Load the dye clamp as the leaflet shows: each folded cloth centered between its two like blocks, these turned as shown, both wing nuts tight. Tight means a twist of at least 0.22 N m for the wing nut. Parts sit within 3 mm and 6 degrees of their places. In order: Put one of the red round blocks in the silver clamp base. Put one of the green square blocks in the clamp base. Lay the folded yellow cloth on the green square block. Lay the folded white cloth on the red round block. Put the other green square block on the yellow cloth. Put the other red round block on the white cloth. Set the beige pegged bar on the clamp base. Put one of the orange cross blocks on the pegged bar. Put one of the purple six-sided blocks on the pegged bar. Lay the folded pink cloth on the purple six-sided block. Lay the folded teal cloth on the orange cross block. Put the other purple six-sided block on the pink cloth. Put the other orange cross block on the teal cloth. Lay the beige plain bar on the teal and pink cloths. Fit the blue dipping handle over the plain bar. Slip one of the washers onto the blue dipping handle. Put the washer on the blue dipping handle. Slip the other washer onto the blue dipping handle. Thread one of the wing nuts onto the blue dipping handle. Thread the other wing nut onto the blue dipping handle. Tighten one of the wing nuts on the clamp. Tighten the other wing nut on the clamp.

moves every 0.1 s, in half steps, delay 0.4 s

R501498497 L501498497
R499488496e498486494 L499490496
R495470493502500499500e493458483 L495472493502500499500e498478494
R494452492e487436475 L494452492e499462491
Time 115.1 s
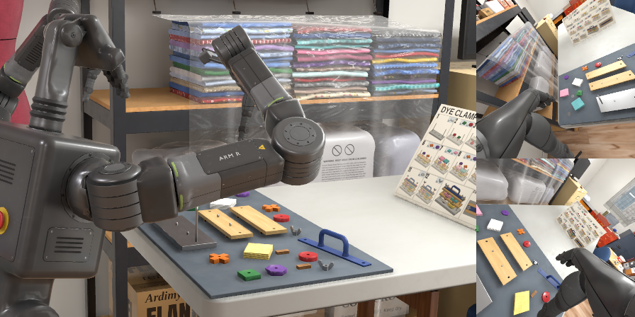C513 R517586679498600500570501572096t515488623i521606624m504606625r487607622l472604602e530580601 L424575730499600500431499428096t515512623i521394624m504394625r487393622l472396602e355582729

R495444493502500499500e484430477 L496444491502500499500e503456491
R501448497e483436483 L499448496e509458492
R504458499e485442486 L504458502e507466493
R506470501e488450486 L505468504498500501500e502468492
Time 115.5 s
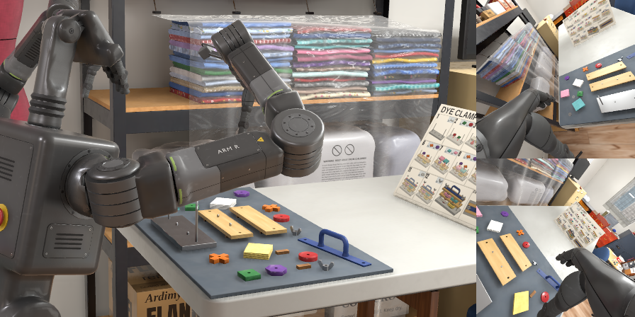C513 R517582679499600500570500572096t515488623i521606624m504606625r487607622l472604602e530576599 L424571729500600500431500428096t515512623i521394624m504394625r487393622l472396602e355580729

R504488502499500503500e492466488 L504484502e495480493
R503500501 L503496501
R502502499500500500500 L502502499
hold
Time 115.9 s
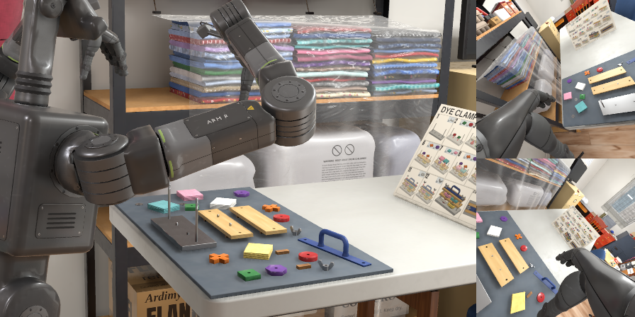C513 R517571678499600500570500572096t515488623i521606624m504606625r487607622l472604602e526561595 L424560729500600500431500428096t515512623i521394624m504394625r487393622l472396602e356571727

hold
hold
B501503497
B505512490
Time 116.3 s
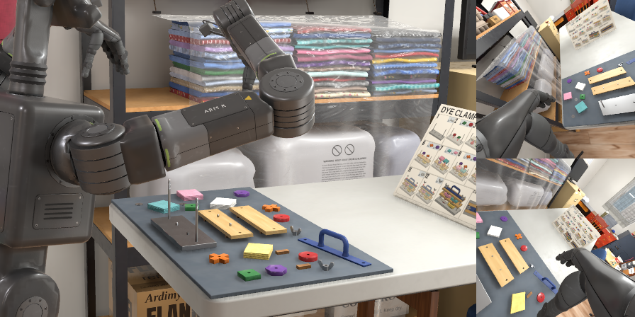C513 R517571679498600500570501572096t515488623i521606624m504606625r487607622l472604602e525557593 L424560730499600500431499428096t515512623i521394624m504394625r487393622l472396602e355568726

B509523480
R497500507 B514534470
B519543462
B523551455
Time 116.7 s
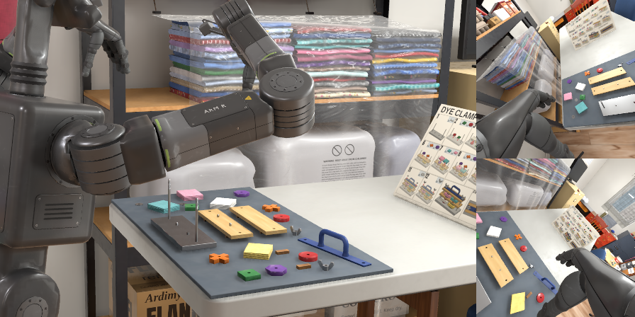C513 R518571679498600500570501571096t515488623i521606624m504606625r487607622l472604602e525557593 L425560730499600500431500428096t515512623i521394624m504394625r487393622l472396602e355568727

B524556451
B525558448
B526558448
L499496496 B525556450
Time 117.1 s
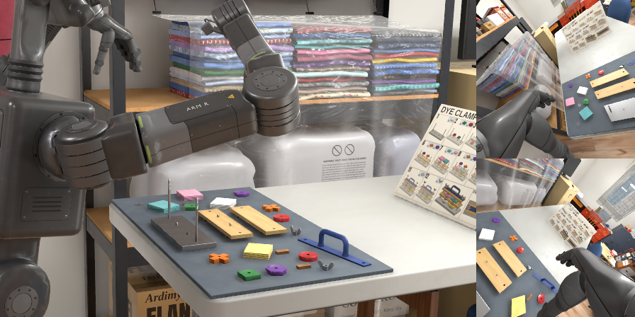C513 R518571683499600500577501564096t515488623i521606624m504606625r487607622l472604602e519557597 L431560743500600500424500435096t515512623i521394624m504394625r487393622l472396602e360568743

B523551454
B519544460
B515536469
B511526477
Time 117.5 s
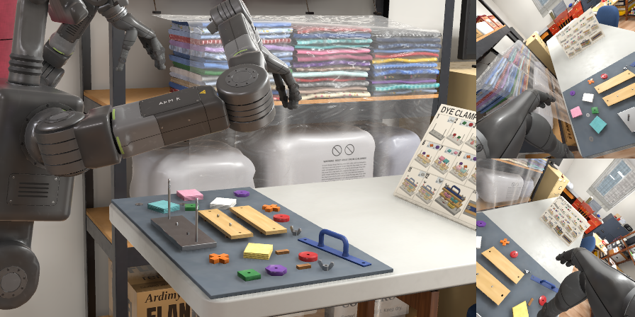C513 R521571690499600500586501552096t515488623i521606624m504606625r487607622l472604602e508557604 L444560763500600500415500448096t515512623i521394624m504394625r487393622l472396602e374568773

B506514487
hold
hold
hold
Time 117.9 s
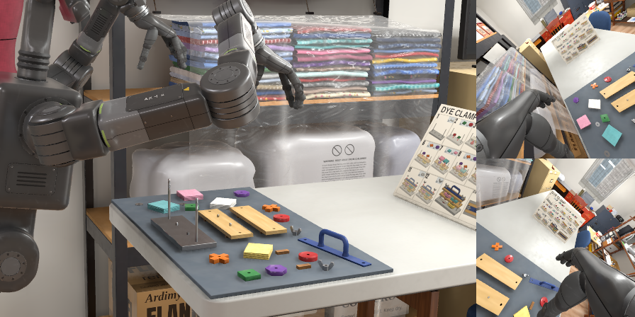C513 R523571695499600500591501542096t515488623i521606624m504606625r487607622l472604602e500557610 L455560775499600500409499458096t515512623i521394624m504394625r487393622l472396602e388568795

hold
hold
hold
hold
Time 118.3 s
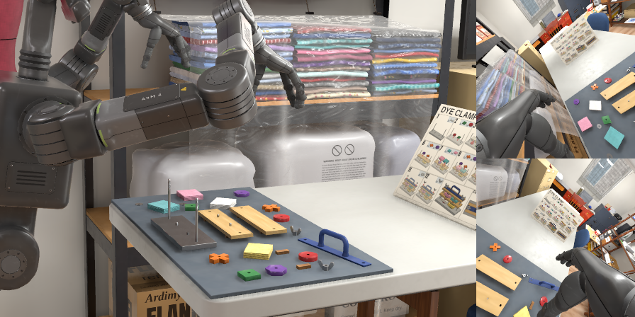C513 R524571694499600501591501540096t515488623i521606624m504606625r487607622l472604602e499557611 L456559775500600500409500459096t515512623i521394624m504394625r487393622l472396602e391568799

hold
hold
R499498498i499500500m500495500r500499500
Ri497500500m500471496r500482501l500495503
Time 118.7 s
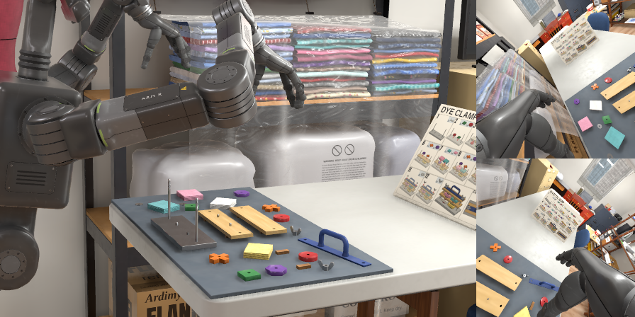C513 R524571695499600500591501541096t515488623i521606624m504606625r487607622l472604602e499557612 L456560776500600500409500459096t515512623i521394624m504394625r487393622l472396602e391568799

Ri496500500m501447477r501452490l503467506
Ri495500500m502449460r502439461l507440489
Rm502471457r502459450l507445459
Rm501491473r501485464l502474455
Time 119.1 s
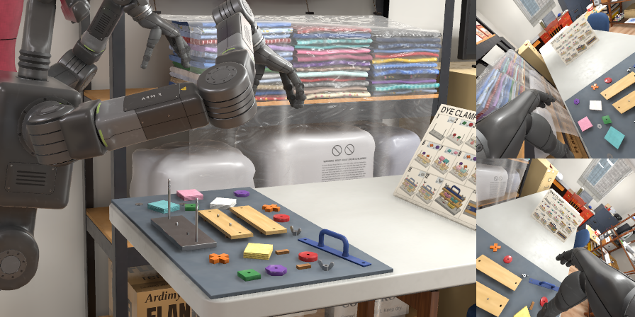C513 R524571695499600501591501541096t515488623i520606624m504602625r487605622l472604602e499557612 L456560776500600500409500459096t515512623i521394624m504394625r487393622l472396602e391568799

Rm500499490r501498482l501496472
Rm500500497l500501491
Rr500500498l501500498
Rr500500498l500500498
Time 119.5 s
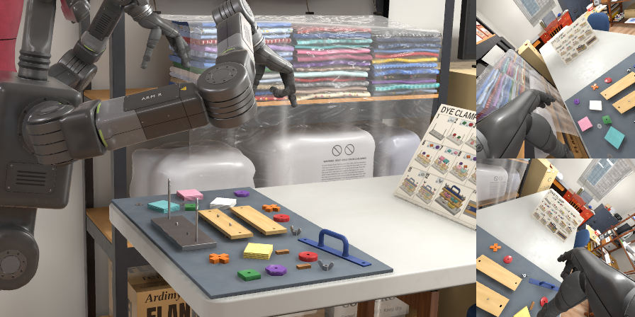C513 R524571695499600501591501541072t515488623i515605624m506544580r489541578l479538578e499557612 L456560776500600500409500459096t515512623i521394624m504394625r487393622l472396602e391568799

hold
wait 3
R510516483t500504501i500491502
R522536468t500509502i500485502
R532554451t500512501i500484501
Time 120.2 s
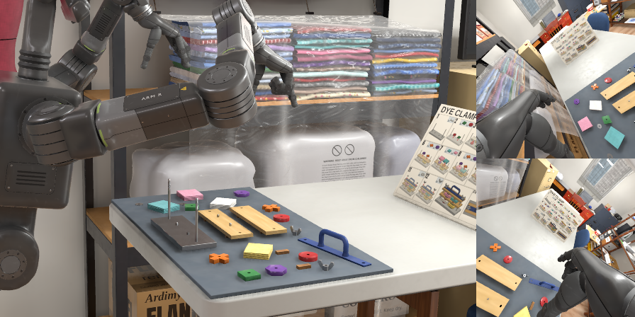C513 R524571695499600501591501541072t515488623i515605624m506544574r490540566l478539560e499557612 L456560776500600500409500459096t515512623i521394624m504394625r487393622l472396602e391568799

R537562441t500513500i500489500
R540570438t500510500i500490500
R541572440t500511500i500496500
R544574440t500505500i500496500
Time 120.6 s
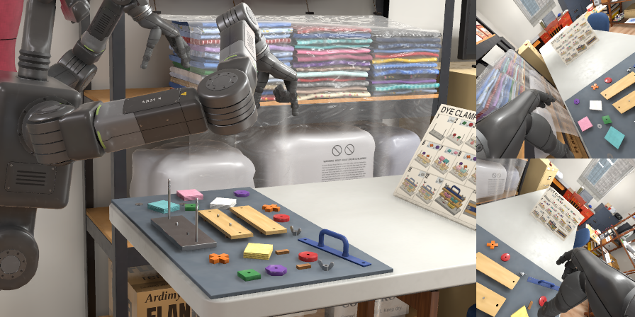C513 R527576691499600501591501541059t515494625i515593626m506544574r490540566l478539560e499560609 L456560776500600500409500459096t515512623i521394624m504394625r487393622l472396602e391568799

R541574440t500503500
R536576446t500503500
R528578456i500497500 L499498498
R521572466t500509499i501490499m500500497r500501498l501501498
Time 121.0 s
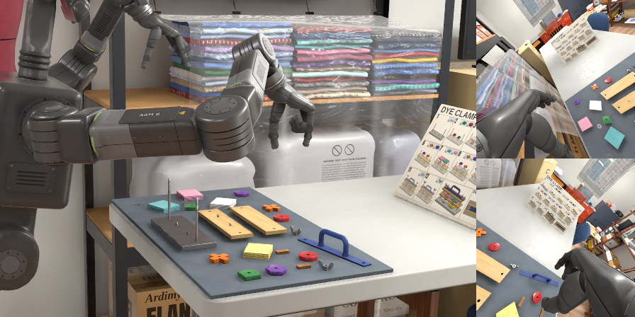C513 R536592678499600501591501541039t515509625i515583626m506544574r490540566l478539560e498569595 L456560776500600500409500459096t515512623i521394624m504394625r487393622l472396602e391568799

R513562476t500499500i500500499m500499500r500501500l501500500
R506556488t500499500i500504500m500500501
R503558493r500500501l500500501
R502560496
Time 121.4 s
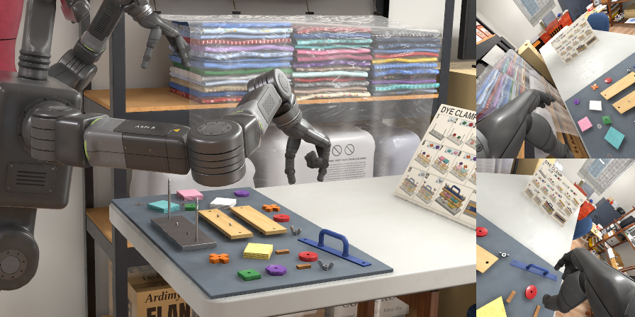C513 R543609667498600501591501541034t515512625i515579626m506544574r490540566l478539559e495578585 L456560776500600500409500459096t515512623i521394624m504394625r487393622l472396602e391568799

R502560496
R500560500
R497560499
R497554499
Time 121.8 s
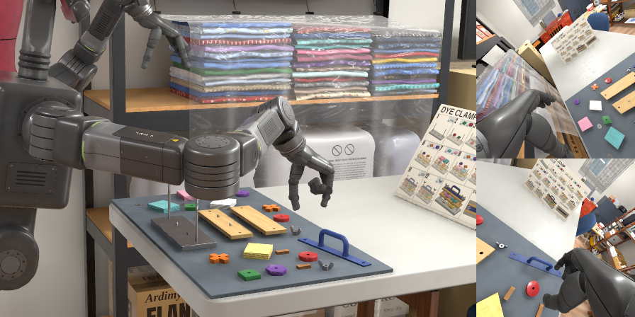C513 R545622665499600500591501541034t515513624i515580625m506544575r490540566l479539559e493584581 L456560776500600500409500459096t515512623i521394624m504394625r487393622l472396602e391568799

R498544497
R497524499
hold
hold
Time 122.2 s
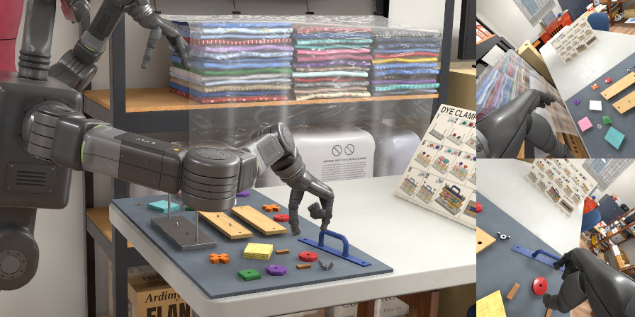C513 R545635665498600500591501541034t515513624i515581625m506544575r490540566l479539560e492589581 L456560776499600500409500459096t515512623i521394624m504394625r487393622l472396602e391568799

hold
R499498498
hold
R498496497
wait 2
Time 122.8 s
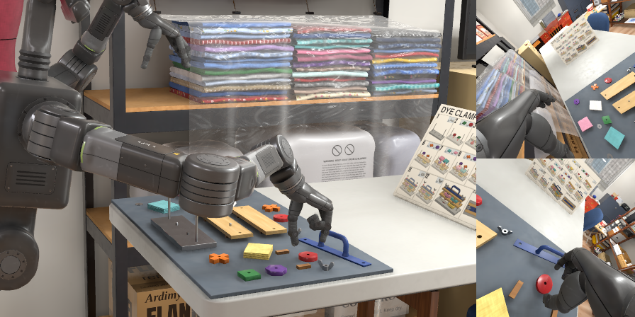C513 R545640665499600501591501541034t515513624i515581625m506544575r490540566l479539560e492592581 L456560776500600500409500459096t515512623i521394624m504394625r487393622l472396602e391568799

hold
R500518500t500498500i500502500
R500538500
R499544498
R501534497
R498518497
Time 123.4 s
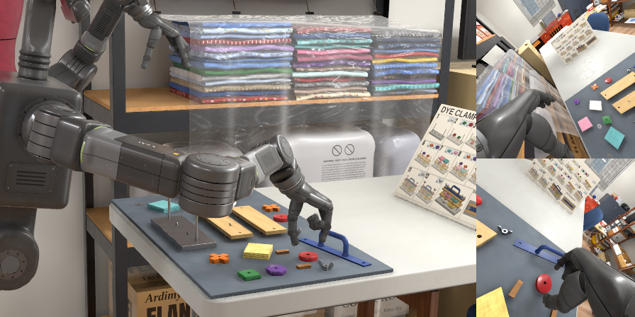C513 R545640665499600501591501541034t515513624i515581625m506544575r490540566l479539560e492592581 L456560776500600500409500459096t515512623i521394624m504394625r487393622l472396602e391568799

R499504498
hold
Rt500499500
Rt500503500i500497500
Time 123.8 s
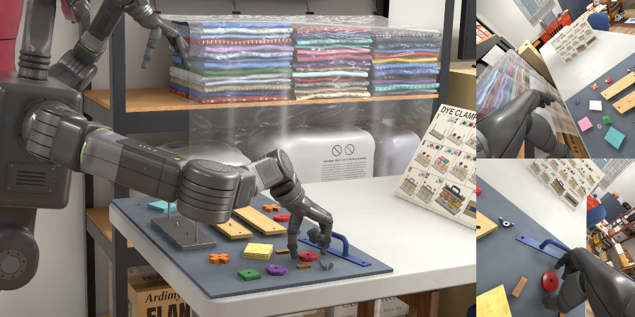C513 R545647665498600501591501541037t515511624i515582625m506544575r490540566l479539560e491595581 L457560776499600500409500459096t515512623i521394624m504394625r487393622l472396602e391568799

Rt500505500i500495500
hold
Ri500495500
Ri500495500
Ri500495500
Rt500505500i500495500
R496498498i500495500
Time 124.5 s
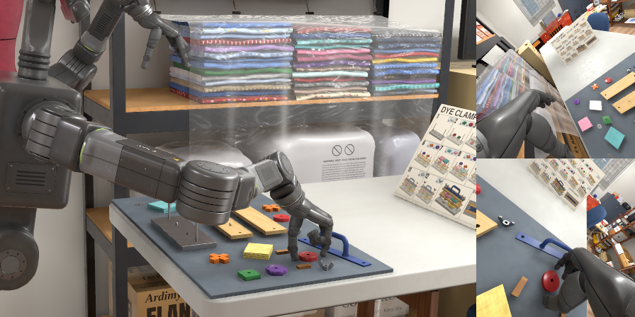C513 R545649664499600501591501541036t515512624i515581625m506544575r490540566l479539560e491595581 L456560776500600500409500459096t515512623i521394624m504394625r487393622l472396602e391568799

R498494497i500495500
R499482498t500505500i500494500
R502472499t500504500i500494500
R500478500t500504500i500494500
Rt500504500i500494500
Rt500505500i500494500
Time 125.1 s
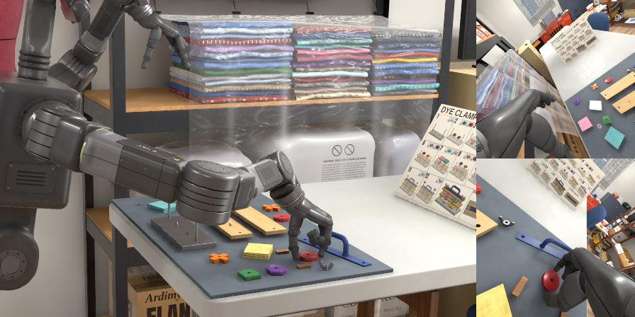C513 R545648664499600501591501541028t515517625i515576626m506544575r490540566l479539560e491595581 L457560776499600500409500459096t515512623i521394624m504394625r487393622l472396602e391568799

Rt500505500i500494500
Rt500505500i501494500
Rt500505500i501494500
R499496498t500501500i500501500
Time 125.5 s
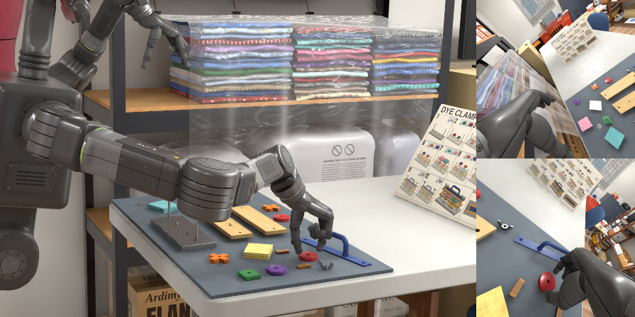C513 R546645664499600501591501541020t515521625i515569626m506544575r490540566l479539560e492594581 L456560776500600500409500459096t515512623i521394624m504394625r487393622l472396602e391568799

R499490498t500494500i499511500
R497482499t500488500i499517500
R497476499t500487500i500516500
R497476499
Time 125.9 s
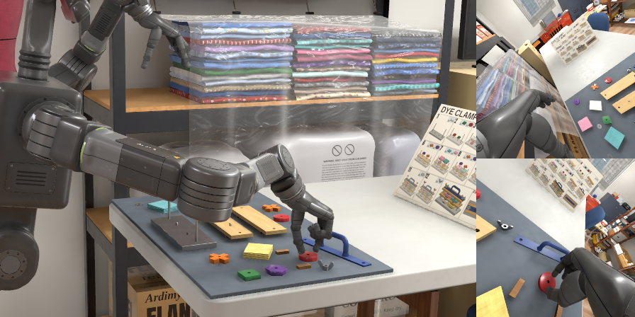C513 R546645664499600501591501541010t515527625i516561626m506544575r490540566l479539560e492594581 L456560776500600500409500459096t515512623i521394624m504394625r487393622l472396602e391568799

R497482499
hold
hold
hold
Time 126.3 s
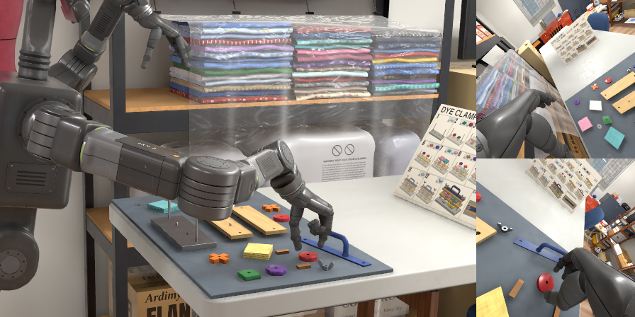C513 R545642664499600501591501541028t515517625i515577626m506544575r490540566l479539560e492593581 L456560776499600500409500459096t515512623i521394624m504394625r487393622l472396602e391568799

R498518501
R497538502
R496544501500502500500
R497536499
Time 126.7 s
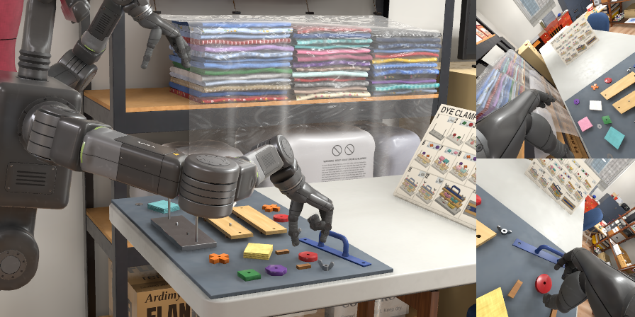C513 R545640664499600501591501541034t515513625i516580626m506544575r490540566l479539560e492592581 L456560776500600500409500459096t515512623i521394624m504394625r487393622l472396602e391568799

R499520498
R499506498
hold
Rt500499500i499501500
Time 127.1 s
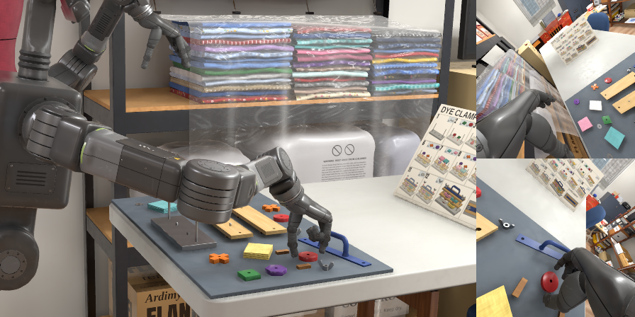C513 R545648665499600501592501540034t515513625i516580626m506544575r490540566l479539560e492594581 L457560776499600500409500459096t515512623i521394624m504394625r487393622l472396602e391568799

Rt500504500i500497500
Rt500506500i500495500
hold
Rt500505500i500495500
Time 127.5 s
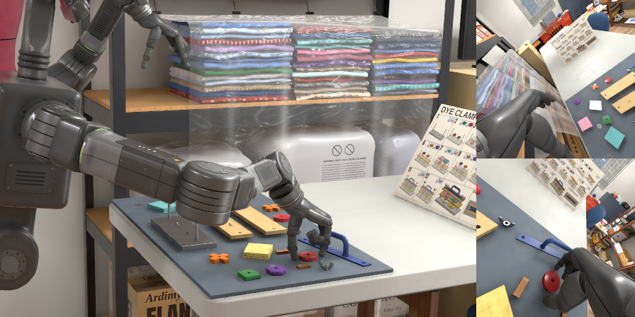C513 R545649665499600501592501540034t515513625i515580626m506544575r490540566l479539560e491595581 L456560776500600500409500459096t515512623i521394624m504394625r487393622l472396602e391568799

Rt500506500
hold
Ri500494500
R498502497
R499498498i500493499
R498486497t500506499i500492499
R495474496t500505499i500493499
R498476497t500501500i500499500
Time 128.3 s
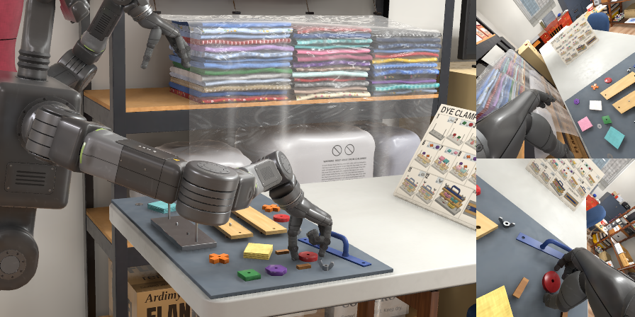C513 R545648665499600501592501540032t515515625i515578626m506544575r490540566l479539560e492595582 L456560776500600500409500459096t515512623i521394624m504394625r487393622l472396602e391568799

Rt501504499i501495499m500500499r500500499l500500499
Rt501509498i501491498m500500497r500500497l500500497
Rt501512498i501488498
R497494502i501489498m500500497r500500497l501501497
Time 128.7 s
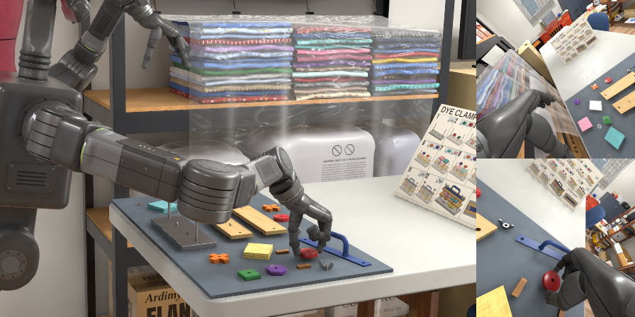C513 R545645665499600501592501540024t515519624i515573625m506544575r490540566l479539560e492594581 L457560776499600500409500459096t515512623i521394624m504394625r487393622l472396602e391568799

R489474505m500500497r500500497e503484501
R477456513m500500497r500500497l501501498
R451462534m500500497r500500497l500500498
R423484553
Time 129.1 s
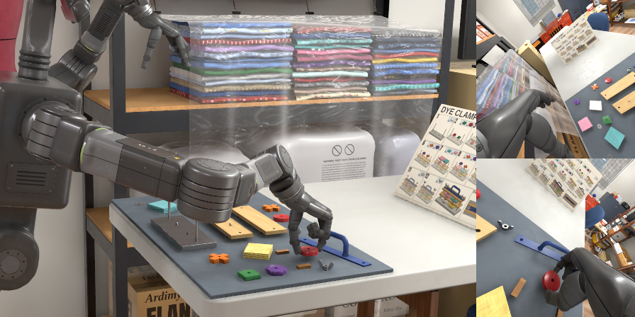C513 R545645665499600501592501540023t515520624i515572625m506544572r490540563l479539557e492594581 L457560776500600500409500459096t515512623i521394624m504394625r487393622l472396602e391568799

R411494561m500500497r500501497l500500498
R406496560
R403496557m500500497l500501498
R401496557r499501499
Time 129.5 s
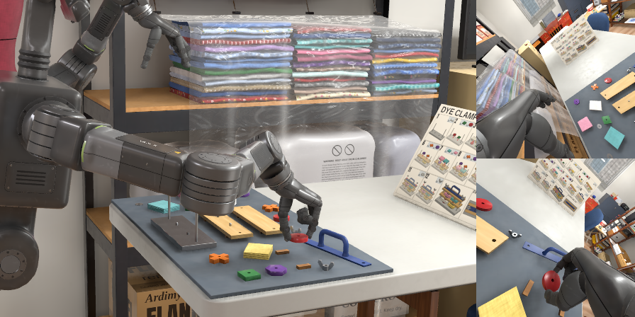C513 R537639670499600501592501540022t515520624i515572625m506544568r490540560l479540554e493591582 L456560776500600500409500459096t515512623i521394624m504394625r487393622l472396602e390568799

R401498554
R401498554m500501498r500501499l500501499
R401498554
R399498555
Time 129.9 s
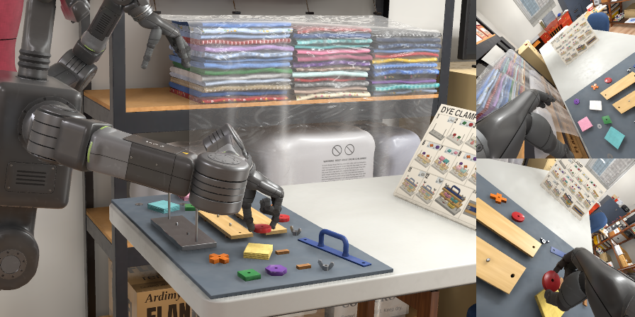C513 R517638683499600501592501540022t515520624i515572625m506544564r490541557l478541552e496593592 L456560776499600500409500459096t515512623i521394624m504394625r487393622l472396602e391568799

R399498555e505498601
R399498555e503470610
R404496554e499444615
R415500549e491442606
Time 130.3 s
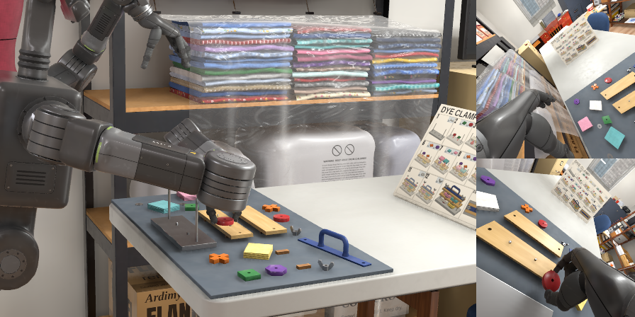C513 R499638694499600501592501540023t515520624i515572625m506545563r490542556l478542551e499597608 L456560776499600500409500459096t515512623i521394624m504394625r487393622l472396602e391568799

R442514533e488460574
R471526515e492486537
R491520501e497504509
hold
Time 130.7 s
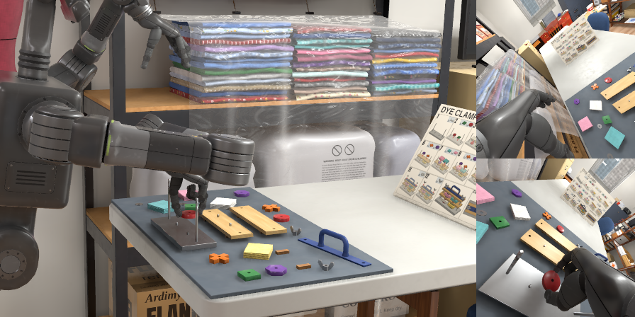C513 R475638707499600501592500540023t515520624i515572625m506545562r490542556l478542551e499591631 L456560776499600500409500459096t515512623i521394624m504394625r487393622l472396602e391568799

hold
hold
R500504500
R500510500
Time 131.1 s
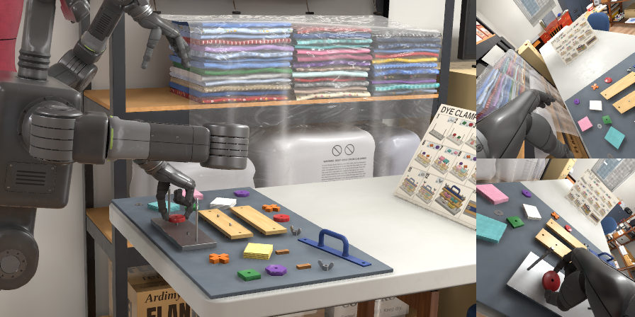C513 R469642711499600501592501540023t515520624i515572625m506545562r490542556l478542551e497587642 L456560776500600500409500459096t515512623i521394624m504394625r487393622l472396602e391568799

R500510500
R499508498
R499504498
hold
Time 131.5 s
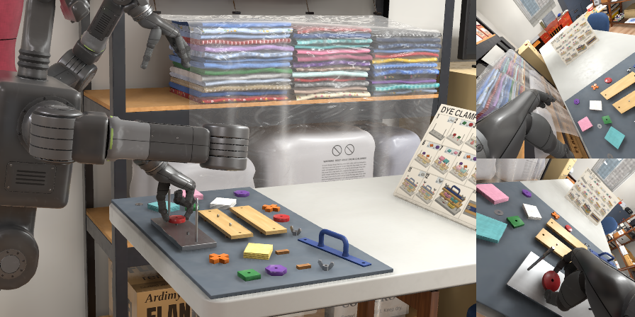C513 R469643711499600501592501540023t515520624i515572625m506545562r490542556l478542551e497587642 L456560776500600500409500459096t515512623i521394624m504394625r487393622l472396602e391568799

hold
Lm500501500
Li498500500m500515500r500508501l500501501
Li496500500m500547485r500538496l502520507
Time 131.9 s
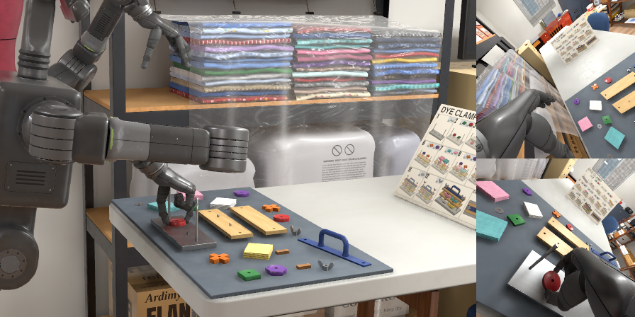C513 R469645711499600501592501540023t515520624i515571625m506545562r490542556l478542551e497589642 L456560776500600500409500459096t515512623i521394624m504394625r487393622l472396602e391568799

Li495500500m501554465r502562471l505552498
Lm502539454r503551451l507561471
Li498500500m502516466r503523453l505538452
Ll502511465
Ll500499484
Lr500500498
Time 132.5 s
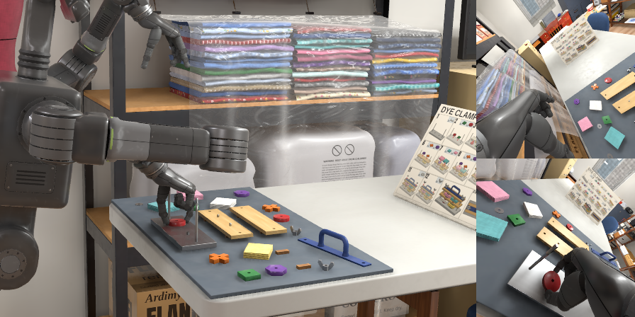C513 R469645711499600501592501540023t514520624i515571625m506545562r490542556l478542551e497589642 L456560776500600500409500459079t515512623i517394624m504441608r487437614l474423609e391568799

Rt501506499i501494499 L503508493500492500500t500495501i500505501r500500499l500500497
R501500497t501500500i500499500 L508524487500480500500t500489502i500511502e496496501
Rt500499500i500501500 L514538481500470500500t500488501i500512501e493490500
R502498499t500499500i500502500 L516544477500464500500t500488500i500513500e496482498
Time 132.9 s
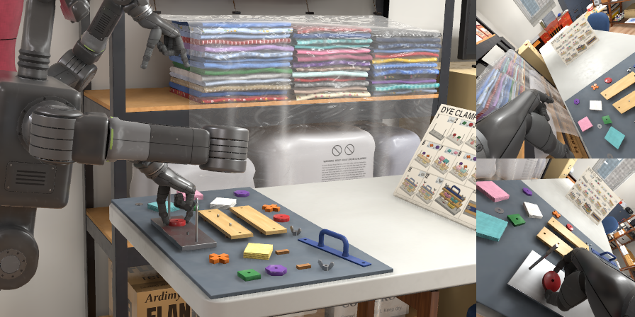C513 R469645711499600501592501540023t514520624i515571625m506545562r490542556l478542551e497589642 L456560776500600500409500459072t515512623i515395624m506457575r490460568l479461563e391568799

Rt500498500i500503500 L517546476500462500500t500490500i500511500e502478496
Rt500498500i500503500 L517550476500462500500t500489500i500512500e507478495
R501482497t500494500i500506500m500499504r500500503l500498503 L518548477500464500500t500489500i500505500e513476494
R503456498t501495500i500506500m500499506r500499504l500499503 L520548479502464499500t500497500i500505500e520476491
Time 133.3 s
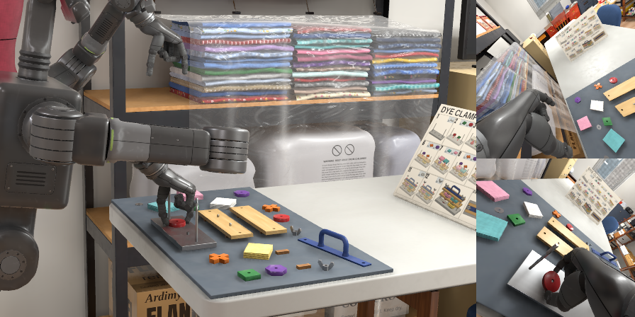C513 R470645711499600501592501540025t514518624i515572625m506545562r490542556l478542551e497589642 L458565774499600500415499447056t515502625i515405626m506457575r490460566l478461560e390567799

R515440490500496500500t501497500i500504500m500500506r500497504l501498506e499478496 L520548479502462499500t500498500e526476489
R535438473500490500500m500500506r500499505l500499504e518462446 L520550479500462500500t500498500e531474486
R559456455500484500500m500500506r500500504l500500503 L522552482500462500500e535476483
R579468443502480499500r500501503l500500502 L522546482500462500500i500504500m500500499r500500499e534466479
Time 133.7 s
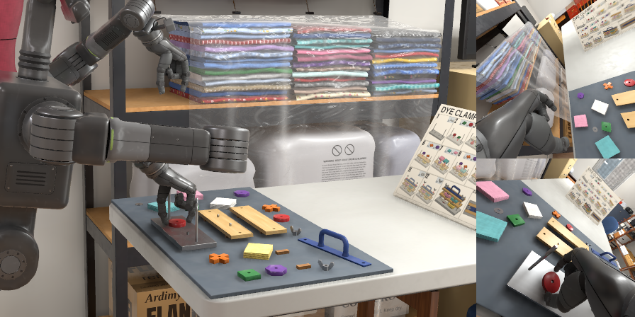C513 R470645711499600501592501540029t514516624i515576625m506545562r490542556l478542551e497588642 L461575771499600500431499428037t515490625i515419626m506457575r490460566l478461560e392562798

R585488436501478502500r500500502 L519552482500462500500t500493499i500509499m500500498r500500497l501499498e539468475
R589490436501476502500r500500502 L519550482500462500500t500499500i500499500m500499500r499500500l501500500e541470474
R589492436500476500500t500501500l501500501 L518548480500462500500i500496500m500500501r500500501l500500501e547474470
R585500436500476500500 L516552481500462500500e546474468
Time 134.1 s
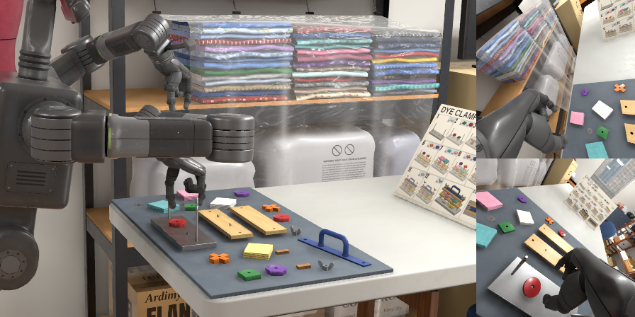C513 R477632707499600501589500546035t515512624i515580625m506544572r490540563l478540557e500580631 L467587767500600500456500410031t515485625i515422626m506457575r490460566l478461560e398557795

R587498435502476499500 L516550484500462500500e547476465
R590494433502476499500 L513550486500462500500e543482468
R590492437499478498500l500499501 L509552489500472500500e538490471
R588490444499478498500 L509552492e529490475
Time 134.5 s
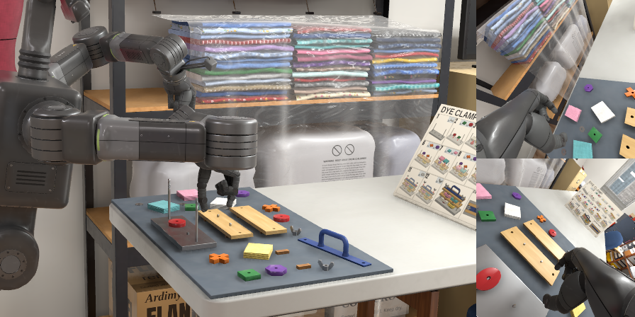C513 R496630693498600500580501560035t515512624i515580625m506544574r490540566l478540559e500578602 L471599763499600500484499401028t515483624i515423625m506456574r490460566l479461559e407550789

R573490454500480500500 L505556494e522496482
R551492465500486500500 L504560495e524512489
R527494479501492497500 L501562497e524528496
R510496490 L500564500e520532501
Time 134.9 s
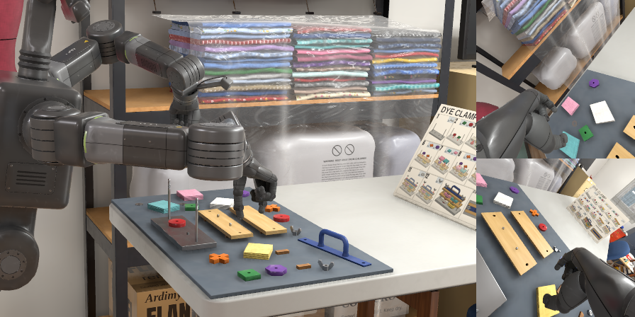C513 R516630680498600500568501573035t515513624i515580625m506544574r490541566l479539559e494577582 L474611760499600500509500400029t515484625i515422625m506457575r490460566l478461560e416546782

L498562501e519540504
L497560499e516546506
L496558498e517544503
L497552499e514532500
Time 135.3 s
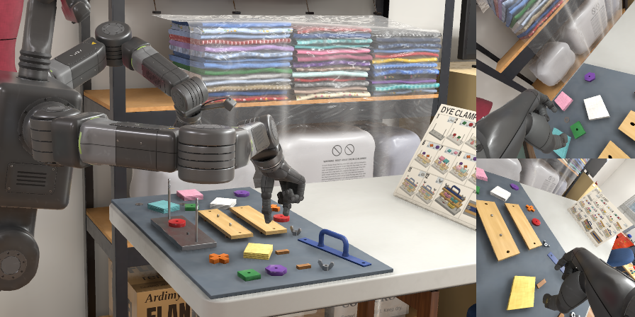C513 R528629672499600500560501580034t515513624i515580625m506544574r490541566l479539560e491577576 L475624759499600500510500401029t515484625i515422625m506457575r490460566l478461560e421548779

L496538501e512522496
L498514501
hold
L497500499500498500500
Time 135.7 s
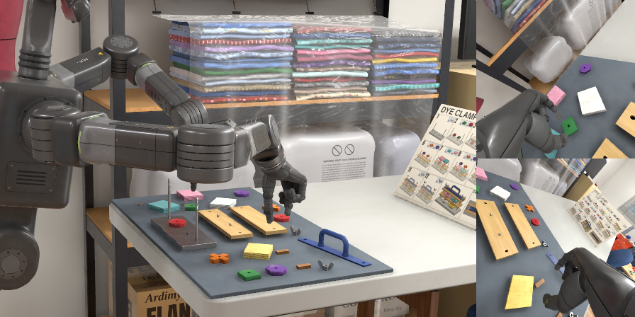C513 R528628672499600500559500580034t515513624i515580625m506544574r490541566l479539560e490576576 L475637759499600499510500401029t515484625i515422625m506457575r490460566l478461560e425557780

hold
hold
hold
hold
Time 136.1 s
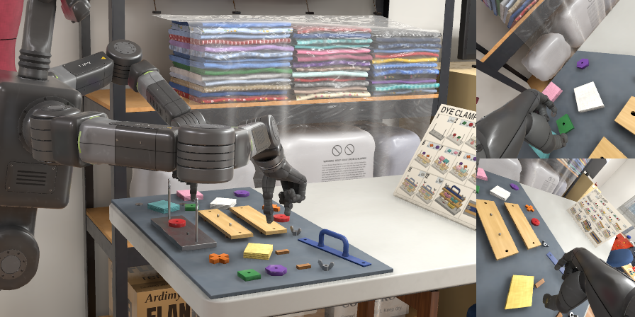C513 R528628671499600500559500580034t515513624i515580625m506544574r490541566l479539560e490576576 L475643759499600499510500401029t515484625i515422625m506457575r490460566l478461560e426560780

R496496501 L496496501
hold
L496496501
R498498501
hold
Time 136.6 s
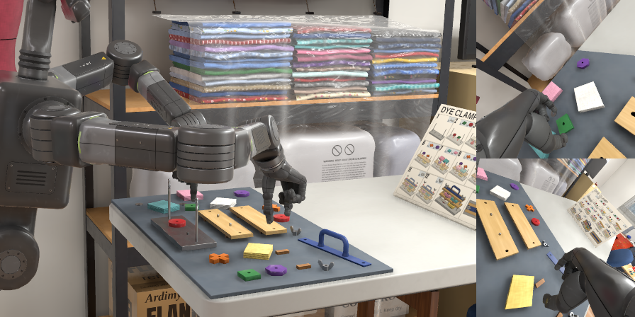C513 R528629671499600500559500580034t515513624i515580625m506544574r490541566l479539560e490577576 L475643759499600500511500401029t515484625i515422625m506457575r490460566l478461560e427560780

L498502501
L499516503
L498530504499500498500
L498536504
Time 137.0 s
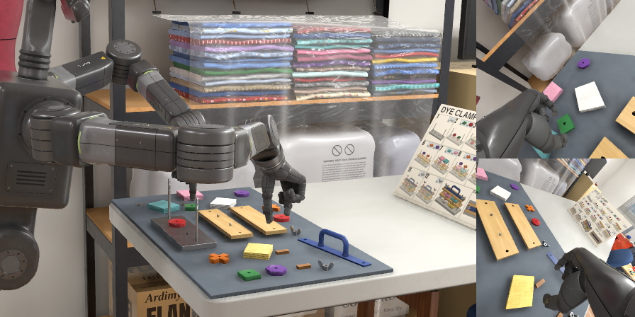C513 R528628672499600500559500580034t515513624i515580625m506544574r490541566l479539560e490576576 L475642759499600500511500401029t515484625i515422625m506457575r490460566l478461560e426559780

L498532504
L498518501
hold
hold
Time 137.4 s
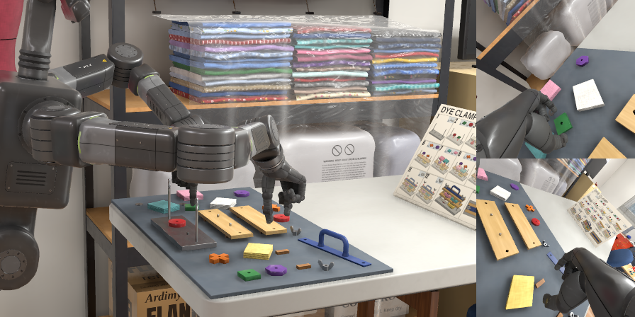C513 R528629672499600500559500580034t515513624i515580625m506544574r490541566l479539560e490577576 L475647759499600499511499401029t515484625i515422625m506457575r490460566l478461560e427562780

Lt500497500i500503500
Lt500494500i500505500
hold
Li500505500
L498500501t500495500i500505500
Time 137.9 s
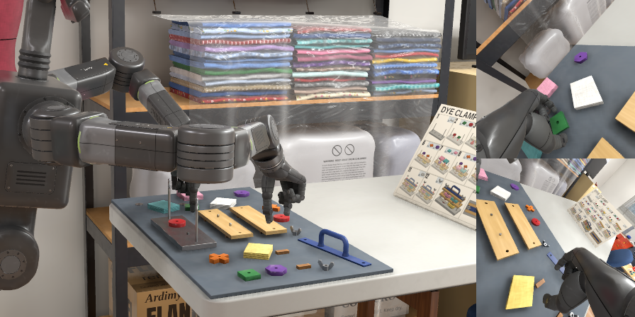C513 R528628672499600500559500580034t515513624i515580625m506544574r490541566l479539560e490577576 L475650760500600499511499401029t515484625i515422625m506457575r490460566l478461560e427565780

Lt500494500i500505500
Li500506500
L496496501t500493500i500506500
L497490502t500493499i500506499
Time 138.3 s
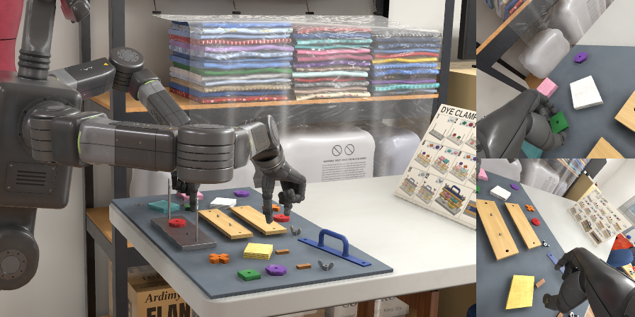C513 R528629672499600500559500580034t515513624i515580625m506544574r490541566l479539560e490577576 L475650759500600499511499401025t515481625i515425625m506457575r490460566l478461560e427565780

L498478501t500496499i500504499
L497470499t501492498i501509498m500500498r500500498l501500498
L497478499t501488497i502513497m500500497r500500497
Lt501487497i502513497m500500497l501500497
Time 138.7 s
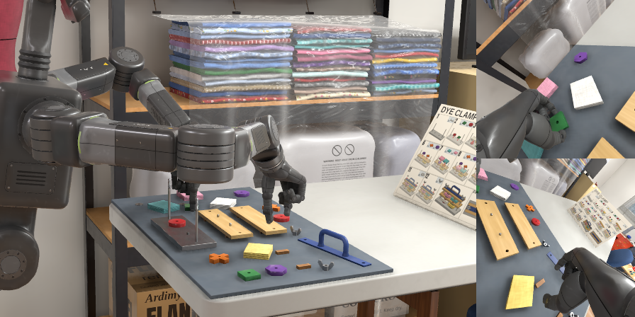C513 R528629672499600500559500580034t515513624i515580625m506544574r490541566l479539560e490577576 L475650760500600499511499401019t515477625i515429626m506457574r490460566l478461560e427564780

Lm500500497r500500497
Lm500500497r500500497l501500497
L497494499m500500497r500500497
L497472492500502500500e498480497
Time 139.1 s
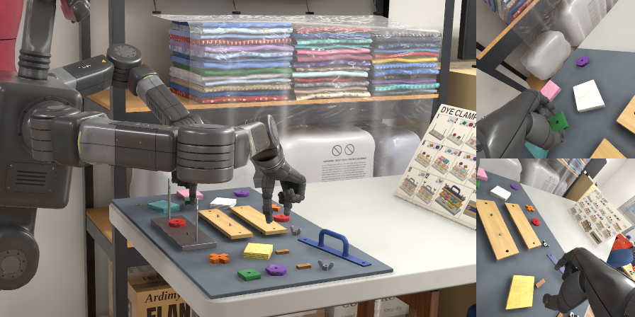C513 R528628672499600500559500580034t515513624i515580625m506544574r490541566l479539560e490576576 L475646760500600499511499401018t515476625i515430625m507457572r490460564l479461558e426562781

L496454483500506500500m500500497r499500497l500500498e499468491
L498456465500520500500
L500468447500532500500m500500497r500499497l500499498
L500480437500536500500
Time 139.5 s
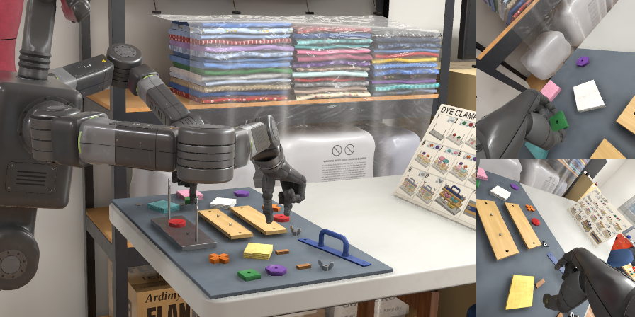C513 R528629672499600500559500580034t515513624i515580625m506544574r490541566l479539560e490577576 L475645759500600499511499401017t515476625i515430625m507457568r491460561l480461555e426562781

L499486432500538500500m500499498l500499499
L500488430500538500500
L500486427500538500500m500499499r499499499l500499499e524484469
L501486431500538500500
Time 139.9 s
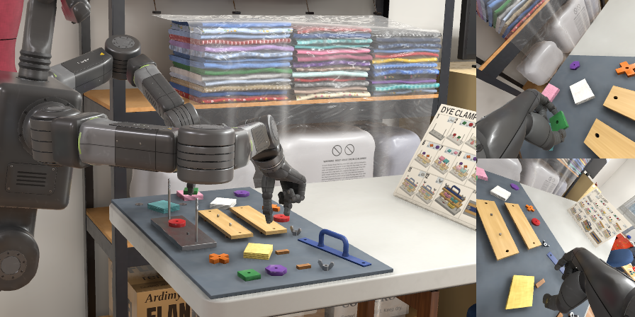C513 R528628672499600500559500580034t515513624i515580625m506544574r490541566l479539560e490577576 L475637751500600499494499400018t515476625i515430625m507457565r490460558l479460552e426556779

L503486434500538500500
L501486434500538500500r500498499l500499500
L501484431500538500500
L498484431500538500500e519488468
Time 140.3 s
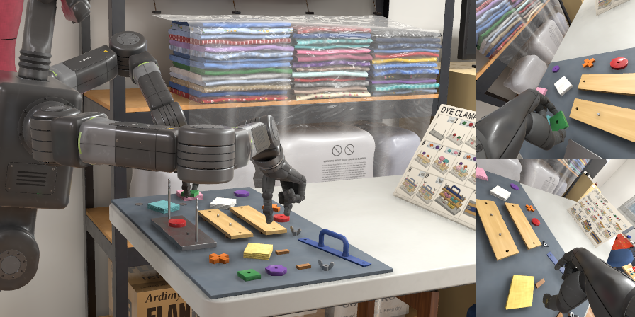C513 R528628672499600500559500580034t515513624i515580625m506544574r490541566l479539560e490577576 L476634735499600500466500406018t515476625i515430625m507455563r490459557l479459551e431553773

L498486431499538498500e518488466
L500486430499538498500e517490469
L501488431498538501500e516490467
L502490436498538501500e514494471
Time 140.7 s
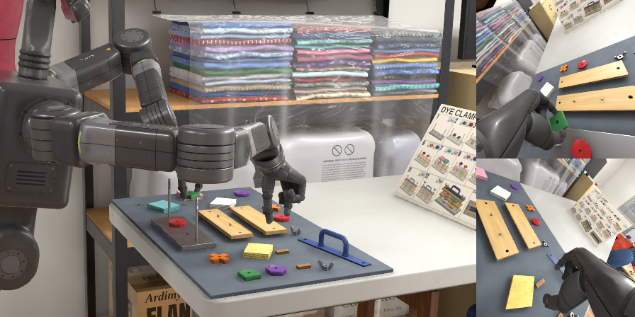C513 R528629672499600500559500580034t515513624i515580625m506544574r490541566l479539560e490577576 L476632720499600501441500419018t515476625i515430625m507455563r490457556l478458551e435551767

L499496442500536500500
L496508449500532500500
L498520458499526498500
L498538472499514498500
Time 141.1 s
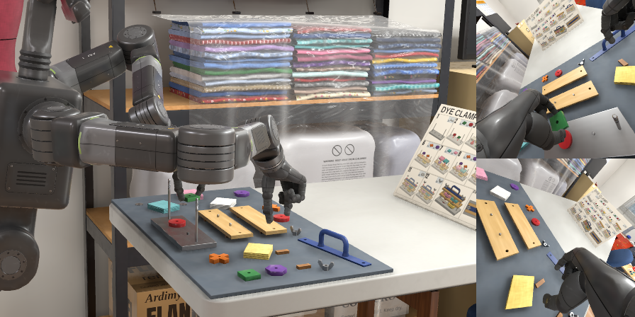C513 R528628672499600500559500580034t515513624i515580625m506544574r490541566l479539560e491577576 L477629705499600501420500440018t515476625i515430625m507455563r490457556l478458551e439548759

L499550484
L500552493e520536484
L500548500e515530490
L497528502e507514493
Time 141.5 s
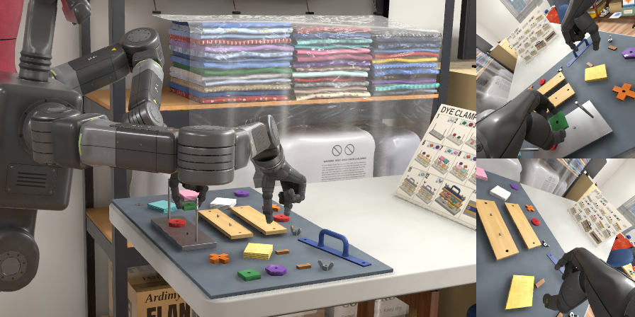C513 R528628672499600500559500580034t515513624i515580625m506544574r490541566l479539560e491577576 L477632695499600502410500457018t515476625i515430625m507455563r490457556l478458551e443550754

Le502504499
hold
L498498501
hold
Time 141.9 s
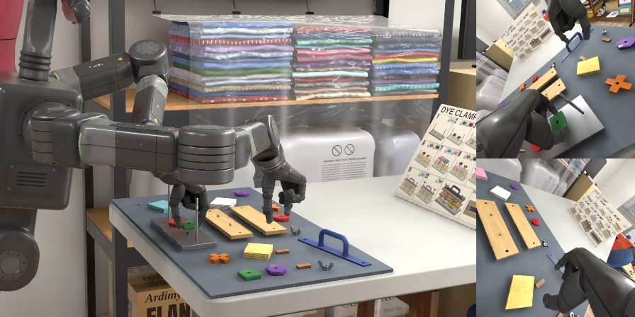C513 R528629672499600500559500580034t515513624i515580625m506544574r490541566l479539560e491577576 L477644693499600501409500459018t515476625i515430625m507455563r490457556l478458551e447557751

hold
L497502499500502500500
L496506501
L494506502
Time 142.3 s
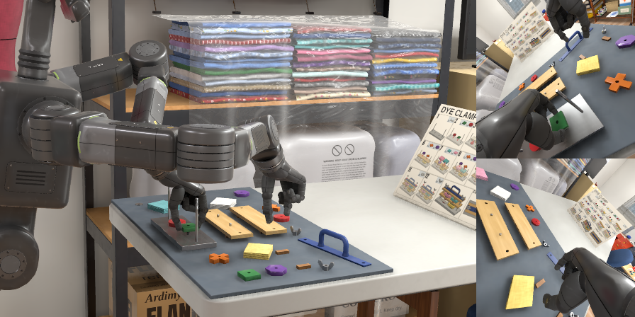C513 R528629672499600500559500580034t515513624i515580625m506544574r490541566l479539560e490576576 L477644693499600501409500458018t515476625i515430625m507455563r490457556l478458551e447558751

L494506502
L496506501e503514501
L498506501e503522508
hold
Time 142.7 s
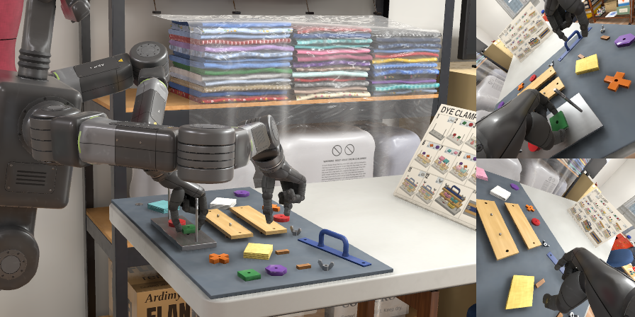C513 R528629672499600500559500580034t515513624i515580625m506544574r490541566l479539560e490576576 L477645693499600501409500459018t515476625i515430625m507455563r490457556l478458551e447558751

hold
hold
L497498499
R496498501498502501500t500497500i500503500 Lt501491498i501510498
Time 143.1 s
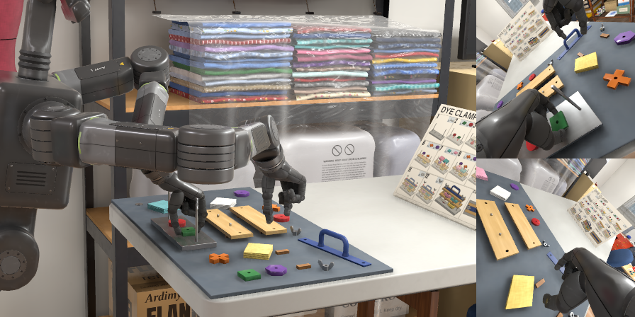C513 R528629671499600500559500580034t515513624i515580625m506544574r490541566l479539560e491577576 L477647693499600501409500459018t515476625i515430625m507455563r490457556l478458551e448561751

R493504500497514499500t500492500i500508500 Lt500497499i500503499
R489508498496528498500 Lt500501500i500499500
R484510499493536497500 Lt500501500i500499500
R483510500492538496500 Lt500502500i500498500
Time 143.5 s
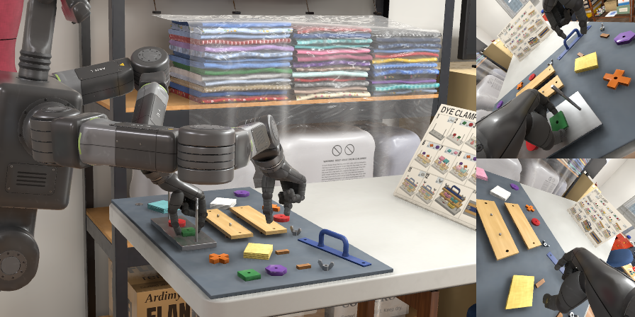C513 R528628671499600500560500580035t515513624i515581625m506544574r490541566l479539560e491577576 L477647693499600501409500459018t515476625i515430625m507455563r490457556l478458551e448561752

R483510500492538496500 Lt500502500i500498500
R484510501493538497500 L498494504t500502500i500498500
R487510502492538498500 L498476511500502500500t500508500i500493500m500501504r500502504l501502502
R487510502492538498500 L503460525502506499500t500512500i500488500m500500506l500501503
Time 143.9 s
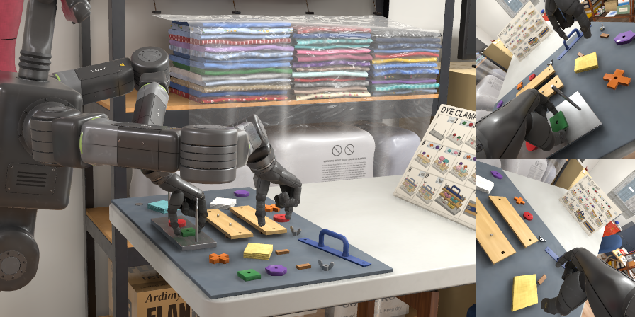C513 R526631671500600497575502566046t515505624i515588625m506544574r490541566l479539560e492577578 L477647693499600501409500459021t515478625i515428625m507455563r490457556l478458551e448562752

R484510501493536497500 L511468558504514499500t500514500i500486500m500500506r500502507l501502505
R486512500493536497500 L519488591507524503500i500491500m500500506l500501504e442474581
R486512500492536496500 L525496607508528502500m500501505r500500504e433478585
R486510500492536496500 L525496607507526500500r500500502l500500502e429486581
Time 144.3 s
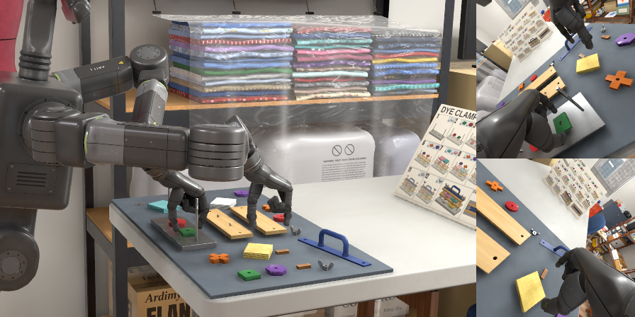C513 R523633670500600491591504542046t515505624i515588625m506544574r490541566l479539560e495578584 L477643694500600502408500460029t515483625i515422625m507456566r490458558l478459552e447560753

R486514497492536498500 L524498605508526502500r500500502e429494573
R487510499492538498500 L527496606510526500500l500500502
R487510499493538497500 L526498601507526500500e430512561
R490508500493534497500e507494546 L528498600507528500500r500500501e430532561
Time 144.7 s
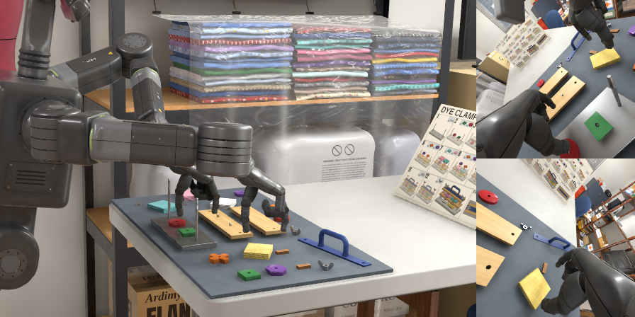C513 R521636670500599487598503519046t515505624i515588625m506544574r490541566l479539560e498578593 L481641711499600506403501474046t515495625i515411626m507456573r490459564l478460557e436554768

R493504500494520499500e504488531 L525500599508528502500l501501501e436536552
R497500499 L524500598510526500500e444534541
L522498592509526499500e450530532
R499498498500500500500 L520498586507524500500e463526523
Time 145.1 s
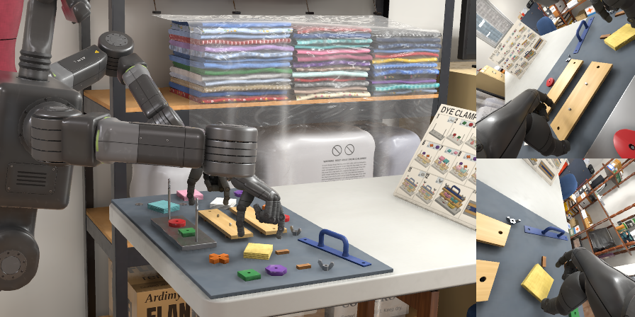C513 R518639669496598482599501487046t515505624i515588625m506544574r490541566l479539560e500581602 L488641736500599513400501496046t515495625i515411626m507457574r490459565l478460559e420554783

L516496569507518500500
L511498548504514499500
L507490524
hold
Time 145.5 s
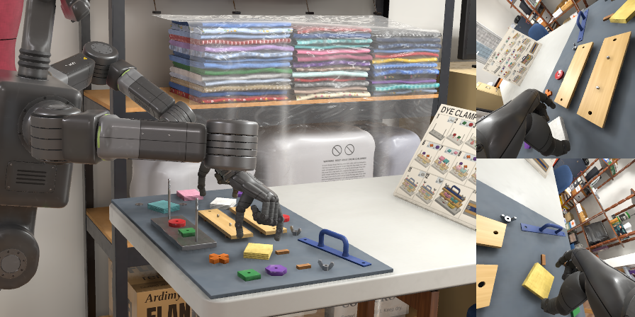C513 R518639669496598481598501482046t515505624i515588625m506544574r490541566l479539560e501579606 L494641757503598518401500516046t515495625i515411626m507457574r490459566l479461560e408562792

R498500497
L499498498
hold
hold
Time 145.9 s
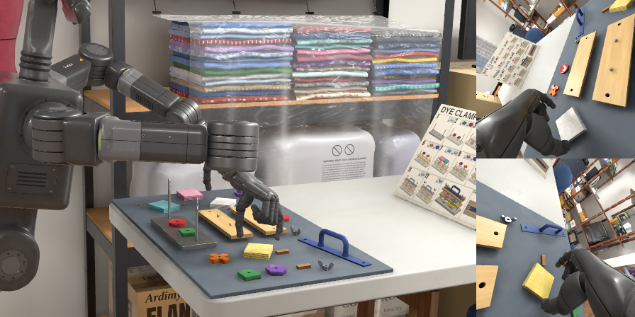C513 R518639670496598481598501482046t515505624i515588625m506544574r490541566l479539560e501580606 L496641766505598520403500524046t515495625i515411626m507457574r490459566l479461560e404563794

R499498498
R501498497 L499500496
hold
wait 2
R497516499 L497516502501500502500
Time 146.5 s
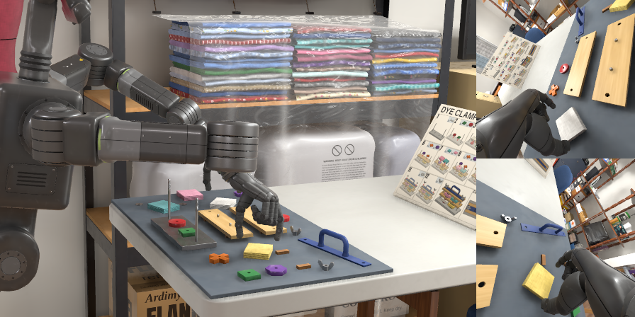C513 R518640669496598481598501482046t515505624i515588625m506544574r490541566l479539560e501580606 L496641766505598520403500524046t515495625i515411626m507457574r490459566l479461560e404563794

R496534501 L495536503
R496540501 L497544502
R500534500 L501534502
R500520500 L500518500
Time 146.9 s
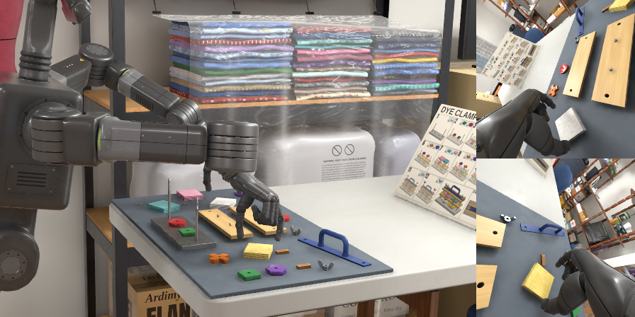C513 R518640669496598481598501482046t515505624i515588625m506544574r490541566l479539560e501580606 L496641766505598521403500524046t515495625i515411626m507457574r490459566l479461560e404563794

hold
hold
hold
Rt500506500i500495500 Lt500496500i500504500
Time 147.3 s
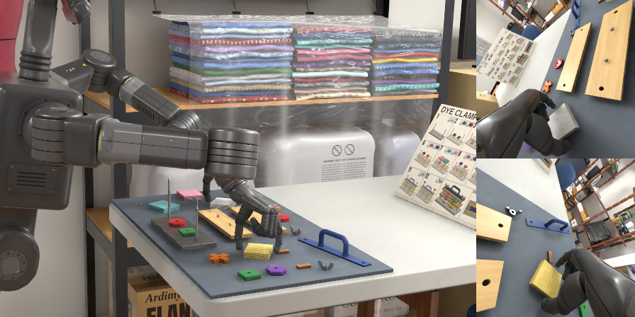C513 R518648670495598481598501482046t515505624i515588625m506544574r490541566l479539560e501584607 L496649767504598521403499524046t515495625i515411626m507457574r490459566l479461560e406568794

hold
Rt500506500i500495500 Li500504500
Rt500504500i500495500 Lt500497500i500504500
Rt500504500i500495500 Lt500497500i500504500
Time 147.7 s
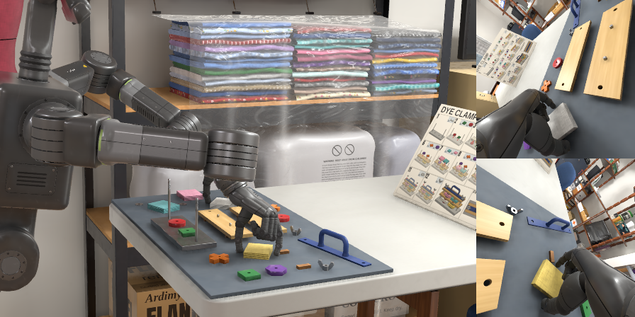C513 R517648670496598481598501482046t515505624i515588625m506544574r490541566l479539560e501584607 L496650766504598521403499524046t515495625i515411626m507457574r490459566l479461560e406568794

Ri500495500 Lt500497500i500504500
Rt500501500i500498500 Lt500497500i500505500
Rt501506500i501494500m500500499r500500499l500501498 Lt500497500i500505500
Rt501510499i501490499m500500497r500500497l501500497 Lt501500500i500501500
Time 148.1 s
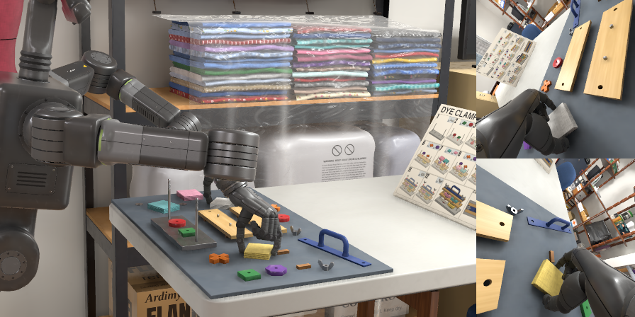C513 R518648670496598481598501482036t515512624i515581625m506544574r490541566l479539560e501584607 L496650767504598521403499524039t515491625i515417626m507457574r490459566l479461560e406568794

Rt501511499i501489499l501500497 Lt501495500i501504500m500500499r500500499l500500499
Rt500512499i501487499m500500497r500500497l501500497 Lt501490499i501509499m500500497r500500497l500500497
Rt500512499m500500497r500500497 Lt500488499i501511499l501500497
Rm500500497l500500498 Lm500500497r500500497
Rm500500497r499500497l500500498 Lt500488498i501513498m500500497r500500497l501499497
Lm500500497r500500497
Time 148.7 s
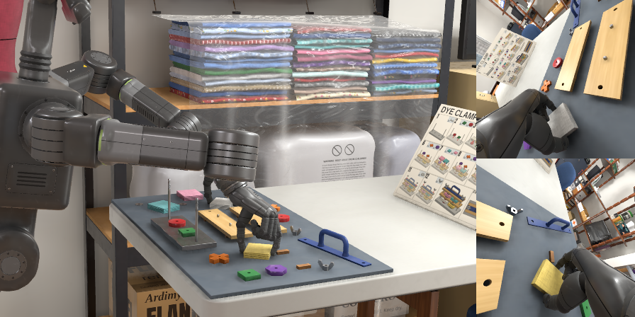C513 R518648670496598481598501482034t515513624i515580625m506544571r490540563l479539557e501584607 L496650767504598521403499524035t515489625i515420626m507457574r490460566l479461560e406568794

Ri501488498m500500497r500501497l500501498 Lm500500497r500500497l500500498
R498498497 L499496498m500500497r500500497l500500498
R496492498m500500497r500501498l500501498 L499492498
R496484498 L497482499m500500497r500499497l500499498
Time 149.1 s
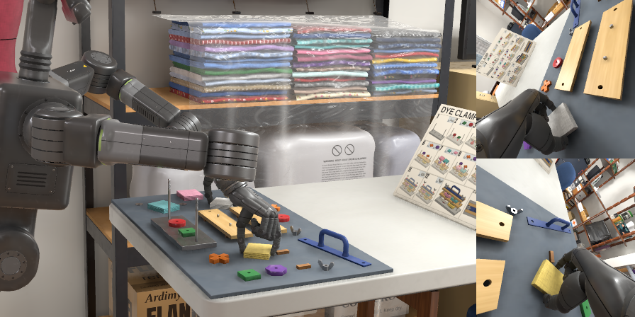C513 R518648670496598481598501482034t515513624i515579626m506544568r491540561l479539555e501584607 L496650767504598521403499524033t515487625i515421626m507457570r490460563l479461557e406568794

R499472498 L496472498
R501472497m500501499r500501499l500501499 L496472498
Lm500499499r499499499l500499499
L499494498
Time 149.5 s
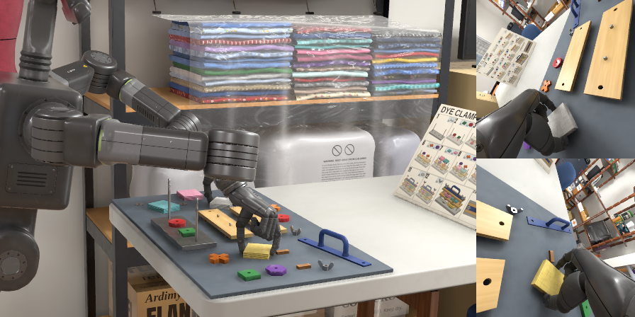C513 R517648670496598481598501482034t515513625i515579625m506544564r490541557l479540552e501584607 L496650767504598521403499524034t515488624i515422625m507457566r490460559l479460553e406568794

hold
Lm500499499r500498499l500499500
hold
R497492499
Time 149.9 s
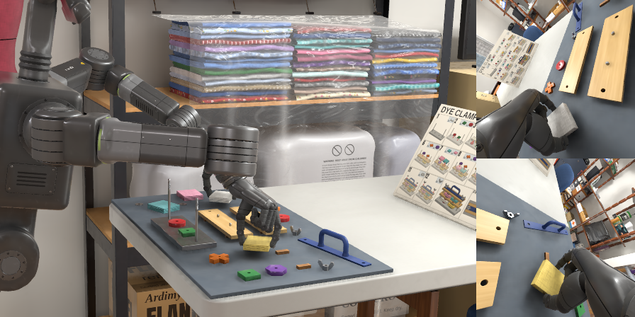C513 R517644669496598481598501482034t515513625i515579625m506545563r490542556l478541551e501582606 L495645766504598521403499524034t515488624i515422625m507456564r490459557l479459551e404566795

R497470499
R497446499e499458498
R494430502e497430507
R487424506500498500500e494416509
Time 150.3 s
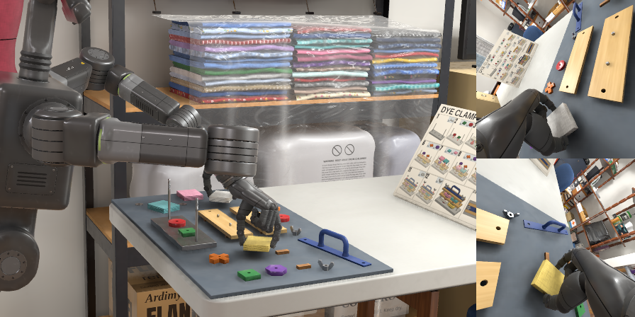C513 R517644669496598481598501482034t515513625i515579625m506545563r490542556l478542551e501582606 L496645766504598521403499524034t515488624i515422625m507455562r490457556l478458551e404566794

R471428515500490500500e490414514
R453432523500480500500e490432517
R435442533500472500500e492452520
R425452540500466500500 Le497506502
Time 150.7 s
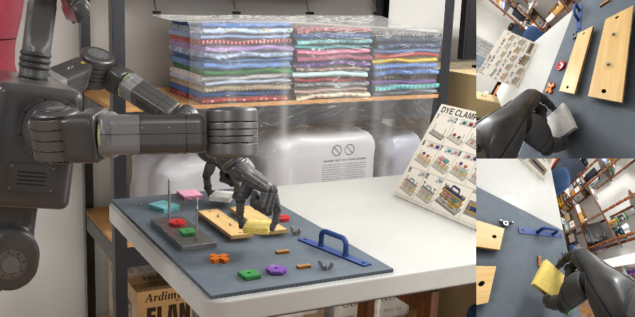C513 R516632670496598481598501482034t515513625i515579625m506545563r490542556l478542551e501573607 L496645766504598521403499524034t515488624i515422625m507455562r490457556l478458551e405565794

R419460544500462500500e492456537
R414468545498462501500e486450544
R417474545499464503500e486458546
R421482545501464502500e492480545
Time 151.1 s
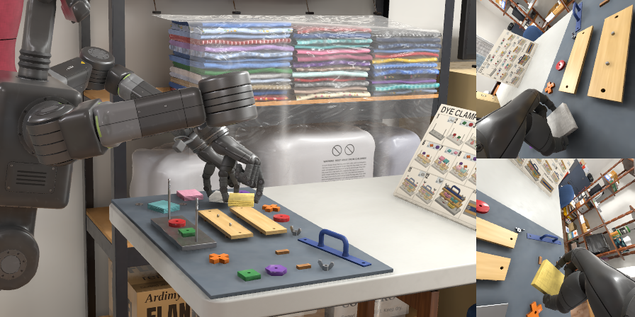C513 R506619676499598481600500498034t515513625i515579625m506545563r490542556l478542551e499559610 L496645766504598521403499524034t515488624i515422625m507455562r490457556l478458551e405565794

R432500535501468502500e495494542
R445524526501476502500
R465540517500488500500
R478554510
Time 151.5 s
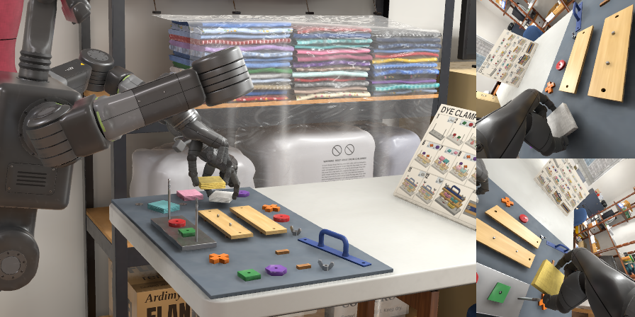C513 R488613686504598481597501526034t515513625i515579625m506545563r490542556l478542551e496549619 L496645767504598521403499524034t515488624i515422625m507455562r490457556l478458551e404567795

R488560504
R494562499
R498562497
R501560497
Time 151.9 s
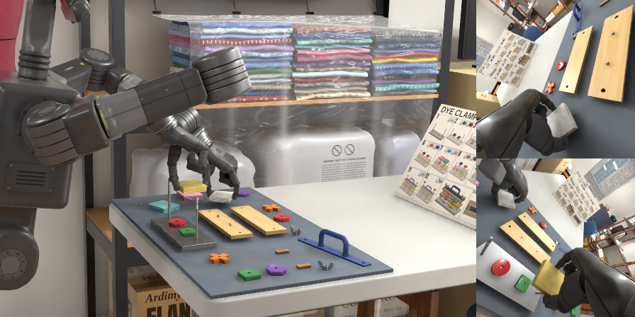C513 R478619692507598481592501540034t515513625i515579625m506545563r490542556l478542551e496550629 L496645766504598521403499524034t515488624i515422625m507455562r490457556l478458551e404566795

R503554498 L499498498
R503544498
R502524499
hold
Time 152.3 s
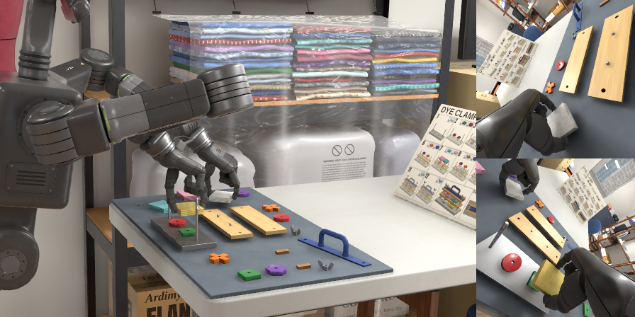C513 R477633692507598481592501540034t515513625i515579625m506545563r490542556l478542551e497558634 L496645766504598521403499524034t515488624i515422625m507455562r490457556l478458551e404566795

hold
hold
hold
R498502497503498501500
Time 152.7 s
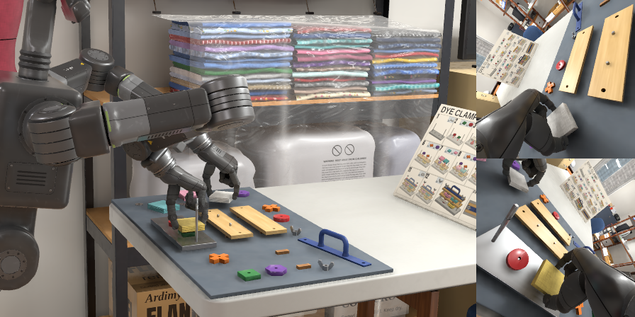C513 R478641693507598481592501540034t515513625i515579625m506545563r490542556l478542551e498564636 L496645767504598521403499524034t515488624i515422625m507455562r490457556l478458551e404566795

R495506496
R496508498
R500506500
R500502500
hold
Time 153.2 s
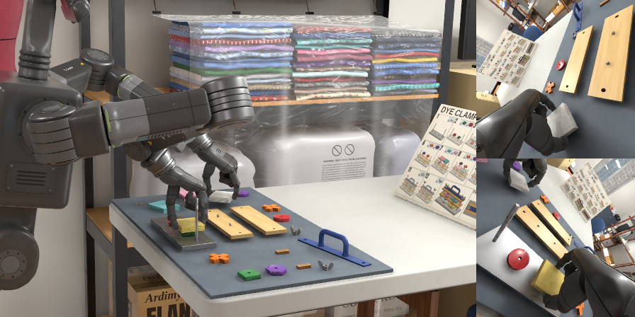C513 R478641693507598482591501541034t515513625i515579625m506545563r490542556l478542551e498565636 L496645767504598521403499524034t515488624i515422625m507455562r490457556l478458551e404566795

hold
R499500498
R499502498t501510499i501491499r499501500
R499500496t500503500i500497500r500501500
Rt500499500i500501500r500499500
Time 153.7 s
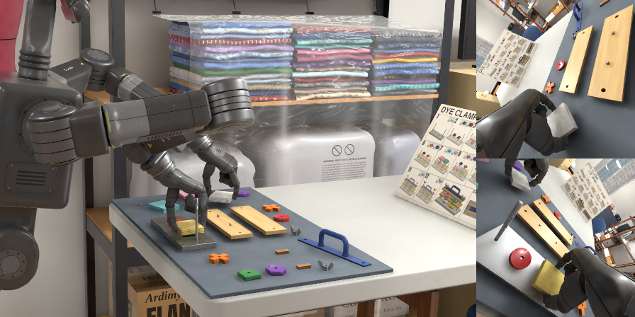C513 R477643693507598483591501541034t514513624i515579625m506545563r490542556l478542551e498566637 L496645767504598521403499524034t515488624i515422625m507455562r490457556l478458551e404566795

Rt500499500i500501500r500499500
Rt500498500i500501500
Rt500498500i500502500
R499498498t500495500i500506500m500499502r500500501l500499501
Rt501494500i501507500m500499506r500498503
Rr500499506l500499504
Rm500500506r500499504
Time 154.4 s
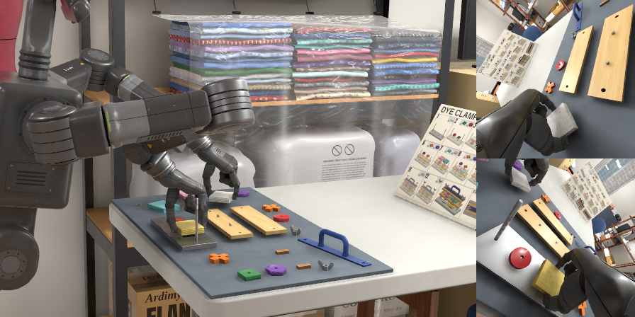C513 R478643693507598483591501541038t514511624i515581625m506545563r490542556l478542551e498566636 L496646767504598521403499524034t515488624i515422625m507455562r490457556l478458551e404566795

Rm500500506r500500503l501499506
Rr500500502
R499494498m500500503r500500502l501499504
R499474498r500500502
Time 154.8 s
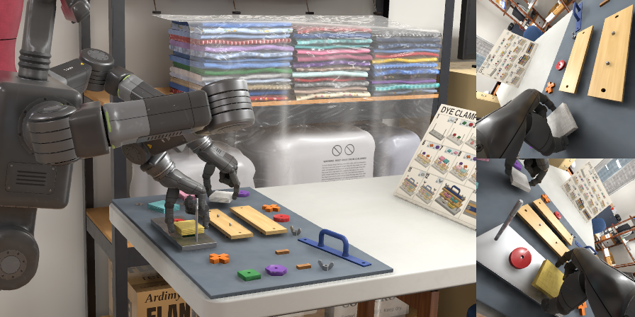C513 R477643693507598483591501541046t515505625i515588625m506544568r490540561l478540554e498566636 L496645767504598521403499524034t515488624i515422625m507455562r490457556l478458551e404566795

R499452496r500500502
R499436496r500500502
R503428493
R509426484
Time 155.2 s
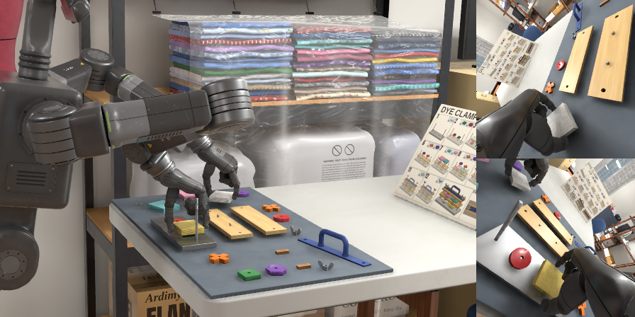C513 R477642693507598483591501541047t515504624i516588625m506544574r490540564l479539559e498566637 L496645767504598521403499524034t515488624i515422625m507455562r490457556l478458551e404566795

R514432471t500502500i500497500 L498494497
R526452446504498502500t500508500i500491500 L497474492502498499500
R540478424508496504500t500511500i500488500 L493450483502496499500
R549504413511496505500t500511500i500495500 L481444455500486500500
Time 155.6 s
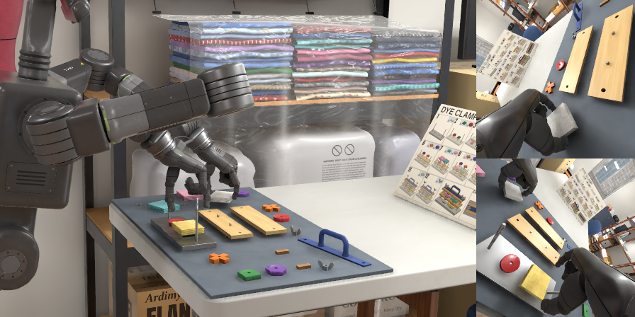C513 R478628692507598483591500541047t515504624i516588625m506544574r490540566l479539560e497558633 L496645767504598521403499524034t515488624i515422625m507455562r490457556l478458551e404566795

R550520414509498503500t500503500i500496500 L469448427500476500500e510472490
R551528416507498503500t500502500e472542361 L462450414500472500500e526464485
R553528415507496503500t500502500e455538358 L461450412501470502500
R553526415508496504500i500496500 L460450411500470500500
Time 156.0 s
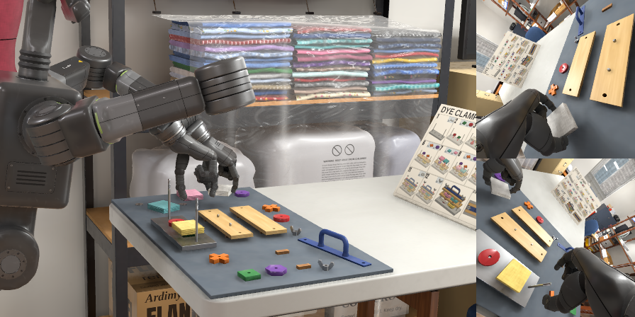C513 R485620680505599487591501542033t515513625i516578625m506544574r490540566l479539560e498553613 L494639764504598521402499521034t515488624i515422625m507455562r490457556l478458551e403564795

R553528415508498504500i500499500 L456456409500472500500
R554526416507498503500t500503500i500497500 L456456409501472502500
R552524418507496503500t500501500i500501500 L458454408499470503500
R549524420507496503500 L459456412499468503500e563450430
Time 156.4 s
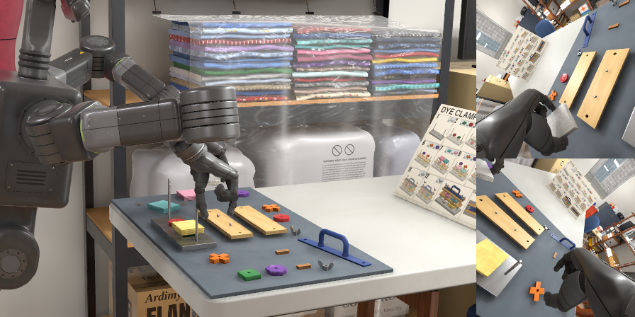C513 R496626661503600493589501545028t515517625i516576625m506544574r490540566l479539560e492561582 L487628746500598522400500500034t515488624i515422625m507455562r490457556l478458551e407557791

R542526427507498503500 L459464416501468502500e562450421
R527534452 L463486426501472502500
R511538478 L467510438500476500500
R501526494500500500500 L475536461498486501500
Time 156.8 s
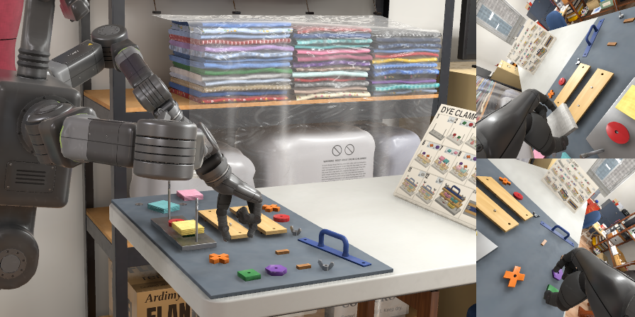C513 R508633643500600498588501547025t515519625i516574625m506544574r490540566l479539560e475571557 L477619727495598521402500478034t515488624i515422625m507455562r490457556l478458551e419549782

L488550479
L494558492
L496558498e526534485
L498558501e524528486
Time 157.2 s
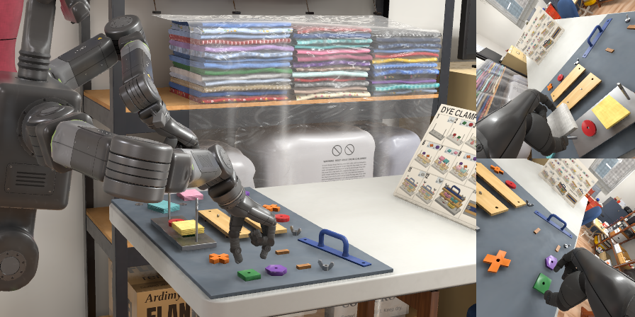C513 R513640634499600500588501548026t515519625i516575625m506544574r490540566l479539560e466577549 L470618712492598520408500460034t515488624i515422625m507455562r490457556l478458551e431543766

L498556501e520530486
L498554501e519536492
L496546501
L496528501
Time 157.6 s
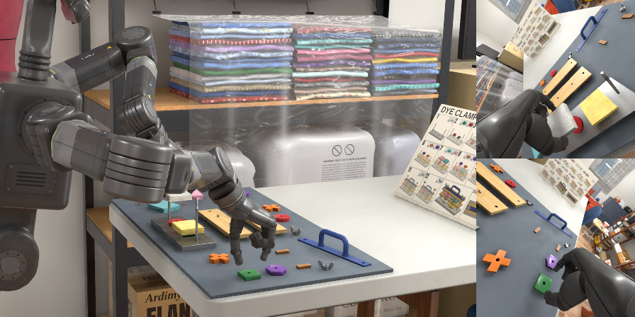C513 R513641634499600501588501547026t515519625i516575625m506544574r490540566l479539560e465578549 L469631710491598520409499459034t515488624i515422625m507455562r490457556l478458551e438549762

hold
hold
hold
hold
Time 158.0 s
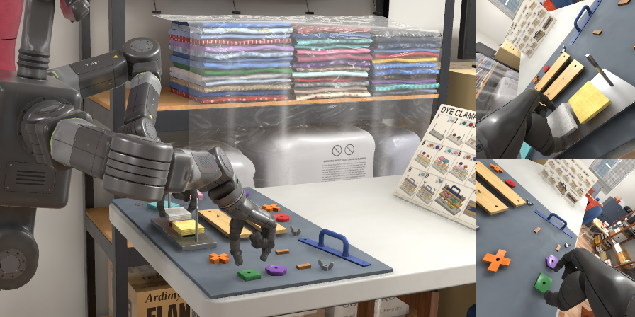C513 R513641634498600501588501547026t515519625i516575625m506544574r490540566l479539560e466577549 L469642710490598519409499460034t515488624i515422625m507455562r490457556l478458551e442556760

hold
R498496504 L498498504
hold
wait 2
R496516501 L498502501500498500500
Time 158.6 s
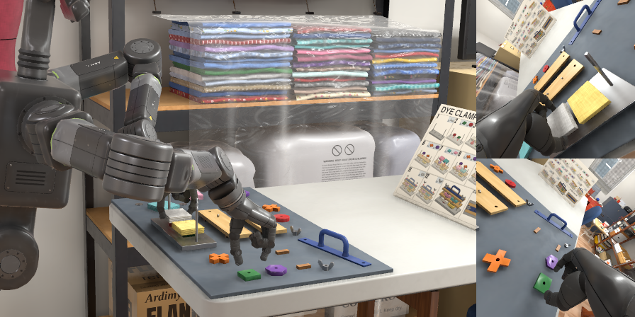C513 R513641634499600501588501547026t515519625i516575625m506544574r490540566l479539560e466577549 L469642710491598519409499460034t515488624i515422625m507455562r490457556l478458551e442557760

R494534502 L499506503
R495540503 L499508503
R498532504 L499506503
R497518502
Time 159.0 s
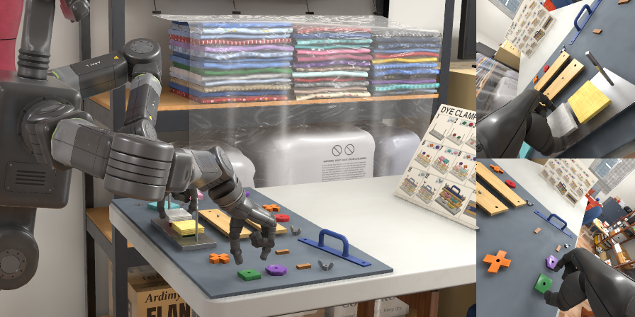C513 R513641635499600501588501547026t515519625i516575625m506544574r490540566l479539560e466577550 L469642710491598519409499459034t515488624i515422625m507455562r490457556l478458551e442557760

L498500501
Ri499501500
hold
Rt500503500i499498500
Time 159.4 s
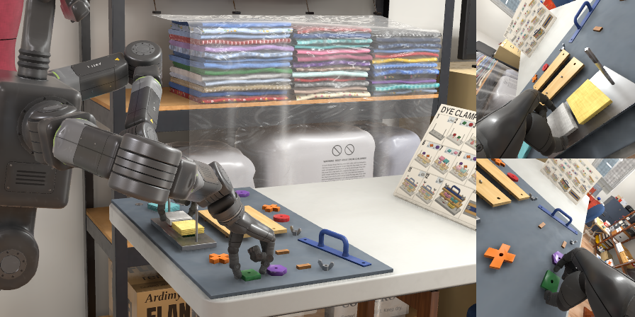C513 R513649635499600501588501547026t515518625i516575625m506544574r490540566l479539560e468578551 L469644711490598519409499459034t515488624i515422625m507455562r490457556l478458551e442558760

Rt500505500i500495500
hold
Rt501506500
Ri500494500
Rt500506500
Rt500507500i500494500 L498498501
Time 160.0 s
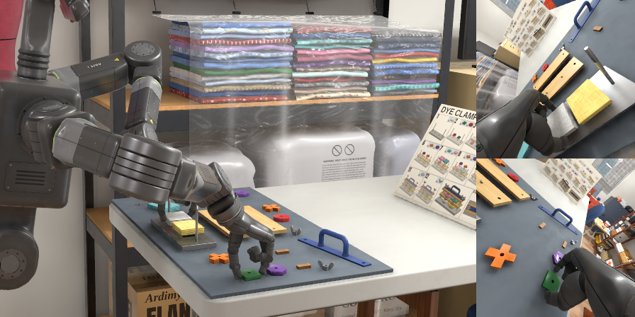C513 R513648635499600501588501548025t514519625i515574625m506544574r490540566l479539560e468578551 L469644711490598519409499459034t515488624i515422625m507455562r490457556l478458551e442559760

Rt500507499i500493499
Rt501505499i501496499
Rt501509498i501493498m500500499r500500499l500500499
Rt501514497i502489497m500500497r500500497l500500497
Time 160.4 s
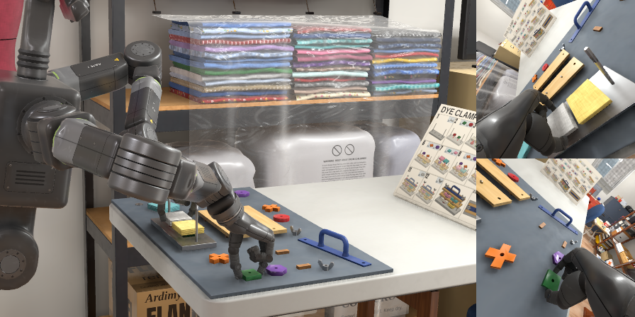C513 R513648635499600501588501548021t514521625i515571626m506544574r490540566l479539560e468578551 L469644711490598519409499459034t515488624i515422625m507455562r490457556l478458551e442559760

Rt501515497i501488497l501500497
Rm500500497r500500497
Rm500500497r500500497l501501497
Ri502489498m500500497
R500498500m500500497r500500497l500500498
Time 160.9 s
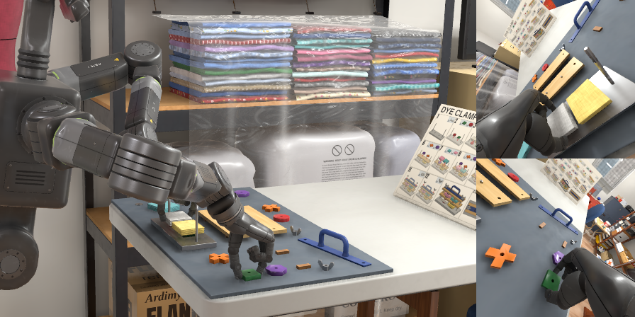C513 R512648635498600501588501547020t515522625i515568625m506544573r490540564l479539558e468578551 L469644711490598519409499459034t515488624i515422625m507455562r490457556l478458551e442559760

R498492501m500500497r500501497l500500498
R497480499
R497468499t501514497i501488497m500500497r499501498l500501498
R496474501
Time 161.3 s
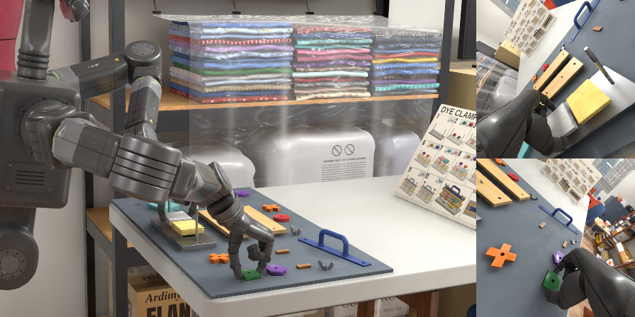C513 R512649635498600501588501547019t515522625i515568625m507544569r490540561l479540555e468578551 L469644711490598519409499459034t515488624i515422625m507455562r490457556l478458551e442559760

hold
Rm500501498r500501499l500501499
hold
hold
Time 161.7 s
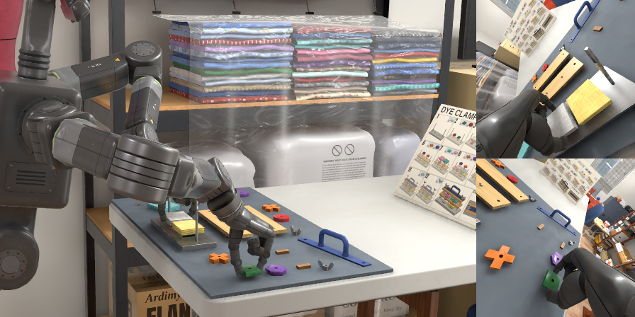C513 R513645635498600501588501547019t515523625i515569626m507544565r490541558l479540553e467578550 L470644711490598519409499459034t515488624i515422625m507455562r490457556l478458551e442559760

Rr500502499
L497500502t500491500i501509499
Lt500497500i500503500
Lt500501500i500499500
Lt500501500i500499500
Lt500502500i500498500
Lt500502500i500498500
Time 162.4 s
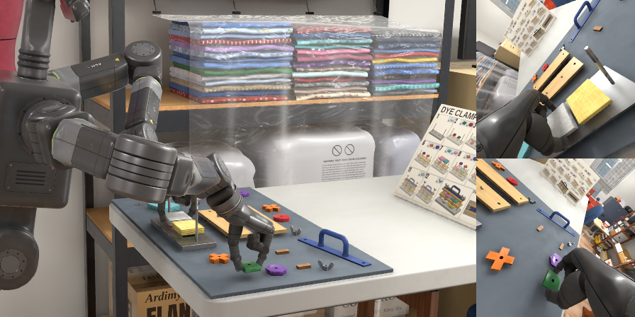C513 R512644635499600501588501547019t515523625i515569625m507545562r490543556l478541551e467577550 L469644711490598519409499459035t515488624i515422625m507455562r490457556l478458551e442559761

Lt500505500i500494500m500501502r500501501l500501501
Lt500505500i500492500m500501506r500501502l500500503
Lr500502506l500501504
Lm500500506r500501504l501502506
Lm500500506r500501506
Lr500501505l500500502
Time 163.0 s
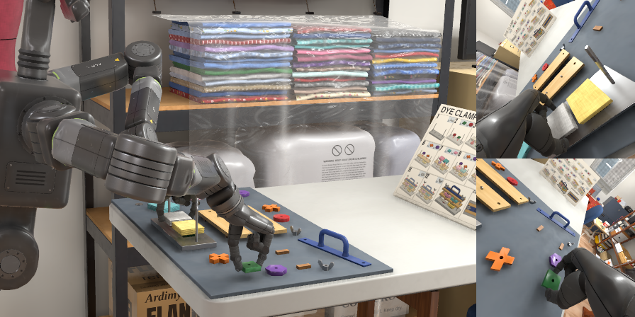C513 R512644635499600501588501547019t515523625i515569625m507545562r490543556l478541551e467577550 L469644711490598519409499459042t514493624i515416625m507456564r490457556l478458552e442559761

R498494501 L497494502m500500503r500501503l500500502
R498470501 L497472502r500500502
R497444502 L501448504500502500500t500496500i500503500r500500501l501501501
R491426508 L522442511497510499500t500494500i500505500
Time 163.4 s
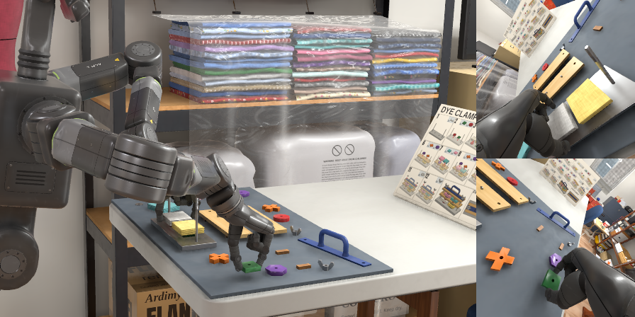C513 R512644635499600501588501547019t515523625i515569625m507545562r490543556l478541551e467577550 L469644711490598519409499459047t515496624i515411625m507456572r490459563l478460558e442559761

R484422519 L549454522494518499500i500505500e465470537
R477430540e527474518 L574482534493526500500t500495500i500505500e466492543
R467440562e547458540 L592504541490532500500e469516546
R456454577499502498500e563450559 L597512545490534500500t501493500i501507500m500500498r500500498l500500499e474528543
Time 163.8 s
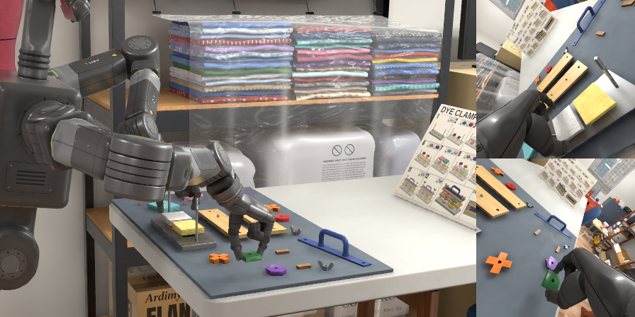C513 R512638635499600501588501547019t515523625i515569625m507545562r490543556l478541551e465577549 L470639712490598519409499459046t515495624i515412625m507456574r490460566l478460559e440555762

R444470588500504500500e575450580 L597516545490536500500t500501500i500501500m499500500r499500500l500500501e483530531
R437476592500504500500e578446599 L600516543491536497500t500501500r500500501l500500501e492530520
R437478592500504500500e574446614 L599518541489536498500t500501500r500500501e501532512
R441480594e563448627 L596516543489536498500m500500501e508536504
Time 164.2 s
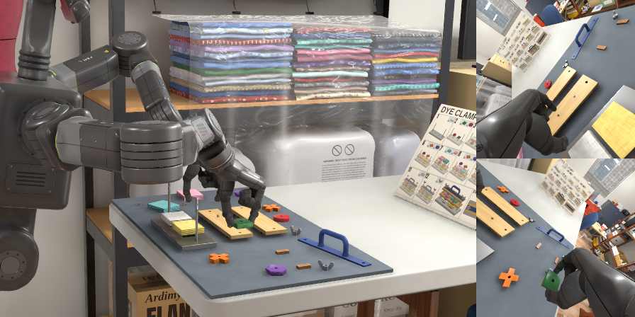C513 R507622645499600501588501547019t515523625i515569625m507545562r490543556l478541551e471571553 L488635718494599515402497479035t515488624i515419625m507456574r490460566l479461559e433553771

R445480596500502500500e551450633 L592512546489534498500e513540498
R447482595500504500500 L590512545491534497500e519550492
R448490590 L583512542491532497500
R451508577501502502500 L568510531493524497500
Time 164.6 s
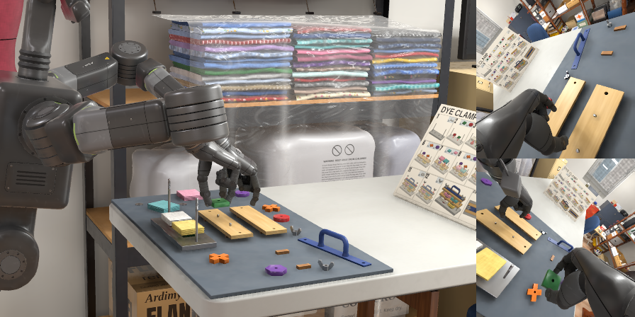C513 R494618665499600500590500544019t515523625i515569625m507545562r490543556l478541551e487560574 L509638727496600509400496507034t515487624i515420625m506456574r490460566l479461560e431560775

R460524562501502502500 L549510517494516499500
R472540544 L525506505496510498500
R484552526
R490558510
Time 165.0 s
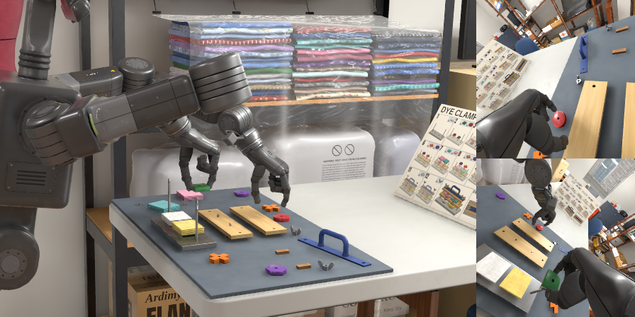C513 R483615685499600500590500543019t515523625i515569625m507545562r490543556l478541551e495550603 L528641736499600503405498530034t515487624i515420625m506456574r490460566l479461560e435570774

R496558501
R499556498
R497548499e504528517
R497528499
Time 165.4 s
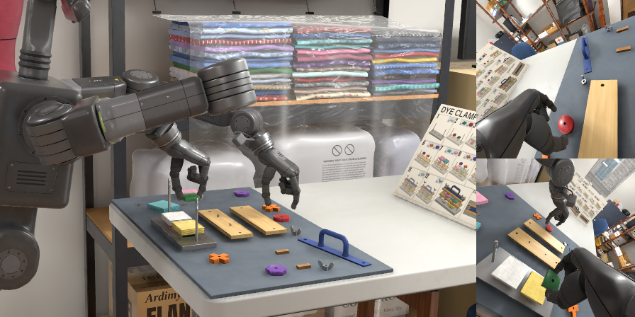C513 R478625693499600500591501542019t515523625i515569625m507545562r490543556l478541551e498554620 L533642738499600501407499536034t515487624i515420625m506456574r490460566l479461560e438577771

hold
hold
hold
R499498498
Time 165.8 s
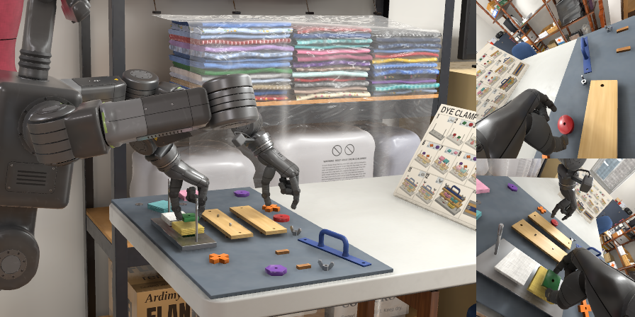C513 R478637693498600501591501542019t515523625i515569625m507545562r490543556l478541551e500562624 L533642737500600501407499536034t515487624i515420625m506456574r490460566l479461560e438577771

hold
R499500498 L499498498
Rt499514497i502487497
R498498497
hold
R499498498499502498500
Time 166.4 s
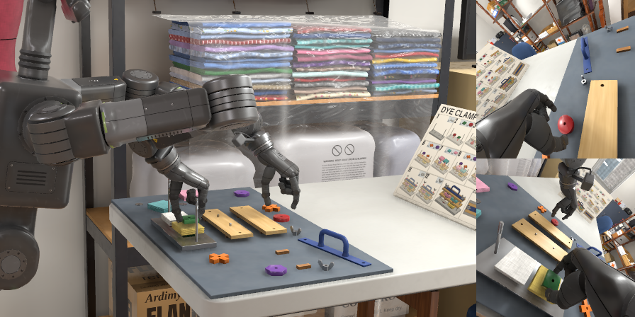C513 R478637693499600501591501542019t515523625i515569625m507545562r490543556l478541551e500562624 L533642737500600501407499536034t515487624i515420625m506456574r490460566l479461560e438577771

Rt502510498i502490498 L499500498
R497502502500502500500t501503499i501497499 L499514498
R493506505500504500500t500499500i500501500 L501528497
R492506503500504500500 L502534499
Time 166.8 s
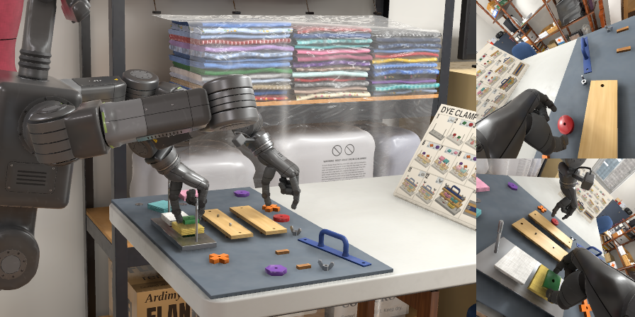C513 R478637693499600501591501542019t513523625i515569626m507545562r490543556l478541551e500562624 L533642737500600501407499536034t515487624i515420625m506456574r490460566l479461560e438577771

R496506501 L500530500
L500516500
hold
hold
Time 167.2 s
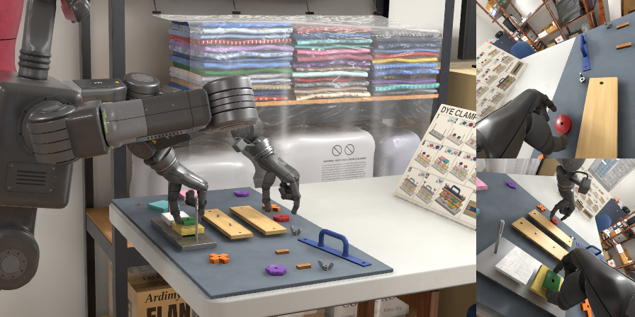C513 R477638693499600500592501540021t513521624i515570626m507545562r490543556l478541551e500563626 L534647737500600501407499536034t515487624i515420625m506456574r490460566l479461560e438579770

Lt500497500i500503500
Lt500495500i500505500
Lt500495500i500505500
Lt500496500i500505500
Rt500502500 Lt500496500i500505500
Lt500496500i500505500
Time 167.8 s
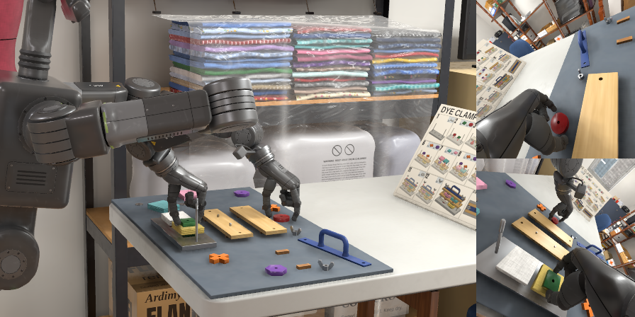C513 R477639693499600500592501539022t513521625i515571626m507545562r490543556l478541551e500564627 L534650737500600501407499536033t515486624i515420625m506456574r490460566l479461560e439582769

Ri499499500 L497498499t500501500i500501500
Lt500496499i500505499m500500499r500500499l500500499
Ri500498500 Lt500491499i501510498m500500497r500500497l501500497
Lt501488498i501512498
Lm500500497r500500497l501499497
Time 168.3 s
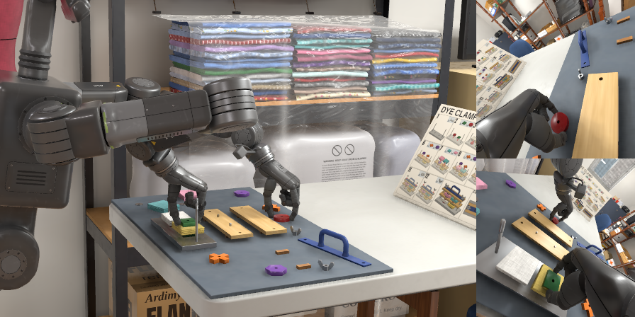C513 R477639693499600500592501539022t513521625i515571626m507545562r490543556l478541551e500564627 L534650737500600501407499536025t515481624i515426626m506456574r490460566l479461560e439582769

Rt500502499i500498499 Lt501488498i501512498m500500497r500500497
Lt501490498i501510498m500500497r500500497l500500498
Lt501494499i501506499m500500497r500500497l500500498
Rt502503500i501498500m500499511r500497510l501498508 Lt501495499i501505499m500500497l500500498
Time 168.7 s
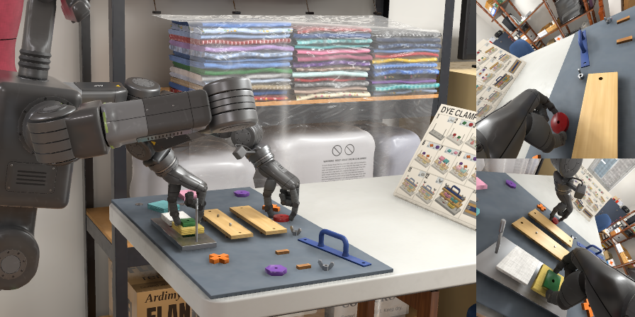C513 R477639694499600500592501539021t513521625i514570626m507545562r490543556l478541551e500564627 L534650737500600501407499536023t515480624i515428625m506456572r490460564l479461557e439582770

Rt502507499i501494499r500497509 Lr500499499l500499499
Rt503511498i502490498m500500505r500499504l500499503 Lt500494499r500498499
Rt502512498i502488498m500500497r500500497l500500498
Rt501510498m500500497r500500497
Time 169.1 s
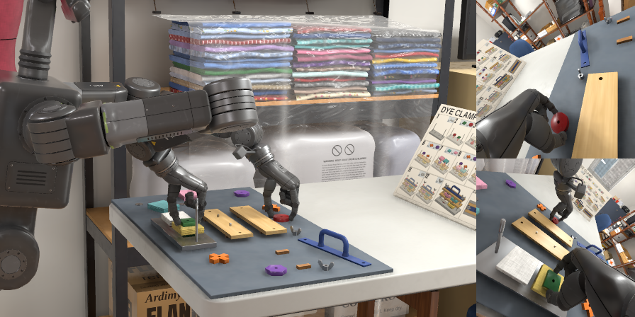C513 R477639693499600500592501539021t513521624i514570625m507545563r490543556l478541551e500564627 L534650737500600501407499536024t515480624i515428625m506456567r490460560l479460554e439582770

Ri501490498m500500497r500500497l501501498 L499494498
Rt500508499i501491498m500500497r500500497l501501498 L499490498e505488497
Rt500506499i501493498m500500497l500501498 L499476498e503482498
Rt500505499i501494499m500500497r500501498l500501498 L498468497
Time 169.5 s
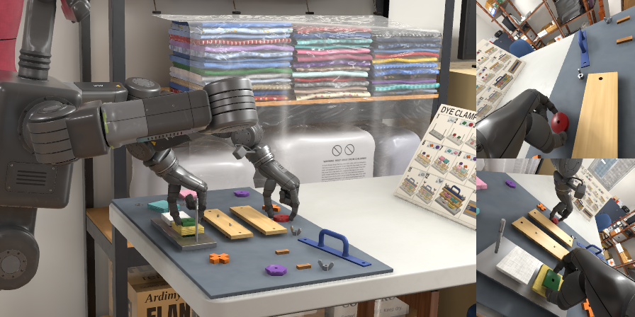C513 R477639693499600500592501539018t515523624i515569625m507544569r490540561l479539556e500564627 L534650737500600501407499536024t515481624i515428625m506456566r490458559l478459554e439582770

Rt500505499i501495499m500501499 L496474498
Rr499501500 L497492499501500502500
Rt500506499i500494499m500500501l500500501 L500498500
Rt500507499i500493499 L499498498
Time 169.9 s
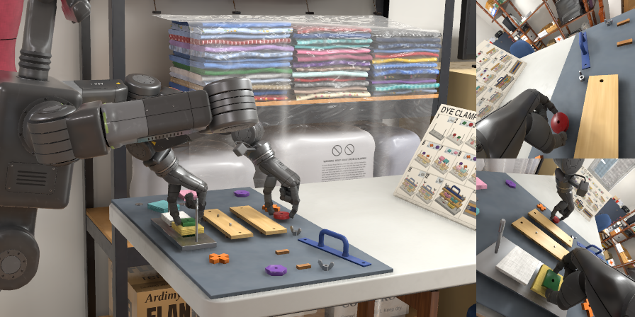C513 R477639693499600500592501539019t514523624i515569625m507544566r490540559l479540554e500564627 L534648737500600501407499536024t515481624i515428625m506456566r490458559l478459554e439580770

Rt500508499i501492499m500500499r500501499l500500499
Ri501493499
Rt501505499i501495499l500500499
R498502501t500502500i500498500m500500501r500500501l500500501
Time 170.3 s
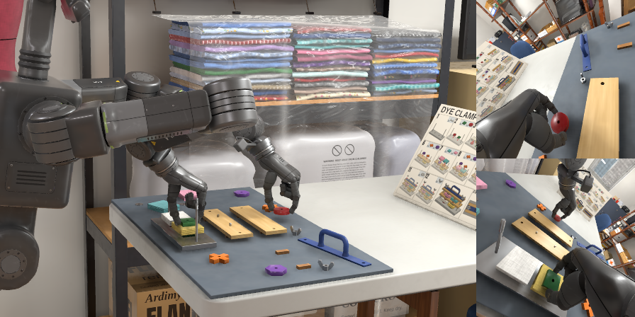C513 R477639693499600500592501539020t514522624i515569625m507544565r490542558l478541553e500564627 L534646737499600501407499536024t515481624i515428625m506456566r490458559l478459554e439578769

Rt500499500i500501500r500499501
Rt500499500i500502500
Rt500499500i500502500
R499500498
Rt501498500i500503500
Rt501493500i500509500m500499503r500500502l501499502
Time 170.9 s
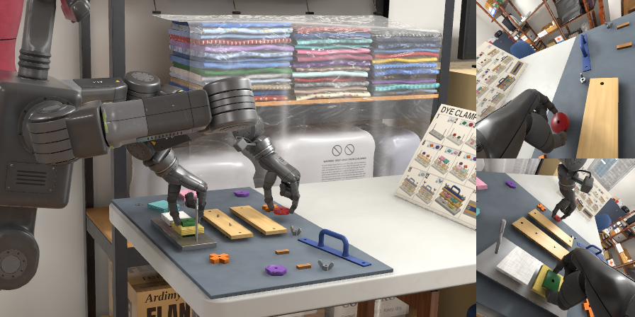C513 R477639694499600500592501539021t514521625i515570626m507544565r490542558l478541553e500564627 L534645737499600501407499536024t515481624i515428625m506456566r490458559l478459554e439578770

Rt501492500i500510500m500499505r500498503l501498503
Ri500508500m500500506r500498504l500499502
Rt501500500i500501500m500500505r500498503l500500502
Rt500502500i500498500r500500502l500500502
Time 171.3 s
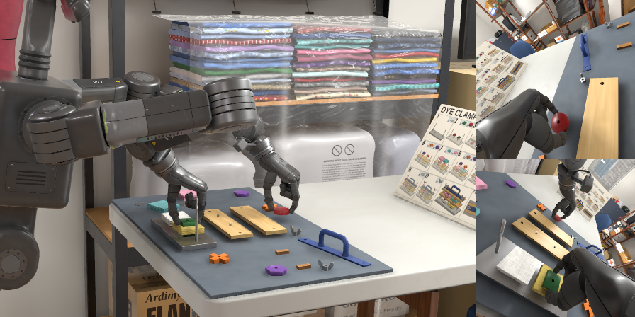C513 R477639694499600500592501539022t514520624i515570625m507544565r490541558l478541553e500564627 L534646737499600501407499536024t515481624i515428625m506456566r490458559l478459554e439578770

R497494499m499500502r500500502 L496494498
R497472499l500500502 L491476497
R497446499t500501500m500500501r500500502 L478458493
R495426496r500501501 L451462478
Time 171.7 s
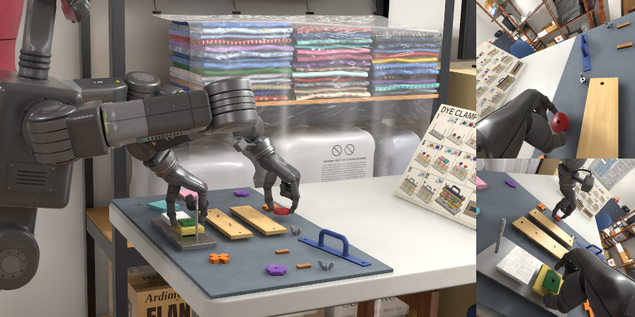C513 R477639694499600500592501539034t515513624i515580625m507544572r490539563l478540556e500564627 L534646737499600501407499536024t515481624i515428625m506456566r490458559l478459554e439578770

R497418492r500501501l501500501 L423480466e462452536
R509420489500498500500 L409488460t501494499i500506499m500500501r500500501
R525430487500494500500 L407488457t501492499i500507499r499500500
R540452484500480500500 L404490457t501491499i501509499m500499499r500500499l500500499
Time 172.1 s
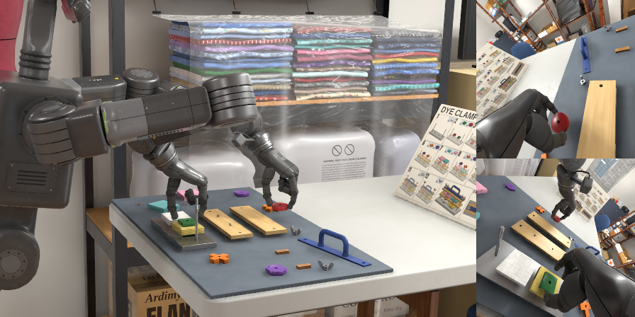C513 R477634694499600500592501539031t515515624i515578625m506544574r490539565l478539558e499560626 L532641737499600501407499536024t515481624i515428625m506456566r490458559l478459554e437575772

R551474482500468500500 L400490457t501490499m500499498r500499498l500499498
R557494477500462500500 L401492459t501489499i502511498m500500497r500499498e464476522
R562508477500460500500 L406492458t501488498i501512497m500500498
R561516475502460499500 L407492457r500499499l500500499
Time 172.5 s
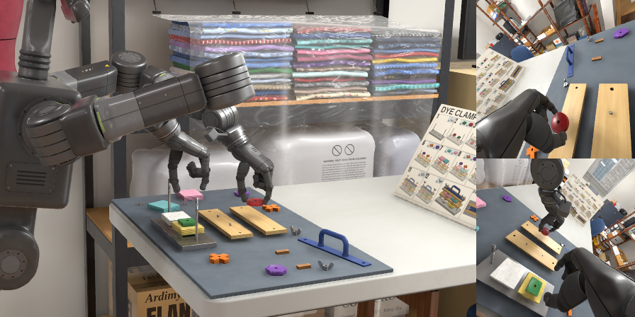C513 R479618692499600500591501541030t515516624i515578625m506543574r490540566l479539559e497551617 L514638729500600501407499536024t515480624i515428625m506456567r490458559l478459554e429565779

R558522475502462499500 L404494457
R547530477500470500500 L405494461500500500500e479500515
R536540485500478500500 L413498470e482500513
R518546495500488500500 L440512480
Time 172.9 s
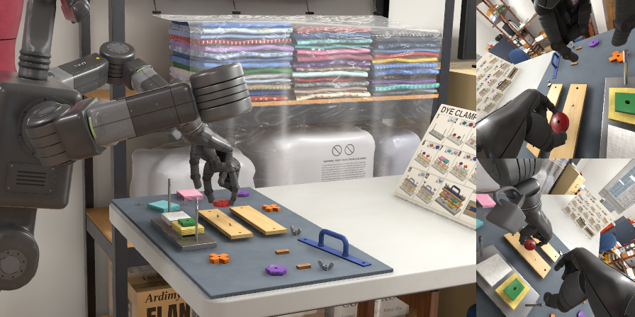C513 R491615688499600500577501563030t515516624i515578625m506543574r490540566l479540559e496555597 L493636720500600501407499536023t515480624i515428625m506456564r490457557l478458552e421560784

R506548498 L468526488
R500530500e504512502 L487520495t501490498i502510498m500499499r499500499
R497510499e501500502 Lt500494499i501506499
Lt500495499i501505499m500500501r500501501l501500501
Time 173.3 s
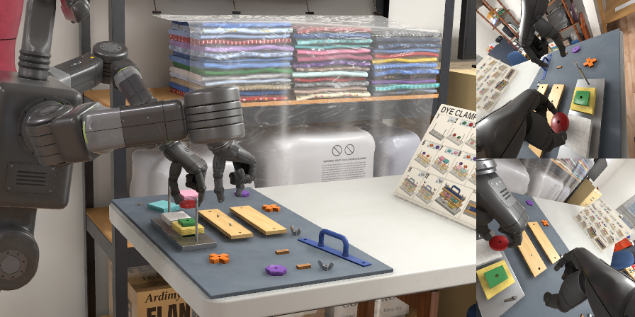C513 R502622683498600500561501579030t515516624i515578625m506543574r490540566l479540559e494563585 L474635712500600501406500535023t515480624i514428625m506455563r490457556l478458551e416561788

Lm500501503r500501502l501501502
Lr500501502
Lm500501502r500501502
L501498502
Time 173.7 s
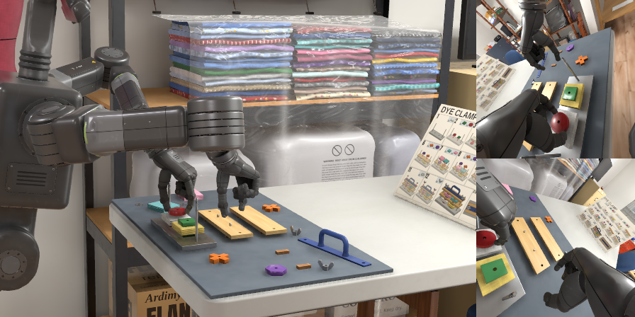C513 R503629683498600500559501580030t515516624i515578625m506543574r490540566l479540559e494566586 L470639710500600501406499535024t515480624i515428625m506455563r490457556l478458551e417564788

hold
L498498501
hold
hold
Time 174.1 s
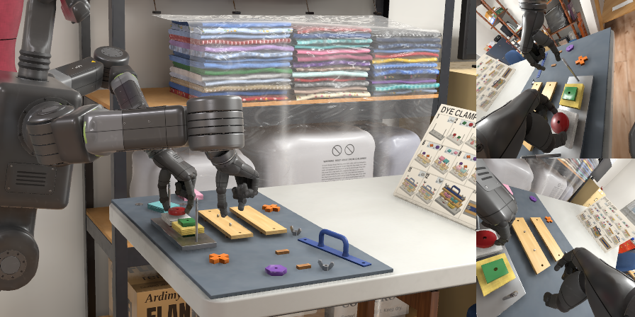C513 R503629683498600500559501580030t515516624i515578625m506543574r490540566l479540559e494566586 L470639710500600501407499536024t515481624i515428625m506456566r490458558l478459553e417564788

L497504502t500497500i500503500
L492508503t500499500i500501500
L492508503t500501500i500499500
L496506501
L497504499
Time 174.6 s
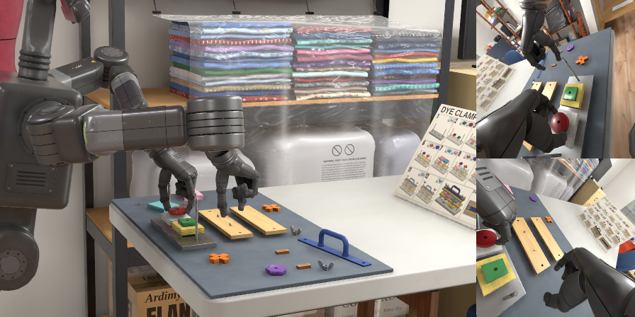C513 R503629683498600500559501580030t515516624i515578625m506543574r490540566l479540559e494566586 L470639710500600501407499536024t515481624i515428625m506456566r490459559l479459553e416564788

hold
hold
L499502498
L498502497
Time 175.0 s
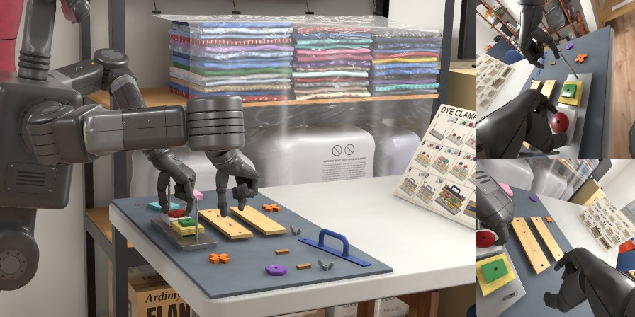C513 R503629683498600500559501580030t515516624i515578625m506543574r490540566l479540559e494566586 L469641711500600501407499535026t515482624i515426625m506456566r490459559l479459553e416566789

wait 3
Rt500499500i500501500 Lt501499500
Rt500494501i502508501m499501511
Rt500484501i504515502m498513534
Rt500477499i505522499m499544546
Rt500480497i506518497m501557535
Ri505511498m502542514 Li501499500
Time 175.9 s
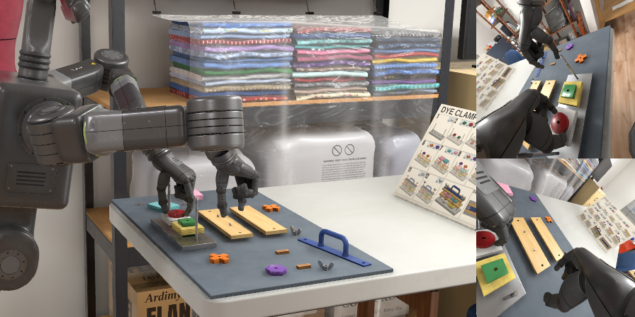C513 R503629683498600500559501580030t515516624i515578625m506543574r490540566l479540559e494566586 L469641711500600501406499535026t515482624i515427625m506456566r490459559l479459553e416566789

Rm501522501
Rm500509500
Rm500505500
Lt502499500
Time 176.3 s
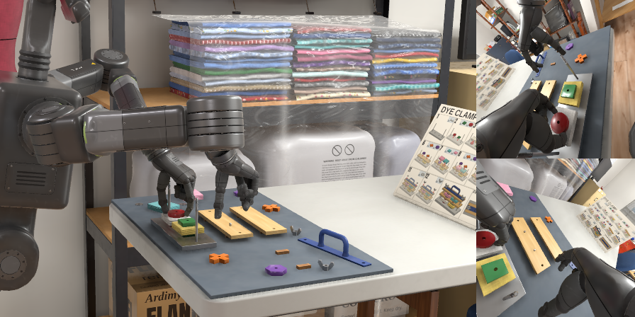C513 R503629683498600500559501580084t515493624i521601625m505583624r490540566l479540559e494566586 L469641711500600501407499535026t515482624i515427625m506456566r490459559l479459553e416566789

L499504498
Lt502500500i500499500
hold
Lt502501500i500497501
L496504498t501505500i499491501m500500503r500500502l500500502
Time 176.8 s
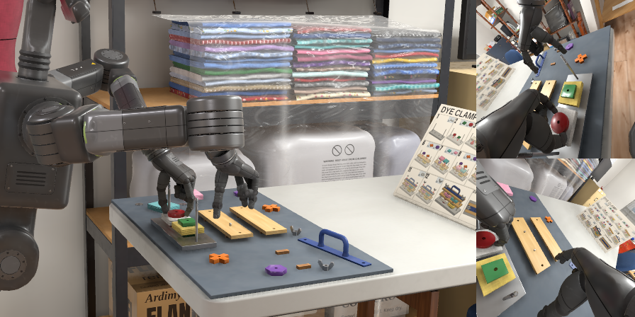C513 R503629683498600500559501580096t515488623i524606624m506606625r490540566l479540559e494566586 L469641711500600501406499535026t515482624i516426625m506456566r490459559l479459553e416566789

Lt501506500i499490501m500500505r500502503
Lt501506500i500489500m500500506r500502503
Li500491500r500501503l500500502
Lt500503500i500493500m500500503
Li500495500r500500502l500500502
Lr500500502l500500502
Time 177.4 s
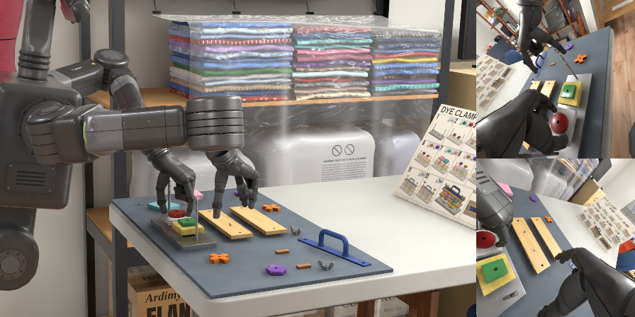C513 R503629683498600500559501580096t515488623i524606624m506606625r490540566l479540559e494566586 L469641710500600501407500536032t516486624i515422626m506456570r490460561l478460555e416566789

L497502502t499500500i500498500r500499502l501501503
L497482502t499494500i500505500r500499501l501501502
L497456502t500489500i501511500m500500497r500499498l501500499
L497432502t500488499i501513499r500500497l501500497e480446499
L496422505t500503500i500499500m500500501r500500501l500501501e474440498
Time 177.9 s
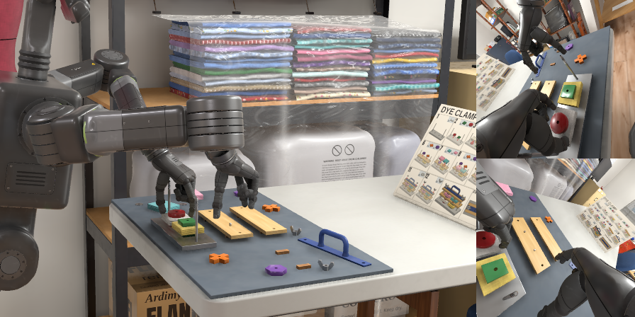C513 R503629683498600500559501580096t515488623i524606624m506606625r490540566l479540559e494566586 L469641710500600501407500536039t516489624i515415625m506456574r490460565l478460558e416566789

L503424515l500500502e465450502
L510428529l500500502e457460508
L517446559500494500500e445478516
R499496503t500506502i500495501m500498500 L521464587500488500500e433496527
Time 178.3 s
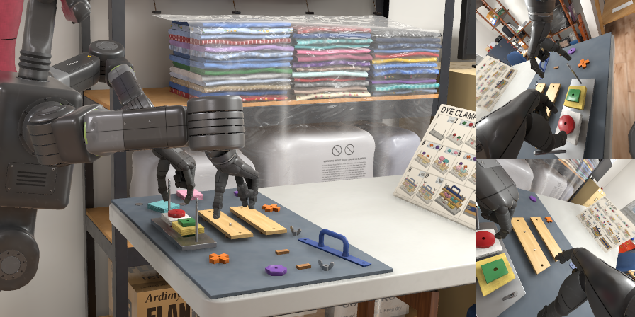C513 R503629683498600500559501580096t515488623i524606624m506606625r490540566l479540559e494566586 L469631711500600501407499536022t516479624i516426625m506456571r490460564l479460557e414560789

R495504518500506500500t500514502i500490501m500493500 L522488602498484501500e438512526
R492512537500516500500t500517502i500486501m500488500 L520506603500486500500
R491516557500524500500t500512500i500488500m500488500 L520516603500486500500
R490518570500530500500t500503500i500496500m500488500 L519520601500488500500
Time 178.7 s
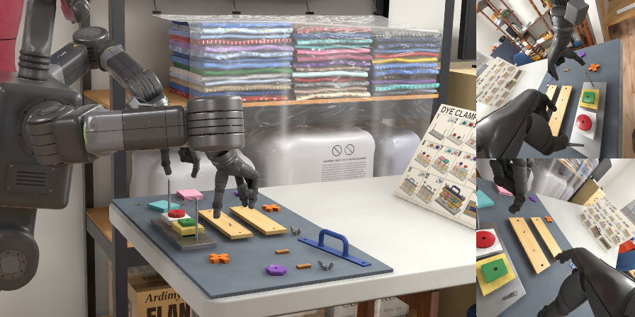C513 R503629683498600500559501580096t515488623i524605624m506606625r490540566l479540559e494566586 L472618721500600501405499533034t515487624i515419625m506456574r490460566l479461559e404551791

R486518578502534499500t500502500i500496500m500495500 L519518601500488500500
R483516580501534497500t500502500m500496500 L516518603502486499500e470518509
R484514579499534498500t500505500i500499500m501500500e506510618 L516518601502486499500
R485514573500532500500t500499500m500499500e496508610 L519516591500488500500
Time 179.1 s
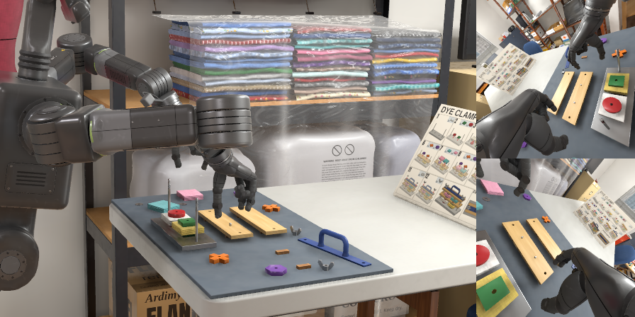C513 R502632692498600500570501572070t515506625i524589626m506593625r490540566l479540559e498567595 L477620743499600500403499522034t515487624i515419625m506456574r490460566l479461559e392556796

R489510561502526499500t501500500i500499500m500499500 L514526563500492500500
R491510543500520500500t500504500i500496500m500496500r500500499l500500499 L509538530502496499500
R496506522500512500500t500498500i500501500m500499500r500500501l500499500 L504530509
Rt500499500i500501500r500500501
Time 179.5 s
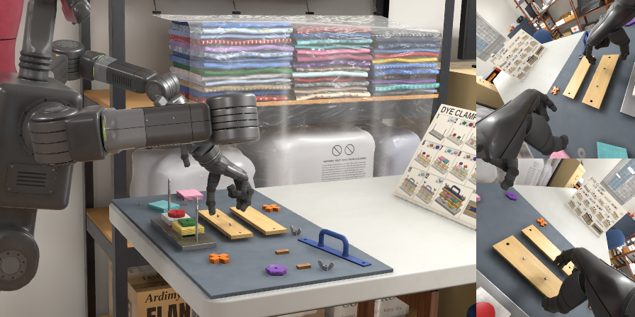C513 R499636710498600500586501552064t515508625i524587626m507588625r490540566l479540559e501570620 L481624765499600500401499513034t515487624i515419625m506456574r490460566l479461559e385560799

Ri500501500l500500501
R498498497502500499500
R499498498
hold
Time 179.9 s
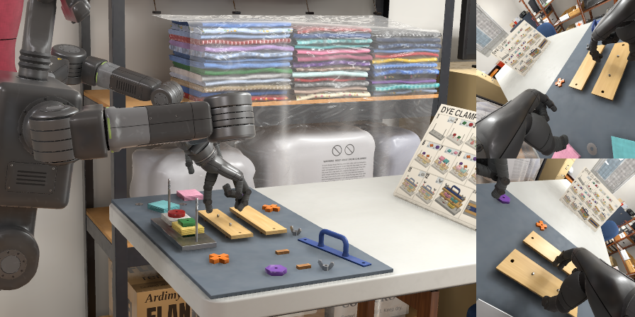C513 R498638718498600500591501540063t515508625i524587626m506586625r490540566l479539559e499571635 L483631773499600500401499510034t515487624i515419625m506456574r490460566l479461559e385563799

hold
hold
L498496494
hold
hold
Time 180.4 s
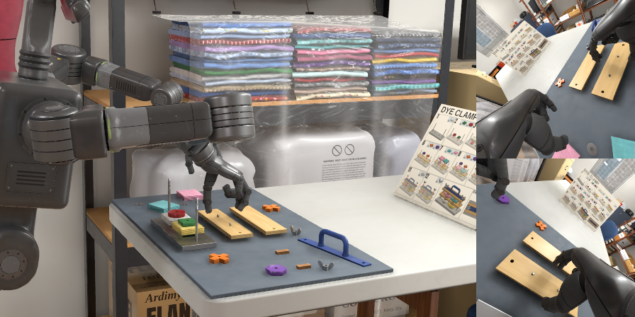C513 R497638718499600501591501540064t515507625i524587626m506586625r490540567l478539560e499571635 L483630772500600501401500510034t515487624i515419625m506456574r490460566l479461559e385564799

hold
R499518496
R499536496
R501544497
R502536499
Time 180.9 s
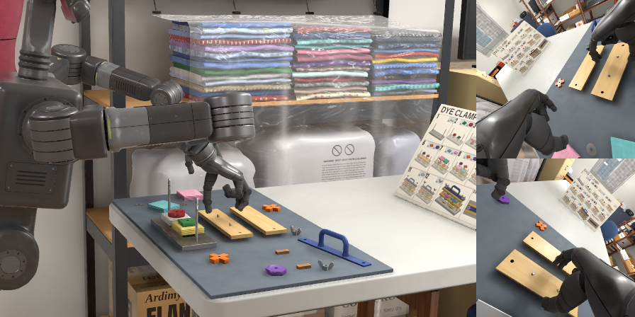C513 R498638718499600501591501540064t515507625i524587626m506586625r490540567l478539560e499571635 L483630772500600500401500510034t515487624i515419625m506456574r490460566l479461559e385563799

R501520497
hold
hold
Rt500501500i500498500m500497500
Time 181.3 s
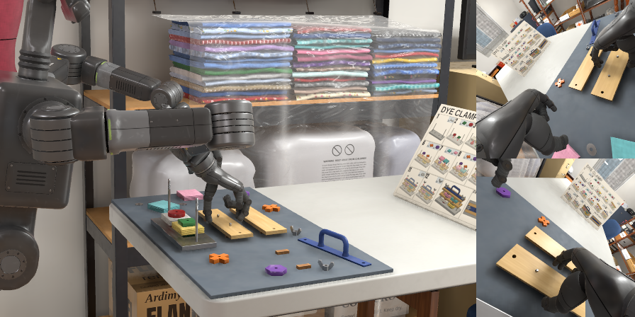C513 R498646718499600501591501540064t515507625i524587626m506586625r490540567l478539560e500575635 L483630772500600500401500510034t515487624i515419625m506456574r490460566l479461559e385563799

R499500498t500503500i500496500m500495500
Ri500496500m500495500
Rt500503500i500496500m500495500
Rt500503500i500495500m500495500
Rt500503500m500495500
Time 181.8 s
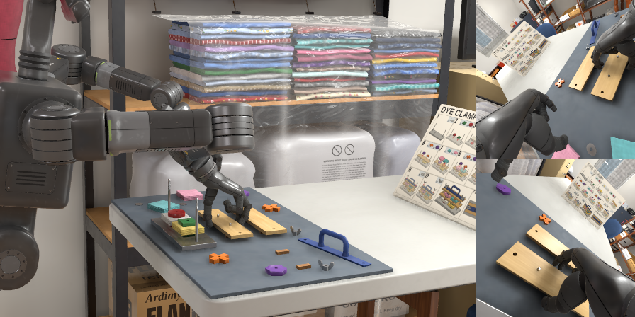C513 R498647718499600501591501540064t515508625i524586626m506586625r490540567l478539560e500577635 L483630772500600501401500510034t515487624i515419625m506456574r490460566l479461559e385563799

Rt500499500i500495500m500501500
Rt500504499i500498499m500497499r500500499
Rt501517498i499493499m500492498r500500497l500500498
Rt502530495i499488498m500486497l501500497
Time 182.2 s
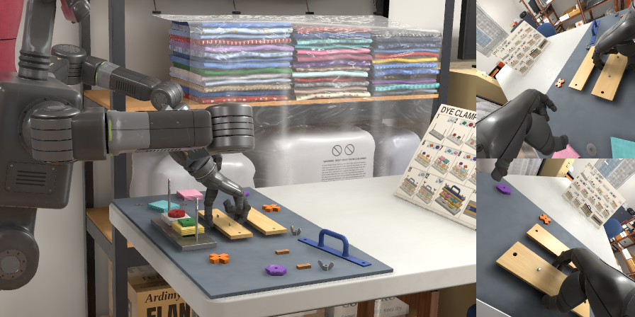C513 R498648718499600501591501540055t515511625i524581626m506580625r490540567l478539560e500577636 L483630772500600500401500510034t515487624i515419625m506456574r490460566l479461559e385563799

Rt502532494i499485498m499485496r500500497
R499494498t502533492i499483497m499483495r500500497l501501497
R499488498r500500497
R501478497i498483497r500500497l500500498
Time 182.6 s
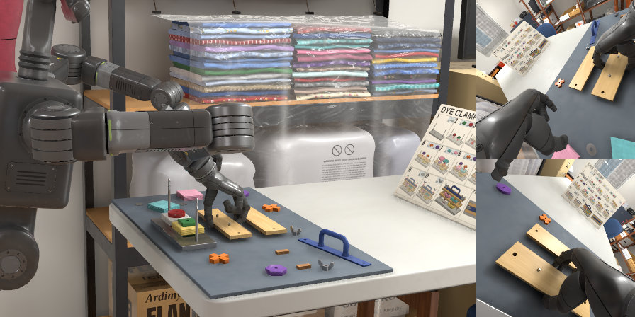C513 R498648718499600501591501540051t515512624i524578625m506578625r490540565l478539559e500577636 L483630772500600500401500510034t515487624i515419625m506456574r490460566l479461559e385563799

R502470496r500500497l500500498
R502476499
Rt502532493r500501497l500501498
hold
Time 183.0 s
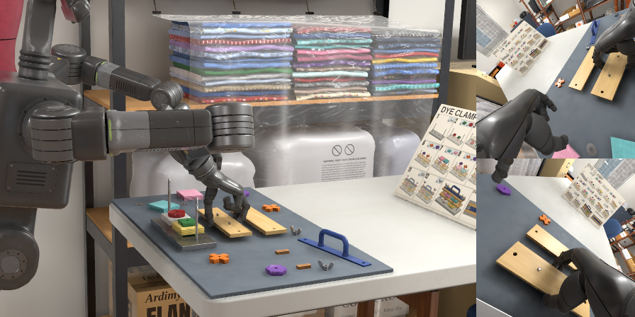C513 R498646718499600501591501540050t515513624i524578625m506578625r490540561l479540555e500577636 L483630772500600500401500510034t515487624i515419625m506456574r490460566l479461559e385563799

hold
R499472498r500501499l500501499
R497446499
R497430499
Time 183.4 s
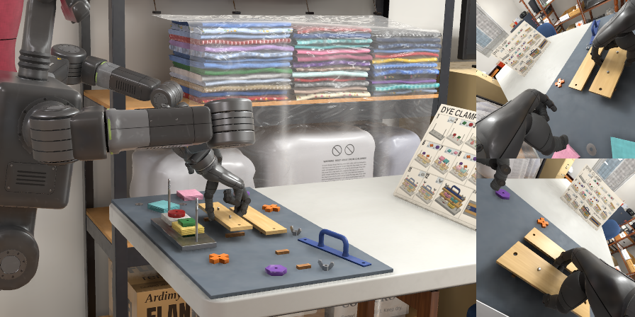C513 R498643718499600501591501540050t516513624i523578625m506578625r490541558l479541553e500574635 L483630772500600500401500510034t515487624i515419625m506456574r490460566l479461559e385563799

R494428499t501532493r499501499l500500499
R489424491
R476426483
R456440467
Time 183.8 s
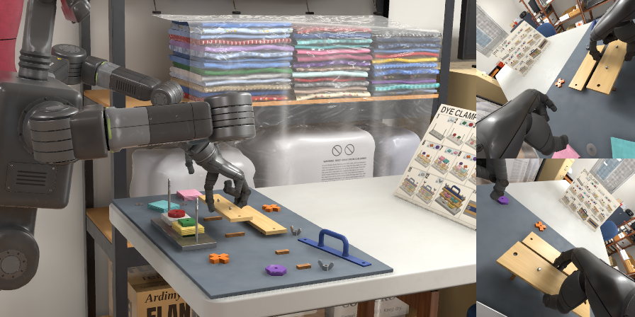C513 R498636718499600501591501540050t516513624i523578625m506578625r490541557l478542551e500571634 L483630772500600500401500510034t515487624i515419625m506456574r490460566l479461559e385563799

R437456454
R424478446498498501500
R419496446
R432506457
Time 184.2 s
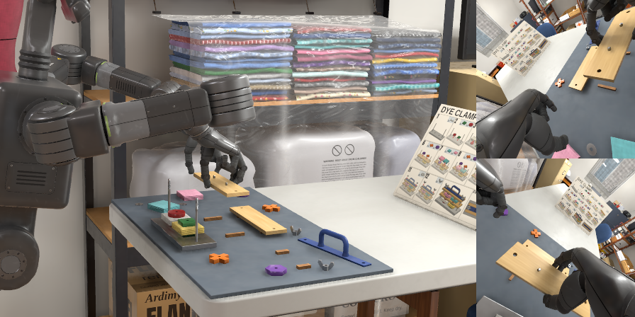C513 R494621716499600501591500540050t515513624i523578625m506578625r490542556l478542551e499563632 L483630772500600500401500510034t515487624i515419625m506456574r490460566l479461559e385563799

R451506468
R476504483
hold
hold
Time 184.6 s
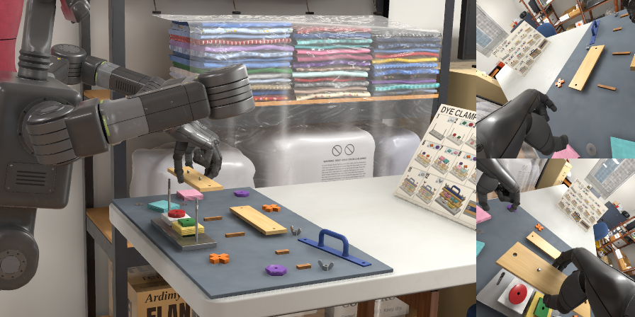C513 R478617705499600501591501541050t515513624i523578625m506578625r490542556l478542551e498558629 L483630772500600500401500510034t515487624i515419625m506456574r490460566l479461559e385563799

R499498498
L502498496t500497500i500503500
R496500498 L517504493500494500500t500495500i500505500
R497504495502500499500 L537510487500488500500t500499500i500501500
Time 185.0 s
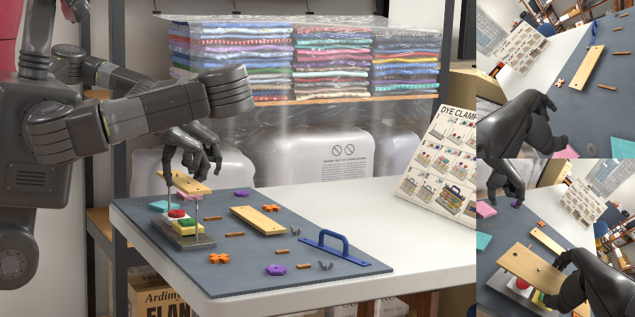C513 R474618702499600500591501541050t515513624i523578625m506578625r490542556l478542551e498558630 L483630772500600500401500510034t515487624i515419625m506456574r490460566l479461559e385563799

R498506494503500501500 L558516482501484502500t500495500i500505500m500500499r500500499l500500499
R500506493503500501500 L574518480500480500500t500499500i500502500m500500501r500501500l500501500
L585518478502478499500t500497500i500503500m501500500r500500499
L585518478502476499500t499500500i499500500m500500501r500500501l500500501
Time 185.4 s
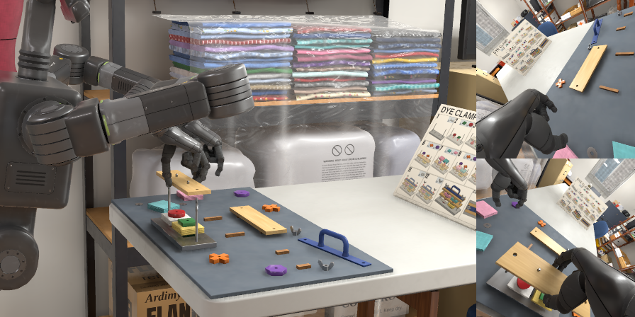C513 R473619702499600500591501541050t515513624i523578625m506578625r490542556l478542551e498558630 L485631771499600500400499507029t515484624i515423625m506456574r490460566l479461559e387563799

L587518474502476499500
L586520472502476499500i500499500e591510449
L583520472502478499500e588512444
L575516475502480499500e576516445
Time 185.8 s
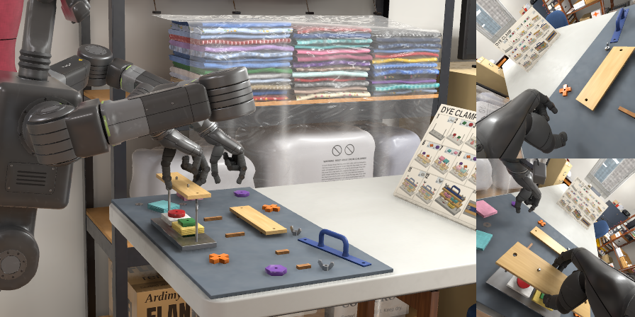C513 R474620702499600502591501541050t515513624i523578625m506578625r490542556l478542551e498559630 L502636767499600500400499493025t515481624i515425625m507456574r490460566l478461559e404563794

L561512482501482497500
R499498498 L545506488501488497500
L521502495502494499500
hold
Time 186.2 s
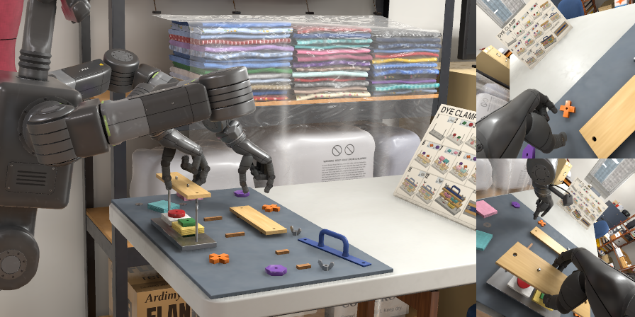C513 R474620702499600502591501541050t515513624i523578625m506578625r490542556l478542551e498559630 L520641762498600500403498476026t515482624i515425625m506456575r490460567l478461560e423565784

hold
hold
hold
R499498498500502500500
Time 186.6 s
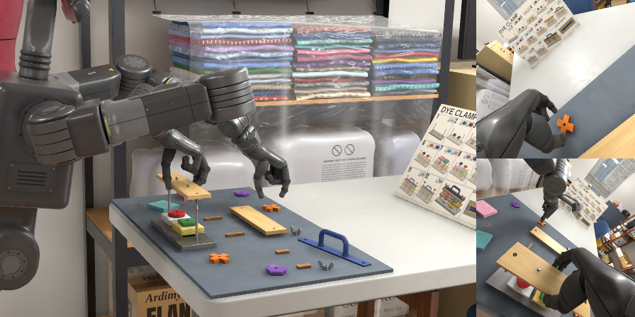C513 R474620702499600502591501541050t515513624i523578625m506578625r490542556l478542551e498559630 L528642760499600500405499468026t515482624i515424625m506456575r490460567l478461560e432569776

hold
R498496501
hold
hold
hold
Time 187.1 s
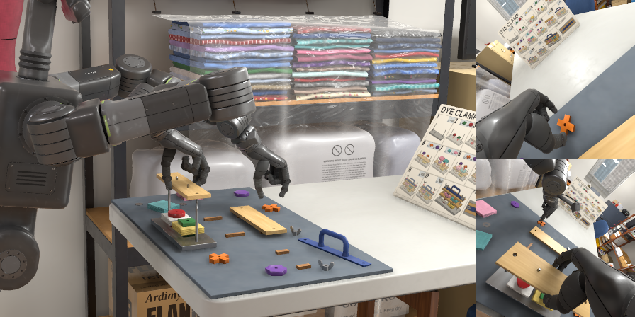C513 R474620702499600502591501541050t515513624i523578625m506578625r490542556l478542551e498559630 L528642760499600501405499469026t515482624i515424625m506456575r490460567l478461560e432569776

hold
R501500497502500499500
hold
R498498497
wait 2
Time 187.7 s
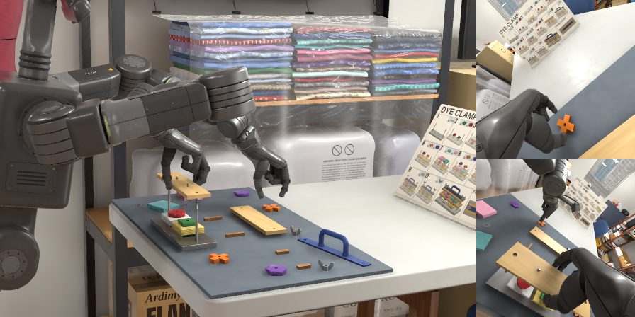C513 R474620702499600502591500541050t515513624i523578625m506578625r490542556l478542551e498559630 L528642760499600501405499469026t515482624i515424625m506456575r490460567l478461560e432569776

R497502499
R497506499
R499508498
R499506498
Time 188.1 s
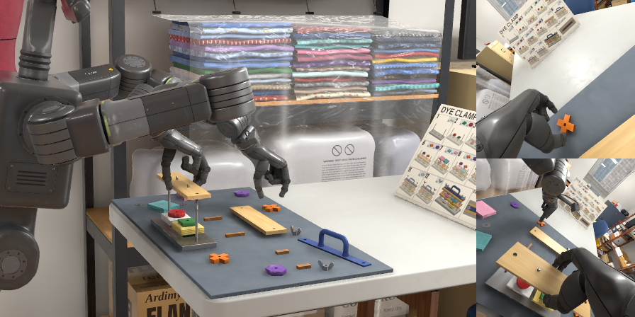C513 R474620702499600502591500541050t515513624i523578625m506578625r490542556l478542551e498559630 L528642760499600501405499469026t515482624i515424625m506456575r490460567l478461560e432569776

hold
hold
hold
R497512499
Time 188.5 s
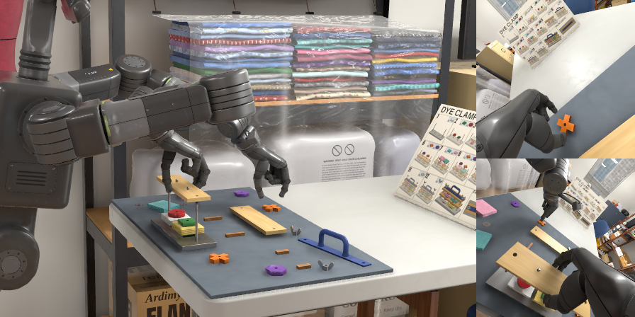C513 R474622702499600502591500541050t515513624i523578625m506578625r490542556l478542551e498560630 L528642760499600501405499469026t515482624i515424625m506456575r490460567l478461560e432569776

R497526499
R499532498
R501530497
R499528498
R497528499
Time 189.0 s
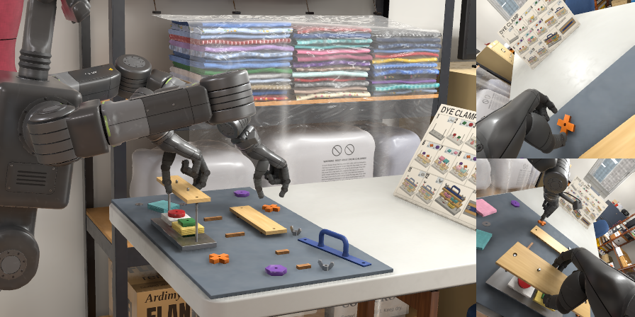C513 R473623702499600502591500541050t515513624i523578625m506578625r490542556l478542551e499561631 L528642760499600501405499469026t515482624i515424625m506456575r490460567l478461560e432568776

R497530499
R499530498
R499524498
R496518498t503533492i499483497m500483495r500501500
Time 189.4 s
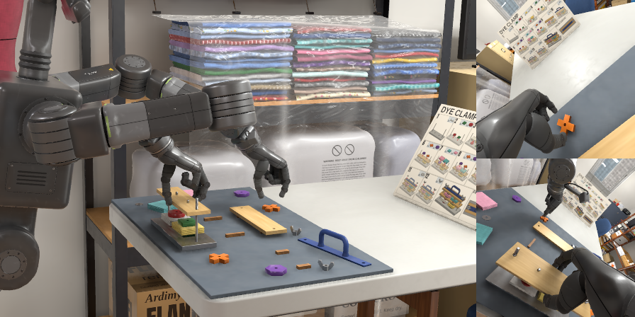C513 R474630702499600502591500541050t515513624i523578625m506578625r490542556l478542551e499565632 L528642760499600501405499469026t515482624i515424625m506456575r490460567l478461560e432569776

R496510498
hold
L499498498
hold
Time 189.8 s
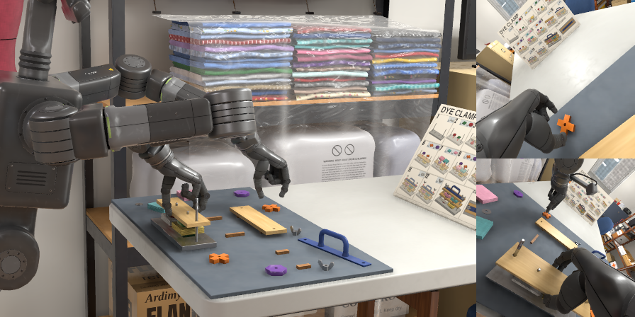C513 R474637702499600502591500541050t514513624i523578625m506578625r490542556l478542551e500569633 L528642760499600501405499469026t515482624i515424625m506456575r490460567l478461560e432569776

Rt502524496i499487498m500487497 L499500498
Rt501508499i500496499m500495499 L500514500
R498500497t500500499i500501500m500501500 L498530501
Rt500499500i500501500m500501500 L497536499
Ri500501500m500501500 L498530497
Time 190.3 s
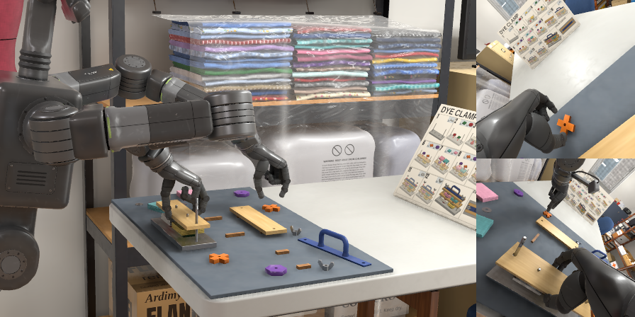C513 R473638702499600502591500540049t515514624i523578625m506578625r490543556l478542551e500570634 L528642760499600501405499469026t515482624i515424625m506456575r490460567l478461560e433569776

Rt500499500i500502500m500502500 L499516496
R499492498t500495500i500505500m500505500r500499501l500499501 Lt501498500i500503500
R499470498t500492500i500509500m500510500r500499502 Lt501495500i500505500
R499446498t500494500i500507500m500507500r500498506l500499504 L497498499t500495500
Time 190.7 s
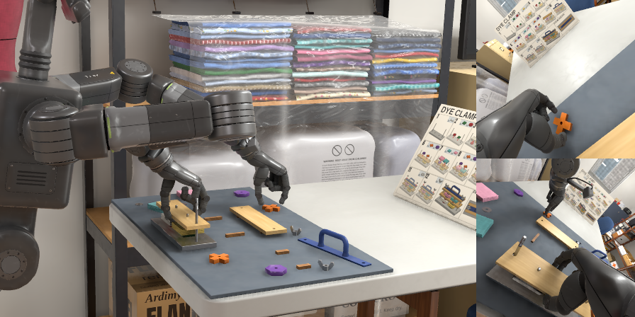C513 R473638702499600502591500541054t515511624i524580625m506580625r490543556l478542551e500570634 L528648760499600501405499469026t515482624i515424625m506456575r490460567l478461560e433572776

R499432498t500498500i500503500m500503500r500499504 L497498499498500501500t500496500i500505500
R503426498r500499507l501499506 Lt500496500i500505500
R514424488 Li500506500
R526430475498498501500r500499503l501499504 Lt500496500i500506500
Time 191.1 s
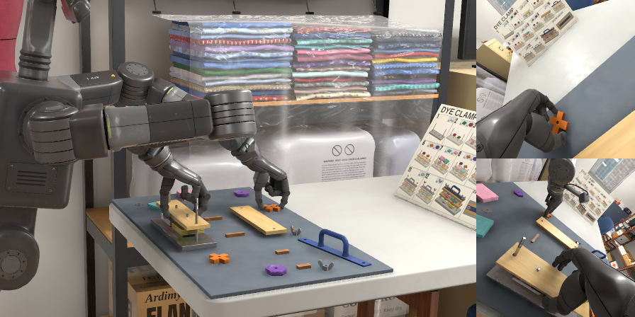C513 R473636702499600502591500541065t515506624i524586625m506586625r490542557l478541551e500569633 L528650760499600501405499469023t515480624i515426626m506456575r490460567l478461560e434573776

R544448450498496501500r500500501e500470408 Lt500496500i500507499
R559470427500494500500r500500501 Li500508499
R564494417500494500500 Lt500499500i500504499r500500499
R565510418500496500500 Lt500495498i501508498m500500498r500500498l501500499
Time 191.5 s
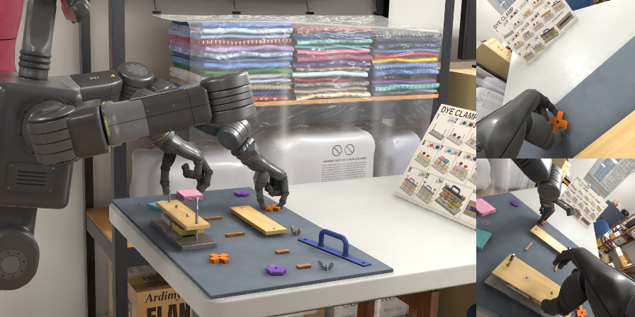C513 R475621701499600502591500540070t515504624i524589625m507589625r490540565l478539558e499560628 L528650760499600500405499469016t515475624i515430626m506456575r490460567l478461560e434573776

R568516419499496498500 Lt501490497i502511497m500500497r500500497l501500497
R569512421499494498500 Lt501488497i502512497m500500497r500500497
R567512422500494500500 Li502512497m500500497r500500497l501500497
R569514423500496500500 Lm500500497r500500497
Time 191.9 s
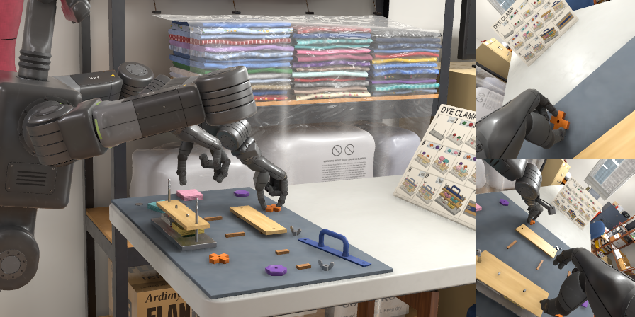C513 R486614687499600502590501544070t515504624i524589625m507589625r490540566l479539560e498557605 L528650760499600500405499469013t515473625i515433626m506456575r490460566l478461560e434574776

R567514422499496498500e450526413 L498496501m500500497r500500497l501500498
R565512421499494498500e448520424 L498490501m500500497r500500497l500500498e502492496
R563514422500494500500 L500478500
R560522425500496500500 L501470497m500500497r500499497l500500498
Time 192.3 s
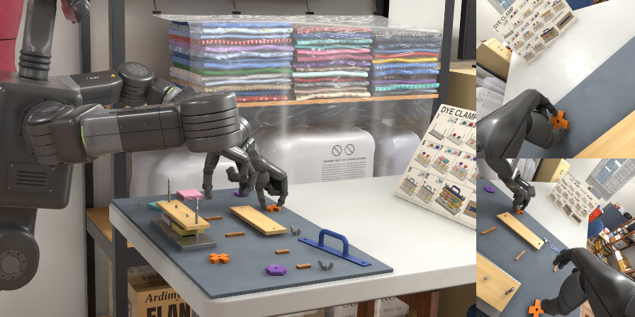C513 R501617670498600502588501548070t515504624i524589625m507589625r490540566l479539560e491565579 L528650760499600500405499469011t516471624i515434626m506456571r490460563l479461557e434574776

R550536439497496499500 L497482499
R538544459 L498490501m500500497l500499498
R526552477
R516554489 Lm500499498r499499499l500499499
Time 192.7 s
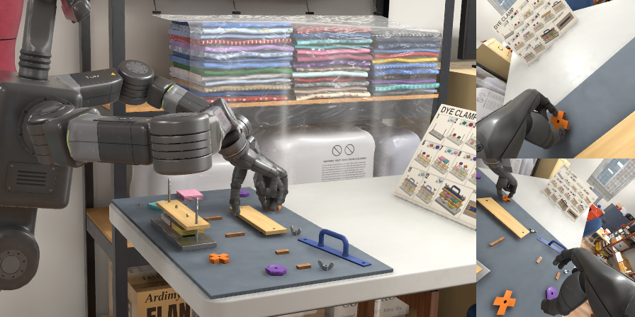C513 R516621653498600501586501551070t515504624i524589625m507589625r490540566l479539560e479571562 L528648760499600500405499469011t516472624i515435626m506456567r490460559l479461554e434572775

R506552498502500499500
R499544503
R497526502 Lr500498499l500499499
hold
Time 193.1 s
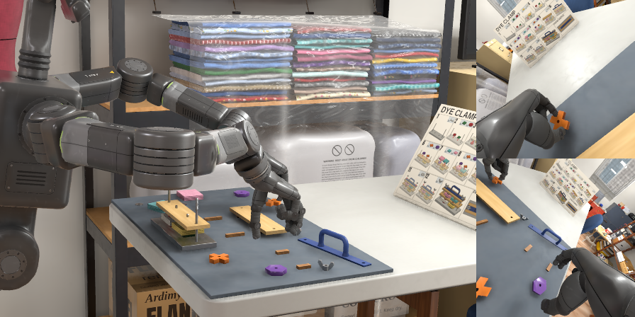C513 R525631643498600500585501553070t515504624i524589625m507589625r490540566l479539560e475575557 L528646760498600500405498469011t516472624i515435626m506456564r490459557l479460552e433571776

hold
hold
hold
hold
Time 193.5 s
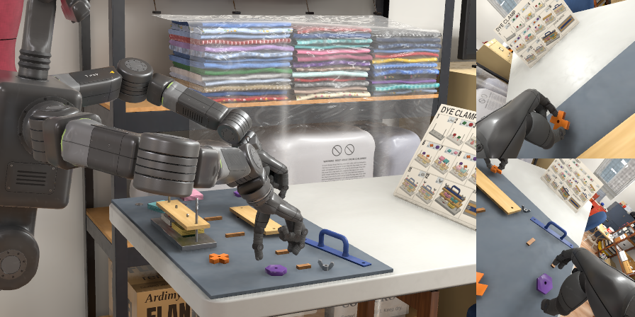C513 R526640643498600501585501553070t515504624i524589625m507589625r490540566l479539560e476577557 L528646760498600500405499469012t516472624i515435626m506455563r490458556l478459551e433571776

R497496502 L497498502
hold
L497498502
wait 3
Rt500499500i499503500m499495499
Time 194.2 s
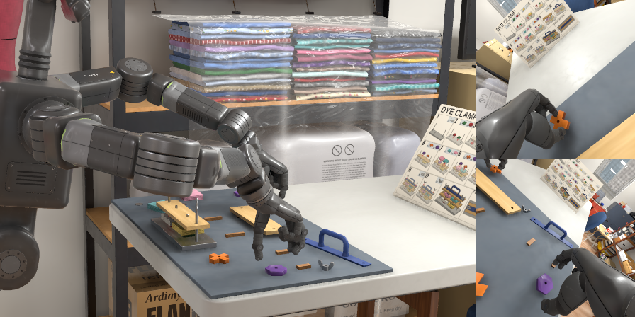C513 R526640643499600501585501553070t515504624i524589625m507589625r490540566l479539560e476577557 L528646760498600500405499469012t516472624i515435626m506455563r490457556l478459551e433571776

Rt500494501i496508501m498478491
Rt501488500i494513499m499459469
Rt501486499i494512498m501464456
Rt500490498i495508498m502482463
Rm501496481
Rm500499494
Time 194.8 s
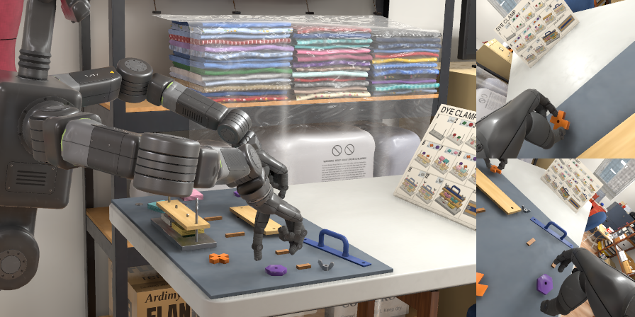C513 R526640643499600501585501553069t515500625i521596626m505572619r490540566l479539560e476577557 L528646760498600500405498469012t516472624i515435626m506455563r490457556l478459551e433571776

hold
R498498501t500507502i500498501m500500499 L497494499
R499512498t500513502i500492502 L494474495
R498524497t500515501i500488501 L489452484499504498500
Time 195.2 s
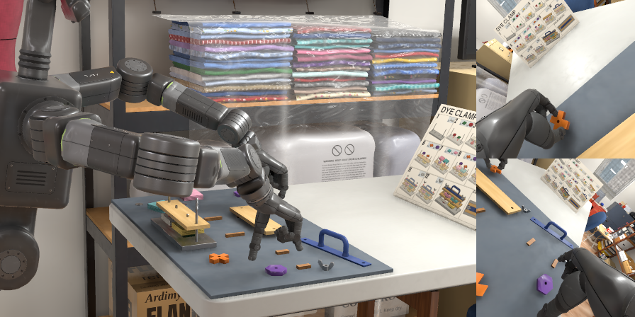C513 R526640643499600501585501553072t515488623i515606624m506544575r490540566l479539560e476577557 L528646760498600500405498469012t516472624i515435626m506455563r490457556l478459551e433571776

R498518497t500511500i500488501 L467454455500514500500
Rt500508500i500489500 L444468429500522500500e479466515
Rt500510500i500489500e505494504 L431480419500524500500e476470514
Rt500504500i500490500 L430486417500524500500e479476512
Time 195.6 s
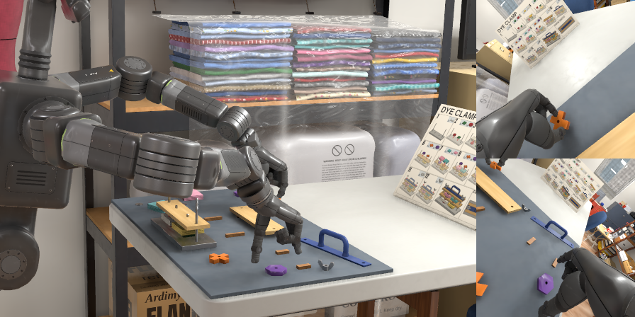C513 R526642643498600501585501553059t515498625i515599625m506544574r490540566l479539560e476578557 L528643759499600500405499469012t516472624i515435626m506455563r490457556l478459551e433570776

Rt500502500i500496500 L430486417500526500500e484482509
R497500502t500502500i500498500 L433486420500526500500e487484506
R498508501 L433486420498526501500e493482500
R500516500 L434484419498526501500
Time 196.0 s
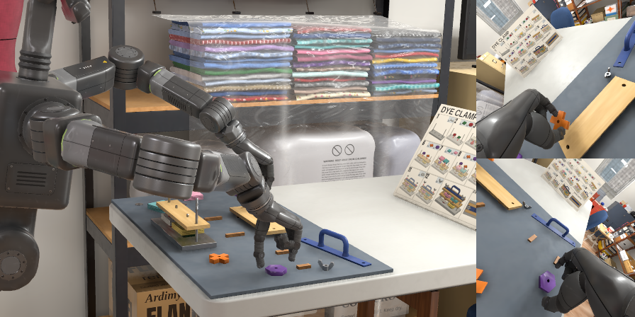C513 R526644642499600501585501553039t515510625i515584626m506544574r490540566l479539560e476578558 L516637744499600500401499484012t516472624i515435626m506455563r490457556l478459551e428563779

R500522500i500496500 L434488419501524502500
R497520502t501506499i501492499m500500498r500500498l500500498 L436488418500524500500
R497512502t500499500i500499500m500499500r501500500l501500500 L438486417498526501500e511484485
Rt500501500i500498500m500500501r500500501l500500501 L435486416498526501500
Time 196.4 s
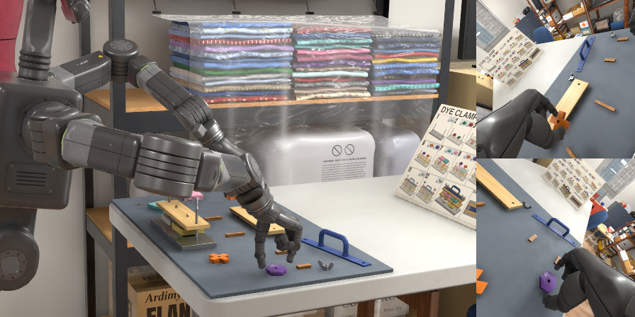C513 R526645642498600501585501553035t515512625i515580626m506544574r490540566l479539560e476578558 L502634726500600501400500503012t516472624i515435626m506455563r490457556l478459551e425559781

Rt500505500i500496500r500500501l500500501 L435486416500524500500
Ri500495500 L442492426500522500500
L458510449498516501500
Rt500506500i500495500 L475526474498510501500e516514489
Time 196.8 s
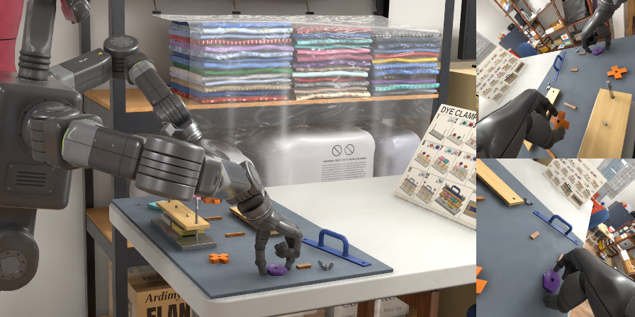C513 R527649643499600501585501553031t515514624i515575625m506543574r490540565l479539559e477579559 L489631708500600501402499522012t516472624i515435626m506455563r490457556l478459551e426556779

Rt500506500i500494500 L489520491
hold
Rt500506500i500493500
Rt500506499i500492499
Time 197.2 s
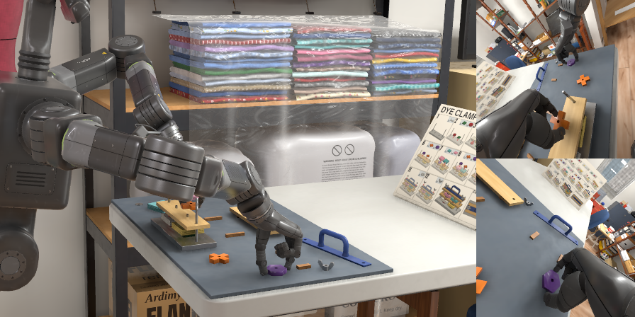C513 R527648643499600501585500553029t515515625i515574626m506544574r490540566l479539560e477579559 L478632694500600501406499535012t516472624i515435626m506455563r490457556l478459551e430556775

R494504499498502501500t500501499i500491499
Rt501504499i501491498m500500499
R495504496t501509499i502487497m500500497r500500497l500501498
Rt501513498i503484496l501500497
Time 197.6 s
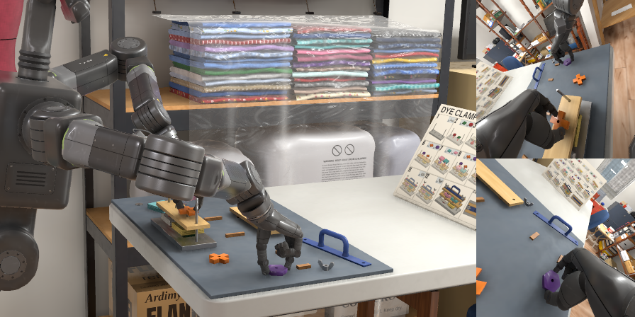C513 R527648643499600501585500553024t515520625i514572626m506544574r490540566l479539560e477579559 L477634693500600501407499536012t516472624i515435626m506455563r490457556l478459551e432557774

Rm500500497r500500497l501500497
Rm500500497r500500497l501501497
R496498498m500500497r500500497l501500498
R496494498m500500497r500500497l500500498
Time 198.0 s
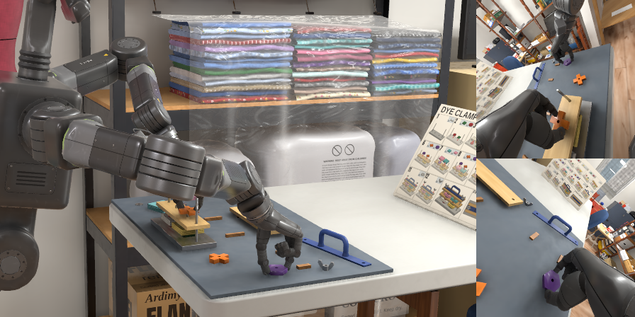C513 R527648643499600501585500552022t515521624i515571626m506544572r490540564l479539558e477579559 L477634693500600501407499536012t516472624i515435626m506455563r490457556l478459551e432557774

R496480498
R497468499m500500497r500501497l500500498
R498476501
R497490502m500500497l500501498
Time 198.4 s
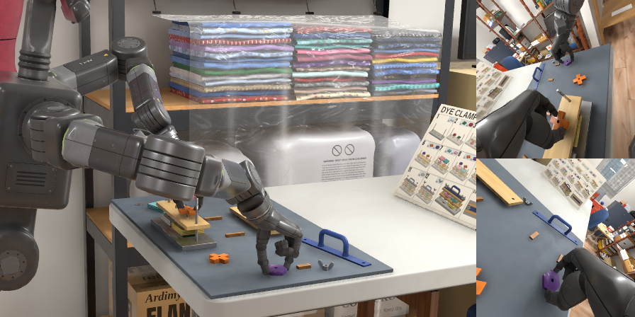C513 R527648642499600501585501552022t515521624i515570626m506544569r490540561l479540555e477579559 L477634693500600501407499536012t516472624i515435626m506455563r490457556l478459551e432557774

Rr499501498
hold
Rm500501499r500501499l500501499
L496500501
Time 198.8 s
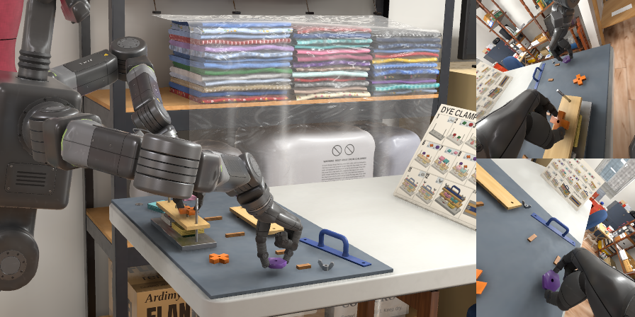C513 R526644642498600501585501552022t515521624i515570626m506544565r491541558l479540553e476578558 L477634693500600501407499536012t516472624i515435626m506455563r490457556l478459551e432557774

Ri501486497m500501499r500502499 L493500500
hold
hold
hold
L497504499
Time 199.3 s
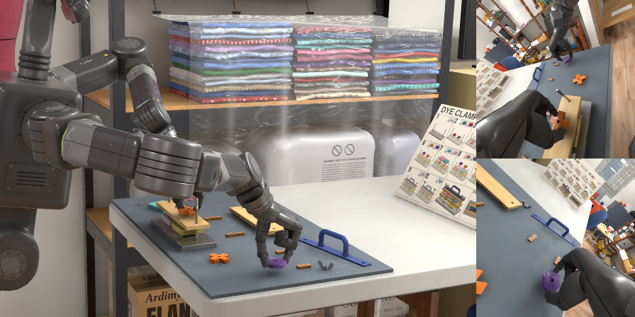C513 R526644642498600501585501552022t515521624i515570626m506545563r490542556l478541551e476578558 L477634693500600501407499536012t516472624i515435626m506455563r490457556l478459551e432557774

L497508499
L497508499
L497508499
hold
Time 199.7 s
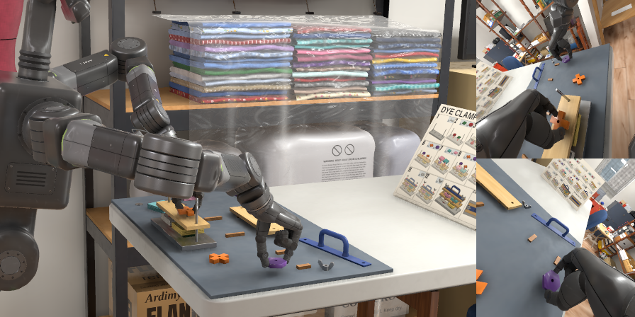C513 R526644642498600501585501552022t515520624i514570626m506545563r490543556l478541551e476578558 L477634693500600501407499536012t516472624i515435626m506455563r490457556l478459551e432557774

hold
hold
Lt501494499i501505499
Lt500501500i500501500
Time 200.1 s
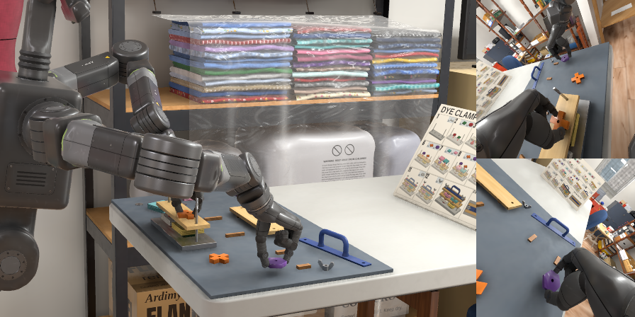C513 R526644642498600501585501552022t515520624i514570626m506545563r490543556l478541551e476578558 L477636693500600501407499536012t516472624i515435625m506455563r490457556l478459551e432559774

L498500501i500499500
Lt500501500i500498500
Lt500502500i500497500
Lt500503500i500496500
Lt500509500i500490500m500501504r500501504l500501503
Lt500510500i500489500m500502507
Lt499509500i499490500m500502507r500502506l501502506
Li499494500m500500506r500500504
Lm500499504r500499503l500500503
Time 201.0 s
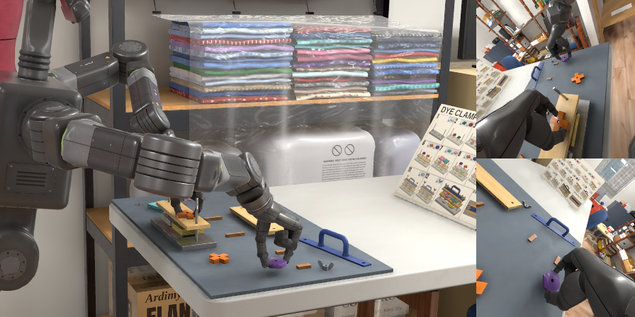C513 R526644642498600501585501552022t515520624i514570626m506545563r490543556l478541551e476578558 L477636693500600500407499536017t515476624i516432625m506455563r490457556l478459551e432559774

Lt500497500i501500500m500499503r500501504l500500503
L497486499t501491500i501506500m500500501r500501502l500500501
L500462500t501487499i501511499m500500497r500501498l501500498
R498484501t499513498 L502440499t501488498i501511498
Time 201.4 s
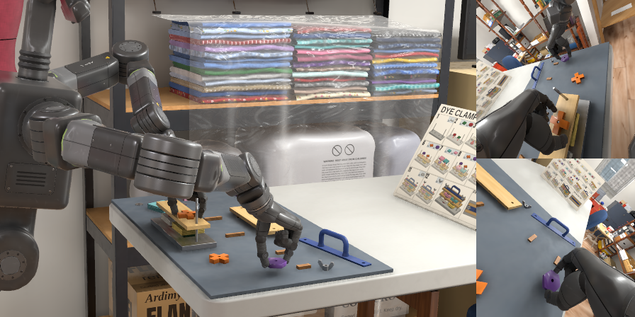C513 R526644642498600501585501552022t515520624i514570626m506545563r490543556l478541551e476578558 L477636693500600500407499536031t515485624i515421625m506457572r490458563l479461557e432559774

R499460503 L501426502t499504500i499497500m500500502r500500502l500500502e476444497
R501440504 L499424513500498500500t499512501i499489501r500500502l500500502
R496426505 L498426528t499518501i499484501r500500502l500500502
R489424512 L496446551503490501500t500516500i500486500r500500501
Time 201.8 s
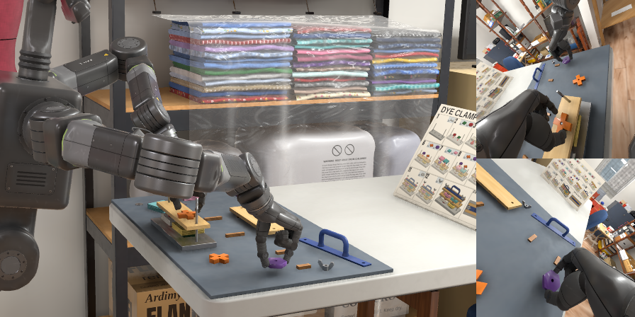C513 R526644642498600501585501552022t515520624i514570626m506545563r490543556l478541551e476578558 L477631693500600501407499536017t516475624i516430625m506456572r490459563l479461557e432557774

R483424521 L497472580506478501500t500510500i500491500
R471432535 L495498598507472500500e446496535
R453442552500502500500t502513497 L490514602507474500500
R441458565500504500500e536472541 L489522600507476500500
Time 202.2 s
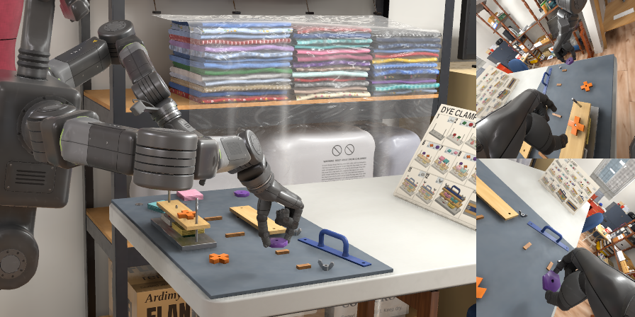C513 R526631643499600501585501552022t513520625i514570626m506545563r490543556l478541551e475575557 L477616697500600501406500534036t515488624i515418625m506457575r490459565l478461559e425546775

R435476574500504500500e544464560 L490526602507476500500
R433490578498504501500 L491530603508476502500
R432496581498504501500 L490530602508476502500
R431498579500504500500 L492532601507476500500
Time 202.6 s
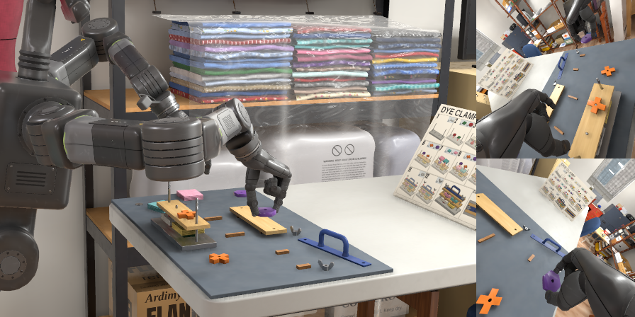C513 R519618652499600501586501551022t514520624i514570626m506545563r490543556l478541551e478571560 L476616717499600505401498516046t515495624i515411625m506457575r490459566l478461559e413545784

R430494575500504500500 L496530600509476499500e457522522
R432492574500504500500 L495528598509476499500e463520516
R432494581500504500500 L493524602507476500500e458524517
R434494584500504500500 L490524602507476500500e459538518
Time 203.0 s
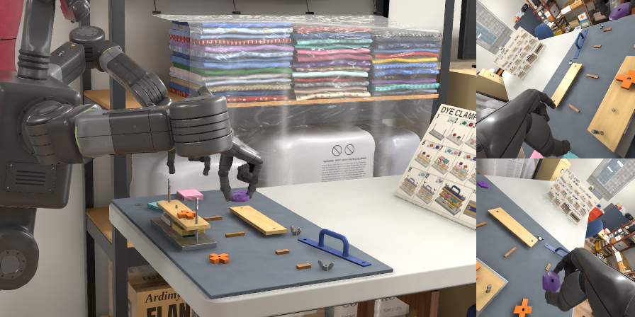C513 R505616669498600500587501548022t514520624i514570626m506545563r490543556l478541551e489565575 L475623740497599510400497498046t515495624i515411625m506457575r490459566l478461559e401551792

R434492584500504500500 L489526600507476500500e459544518
R434492580500504500500 L488528596507476500500e467534513
R433494578500504500500 L492530593508476502500e478524508
R440502568503504501500 L497530573507482500500e491524504
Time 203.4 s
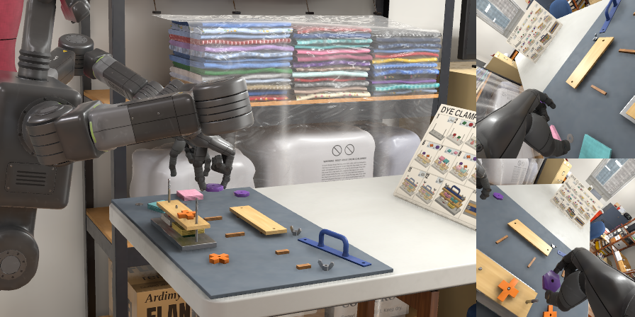C513 R490615686499600500589501546022t514520624i514570626m506545563r490543556l478541551e497560598 L474629762495599515402498480046t515495624i515411625m506457575r490459566l478461559e392557796

R452524553 L500540542504490499500e496530505
R468542532500502500500 L501534516e502526503
R480554516 L501514502502498499500e507514500
R489560505
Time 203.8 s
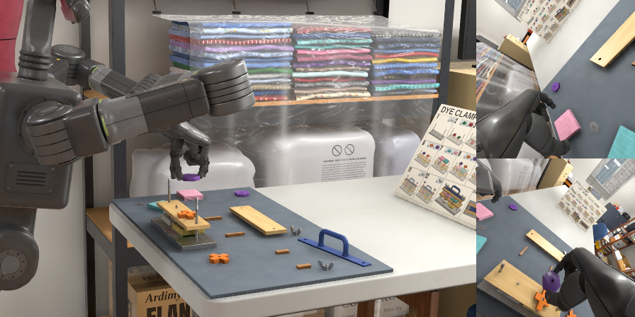C513 R478614702499600500590501543022t514520624i514570626m506545563r490543556l478541551e498556625 L472635781492598518407499465046t515495624i515411625m506457575r490459566l478461559e384564799

R494550502
R496536498
R498516497
hold
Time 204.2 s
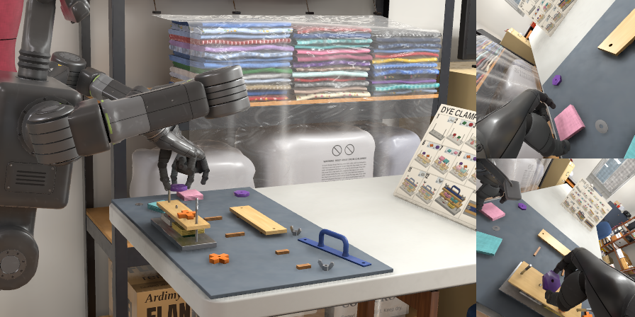C513 R470624711499600500591501542022t514520624i514570626m506545563r490543556l478541551e496560640 L472642788491598519409499460046t515495624i515411625m506457575r490459566l478461559e384569800

hold
hold
R499498498
L501498497
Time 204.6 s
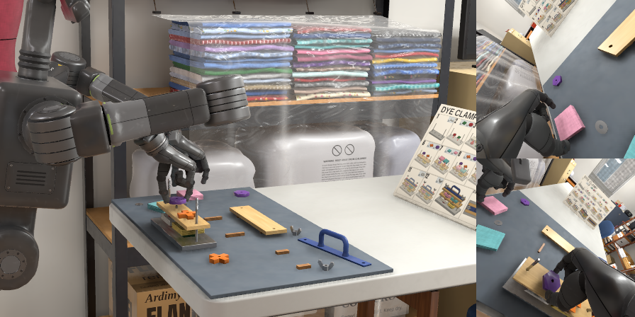C513 R470631711499600500591501542022t514520624i514570626m506545563r490543556l478541551e496564643 L472642787491598519408500460046t515495624i515411625m506457575r490459566l478461559e384569800

R499498496 L502496496
hold
L499496496
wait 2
R499504498502500499500 L499514498
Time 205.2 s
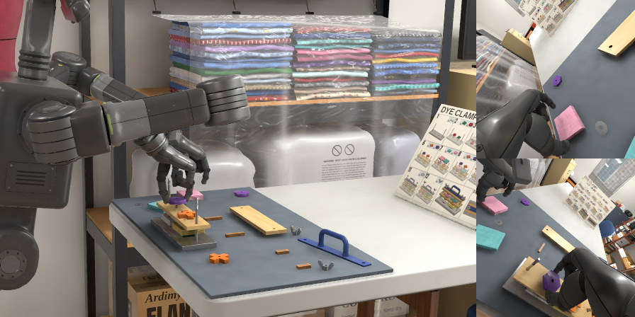C513 R470631711499600500591501542022t514520624i514570626m506545563r490543556l478541551e496564643 L472642787491598519408500460046t515495624i515411625m506457575r490459566l478461559e384569800

R498506501501502497500 L500530500
R498504501 L499536503
L499530503
L498516501
Rt502513498i502487497
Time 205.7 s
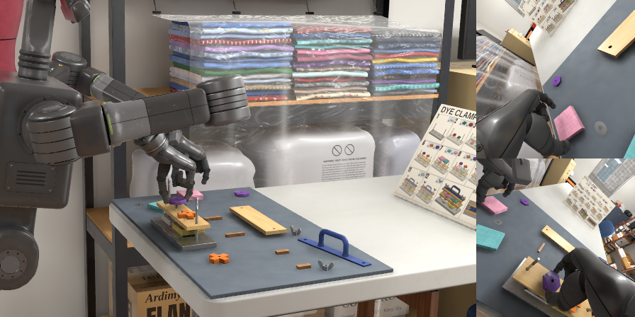C513 R470631711499600501591501541022t514520624i514570626m506545563r490543556l478541551e496565643 L472643787491598519408500460046t515495624i515411625m506457575r490459566l478461559e385569800

L498498497
Lt500497500i500504500
Lt500494500i500506500
Li500506500
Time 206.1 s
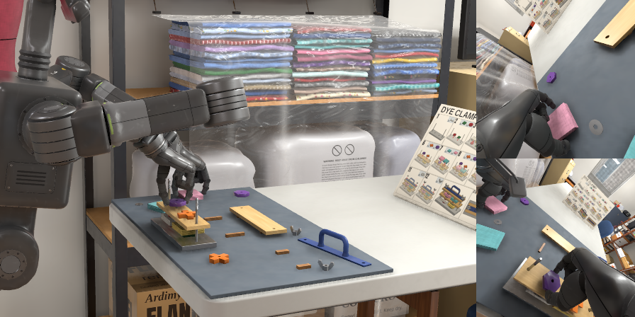C513 R469632711500600500591500541022t514520624i514570626m506545563r490543556l478541551e496565644 L472650788491598519408499460046t515495624i515411625m506457575r490459566l478461559e386572800

Lt500495500i500506500
Lt500496500i500505500
Li500505500
Lt500499500i500502500
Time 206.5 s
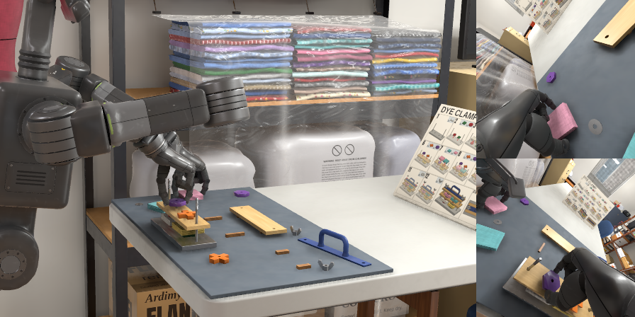C513 R469632711500600500591500541022t515520624i515570626m506545563r490543556l478541551e496565644 L472650788491598519408500460042t515492624i515415625m506457575r490459566l478461559e386572800

Lt501495500i501506500m500500498r500500499l500500499
Lt501490499i501510499m500500497r500500497l501500497
Lt501489499i501511499m500500497
Lt501487499i501512499m500500497r500500497l501499497
Lm500500497r500500497
Lm500500497l500500498
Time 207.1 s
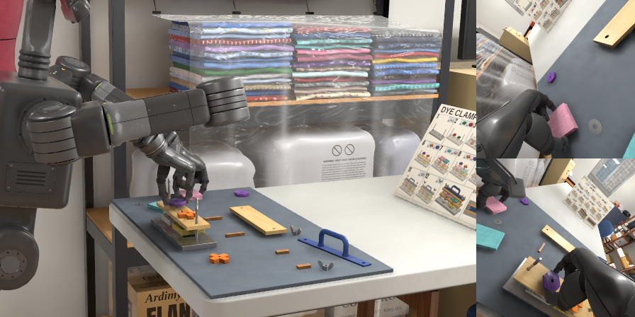C513 R470632711500600500591500541022t515520624i515570626m506545563r490543556l478541551e496565644 L472650788491598519408500460035t515489624i515420625m506457574r490459566l478461559e386572800

Li501512498m500500497r500500497l500500498
hold
Lm500500497r500499497l500499498
hold
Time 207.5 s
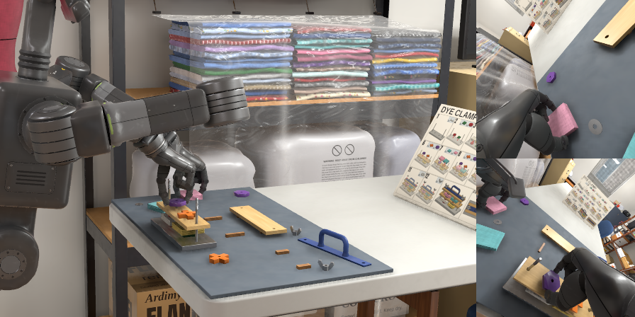C513 R469632711500600500591500541022t515520624i515570626m506545563r490543556l478541551e496565644 L472650788491598519408500460034t515487624i515421626m506456570r490459562l479460555e386572800

Lm500500497l500499498
Lm500499498r499499498
L499494498
L499488498
L501476497
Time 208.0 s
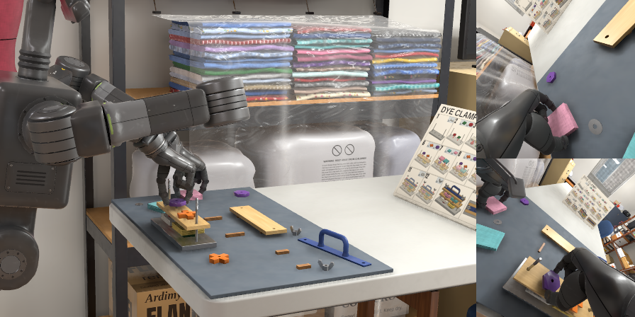C513 R470632711500600500591500541022t515520624i515570626m506545563r490543556l478541551e496565644 L472650788491598519408500460034t515488624i515422625m506456565r490459558l479459552e386572800

L499470496
L499478496
hold
hold
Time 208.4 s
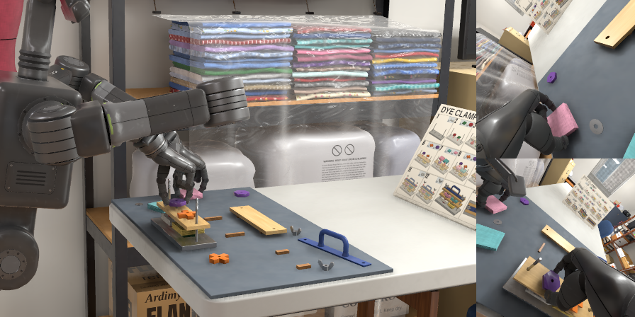C513 R470632711500600500591500541022t515520624i515570626m506545563r490543556l478541551e496565644 L472649788491598519408499460034t515488624i515422625m506455563r490458556l478459551e386572800

hold
R499500496500498500500
R499502496
R501506497
R500508500
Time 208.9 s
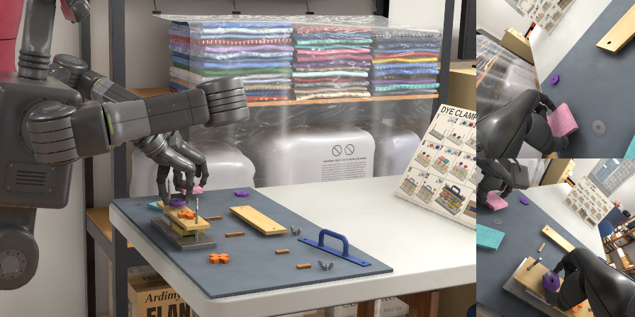C513 R469632711500600500591500541022t515520624i515570626m506545563r490543556l478541551e496565644 L472645788491598519408500460034t515488624i515422625m506455563r490458556l478459551e385571800

R497508499
R497506499
L499496498
hold
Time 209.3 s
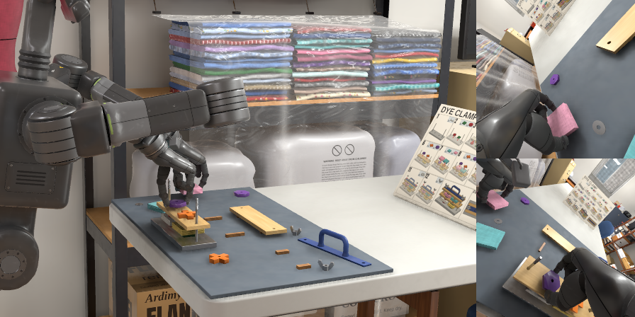C513 R470633711500600500591500542022t515520624i515570626m506545563r490543556l478541551e496565643 L472645787491598519408500460034t515488624i515422625m506455563r490458556l478459551e385571800

hold
Rt500507499i501493499
Rt500501500i500500501
Rt500499500i500501500
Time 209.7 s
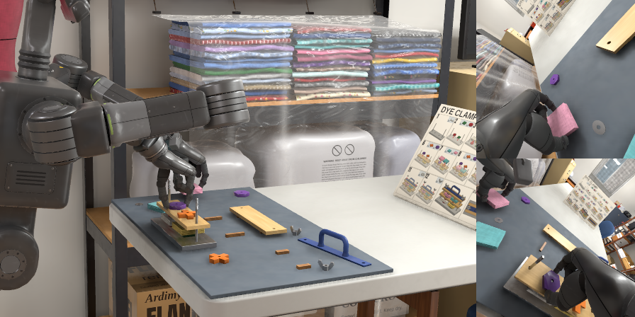C513 R470634711500600500591500542023t515520624i514570626m506545563r490543556l478541551e496566644 L472645787491598519408500460034t515488624i515422625m506455563r490458556l478459551e385571800

R499502496t500498500i500502500
Rt500498500
Rt500497500i500503500
Rt500494500i500511500m500499504r500498504l500500502
Ri500512500m500499506l500499503
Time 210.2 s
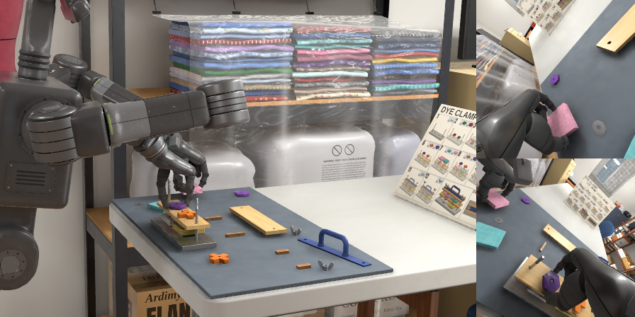C513 R470634711500600500591500542025t515518624i514571626m506545563r490543556l478541551e496566644 L472645788491598519408500460034t515488624i515422625m506455563r490458556l478459551e385571800

Rt501498500i501506500m500500506r500498507l501498506
Rt501501500i501500500m500500506r500500504
Rm500499505r500500503l500500503
Rt500501500m500499504r500500502l500500502
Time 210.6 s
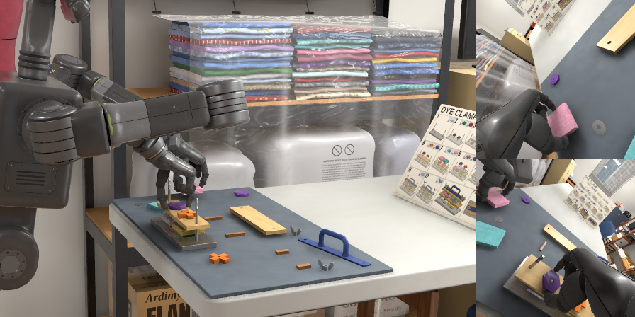C513 R470635711500600500591500542033t515514624i514578626m506544565r490542558l478541552e496566644 L472645788491598519408499460034t515488624i515422625m506455563r490458556l478459551e385571800

R499484498r500500502
R501458497r500500502
R512442492500496500500l500500501
R528440481500492500500r500499501
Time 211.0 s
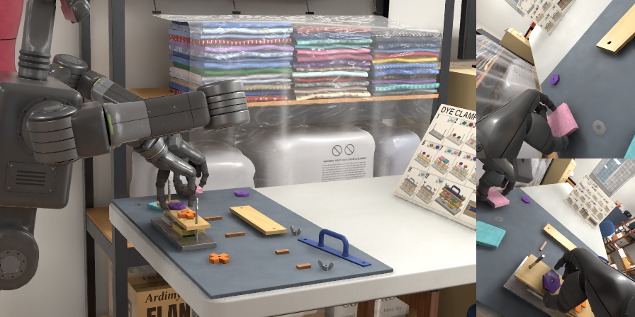C513 R470635711500600500591500542034t515513624i515581626m506543573r490541563l478540557e496567644 L472645788491598519408500460034t515488624i515422625m506455563r490458556l478459551e385571800

R550456468500486500500 L501484497
R571482456501482502500 L501458497e496482498
R584496449501478502500 L500436493e489470498
R587500447500476500500 L499426484
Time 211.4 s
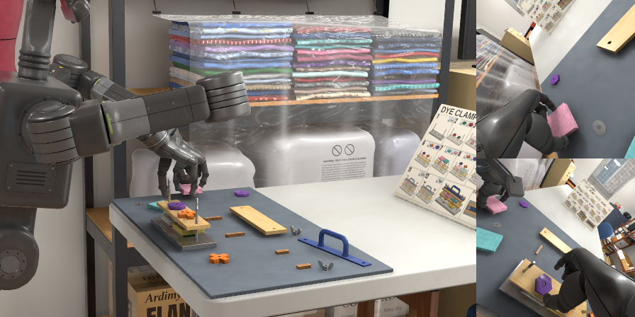C513 R471626710500600500590500543033t515514624i515580626m506543574r490541565l478539559e496562641 L472645788491598519408500460034t515488624i515422625m506455563r490458556l478459551e385571800

R587498450500476500500 L499424467
R582502450500476500500 L497432443
R582502450500478500500 L498446419
R582500453502478499500e483508422 L499466401e556464483
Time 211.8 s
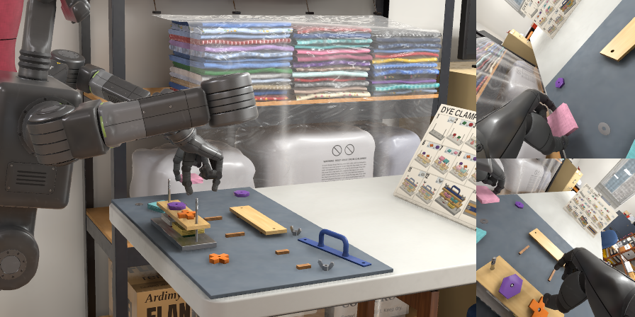C513 R487622701499600500583501556033t515514624i515580626m506543574r490540566l478539559e500560620 L472636787491598519408500460034t515488624i515422625m506455563r490458556l478459551e384567800

R579500455502478499500 L499478393
R572502457500478500500 L494482392501498502500
R561504462500482500500 L492484394
R546504471500486500500 L492484396e578468461
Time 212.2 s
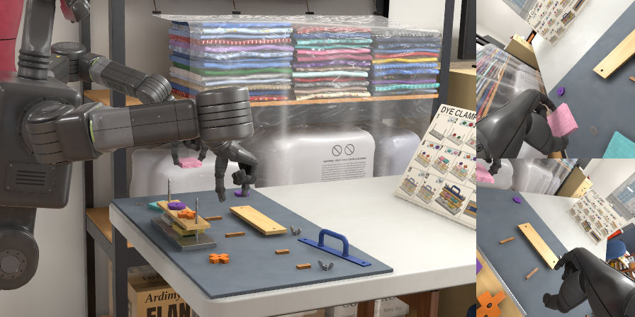C513 R505623691499600500572501569033t515514624i515580626m506543574r490540566l478539559e498564598 L472623773491598519408500460034t515488624i515422625m506455563r490458556l478459551e386562799

R528500481500492500500 L493484398e579468453
L493482398e581470444
L493484398e579470438
L493484398e576470430
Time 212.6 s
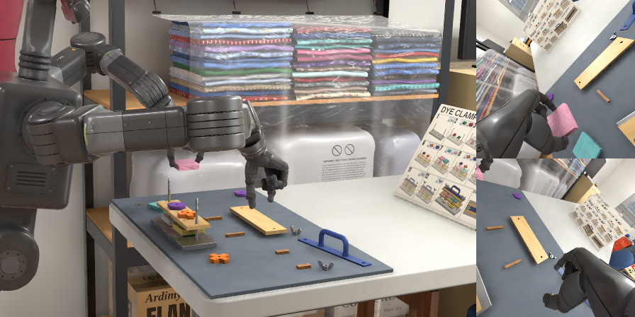C513 R520624683498600500561501579033t515514624i515580626m506543574r490540566l478539559e494566586 L471620750491598520409500459034t515488624i515422625m506455563r490458556l478459551e402555793

L493494402498498501500e575484426
L495514419e567500435
L496534442e555512445
R498498501 L496548466
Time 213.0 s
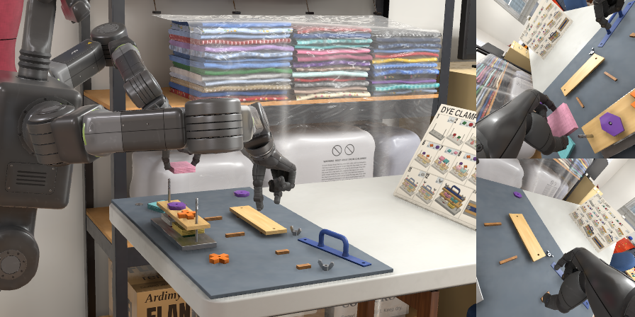C513 R523624681498600500559501580033t515514624i515580626m506543574r490540566l478539559e494566584 L470617728491598520409500459034t515488624i515422625m506455563r490458556l478459551e419548781

L496552483
L498552494
L499536498
L497516499
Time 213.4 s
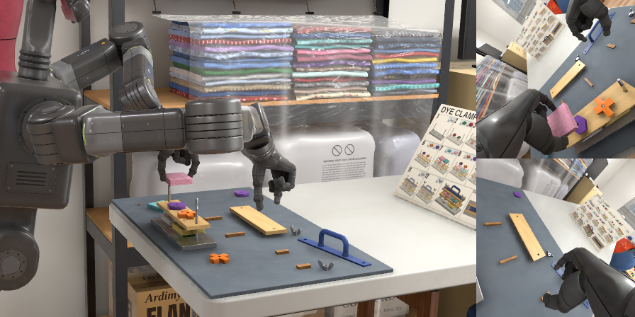C513 R523624681498600500560501580033t515514624i515580626m506543574r490540566l478539559e494566584 L469621713490598520409499458034t515488624i515422625m506455563r490458556l478459551e433547767

hold
hold
hold
hold
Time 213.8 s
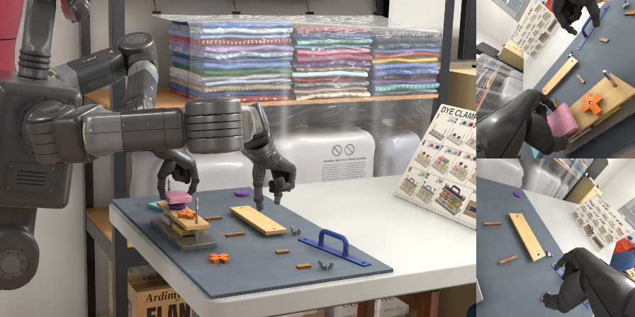C513 R523624681498600500560501580033t515514624i515580626m506543574r490540566l478539559e494566584 L469630711490598519409499458034t515488624i515422625m506455563r490458556l478459551e438553764

hold
R497498502 L498498504
hold
L498498504
R497496502
hold
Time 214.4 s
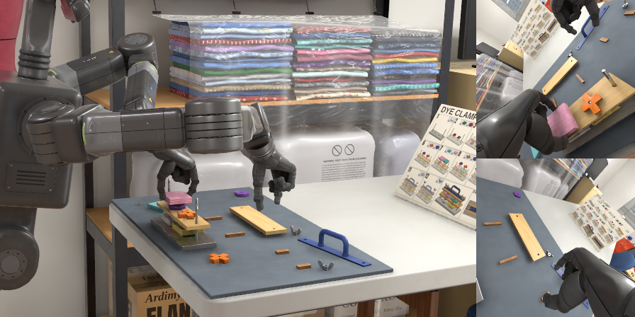C513 R523624681498600500560501580033t515514624i515580626m506543574r490540566l478539559e494566584 L469631711490598519409499458034t515488624i515422625m506455563r490458556l478459551e439553764

L497500499
L497504499501500497500
L497508499
L497510499
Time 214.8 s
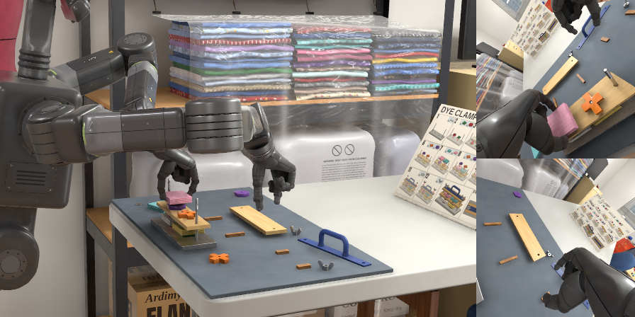C513 R523624681498600500560501580033t515514624i515580626m506543574r490540566l478539559e494566584 L469631712490598519409499458034t515488624i515422625m506455563r490458556l478459551e438553764

L497510499
L498506501
hold
hold
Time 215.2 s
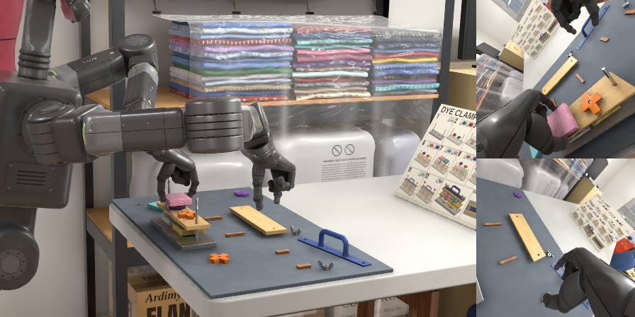C513 R523624681498600500560501580033t515514624i515580626m506543574r490540566l478539559e494566584 L469632711491598519409500458034t515488624i515422625m506455563r490458556l478459551e439554764

L500502500
hold
L499502498
hold
hold
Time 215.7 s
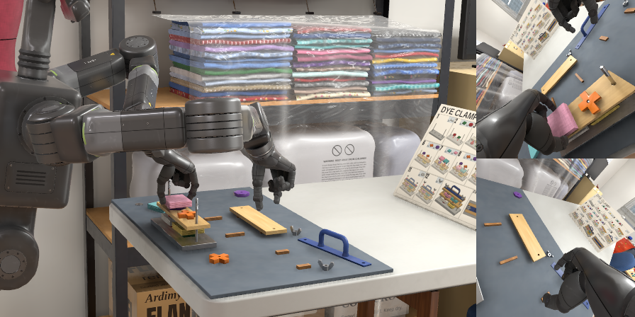C513 R523624681498600500560501580033t515514624i515580626m506543574r490540566l478539559e494566584 L469633711491598519409500458034t515488624i515422625m506455563r490458556l478459551e439555764

hold
Lt501494500i501506500
Lt501500500i500501500
Lt500501500i500499500
Lt500501500i500498500
Lt500502500i500498500
Lt500503500i500497500
Lt501507500i500492500m500501504r500500503l500500502
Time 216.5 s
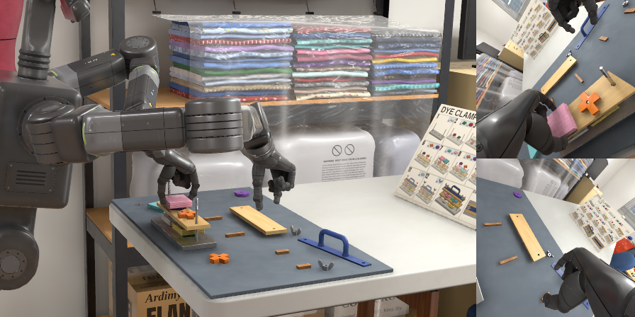C513 R523624681498600500560501580033t515514624i515580626m506543574r490540566l478539559e494566584 L470633711491598519409500458035t514488624i515421625m506455563r490458556l478459551e440555763

Lt501505500i500493500m500500506r500501503l500501503
Lm500500506r500502507l501502506
Lm500500506r500501505
Lm500501505r500500504l500500503
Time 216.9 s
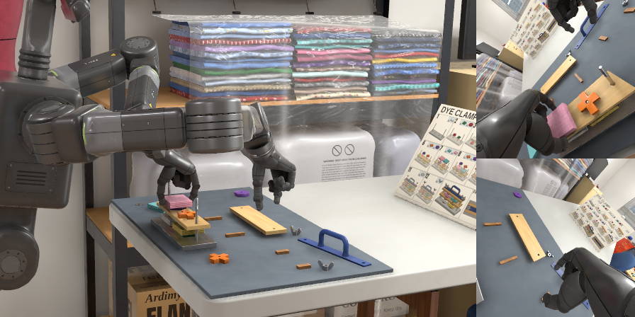C513 R523624681498600500560501580033t515514624i515580626m506543574r490540566l478539559e494566584 L469634711491598519409500458039t514491624i515418625m506455563r490458556l478459551e440556763

Lr500500502l500500502
L498486501r500500502l500500502
L498466504t500499500r500500502
L494454516499498498500e477468516
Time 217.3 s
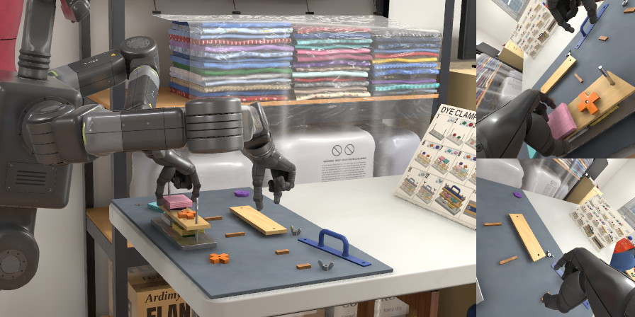C513 R523624681498600500560501580033t515514624i515580626m506543574r490540566l478539559e494566584 L469634711491598519409500458047t515496624i515411625m506456571r490460563l479461557e440556763

L489456537498492497500
L483476560495486496500
L479508578491482494500
L474532586489480495500
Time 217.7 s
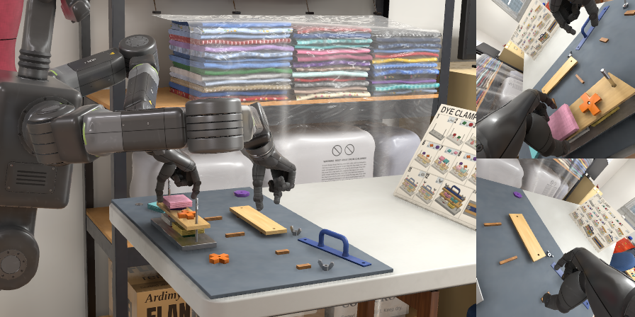C513 R523624681498600500560501580033t515514624i515580626m506543574r490540566l478539559e494566584 L470631711491598519409500458047t515496624i515411625m506457574r490460565l478461559e439554764

L473540587491478494500e434532570
L472536585491478494500e427530563
L470532587491478494500e413530565
R497498499 L472530585491480494500e411534554
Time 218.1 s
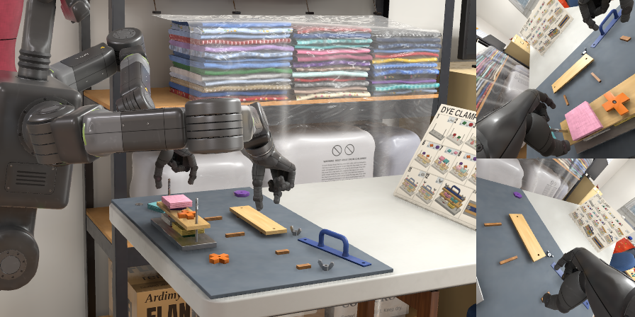C513 R523624681498600500560501580033t515514624i515580626m506543574r490540566l478539559e494566584 L467626722493599515413501450046t515495624i515411625m506457574r490460566l478461559e429552775

L475530580493480493500e414532548
L479528568494484495500e425530535
L486520551495488496500e443524523
L492510530498492497500e468514510
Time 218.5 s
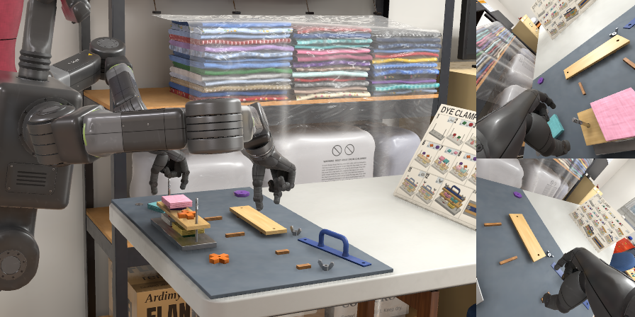C513 R523624681498600500560501580033t515514624i515580626m506543574r490540566l478539559e494566584 L461635741495600506423500437046t515495624i515411625m506457574r490460566l478461559e412559789

L496504512e491506501
Le500498500
hold
hold
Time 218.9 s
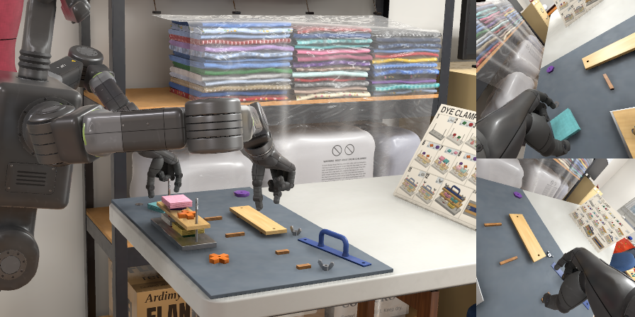C513 R523624681499600500560501580033t515514624i515580626m506543574r490540566l478539559e494566584 L457641756498600500431499428046t515495624i515411625m506457574r490460566l478461559e396565797

L499496498
hold
hold
L499498496
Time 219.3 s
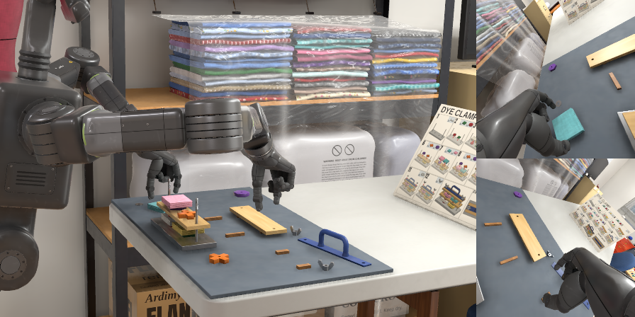C513 R523625681498600500560501580033t515514624i515580626m506543574r490540566l478539559e494567584 L457642757499600500432499427046t515495624i515411625m506457574r490460566l478461559e394566798

hold
hold
hold
L497516499
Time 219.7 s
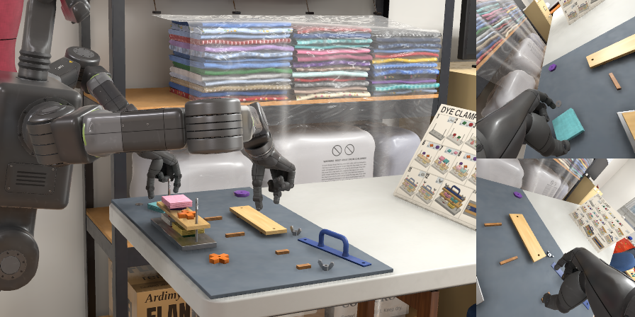C513 R523624681498600500560501580033t515514624i515580626m506543574r490540566l478539559e494566584 L457641757499600500432500427046t515495624i515411625m506457574r490460566l478461559e394566798

L497532499
L497538499
L497532499
L497518499
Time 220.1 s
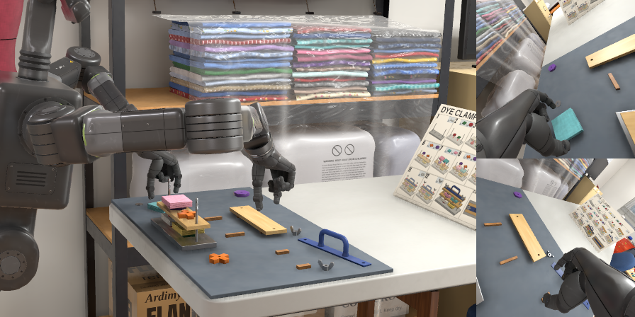C513 R523624681498600500560501580033t515514624i515580626m506543574r490540566l478539559e494567584 L457642757499600500432499427046t515495624i515411625m506457574r490460566l478461559e395565798

hold
hold
Lt500498500i500503500
Lt500495500i500506500
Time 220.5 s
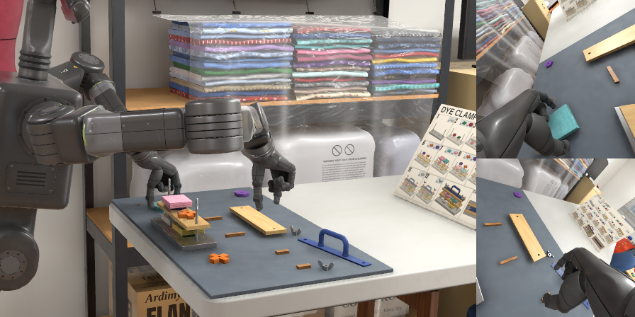C513 R523624681498600500560501580033t515514624i515580626m506543574r490540566l478539559e494567584 L457649757499600500432499427046t515495624i515411625m506457574r490460566l478461559e397570798

hold
Lt500496500i500505500
Lt500496500i500505500
Lt500496500i500505500
Lt500496500i500505500
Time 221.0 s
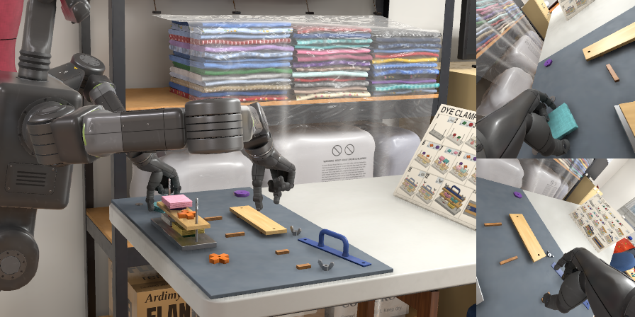C513 R523624681498600500560501580033t515514624i515580626m506543574r490540566l478539559e494567584 L457650757499600500432499427042t515493624i515414625m506457574r490460566l478461559e397570798

Lt500498500i500503500
Lt501493500i501507500m500500498r500500498l501500499
Lt501489499i501511499m500500497r500500497l501500497
Lm500500497r500500497
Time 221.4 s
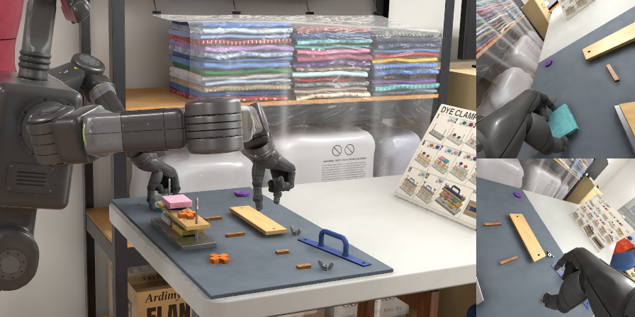C513 R523624681498600500560501580033t515514624i515580626m506543574r490540566l478539559e494567584 L457650757499600500432499427035t515489624i515421625m506457574r490460566l478461559e397570798

Lt501487499i501512498m500500497r500500497l501500497
Li501513498m500500497r500500497
Lm500500497r500500497l500500498
Lm500500497r500499497l500500498
L497496499
L497490499m500500497r500499497l500499498
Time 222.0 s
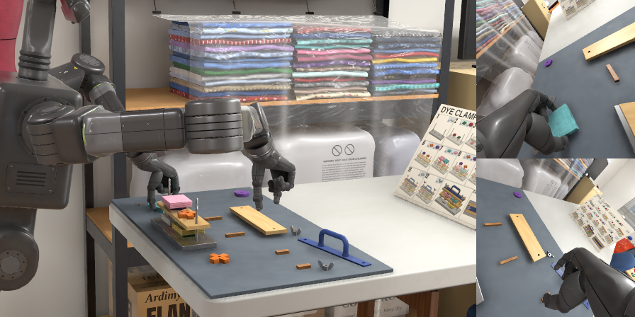C513 R523624681498600500560501580033t515514624i515580626m506543574r490540566l478539559e494567584 L457650757499600500432499427033t515488624i515422625m506457570r490460562l479460556e397570798

L500478500
L500470500
L499478498m500499498r500499499l500499499e494484502
Le500488500
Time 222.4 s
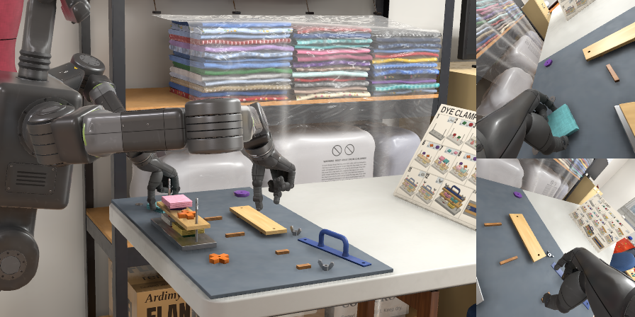C513 R523624681498600500560501580033t515514624i515580626m506543574r490540566l478539559e494567584 L456650757499600500432499427034t515488625i515422625m506457567r490459559l479460554e397570798

L499498498498500501500
hold
hold
hold
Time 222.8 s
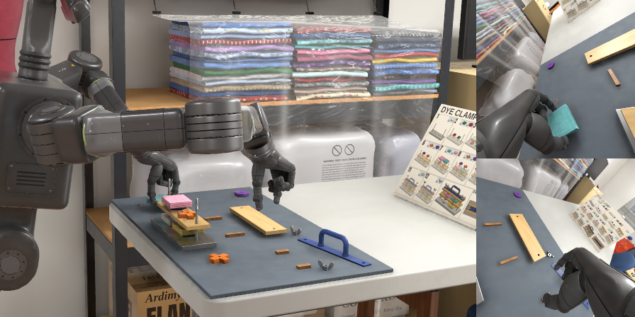C513 R523624681498600500560501580033t515514624i515580626m506543574r490540566l478539559e494566584 L457645757499600500432500427034t515488625i515422625m506456564r490459557l478459552e395568798

hold
L497474499
L497446499
L499428498
Re500498500 L501422494e485460496
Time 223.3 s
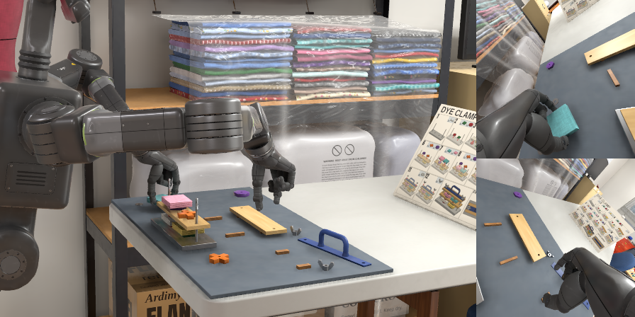C513 R523624681498600500560501580033t515514624i515580626m506543574r490540566l478539559e494566584 L457645757499600499432499427034t515488625i515422625m506456563r490458556l478459551e396567798

L503422483e499456488
L507428468e514456488
L517440447500508500500e538458478
L526450429500516500500e557456470
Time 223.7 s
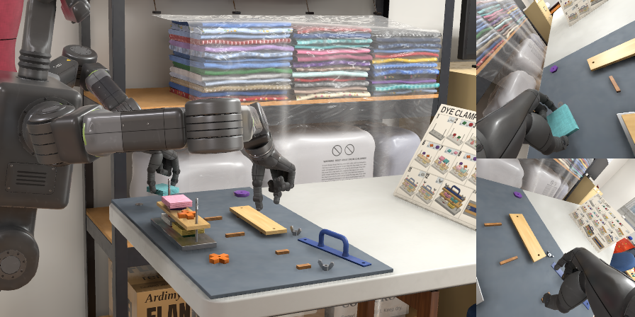C513 R523624681498600500560501580033t515514624i515580626m506543574r490540566l478539559e494566584 L457636757499600499432499427034t515488625i515422625m506456563r490458556l478459551e392563798

L527472413500520500500e576466459
L528488403500520500500e588472451
L532496398500520500500e594476440
L534492394500518500500
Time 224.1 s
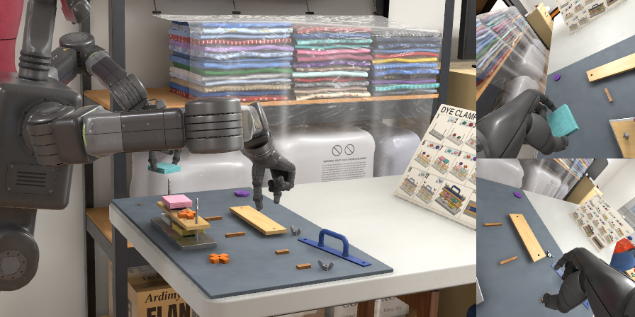C513 R523624681499600500560501580033t515514624i515580626m506543574r490540566l478539559e494566584 L459621750499600499430499428034t515488625i515422625m506456563r490458556l478459551e395554795

L532492395500518500500
L533490397499520498500
L534492398499520498500e567490425
L532496402499518498500e560492425
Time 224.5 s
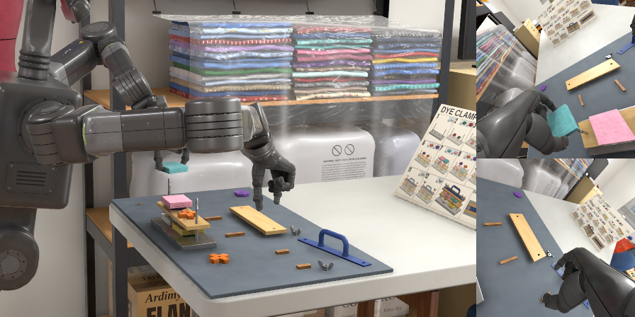C513 R523624681498600500560501580033t515514624i515580626m506543574r490540566l478539559e494566584 L466617730499600500420499440034t515488625i515422625m506456563r490458556l478459551e414547784

L525512417499516498500e552506435
L515532441500512500500
L508548465
L501554484497502499500t499487499m500499500r499499499
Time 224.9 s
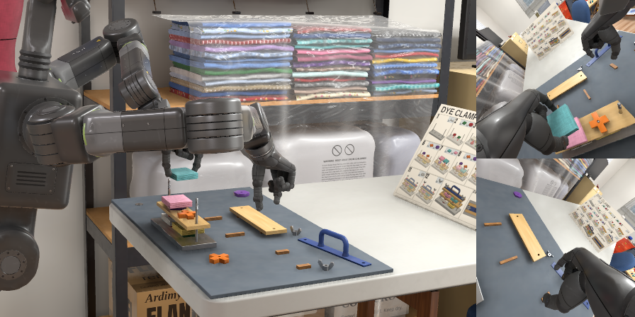C513 R523624681498600500560501580033t515514624i515580626m506543574r490540566l478539559e494566584 L473616707499600501413499451034t515488625i515422625m506456563r490458556l478459551e431544768

L499554496
L497546499
L498524501
L498506501t502487499
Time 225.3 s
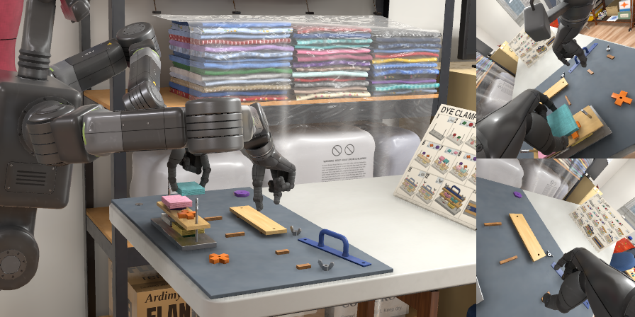C513 R523624681498600500560501580033t515514624i515580626m506543574r490540566l478539559e494566584 L478622693499600501409499459034t515488625i515422625m506456563r490458556l478459551e441547756

hold
hold
hold
hold
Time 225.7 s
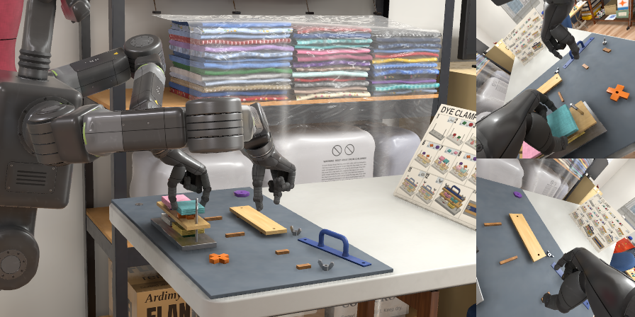C513 R523624681498600500560501580033t515514624i515580626m506543574r490540566l478539559e494566584 L478632692499600500409499459034t514488625i515422625m506455563r489457556l478458551e444554755

L497498502
L498496504
hold
L497498502
Le499492496
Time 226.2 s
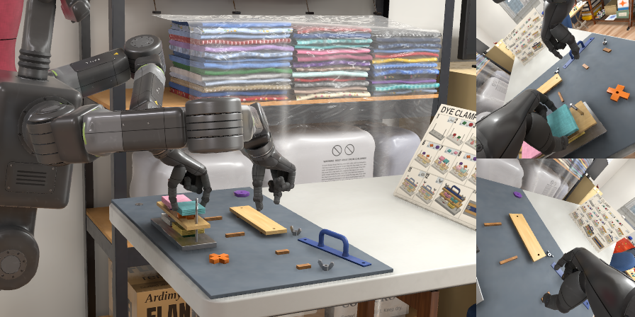C513 R523624681498600500560501580033t515514624i515580626m506543574r490540566l478539559e494566584 L478632693499600500409499459035t515488625i515422625m506455563r489457556l478458551e444554755

hold
L497500502502500499500
L495502503501500497500
L493506505501498497500
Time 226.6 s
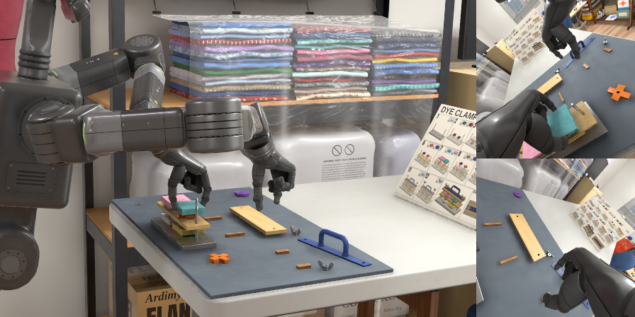C513 R523624681498600500560501580033t515514624i515580626m506543574r490540566l478539559e494566584 L478632693499600500409499459035t515488625i515422625m506455563r489457556l478458551e444554755

L495506503
L497504502
L498502501
hold
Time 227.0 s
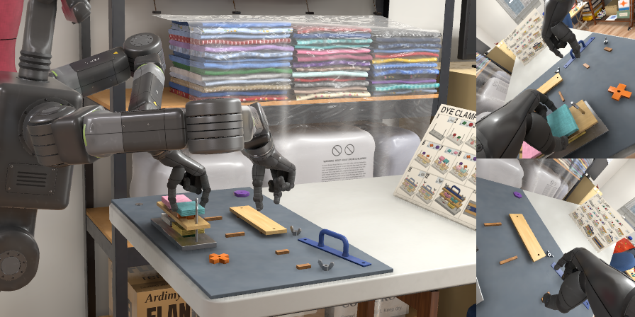C513 R523624681498600500560501580033t515514624i515580626m506543574r490540566l478539559e494566584 L478632693500600501409500459035t515488625i515422625m506455563r489457556l478458551e444553755

hold
Lt500494500i500506500
L497502502t501500500i500500501
Lt500501500i500499500
Lt500502500i500499500
L496500501t500502500i500498499
Lt500503500i500498500
Lt500506500i500492500m500501504r500501504l500501502
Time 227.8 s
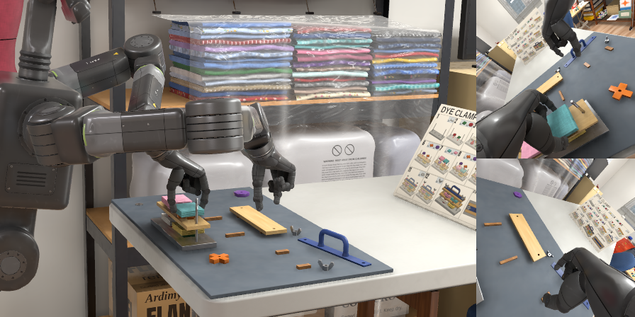C513 R523624681498600500560501580033t515514624i515580626m506543574r490540566l478539559e494566584 L477633694500600501409500458036t515489625i515420626m506455563r489457556l478458551e444554755

L498496501t500504500m500501506l501502505
Lm500500506r501503504l500501504
Lm500500506r500501505
Lm500501505r500501505l500500502
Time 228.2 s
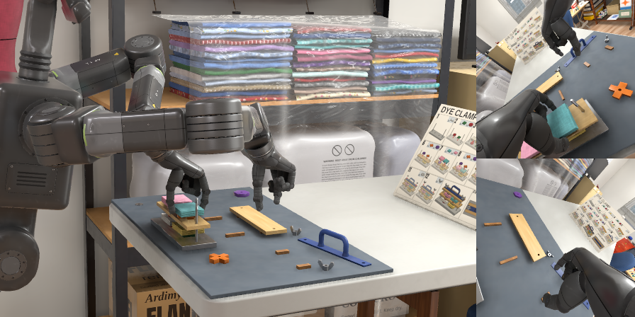C513 R523624681498600500560501580033t515514624i515580626m506543574r490540566l478539559e494566584 L477634694500600501409500458040t515492625i515418625m506455563r489457556l478459551e444554755

Lr500499503
L497486502m500500502r500500502l501500502
L497462502
L501446516t500496500i500504500r500500501l501501502
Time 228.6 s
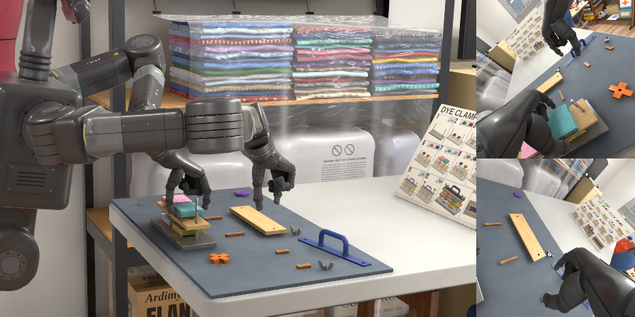C513 R523624681498600500560501580033t515514624i515580626m506543574r490540566l478539559e494566584 L477633694500600501409500458046t515495625i515412626m506456571r490460563l478460556e444554755

L509448538t500491500r500500501
L517466564t500496500i500504500
L525492585500498500500t500497500i500504500e453502566
L527512596500496500500t500497500i500504500e453514566
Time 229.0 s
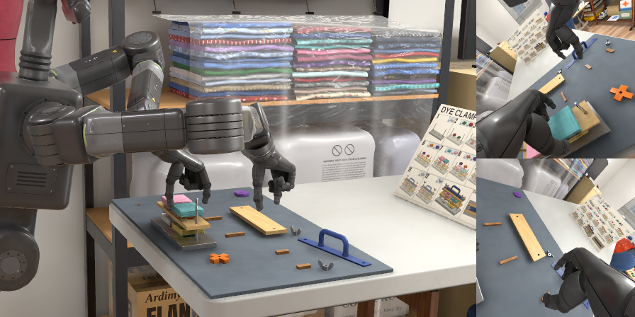C513 R523624681498600500560501580033t515514624i515580626m506543574r490540566l478539559e494566584 L477628694500600501409501458046t515495625i515412626m506456574r490460565l478460558e443552756

L528520597500496500500i500503500e454520561
L528520600i500504500r500500499e451520559
L525516599500498500500t501500500i500501500r500500499
R491500494499506498500t500505500i500495500 L524514598500496500500t500497500i500503500
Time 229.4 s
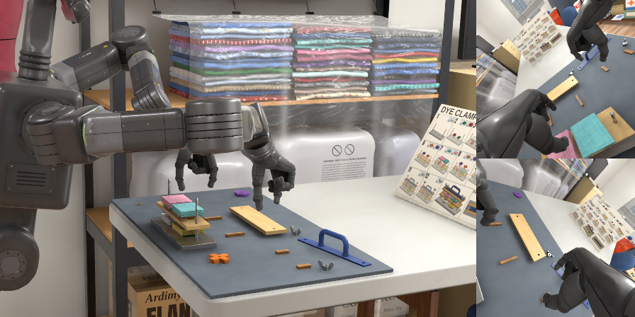C513 R523624681498600500560501580033t515514624i515580626m506543574r490540566l478539559e494566584 L482624709500600501409500457037t515489625i515418626m506456574r490460566l479461559e434549767

R479510483496518498500 L524518598t500500499i500499500r500500501
R467516474493530497500t500501500i500498500 L528518600499496498500t500501500e458518534
R462516473492534496500t500506499i500494499m500500499r500500499l501500499 L527520598t500501500
R459518472492534496500t500501500i500499500m500501500r499500500l501500500 L527518598502498499500
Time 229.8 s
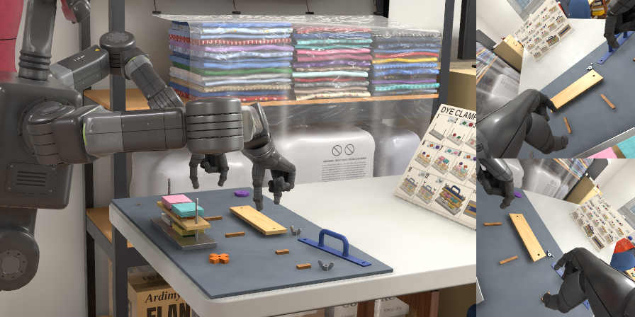C513 R523624681499600500560501580033t515514624i515580626m506543574r490540566l478539559e494566584 L488628730499600501410499456033t515486625i515421626m506456574r490460566l479461559e423553780

R460522470492536496500r500500501 L527518598502496499500
R463518472492536496500m500500501r500500501 L527516596
R463520475491534497500 L526518597500496500500
R463520475491534497500 L524518595e493516507
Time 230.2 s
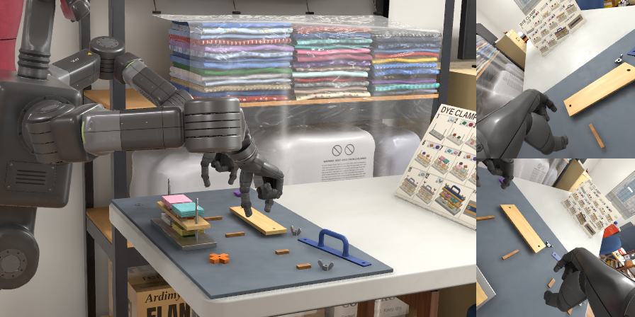C513 R516628676501600496576502565024t515520624i515574625m506543574r490540565l479539559e493566583 L494633752499600500411499454033t515486624i515420626m506456574r490460567l479461559e414558788

R464520469492536496500 L526518594e499510503
R463520467492536496500 L527516588501496497500
R462518470492534496500 L525512582
R463518475491532497500e513504547 L519510567
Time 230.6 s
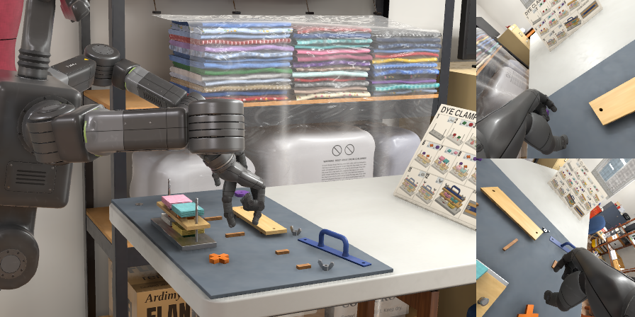C513 R508633669501599489590503543026t515519624i515575626m506544574r490540566l479539559e494567586 L500637773499600500413499451033t515486624i515420626m506456574r490460567l479461559e409563792

R465516478491532497500 L514506549500498500500
R475512481493524497500 L508502529
L502500510
hold
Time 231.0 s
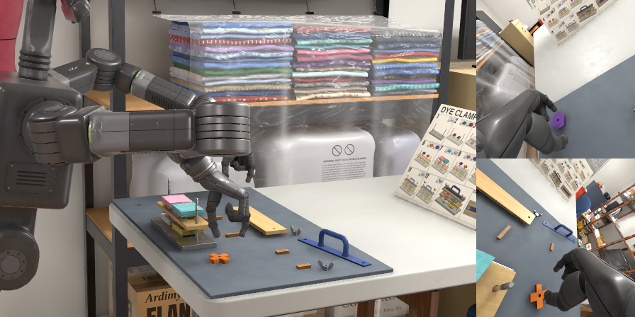C513 R500637663501599484598502518026t515519624i515575626m506543574r490540566l479539559e497569592 L506641792499600500414499450033t515486624i515420626m506456574r490460567l479461559e410566792

hold
hold
hold
R497498499
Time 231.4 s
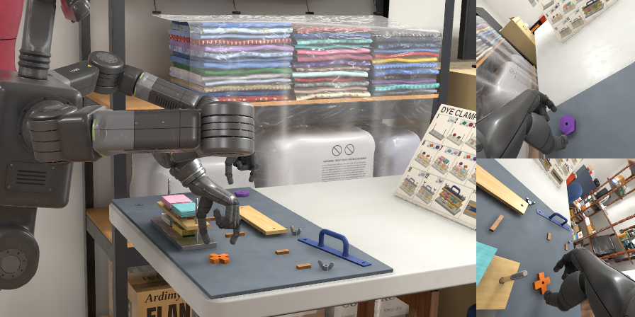C513 R496639660500598480600501505026t515519624i515575626m506543574r490540566l479539559e499571598 L508642797499600500414499449033t515486624i515420626m506456574r490460567l479461559e411568792

L499498496
R499500498
hold
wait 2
R498520497 L501514497
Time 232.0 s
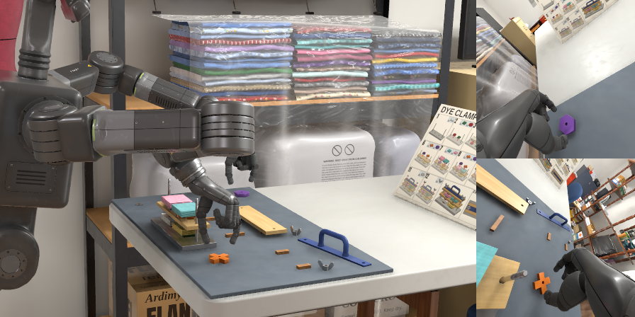C513 R496639660500598480600501505026t515519624i515575626m506543574r490540566l479539559e499570599 L508642797499600500414499449033t515486624i515420626m506456574r490460567l479461559e411568792

R496540498 L501532497
R498548497 L501540497
R501540497 L499534498502500499500
R499524496 L499518498
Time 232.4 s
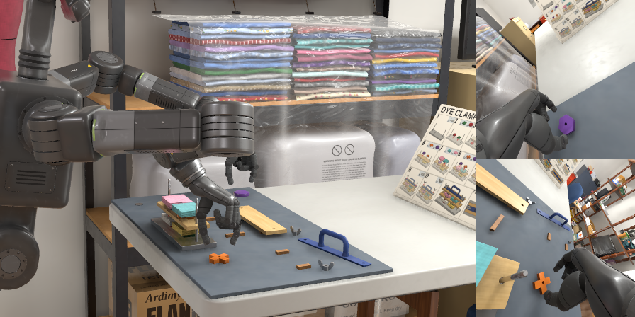C513 R496640660500598480600501505026t515519624i515575626m506543574r490540566l479539559e499571598 L508642797499600500414499449033t515486624i515420626m506456574r490460567l479461559e411568792

Ri500501500 L499504498
hold
hold
hold
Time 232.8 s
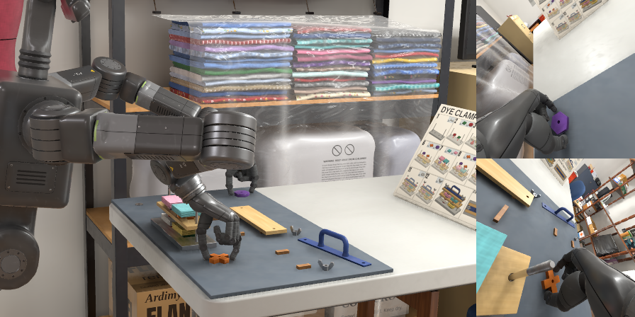C513 R497648659501598480600500505026t515518624i515574626m506543574r490540566l479539559e500576600 L508650797499600500414499449033t515486624i515420626m506456574r490460567l479461559e413572791

Rt501502500i501497500 Lt500497500i500503500
Rt500505500i500495500 Lt500495500i500505500
hold
Ri501494500 Lt500495500i500506500
Ri501494500 Lt500495500i500506500
Ri501493500 Li500506500
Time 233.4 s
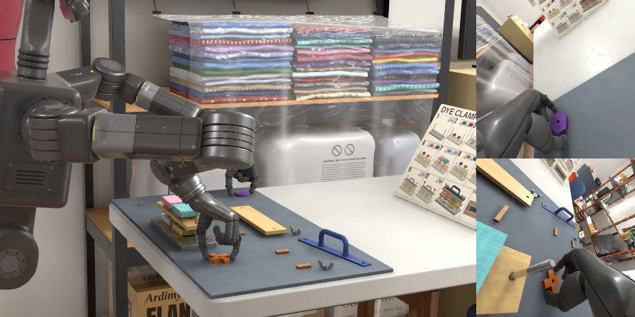C513 R496648659500598480600501505026t514518624i515575625m506543574r490540566l479539559e500576600 L508650797499600500414500449032t515486624i515421626m506456574r490460567l479461559e413572791

Rt501506500i501492500 Lt500495500i500507500
R497508495 L499496498t500495500i500507500
R495502493i501490499 L499492498t500495500i500508500
R495490493t501507500i501489499 L498480497t500498499i501505499
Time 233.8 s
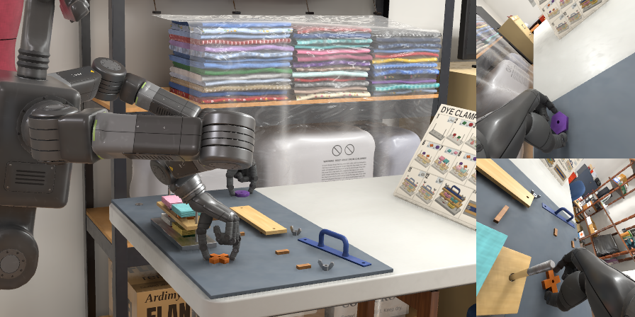C513 R497648660501598481600500505026t514518625i514574626m506543574r490540566l479539559e500576600 L508650797499600500414500449027t515482625i514425626m506456574r490460567l479461559e413572791

R497480495t501506500i501490499 L498468497t501493499i502508498m500500499r500500498l500500499
R498480497t500505500i500493500 L498474497t501488498i502512497m500500497r500500497l500500497
Rt500506500i500494500 Lt501486497i501513497r500500497l501500497
R499496498t500506500i501494500 Li501512497m500500497r500500497l501499497
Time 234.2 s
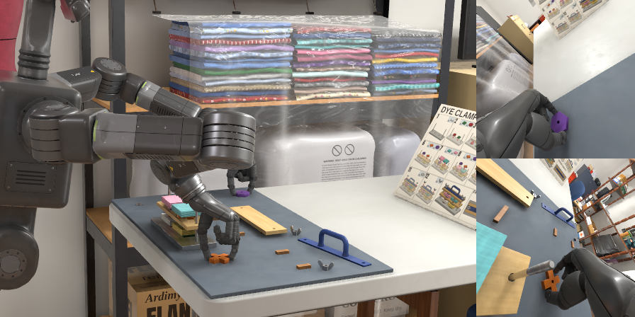C513 R497648659500598480600500505019t514522625i515569626m506543574r490540566l479539559e500576600 L508650797499600500414499449023t515480625i514428626m506456574r490460567l479461559e413572791

Rt500506500i501493500 L500498500m500500497r500500497
Rt500506500i501494500 Lt501488498m500500497r500500497l500500498
Rt500506499i501494499 Lm500500497r500500497l500500498
R498492501t500497499i499508499
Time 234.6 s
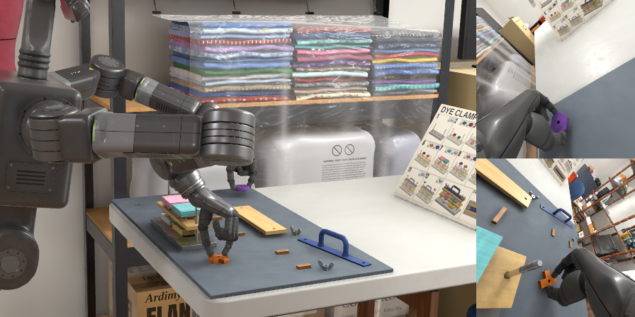C513 R496646659500598480600501505007t515529625i516559626m506543574r490540566l479539559e499574599 L508646796499600501414500449021t515479624i515429626m507456571r490460563l479461557e412570792

R498482501t500490500i498516500 Lm500500497r500499497l500499498
R498476501t500484500i498521500
R497476499t500487500i499515500 Lm500500497l500499498
R499482498 Lm500499498r500499499
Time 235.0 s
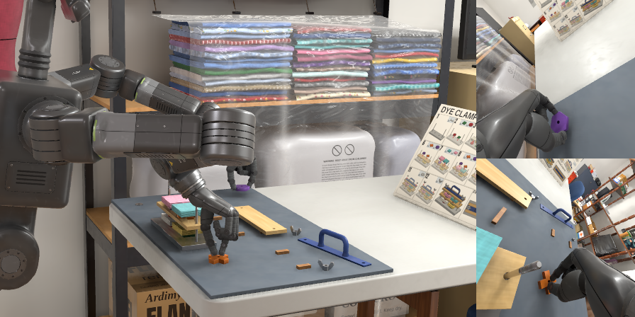C513 R496645659500598480600501505000t515536624i517552626m506543574r490540566l479539559e499574599 L508646796499600500414500449022t515479624i515430625m507456567r490460560l479460554e412570792

hold
hold
Lm500500499r499499499l500499500
hold
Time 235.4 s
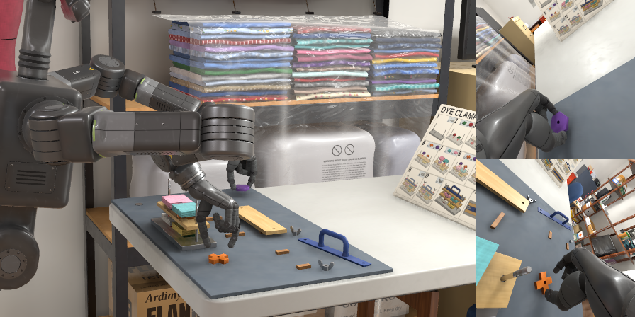C513 R496641659500598480600501505023t515520624i515573626m506543574r490540566l479539559e499572598 L508646796499600500414500449022t515479624i515430625m507456564r490459557l478459552e412570792

R497498499
hold
R499508498
R498526494
R497538492500498500500
R499540496
R501528497
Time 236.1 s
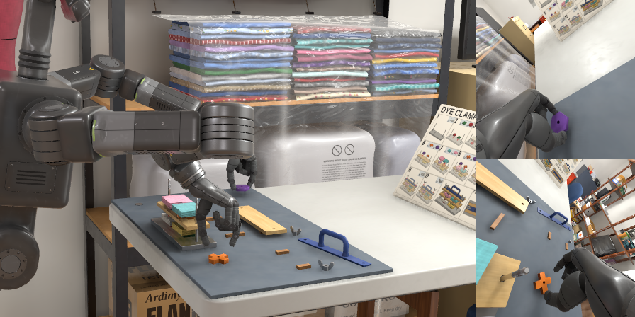C513 R496640659500598480600501505026t515519624i515575626m506543574r490540566l479539559e499571598 L508646796499600500414500449022t515479624i515430625m507455563r490458556l478458551e412570792

R499512498
Rt500504500i500497500
Rt500505500i500495500
hold
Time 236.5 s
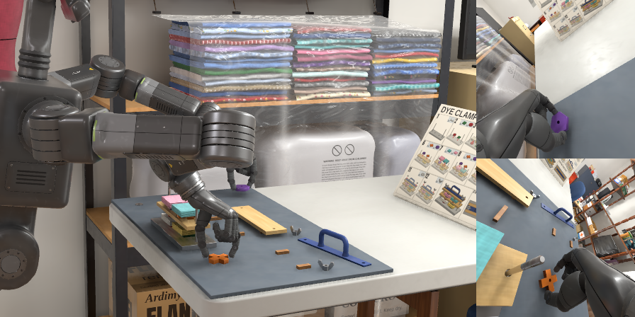C513 R496648658500598480600501506026t515519624i515575626m506543574r490540566l479539559e499576598 L508646796499600500414500449022t515479624i515430625m507455563r490458556l478458551e412570792

Rt501505500i501494500
Ri501493500
Rt501506500i501492500
Rt501506500i501491500
R497502495t501506500i501490499
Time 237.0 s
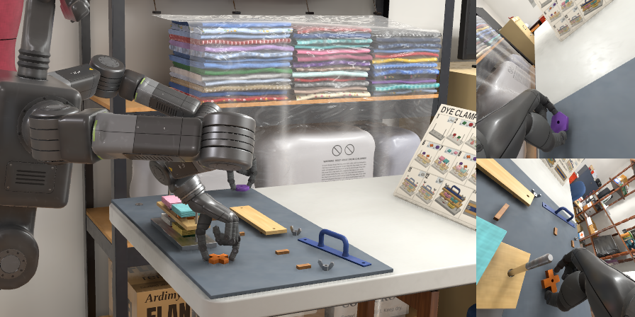C513 R496648659501598480600501506025t514519624i514574626m506543574r490540566l479539559e499576599 L508646797499600500414500449022t515479624i515430625m507455563r490458556l478458551e412571792

R497498495t501506500i501489499
R497486495t501506500i502489499
R498474497t500506500i501492500
R498478497t500505499i500495499r500500499
Rt501508497i501492497m500500498r500500498l500500499
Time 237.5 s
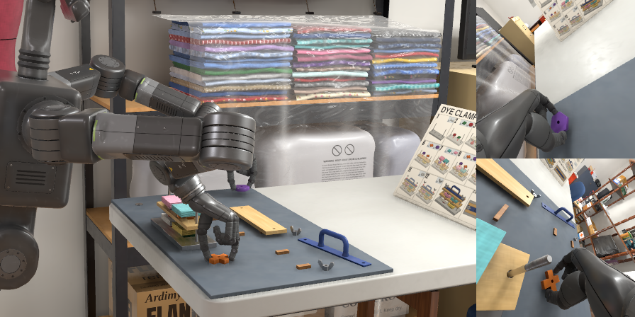C513 R496648659501598480600500506021t514522625i514572627m507543574r490540566l479539559e499576599 L508646797499600500414500449022t515479624i515430625m507455563r490458556l478458551e412571792

Rt501513496i502488495m500500497r500500497l500500497
Ri502489496m500500497r500500497
R498494501t501511497m500500497r500500497l501500497
R497474502m500500497r500500497
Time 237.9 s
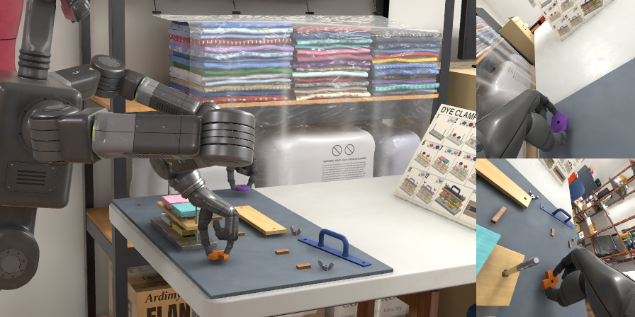C513 R496645658500598480600501506013t515526625i515563627m506543574r490540566l479539559e499574597 L508646796499600501414500449022t515479624i515430625m507455563r490458556l478458551e412570792

R497450502m500500497r500500497l501501498
R496434498i501490497m500500497r500500497l500500498
R497424495e491454484
R499420498m500500497r500501497l500500498e488450486 Le506494498
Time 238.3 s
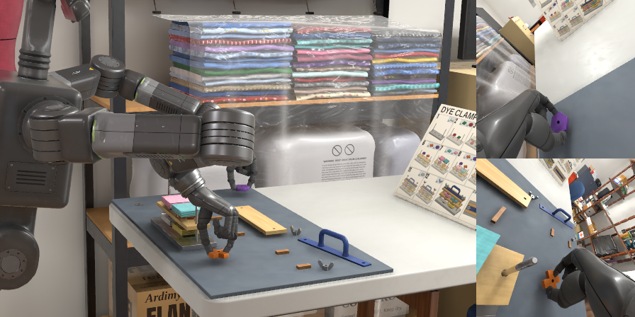C513 R496645658500598480600501506011t515527624i516562625m507544571r490540562l479539556e499574597 L508646796499600500414500449022t515479624i515430625m507455563r490458556l478458551e412570792

R496420505e489450498
R490422517m500500497e490436514
R483434529500504500500r499501499l500501499e487424538
R474450547500516500500e486414575
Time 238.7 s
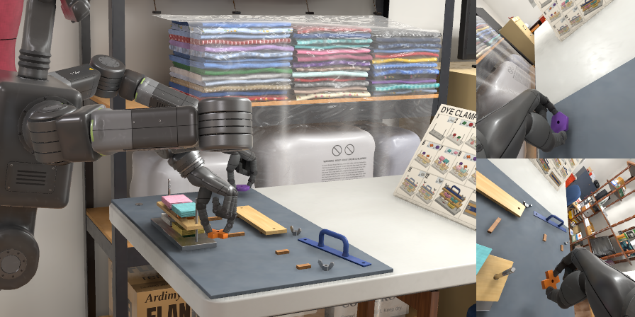C513 R496632658501598480600501506012t515526624i515562625m507544567r490540559l479540554e498567595 L508646796499600501414500449022t515479624i515430625m507455563r490458556l478458551e412571792

R463468562500528500500m500501499r500501499l500501499e483416609
R457488576500534500500e476430634
R453506583500534500500e468446644
R451516587500532500500r499502499e462468643
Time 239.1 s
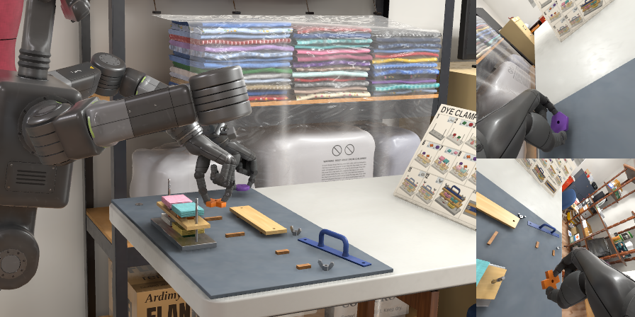C513 R494616662501598481600500505012t515526624i515562625m507544564r490541557l479540552e495553598 L508646796499600501414500449022t515479624i515430625m507455563r490458556l478458551e412569791

R453520583500530500500e468496626
R464532564500524500500e481518596
R477542540500516500500e492532569
R488544518501508502500
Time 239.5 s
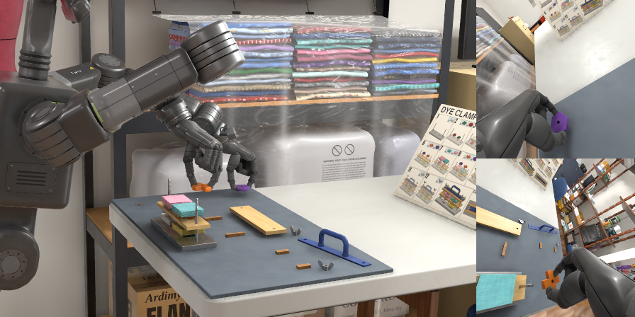C513 R485613677496598481598500482012t515526624i515562625m507545563r490542556l478541551e490537625 L508646797499600500414500449022t515479624i515430625m507455563r490458556l478458551e412569791

R496540505
R499524498
R499508498
hold
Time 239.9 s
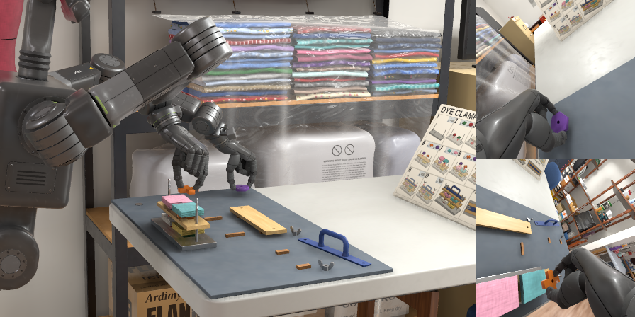C513 R477620692493598481593500465012t515526624i515562625m507545563r489543555l478541551e485539647 L508646797499600500414500449022t515479624i515430625m507455563r490458556l478458551e412569791

hold
hold
hold
R499498496
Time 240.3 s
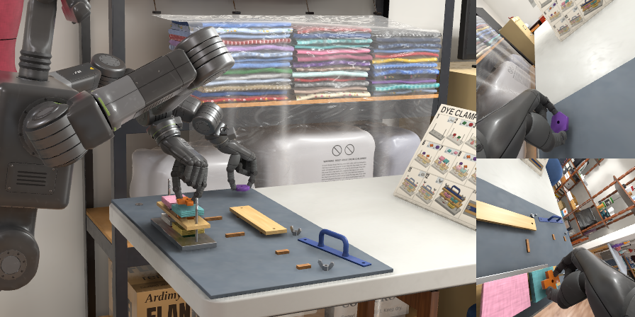C513 R477626693492598481593501464012t515526624i515562625m507545563r489543555l478541551e486543650 L508646797499600500414500449022t515479624i515430625m507455563r490458556l478458551e412569791

hold
R499496496
hold
hold
Lt502487498i501511498r500499499
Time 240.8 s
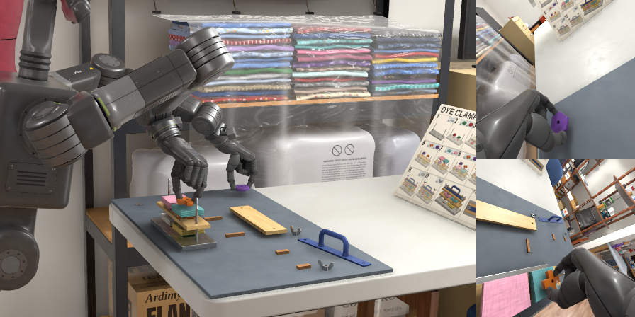C513 R477626693492598481593501464012t515526624i515562625m507545563r489543555l478541551e486543650 L508646797499600500414500449022t515479624i515430625m507455563r490458556l478458551e412570791

R500502500501500497500t501506499i501495499
R503508501t499500500i500499500
R503512501t500499500i500501500
R503512501
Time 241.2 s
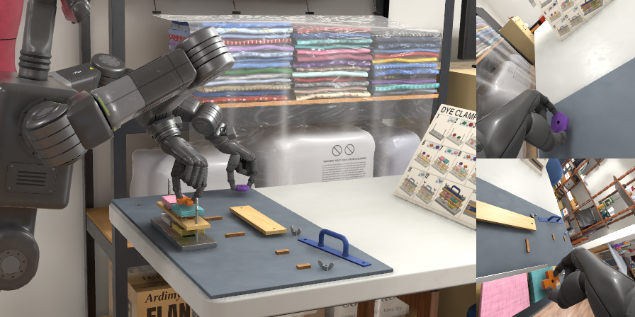C513 R477626692492598481593501464012t515526624i515562625m507545563r489543555l478541551e486543649 L508646797499600500414500449022t515479624i515430625m507455563r490458556l478458551e412570791

R502508499
hold
hold
Lt499488497i502513497
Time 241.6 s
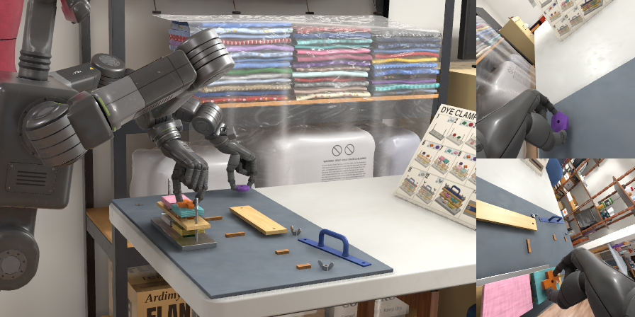C513 R477628693493598481593500464015t515525624i515564626m507545563r489543555l478541551e486544650 L508646797499600500414500449022t516479625i514429626m507455563r490457556l478458551e412570791

Rt501501500
hold
R498506497i500499500
Rt502500500i500501500
R501508497
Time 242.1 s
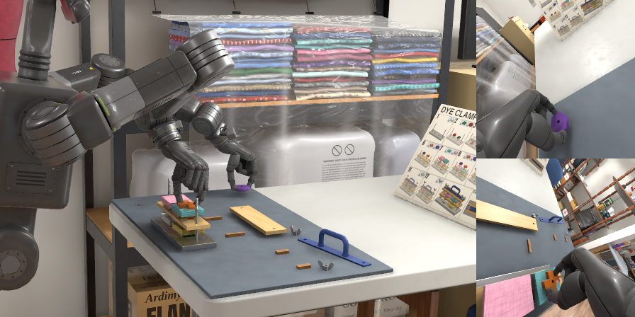C513 R478628693493598482593500464015t514524624i515564626m507545563r489543555l478541551e486545651 L508646797499600500414500449022t516479625i514429626m507455563r490457556l478458551e412570791

R501508497t502495500i500507500m500500501r500499501l500500501
Rt502490500i500513499m500498504r500498504l500499503
R499508498t503489500i500515499m500499507
Rt503488501i500513500m499499507r500499506l501498505
Rt504489501i500508500m499500506l501500503
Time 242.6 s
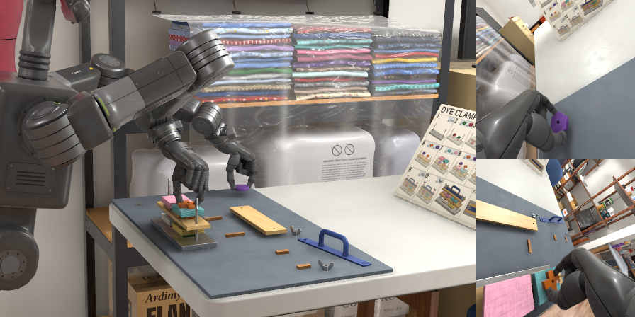C513 R478628693493598482593500464016t514524624i515564625m507545563r489543555l478541551e486545651 L508646797499600500414500449022t515479624i514429625m507455563r490457556l478458551e413570791

Rt503495501i500503501m500500505r500499506l501499505
Rt502503501i500497501m500500502
Rt502509500i501491500m500500499r501500500l500500501
R498492494t502513499i501486499m500500497r500500497l501500497
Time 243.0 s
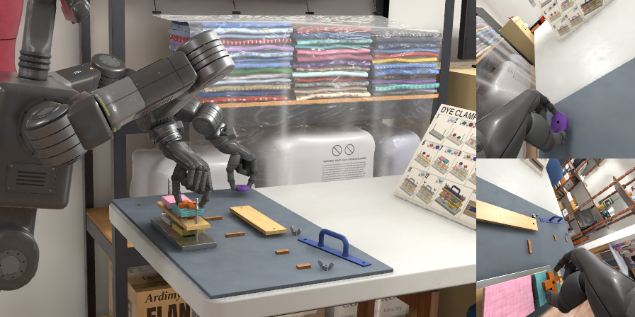C513 R478629693493598482593500464026t513519623i515578624m507543570r490541560l478540555e487545651 L508646796499600500414499449022t515479624i514429625m507455563r490457556l478458551e413570791

R503466493m500500497
R518446490503500498500t500494501i499502501m500500502r500500502l500500502
R541444486505500497500t500490501i499506501m500500502r500500502l500500502
R569462477509500496500m500500502r500500502l500500502 L497484492
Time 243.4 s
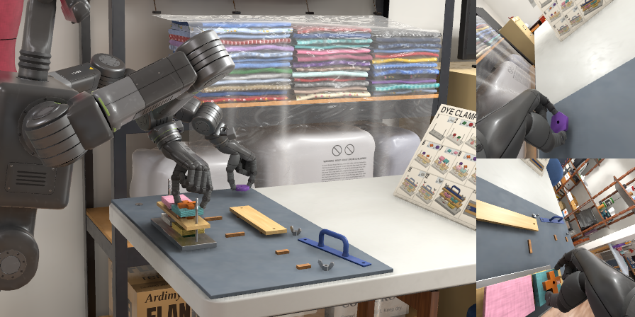C513 R478628694493598482593500464027t513519624i515578625m506543573r490540565l479539559e487545651 L508646797499600500414500449022t515479624i514429625m507455563r490457556l478458551e412570791

R590484469512500496500m500501501r500500501l500500501 L495462486
R601498467512500496500e522504426 L486452466
R604502467514500495500e518508431 L468462432500502500500
R600502469513500494500 L457472410500504500500
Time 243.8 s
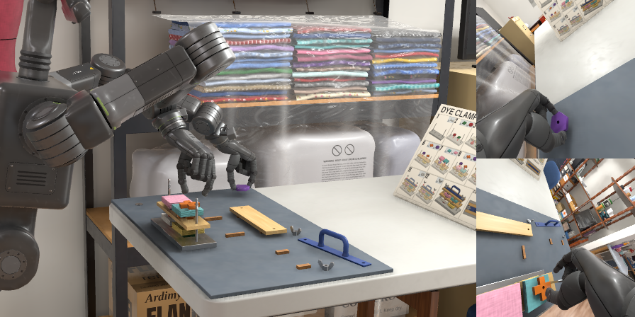C513 R482620692494598484593500464022t515521624i515574625m506543573r490540565l479539559e487540644 L508646797499600500414500449022t515479624i514429625m507455563r490457556l478458551e412569791

R598506469513500494500 L456478404
R586506472511500495500 L458482405499504503500
R566502479509500496500 L458484405499504503500e502484496
R541500486 L456482404498504501500e507482493
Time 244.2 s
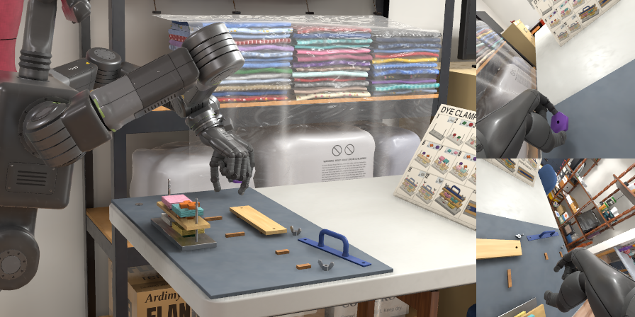C513 R504618686496600493593501464026t515518624i515575625m506544574r490540566l479539560e491540628 L505638789500600501414500450022t515479624i514429625m507455563r490457556l478458551e409565792

R517498493e500498490 L453482404500504500500e512480492
R502496499502500499500 L450480403500504500500e515478487
L449480402498504501500e523478484
L452482402499504503500
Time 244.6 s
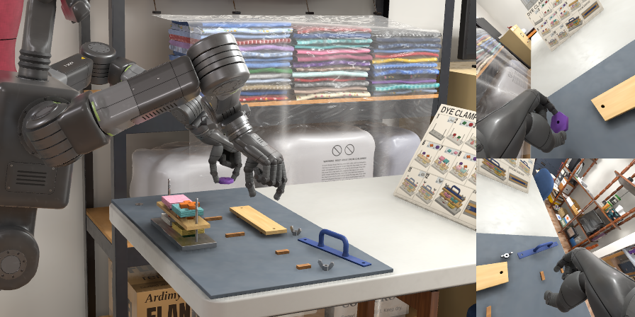C513 R522620680499600500593501464026t515518624i515575625m506544574r490540566l479539560e494544617 L496634769499600501412500452022t515479624i514429625m507455562r490457556l478458551e407561793

R500498500 L460480406501504502500
L458482405498504501500
L456482404498504501500e548476460
L457482406500504500500e551472455
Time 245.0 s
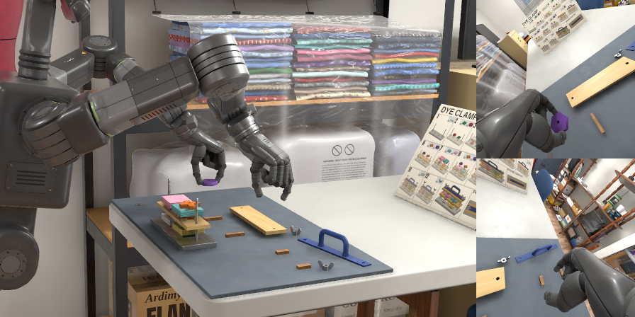C513 R524620680500600501593501464026t515518624i515575625m506544574r490540566l479539560e494544616 L485631748500600500411500454022t515479624i514429625m507455562r490457556l478458551e409557790

L459480409500504500500e553474446
L466494426499504503500
L478518454
L488526479
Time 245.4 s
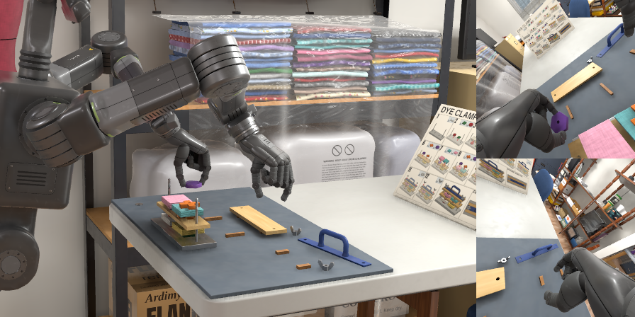C513 R524620680500600501593501464026t515518624i515575625m506544574r490540566l479539560e494544616 L476627728500600500410500457022t515479624i514429625m507455562r490457556l478458551e418552783

L493516493
hold
L497498499
hold
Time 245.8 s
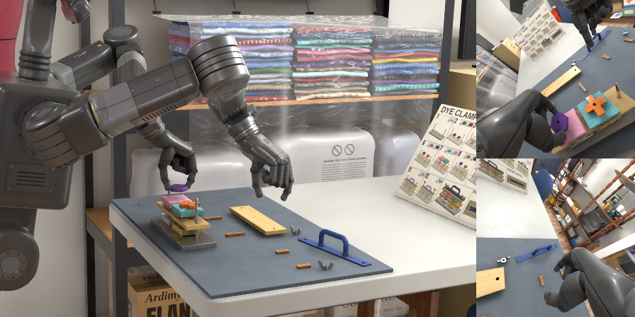C513 R524620680500600502593501464026t515518624i515575625m506544574r490540566l479539560e494544616 L470626712499600501409499459022t515479624i514429625m507455562r490457556l478458551e429550774

hold
L500498500
R497498502
L498498501
L498498501
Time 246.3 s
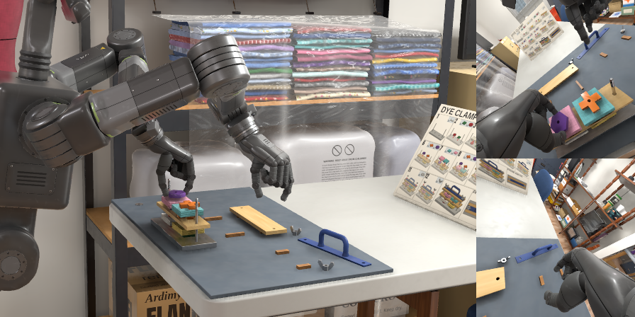C513 R524620680500600501593501464026t515518624i515575625m506544574r490540566l479539560e494544616 L469629711499600500409499459022t515479624i514429625m507455562r490457556l478458551e430551773

hold
hold
L500502500502502499500t501494499i501506499
L500506500t500501500i500501500
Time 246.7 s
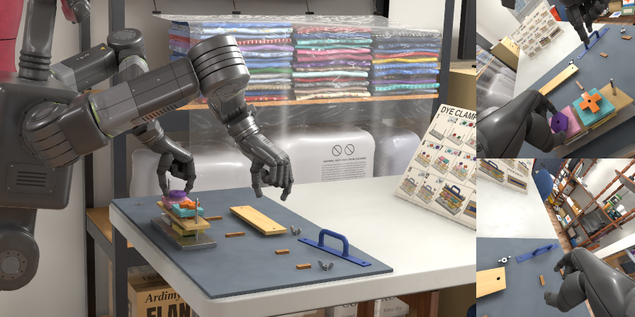C513 R524620680500600501593501464026t515518624i515575625m506544574r490540566l479539560e494544616 L469629711499600500409499459022t515479624i514429625m507455562r490457556l478458551e430551773

L499508498i500499500
L499508498501500497500
hold
hold
L498500501
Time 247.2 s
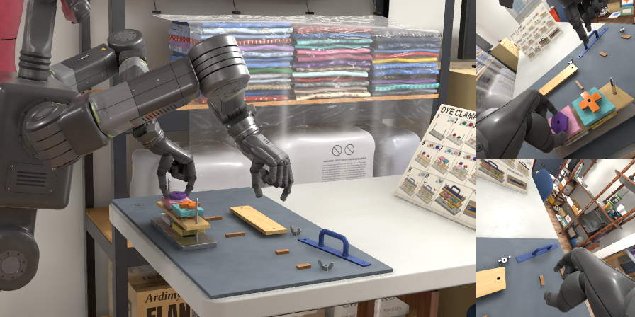C513 R524620680500600501593501464026t515518624i515575625m506544574r490540566l479539560e494544616 L469630712499600501408499460024t515481624i514429626m507455562r490457556l478458551e430552773

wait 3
L498502501t500501500i500499500
Li500498500
Lt500503500i500497500
Lt500507500i500490500m500501504r500501504l501502502
Lt500508500i501490500m500501506l500501503
Lt500508500m500500507r500502507l501502505
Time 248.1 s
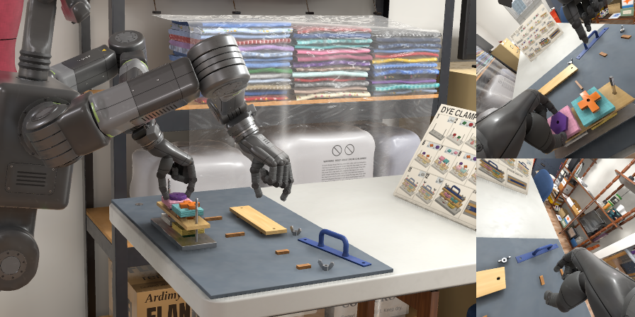C513 R524620680500600501593501464026t515518624i515575625m506544574r490540566l479539560e494544616 L469631711500600501408501460025t515481624i514428625m507455562r490457556l478458551e431553773

Lt500505500i501500500m500500506l500501504
Li500502500m500500505r500499503l500500502
L496492498t500499500r500500502l500500502
L496470501t500497500m500500502r500500502
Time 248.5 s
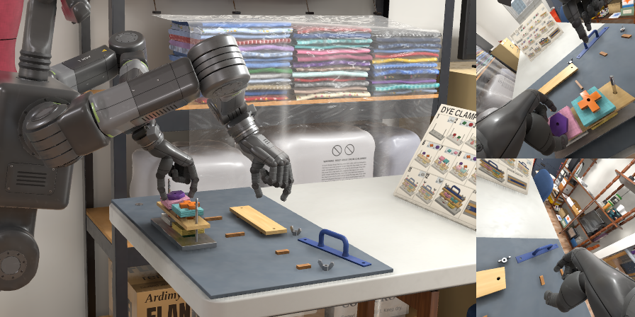C513 R524620680500600501593501464026t515518624i515575625m506544574r490540566l479539560e494544616 L470631712500600501408500460034t515486624i515419625m507456566r490458559l478459553e431553773

R496498501 L495448506500502500500i500501500e472468512
R476498504498500501500 L485450525498510501500t500497500r500501501l501500501e445468536
R454498510494498502500 L474468547496518501500r500501501l501500501
R432498518492498503500 L462498572493526500500
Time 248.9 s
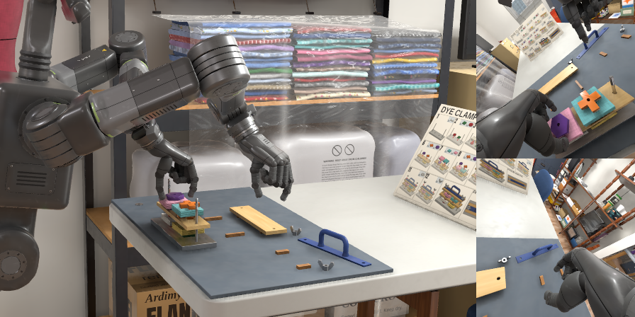C513 R524620680500600501593501464026t515518624i515575625m506544574r490540566l479539560e494544616 L469630711500600501408500460037t515490624i515419625m507456573r490459564l478460558e431553773

R419500524491500504500 L454522585493532500500
R411504525488500504500 L451532587493534500500l500500501e344560581
R408506525488500504500 L452534585494534499500e334560562
R407506523491500504500 L452534582494534499500e334568537
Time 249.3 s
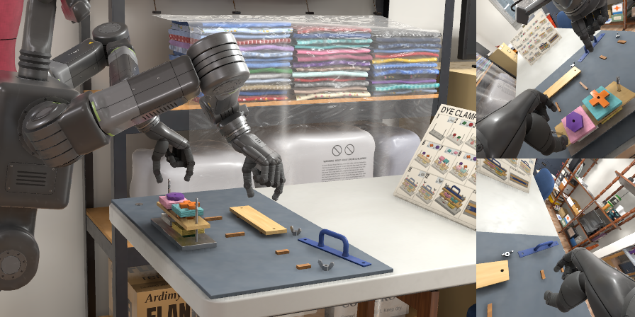C513 R520620681499600500593501464026t515518624i515575625m506544574r490540566l479539560e494543618 L467622717500600500406500467034t515487624i515420625m507456574r490460566l479461559e420548780

R407508523491500504500 L453536583494536502500e337578518
R412510520489500505500 L455538587494536502500
R422508520489502505500 L455540587494534499500
R440506515493502505500 L459540582494532499500
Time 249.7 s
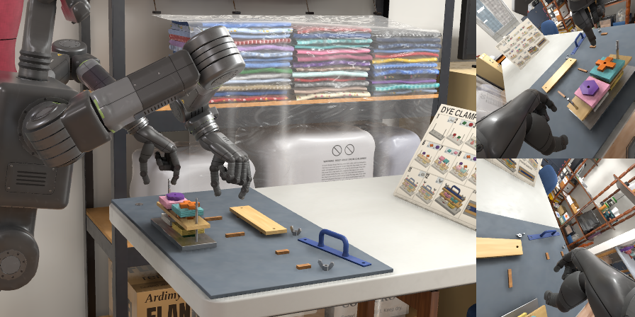C513 R498621687496600491593500464026t515518624i515575625m506544574r490540566l479539560e492542630 L455629737499600494400499494033t515487624i515420625m507456574r490460566l479461560e387560798

R460504508495500503500 L463538577496532501500
R480502502 L470530562497526499500
L477518540499518498500
R499498498 L488508521500510500500
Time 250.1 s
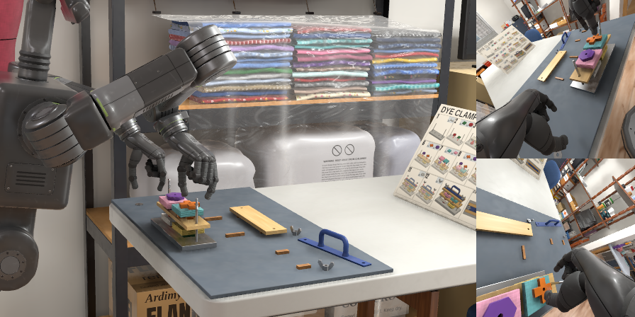C513 R480623692494598483593500464026t515518624i515575625m506544574r490540566l479539560e488542644 L446638756497599489402499519033t515487624i515420625m507456574r490460566l479461560e355575799

hold
hold
hold
hold
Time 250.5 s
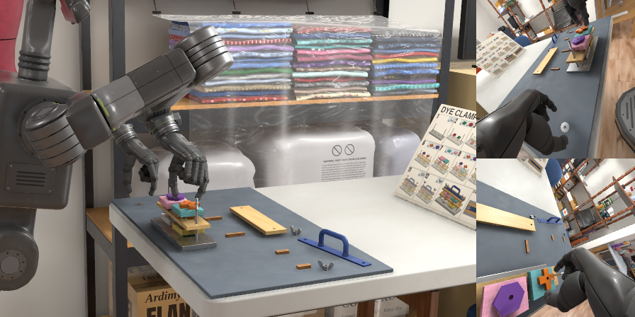C513 R476624693492598482593501464026t515518624i515575625m506544574r490540566l479539560e486543649 L440644767495599487406500535033t515487624i515420625m507456574r490460566l479461560e345581796

hold
R499498496 L498498497
hold
L499496496
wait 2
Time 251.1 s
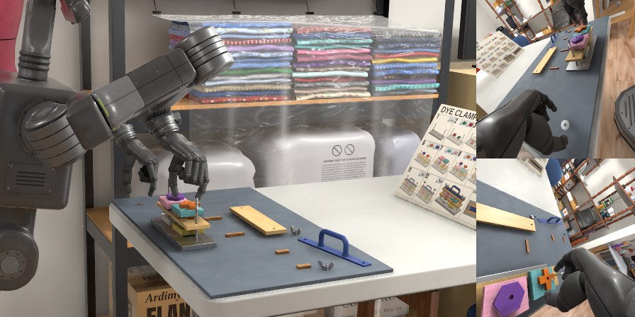C513 R476623693492598482593501464026t515518624i515575625m506544574r490540566l479539560e486543649 L440644768495599488407499536033t515487624i515420625m507456574r490460566l479461560e345581796

L499498498
Lt500502501i499496501
Lt500510501i499488501
Lt500519500i500480499
Lt501521498i501481497
Lt501515498i501487498
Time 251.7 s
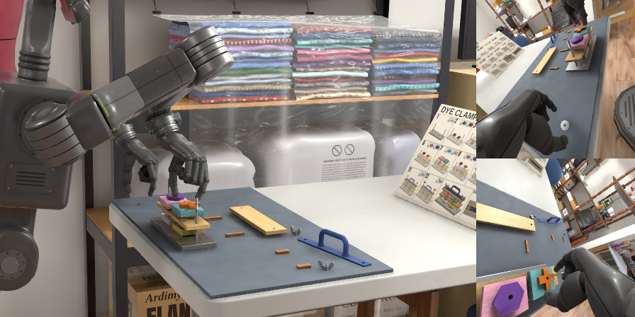C513 R476623693492598482593501464026t515518624i515575625m506544574r490540566l479539560e486543649 L440644768495599488407499536034t515487624i515420625m507456574r490460566l479461560e345581796

hold
hold
hold
hold
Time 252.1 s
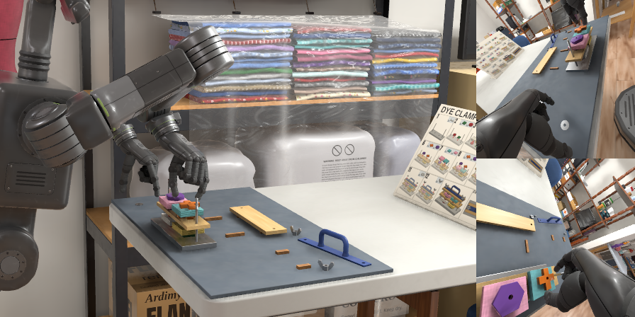C513 R476623693492598482593501464026t515518624i515575625m506544574r490540566l479539560e486543649 L440644768495599488407499536065t515507624i515398624m507456574r490460566l479461560e345581796

hold
R502508499 L500512493t500498501i500509502
R501518502 L500524490t500492501i500515502
R500522500 L500518493t500488501i500517496
R502520499 Lt500487501i500513491
R501512497e497500507 Li500511483
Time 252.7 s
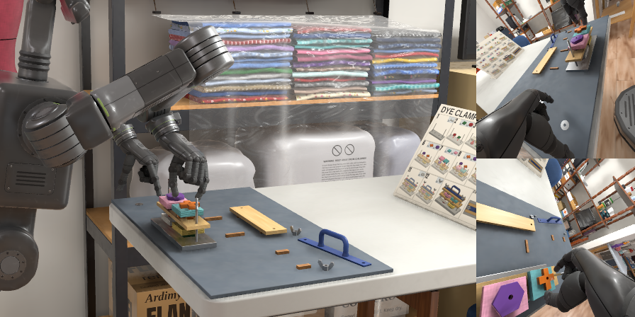C513 R476624693492598482593501464026t515518624i515575625m506544574r490540566l479539560e486543649 L440644768495599488407499536071t515512623i515395624m507456574r490460566l479461560e345581796

Li501510487
Lt499499497i501510493
Lt500495493i501509499
Lt500490485i500505500
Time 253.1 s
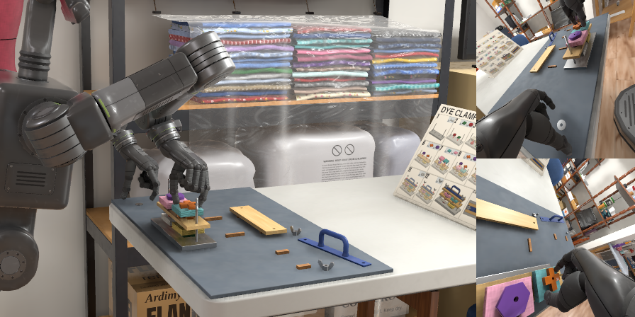C513 R477628693492598482593501464026t515518624i515575625m506544574r490540566l479539560e487545650 L440648767494599488407499536046t516498627i515417618m507456574r490460566l479461560e346580796

Lt500489484i500503500
Rt500500501 Lt500491489
Lt501491495i500501500
Lt501496499
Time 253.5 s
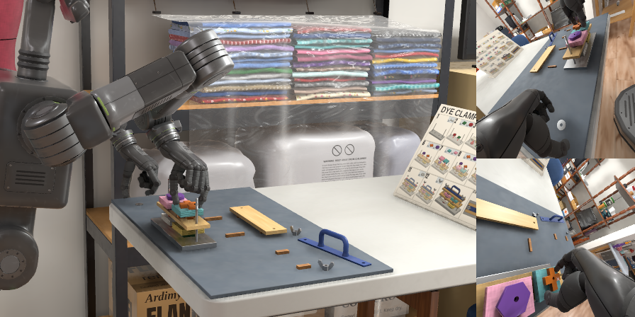C513 R477628693492598482593501464026t515518624i515575625m506544574r490540566l479539560e487545651 L440648767495599488407499536037t515494623i517428608m507456574r490460566l479461560e346580796

L501500497t500500499i500503499m500500499r500500499l500500499
L501514497i500500499m499500500r500499500l500501500
L499530498t501497500
L499534498t500497500i500501500l501500500
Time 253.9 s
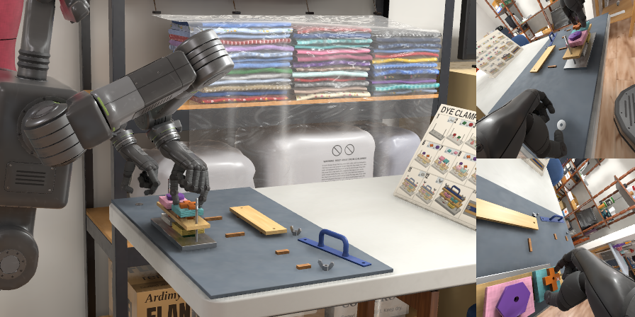C513 R477628693492598482593501464026t515518625i515575625m506544574r490540566l479539560e487545651 L440648767495599488407499536020t516479607i517431608m507456574r490460566l479461560e346580796

L498530497t500499500i500500501m500500501
L499518496t500499500r500501500
Rt501499499i501500500 Lt500497499i500502499m500500499r500500499l500500499
Lt501494499i501505498m500500497r500500497l500500497
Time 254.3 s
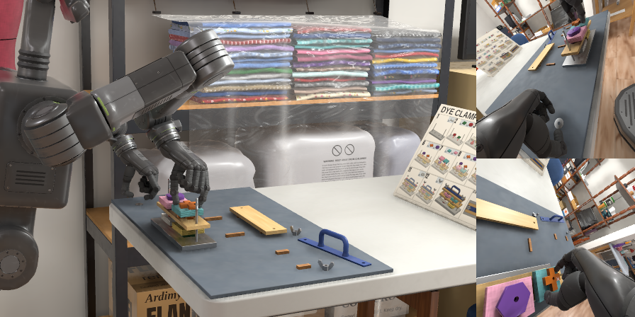C513 R477628693492598482593501464026t515519625i515575625m506544574r490540566l479539560e487545650 L440652767494599488407499536019t517478606i517432607m506456574r490459566l478461560e347580797

Lt501494499i501506498
Ri499500500 Lt501494499i501505499m501500497r500500497l501500497
Lt500494500i500503500m501500497r500500497l501499498
Lt500495500i500503500m500500497r500500497l501499498
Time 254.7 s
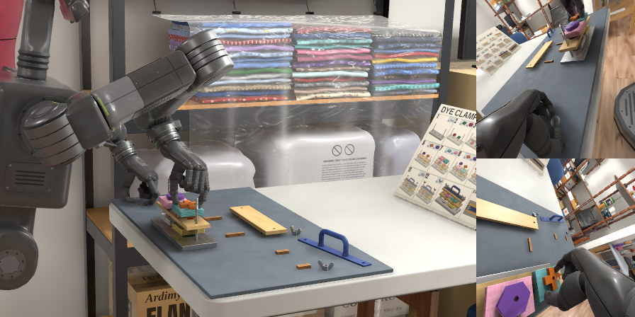C513 R477628693492598482593501464027t515518624i515575625m506544574r490540566l478539560e487545650 L439655766495599488407499536016t517476606i517433607m506456574r490460565l479461559e349579797

Rt500501500 Lt500495500i500504500m500500497r500500497l500500498
Rt499501501 Lt501495499i501505499m500500497r500499497l500500498
Lt501494498i501506498m500500497l500500498
Lt501494498m500500497r500499498l500499498
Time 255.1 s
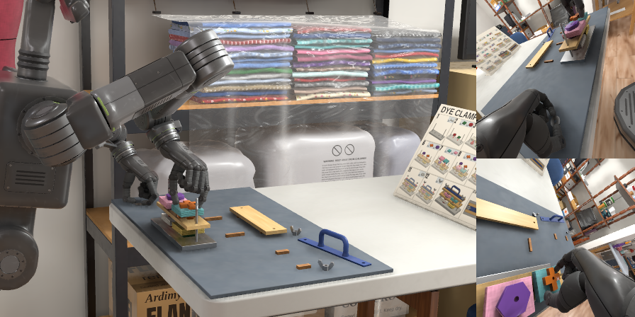C513 R477628693492598482593501464027t515518624i515575625m506544574r490540566l479539560e487545651 L440656766494599488407499536008t517471605i518439606m507456569r490459561l479460555e349580797

L499500498t500495499i500503500r499499498
Rt501500500 Li500502500m500499498l500499499
Lt500497499i500502500r500499499l500499499
Lt500497499i500503500m500499499r500499499
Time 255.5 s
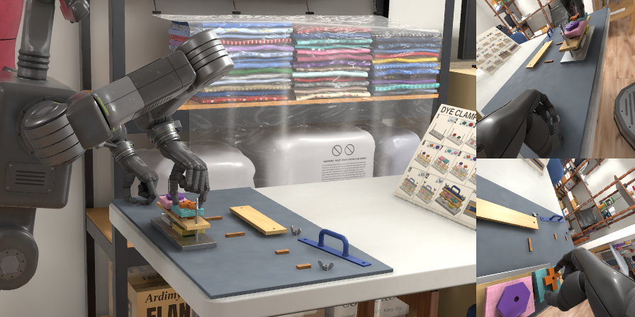C513 R477628693492598482593501464026t514518625i515576625m506544574r490540566l478539560e487545651 L440656766495599488407499536002t518467605i519443605m507456565r490459558l479460553e349580797

Lt500498500i500501501
Lt500500501i500499502m500500501r500500501l500500501
L501494497t500500501i500499502m500500502r500501502l501500502
L501488497t500499500i500500501m500500503
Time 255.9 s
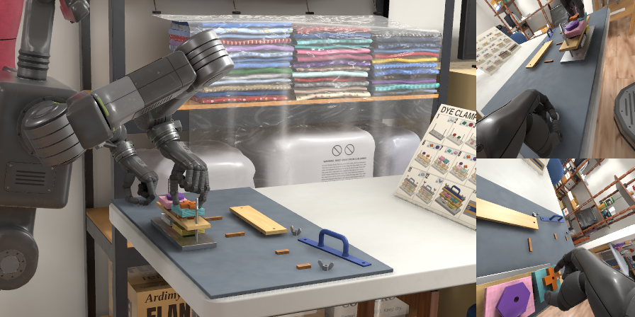C513 R477628693492598482593501464026t515519625i515575625m506544574r490540566l478539560e487545650 L440656766495599488407499536000t518463604i519446605m507455563r490457556l478459551e349580797

L501484497t500498500i500501500l501500501
L499482498t500497499i500502499
Ri501500500 L499480498t500500502i500500502m499501509r500502508l500502507
L502482499t500497502i500502502
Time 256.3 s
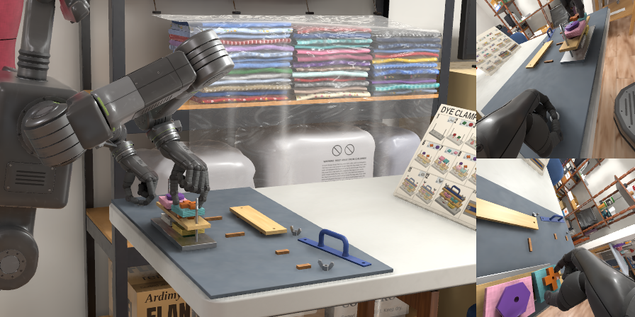C513 R477628693492598482593501464026t515518625i515575625m506544574r490540566l478539560e487545650 L440655766495599488407499536000t518462605i519447607m507455564r490458557l478459552e349580797

Rt501499499 L502488499i500502501
Lt499500500i500501499
Ri500499500 Lt500497498i501504497m500500499r500500499l501500499
Lt500494496i501507496m500500497r500500497l501500497
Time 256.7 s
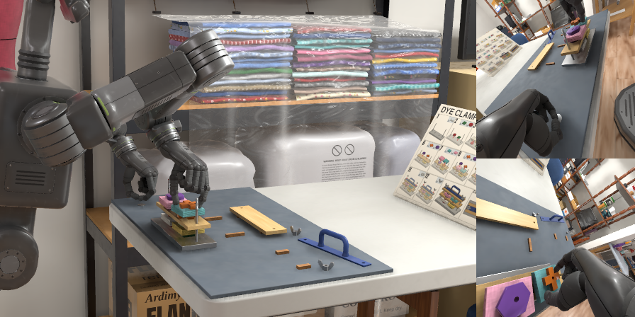C513 R477628693492598482593501464026t515518625i515576625m506544574r490540566l479539560e487545650 L440652767495599488407499536000t518461606i519447608m506457571r490460563l479460557e347580797

L499496498t501494496i501507496r500500498l501500498
Rt500500501 L499484498t501499499i500501498
L499472498t500508500i499490500m500500502r500500502l500500501
Rt500501501i500500501 L497470499t500512499i498483500l500500502
L497472499t500514502i498485501m500500502r500500502
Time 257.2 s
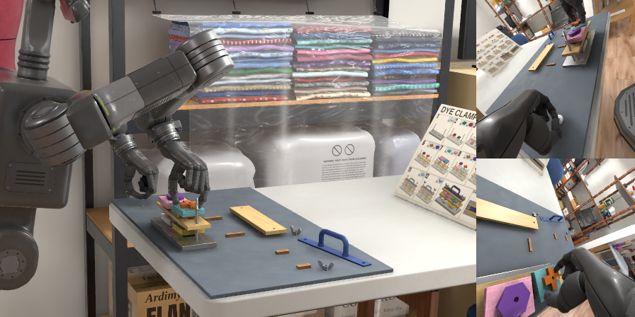C513 R477628693492598482593501464027t515518624i515575625m506544574r490540566l479539560e487545651 L440651767495599488407499536000t517459606i519449608m506457573r490460564l479461558e347580797

L499480498t500509502m500500501
L499492496t500504500
hold
hold
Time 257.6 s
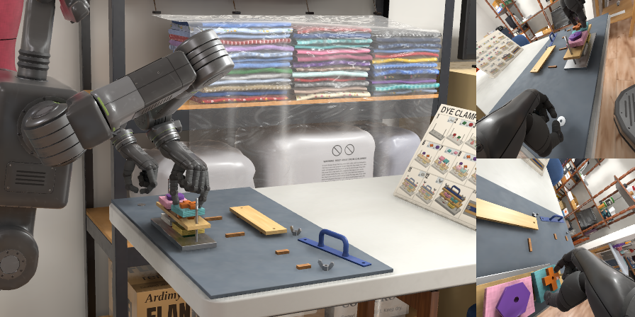C513 R477628693492598482593501464027t515518624i515575625m506544574r490540566l479539560e487545651 L439647767495599488407499535003t517466606i518440607m506457573r490460565l479461558e345580796

Ri500500499
R502502499
hold
Rt501500499
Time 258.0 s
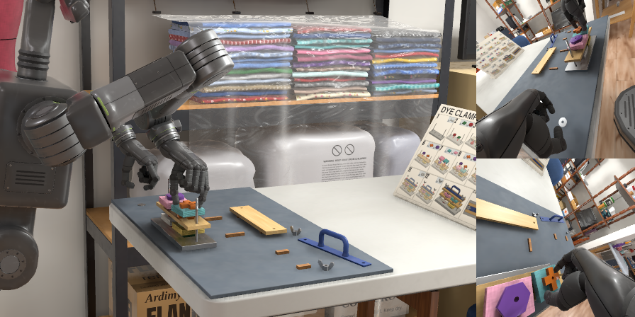C513 R477628693492598482593501464026t515518625i515575626m506544574r490540566l479539560e487545651 L439644767495599488407499536015t518474606i517431608m506457574r490460566l479461559e345580796

hold
hold
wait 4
Rt501501501i500500501
hold
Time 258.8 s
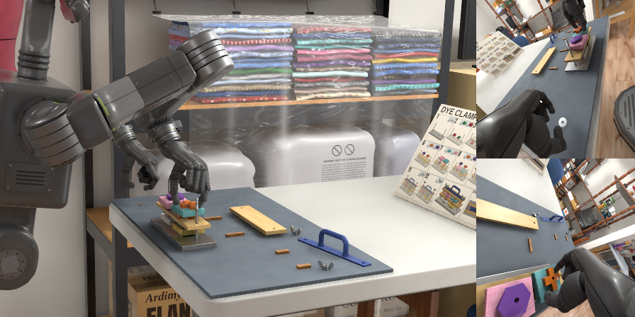C513 R477628693492598482593501464027t515518624i515575625m506544574r490540566l479539560e487545651 L439645767495599488407499536015t518474606i517431608m506457574r490460566l479461559e345580796

hold
hold
hold
Rt502501500i500501500
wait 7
Ri500501499
hold
hold
Rt501500499
hold
hold
hold
Ri500500501
hold
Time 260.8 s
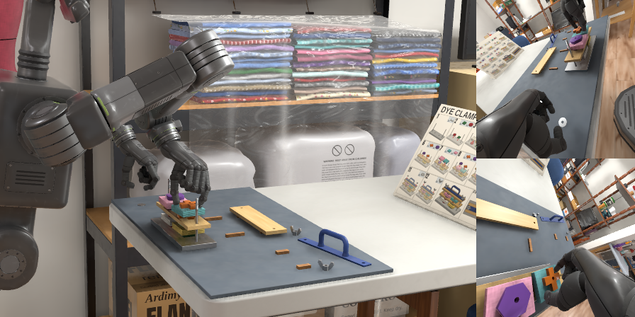C513 R477628693492598482593501464027t515518624i515576625m506544574r490540566l479539560e487545650 L439645767495599488407499536015t518474606i517431608m506457574r490460566l479461559e345580796

Rt501500501
hold
hold
hold
hold
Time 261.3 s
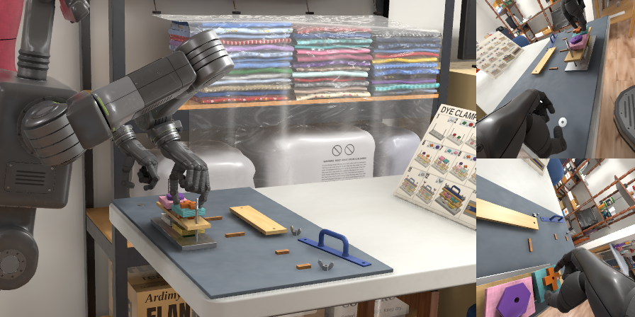C513 R477628693492598482593501464027t515518624i515576625m506544574r490540566l479539560e487545651 L439645767495599488407499536015t518474606i517431608m506457574r490460566l479461559e345580796

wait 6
Ri501499500
hold
hold
hold
hold
hold
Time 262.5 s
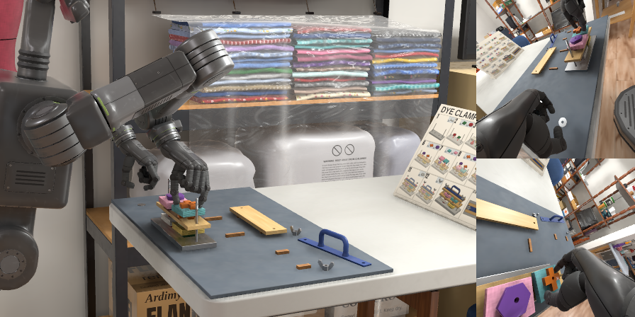C513 R477628693492598482593501464026t515518624i515575626m506544574r490540566l479539560e487545650 L439645767495599488407499536015t518474606i517431608m506457574r490460566l479461559e345580796

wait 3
Ri499500500
hold
hold
R499502498 L507512495
L511528495
R499502498 L508534494
L504532495
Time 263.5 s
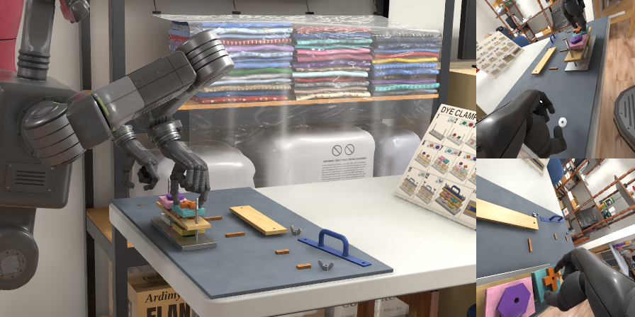C513 R477628693492598482593501464026t515518624i515575625m506544574r490540566l479539560e487545650 L439645767495599488407499536015t518474606i517431608m506457574r490460566l479461559e345580796

R498502497i501499500 L501528497
L499528498
L501516497
hold
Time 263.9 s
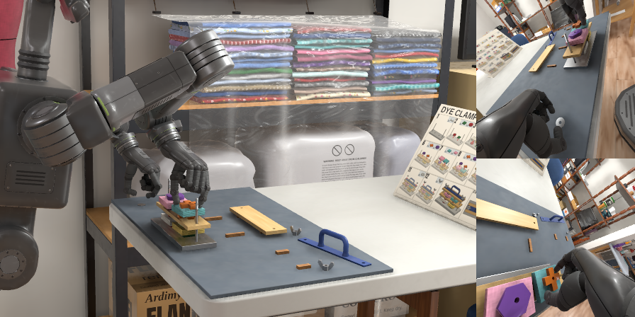C513 R477628693492598482593501464026t515518624i514575625m506544574r490540566l479539560e487545651 L441650766494599488407499536015t518474606i517431608m506457574r490460566l479461559e348579797

hold
R499502498 L499500498t500500501
Lt500496501i500505501
hold
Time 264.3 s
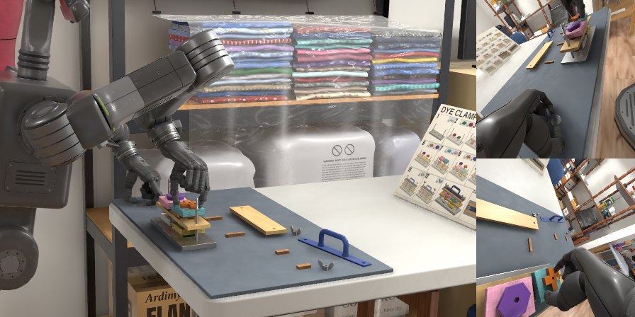C513 R477628693492598482593501464026t515518624i515575625m506544574r490540566l479539560e487545651 L441655766494599488407499536015t518475606i517432607m506457574r490460566l479461559e351579798

Lt500495500i501505500
Rt499500500 Li501506500
Li500506500
Lt500498500
Ri499500500 Lt500498500i500506499
Lt500497500i500506499
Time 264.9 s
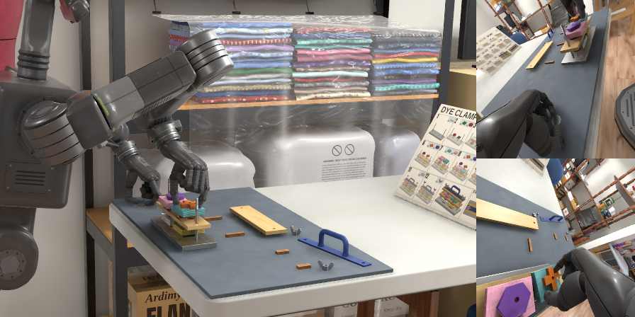C513 R477628693492598482593501464026t515518624i516575625m506544574r490540566l478539560e487545651 L441655766495599488407500536010t518471606i518436608m506457574r490460566l478461559e351579798

Lt500497500
Rt501500500 Lt500499499i500503498
Lt501496498i501504497m500499499r500499498l500500499
Lt501496498i501504497m500500497r500500497l500500497
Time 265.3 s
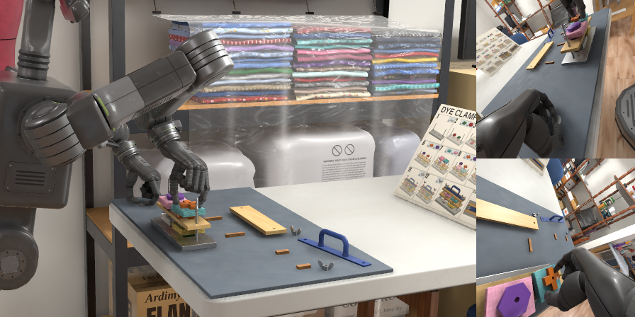C513 R477628693492598482593501464026t514518624i515575625m506544574r490540566l478539560e487545651 L441655766495599488407500536006t518469607i518438609m506457573r490460566l478461559e351579798

Lt501496498i501504498m500500497r500500497
Lt500496499i500504499m500500497r500500497l501499497
L501494497t500496499i500504499m500500497r500500497
L501490497t500498500i500502500m500500497r500500497l501499498
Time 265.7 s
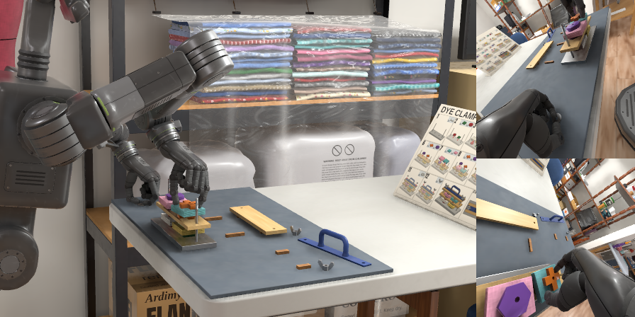C513 R477628693492598482593501464026t515518624i515575625m506544574r490540566l478539560e486545651 L441655766495599488407499536002t518466605i519442607m507456573r490460565l478461559e351579798

L499486498t500499500i500501500m500500497r500500497l500500498
L499482498r500499498l500500498
L498480497i500502500
Ri501500500 L498480497r499499500
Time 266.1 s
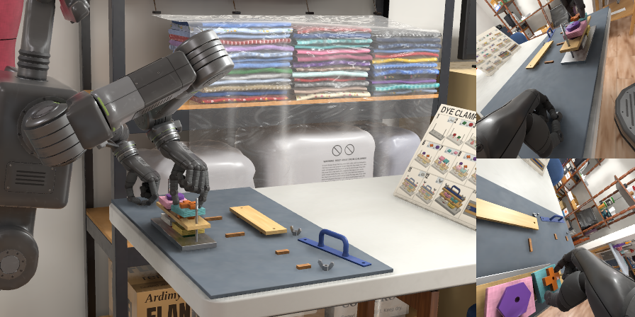C513 R477628693492598482593501464026t515518624i515575625m506544574r490540566l478539560e487545651 L441655766495599488407499536000t518463605i519445606m507456569r490460561l479460555e351579798

L498486497
L501492497
Rt501500500
hold
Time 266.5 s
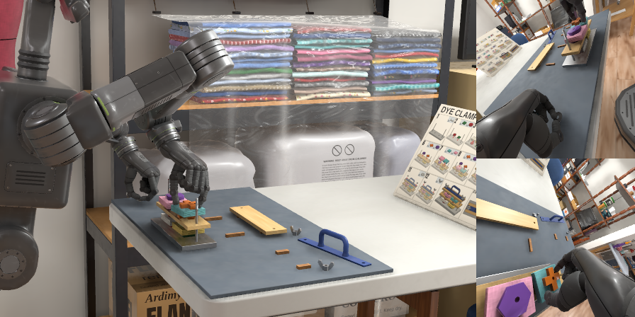C513 R477628693492598482593501464026t515518624i515575625m506544574r490540566l479539560e487545651 L441652766495599488407499536000t518463605i519446607m507456566r490459559l479460553e349579797

hold
L499506498
R499502496 L501514497
L503520498
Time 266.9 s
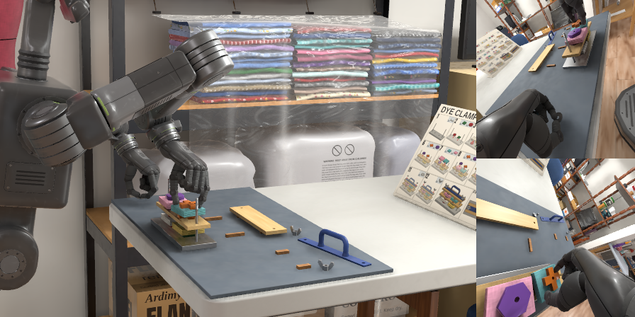C513 R477628693492598482593501464026t515518624i515575625m506544574r490540566l479539560e487545651 L441650766495599488407499536000t518464605i519446607m507456566r490459559l479460553e349579797

R501502497 L502518496l500500501
L502510496t500499500i500501500l500500501
Lt500501500i500499500l500500499
Ri499501500 Lt500502500i500498500l500500499
Lt500503500i500497500
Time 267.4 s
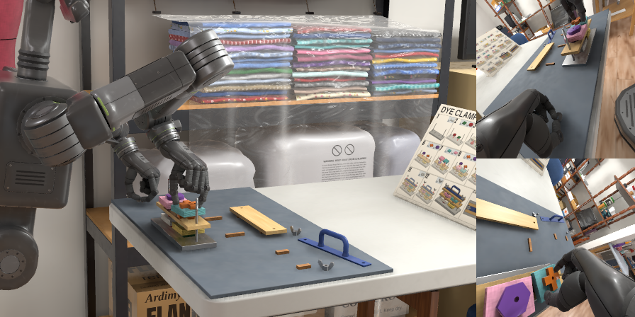C513 R477628693492598482593501464026t515518624i515575625m506544574r490540566l479539560e487545651 L441653766495599488407499535000t518464605i519446607m507456566r490459559l479460553e350579798

Lt500503500i499497500
Lt500505500i499492500m500500501r500500501l501500501
Lt499509502i498486500m500500504r500501503l500500503
Lt499507502i498486500m500500505r501502503
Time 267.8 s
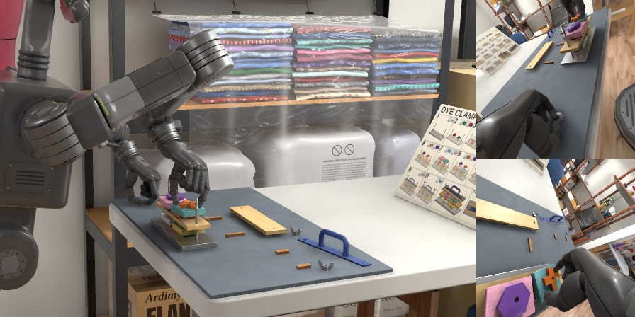C513 R477628693492598482593501464027t515518624i515575625m506544574r490540566l479539560e487545651 L441655766495599488407499536000t518465606i519445607m507456566r490459559l478460553e351579798

Lt500504500i499490500m500500505r501502503l500500503
Li499497500m500500504r500500504l501501504
Li500503500l501501503
Li501505500l501501502
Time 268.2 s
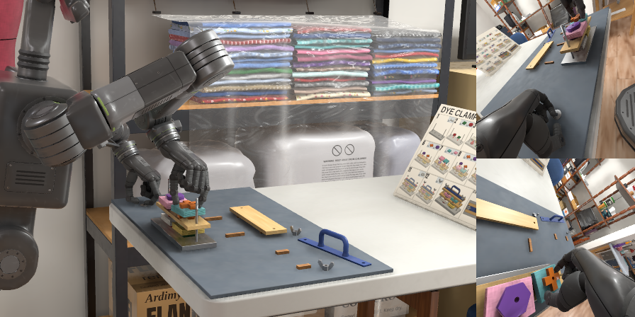C513 R477628693492598482593501464027t515518624i515575625m506544574r490540566l479539560e487545650 L441655766495599488407499536007t518469606i518439607m507456567r490459560l478460554e351579798

hold
Li500503500
Ri501500501 Li500502501
L499494498i500501501
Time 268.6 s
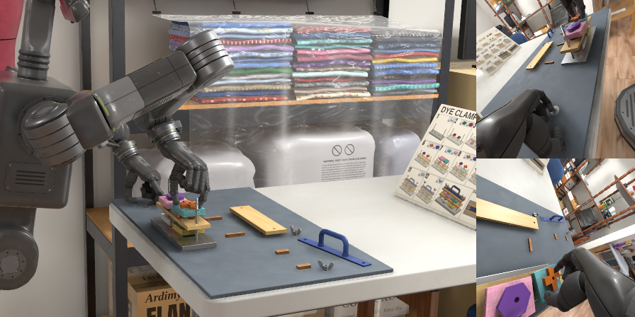C513 R477628693492598482593501464027t515518624i515576625m506544574r490540566l478539560e487545651 L441655766495599488407499536018t517475606i517428607m507457574r490460565l478461559e351579798

L500484500
L500472500
L499466498i500499500
L498464497
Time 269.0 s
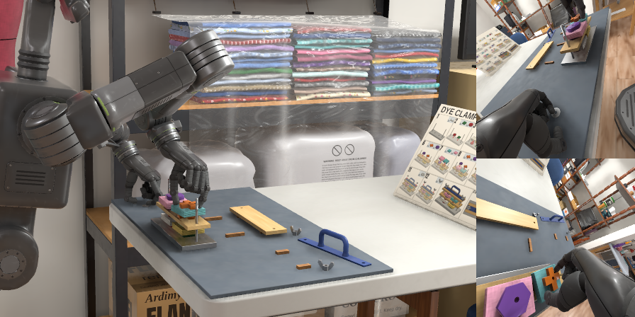C513 R477628693492598482593501464027t515518624i515576625m506544574r490540566l478539560e487545650 L441655766495599488407499536015t517475606i517433608m507457574r490460566l479461559e351579798

L499466498
Rt501500501i500500499 L499470498
L501480497
hold
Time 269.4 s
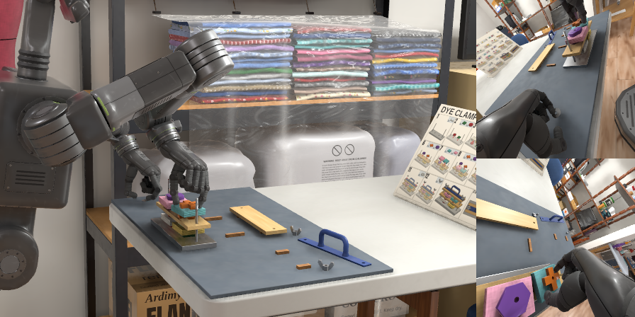C513 R477628693492598482593500464027t515518624i515575626m506544574r490540566l478539560e487545651 L441650766495599488407499536015t517475606i517433608m507457574r490460566l479461559e349579797

Li500499499
hold
L499502498
Rt501501499 L502514496i499500500
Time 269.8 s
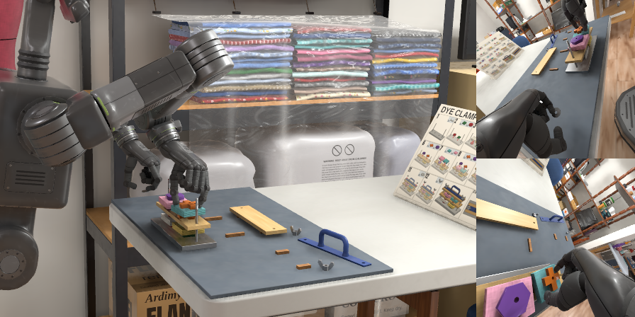C513 R477628693492598482593501464027t515518625i515575625m506544574r490540566l478539560e487545651 L441645766495599488407500535016t517475606i517432608m507457574r490460566l479461559e347579797

L503526493
Ri500499500 L504532495
Rt501500500 L503532498
L502530499
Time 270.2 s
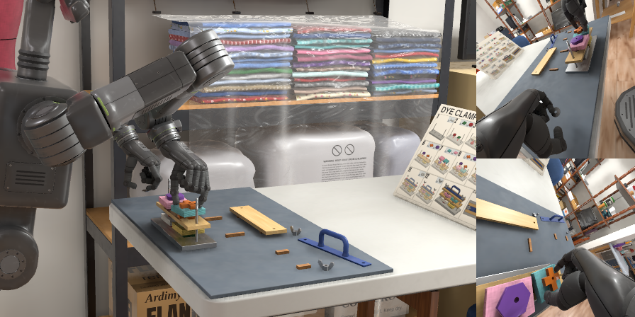C513 R477628693492598482593501464027t515518625i515576625m506544574r490540566l478539560e487545650 L441645766495599488407499536016t517475606i517431607m507457574r490460566l479461559e347579797

R500498500 L499528498
R500478500 L499518498i500501500
R503456501499498498500 Lt500498500i500503500
R514448510502492499500 Lt500496501i501504501
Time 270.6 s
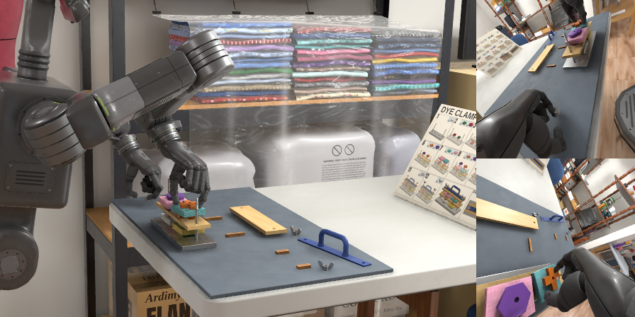C513 R477628693492598482593501464027t515518624i515576625m506544574r490540566l478539560e487545650 L442651765495599488407499536016t517475606i517431607m507457574r490460566l479461559e350579798

R529460521504484499500t499500500 Li501504501
R546488534507474500500 Lt500496500i501505500
R557516543508468502500 L501502497t500496500i500505500
R562530547510466500500 Lt500496500i500505500
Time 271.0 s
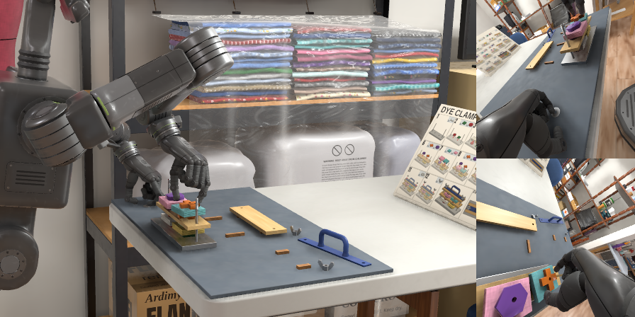C513 R477624694493598482593500464026t516518624i515575625m506544574r490540566l478539560e486542649 L442655765495599488407499536015t518475606i517432607m507457574r490460566l479461559e351580798

R563532549512466499500 Lt500496500i500505500
R561536550512464499500 Lt500496500i501505500
R561538550510464500500 Lt500495500i501505500
R564536550512466499500 Li501505500
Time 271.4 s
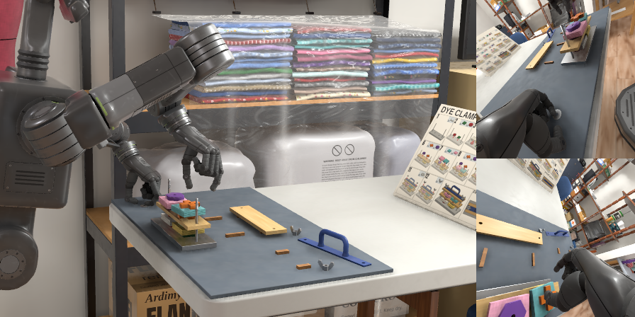C513 R484620700495599484598502478026t515518624i515575625m506544574r490540566l478539560e487542646 L442655765494599488407499536011t517473606i518437608m507457574r490460566l479461559e351580798

R568532553512466499500 Lt500496500i500505500
R565532552512464499500e512534499 Lt500496500i500505500
R559532547512466499500 Lt500496500
R548524537510474500500 Lt500500499i500501499
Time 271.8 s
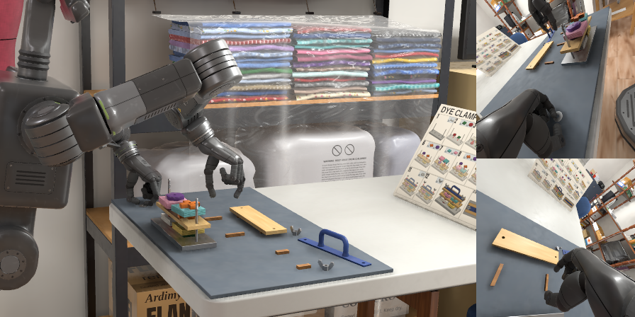C513 R498628711497599490600503504026t515518624i515575625m506544574r490540566l479539560e491550645 L442655765495599488407499536005t518470606i519442608m507457574r490460566l479461559e351580798

R534516525507482500500 Lt501497498i501503497m500500499r500500499l500500499
R519506514506490498500 L496498498t501495497i501505496m500500497r500500497l500500497
L496492498i501506497l501500497
R499498498 L499484498t500494498m500500497r500500497
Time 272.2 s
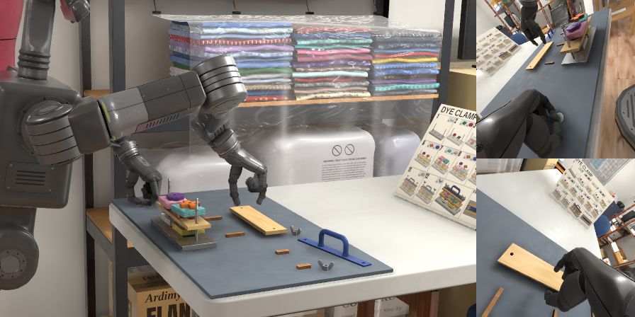C513 R512635722499600496596502529026t515518624i515575625m506544574r490540566l479539560e494557644 L442655765495599488407500536000t517466607i519446609m507457574r490460566l479461559e351579798

L501478497i501507497m500500497r500500497l501499498
R498498497500500500500 L501478497m500500497l500500498
L499480496m500500497r500500497l500500498
R499498498 L501486497m500500497l500500498
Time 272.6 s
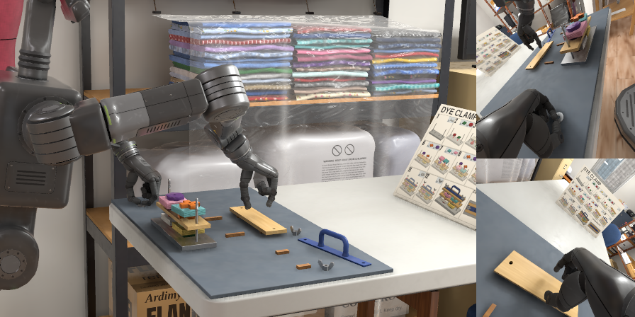C513 R519638728499600501592501540026t515518624i515575625m506544574r490540566l479539560e495561644 L442655765495599488407499536000t518465606i519447608m507456571r490460563l479461557e351580798

Lm500500497r500499497l500499498
L499498498
Lm500499498l500499498
R499494498 L499498496503500501500t500495498i501505497l500499499
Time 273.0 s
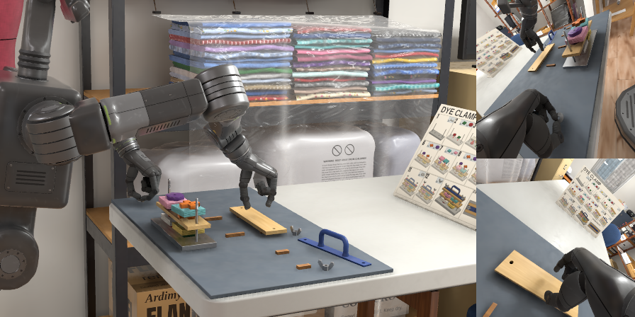C513 R518638728499600501592501540026t515518624i515575625m506544574r490540566l479539560e495561644 L442651765495599488407499536000t518465607i519447608m507456568r490460560l479461554e350579797

R498474497 L504498492512500496500t500498499i500502499m500500501l500500501
R494450495t500497500i500504500 L509500489519500492500t500501500i500499500r500500501
R479436483500498500500t500491500i500509500 L509506489519500492500t500502500
R461440471500496500500t500487500i500513500 L506512491514500495500t500503500i500497500
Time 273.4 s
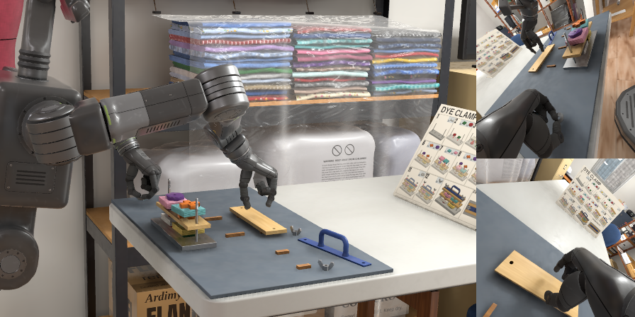C513 R519638728499600501592501540026t515518624i515575625m506544574r490540566l479539560e495561644 L442651765495599488407499536000t518465607i519447608m507456565r490459557l479460552e349579797

R441456453500494500500 L503518493t500503500i499497500
R426472439500492500500 L499520496t500505500i499492500m500500501r500500501l500501501
R418484430498492501500 L501512497t499509501i498484499m500500502r500500503l500500502
R416490427499494503500e497472451 Lt500501501i500498500m499500509r500500508l501501506
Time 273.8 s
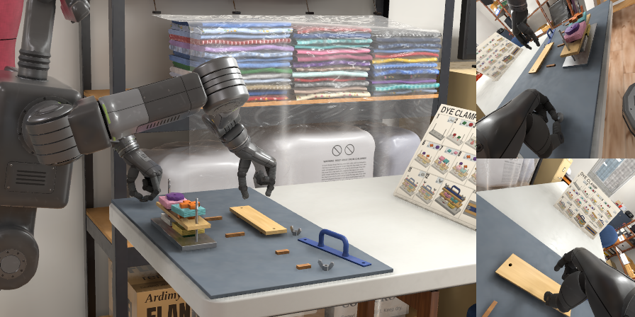C513 R517630727499600501591501541032t515515624i515579625m506544574r490540566l479539560e495555641 L444651764498600498406499535000t518466607i519447608m507456565r490459558l478460553e351579798

R418490428499494503500e495474455 Lt500495500i500499501
R420490426498492501500e493476459 Lt500495500i499499501
R421490431500492500500e491474465 Lt500495499i499497500m500500501
R428496438498494501500 Lt500496499
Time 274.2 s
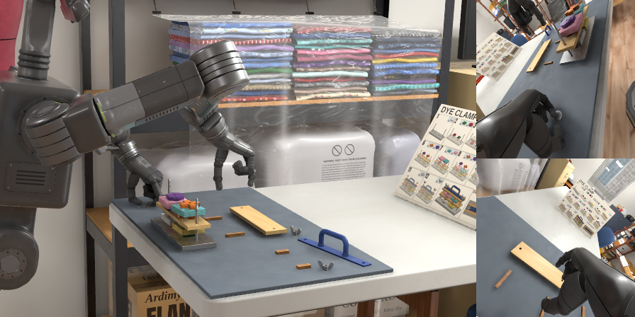C513 R502623715499600501589500545046t515505624i515589625m506544574r490540566l479539560e494547631 L444655764499600501406499535011t517473607i518439607m507456566r491460559l478460554e353579798

R448514456498496501500
R473528475 Lt500498500
R489524488 Lt500498500
R497508495 Lt500498500
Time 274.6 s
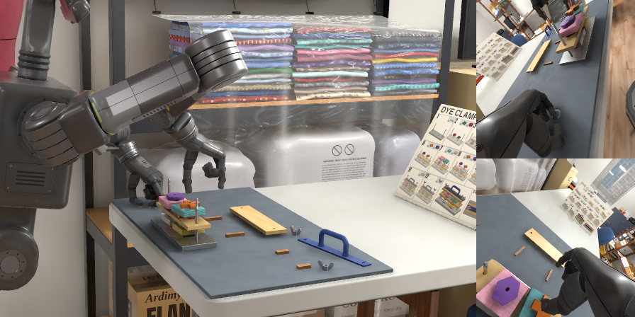C513 R484621700499600501587500550047t515505624i515589625m506544574r490540566l479539560e493542621 L444655764499600501406499535008t517469607i518437607m506456574r491460566l479461559e353580798

L499500498t500498500
R499498498500498500500 Lt500498500
hold
hold
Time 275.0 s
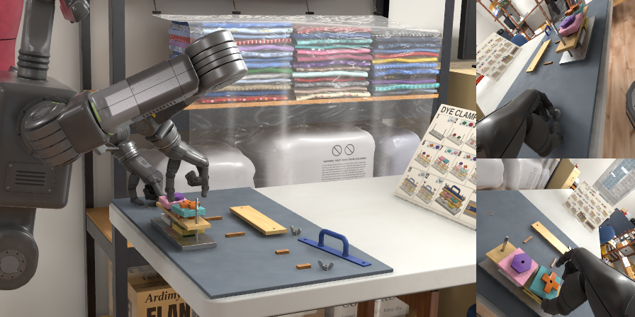C513 R477625694499600501586500551047t515505624i515589625m506544574r490540566l479539560e494543621 L444655764499600501406499535004t517466606i518436607m506456574r491460566l479461559e353579798

Lt500502499i500500501
Lt500500499i500503500m500500498r499500498l500500499
Lt501497498i501505499m500500497r499500497l500500497
Lt501496498m500500497r500500497
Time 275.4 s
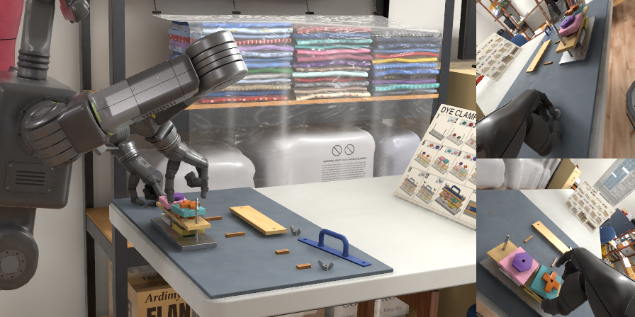C513 R477625694499600501585501552047t515505624i515589625m506544574r490540566l479539560e494543621 L444655764500600501406499535002t517464606i518436607m506456574r491460566l479461559e353579798

Lt501496498i501504499m500500497r500500497l501500497
Lm500500497r500500497
Li500502500m500500497r500500497l501499498
Lt499500500i500501500r500500499l500500499
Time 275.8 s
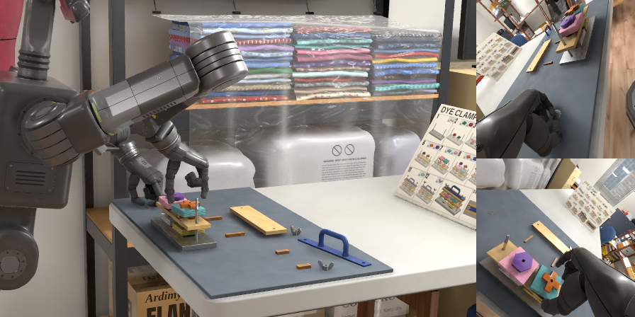C513 R477625694499600501585501552047t515505624i515589625m506544574r490540566l479539560e494543621 L444655764500600501406499535000t518462605i518439606m506456572r490460564l479461557e353579798

L500496500t499505502i499497501m500500502r500500502l500500502
L500492500t499509501i498492502l501501503
L500490500t499512503i498491502r500500502l500501503
L499488496500508500500t500510503i499492501m500500502r500500502
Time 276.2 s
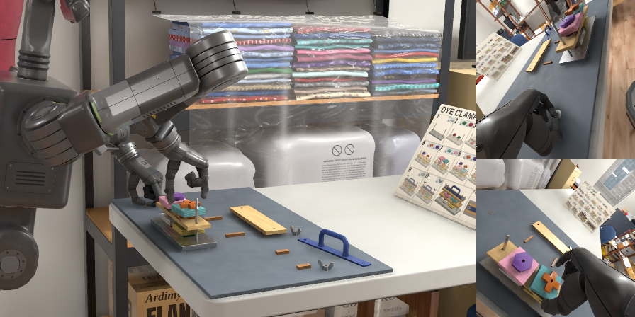C513 R477625694499600501585501552047t515505624i515589625m506544574r490540566l479539560e494543621 L444655764499600501406499535000t518460604i519441606m506456568r490460560l479460554e353580798

L501486494500522500500t500506501m500500504r500500502l500500502
L504486492500530500500i500497500m500500504r500500502
L504488492500532500500r500500502
L503490491500532500500
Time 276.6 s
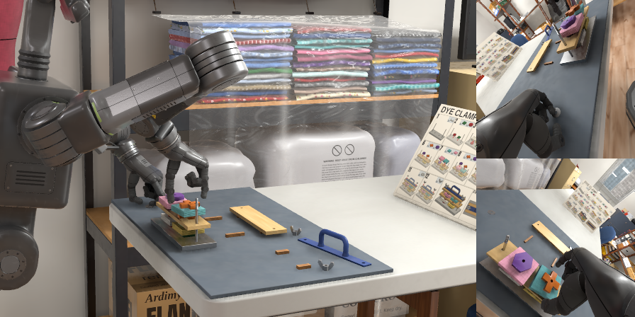C513 R477625694499600501585501552047t515505624i515589625m506544574r490540566l479539560e494543621 L444654764499600501407499536011t517471606i517433608m506456570r490460563l479461557e353579798

L503488491499532498500i500501500
L503488491499532498500
L502490492500534500500i500502500
L503492493500526500500e525490505
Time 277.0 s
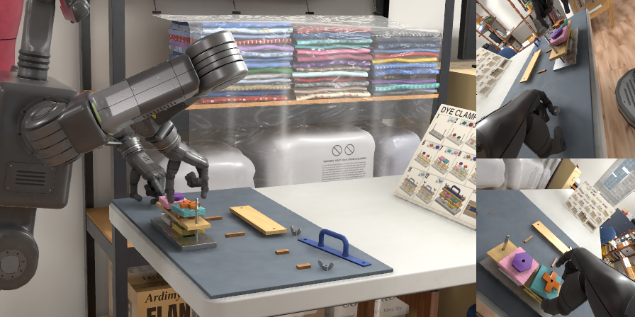C513 R477625694499600501585501552047t515505624i515589625m506544574r490540566l479539560e494543621 L445652763499600501417499555017t517475607i517429608m506457574r490460566l479461559e355579799

L502494496500512500500
Li500501500
hold
hold
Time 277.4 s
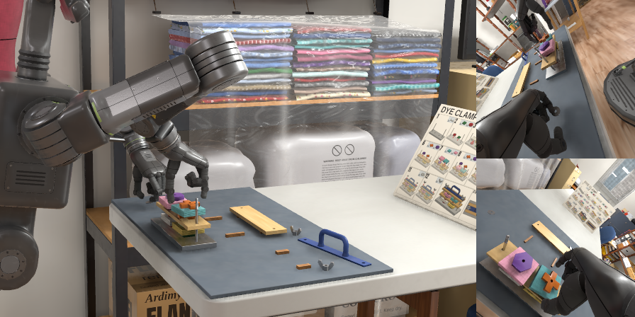C513 R477625694499600501585501552047t515505624i515589625m506544574r490540566l479539560e494543621 L445650761500600501431500572017t517475607i517430608m506457574r490460566l479461559e359578800

hold
R501512497
R501524497500502500500
R501528497
R501526497
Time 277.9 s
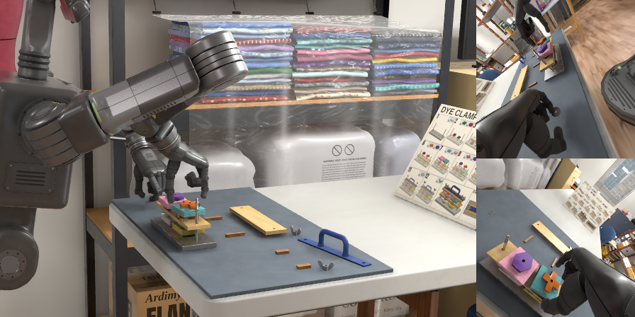C513 R477625694499600501585501552047t515505624i515589625m506544574r490540566l479539560e494543621 L446650761500600501434500576016t517475607i517432608m506457574r490460566l479461559e361577800

R498516497 L498498497i500500499
R498504497
hold
Rt500504500i500496500
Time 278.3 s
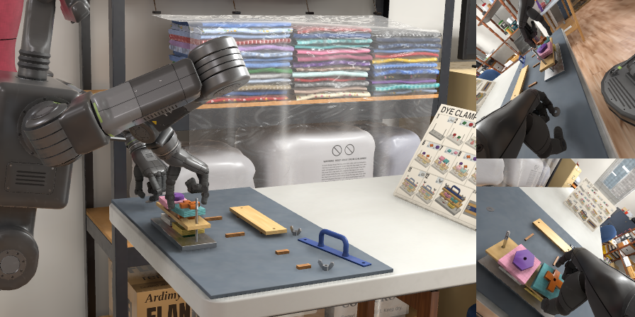C513 R477630694499600500586501551047t515505624i515589625m506544574r490540566l479539560e495546623 L446650761500600501434500575016t517475607i517432608m506457574r490460566l479461559e361577800

Rt500506500i500493500
hold
Rt500505500i500494500 Li500500501
Rt500504500i500495500
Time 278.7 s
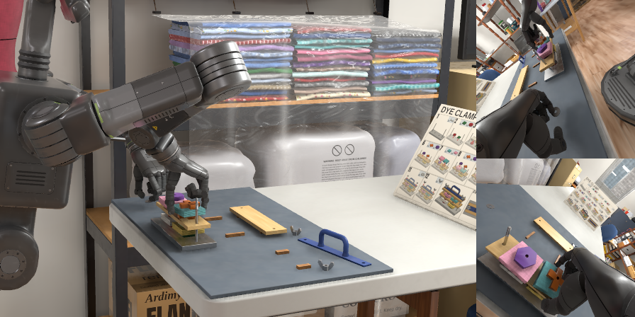C513 R477632693499600500586501551047t515505624i515589625m506544574r490540566l479539560e495548624 L445650761500600501434500575016t517475607i517432607m506457574r490460566l479461559e361577800

Ri500495500
Rt500502500i500497500
Rt501506500i501493500m500500498r500500498l500500498
Rt501511499i501489499m500500497r500500497l501500497
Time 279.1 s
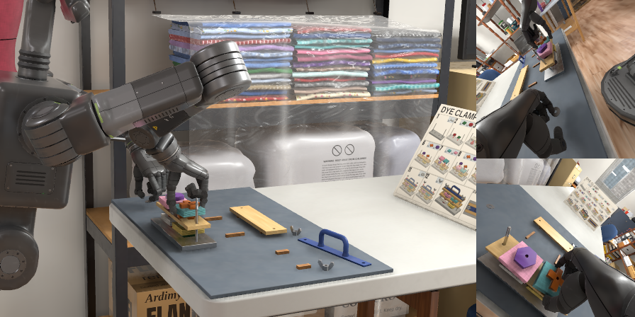C513 R477632693499600500586501551037t515511624i515581625m506544574r490540566l479539560e495548623 L445650761500600501434500575016t517475607i517431607m506457574r490460566l479461559e361577800

Rm500500497r500500497
Rt501513499i501488499m500500497r500500497l501501497 Li499500500
Rm500500497r500500497
Rm500500497r500500497l500500498
Rm500500497r500500497l500500498
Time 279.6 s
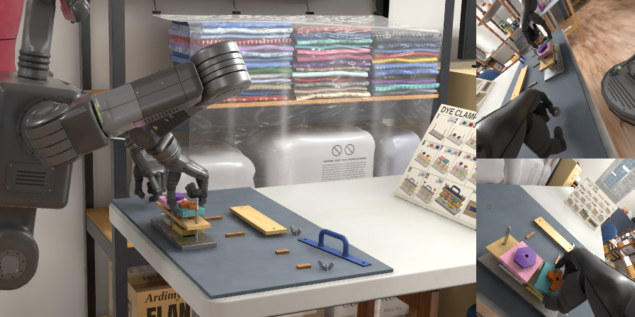C513 R477632693499600500586501551035t515512624i515579625m506544572r490540564l479539558e495548623 L445650761500600501434500575016t517475607i517431608m506457574r490460566l479461559e361577800

hold
R499496498m500500497r500501498l500501498 Li500501499
R501492497
R501488497i501488498m500500497r500501498l500501498
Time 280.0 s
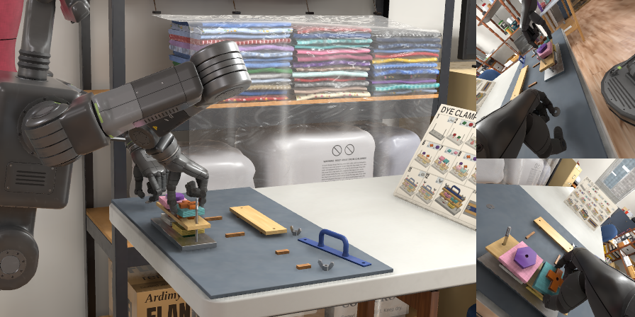C513 R477632693499600500586501551034t515513624i515579626m506544568r490540561l479540555e495548623 L445650761500600501434500575016t517475607i517431608m506457574r490460566l479461559e361577800

R499488496
hold
R499496498t500512499m500501499r499501499l500501499 Li499500500
hold
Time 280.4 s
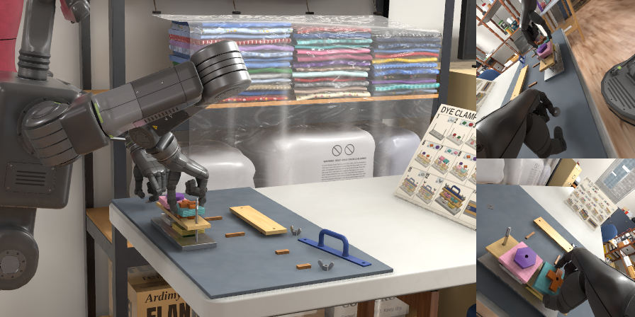C513 R477631694499600500586501551034t515513624i515579626m506544565r490540558l479540553e495547623 L445650761500600501434500575016t517475607i517432608m506457574r490460566l479461559e361577800

hold
R499502496500510500500t500513499r500502500
R499506496500520500500
R501508497500518500500 Li499499501
R502508499500512500500
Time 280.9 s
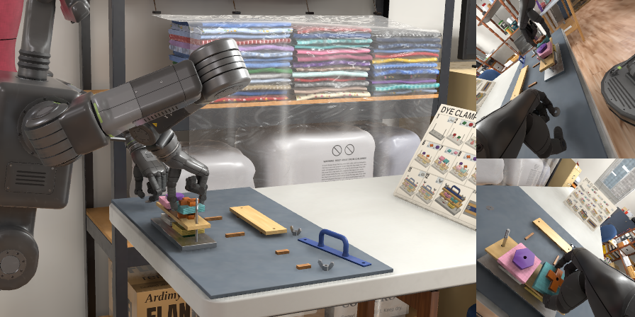C513 R477630693499600500586501551034t515512624i515578625m506545562r490542556l478542551e495547622 L445650761500600501434500575016t517475607i517432607m506457574r490460566l479461559e361577800

hold
hold
Li500500499
hold
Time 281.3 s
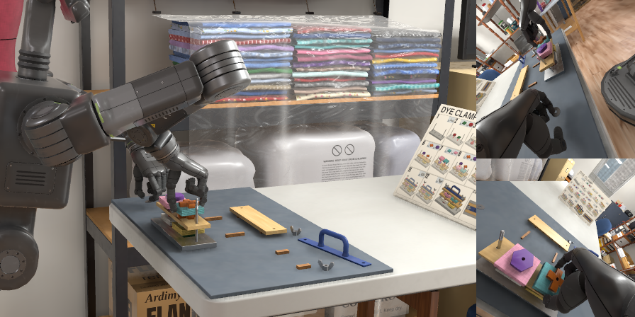C513 R477631693499600500590501543034t515512625i515578625m506545562r490543556l478542550e495548626 L445650761500600501434500575016t517475607i517432608m506457574r490460566l479461559e361577800

Rt501509499i501491499
Rt500503500i500497500 Li500501500
Rt500499500i500501500
Rt500499500i500501500
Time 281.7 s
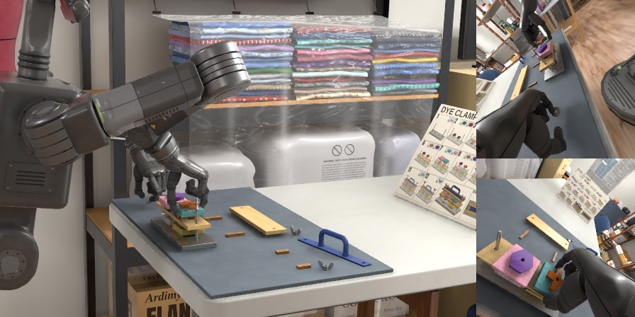C513 R477632693499600500591501540034t514512625i515578625m506545562r490543556l478542550e495548627 L445650761500600501434500575016t517475607i517431608m506457574r490460566l479461559e361577800

R501498497t500498500i500502500
Rt500498500i500502500
Rt500495500i500506500m500499502r500499501l500499501
Rt500495500i500508500m500499506r500500503l501497503
Rr500499504l500499504
Rm500500506r500496505l500500505
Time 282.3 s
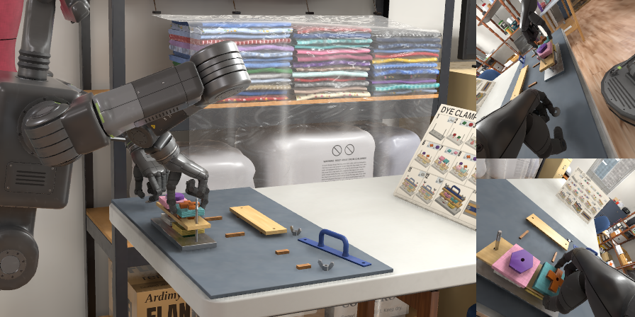C513 R478632693499600500591501540038t515510624i515580625m506545562r490543556l478542550e495548626 L445650761500600501434500575016t517475607i517432608m506457574r490460566l479461559e361577800

Rm500500506r500498505l501499505
Rr500499505l501499504
R499494498m500500503
R499472498r500500502l500500501
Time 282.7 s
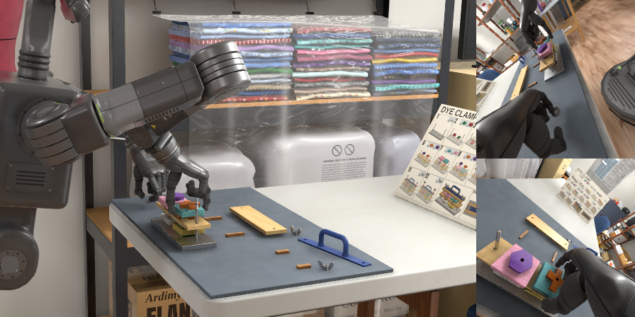C513 R478632693499600500591501540046t514505625i515588625m506544567r490543559l478540553e495548626 L445650761500600501434500575016t517475607i517432608m506457574r490460566l479461559e361577800

R497450499500502500500t501502500i500497500l500500501e487462485
R496446498500508500500t501508500i500491500e483462493
R495456496500516500500t501511500i500488500e484466501 Li500499500
R498470497500526500500t500511500i500495500e489480515
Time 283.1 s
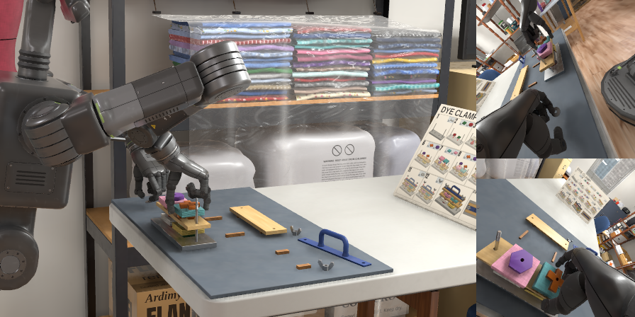C513 R478631693499600500591501540047t514504624i515589625m506544573r490540565l479539559e495548626 L445650761500600501434500575016t517475607i517432608m506457574r490460566l479461559e361577800

R501482497500532500500t500503500i500495500e489488527
R501492497500536500500t500502500
R501496497500536500500t500502500
R498498497500536500500t500503500i500496500 Li500501500
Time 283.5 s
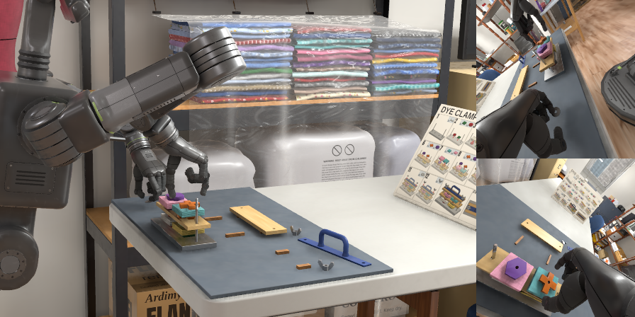C513 R477622693499600501594501535036t515511625i515580625m506544574r490540566l479539560e492541625 L445650761500600501434500575016t517475607i517432608m506457574r490460566l479461559e361577800

R498498497500536500500t500501500i500499500
R499498498500536500500t500501500
R499500498500536500500
R501502497500536500500i500501500
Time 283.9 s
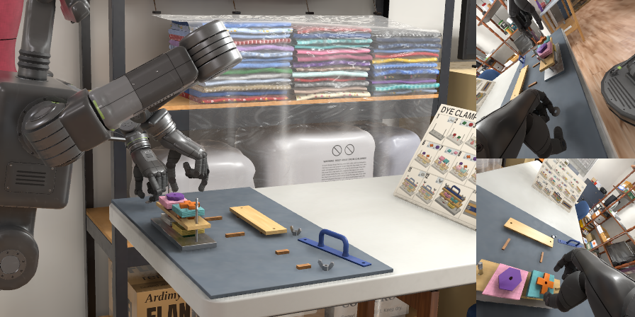C513 R477619693499600501600501510028t515516625i515576625m506544574r490540566l479539560e490539631 L445650761500600501434500575016t517475607i517431608m506457574r490460566l479461559e361577800

R501506497500534500500
R498518497500524500500
R497530495500514500500
R499522496
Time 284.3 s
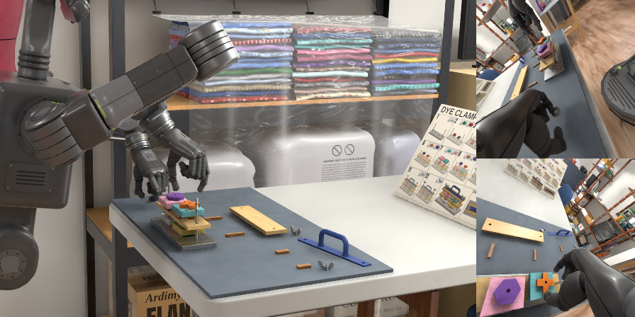C513 R477620692499600501598501482026t515518625i515575625m506544574r490540566l479539560e489539637 L445650761500600501434500575016t517475607i517432608m506457574r490460566l479461559e361577800

Li499500500
hold
R498498497
R498500497
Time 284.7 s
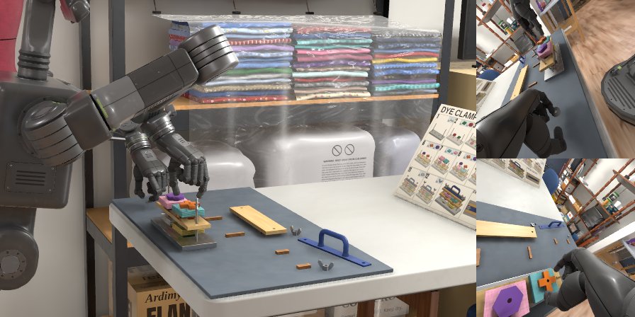C513 R477623692499600501594501465026t515518625i515575625m506544574r490540566l479539560e489542642 L445650761500600501434500575016t517475607i517432608m506457574r490460566l479461559e361577800

R497508499
R497516499
hold
R499502498
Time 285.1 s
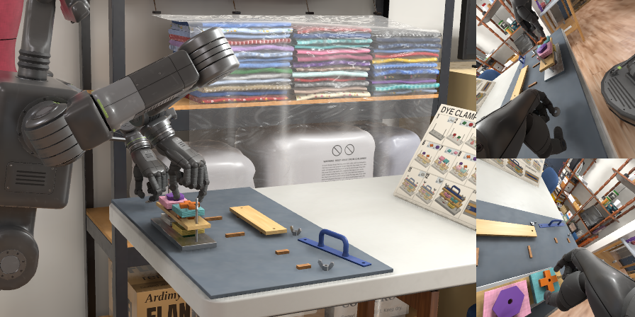C513 R477625692499600502593501464026t515518625i515575625m506544574r490540566l479539560e489543642 L445650761500600501434500575016t517475607i517432608m506457574r490460566l479461559e361577800

hold
hold
R501500497
R501500497499500498500t500503500i500497500
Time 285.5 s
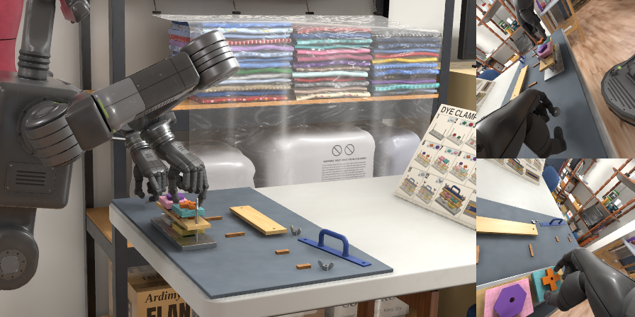C513 R477627692499600501593501464026t515518625i515575625m506544574r490540566l479539560e489544644 L445650761500600501434500575016t517475607i517432608m506457574r490460566l479461559e361577800

R501500497t500505500i500495500
Rt500505500i500495500
Rt500504499
Rt500508498i501492498m500500498r500500498l500500498 Li500500499
Rt500501500i500498500m500499500r499500500l501500500
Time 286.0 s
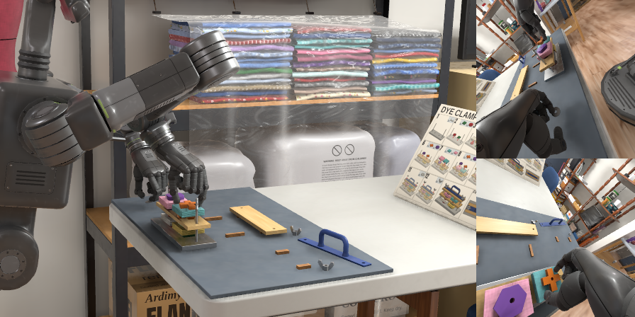C513 R477627692500600501593500464024t515520625i515574625m506544574r490540566l479539560e489545644 L445650761500600501434500575016t517475607i517432608m506457574r490460566l479461559e361577800

Rt500503499i500496499m500500499r500500499l500500499
Rt499498500i499501500m500500501r500500501l500500501
Rt500504499i500496499m500500499r500500499l500500499
Rt501508499i501492499m500500497r500500497l501500497
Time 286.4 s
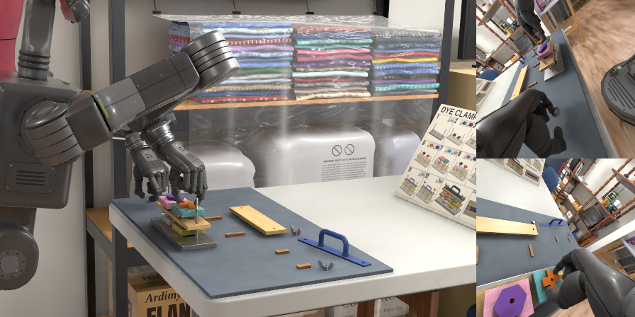C513 R477628692500600501593500464013t516527623i516567625m506544573r490540565l478539559e489545644 L445650761500600501434500575016t517475607i517432607m506457574r490460566l479461559e361577800

Rt501509498i501491498 Li499500501
Rt500507499i501493499m500500497r500500497
Rt500504500i500496499m500500497r500500497l500500498
Rm500500497r500501498
Rr500501498l500501498
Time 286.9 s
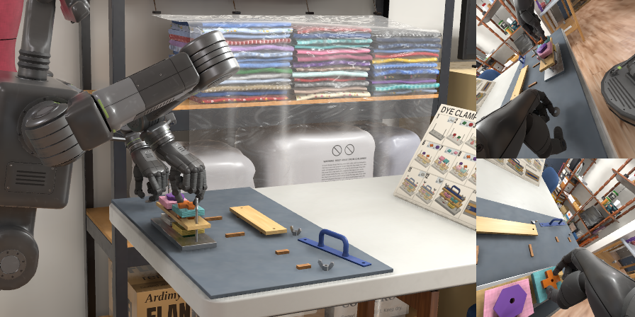C513 R477628692500600501593500464011t515528623i516565625m506543572r490540564l479539558e489545644 L445650761500600501434500575016t517475607i517431607m506457574r490460566l479461559e361577800

R499500498m500501498
Rt500502500i500498500r500501499
Rt500501500i500499500m500501500
Rt500501500i500499500m500499501
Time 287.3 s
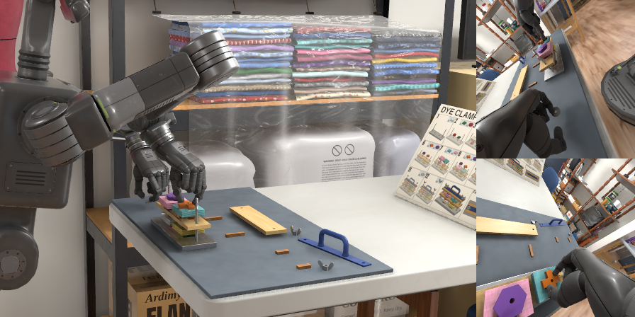C513 R477627692500600501593500464010t515529624i515564625m507543568r490540561l479539555e489545644 L445650761500600501434500575016t517475607i517431608m506457574r490460566l479461559e361577800

Rt500499500i500500499r500499501
Ri500501500
Rt500498500i500502500
Rt500497500i500503500 Li500501499
R499500498t500497500
hold
Rt500498500m500500501r500500501l500499501
R499500498m500500504r500500503
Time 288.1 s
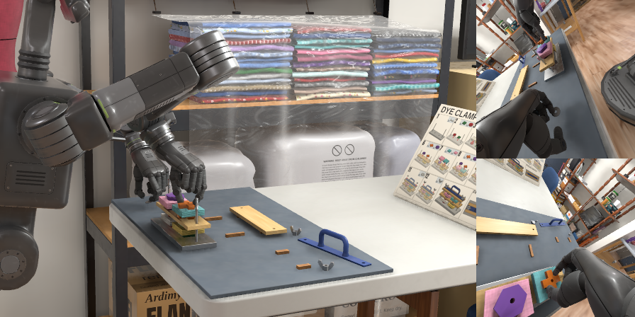C513 R477627692500600501593500464012t515528624i515566625m507543567r490540560l479540553e489545644 L445650761500600501434500575016t517475607i517431608m506457574r490460566l479461559e361577800

R500502500t500498500i500501501m500500505r500500504l500500502
R499500498m500500505l500500502
Ri500501500m500500502r500500502
Rt500502500i500498500m499500502r500500503l501499504
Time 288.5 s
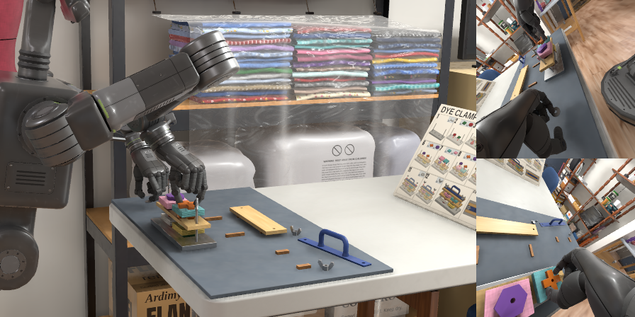C513 R477628692500600501593500464016t515525624i515568625m507543567r490540560l479540554e489545644 L445650761500600501434500575016t517475607i517432607m506457574r490460566l479461559e361577800

R499498498t500504500i500496500r500500502 Li500500501
Rt501501500i500499500
R499500498t500502500i500497500
Rt501506499i501493498m500501499r500500498l500501499 Li499500500
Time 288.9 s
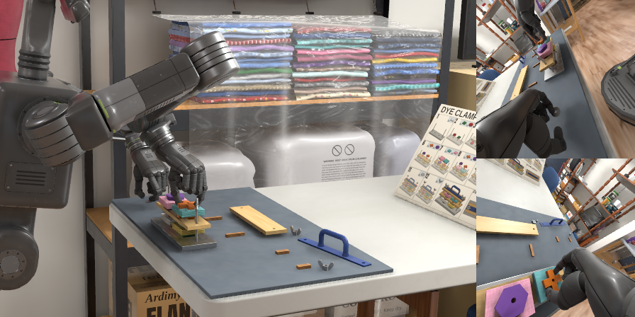C513 R477628692500600501593500464018t515524624i515570625m507543573r490540564l478540556e489545645 L445650761500600501434500575016t517475607i517432607m506457574r490460566l479461559e361577800

Rt501511498i501489497m501500497r500500497l500500497
Rt501509498i501492498l501500497
Rt500507499m500500497r500500497l501500497e497494502
R501496497t500506499i500495499m500500497r500500497
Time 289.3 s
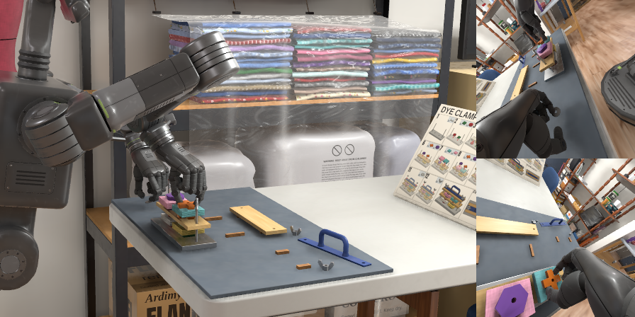C513 R477628693500600501593500464015t515526624i515568625m506543574r490540566l479539559e489545645 L445650761500600501434500575016t517475607i517432608m506457574r490460566l479461559e361577800

Rt500504499i500496499m500500497r500500497l500500498
Rt500503499i500497499m500500497l500501498 Li500499499
Rt500502500i500498500m500501498r499501499
Rt500501500i500499500m500501500l500501500
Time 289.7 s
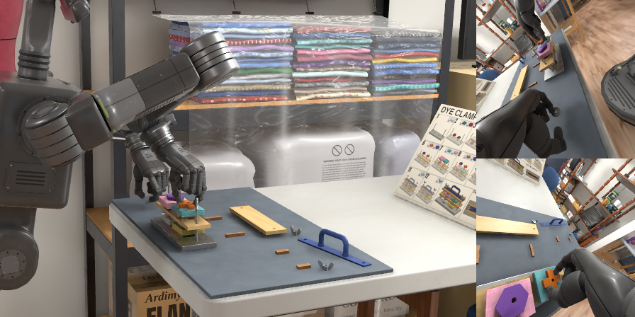C513 R477628693500600501593500464012t515528624i516566625m507543570r490540563l479539556e489545645 L445650761500600501434500575016t517475607i517432608m506457574r490460566l479461559e361577800

Rm500500502r500501501l500500502
Rt500501500i500499500l500500501 Li500501500
Rt500501500m500500499r500499500l500500499
Rt500499500i500501500r500499499
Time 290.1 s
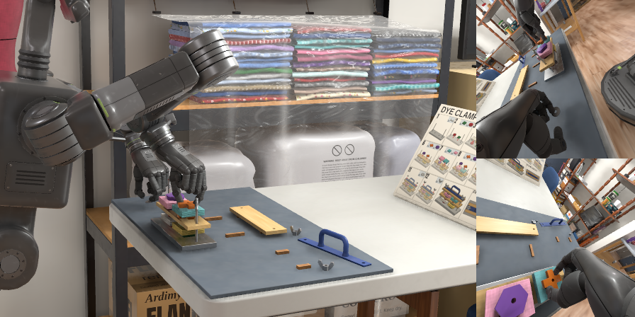C513 R477628693500600501593500464013t515527624i515566625m507544567r490540560l479540554e489544645 L445650761500600501434500575016t517475607i517431607m506457574r490460566l479461559e361577800

Rt500498500i500501500
Ri500502500
Ri500501500
Rt500497500i500503500m500500502r500500502l500500502
Rt500496500i500504500m500500505r500501504l500500503 Li500500501
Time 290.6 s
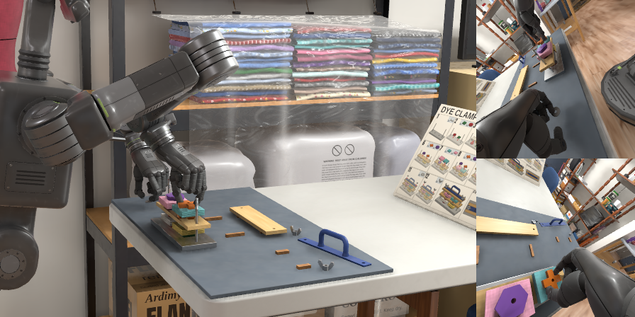C513 R477628693500600501593500464014t515527624i515567625m507544567r490540560l479540554e489544645 L445650761500600501434500575016t517475607i517431607m506457574r490460566l479461559e361577800

Rm500500506l500500503
Rr500500503
Rm499500503l500500502
Rr500500502
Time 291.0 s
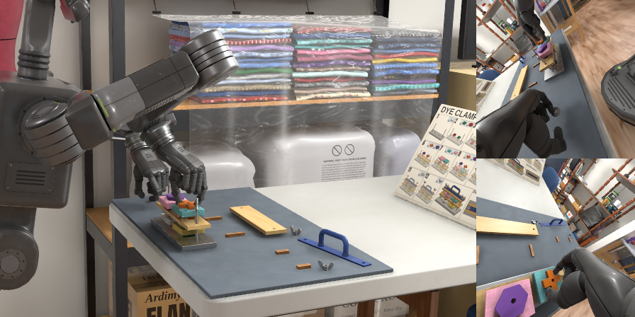C513 R477628693500600501593500464017t515524624i515569625m507544567r490540560l478540554e489544645 L445650761500600501434500575016t517475607i517432607m506457574r490460566l479461559e361577800

Rm500500501
R499498498
R498490501500498500500t500496500i500503500l501499501
R498470504500496500500t500491500i500509500 Li500500499
R497456509500490500500t500486500i500514500
R491466516501478502500t500487500i500512500
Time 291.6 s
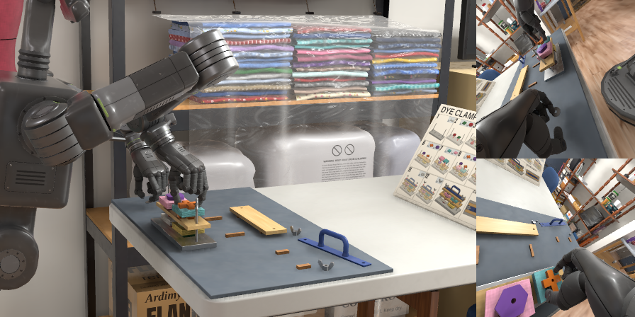C513 R477628693500600501593500464022t515521624i515573625m506543574r490540565l478540558e489544645 L445650761500600501434500575016t517475607i517431608m506457574r490460566l479461559e361577800

R488482521501466502500 Li499500500
R487492524500462500500
R487496526502462499500
R487496526502462499500
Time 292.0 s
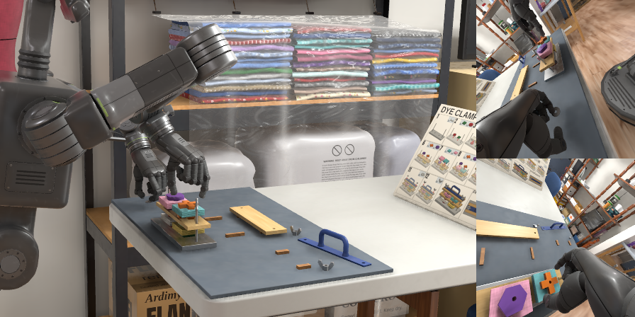C513 R476622695500600501595500470039t515510625i515585626m506544574r490541566l479539559e488541644 L445650761500600501434500575016t517475607i517431607m506457574r490460566l479461559e361577800

R487496526500460500500
R487494526501462502500
R487494526501462502500
R487494526500462500500e501496494
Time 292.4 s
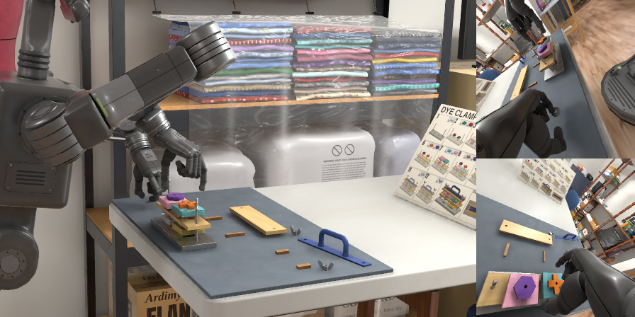C513 R474621701499600501600501497047t515504624i515588626m506544574r490541566l479539559e488540643 L445650761500600501434500575016t517475607i517431608m506457574r490460566l479461559e361577800

R489500522502464499500e501500497 Li500501500
R491516516503476501500
R493526507501488502500
R497518502
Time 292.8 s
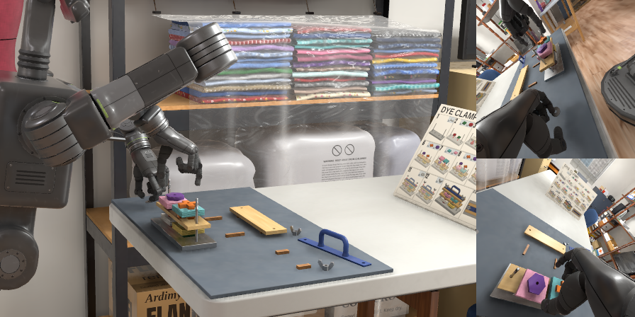C513 R471620707499600500597501526047t515504624i515588626m506544574r490541566l479539559e488541642 L445650761500600501434500575016t517475607i517431608m506457574r490460566l479461559e361577800

hold
hold
R495508496
R494518495 Li499500500
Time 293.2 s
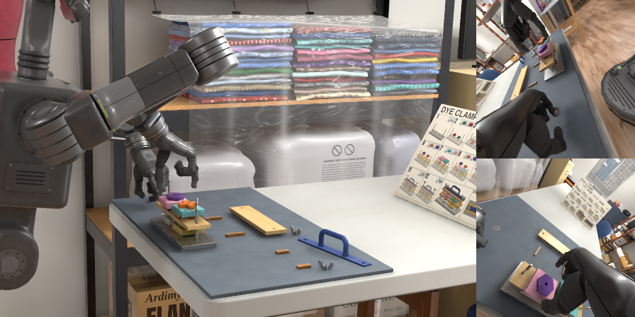C513 R470624711498600500591501541047t515504624i515588626m506544574r490541566l479539559e489542643 L445650761500600501434500575016t517475607i517432608m506457574r490460566l479461559e361577800

R494524495
R495522496
R493522497502500499500
R494520495t500502500i500498500 Li499499500
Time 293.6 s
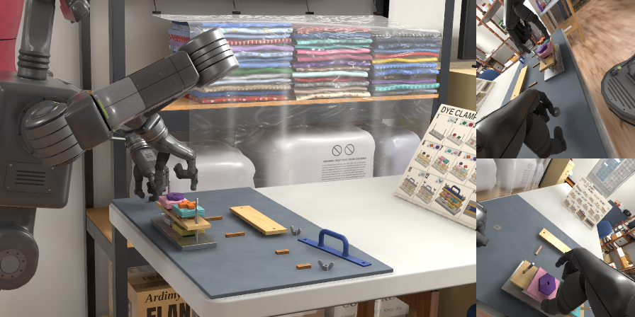C513 R469625710498600501591501541047t515504624i515588626m506544574r490541566l479539559e489543643 L445650761500600501434500575016t517475607i517432608m506457574r490460566l479461559e361577800

R497512495t500503500i500497500
R501502497t500507500i500493500m500500498r500500498l500500499
R504498499t500503500i500497500m500500501r499500500l500500501
R506498501t500503500i500497500m500500501l500500501
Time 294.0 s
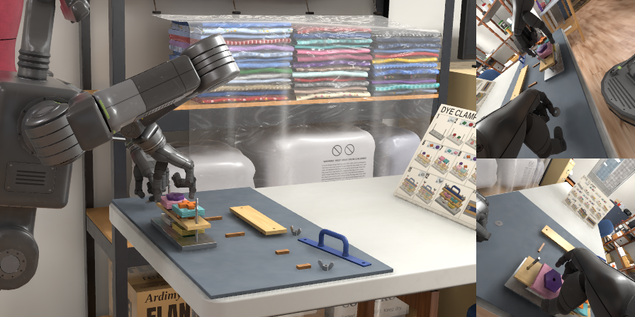C513 R468631710499600501591501541047t515504624i515588626m506544574r490541566l479539559e489547646 L445650761500600501434500575016t517475607i517432608m506457574r490460566l479461559e361577800

R504498499t501507500i501493500m500500499r500500499l500500499
R504498499t501512499i501488499m500500497r500500497l501500497 Li500501500
Rt501511499i501489499m500500497
Rt500499500i499503500m500500502r500500502l500500502
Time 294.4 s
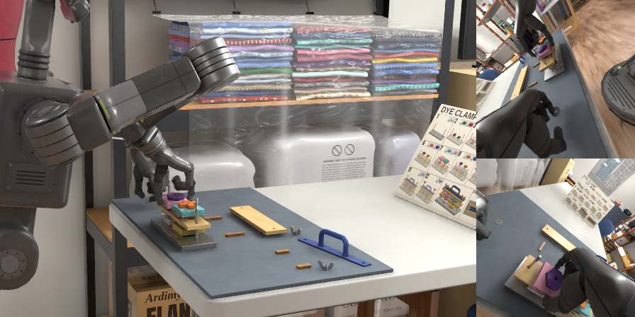C513 R469632710499600501591501540039t515509625i515583626m506544574r490540565l479539559e490548647 L445650761500600501434500575016t517475607i517431608m506457574r490460566l479461559e361577800

Rt500501500i499501500r500500502l500500502
Rr500500502
R498498497t500503500i500496500
Rt500508499i501491499m500500498r500500499l500500499
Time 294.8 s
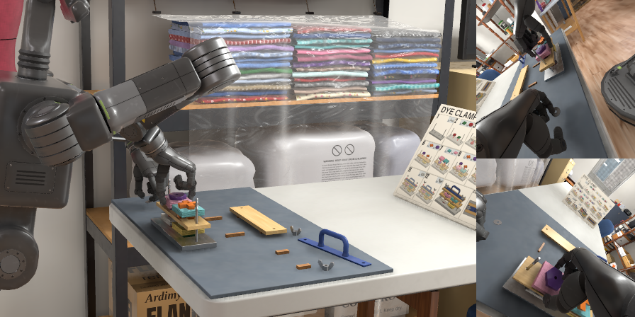C513 R469632710499600501591501540034t515513624i516579625m506544571r490540563l479539557e490548646 L445650761500600501434500575016t517475607i517432608m506457574r490460566l479461559e361577800

Rt500510499i501488499m500500497r500500497l501500497
Ri501491499m500500497
R499498498t500507500i501493500m500500497r500500497l501500497
Rt500506500i500495500m500500497r500500497
Rt500504500i500496500m500500497l500501498
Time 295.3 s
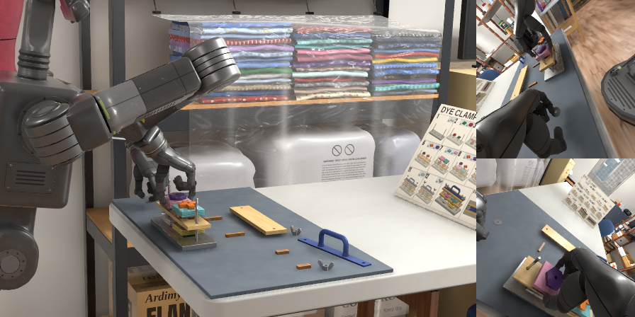C513 R469632710499600501591501540034t515513624i515580625m506544574r490540565l479539559e490548646 L445650761500600501434500575016t517475607i517432608m506457574r490460566l479461559e361577800

R499498498t500503500i500497500r500501499l500501499
Rm500500501r500501501l500500501
Rt500502500i500498500m500500501 L504496499
Rt500501500i500499500r500499500l501500500 L528486505
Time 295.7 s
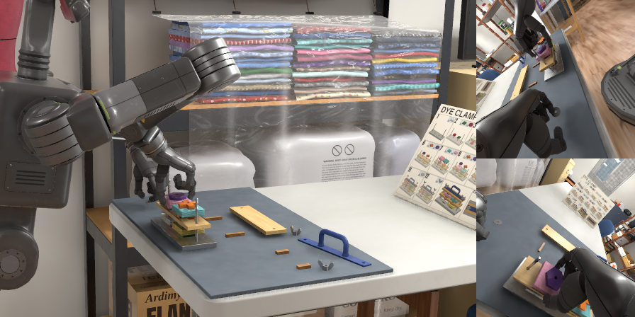C513 R469632710499600501591501540034t515513625i515580626m506544569r490540561l479539555e490548646 L445650761500600501434500575016t517475607i517432608m506457574r490460566l479461559e361577800

R499498498t500499500i500501500m500500499l500500499 L555478513
Rt500499500i500501500 L583480518
Rt500498500i500502500 L599488519
Rt500497500i500503500 L607494521e600492497
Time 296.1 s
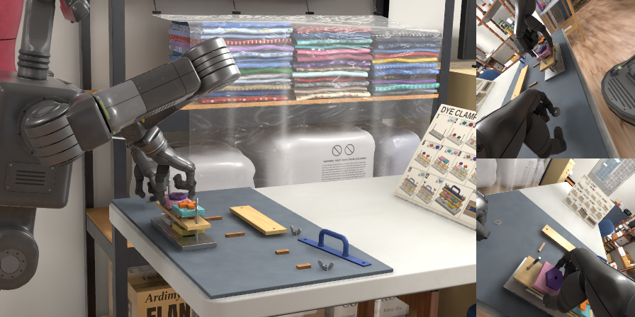C513 R469632710499600501591501540035t515512625i515580626m506544569r490541561l479540555e490548646 L446650761500600501434500575016t517475607i517432608m506457574r490460566l479461559e361577800

R499492498t500494500i500506500m500500501r500500501l500500501 L607500521i500500499e604494489
R499470498i500506500m500500503r500500502l500500502 L604502523
R499444498m500500505r500501504l500500503 L600504525
R499430503 L599506527
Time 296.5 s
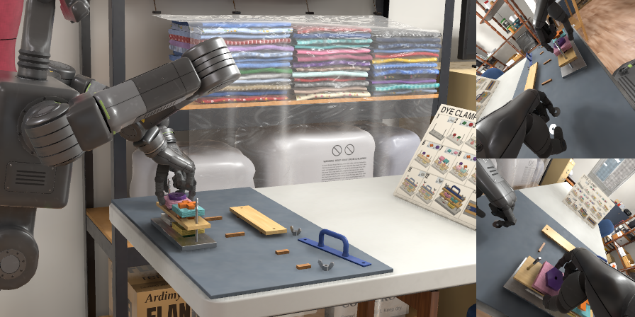C513 R469632711499600501591501540038t514511625i515582626m506544568r490540561l478540554e490548646 L465647765500600500434500576016t517475607i517432608m506457574r490460566l479461559e377575801

R503428515500498500500t500496500i500504500m500500503r500500502 L595506524
R515448543498486501500t500490500i500509500r500500502l500500502 L569514515e569518469
R526472572497474502500t501486499i501513499 L542522508i499499501
R532494592497468502500t501487498i501512498l501500501e500522529 L517528503
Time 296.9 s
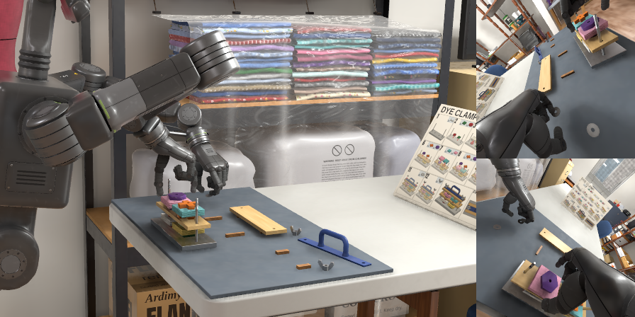C513 R469624711499600501591501540046t515505625i515589626m506544572r490540564l478540557e489544644 L488648771500600500435500576016t517475607i517432607m506457574r490460566l479461559e398576798

R536502601499466503500l501499501e500532539 L503526501
R537504603499466503500e499538544 L499514498
R534508598501468502500e500548549 L499502498i500501500
R530530582501474502500e507570541 L499500498
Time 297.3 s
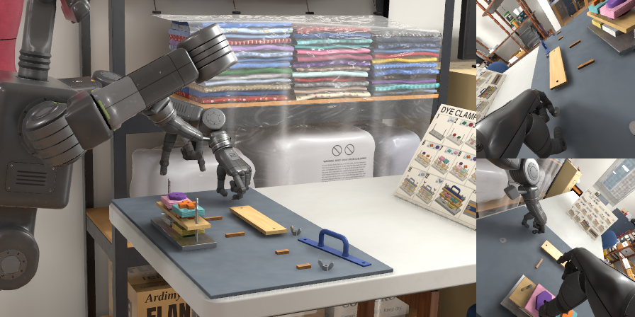C513 R473615723498600499586503552065t515493624i515601625m506543574r490540566l478540559e488541643 L501652774500600500435500576016t517475607i517431608m506457574r490460566l479461559e413581791

R525552561501480502500e512590535
R518570536e514600524
R509578516502496499500e514600513
R506576508e508596509
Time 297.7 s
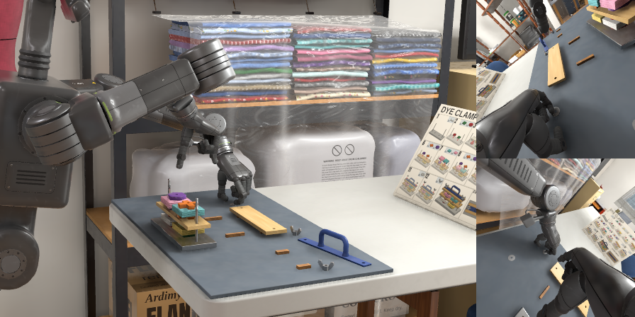C513 R481617744496600497571505570072t515488623i515605624m506544574r490540566l479539560e487549653 L501655774500600500434500575016t517475607i517431607m506457574r490460566l479461559e414582791

R507568510e501592509
R510550510e496574508 Li499499501
R512536511e493560505
R515526514e491548508
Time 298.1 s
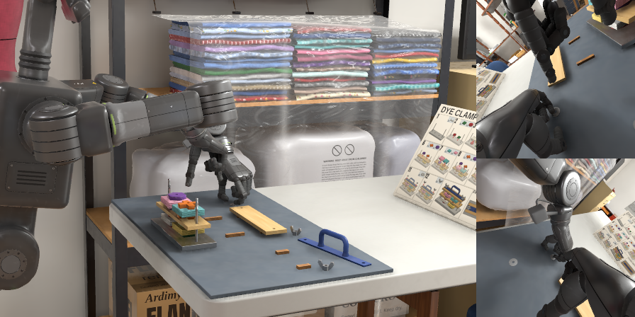C513 R484632752495600496566506575072t515488623i515605624m506544574r490540566l479539560e490568658 L501655774500600500434500575016t517475607i517432607m506457574r490460566l479461559e414583791

R513522515e489534512
R508512509
hold
Li499499501
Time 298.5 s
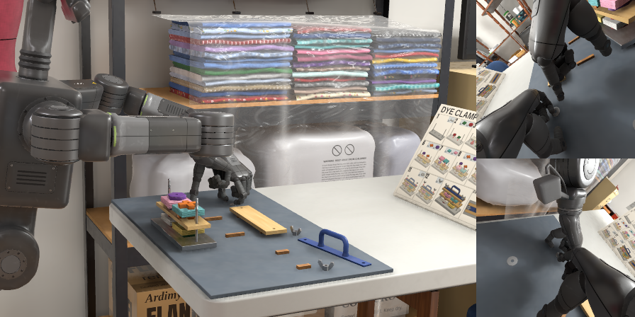C513 R487643755496600496566506575072t515488623i515605624m506544574r490540566l479539560e490584660 L501655774500600500434500575016t517475607i517432607m506457574r490460566l479461559e414583791

R498498497
hold
R500498500
R506500505
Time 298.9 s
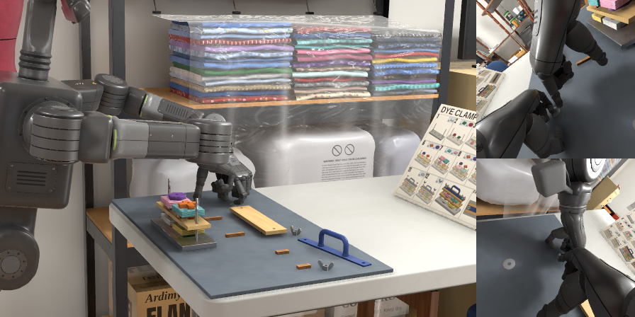C513 R489645757496600496566505575072t515488623i515605624m506544574r490540566l479539560e488589661 L501655774500600500434500575016t517475607i517431607m506457574r490460566l479461559e414583791

R510502510
R508504512
R507506510
R505506504
R500506500 Li499500502
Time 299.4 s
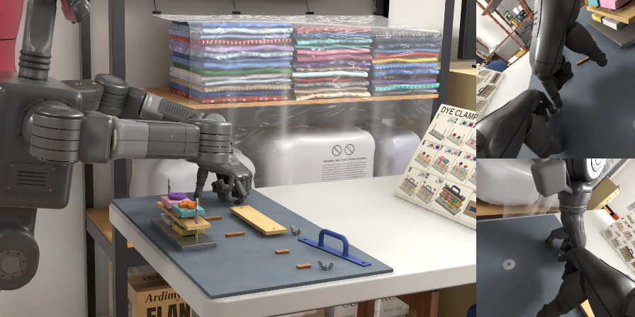C513 R489645757496600496566505575072t515488623i515605624m506544574r490540566l479539560e488589662 L501655774500600500434500575016t517475607i517431607m506457574r490460566l479461559e414583791

R499506498
R499504498
Li499499501
R499500498
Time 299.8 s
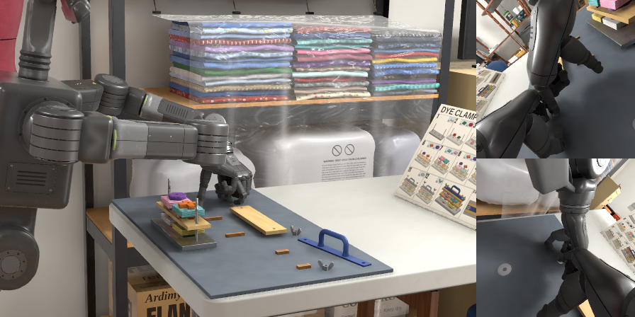C513 R491647760496600496566506575072t515488623i515605624m506544574r490540566l479539560e486590664 L501655774500600500434500575016t517475607i517431607m506457574r490460566l479461559e414583791

hold
hold
R501500497 Li499499500
R502502499e496516501
L501500497
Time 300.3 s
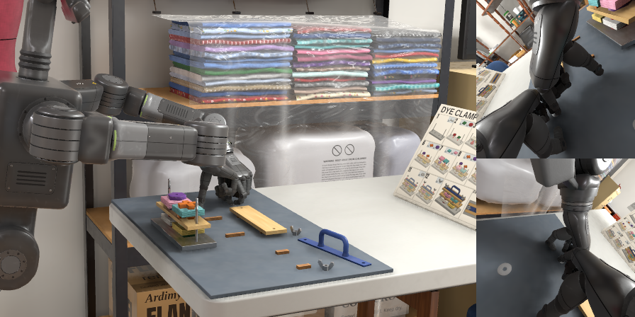C513 R491648760496600497566505575072t515488623i515605624m506544574r490540566l479539560e486590664 L501655774500600500434500575016t517475607i517432608m506457574r490460566l479461559e414583791

R499502498 L503500498
L507498495
L511496495
L514496495i499497501
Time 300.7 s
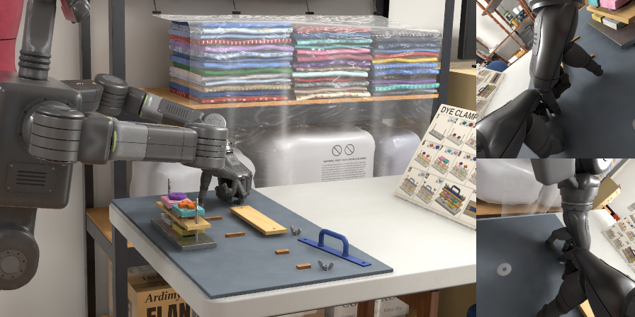C513 R491649760496600497566505575072t515488623i515605624m506544574r490540566l479539560e486592664 L501655774500600500434500575016t517475607i517431608m506457574r490460566l479461559e414583791

L515496494
L515494494
L514494493
L508496494
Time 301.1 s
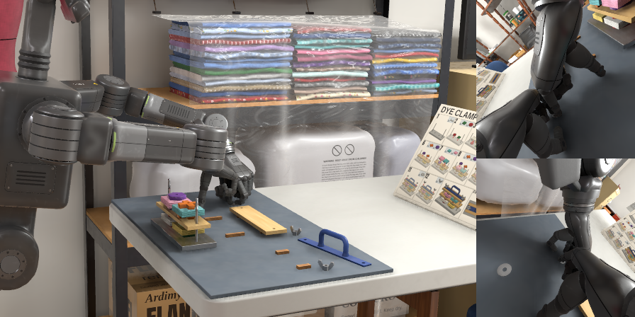C513 R491649760496600497566505575072t515488623i515606624m506544574r490540566l479539560e486592664 L503655774500600500434500576016t517475607i517432607m506457574r490460566l479461559e416583790

hold
hold
R502492496
R507486495 Li500500501
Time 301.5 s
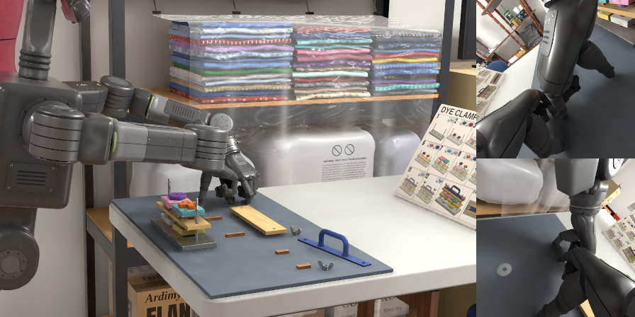C513 R491649760496600497566505575072t515488623i515606624m506544574r490540566l479539560e486592664 L506654773500600500434500576017t517475607i517430608m506457574r490460566l479461559e419583788

R513488494502500499500 Li500501500
R515496494503500498500
R517500493503500498500
R515502494503500498500
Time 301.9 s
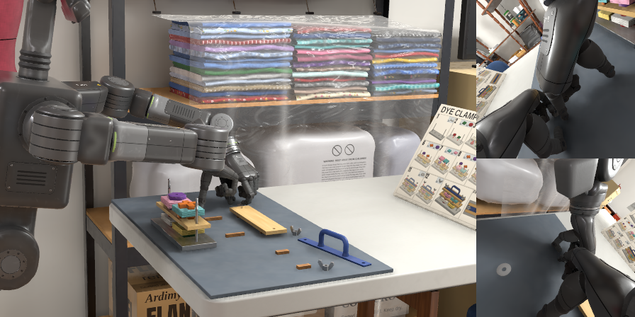C513 R492648760496600497566505575072t515488623i515606624m506544574r490540566l479539560e486592664 L506654773500600500434500575017t517475607i517430608m506457574r490460566l479461559e419584788

R509500496
R503498498
Li500501500
hold
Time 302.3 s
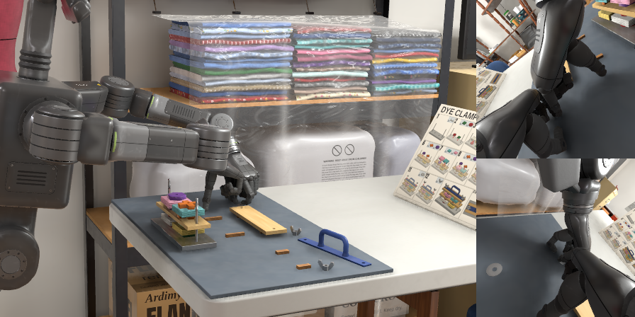C513 R495648759497600498566503575072t515488623i515606624m506544574r490540566l479539560e487592662 L506654773500600501434500575016t517475607i517431608m506457574r490460566l479461559e419584788

hold
R501496497
hold
R502502496
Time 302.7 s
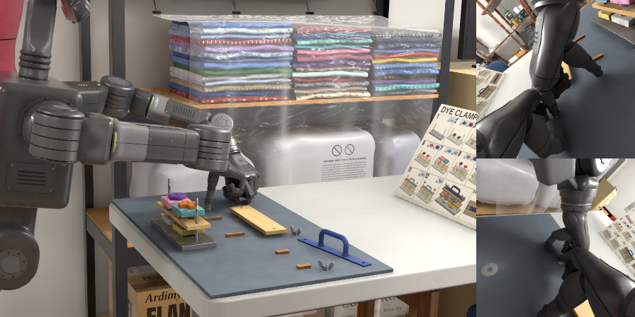C513 R496648759498600499566502575072t515488623i515606624m506544574r490540566l479539560e488592661 L506654773500600501434500575016t517475607i517431608m506457574r490460566l479461559e419583788

R501506497
R499506496 Li500500499
R498504497
hold
hold
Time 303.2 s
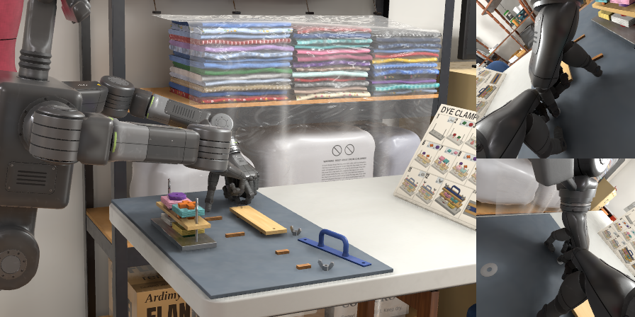C513 R496648759498600499566502575072t515488623i515606624m506544574r490540566l479539560e488592661 L506654773500600501434500575016t517475607i517432608m506457574r490460566l479461559e419583788

Ri500499500 L503496498
L505498497
L508498497
Ri500498501 L508496497
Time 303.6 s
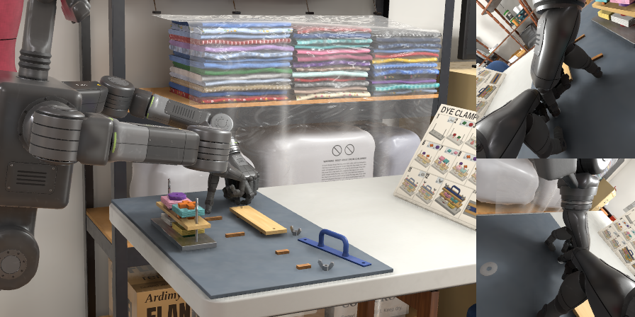C513 R496649759498600500566502575072t515488623i515606624m506544574r490540566l479539560e488593661 L506655773500600501434500575016t517475607i517431608m506457574r490460566l479461559e419584788

R498502497 L509496496
L511496495
Ri501497501 L511496495i499499501
Ri501497501 L508496494
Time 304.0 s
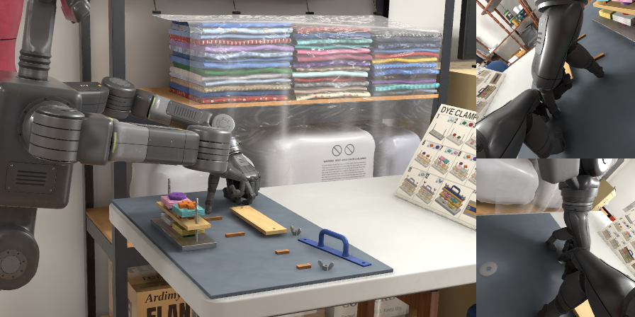C513 R497649759498600500566501575073t515488623i515607623m506544574r490540566l479539560e488593661 L507655773500600500435500576015t517475607i517432607m506457574r490460566l479461559e420584787

L504496495
hold
hold
hold
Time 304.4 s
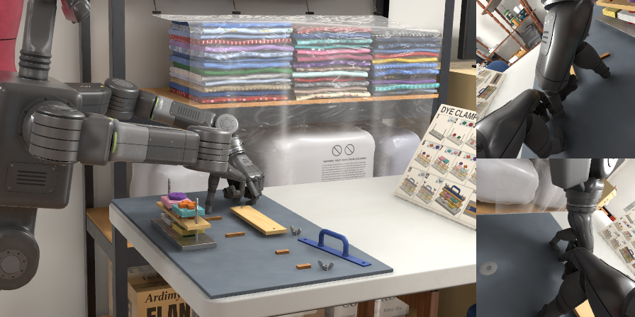C513 R497650759498600499566502575073t515487623i515606623m506544574r490540566l479539560e488593661 L510655772500600500434500575016t517475607i517431608m506457574r490460566l479461559e422585786

hold
Rt499501500 L499498498
hold
R499498498
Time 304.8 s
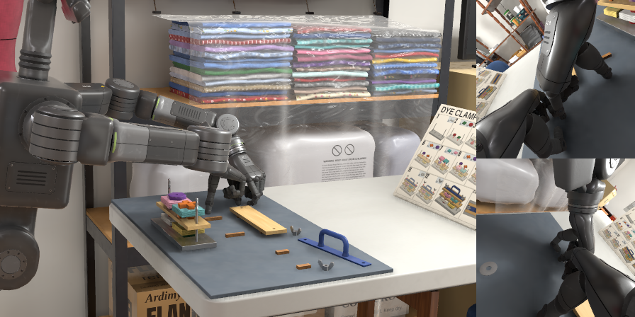C513 R497650759498600499566502575072t515488623i515606623m506544574r490540566l479539560e488593661 L510655772500600501434500575016t517475607i517431608m506457574r490460566l479461559e423585785

R499492498i501497501
R501486497i501496501
R507488495i501496501
R514492495t501499500i500502500 Li500500499
R517496493498500501500i499504499
R515498494
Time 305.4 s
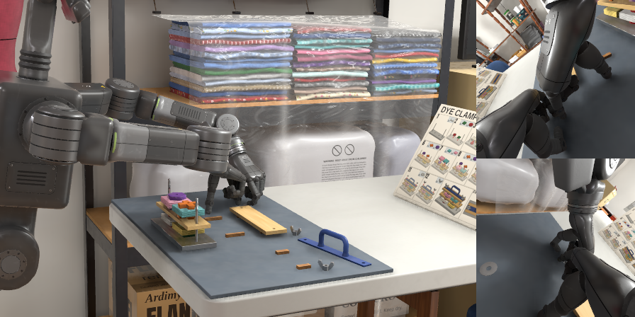C513 R496649759498600499566502575071t515488623i515605624m506544574r490540566l479539560e488592661 L510655772500600500434500575016t517475607i517431608m506457574r490460566l479461559e423585785

R509500496
hold
R501502497 Li500500501
R501506497
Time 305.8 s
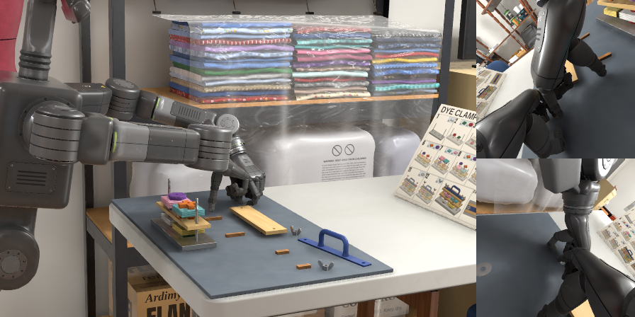C513 R498648758498600499566502575071t515488623i516604624m506544574r490540566l479539560e488592661 L510655772500600501434500575016t517475607i517431607m506457574r490460566l479461559e423585785

R499508496
R498510497
R498512497
R499512496
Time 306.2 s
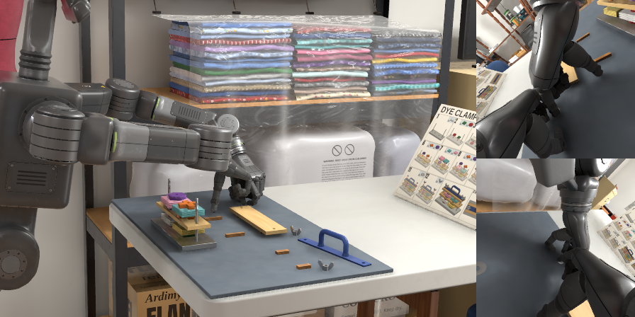C513 R500648758497600498566503575072t515487623i515605624m506544574r490540566l479539560e488592661 L510655772500600501434500575016t517475607i517431607m506457574r490460566l479461559e423585785

hold
hold
Ri502499500
Li500501499
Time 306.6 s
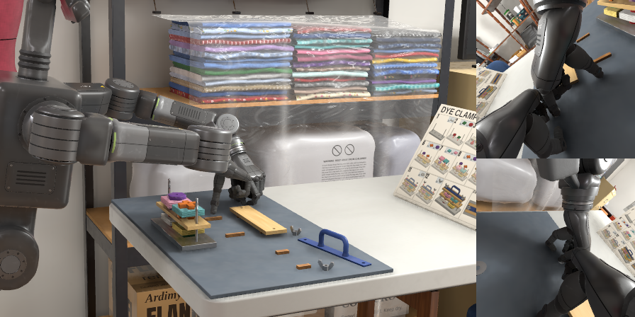C513 R500649758498600499566502575073t515487623i514606623m506544574r490540566l479539560e488592660 L510655772500600501434500575016t517475607i517431608m506457574r490460566l479461559e423585785

Ri502498501
R499510496t499501500
hold
Ri502497501 L502496499
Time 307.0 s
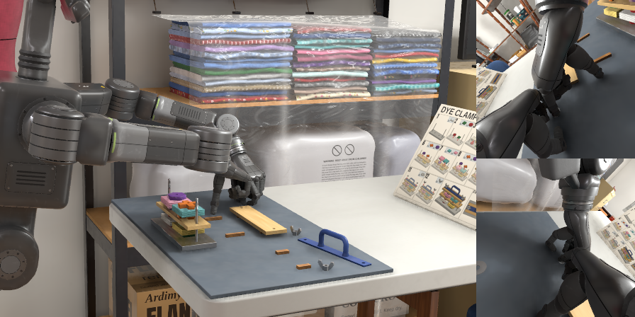C513 R500649758499600500566501576073t515487623i514607623m506544574r490540566l479539560e488593660 L510655772500600500434500575016t517475607i517431608m506457574r490460566l479461559e423585785

Ri502496501 L503496498
Rt500501500i502495501 L508496497i500501499
R499510496496500505500i502494502 L510496498
Rt500501500i501492503 L512494496
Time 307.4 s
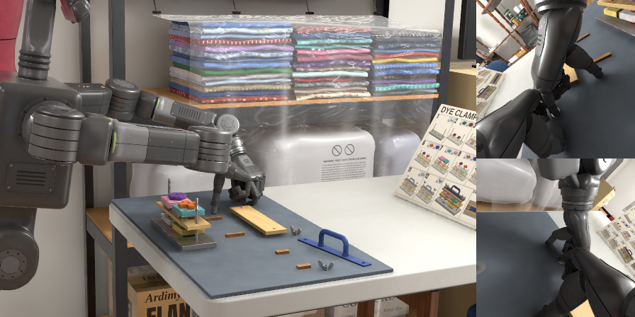C513 R500649758499600500566501575073t515487623i515607623m506544574r490540566l479539560e488593660 L510655772500600500434500575016t517475607i517431608m506457574r490460566l479461559e423585785

R497510495t500501500i501490503 L512494496
Ri501489503 L515494497
Rt500500501i501488503 L513494498i499499500
Rt500499501i501487504 L510496498
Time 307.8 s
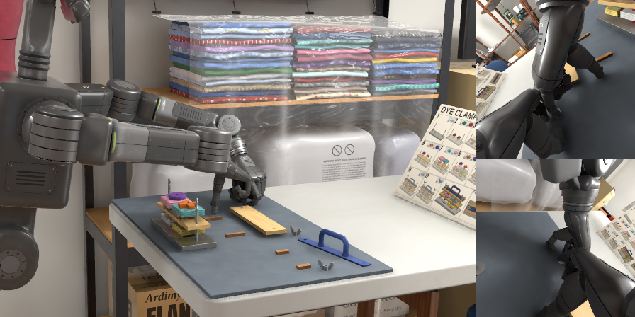C513 R500649758498600500566501575072t515488622i516606623m506544574r490540566l479539560e488593660 L511655772500600500435500576015t517475607i517433607m506457574r490460566l479461559e424586784

L510496498i500499501
Ri501487503 L509496496
hold
hold
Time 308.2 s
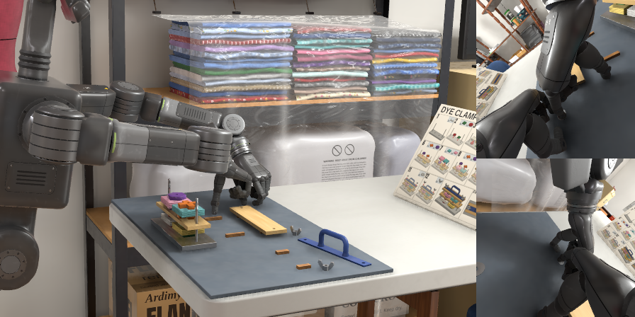C513 R501649758498600500566501575071t515488623i516605624m506544574r490540566l479539560e488593660 L514654772500600500434500576016t517475607i517432607m506457574r490460566l479461559e427586782

hold
hold
hold
hold
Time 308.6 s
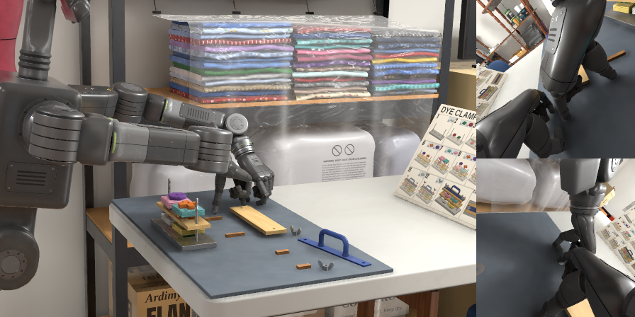C513 R501649758498600501566501575071t515488623i516603624m506544574r490540566l479539560e488593660 L516654772500600500434500575016t517475607i517431608m506457574r490460566l479461559e429587780

hold
hold
hold
hold
hold
hold
hold
hold
Ri500488503
hold
hold
hold
hold
Ri501488503
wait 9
R497506492
R497502492 L499494498500498500500
R497496492 L502478499500486500500
R496488491 L504460499500474500500
R495472479 L503450498502470499500e484454519
R497458468498502501500i500498500 L503454498502472499500
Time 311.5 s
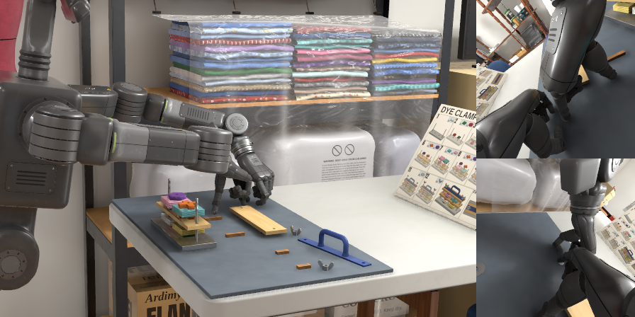C513 R501649758498600500566501576071t515488623i515603625m506544574r490540566l479539560e488593660 L516654772500600501434500575016t517475607i517431608m506457574r490460566l479461559e429587780

R507456454500508500500i500510498 L502470496500484500500
R518464441500516500500i499513497
R537480433500526500500i499510497
R552490430500534500500 L499498498500500500500
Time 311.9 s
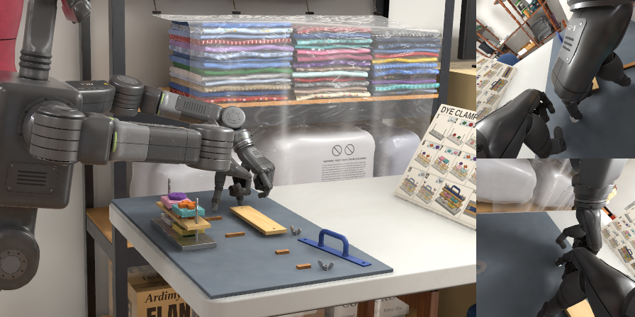C513 R500646756497600499566503575065t515488623i516592627m506544574r490540566l479539560e489591659 L517648772500600501424500564016t517475607i517431608m506457574r490460566l479461559e425580784

R557496424499536498500i500502499
R553498425501536497500
R543498436502532499500e512506460
R531496454500524500500e506508474
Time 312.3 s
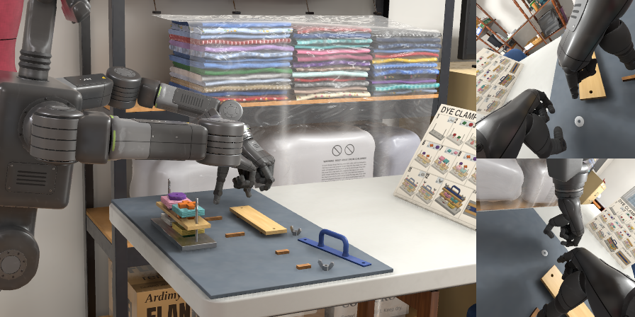C513 R504639745497600500574502567071t515488623i515603624m506544574r490540566l479539560e495586649 L518644772500600501419500559016t517475607i517431608m506457574r490460566l479461559e424577784

R516496474499512498500
hold
R501498497
R499498498500500500500
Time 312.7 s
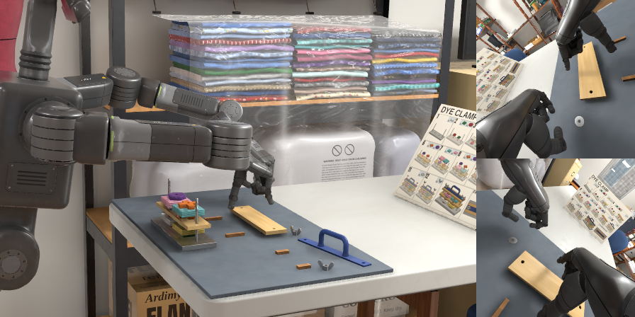C513 R516639730498600501589501546070t515488623i515601625m506544574r490540566l479539560e499586638 L518644772500600501419500559016t517475607i517431608m506457574r490460566l479461559e424577784

R499498498
hold
hold
hold
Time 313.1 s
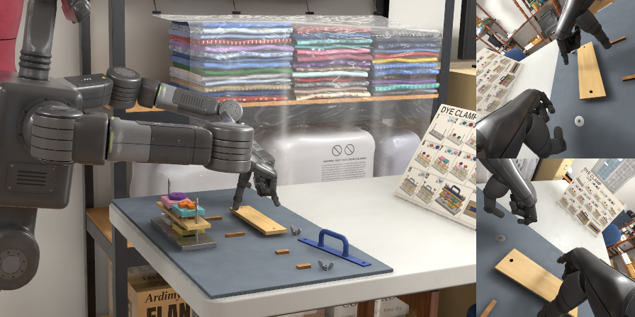C513 R518639727499600501591501541070t515488623i515601625m506544574r490540566l479539560e499586637 L518644772500600501419500559016t517475607i517431608m506457574r490460566l479461559e424577784

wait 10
Ri501504499m499500504
Ri504505499m499502521
Ri507504499m498523542
Ri507502500m500555543
Rm501552526
Rm502537507
Rm501516500
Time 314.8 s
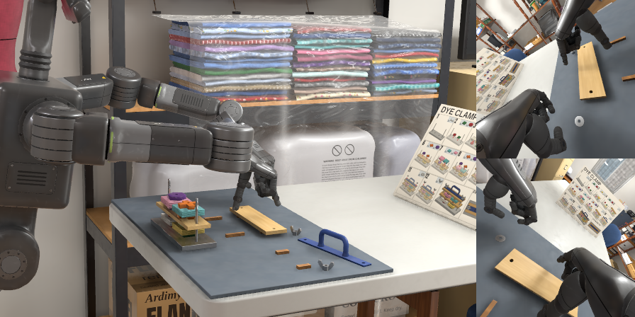C513 R518639727499600501591501541070t515488623i516603625m506543577r490540566l479539560e499586637 L518644772500600501419500559016t517475607i517431608m506457574r490460566l479461559e424577784

hold
hold
hold
hold
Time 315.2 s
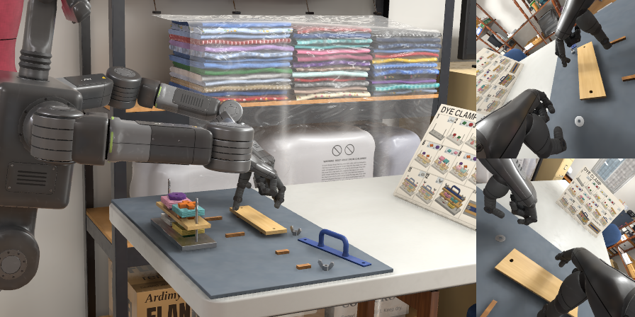C513 R518639727499600501591501541096t515488623i523606624m506595626r490540566l479539560e499586637 L518644772500600501419500559016t517475607i517431608m506457574r490460566l479461559e424577784

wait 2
R499510498t500511501i500492501m500494500
R499522498t500516501i500486501m500489500
R499518498t500514501i500486501m500488500
R501504497t500506500i500495500m500489500
Rt500503500i500496500m500495500
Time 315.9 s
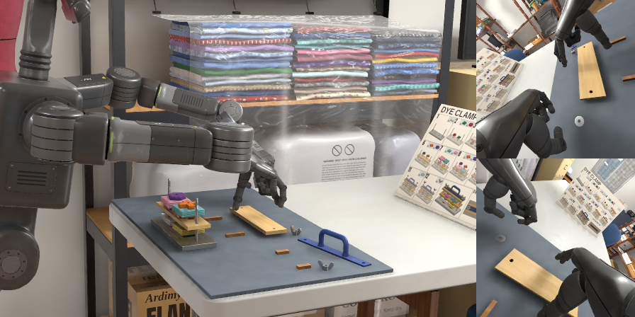C513 R518639727499600501591501541096t515488623i524606624m506606625r490540566l479539560e499586637 L518644772500600501419500559016t517475607i517431608m506457574r490460566l479461559e424577784

R498500497t500503500i500501500m501500500
R497510499t500507500i500498500m500499500r500500499l500501499
R497520499t500500501m500498500r499500500l500501500
R499524498t500498500
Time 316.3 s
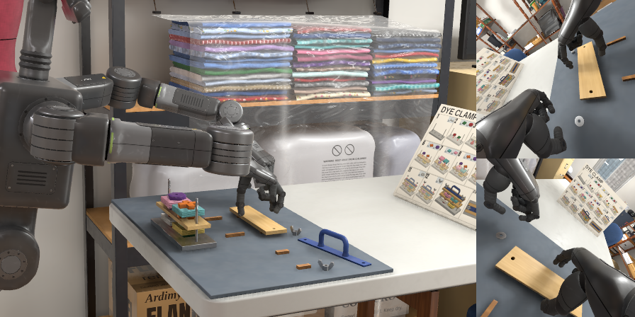C513 R518642727499600501591501541073t515504624i524591626m506592625r490540566l479539560e499588637 L518644772500600501419500559016t517475607i517431608m506457574r490460566l479461559e424577784

R499520498
R499510498l500499500
hold
R498498497
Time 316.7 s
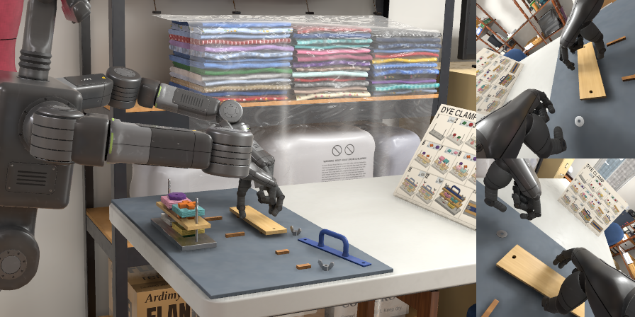C513 R518645727499600501591501541067t515508624i524589626m506590625r490540566l479539559e498589637 L518644772500600501419500559016t517475607i517431608m506457574r490460566l479461559e424577784

Rt500503500i500498500m500497500
Rt500506500i500496500m500495500
Ri500496500m500495500
Rt500505500i500496500m500495500
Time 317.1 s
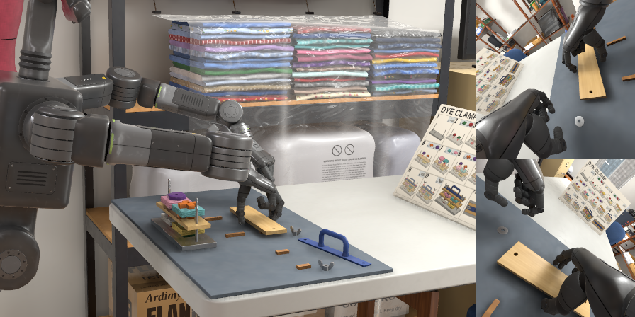C513 R518648727499600501591501541069t515505624i523589626m506589625r490540566l478539560e498591637 L518644772500600501419500559016t517475607i517431608m506457574r490460566l479461559e424577784

Rt500504500i500495500m500495500
Rt500504500m500495500
Rt500504500i500495500m500499500
Rt500499500i501500500
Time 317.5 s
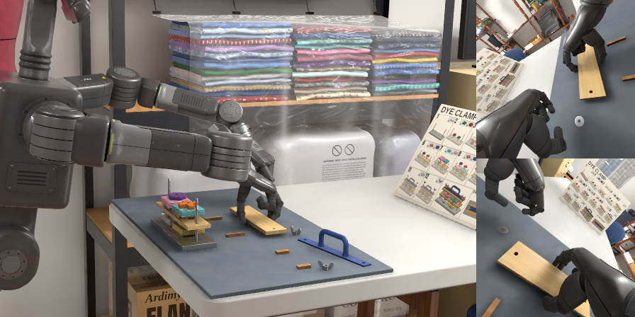C513 R518648727499600501591501541060t515510624i523585626m506585625r490540566l478539560e498591637 L518644772500600501419500559016t517475607i517431608m506457574r490460566l479461559e424577784

Rt501511499i500495500m500494499r500500499l501501499
Rt501524496i499489498m500488497r500500497l501500497
Rt502532493i498484498m500484496l501500497
Rr500500497l501500497
Rt503532492i499483497m499483496r500500497l501501497
hold
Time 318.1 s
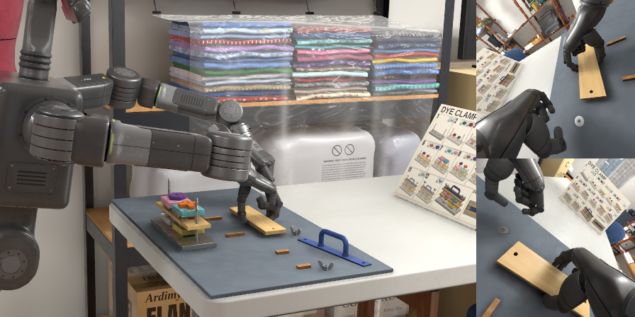C513 R518648727499600501591501541054t515512624i524581626m506581626r490540566l478539560e498591637 L518644772500600501419500559016t517475607i517431608m506457574r490460566l479461559e424577784

Rr500501497l500500498
R499494498l500500498
R499488498t503533492r500501497l500500498
R497478499
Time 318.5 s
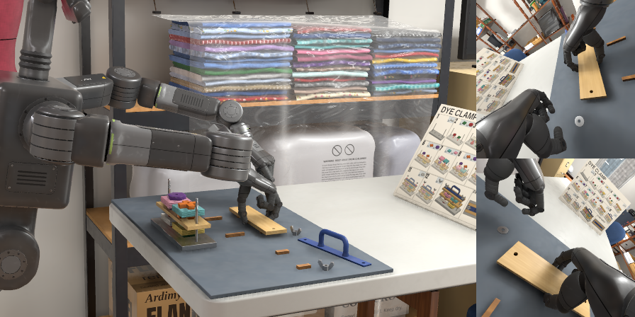C513 R518648727499600501591501541050t515514624i524580626m506580625r490540562l479539555e498591637 L518644772500600501419500559016t517475607i517431608m506457574r490460566l479461559e424577784

R497472499r500501498l500501499
R499478498
R499488498
Rr500501499l500501499
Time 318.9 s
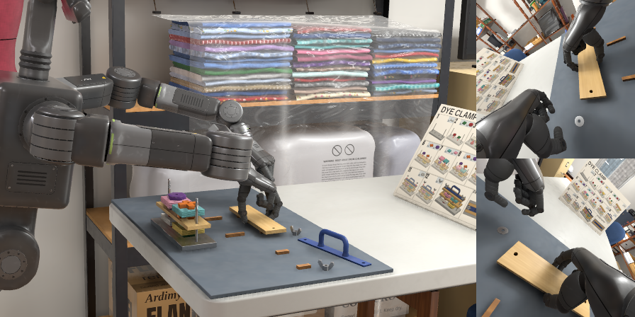C513 R518647727499600501591501541050t515514624i524579625m506579625r490541559l479540553e498591637 L518644772500600501419500559016t517475607i517431608m506457574r490460566l479461559e424577784

hold
R498494497
R495474493
R488452489
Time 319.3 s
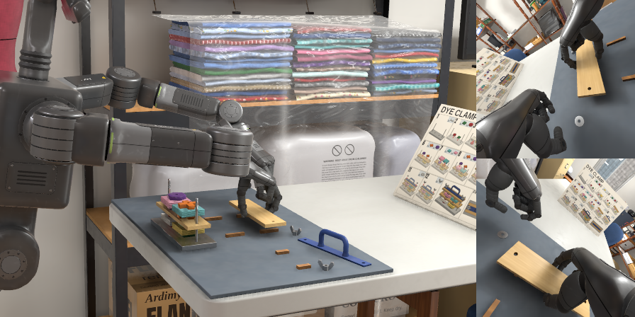C513 R518643727499600501591501541050t515514624i524579625m506579625r490542557l478541552e499589637 L518644772500600501419500559016t517475607i517431608m506457574r490460566l479461559e424577784

R465444478
R442448465
R426454459498500501500
R420456458
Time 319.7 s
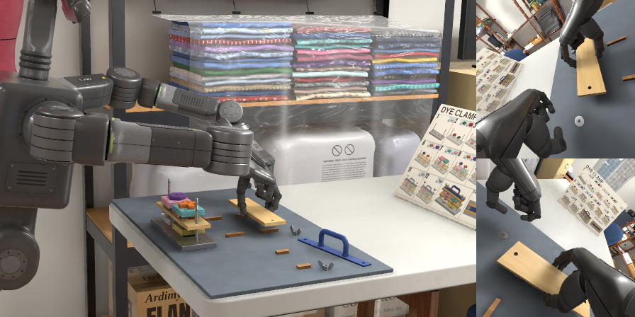C513 R517641727499600501591501541050t515514624i524579625m506579625r490542556l478542551e499588637 L518644772500600501419500559016t517475607i517431608m506457574r490460566l479461559e424577784

R419456456
R420454455
R421454453
R423456451
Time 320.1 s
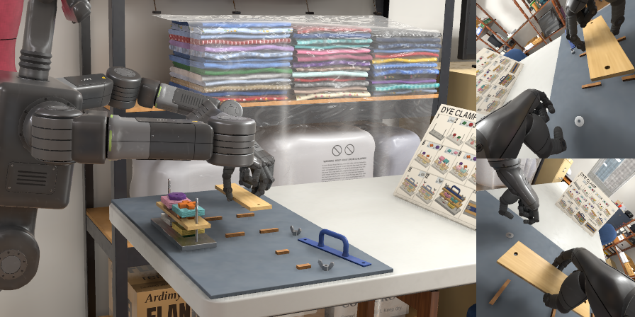C513 R506630721499600501591501541050t515514624i524579625m506579625r490542556l478542551e500582633 L518644772500600501419500559016t517475607i517431608m506457574r490460566l479461559e424577784

R423458451e499466498
R425464455e496438501
R443490467e493444505
R468516481e496480508
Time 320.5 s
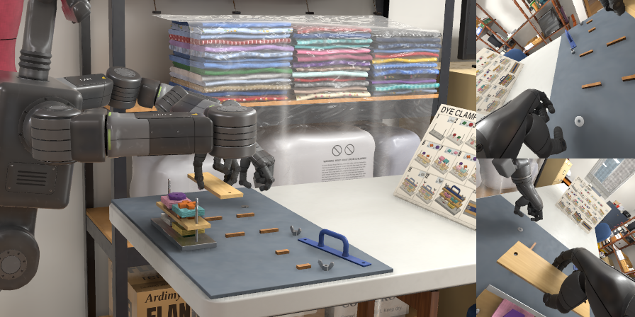C513 R489621712499600501591501541050t515514624i524579625m506579625r490542556l478542551e501577630 L518644772500600501419500559016t517475607i517431608m506457574r490460566l479461559e424577784

R485518493e501502504
R496506498499500503500
R499498498
R498498497
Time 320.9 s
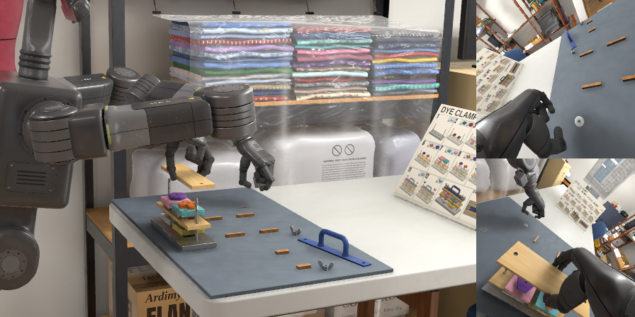C513 R475615703499600501591500541050t515514624i524579625m506579625r490542556l478542551e500567630 L518644772500600501419500559016t517475607i517431608m506457574r490460566l479461559e424577784

L495496496
R499502496 L485498489
R499508496 L472498478
R499508496 L469498473
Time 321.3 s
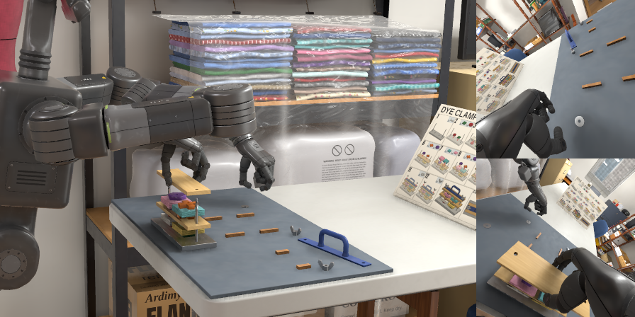C513 R473618702498600500591502541050t515514624i524579625m506579625r490542556l478542551e500567631 L518644772500600501419500559016t517475607i517431608m506457574r490460566l479461559e424577784

R499506496501498497500 L471496476
R501502497 L483498485
R499500498500500500500
hold
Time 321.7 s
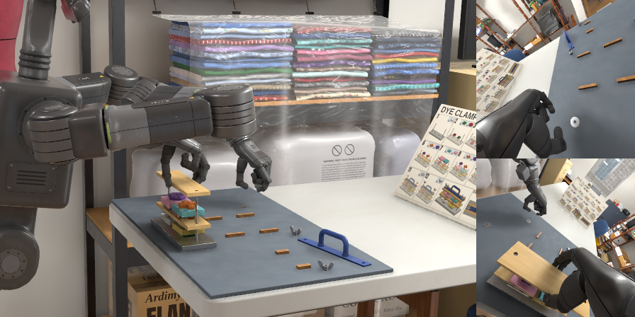C513 R473619702498600500591502541050t515514624i524579625m506579625r490542556l478542551e500567631 L516644770500600501419500559016t517475607i517431608m506457574r490460566l479461559e421576786

hold
R501500497502500499500
R499502496 L498496497
R499506496
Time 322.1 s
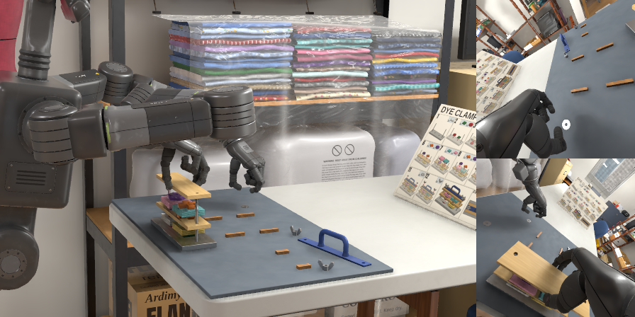C513 R473620702499600500591501541050t515514624i524579625m506579625r490542556l478542551e500568630 L511644767500600501419500559016t517475607i517431608m506457574r490460566l479461559e418574788

R498506497502500499500
hold
hold
hold
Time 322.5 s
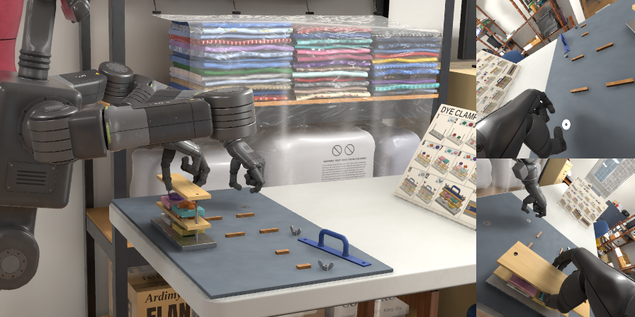C513 R473621702499600501591501541050t515514624i524579625m506579625r490542556l478542551e500568630 L511644767500600501419500559016t517475607i517431608m506457574r490460566l479461559e418574788

R499512498
R499524498
R499526498
R499518498
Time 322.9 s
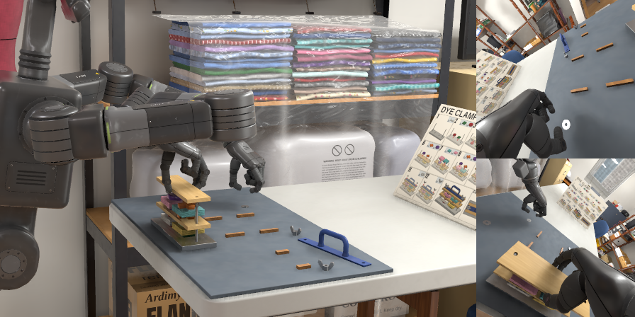C513 R473622701499600501591500541050t515514624i524579625m506579625r490542556l478542551e500569630 L511644767500600501419500559016t517475607i517431608m506457574r490460566l479461559e418574788

R499508498
hold
hold
Rt502525495i498488498m500488497 L498516497
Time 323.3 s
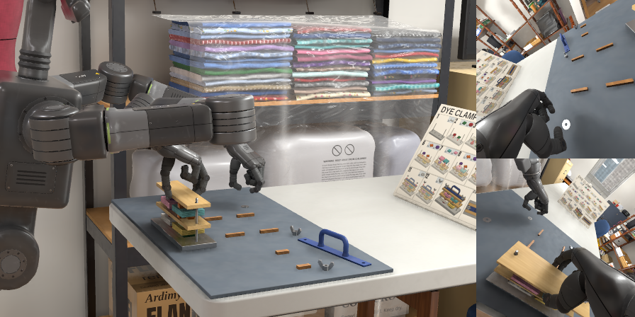C513 R473626701499600501591500541050t515514624i524579625m506579625r490542556l478542551e500572631 L511644767500600501419500559016t517475607i517431608m506457574r490460566l479461559e418574788

Rt500509499i499496499m500496499 L496532498501500502500
Rt500499500i500501500m500501500 L496536498e511514495
Rt500499500m500501500 L499532498
R499500496t500498500i501502500m500502500 L499532496
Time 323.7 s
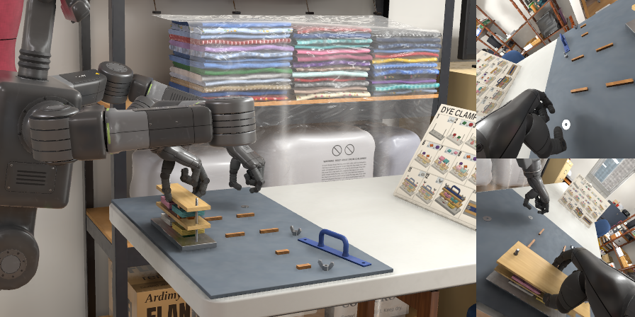C513 R473627702499600501591500541050t515514624i524579625m506579625r490542556l478542551e500572631 L511645767500600501419500559016t517475607i517431608m506457574r490460566l479461559e418574788

R498494497t500498500i500502500m500502500 L497530495
R499472498t500494500i500505500m500505500r500499502l500499501 L496516498
R504450499t500503500i500497500m500497500r500498510l501497509 Lt500497500i500503501
R533446492500498500500t500511500i500490500m500490500 L496506498t500495500i500504501
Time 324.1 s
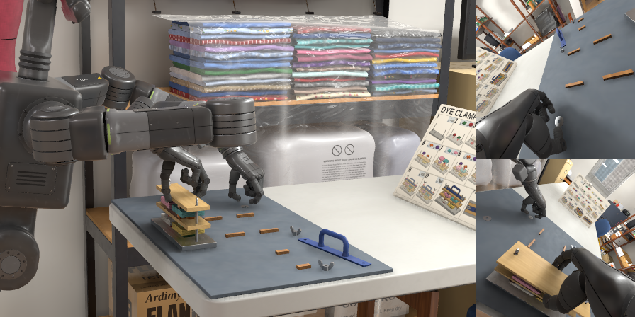C513 R473627702499600501591500541054t515512624i524581625m506581625r490543556l478542551e500573631 L511653767499600501419499559016t517475607i517431608m506457574r490460566l479461559e420577788

R562460481500496500500t500513500i500488500m500488500
R584488474501494502500t500511500i500489500m500489500 Li500505500
R596510470500494500500t500503500i500495500m500495500 Lt500498500
R600518469500492500500t500503500i500497500m500497500 Lt500502500i500501500
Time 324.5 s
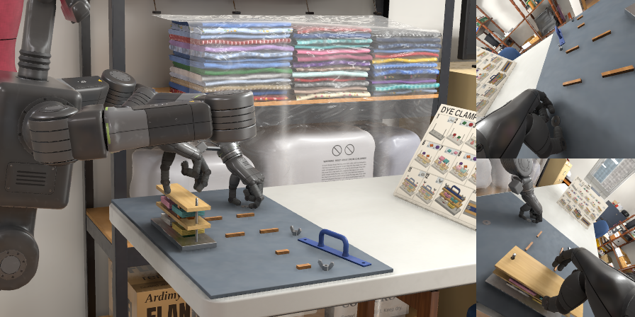C513 R474621701499600501591500541056t515511624i524581625m506581625r490540563l479539556e500569630 L511655766500600501419500559014t517474607i517432607m506457574r490460566l479461559e420580787

R599518471500492500500 Lt500499499i500503499m500500498r500500499l500499499
R596518470502492499500t500506499i499496499m500496499r500500498l500501499 L494506502t501496498i501506498m500500497r500500497l500500498
R596518470502494499500t500501500i500499500m500499500r500499500l500501500 Lm500500497l501500497
R596518470500494500500t500501500i500501500m500501500 Lt501496499i501506499m500500497r500500497l501500497
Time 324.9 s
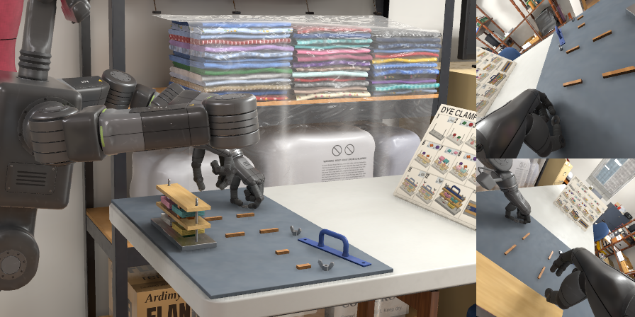C513 R490619697499600501590501545032t515523625i524569625m506569625r490541566l479539560e501569613 L511655766500600501419500559009t517470606i518435607m506457574r490460566l479461559e420580787

R597518472499492498500t500499500r500500501 Lm500500497r500500497
R597518472501492497500l500499500 Lt501495498m500500497r500500497l500500498
R598518469502494499500 Lm500500497r500500497l500500498
R599518471500494500500 Lm500500497r500500497l500499498
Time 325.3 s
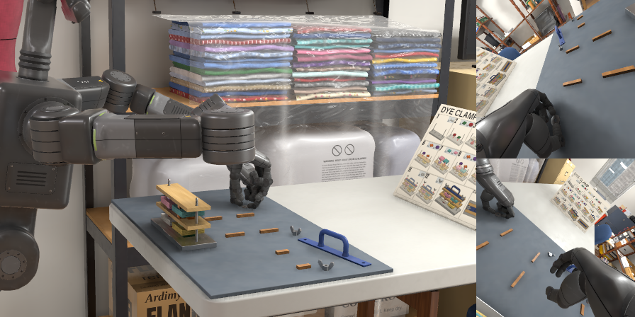C513 R515624690498600501586501550026t515526624i524567625m506567625r490540566l479540559e499573599 L511655766500600501419499559008t517469606i518437607m506457571r490460563l479461557e420580787

R598516473500492500500 Lt501496499m500500497r500499497l500499498
R595514476502492499500e503506508 Lt500497499i500505499m500500497
R587514474501494497500 Lm500499498l500499499
R566510479501496497500 Li500504499r499498499
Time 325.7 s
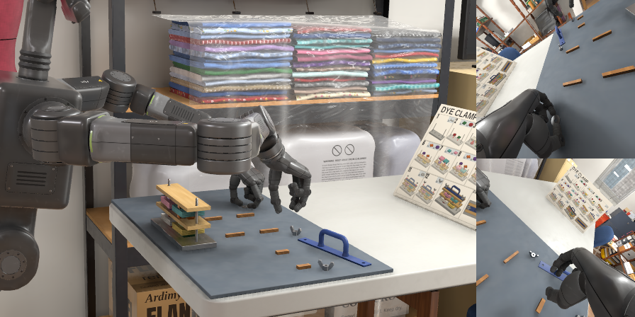C513 R536628683498600500584501555028t515525624i524569625m506569625r490540566l478539560e498577592 L511655766500600501419499559007t517469606i518437607m506456567r490460560l479461554e420580787

R541504486 Lm500499500r499498500
R520500494 Lt500498499m500500501l500500501
Li500503499m500500502r500500501
hold
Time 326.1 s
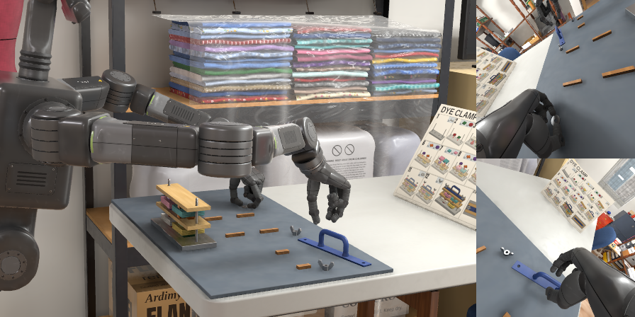C513 R556632678498600500581501559028t515525624i524569625m506569625r490540566l478539560e498578593 L511655766500600501419499559008t517469606i518437607m506456564r491459557l479459552e420580787

R497498499500498500500 Lm500500502r500500501l500500501
Lr500500501
hold
Li501504499
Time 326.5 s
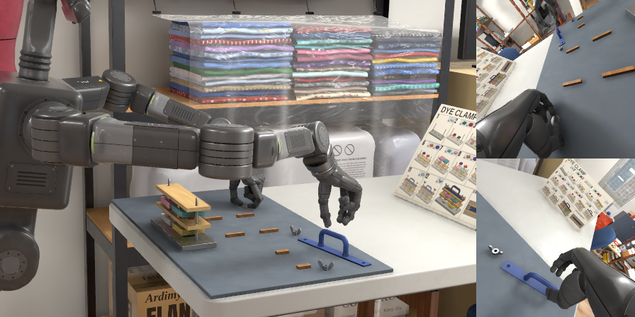C513 R560633676498600501580501560028t515525624i524569625m506569625r490540566l478539560e498579594 L511655766500600501419499559008t517469606i518437607m506456565r490458558l478459553e420580787

Lm500500499r500500499
R497496502
Ll501500499
R497496502
hold
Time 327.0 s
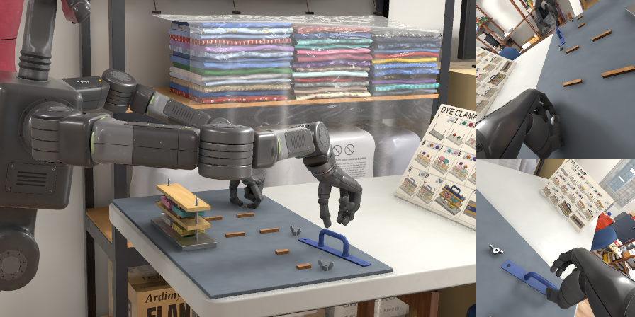C513 R560633676498600501580501560028t515525624i524569625m506569625r490540566l478539560e498579594 L511655766500600501419499559008t517469606i518437607m506456567r490458559l478459553e420580787

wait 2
R497512499 L496502501t501496498i501506498m500500499
R497528499499502498500 L496498501t501495498m500500498r500499499
R499534498 L497490499i501507498r500499498l500499499
R498526501 L498484501
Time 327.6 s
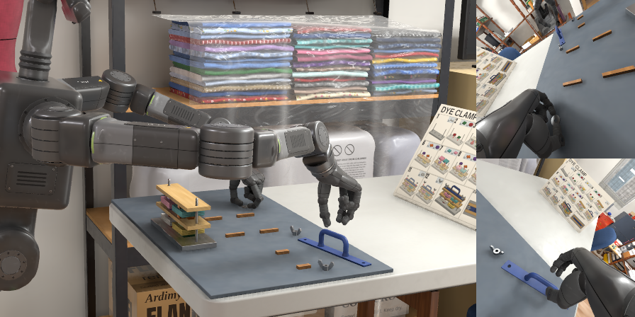C513 R560633677498600501580501560028t515525624i524569625m506569625r490540566l478539560e498579594 L511655766500600501419499559008t517469606i518437607m506456566r490458558l479459553e420580787

R497514499 L500478500t501494498m500499499
L499478498l500500499
L499484498
hold
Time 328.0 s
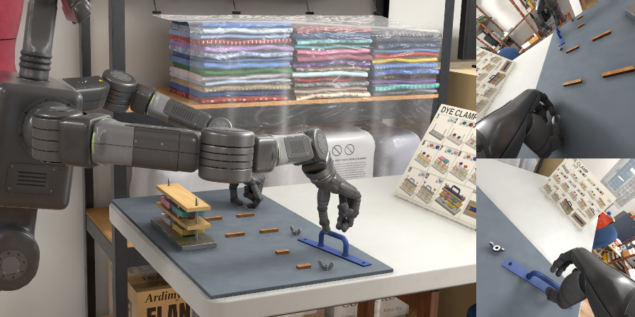C513 R560638677499600500580501560028t515525624i524569625m506569625r490540566l478539560e499581595 L511655766499600501419499559007t518469606i518438607m506456564r490457557l479459552e420579788

Lt500496498i500504498
Rt500502500i500498500m500498500 Lt500498499i500502499m500501501l500500501
Rt500504500i500496500m500495500 Lm500501502r500501502l501501502
Rt500504500i500496500 Lm500501503r500501503l501501503
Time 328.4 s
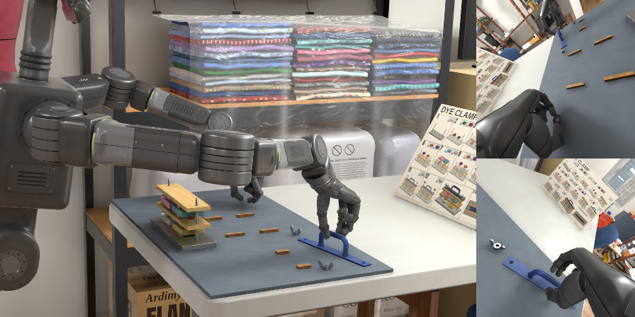C513 R560640677499600500580501560028t515525624i524569625m506569625r490540566l478539560e499582595 L511651766499600501419499559007t518469607i518438607m506455563r490457556l478458551e420578788

Rt500504500i500496500m500495500 Lm500501503
Rt500504500i500496500m500495500 Lr500500502
Ri500496500m500495500
Rt500503500i500496500m500495500
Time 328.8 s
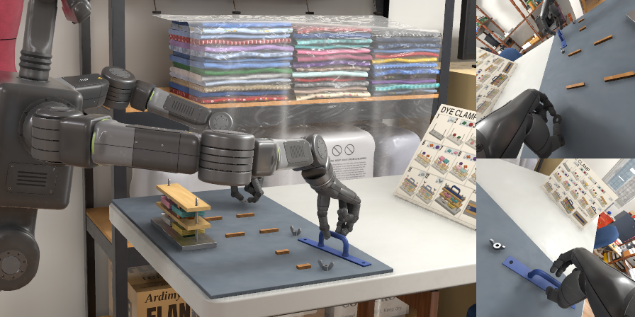C513 R560640677499600500580501560026t515526624i524567625m506567625r490540566l478539560e499582595 L511651766499600501419499559007t517469607i518438607m506455564r490457556l478458551e420578788

Rt500504500i500496500m500495500
Ri500496500m500495500
Rt500499500i500495500m500500499
Ri500495500m500501499
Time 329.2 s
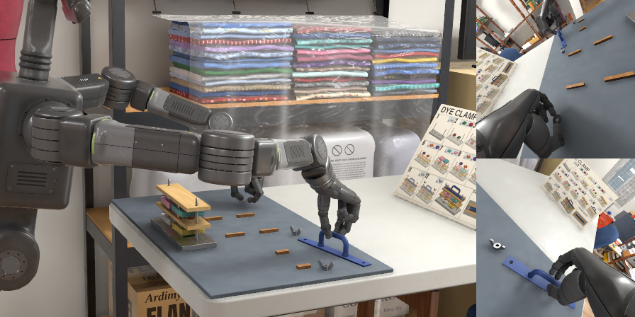C513 R560640677499600500580501560014t515532624i524561625m506560625r490540566l478539560e499582595 L511651766499600501419499559007t517469607i518438607m506456567r490458560l479459554e420578788

Rt500504499i500500499m500497499
Rt500511498i499499499m500495499r500500498l501501499
Rt501515496i499497498m500493498r500500497l501501497
Rt501513496i499495498r500500497
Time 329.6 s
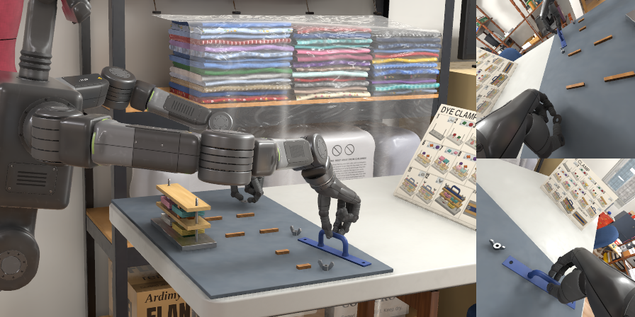C513 R560640677499600500580501560010t515533625i524557626m506557626r490540566l478539560e499582595 L511651766499600501419499559007t517469607i518438607m506456567r490458560l479459554e420578788

Rt501511496i499494498m499492496r500500497l501500497
Rr500500497
Rr500500497l500500498
hold
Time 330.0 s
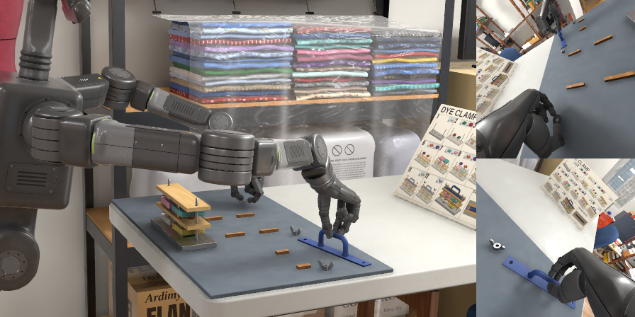C513 R560640677499600500580501560008t515535624i524557625m507557626r490540564l479539558e499582595 L511651766499600501419499559007t517469607i518438607m506456567r490458560l479459554e420578788

Ri499496498r500500497l500500498
hold
Rr500501498l500501498
hold
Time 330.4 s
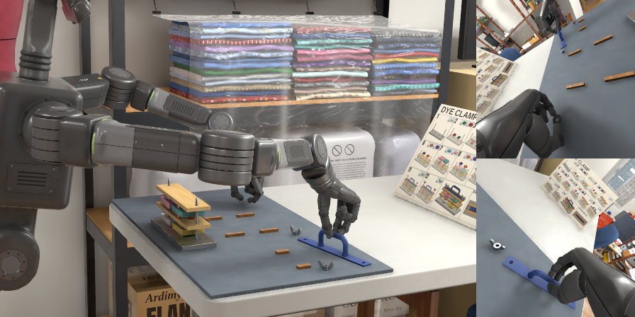C513 R560640677499600500580501560007t515534624i524556625m506556625r490540560l479540555e499582595 L511651766499600501419499559007t517469607i518438607m506456567r490458560l479459554e420578788

R499494498
R499490498r499501499l500501499
R498480501
R497472502
R498478501i499495499r500501499
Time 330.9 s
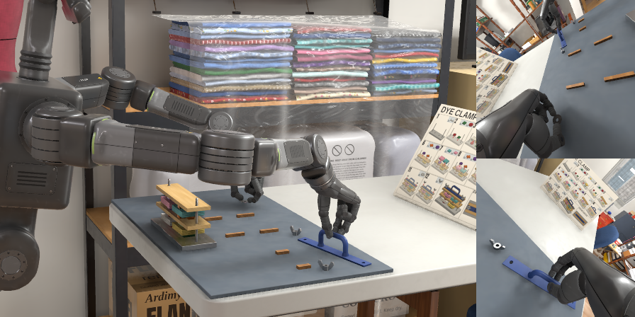C513 R560640677499600500580501560007t515534624i524557625m506556625r491541558l479541552e499582595 L511651766499600501419499559007t517469607i518438607m506456567r490458560l479459554e420578788

R499490498
hold
hold
hold
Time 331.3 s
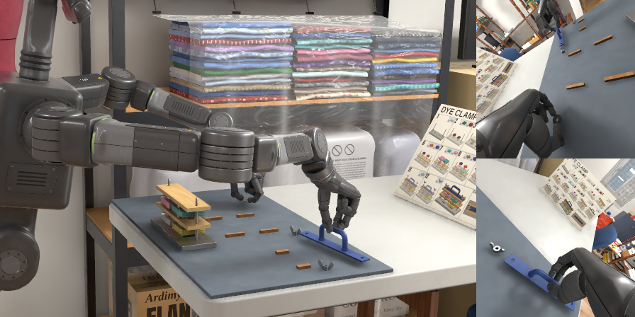C513 R560637677499600500580501560007t516534624i524557625m506556625r490542557l478541551e498581595 L511651766499600501419499559007t517469607i518438607m506456567r490458560l479459554e420578788

hold
L497498499
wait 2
R491474501
R481452504
R451450514500502500500
R419462524500504500500
R404468530500506500500
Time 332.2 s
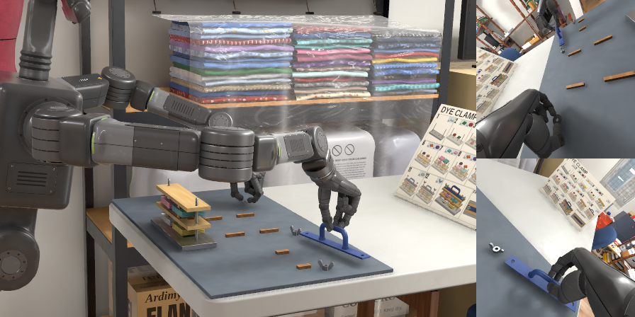C513 R560636677499600500580501560007t516534624i524557625m506556625r490542556l478542551e498581595 L511651766499600501419499559007t517469607i518438607m506456567r490458560l479459554e420578788

R404470530498506501500 L498498501
R404472530498506501500
R404474530501506502500e503478515
R402472527501506502500
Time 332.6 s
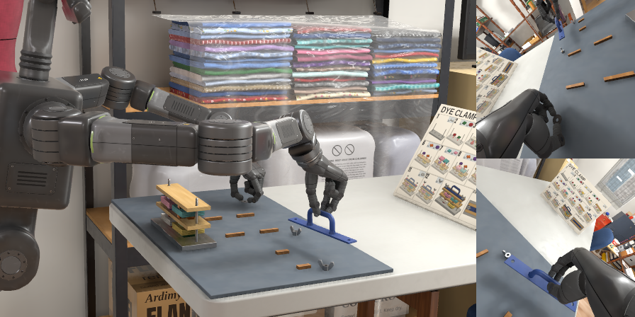C513 R550627680499600501581500558007t516534624i524557625m506556625r490542556l478542551e498577592 L511651766499600501419499559007t517469607i518438607m506456567r490458560l479459554e420578788

R402468524498506501500
R401464525498506501500
R403464528499504503500
R398468529499504503500
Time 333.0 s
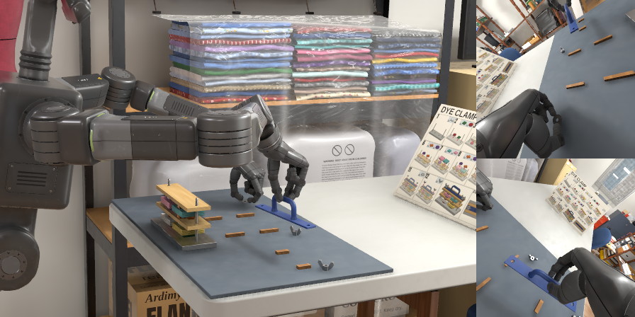C513 R530621686499600501584500554007t516534624i524557625m506556625r490542556l478542551e498573593 L511651766499600501419499559007t517469607i518438607m506456567r490458560l479459554e420578788

R394470530500506500500
R396470528500506500500
R404470527498506501500
R406472526498506501500
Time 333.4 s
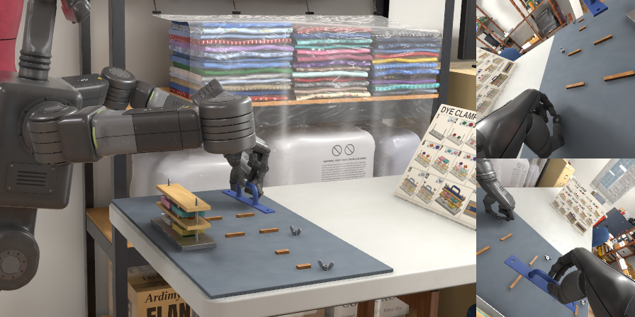C513 R509614692499600501586501551007t516534624i524557625m506556625r490542556l478542551e499567600 L511651766499600501419499559007t517469607i518438607m506456567r490458560l479459554e420578788

R409476527e486462582
R435498518501502502500
R464520508
R487520499t500511497r500501499
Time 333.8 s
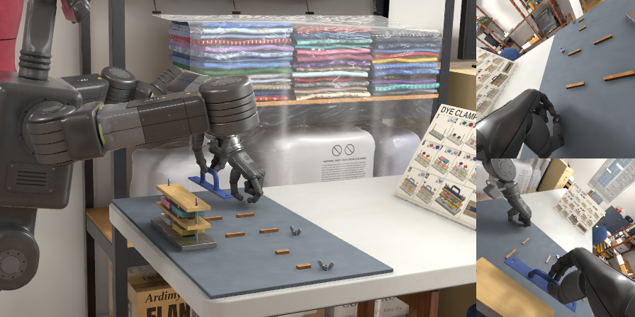C513 R487608698499600501589501547007t516534624i524557625m506556625r490542556l478542551e500561615 L511651766499600501419499559007t517469607i518438607m506456567r490458560l479459554e420578788

R495506496498500501500
hold
hold
hold
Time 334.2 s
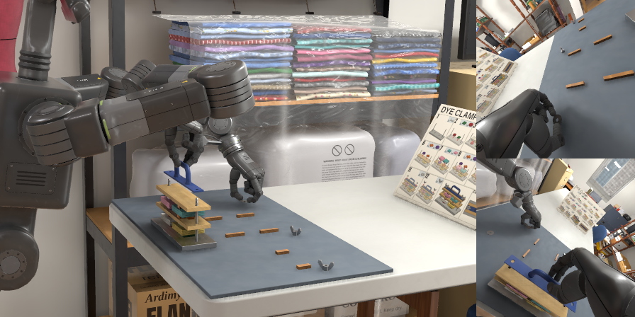C513 R473608703498600501590501545007t516534624i524557625m506556625r490542556l478542551e498557628 L511651767499600501419499559007t517469607i518438607m506456567r490458560l479459554e420578788

R501498497
R502498496
R502500496
hold
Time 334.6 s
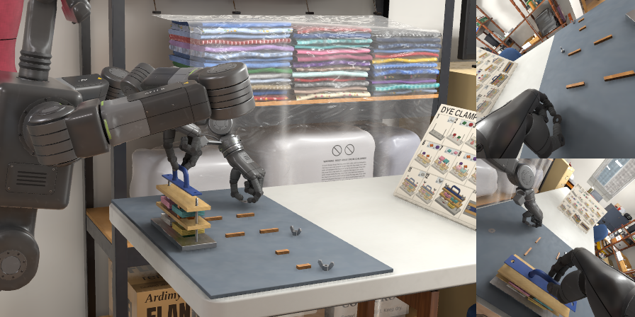C513 R472609702498600500590502544007t516534624i524557625m506556625r490543556l478542551e498557629 L511651766499600501419499559007t517469607i518438607m506456567r490458560l479459554e420578788

R499498496
hold
hold
R501498497503500501500
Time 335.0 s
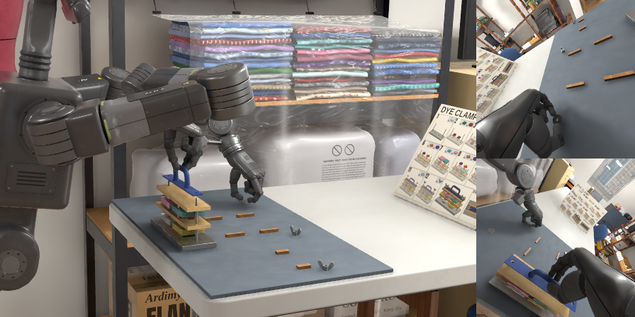C513 R473609702498600500590502545007t516534624i524557625m506556625r490543556l478542551e498557628 L511651767499600501419499559007t517469607i518438607m506456567r490458560l479459554e420578788

R501500497
R502502496503500501500
hold
R501500497
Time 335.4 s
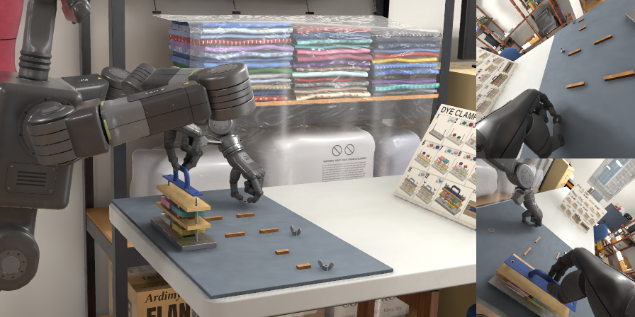C513 R473609702498600500590502545007t516534624i524557625m506556625r490543556l478542551e498558628 L511651767499600501419499559007t517469607i518438607m506456567r490458560l479459554e420578788

hold
hold
hold
hold
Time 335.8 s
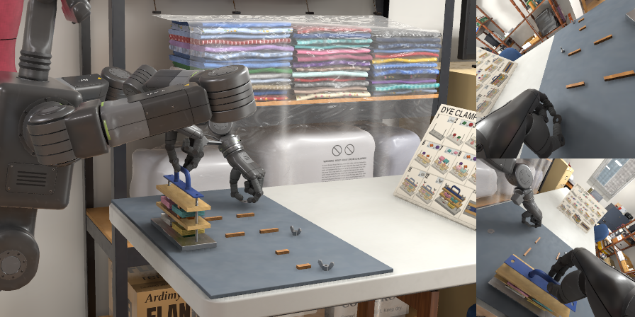C513 R473610702497600502590501545007t516534624i524557625m506556625r490543556l478542551e499558627 L511651767499600501419499559007t517469607i518438607m506456567r490458560l479459554e420578788

hold
hold
R498496497
hold
hold
R499498498
Rt499511497
R500498500501498502500
R500500500
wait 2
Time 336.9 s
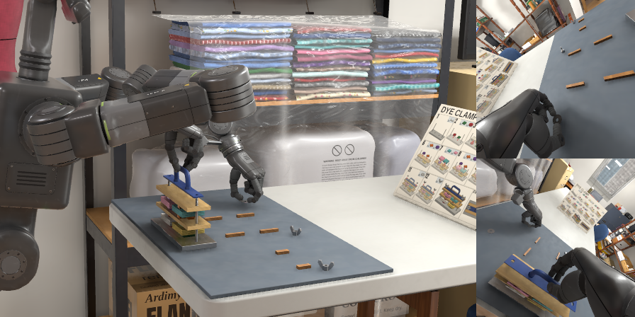C513 R473610702497600502590501545007t516534624i524557625m506556625r490543556l478542551e499558627 L511651767499600501419499559007t517469607i518438607m506456567r490458560l479459554e420578788

hold
hold
R496498498498502501500
hold
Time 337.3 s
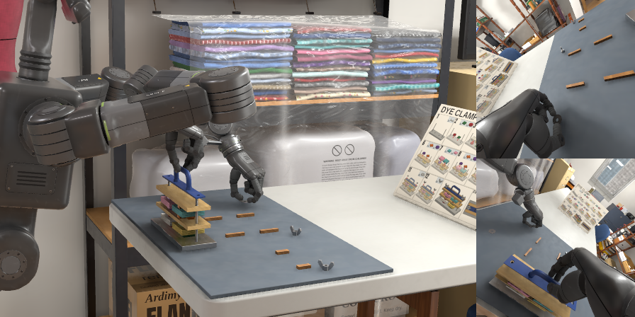C513 R473610702497600502589502545007t515534625i524556625m506556625r490543556l478542551e499559626 L511651767499600501419499559007t517469607i518438607m506456567r490458560l479459554e420578788

R499498498499502498500
R500498500499502498500
R497498499497502499500
R497498499
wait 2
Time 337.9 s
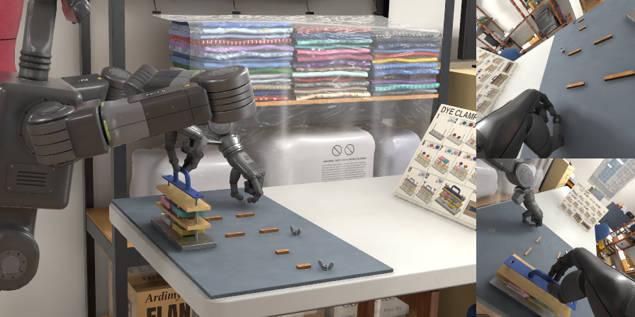C513 R473610702497600501590502544007t515534625i524556625m506556625r490543556l478542551e499559627 L511651767499600501419499559007t517469607i518438607m506456567r490458560l479459554e420578788

hold
R499500496
R501504497503500501500
R501506497
R501506494
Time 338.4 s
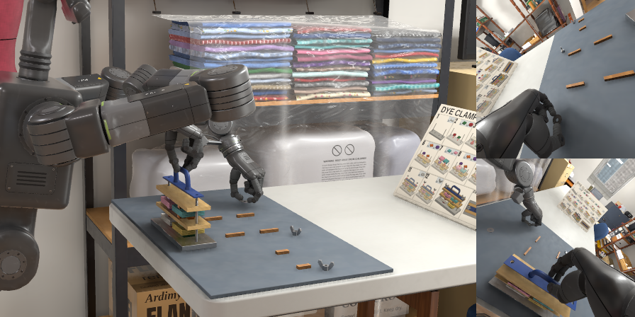C513 R473610702497600500590503543007t515534625i524556625m506556625r490543556l478542551e498558628 L511651767499600501419499559007t517469607i518438607m506456567r490458560l479459554e420578788

hold
hold
hold
R499504498501502502500
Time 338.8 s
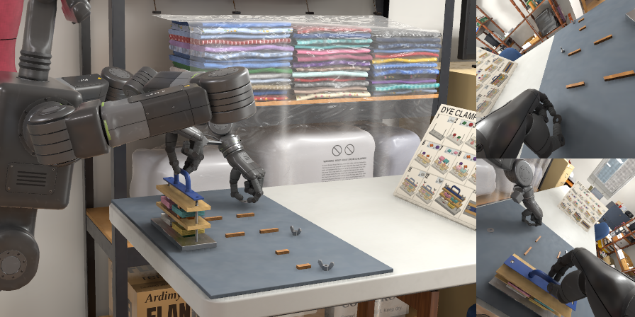C513 R473611702496600501590503543007t515534625i524556625m506556625r490543556l478542551e499559628 L511651767499600501419499559007t517469607i518438607m506456567r490458560l479459554e420578788

R501510497
R501512497501500504500
R501512497
hold
R499500498
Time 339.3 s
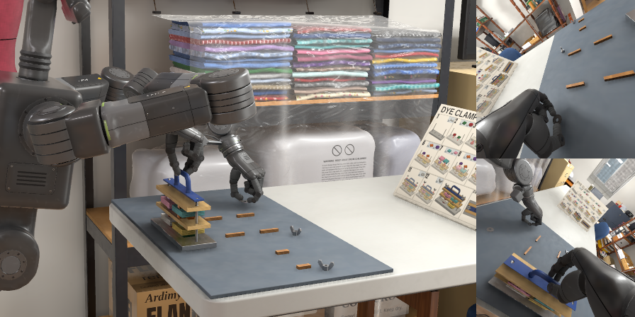C513 R473612702496600502590503543007t515534625i524556625m506556625r490543556l478542551e499560627 L511651767499600501419499559007t517469607i518438607m506456567r490458560l479459554e420578788

Rt501508498m500494498 Lt500499500i500500501m500500506r500500503l501502504
Li500499501
Rt501507498i500497499m499495498 L498492497m500500505
Rt500502499i500500499m499500499r500500501 L494472495m500500503r500501504l499500502
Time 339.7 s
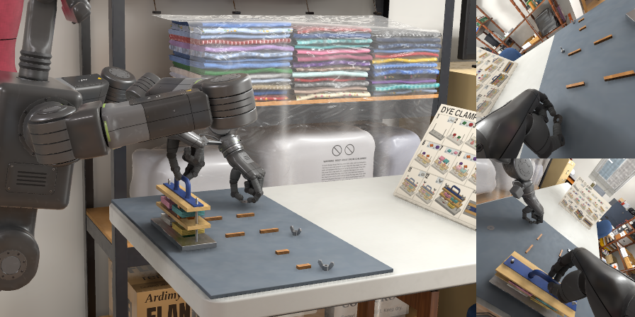C513 R474615702494600502590505543002t514537624i523555625m506554624r490543555l478542551e499562627 L511651767499600501419499559005t518468606i518439607m506456567r490458560l479459554e420578788

Rt499500500i500501500m500501500 L488450489l500500501e486460505
R498500497t500499500i500502500m500502500 L468442468r500501502l500500501e474448511
Rt500499500i500502501m500502500 L446448450l500500501e463446516
Rt500499500i500502500m500503500 L433456439
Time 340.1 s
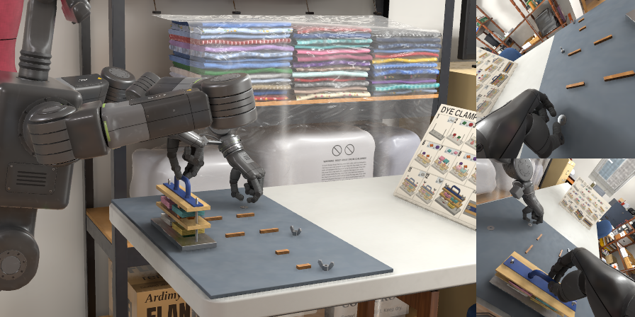C513 R474615702494600502590505543002t515537624i523554625m506553624r490543555l478542551e499562627 L511651766499600501419499559004t518467606i518439608m506457573r490458563l480461558e420578788

R499496498t500496500i500505500m500506500l500500501 L430458437499500503500
R501472497t500490499i500511500m500513500r500499502l500499501 L428460435
R505448497500502500500t501497500i500504501m500505501r500497504l501497503 L428462435499500503500
R512446489500508500500t501497500i500504500m500504501r500499503l501497504 L429462432e459480511
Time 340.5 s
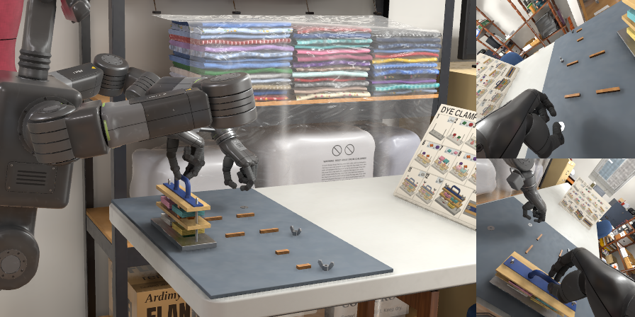C513 R474615702494600502590505543008t514534624i524557625m506556624r490543556l478542551e499562627 L504641761500600501419499559004t518467606i518439608m506457575r490460566l479461559e414568790

R521460481500518500500r500499507l500499505 L429462432499500503500e462492512
R528478478500528500500i500501500m500501500 L432460433498500504500e472478502
R533494474497536499500l500501503e496480491 L433456432
R538504471497538499500r500500502e494470487 L435458433
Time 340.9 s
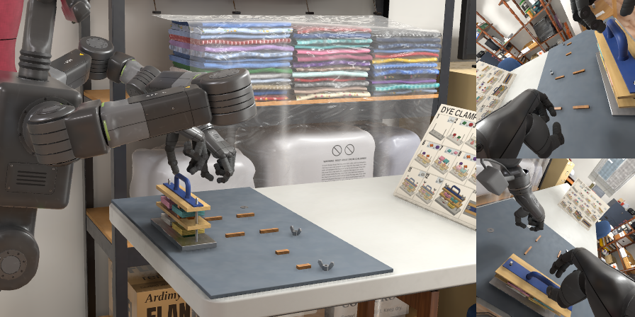C513 R474609702494600502590505543024t514527624i524566625m506566625r490542558l479540553e499559626 L489633747499600501419498559004t518467606i518439608m506457575r490460566l479461560e404557793

R540506467500538500500e489468481 L436468442499500503500
R542506469500538500500l500500501e489468484 L454494459
R540508470499538498500e493480490 L473518475e503512505
R540508470499538498500e492478491 L489518491
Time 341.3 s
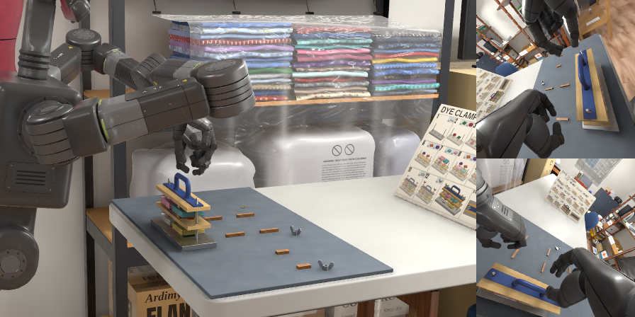C513 R479604698494600502596505528025t515527624i524566625m506566625r490541565l478539558e498554623 L476625735497600500419498559004t518467606i518439608m506457575r490460566l479461560e397552793

R539512468497538499500e493482493 L496508498
R542508469499538498500e497494492
R543506470499538498500e497492492
R543508470500538500500e494486495
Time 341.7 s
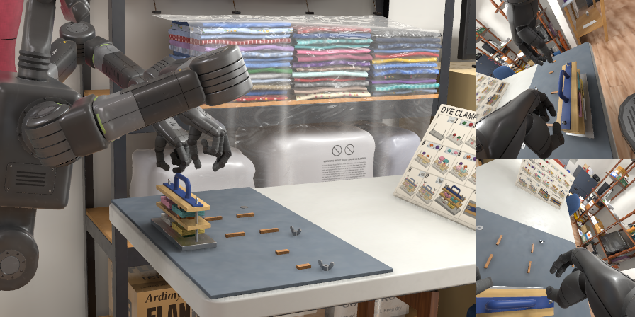C513 R489606691495600503600505496025t515527624i524566626m506566625r490541566l478539559e496549619 L464622724497600500419497558004t518467606i518439608m506457575r490460566l479461560e395549793

R542508469500536500500e495490493
R542510469497538499500e498494497
R543510470497538499500e494486502
R543508470499538498500e496490501
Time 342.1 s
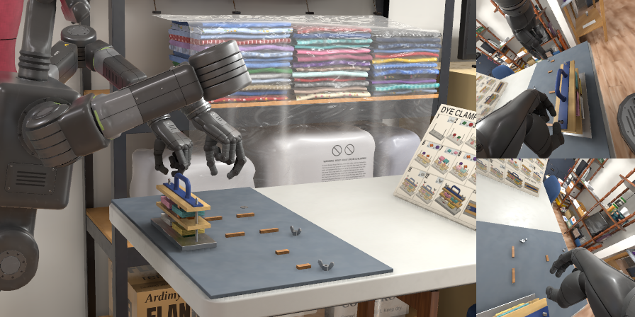C513 R497608685496600504596505472025t515527624i524566626m506566625r490541566l478539560e495546617 L464624724496600500419497559004t518467606i518439608m506457575r490460566l479461560e395551793

R542506469499536498500
R540510467498538501500
R543508470500538500500
R543508470499538498500
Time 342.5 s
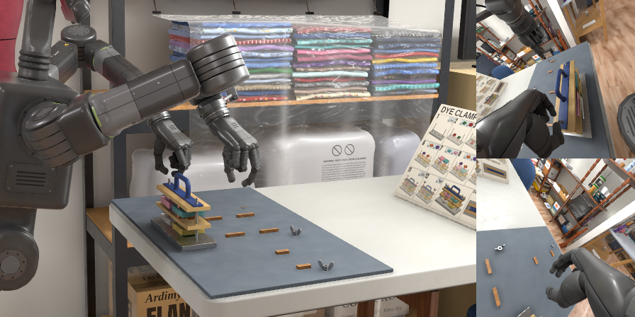C513 R507611678497600503582504443025t515527624i524566626m506566625r490541566l478539560e494544617 L464624724496600500419497559004t518467606i518439608m506457575r490460566l479461560e395550793

R541508472499538498500
R541508472499538498500
R543508470499536498500
R542510469498536501500
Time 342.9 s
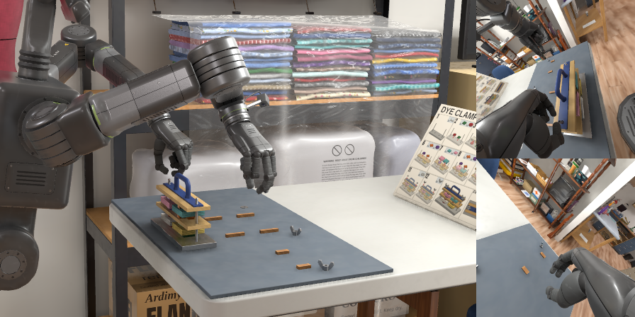C513 R517613671498600504562504422025t515527624i524566626m506566625r490541566l478539560e495545616 L464624724496600500419497559004t518467606i518439608m506457575r490460566l479461560e395550793

R542510469500538500500
R542508469499538498500
R540508467499538498500
R540508467499538498500
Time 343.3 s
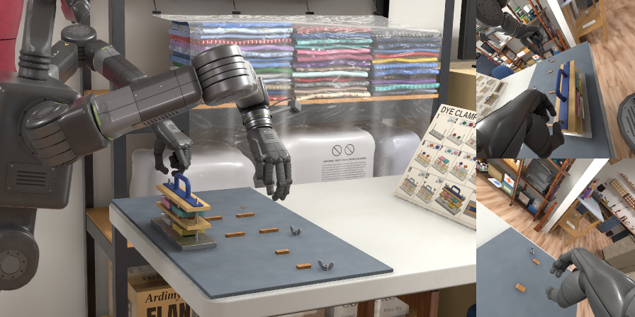C513 R526615665500600503538503408025t515527624i524566626m506566625r490541566l478539560e496549616 L464624724496600500419497559004t518467606i518439608m506457575r490460566l479461560e395550793

R540510467500538500500
R540510470500536500500
R538512474497536499500
R533516477497538499500
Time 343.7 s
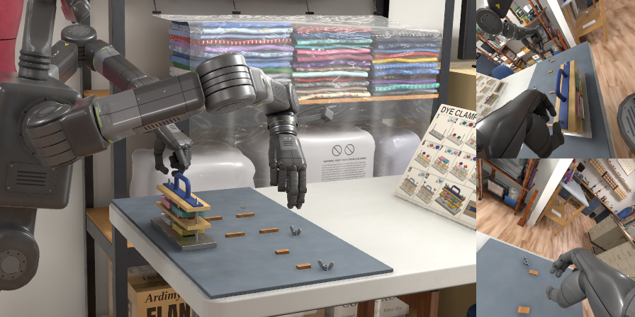C513 R535618659500600502510502401025t515527624i524566626m506566625r490541566l478539560e498553617 L464624724496600500419497559004t518467606i518439608m506457575r490460566l479461560e395550793

R530522480499536498500
R525528480499528498500
R522536480499522498500
R516546484
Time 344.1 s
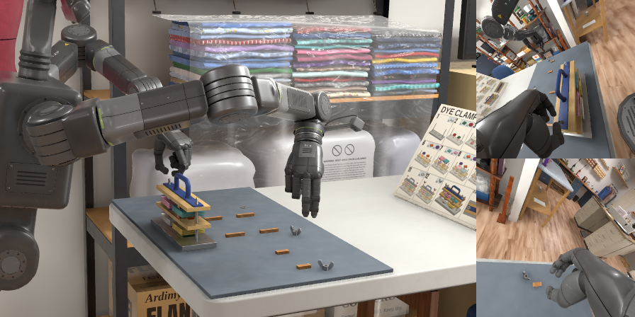C513 R544620652500600501482501402025t515527624i524566626m506566625r490541566l478539560e499559620 L464624724496600500419497559004t518467606i518439608m506457575r490460566l479461560e395550793

R510552490
R504552495
R501546497
R499528498
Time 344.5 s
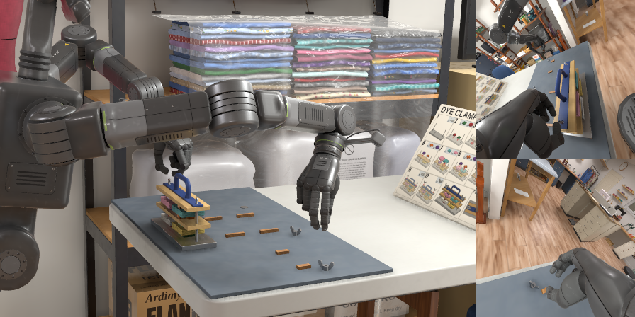C513 R550627648501600500461500408025t515527624i524566626m506566625r490541566l478539560e500566626 L464624724496600500419497559004t518467606i518439608m506457575r490460566l479461560e395550793

R500508500
hold
hold
hold
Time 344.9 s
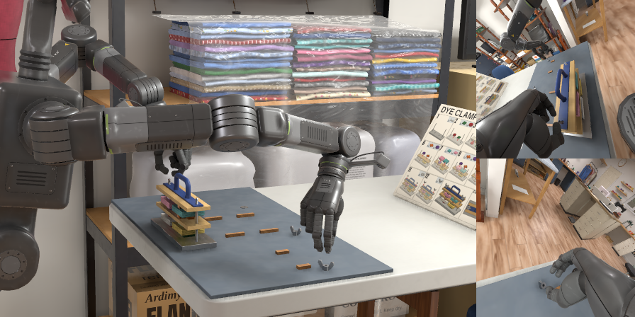C513 R552638647501600500460500409025t515527624i524566626m506566625r490541566l478539560e501573627 L464624724496600500419497559004t518467606i518439608m506457575r490460566l479461560e395550793

hold
L515502511500492500500t500506501i499494500
L534508528500484500500t500508500i499493500
L552512544500476500500
L563514556502468499500e518522502
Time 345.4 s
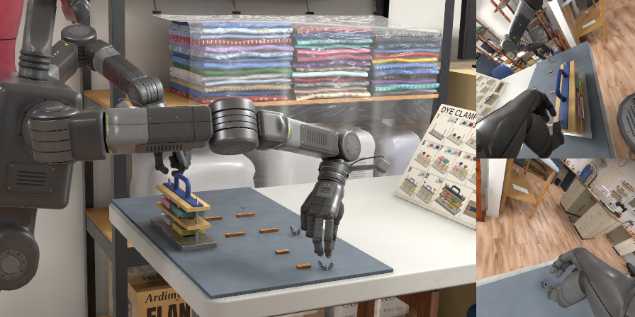C513 R552640647501600500460501408025t515527624i524566626m506566625r490541566l478539560e501574628 L464624724496600500419497559004t518467606i518439608m506457575r490460566l479461560e395550793

L568516563503464498500
L570514566502464496500
L570510566502464496500
R496498498 L570512566501464497500
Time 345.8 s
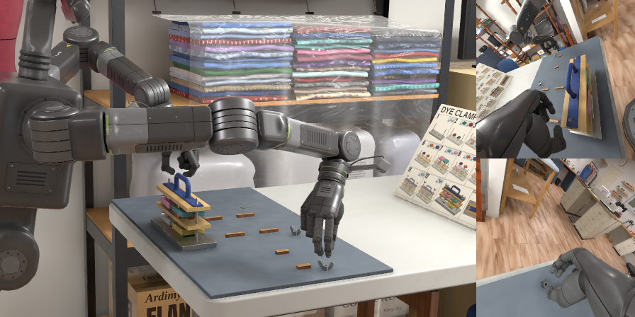C513 R552640647501600500460501408025t515527624i524566626m506566625r490541566l478539560e501574628 L471625729496600500413497550014t517474606i517432608m506457575r490460566l479461560e397552793

L572512565502466499500e540508487
L574512568503464498500e545502484
L572514565503464498500e547508480
L567520558502466496500e545514481
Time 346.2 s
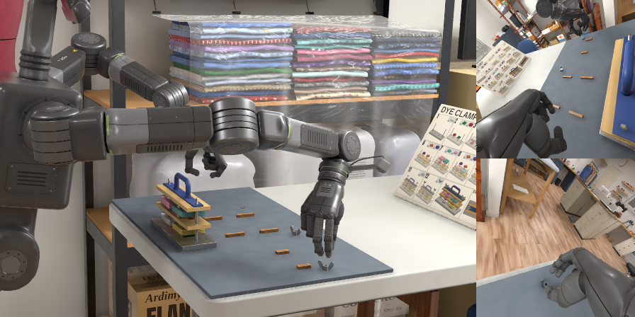C513 R552640647501600500460501408025t515527624i524566626m506566625r490541566l478539560e501574628 L486629744497600500403497525015t518475606i517432608m506457575r490460566l479461560e401556793

L550530541502474496500
L531540524503482498500
L514546513502490499500
L502542503
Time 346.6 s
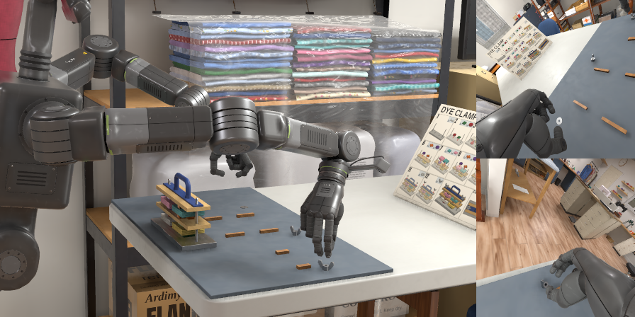C513 R552640647501600500460501408025t515527624i524566626m506566625r490541566l478539560e501574627 L502632758498600500400498498016t518475606i517432608m506457575r490460566l479461560e410557790

L499524498
L499506498
hold
hold
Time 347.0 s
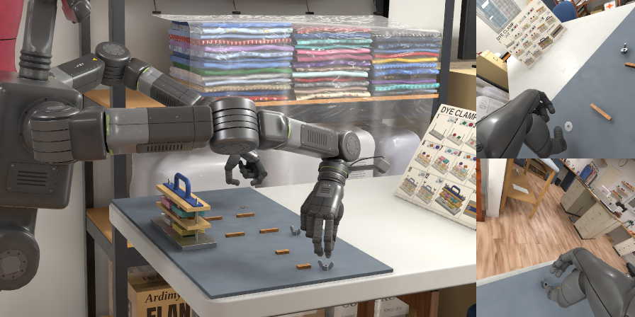C513 R552640647501600500460501408025t515527624i524566626m506566625r490541566l478539560e501574627 L510640765499600501401499484016t518475606i517432608m506457575r490460566l479461560e417562787

L496514501
L494530502e497532507
L494536502e503540505
L497532502
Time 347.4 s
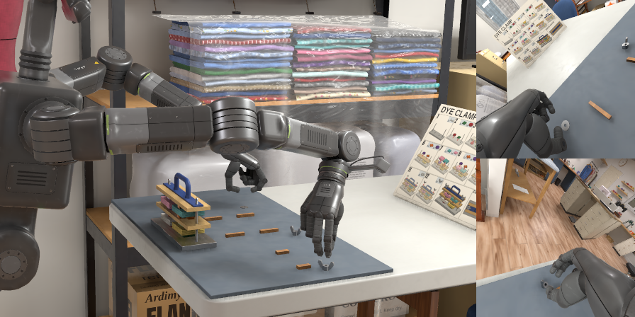C513 R552640647501600500460501408025t515527624i524566626m506566625r490541566l478539560e501574627 L510644765499600501401499484016t518475606i517432608m506457575r490460566l479461560e418564787

L498530501
L499528498
L499518498
hold
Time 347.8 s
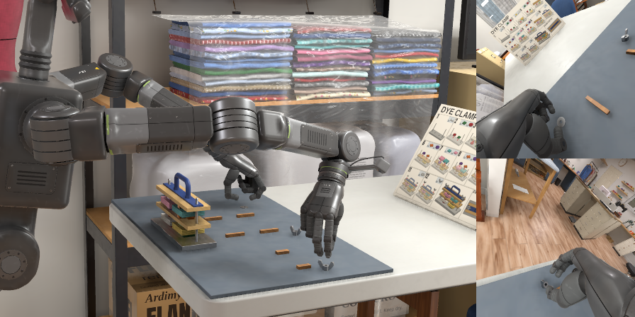C513 R552640647501600500460501408025t515527624i524566626m506566625r490541566l478539560e501574627 L510651766499600501401499484016t518475606i517432608m506457575r490460566l479461560e417569788

hold
Lt500498501i500502501
Lt500495501i500504501
Lt500495500
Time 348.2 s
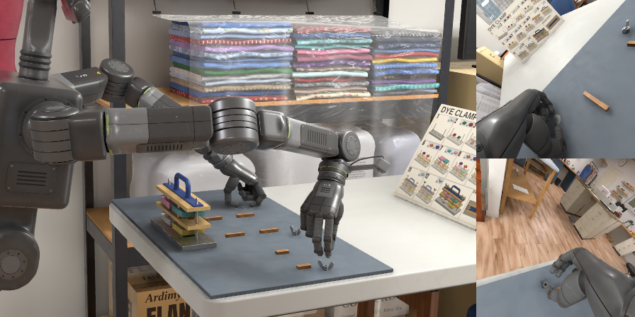C513 R552640647501600500460501408025t515527624i524566626m506566625r490541566l478539560e501574627 L510655766500600501401500484015t518475606i517432607m506457575r490460566l479461560e418573788

hold
Lt500497500i500503500
Lt500501500i500502500m500500499
Lt500499499i501504499m500500497r500500498l500499498
Lt500496498i501506498r500500497l501500497
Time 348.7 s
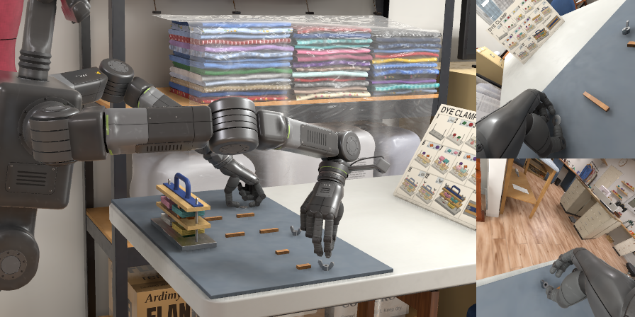C513 R552640647501600500460501408025t515527624i524566626m506566625r490541566l478539560e501574628 L510655766500600501401500484012t517472607i517434608m506457575r490460566l479461560e418573788

Li501506498m500500497l501499497
Lt501495499i501505499m500500497r500500497l501499497
Lm500500497r500500497
Li501506499m500500497r500500497l500500498
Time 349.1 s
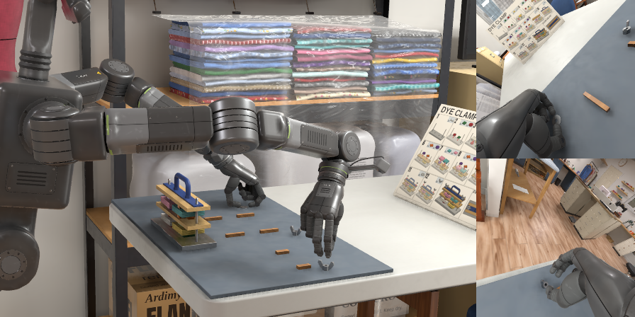C513 R552640647501600500460501408025t515527624i524566626m506566625r490541566l478539560e501574627 L510655766500600501401500484008t517470606i518437607m506457572r490460565l478461558e418573788

L496502498t500495498m500500497r500500497l500500498
L494500499i501507498m500500497l500500498
L494498499m500500497r499499497l500499498
L494494499
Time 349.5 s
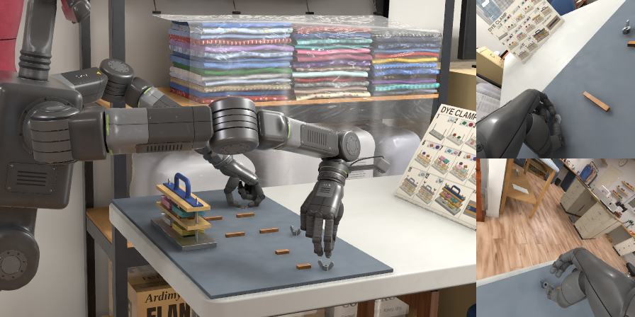C513 R552640647501600500460501408025t515527624i524566626m506566625r490541566l478539560e501574627 L510655766500600501401500484007t518469606i518437607m506457569r491460561l479460555e418573788

L494488499t500494497i501507497m500499498l500499498
L497482499r500499499
L499478498
L499480498
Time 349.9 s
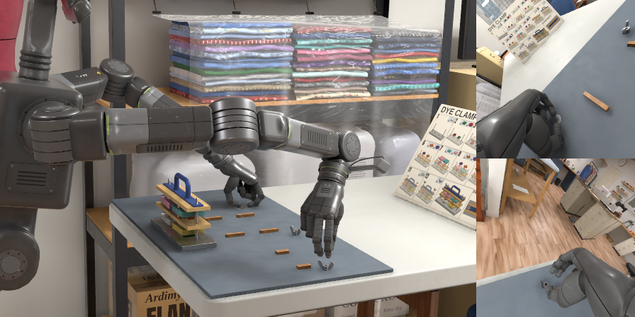C513 R552640647501600500460501408025t515527624i524566626m506566625r490541566l478539560e501574627 L510655766499600501401499484006t518469606i518438608m506457565r490459558l479459552e418573788

L499486498m500499499r500499499
hold
hold
hold
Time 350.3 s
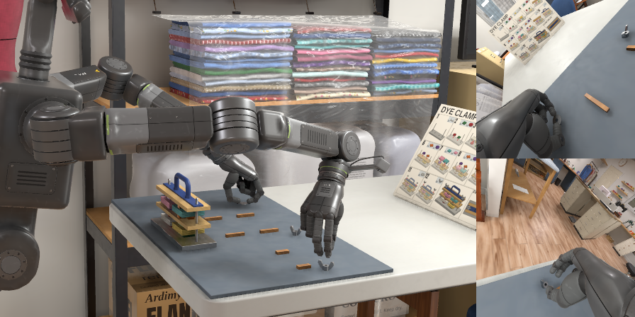C513 R552640647501600500460501408025t515527624i524566626m506566625r490541566l478539560e501574627 L510652766499600501401499484007t518469606i518438608m506456563r490458556l478458551e417571789

L494476495500502500500e499482498
L485452486500504500500
L467442470500516500500
L444446451500528500500
L433454442500532500500
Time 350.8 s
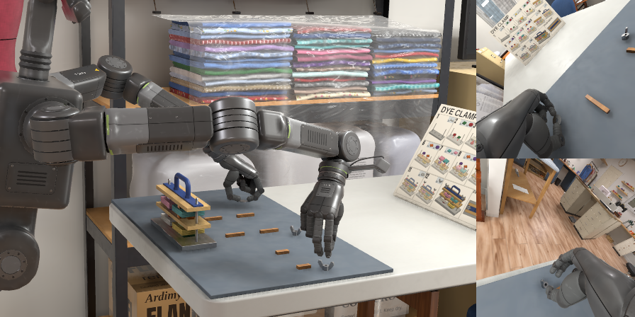C513 R552640647501600500460501408025t515527624i524566626m506566625r490541566l478539560e501574627 L510651766499600501401499484007t518469606i518438608m506455563r490457556l478458551e417571789

L430460437500534500500e459476514
L430462437500534500500e459472511
L429462440499534503500
L429464440499534503500
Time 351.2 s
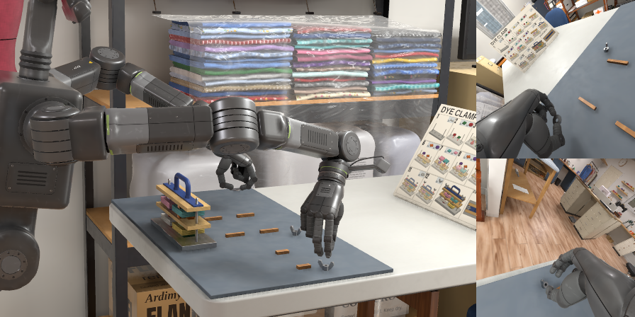C513 R552640647501600500460501408025t515527624i524566626m506566625r490541566l478539560e501574627 L503640760500600501400500495007t518469606i518438608m506455563r490457556l478458551e411564791

L429468440498534501500
L431466438498534501500
L432464437498534501500e475484503
L432464437500534500500e478482500
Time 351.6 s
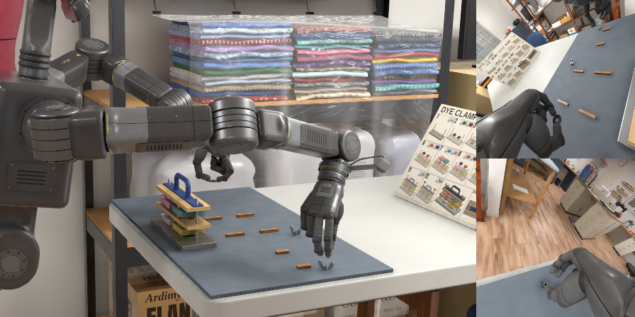C513 R552639647501600500460501408025t515527624i524566626m506566625r490541566l478539560e501574628 L488632746500600501402500520007t518469606i518438608m506455563r490457556l478458551e401559794

L435468441501532502500e484482499
L454494459499522503500
L476516475498512501500
L490520490
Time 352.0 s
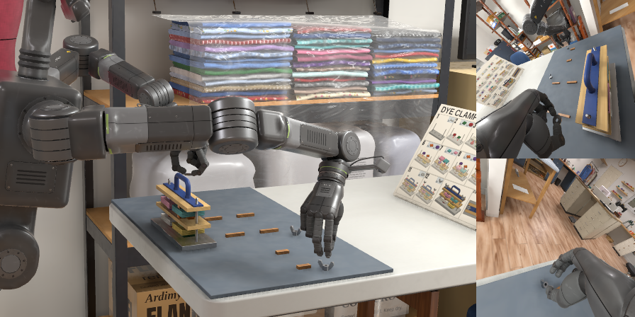C513 R552640647501600500460501408025t515527624i524566626m506566625r490541566l478539560e501574628 L475626735500600501409500541007t518469606i518438608m506455563r490457556l478458551e394556796

hold
hold
hold
L501500497
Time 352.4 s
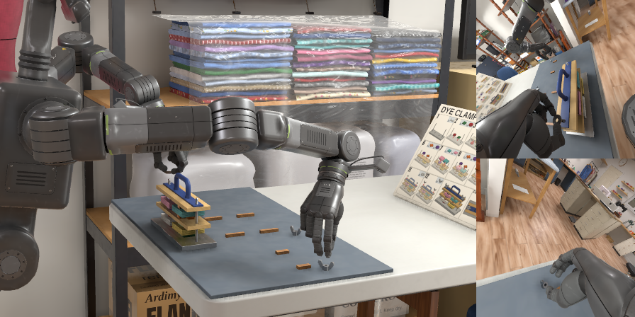C513 R552640647501600500460501408025t515527624i524566626m506566625r490541566l478539560e501574628 L463623724500600501419499558007t518469606i518438608m506455563r490457556l478458551e393555796

hold
L501500497
hold
hold
hold
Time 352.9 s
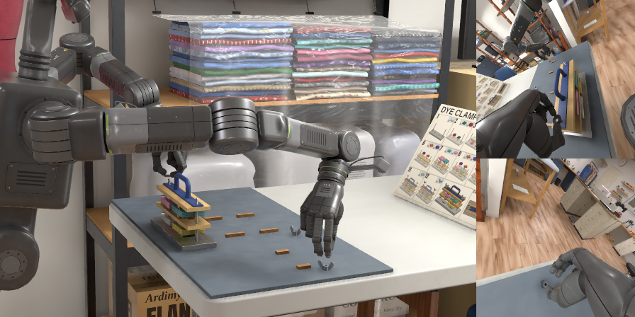C513 R552640647501600500460501408025t515527624i524566626m506566625r490541566l478539560e501574628 L463624724500600501419499559007t518469606i518438608m506455563r490457556l478458551e393556796

L498502501496500505500
L498502501496500508500
L500502500497500507500
L499502498
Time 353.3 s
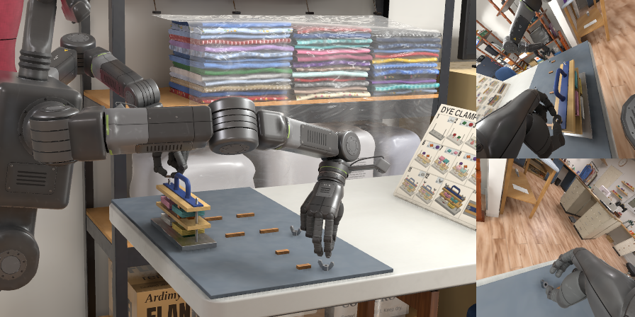C513 R552640647501600500460501408025t515527624i524566626m506566625r490541566l478539560e501574628 L464625724500600501419499559007t518469606i518438608m506455563r490457556l478458551e394556796

L499504498
L501504497
hold
hold
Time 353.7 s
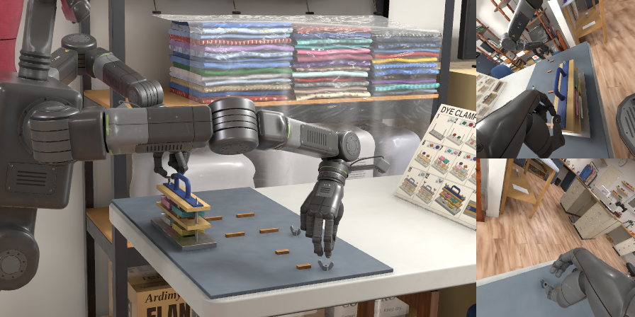C513 R552640647501600500460501408025t515527624i524566626m506566625r490541566l478539560e501574628 L464625724496600499419497559007t518469606i518438608m506455563r490457556l478458551e394556796

hold
L499492498
L498484497
hold
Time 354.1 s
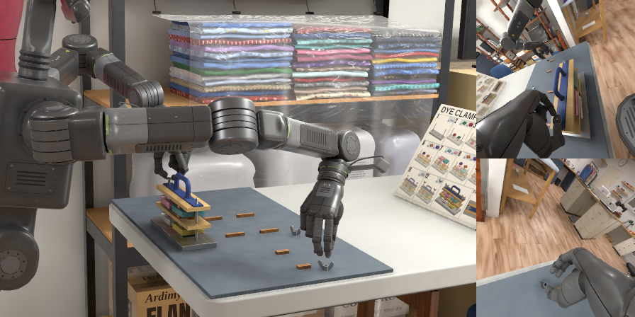C513 R552640647501600500460501408025t515527624i524566626m506566625r490541566l478539560e501574628 L464626724496600499419497559007t518469606i518438608m506455563r490457556l478458551e395556795

hold
hold
hold
hold
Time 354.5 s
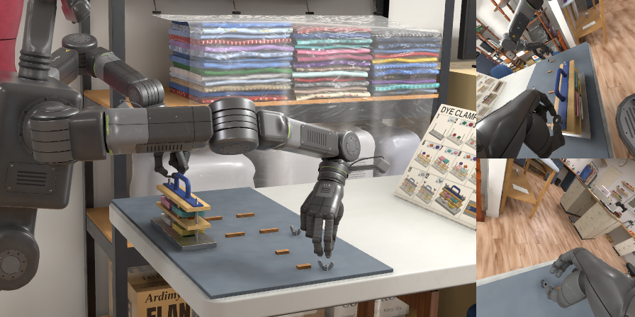C513 R552640647501600500460501408025t515527624i524566626m506566625r490541566l478539560e501574628 L464624724495600499419497559007t518469606i518438608m506455563r490457556l478458551e395556795

L497500499501500497500
L498502501501500494500
L498502501
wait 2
L499502498t500495498i501508496
L498504501
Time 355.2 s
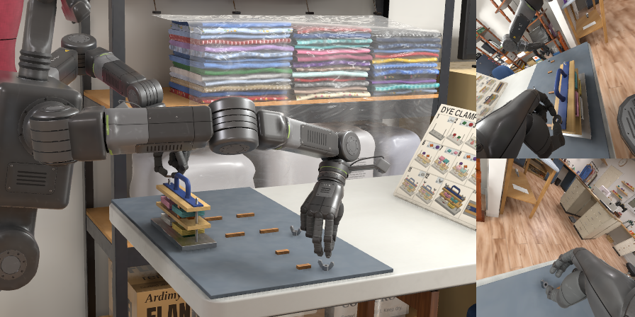C513 R552640647501600500460501408025t515527624i524566626m506566625r490541566l478539560e501574628 L464625724497600499419499559007t518469606i518438608m506455563r490457556l478458551e394556796

L499504503
Li501506497
L498500501t500497498i501504498
L496500501i501503498m500501502r500500501l500500502
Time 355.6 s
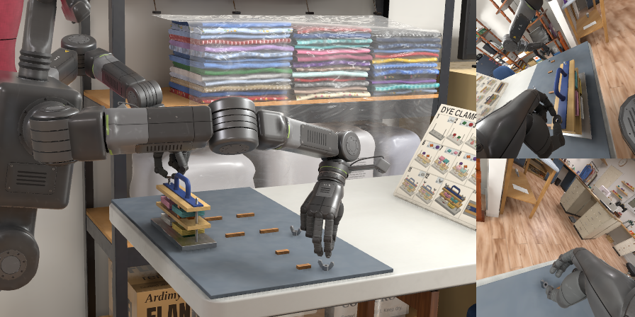C513 R552640647501600500460501408025t515527624i524566626m506566625r490541566l478539560e501574628 L464626724498600499419499559007t518469607i518438608m506455563r490457556l478458551e394557796

L494500499m500501503r500500502l500501502
L493500497t499498499m500501503r500501503
L497500495l501501502
L499500496t500498499i501505498l501500501
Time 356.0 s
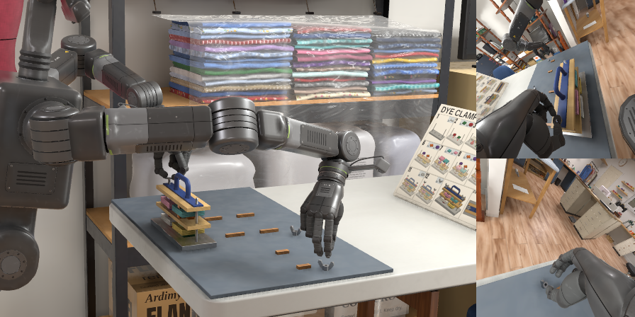C513 R552640647501600500460501408025t515527624i524566626m506566625r490541566l478539560e501574628 L464626724498600499419499559008t518469607i518439608m506455563r490457556l478458551e394557796

L503500498t500497499i500504499
L503500501r500499499
L498502501t500496498l500500499
L497504502t500495497m500499499
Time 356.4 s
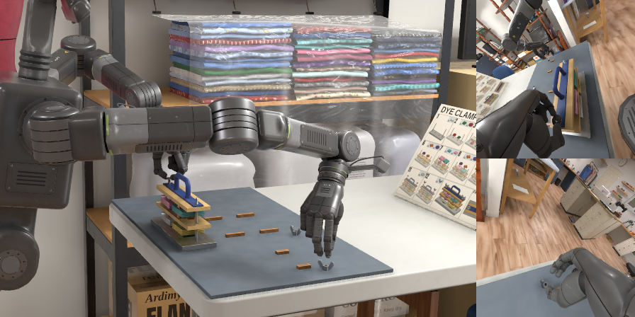C513 R552640647501600500460501408025t515527624i524566626m506566625r490541566l478539560e501574628 L463626724498600499419499558007t517469607i518439607m506456566r490458559l478460553e393557796

Li501504499m500499498r500500498l500499499
Lt501494497i501505499l500499499
Lm500500498r499499498l500499499
Lt500493496
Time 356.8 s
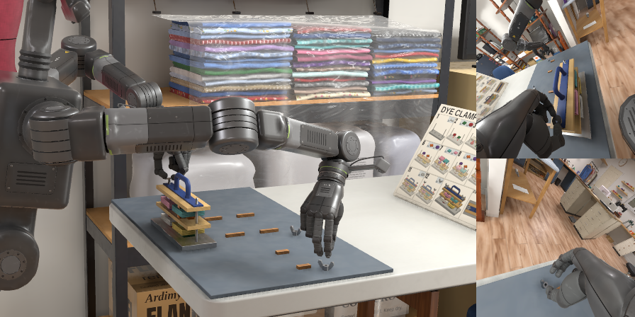C513 R552640647501600500460501408025t515527624i524566626m506566625r490541566l478539560e501574628 L464626724498600499419499559007t517470607i518440606m506456566r490458558l479459553e394557796

Ll500500499
L497506499
L497510499
L498514501
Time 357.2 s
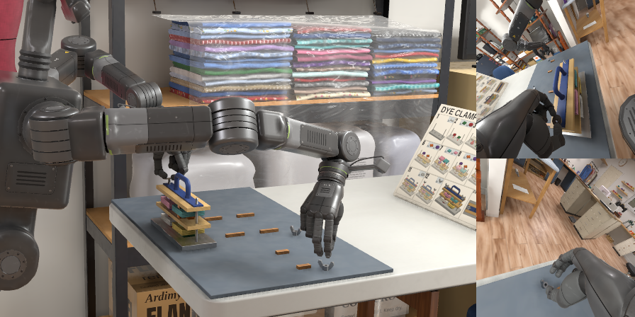C513 R552640647501600500460501408025t515527624i524566626m506566625r490541566l478539560e501574628 L464627724498600499419499559007t518469607i519439606m506455563r490457556l478458552e394557796

L500514500e508498497
L499508498t501497500i500503500e506500498
L499504498e503502501
Li500503499
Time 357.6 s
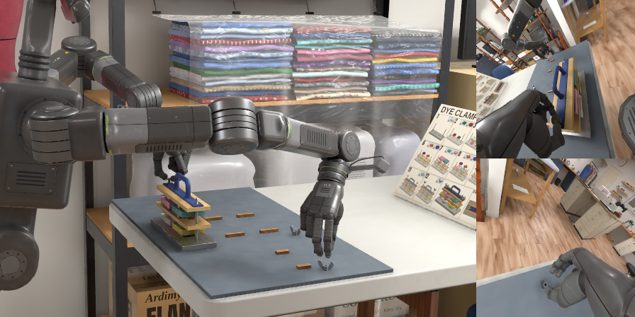C513 R552640647501600500460501408025t515527624i524566626m506566625r490541566l478539560e501574628 L464628724498600499419499559002t517466605i519442606m506455563r489457556l478458551e394558796

Lt500501501i500500501m500499499r500499499
Lt500502501i500499501m500500502r500501502l501501502
Lt500501501r500501501l501500501
Lt500499499i500499500m500501500l500499500
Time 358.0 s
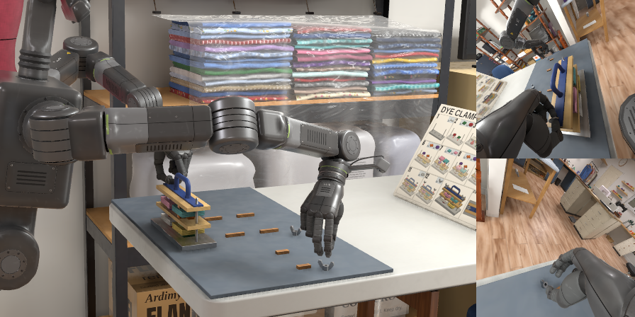C513 R552640647501600500460501408025t515527624i524566626m506566625r490541566l478539560e501574628 L464630724498600499419499559000t518463604i519444606m506455563r489457556l478458551e395558796

Lt500499499m500500499r500499499l500499499
Lt500500499i499499500l500500499
Li500499501
Lt500501500i500498501
Lt500506502i499492501m500500501r500501501l500501501
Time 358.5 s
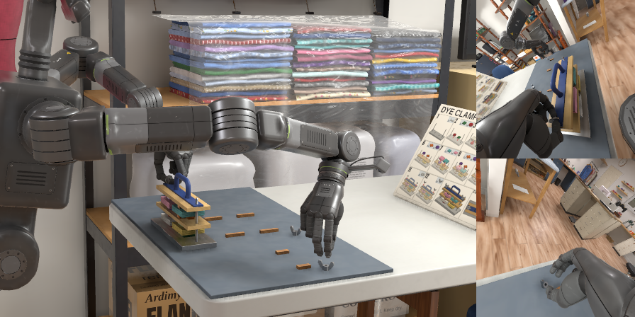C513 R552640647501600500460501408025t515527624i524566626m506566625r490541566l478539560e501574628 L464630724498600499419499559000t518464605i519444606m506455564r490458557l478458552e395558796

Lt500509502i498486502m500501505r500502503l500502504
Lt500508502i498486502m500500506r500503506l501501504
Lt500508502i498489502m500500506r500502506l501501505
Lt499503500i498492502m500500505l501501504
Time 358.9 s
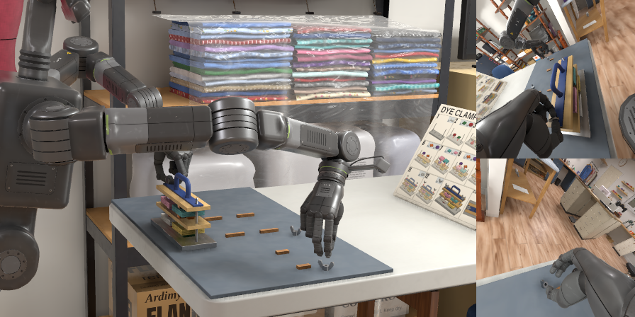C513 R552640647501600500460501408025t515527624i524566626m506566625r490541566l478539560e501574628 L464630724498600499419499559000t518464604i519444605m506455563r490457556l478458551e395558796

Lt500501500m500501504r500499503l500501504
L499500498i499496503m500501503r500500502l500500502
Li499498503m500500502r500500502
L498492501
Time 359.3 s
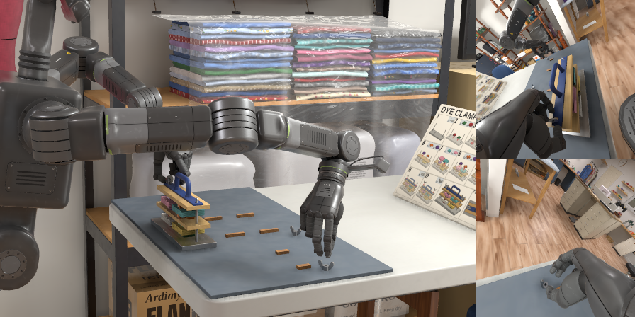C513 R552640647501600500460501408025t515527624i524566626m506566625r490541566l478539560e501574628 L464630724498600499419499559016t517474607i517430606m506456569r490460562l478460555e395558796

L497472507502496499500i499499503
L499464520502490499500
L499480544502478499500i501504499l500500501
L501504565502466499500i501504498
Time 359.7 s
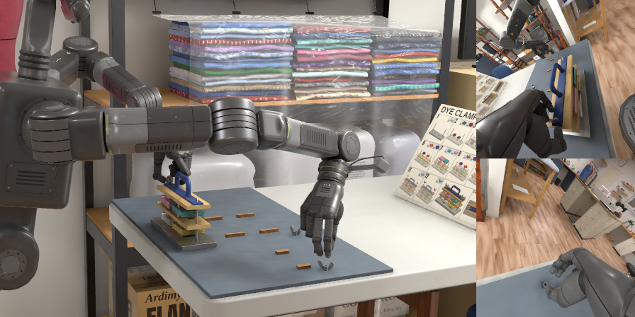C513 R552640647501600500460501408025t515527624i524566626m506566625r490541566l478539560e501574628 L464630724498600499419499559018t517475607i517428607m506457574r490460565l478461559e395558796

L505516570500462500500e462514509
L507518570501464502500
L508516572503464501500
L507516573502462499500
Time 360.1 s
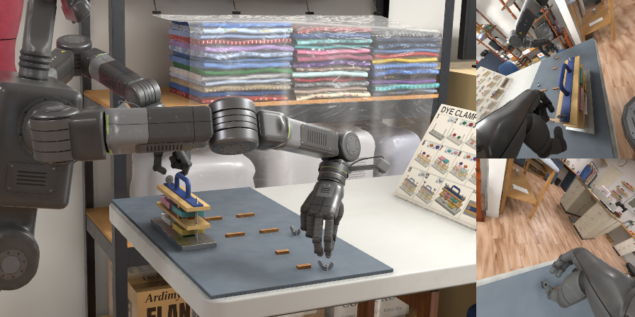C513 R552640647501600500460501408025t515527624i524566626m506566625r490541566l478539560e501574628 L464625730499600499414499551018t517475607i516428610m506456574r490460566l478461559e389557797

L506516576502462499500
L507514573503464501500e480526506
R499498498e500498507 L507514570503464501500
L506520561502466499500
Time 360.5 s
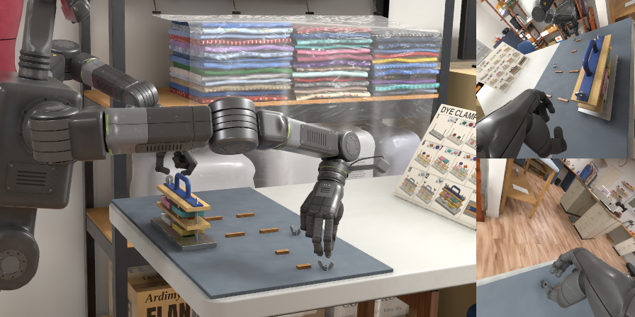C513 R552640647501600500460501408025t515527624i524566626m506566625r490541566l478539560e501574628 L466629745498600499403499526016t517475607i517431608m506456574r490460566l478461560e381561799

L503532549502474499500
L498544536503482501500
L499546516
L498538501
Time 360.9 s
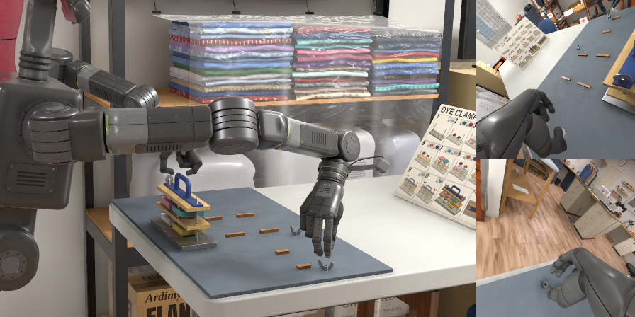C513 R552640647501600500460501408025t515527624i524566626m506566625r490541566l478539560e501574628 L468633762499600500400499498016t517475607i517431608m506456574r490460566l478461560e376566800

L501520497
hold
hold
hold
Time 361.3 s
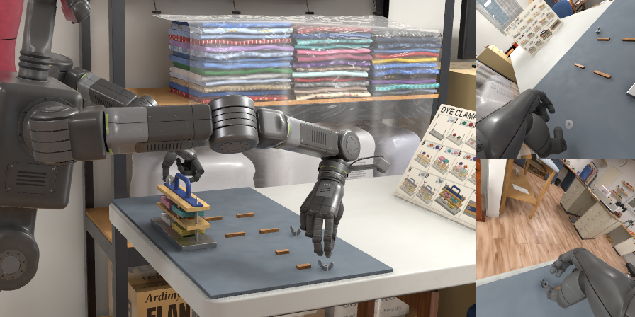C513 R552640647501600500460501408025t515527624i524566626m506566625r490541566l478539560e501574628 L468641770499600500401499484016t517475607i517431608m506456574r490460566l478461560e375570801

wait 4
Li500500501
Lt500504506i498494508
Lt501516515i497481516
Lt501527517i498470514
Lt498530509i500476506
Lt498521501
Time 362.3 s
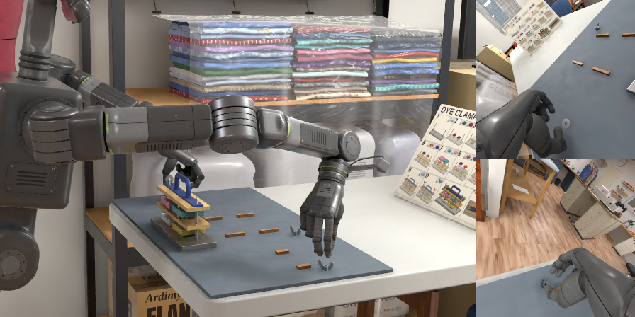C513 R552640647501600500460501408025t515527624i524566626m506566625r490541566l478539560e501574628 L468644770499600501401499484016t517475607i517431608m506456574r490460566l478461560e376571801

Lt497510498i501495498
hold
hold
L499472491t500495501i500503500
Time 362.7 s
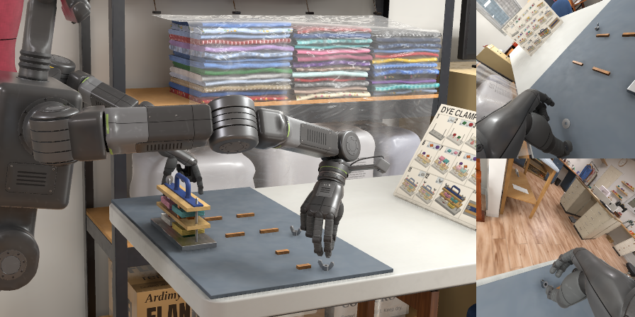C513 R552640647501600500460501408025t515527624i524566626m506566625r490541566l478539560e501574628 L468644770499600501401499484059t518502625i514399625m506456574r490460566l478461560e376571801

L496450481504496502500t500489501i500509500
L496446459513490505500t500487501i500509500
L497456439523482508500t500487500i500506499e581454488
L498458426528478512500t500488500i500507499
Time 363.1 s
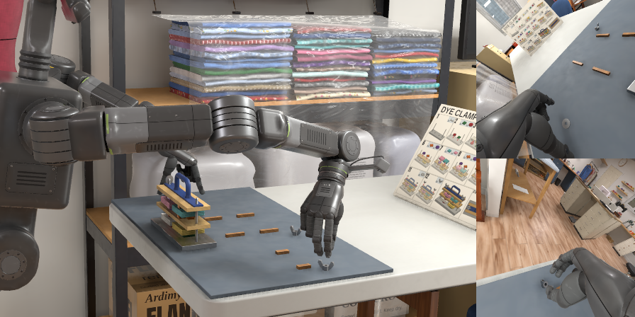C513 R552640647501600500460501408025t515527624i524566626m506566625r490541566l478539560e501574628 L468644770499600501401499484069t515512623i515399625m506456574r490460566l478461560e376571801

L497458422528478512500t500488500i500510500
L493460420528478512500t500488500i500511500
L491464421528478512500t500489500i500512500
L494464424529478514500t500491500i500506500
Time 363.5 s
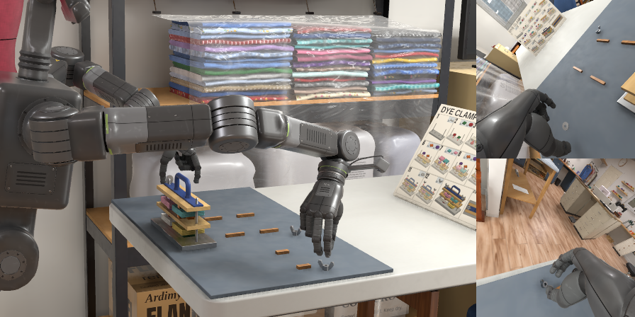C513 R552640647501600500460501408025t515527624i524566626m506566625r490541566l478539560e501574628 L467633761494599512403497475047t515496624i515411626m506456574r490460566l478461560e384565800

L498462426529478514500t500499500i500506500
L498460426528478512500t500498500e601450389
L493462430526478513500i500505499e580440377
L493468434526478513500t501490498i501510498m500500498r500500498l501500498e564446375
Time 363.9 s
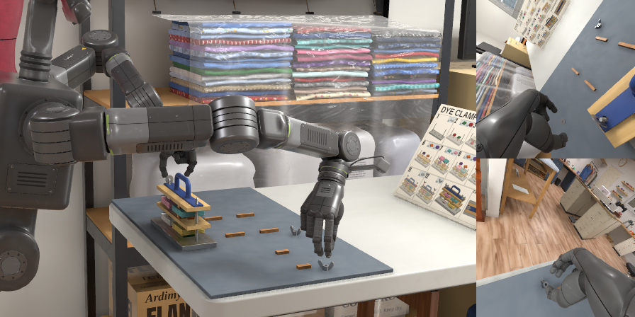C513 R552640647501600500460501408025t515527624i524566626m506566625r490541566l478539560e501574628 L466626747484595527408496460028t515483624i515423626m506456574r490460566l478461560e410553788

L495480440524482510500t500499500i500502500m499500500r501500500l501500500e550458378
L497502461515488507500t500501500i500497500m500500501r500500501e533484421
L496518483i499495501m500500501r500500501e521506466
L494518499
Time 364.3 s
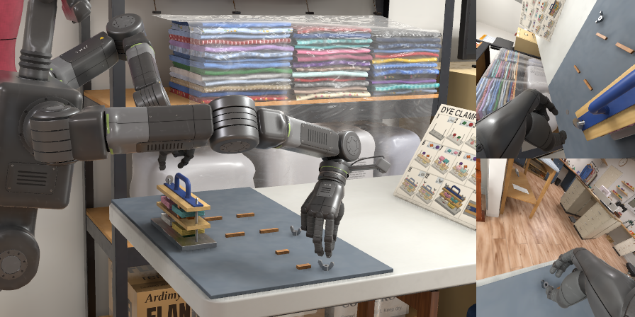C513 R552640647501600500460501408025t515527624i524566626m506566625r490541566l478539560e501573628 L464617731467584544418498443020t515478624i515431625m506456574r490460566l478461560e431542765

L497506502
hold
hold
L500506500
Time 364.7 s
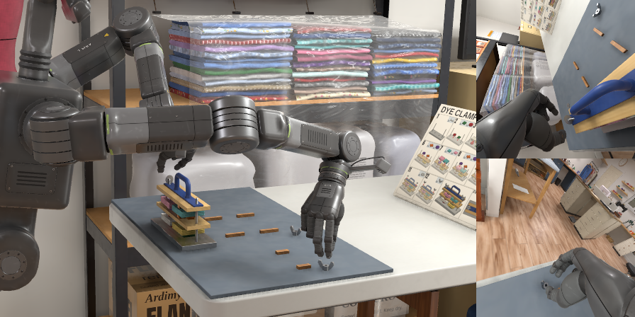C513 R552640647501600500460501408025t515527624i524566626m506566625r490541566l478539560e501573628 L464618724460578549422500437019t515477624i515430625m506456574r490460566l479461560e439537748

L501516502
L499518503
L499516503
L498514501
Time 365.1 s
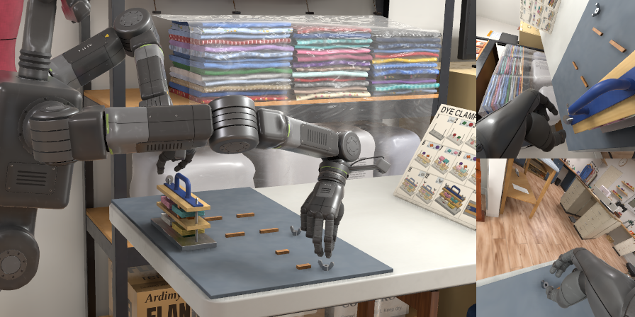C513 R552640647501600500460501408025t515527624i524566626m506566625r490541566l478539560e501573628 L464619724461578548422500437019t515477624i515429626m506456574r490460566l479461560e440538748

L498512501
L498506501
hold
hold
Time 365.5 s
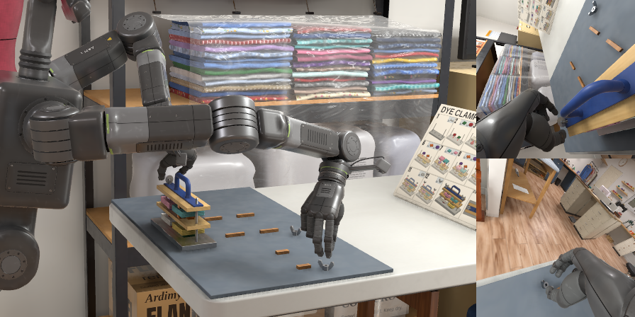C513 R552640647501600500460501408025t515527624i524566626m506566625r490541566l478539560e501573628 L464623724460578548422499437019t515477624i515429626m506456574r490460566l479461560e441540747

hold
hold
hold
L497498502
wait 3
Lt500499500i500502500
Lt500495500i500506499m500500499r500500499l500500499
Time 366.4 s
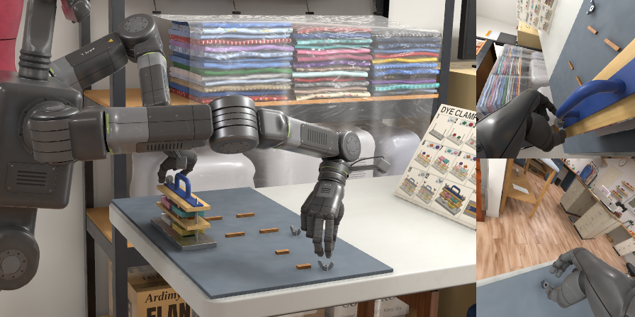C513 R552640647501600500460501408025t515527624i524566626m506566625r490541566l478539560e501573628 L464624724461578548422500437019t515477624i515429626m506456574r490460566l479461560e442541747

Lt500498500i500503500m499500500r499500500l500501500
Lt500499500i500502500m500500501r499500500l500501500
Lt500495499i501506499m500500499r500500499l500500499
Lt499500500i500501500m501500500r501500500l500499500
Lt500496499i500504499m500500499r500500499l500499499
Lt500501501i499500501m500500501r500500501l500500501
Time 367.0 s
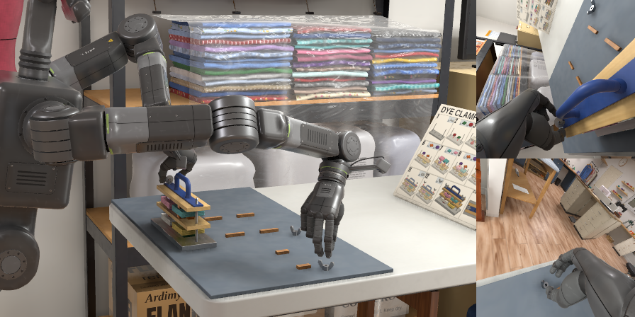C513 R552640647501600500460501408025t515527624i524566626m506566625r490541566l478539560e501573628 L464624725461578548422500437015t515474624i515433625m506457574r490460566l479461560e442541747

Li500501500
Lt500496500i500505499m500500499r500500499l501500499
Lt500499500i500501500m499500500r500499500l501500500
Lt500499500i500498500m500500501r500500501
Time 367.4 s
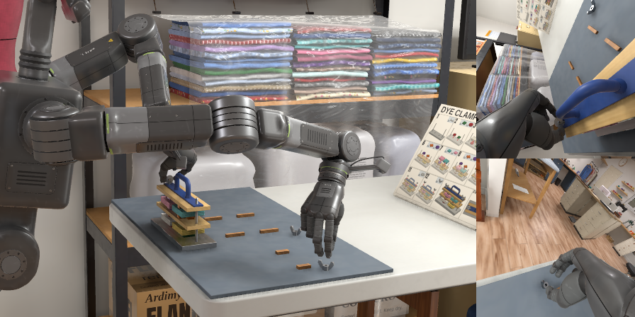C513 R552640647501600500460501408025t515527624i524566626m506566625r490541566l478539560e501573628 L464624724461578548422500437010t515471624i515437625m507457573r490460565l478461559e442541747

Li500498500m500500501r500500501l500500501
Lt500495499i500504499m500500499r500500499l500500499
Lt500498500i500500501m499500500r500500499l499500500
Lt500498500i500499500m499500500l500501500
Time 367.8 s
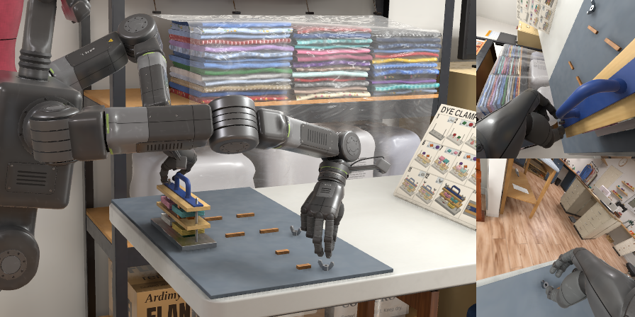C513 R552640647501600500460501408025t515527624i524566626m506566625r490541566l478539560e501573628 L464624724461578548422500437007t515470624i516439625m506457573r490460565l479461559e442541747

Lt500494499i500504499m500500499r500500499l500500499
Lt500499500i500502500m501500500r500500501l501500500
Lt500497499i500504499m501500499r500500499l501499499
Lt501493498i501507498m500500497r500500497l501500498
Lt500502501i500498501m500500501r500500501l500500501
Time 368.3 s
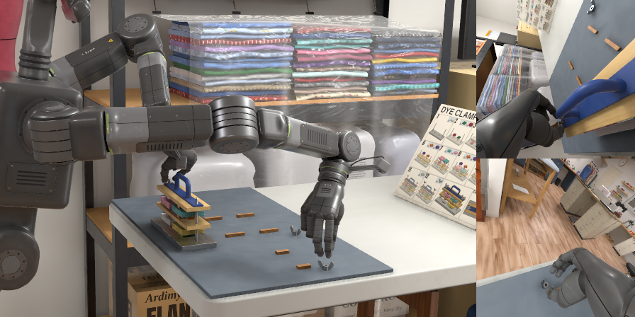C513 R552640647501600500460501408025t515527624i524566626m506566625r490541566l478539560e501573628 L464624724461578548422500437006t515468624i516438625m506457574r490460565l478461559e442541747

hold
Lr500500502
hold
hold
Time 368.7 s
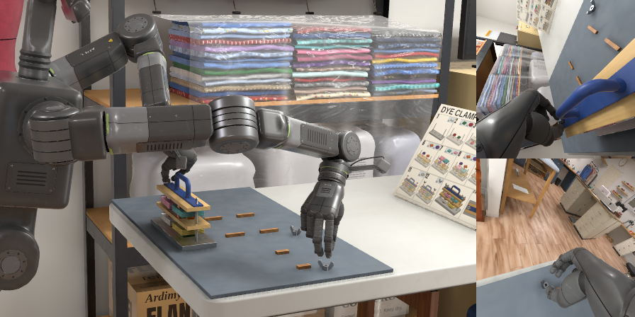C513 R552640647501600500460501408025t515527624i524566626m506566625r490541566l478539560e501573628 L464624724460578548422500437000t515465624i516444624m507457572r490460564l479461558e442541747

R495514503 L495476503t500504500i499495500
R495530506 L495458506499502498500t500508500i499491500
R495536506 L494464516490506492500
R496532501 L491480526479508488500i500496500
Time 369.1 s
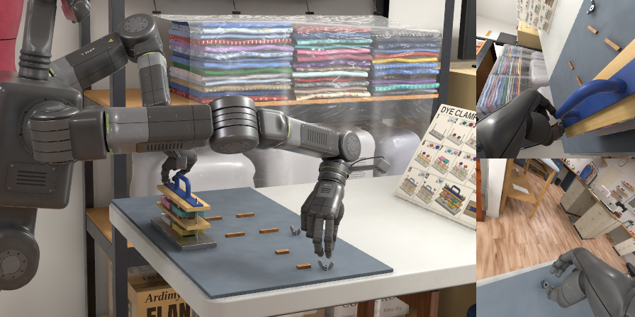C513 R552640647501600500460501408025t515527624i524566626m506566625r490541566l478539560e501573628 L464624725461578548422500437005t515468625i516439626m507457574r490460566l479461560e442541747

R497520499 L489496534473510485500
Rt500502500i500497500m500497500 L491506536470512482500
Rt500505500i500495500m500495500 L490510538470512482500e431512589
Ri500494500m500495500 L488512540470512482500e422520591
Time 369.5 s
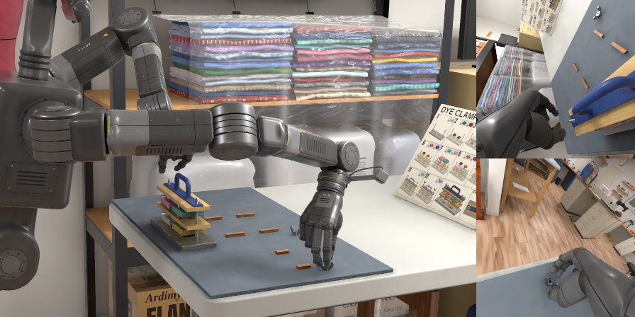C513 R551646648501600500460501408025t515527624i524566626m506566625r490541566l478539560e501577630 L464618727465582545420499439016t515475625i515431626m507457574r490460566l479461560e438538751

Rt500504500i500494500m500495500 L488512540470514482500e411532593
Rt500504500i500494500m500495500 L489512537470514482500e405540588
Rt500504500i500494500m500495500 L489518534470512482500
R497496499t500504500i500494500m500495500 L491522528470512482500
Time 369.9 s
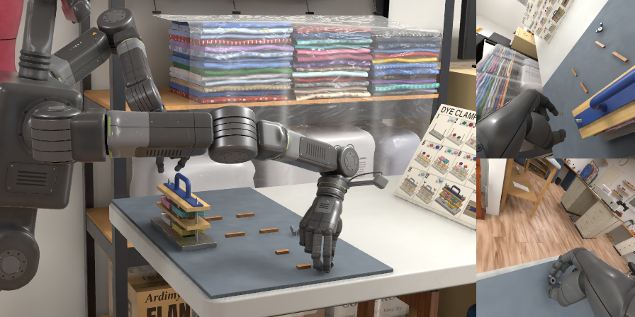C513 R551648648501600500460501408018t515530624i524562626m506563625r490541566l478539560e501579630 L463620734479594529415497447017t515476625i515431626m507457574r490460566l479461560e425538770

Rt500499500i500499500m500494500 L493538525479508488500
Rt500504499i499497499m500499499 L496550519490504492500
Rt501510497i499496498m500498498r500500498l501500498 L498554508
Rt501511497r500500497 L498548501499500498500e512528506
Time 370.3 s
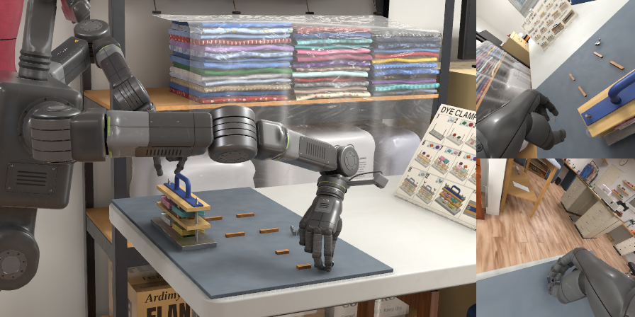C513 R551648648501600500460501408008t515533625i524556626m506557626r490541566l478539560e501579630 L462624741494600508410498456017t515476625i515431626m507457574r490460566l479461560e405547788

Rm500497498r500500497l501500497 L497528499e510512500
Rt501508498m500496498r500500497
Ri499495498r500500497l500500498
Rr500500497l500500498
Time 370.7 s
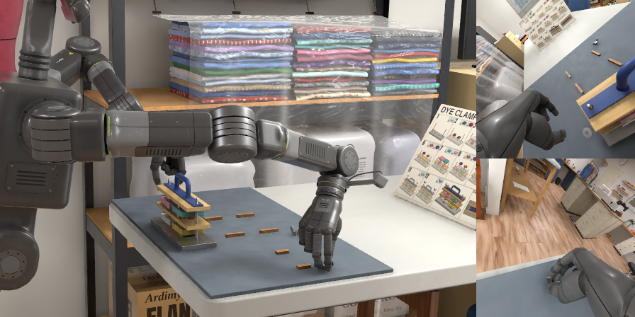C513 R551648648501600500460501408006t515534624i524554626m506556626r490541565l479539559e501579630 L461635744499600501409499459017t515476625i515431626m507457574r490460566l479461560e396558796

Rt501509497r500500497l500500498
Rr500500497l500501498
Rm499495498l500501498 L499498498
Rr500501498l500501498
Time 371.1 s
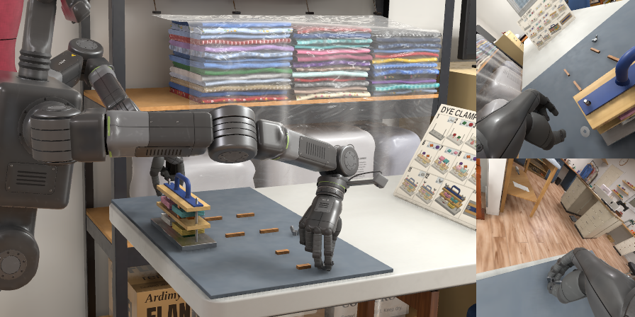C513 R551648648501600500460501408006t515534624i524554626m506556625r490540561l479539556e501579630 L461637744499600500409500459017t515476625i515431626m507457574r490460566l479461560e397560796

Rt501509497l500501498
L499498498
Rt501509497r499501499l500501499
Ri498495498m500495497
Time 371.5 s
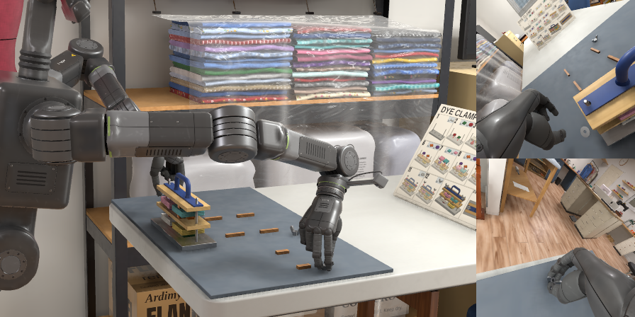C513 R551648648501600500460501408006t515535624i524554625m506556625r490540558l479540553e501579630 L461637744499600500409500459017t515476625i515431626m507457574r490460566l479461560e397560796

Rt501510497r499501499 L499498498
Rr500501499 L501498497
hold
Ri499494498
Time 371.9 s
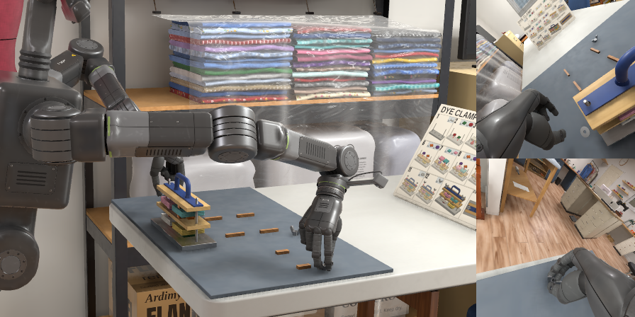C513 R551648648501600500460501408005t515535624i524554625m506556625r490542557l478542551e501579630 L461637744499600500409500459017t515476625i515431626m507457574r490460566l479461560e398560796

hold
hold
R497494499
R497490499
R499480498
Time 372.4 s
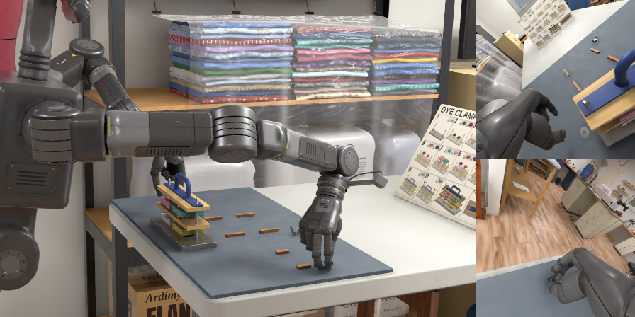C513 R551648648501600500460501408005t515535624i524554625m506556625r490543556l478542551e501579630 L461637743499600500409500459017t515476625i515431626m507457574r490460566l479461560e398560795

R498472497
R498478497
hold
hold
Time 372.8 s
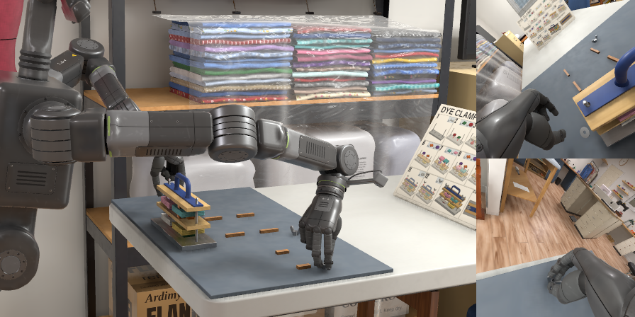C513 R551647648501600500460501408005t515535624i524554625m506556625r490543556l478542551e501578630 L461637744499600500409500459017t515476625i515431626m507457574r490460566l479461560e398560795

R497498499 B499500500
B493499500
B483497500
B480496500
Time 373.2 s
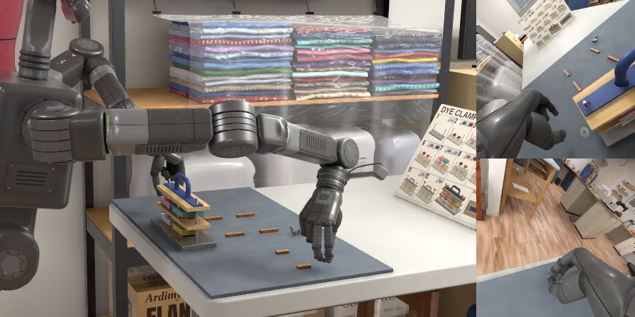C513 R551644648501600500460501408005t515535624i524554625m506556625r490543556l478542551e501576629 L461637743499600500409500459017t515476625i515431626m507457574r490460566l479461560e398560795

B487498500
hold
hold
hold
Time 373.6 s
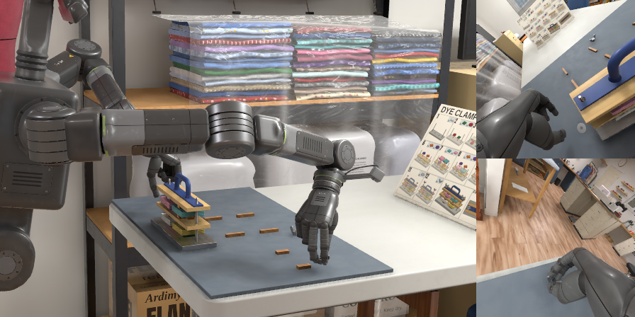C513 R549644647501600500460500408005t515535624i524554625m506556625r490543556l478542551e498576627 L459638742499600500409499459017t515476625i515431626m507457574r490460566l479461560e395560794

hold
hold
hold
hold
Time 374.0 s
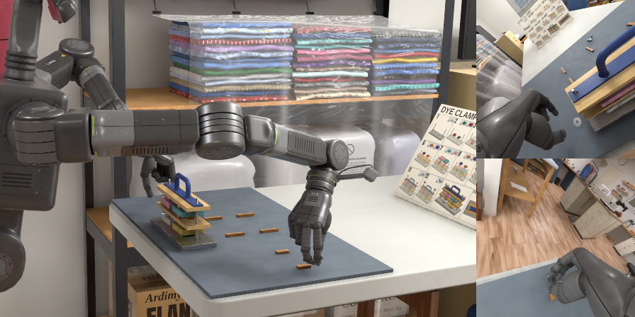C513 R546644644501600500460500408005t515535624i524554625m506556625r490543556l478542551e495576625 L456638740499600500409499459017t515476625i515431626m507457574r490460566l479461560e392560792

hold
hold
hold
Lt500502500i499496500
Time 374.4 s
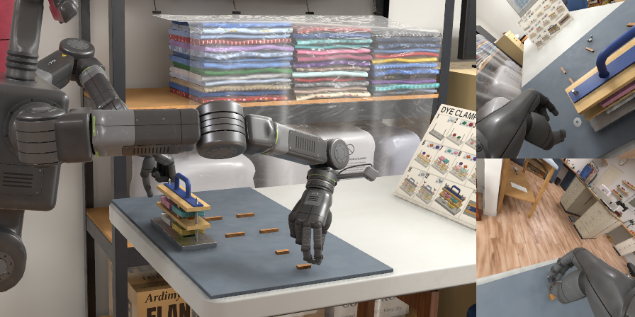C513 R545643644502600500460501408005t515535624i524554625m506556625r490543556l478542551e495576625 L456637740499600501409500459017t515476625i515431626m507457574r490460566l479461560e392560792

Lt500512502i499485502
Lt500525501i500474501
Lt500530498i500474498
Lt500524496i501480496
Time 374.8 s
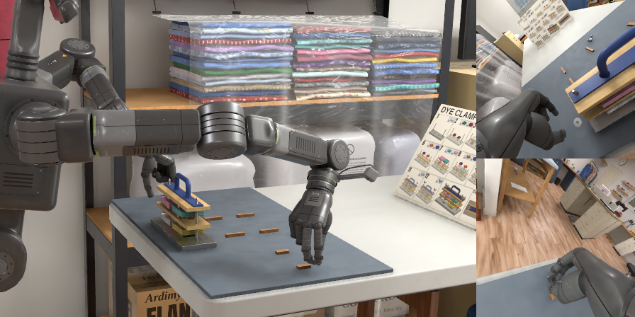C513 R546644644501600500460501408005t515535624i524554625m506556625r490543556l478542551e495576625 L456637740499600500409499459017t515476625i515431626m507457574r490460566l479461560e392560792

hold
hold
hold
hold
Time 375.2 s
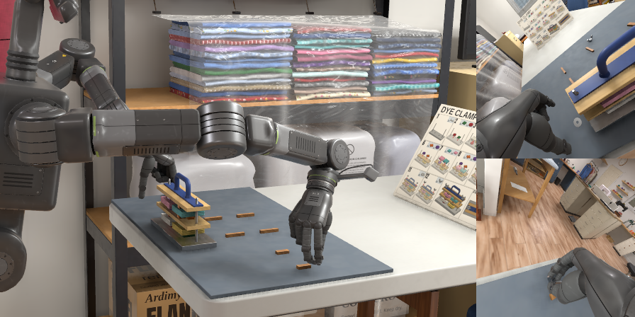C513 R546644644501600500460501408005t515535624i524554625m506556625r490543556l478542551e495576625 L456637740499600500409500459059t515504625i515403626m507457574r490460566l479461560e392560792

hold
R499494498 Lt500497501i500501500
R497478499 L499502496t501488502i500506502
R494462502500498500500 L501506494t501484501i500511501
R486460505500488500500 L500510493t500486497i500515499
R478470508500476500500 L500510493t500490491i500511495
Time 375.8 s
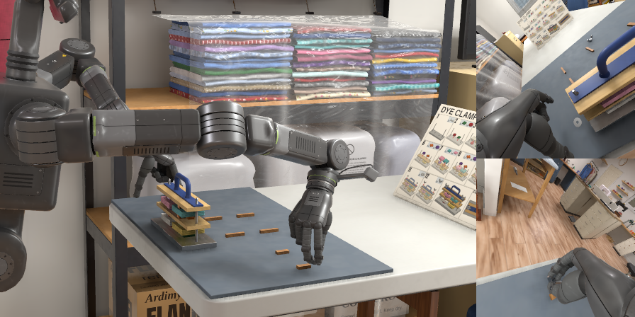C513 R546644644501600500460501408005t515535624i524554625m506556625r490543556l478542551e495576625 L456637740499600500409500459072t515512623i515394624m507457574r490460566l479461560e392560792

R474480511500468500500 L502510492t501488484i500510488
R469486514500464500500 L505510489t501491486i501511484
R467490516500464500500 L503512491t501490491i501511488
R465492517501464502500 L502510492t500489497i501510495
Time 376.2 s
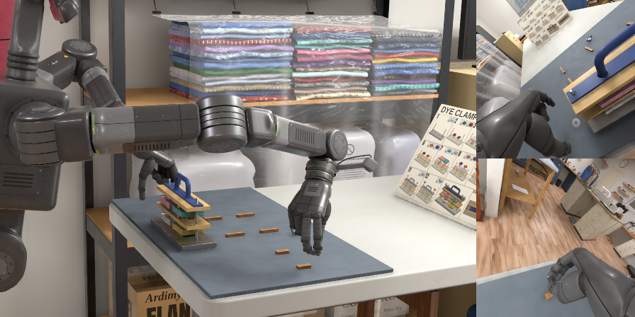C513 R544638645501600500463501407005t515535624i524554625m506556625r490543556l478542551e495571623 L456639739499600500409500459049t515496624i515408625m507457574r490460566l479461560e394560792

R464492518501462502500 L500510493t500497499i500502499
R465492519500462500500 L500510493t500498499i501503499m500500498r500500499l500500499
R464492518500464500500 Li500504500m499500500r499500500l501500500
R463492516501464502500 Lr500500501l501500500
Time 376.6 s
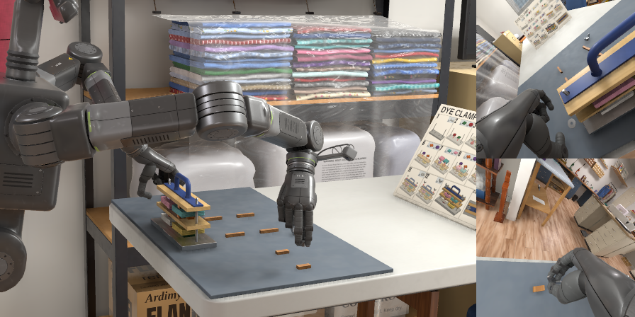C513 R538635648502600500488500401005t515535624i524554625m506556625r490543556l478542551e495565617 L457642737499600501409500459028t517483607i516423608m507457574r490460566l479461560e398562791

R465490517501462502500 L499498498t500497500m500500501r500500501
R467490516500462500500 Lt500498500i500502499r500500499
R467490516500462500500t500511497m500495499 Lt500499501i500501500r500500499
R466492514500464500500e494480492 Lt500501500i500501500
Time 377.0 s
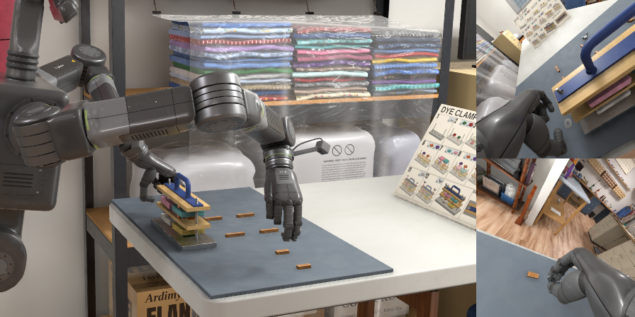C513 R531634652501600501516501401005t515535624i524554625m506556625r490543556l478542551e494560613 L457644736499600501409500459020t517478606i517429607m506457573r490460566l479461559e400564790

R467494516500464500500 Lt500499500i500499500
R469496514500466500500
R480496509501480502500
hold
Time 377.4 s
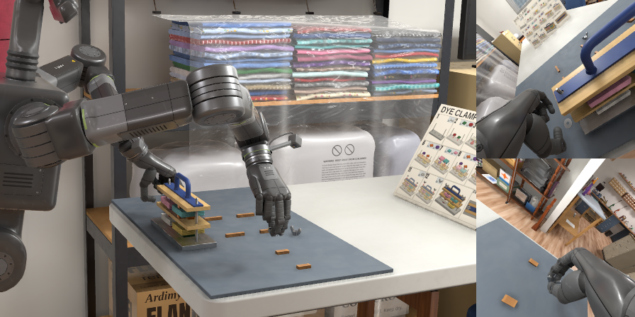C513 R524632656500600501543501410005t515535624i524554625m506556625r490543556l478542551e493557610 L457644736499600500409500459016t517475606i517432607m506457574r490460566l479461560e400564790

R499498498500500500500t501510497m500494497
R499498498
L499502498
L500516493
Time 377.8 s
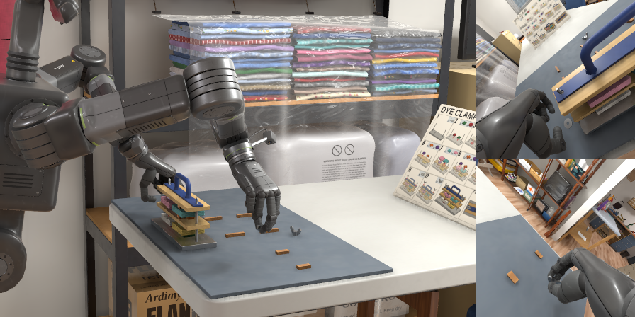C513 R519632659500600501562501422005t515536624i524554625m506557626r490543556l478542551e492554608 L457644736499600500409500459016t517474606i517431607m506457574r490460566l479461560e400564790

L502532492e525516490
L500536493e523520491
L499534496500500500500e510534500
L498534497e500548507
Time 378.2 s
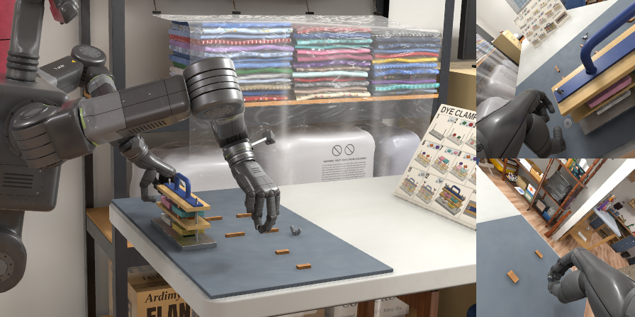C513 R519632658500600501562501422005t515536624i524554625m506557626r490543556l478542551e492554608 L457644736499600500409500459015t517474606i517431607m506457574r490460566l479461560e400564790

L499530498500500500500
L497518499
hold
Lt501496500i500504501
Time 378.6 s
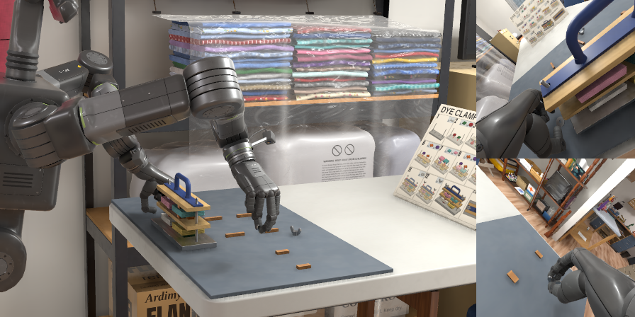C513 R519632658500600501562501422005t515536624i524554625m506557626r490543556l478542551e492553608 L458652735499600500409499459015t517474606i517431607m506457574r490460566l479461560e404569789

Lt501496501
hold
Li500504501
Lt500498500
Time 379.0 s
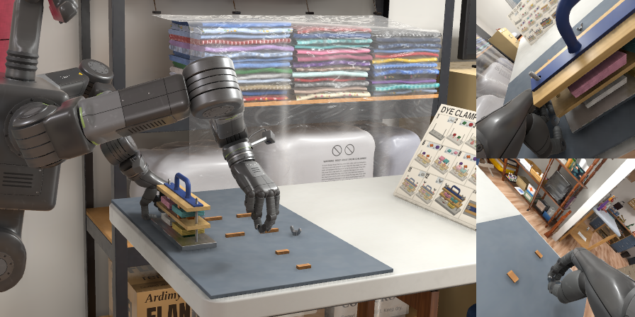C513 R518631658500600501562501422005t515536624i524554625m506557626r490543556l478542551e492553608 L458655735499600500409500459015t517474606i517431607m506457574r490460566l479461560e404574790

Lt501500500i500500501
Rt502510497m500493496 Lt500499499i500503499m500500499l500500499
Lt501497498i501505498m500500497r500500497l500500498
Lt501495498i501506498l500500497
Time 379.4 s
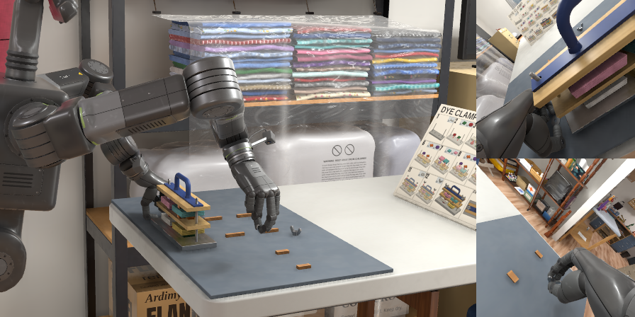C513 R519632658500600501562501422005t515536624i524554625m506557626r490543556l478542551e492553608 L458655735499600500409500459011t517471606i517434607m506457574r490460566l479461560e404574790

Li501505499m500500497r500500497
Lt500496499m500500497r500500497l501499497
Rm500495498 Li500505499m500500497r500500497
Lt500496499m500500497r500500497l500499498
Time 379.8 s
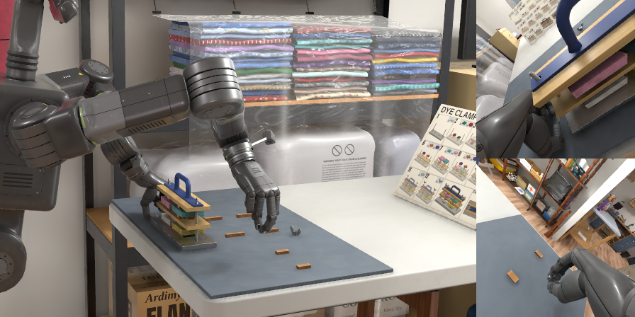C513 R519632658500600501562501422005t516535624i524554625m506556625r490543556l478542551e492554608 L458656735499600500409500459008t517469605i518437606m506457572r490460564l479461558e404574790

L496500498i501506499m500500497r500499497l500500498
L496496498t501496499m500500497l500500498
L496492498
L497486499t500494498i501507498m500499497r500499498l500499498
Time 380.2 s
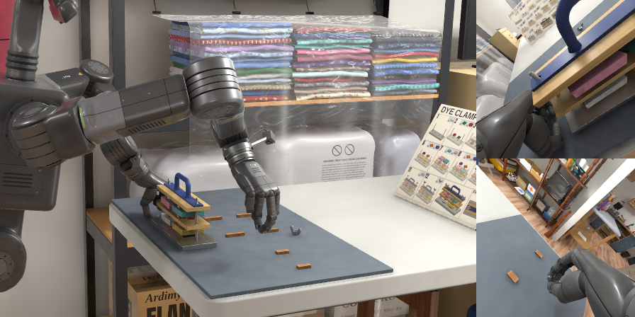C513 R519632658500600501562501422005t516535624i524554625m507556625r490543556l478542551e492553608 L458655735499600500409500459007t517469605i518437606m506457568r490460560l479460555e404574790

L497480499
L497478499
L500484500m500499499r499499499l500499499
L500492500
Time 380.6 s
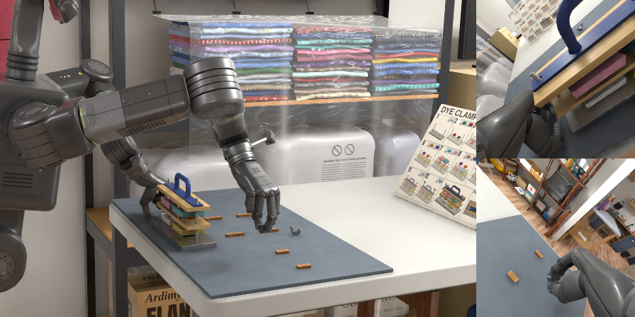C513 R519632659500600501562501422005t516535624i524554625m507556625r490543556l478542551e492554608 L457655735499600500409499459007t518469606i518438607m506456565r490459558l479460552e404574790

hold
hold
L501476502500502500500
L504454502500506500500
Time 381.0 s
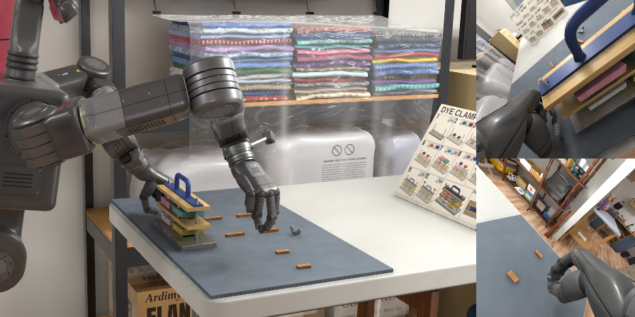C513 R519631658500600501562501422005t516535624i524554625m507556625r490543556l478542551e492553608 L457651735499600500409499459007t518469607i518438608m506455563r490458556l478458551e403572790

L501442502500508500500e476460504
L500442500500506500500e478458503
L500440500500506500500e475462503
L501440502500508500500e472466502
L501440502500508500500
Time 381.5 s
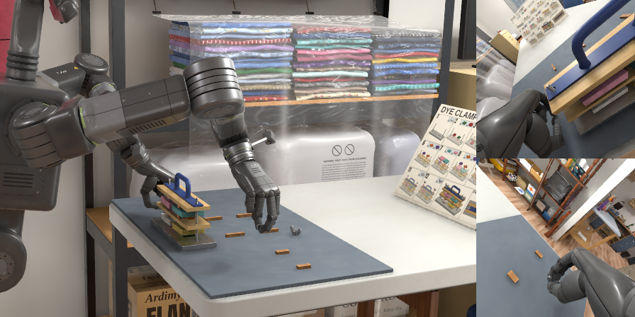C513 R519632659500600501562501422005t516535624i524554625m507556625r490543556l478542551e492553608 L458647735499600500408499461008t517469607i518438608m506455562r490458556l478458550e400569791

L504440499500508500500
L507446493500510500500
L510452486500514500500
L512466475500522500500
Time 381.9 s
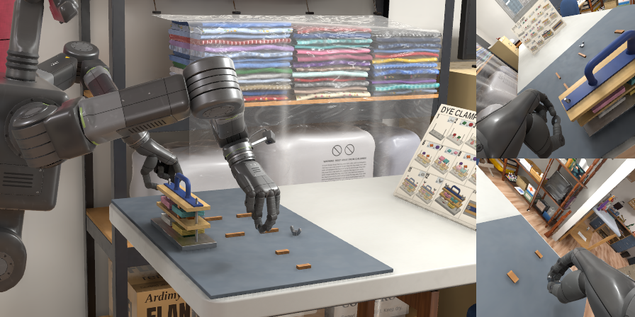C513 R519631658500600501562501422005t516535624i524554625m507556625r490543556l478542551e492553608 L458634736499600501406499466008t517469607i518438608m506455562r490458556l478458550e395560791

L512482465500530500500e510482490
L512496458500532500500e519490492
L514504456500530500500
L510514469498520501500
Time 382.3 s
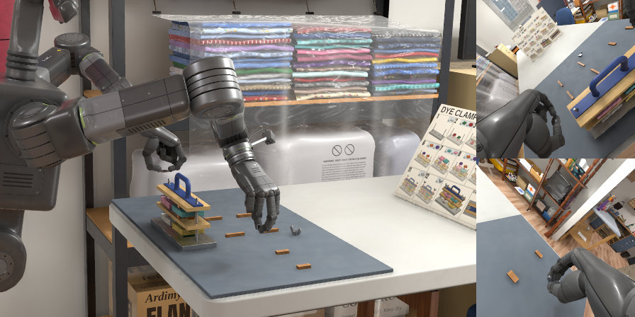C513 R519632659500600501562501422005t516535624i524554625m507556625r490543556l478542551e492553608 L460623734499600501404499474008t517469607i518438608m506455562r490458556l478458550e391555791

L503518483
L498512494500502500500
L498504497
hold
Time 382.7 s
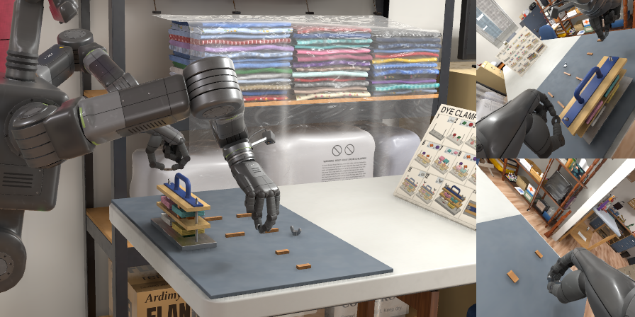C513 R519632658500600501562501422005t516535624i524554625m507556625r490543556l478542551e492554608 L463621726499600501400499496008t517469607i518438608m506455562r490458556l478458550e395553789

L499498498499500498500
hold
hold
L496500501
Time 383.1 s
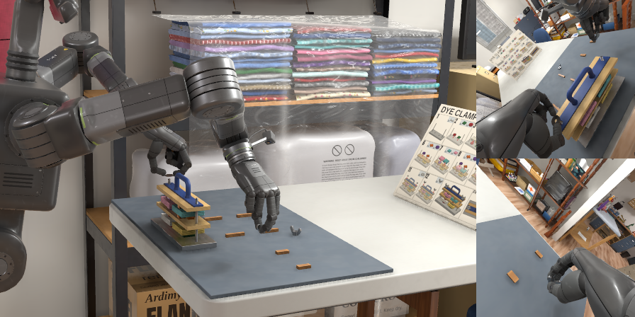C513 R519632659500600501562501422005t516535624i524554625m507556625r490543556l478542551e492553608 L464624724498600501400499500008t517469607i518438608m506455562r490458556l478458550e397554789

L496504501
L496504501
L497504499
hold
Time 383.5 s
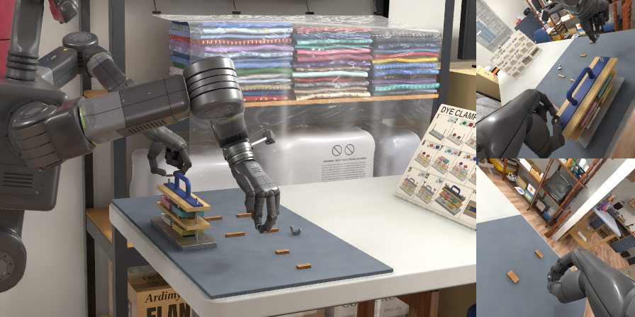C513 R519632658500600501562501422005t516535624i524554625m507556625r490543556l478542551e492553608 L464624724499600500400499500008t517469607i518438608m506455562r490458556l478458550e397555789

hold
hold
hold
Rt501511496i498495498 L502498499
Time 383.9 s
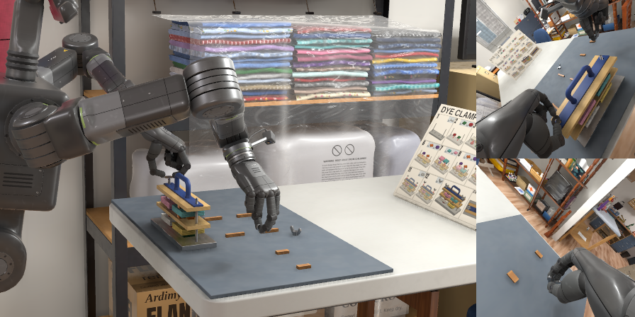C513 R519632658500600501562501422005t516535624i524554625m507556625r490543556l478542551e492553608 L463625724499600500400499500008t517469607i518438608m506455562r490458556l478458550e397555789

Rm499494496
hold
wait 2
L497500499
L497502499
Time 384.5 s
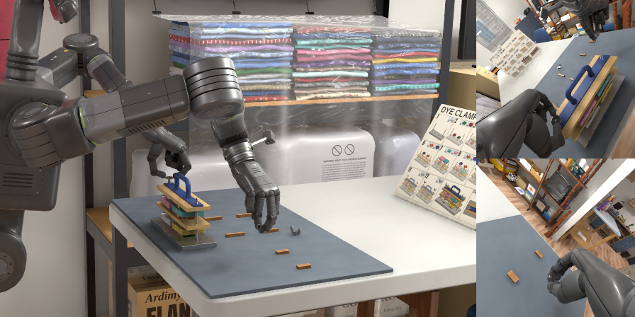C513 R519632658500600501562501422005t516535624i524554625m506556625r490543556l478542551e492553608 L464625724499600500400499500008t517469607i518438608m506455562r490458556l478458550e397555789

L497504499
L497504499
hold
hold
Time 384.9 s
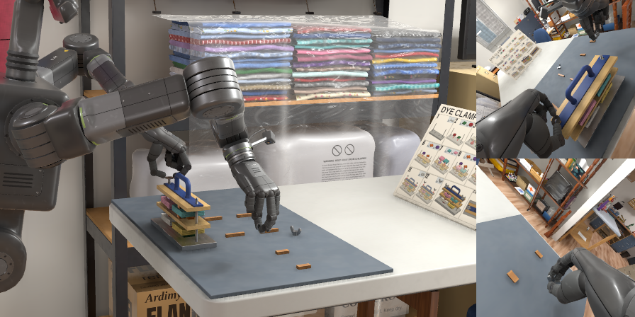C513 R519632658500600501562501422005t516535624i524554625m506556624r490543556l478542551e492553608 L464626724499600500400499500008t517469607i518438608m506455562r490458556l478458550e397556789

hold
L499502498
Rt500511497m500495498 L499506498
L499510498
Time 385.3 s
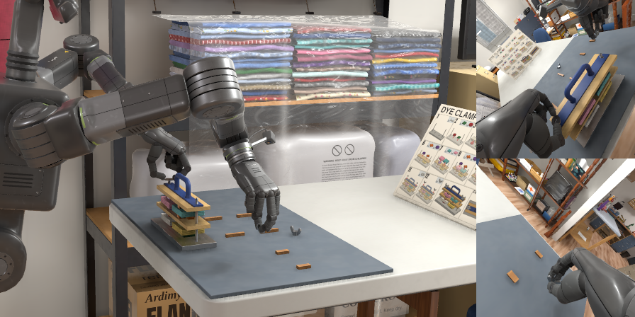C513 R519632658500600501562501422005t516535624i524554625m506556624r490543556l478542551e492553608 L463627724499600500400499500008t517469607i518438608m506455562r490458556l478458550e397556789

L499510498
hold
hold
hold
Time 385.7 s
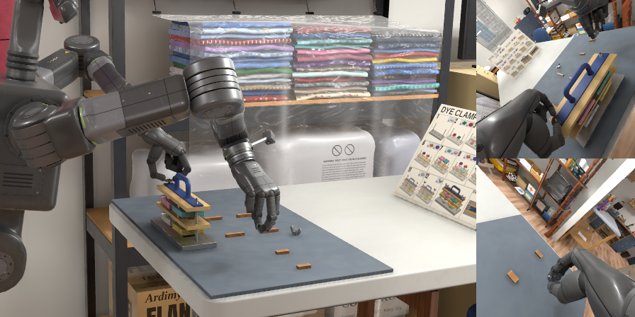C513 R519632658500600501562501422005t516535624i524554625m506556624r490543556l478542551e492553608 L463627724499600500400499500008t517469607i518438608m506455562r490458556l478458550e398557789

R501494502500482500500 Lt500497498i501504498
R502490503500466500500 Lt499500500i500501500
R501490502502462499500 Lt500501500i500499500
R499492503502462499500 Lt500502500i500498500
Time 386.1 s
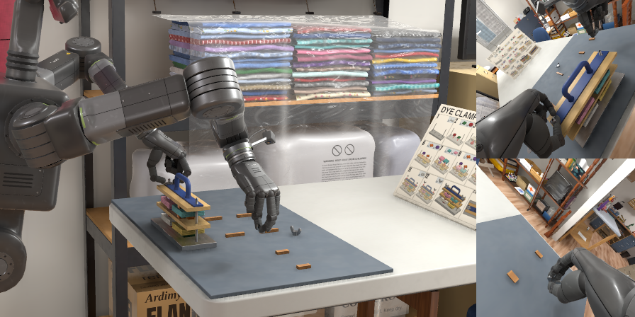C513 R519632658500600501562501422005t515535624i524554625m506556625r490543556l478542551e492553608 L463629724499600500400499500008t517469607i518438608m506455562r490458556l478458550e398558789

R501492502500462500500 Lt500503500i499497500
R501490502500462500500 L500494500t500505501i499494500m500501505r500500503l500502504
R501490502500462500500 L500476500t500504500m500502507r500501503l500501503
R501490502500460500500 L499458506m500502507r500502507l501502505e483472497
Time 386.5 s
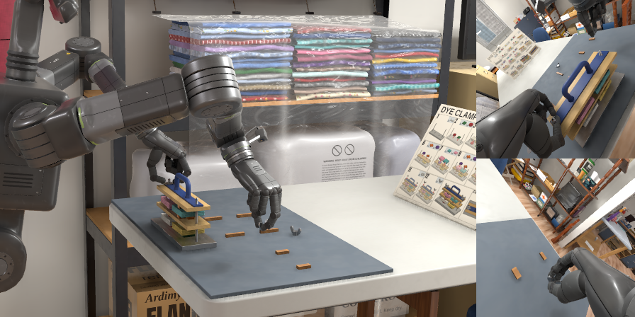C513 R519630659500600501576501435005t515535624i524554625m506556625r490543556l478542551e491552605 L463629724499600500400499500008t517469607i518438608m506455562r490458556l478458550e398558789

R501490502500462500500 L503468532500492500500m500500506r500500504l501501503
R501490502502462499500 L507492563500482500500m500500505r500500503
R502492503502462499500 L508516589501476502500r500500502l500500502
R502492503500462500500e494520456 L509524601500476500500r500500502
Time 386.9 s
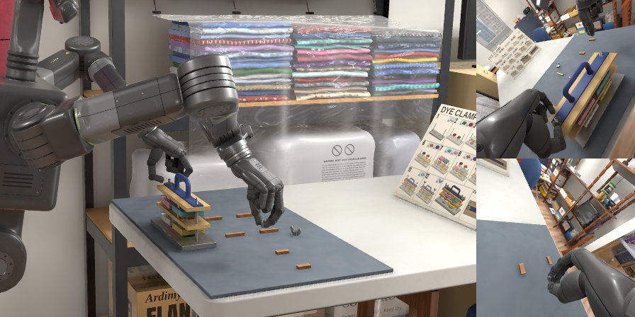C513 R520629660499600501590501456005t515535624i524554625m506556625r490543556l478542551e490551598 L464628724499600500400499500014t517474607i517433608m506456565r490458558l478459553e398557789

R501492502500462500500 L507528602500474500500r500500502l500500502e452528519
R501492502502462499500 L506530600502474499500r500500502e459520511
R501490502502462499500 L507530598502474499500l501500501
R500494500500462500500 L507534595502474499500l501500501
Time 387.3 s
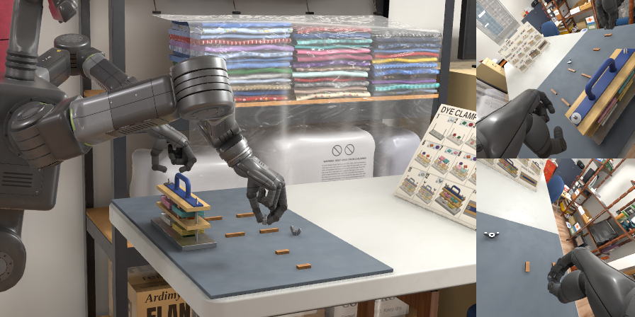C513 R521627661499600501599501488005t515535624i524554625m506556625r490543556l478542551e488551591 L465625736499600500401499489016t517475607i517431608m506457574r490459563l478461557e389557792

R502488503500462500500 L508538575502478499500
R501490502500462500500 L503548549500486500500
R500490500502462499500 L503550525
R502490499502462499500 L501544509
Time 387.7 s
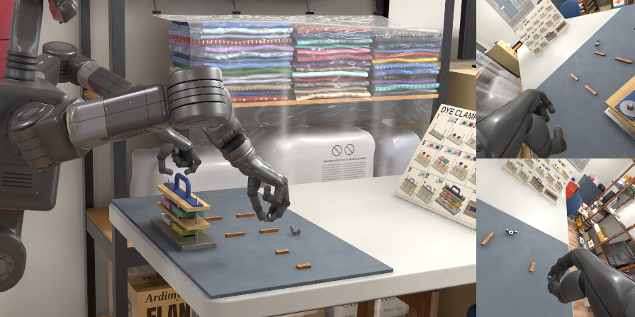C513 R521626662499600501599501516005t515535624i524554625m506556625r490543556l478542551e486555583 L467632758499600500405499470016t517475607i517431608m506457574r490459565l478461559e380563795

R501490502500462500500 L500524500502500499500
R502490503500460500500
R501492504500460500500 L499498498
R501492502500462500500e495498493
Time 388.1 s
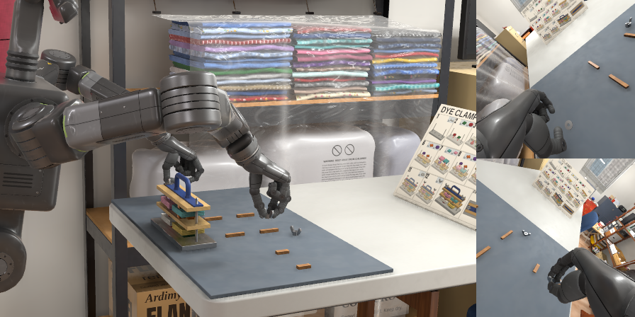C513 R522624662499600500590501544005t515535624i524554625m506556625r490543556l478542551e484556576 L468642771499600500409499459016t517475607i517431608m506457574r490459566l479461559e379568796

R500492500500462500500
R501490502502464499500
R500496500500478500500
R499496498500492500500
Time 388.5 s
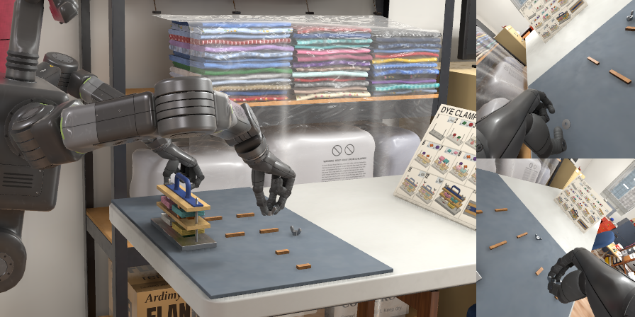C513 R523623664499600500573501568005t515535624i524554625m506556625r490543556l478542551e482557573 L468645771499600500409499459016t517475607i517431608m506457574r490459566l479461559e379569796

R497498499
hold
hold
hold
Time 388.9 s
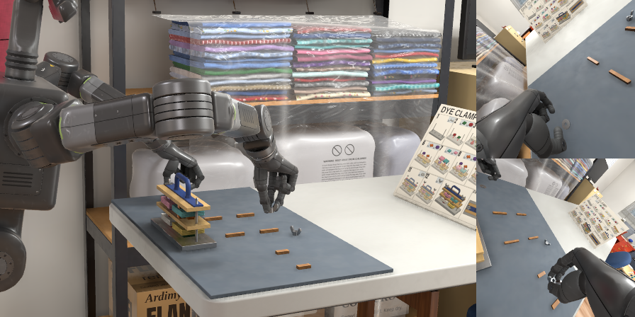C513 R523622664499600500555501583005t515535624i524554625m506556625r490543556l478542551e481558572 L469645771499600500409499459016t517475607i517431608m506457574r490459566l479461559e380569796

hold
R497500499
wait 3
L499514498
L499530498
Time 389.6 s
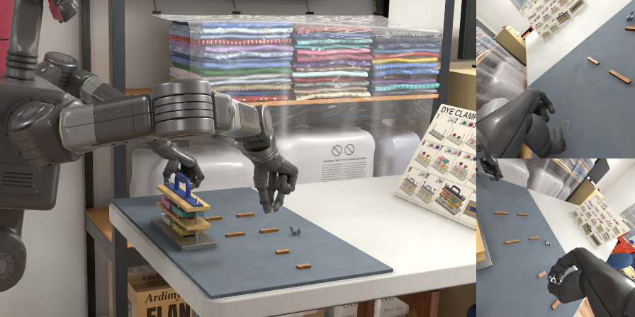C513 R523622664499600500555501584005t515535624i524554625m506556625r490543556l478542551e481558572 L469645771499600500409499459016t517475607i517431608m506457574r490459566l479461559e380569796

L496534498
L496530498
L496528498e507522500
L496526498e507520500
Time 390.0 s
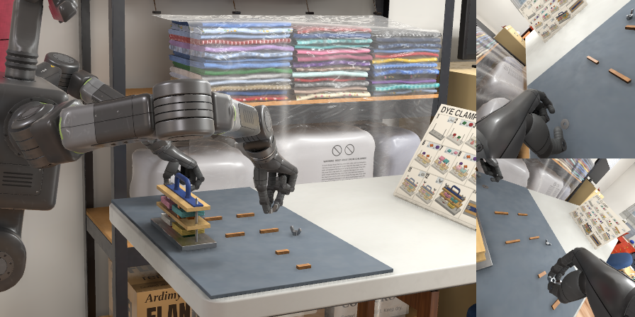C513 R523622664499600500555501584005t515535624i524554625m506556625r490543556l478542551e481558572 L469648771499600500409499459016t517475607i517431608m506457574r490459566l479461559e380570796

L497514499500498500500e503514501
hold
L497504499t500495500i500504501
hold
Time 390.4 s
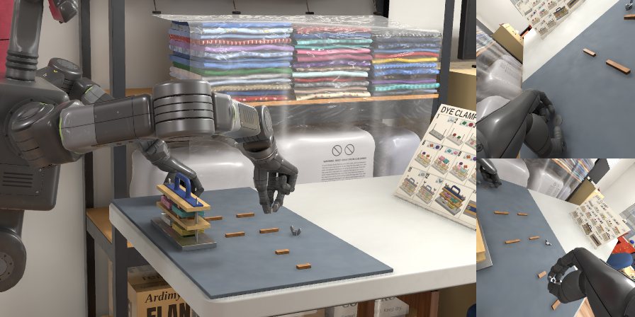C513 R523622664499600500555501584005t515535624i524554625m506556625r490543556l478542551e482558572 L468655770499600500409499459016t517475607i517431608m506457574r490459566l479461559e382574796

Li500505501
hold
Lt500498500
Rm500495498 Lt500502499i500502499
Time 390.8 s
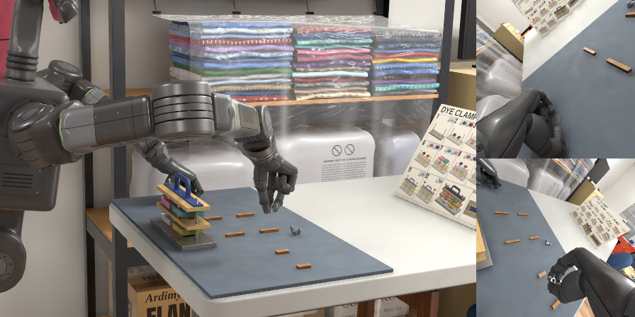C513 R523622664499600500555501584005t515535624i524554625m506556625r490543556l478542551e482558572 L468655770500600500409500459013t517473607i517433607m506457574r490459566l479461559e382575797

Lt501499498i501505498m500500498r500500499l500500499
Lt501496498i501507498m500500497r500500497l500500497
Lm500500497
Lt500496499i501505499m500500497r500500497l501499497
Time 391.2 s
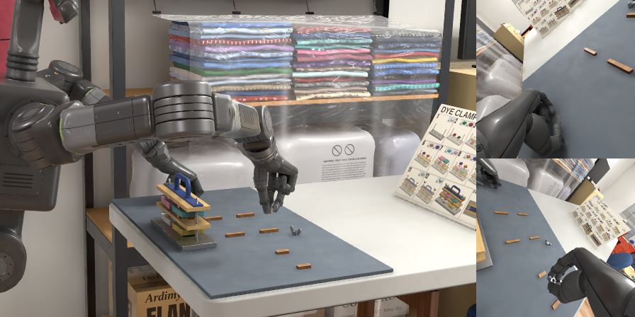C513 R523622664499600500555501584005t515535624i524554625m506556625r490543556l478542551e482558572 L469655771500600500409500459009t517469606i517435608m506457574r490459566l479461559e382575797

Lt500495499i501506499m500500497r500500497
Li501506498m500500497l501499498
L496502498t500495498i501507498m500500497r500500497l500500498
L496500498m500500497l500500498
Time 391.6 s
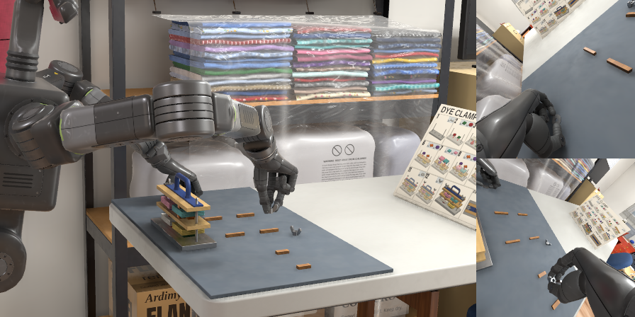C513 R523622664499600500555501584005t515536624i524554625m506557625r490543556l478542551e482558572 L468655770500600500409500459007t518469605i518437607m506457571r490459563l479461557e382575797

L496498498m500500497r500499497l500500498
L496492498
L498486497m500499498r500499498l500499498
Rt502511496i499495498m500495498 L501480497
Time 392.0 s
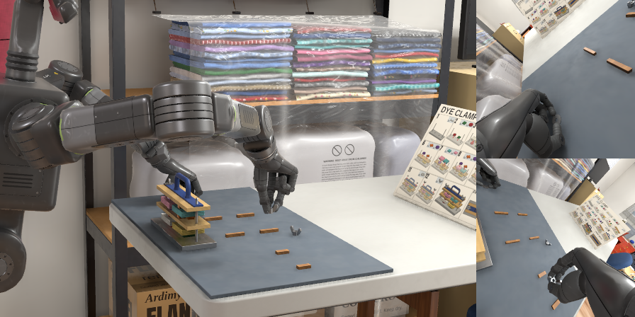C513 R523622664499600500555501584005t515536624i524554625m506557625r490543556l478542551e482558572 L468655770499600500409500458007t518469606i518438607m506457567r490459560l479460554e382575797

L500478500
L498482501t500494497m500499499r499499499
L498492501
hold
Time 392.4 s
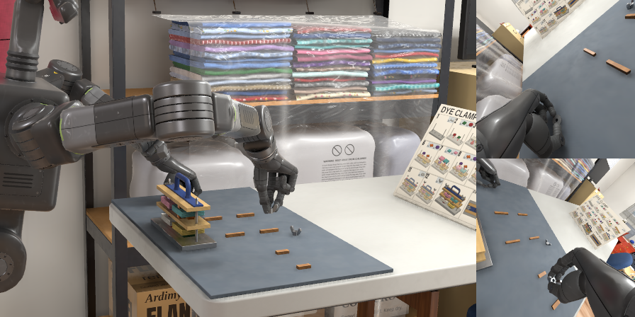C513 R523622664499600500555501584005t515536624i524554625m506557625r490543556l478542551e481558572 L468654770499600500409499459007t518469606i518438608m506456564r490458557l478459551e381575797

hold
hold
L500474490500502500500
L504448481500504500500
L506430477500506500500
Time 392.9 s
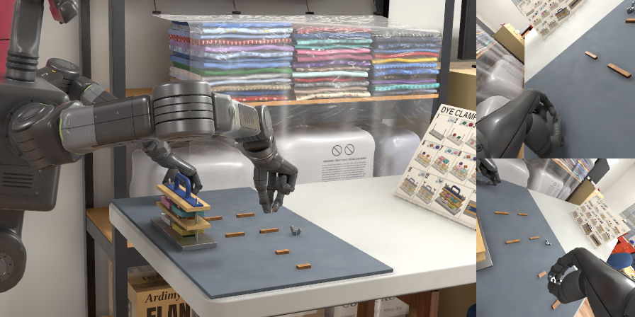C513 R523622664499600500555501584005t515536624i524555625m506557625r490543556l478542551e481558572 L468651770499600500409499459007t517469606i518438608m506455563r489458556l478459551e381574797

L506424469500508500500e504464495
L513428455500508500500
L520438438500510500500
L524454418501514502500
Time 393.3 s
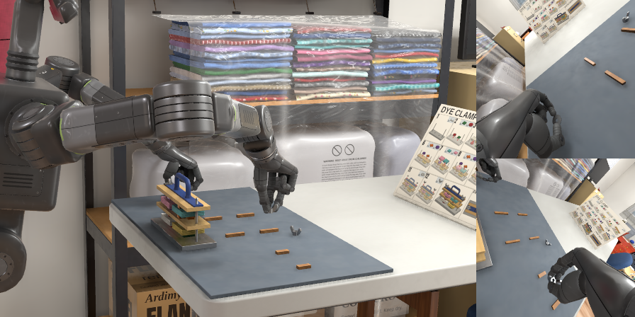C513 R523622664499600500555501584005t515536624i524555625m506557625r490543556l478542551e481558572 L469644768499600500408499460007t517469606i518438608m506455563r489458556l478459551e380572797

L526460404500518500500e567470478
L527466399500518500500e573468472
L526466397500516500500e577468464
L527464399500516500500e576470459
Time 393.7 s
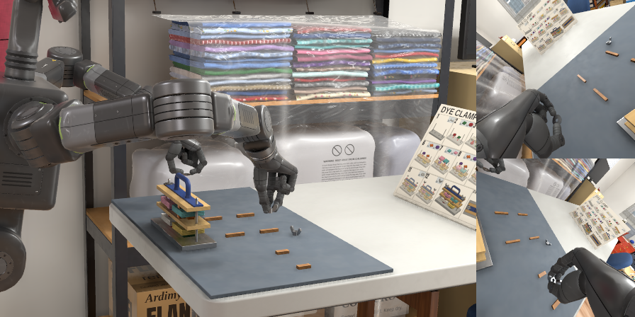C513 R523622664499600500555501584005t515536624i524555625m506557625r490543556l478542551e481558572 L472630757499600500406499467007t517469606i518438608m506455563r489458556l478459551e384565795

L527468401499516498500e571474456
L525470400499518498500e569476452
L524468401500518500500e566474447
L521468400500516500500e564474441
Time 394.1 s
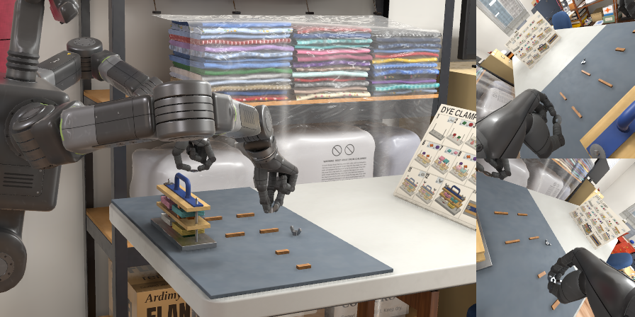C513 R523622664499600500555501584005t515536624i524555625m506557625r490543556l478542551e481558571 L479623735499600501402499479007t517469606i518438608m506455563r489458556l478459551e400558789

L521470400497516499500e560480439
L521470403497516499500e554484441
L520474409500516500500e551490440
L506490425500514500500e541496450
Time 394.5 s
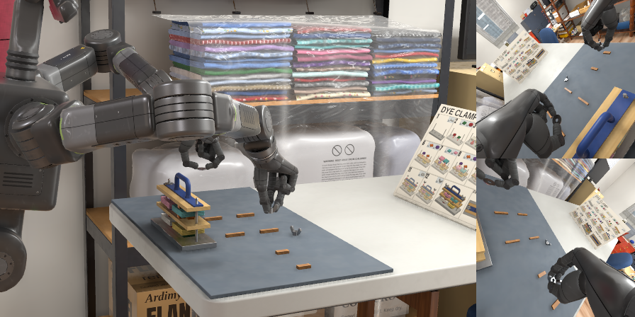C513 R523622664499600500555501584005t515536624i524555625m506557625r490543556l478542551e481558572 L484617713499600501400499492007t517469606i518438608m506455563r489458556l478459551e415552778

L488512440499510498500e528500466
L476526455499508498500
L471534462499506498500
L475534471499504498500
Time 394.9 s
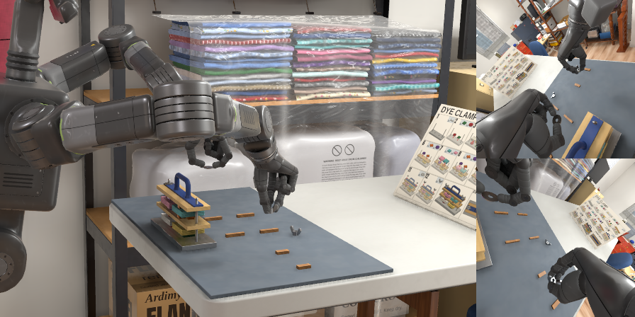C513 R523622664499600500555501584005t515536624i524555625m506557625r490543556l478542551e481558572 L489611693498600501400498504007t517469606i518438608m506455563r489458556l478459551e427548765

L481534479
L488532489500502500500
L493528497
L497516499
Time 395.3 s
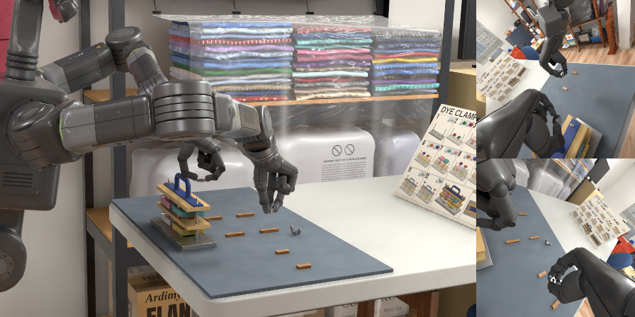C513 R523622664499600500555501584005t515536624i524555625m506557625r490543556l478542551e481558572 L484618683499600501400499509007t517469606i518438608m506455563r489458556l478459551e432549759

hold
Rt501510497m499494498
hold
L497498502
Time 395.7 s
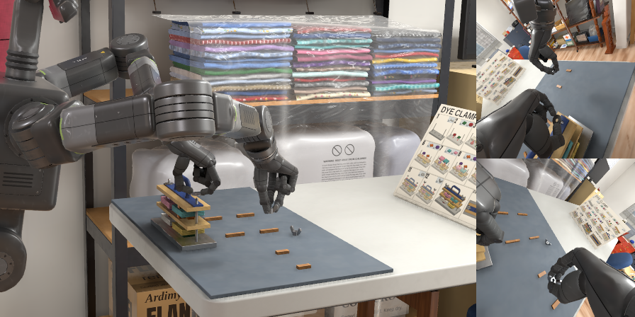C513 R523622664499600500555501584005t515536624i524555625m506557625r490543556l478542551e482558572 L483624681499600501401499510007t517469606i518438608m506455563r489458556l478459551e435553757

hold
hold
L498500504
L498502504
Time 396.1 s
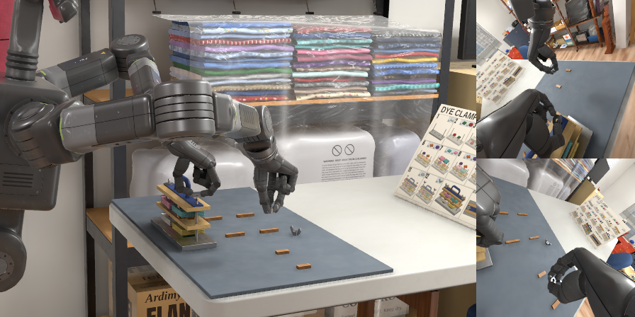C513 R523622664499600500555501584005t515536624i524554625m505557626r490543556l478542551e481558572 L483625680499600501401499510007t517469606i518438608m506455563r489458556l478459551e435554757

hold
L498500501
hold
hold
hold
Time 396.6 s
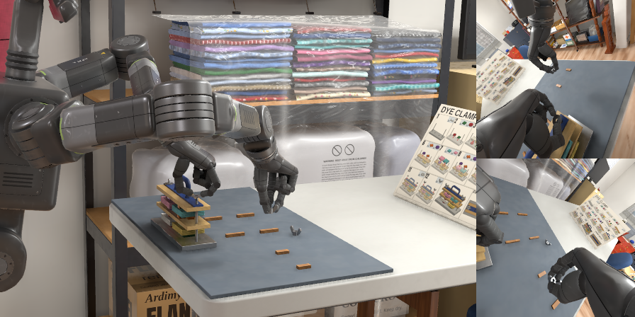C513 R523622664499600500555501584005t515536624i524554625m505557626r490543556l478542551e481558572 L483625681499600501401499510007t517469606i518438608m506455563r489458556l478459551e435554757

hold
hold
Rt500510497i499495499m500494497 L497498502
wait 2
Lt501495498
hold
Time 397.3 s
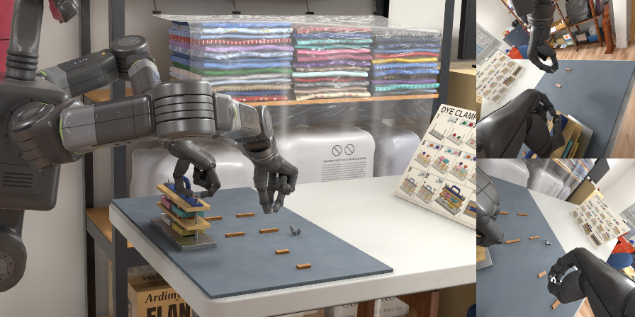C513 R523622664499600500555501584005t515536624i524554625m505557626r490543556l478542551e481558572 L483625681499600501401499510007t517469606i518438608m506455563r489458556l478459551e435554757

hold
hold
L498496501
hold
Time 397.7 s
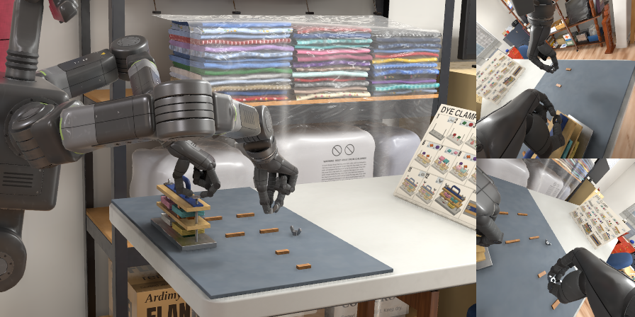C513 R523622664499600500555501584005t515536624i524554626m505556625r490543556l478542551e481558572 L483626681499600501401499510007t518469607i518438608m506455563r489458556l478459551e435554757

hold
hold
L498500501
L500500500
hold
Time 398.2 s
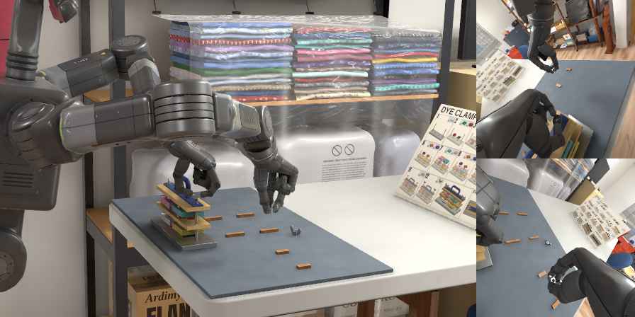C513 R523622664499600500555501584005t515536624i524554626m505556625r490543556l478542551e481558572 L483625681499600501401499510007t518469607i518438608m506455563r489458556l478459551e435554757

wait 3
L497500502
L497502502
L498504501
hold
hold
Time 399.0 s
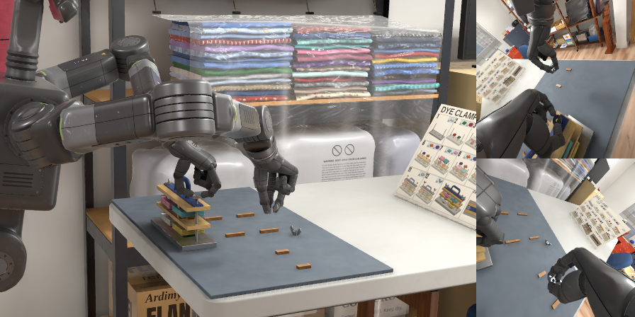C513 R523622664499600500555501584005t515536624i524554626m505556625r490543556l478542551e481558572 L483626681499600501401499510007t518469607i518438608m506455563r489458556l478459551e435555757

hold
L496502501
L496506501
L496510501e502498496
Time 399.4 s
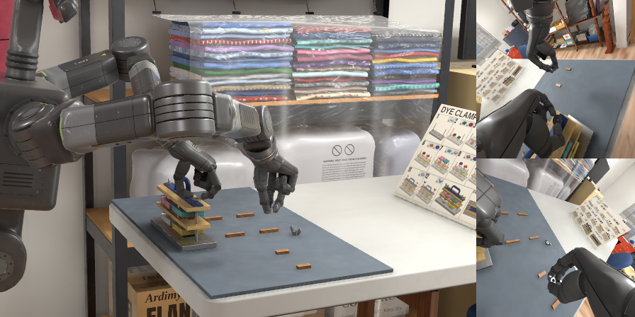C513 R523622664499600500555501584005t515536624i524554626m505556625r490543556l478542551e481558572 L483626681499600501401499510007t518469607i518438608m506455563r489458556l478459551e436555757

L497508499e504502495
L497504499e503506498
Le502502499
hold
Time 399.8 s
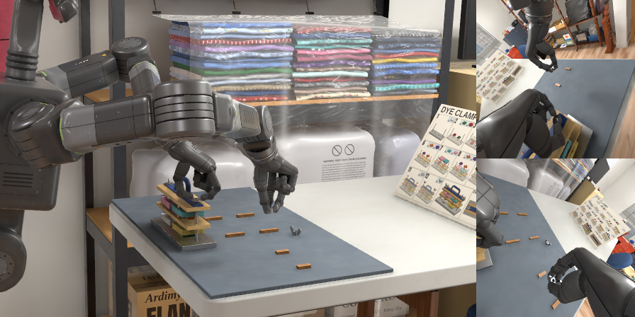C513 R523622664499600500555501584005t515536624i524554626m505556625r490543556l478542551e481558572 L483627681499600501401499510007t518469607i518438608m506455563r489458556l478459551e436556757

hold
R495496489 L498498501t501496498i501505498
R493496476 Lt500498499i500502499
R492494471 Lt500501500i500499500
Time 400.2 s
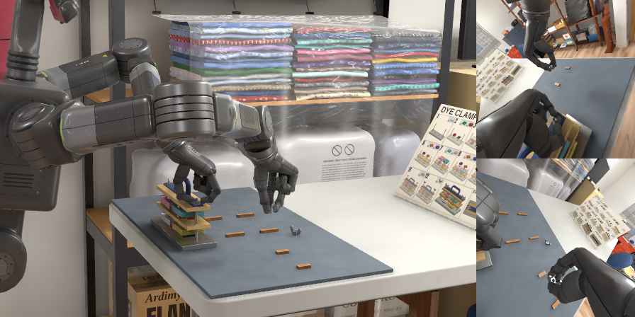C513 R523622664499600500555501584005t515536624i524554626m505556625r490543556l478542551e481558572 L483629681499600501401499510007t518469607i518438608m506455563r489458556l478459551e436556757

R493494473 Lt500502500i500498500
R493496473i498494498 Lt500503500i500497500
R492496471 L498494504t499505500i499494500m500501504r500500503l500500502
R491496472 L497472502m500501506r500501504l500501503
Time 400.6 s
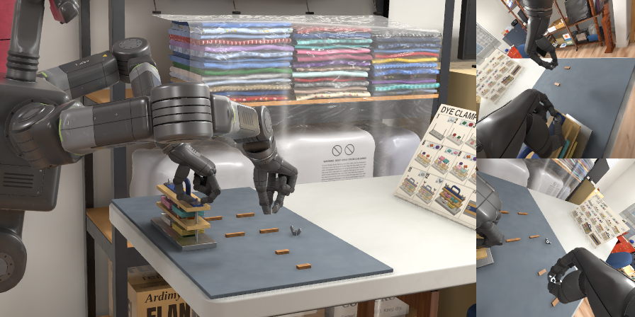C513 R522622661499600500555501584005t515536624i524554626m505556625r490543556l478542551e480559569 L483629681499600501401499510007t518469607i518438608m506455563r489458556l478459551e436556757

R490496475 L499452503m500500506r501503504l501502506
R494496485 L522456514m500500506r500501505
L548474527m500501505r500501504l500500503
R499498503498500501500 L572494540m500501504r500499503l500500502e498510508
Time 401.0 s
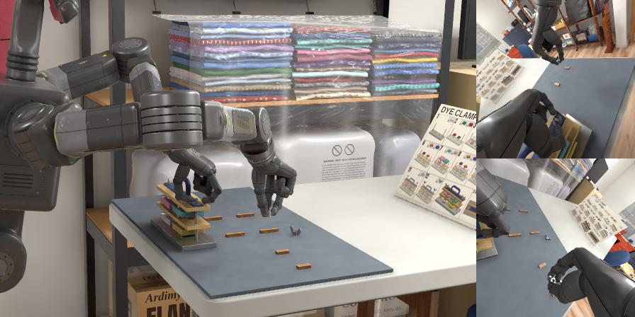C513 R521621655499600500555500584005t515536624i524554626m505556625r490543556l478542551e476561563 L483629681499600501401499510013t518473607i518435608m506455564r489458557l478459551e436556757

L587508549r500500502l500500502e503518505
L593516550r500500502e508526502
L588516546499498498500e514528493
L573518539499484498500r500500501
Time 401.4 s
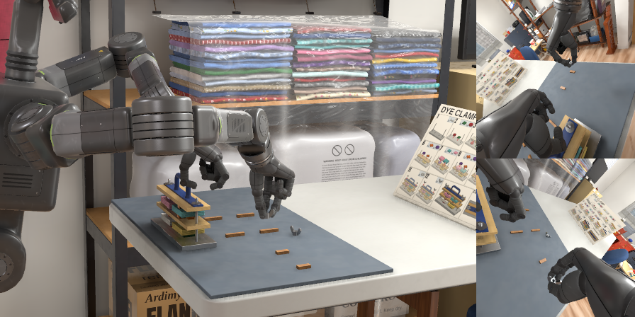C513 R520621651499600500555500584005t515536624i524554626m505556625r490543556l478542551e474563560 L488621684499600501401499510016t517475607i517432608m506456572r490460563l478460557e434553759

L557516529500472500500
L551516521502464499500
L547516516501462497500
L547514516501462497500
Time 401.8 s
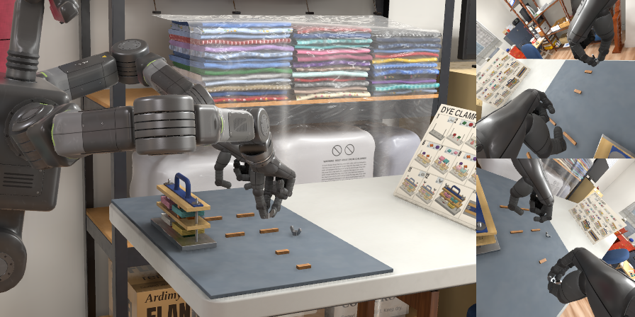C513 R521621652499600499555501584005t515536624i524554626m505556625r490543556l478542551e475562561 L505623693499600501401499510016t517475607i517431608m506457574r490460565l478460559e435557759

L544512518502462499500
L542512519502460499500
L541512520501460497500
L541514518501462497500e524544450
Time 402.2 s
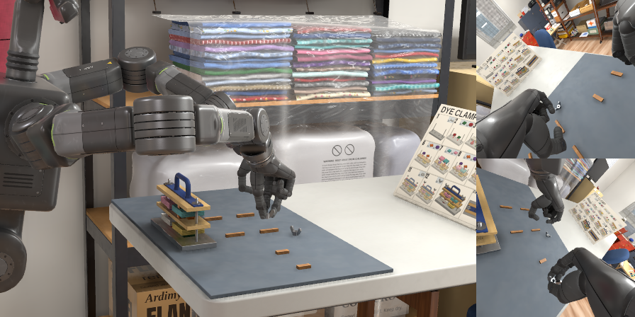C513 R520621652499600499555501584005t515536624i524554626m505556625r490543556l478542551e474562561 L520628699498600500401498485016t517475607i517431608m506457574r490460566l478460559e440562752

L543514516500462500500e522558444
L537522515500464500500e522560436
L531526513502470499500e514552437
L517534507502482499500e509548453
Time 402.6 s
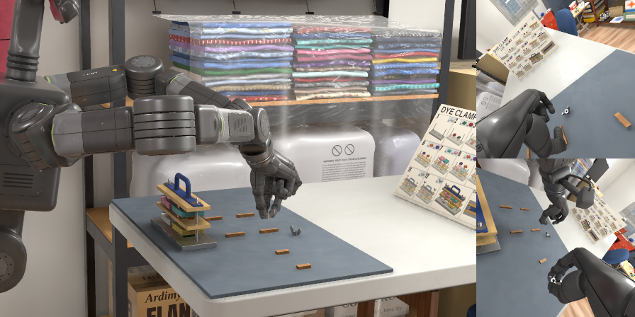C513 R520621652499600499555501584005t515536624i524554626m505556625r490543556l478542551e475562561 L530631704499600500409499458016t517475607i517431608m506457574r490460566l478460559e446566742

L508538504e503544473
L501526504e501528487
hold
hold
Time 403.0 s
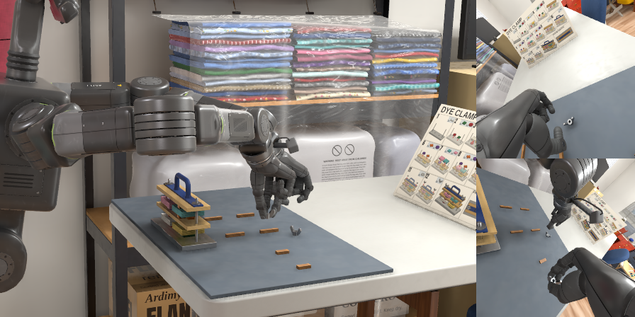C513 R521621652499600499555501584005t515536624i524554626m505556625r490543556l478542551e475562561 L539636707498600500423499436016t517475607i517431608m506457574r490460566l478460559e450578730

L497498499
hold
hold
hold
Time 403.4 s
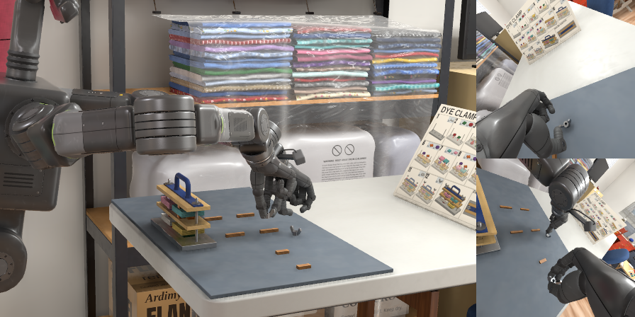C513 R521621652499600500555501584005t515536624i524554626m505556625r490543556l478542551e474562561 L540642708498600500425499433016t517475607i517431608m506457574r490460566l478460559e450584727

hold
R497496502
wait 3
Lt500500501i500499502m500500501
Lt501506509i500491511m499499512
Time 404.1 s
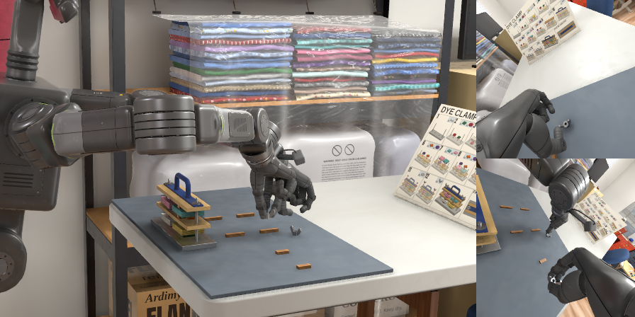C513 R520621652498600499555501584005t515536624i524554626m505556625r490543556l478542551e475562561 L540642707499600500425499434016t517475607i517431608m506457574r490460566l478460559e450584727

Lt500519517i501478517m498490532
Lt499529515i504470513m499461546
Lt500528506i505478504m501441535
Lt498518499i505491499m502457515
Li504496498m502475501
Li502494498m500490500
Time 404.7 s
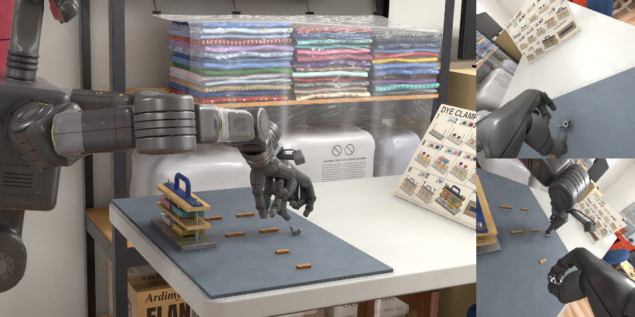C513 R520621652499600499555501584005t515536624i524554626m505556625r490543556l478542551e475562561 L540642707499600500425499434041t518488621i517413624m505452600r490460566l478460559e450584727

hold
hold
hold
L498506501t500489502i500503500m500505500
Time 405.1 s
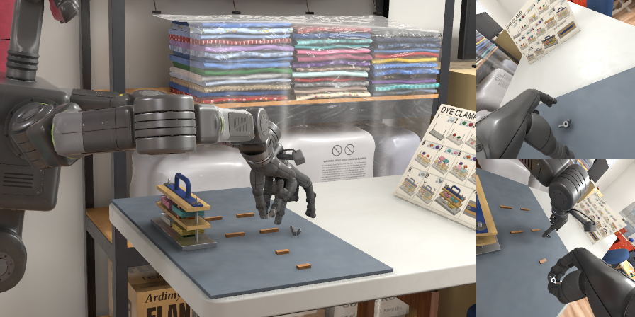C513 R520621652499600499555501584005t515536624i524554626m505556625r490543556l478542551e475562561 L540642707499600500425499434096t515511623i523400626m506398625r490460566l478460559e450584727

L498514501499498498500t500484502i500508500m500510500
L497512499t500484501i501508499m500511500
Lt500489500i501505499m500511500
Lt500489500i500507499m500512500
Lt500487500i500511500m500512500
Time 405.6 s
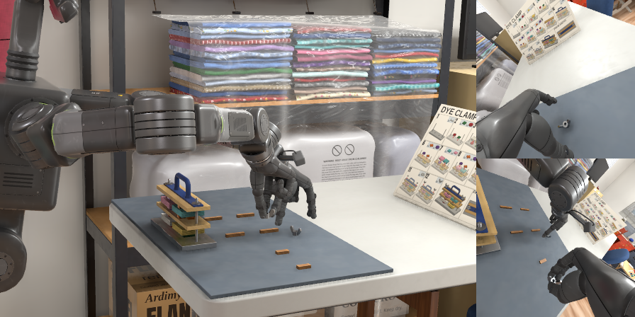C513 R520621652499600499555501584005t515536624i524554626m505556625r490543556l478542551e475562561 L540642707499600500425499434096t515509623i523400626m506395626r490460566l478460559e450584726

Lt500487500i500511500m500512500
Rt500509497i499494497 Lt500491500i500512500m500512500
Lt500491500i500512500m500512500
Lt500498500i500512500m500511500
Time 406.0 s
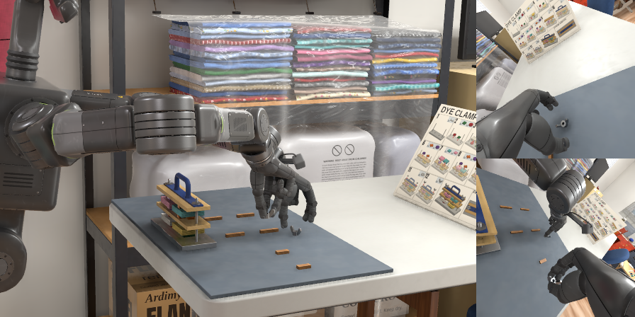C513 R520621652499600499555501584005t515536624i524554626m505556625r490543556l478542551e475562561 L540644707499600500426499433061t515489625i524412626m506413626r490460566l478460559e450585726

Lt500497500i500506500m500506500
Lt500499499m500501499
Lt500493498i500503499m500502499r500500499l501500499
Lt500499500i500501500m500501500r500500501l501501500
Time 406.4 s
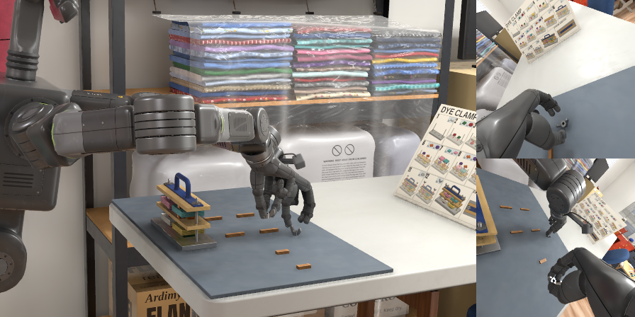C513 R520621652499600499555501584005t514535624i524553625m505556625r490543556l478542551e475562561 L540644707499600500426499433033t515476625i524428626m506428626r490460566l478460559e450585726

Lt500497500i500503500m500503500r500500499
L497500502t500494499i499504499m500504499r500500497l500500498
L497510502t500501500i500500499m501500500r500500501l500500501e500520493
L497520499t500503501i500498501r500500502l500500501e499526491
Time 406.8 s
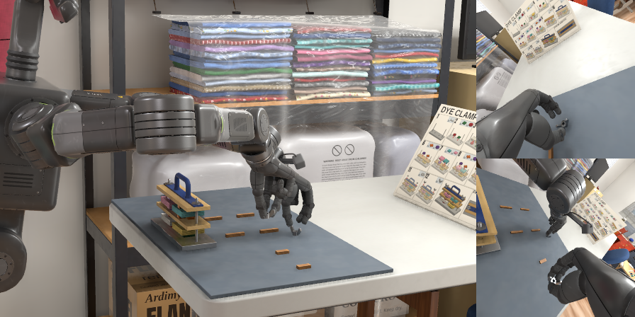C513 R520621652499600499555501584005t514535624i524553625m505556625r490543556l478542551e475562561 L540644707499600500426499433024t515472624i524433625m506433625r490460565l479460559e450585726

L497526499i500498501m500498501r500500502
L498526501
L498514501
hold
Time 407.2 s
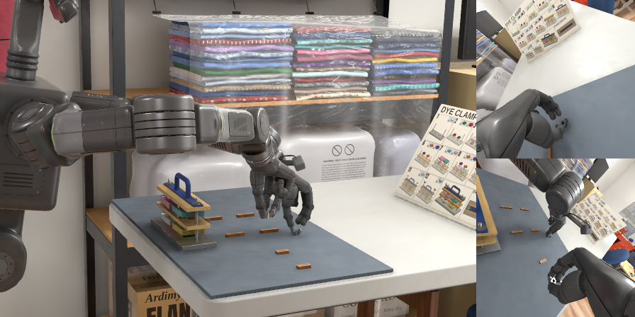C513 R520621652499600500555501584005t514535624i524553625m505556625r490543556l478542551e475562561 L540646707499600500426499433020t515470624i523435625m506435625r490460565l479461559e450587726

Rt502510497i498496499m500494497
Lt500496500i500503500m500503500
Lt500493500i500505500m500505500
Li500505500m500505500
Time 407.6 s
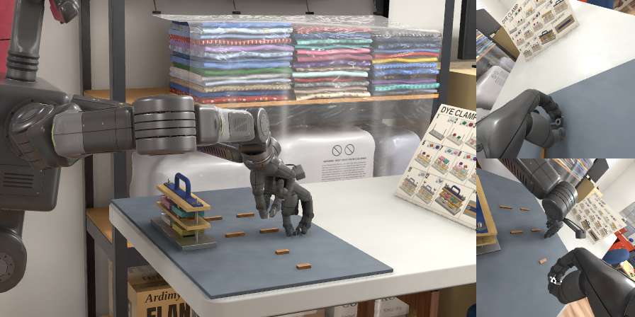C513 R520621652499600500555501584005t514535624i524553625m505556625r490543556l478542551e475562561 L541650707499600500426499433024t515473625i523434626m506434625r490460566l479461560e450590725

L497500502t500492500i500506500m500505500
Lt500493499i500506500m500505500
Lt500492499i500506500m500506500
Lt500491499i500506500m500506500
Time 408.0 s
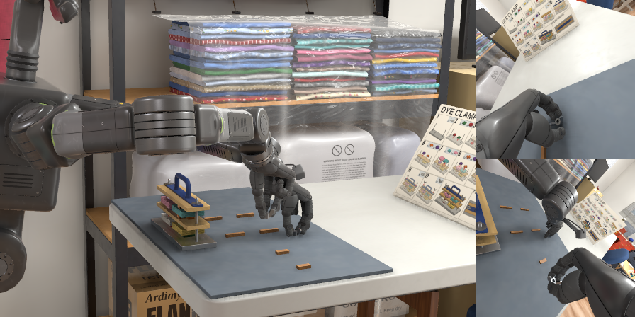C513 R520621652499600500555501584005t515535624i523554626m505556625r490543556l478542551e475562561 L540650707499600500426499433019t515471625i523438626m506437626r490460566l479461560e450590725

Lt500496499i500504499m500501499
Lt501491497m500502498r500500499
Lt501487495i499504497m500504497r500500497l500500498
Lt502484495i499504498m500505498l501500497
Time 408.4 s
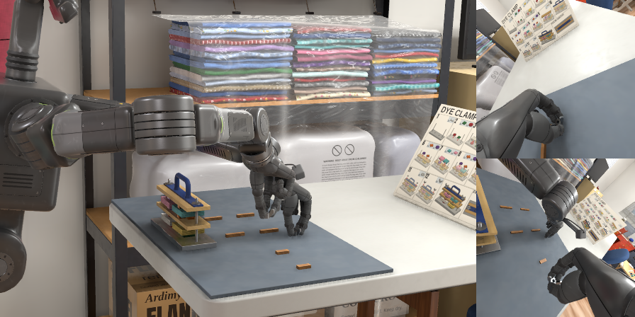C513 R520621652499600499555501584005t515535624i523554626m505556625r490543556l478542551e475562561 L540650707499600500426499433008t515467625i524444626m506443626r490460566l479461560e450590725

Lm500506497r500500497
Li499505498r500500497l501499497
Lt501487496m499507497r500500497
Lr500500497l500500498
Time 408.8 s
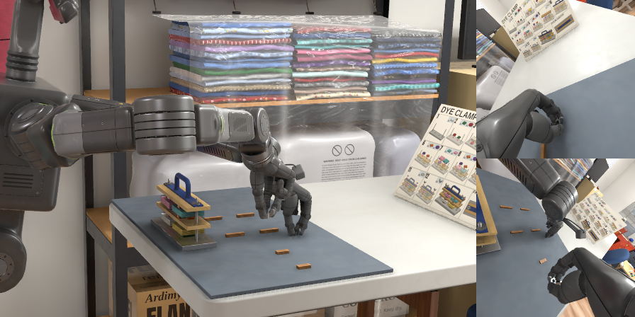C513 R520621652499600499555501584005t515535624i523554626m505556625r490543556l478542551e475562561 L540650707499600500426499433006t515466625i524446625m506443625r490460565l479461559e450590725

Lr500500497l500500498
hold
Lr500499498l500499498
Rt500510497
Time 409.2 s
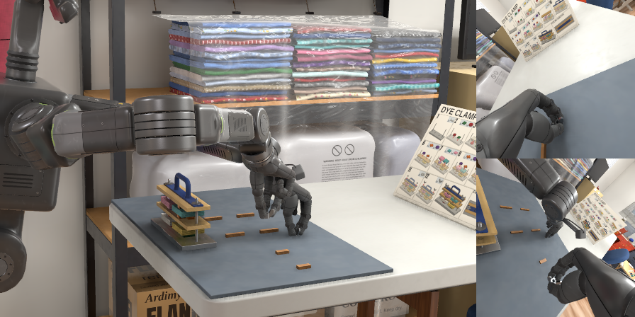C513 R520621652499600499555501584005t515535624i523554626m505556625r490543556l478542551e475562561 L540650707499600500426499433005t515465625i524446625m506443625r490460561l479460555e450590725

hold
Lr499499499l500499499
hold
L497496502
L497492502r500499499
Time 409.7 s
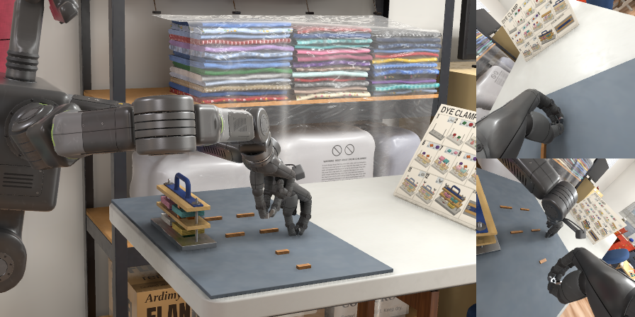C513 R520621652499600499555501584005t515535624i523554626m505556625r490543556l478542551e475562561 L540650707499600500426499433005t515465625i524446625m506443625r490459558l479459552e450590725

L498478501
L499468498
L497476499
hold
hold
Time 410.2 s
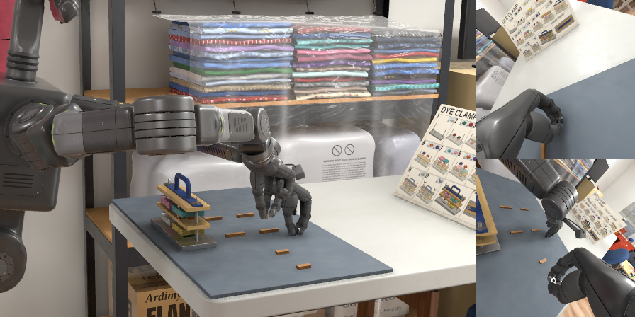C513 R520621652498600499555501584005t514535624i523554626m505556625r490543556l478542551e475562561 L540650707499600500426499433005t515464625i524446625m506443625r490458557l478459551e450590725

hold
R480494514502498499500 L497474502
R461490527503494501500 L497448502
R442484543503490501500 L495430503
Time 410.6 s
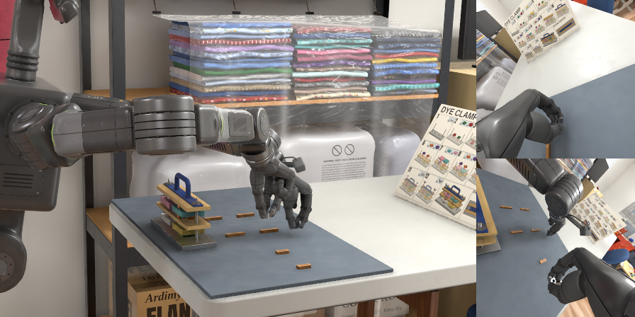C513 R520621652499600500555501584005t514535624i523554626m505556625r490543556l478542551e475562561 L540646707499600500426499433005t515464625i524446625m506443625r490458556l478459551e450588726

R430482553503488501500 L492424503
R423478561503488501500 L485422506e498456518
R422478559503488501500 L474428508501502502500e491456533
R417480560504486502500 L461436510501514502500
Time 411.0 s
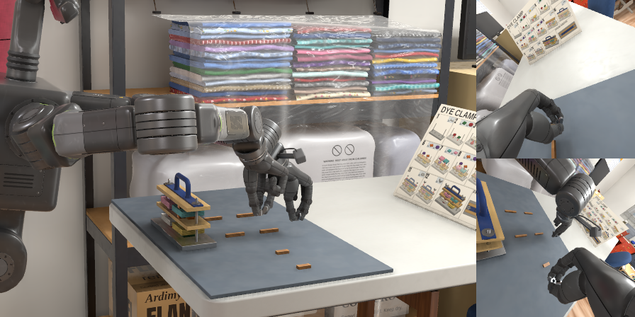C513 R515620655498600501552500585005t514535624i523554626m505556625r490543556l478542551e475562561 L541639707499600500426499433005t515464625i524446625m506443625r490458556l478459551e450586727

R413482558504486502500e517472539 L451448510500524500500
R418484554503486501500e517470542 L440464512500532500500
R426488548503488501500e517476542 L430474515501536502500
R451506531504492502500 L421482516501536502500
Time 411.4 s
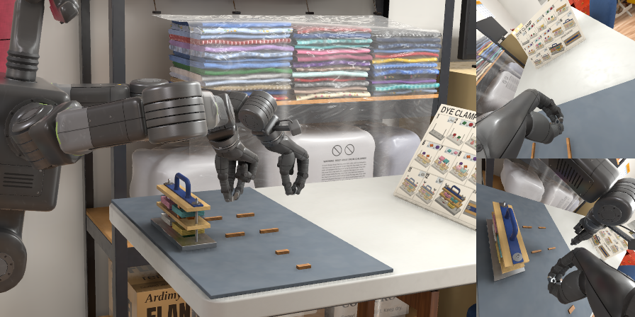C513 R499616668498600503544498590005t514535624i523554626m505556625r490543556l478542551e478558567 L537624708499600501425500434005t515464625i524446625m506443625r490458556l478459551e449577732

R475522517 L415486515501536502500
R490522507 L411490515499538503500
L409490517499538503500e441496577
L409488519501538502500
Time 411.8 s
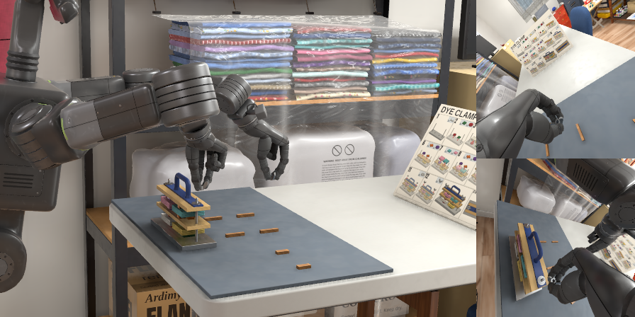C513 R483614679497600505535497593005t514535624i523554626m505556625r490543556l478542551e482552576 L524617711499600502411500454005t515464625i524446625m506443625r490458556l478459551e443572751

L406488519501538502500
L409488519500536500500
L409488519499536503500
L409488519499538503500
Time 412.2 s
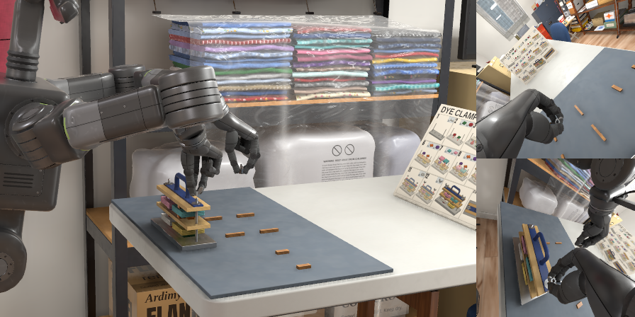C513 R481617680496600506535496594005t514535624i523554626m505556625r490543556l478542551e484553578 L505614714500600503402500480005t515464625i524446625m506443625r490458556l478459551e431572768

L412486520501538502500
L413490519501538502500e417500545
L417494516501536502500
L431510516501530502500
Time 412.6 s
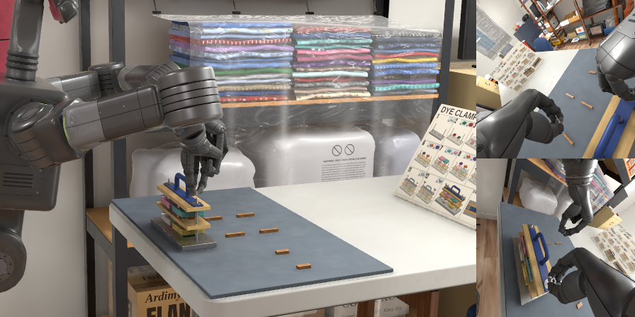C513 R481617681496600506535496594005t514535624i523554626m505556625r490543556l478542551e484554578 L485612718500600504400500507005t515464625i524446625m506443625r490458556l478459551e416572782

L449526514499522503500
L472538509498512501500
L491538504
L497526499
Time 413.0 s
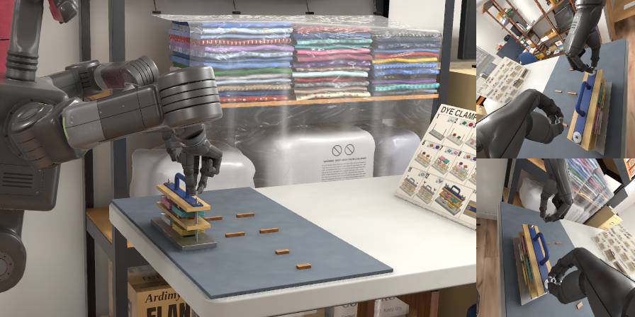C513 R481617681496600506535496594005t514535624i523554626m505556625r490543556l478542551e484554578 L468611722501600505406500533005t515464625i524446625m506443625r490458556l478459551e399573792

hold
hold
hold
hold
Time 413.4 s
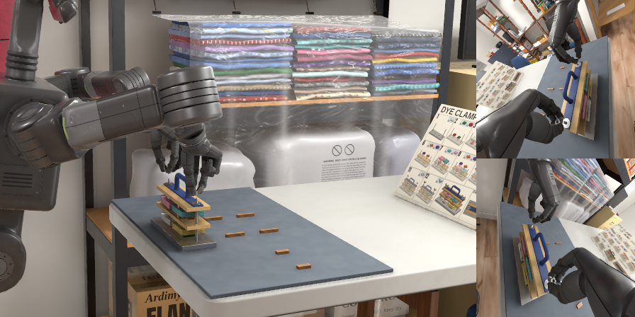C513 R481617681496600505535496594005t514535624i523554626m505556625r490543556l478542551e484554578 L462618724501600504408499540005t515464625i524446625m506443625r490458556l478459551e391577795

hold
R501498497 L502498499
hold
R499500498 L499498498
Lm500508496r500499499
R497498499
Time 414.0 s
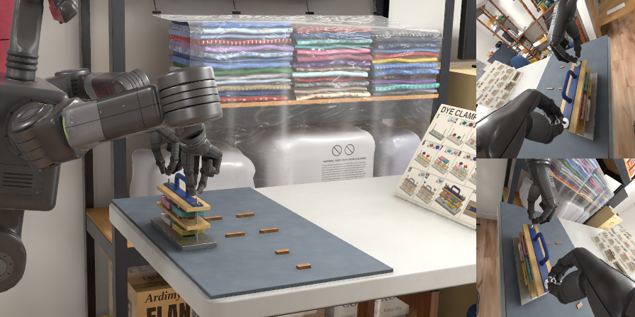C513 R481617681496600505535496594005t514535624i523554626m505556625r490543556l478542551e484554578 L462619724501600504408499540005t515464625i524446625m506443625r490458556l478459551e391578795

hold
R501500502 L498502497
R504504502 L499508496
R504504502 L499510496
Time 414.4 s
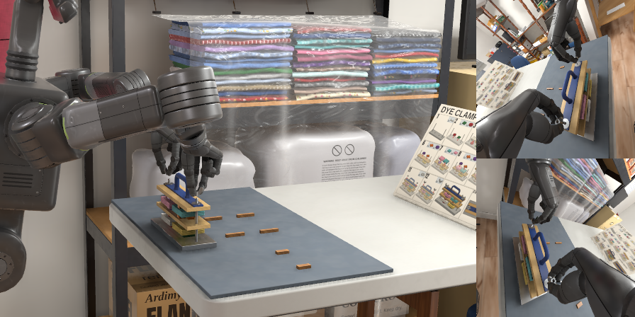C513 R481617680496600505535496594005t514535624i523554626m505556625r490543556l478542551e484554578 L463619724501600504408499540005t515464625i524446625m506443625r490458556l478459551e391578795

R501504502 L501506497
L499502498
L497500499
hold
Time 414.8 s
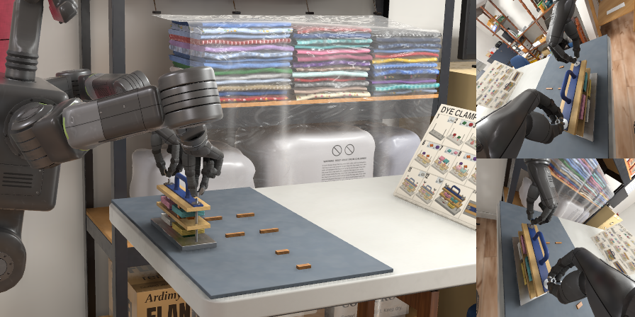C513 R482618681496600505535496594005t514535624i523554626m505556625r490543556l478542551e484554578 L463620723501600504408499540005t515464625i524446625m507443625r490457556l478459551e391579795

hold
R499500498 L500500500
R499502498 L500502500
R499504498 L499504498
R497504499 L499504498
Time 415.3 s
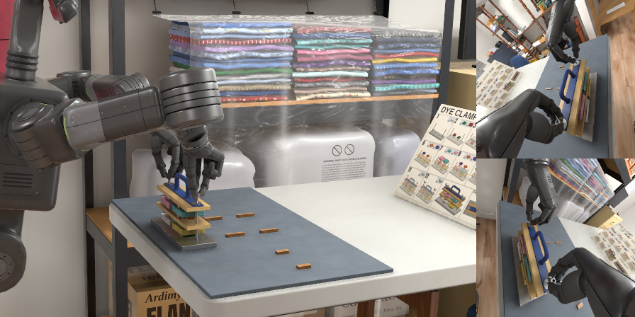C513 R482619681496600505535496594005t514535624i523554626m505556625r490543556l478542551e484554579 L463621723501600504408499540005t515464625i524446625m507443625r490457556l478459551e392579794

hold
R499500498
hold
hold
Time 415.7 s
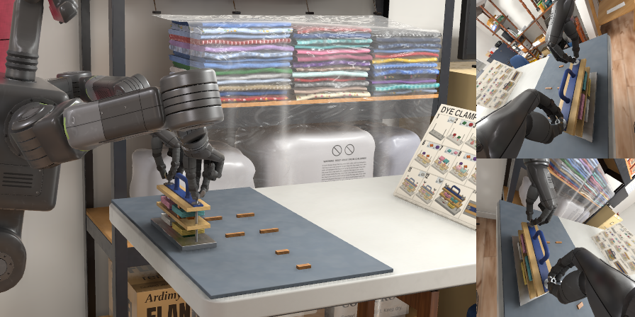C513 R482620681496600505535496594005t514535624i523554626m505556625r490543556l478542551e484555579 L463622723501600504408499540005t515464625i524446625m506443625r490457556l478459551e392580794

Ri499494497m501495498
hold
R498500501 L497500499
R498502501 L497504499
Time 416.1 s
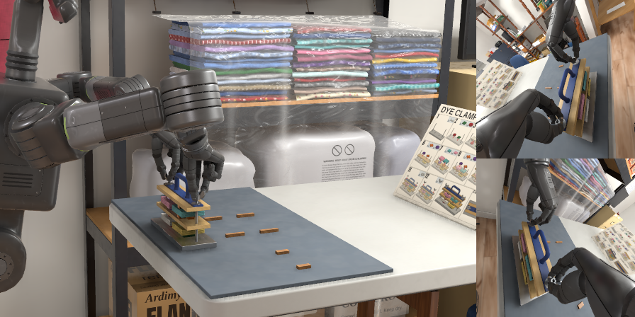C513 R482620681496600505535496594005t514535624i523554626m505556625r490543556l478542551e484555579 L463622723501600504408499540005t515464625i524446625m506443625r490457556l478459551e392580794

R497504499 L497506499
R497506499 L499506498
Rt502511497i499496499
Rt502507498i500498499m499496498 Lt502487496i498504499m499507497
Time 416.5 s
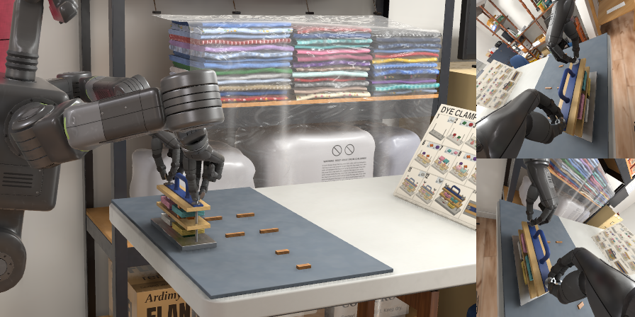C513 R482620681496600505535496594005t514535624i523553625m507556625r490543556l478542551e485555579 L463622723501600504408499540005t515464625i524446625m506443625r490457556l478459551e392580794

Rt502509497i499497499
Rt502510497m499495498
Rt502509497i499497499
Rt501505499i500498499m500498499 Lt501493498i500502499m500504498
Rt500499500i501500500m501500500 Lt500501500i501500500m501500500
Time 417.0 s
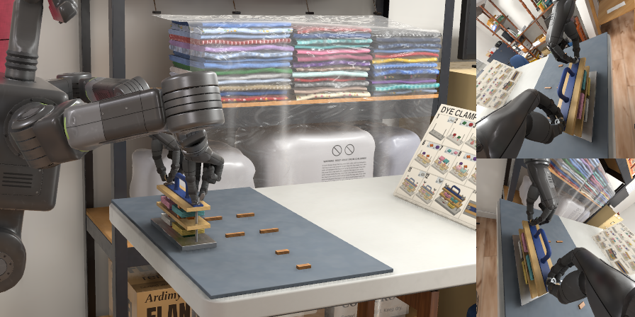C513 R482621681496600505535496594005t514534624i523553625m506556625r490543556l478542551e485556579 L463623723501600504408500540004t515464625i523446625m506444625r490457556l478459551e392580794

R500498500i500501500m500501500 Li500499500m500499500
Rt500499500i500502500m500502500 L499500498t500501500i500498500m500498500
Rt500498500i500503500m500503500 Lt500501500i500497500m500498500
Rt500498500i500503500m500503500 Lt500502500i500497500m500497500
Rt500496500i500504500m500503500 Lt500505499i500493500m500495500r500501504l500501502
Rt501498500i500506500m500503500r500499502l500499501 Lt500503499m500496500l501502505
Rt501500500r500497503l501497503 Lt500501500r500502507l500501504
Ri500504500m500502500r500498506l500499504
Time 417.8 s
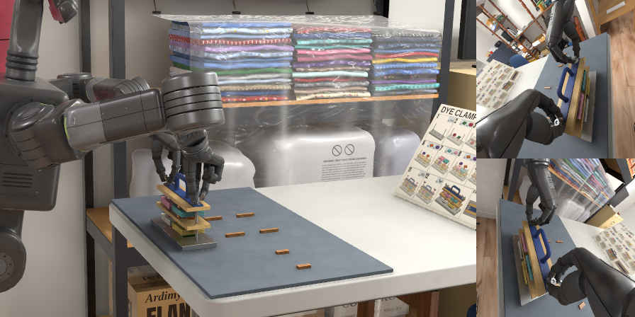C513 R482621681496600505535496594010t514532624i524555625m506559625r490543556l478542551e485556579 L463624723501600504408499540009t515467625i524444625m506441625r490457556l478459551e392581794

Rt501496500i500507500m500506500r500499504l500499503 Lt500505500i500494500m500494500r500499503l500500502
Rt501494500i500508500m500508500r500500503l500501504 Lt500507500i500492500m500493500r500500502
R497496499t500496500i500505500m500505500r500500502l501499504 Lt500504500i500495500m500496500r500500502l500500502
R497494499t500493500i500507500m500507500r500500502l501499504 L497496499t500507500i500493500m500494500l500500502
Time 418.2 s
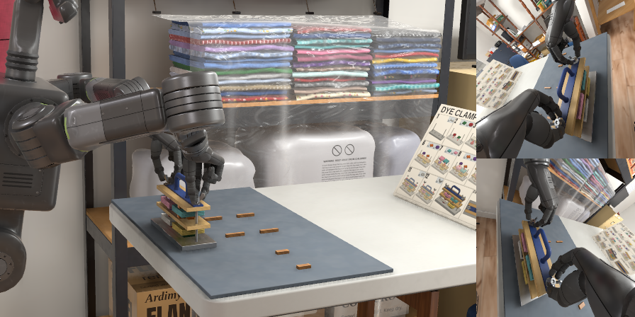C513 R482621681496600505535496594018t514529624i524561625m506562625r490541558l478540552e485556579 L463624723501600504408499540018t515470624i524438625m506437625r490459561l478460555e392581794

R497494499t500493500i500506500m500506500r500500502 Li500494500m500494500r500501501
Rt500495500r500500502 L499496498
Rr500500502 Lr500500501
Ll501501501
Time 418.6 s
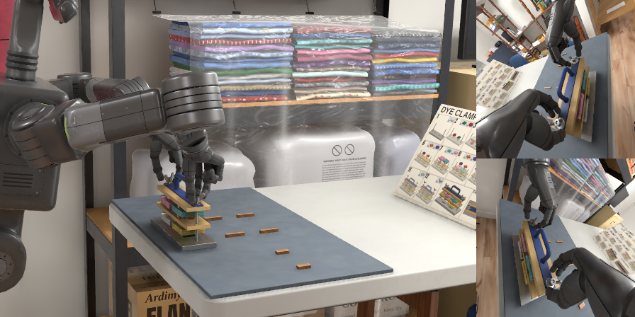C513 R482621681496600505535496594030t515525624i524569625m506570625r490540562l478540557e485556579 L463624723501600504408499540030t515476624i524431625m506430625r490459565l478460557e392581794

hold
L497498499t501502500i500498501m500501500
Lt500508501i498491502m499509497
Lt500518501i495481501m499525479
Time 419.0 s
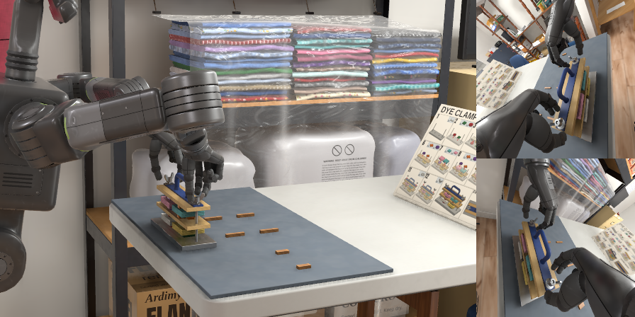C513 R482621681496600505535496594042t515519624i524575625m506575625r490540565l479539560e485555579 L463623723501600504408499540041t514481624i524425625m506425625r490460566l478460559e392580794

Lt500525500i494477499m500530459
Lt501522498i494481497m501519460
Li496490497
Lm501500489
Lm500500495
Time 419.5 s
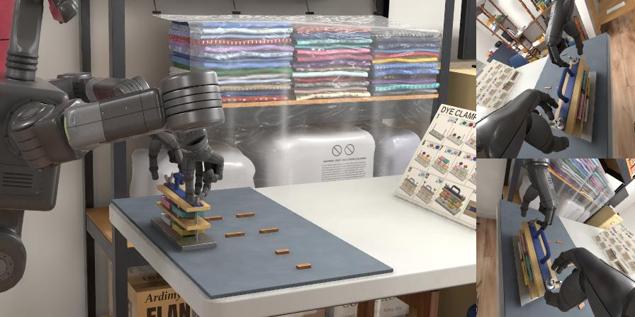C513 R482621681496600505535496594042t515519624i524575625m506576625r490540566l479539560e485555579 L463623723501600504408500540053t515494626i520409627m505444611r490460566l479461560e392580794

Lt500501500m500500497
hold
Rt500498500i499503501m500498499
Rt500490501i498512502m499486492
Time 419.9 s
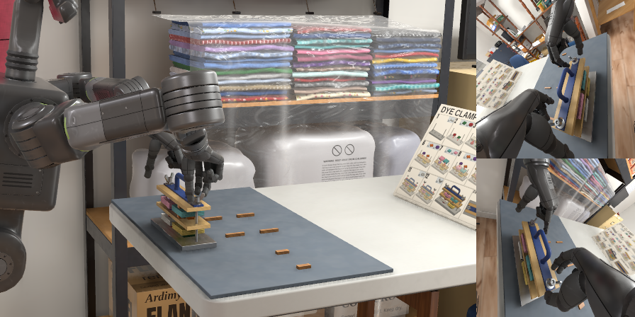C513 R482621681496600505535496594042t515519624i524575625m506576625r490540566l479539560e485555579 L463623723501600504408499540070t515511623i515397625m506456576r490460566l479461560e392580794

Rt500480501i495518501m499475477
Rt501476499i495524498m500473461
Rt500480498m499486463
Rt500488498i498511498m501494479
Ri497504499m501498492
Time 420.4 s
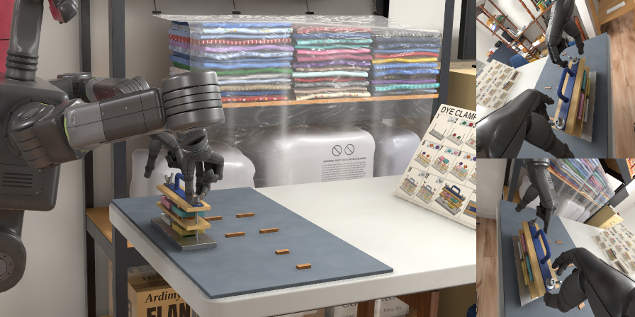C513 R482621681496600505535496594047t515512625i522584627m506565619r490540566l479539560e485555579 L463623723501600504408499540070t515512623i515398625m506457575r490460566l479461560e392580794

Rm501499495
hold
R500496500497500499500 L500496500t500495501i500504500
R502494499492500496500 L500492500497500502500t500489501i500510500
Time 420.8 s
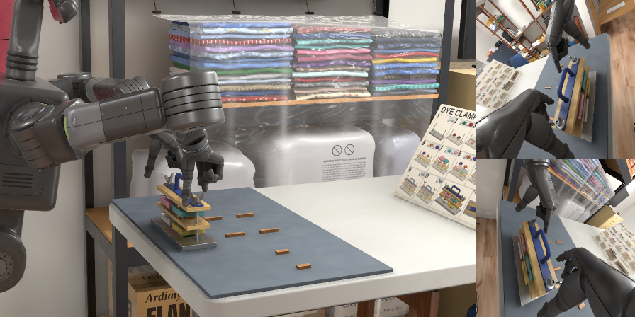C513 R482621681496600505535496594070t515489623i518604624m505545579r490540566l479539560e485555579 L463623723501600504408499540070t515512623i515398625m506457575r490460566l479461560e392580794

R502494499489500495500 L498490501492488503500t500486501i500510500
R500496500492500496500 L498492501494450502500t500489501i500507499e520512494
L497496499498416501500i500508500
L501498497500400500500t500496499i500511500
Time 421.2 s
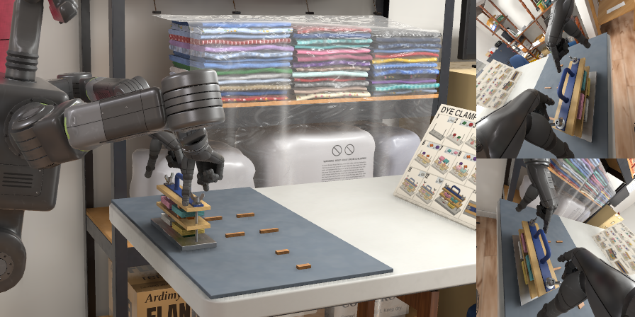C513 R482620681497600504535498594072t515488623i515606624m506544575r490540566l479539560e485555580 L463623723501600504408499540066t515510623i515402626m506457575r490460566l479461560e392580794

L502496499502396499500t500492500i500511500e597480455
L501496497503394501500t500491500i500510500e607458443
L499496498503394501500t500491500i500505500e601426432
L499498498503394501500t500492500i500503500e589402424
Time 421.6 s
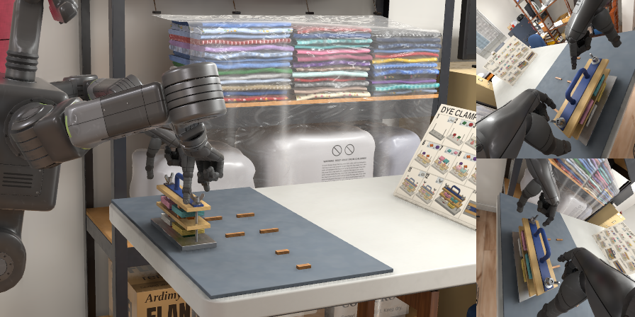C513 R483620681499600499535501594072t515488623i515606624m506544574r490540566l479539560e485553582 L463622724498600500400498499046t515496625i515414626m506457575r490460566l479461560e396582793

L500496500503394501500t500501499i500503499e571394419
L497496499503394501500t500497499i500508499m500500498r500500498l500500499e556398415
Re500500500 L497496499503394501500t500496500i499500500m500499500r500500499l500499500e538400415
L498496501501396502500t500496500i500502500m500499500l500499500e525408417
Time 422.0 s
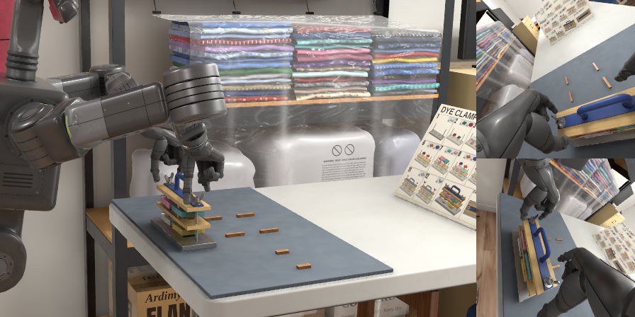C513 R483620681499600499535501594072t515488623i515606624m506544574r490540566l479539560e485553582 L463622724499600499430498429030t515486625i515425626m506457575r490460566l479461560e417573782

L500494500500404500500t500492499i501506499m500500498r500500498l500500498e515430431
L500496500500440500500t500499500i500498500m500500501r500500501l500501500
hold
hold
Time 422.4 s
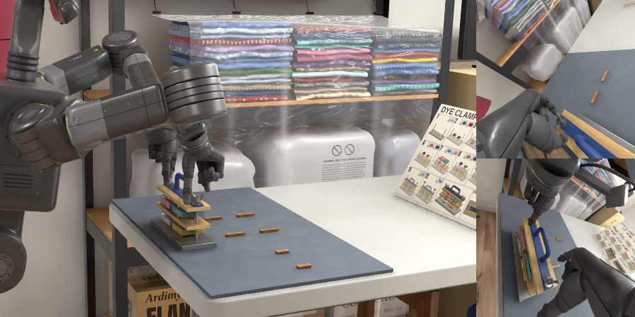C513 R483620681499600499535501594072t515488623i515606624m506544574r490540566l479539560e485553582 L463622724499600499500499400025t515482624i515428625m506456574r490460565l479461559e429552765

Lt500497500i500503500
Lt500491500i500510500
Lt500497500i500502500m500500499
Lt500493499i500506499m500500498r500500498l500499499
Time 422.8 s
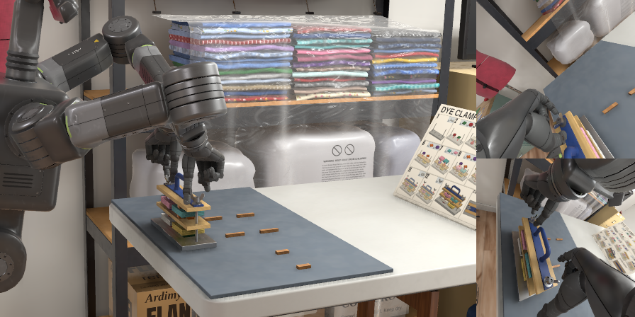C513 R483620681499600499535501594072t515488623i515606624m506544574r490540566l479539560e485552582 L463622724499600499536499407023t515480624i515427625m506456574r490460566l479461559e431543756

Lt500497500i500504500m500501500r499500500l500499500
Lt500496500m500500501r500500501
Lt500501500i500499500m500500501r500500501
Lt500496499i500505499m500500499r500500499
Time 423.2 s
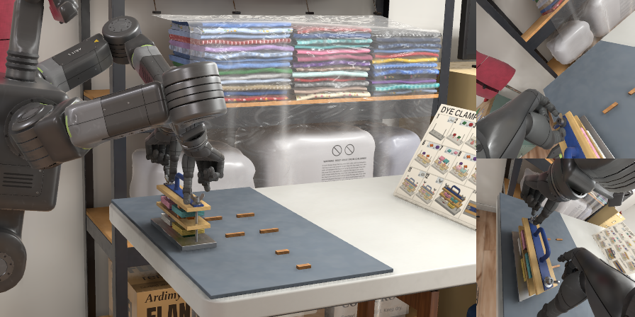C513 R483620681499600499535501594072t515488623i515606624m506544574r490540566l479539560e485552582 L463622724499600499535499406015t515474624i515432625m506456574r490460566l478461559e431543756

Lt500498500i500502500m499500500r500500499
Lt500498500i500502500
Lt500496499i501505499m500500498r500500498l501500498
Lt500495498i501506498m501500497r500500497
L498498501500510500500t500495499i501506498m501500497r500500497l501500497
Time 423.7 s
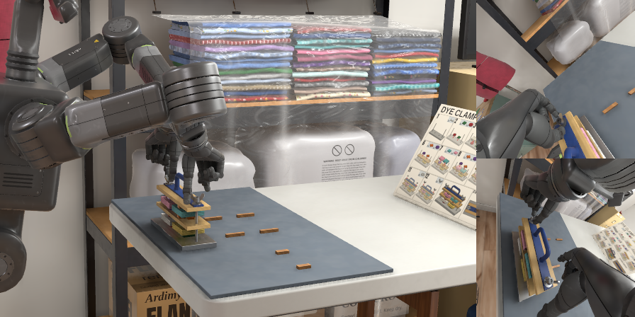C513 R483620681499600499535501594072t515488623i515606624m506544574r490540566l479539560e485552582 L463622724499600499535499406009t516470624i516436625m506456574r490460566l478460559e431543756

L498498501500550500500t499503502i499498501m500500502r500500502l500500502
L497498499499590498500t499505502i499496501r500500502l500500502e473482521
L497498499499608498500t500501500i500501500r500500502
Rt500508501i500497501 L498498501500610500500t500496498i501507498m500500498r500499498l500500498
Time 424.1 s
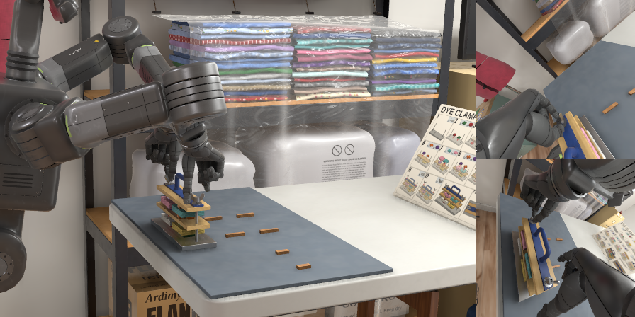C513 R483620681499600499535501594072t515488623i515606624m506544574r490540566l479539560e485552582 L463622724499600499535499406003t516466623i516439625m506456572r490460564l479460558e431543756

R498498501t500513502i499492502 L501498502500610500500t500497499i501505499m500500497r500500497e440496561
Rt500515501i499489502 L500498500499610498500t499500500i501503499m500500497r500500497l500500498
Rt500512500i500488500 L499498498499610498500i500501500m500500497r500500498l500500498
Rt500510500i500489500 L497498499499608498500t500501500i500499500m500500498e407530576
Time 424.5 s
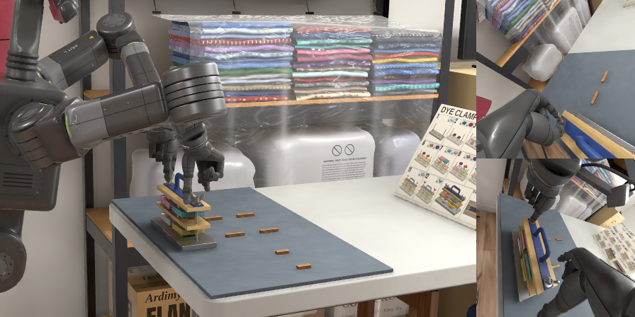C513 R483620681499600499535501594072t515488623i515606624m506544574r490540566l479539560e485552582 L463622724499600499480499402006t515468624i515436626m506457574r490460565l479460559e425541761

Rt500511500i500490500 L497498499500606500500t500501500r500499500l501500500
Rt500513500i500488500 L494498499500602500500t500502501m500500501r500500501l501500501e413520550
Ri500489500 L497500499499588498500t499501500i500502499r500500502e434504528
Rt500502500i500496500 L497498499499572498500t499498499i500504499r500500501
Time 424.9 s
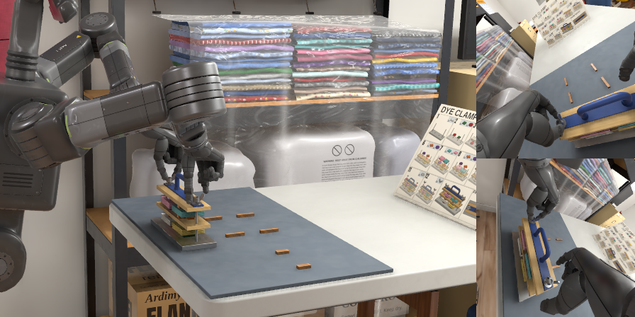C513 R483620681499600499535501594049t515504625i515593626m506544574r490540566l479539560e485552582 L464622724498600500415499448004t515466624i516439625m507456570r490460562l478460556e410543776

Rt500501500i500495500 L497498499500566500500t499497499m500500499r500500499l500500499
R499498498500508500500t500501499i500495499m500500499 L499498498500564500500e486522515
R497498499500528500500t500500499i500497500m499500500e508516509 L499498498500562500500e496550522
R497498499500544500500t500501500m499500500 L497498499499562498500m500500499r500499499e500568524
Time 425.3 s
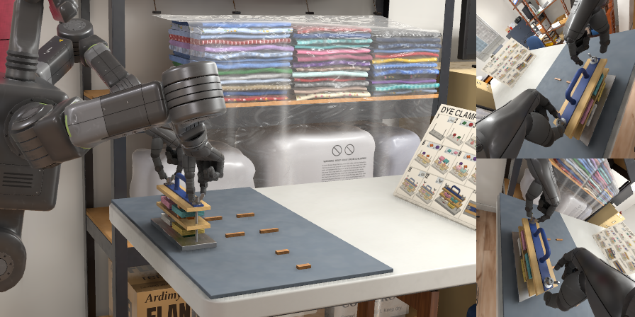C513 R483620681499600499535501594028t515518625i515578626m506544574r490540566l479539560e485552582 L463622724499600501402499518006t516468624i515437625m507456570r490459562l479460556e393546787

R498498501500548500500i500499500m500500501 L497498499497562499500
R498496501502534499500t500506501i500493500 L497498499500572500500e527578511
Rt500511500i500489500 L497498499500584500500
Rt500504499i500496499m500500499 L500500500500594500500
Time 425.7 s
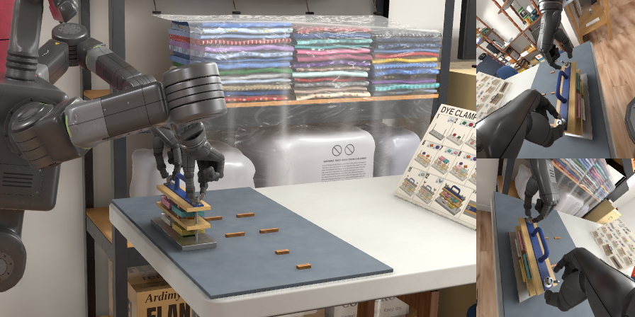C513 R483620681499600499543501590024t515519624i515573625m506544574r490540566l479539560e486554583 L463622723499600502421498561004t515467623i515439625m507456569r490460562l479460556e390551790

Rt500501500i500498500m500500499 L499498498500604500500e576522472
Rt500503500i500497500 L498500497500610500500i501503499
Rt500504499i500495499 L499500498500612500500e589512453
Rt500501500i500498500m500500501 L499500498500612500500
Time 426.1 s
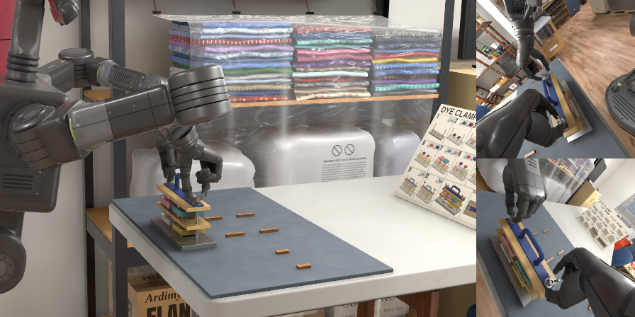C513 R483620681499600501564500577016t515525625i515568626m506543575r490540566l479539560e488554587 L463622723500600501463499593004t515466623i515438625m507456569r490459561l479460555e395566793

Rt499500500i500499500 L499498498502612499500i500502500e581500441
Rt500504499i500496499m500500499r500501499l500500499 L498498501502612499500t499499500i500501500
Rt500502500i500499500m500501500r500501500l500501500 L497498499502612499500t499500500i500500499e565472436
Rt500503500i500497500 L499498498503568501500i500500499e537454455
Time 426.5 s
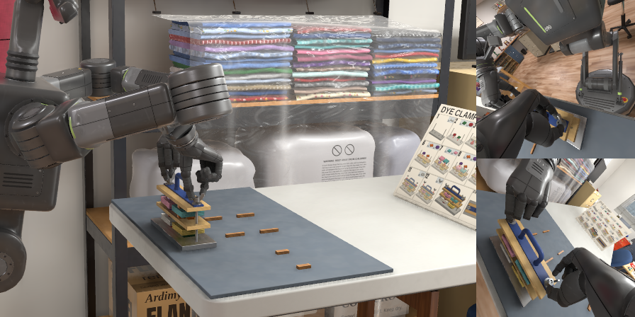C513 R483620681499600500563500577009t515529624i515563625m506543574r490540566l479539560e488554587 L462622723501600500540500592004t516467624i516439625m507456569r490459561l479460555e411571785

Rt500499501i500502501m500500501r500500501 L499498498504482499500t499501500i500498500
R497500499498520501500 L498500501502416499500t499502500i500497501e458490538
R497500502498560501500t500499500l500499500 L498498504502394499500t498503500i500496501
R497498502500592500500 L498498504502390499500t499509500i500492500m500500502r500500502l500500501
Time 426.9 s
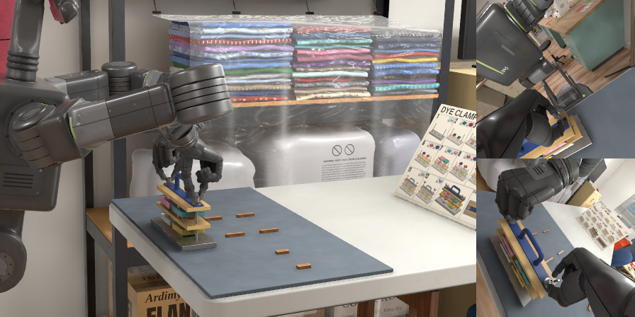C513 R483620681499600500563500577006t515531624i516561625m506543574r490540565l479539559e487553587 L462622723501600498594500533004t517467624i516439625m507456569r490459561l479460555e426570773

R498498501499606498500e511474619 L499498503500388500500t499510500i499491500r500501503l500500502e421496555
R498498501499610498500 L499498503499388498500i499493500m500500502l500501502
R498498501499610498500t501501500 L498498501501386497500i499496500m500500504r499500502l500500502e409478544
R498498501499604498500e488484603 L497498499501392497500t500502500r500500502l500500502
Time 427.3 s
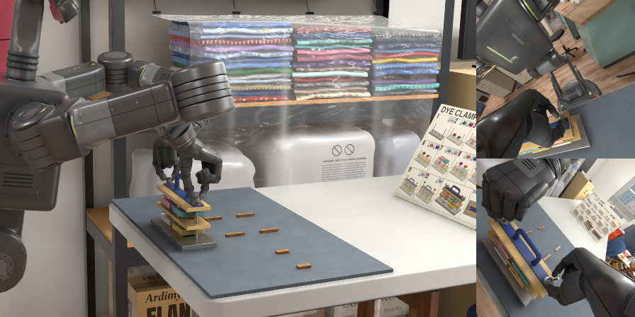C513 R483620680498600500577502564007t515531624i516562626m506544575r490540566l479539560e489552592 L462622723501600500574499567008t516469624i516437625m507456569r490459561l479460555e420566778

R497498499499596498500t503502501i499500500e474462589 L499496498499402498500r500500502
R500498500500586500500e470460569 L499496498499412498500e448444502
R502498499500576500500t504501500 L499496498501424497500
R501498497500566500500 L498496497502436499500
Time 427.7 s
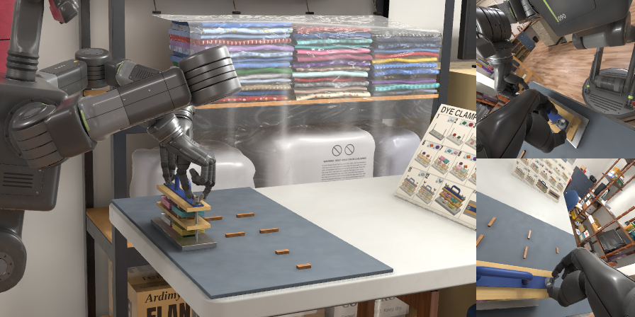C513 R483620680499600502599501489008t513530624i516562626m506544575r490540566l478539560e490549616 L463622723500600501500499600022t515479624i515427625m507456572r490459564l478461558e403563789

R501498497500558500500 L499496496500442500500
R502498499500556500500 L501496497500444500500e498452480
R499498498500556500500t503501500i500500499 L498498497500442500500e501486494
R499498498500558500500 L498498497500438500500e511518505
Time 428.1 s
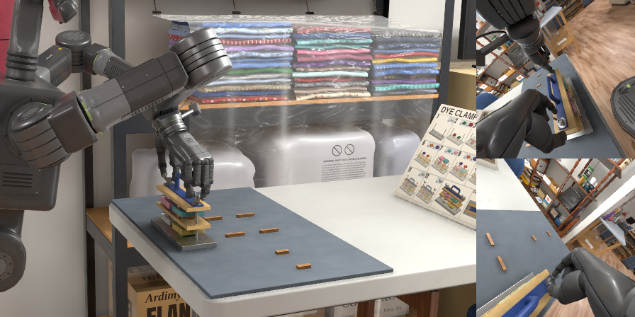C513 R482620680500600502577501437007t513531625i515563626m506544575r490540566l478539560e486543631 L463622724500600501444499583023t515480624i515427625m507456574r490459566l478461559e391552790

R501500497500562500500t503501500 L499498498500436500500e522536507
R501498497501568502500 L502498499502430499500e535542508
R501498497501584502500 L501498497502412499500e563540493
R501500497500600500500t502498500i499502501 L499496496500396500500t500497501i500502501
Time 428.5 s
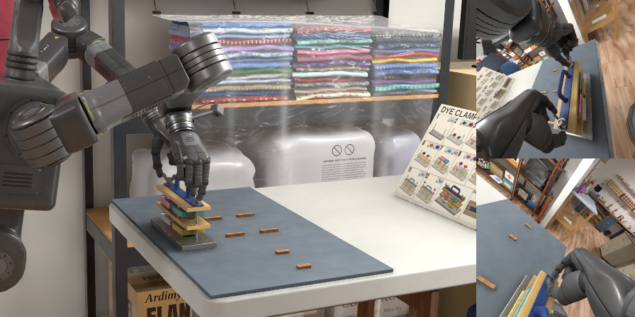C513 R482620680501600501538501408007t515531625i515563626m506544575r490540566l478539560e486545635 L463622724499600501411499546023t515480624i515427625m507456574r490459566l478461559e390544787

R501500497502606499500e510510476 L498498494500388500500t500492501i500508501
R501498497502598499500i500502500 L498498497503396501500t500498500i500504500
R501496497500560500500t501499500 L498498497503438501500t500493499i501507499m499500499r500500499
Lt500497500i500504500m499500500r500501500
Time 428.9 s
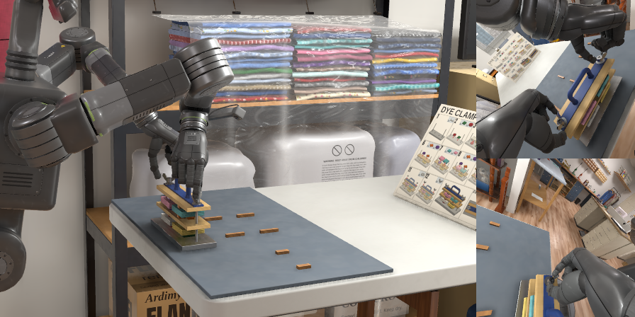C513 R482620680501600501486501401007t516531625i515563625m506544575r490540566l478539560e487548635 L463622724499600501400499493023t515480624i515427625m507456574r490459566l478461559e398552788

Lt500496500i500504500r500500501
Lt500497500i500503500m500500501r500500501
Rt501500499 Lt500496499i500505499r499500500
Rt500501499i499500500 Lt500498500i500501500
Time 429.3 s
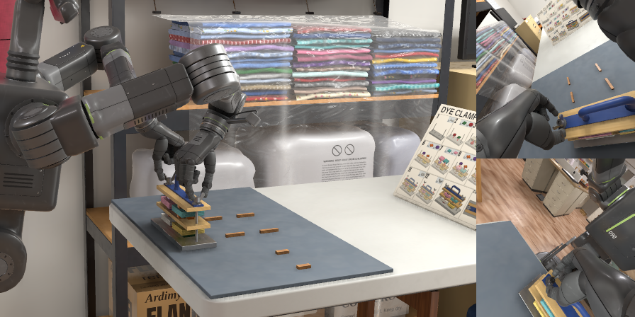C513 R482620680502600500430501428011t516529625i515565625m506544575r490540566l478539560e489550630 L463622724499600500425499434016t515475625i515432625m507456574r490459566l478461559e415550777

Lt500498499i500503499
Ri500499500 L498498497t500494498i501506498m500500498r500500498l501500499
Rt500505499i501495499m500500498r500500499l501501499 Lt500501500i500499500m500500501r501500500l501500500
Ri501496499m500500497r500500497l501500497 Lm500500501
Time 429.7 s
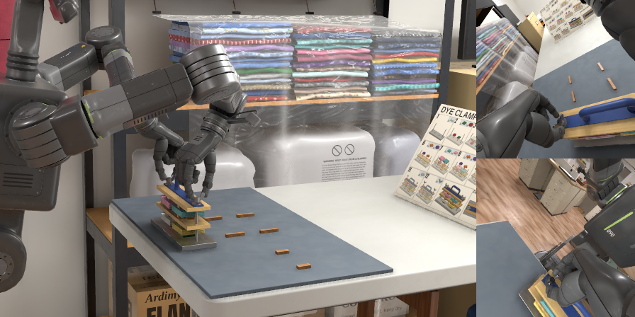C513 R482620680502600499428501431012t516528625i515565625m506544575r490540566l478539560e489550630 L463622724499600500427499432009t515470624i515437625m506457574r490460566l478461559e416550776

Ri500496499m500500497l501500497 Li499496501m500500501r500500501l500500501
Rm500500498 Li499498501
R497498499t501501500i500499500m500500498r500500499 L499500498
Rt500496500i500505500m500500501r500500501l500500501
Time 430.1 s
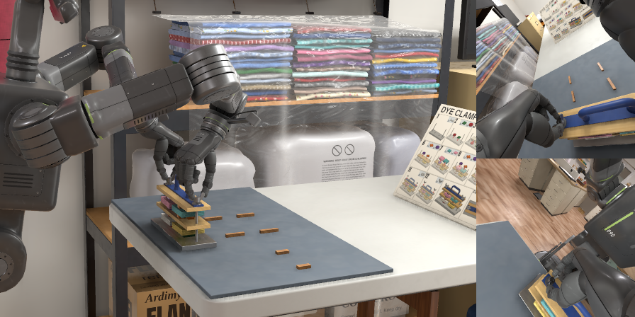C513 R482620680502600499428501431010t516529624i515564625m506544574r490540566l479539559e489550630 L463622724499600500427499432002t516466623i516440624m506457573r490460565l479461559e416550776

R496498498500472500500t500491501i499510501m500500502r500500502l500500502 L499500498500528500500i500501500
R496498498500426500500t500490501i499511501 L499500498500574500500e435512550
R496498501500398500500m500500502r500500502l500500502 L497498499500602500500
R497496502500392500500e485484525 L496496501499608498500e398526563
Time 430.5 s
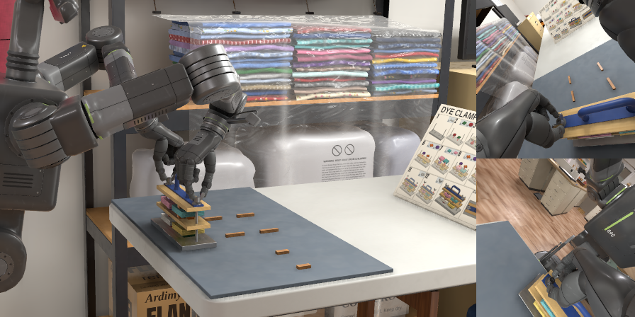C513 R482620680502600499428501431008t515530624i515562625m507544571r490540563l479539557e489550630 L463622724499600500427499432008t515469624i515437626m506457575r490460566l479461560e416550776

R497498499500400500500 L497496499499602498500e410518545
R499498496500416500500 L498496497499586498500i500502499
R501500494500426500500 L499498496500578500500e456508518
R501498497502430499500 L499498496498572501500
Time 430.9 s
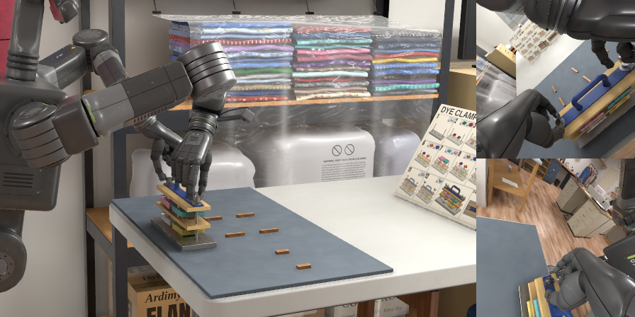C513 R482620680501600500466501406023t515521624i515573626m507544573r490540565l479539559e488549634 L463623723498600501405498470008t515469624i515437626m506457575r490460566l479461560e405552784

R499498498500432500500e495482489 L499496498497570499500i500503499
R499496498500432500500 L499496498499570498500e500536510
R499496498499432498500 L498496497499570498500
R498500497500426500500 L498500497500576500500
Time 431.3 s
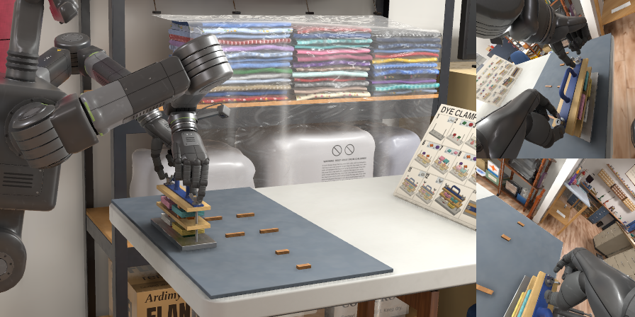C513 R482620680500600501537501407024t515520625i515574626m507544574r490540566l479539560e486546635 L463623723499600502409498542008t516469624i515436626m506456575r490460566l479461560e391555791

R499498498500420500500 L501498497500582500500t500495499i501506498m500500498r500500499l500500499
R499498498502412499500e507492437 L499498496500590500500t500491498i502510497m500500497r500500497l501500497
R499498498502400499500 L498500497500602500500t500494498i501507498m500500497
R498498497500394500500 L499498498500610500500t499499500i500502500m500500497r500500497l501499497
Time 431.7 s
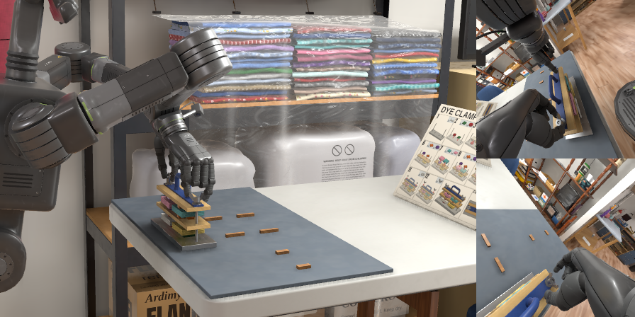C513 R482620680500600501579500438024t515520625i515574626m507544574r490540566l479539560e486543631 L463622723500600501442499581008t516469624i515437625m506456575r490460566l479461560e391561793

R499500496500390500500e503518381 L501498497500612500500m500500497r500500497e589514453
R501498497501390502500 L501498497500610500500t499498499i500503499m500500497r500500497l500500498
R499498496501394502500 L499498498500606500500t499498499m500500497r500499498l500500498e579498443
R499500496501402502500t500505500i500495500e479510410 L499498498502600499500t498499500i500501500m500500497
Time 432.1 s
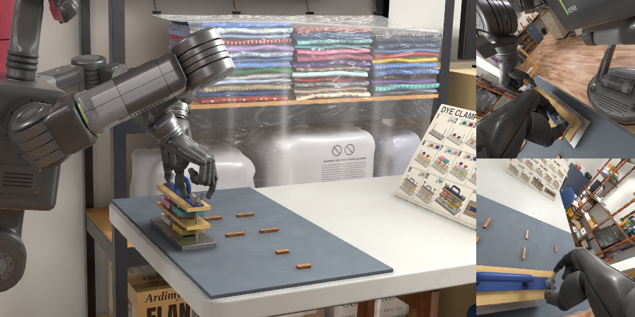C513 R483620681499600501600501504024t515520625i515574626m507544574r490540566l479539560e487542617 L463622723501600501508499600003t516466623i516440624m506456572r490460563l479461557e402569790

R499498498501418502500t500511500i500494500e475486447 L501498497502582499500t498498500
R498496501501432502500t500506500i500493500 L500498500503568501500t497496499i500502499r500499499e540488460
R498498501501438502500t500505500i500493500 L500498500502564499500t496502501i499496501m500500504r500500504l500501504e535466459
R500498500502472499500t500502499i500496499e501512487 L499498498502530499500t496509501i499489501
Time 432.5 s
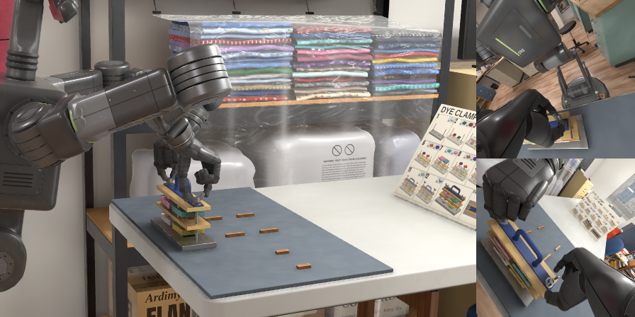C513 R483620681499600499567502575024t515520625i515574626m507544574r490540566l479539560e487546593 L462622723501600499577500563004t517467623i516441624m506456568r490460560l479460554e420571780

R499498498502522499500t501508498i501492498m500500499r500500498l500500498e511528495 L499498498503480498500t495517501i499482501r500500503e492484506
R497498499500554500500t500499500i500498500m499500500r499500500l500501500e519540504 L497500502503446498500t496516499i500488500m500500502r500500502l500500502
R498496501500568500500t500502499i500496499r499500500l500500499e525542522 L498498504502432499500t499509499i500495500m500500502r500500502
R499498503500584500500t500505499i501493498m500500497r500501498l500500498e531536549 L498498504500416500500t501500500i500501500m500500503l501500502
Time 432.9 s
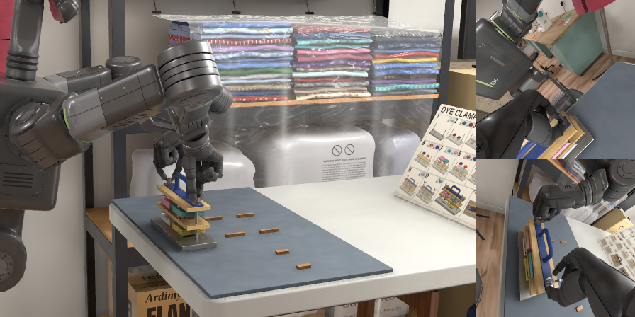C513 R482620681498600498527502596012t515528625i515566626m507544574r490540566l479539560e483545585 L462622723500600498598500522003t518467624i516441625m506456568r490459561l479460555e429568771

R499498503502600499500t501509498i502490497r500500497l501500497 L497498502500400500500t501497500
R497498502499610498500t501508498m500500497r500500497 L497498502499392498500t501497500e422494556
R494498502499612498500m500500497r500500497l501501498e509468632 L497498502499388498500t501498500
R496498501499612498500t502505499i500497499m500500497r500500497l500500498e498468628 L498498501501386497500
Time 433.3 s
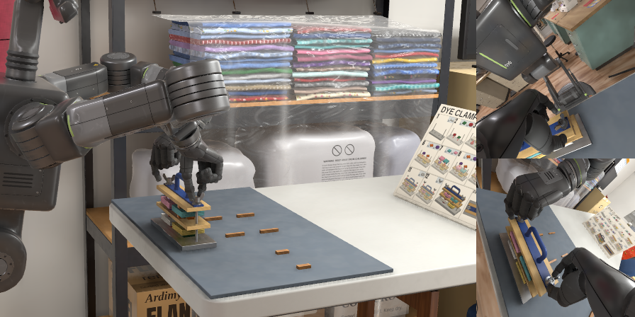C513 R483620681498600500560502580006t515532623i516560625m506544573r490540565l479539559e486552585 L462622722501600500583499556029t514484624i515425625m507456572r490459565l478461559e425566774

R499498498497610499500t502502500i499500500m500500497l500500498e489474614 L498498501499390498500
R499500498497600499500t502501500i499501501m500500497r500501497l500501498e483472595 L500496500499402498500
R499500498497588499500t502499500i499502501r500501499e471462578 L499498498499414498500e448452509
R499500498498580501500t502498500i499504501m500500501r500501500l500500501e474468561 L499496496502422499500
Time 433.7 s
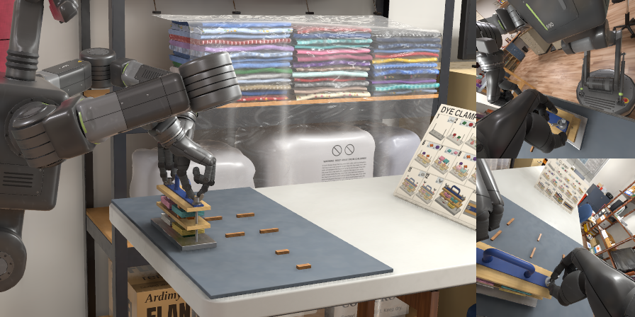C513 R483620680499600502599501512000t513535623i517555623m506544569r490540561l479540555e491551607 L463623723500600501517499599025t515481624i515426625m507456574r490459566l479461560e409564786

R499502498498568501500t502498501m500500503r500500502 L498496497502432499500
R501502497500558500500m500500503r500500503l500499503 L498496497500440500500
R499502496500556500500t502499500i500504501m500500503 L498498497500444500500
R499502496501556502500m500500503r500500502l501500502 L498496497500446500500e498472487
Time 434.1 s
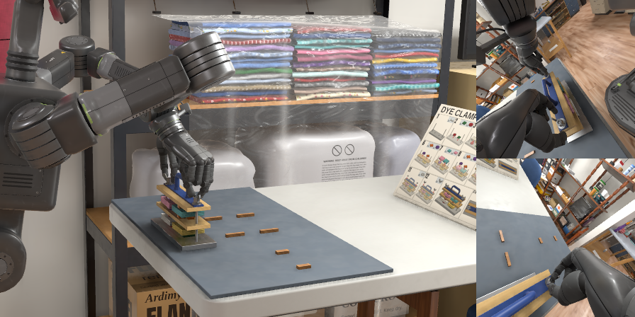C513 R482620680500600502583501444001t513533623i516555624m506544566r490541559l479541553e487544627 L463623723500600501449499586024t515480624i515426625m507456574r490459566l479461560e394557791

R499502496501560502500r500500502l501500502 L498498497500442500500e502510503
R499500498500562500500i499503501e499508513 L501498497500436500500e514534513
R499500498498562501500t501504500i499501501m500500499r500500499l500500499 L502496499502434499500e527538508
R499500498501576502500t502506499i500498500m500500497r500500497l500500498 L501496497502422499500e548548503
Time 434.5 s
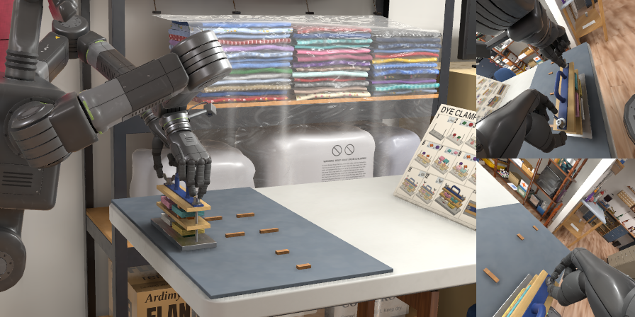C513 R482620680501600501551501414004t514531624i517556624m506544570r490541562l478540556e486544634 L463622723499600501417499556024t515480624i515426625m507456574r490459566l479461560e391544787

R498500497503596501500t502505499m500500498r500500498 L499498496502404499500i500501500e578530480
R498502497503608501500t500501500i500499500 L499498496500392500500t500494500i500507500
R498500497501612502500t500499500m500500502r500500502l500500502 L499496496502388499500t500489500i500511500
R499500498501556502500t500498500i500501500 L499498496503444501500t500496499i500504499l500500499
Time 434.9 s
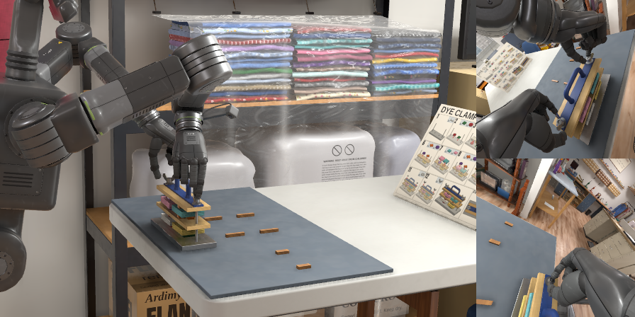C513 R482620680502600500506500400003t514532624i517557624m506544571r490541563l479540557e486546636 L463622724499600501401498511024t515480624i515426625m507456574r490459566l479461560e393548788

R497500499501464502500t500497500i500503500l500500501e493494515 L499498498501534502500t500492498i501508498m500500498r500500498l500500498e472506519
R496500501502406499500t501497500i500504500 L497500502499592503500t500498500i500503500m500500501r500501500l499500500
R495498503502392499500t500496500i499505500 L495500503500608500500t500499501l500500501e403522557
R498498501500400500500t500491500i499511501m500500501r500500501l500500501 L497500499499602498500t500500501i500497501e415512539
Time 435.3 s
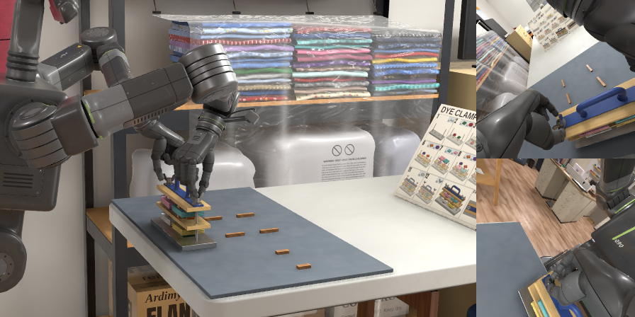C513 R482620680502600499436501423002t514532624i517555624m506544570r490541563l479540557e489550632 L463622723499600500419499441013t515473624i515434626m507456574r490459566l479461560e412551780

R501498497499414498500t501491500i499514501m500500502r500500502 L499498496499588498500t500498500i501504499
R502498496499422498500t501494501i499511501l500500501 L499498496500578500500t500493498i501509497m500500498r500499498l500500498
R501498497500428500500t501497501m500500502r500499501l501500501e494482492 L501498497498572501500t500491498i501512497m500500497r500500497l501500497
R498498497500432500500r500499501 L499496498497570499500t500497499i501506499m500500497r500500497
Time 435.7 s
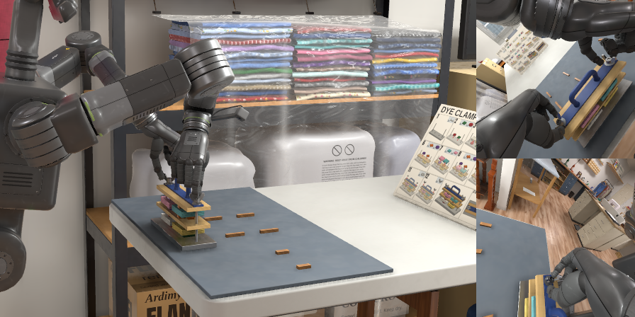C513 R481620680501600501494501400009t514528624i516561624m507544571r490541563l478540557e487548635 L463622724499600501400499498010t516471624i515436626m507456574r490460565l478461559e400554787

R498498497500434500500 L499496498499570498500t500498499i501505499m500500497r500500497l501499497
R498498497500432500500 L499498498499570498500m500500497r500500497e513550508
R501498497502424499500 L499498498500576500500t499498500m500500497r500500497l500500498
R499498498500418500500e503486452 L496500498500584500500t499500501i500502500m500500497r500499498l500499498
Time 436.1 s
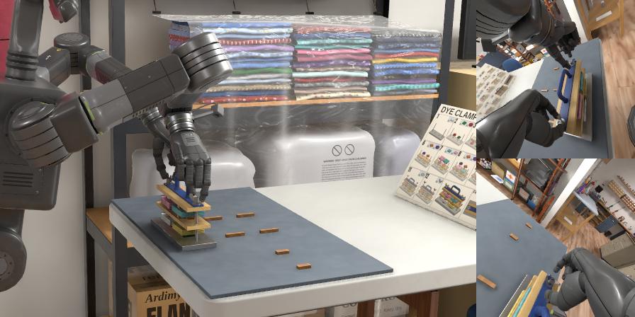C513 R482620680501600501549501413024t515520624i515573625m507544574r490540565l479539559e486545635 L464622723499600501415498553003t516466623i516440624m507456572r490460563l479461557e391555791

R499496498500410500500 L498498497500594500500t499501501l500499499
R498498497500400500500 L498498497500604500500r499499500
R498498497501390502500e508510392 L498500497500612500500r499499501l500500501e587526464
R498498497501388502500 L499500498500612500500t499501500i500502499m500500501e591512452
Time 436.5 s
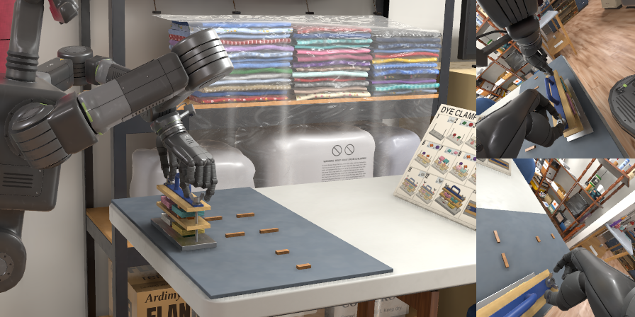C513 R483620680500600501588501452024t515520625i515574625m507544574r490540566l479539559e486543628 L463622723500600501455499589002t516465623i516440625m507456568r491460560l479460554e393564793

R498498497502390499500 L499498498500610500500t499501500i500500499m500500502r500500502l500501502
R498500497502394499500e489530386 L499498498502608499500t499501500m499500503e579500443
R499500498501404502500t500506500i500496500e478504415 L500500500502598499500t498501500i500499500r500500502l501501502
R501496497501420502500t500511500i500491500e476488444 L500500500502580499500m500500502r500500502
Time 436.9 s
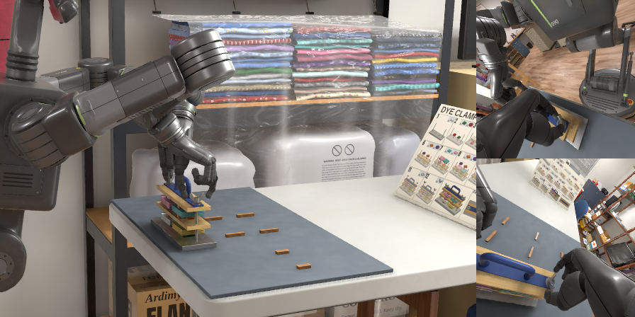C513 R483620681498600500597501526024t515520625i515574625m507544574r490540566l479539559e487542611 L462622723501600500530500595004t516467624i516440625m507456567r490459560l479459554e407570788

R500496500501434502500t500503499i500499500 L500500500502568499500t497498499i500502500r500500501e539486461
R500498500501438502500t500501500i499500500 L500500500502564499500i500503499m500500499r500500499l500500499e533466460
R502498499503458501500t500504500i500496500 L500498500503544501500
R502496499502482499500t500503500i500496500 Li500502500m500500498e508484487
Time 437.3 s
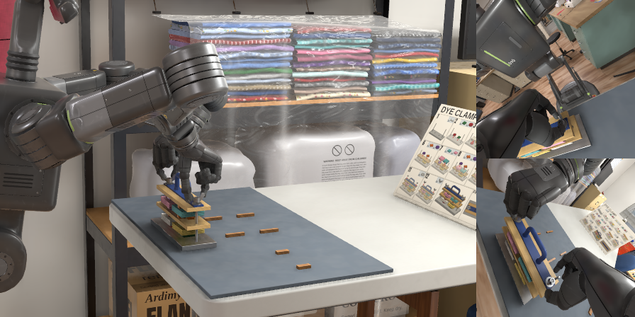C513 R482620681499600499553502585020t515523625i515571625m507544574r490540566l479539559e485546589 L462622723501600499587500549005t518468624i516439625m506456570r490459562l479460557e423571777

R498498501500496500500t500504500i500495500 L497500499503504498500t498498500i500503500r500500499l500499499
Rt500502499 Lt498497499m500500498r500499498l500499498
Rt500499500i500499500 Lt498499500i500501500m500500498
Rt500501500i500498500 Lt498500500i500499500m500500499
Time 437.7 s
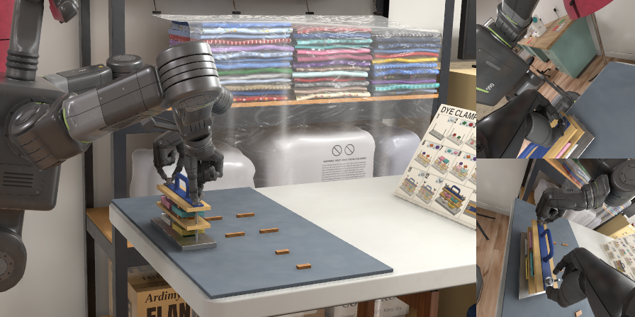C513 R482620681499600499520501598014t515527624i515569625m507544574r490540566l479539559e483545584 L462622723500600498599501514004t518467623i516441624m506456570r490459562l479460556e429567770

Rt500498500i500499500 Li500500499
Rt500501500i500498500 L500500500t500499500i500501500m500500501
R498500501500508500500t500506499i501494499m500500499r500500499l500500499e506514498 L499500498500492500500t500501500i500500501r500500501l500500501
R497500499500532500500t500499500i500499500m499500500r499500500l500500501e512530499 L499500498500468500500t500502500i500499500
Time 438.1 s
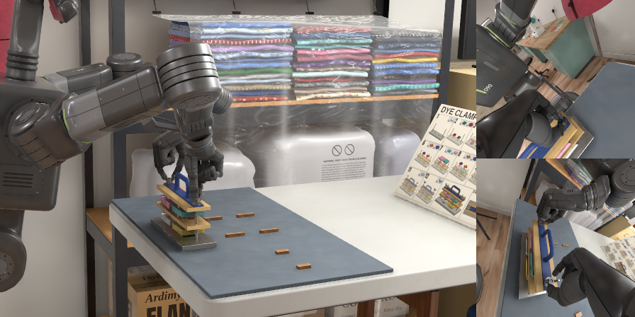C513 R482620681499600499518501598009t515530624i515564625m507544574r490540566l479539559e483545583 L462622723500600499599500512003t518467624i516442625m507456567r490458560l478459554e430566769

R497500499500554500500t500499500e516534506 L500500500500446500500t500503500i500498500
R498498501499566498500t500498501m500500501r500500501 L498498501499436498500t499503500i499497500
R498496501499578498500 L497498502499426498500t499507500i499491500m500500501r500501501l500501501e458502541
R497496502500590500500i500501500 L497498502500414500500t498510500i499488500m500500502r500501503l500500502
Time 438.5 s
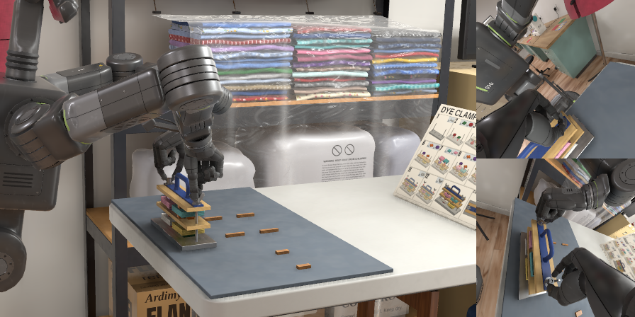C513 R482620681498600499523501597004t515533624i516560625m507544574r490540565l479539559e483546583 L462622723500600500598500518004t518467624i516441625m507456568r490458560l478459555e430566769

R498498501500600500500 L497498502500404500500i500490500r500501503e435494550
R499498503499606498500 L497498502499398498500t498505500m500500502l501500502
R498498501499612498500 L497498502499394498500i500498500m500500502r500500502e415486549
R498500501500614500500i499501500 L497500502499392498500m500501504r500500502
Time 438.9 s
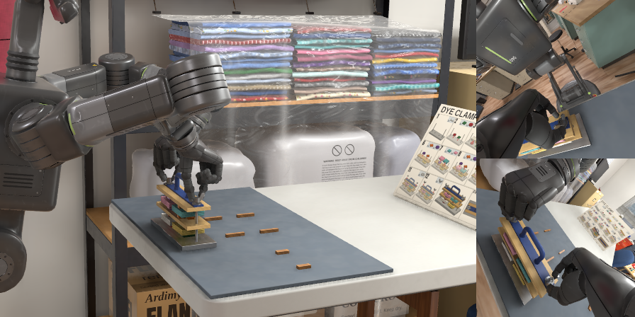C513 R483620681498600500569501572008t515530625i516562626m506544574r490540566l479539560e486549588 L462623722501600500577499564013t517473624i515434625m507456569r490459561l478460556e423566776

R497498499500610500500t502502499 L499498498499394498500l500500501e418474532
R497498499497602499500t503503499e487492587 L498498497499402498500l500501501
R499498498498594501500e478478574 L499496496502410499500e448448502
R499498498500578500500t504502500i500499500 L498496497502424499500l500501501e467436491
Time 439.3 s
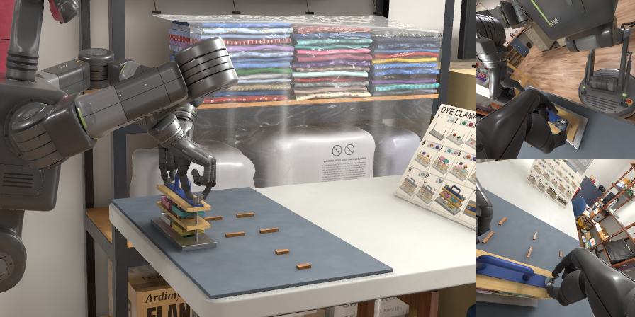C513 R483620680499600502600501502009t513530625i516562625m506544574r490540566l479539560e489545611 L463623723500600501511499599024t515480624i515427625m507456572r490460565l479460558e408565787

R499498498500566500500 L499496496499438498500e482430481
R499500498499560503500 L499498496500444500500
R499500498501558502500 L499496498500444500500e496456481
R499500498500558500500 L496498498500442500500e499496498
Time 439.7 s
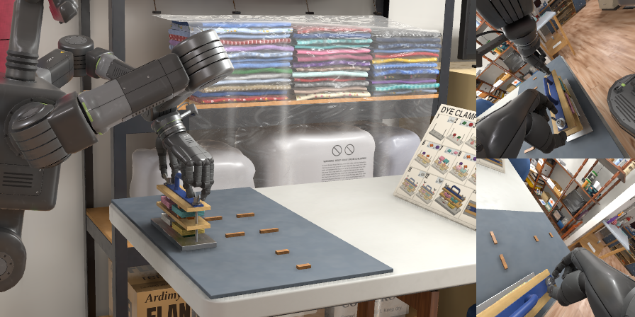C513 R482620680501600502576501435008t514531624i515563625m506544575r490540566l479539560e486543629 L463623723500600501444499583024t515480624i515426625m507457574r490460566l478461559e393557791

R499498498500560500500 L496498498500440500500e505526511
R499498498500560500500 L501496497502440499500e516536513
R501500497501570502500 L502498499502430499500e537542504
R501498497501588502500 L502498499500412500500
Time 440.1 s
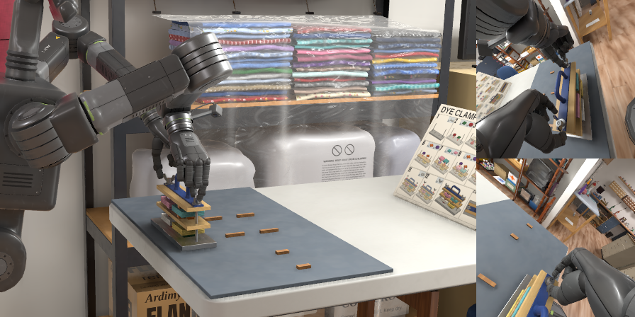C513 R482620680501600502541501409007t515531624i515563626m506544575r490540566l479539560e486545634 L463623723499600501415499552024t515480624i515426625m507457574r490460566l478461560e391544787

R501498497500604500500e510514483 L502496496500398500500t500496500i500504500
R501498497502608499500i500498499 L501496494500394500500t500490500i500510500
R499496498502568499500t501495499i500504499 L499498496503432501500t500498500i500502500
R498498497500482500500t500488499i499511499 L499498498503516501500t500494499i501506499m500500498r500500499l501499499
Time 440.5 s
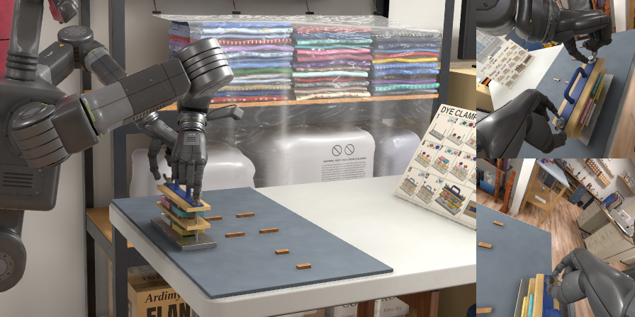C513 R482620680501600501490501400007t516532624i515563626m506544575r490540566l479539560e487547636 L463623724499600501400499505024t515480624i515426625m507457574r490460566l478461560e394551788

R497498499500418500500t501486500i500513500e488488528 L496498501501580502500t500499500i500504500m499500500r500500501l501500500
R495498503500398500500t500490500i500507500 L493500505500598500500t500498501i500503501r500500501e413526553
R497496502499402498500t499498501i500501501 L495498503500596500500t500499501i500502501e421512537
R499498498500414500500 L499498498500586500500t500497501i500501500
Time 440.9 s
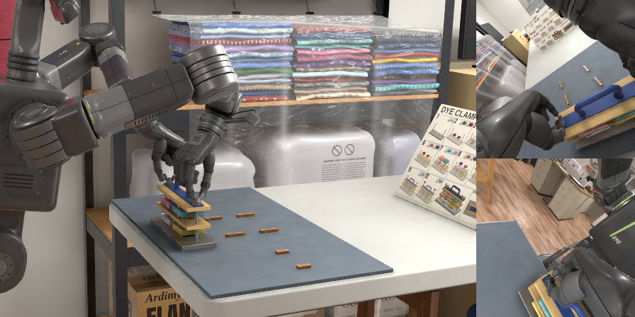C513 R482620680502600500438501421011t516529624i515565625m506544575r490540566l479539560e489550631 L464622723499600500412499452015t515475624i515432625m507457574r490460566l478461560e411548779

R502498496500426500500 L501498494498576501500t500497499i501507498r500500499
R501498497500430500500 L499498496497570499500t500493498i501511497m500499498r500500497l500499498e477506509
R497498499500432500500 L499498498499568498500t500496499i501507499m501500497l500500497e488520511
R496498498500432500500 L499496498499566498500t500496499i501507498m501500497r500500497
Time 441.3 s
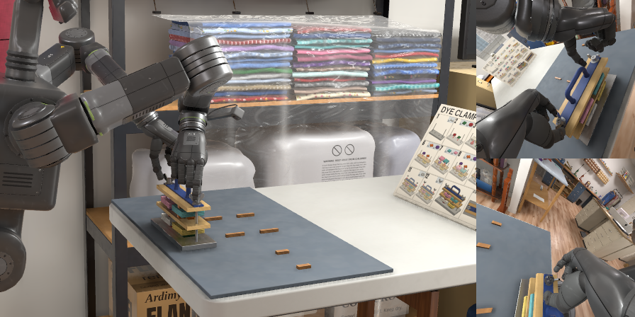C513 R481620680501600501505501400026t516518624i515574625m506544574r490540566l479539560e486547636 L463623724499600502402498518012t516472625i515434626m506457574r490460566l479461560e395552789

R498498497499432498500 L498498497499566498500t500498500i501505499m500500497r500500497l500500498e511550509
R501498497502428499500 L498498497500572500500t499499500i500504499m500500497l500499498
R501498497502420499500 L499498498500582500500r500499498
R499498496500412500500 L499498498500588500500m500500499
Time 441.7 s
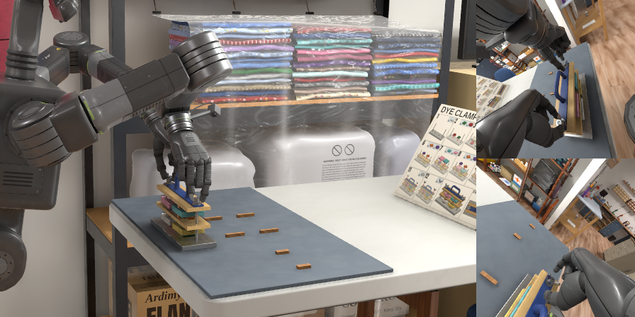C513 R482620680500600501555501416025t515519625i515574626m506544574r490540566l479539560e486544634 L463623723499600502423499564005t516468624i516439625m506457572r490460564l479461557e390554791

R498498497500402500500e505494423 L499498498500596500500i500504499e568524475
R498498497500394500500 L501498497500606500500
R498498497500390500500 L501498497500610500500t499500500i500503500m500500501r499500501
R498498497500388500500e498524375 L501498497500610500500i500502500l500500501e586508448
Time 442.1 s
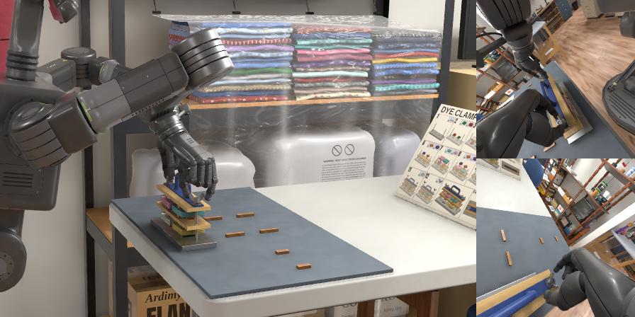C513 R483620680500600502588501452025t515519625i515574626m506544574r490540566l479539560e486542627 L463623723500600501462499592004t516467624i515439625m507457569r490460561l479460555e395564792

R501498497501392502500 L501498497502604499500t498501500i500501500m500500502r500500502l500500502
R501500497501398502500t500504500i500496500e482518400 L499498498502598499500r500500502e569496445
R501500497501414502500t500509500i500494500e476492437 L499500498503584501500m500500502
R499498498503430501500t500506500i500493500 L500498500502570499500t498501500r500500501l501501501
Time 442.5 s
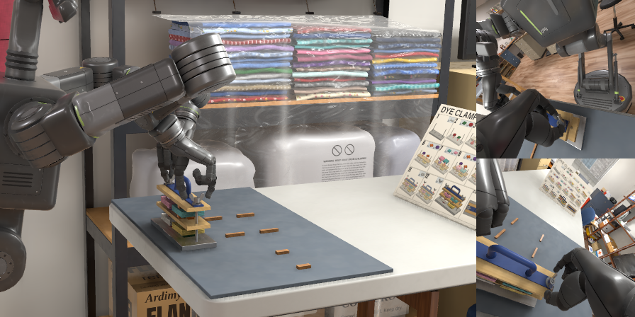C513 R482620681499600500593501538025t515519625i515574626m506544574r490540566l479539560e488543607 L462622723501600500545500589004t517468624i516440626m507457569r490459561l479460555e411570786

R500498500503438501500t500506500i500493500 L500498500502564499500m500500502r500500501e532488466
R500496500501458502500i500496500 L502498499502542499500t497504500i499493500m499500502r500500502l500500502e521474474
R500496500500506500500t500506498i501494498m500500499r500500499l500500499e507516495 L502498499503492498500t497510500i500486499m499500502r500500502l500500502
R497498499500546500500t500501500i500498500m500499500e517536503 L498498501502454499500t496514500i499486500m500500502
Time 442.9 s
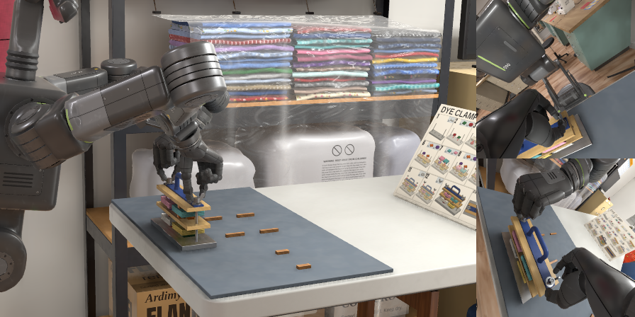C513 R482621681499600499546502589017t515525625i515569626m506544574r490540566l479539560e484545588 L462622723500600499591500542005t517469624i516441625m507457571r490459563l478460557e425569775

R498498501500564500500t500501499i500497499e525544515 L497498502502438499500t498511500i500492500e472498529
R499498503500578500500t500505499i500494499m500500499r500501499l500500499e530544540 L497500502502422499500t500503500
R499498503500596500500t500510497i501490497m500500497r500500497l500500497 L498498501500404500500t501498500
R498498501499608498500t500508498m500500497r500500497l501500497 L498498501500394500500e427498556
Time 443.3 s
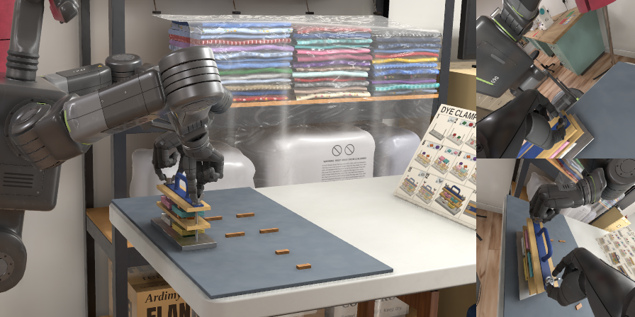C513 R482620681499600499534501594007t516531624i516562625m506544574r490540566l479539559e483547584 L462622723501600499596500529017t515476624i515431625m506457573r490459565l478461559e428566771

R498498501499612498500t501504499i501495498m500500497r500500497 L497498502499390498500e415486554
R498498501499612498500t501501500i500497499m500500497r500500497l501501498e501470631 L497498502501386497500
R498500501499612498500t502500500i500500501m500500497l500500498 L497498499499386498500
R498500501497604499500t502499501i499502501m500500497r500501498l500500498e484474606 L497498499499396498500e423472526
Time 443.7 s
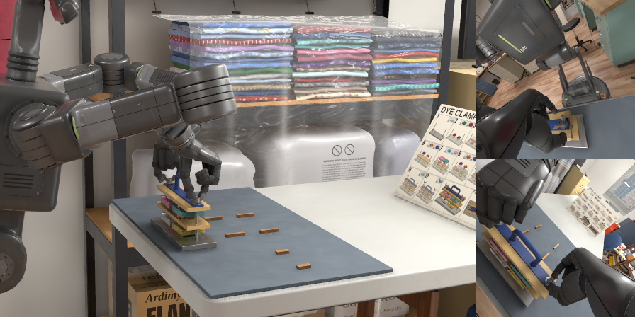C513 R483621680497600501583502556002t514534623i516558624m506543572r490540564l478540557e489554592 L463623722500600501560499580025t515481624i515426625m506457574r490459565l479461560e419567779

R497500499497590499500i500501501l500500499e474464586 L499498498499410498500
R497498499497582499500t503499501i500501500m500501500r500501500l500500501e472462568 L499496498501420497500e457442498
R499498498498572501500m500500502r500500502l500500502 L498498497502430499500
R499498498500562500500m500500503r500500503l500500502 L499496496500438500500
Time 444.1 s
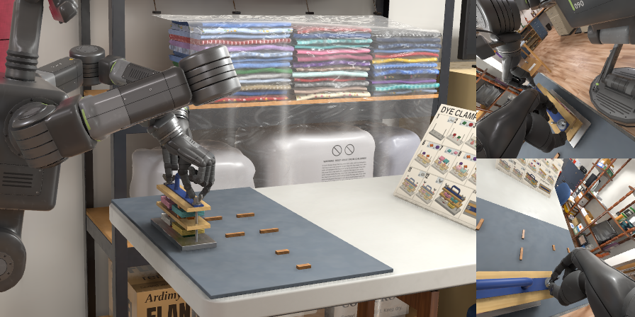C513 R483621680499600502597501477000t512535623i516557624m507543568r490540560l479540554e490549617 L463623723500600501482499598024t515480624i515426625m506457574r490459565l479461560e401563789

R499500498500558500500t503500500l500500502 L499498496500442500500
R499498498500558500500i500500501m500500502r500500502e498506521 L498498497500444500500e497464485
R499498498501560502500t502499500m500500502l501500502 L496498498500440500500e505500497
R499498498501562502500 L499498498500436500500e511530512
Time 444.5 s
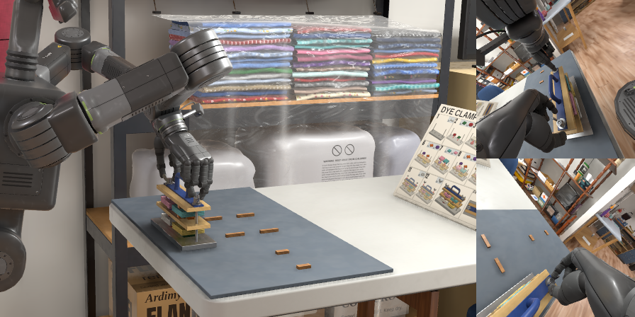C513 R482620680501600501570501428003t512533624i516559625m507544569r490541561l479540555e486543631 L463623723499600502432498573024t515480624i515426625m506457574r490459565l479461560e392552790

R499500498500566500500r500500501 L502496499501432497500e526542509
R499500498500576500500m500500501 L502498499502422499500e549548500
R498500497500594500500 L501498497500406500500e573532483
R498500497501606502500i499499499 L501498497500392500500t500495500i500505500
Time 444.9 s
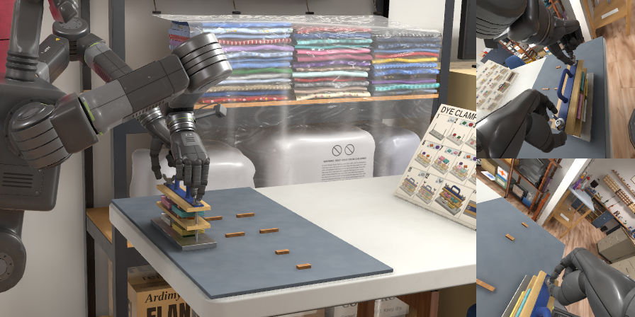C513 R482620680501600501538501407004t513532624i516559626m507544571r490541563l479540557e486545635 L463623723498600501410498543024t515480624i515426625m506457574r490459565l479461560e391545787

R498500497503610501500l500499501 L499496496502386499500t500489500i500510500
R499500498502586499500 L499496496503412501500t500497500i500502500
R499498498500542500500 L498498497503458501500t501493499i501507499m500500498r500500499l500500498
R498498501 Lt500497500i500504500m499500500r500501501l501500500
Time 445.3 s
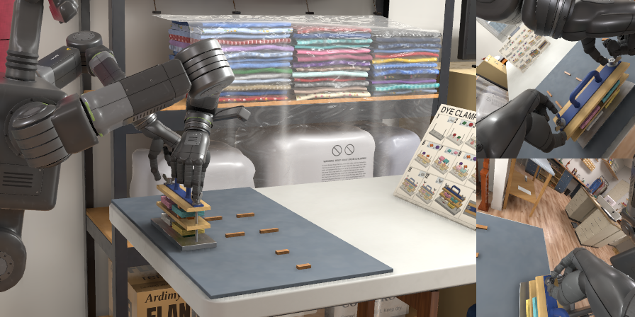C513 R482620680502600500470501405005t514532624i516560626m507544573r491541564l479540558e487548635 L463623724499600499403499476023t515480624i515426625m506457574r490459565l479461560e400554787

Rt502501500r500500501 Ll500500501
Lt500501500i499500500m500500501r500500501l500500501
L499498498t500495499i500505499m500500499r500500499l500500499
Lt500499500i500501500m500499500r500500499l501500500
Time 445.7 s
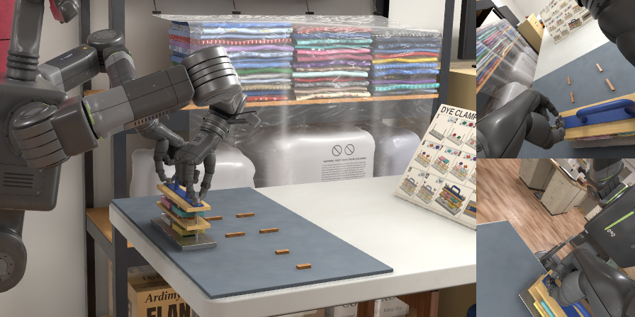C513 R482620680502600500428501431005t513531624i516559625m507544573r491541564l479539559e489550630 L464622723500600500427500432013t515473624i516433625m507457574r490459565l478461559e417552777

Lt500496499i500505499m500500499r500500499l501500499
R496500501t501500500i500499500 L498498501t500501501i500499501m500500501r500500501l500500501
R496500501500484500500t500499500i500501500e495494513 L498498501500516500500t500499500i500501500r500500501
R498500501500442500500t500498500i500502500 L498500501498558501500t500502501i500498501e445506540
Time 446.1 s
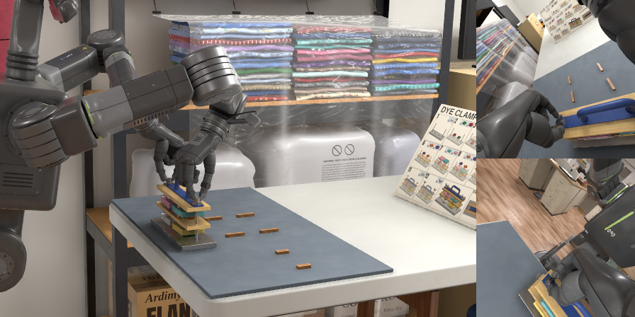C513 R482620680502600500428501431005t515532624i516560625m507544573r491541565l479539559e489550629 L463622724499600500427500432006t515468624i516438625m506457573r490460566l479461559e417552777

R498500501500406500500t500497500i500503500 L497500499498596501500t500501500
R497498502500394500500t500497500i500503500 L496498501500610500500e400526562
R498496501500396500500t500493500i499509500 L497496499499606498500e405516549
R499496498499410498500t500491500i499511500m500500501 L498498497499592498500i500501499
R499498496501422497500r500500501 L498498497499582498500t499500500i500502499e453508516
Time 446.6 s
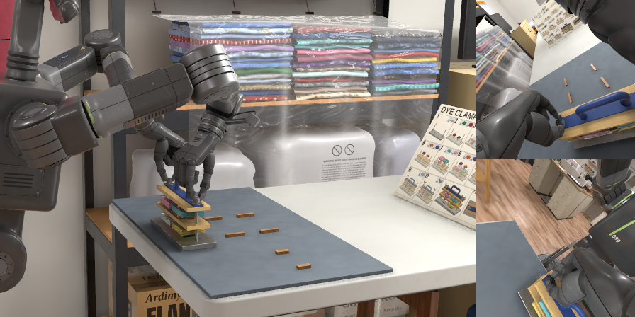C513 R482621680501600500442501418006t515531624i516561625m507544573r491541565l479539559e488549632 L464623723498600500416499446005t515468624i516439625m506457574r490460566l479461560e412552780

R499500496500426500500 L499498498499576498500
R501496497500430500500e497484485 L501496497499572498500
R501496497500432500500 L501496497500572500500i500503499e500534507
R498498497500430500500 L499496498500572500500
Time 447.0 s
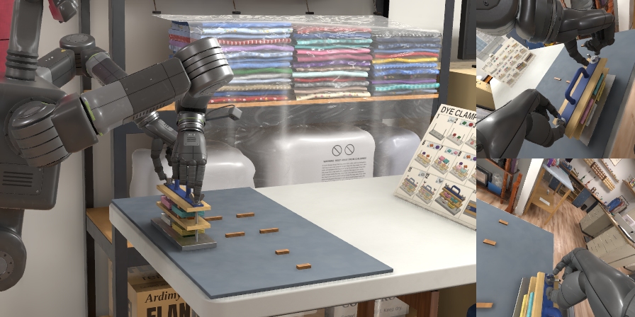C513 R482621681501600501513501401018t515524624i515570625m507544573r491541565l479539559e486547636 L463623724499600501402498519008t516469624i515436626m506457574r490460566l478461560e394556790

R498498497500424500500m499500501 L499498498499578498500t499499500
R498498497502420499500e503484454 L499498498500584500500
R501498497502412499500l500500501 L499498498500592500500
R501498497500402500500 L499498498500602500500t498499500
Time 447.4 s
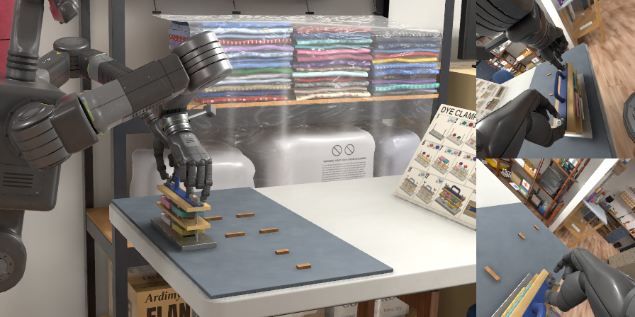C513 R482621680500600501562501421024t514520624i515574625m507544574r491541566l479539559e486544633 L463623723499600502426498567008t516470624i515437625m506457574r490460566l478461560e390559792

R499500496500394500500 L499498498500610500500
R499498496500390500500e504514386 L499498496500614500500e592514453
R498498497500390500500 L499498496500614500500
R498498497500392500500 L499498498503612501500t498499499i500502500e583498440
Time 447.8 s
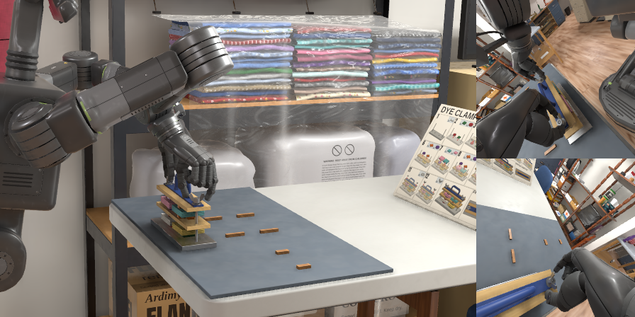C513 R483621681500600502596501471024t514520624i515574625m506544574r491541566l479539559e486541623 L463623723500600501477499597007t516469625i515437625m506457574r490460566l478461560e398567792

R499498498501400502500t500504500i500495500e483518405 L499498498503602501500
R499498498503416501500t500509500i500490500e480504436 L499498498503586501500
R500498500501430502500t500502500i500497499 L497498499502574499500i499500500e540484460
R500496500501444502500t501506499i501493498m500500498r499500498l500500498 L497498499502560499500t497501499i499496500e528464466
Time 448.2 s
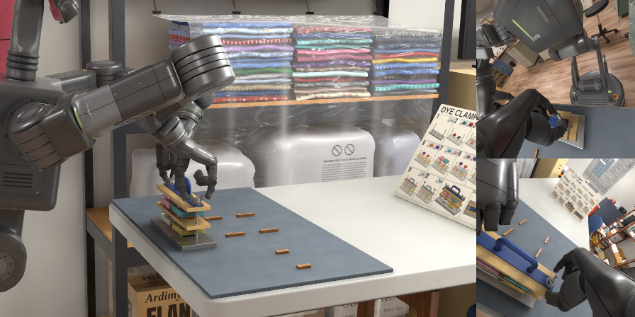C513 R483621681499600500592501540024t514520624i515574625m506544574r491541566l479539560e487544600 L462623723501600500548500588007t516469625i515438625m506457574r490460566l478461560e416572783

R500496500503492501500t500502500i500496500m501500500r499500500l500500499e504522488 L500498500502510499500t497507499i500490500e506468488
R498498501500542500500i499499501e521542502 L500498500502458499500t497512499i500488500
R498500501500568500500t500502501i499499501m500500501l500500501e525538526 L497500502502430499500t498512500
R499498503502584499500t500503500i500498500 L498500504502414499500t501505501
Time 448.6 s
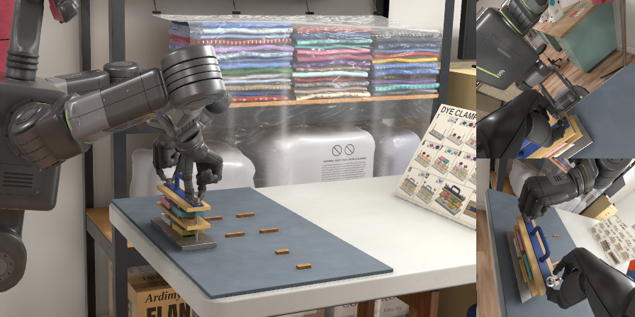C513 R482621681499600498539502592015t515526624i515567625m506544574r491541566l479539560e484546586 L462622723500600499595500530007t516470624i515439625m506457574r490460566l478461560e427570773

R498496504500598500500t500501500 L499498503502402499500t502500501e440500551
R498496504500606500500 L498498501500394500500
R497496502499610498500t501502500i500497500e507474626 L497498502500390500500e414486552
R497498499499612498500t502507498i501493498m500500498r500500498l501500499 L496498501499388498500
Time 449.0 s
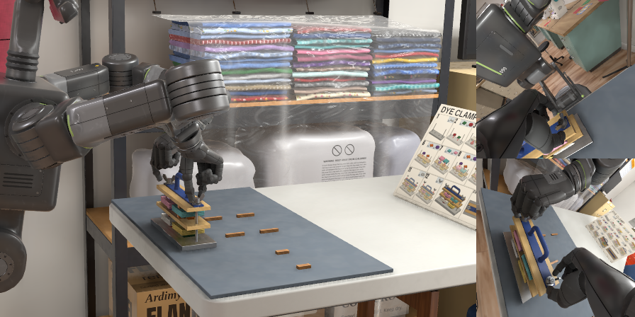C513 R483621681498600499555501583011t515528624i515565625m507543574r490541566l478539559e487552586 L462623723501600499589500547024t513480623i515427625m506457574r490460566l478461560e425566774

R497496499499610498500t503512498i502489497m500500497r500500497l501500497e495492613 L497498499501388497500
R497498499497600499500t502510498i501493498m500500497e487486594 L497498499499398498500e425470525
R499498498497588499500t502505499i500496499m500500497r500500497l501500497e477472576 L499496498499412498500
R499498498498580501500t502503499i500497499m500500497r500500497e471462564 L499498498502420499500e459442497
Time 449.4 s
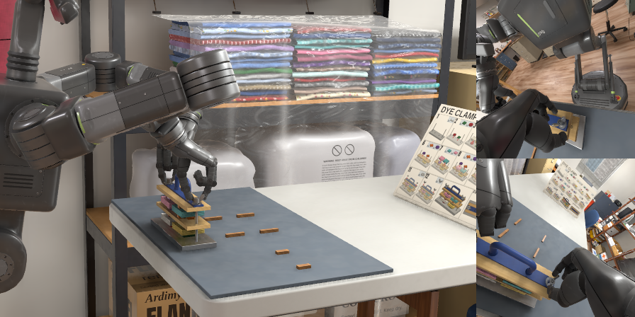C513 R483621681498600502597502522010t513529624i515563626m506544574r490541566l478539560e490548607 L463623723500600501531499595024t515481624i515426625m506457574r490460566l478461560e410565785

R499498498500572500500t502501500i500499500m500500497l500501498 L498498497502428499500
R499496498500562500500t502500500m500500497r500501498e489496534 L499496496501438497500e485436481
R499498498498558501500t502499500i499500500m500500499r500501499 L499498496500442500500
R499498498500558500500t502498501m500500501r500500501l500500501 L498496497500442500500e499476488
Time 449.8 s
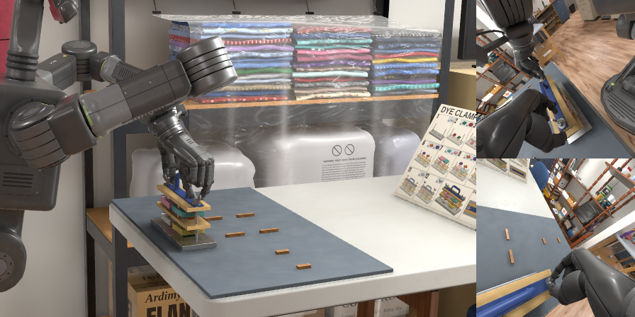C513 R482621680500600502587501451002t513534624i516559625m506544571r490540563l479539557e488545627 L463623723499600501458499591024t515481624i515426625m506457574r490460566l478461560e394559791

R498498497500560500500i500501500m500500503r500500502l500500502 L498498497500440500500e505518507
R499498498500562500500r500500502 L499498498500434500500e515536511
R499498498500564500500t501500500m500500502r500500502l501500502 L499496498500432500500e527540508
R498498497501578502500m500500502 L501496497502420499500e554544497
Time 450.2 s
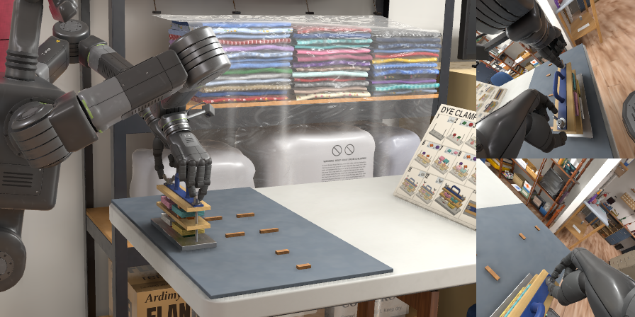C513 R482620680501600501554501416004t514533624i516560625m507544567r490541560l479540555e485543634 L463623723499600501420499560024t515481624i515426625m506457574r490460566l478461560e391545787

R498498497501596502500t500499500r500500501 L501496497502402499500t500498500e582526475
R498500497500606500500r500500501 L501498497500390500500t500493500i499506500
R498500497500606500500i499500500m500500501l500499501 L501500497500388500500t500489500i500511500
R498498497501544502500t500498500i499502500 L499498496503452501500t500496499i500504499m500500499r500500499l500500499
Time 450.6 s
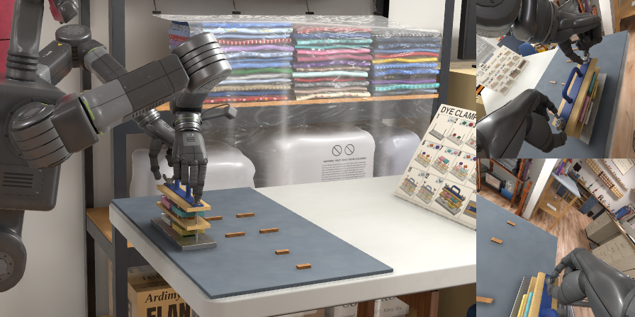C513 R482620680502600501510501400006t514531624i516561625m507544570r490541563l478540557e485545637 L463623724498600501401498517024t515481624i515426625m506457574r490460566l478461560e393551789

R497498499503456501500t500494500i499508501m500500502r500500501l500500501e491492516 L498498497503542501500t500501500i500501500m500499500e467504526
R494496502501404497500t501491500i499511500r500500502l500500501 L495498503501596502500t500497500i500504500
R492496503499390498500t501492500i500510500 L492500506500610500500t500497500i500503500e396524560
R498496501499400498500 L497500502500600500500t501492498i501508498m500500498r500499498l501500499e414512540
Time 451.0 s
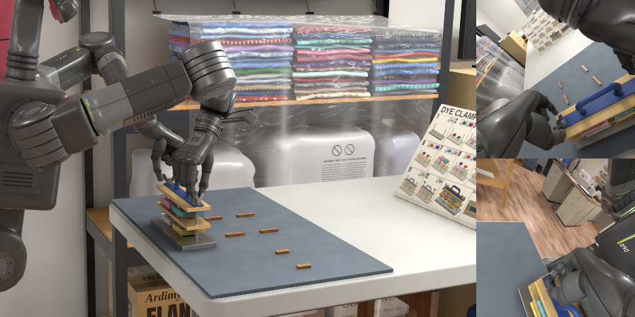C513 R481621680502600500439501421007t514530624i516560625m507544572r490541564l479539558e488549632 L464623724499600499417499444015t515474625i515431626m506457574r490460566l478461560e412554781

R502498496499414498500 L501498497500588500500t500501500i500501500m500501500r500500501l501500501
R502498496500422500500 L501496494498580501500t499497499i500504499r500500501l501500500e460504513
R499498498500428500500 L501496497497574499500t500493498i501507498m500500498r500500498l500499498
R499498498500430500500 L501496497497572499500t500492498i501508498m500500497l500500497
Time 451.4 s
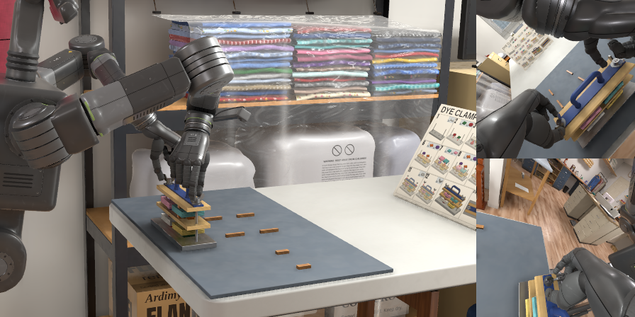C513 R481621680501600501487501401021t515522624i515571625m507544574r490541566l478539559e486546636 L463623724498600501400499491010t515471624i515435625m506456574r490460566l478461559e399556788

R499498498500430500500 L499498498499570498500t500493498i501508498m500500497r500500497e503536508
R499498498500428500500e500484471 L501498497499574498500t499501501i500502500m500500497r500500497l501500498
R501500497500422500500 L499498498500580500500m500500497l501499498
R501498497502416499500 L499496498500586500500t499500500i501503499m500500497r500500497l500499498
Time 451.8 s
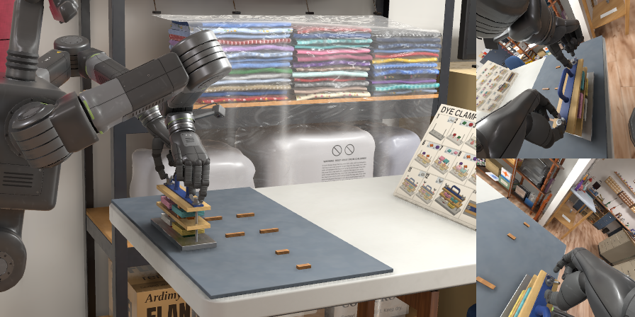C513 R482620680501600502540501408023t515520624i515573625m507544574r490541566l478539559e485543635 L463623723498600502410498544007t516469624i515437625m506457574r490460566l479461559e390557792

R501498497502406499500 L499498498500596500500m500500497r500499498l500499498
R501496497500396500500e506500411 L499498498500608500500t498499500i500504499m500499498
R498498497500390500500 L499498498500612500500i500503500
R498498497500390500500e501520378 L499498498500612500500m500500501l500500501e588512449
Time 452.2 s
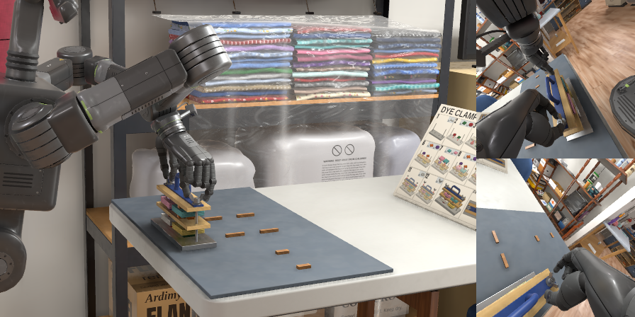C513 R482621680500600501586501449024t515520624i515573625m507544574r490541566l478539559e485541628 L463623723500600502452499588003t517466623i516439625m506456569r490460561l479460555e393565793

R499498496500394500500 L501498497500608500500r499500501
R499498496501400502500 L501498497500602500500t499498500e575498443
R499498498501408502500t500506500i500495500e482512418 L499498498502592499500m500500501
R500498500503424501500i500489500 L500498500503576501500t498499500m500500502r500500501
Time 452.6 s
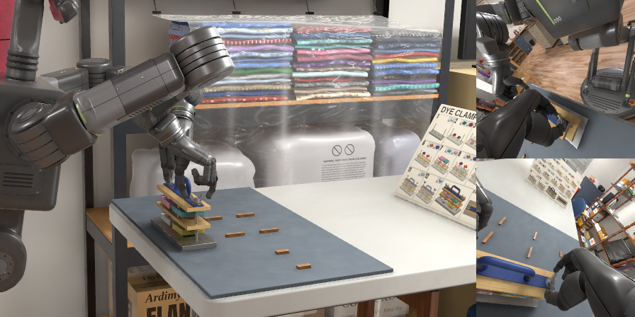C513 R483621681499600500598501522024t515520624i515573625m507544574r490541566l478539559e487541610 L463622723501600501526499597004t516466624i515439625m506456566r490459559l479459553e408571787

R500498500501436502500t500505500i500493500e487498470 L500500500503566501500i500501500l501501501e536480461
R502498499501442502500t500505500i500495500 L499500498502560499500t497500500i500500499m500500502r500500502l501501502e528460463
R502496499503462501500t500504500i500497500 L497498499503538498500t497501500i500499500m500500502r500500502
R500498500t500502500i500499500 L498498501503516498500m500500502r500500502l500500502
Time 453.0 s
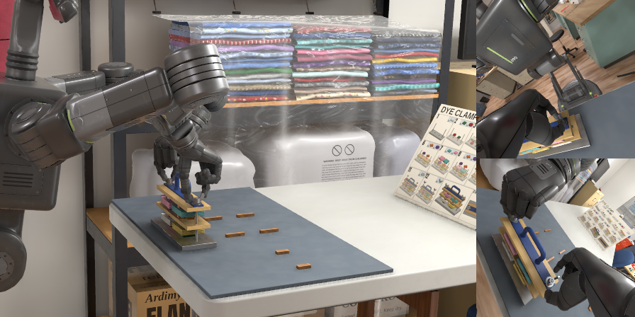C513 R482621681499600499556502583022t515521624i515572625m507544574r490541566l478539559e485545588 L462622723501600499585500552003t517466624i516440625m507456567r490459560l478459554e423572776

Rt500504499i500494499r500500499 Lt498501500m500500502
Rt500501500i500499500r500499500 Lr500500501
Rt500503499i500497499 Lm500500502r500500501
Rt499500500i500502500 Ll500501501
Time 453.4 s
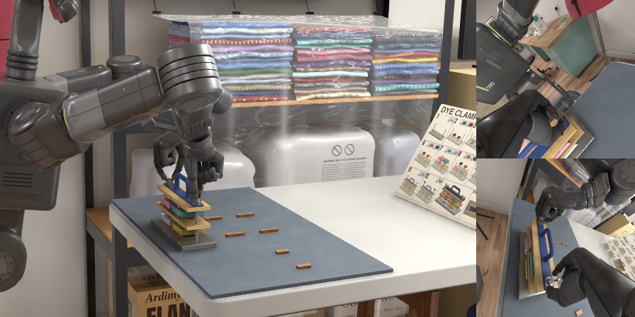C513 R483621681499600499519501598010t515528625i515564626m507544574r490541566l478539559e483546584 L462622723500600499599500514004t517467624i516440625m507456570r490459562l479460556e429567770

L498500501r500500501
Rt500499501 L497500502
hold
hold
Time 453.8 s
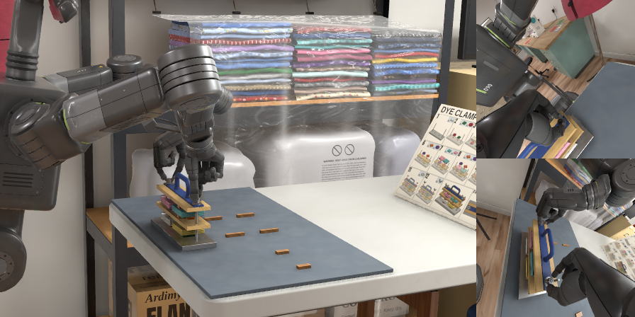C513 R483621681499600499518501598005t515532624i516560625m507544574r490540566l478539559e483546583 L462622723500600500599500513005t517467624i516439625m507456573r490459564l478460558e430567769

hold
L497500499e501490497
Re503508498 L498500497500494500500e499482498
L498498497500456500500t500501500i500499500e483482514
L499498498499414498500
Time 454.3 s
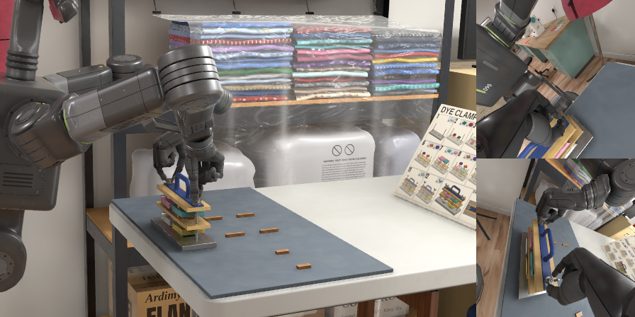C513 R483621681498600499518501598007t515531625i516562625m507544574r490540566l478539559e483546583 L462622723501600500599499513005t516468624i516439625m507456573r490459565l478461558e429567770

L498498501499394498500t500502500i500497500
L496498501500390500500t499507500i499493500r500500501
L496498501500390500500t499511500i499489500m500500501l500500501e425500557
L497498499499392498500e415490554
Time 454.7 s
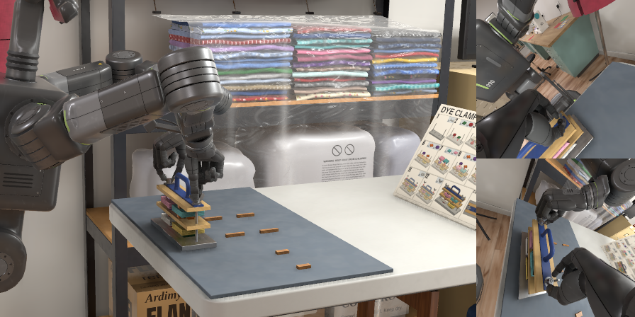C513 R483621681498600500518501598007t515531625i516562625m507544574r490540566l478539559e483547583 L462623723501600500597499526006t516468624i516439625m507456573r490459565l478461558e428564770

L497496499499392498500i500495500r500500501l501500501e413480546
L497498499499390498500
L497498499499398498500e423468526
L497498499499406498500
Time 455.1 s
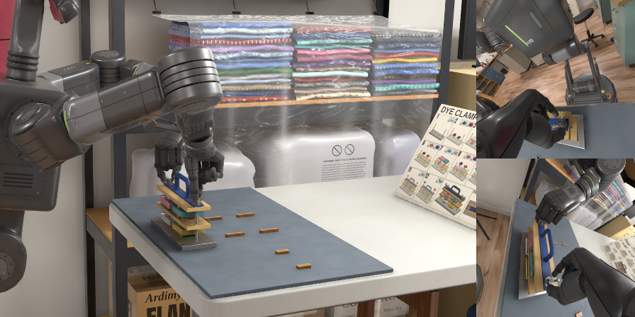C513 R483621681498600499518501598007t515531625i516562625m507544574r490540566l478539559e483547583 L462623723500600502549498587016t515475625i515431625m507456573r490460565l478461559e414565782

L499496498499418498500e456444499
L498498497499432498500
L499498498502442499500
L499498498500446500500e495448479
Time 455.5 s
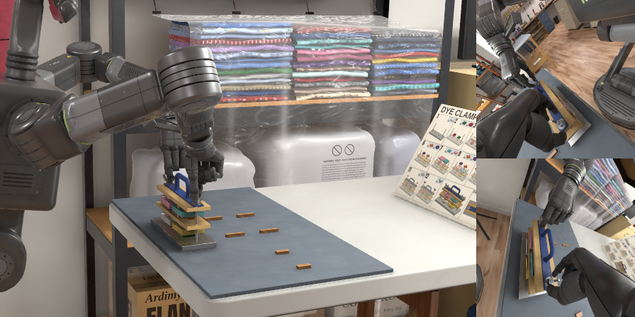C513 R483621681498600499518501598007t515531625i516562625m507544574r490540566l478539559e483547583 L463623723500600502473498596023t515480624i515426625m507456574r490460566l479461560e397560790

L496498498500446500500e498474490
L496498498500442500500e503502501
L499498498500440500500e511526509
L502498499500438500500e524542510
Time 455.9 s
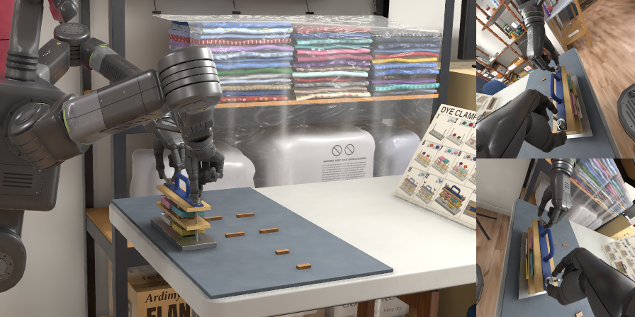C513 R483621681498600499518501598007t515531625i516562625m507544574r490540566l478539559e483547583 L463623723500600502428499569024t515480624i515426625m507456574r490460566l479461560e391547788

L500496500502424499500e543540502
L500496500502406499500t500498500i500501500
L501498497501396497500t500492500i500507500
L501500497500398500500i500509500e595474437
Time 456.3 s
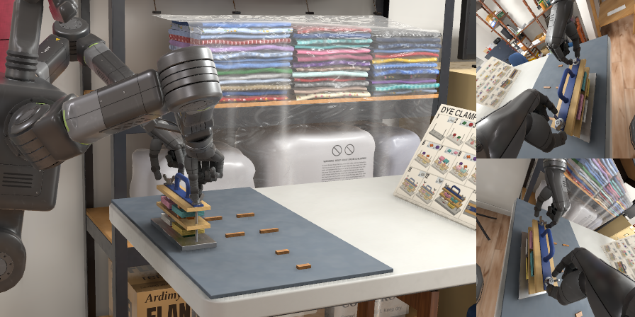C513 R483621681499600499518501598007t515531625i516562625m507544574r490540566l478539559e483547583 L463623723499600501408498539024t515480624i515426625m507456574r490460566l479461560e392547788

L499498498500464500500t500495499i500504499r500500499l500500499
L497498499503548501500t500500499i500501500r500501500l500499500
L494498502501590502500t500497500i500504500l500500501
L495498503500598500500t500498501i500503501l500500501e416514544
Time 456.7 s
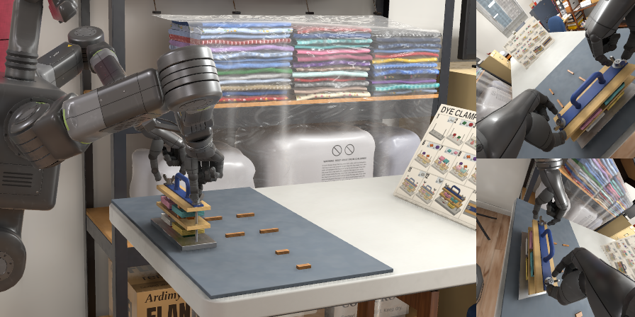C513 R483621681499600499518501598007t515531625i516562625m507544574r490540566l478539559e483547583 L463623724499600500402499479022t515479624i515427625m507456574r490460566l479461560e405550784

L497498502500592500500t500497501i500499500
L498498497498578501500t500499500i501504499r500499500l500500499e452502519
L499500496498570501500t500493498i501511498m500500498r500499498l500500498
L501498497497566499500t500492497i501512497m500500497r500500497l501500497
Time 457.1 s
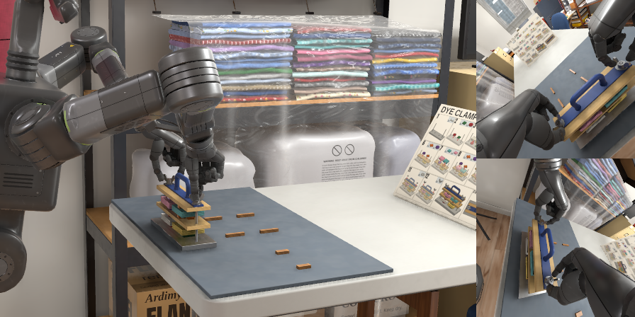C513 R483621681498600500518501598007t515531625i516562625m507544574r490540566l478539559e483547583 L463623723499600501402499483012t515472624i515434625m507456574r490460566l479461560e402552786

L499498498499566498500t501493498i502511497m500500497r500500497e494530512
L497496499499566498500i501508498m500500497r500500497l501499497e503556518
L497498499499568498500t499500500i500501500m500500497r500500497e514568513
L498500501500576500500i500501500m500500497r500500497l500500498
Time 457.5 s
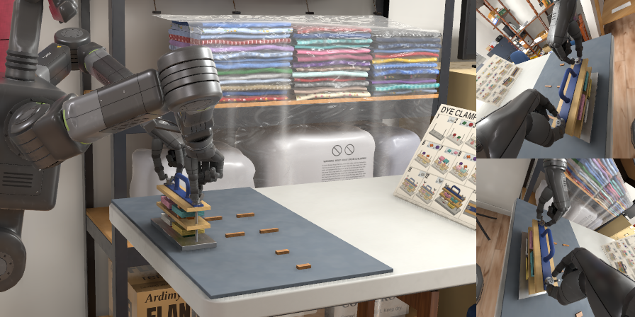C513 R483621681498600499518501598007t515531625i516562625m507544574r490540566l478539559e483547583 L463623723499600502409498542007t515468624i515436625m507456573r490460566l478461559e391552790

L498498501500586500500t499502501r500499498l500499498
L497500499500596500500t499500500i500503499l500499499
L499500498500602500500e576524472
L499500498500608500500l500500501
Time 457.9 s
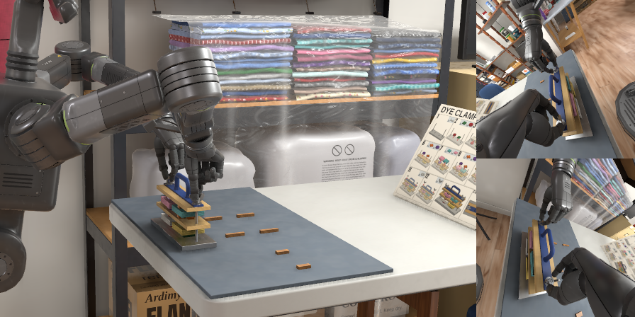C513 R483621681499600499518501598007t515531625i516562625m507544574r490540566l478539559e483547583 L463623722500600501439499580002t516465623i516440625m507456569r490460562l479460555e391562793

L499498498500612500500i500502500m499500501r500500501e590508450
L501498497500610500500t498499500l500501501
L501498497502610499500e582498439
L501500497502610499500t497499500m500500501
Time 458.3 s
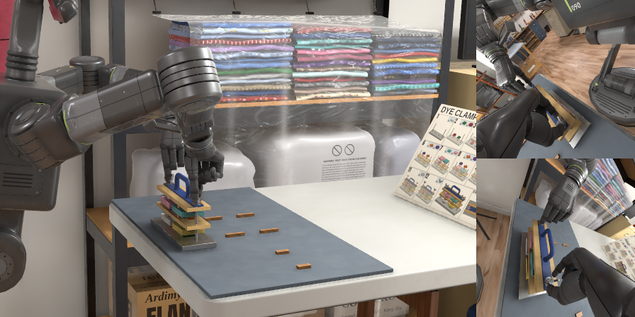C513 R483621681499600499518501598007t515531625i516562625m507544574r490540566l478539559e483547583 L462623722501600501503499600003t517466623i516440625m507456567r490459560l479459554e403570790

L502500496503610501500t497500500i500501500r500500501l501500501e565472436
R497500499500514500500e504512499 L502500496503570501500t498500500e539456454
R496498498499540498500e512528504 L501498497504502499500t499500500i500499500m500500499r500500499l500500499
R497498499499558498500e518534509 L499498498503452498500t499501500i500498500r500500499l499500499
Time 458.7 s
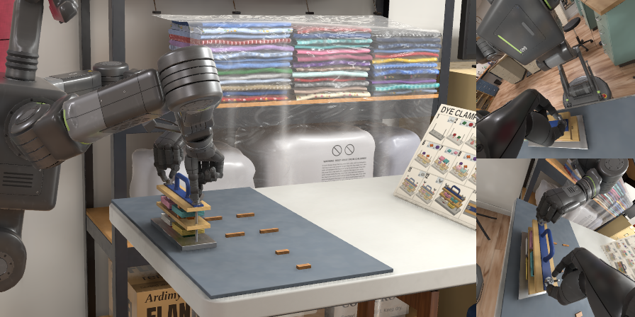C513 R483621681499600499518501598007t515531625i516562625m507544574r490540566l478539559e483547583 L462623723501600499568500573003t518467624i516441625m506456568r490459561l478460555e420572779

R497498502500568500500e520522525 L497500502502432499500t499502500i500497500
R497498502500582500500 L497500502500420500500t499503500i499497500
R497496502502592499500 L498498504500410500500t499503500i499497500e441496548
R497498502502602499500 L498498504502398499500t499509500i500490500m500500502r500500502l501500502
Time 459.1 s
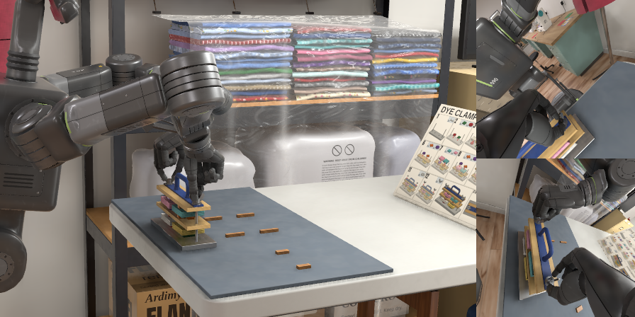C513 R483621681499600499531502595007t515531625i516562625m507544574r490540566l478539559e484549583 L462623722500600499596500527003t519467624i516441625m506456569r491459561l479460555e428566771

R498498501500610500500i499500500 L498496501502390499500t498509500i500489500m500501503r500500503e417486552
R498498501497614499500t501502499e504480629 L498498501499388498500t498508500m500500505r499500503
R497498499497612499500 L498496501499390498500m500501503l500500502
R497498499497604499500t502502499e488486598 L498496501501396497500m500499503r500500502e422466525
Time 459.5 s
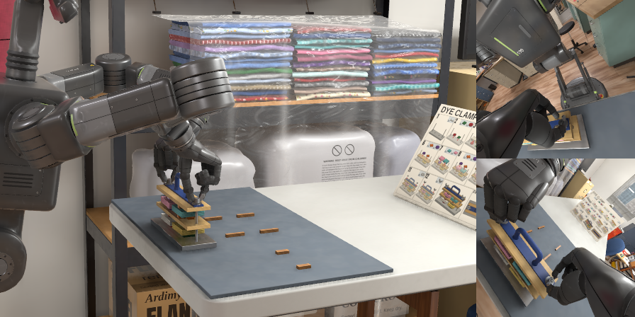C513 R483621680498600500573502569008t515530625i516562625m507544574r490540566l478539559e488551593 L462623722500600500572500569007t518469624i515438625m506456568r491459560l478460555e419566779

R499500498500592500500e482480576 L499498498501408497500t499501500i500499500r500500502l500500502
R499498498500582500500t503502500e474470561 L498498497501418497500e459438497
R499498498498572501500e479474546 L498498497500430500500
R499498498500562500500 L498496497500440500500l501501501
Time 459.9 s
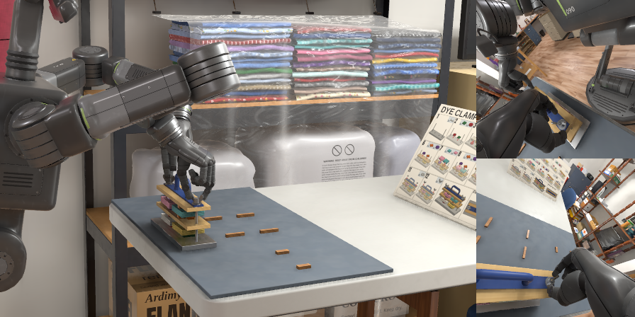C513 R483621680499600502599501485008t513530624i515563625m507544574r490540566l478539559e490547618 L463623722500600501491499600022t516479624i515427625m506457572r490459564l478460557e401563789

R502498499501556502500t503501500 L498498497500444500500
R502498499501554502500e500508517 L498498497500446500500e498470487
R501498497500558500500 L498498497500442500500e504508502
R499498498500564500500 L499498498502436499500e514536513
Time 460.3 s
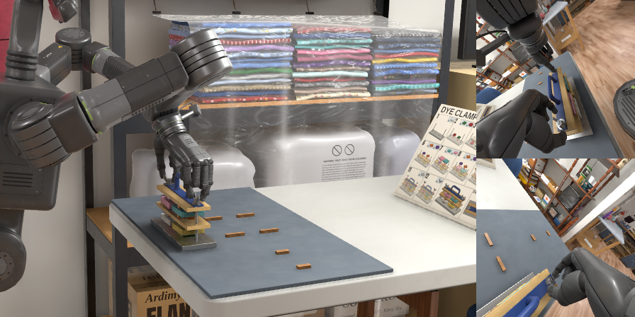C513 R482621680501600502576500435008t514531624i515563625m507544574r490540566l478539559e485542632 L463623723500600501439499579024t515480624i515426625m506456574r490459565l478460559e392551789

R501500497500566500500 L500498500502432499500e527544511
R501500497501578502500 L502498499500420500500e547548504
R499498498501596502500 L502496496500402500500i500499500e580532479
R501498497500608500500i500499500 L502496496500392500500t500495500i500505500
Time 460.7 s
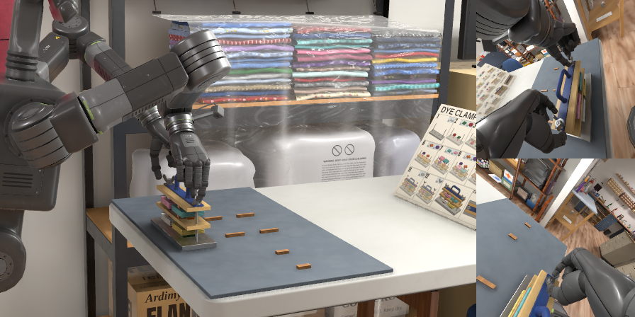C513 R482621680501600501537501407007t515531624i515563625m507544574r490540566l478539559e485544636 L463623723499600501409498542024t515480624i515426625m506456574r490459566l479461560e391545787

R501496497502612499500 L502496496502388499500t500489500i500511500e606482432
R499496498500584500500 L498498497503414501500i500511500
R499496498501538502500 L497498495503460501500t500498500i500502500l500500499
Lt500494498i500506498m500500497r500500498l500500498
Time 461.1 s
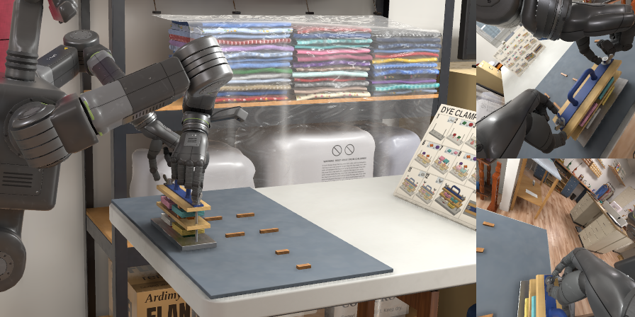C513 R482621680501600500478501402007t516531624i515563625m507544574r490540566l478539559e487547636 L463623724498600500401498484024t515480624i515426625m506456574r490459566l479461560e401553787

Rt501500500 Lt500498500i500502500m500501500r500500501l500499500
Ri500498500 Lt500499500i500502500r500500501
Lt500497499i501505499m500500499r500500498l500500499
Lt500503501i500498501m500499501r500501500l500501500
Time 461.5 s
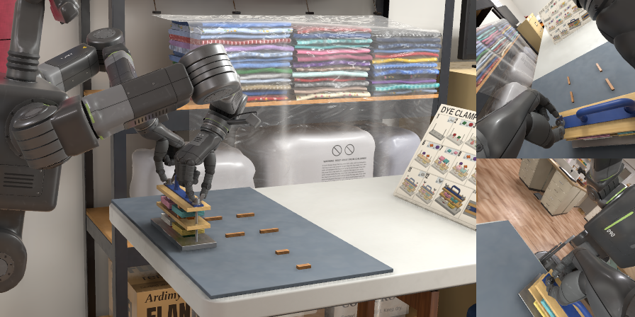C513 R482621680501600500428501431007t516531624i515563626m507544574r490540566l478539559e489549630 L464623723500600500427499432010t515471624i516436625m506456574r490459566l479461560e417551776

R497500499t500501500 L498498501t500499500i500501500m500499500r500501500
L497498502500508500500t500497500i500503499m500500499r500500499l500500499
Ri500499499 L497498502500546500500t501493499i501507498m500500497r500500497l501499497
R499500498500492500500t499499500i499501499 L498498501500588500500t501493498i501506498m500500497r500500497e419518559
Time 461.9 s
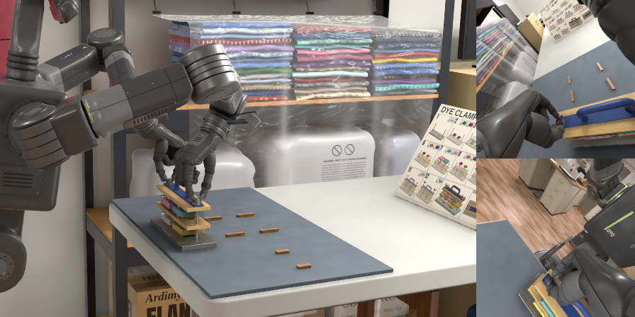C513 R482621680501600500428501431007t516531624i515563626m507544574r490540566l478539559e489549630 L463623723499600500427499431005t515468623i516439624m506457573r490460565l479460559e417551776

R497498499499456498500t499492500i499507499 L496498501500606500500t499504501i499496501m500500502r500500502l500500502
R497498499499420498500t499487500i499513499e486488536 L496498498500606500500t499506502i499495502m500500502r500499503l500501502e403514553
R498498501500412500500t500490500i500510500 L496498498497596499500t498507502i499495502m500500502r500500502l500500502
R499498498500420500500t500496500 L498498497497582499500m500500501r500500501l500500501e444508521
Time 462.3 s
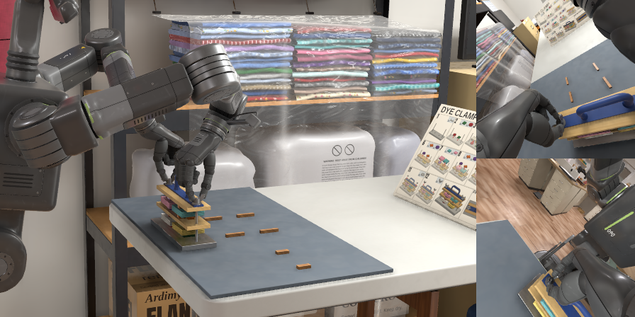C513 R482621680501600500428501431007t516531624i515562626m507544574r490540566l478539559e489549630 L463623724499600500418499442001t516465623i516441624m507456572r490460564l479461557e413552779

R499498496500426500500 L499500496499576498500
R499498496500432500500 L499498496499572498500t499500500
R499496498500434500500e491482504 L501496497499570498500t500499500i500502500
R499496498499434498500 L501496497499568498500i500502499e506542508
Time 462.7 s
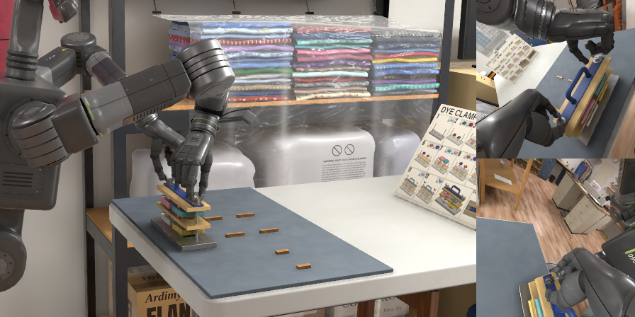C513 R482621681501600501467501406023t515520625i515573625m507544574r490540566l478539559e487548635 L463623724498600501401498514008t516469625i515436626m507456573r490460565l479461559e394555790

R498498497502430499500 L499498498500572500500i500503499
R499500498500424500500 L499500498500578500500t500498499
R501498497500420500500 L499496496500584500500i501503499
R499498496500410500500 L498498497500594500500t499498499i500504498
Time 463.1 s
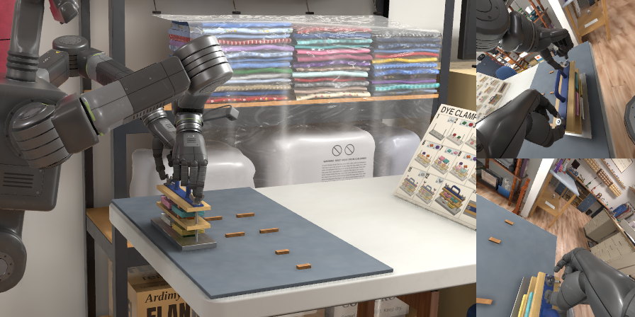C513 R482621680501600501520501402024t515520625i515574625m507544574r490540566l478539559e486545636 L463623723499600501422499563010t515470625i515435626m507456574r490460566l478461559e389557792

R498496497502398499500e503482442 L498498497500606500500i501504499e577522471
R498496497500392500500 L498498497500612500500t499500500i500502499
R498498497500390500500 L499496498500614500500t500496499i501505499e590508450
R498498497500390500500e508510392 L499498498500614500500t500492498i501509498m500500497r500500497l501499498
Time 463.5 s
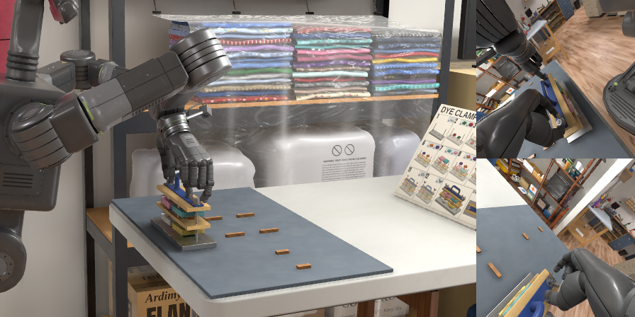C513 R482621680500600501569501428024t515520625i515574625m507544574r490540566l478539559e485543632 L463623723500600501467499595009t516470624i515436626m507456574r490460566l478461559e396567792

R498498497500390500500 L501498497502612499500t501489497i502511497
R498498497501394502500e496526379 L499498498502610499500t500492498i501508498m500500497r500500497l501499497e570496439
R499500498501396502500t500503500i500501501 L499500498503606501500t499495499i501504499m500500498r500500498e560470439
R499498498503408501500t500507500i500495501e482512418 Lt499500500i500501500m500500499r500500499l500500499e533462463
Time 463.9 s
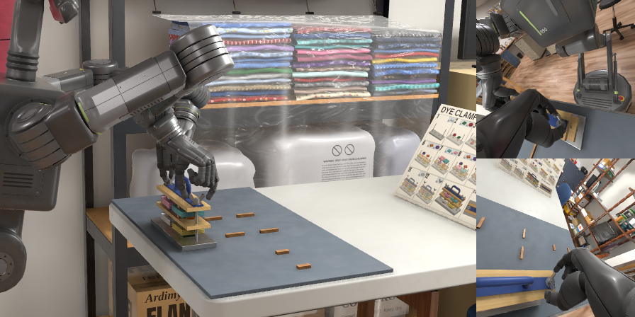C513 R483621680499600501599501488024t515520625i515574625m507544574r490540566l478539559e487541617 L462623723501600500536500593008t515470624i515437625m507456574r490460566l478461559e413571784

R502498499503424501500i500489500 L501500502503492501500t499503501i500498501m500500501r500500501l500500502
R501496502501434502500t500506500i500491500 L499500503502448499500t498504501i499497501l500500502e475496524
R499498503500444500500t500505500i500493500 L498500504502428499500t498505501i500496500
R501496502502468499500t500501500i500498500e495498493 L497500502502410499500t499505500i500496500e447496546
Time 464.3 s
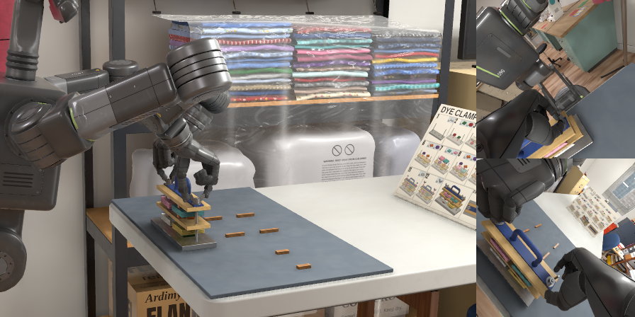C513 R482621681498600499571502571024t515520625i515575625m507544574r490540566l478539559e486545593 L462623723501600498596500528000t518463623i516443624m507456570r490460562l479460556e427569772

Rt501506498i501493498m500500499r500501499 L498498501499396498500t499506500i499494500m500500501r500500501
Rt500502500i500499500m500500501r500501500 L497498502499388498500t499511501i499489501m500500502r500500502l500501501e418492557
L497498502500388500500t499510501i499490501
L498498501502388499500i500493500m499500502e413482543
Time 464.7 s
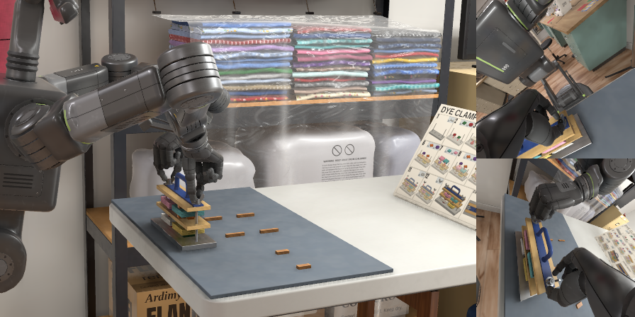C513 R482621681499600499527501596011t515528625i515565626m507544574r490540566l478539559e483546584 L462623723500600500586500551003t517466624i516441625m507456571r490460563l479460558e424567775

L499498498501392497500t500503500r500500501l500500501e418472532
L499496498498404497500t500502500i500498500
L497496499499414498500e446448506
L497496499501424497500
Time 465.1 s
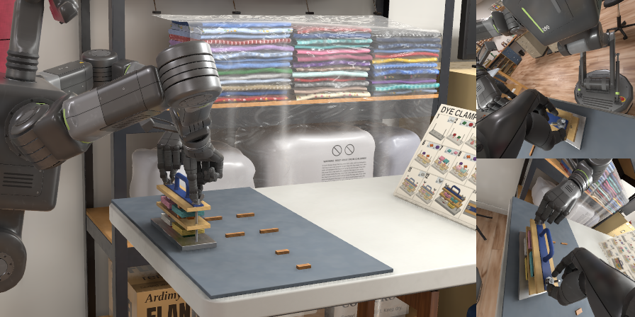C513 R482621681499600499523501597007t515531624i515562626m507544574r490541566l478539559e483545584 L463623723500600501523499597019t516477624i515430625m507456573r490460565l479461559e408565786

L498496497501434497500e480434482
L498500497500442500500
L497498499500444500500e496454481
L496498498500444500500e500484493
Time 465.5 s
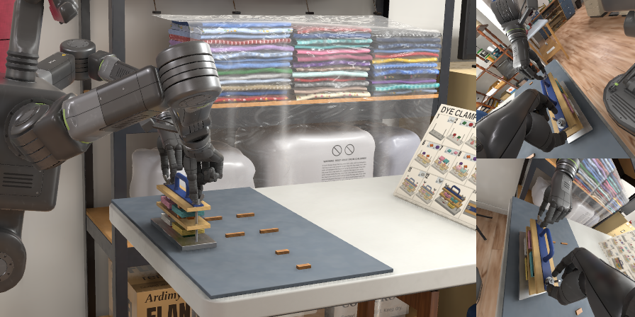C513 R482621681499600499523501597007t515531625i515562626m507544575r490541566l478539559e483545584 L463623723499600501452499588024t515480624i515426625m506456574r490460566l478461560e394557791

L496498498500440500500e508516504
L500498500500434500500e520534508
L503496501500430500500e532540507
L500496500500416500500e557550497
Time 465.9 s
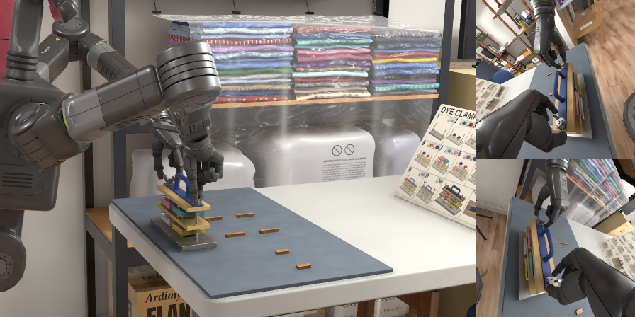C513 R483621681499600499523501597007t515531625i515562626m507544575r490541566l478539559e483545584 L463623723500600501418499558024t515480624i515426625m506456574r490460566l478461560e390545787

L500498500500398500500t500497500i500502500
L501500497502390499500t500491500i500508500
R499498498500502500500 L501500497502396499500t500495500i500506500
R498500497500526500500e505510504 L498498497502458499500t500495499i500505499m500500499r500500499l501500499
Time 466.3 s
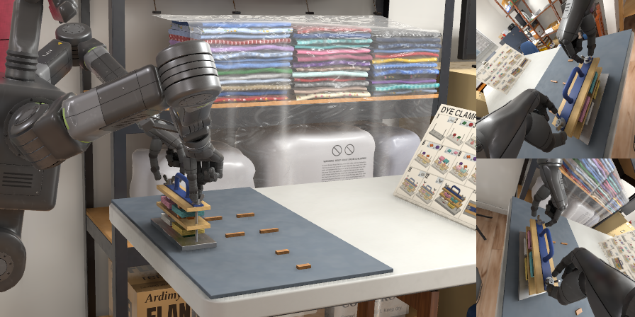C513 R482621681499600499523501597007t515531625i515562626m507544575r490541566l478539559e483545584 L463623723499600501401498514024t515480624i515426625m506456574r490460566l478461560e394550788

R496500501500552500500 L497498499503530501500t500499500i500502500m500500501r500499500l501500500e475498517
R495496503500566500500 L495500503501570502500t500496500i500504500m500500501
R495494503500578500500 L497498502498590501500r500500501
R496498501500588500500 L498498501498600501500t500499500i500501500e409518548
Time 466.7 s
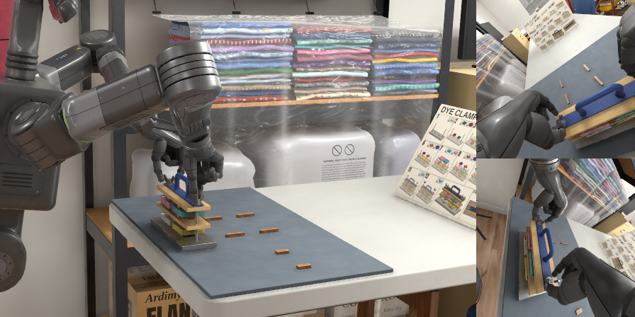C513 R483621681499600499523501597007t515531625i515562626m507544575r490541566l478539559e483545584 L464623724499600499419499442015t515474625i515432625m506456574r490460566l478461560e413553780

R498498501502582499500 L498498501500592500500t499500500i499501500e427500528
R500498500499570498500 L497498499499582498500t500498499i500503499
R499500498500566500500i500500499 L499498498497576499500t500493498i501508498m500500498r500500498l500500498
R497500499500564500500t503501499 L499498498498572501500t500489497i502512497m500500497r500500497
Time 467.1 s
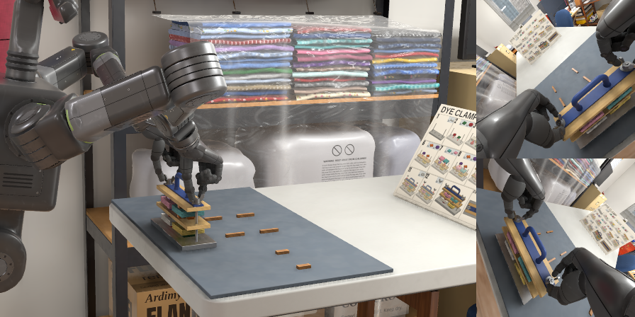C513 R482621681498600500565501576007t515531625i515562626m507544575r490541566l478539559e485545590 L463623723499600501402499479010t516470624i516436625m506456574r490460566l479461560e403555787

R499500498500562500500e494486572 L499498498500570500500t500492498i502510497m500500497r500500497l500500497
R499500498498562501500t503502500 L499496498499570498500t499496499i501506498m500500497r500500497e502542510
R497498499498566501500t502502500 L499496498499576498500m500500497r500500497l501500498e517570510
R497498499498572501500t501506499i500496499m500500498r500500499 L499498498499584498500t499496499i500506499m500500497r500500497l501499498e534584503
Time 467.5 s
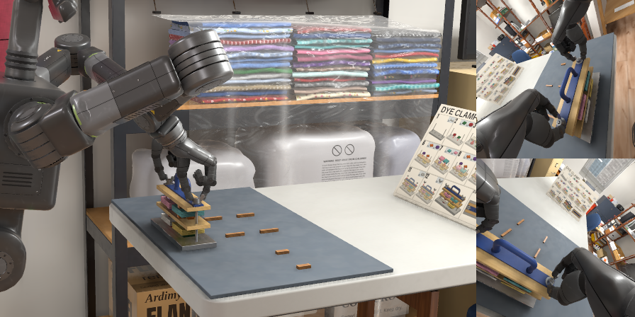C513 R483621680499600501595501531008t513530625i515562626m507544575r490541566l478539559e487542606 L463623723499600501409498541007t516468624i515436625m506456574r490460566l479461559e391556791

R499500498500578500500t501510497i501491497m500500497r500500497l501500497 L499498498500590500500t499495499m500500497r500500497l500499498e550572492
R499500498500588500500t502510497m500500497 L499498498500600500500m500500497r500500497l500500498
R499496498500596500500t502506499i501495499m500500497r500500497 L499498498500610500500t499497500m500500497l500500498
R499496498500598500500t502502500i500498500m500500497r500500497l501501498 L499500498500614500500t498500500i500503499m500500497r499499499l500499498e589512456
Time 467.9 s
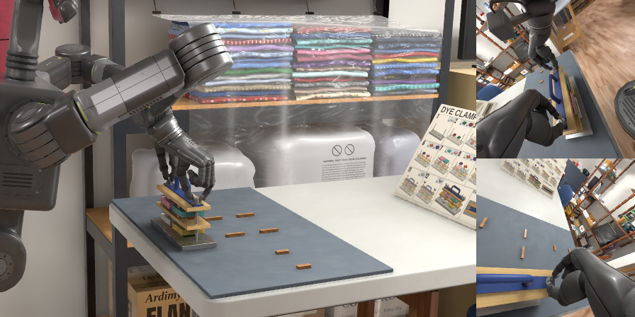C513 R482621680499600502599501484008t514531624i515563625m507544575r490541566l478539559e486539620 L463623723500600502442498582001t517464623i516440624m506456570r491460562l479461556e392565793

R499496498500598500500t502503499i500497499m500500497l500501498e501516526 L499500498500602500500t498502501i500502500m500500499r499498500l500499500
R499498498501598502500i500496499m500500497r500500497l500500498 L499500498501560502500t498503501i500501500m500500502r499498501l500500501
R499498498501590502500t502501500i500499500m500500497r500501498l500501498 L499500498503522501500i500501500m500500503r500499502l500501502
R499498498500554500500l500501499 L500500500t497503501i500500499m500500504r500500503l500501503
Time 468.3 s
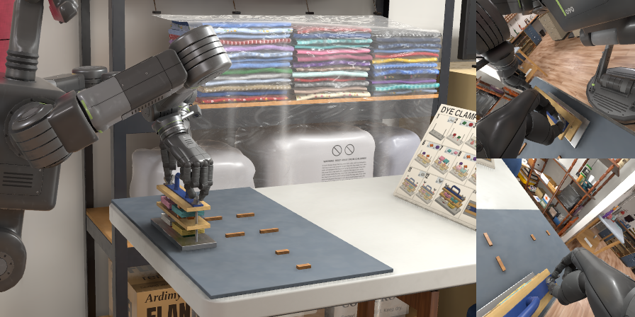C513 R482621680501600502569501428001t514535623i516559624m507544571r490541563l479539556e485542632 L463623723501600501511499599000t517462623i516441625m506456566r491460558l479460553e405576789

Rt502500500m499500500r500501501l500500501 Lm500500504r500501503
Rt502500500i499500500m499500502l500499502 Li500499500r500501503l501500502
Rt502499500i500501500m500499503r500499502l500499502 L499500498500500500500t497503500m500500502l501500502
Rt501500500m500500502r500499501 Lt498502500l500500501
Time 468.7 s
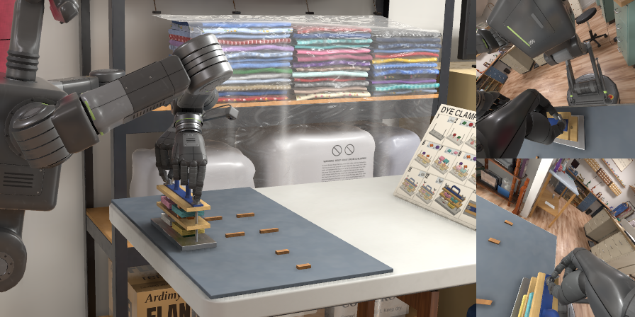C513 R482621680501600501505501400002t514535623i516559624m507544567r490541560l479540554e486546636 L462623723500600499556500583000t518463623i516440625m506456567r490458559l478460554e416577783

R496498498i500499500m500500499r500500499l500500499 L499502498t500499500m500500499r500500499l500500499
R496498498500490500500t499500500i499500500l500501499 L500504500500492500500
R496498498500454500500t500499500i500501500m500500498e494488502 L498502501502464499500t501500500i500499500l500500499
R496500498500416500500t500498500i500503500 L497500499502442499500t500499500i500500499
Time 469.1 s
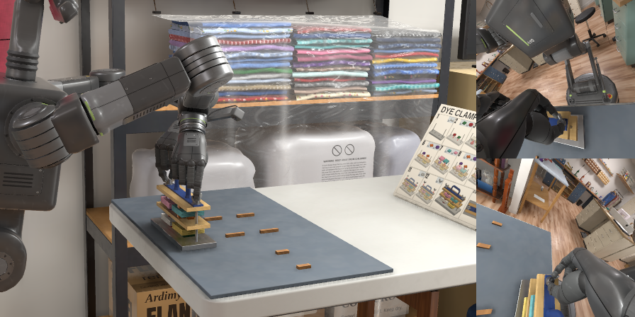C513 R482621680502600501498501400003t514534624i516560625m506544569r490541561l479540555e486546636 L462623723501600500556500583003t517466624i515438625m506456570r490459563l479460557e416576783

R496498498500400500500t500497500i500503500 L496498498500458500500
R499498498500396500500t500491500i499509500m500500502r500500502l500500502e500482471 L498498497499494498500i500501500
R503498498500396500500t501489501i499511501 L501498497499546498500e536498478
R502498496500398500500m500500502 L502498496500584500500
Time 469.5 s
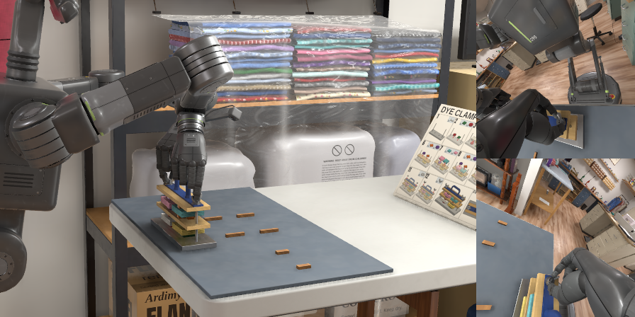C513 R482621680501600501512501401004t514533624i516560625m506544568r490541560l478540554e486545636 L463624723501600501547499588004t518466624i516438625m506456570r490459562l478460556e414577784

R501498497500398500500t501495500m500500502r500500502l500500502 L502498496501600502500
R498500497500398500500m500500505e506494421 L498498497501602502500i500502499e566494445
R496498498502396499500t500499500r499500502 L497498499500602500500t499499499i500503499e559462445
R496496498502396499500m500500502r499500502l501500501 L497498499502582499500t498501499i500501499e540438455
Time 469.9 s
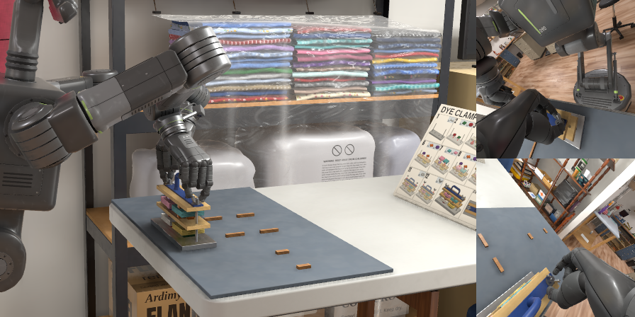C513 R482621680500600501578501437017t514525624i515569625m506544569r490541562l478540556e485542630 L462624723501600500543499590003t518465624i516438625m506456570r490459562l478460556e412577785

R498496497500396500500m500500501r500500502 L497498499503506501500t497510499i500494499m500500502r500500501l500500501e505454489
R499498498500400500500 L498498501501430502500t496516500i500488500r500500502l500500502e467486530
R498498501500406500500r500499501l500499501 L498498504500402500500t495517500i500488501m500500502l501501502
R499498503501414502500e482510428 L497500502499406498500t498507500i500495501m500500502r500500502l501501502e440502551
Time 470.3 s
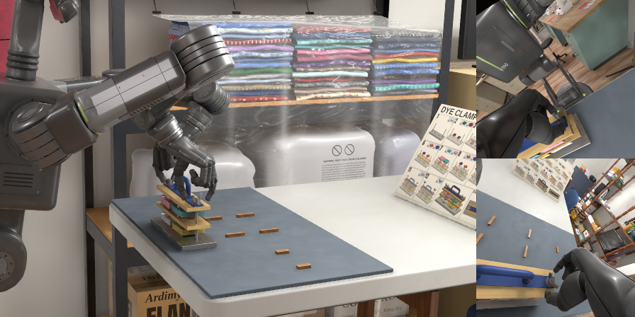C513 R482621680499600501600501509023t515520624i515573626m506544573r490541564l478540558e487540614 L462624723501600499593500537004t519466624i515437625m506456570r490459562l478460556e426574774

R501496502503440501500 L497498499499402498500t499500500m500500502r500500502
R502496499503474501500 L497496499499394498500m500500502l500500501e420490550
L498496501499388498500r500500501
L498496501499386498500
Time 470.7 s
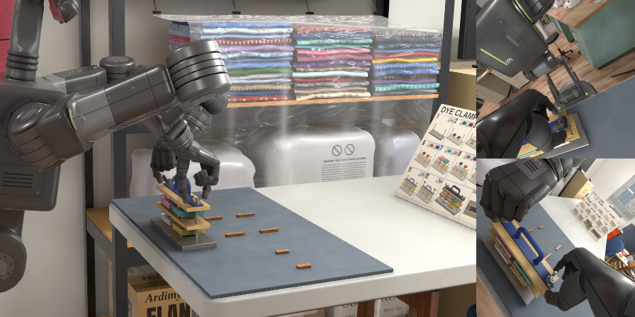C513 R482621680499600499567502574024t515520624i515574626m506544574r490541566l479540559e486545591 L462624723501600501579499561024t515481624i515427625m506456572r490460564l478461558e422569777

L499498498497394499500e421472530
R500498500 L501496497499406498500e440454515
L499496498499414498500e452442501
L498496497499424498500
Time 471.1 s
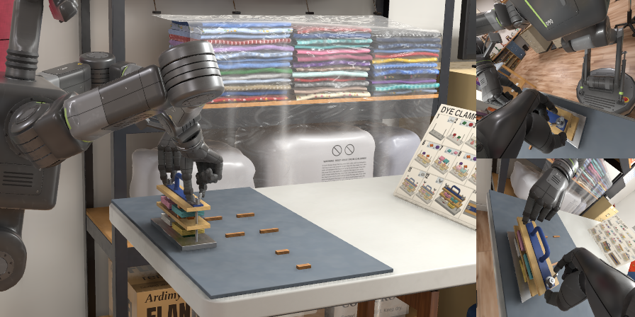C513 R482621681499600500544501590024t515520624i515574626m506544574r490540566l478539559e483545586 L463624723501600502515498599025t515481624i515426625m506456574r490460566l478461559e406566788

L498496497499434498500
L498496497500438500500e493464490
L496500498500438500500e501492497
L498500497500434500500e511522505
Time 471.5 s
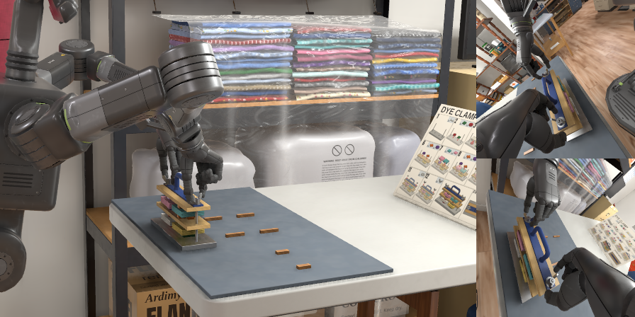C513 R482621681499600500544501590024t515520624i515574626m506544574r490540566l478539559e484545586 L463624723500600502446498584025t515481624i515426625m506456574r490460566l478461559e393558791

L499500498500428500500e521542510
Re500500500 L500496500502422499500e538548503
L502494499502410499500
L502498499500398500500t501498500i500503500
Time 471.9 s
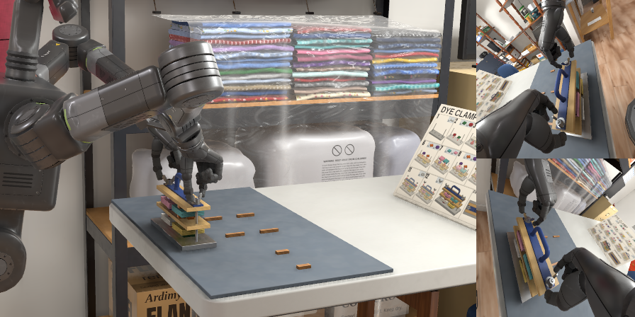C513 R482621681499600500544501590024t515520624i515574626m506544574r490540566l478539559e484545586 L463624723499600501414499550025t515481624i515426625m506456574r490460566l478461559e390550790

L501496497502392499500t501492500i500508500
L499496498502402499500t500489500i500511500
L499498498503476501500t500497500i500503499
L497500499501554502500t501493499i501507498m500500498r500500498l501499498e451502531
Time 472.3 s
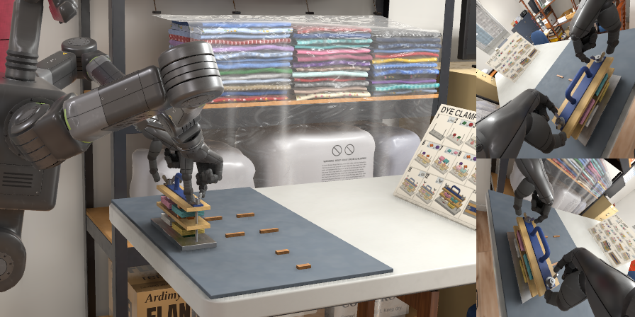C513 R482621681498600499544501590024t515520624i515574626m506544574r490540566l478539559e484545586 L463624724498600500400498494025t515481624i515426625m506456574r490460566l478461559e399558789

L493498505501592502500t500498500i500502500m499500500r500500501l501500500
L492496503500594500500i499497501m500500501r500500501l500500501
L497498499499560498500i500501500m500500501r500500501
L499498498499522498500t499495499i501508498m500500499r500500499l500500499
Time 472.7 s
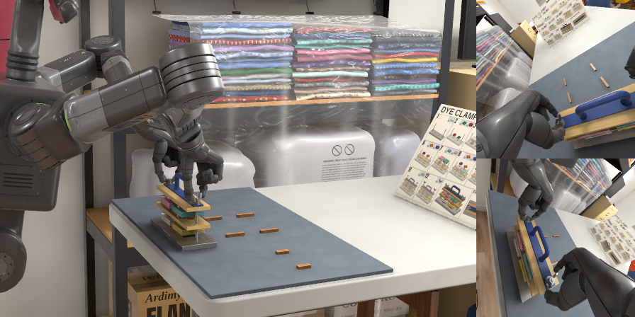C513 R483621680498600500544501590024t515520624i515574626m506544574r490540566l478539559e484545586 L464623723499600500418499443011t515472624i515435625m507456574r490460566l478461559e413556781

Lt499492498i502512497m500500497r500500497l501500497
Lt499491497i502512497m500500497
L497498499500502500500t499492498m500500497r500500497l501499497
L497498499500512500500t499495499i501508498m500500497r500500497
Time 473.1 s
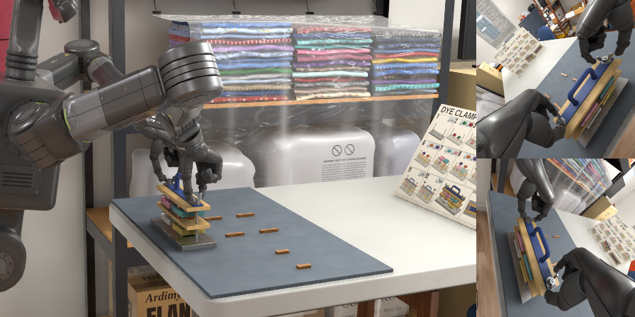C513 R482621681499600500544501590024t515520624i515574626m506544574r490540566l478539559e484545586 L463623724499600501400499494010t517470624i515433626m506456574r490460566l479461559e398559790

L499498498500524500500t499494499i501508498m500500497r500500497l500500498
L499500498498528501500t499493498i501509497m500500497r500500497l500500498
L497500499500528500500i501508498m500500497l500500498e482498505
L497500499500528500500t499495499i501506499m500500497r500499497l500499498
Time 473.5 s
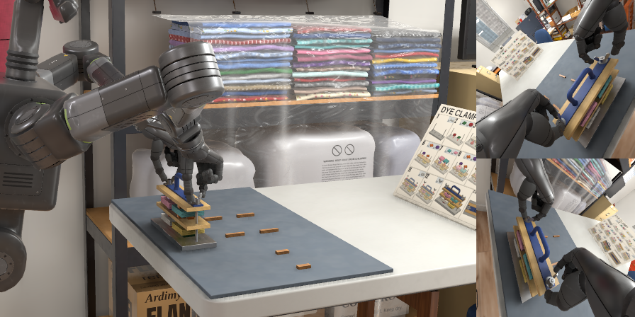C513 R482621681498600500544501590024t515520624i515574626m506544574r490540566l478539559e484545586 L463623724500600501400500499003t517465623i516439625m506456571r490460563l479461556e397560790

L499500498500526500500t499497499i501505499m500500497l500499498
L499500498500516500500t498499500i501504499m500499498
Lt498500500i500502499m500500501r499499500l500500501
Lt498500500i500501500m500500503r500499502l500500502
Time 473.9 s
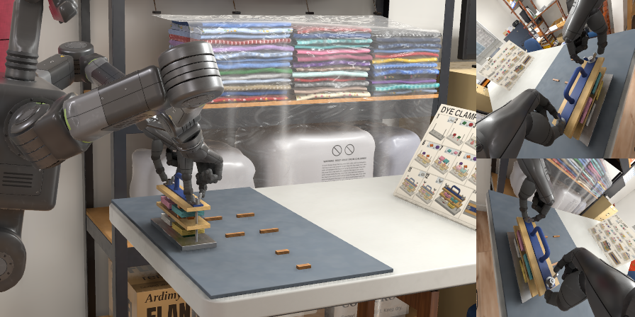C513 R482621681499600500544501590024t515520624i515574626m506544574r490540566l478539559e484545586 L463623724500600501402499518002t517465623i516439625m507456567r490460559l479460554e393560792

Lt498501500m500501504r500500503l500501503
L497500499500502500500i500501500m500500504r500501503l501501503
L498500501500516500500i500500499r500501503l501501503
L498500501500528500500t498501501m500500503r500500503
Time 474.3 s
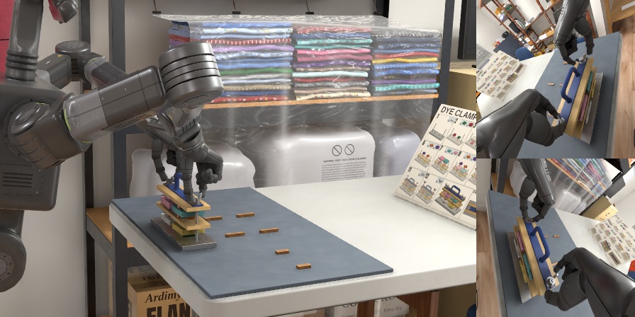C513 R482621681499600500544501590024t515520624i515574626m506544574r490540566l478539559e484545586 L463623724500600501405499530003t517466624i515439625m507456564r490459557l478459552e391560792

L500500500500536500500i500501500l500500502
L500498500500538500500t498497499i501505499l500500501
L501498502500538500500t498494498i501507499m500500498r500500498l500499498
L501498502500534500500t498496499i501505499m500500497r500500497
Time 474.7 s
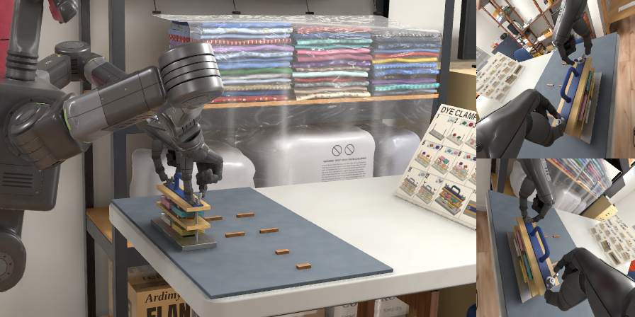C513 R482621681499600500544501590024t515520624i515574626m506544574r490540566l478539559e484545586 L463623724500600501406499534005t517467624i515438625m507456569r490459561l479460556e391561793

L500498500499522498500t498498499i501503499
Lt497499500i500501500
Lt497499500m499500501r500500501
Lt497500500i500501500l500501501
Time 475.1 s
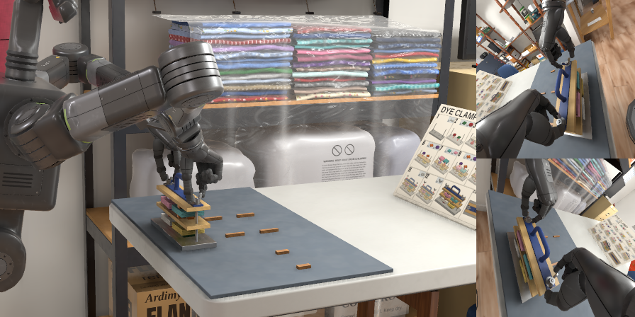C513 R482621681499600500544501590024t515520624i515574626m506544574r490540566l478539559e484545586 L463624724500600501419499558004t518467624i515439625m507456570r490459563l479460557e389562793

L500498500500502500500i500501500m500500502r500500502l500501502
L500498500501512502500i500500499m500500502r500500502e506498498
L500498500501524502500t497500500m500500502
L499498498500530500500i500501500m500500502r500500502l501500501
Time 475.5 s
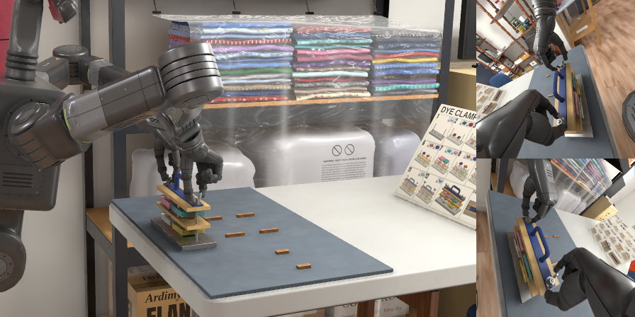C513 R482621681499600500544501590024t515520624i515574626m506544574r490540566l478539559e484545586 L464624724500600500425500566005t518467624i515439625m506457569r490459561l479460555e389563794

L499498498499532498500t496499499
L497498499500532500500t496497499i500504500m500500499r499500500
L497498499500530500500t496498499i500503499r500500498l500500499
L499498498500520500500i500502499
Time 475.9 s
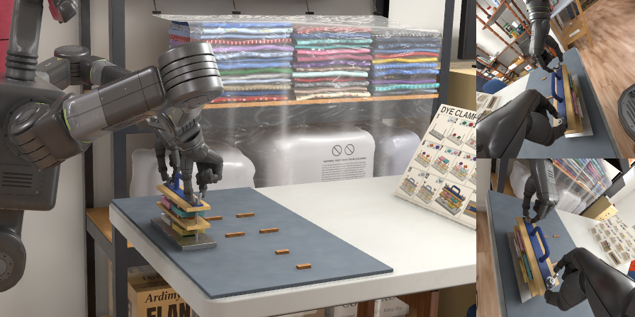C513 R482621681499600500544501590024t515520624i515574626m506544574r490540566l478539559e484545586 L464624724499600501433499574005t519468624i515438625m506457571r490459563l478461557e390563793

Lt497500500r500500499
Li500501500m500500501r500500501
Ll500500501
L497498499502502499500
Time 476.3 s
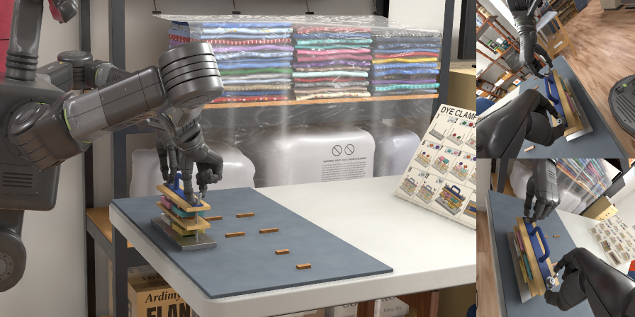C513 R482621681498600500544501590024t515520624i515574626m506544574r490540566l478539559e484545586 L463624723500600500450500587005t518467624i515438625m506457571r490459563l479461557e392567793

L497498499502512499500t497500500e506498498
L499498498500522500500i500501500
L499498498498526501500m500500501r500500501
L499498498500528500500
L500498500500530500500
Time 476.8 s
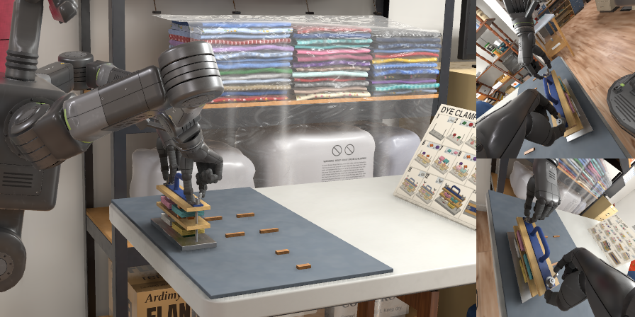C513 R482621681499600500544501590024t515520624i515574626m506544574r490540566l478539559e484545586 L463623723500600501452499587005t518468624i515438625m507457571r490459563l479461557e393567793

L500498500500528500500l500500501
L500498500500516500500
hold
Lm500500501
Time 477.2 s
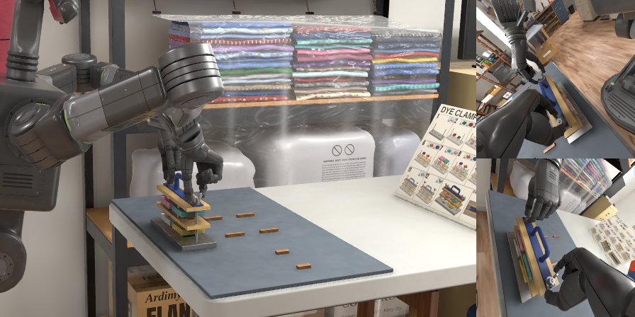C513 R482621681499600500544501590024t515520624i515574626m506544574r490540566l478539559e484545586 L463623723500600501468499595006t518468624i515437626m507457572r490459564l478461558e396569792

hold
L500498500500504500500
L499498498500516500500e511494495
L499498498500528500500
L501498497502534499500
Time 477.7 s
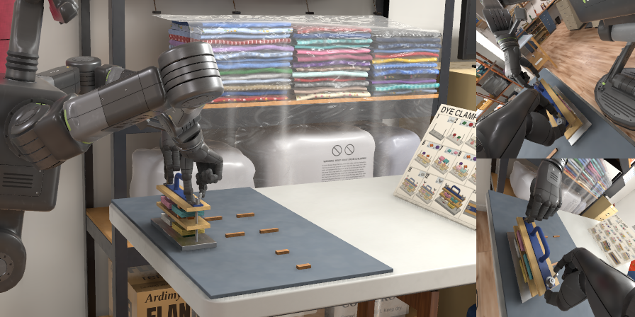C513 R482621681499600500544501590024t515520624i515574626m506544574r490540566l478539559e484545586 L463623723500600500480500598006t519468624i515437626m507457573r490459565l478461559e398570792

L501498497500532500500
L500498500500520500500
L499498498500508500500
L499498498
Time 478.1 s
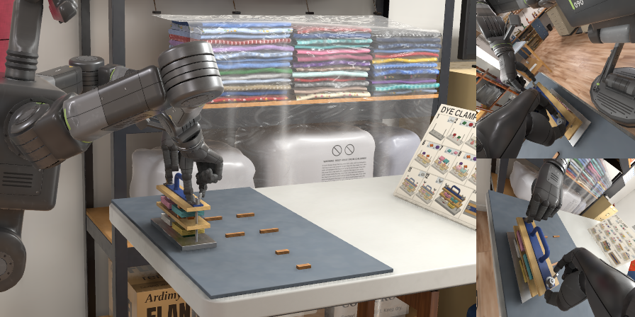C513 R482621681499600500544501590024t515520624i515574626m506544574r490540566l478539559e484545586 L463623723500600500494500600006t519468624i515437626m507457573r490459565l478461559e401570791

hold
L500498500500502500500
L499498498500512500500
L499498498502524499500
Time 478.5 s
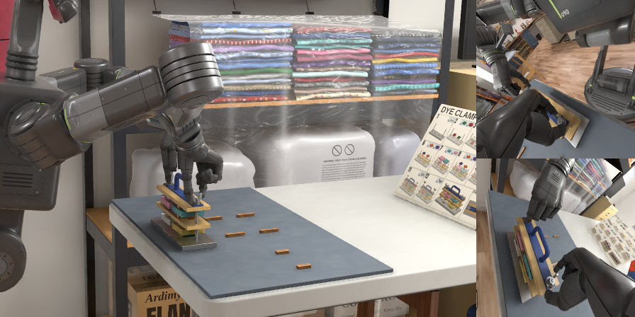C513 R482621681499600500544501590024t515520624i515574626m506544574r490540566l478539559e484545586 L463623723500600500507500600006t519468624i515437626m507457573r490459565l478461559e404571789

L499498498502530499500
L499498498500528500500
L499498498500518500500
hold
hold
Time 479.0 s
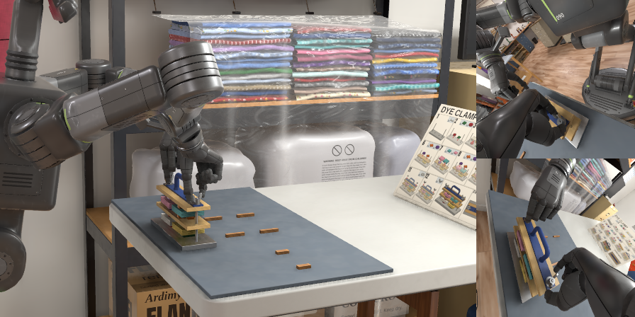C513 R482621681499600500544501590024t515520624i515574626m506544574r490540566l478539559e484545586 L463623723501600500513500599006t519468624i515437626m507457573r490459565l478461559e406571788

L499498498500512500500
L499498498500524500500e523496487
L499498498500530500500
L499498498500528500500
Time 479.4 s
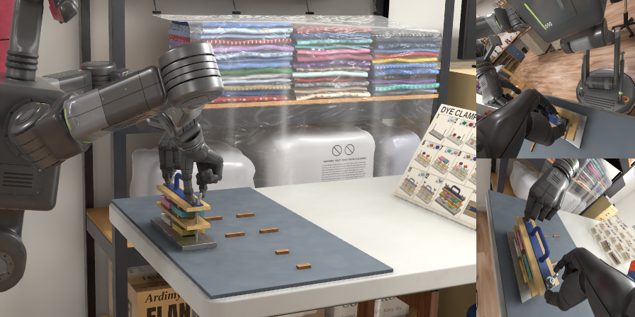C513 R482621681499600500544501590024t515520624i515574626m506544574r490540566l478539559e484545586 L463623723501600501528499596006t519468624i515437626m507457573r490459565l478461559e409572787

L499498498500518500500
hold
hold
L499498498500512500500
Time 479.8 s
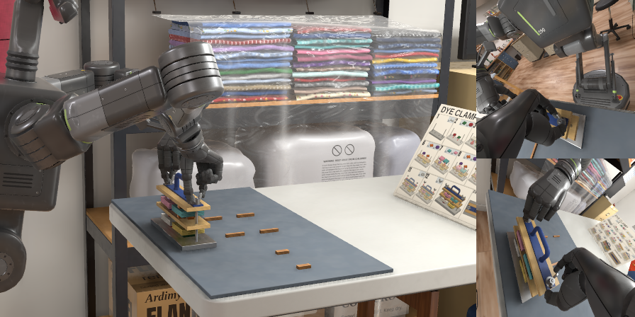C513 R482621681498600500544501590024t515520624i515574626m506544574r490540566l478539559e484545586 L463623723501600500542499591006t519468624i515437626m507457573r490459565l478461559e412572785

L499498498500524500500
L499498498500528500500
L499498498500528500500e522494482
L499498498500518500500
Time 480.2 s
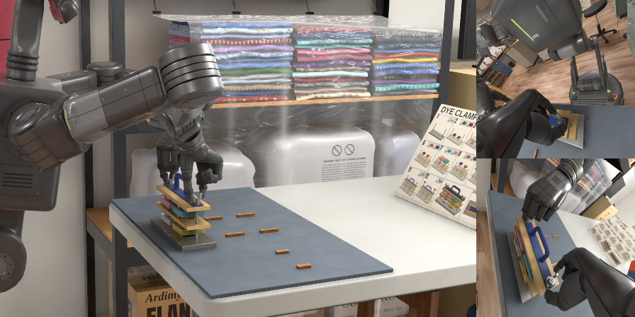C513 R482621681499600500544501590024t515520624i515574626m506544574r490540566l478539559e484545586 L463623723501600500548499587006t519468624i515437626m507457573r490459565l478461559e414572784

hold
hold
hold
L499498498502512499500
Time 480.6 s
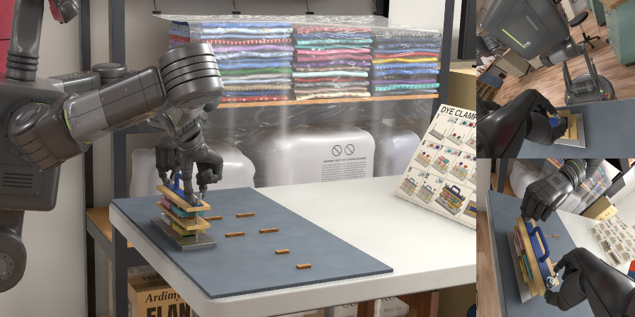C513 R482621681499600500544501590024t515520624i515574626m506544574r490540566l478539559e484545586 L463623723501600500564500577006t519468624i515437626m507457573r490459565l478461559e418572781

L497498499502524499500
L497498499500530500500
L497498499500528500500
L497498499500518500500
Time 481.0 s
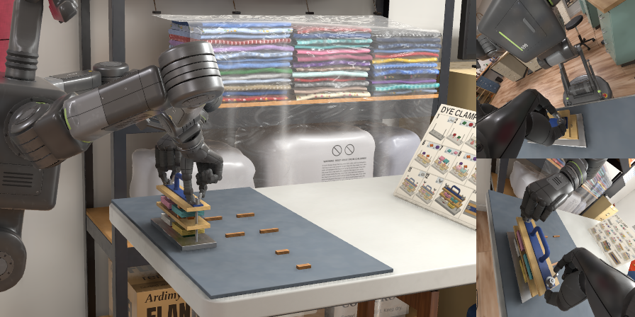C513 R482621681498600500544501590024t515520624i515574626m506544574r490540566l478539559e484545586 L463623723501600500566500575006t520468624i515437626m507457573r490459565l478461559e419572780

hold
hold
L498498501500514500500
L500498500500530500500
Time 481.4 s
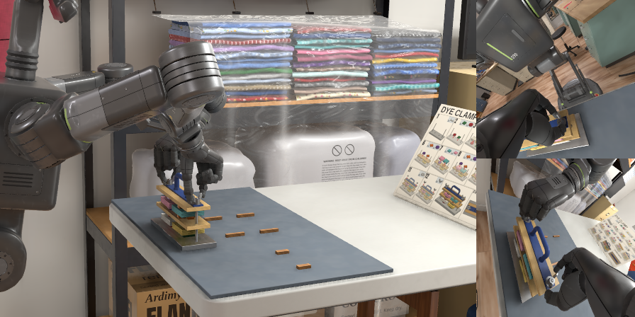C513 R482621681498600500544501590024t515520624i515574626m506544574r490540566l478539559e484545586 L463623723501600500580499560006t519468624i515437626m507457573r490459565l478461559e422572778

L499498498501536502500e524496479
L497498499503534501500
L498498501502522499500
hold
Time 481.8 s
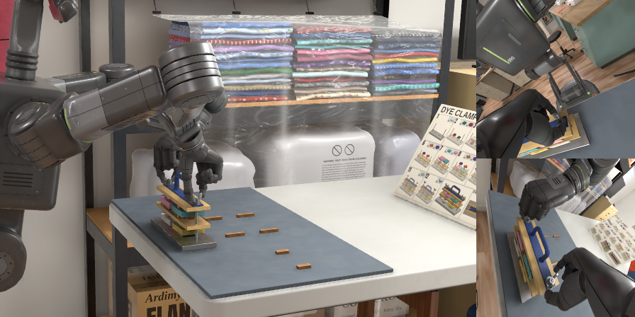C513 R482621681499600500544501590024t515520624i515574626m506544574r490540566l478539559e484545586 L463623723501600499584500554006t519468624i515437626m507457573r490459565l478461559e423573777

hold
hold
L497498499500516500500
L497498499500530500500e515484483
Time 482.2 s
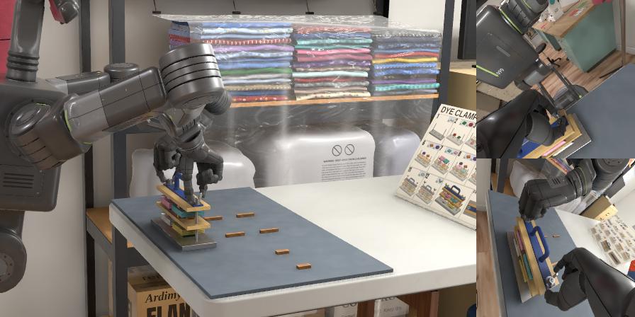C513 R482621681498600500544501590024t515520624i515574626m506544574r490540566l478539559e484545586 L462623723501600500593499536006t519468624i515436626m507457573r490459565l478461559e427572773

L499498498500536500500e517468476
L499498498500534500500e514468478
L497498499500522500500
hold
hold
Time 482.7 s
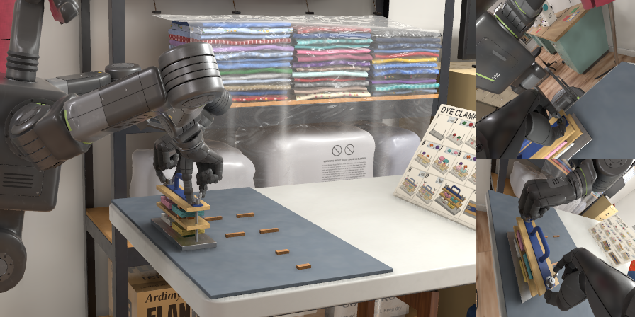C513 R482621681498600500544501590024t515520624i515574626m506544574r490540566l478539559e484545586 L462623723501600500597499526006t519468624i515436626m507457573r490459565l478461559e428571772

L498498501e499490498
L498498504e497486499
L498498504500492500500e496482501
L498498504500476500500t496500500i500502499l501500500e490484507
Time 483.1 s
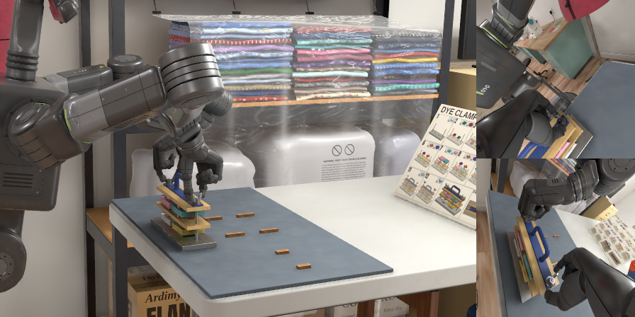C513 R482621681498600500544501590024t515520624i515574626m506544574r490540566l478539559e484545586 L462623723500600500600500510007t519468624i515436626m507457573r490459565l478461559e430567769

L497498502500440500500t497503500i500499499r500500501
L497498502499406498500t498508500i500494500m500500501l500500501e454506549
L497500502500392500500t499511500i500490500e438502558
L497498502500388500500i500491500l500500501
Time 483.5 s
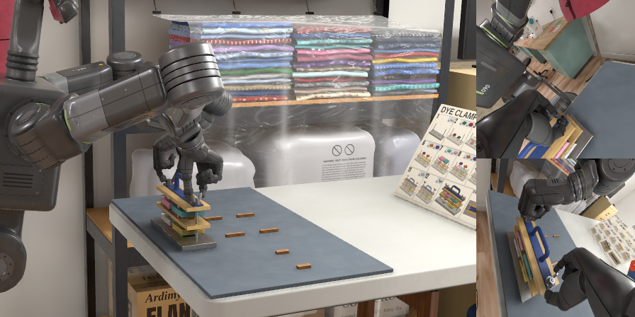C513 R482621681498600500544501590024t515520624i515574626m506544574r490540566l478539559e484545586 L462623723500600499599500512007t518468624i515436626m507457573r490459565l478461559e430564769

L497496499499386498500t500505500e416494558
L496498498499388498500e413484550
L497498499499388498500
L499498498499390498500e418470532
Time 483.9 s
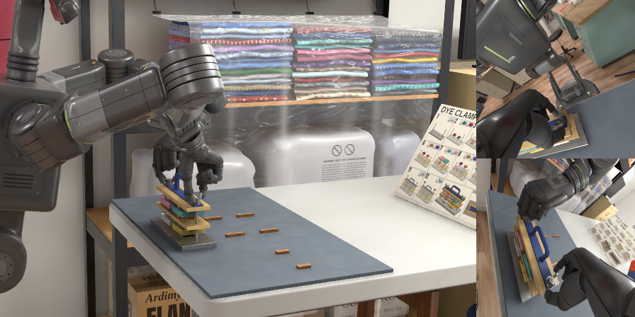C513 R482621681498600500544501590024t515520624i515574626m506544574r490540566l478539559e484545586 L462624724501600501575499566016t515475624i515431626m507457574r490459565l478461559e421564777

L499496498499400498500
L498496497499412498500e450442501
L498498497499422498500
L499496496499440498500e486430476
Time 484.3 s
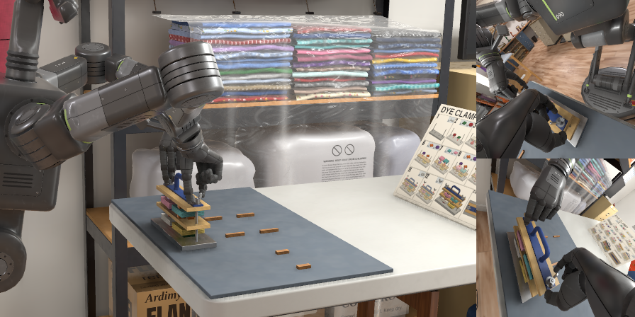C513 R482621681498600500544501590024t515520624i515574626m506544574r490540566l478539559e484545586 L463624723500600502501498600023t515480624i515426625m507457574r490459566l479461560e403561788

L498496497500454500500e499426464
L499496498500460500500
L499498498500460500500
L497498499500460500500e509446460
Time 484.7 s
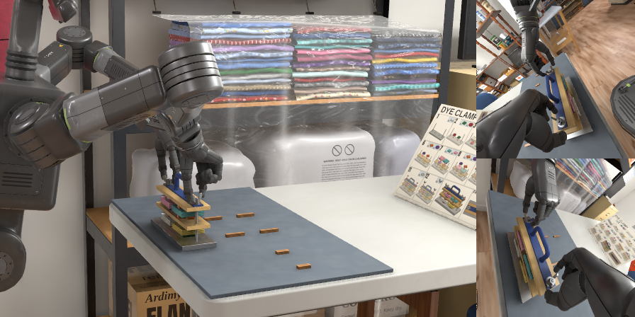C513 R482621681498600500544501590024t515520624i515574626m506544574r490540566l478539559e484545586 L463624724500600502439499579024t515480624i515426625m507457574r490459566l479461560e392549789

L494498499501454502500e502496496
L497498499500444500500e504542527
L500498500499438498500e513558533
L501496502499434498500e528554519
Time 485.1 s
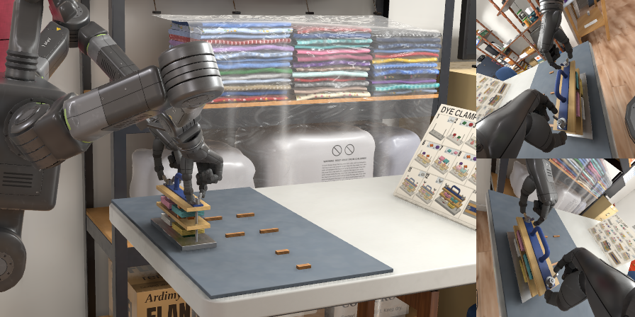C513 R482621681498600500544501590024t515520624i515574626m506544574r490540566l478539559e484545586 L464624723500600501419499558024t515480624i515426625m507457574r490459566l479461560e393533780

L500498500502418499500e555532496
L501498497502402499500t500497500i500502500
L501498497500392500500t500492500i500508500e594478432
L499498498500392500500t500495500i500506500
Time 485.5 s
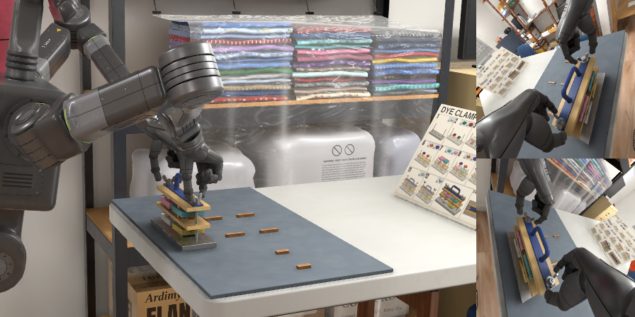C513 R482621681499600500544501590024t515520624i515574626m506544574r490540566l478539559e484545586 L463624724499600501402499520024t515480624i515426625m507457574r490459566l479461560e394538782

L499496498503428501500t500495499i500505499m500500499l500500499
Lt500499500i500502500m499500500l501500500
L496500501t500497500i500504500
Lt500497500m500500501
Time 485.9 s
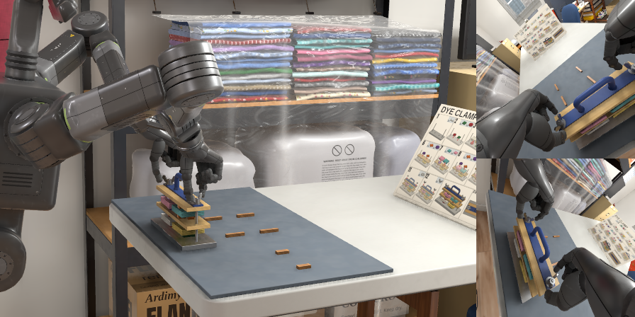C513 R482621681499600500544501590024t515520624i515574626m506544574r490540566l478539559e484545586 L464624724499600499412499453019t515477624i515429625m507457574r490459566l479461560e409540776

Lt500499500i500501500
Lt500495499i500505499m500500499l500500499
L500498500500512500500t500498500i500502500m500499500l499500500
L498498501500546500500t500498499i500503499e464504532
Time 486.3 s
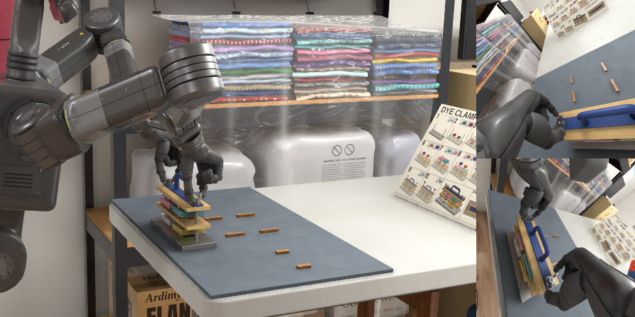C513 R482621681498600500544501590024t515520624i515574626m506544574r490540566l478539559e484545586 L464623724499600500431500428012t515472624i515434625m506457574r490459566l479461560e416539769

L497498502498574501500t500502501i500499501m500500501
L496498501498584501500t500499500i500501500l501500500e426518561
L497498502499576498500t500495499i501505499m500500498r500500499l501500499
L498496501499554498500t499500500i500499500m499500500r500501501l501500500
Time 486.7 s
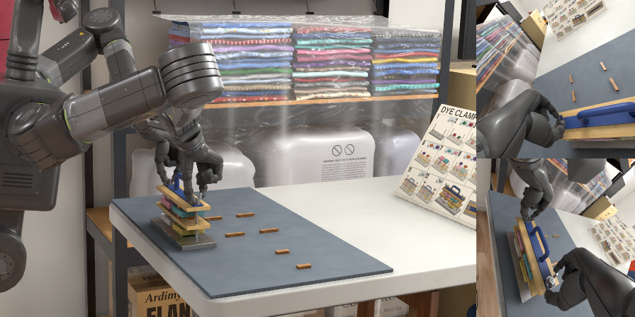C513 R482621681498600500544501590024t515520624i515574626m506544574r490540566l478539559e484545586 L464623724499600500428500430006t516468624i516438625m506457574r490459565l479461559e416539770

L500496500499536498500m500500501
L500496500499528498500m500500501
L498498501499528498500t496500500
L497498499500526500500t495499500i500501500
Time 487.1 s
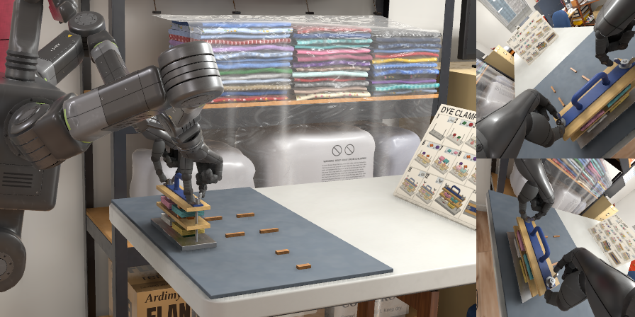C513 R482621681498600500544501590024t515520624i515574626m506544574r490540566l478539559e484545586 L463624724498600501402499479006t517469624i516438625m506456574r490459565l479461559e402542781

L497496499500522500500
Lt494499500
L498498501t493499500
Li500503499
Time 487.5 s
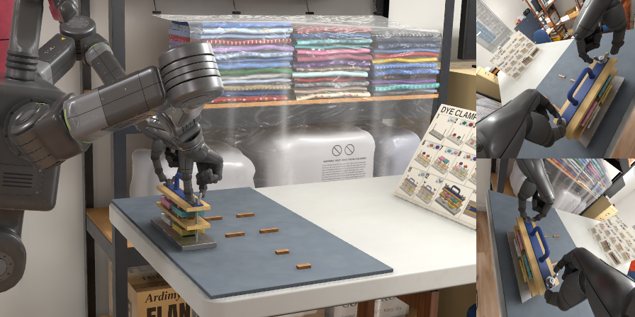C513 R482621681499600500544501590024t515520624i515574626m506544574r490540566l478539559e484545586 L464623724499600501400499503008t518470624i515436626m506456575r490460566l479461559e396545785

Lt493499499
Lt493499499
hold
L498498501500506500500t492499499
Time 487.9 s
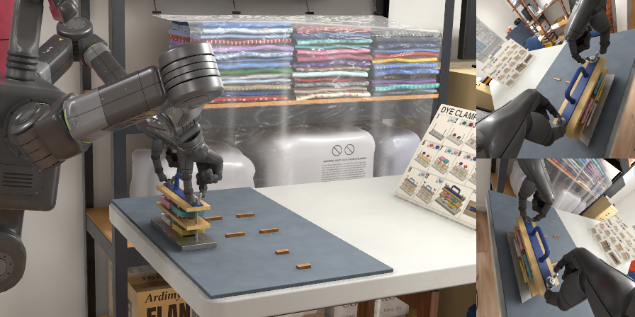C513 R482621681498600500544501590024t515520624i515574626m506544574r490540566l478539559e484545586 L463623724499600501401499513008t518469625i515436626m506456574r490460566l479461559e394545786

L500498500500516500500e491510508
L501498502500524500500i501503499e487520514
L499498503500528500500i500503499e484524516
L499498503500528500500
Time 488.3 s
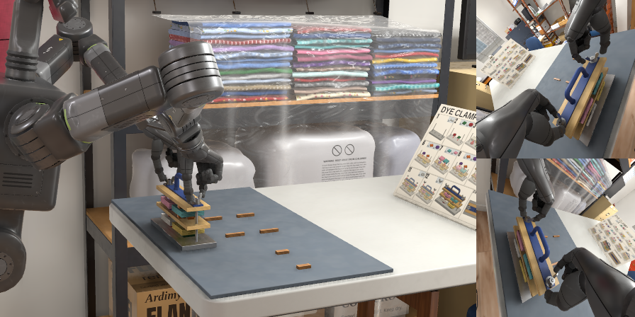C513 R482621681498600500544501590024t515520624i515574626m506544574r490540566l478539559e484545586 L463623724499600501401499512008t517469625i515437626m506456574r490460566l479461559e394545786

L499498503502528499500i500503500
L501498504501524497500t493498498
hold
L501500504500504500500
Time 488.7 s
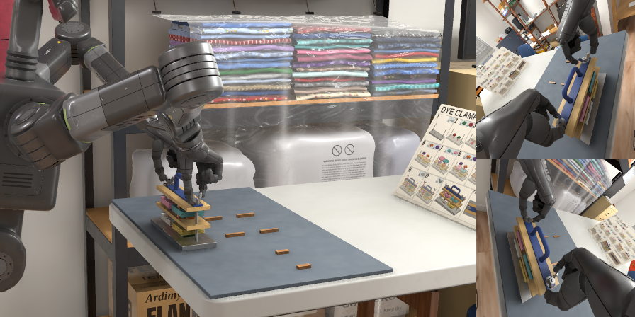C513 R482621681498600500544501590024t515520624i515574626m506544574r490540566l478539559e484545586 L464623724499600501404499527008t515470625i515437625m506456574r490460566l479461559e392549788

hold
L501498502
L499498503500506500500
L499498503500518500500
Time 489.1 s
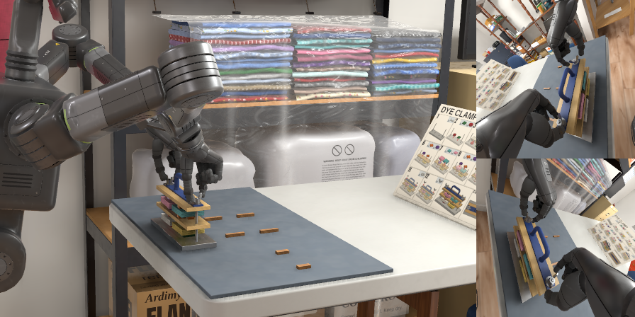C513 R482621681499600500544501590024t515520624i515574626m506544574r490540566l478539559e484545586 L464623724500600501409500542007t515469624i515438626m506456574r490460566l479461559e390550789

L499498503500530500500i500501499
L501496502500534500500t492498500
L501496502500536500500t492498500
L502496503500536500500t494499500
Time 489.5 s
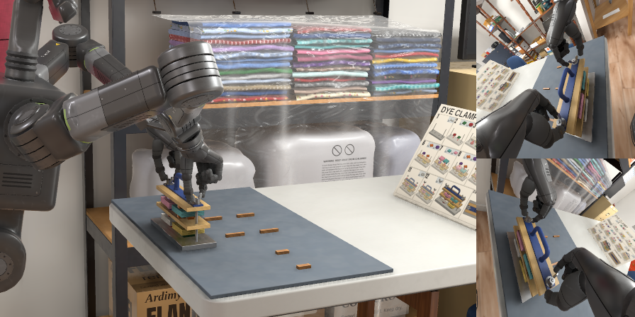C513 R482621681499600500544501590024t515520624i515574626m506544574r490540566l478539559e484545586 L464624724500600501410499544007t515470624i515438626m506456574r490460566l479461559e390550790

L502498503500530500500t499495499i501505499m500500499r500499499l500500499e505514504
Lm500500497r500500497l500500498
L501498502500506500500t498497499i500503500l500500497
L500498500m500500497r500500497
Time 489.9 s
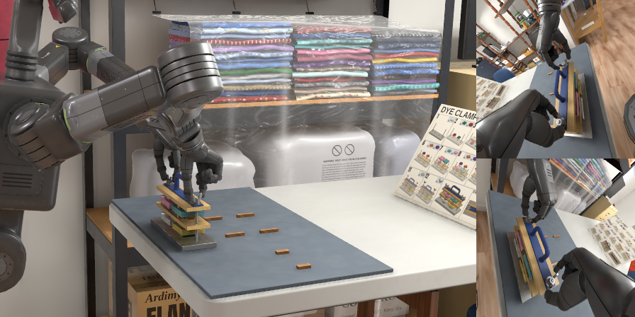C513 R482621681499600500544501590024t515520624i515574626m506544574r490540566l478539559e484545586 L463623723500600501420499561008t515469624i515438625m506456575r490460566l479461559e390552790

Lt497498499i500501499
L500498500502504499500t496499499i500500499
L499498498502514499500m500501500r500499501l500500501
L499498498500524500500t496498500i500501500m500501501
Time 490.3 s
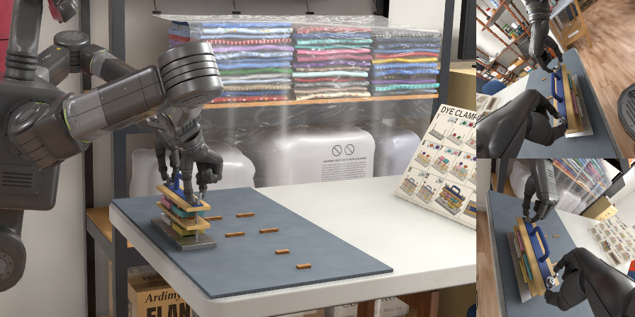C513 R482621681499600500544501590024t515520624i515574626m506544574r490540566l478539559e484545586 L464623724500600501432499573006t519468625i515439625m506456572r490460564l479461557e391554791

L499498498500528500500t497494499i501505499r499500500
L499498498500530500500t496491498i501508498m500500497r499500497l500499498
L499498498500530500500t496494498i501506498
L499498498500524500500t496496499i501504499m500500497r500500497l501499498
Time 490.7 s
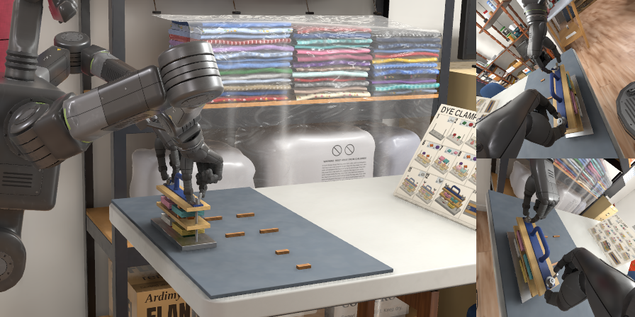C513 R482621681499600500544501590024t515520624i515574626m506544574r490540566l478539559e484545586 L464623724500600501435499576007t519469624i515438625m506456571r491460563l479461557e391555791

L499498498500514500500t495498499i500503499m500499498r500499498l500500499
Li500502500m500499500r500499500
Lt495499500m500500501r500500501l500500501
L499498498i500502500m500501502r500500502
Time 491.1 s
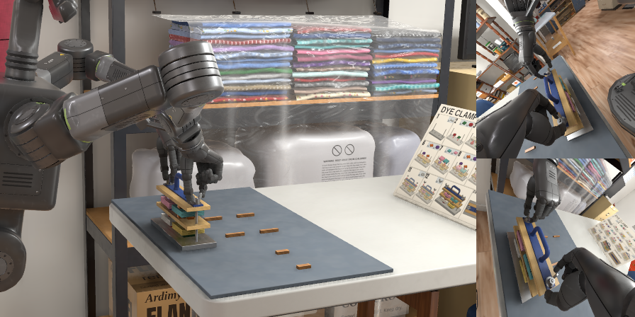C513 R482621681499600500544501590024t515520624i515574626m506544574r490540566l478539559e484545586 L464623724500600501453499588005t520467624i515439625m506457569r490459561l478460555e393560792

Lm500501502r500500502l501501502
Lt495499499i500501499m500500502r500500502
L501500497m500500502
Li500501500r500500502l500500501
Li500502500m500500502
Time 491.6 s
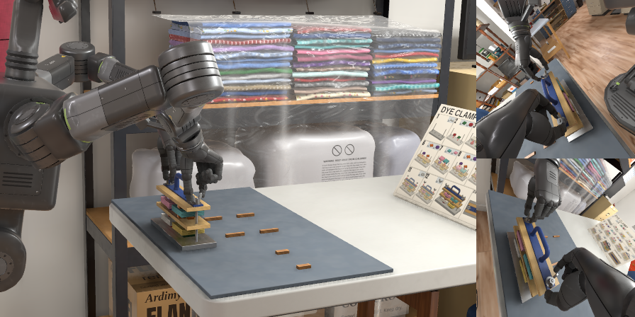C513 R482621681499600500544501590024t515520624i515574626m506544574r490540566l478539559e484545586 L464623724500600501458499591006t520468625i515438626m507456569r490459561l478460555e394561792

L499498498t496493499i501506499m500499500r500501500
Lm500500497r500500497l501499498
Lt495495499i500504499
L499498498500512500500t495497499i500502499m500500497l500499498
L499498498500524500500t495498499i500501499m500500499l500500499
L499500498500530500500m500500501r500500501l500501500e520506494
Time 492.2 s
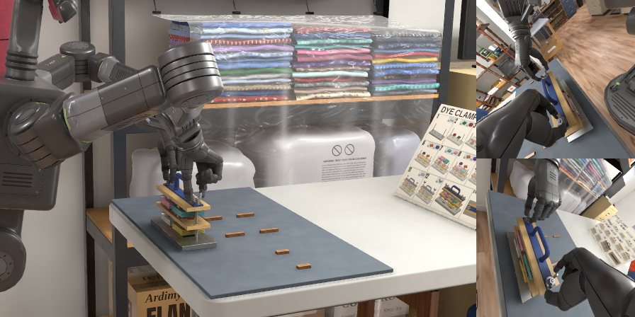C513 R482621681499600500544501590024t515520624i515574626m506544574r490540566l478539559e484545586 L464623723500600501458499591006t520469624i515439625m507457572r490459564l478461558e394561792

L499500498500532500500t495499500i500501500m499500502l501501501
L499498498500522500500t495497500i501503500
Lt494496499i501505499
Lt493497499i501504499m500500499r500500499
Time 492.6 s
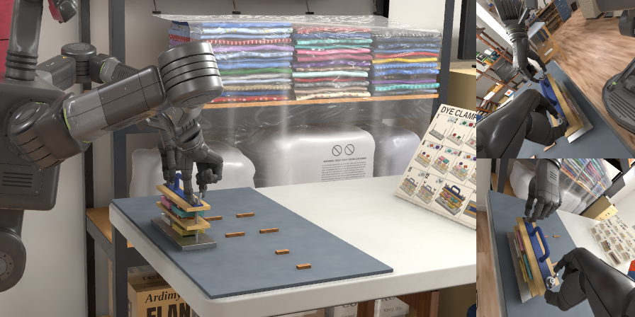C513 R482621681499600500544501590024t515520624i515574626m506544574r490540566l478539559e484545586 L464623723500600501463499593006t520468625i515438625m507456568r490459561l478459555e396562791

L498500497500502500500t493498499i501503499
Lt493499499m500500501r500500501
L499498498500512500500i500502500l500500501
L499498498500522500500m500500502
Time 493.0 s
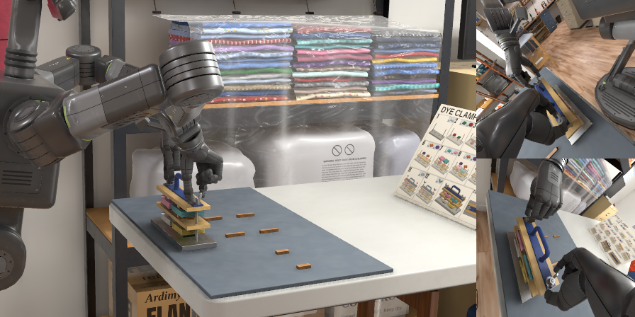C513 R482621681498600500544501590024t515520624i515574626m506544574r490540566l478539559e484545586 L464623724500600501479499598006t523468625i515437626m506457570r490459562l479461556e398563790

L498498497500518500500t493496499i501505499m500500501
Li501504499m500500499r500500499l500500499
Lt491498500
Li501502499
Li500502499m500500501
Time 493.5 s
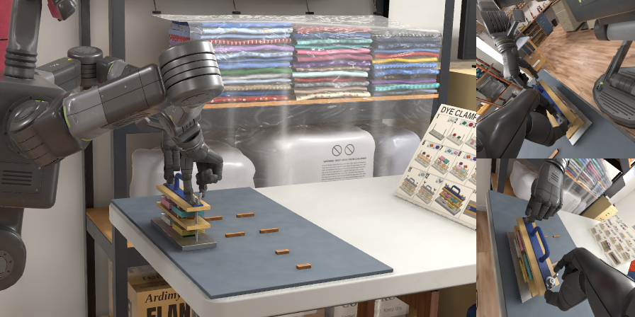C513 R482621681499600500544501590024t515520624i515574626m506544574r490540566l478539559e484545586 L464623723501600501487499599007t524469624i515437626m506457570r490459563l479461557e400564790

L494500499t490500500i500501500r500500501l501500501
R499498498500502500500 L492500498m500500502r500500502
R497498499500534500500e515524511 Lt490501500l500500502
R497498499500574500500e528536541
R497498499500598500500 Lm500500501r500500501
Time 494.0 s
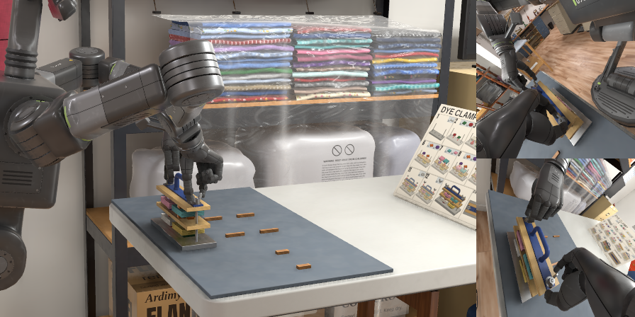C513 R482621681499600500544501590024t515520624i515574626m506544574r490540566l478539559e484545586 L464623723501600501489499599004t525467624i515438625m506457570r490459562l478461556e401564790

R498496501499606498500
R497496502499608498500
R497498502499608498500e499474625
R497498499499610498500 Lt491502500
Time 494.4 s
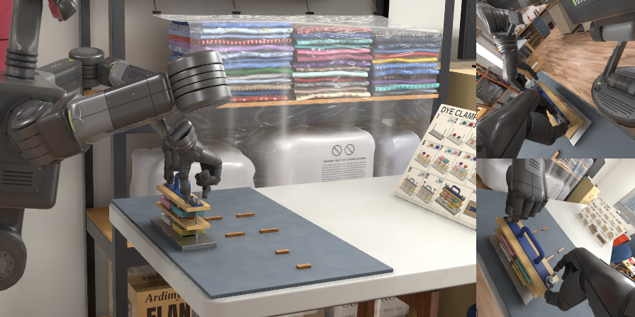C513 R482621680498600500566502575024t515520624i515574626m506544574r490540566l478539559e487549589 L464623723501600501489499599005t525467624i515437626m506457572r490459564l479461558e400564790

R497496499499610498500e491494599 Lm500500501
R496498498497610499500e483488587
R496498498497608499500e481488571
R497498499500608500500
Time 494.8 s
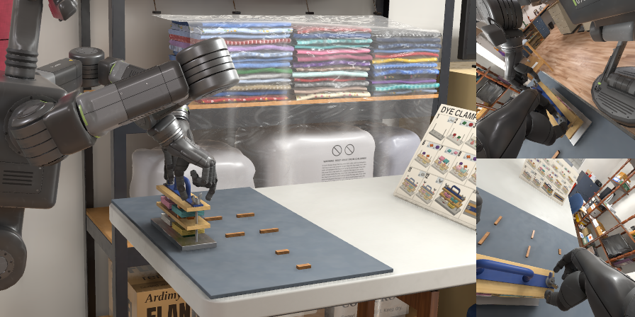C513 R483621680498600502600502496024t515520624i515574626m506544574r490540566l478539559e489545613 L464623723501600501489499599005t524466624i515437626m506457572r490459564l478461558e400564790

R499498498500608500500e496514537 Lt491499500
R499498498500576500500 Li501504499m500500499
R499498498500530500500 Lt491497500i501506499r500500499
Lt492498500i501503499l501500499
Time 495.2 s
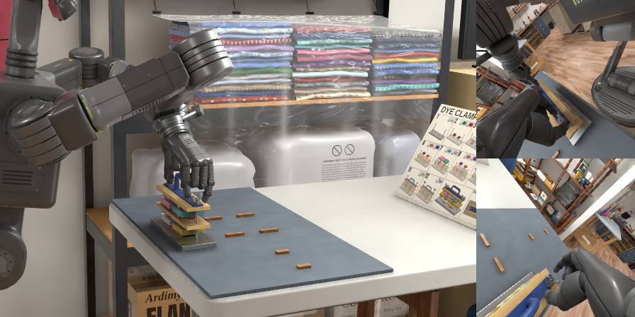C513 R482621680500600502566501425024t515520624i515574626m506544574r490540566l478539559e486543631 L464623723501600501489499599006t524468624i515436626m506457573r490459564l478461558e400564790

R498498497500500500500t500501500i500498500 Lm500500499
Rt500507500i500492500 Li501505499
R499498498t500511500i500494500 Li501504499
Rt500505500i500493500 Lt492498499i501502499r500500501l500500501
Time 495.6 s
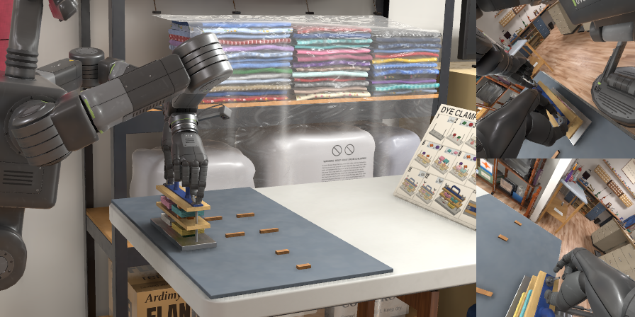C513 R482621680501600501527501404024t515520624i515574626m506544574r490540566l478539559e486545636 L464623724501600501489499599008t523469624i515436626m507457572r490459564l478461558e400564790

Rt500504500i500495500 Lm500500501
Rt500502499i500495499
Rt500499500i500498500 Lt492495499i501506499
Rt500500499i500498500 Lt492490498i502511498m500500497r500500497l500500498
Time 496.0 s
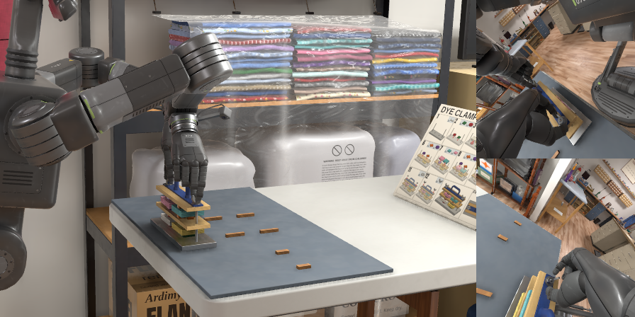C513 R481621680501600501527501404015t515526624i515568626m506544574r490540566l478539559e486545636 L464623724501600501489499599008t524469625i515436626m507457572r490460563l479461557e400564790

Rt501504499i501494498m500500499r500500499l501500499 Lt493488497i502513497
R499498498500528500500t500502501i500500499m499500500r500500501l501500500 Lt493490497i502511497m500500497l501500498
R499498498500568500500t500501500i500497499m499500500r501500500 Lt492496499i501507498m500500497r500500497l501499498
R499498498500590500500t500504499i501494499m500500498r500500498l500500499 Lt491498499i501505498m500500497l500499498
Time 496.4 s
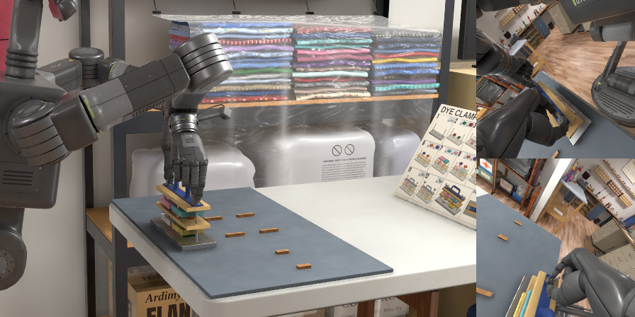C513 R482621680501600501527501404009t515529624i515563626m506544574r490540566l478539559e486545636 L464624724501600501489499599007t524469624i515436626m507457572r490460564l479461558e400564790

R498498497500596500500t500499500i500502501m501500500r500500499l500500499 Lt491499500i501504499m500499498r499499498
R496498498500596500500t500500501i499503501m500500501r500500501l500500501 Lt491500500i501503499m500499500r499499500
R494498499500592500500t501499501i498505501e513510469 Lm500500502r500499501l500500501
R496498498503534501500t502493500i498511500 Lt490501500r500500502
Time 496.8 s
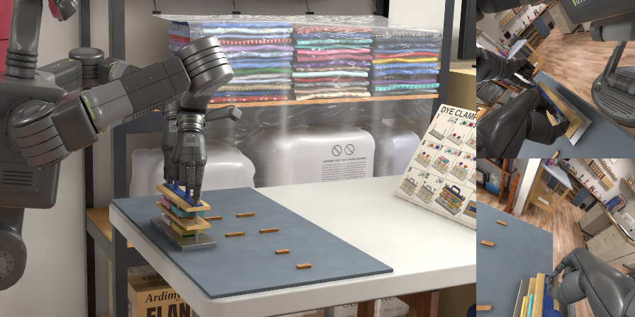C513 R482621680501600501495501400006t515531624i516560625m506544574r490540566l479539559e486546636 L464623723501600501489499599004t525466624i515437626m507457568r491460560l479460555e400564790

R496500498503452501500t502487500i498517500 Lm499500503r500500502l501501502
R497500499500402500500t503487499i499516499e485486535 Lt490500500r500501502
R500496500499386498500t500495500i500505500 Lt491499500i501504499r500500501
R499494498499386498500t499501500i500498500 Lt491498500i501506499m500500499l500500499
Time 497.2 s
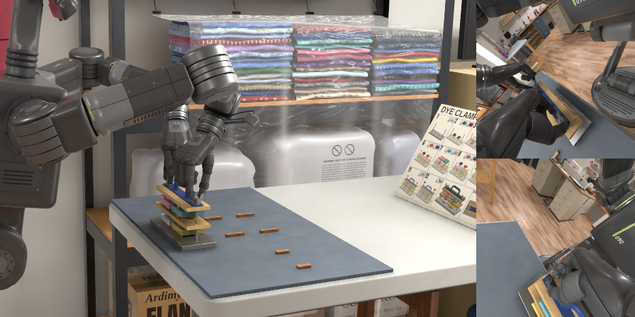C513 R481621680502600499435501424009t513529625i516562626m506544574r490540566l479539560e489550631 L464623723501600501489499599005t525466624i515437625m507456568r490459560l478460555e400564790

R498496497500386500500i500495500 Li501506499r500499499l500499499
R498498497500388500500 Li501505499m500500498r500499498
R497496499500390500500i500498500e498478472 Lt490500500i501504499m500500499r500500499
R499498498499390498500 Lt490501500m500500501
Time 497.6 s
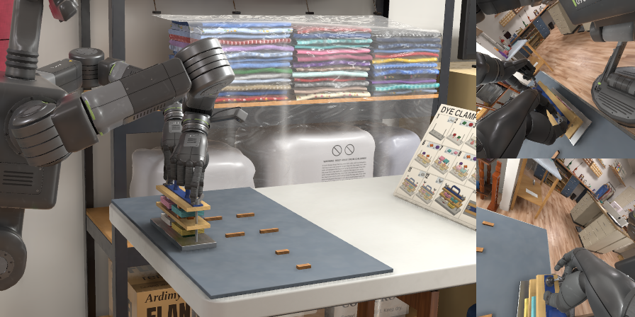C513 R481621680501600501488501401029t516517624i515578625m506544574r490540566l479539560e487547636 L464624723501600501489500599004t525465623i515437625m506456570r490459562l479461556e400564790

R501500497501390497500 Li500503499r500501501l500501501
R499498498500390500500e509488421 Lm500500502r500500502
R499498498500388500500 Lt490502500i500502499m500500502r500500502l500501502
R499498498500388500500
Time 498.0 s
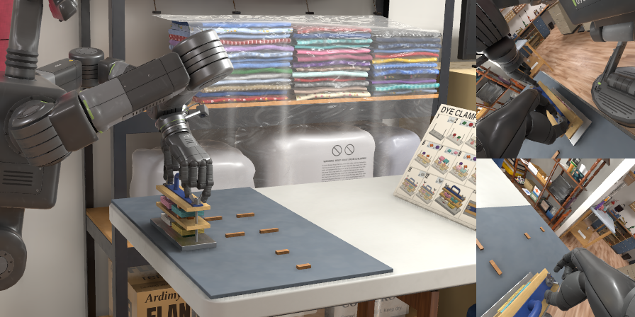C513 R482621680500600501574501433024t515520625i515574625m506544574r490540566l479539560e486543632 L464623723501600501489500599004t525466624i515437626m506456568r490459561l479460555e400564790

R498498497501388502500e499518379 Lm500500502r500500501
R498498497501392502500 Lt491499500i501506499m500500501
R499496498503396501500 Lt491495499i501509498m500500498r500500498l501499498
R499498498503408501500t500506500i500494500e480508419 Lt491494499i501510498m500500497r500500497
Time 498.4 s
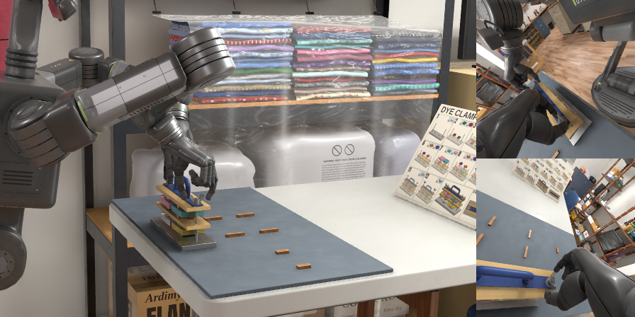C513 R482621680499600500600501510024t515520625i515574625m506544574r490540566l479539560e487541617 L464623723501600501489499599004t525466624i515436625m506456571r490459563l478461557e400564790

R499498498503424501500t500511500i500489500 Lt491496499i501508498m500500497l501499498
R500496500500434500500t500504499i500496499r500500499l500500499 Lt491497499i501505498m500500497r500500497l500500498
R500496500500444500500t500501500i500499500r499500500l500500499 Lt490499500i500503499r499499498l500499498
R500496500501486502500t500504500i500496500l501500500e502510492 Lt490500500m500499500r499500500l500499500
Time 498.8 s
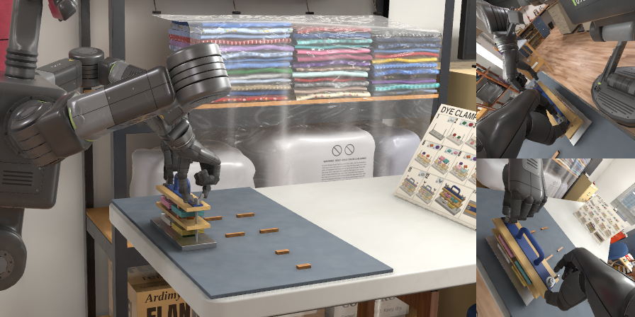C513 R482621681499600499563502578024t515520625i515574625m506544574r490540566l479539560e486546592 L464624723501600501489499599004t525466624i515438625m506456570r490459562l479460556e400564790

R499498498501534502500t500503500i500497500l501500500e512530496 Lt490501500i500503500m500500502r500500502l500500502
R499500498500558500500t500501500i500499500e520540508 Li500503500m500500503r500500503
R500498500502572499500t500501500i500499500e523534530 Li500502499l501501502
R498496501502586499500t501505499i501495499m500500499r500500499l500500499 Lt490501500m500500502r500501502
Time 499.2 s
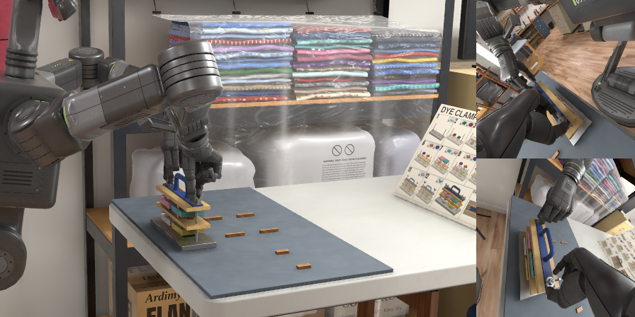C513 R482621681499600499523501597015t515526624i515568625m506544574r490540566l479539559e483545585 L464623723501600501489499599004t525466624i515437625m507456567r490459559l479459554e400564790

R498496501499594498500t501500500i500499500m501500500r501500500l500500501 Lm500500502l500501502
R498498501499604498500t502505499i500496499r500500499l500499500 Lr500500502
R498498501499612498500t502509498i500491498m500500497r500500497l500500498e510476627 Lt491498500i501505499r500500501
R497498499499612498500t503513497i501489497l501500497 Lt491497499i501507498m500500498r500499498l501499498
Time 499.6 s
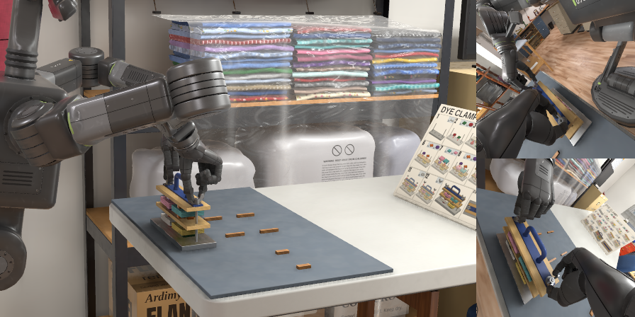C513 R482621680498600500564501577010t514529624i515565625m506544574r490540566l479539559e487551586 L464623723501600501489499599005t525467624i515437625m507456570r490459562l479460556e400564790

R497498499497612499500m500500497r500500497 Lt491496499m500500497r500500497
R497498499498612501500i501491497m500500497r500500497l501501497e482480600 Lt491497499m500500497l501499498
R496498498498614501500t503508498i500493498m500500497e467454589 Lt490498500i501506499m500500497r500499497l500500498
R498496497497614499500t503505499i500496499m500500497r500500497l500500498
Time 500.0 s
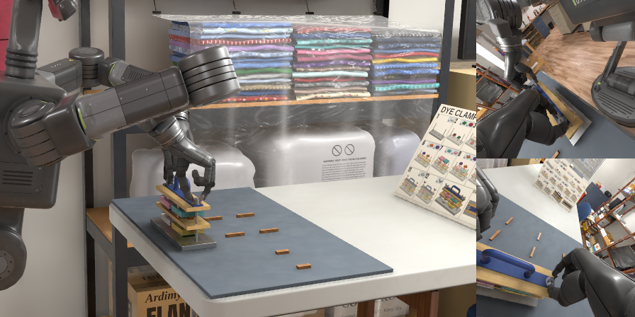C513 R482621680499600502600501510007t513531624i516562625m507544572r490540564l479539558e490548608 L464624723501600501489499599004t525466624i515437625m507456571r490459564l478461558e400564790

R498496497497614499500t503503500i500498500m500500497r500501497l500500498e490504548 Ll500500499
R499498498500612500500t504502500r500501499l500501499 Lt490499500i501505499
R499498498500612500500r500502500 Lt490500500i501504499m499500501r500500501
R498498497500612500500t504501500i500498500m500500501r500501501l500500501 Lt490501500m499500502r500501502l500500501
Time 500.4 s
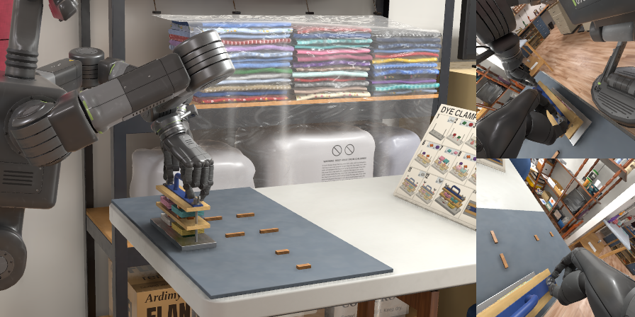C513 R482621680500600502574501432003t512534623i516560624m507544568r490540561l479540555e487543629 L464623723501600501489499599004t525466624i515437625m507456567r490459560l479460555e400564790

R498498497500612500500i499499500m500500503r500500502l500500502 Li500503499m500500503l500500502
R498498497502612499500t503500500i499500500r500500502l500499502e512514472 Lt490501500m500500503r500501502
R496498498503602501500t504500500m500500503r500500503l501499502 Li500502499r500500502l501501502
R497498499501562502500m500500503l501499502 Li500502500m500500502r500500502
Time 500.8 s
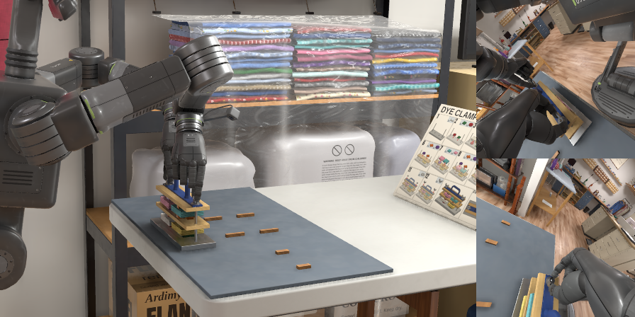C513 R482621680501600501499501400004t512533624i516561625m507544566r490541559l479541553e486546636 L464623723501600501489499599004t525466624i515437626m506456567r490458560l478460554e400564790

Rr500499502 Lt490502500m500500502r500500502
Ri499501500l500500501 Lt490500500l500500501
R496498501502500499500t506502500i499500500m500500501r500500501l500500501
Rt506500501i499501500 Lt491501500
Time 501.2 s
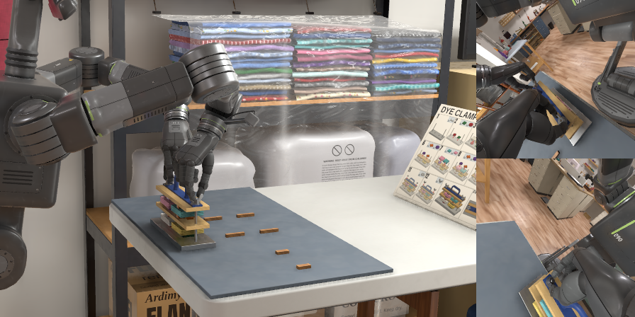C513 R481621680502600500430501428006t510532624i517561625m507544570r490541562l479539556e489549631 L464624723501600501489499599005t525466624i515437625m506456570r490459563l479461557e400564790

Rm500500501r500500501l500500501
R497498502500502500500
R497498502500512500500
R497500499502520499500t506502500i499500500 Lm500500501
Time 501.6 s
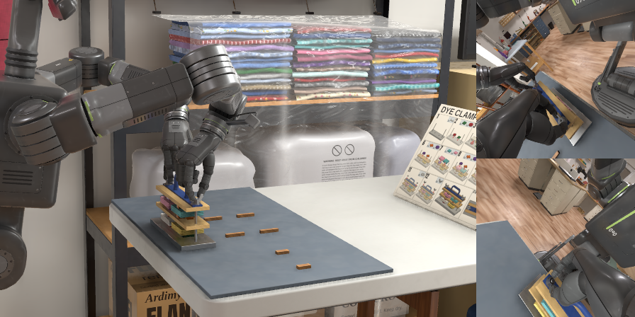C513 R481621680501600500428501431005t509532624i517561625m507544571r490540564l479539557e489550629 L464623723501600501489499599005t525466624i515437626m506457572r490459564l479461558e400564790

R497500499502524499500t506500500i499501500 Lr500500501
R496500501500526500500m500500501
R497502502500526500500t507502500i499500500 Ll500500501
R498502501502524499500t506500500i498501500
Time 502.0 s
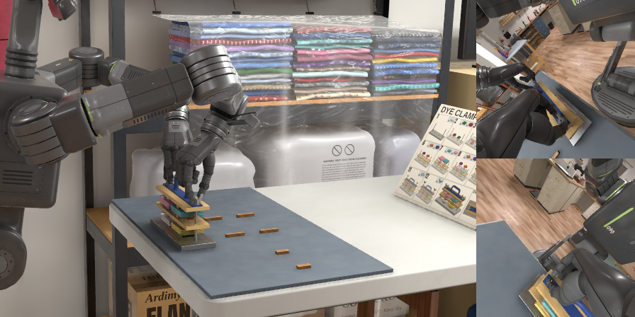C513 R481621680501600499424501435006t509532624i517561625m507544572r490540564l479539558e489550629 L464623723501600501489499599005t525467624i515437626m506457572r490459564l479461558e400564790

hold
hold
hold
R498502504500514500500t507503501i499499500m500500499e502500496
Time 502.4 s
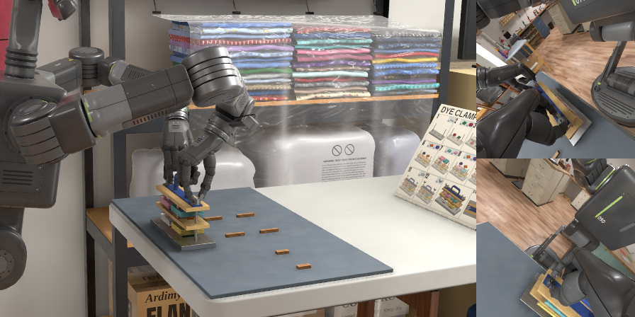C513 R481621680502600499413501451005t509532624i517561625m507544573r490540564l479539558e490550626 L464623723501600501489499599005t525467624i515437626m506457573r490459565l478461559e400564790

R497502502500526500500t507503500m500500498r500500499l500500499
R498500501502532499500t507503500m500500497r500500498l500501498
R498502501502530499500
R498502501502518499500i499499500
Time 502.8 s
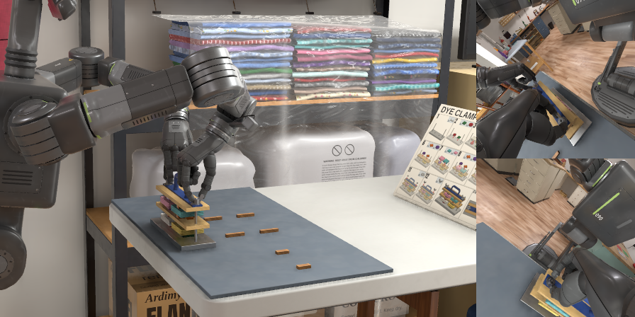C513 R481621680502600499411501454006t508531623i517560625m507544573r490540564l479539558e490550624 L464623723501600501489499599005t525467624i515437626m506457573r490459565l478461559e400564790

Rt508501501i499500500
Rt508503501m500500501r499500501l501499501
Rt508501501i498501500
R498502501502502499500m500500502r500500501
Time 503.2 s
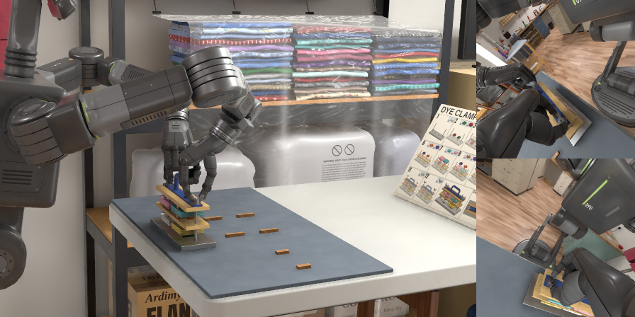C513 R481621680501600498403501475005t507532623i517560625m507544570r491540563l478540557e491550620 L464623723501600501489499599005t525467624i515437626m506457573r490459565l478461559e400564790

R497502502502510499500t508501500r500500501l500500501
R497502502502518499500
R497502502502520499500
R497502502502520499500t509505500i499500500
Rt508503500i498502500e498494497
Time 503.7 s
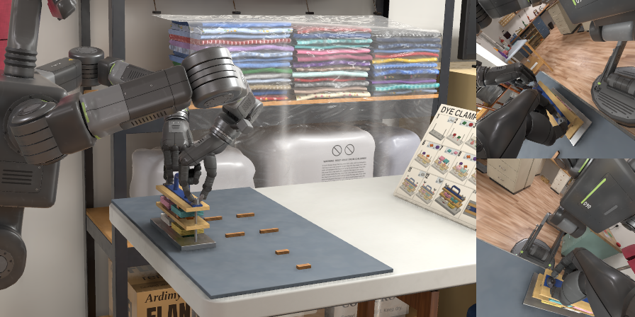C513 R481621680501600499403501477007t507531624i517560625m507544572r490540564l479539557e491550619 L464623723501600501489499599005t525467624i515437626m506457573r490459565l478461559e400564790

R497502502
Rm500500501
Rt509505500i499501500r500500501
R497502502500504500500t509507500i499499500r500501500
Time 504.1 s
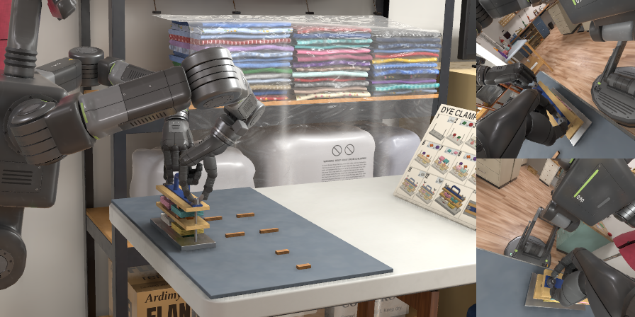C513 R481621680501600499400501491008t507529624i517560625m507544572r490540564l479539558e491550616 L464623723501600501489499599005t525467624i515437626m506457573r490459565l478461559e400564790

R497502502500514500500i499498500m500500498r500500499l500500499
R497502502501524497500t510508500i499498500r500500498
R497502502501518497500t510507500i499499500m500500498l500500498
R497502502t510506500l501500499
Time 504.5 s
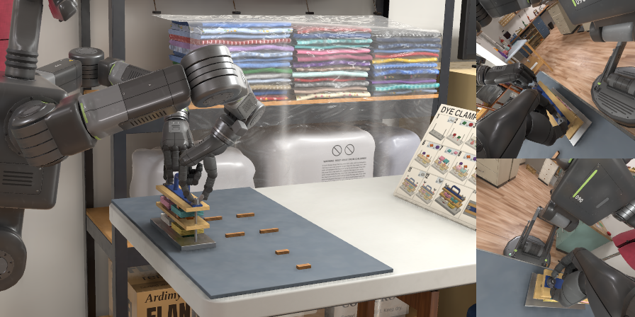C513 R481621680501600499400501491008t506529624i517560625m507544573r490540565l479539558e491549616 L464623723501600501489499599005t525467624i515437626m506457573r490459565l478461559e400564790

Ri498500500
Rm500500501l501500501
R497502502502502499500t510505500i498501500r500500501l500500501
R497502502502510499500
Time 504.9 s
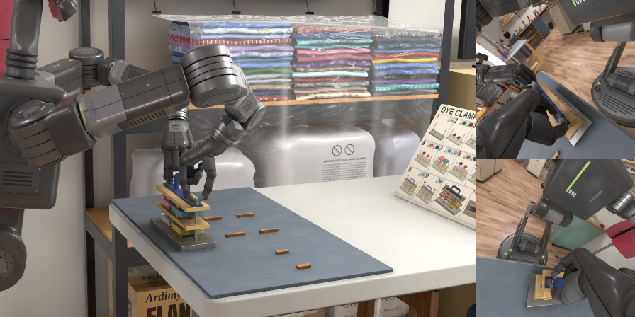C513 R481621680501600498400501503008t505529624i517559625m507544571r490540563l478539557e490548613 L464623723501600501489499599005t525467624i515437626m506457573r490459565l478461559e400564790

R497502502502516499500r500500501l500500501
Rm500500501
Rr500500501
R496502505499502498500
hold
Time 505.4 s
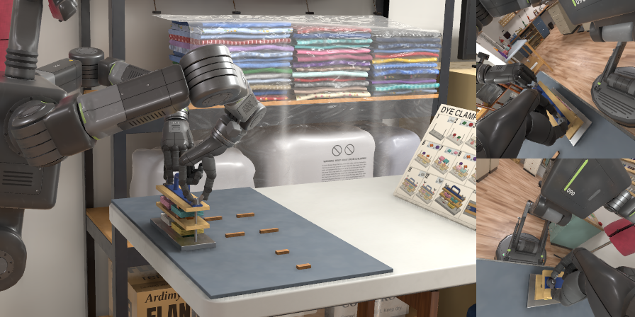C513 R481621680500600499400500508008t503528624i517559625m507544572r490540564l479539558e490548612 L464623723501600501489499599005t525467624i515437626m506457573r490459565l478461559e400564790

hold
R499500506502486499500 L494498499500488500500
R499500506502470499500 L494498499500474500500
R497502507502464499500 L494498499500468500500e477484506
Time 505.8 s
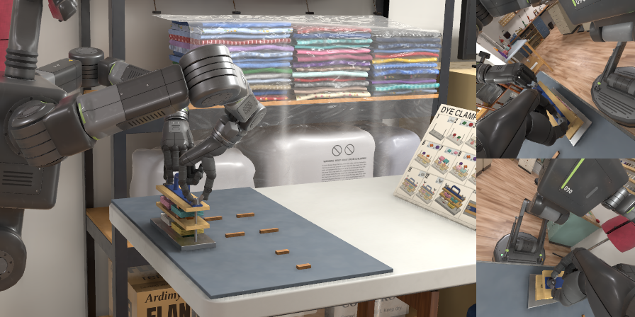C513 R481621680500600498401501511008t503528624i517559625m507544573r490540565l479539558e490548611 L464623723501600501489499599005t525467624i515437626m506457573r490459565l478461559e400564790

R496502505501462497500 L496496501500468500500t492500500i500501499
R498500504501462497500 L497478499500480500500t494502500i500499499
R498498504500464500500 L497458499500492500500m500500501r500500501
R498480504500478500500t505502500i499503501m499500501l500500501 L498444501500496500500t496508500i500493500l501500501
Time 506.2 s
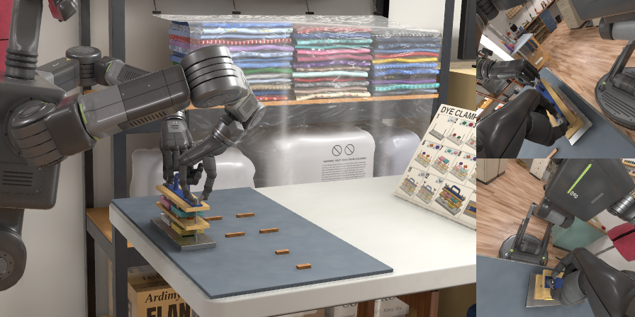C513 R481621680500600499400500497008t506529624i517559625m507544573r490540565l479539558e491549614 L463623723500600501476499597006t522468624i515437626m506457573r490459565l478461559e398564791

R497458502502490499500r500500501e498494508 L498444504500492500500t498513500i500487500e486474497
R502442492502492499500t504494500i499508500m500500501e490470492 L496446505500482500500t500517500i500483500e479470498
R507438475501486497500t502488499i499513499m500500501r500500501 L495448506500472500500t500514500i500486500e471470500
R519442453499476498500t500483500i499517500 L494450509500466500500e468472500
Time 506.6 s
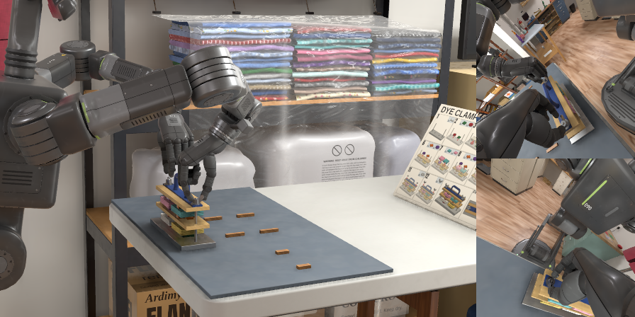C513 R481621680501600499404500472007t511530625i516560625m507544573r490540565l479539558e491550620 L463618723500600501464499593009t516470624i515436625m507456574r490459566l478461559e395560791

R528450435500468500500t500485500i500515500 L497454509500466500500e468474500
R532452427500464500500t500490500i500509500 L498452508500466500500e469470497
R532452427500462500500 L495452506500466500500
R530450428499462498500 L493456507500468500500
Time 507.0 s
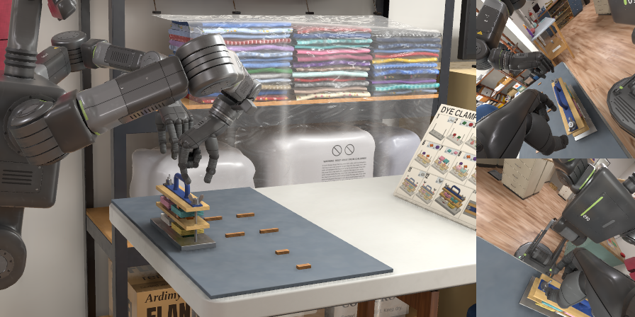C513 R482609677502600499407501464021t515522625i515572625m506544574r490540566l478539559e489544619 L462607725500600501450499586036t515488624i515417625m506457574r490459566l479461560e390554791

R527448430497464499500 L493462507500472500500
R522458444497472499500e485478471 L495476503500484500500
R518472459499478498500e483474483
R508486477e487480492
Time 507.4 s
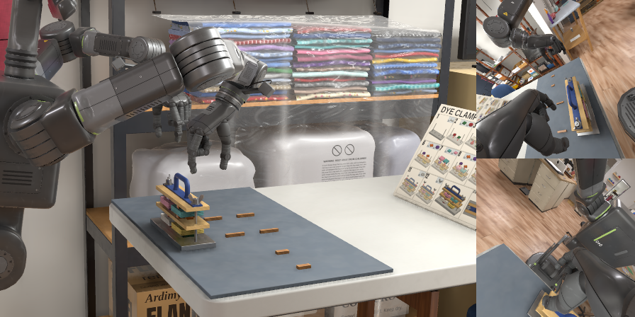C513 R489599662501600501419502441039t515510625i515584625m506544574r490540566l478539559e487541609 L462597727500600501429500571039t515491624i515416625m506457574r490459566l479461560e383548791

R502496492498496501500
R499498498
hold
hold
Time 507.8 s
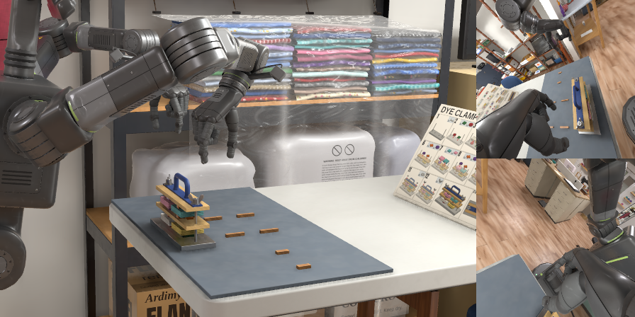C513 R494592651502600501432502427040t515509625i515584625m506544574r490540566l478539559e484536602 L461593728500600500423500563039t515491624i515416625m506457574r490459566l479461560e380545790

hold
hold
hold
hold
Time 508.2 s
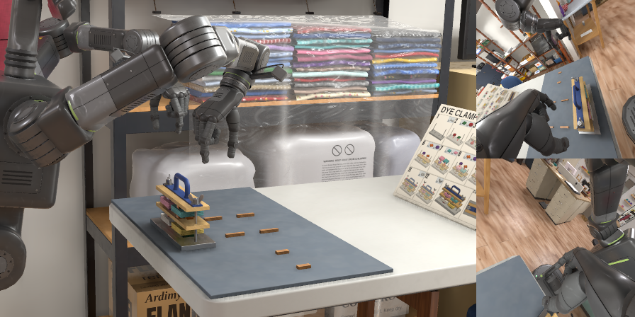C513 R494591651501600500433501426040t515509625i515584625m506544574r490540566l478539559e483536602 L462593728500600500423500563039t515491624i515416625m506457574r490459566l479461560e380545790

hold
hold
hold
hold
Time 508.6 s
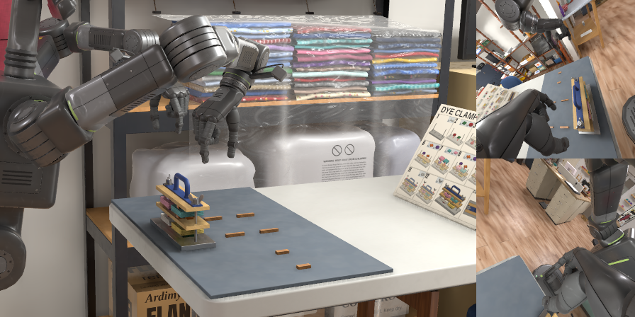C513 R494591651501600500433501426040t515509625i515584625m506544574r490540566l478539559e483536602 L462593728500600500423500564039t515491624i515416625m506457574r490459566l479461560e380545790

hold
hold
hold
hold
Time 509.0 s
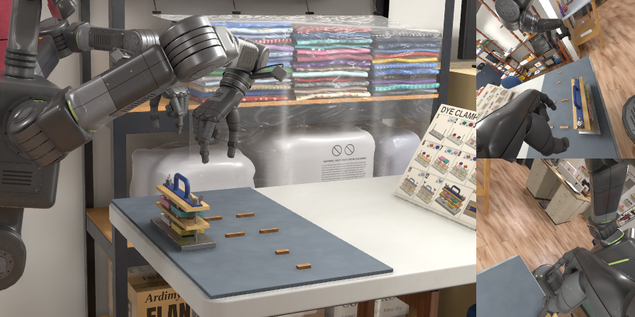C513 R494591651501600500433501426040t515509625i515584625m506544574r490540566l478539559e483536602 L462593728500600500423500564039t515491624i515416625m506457574r490459566l479461560e380545790

done
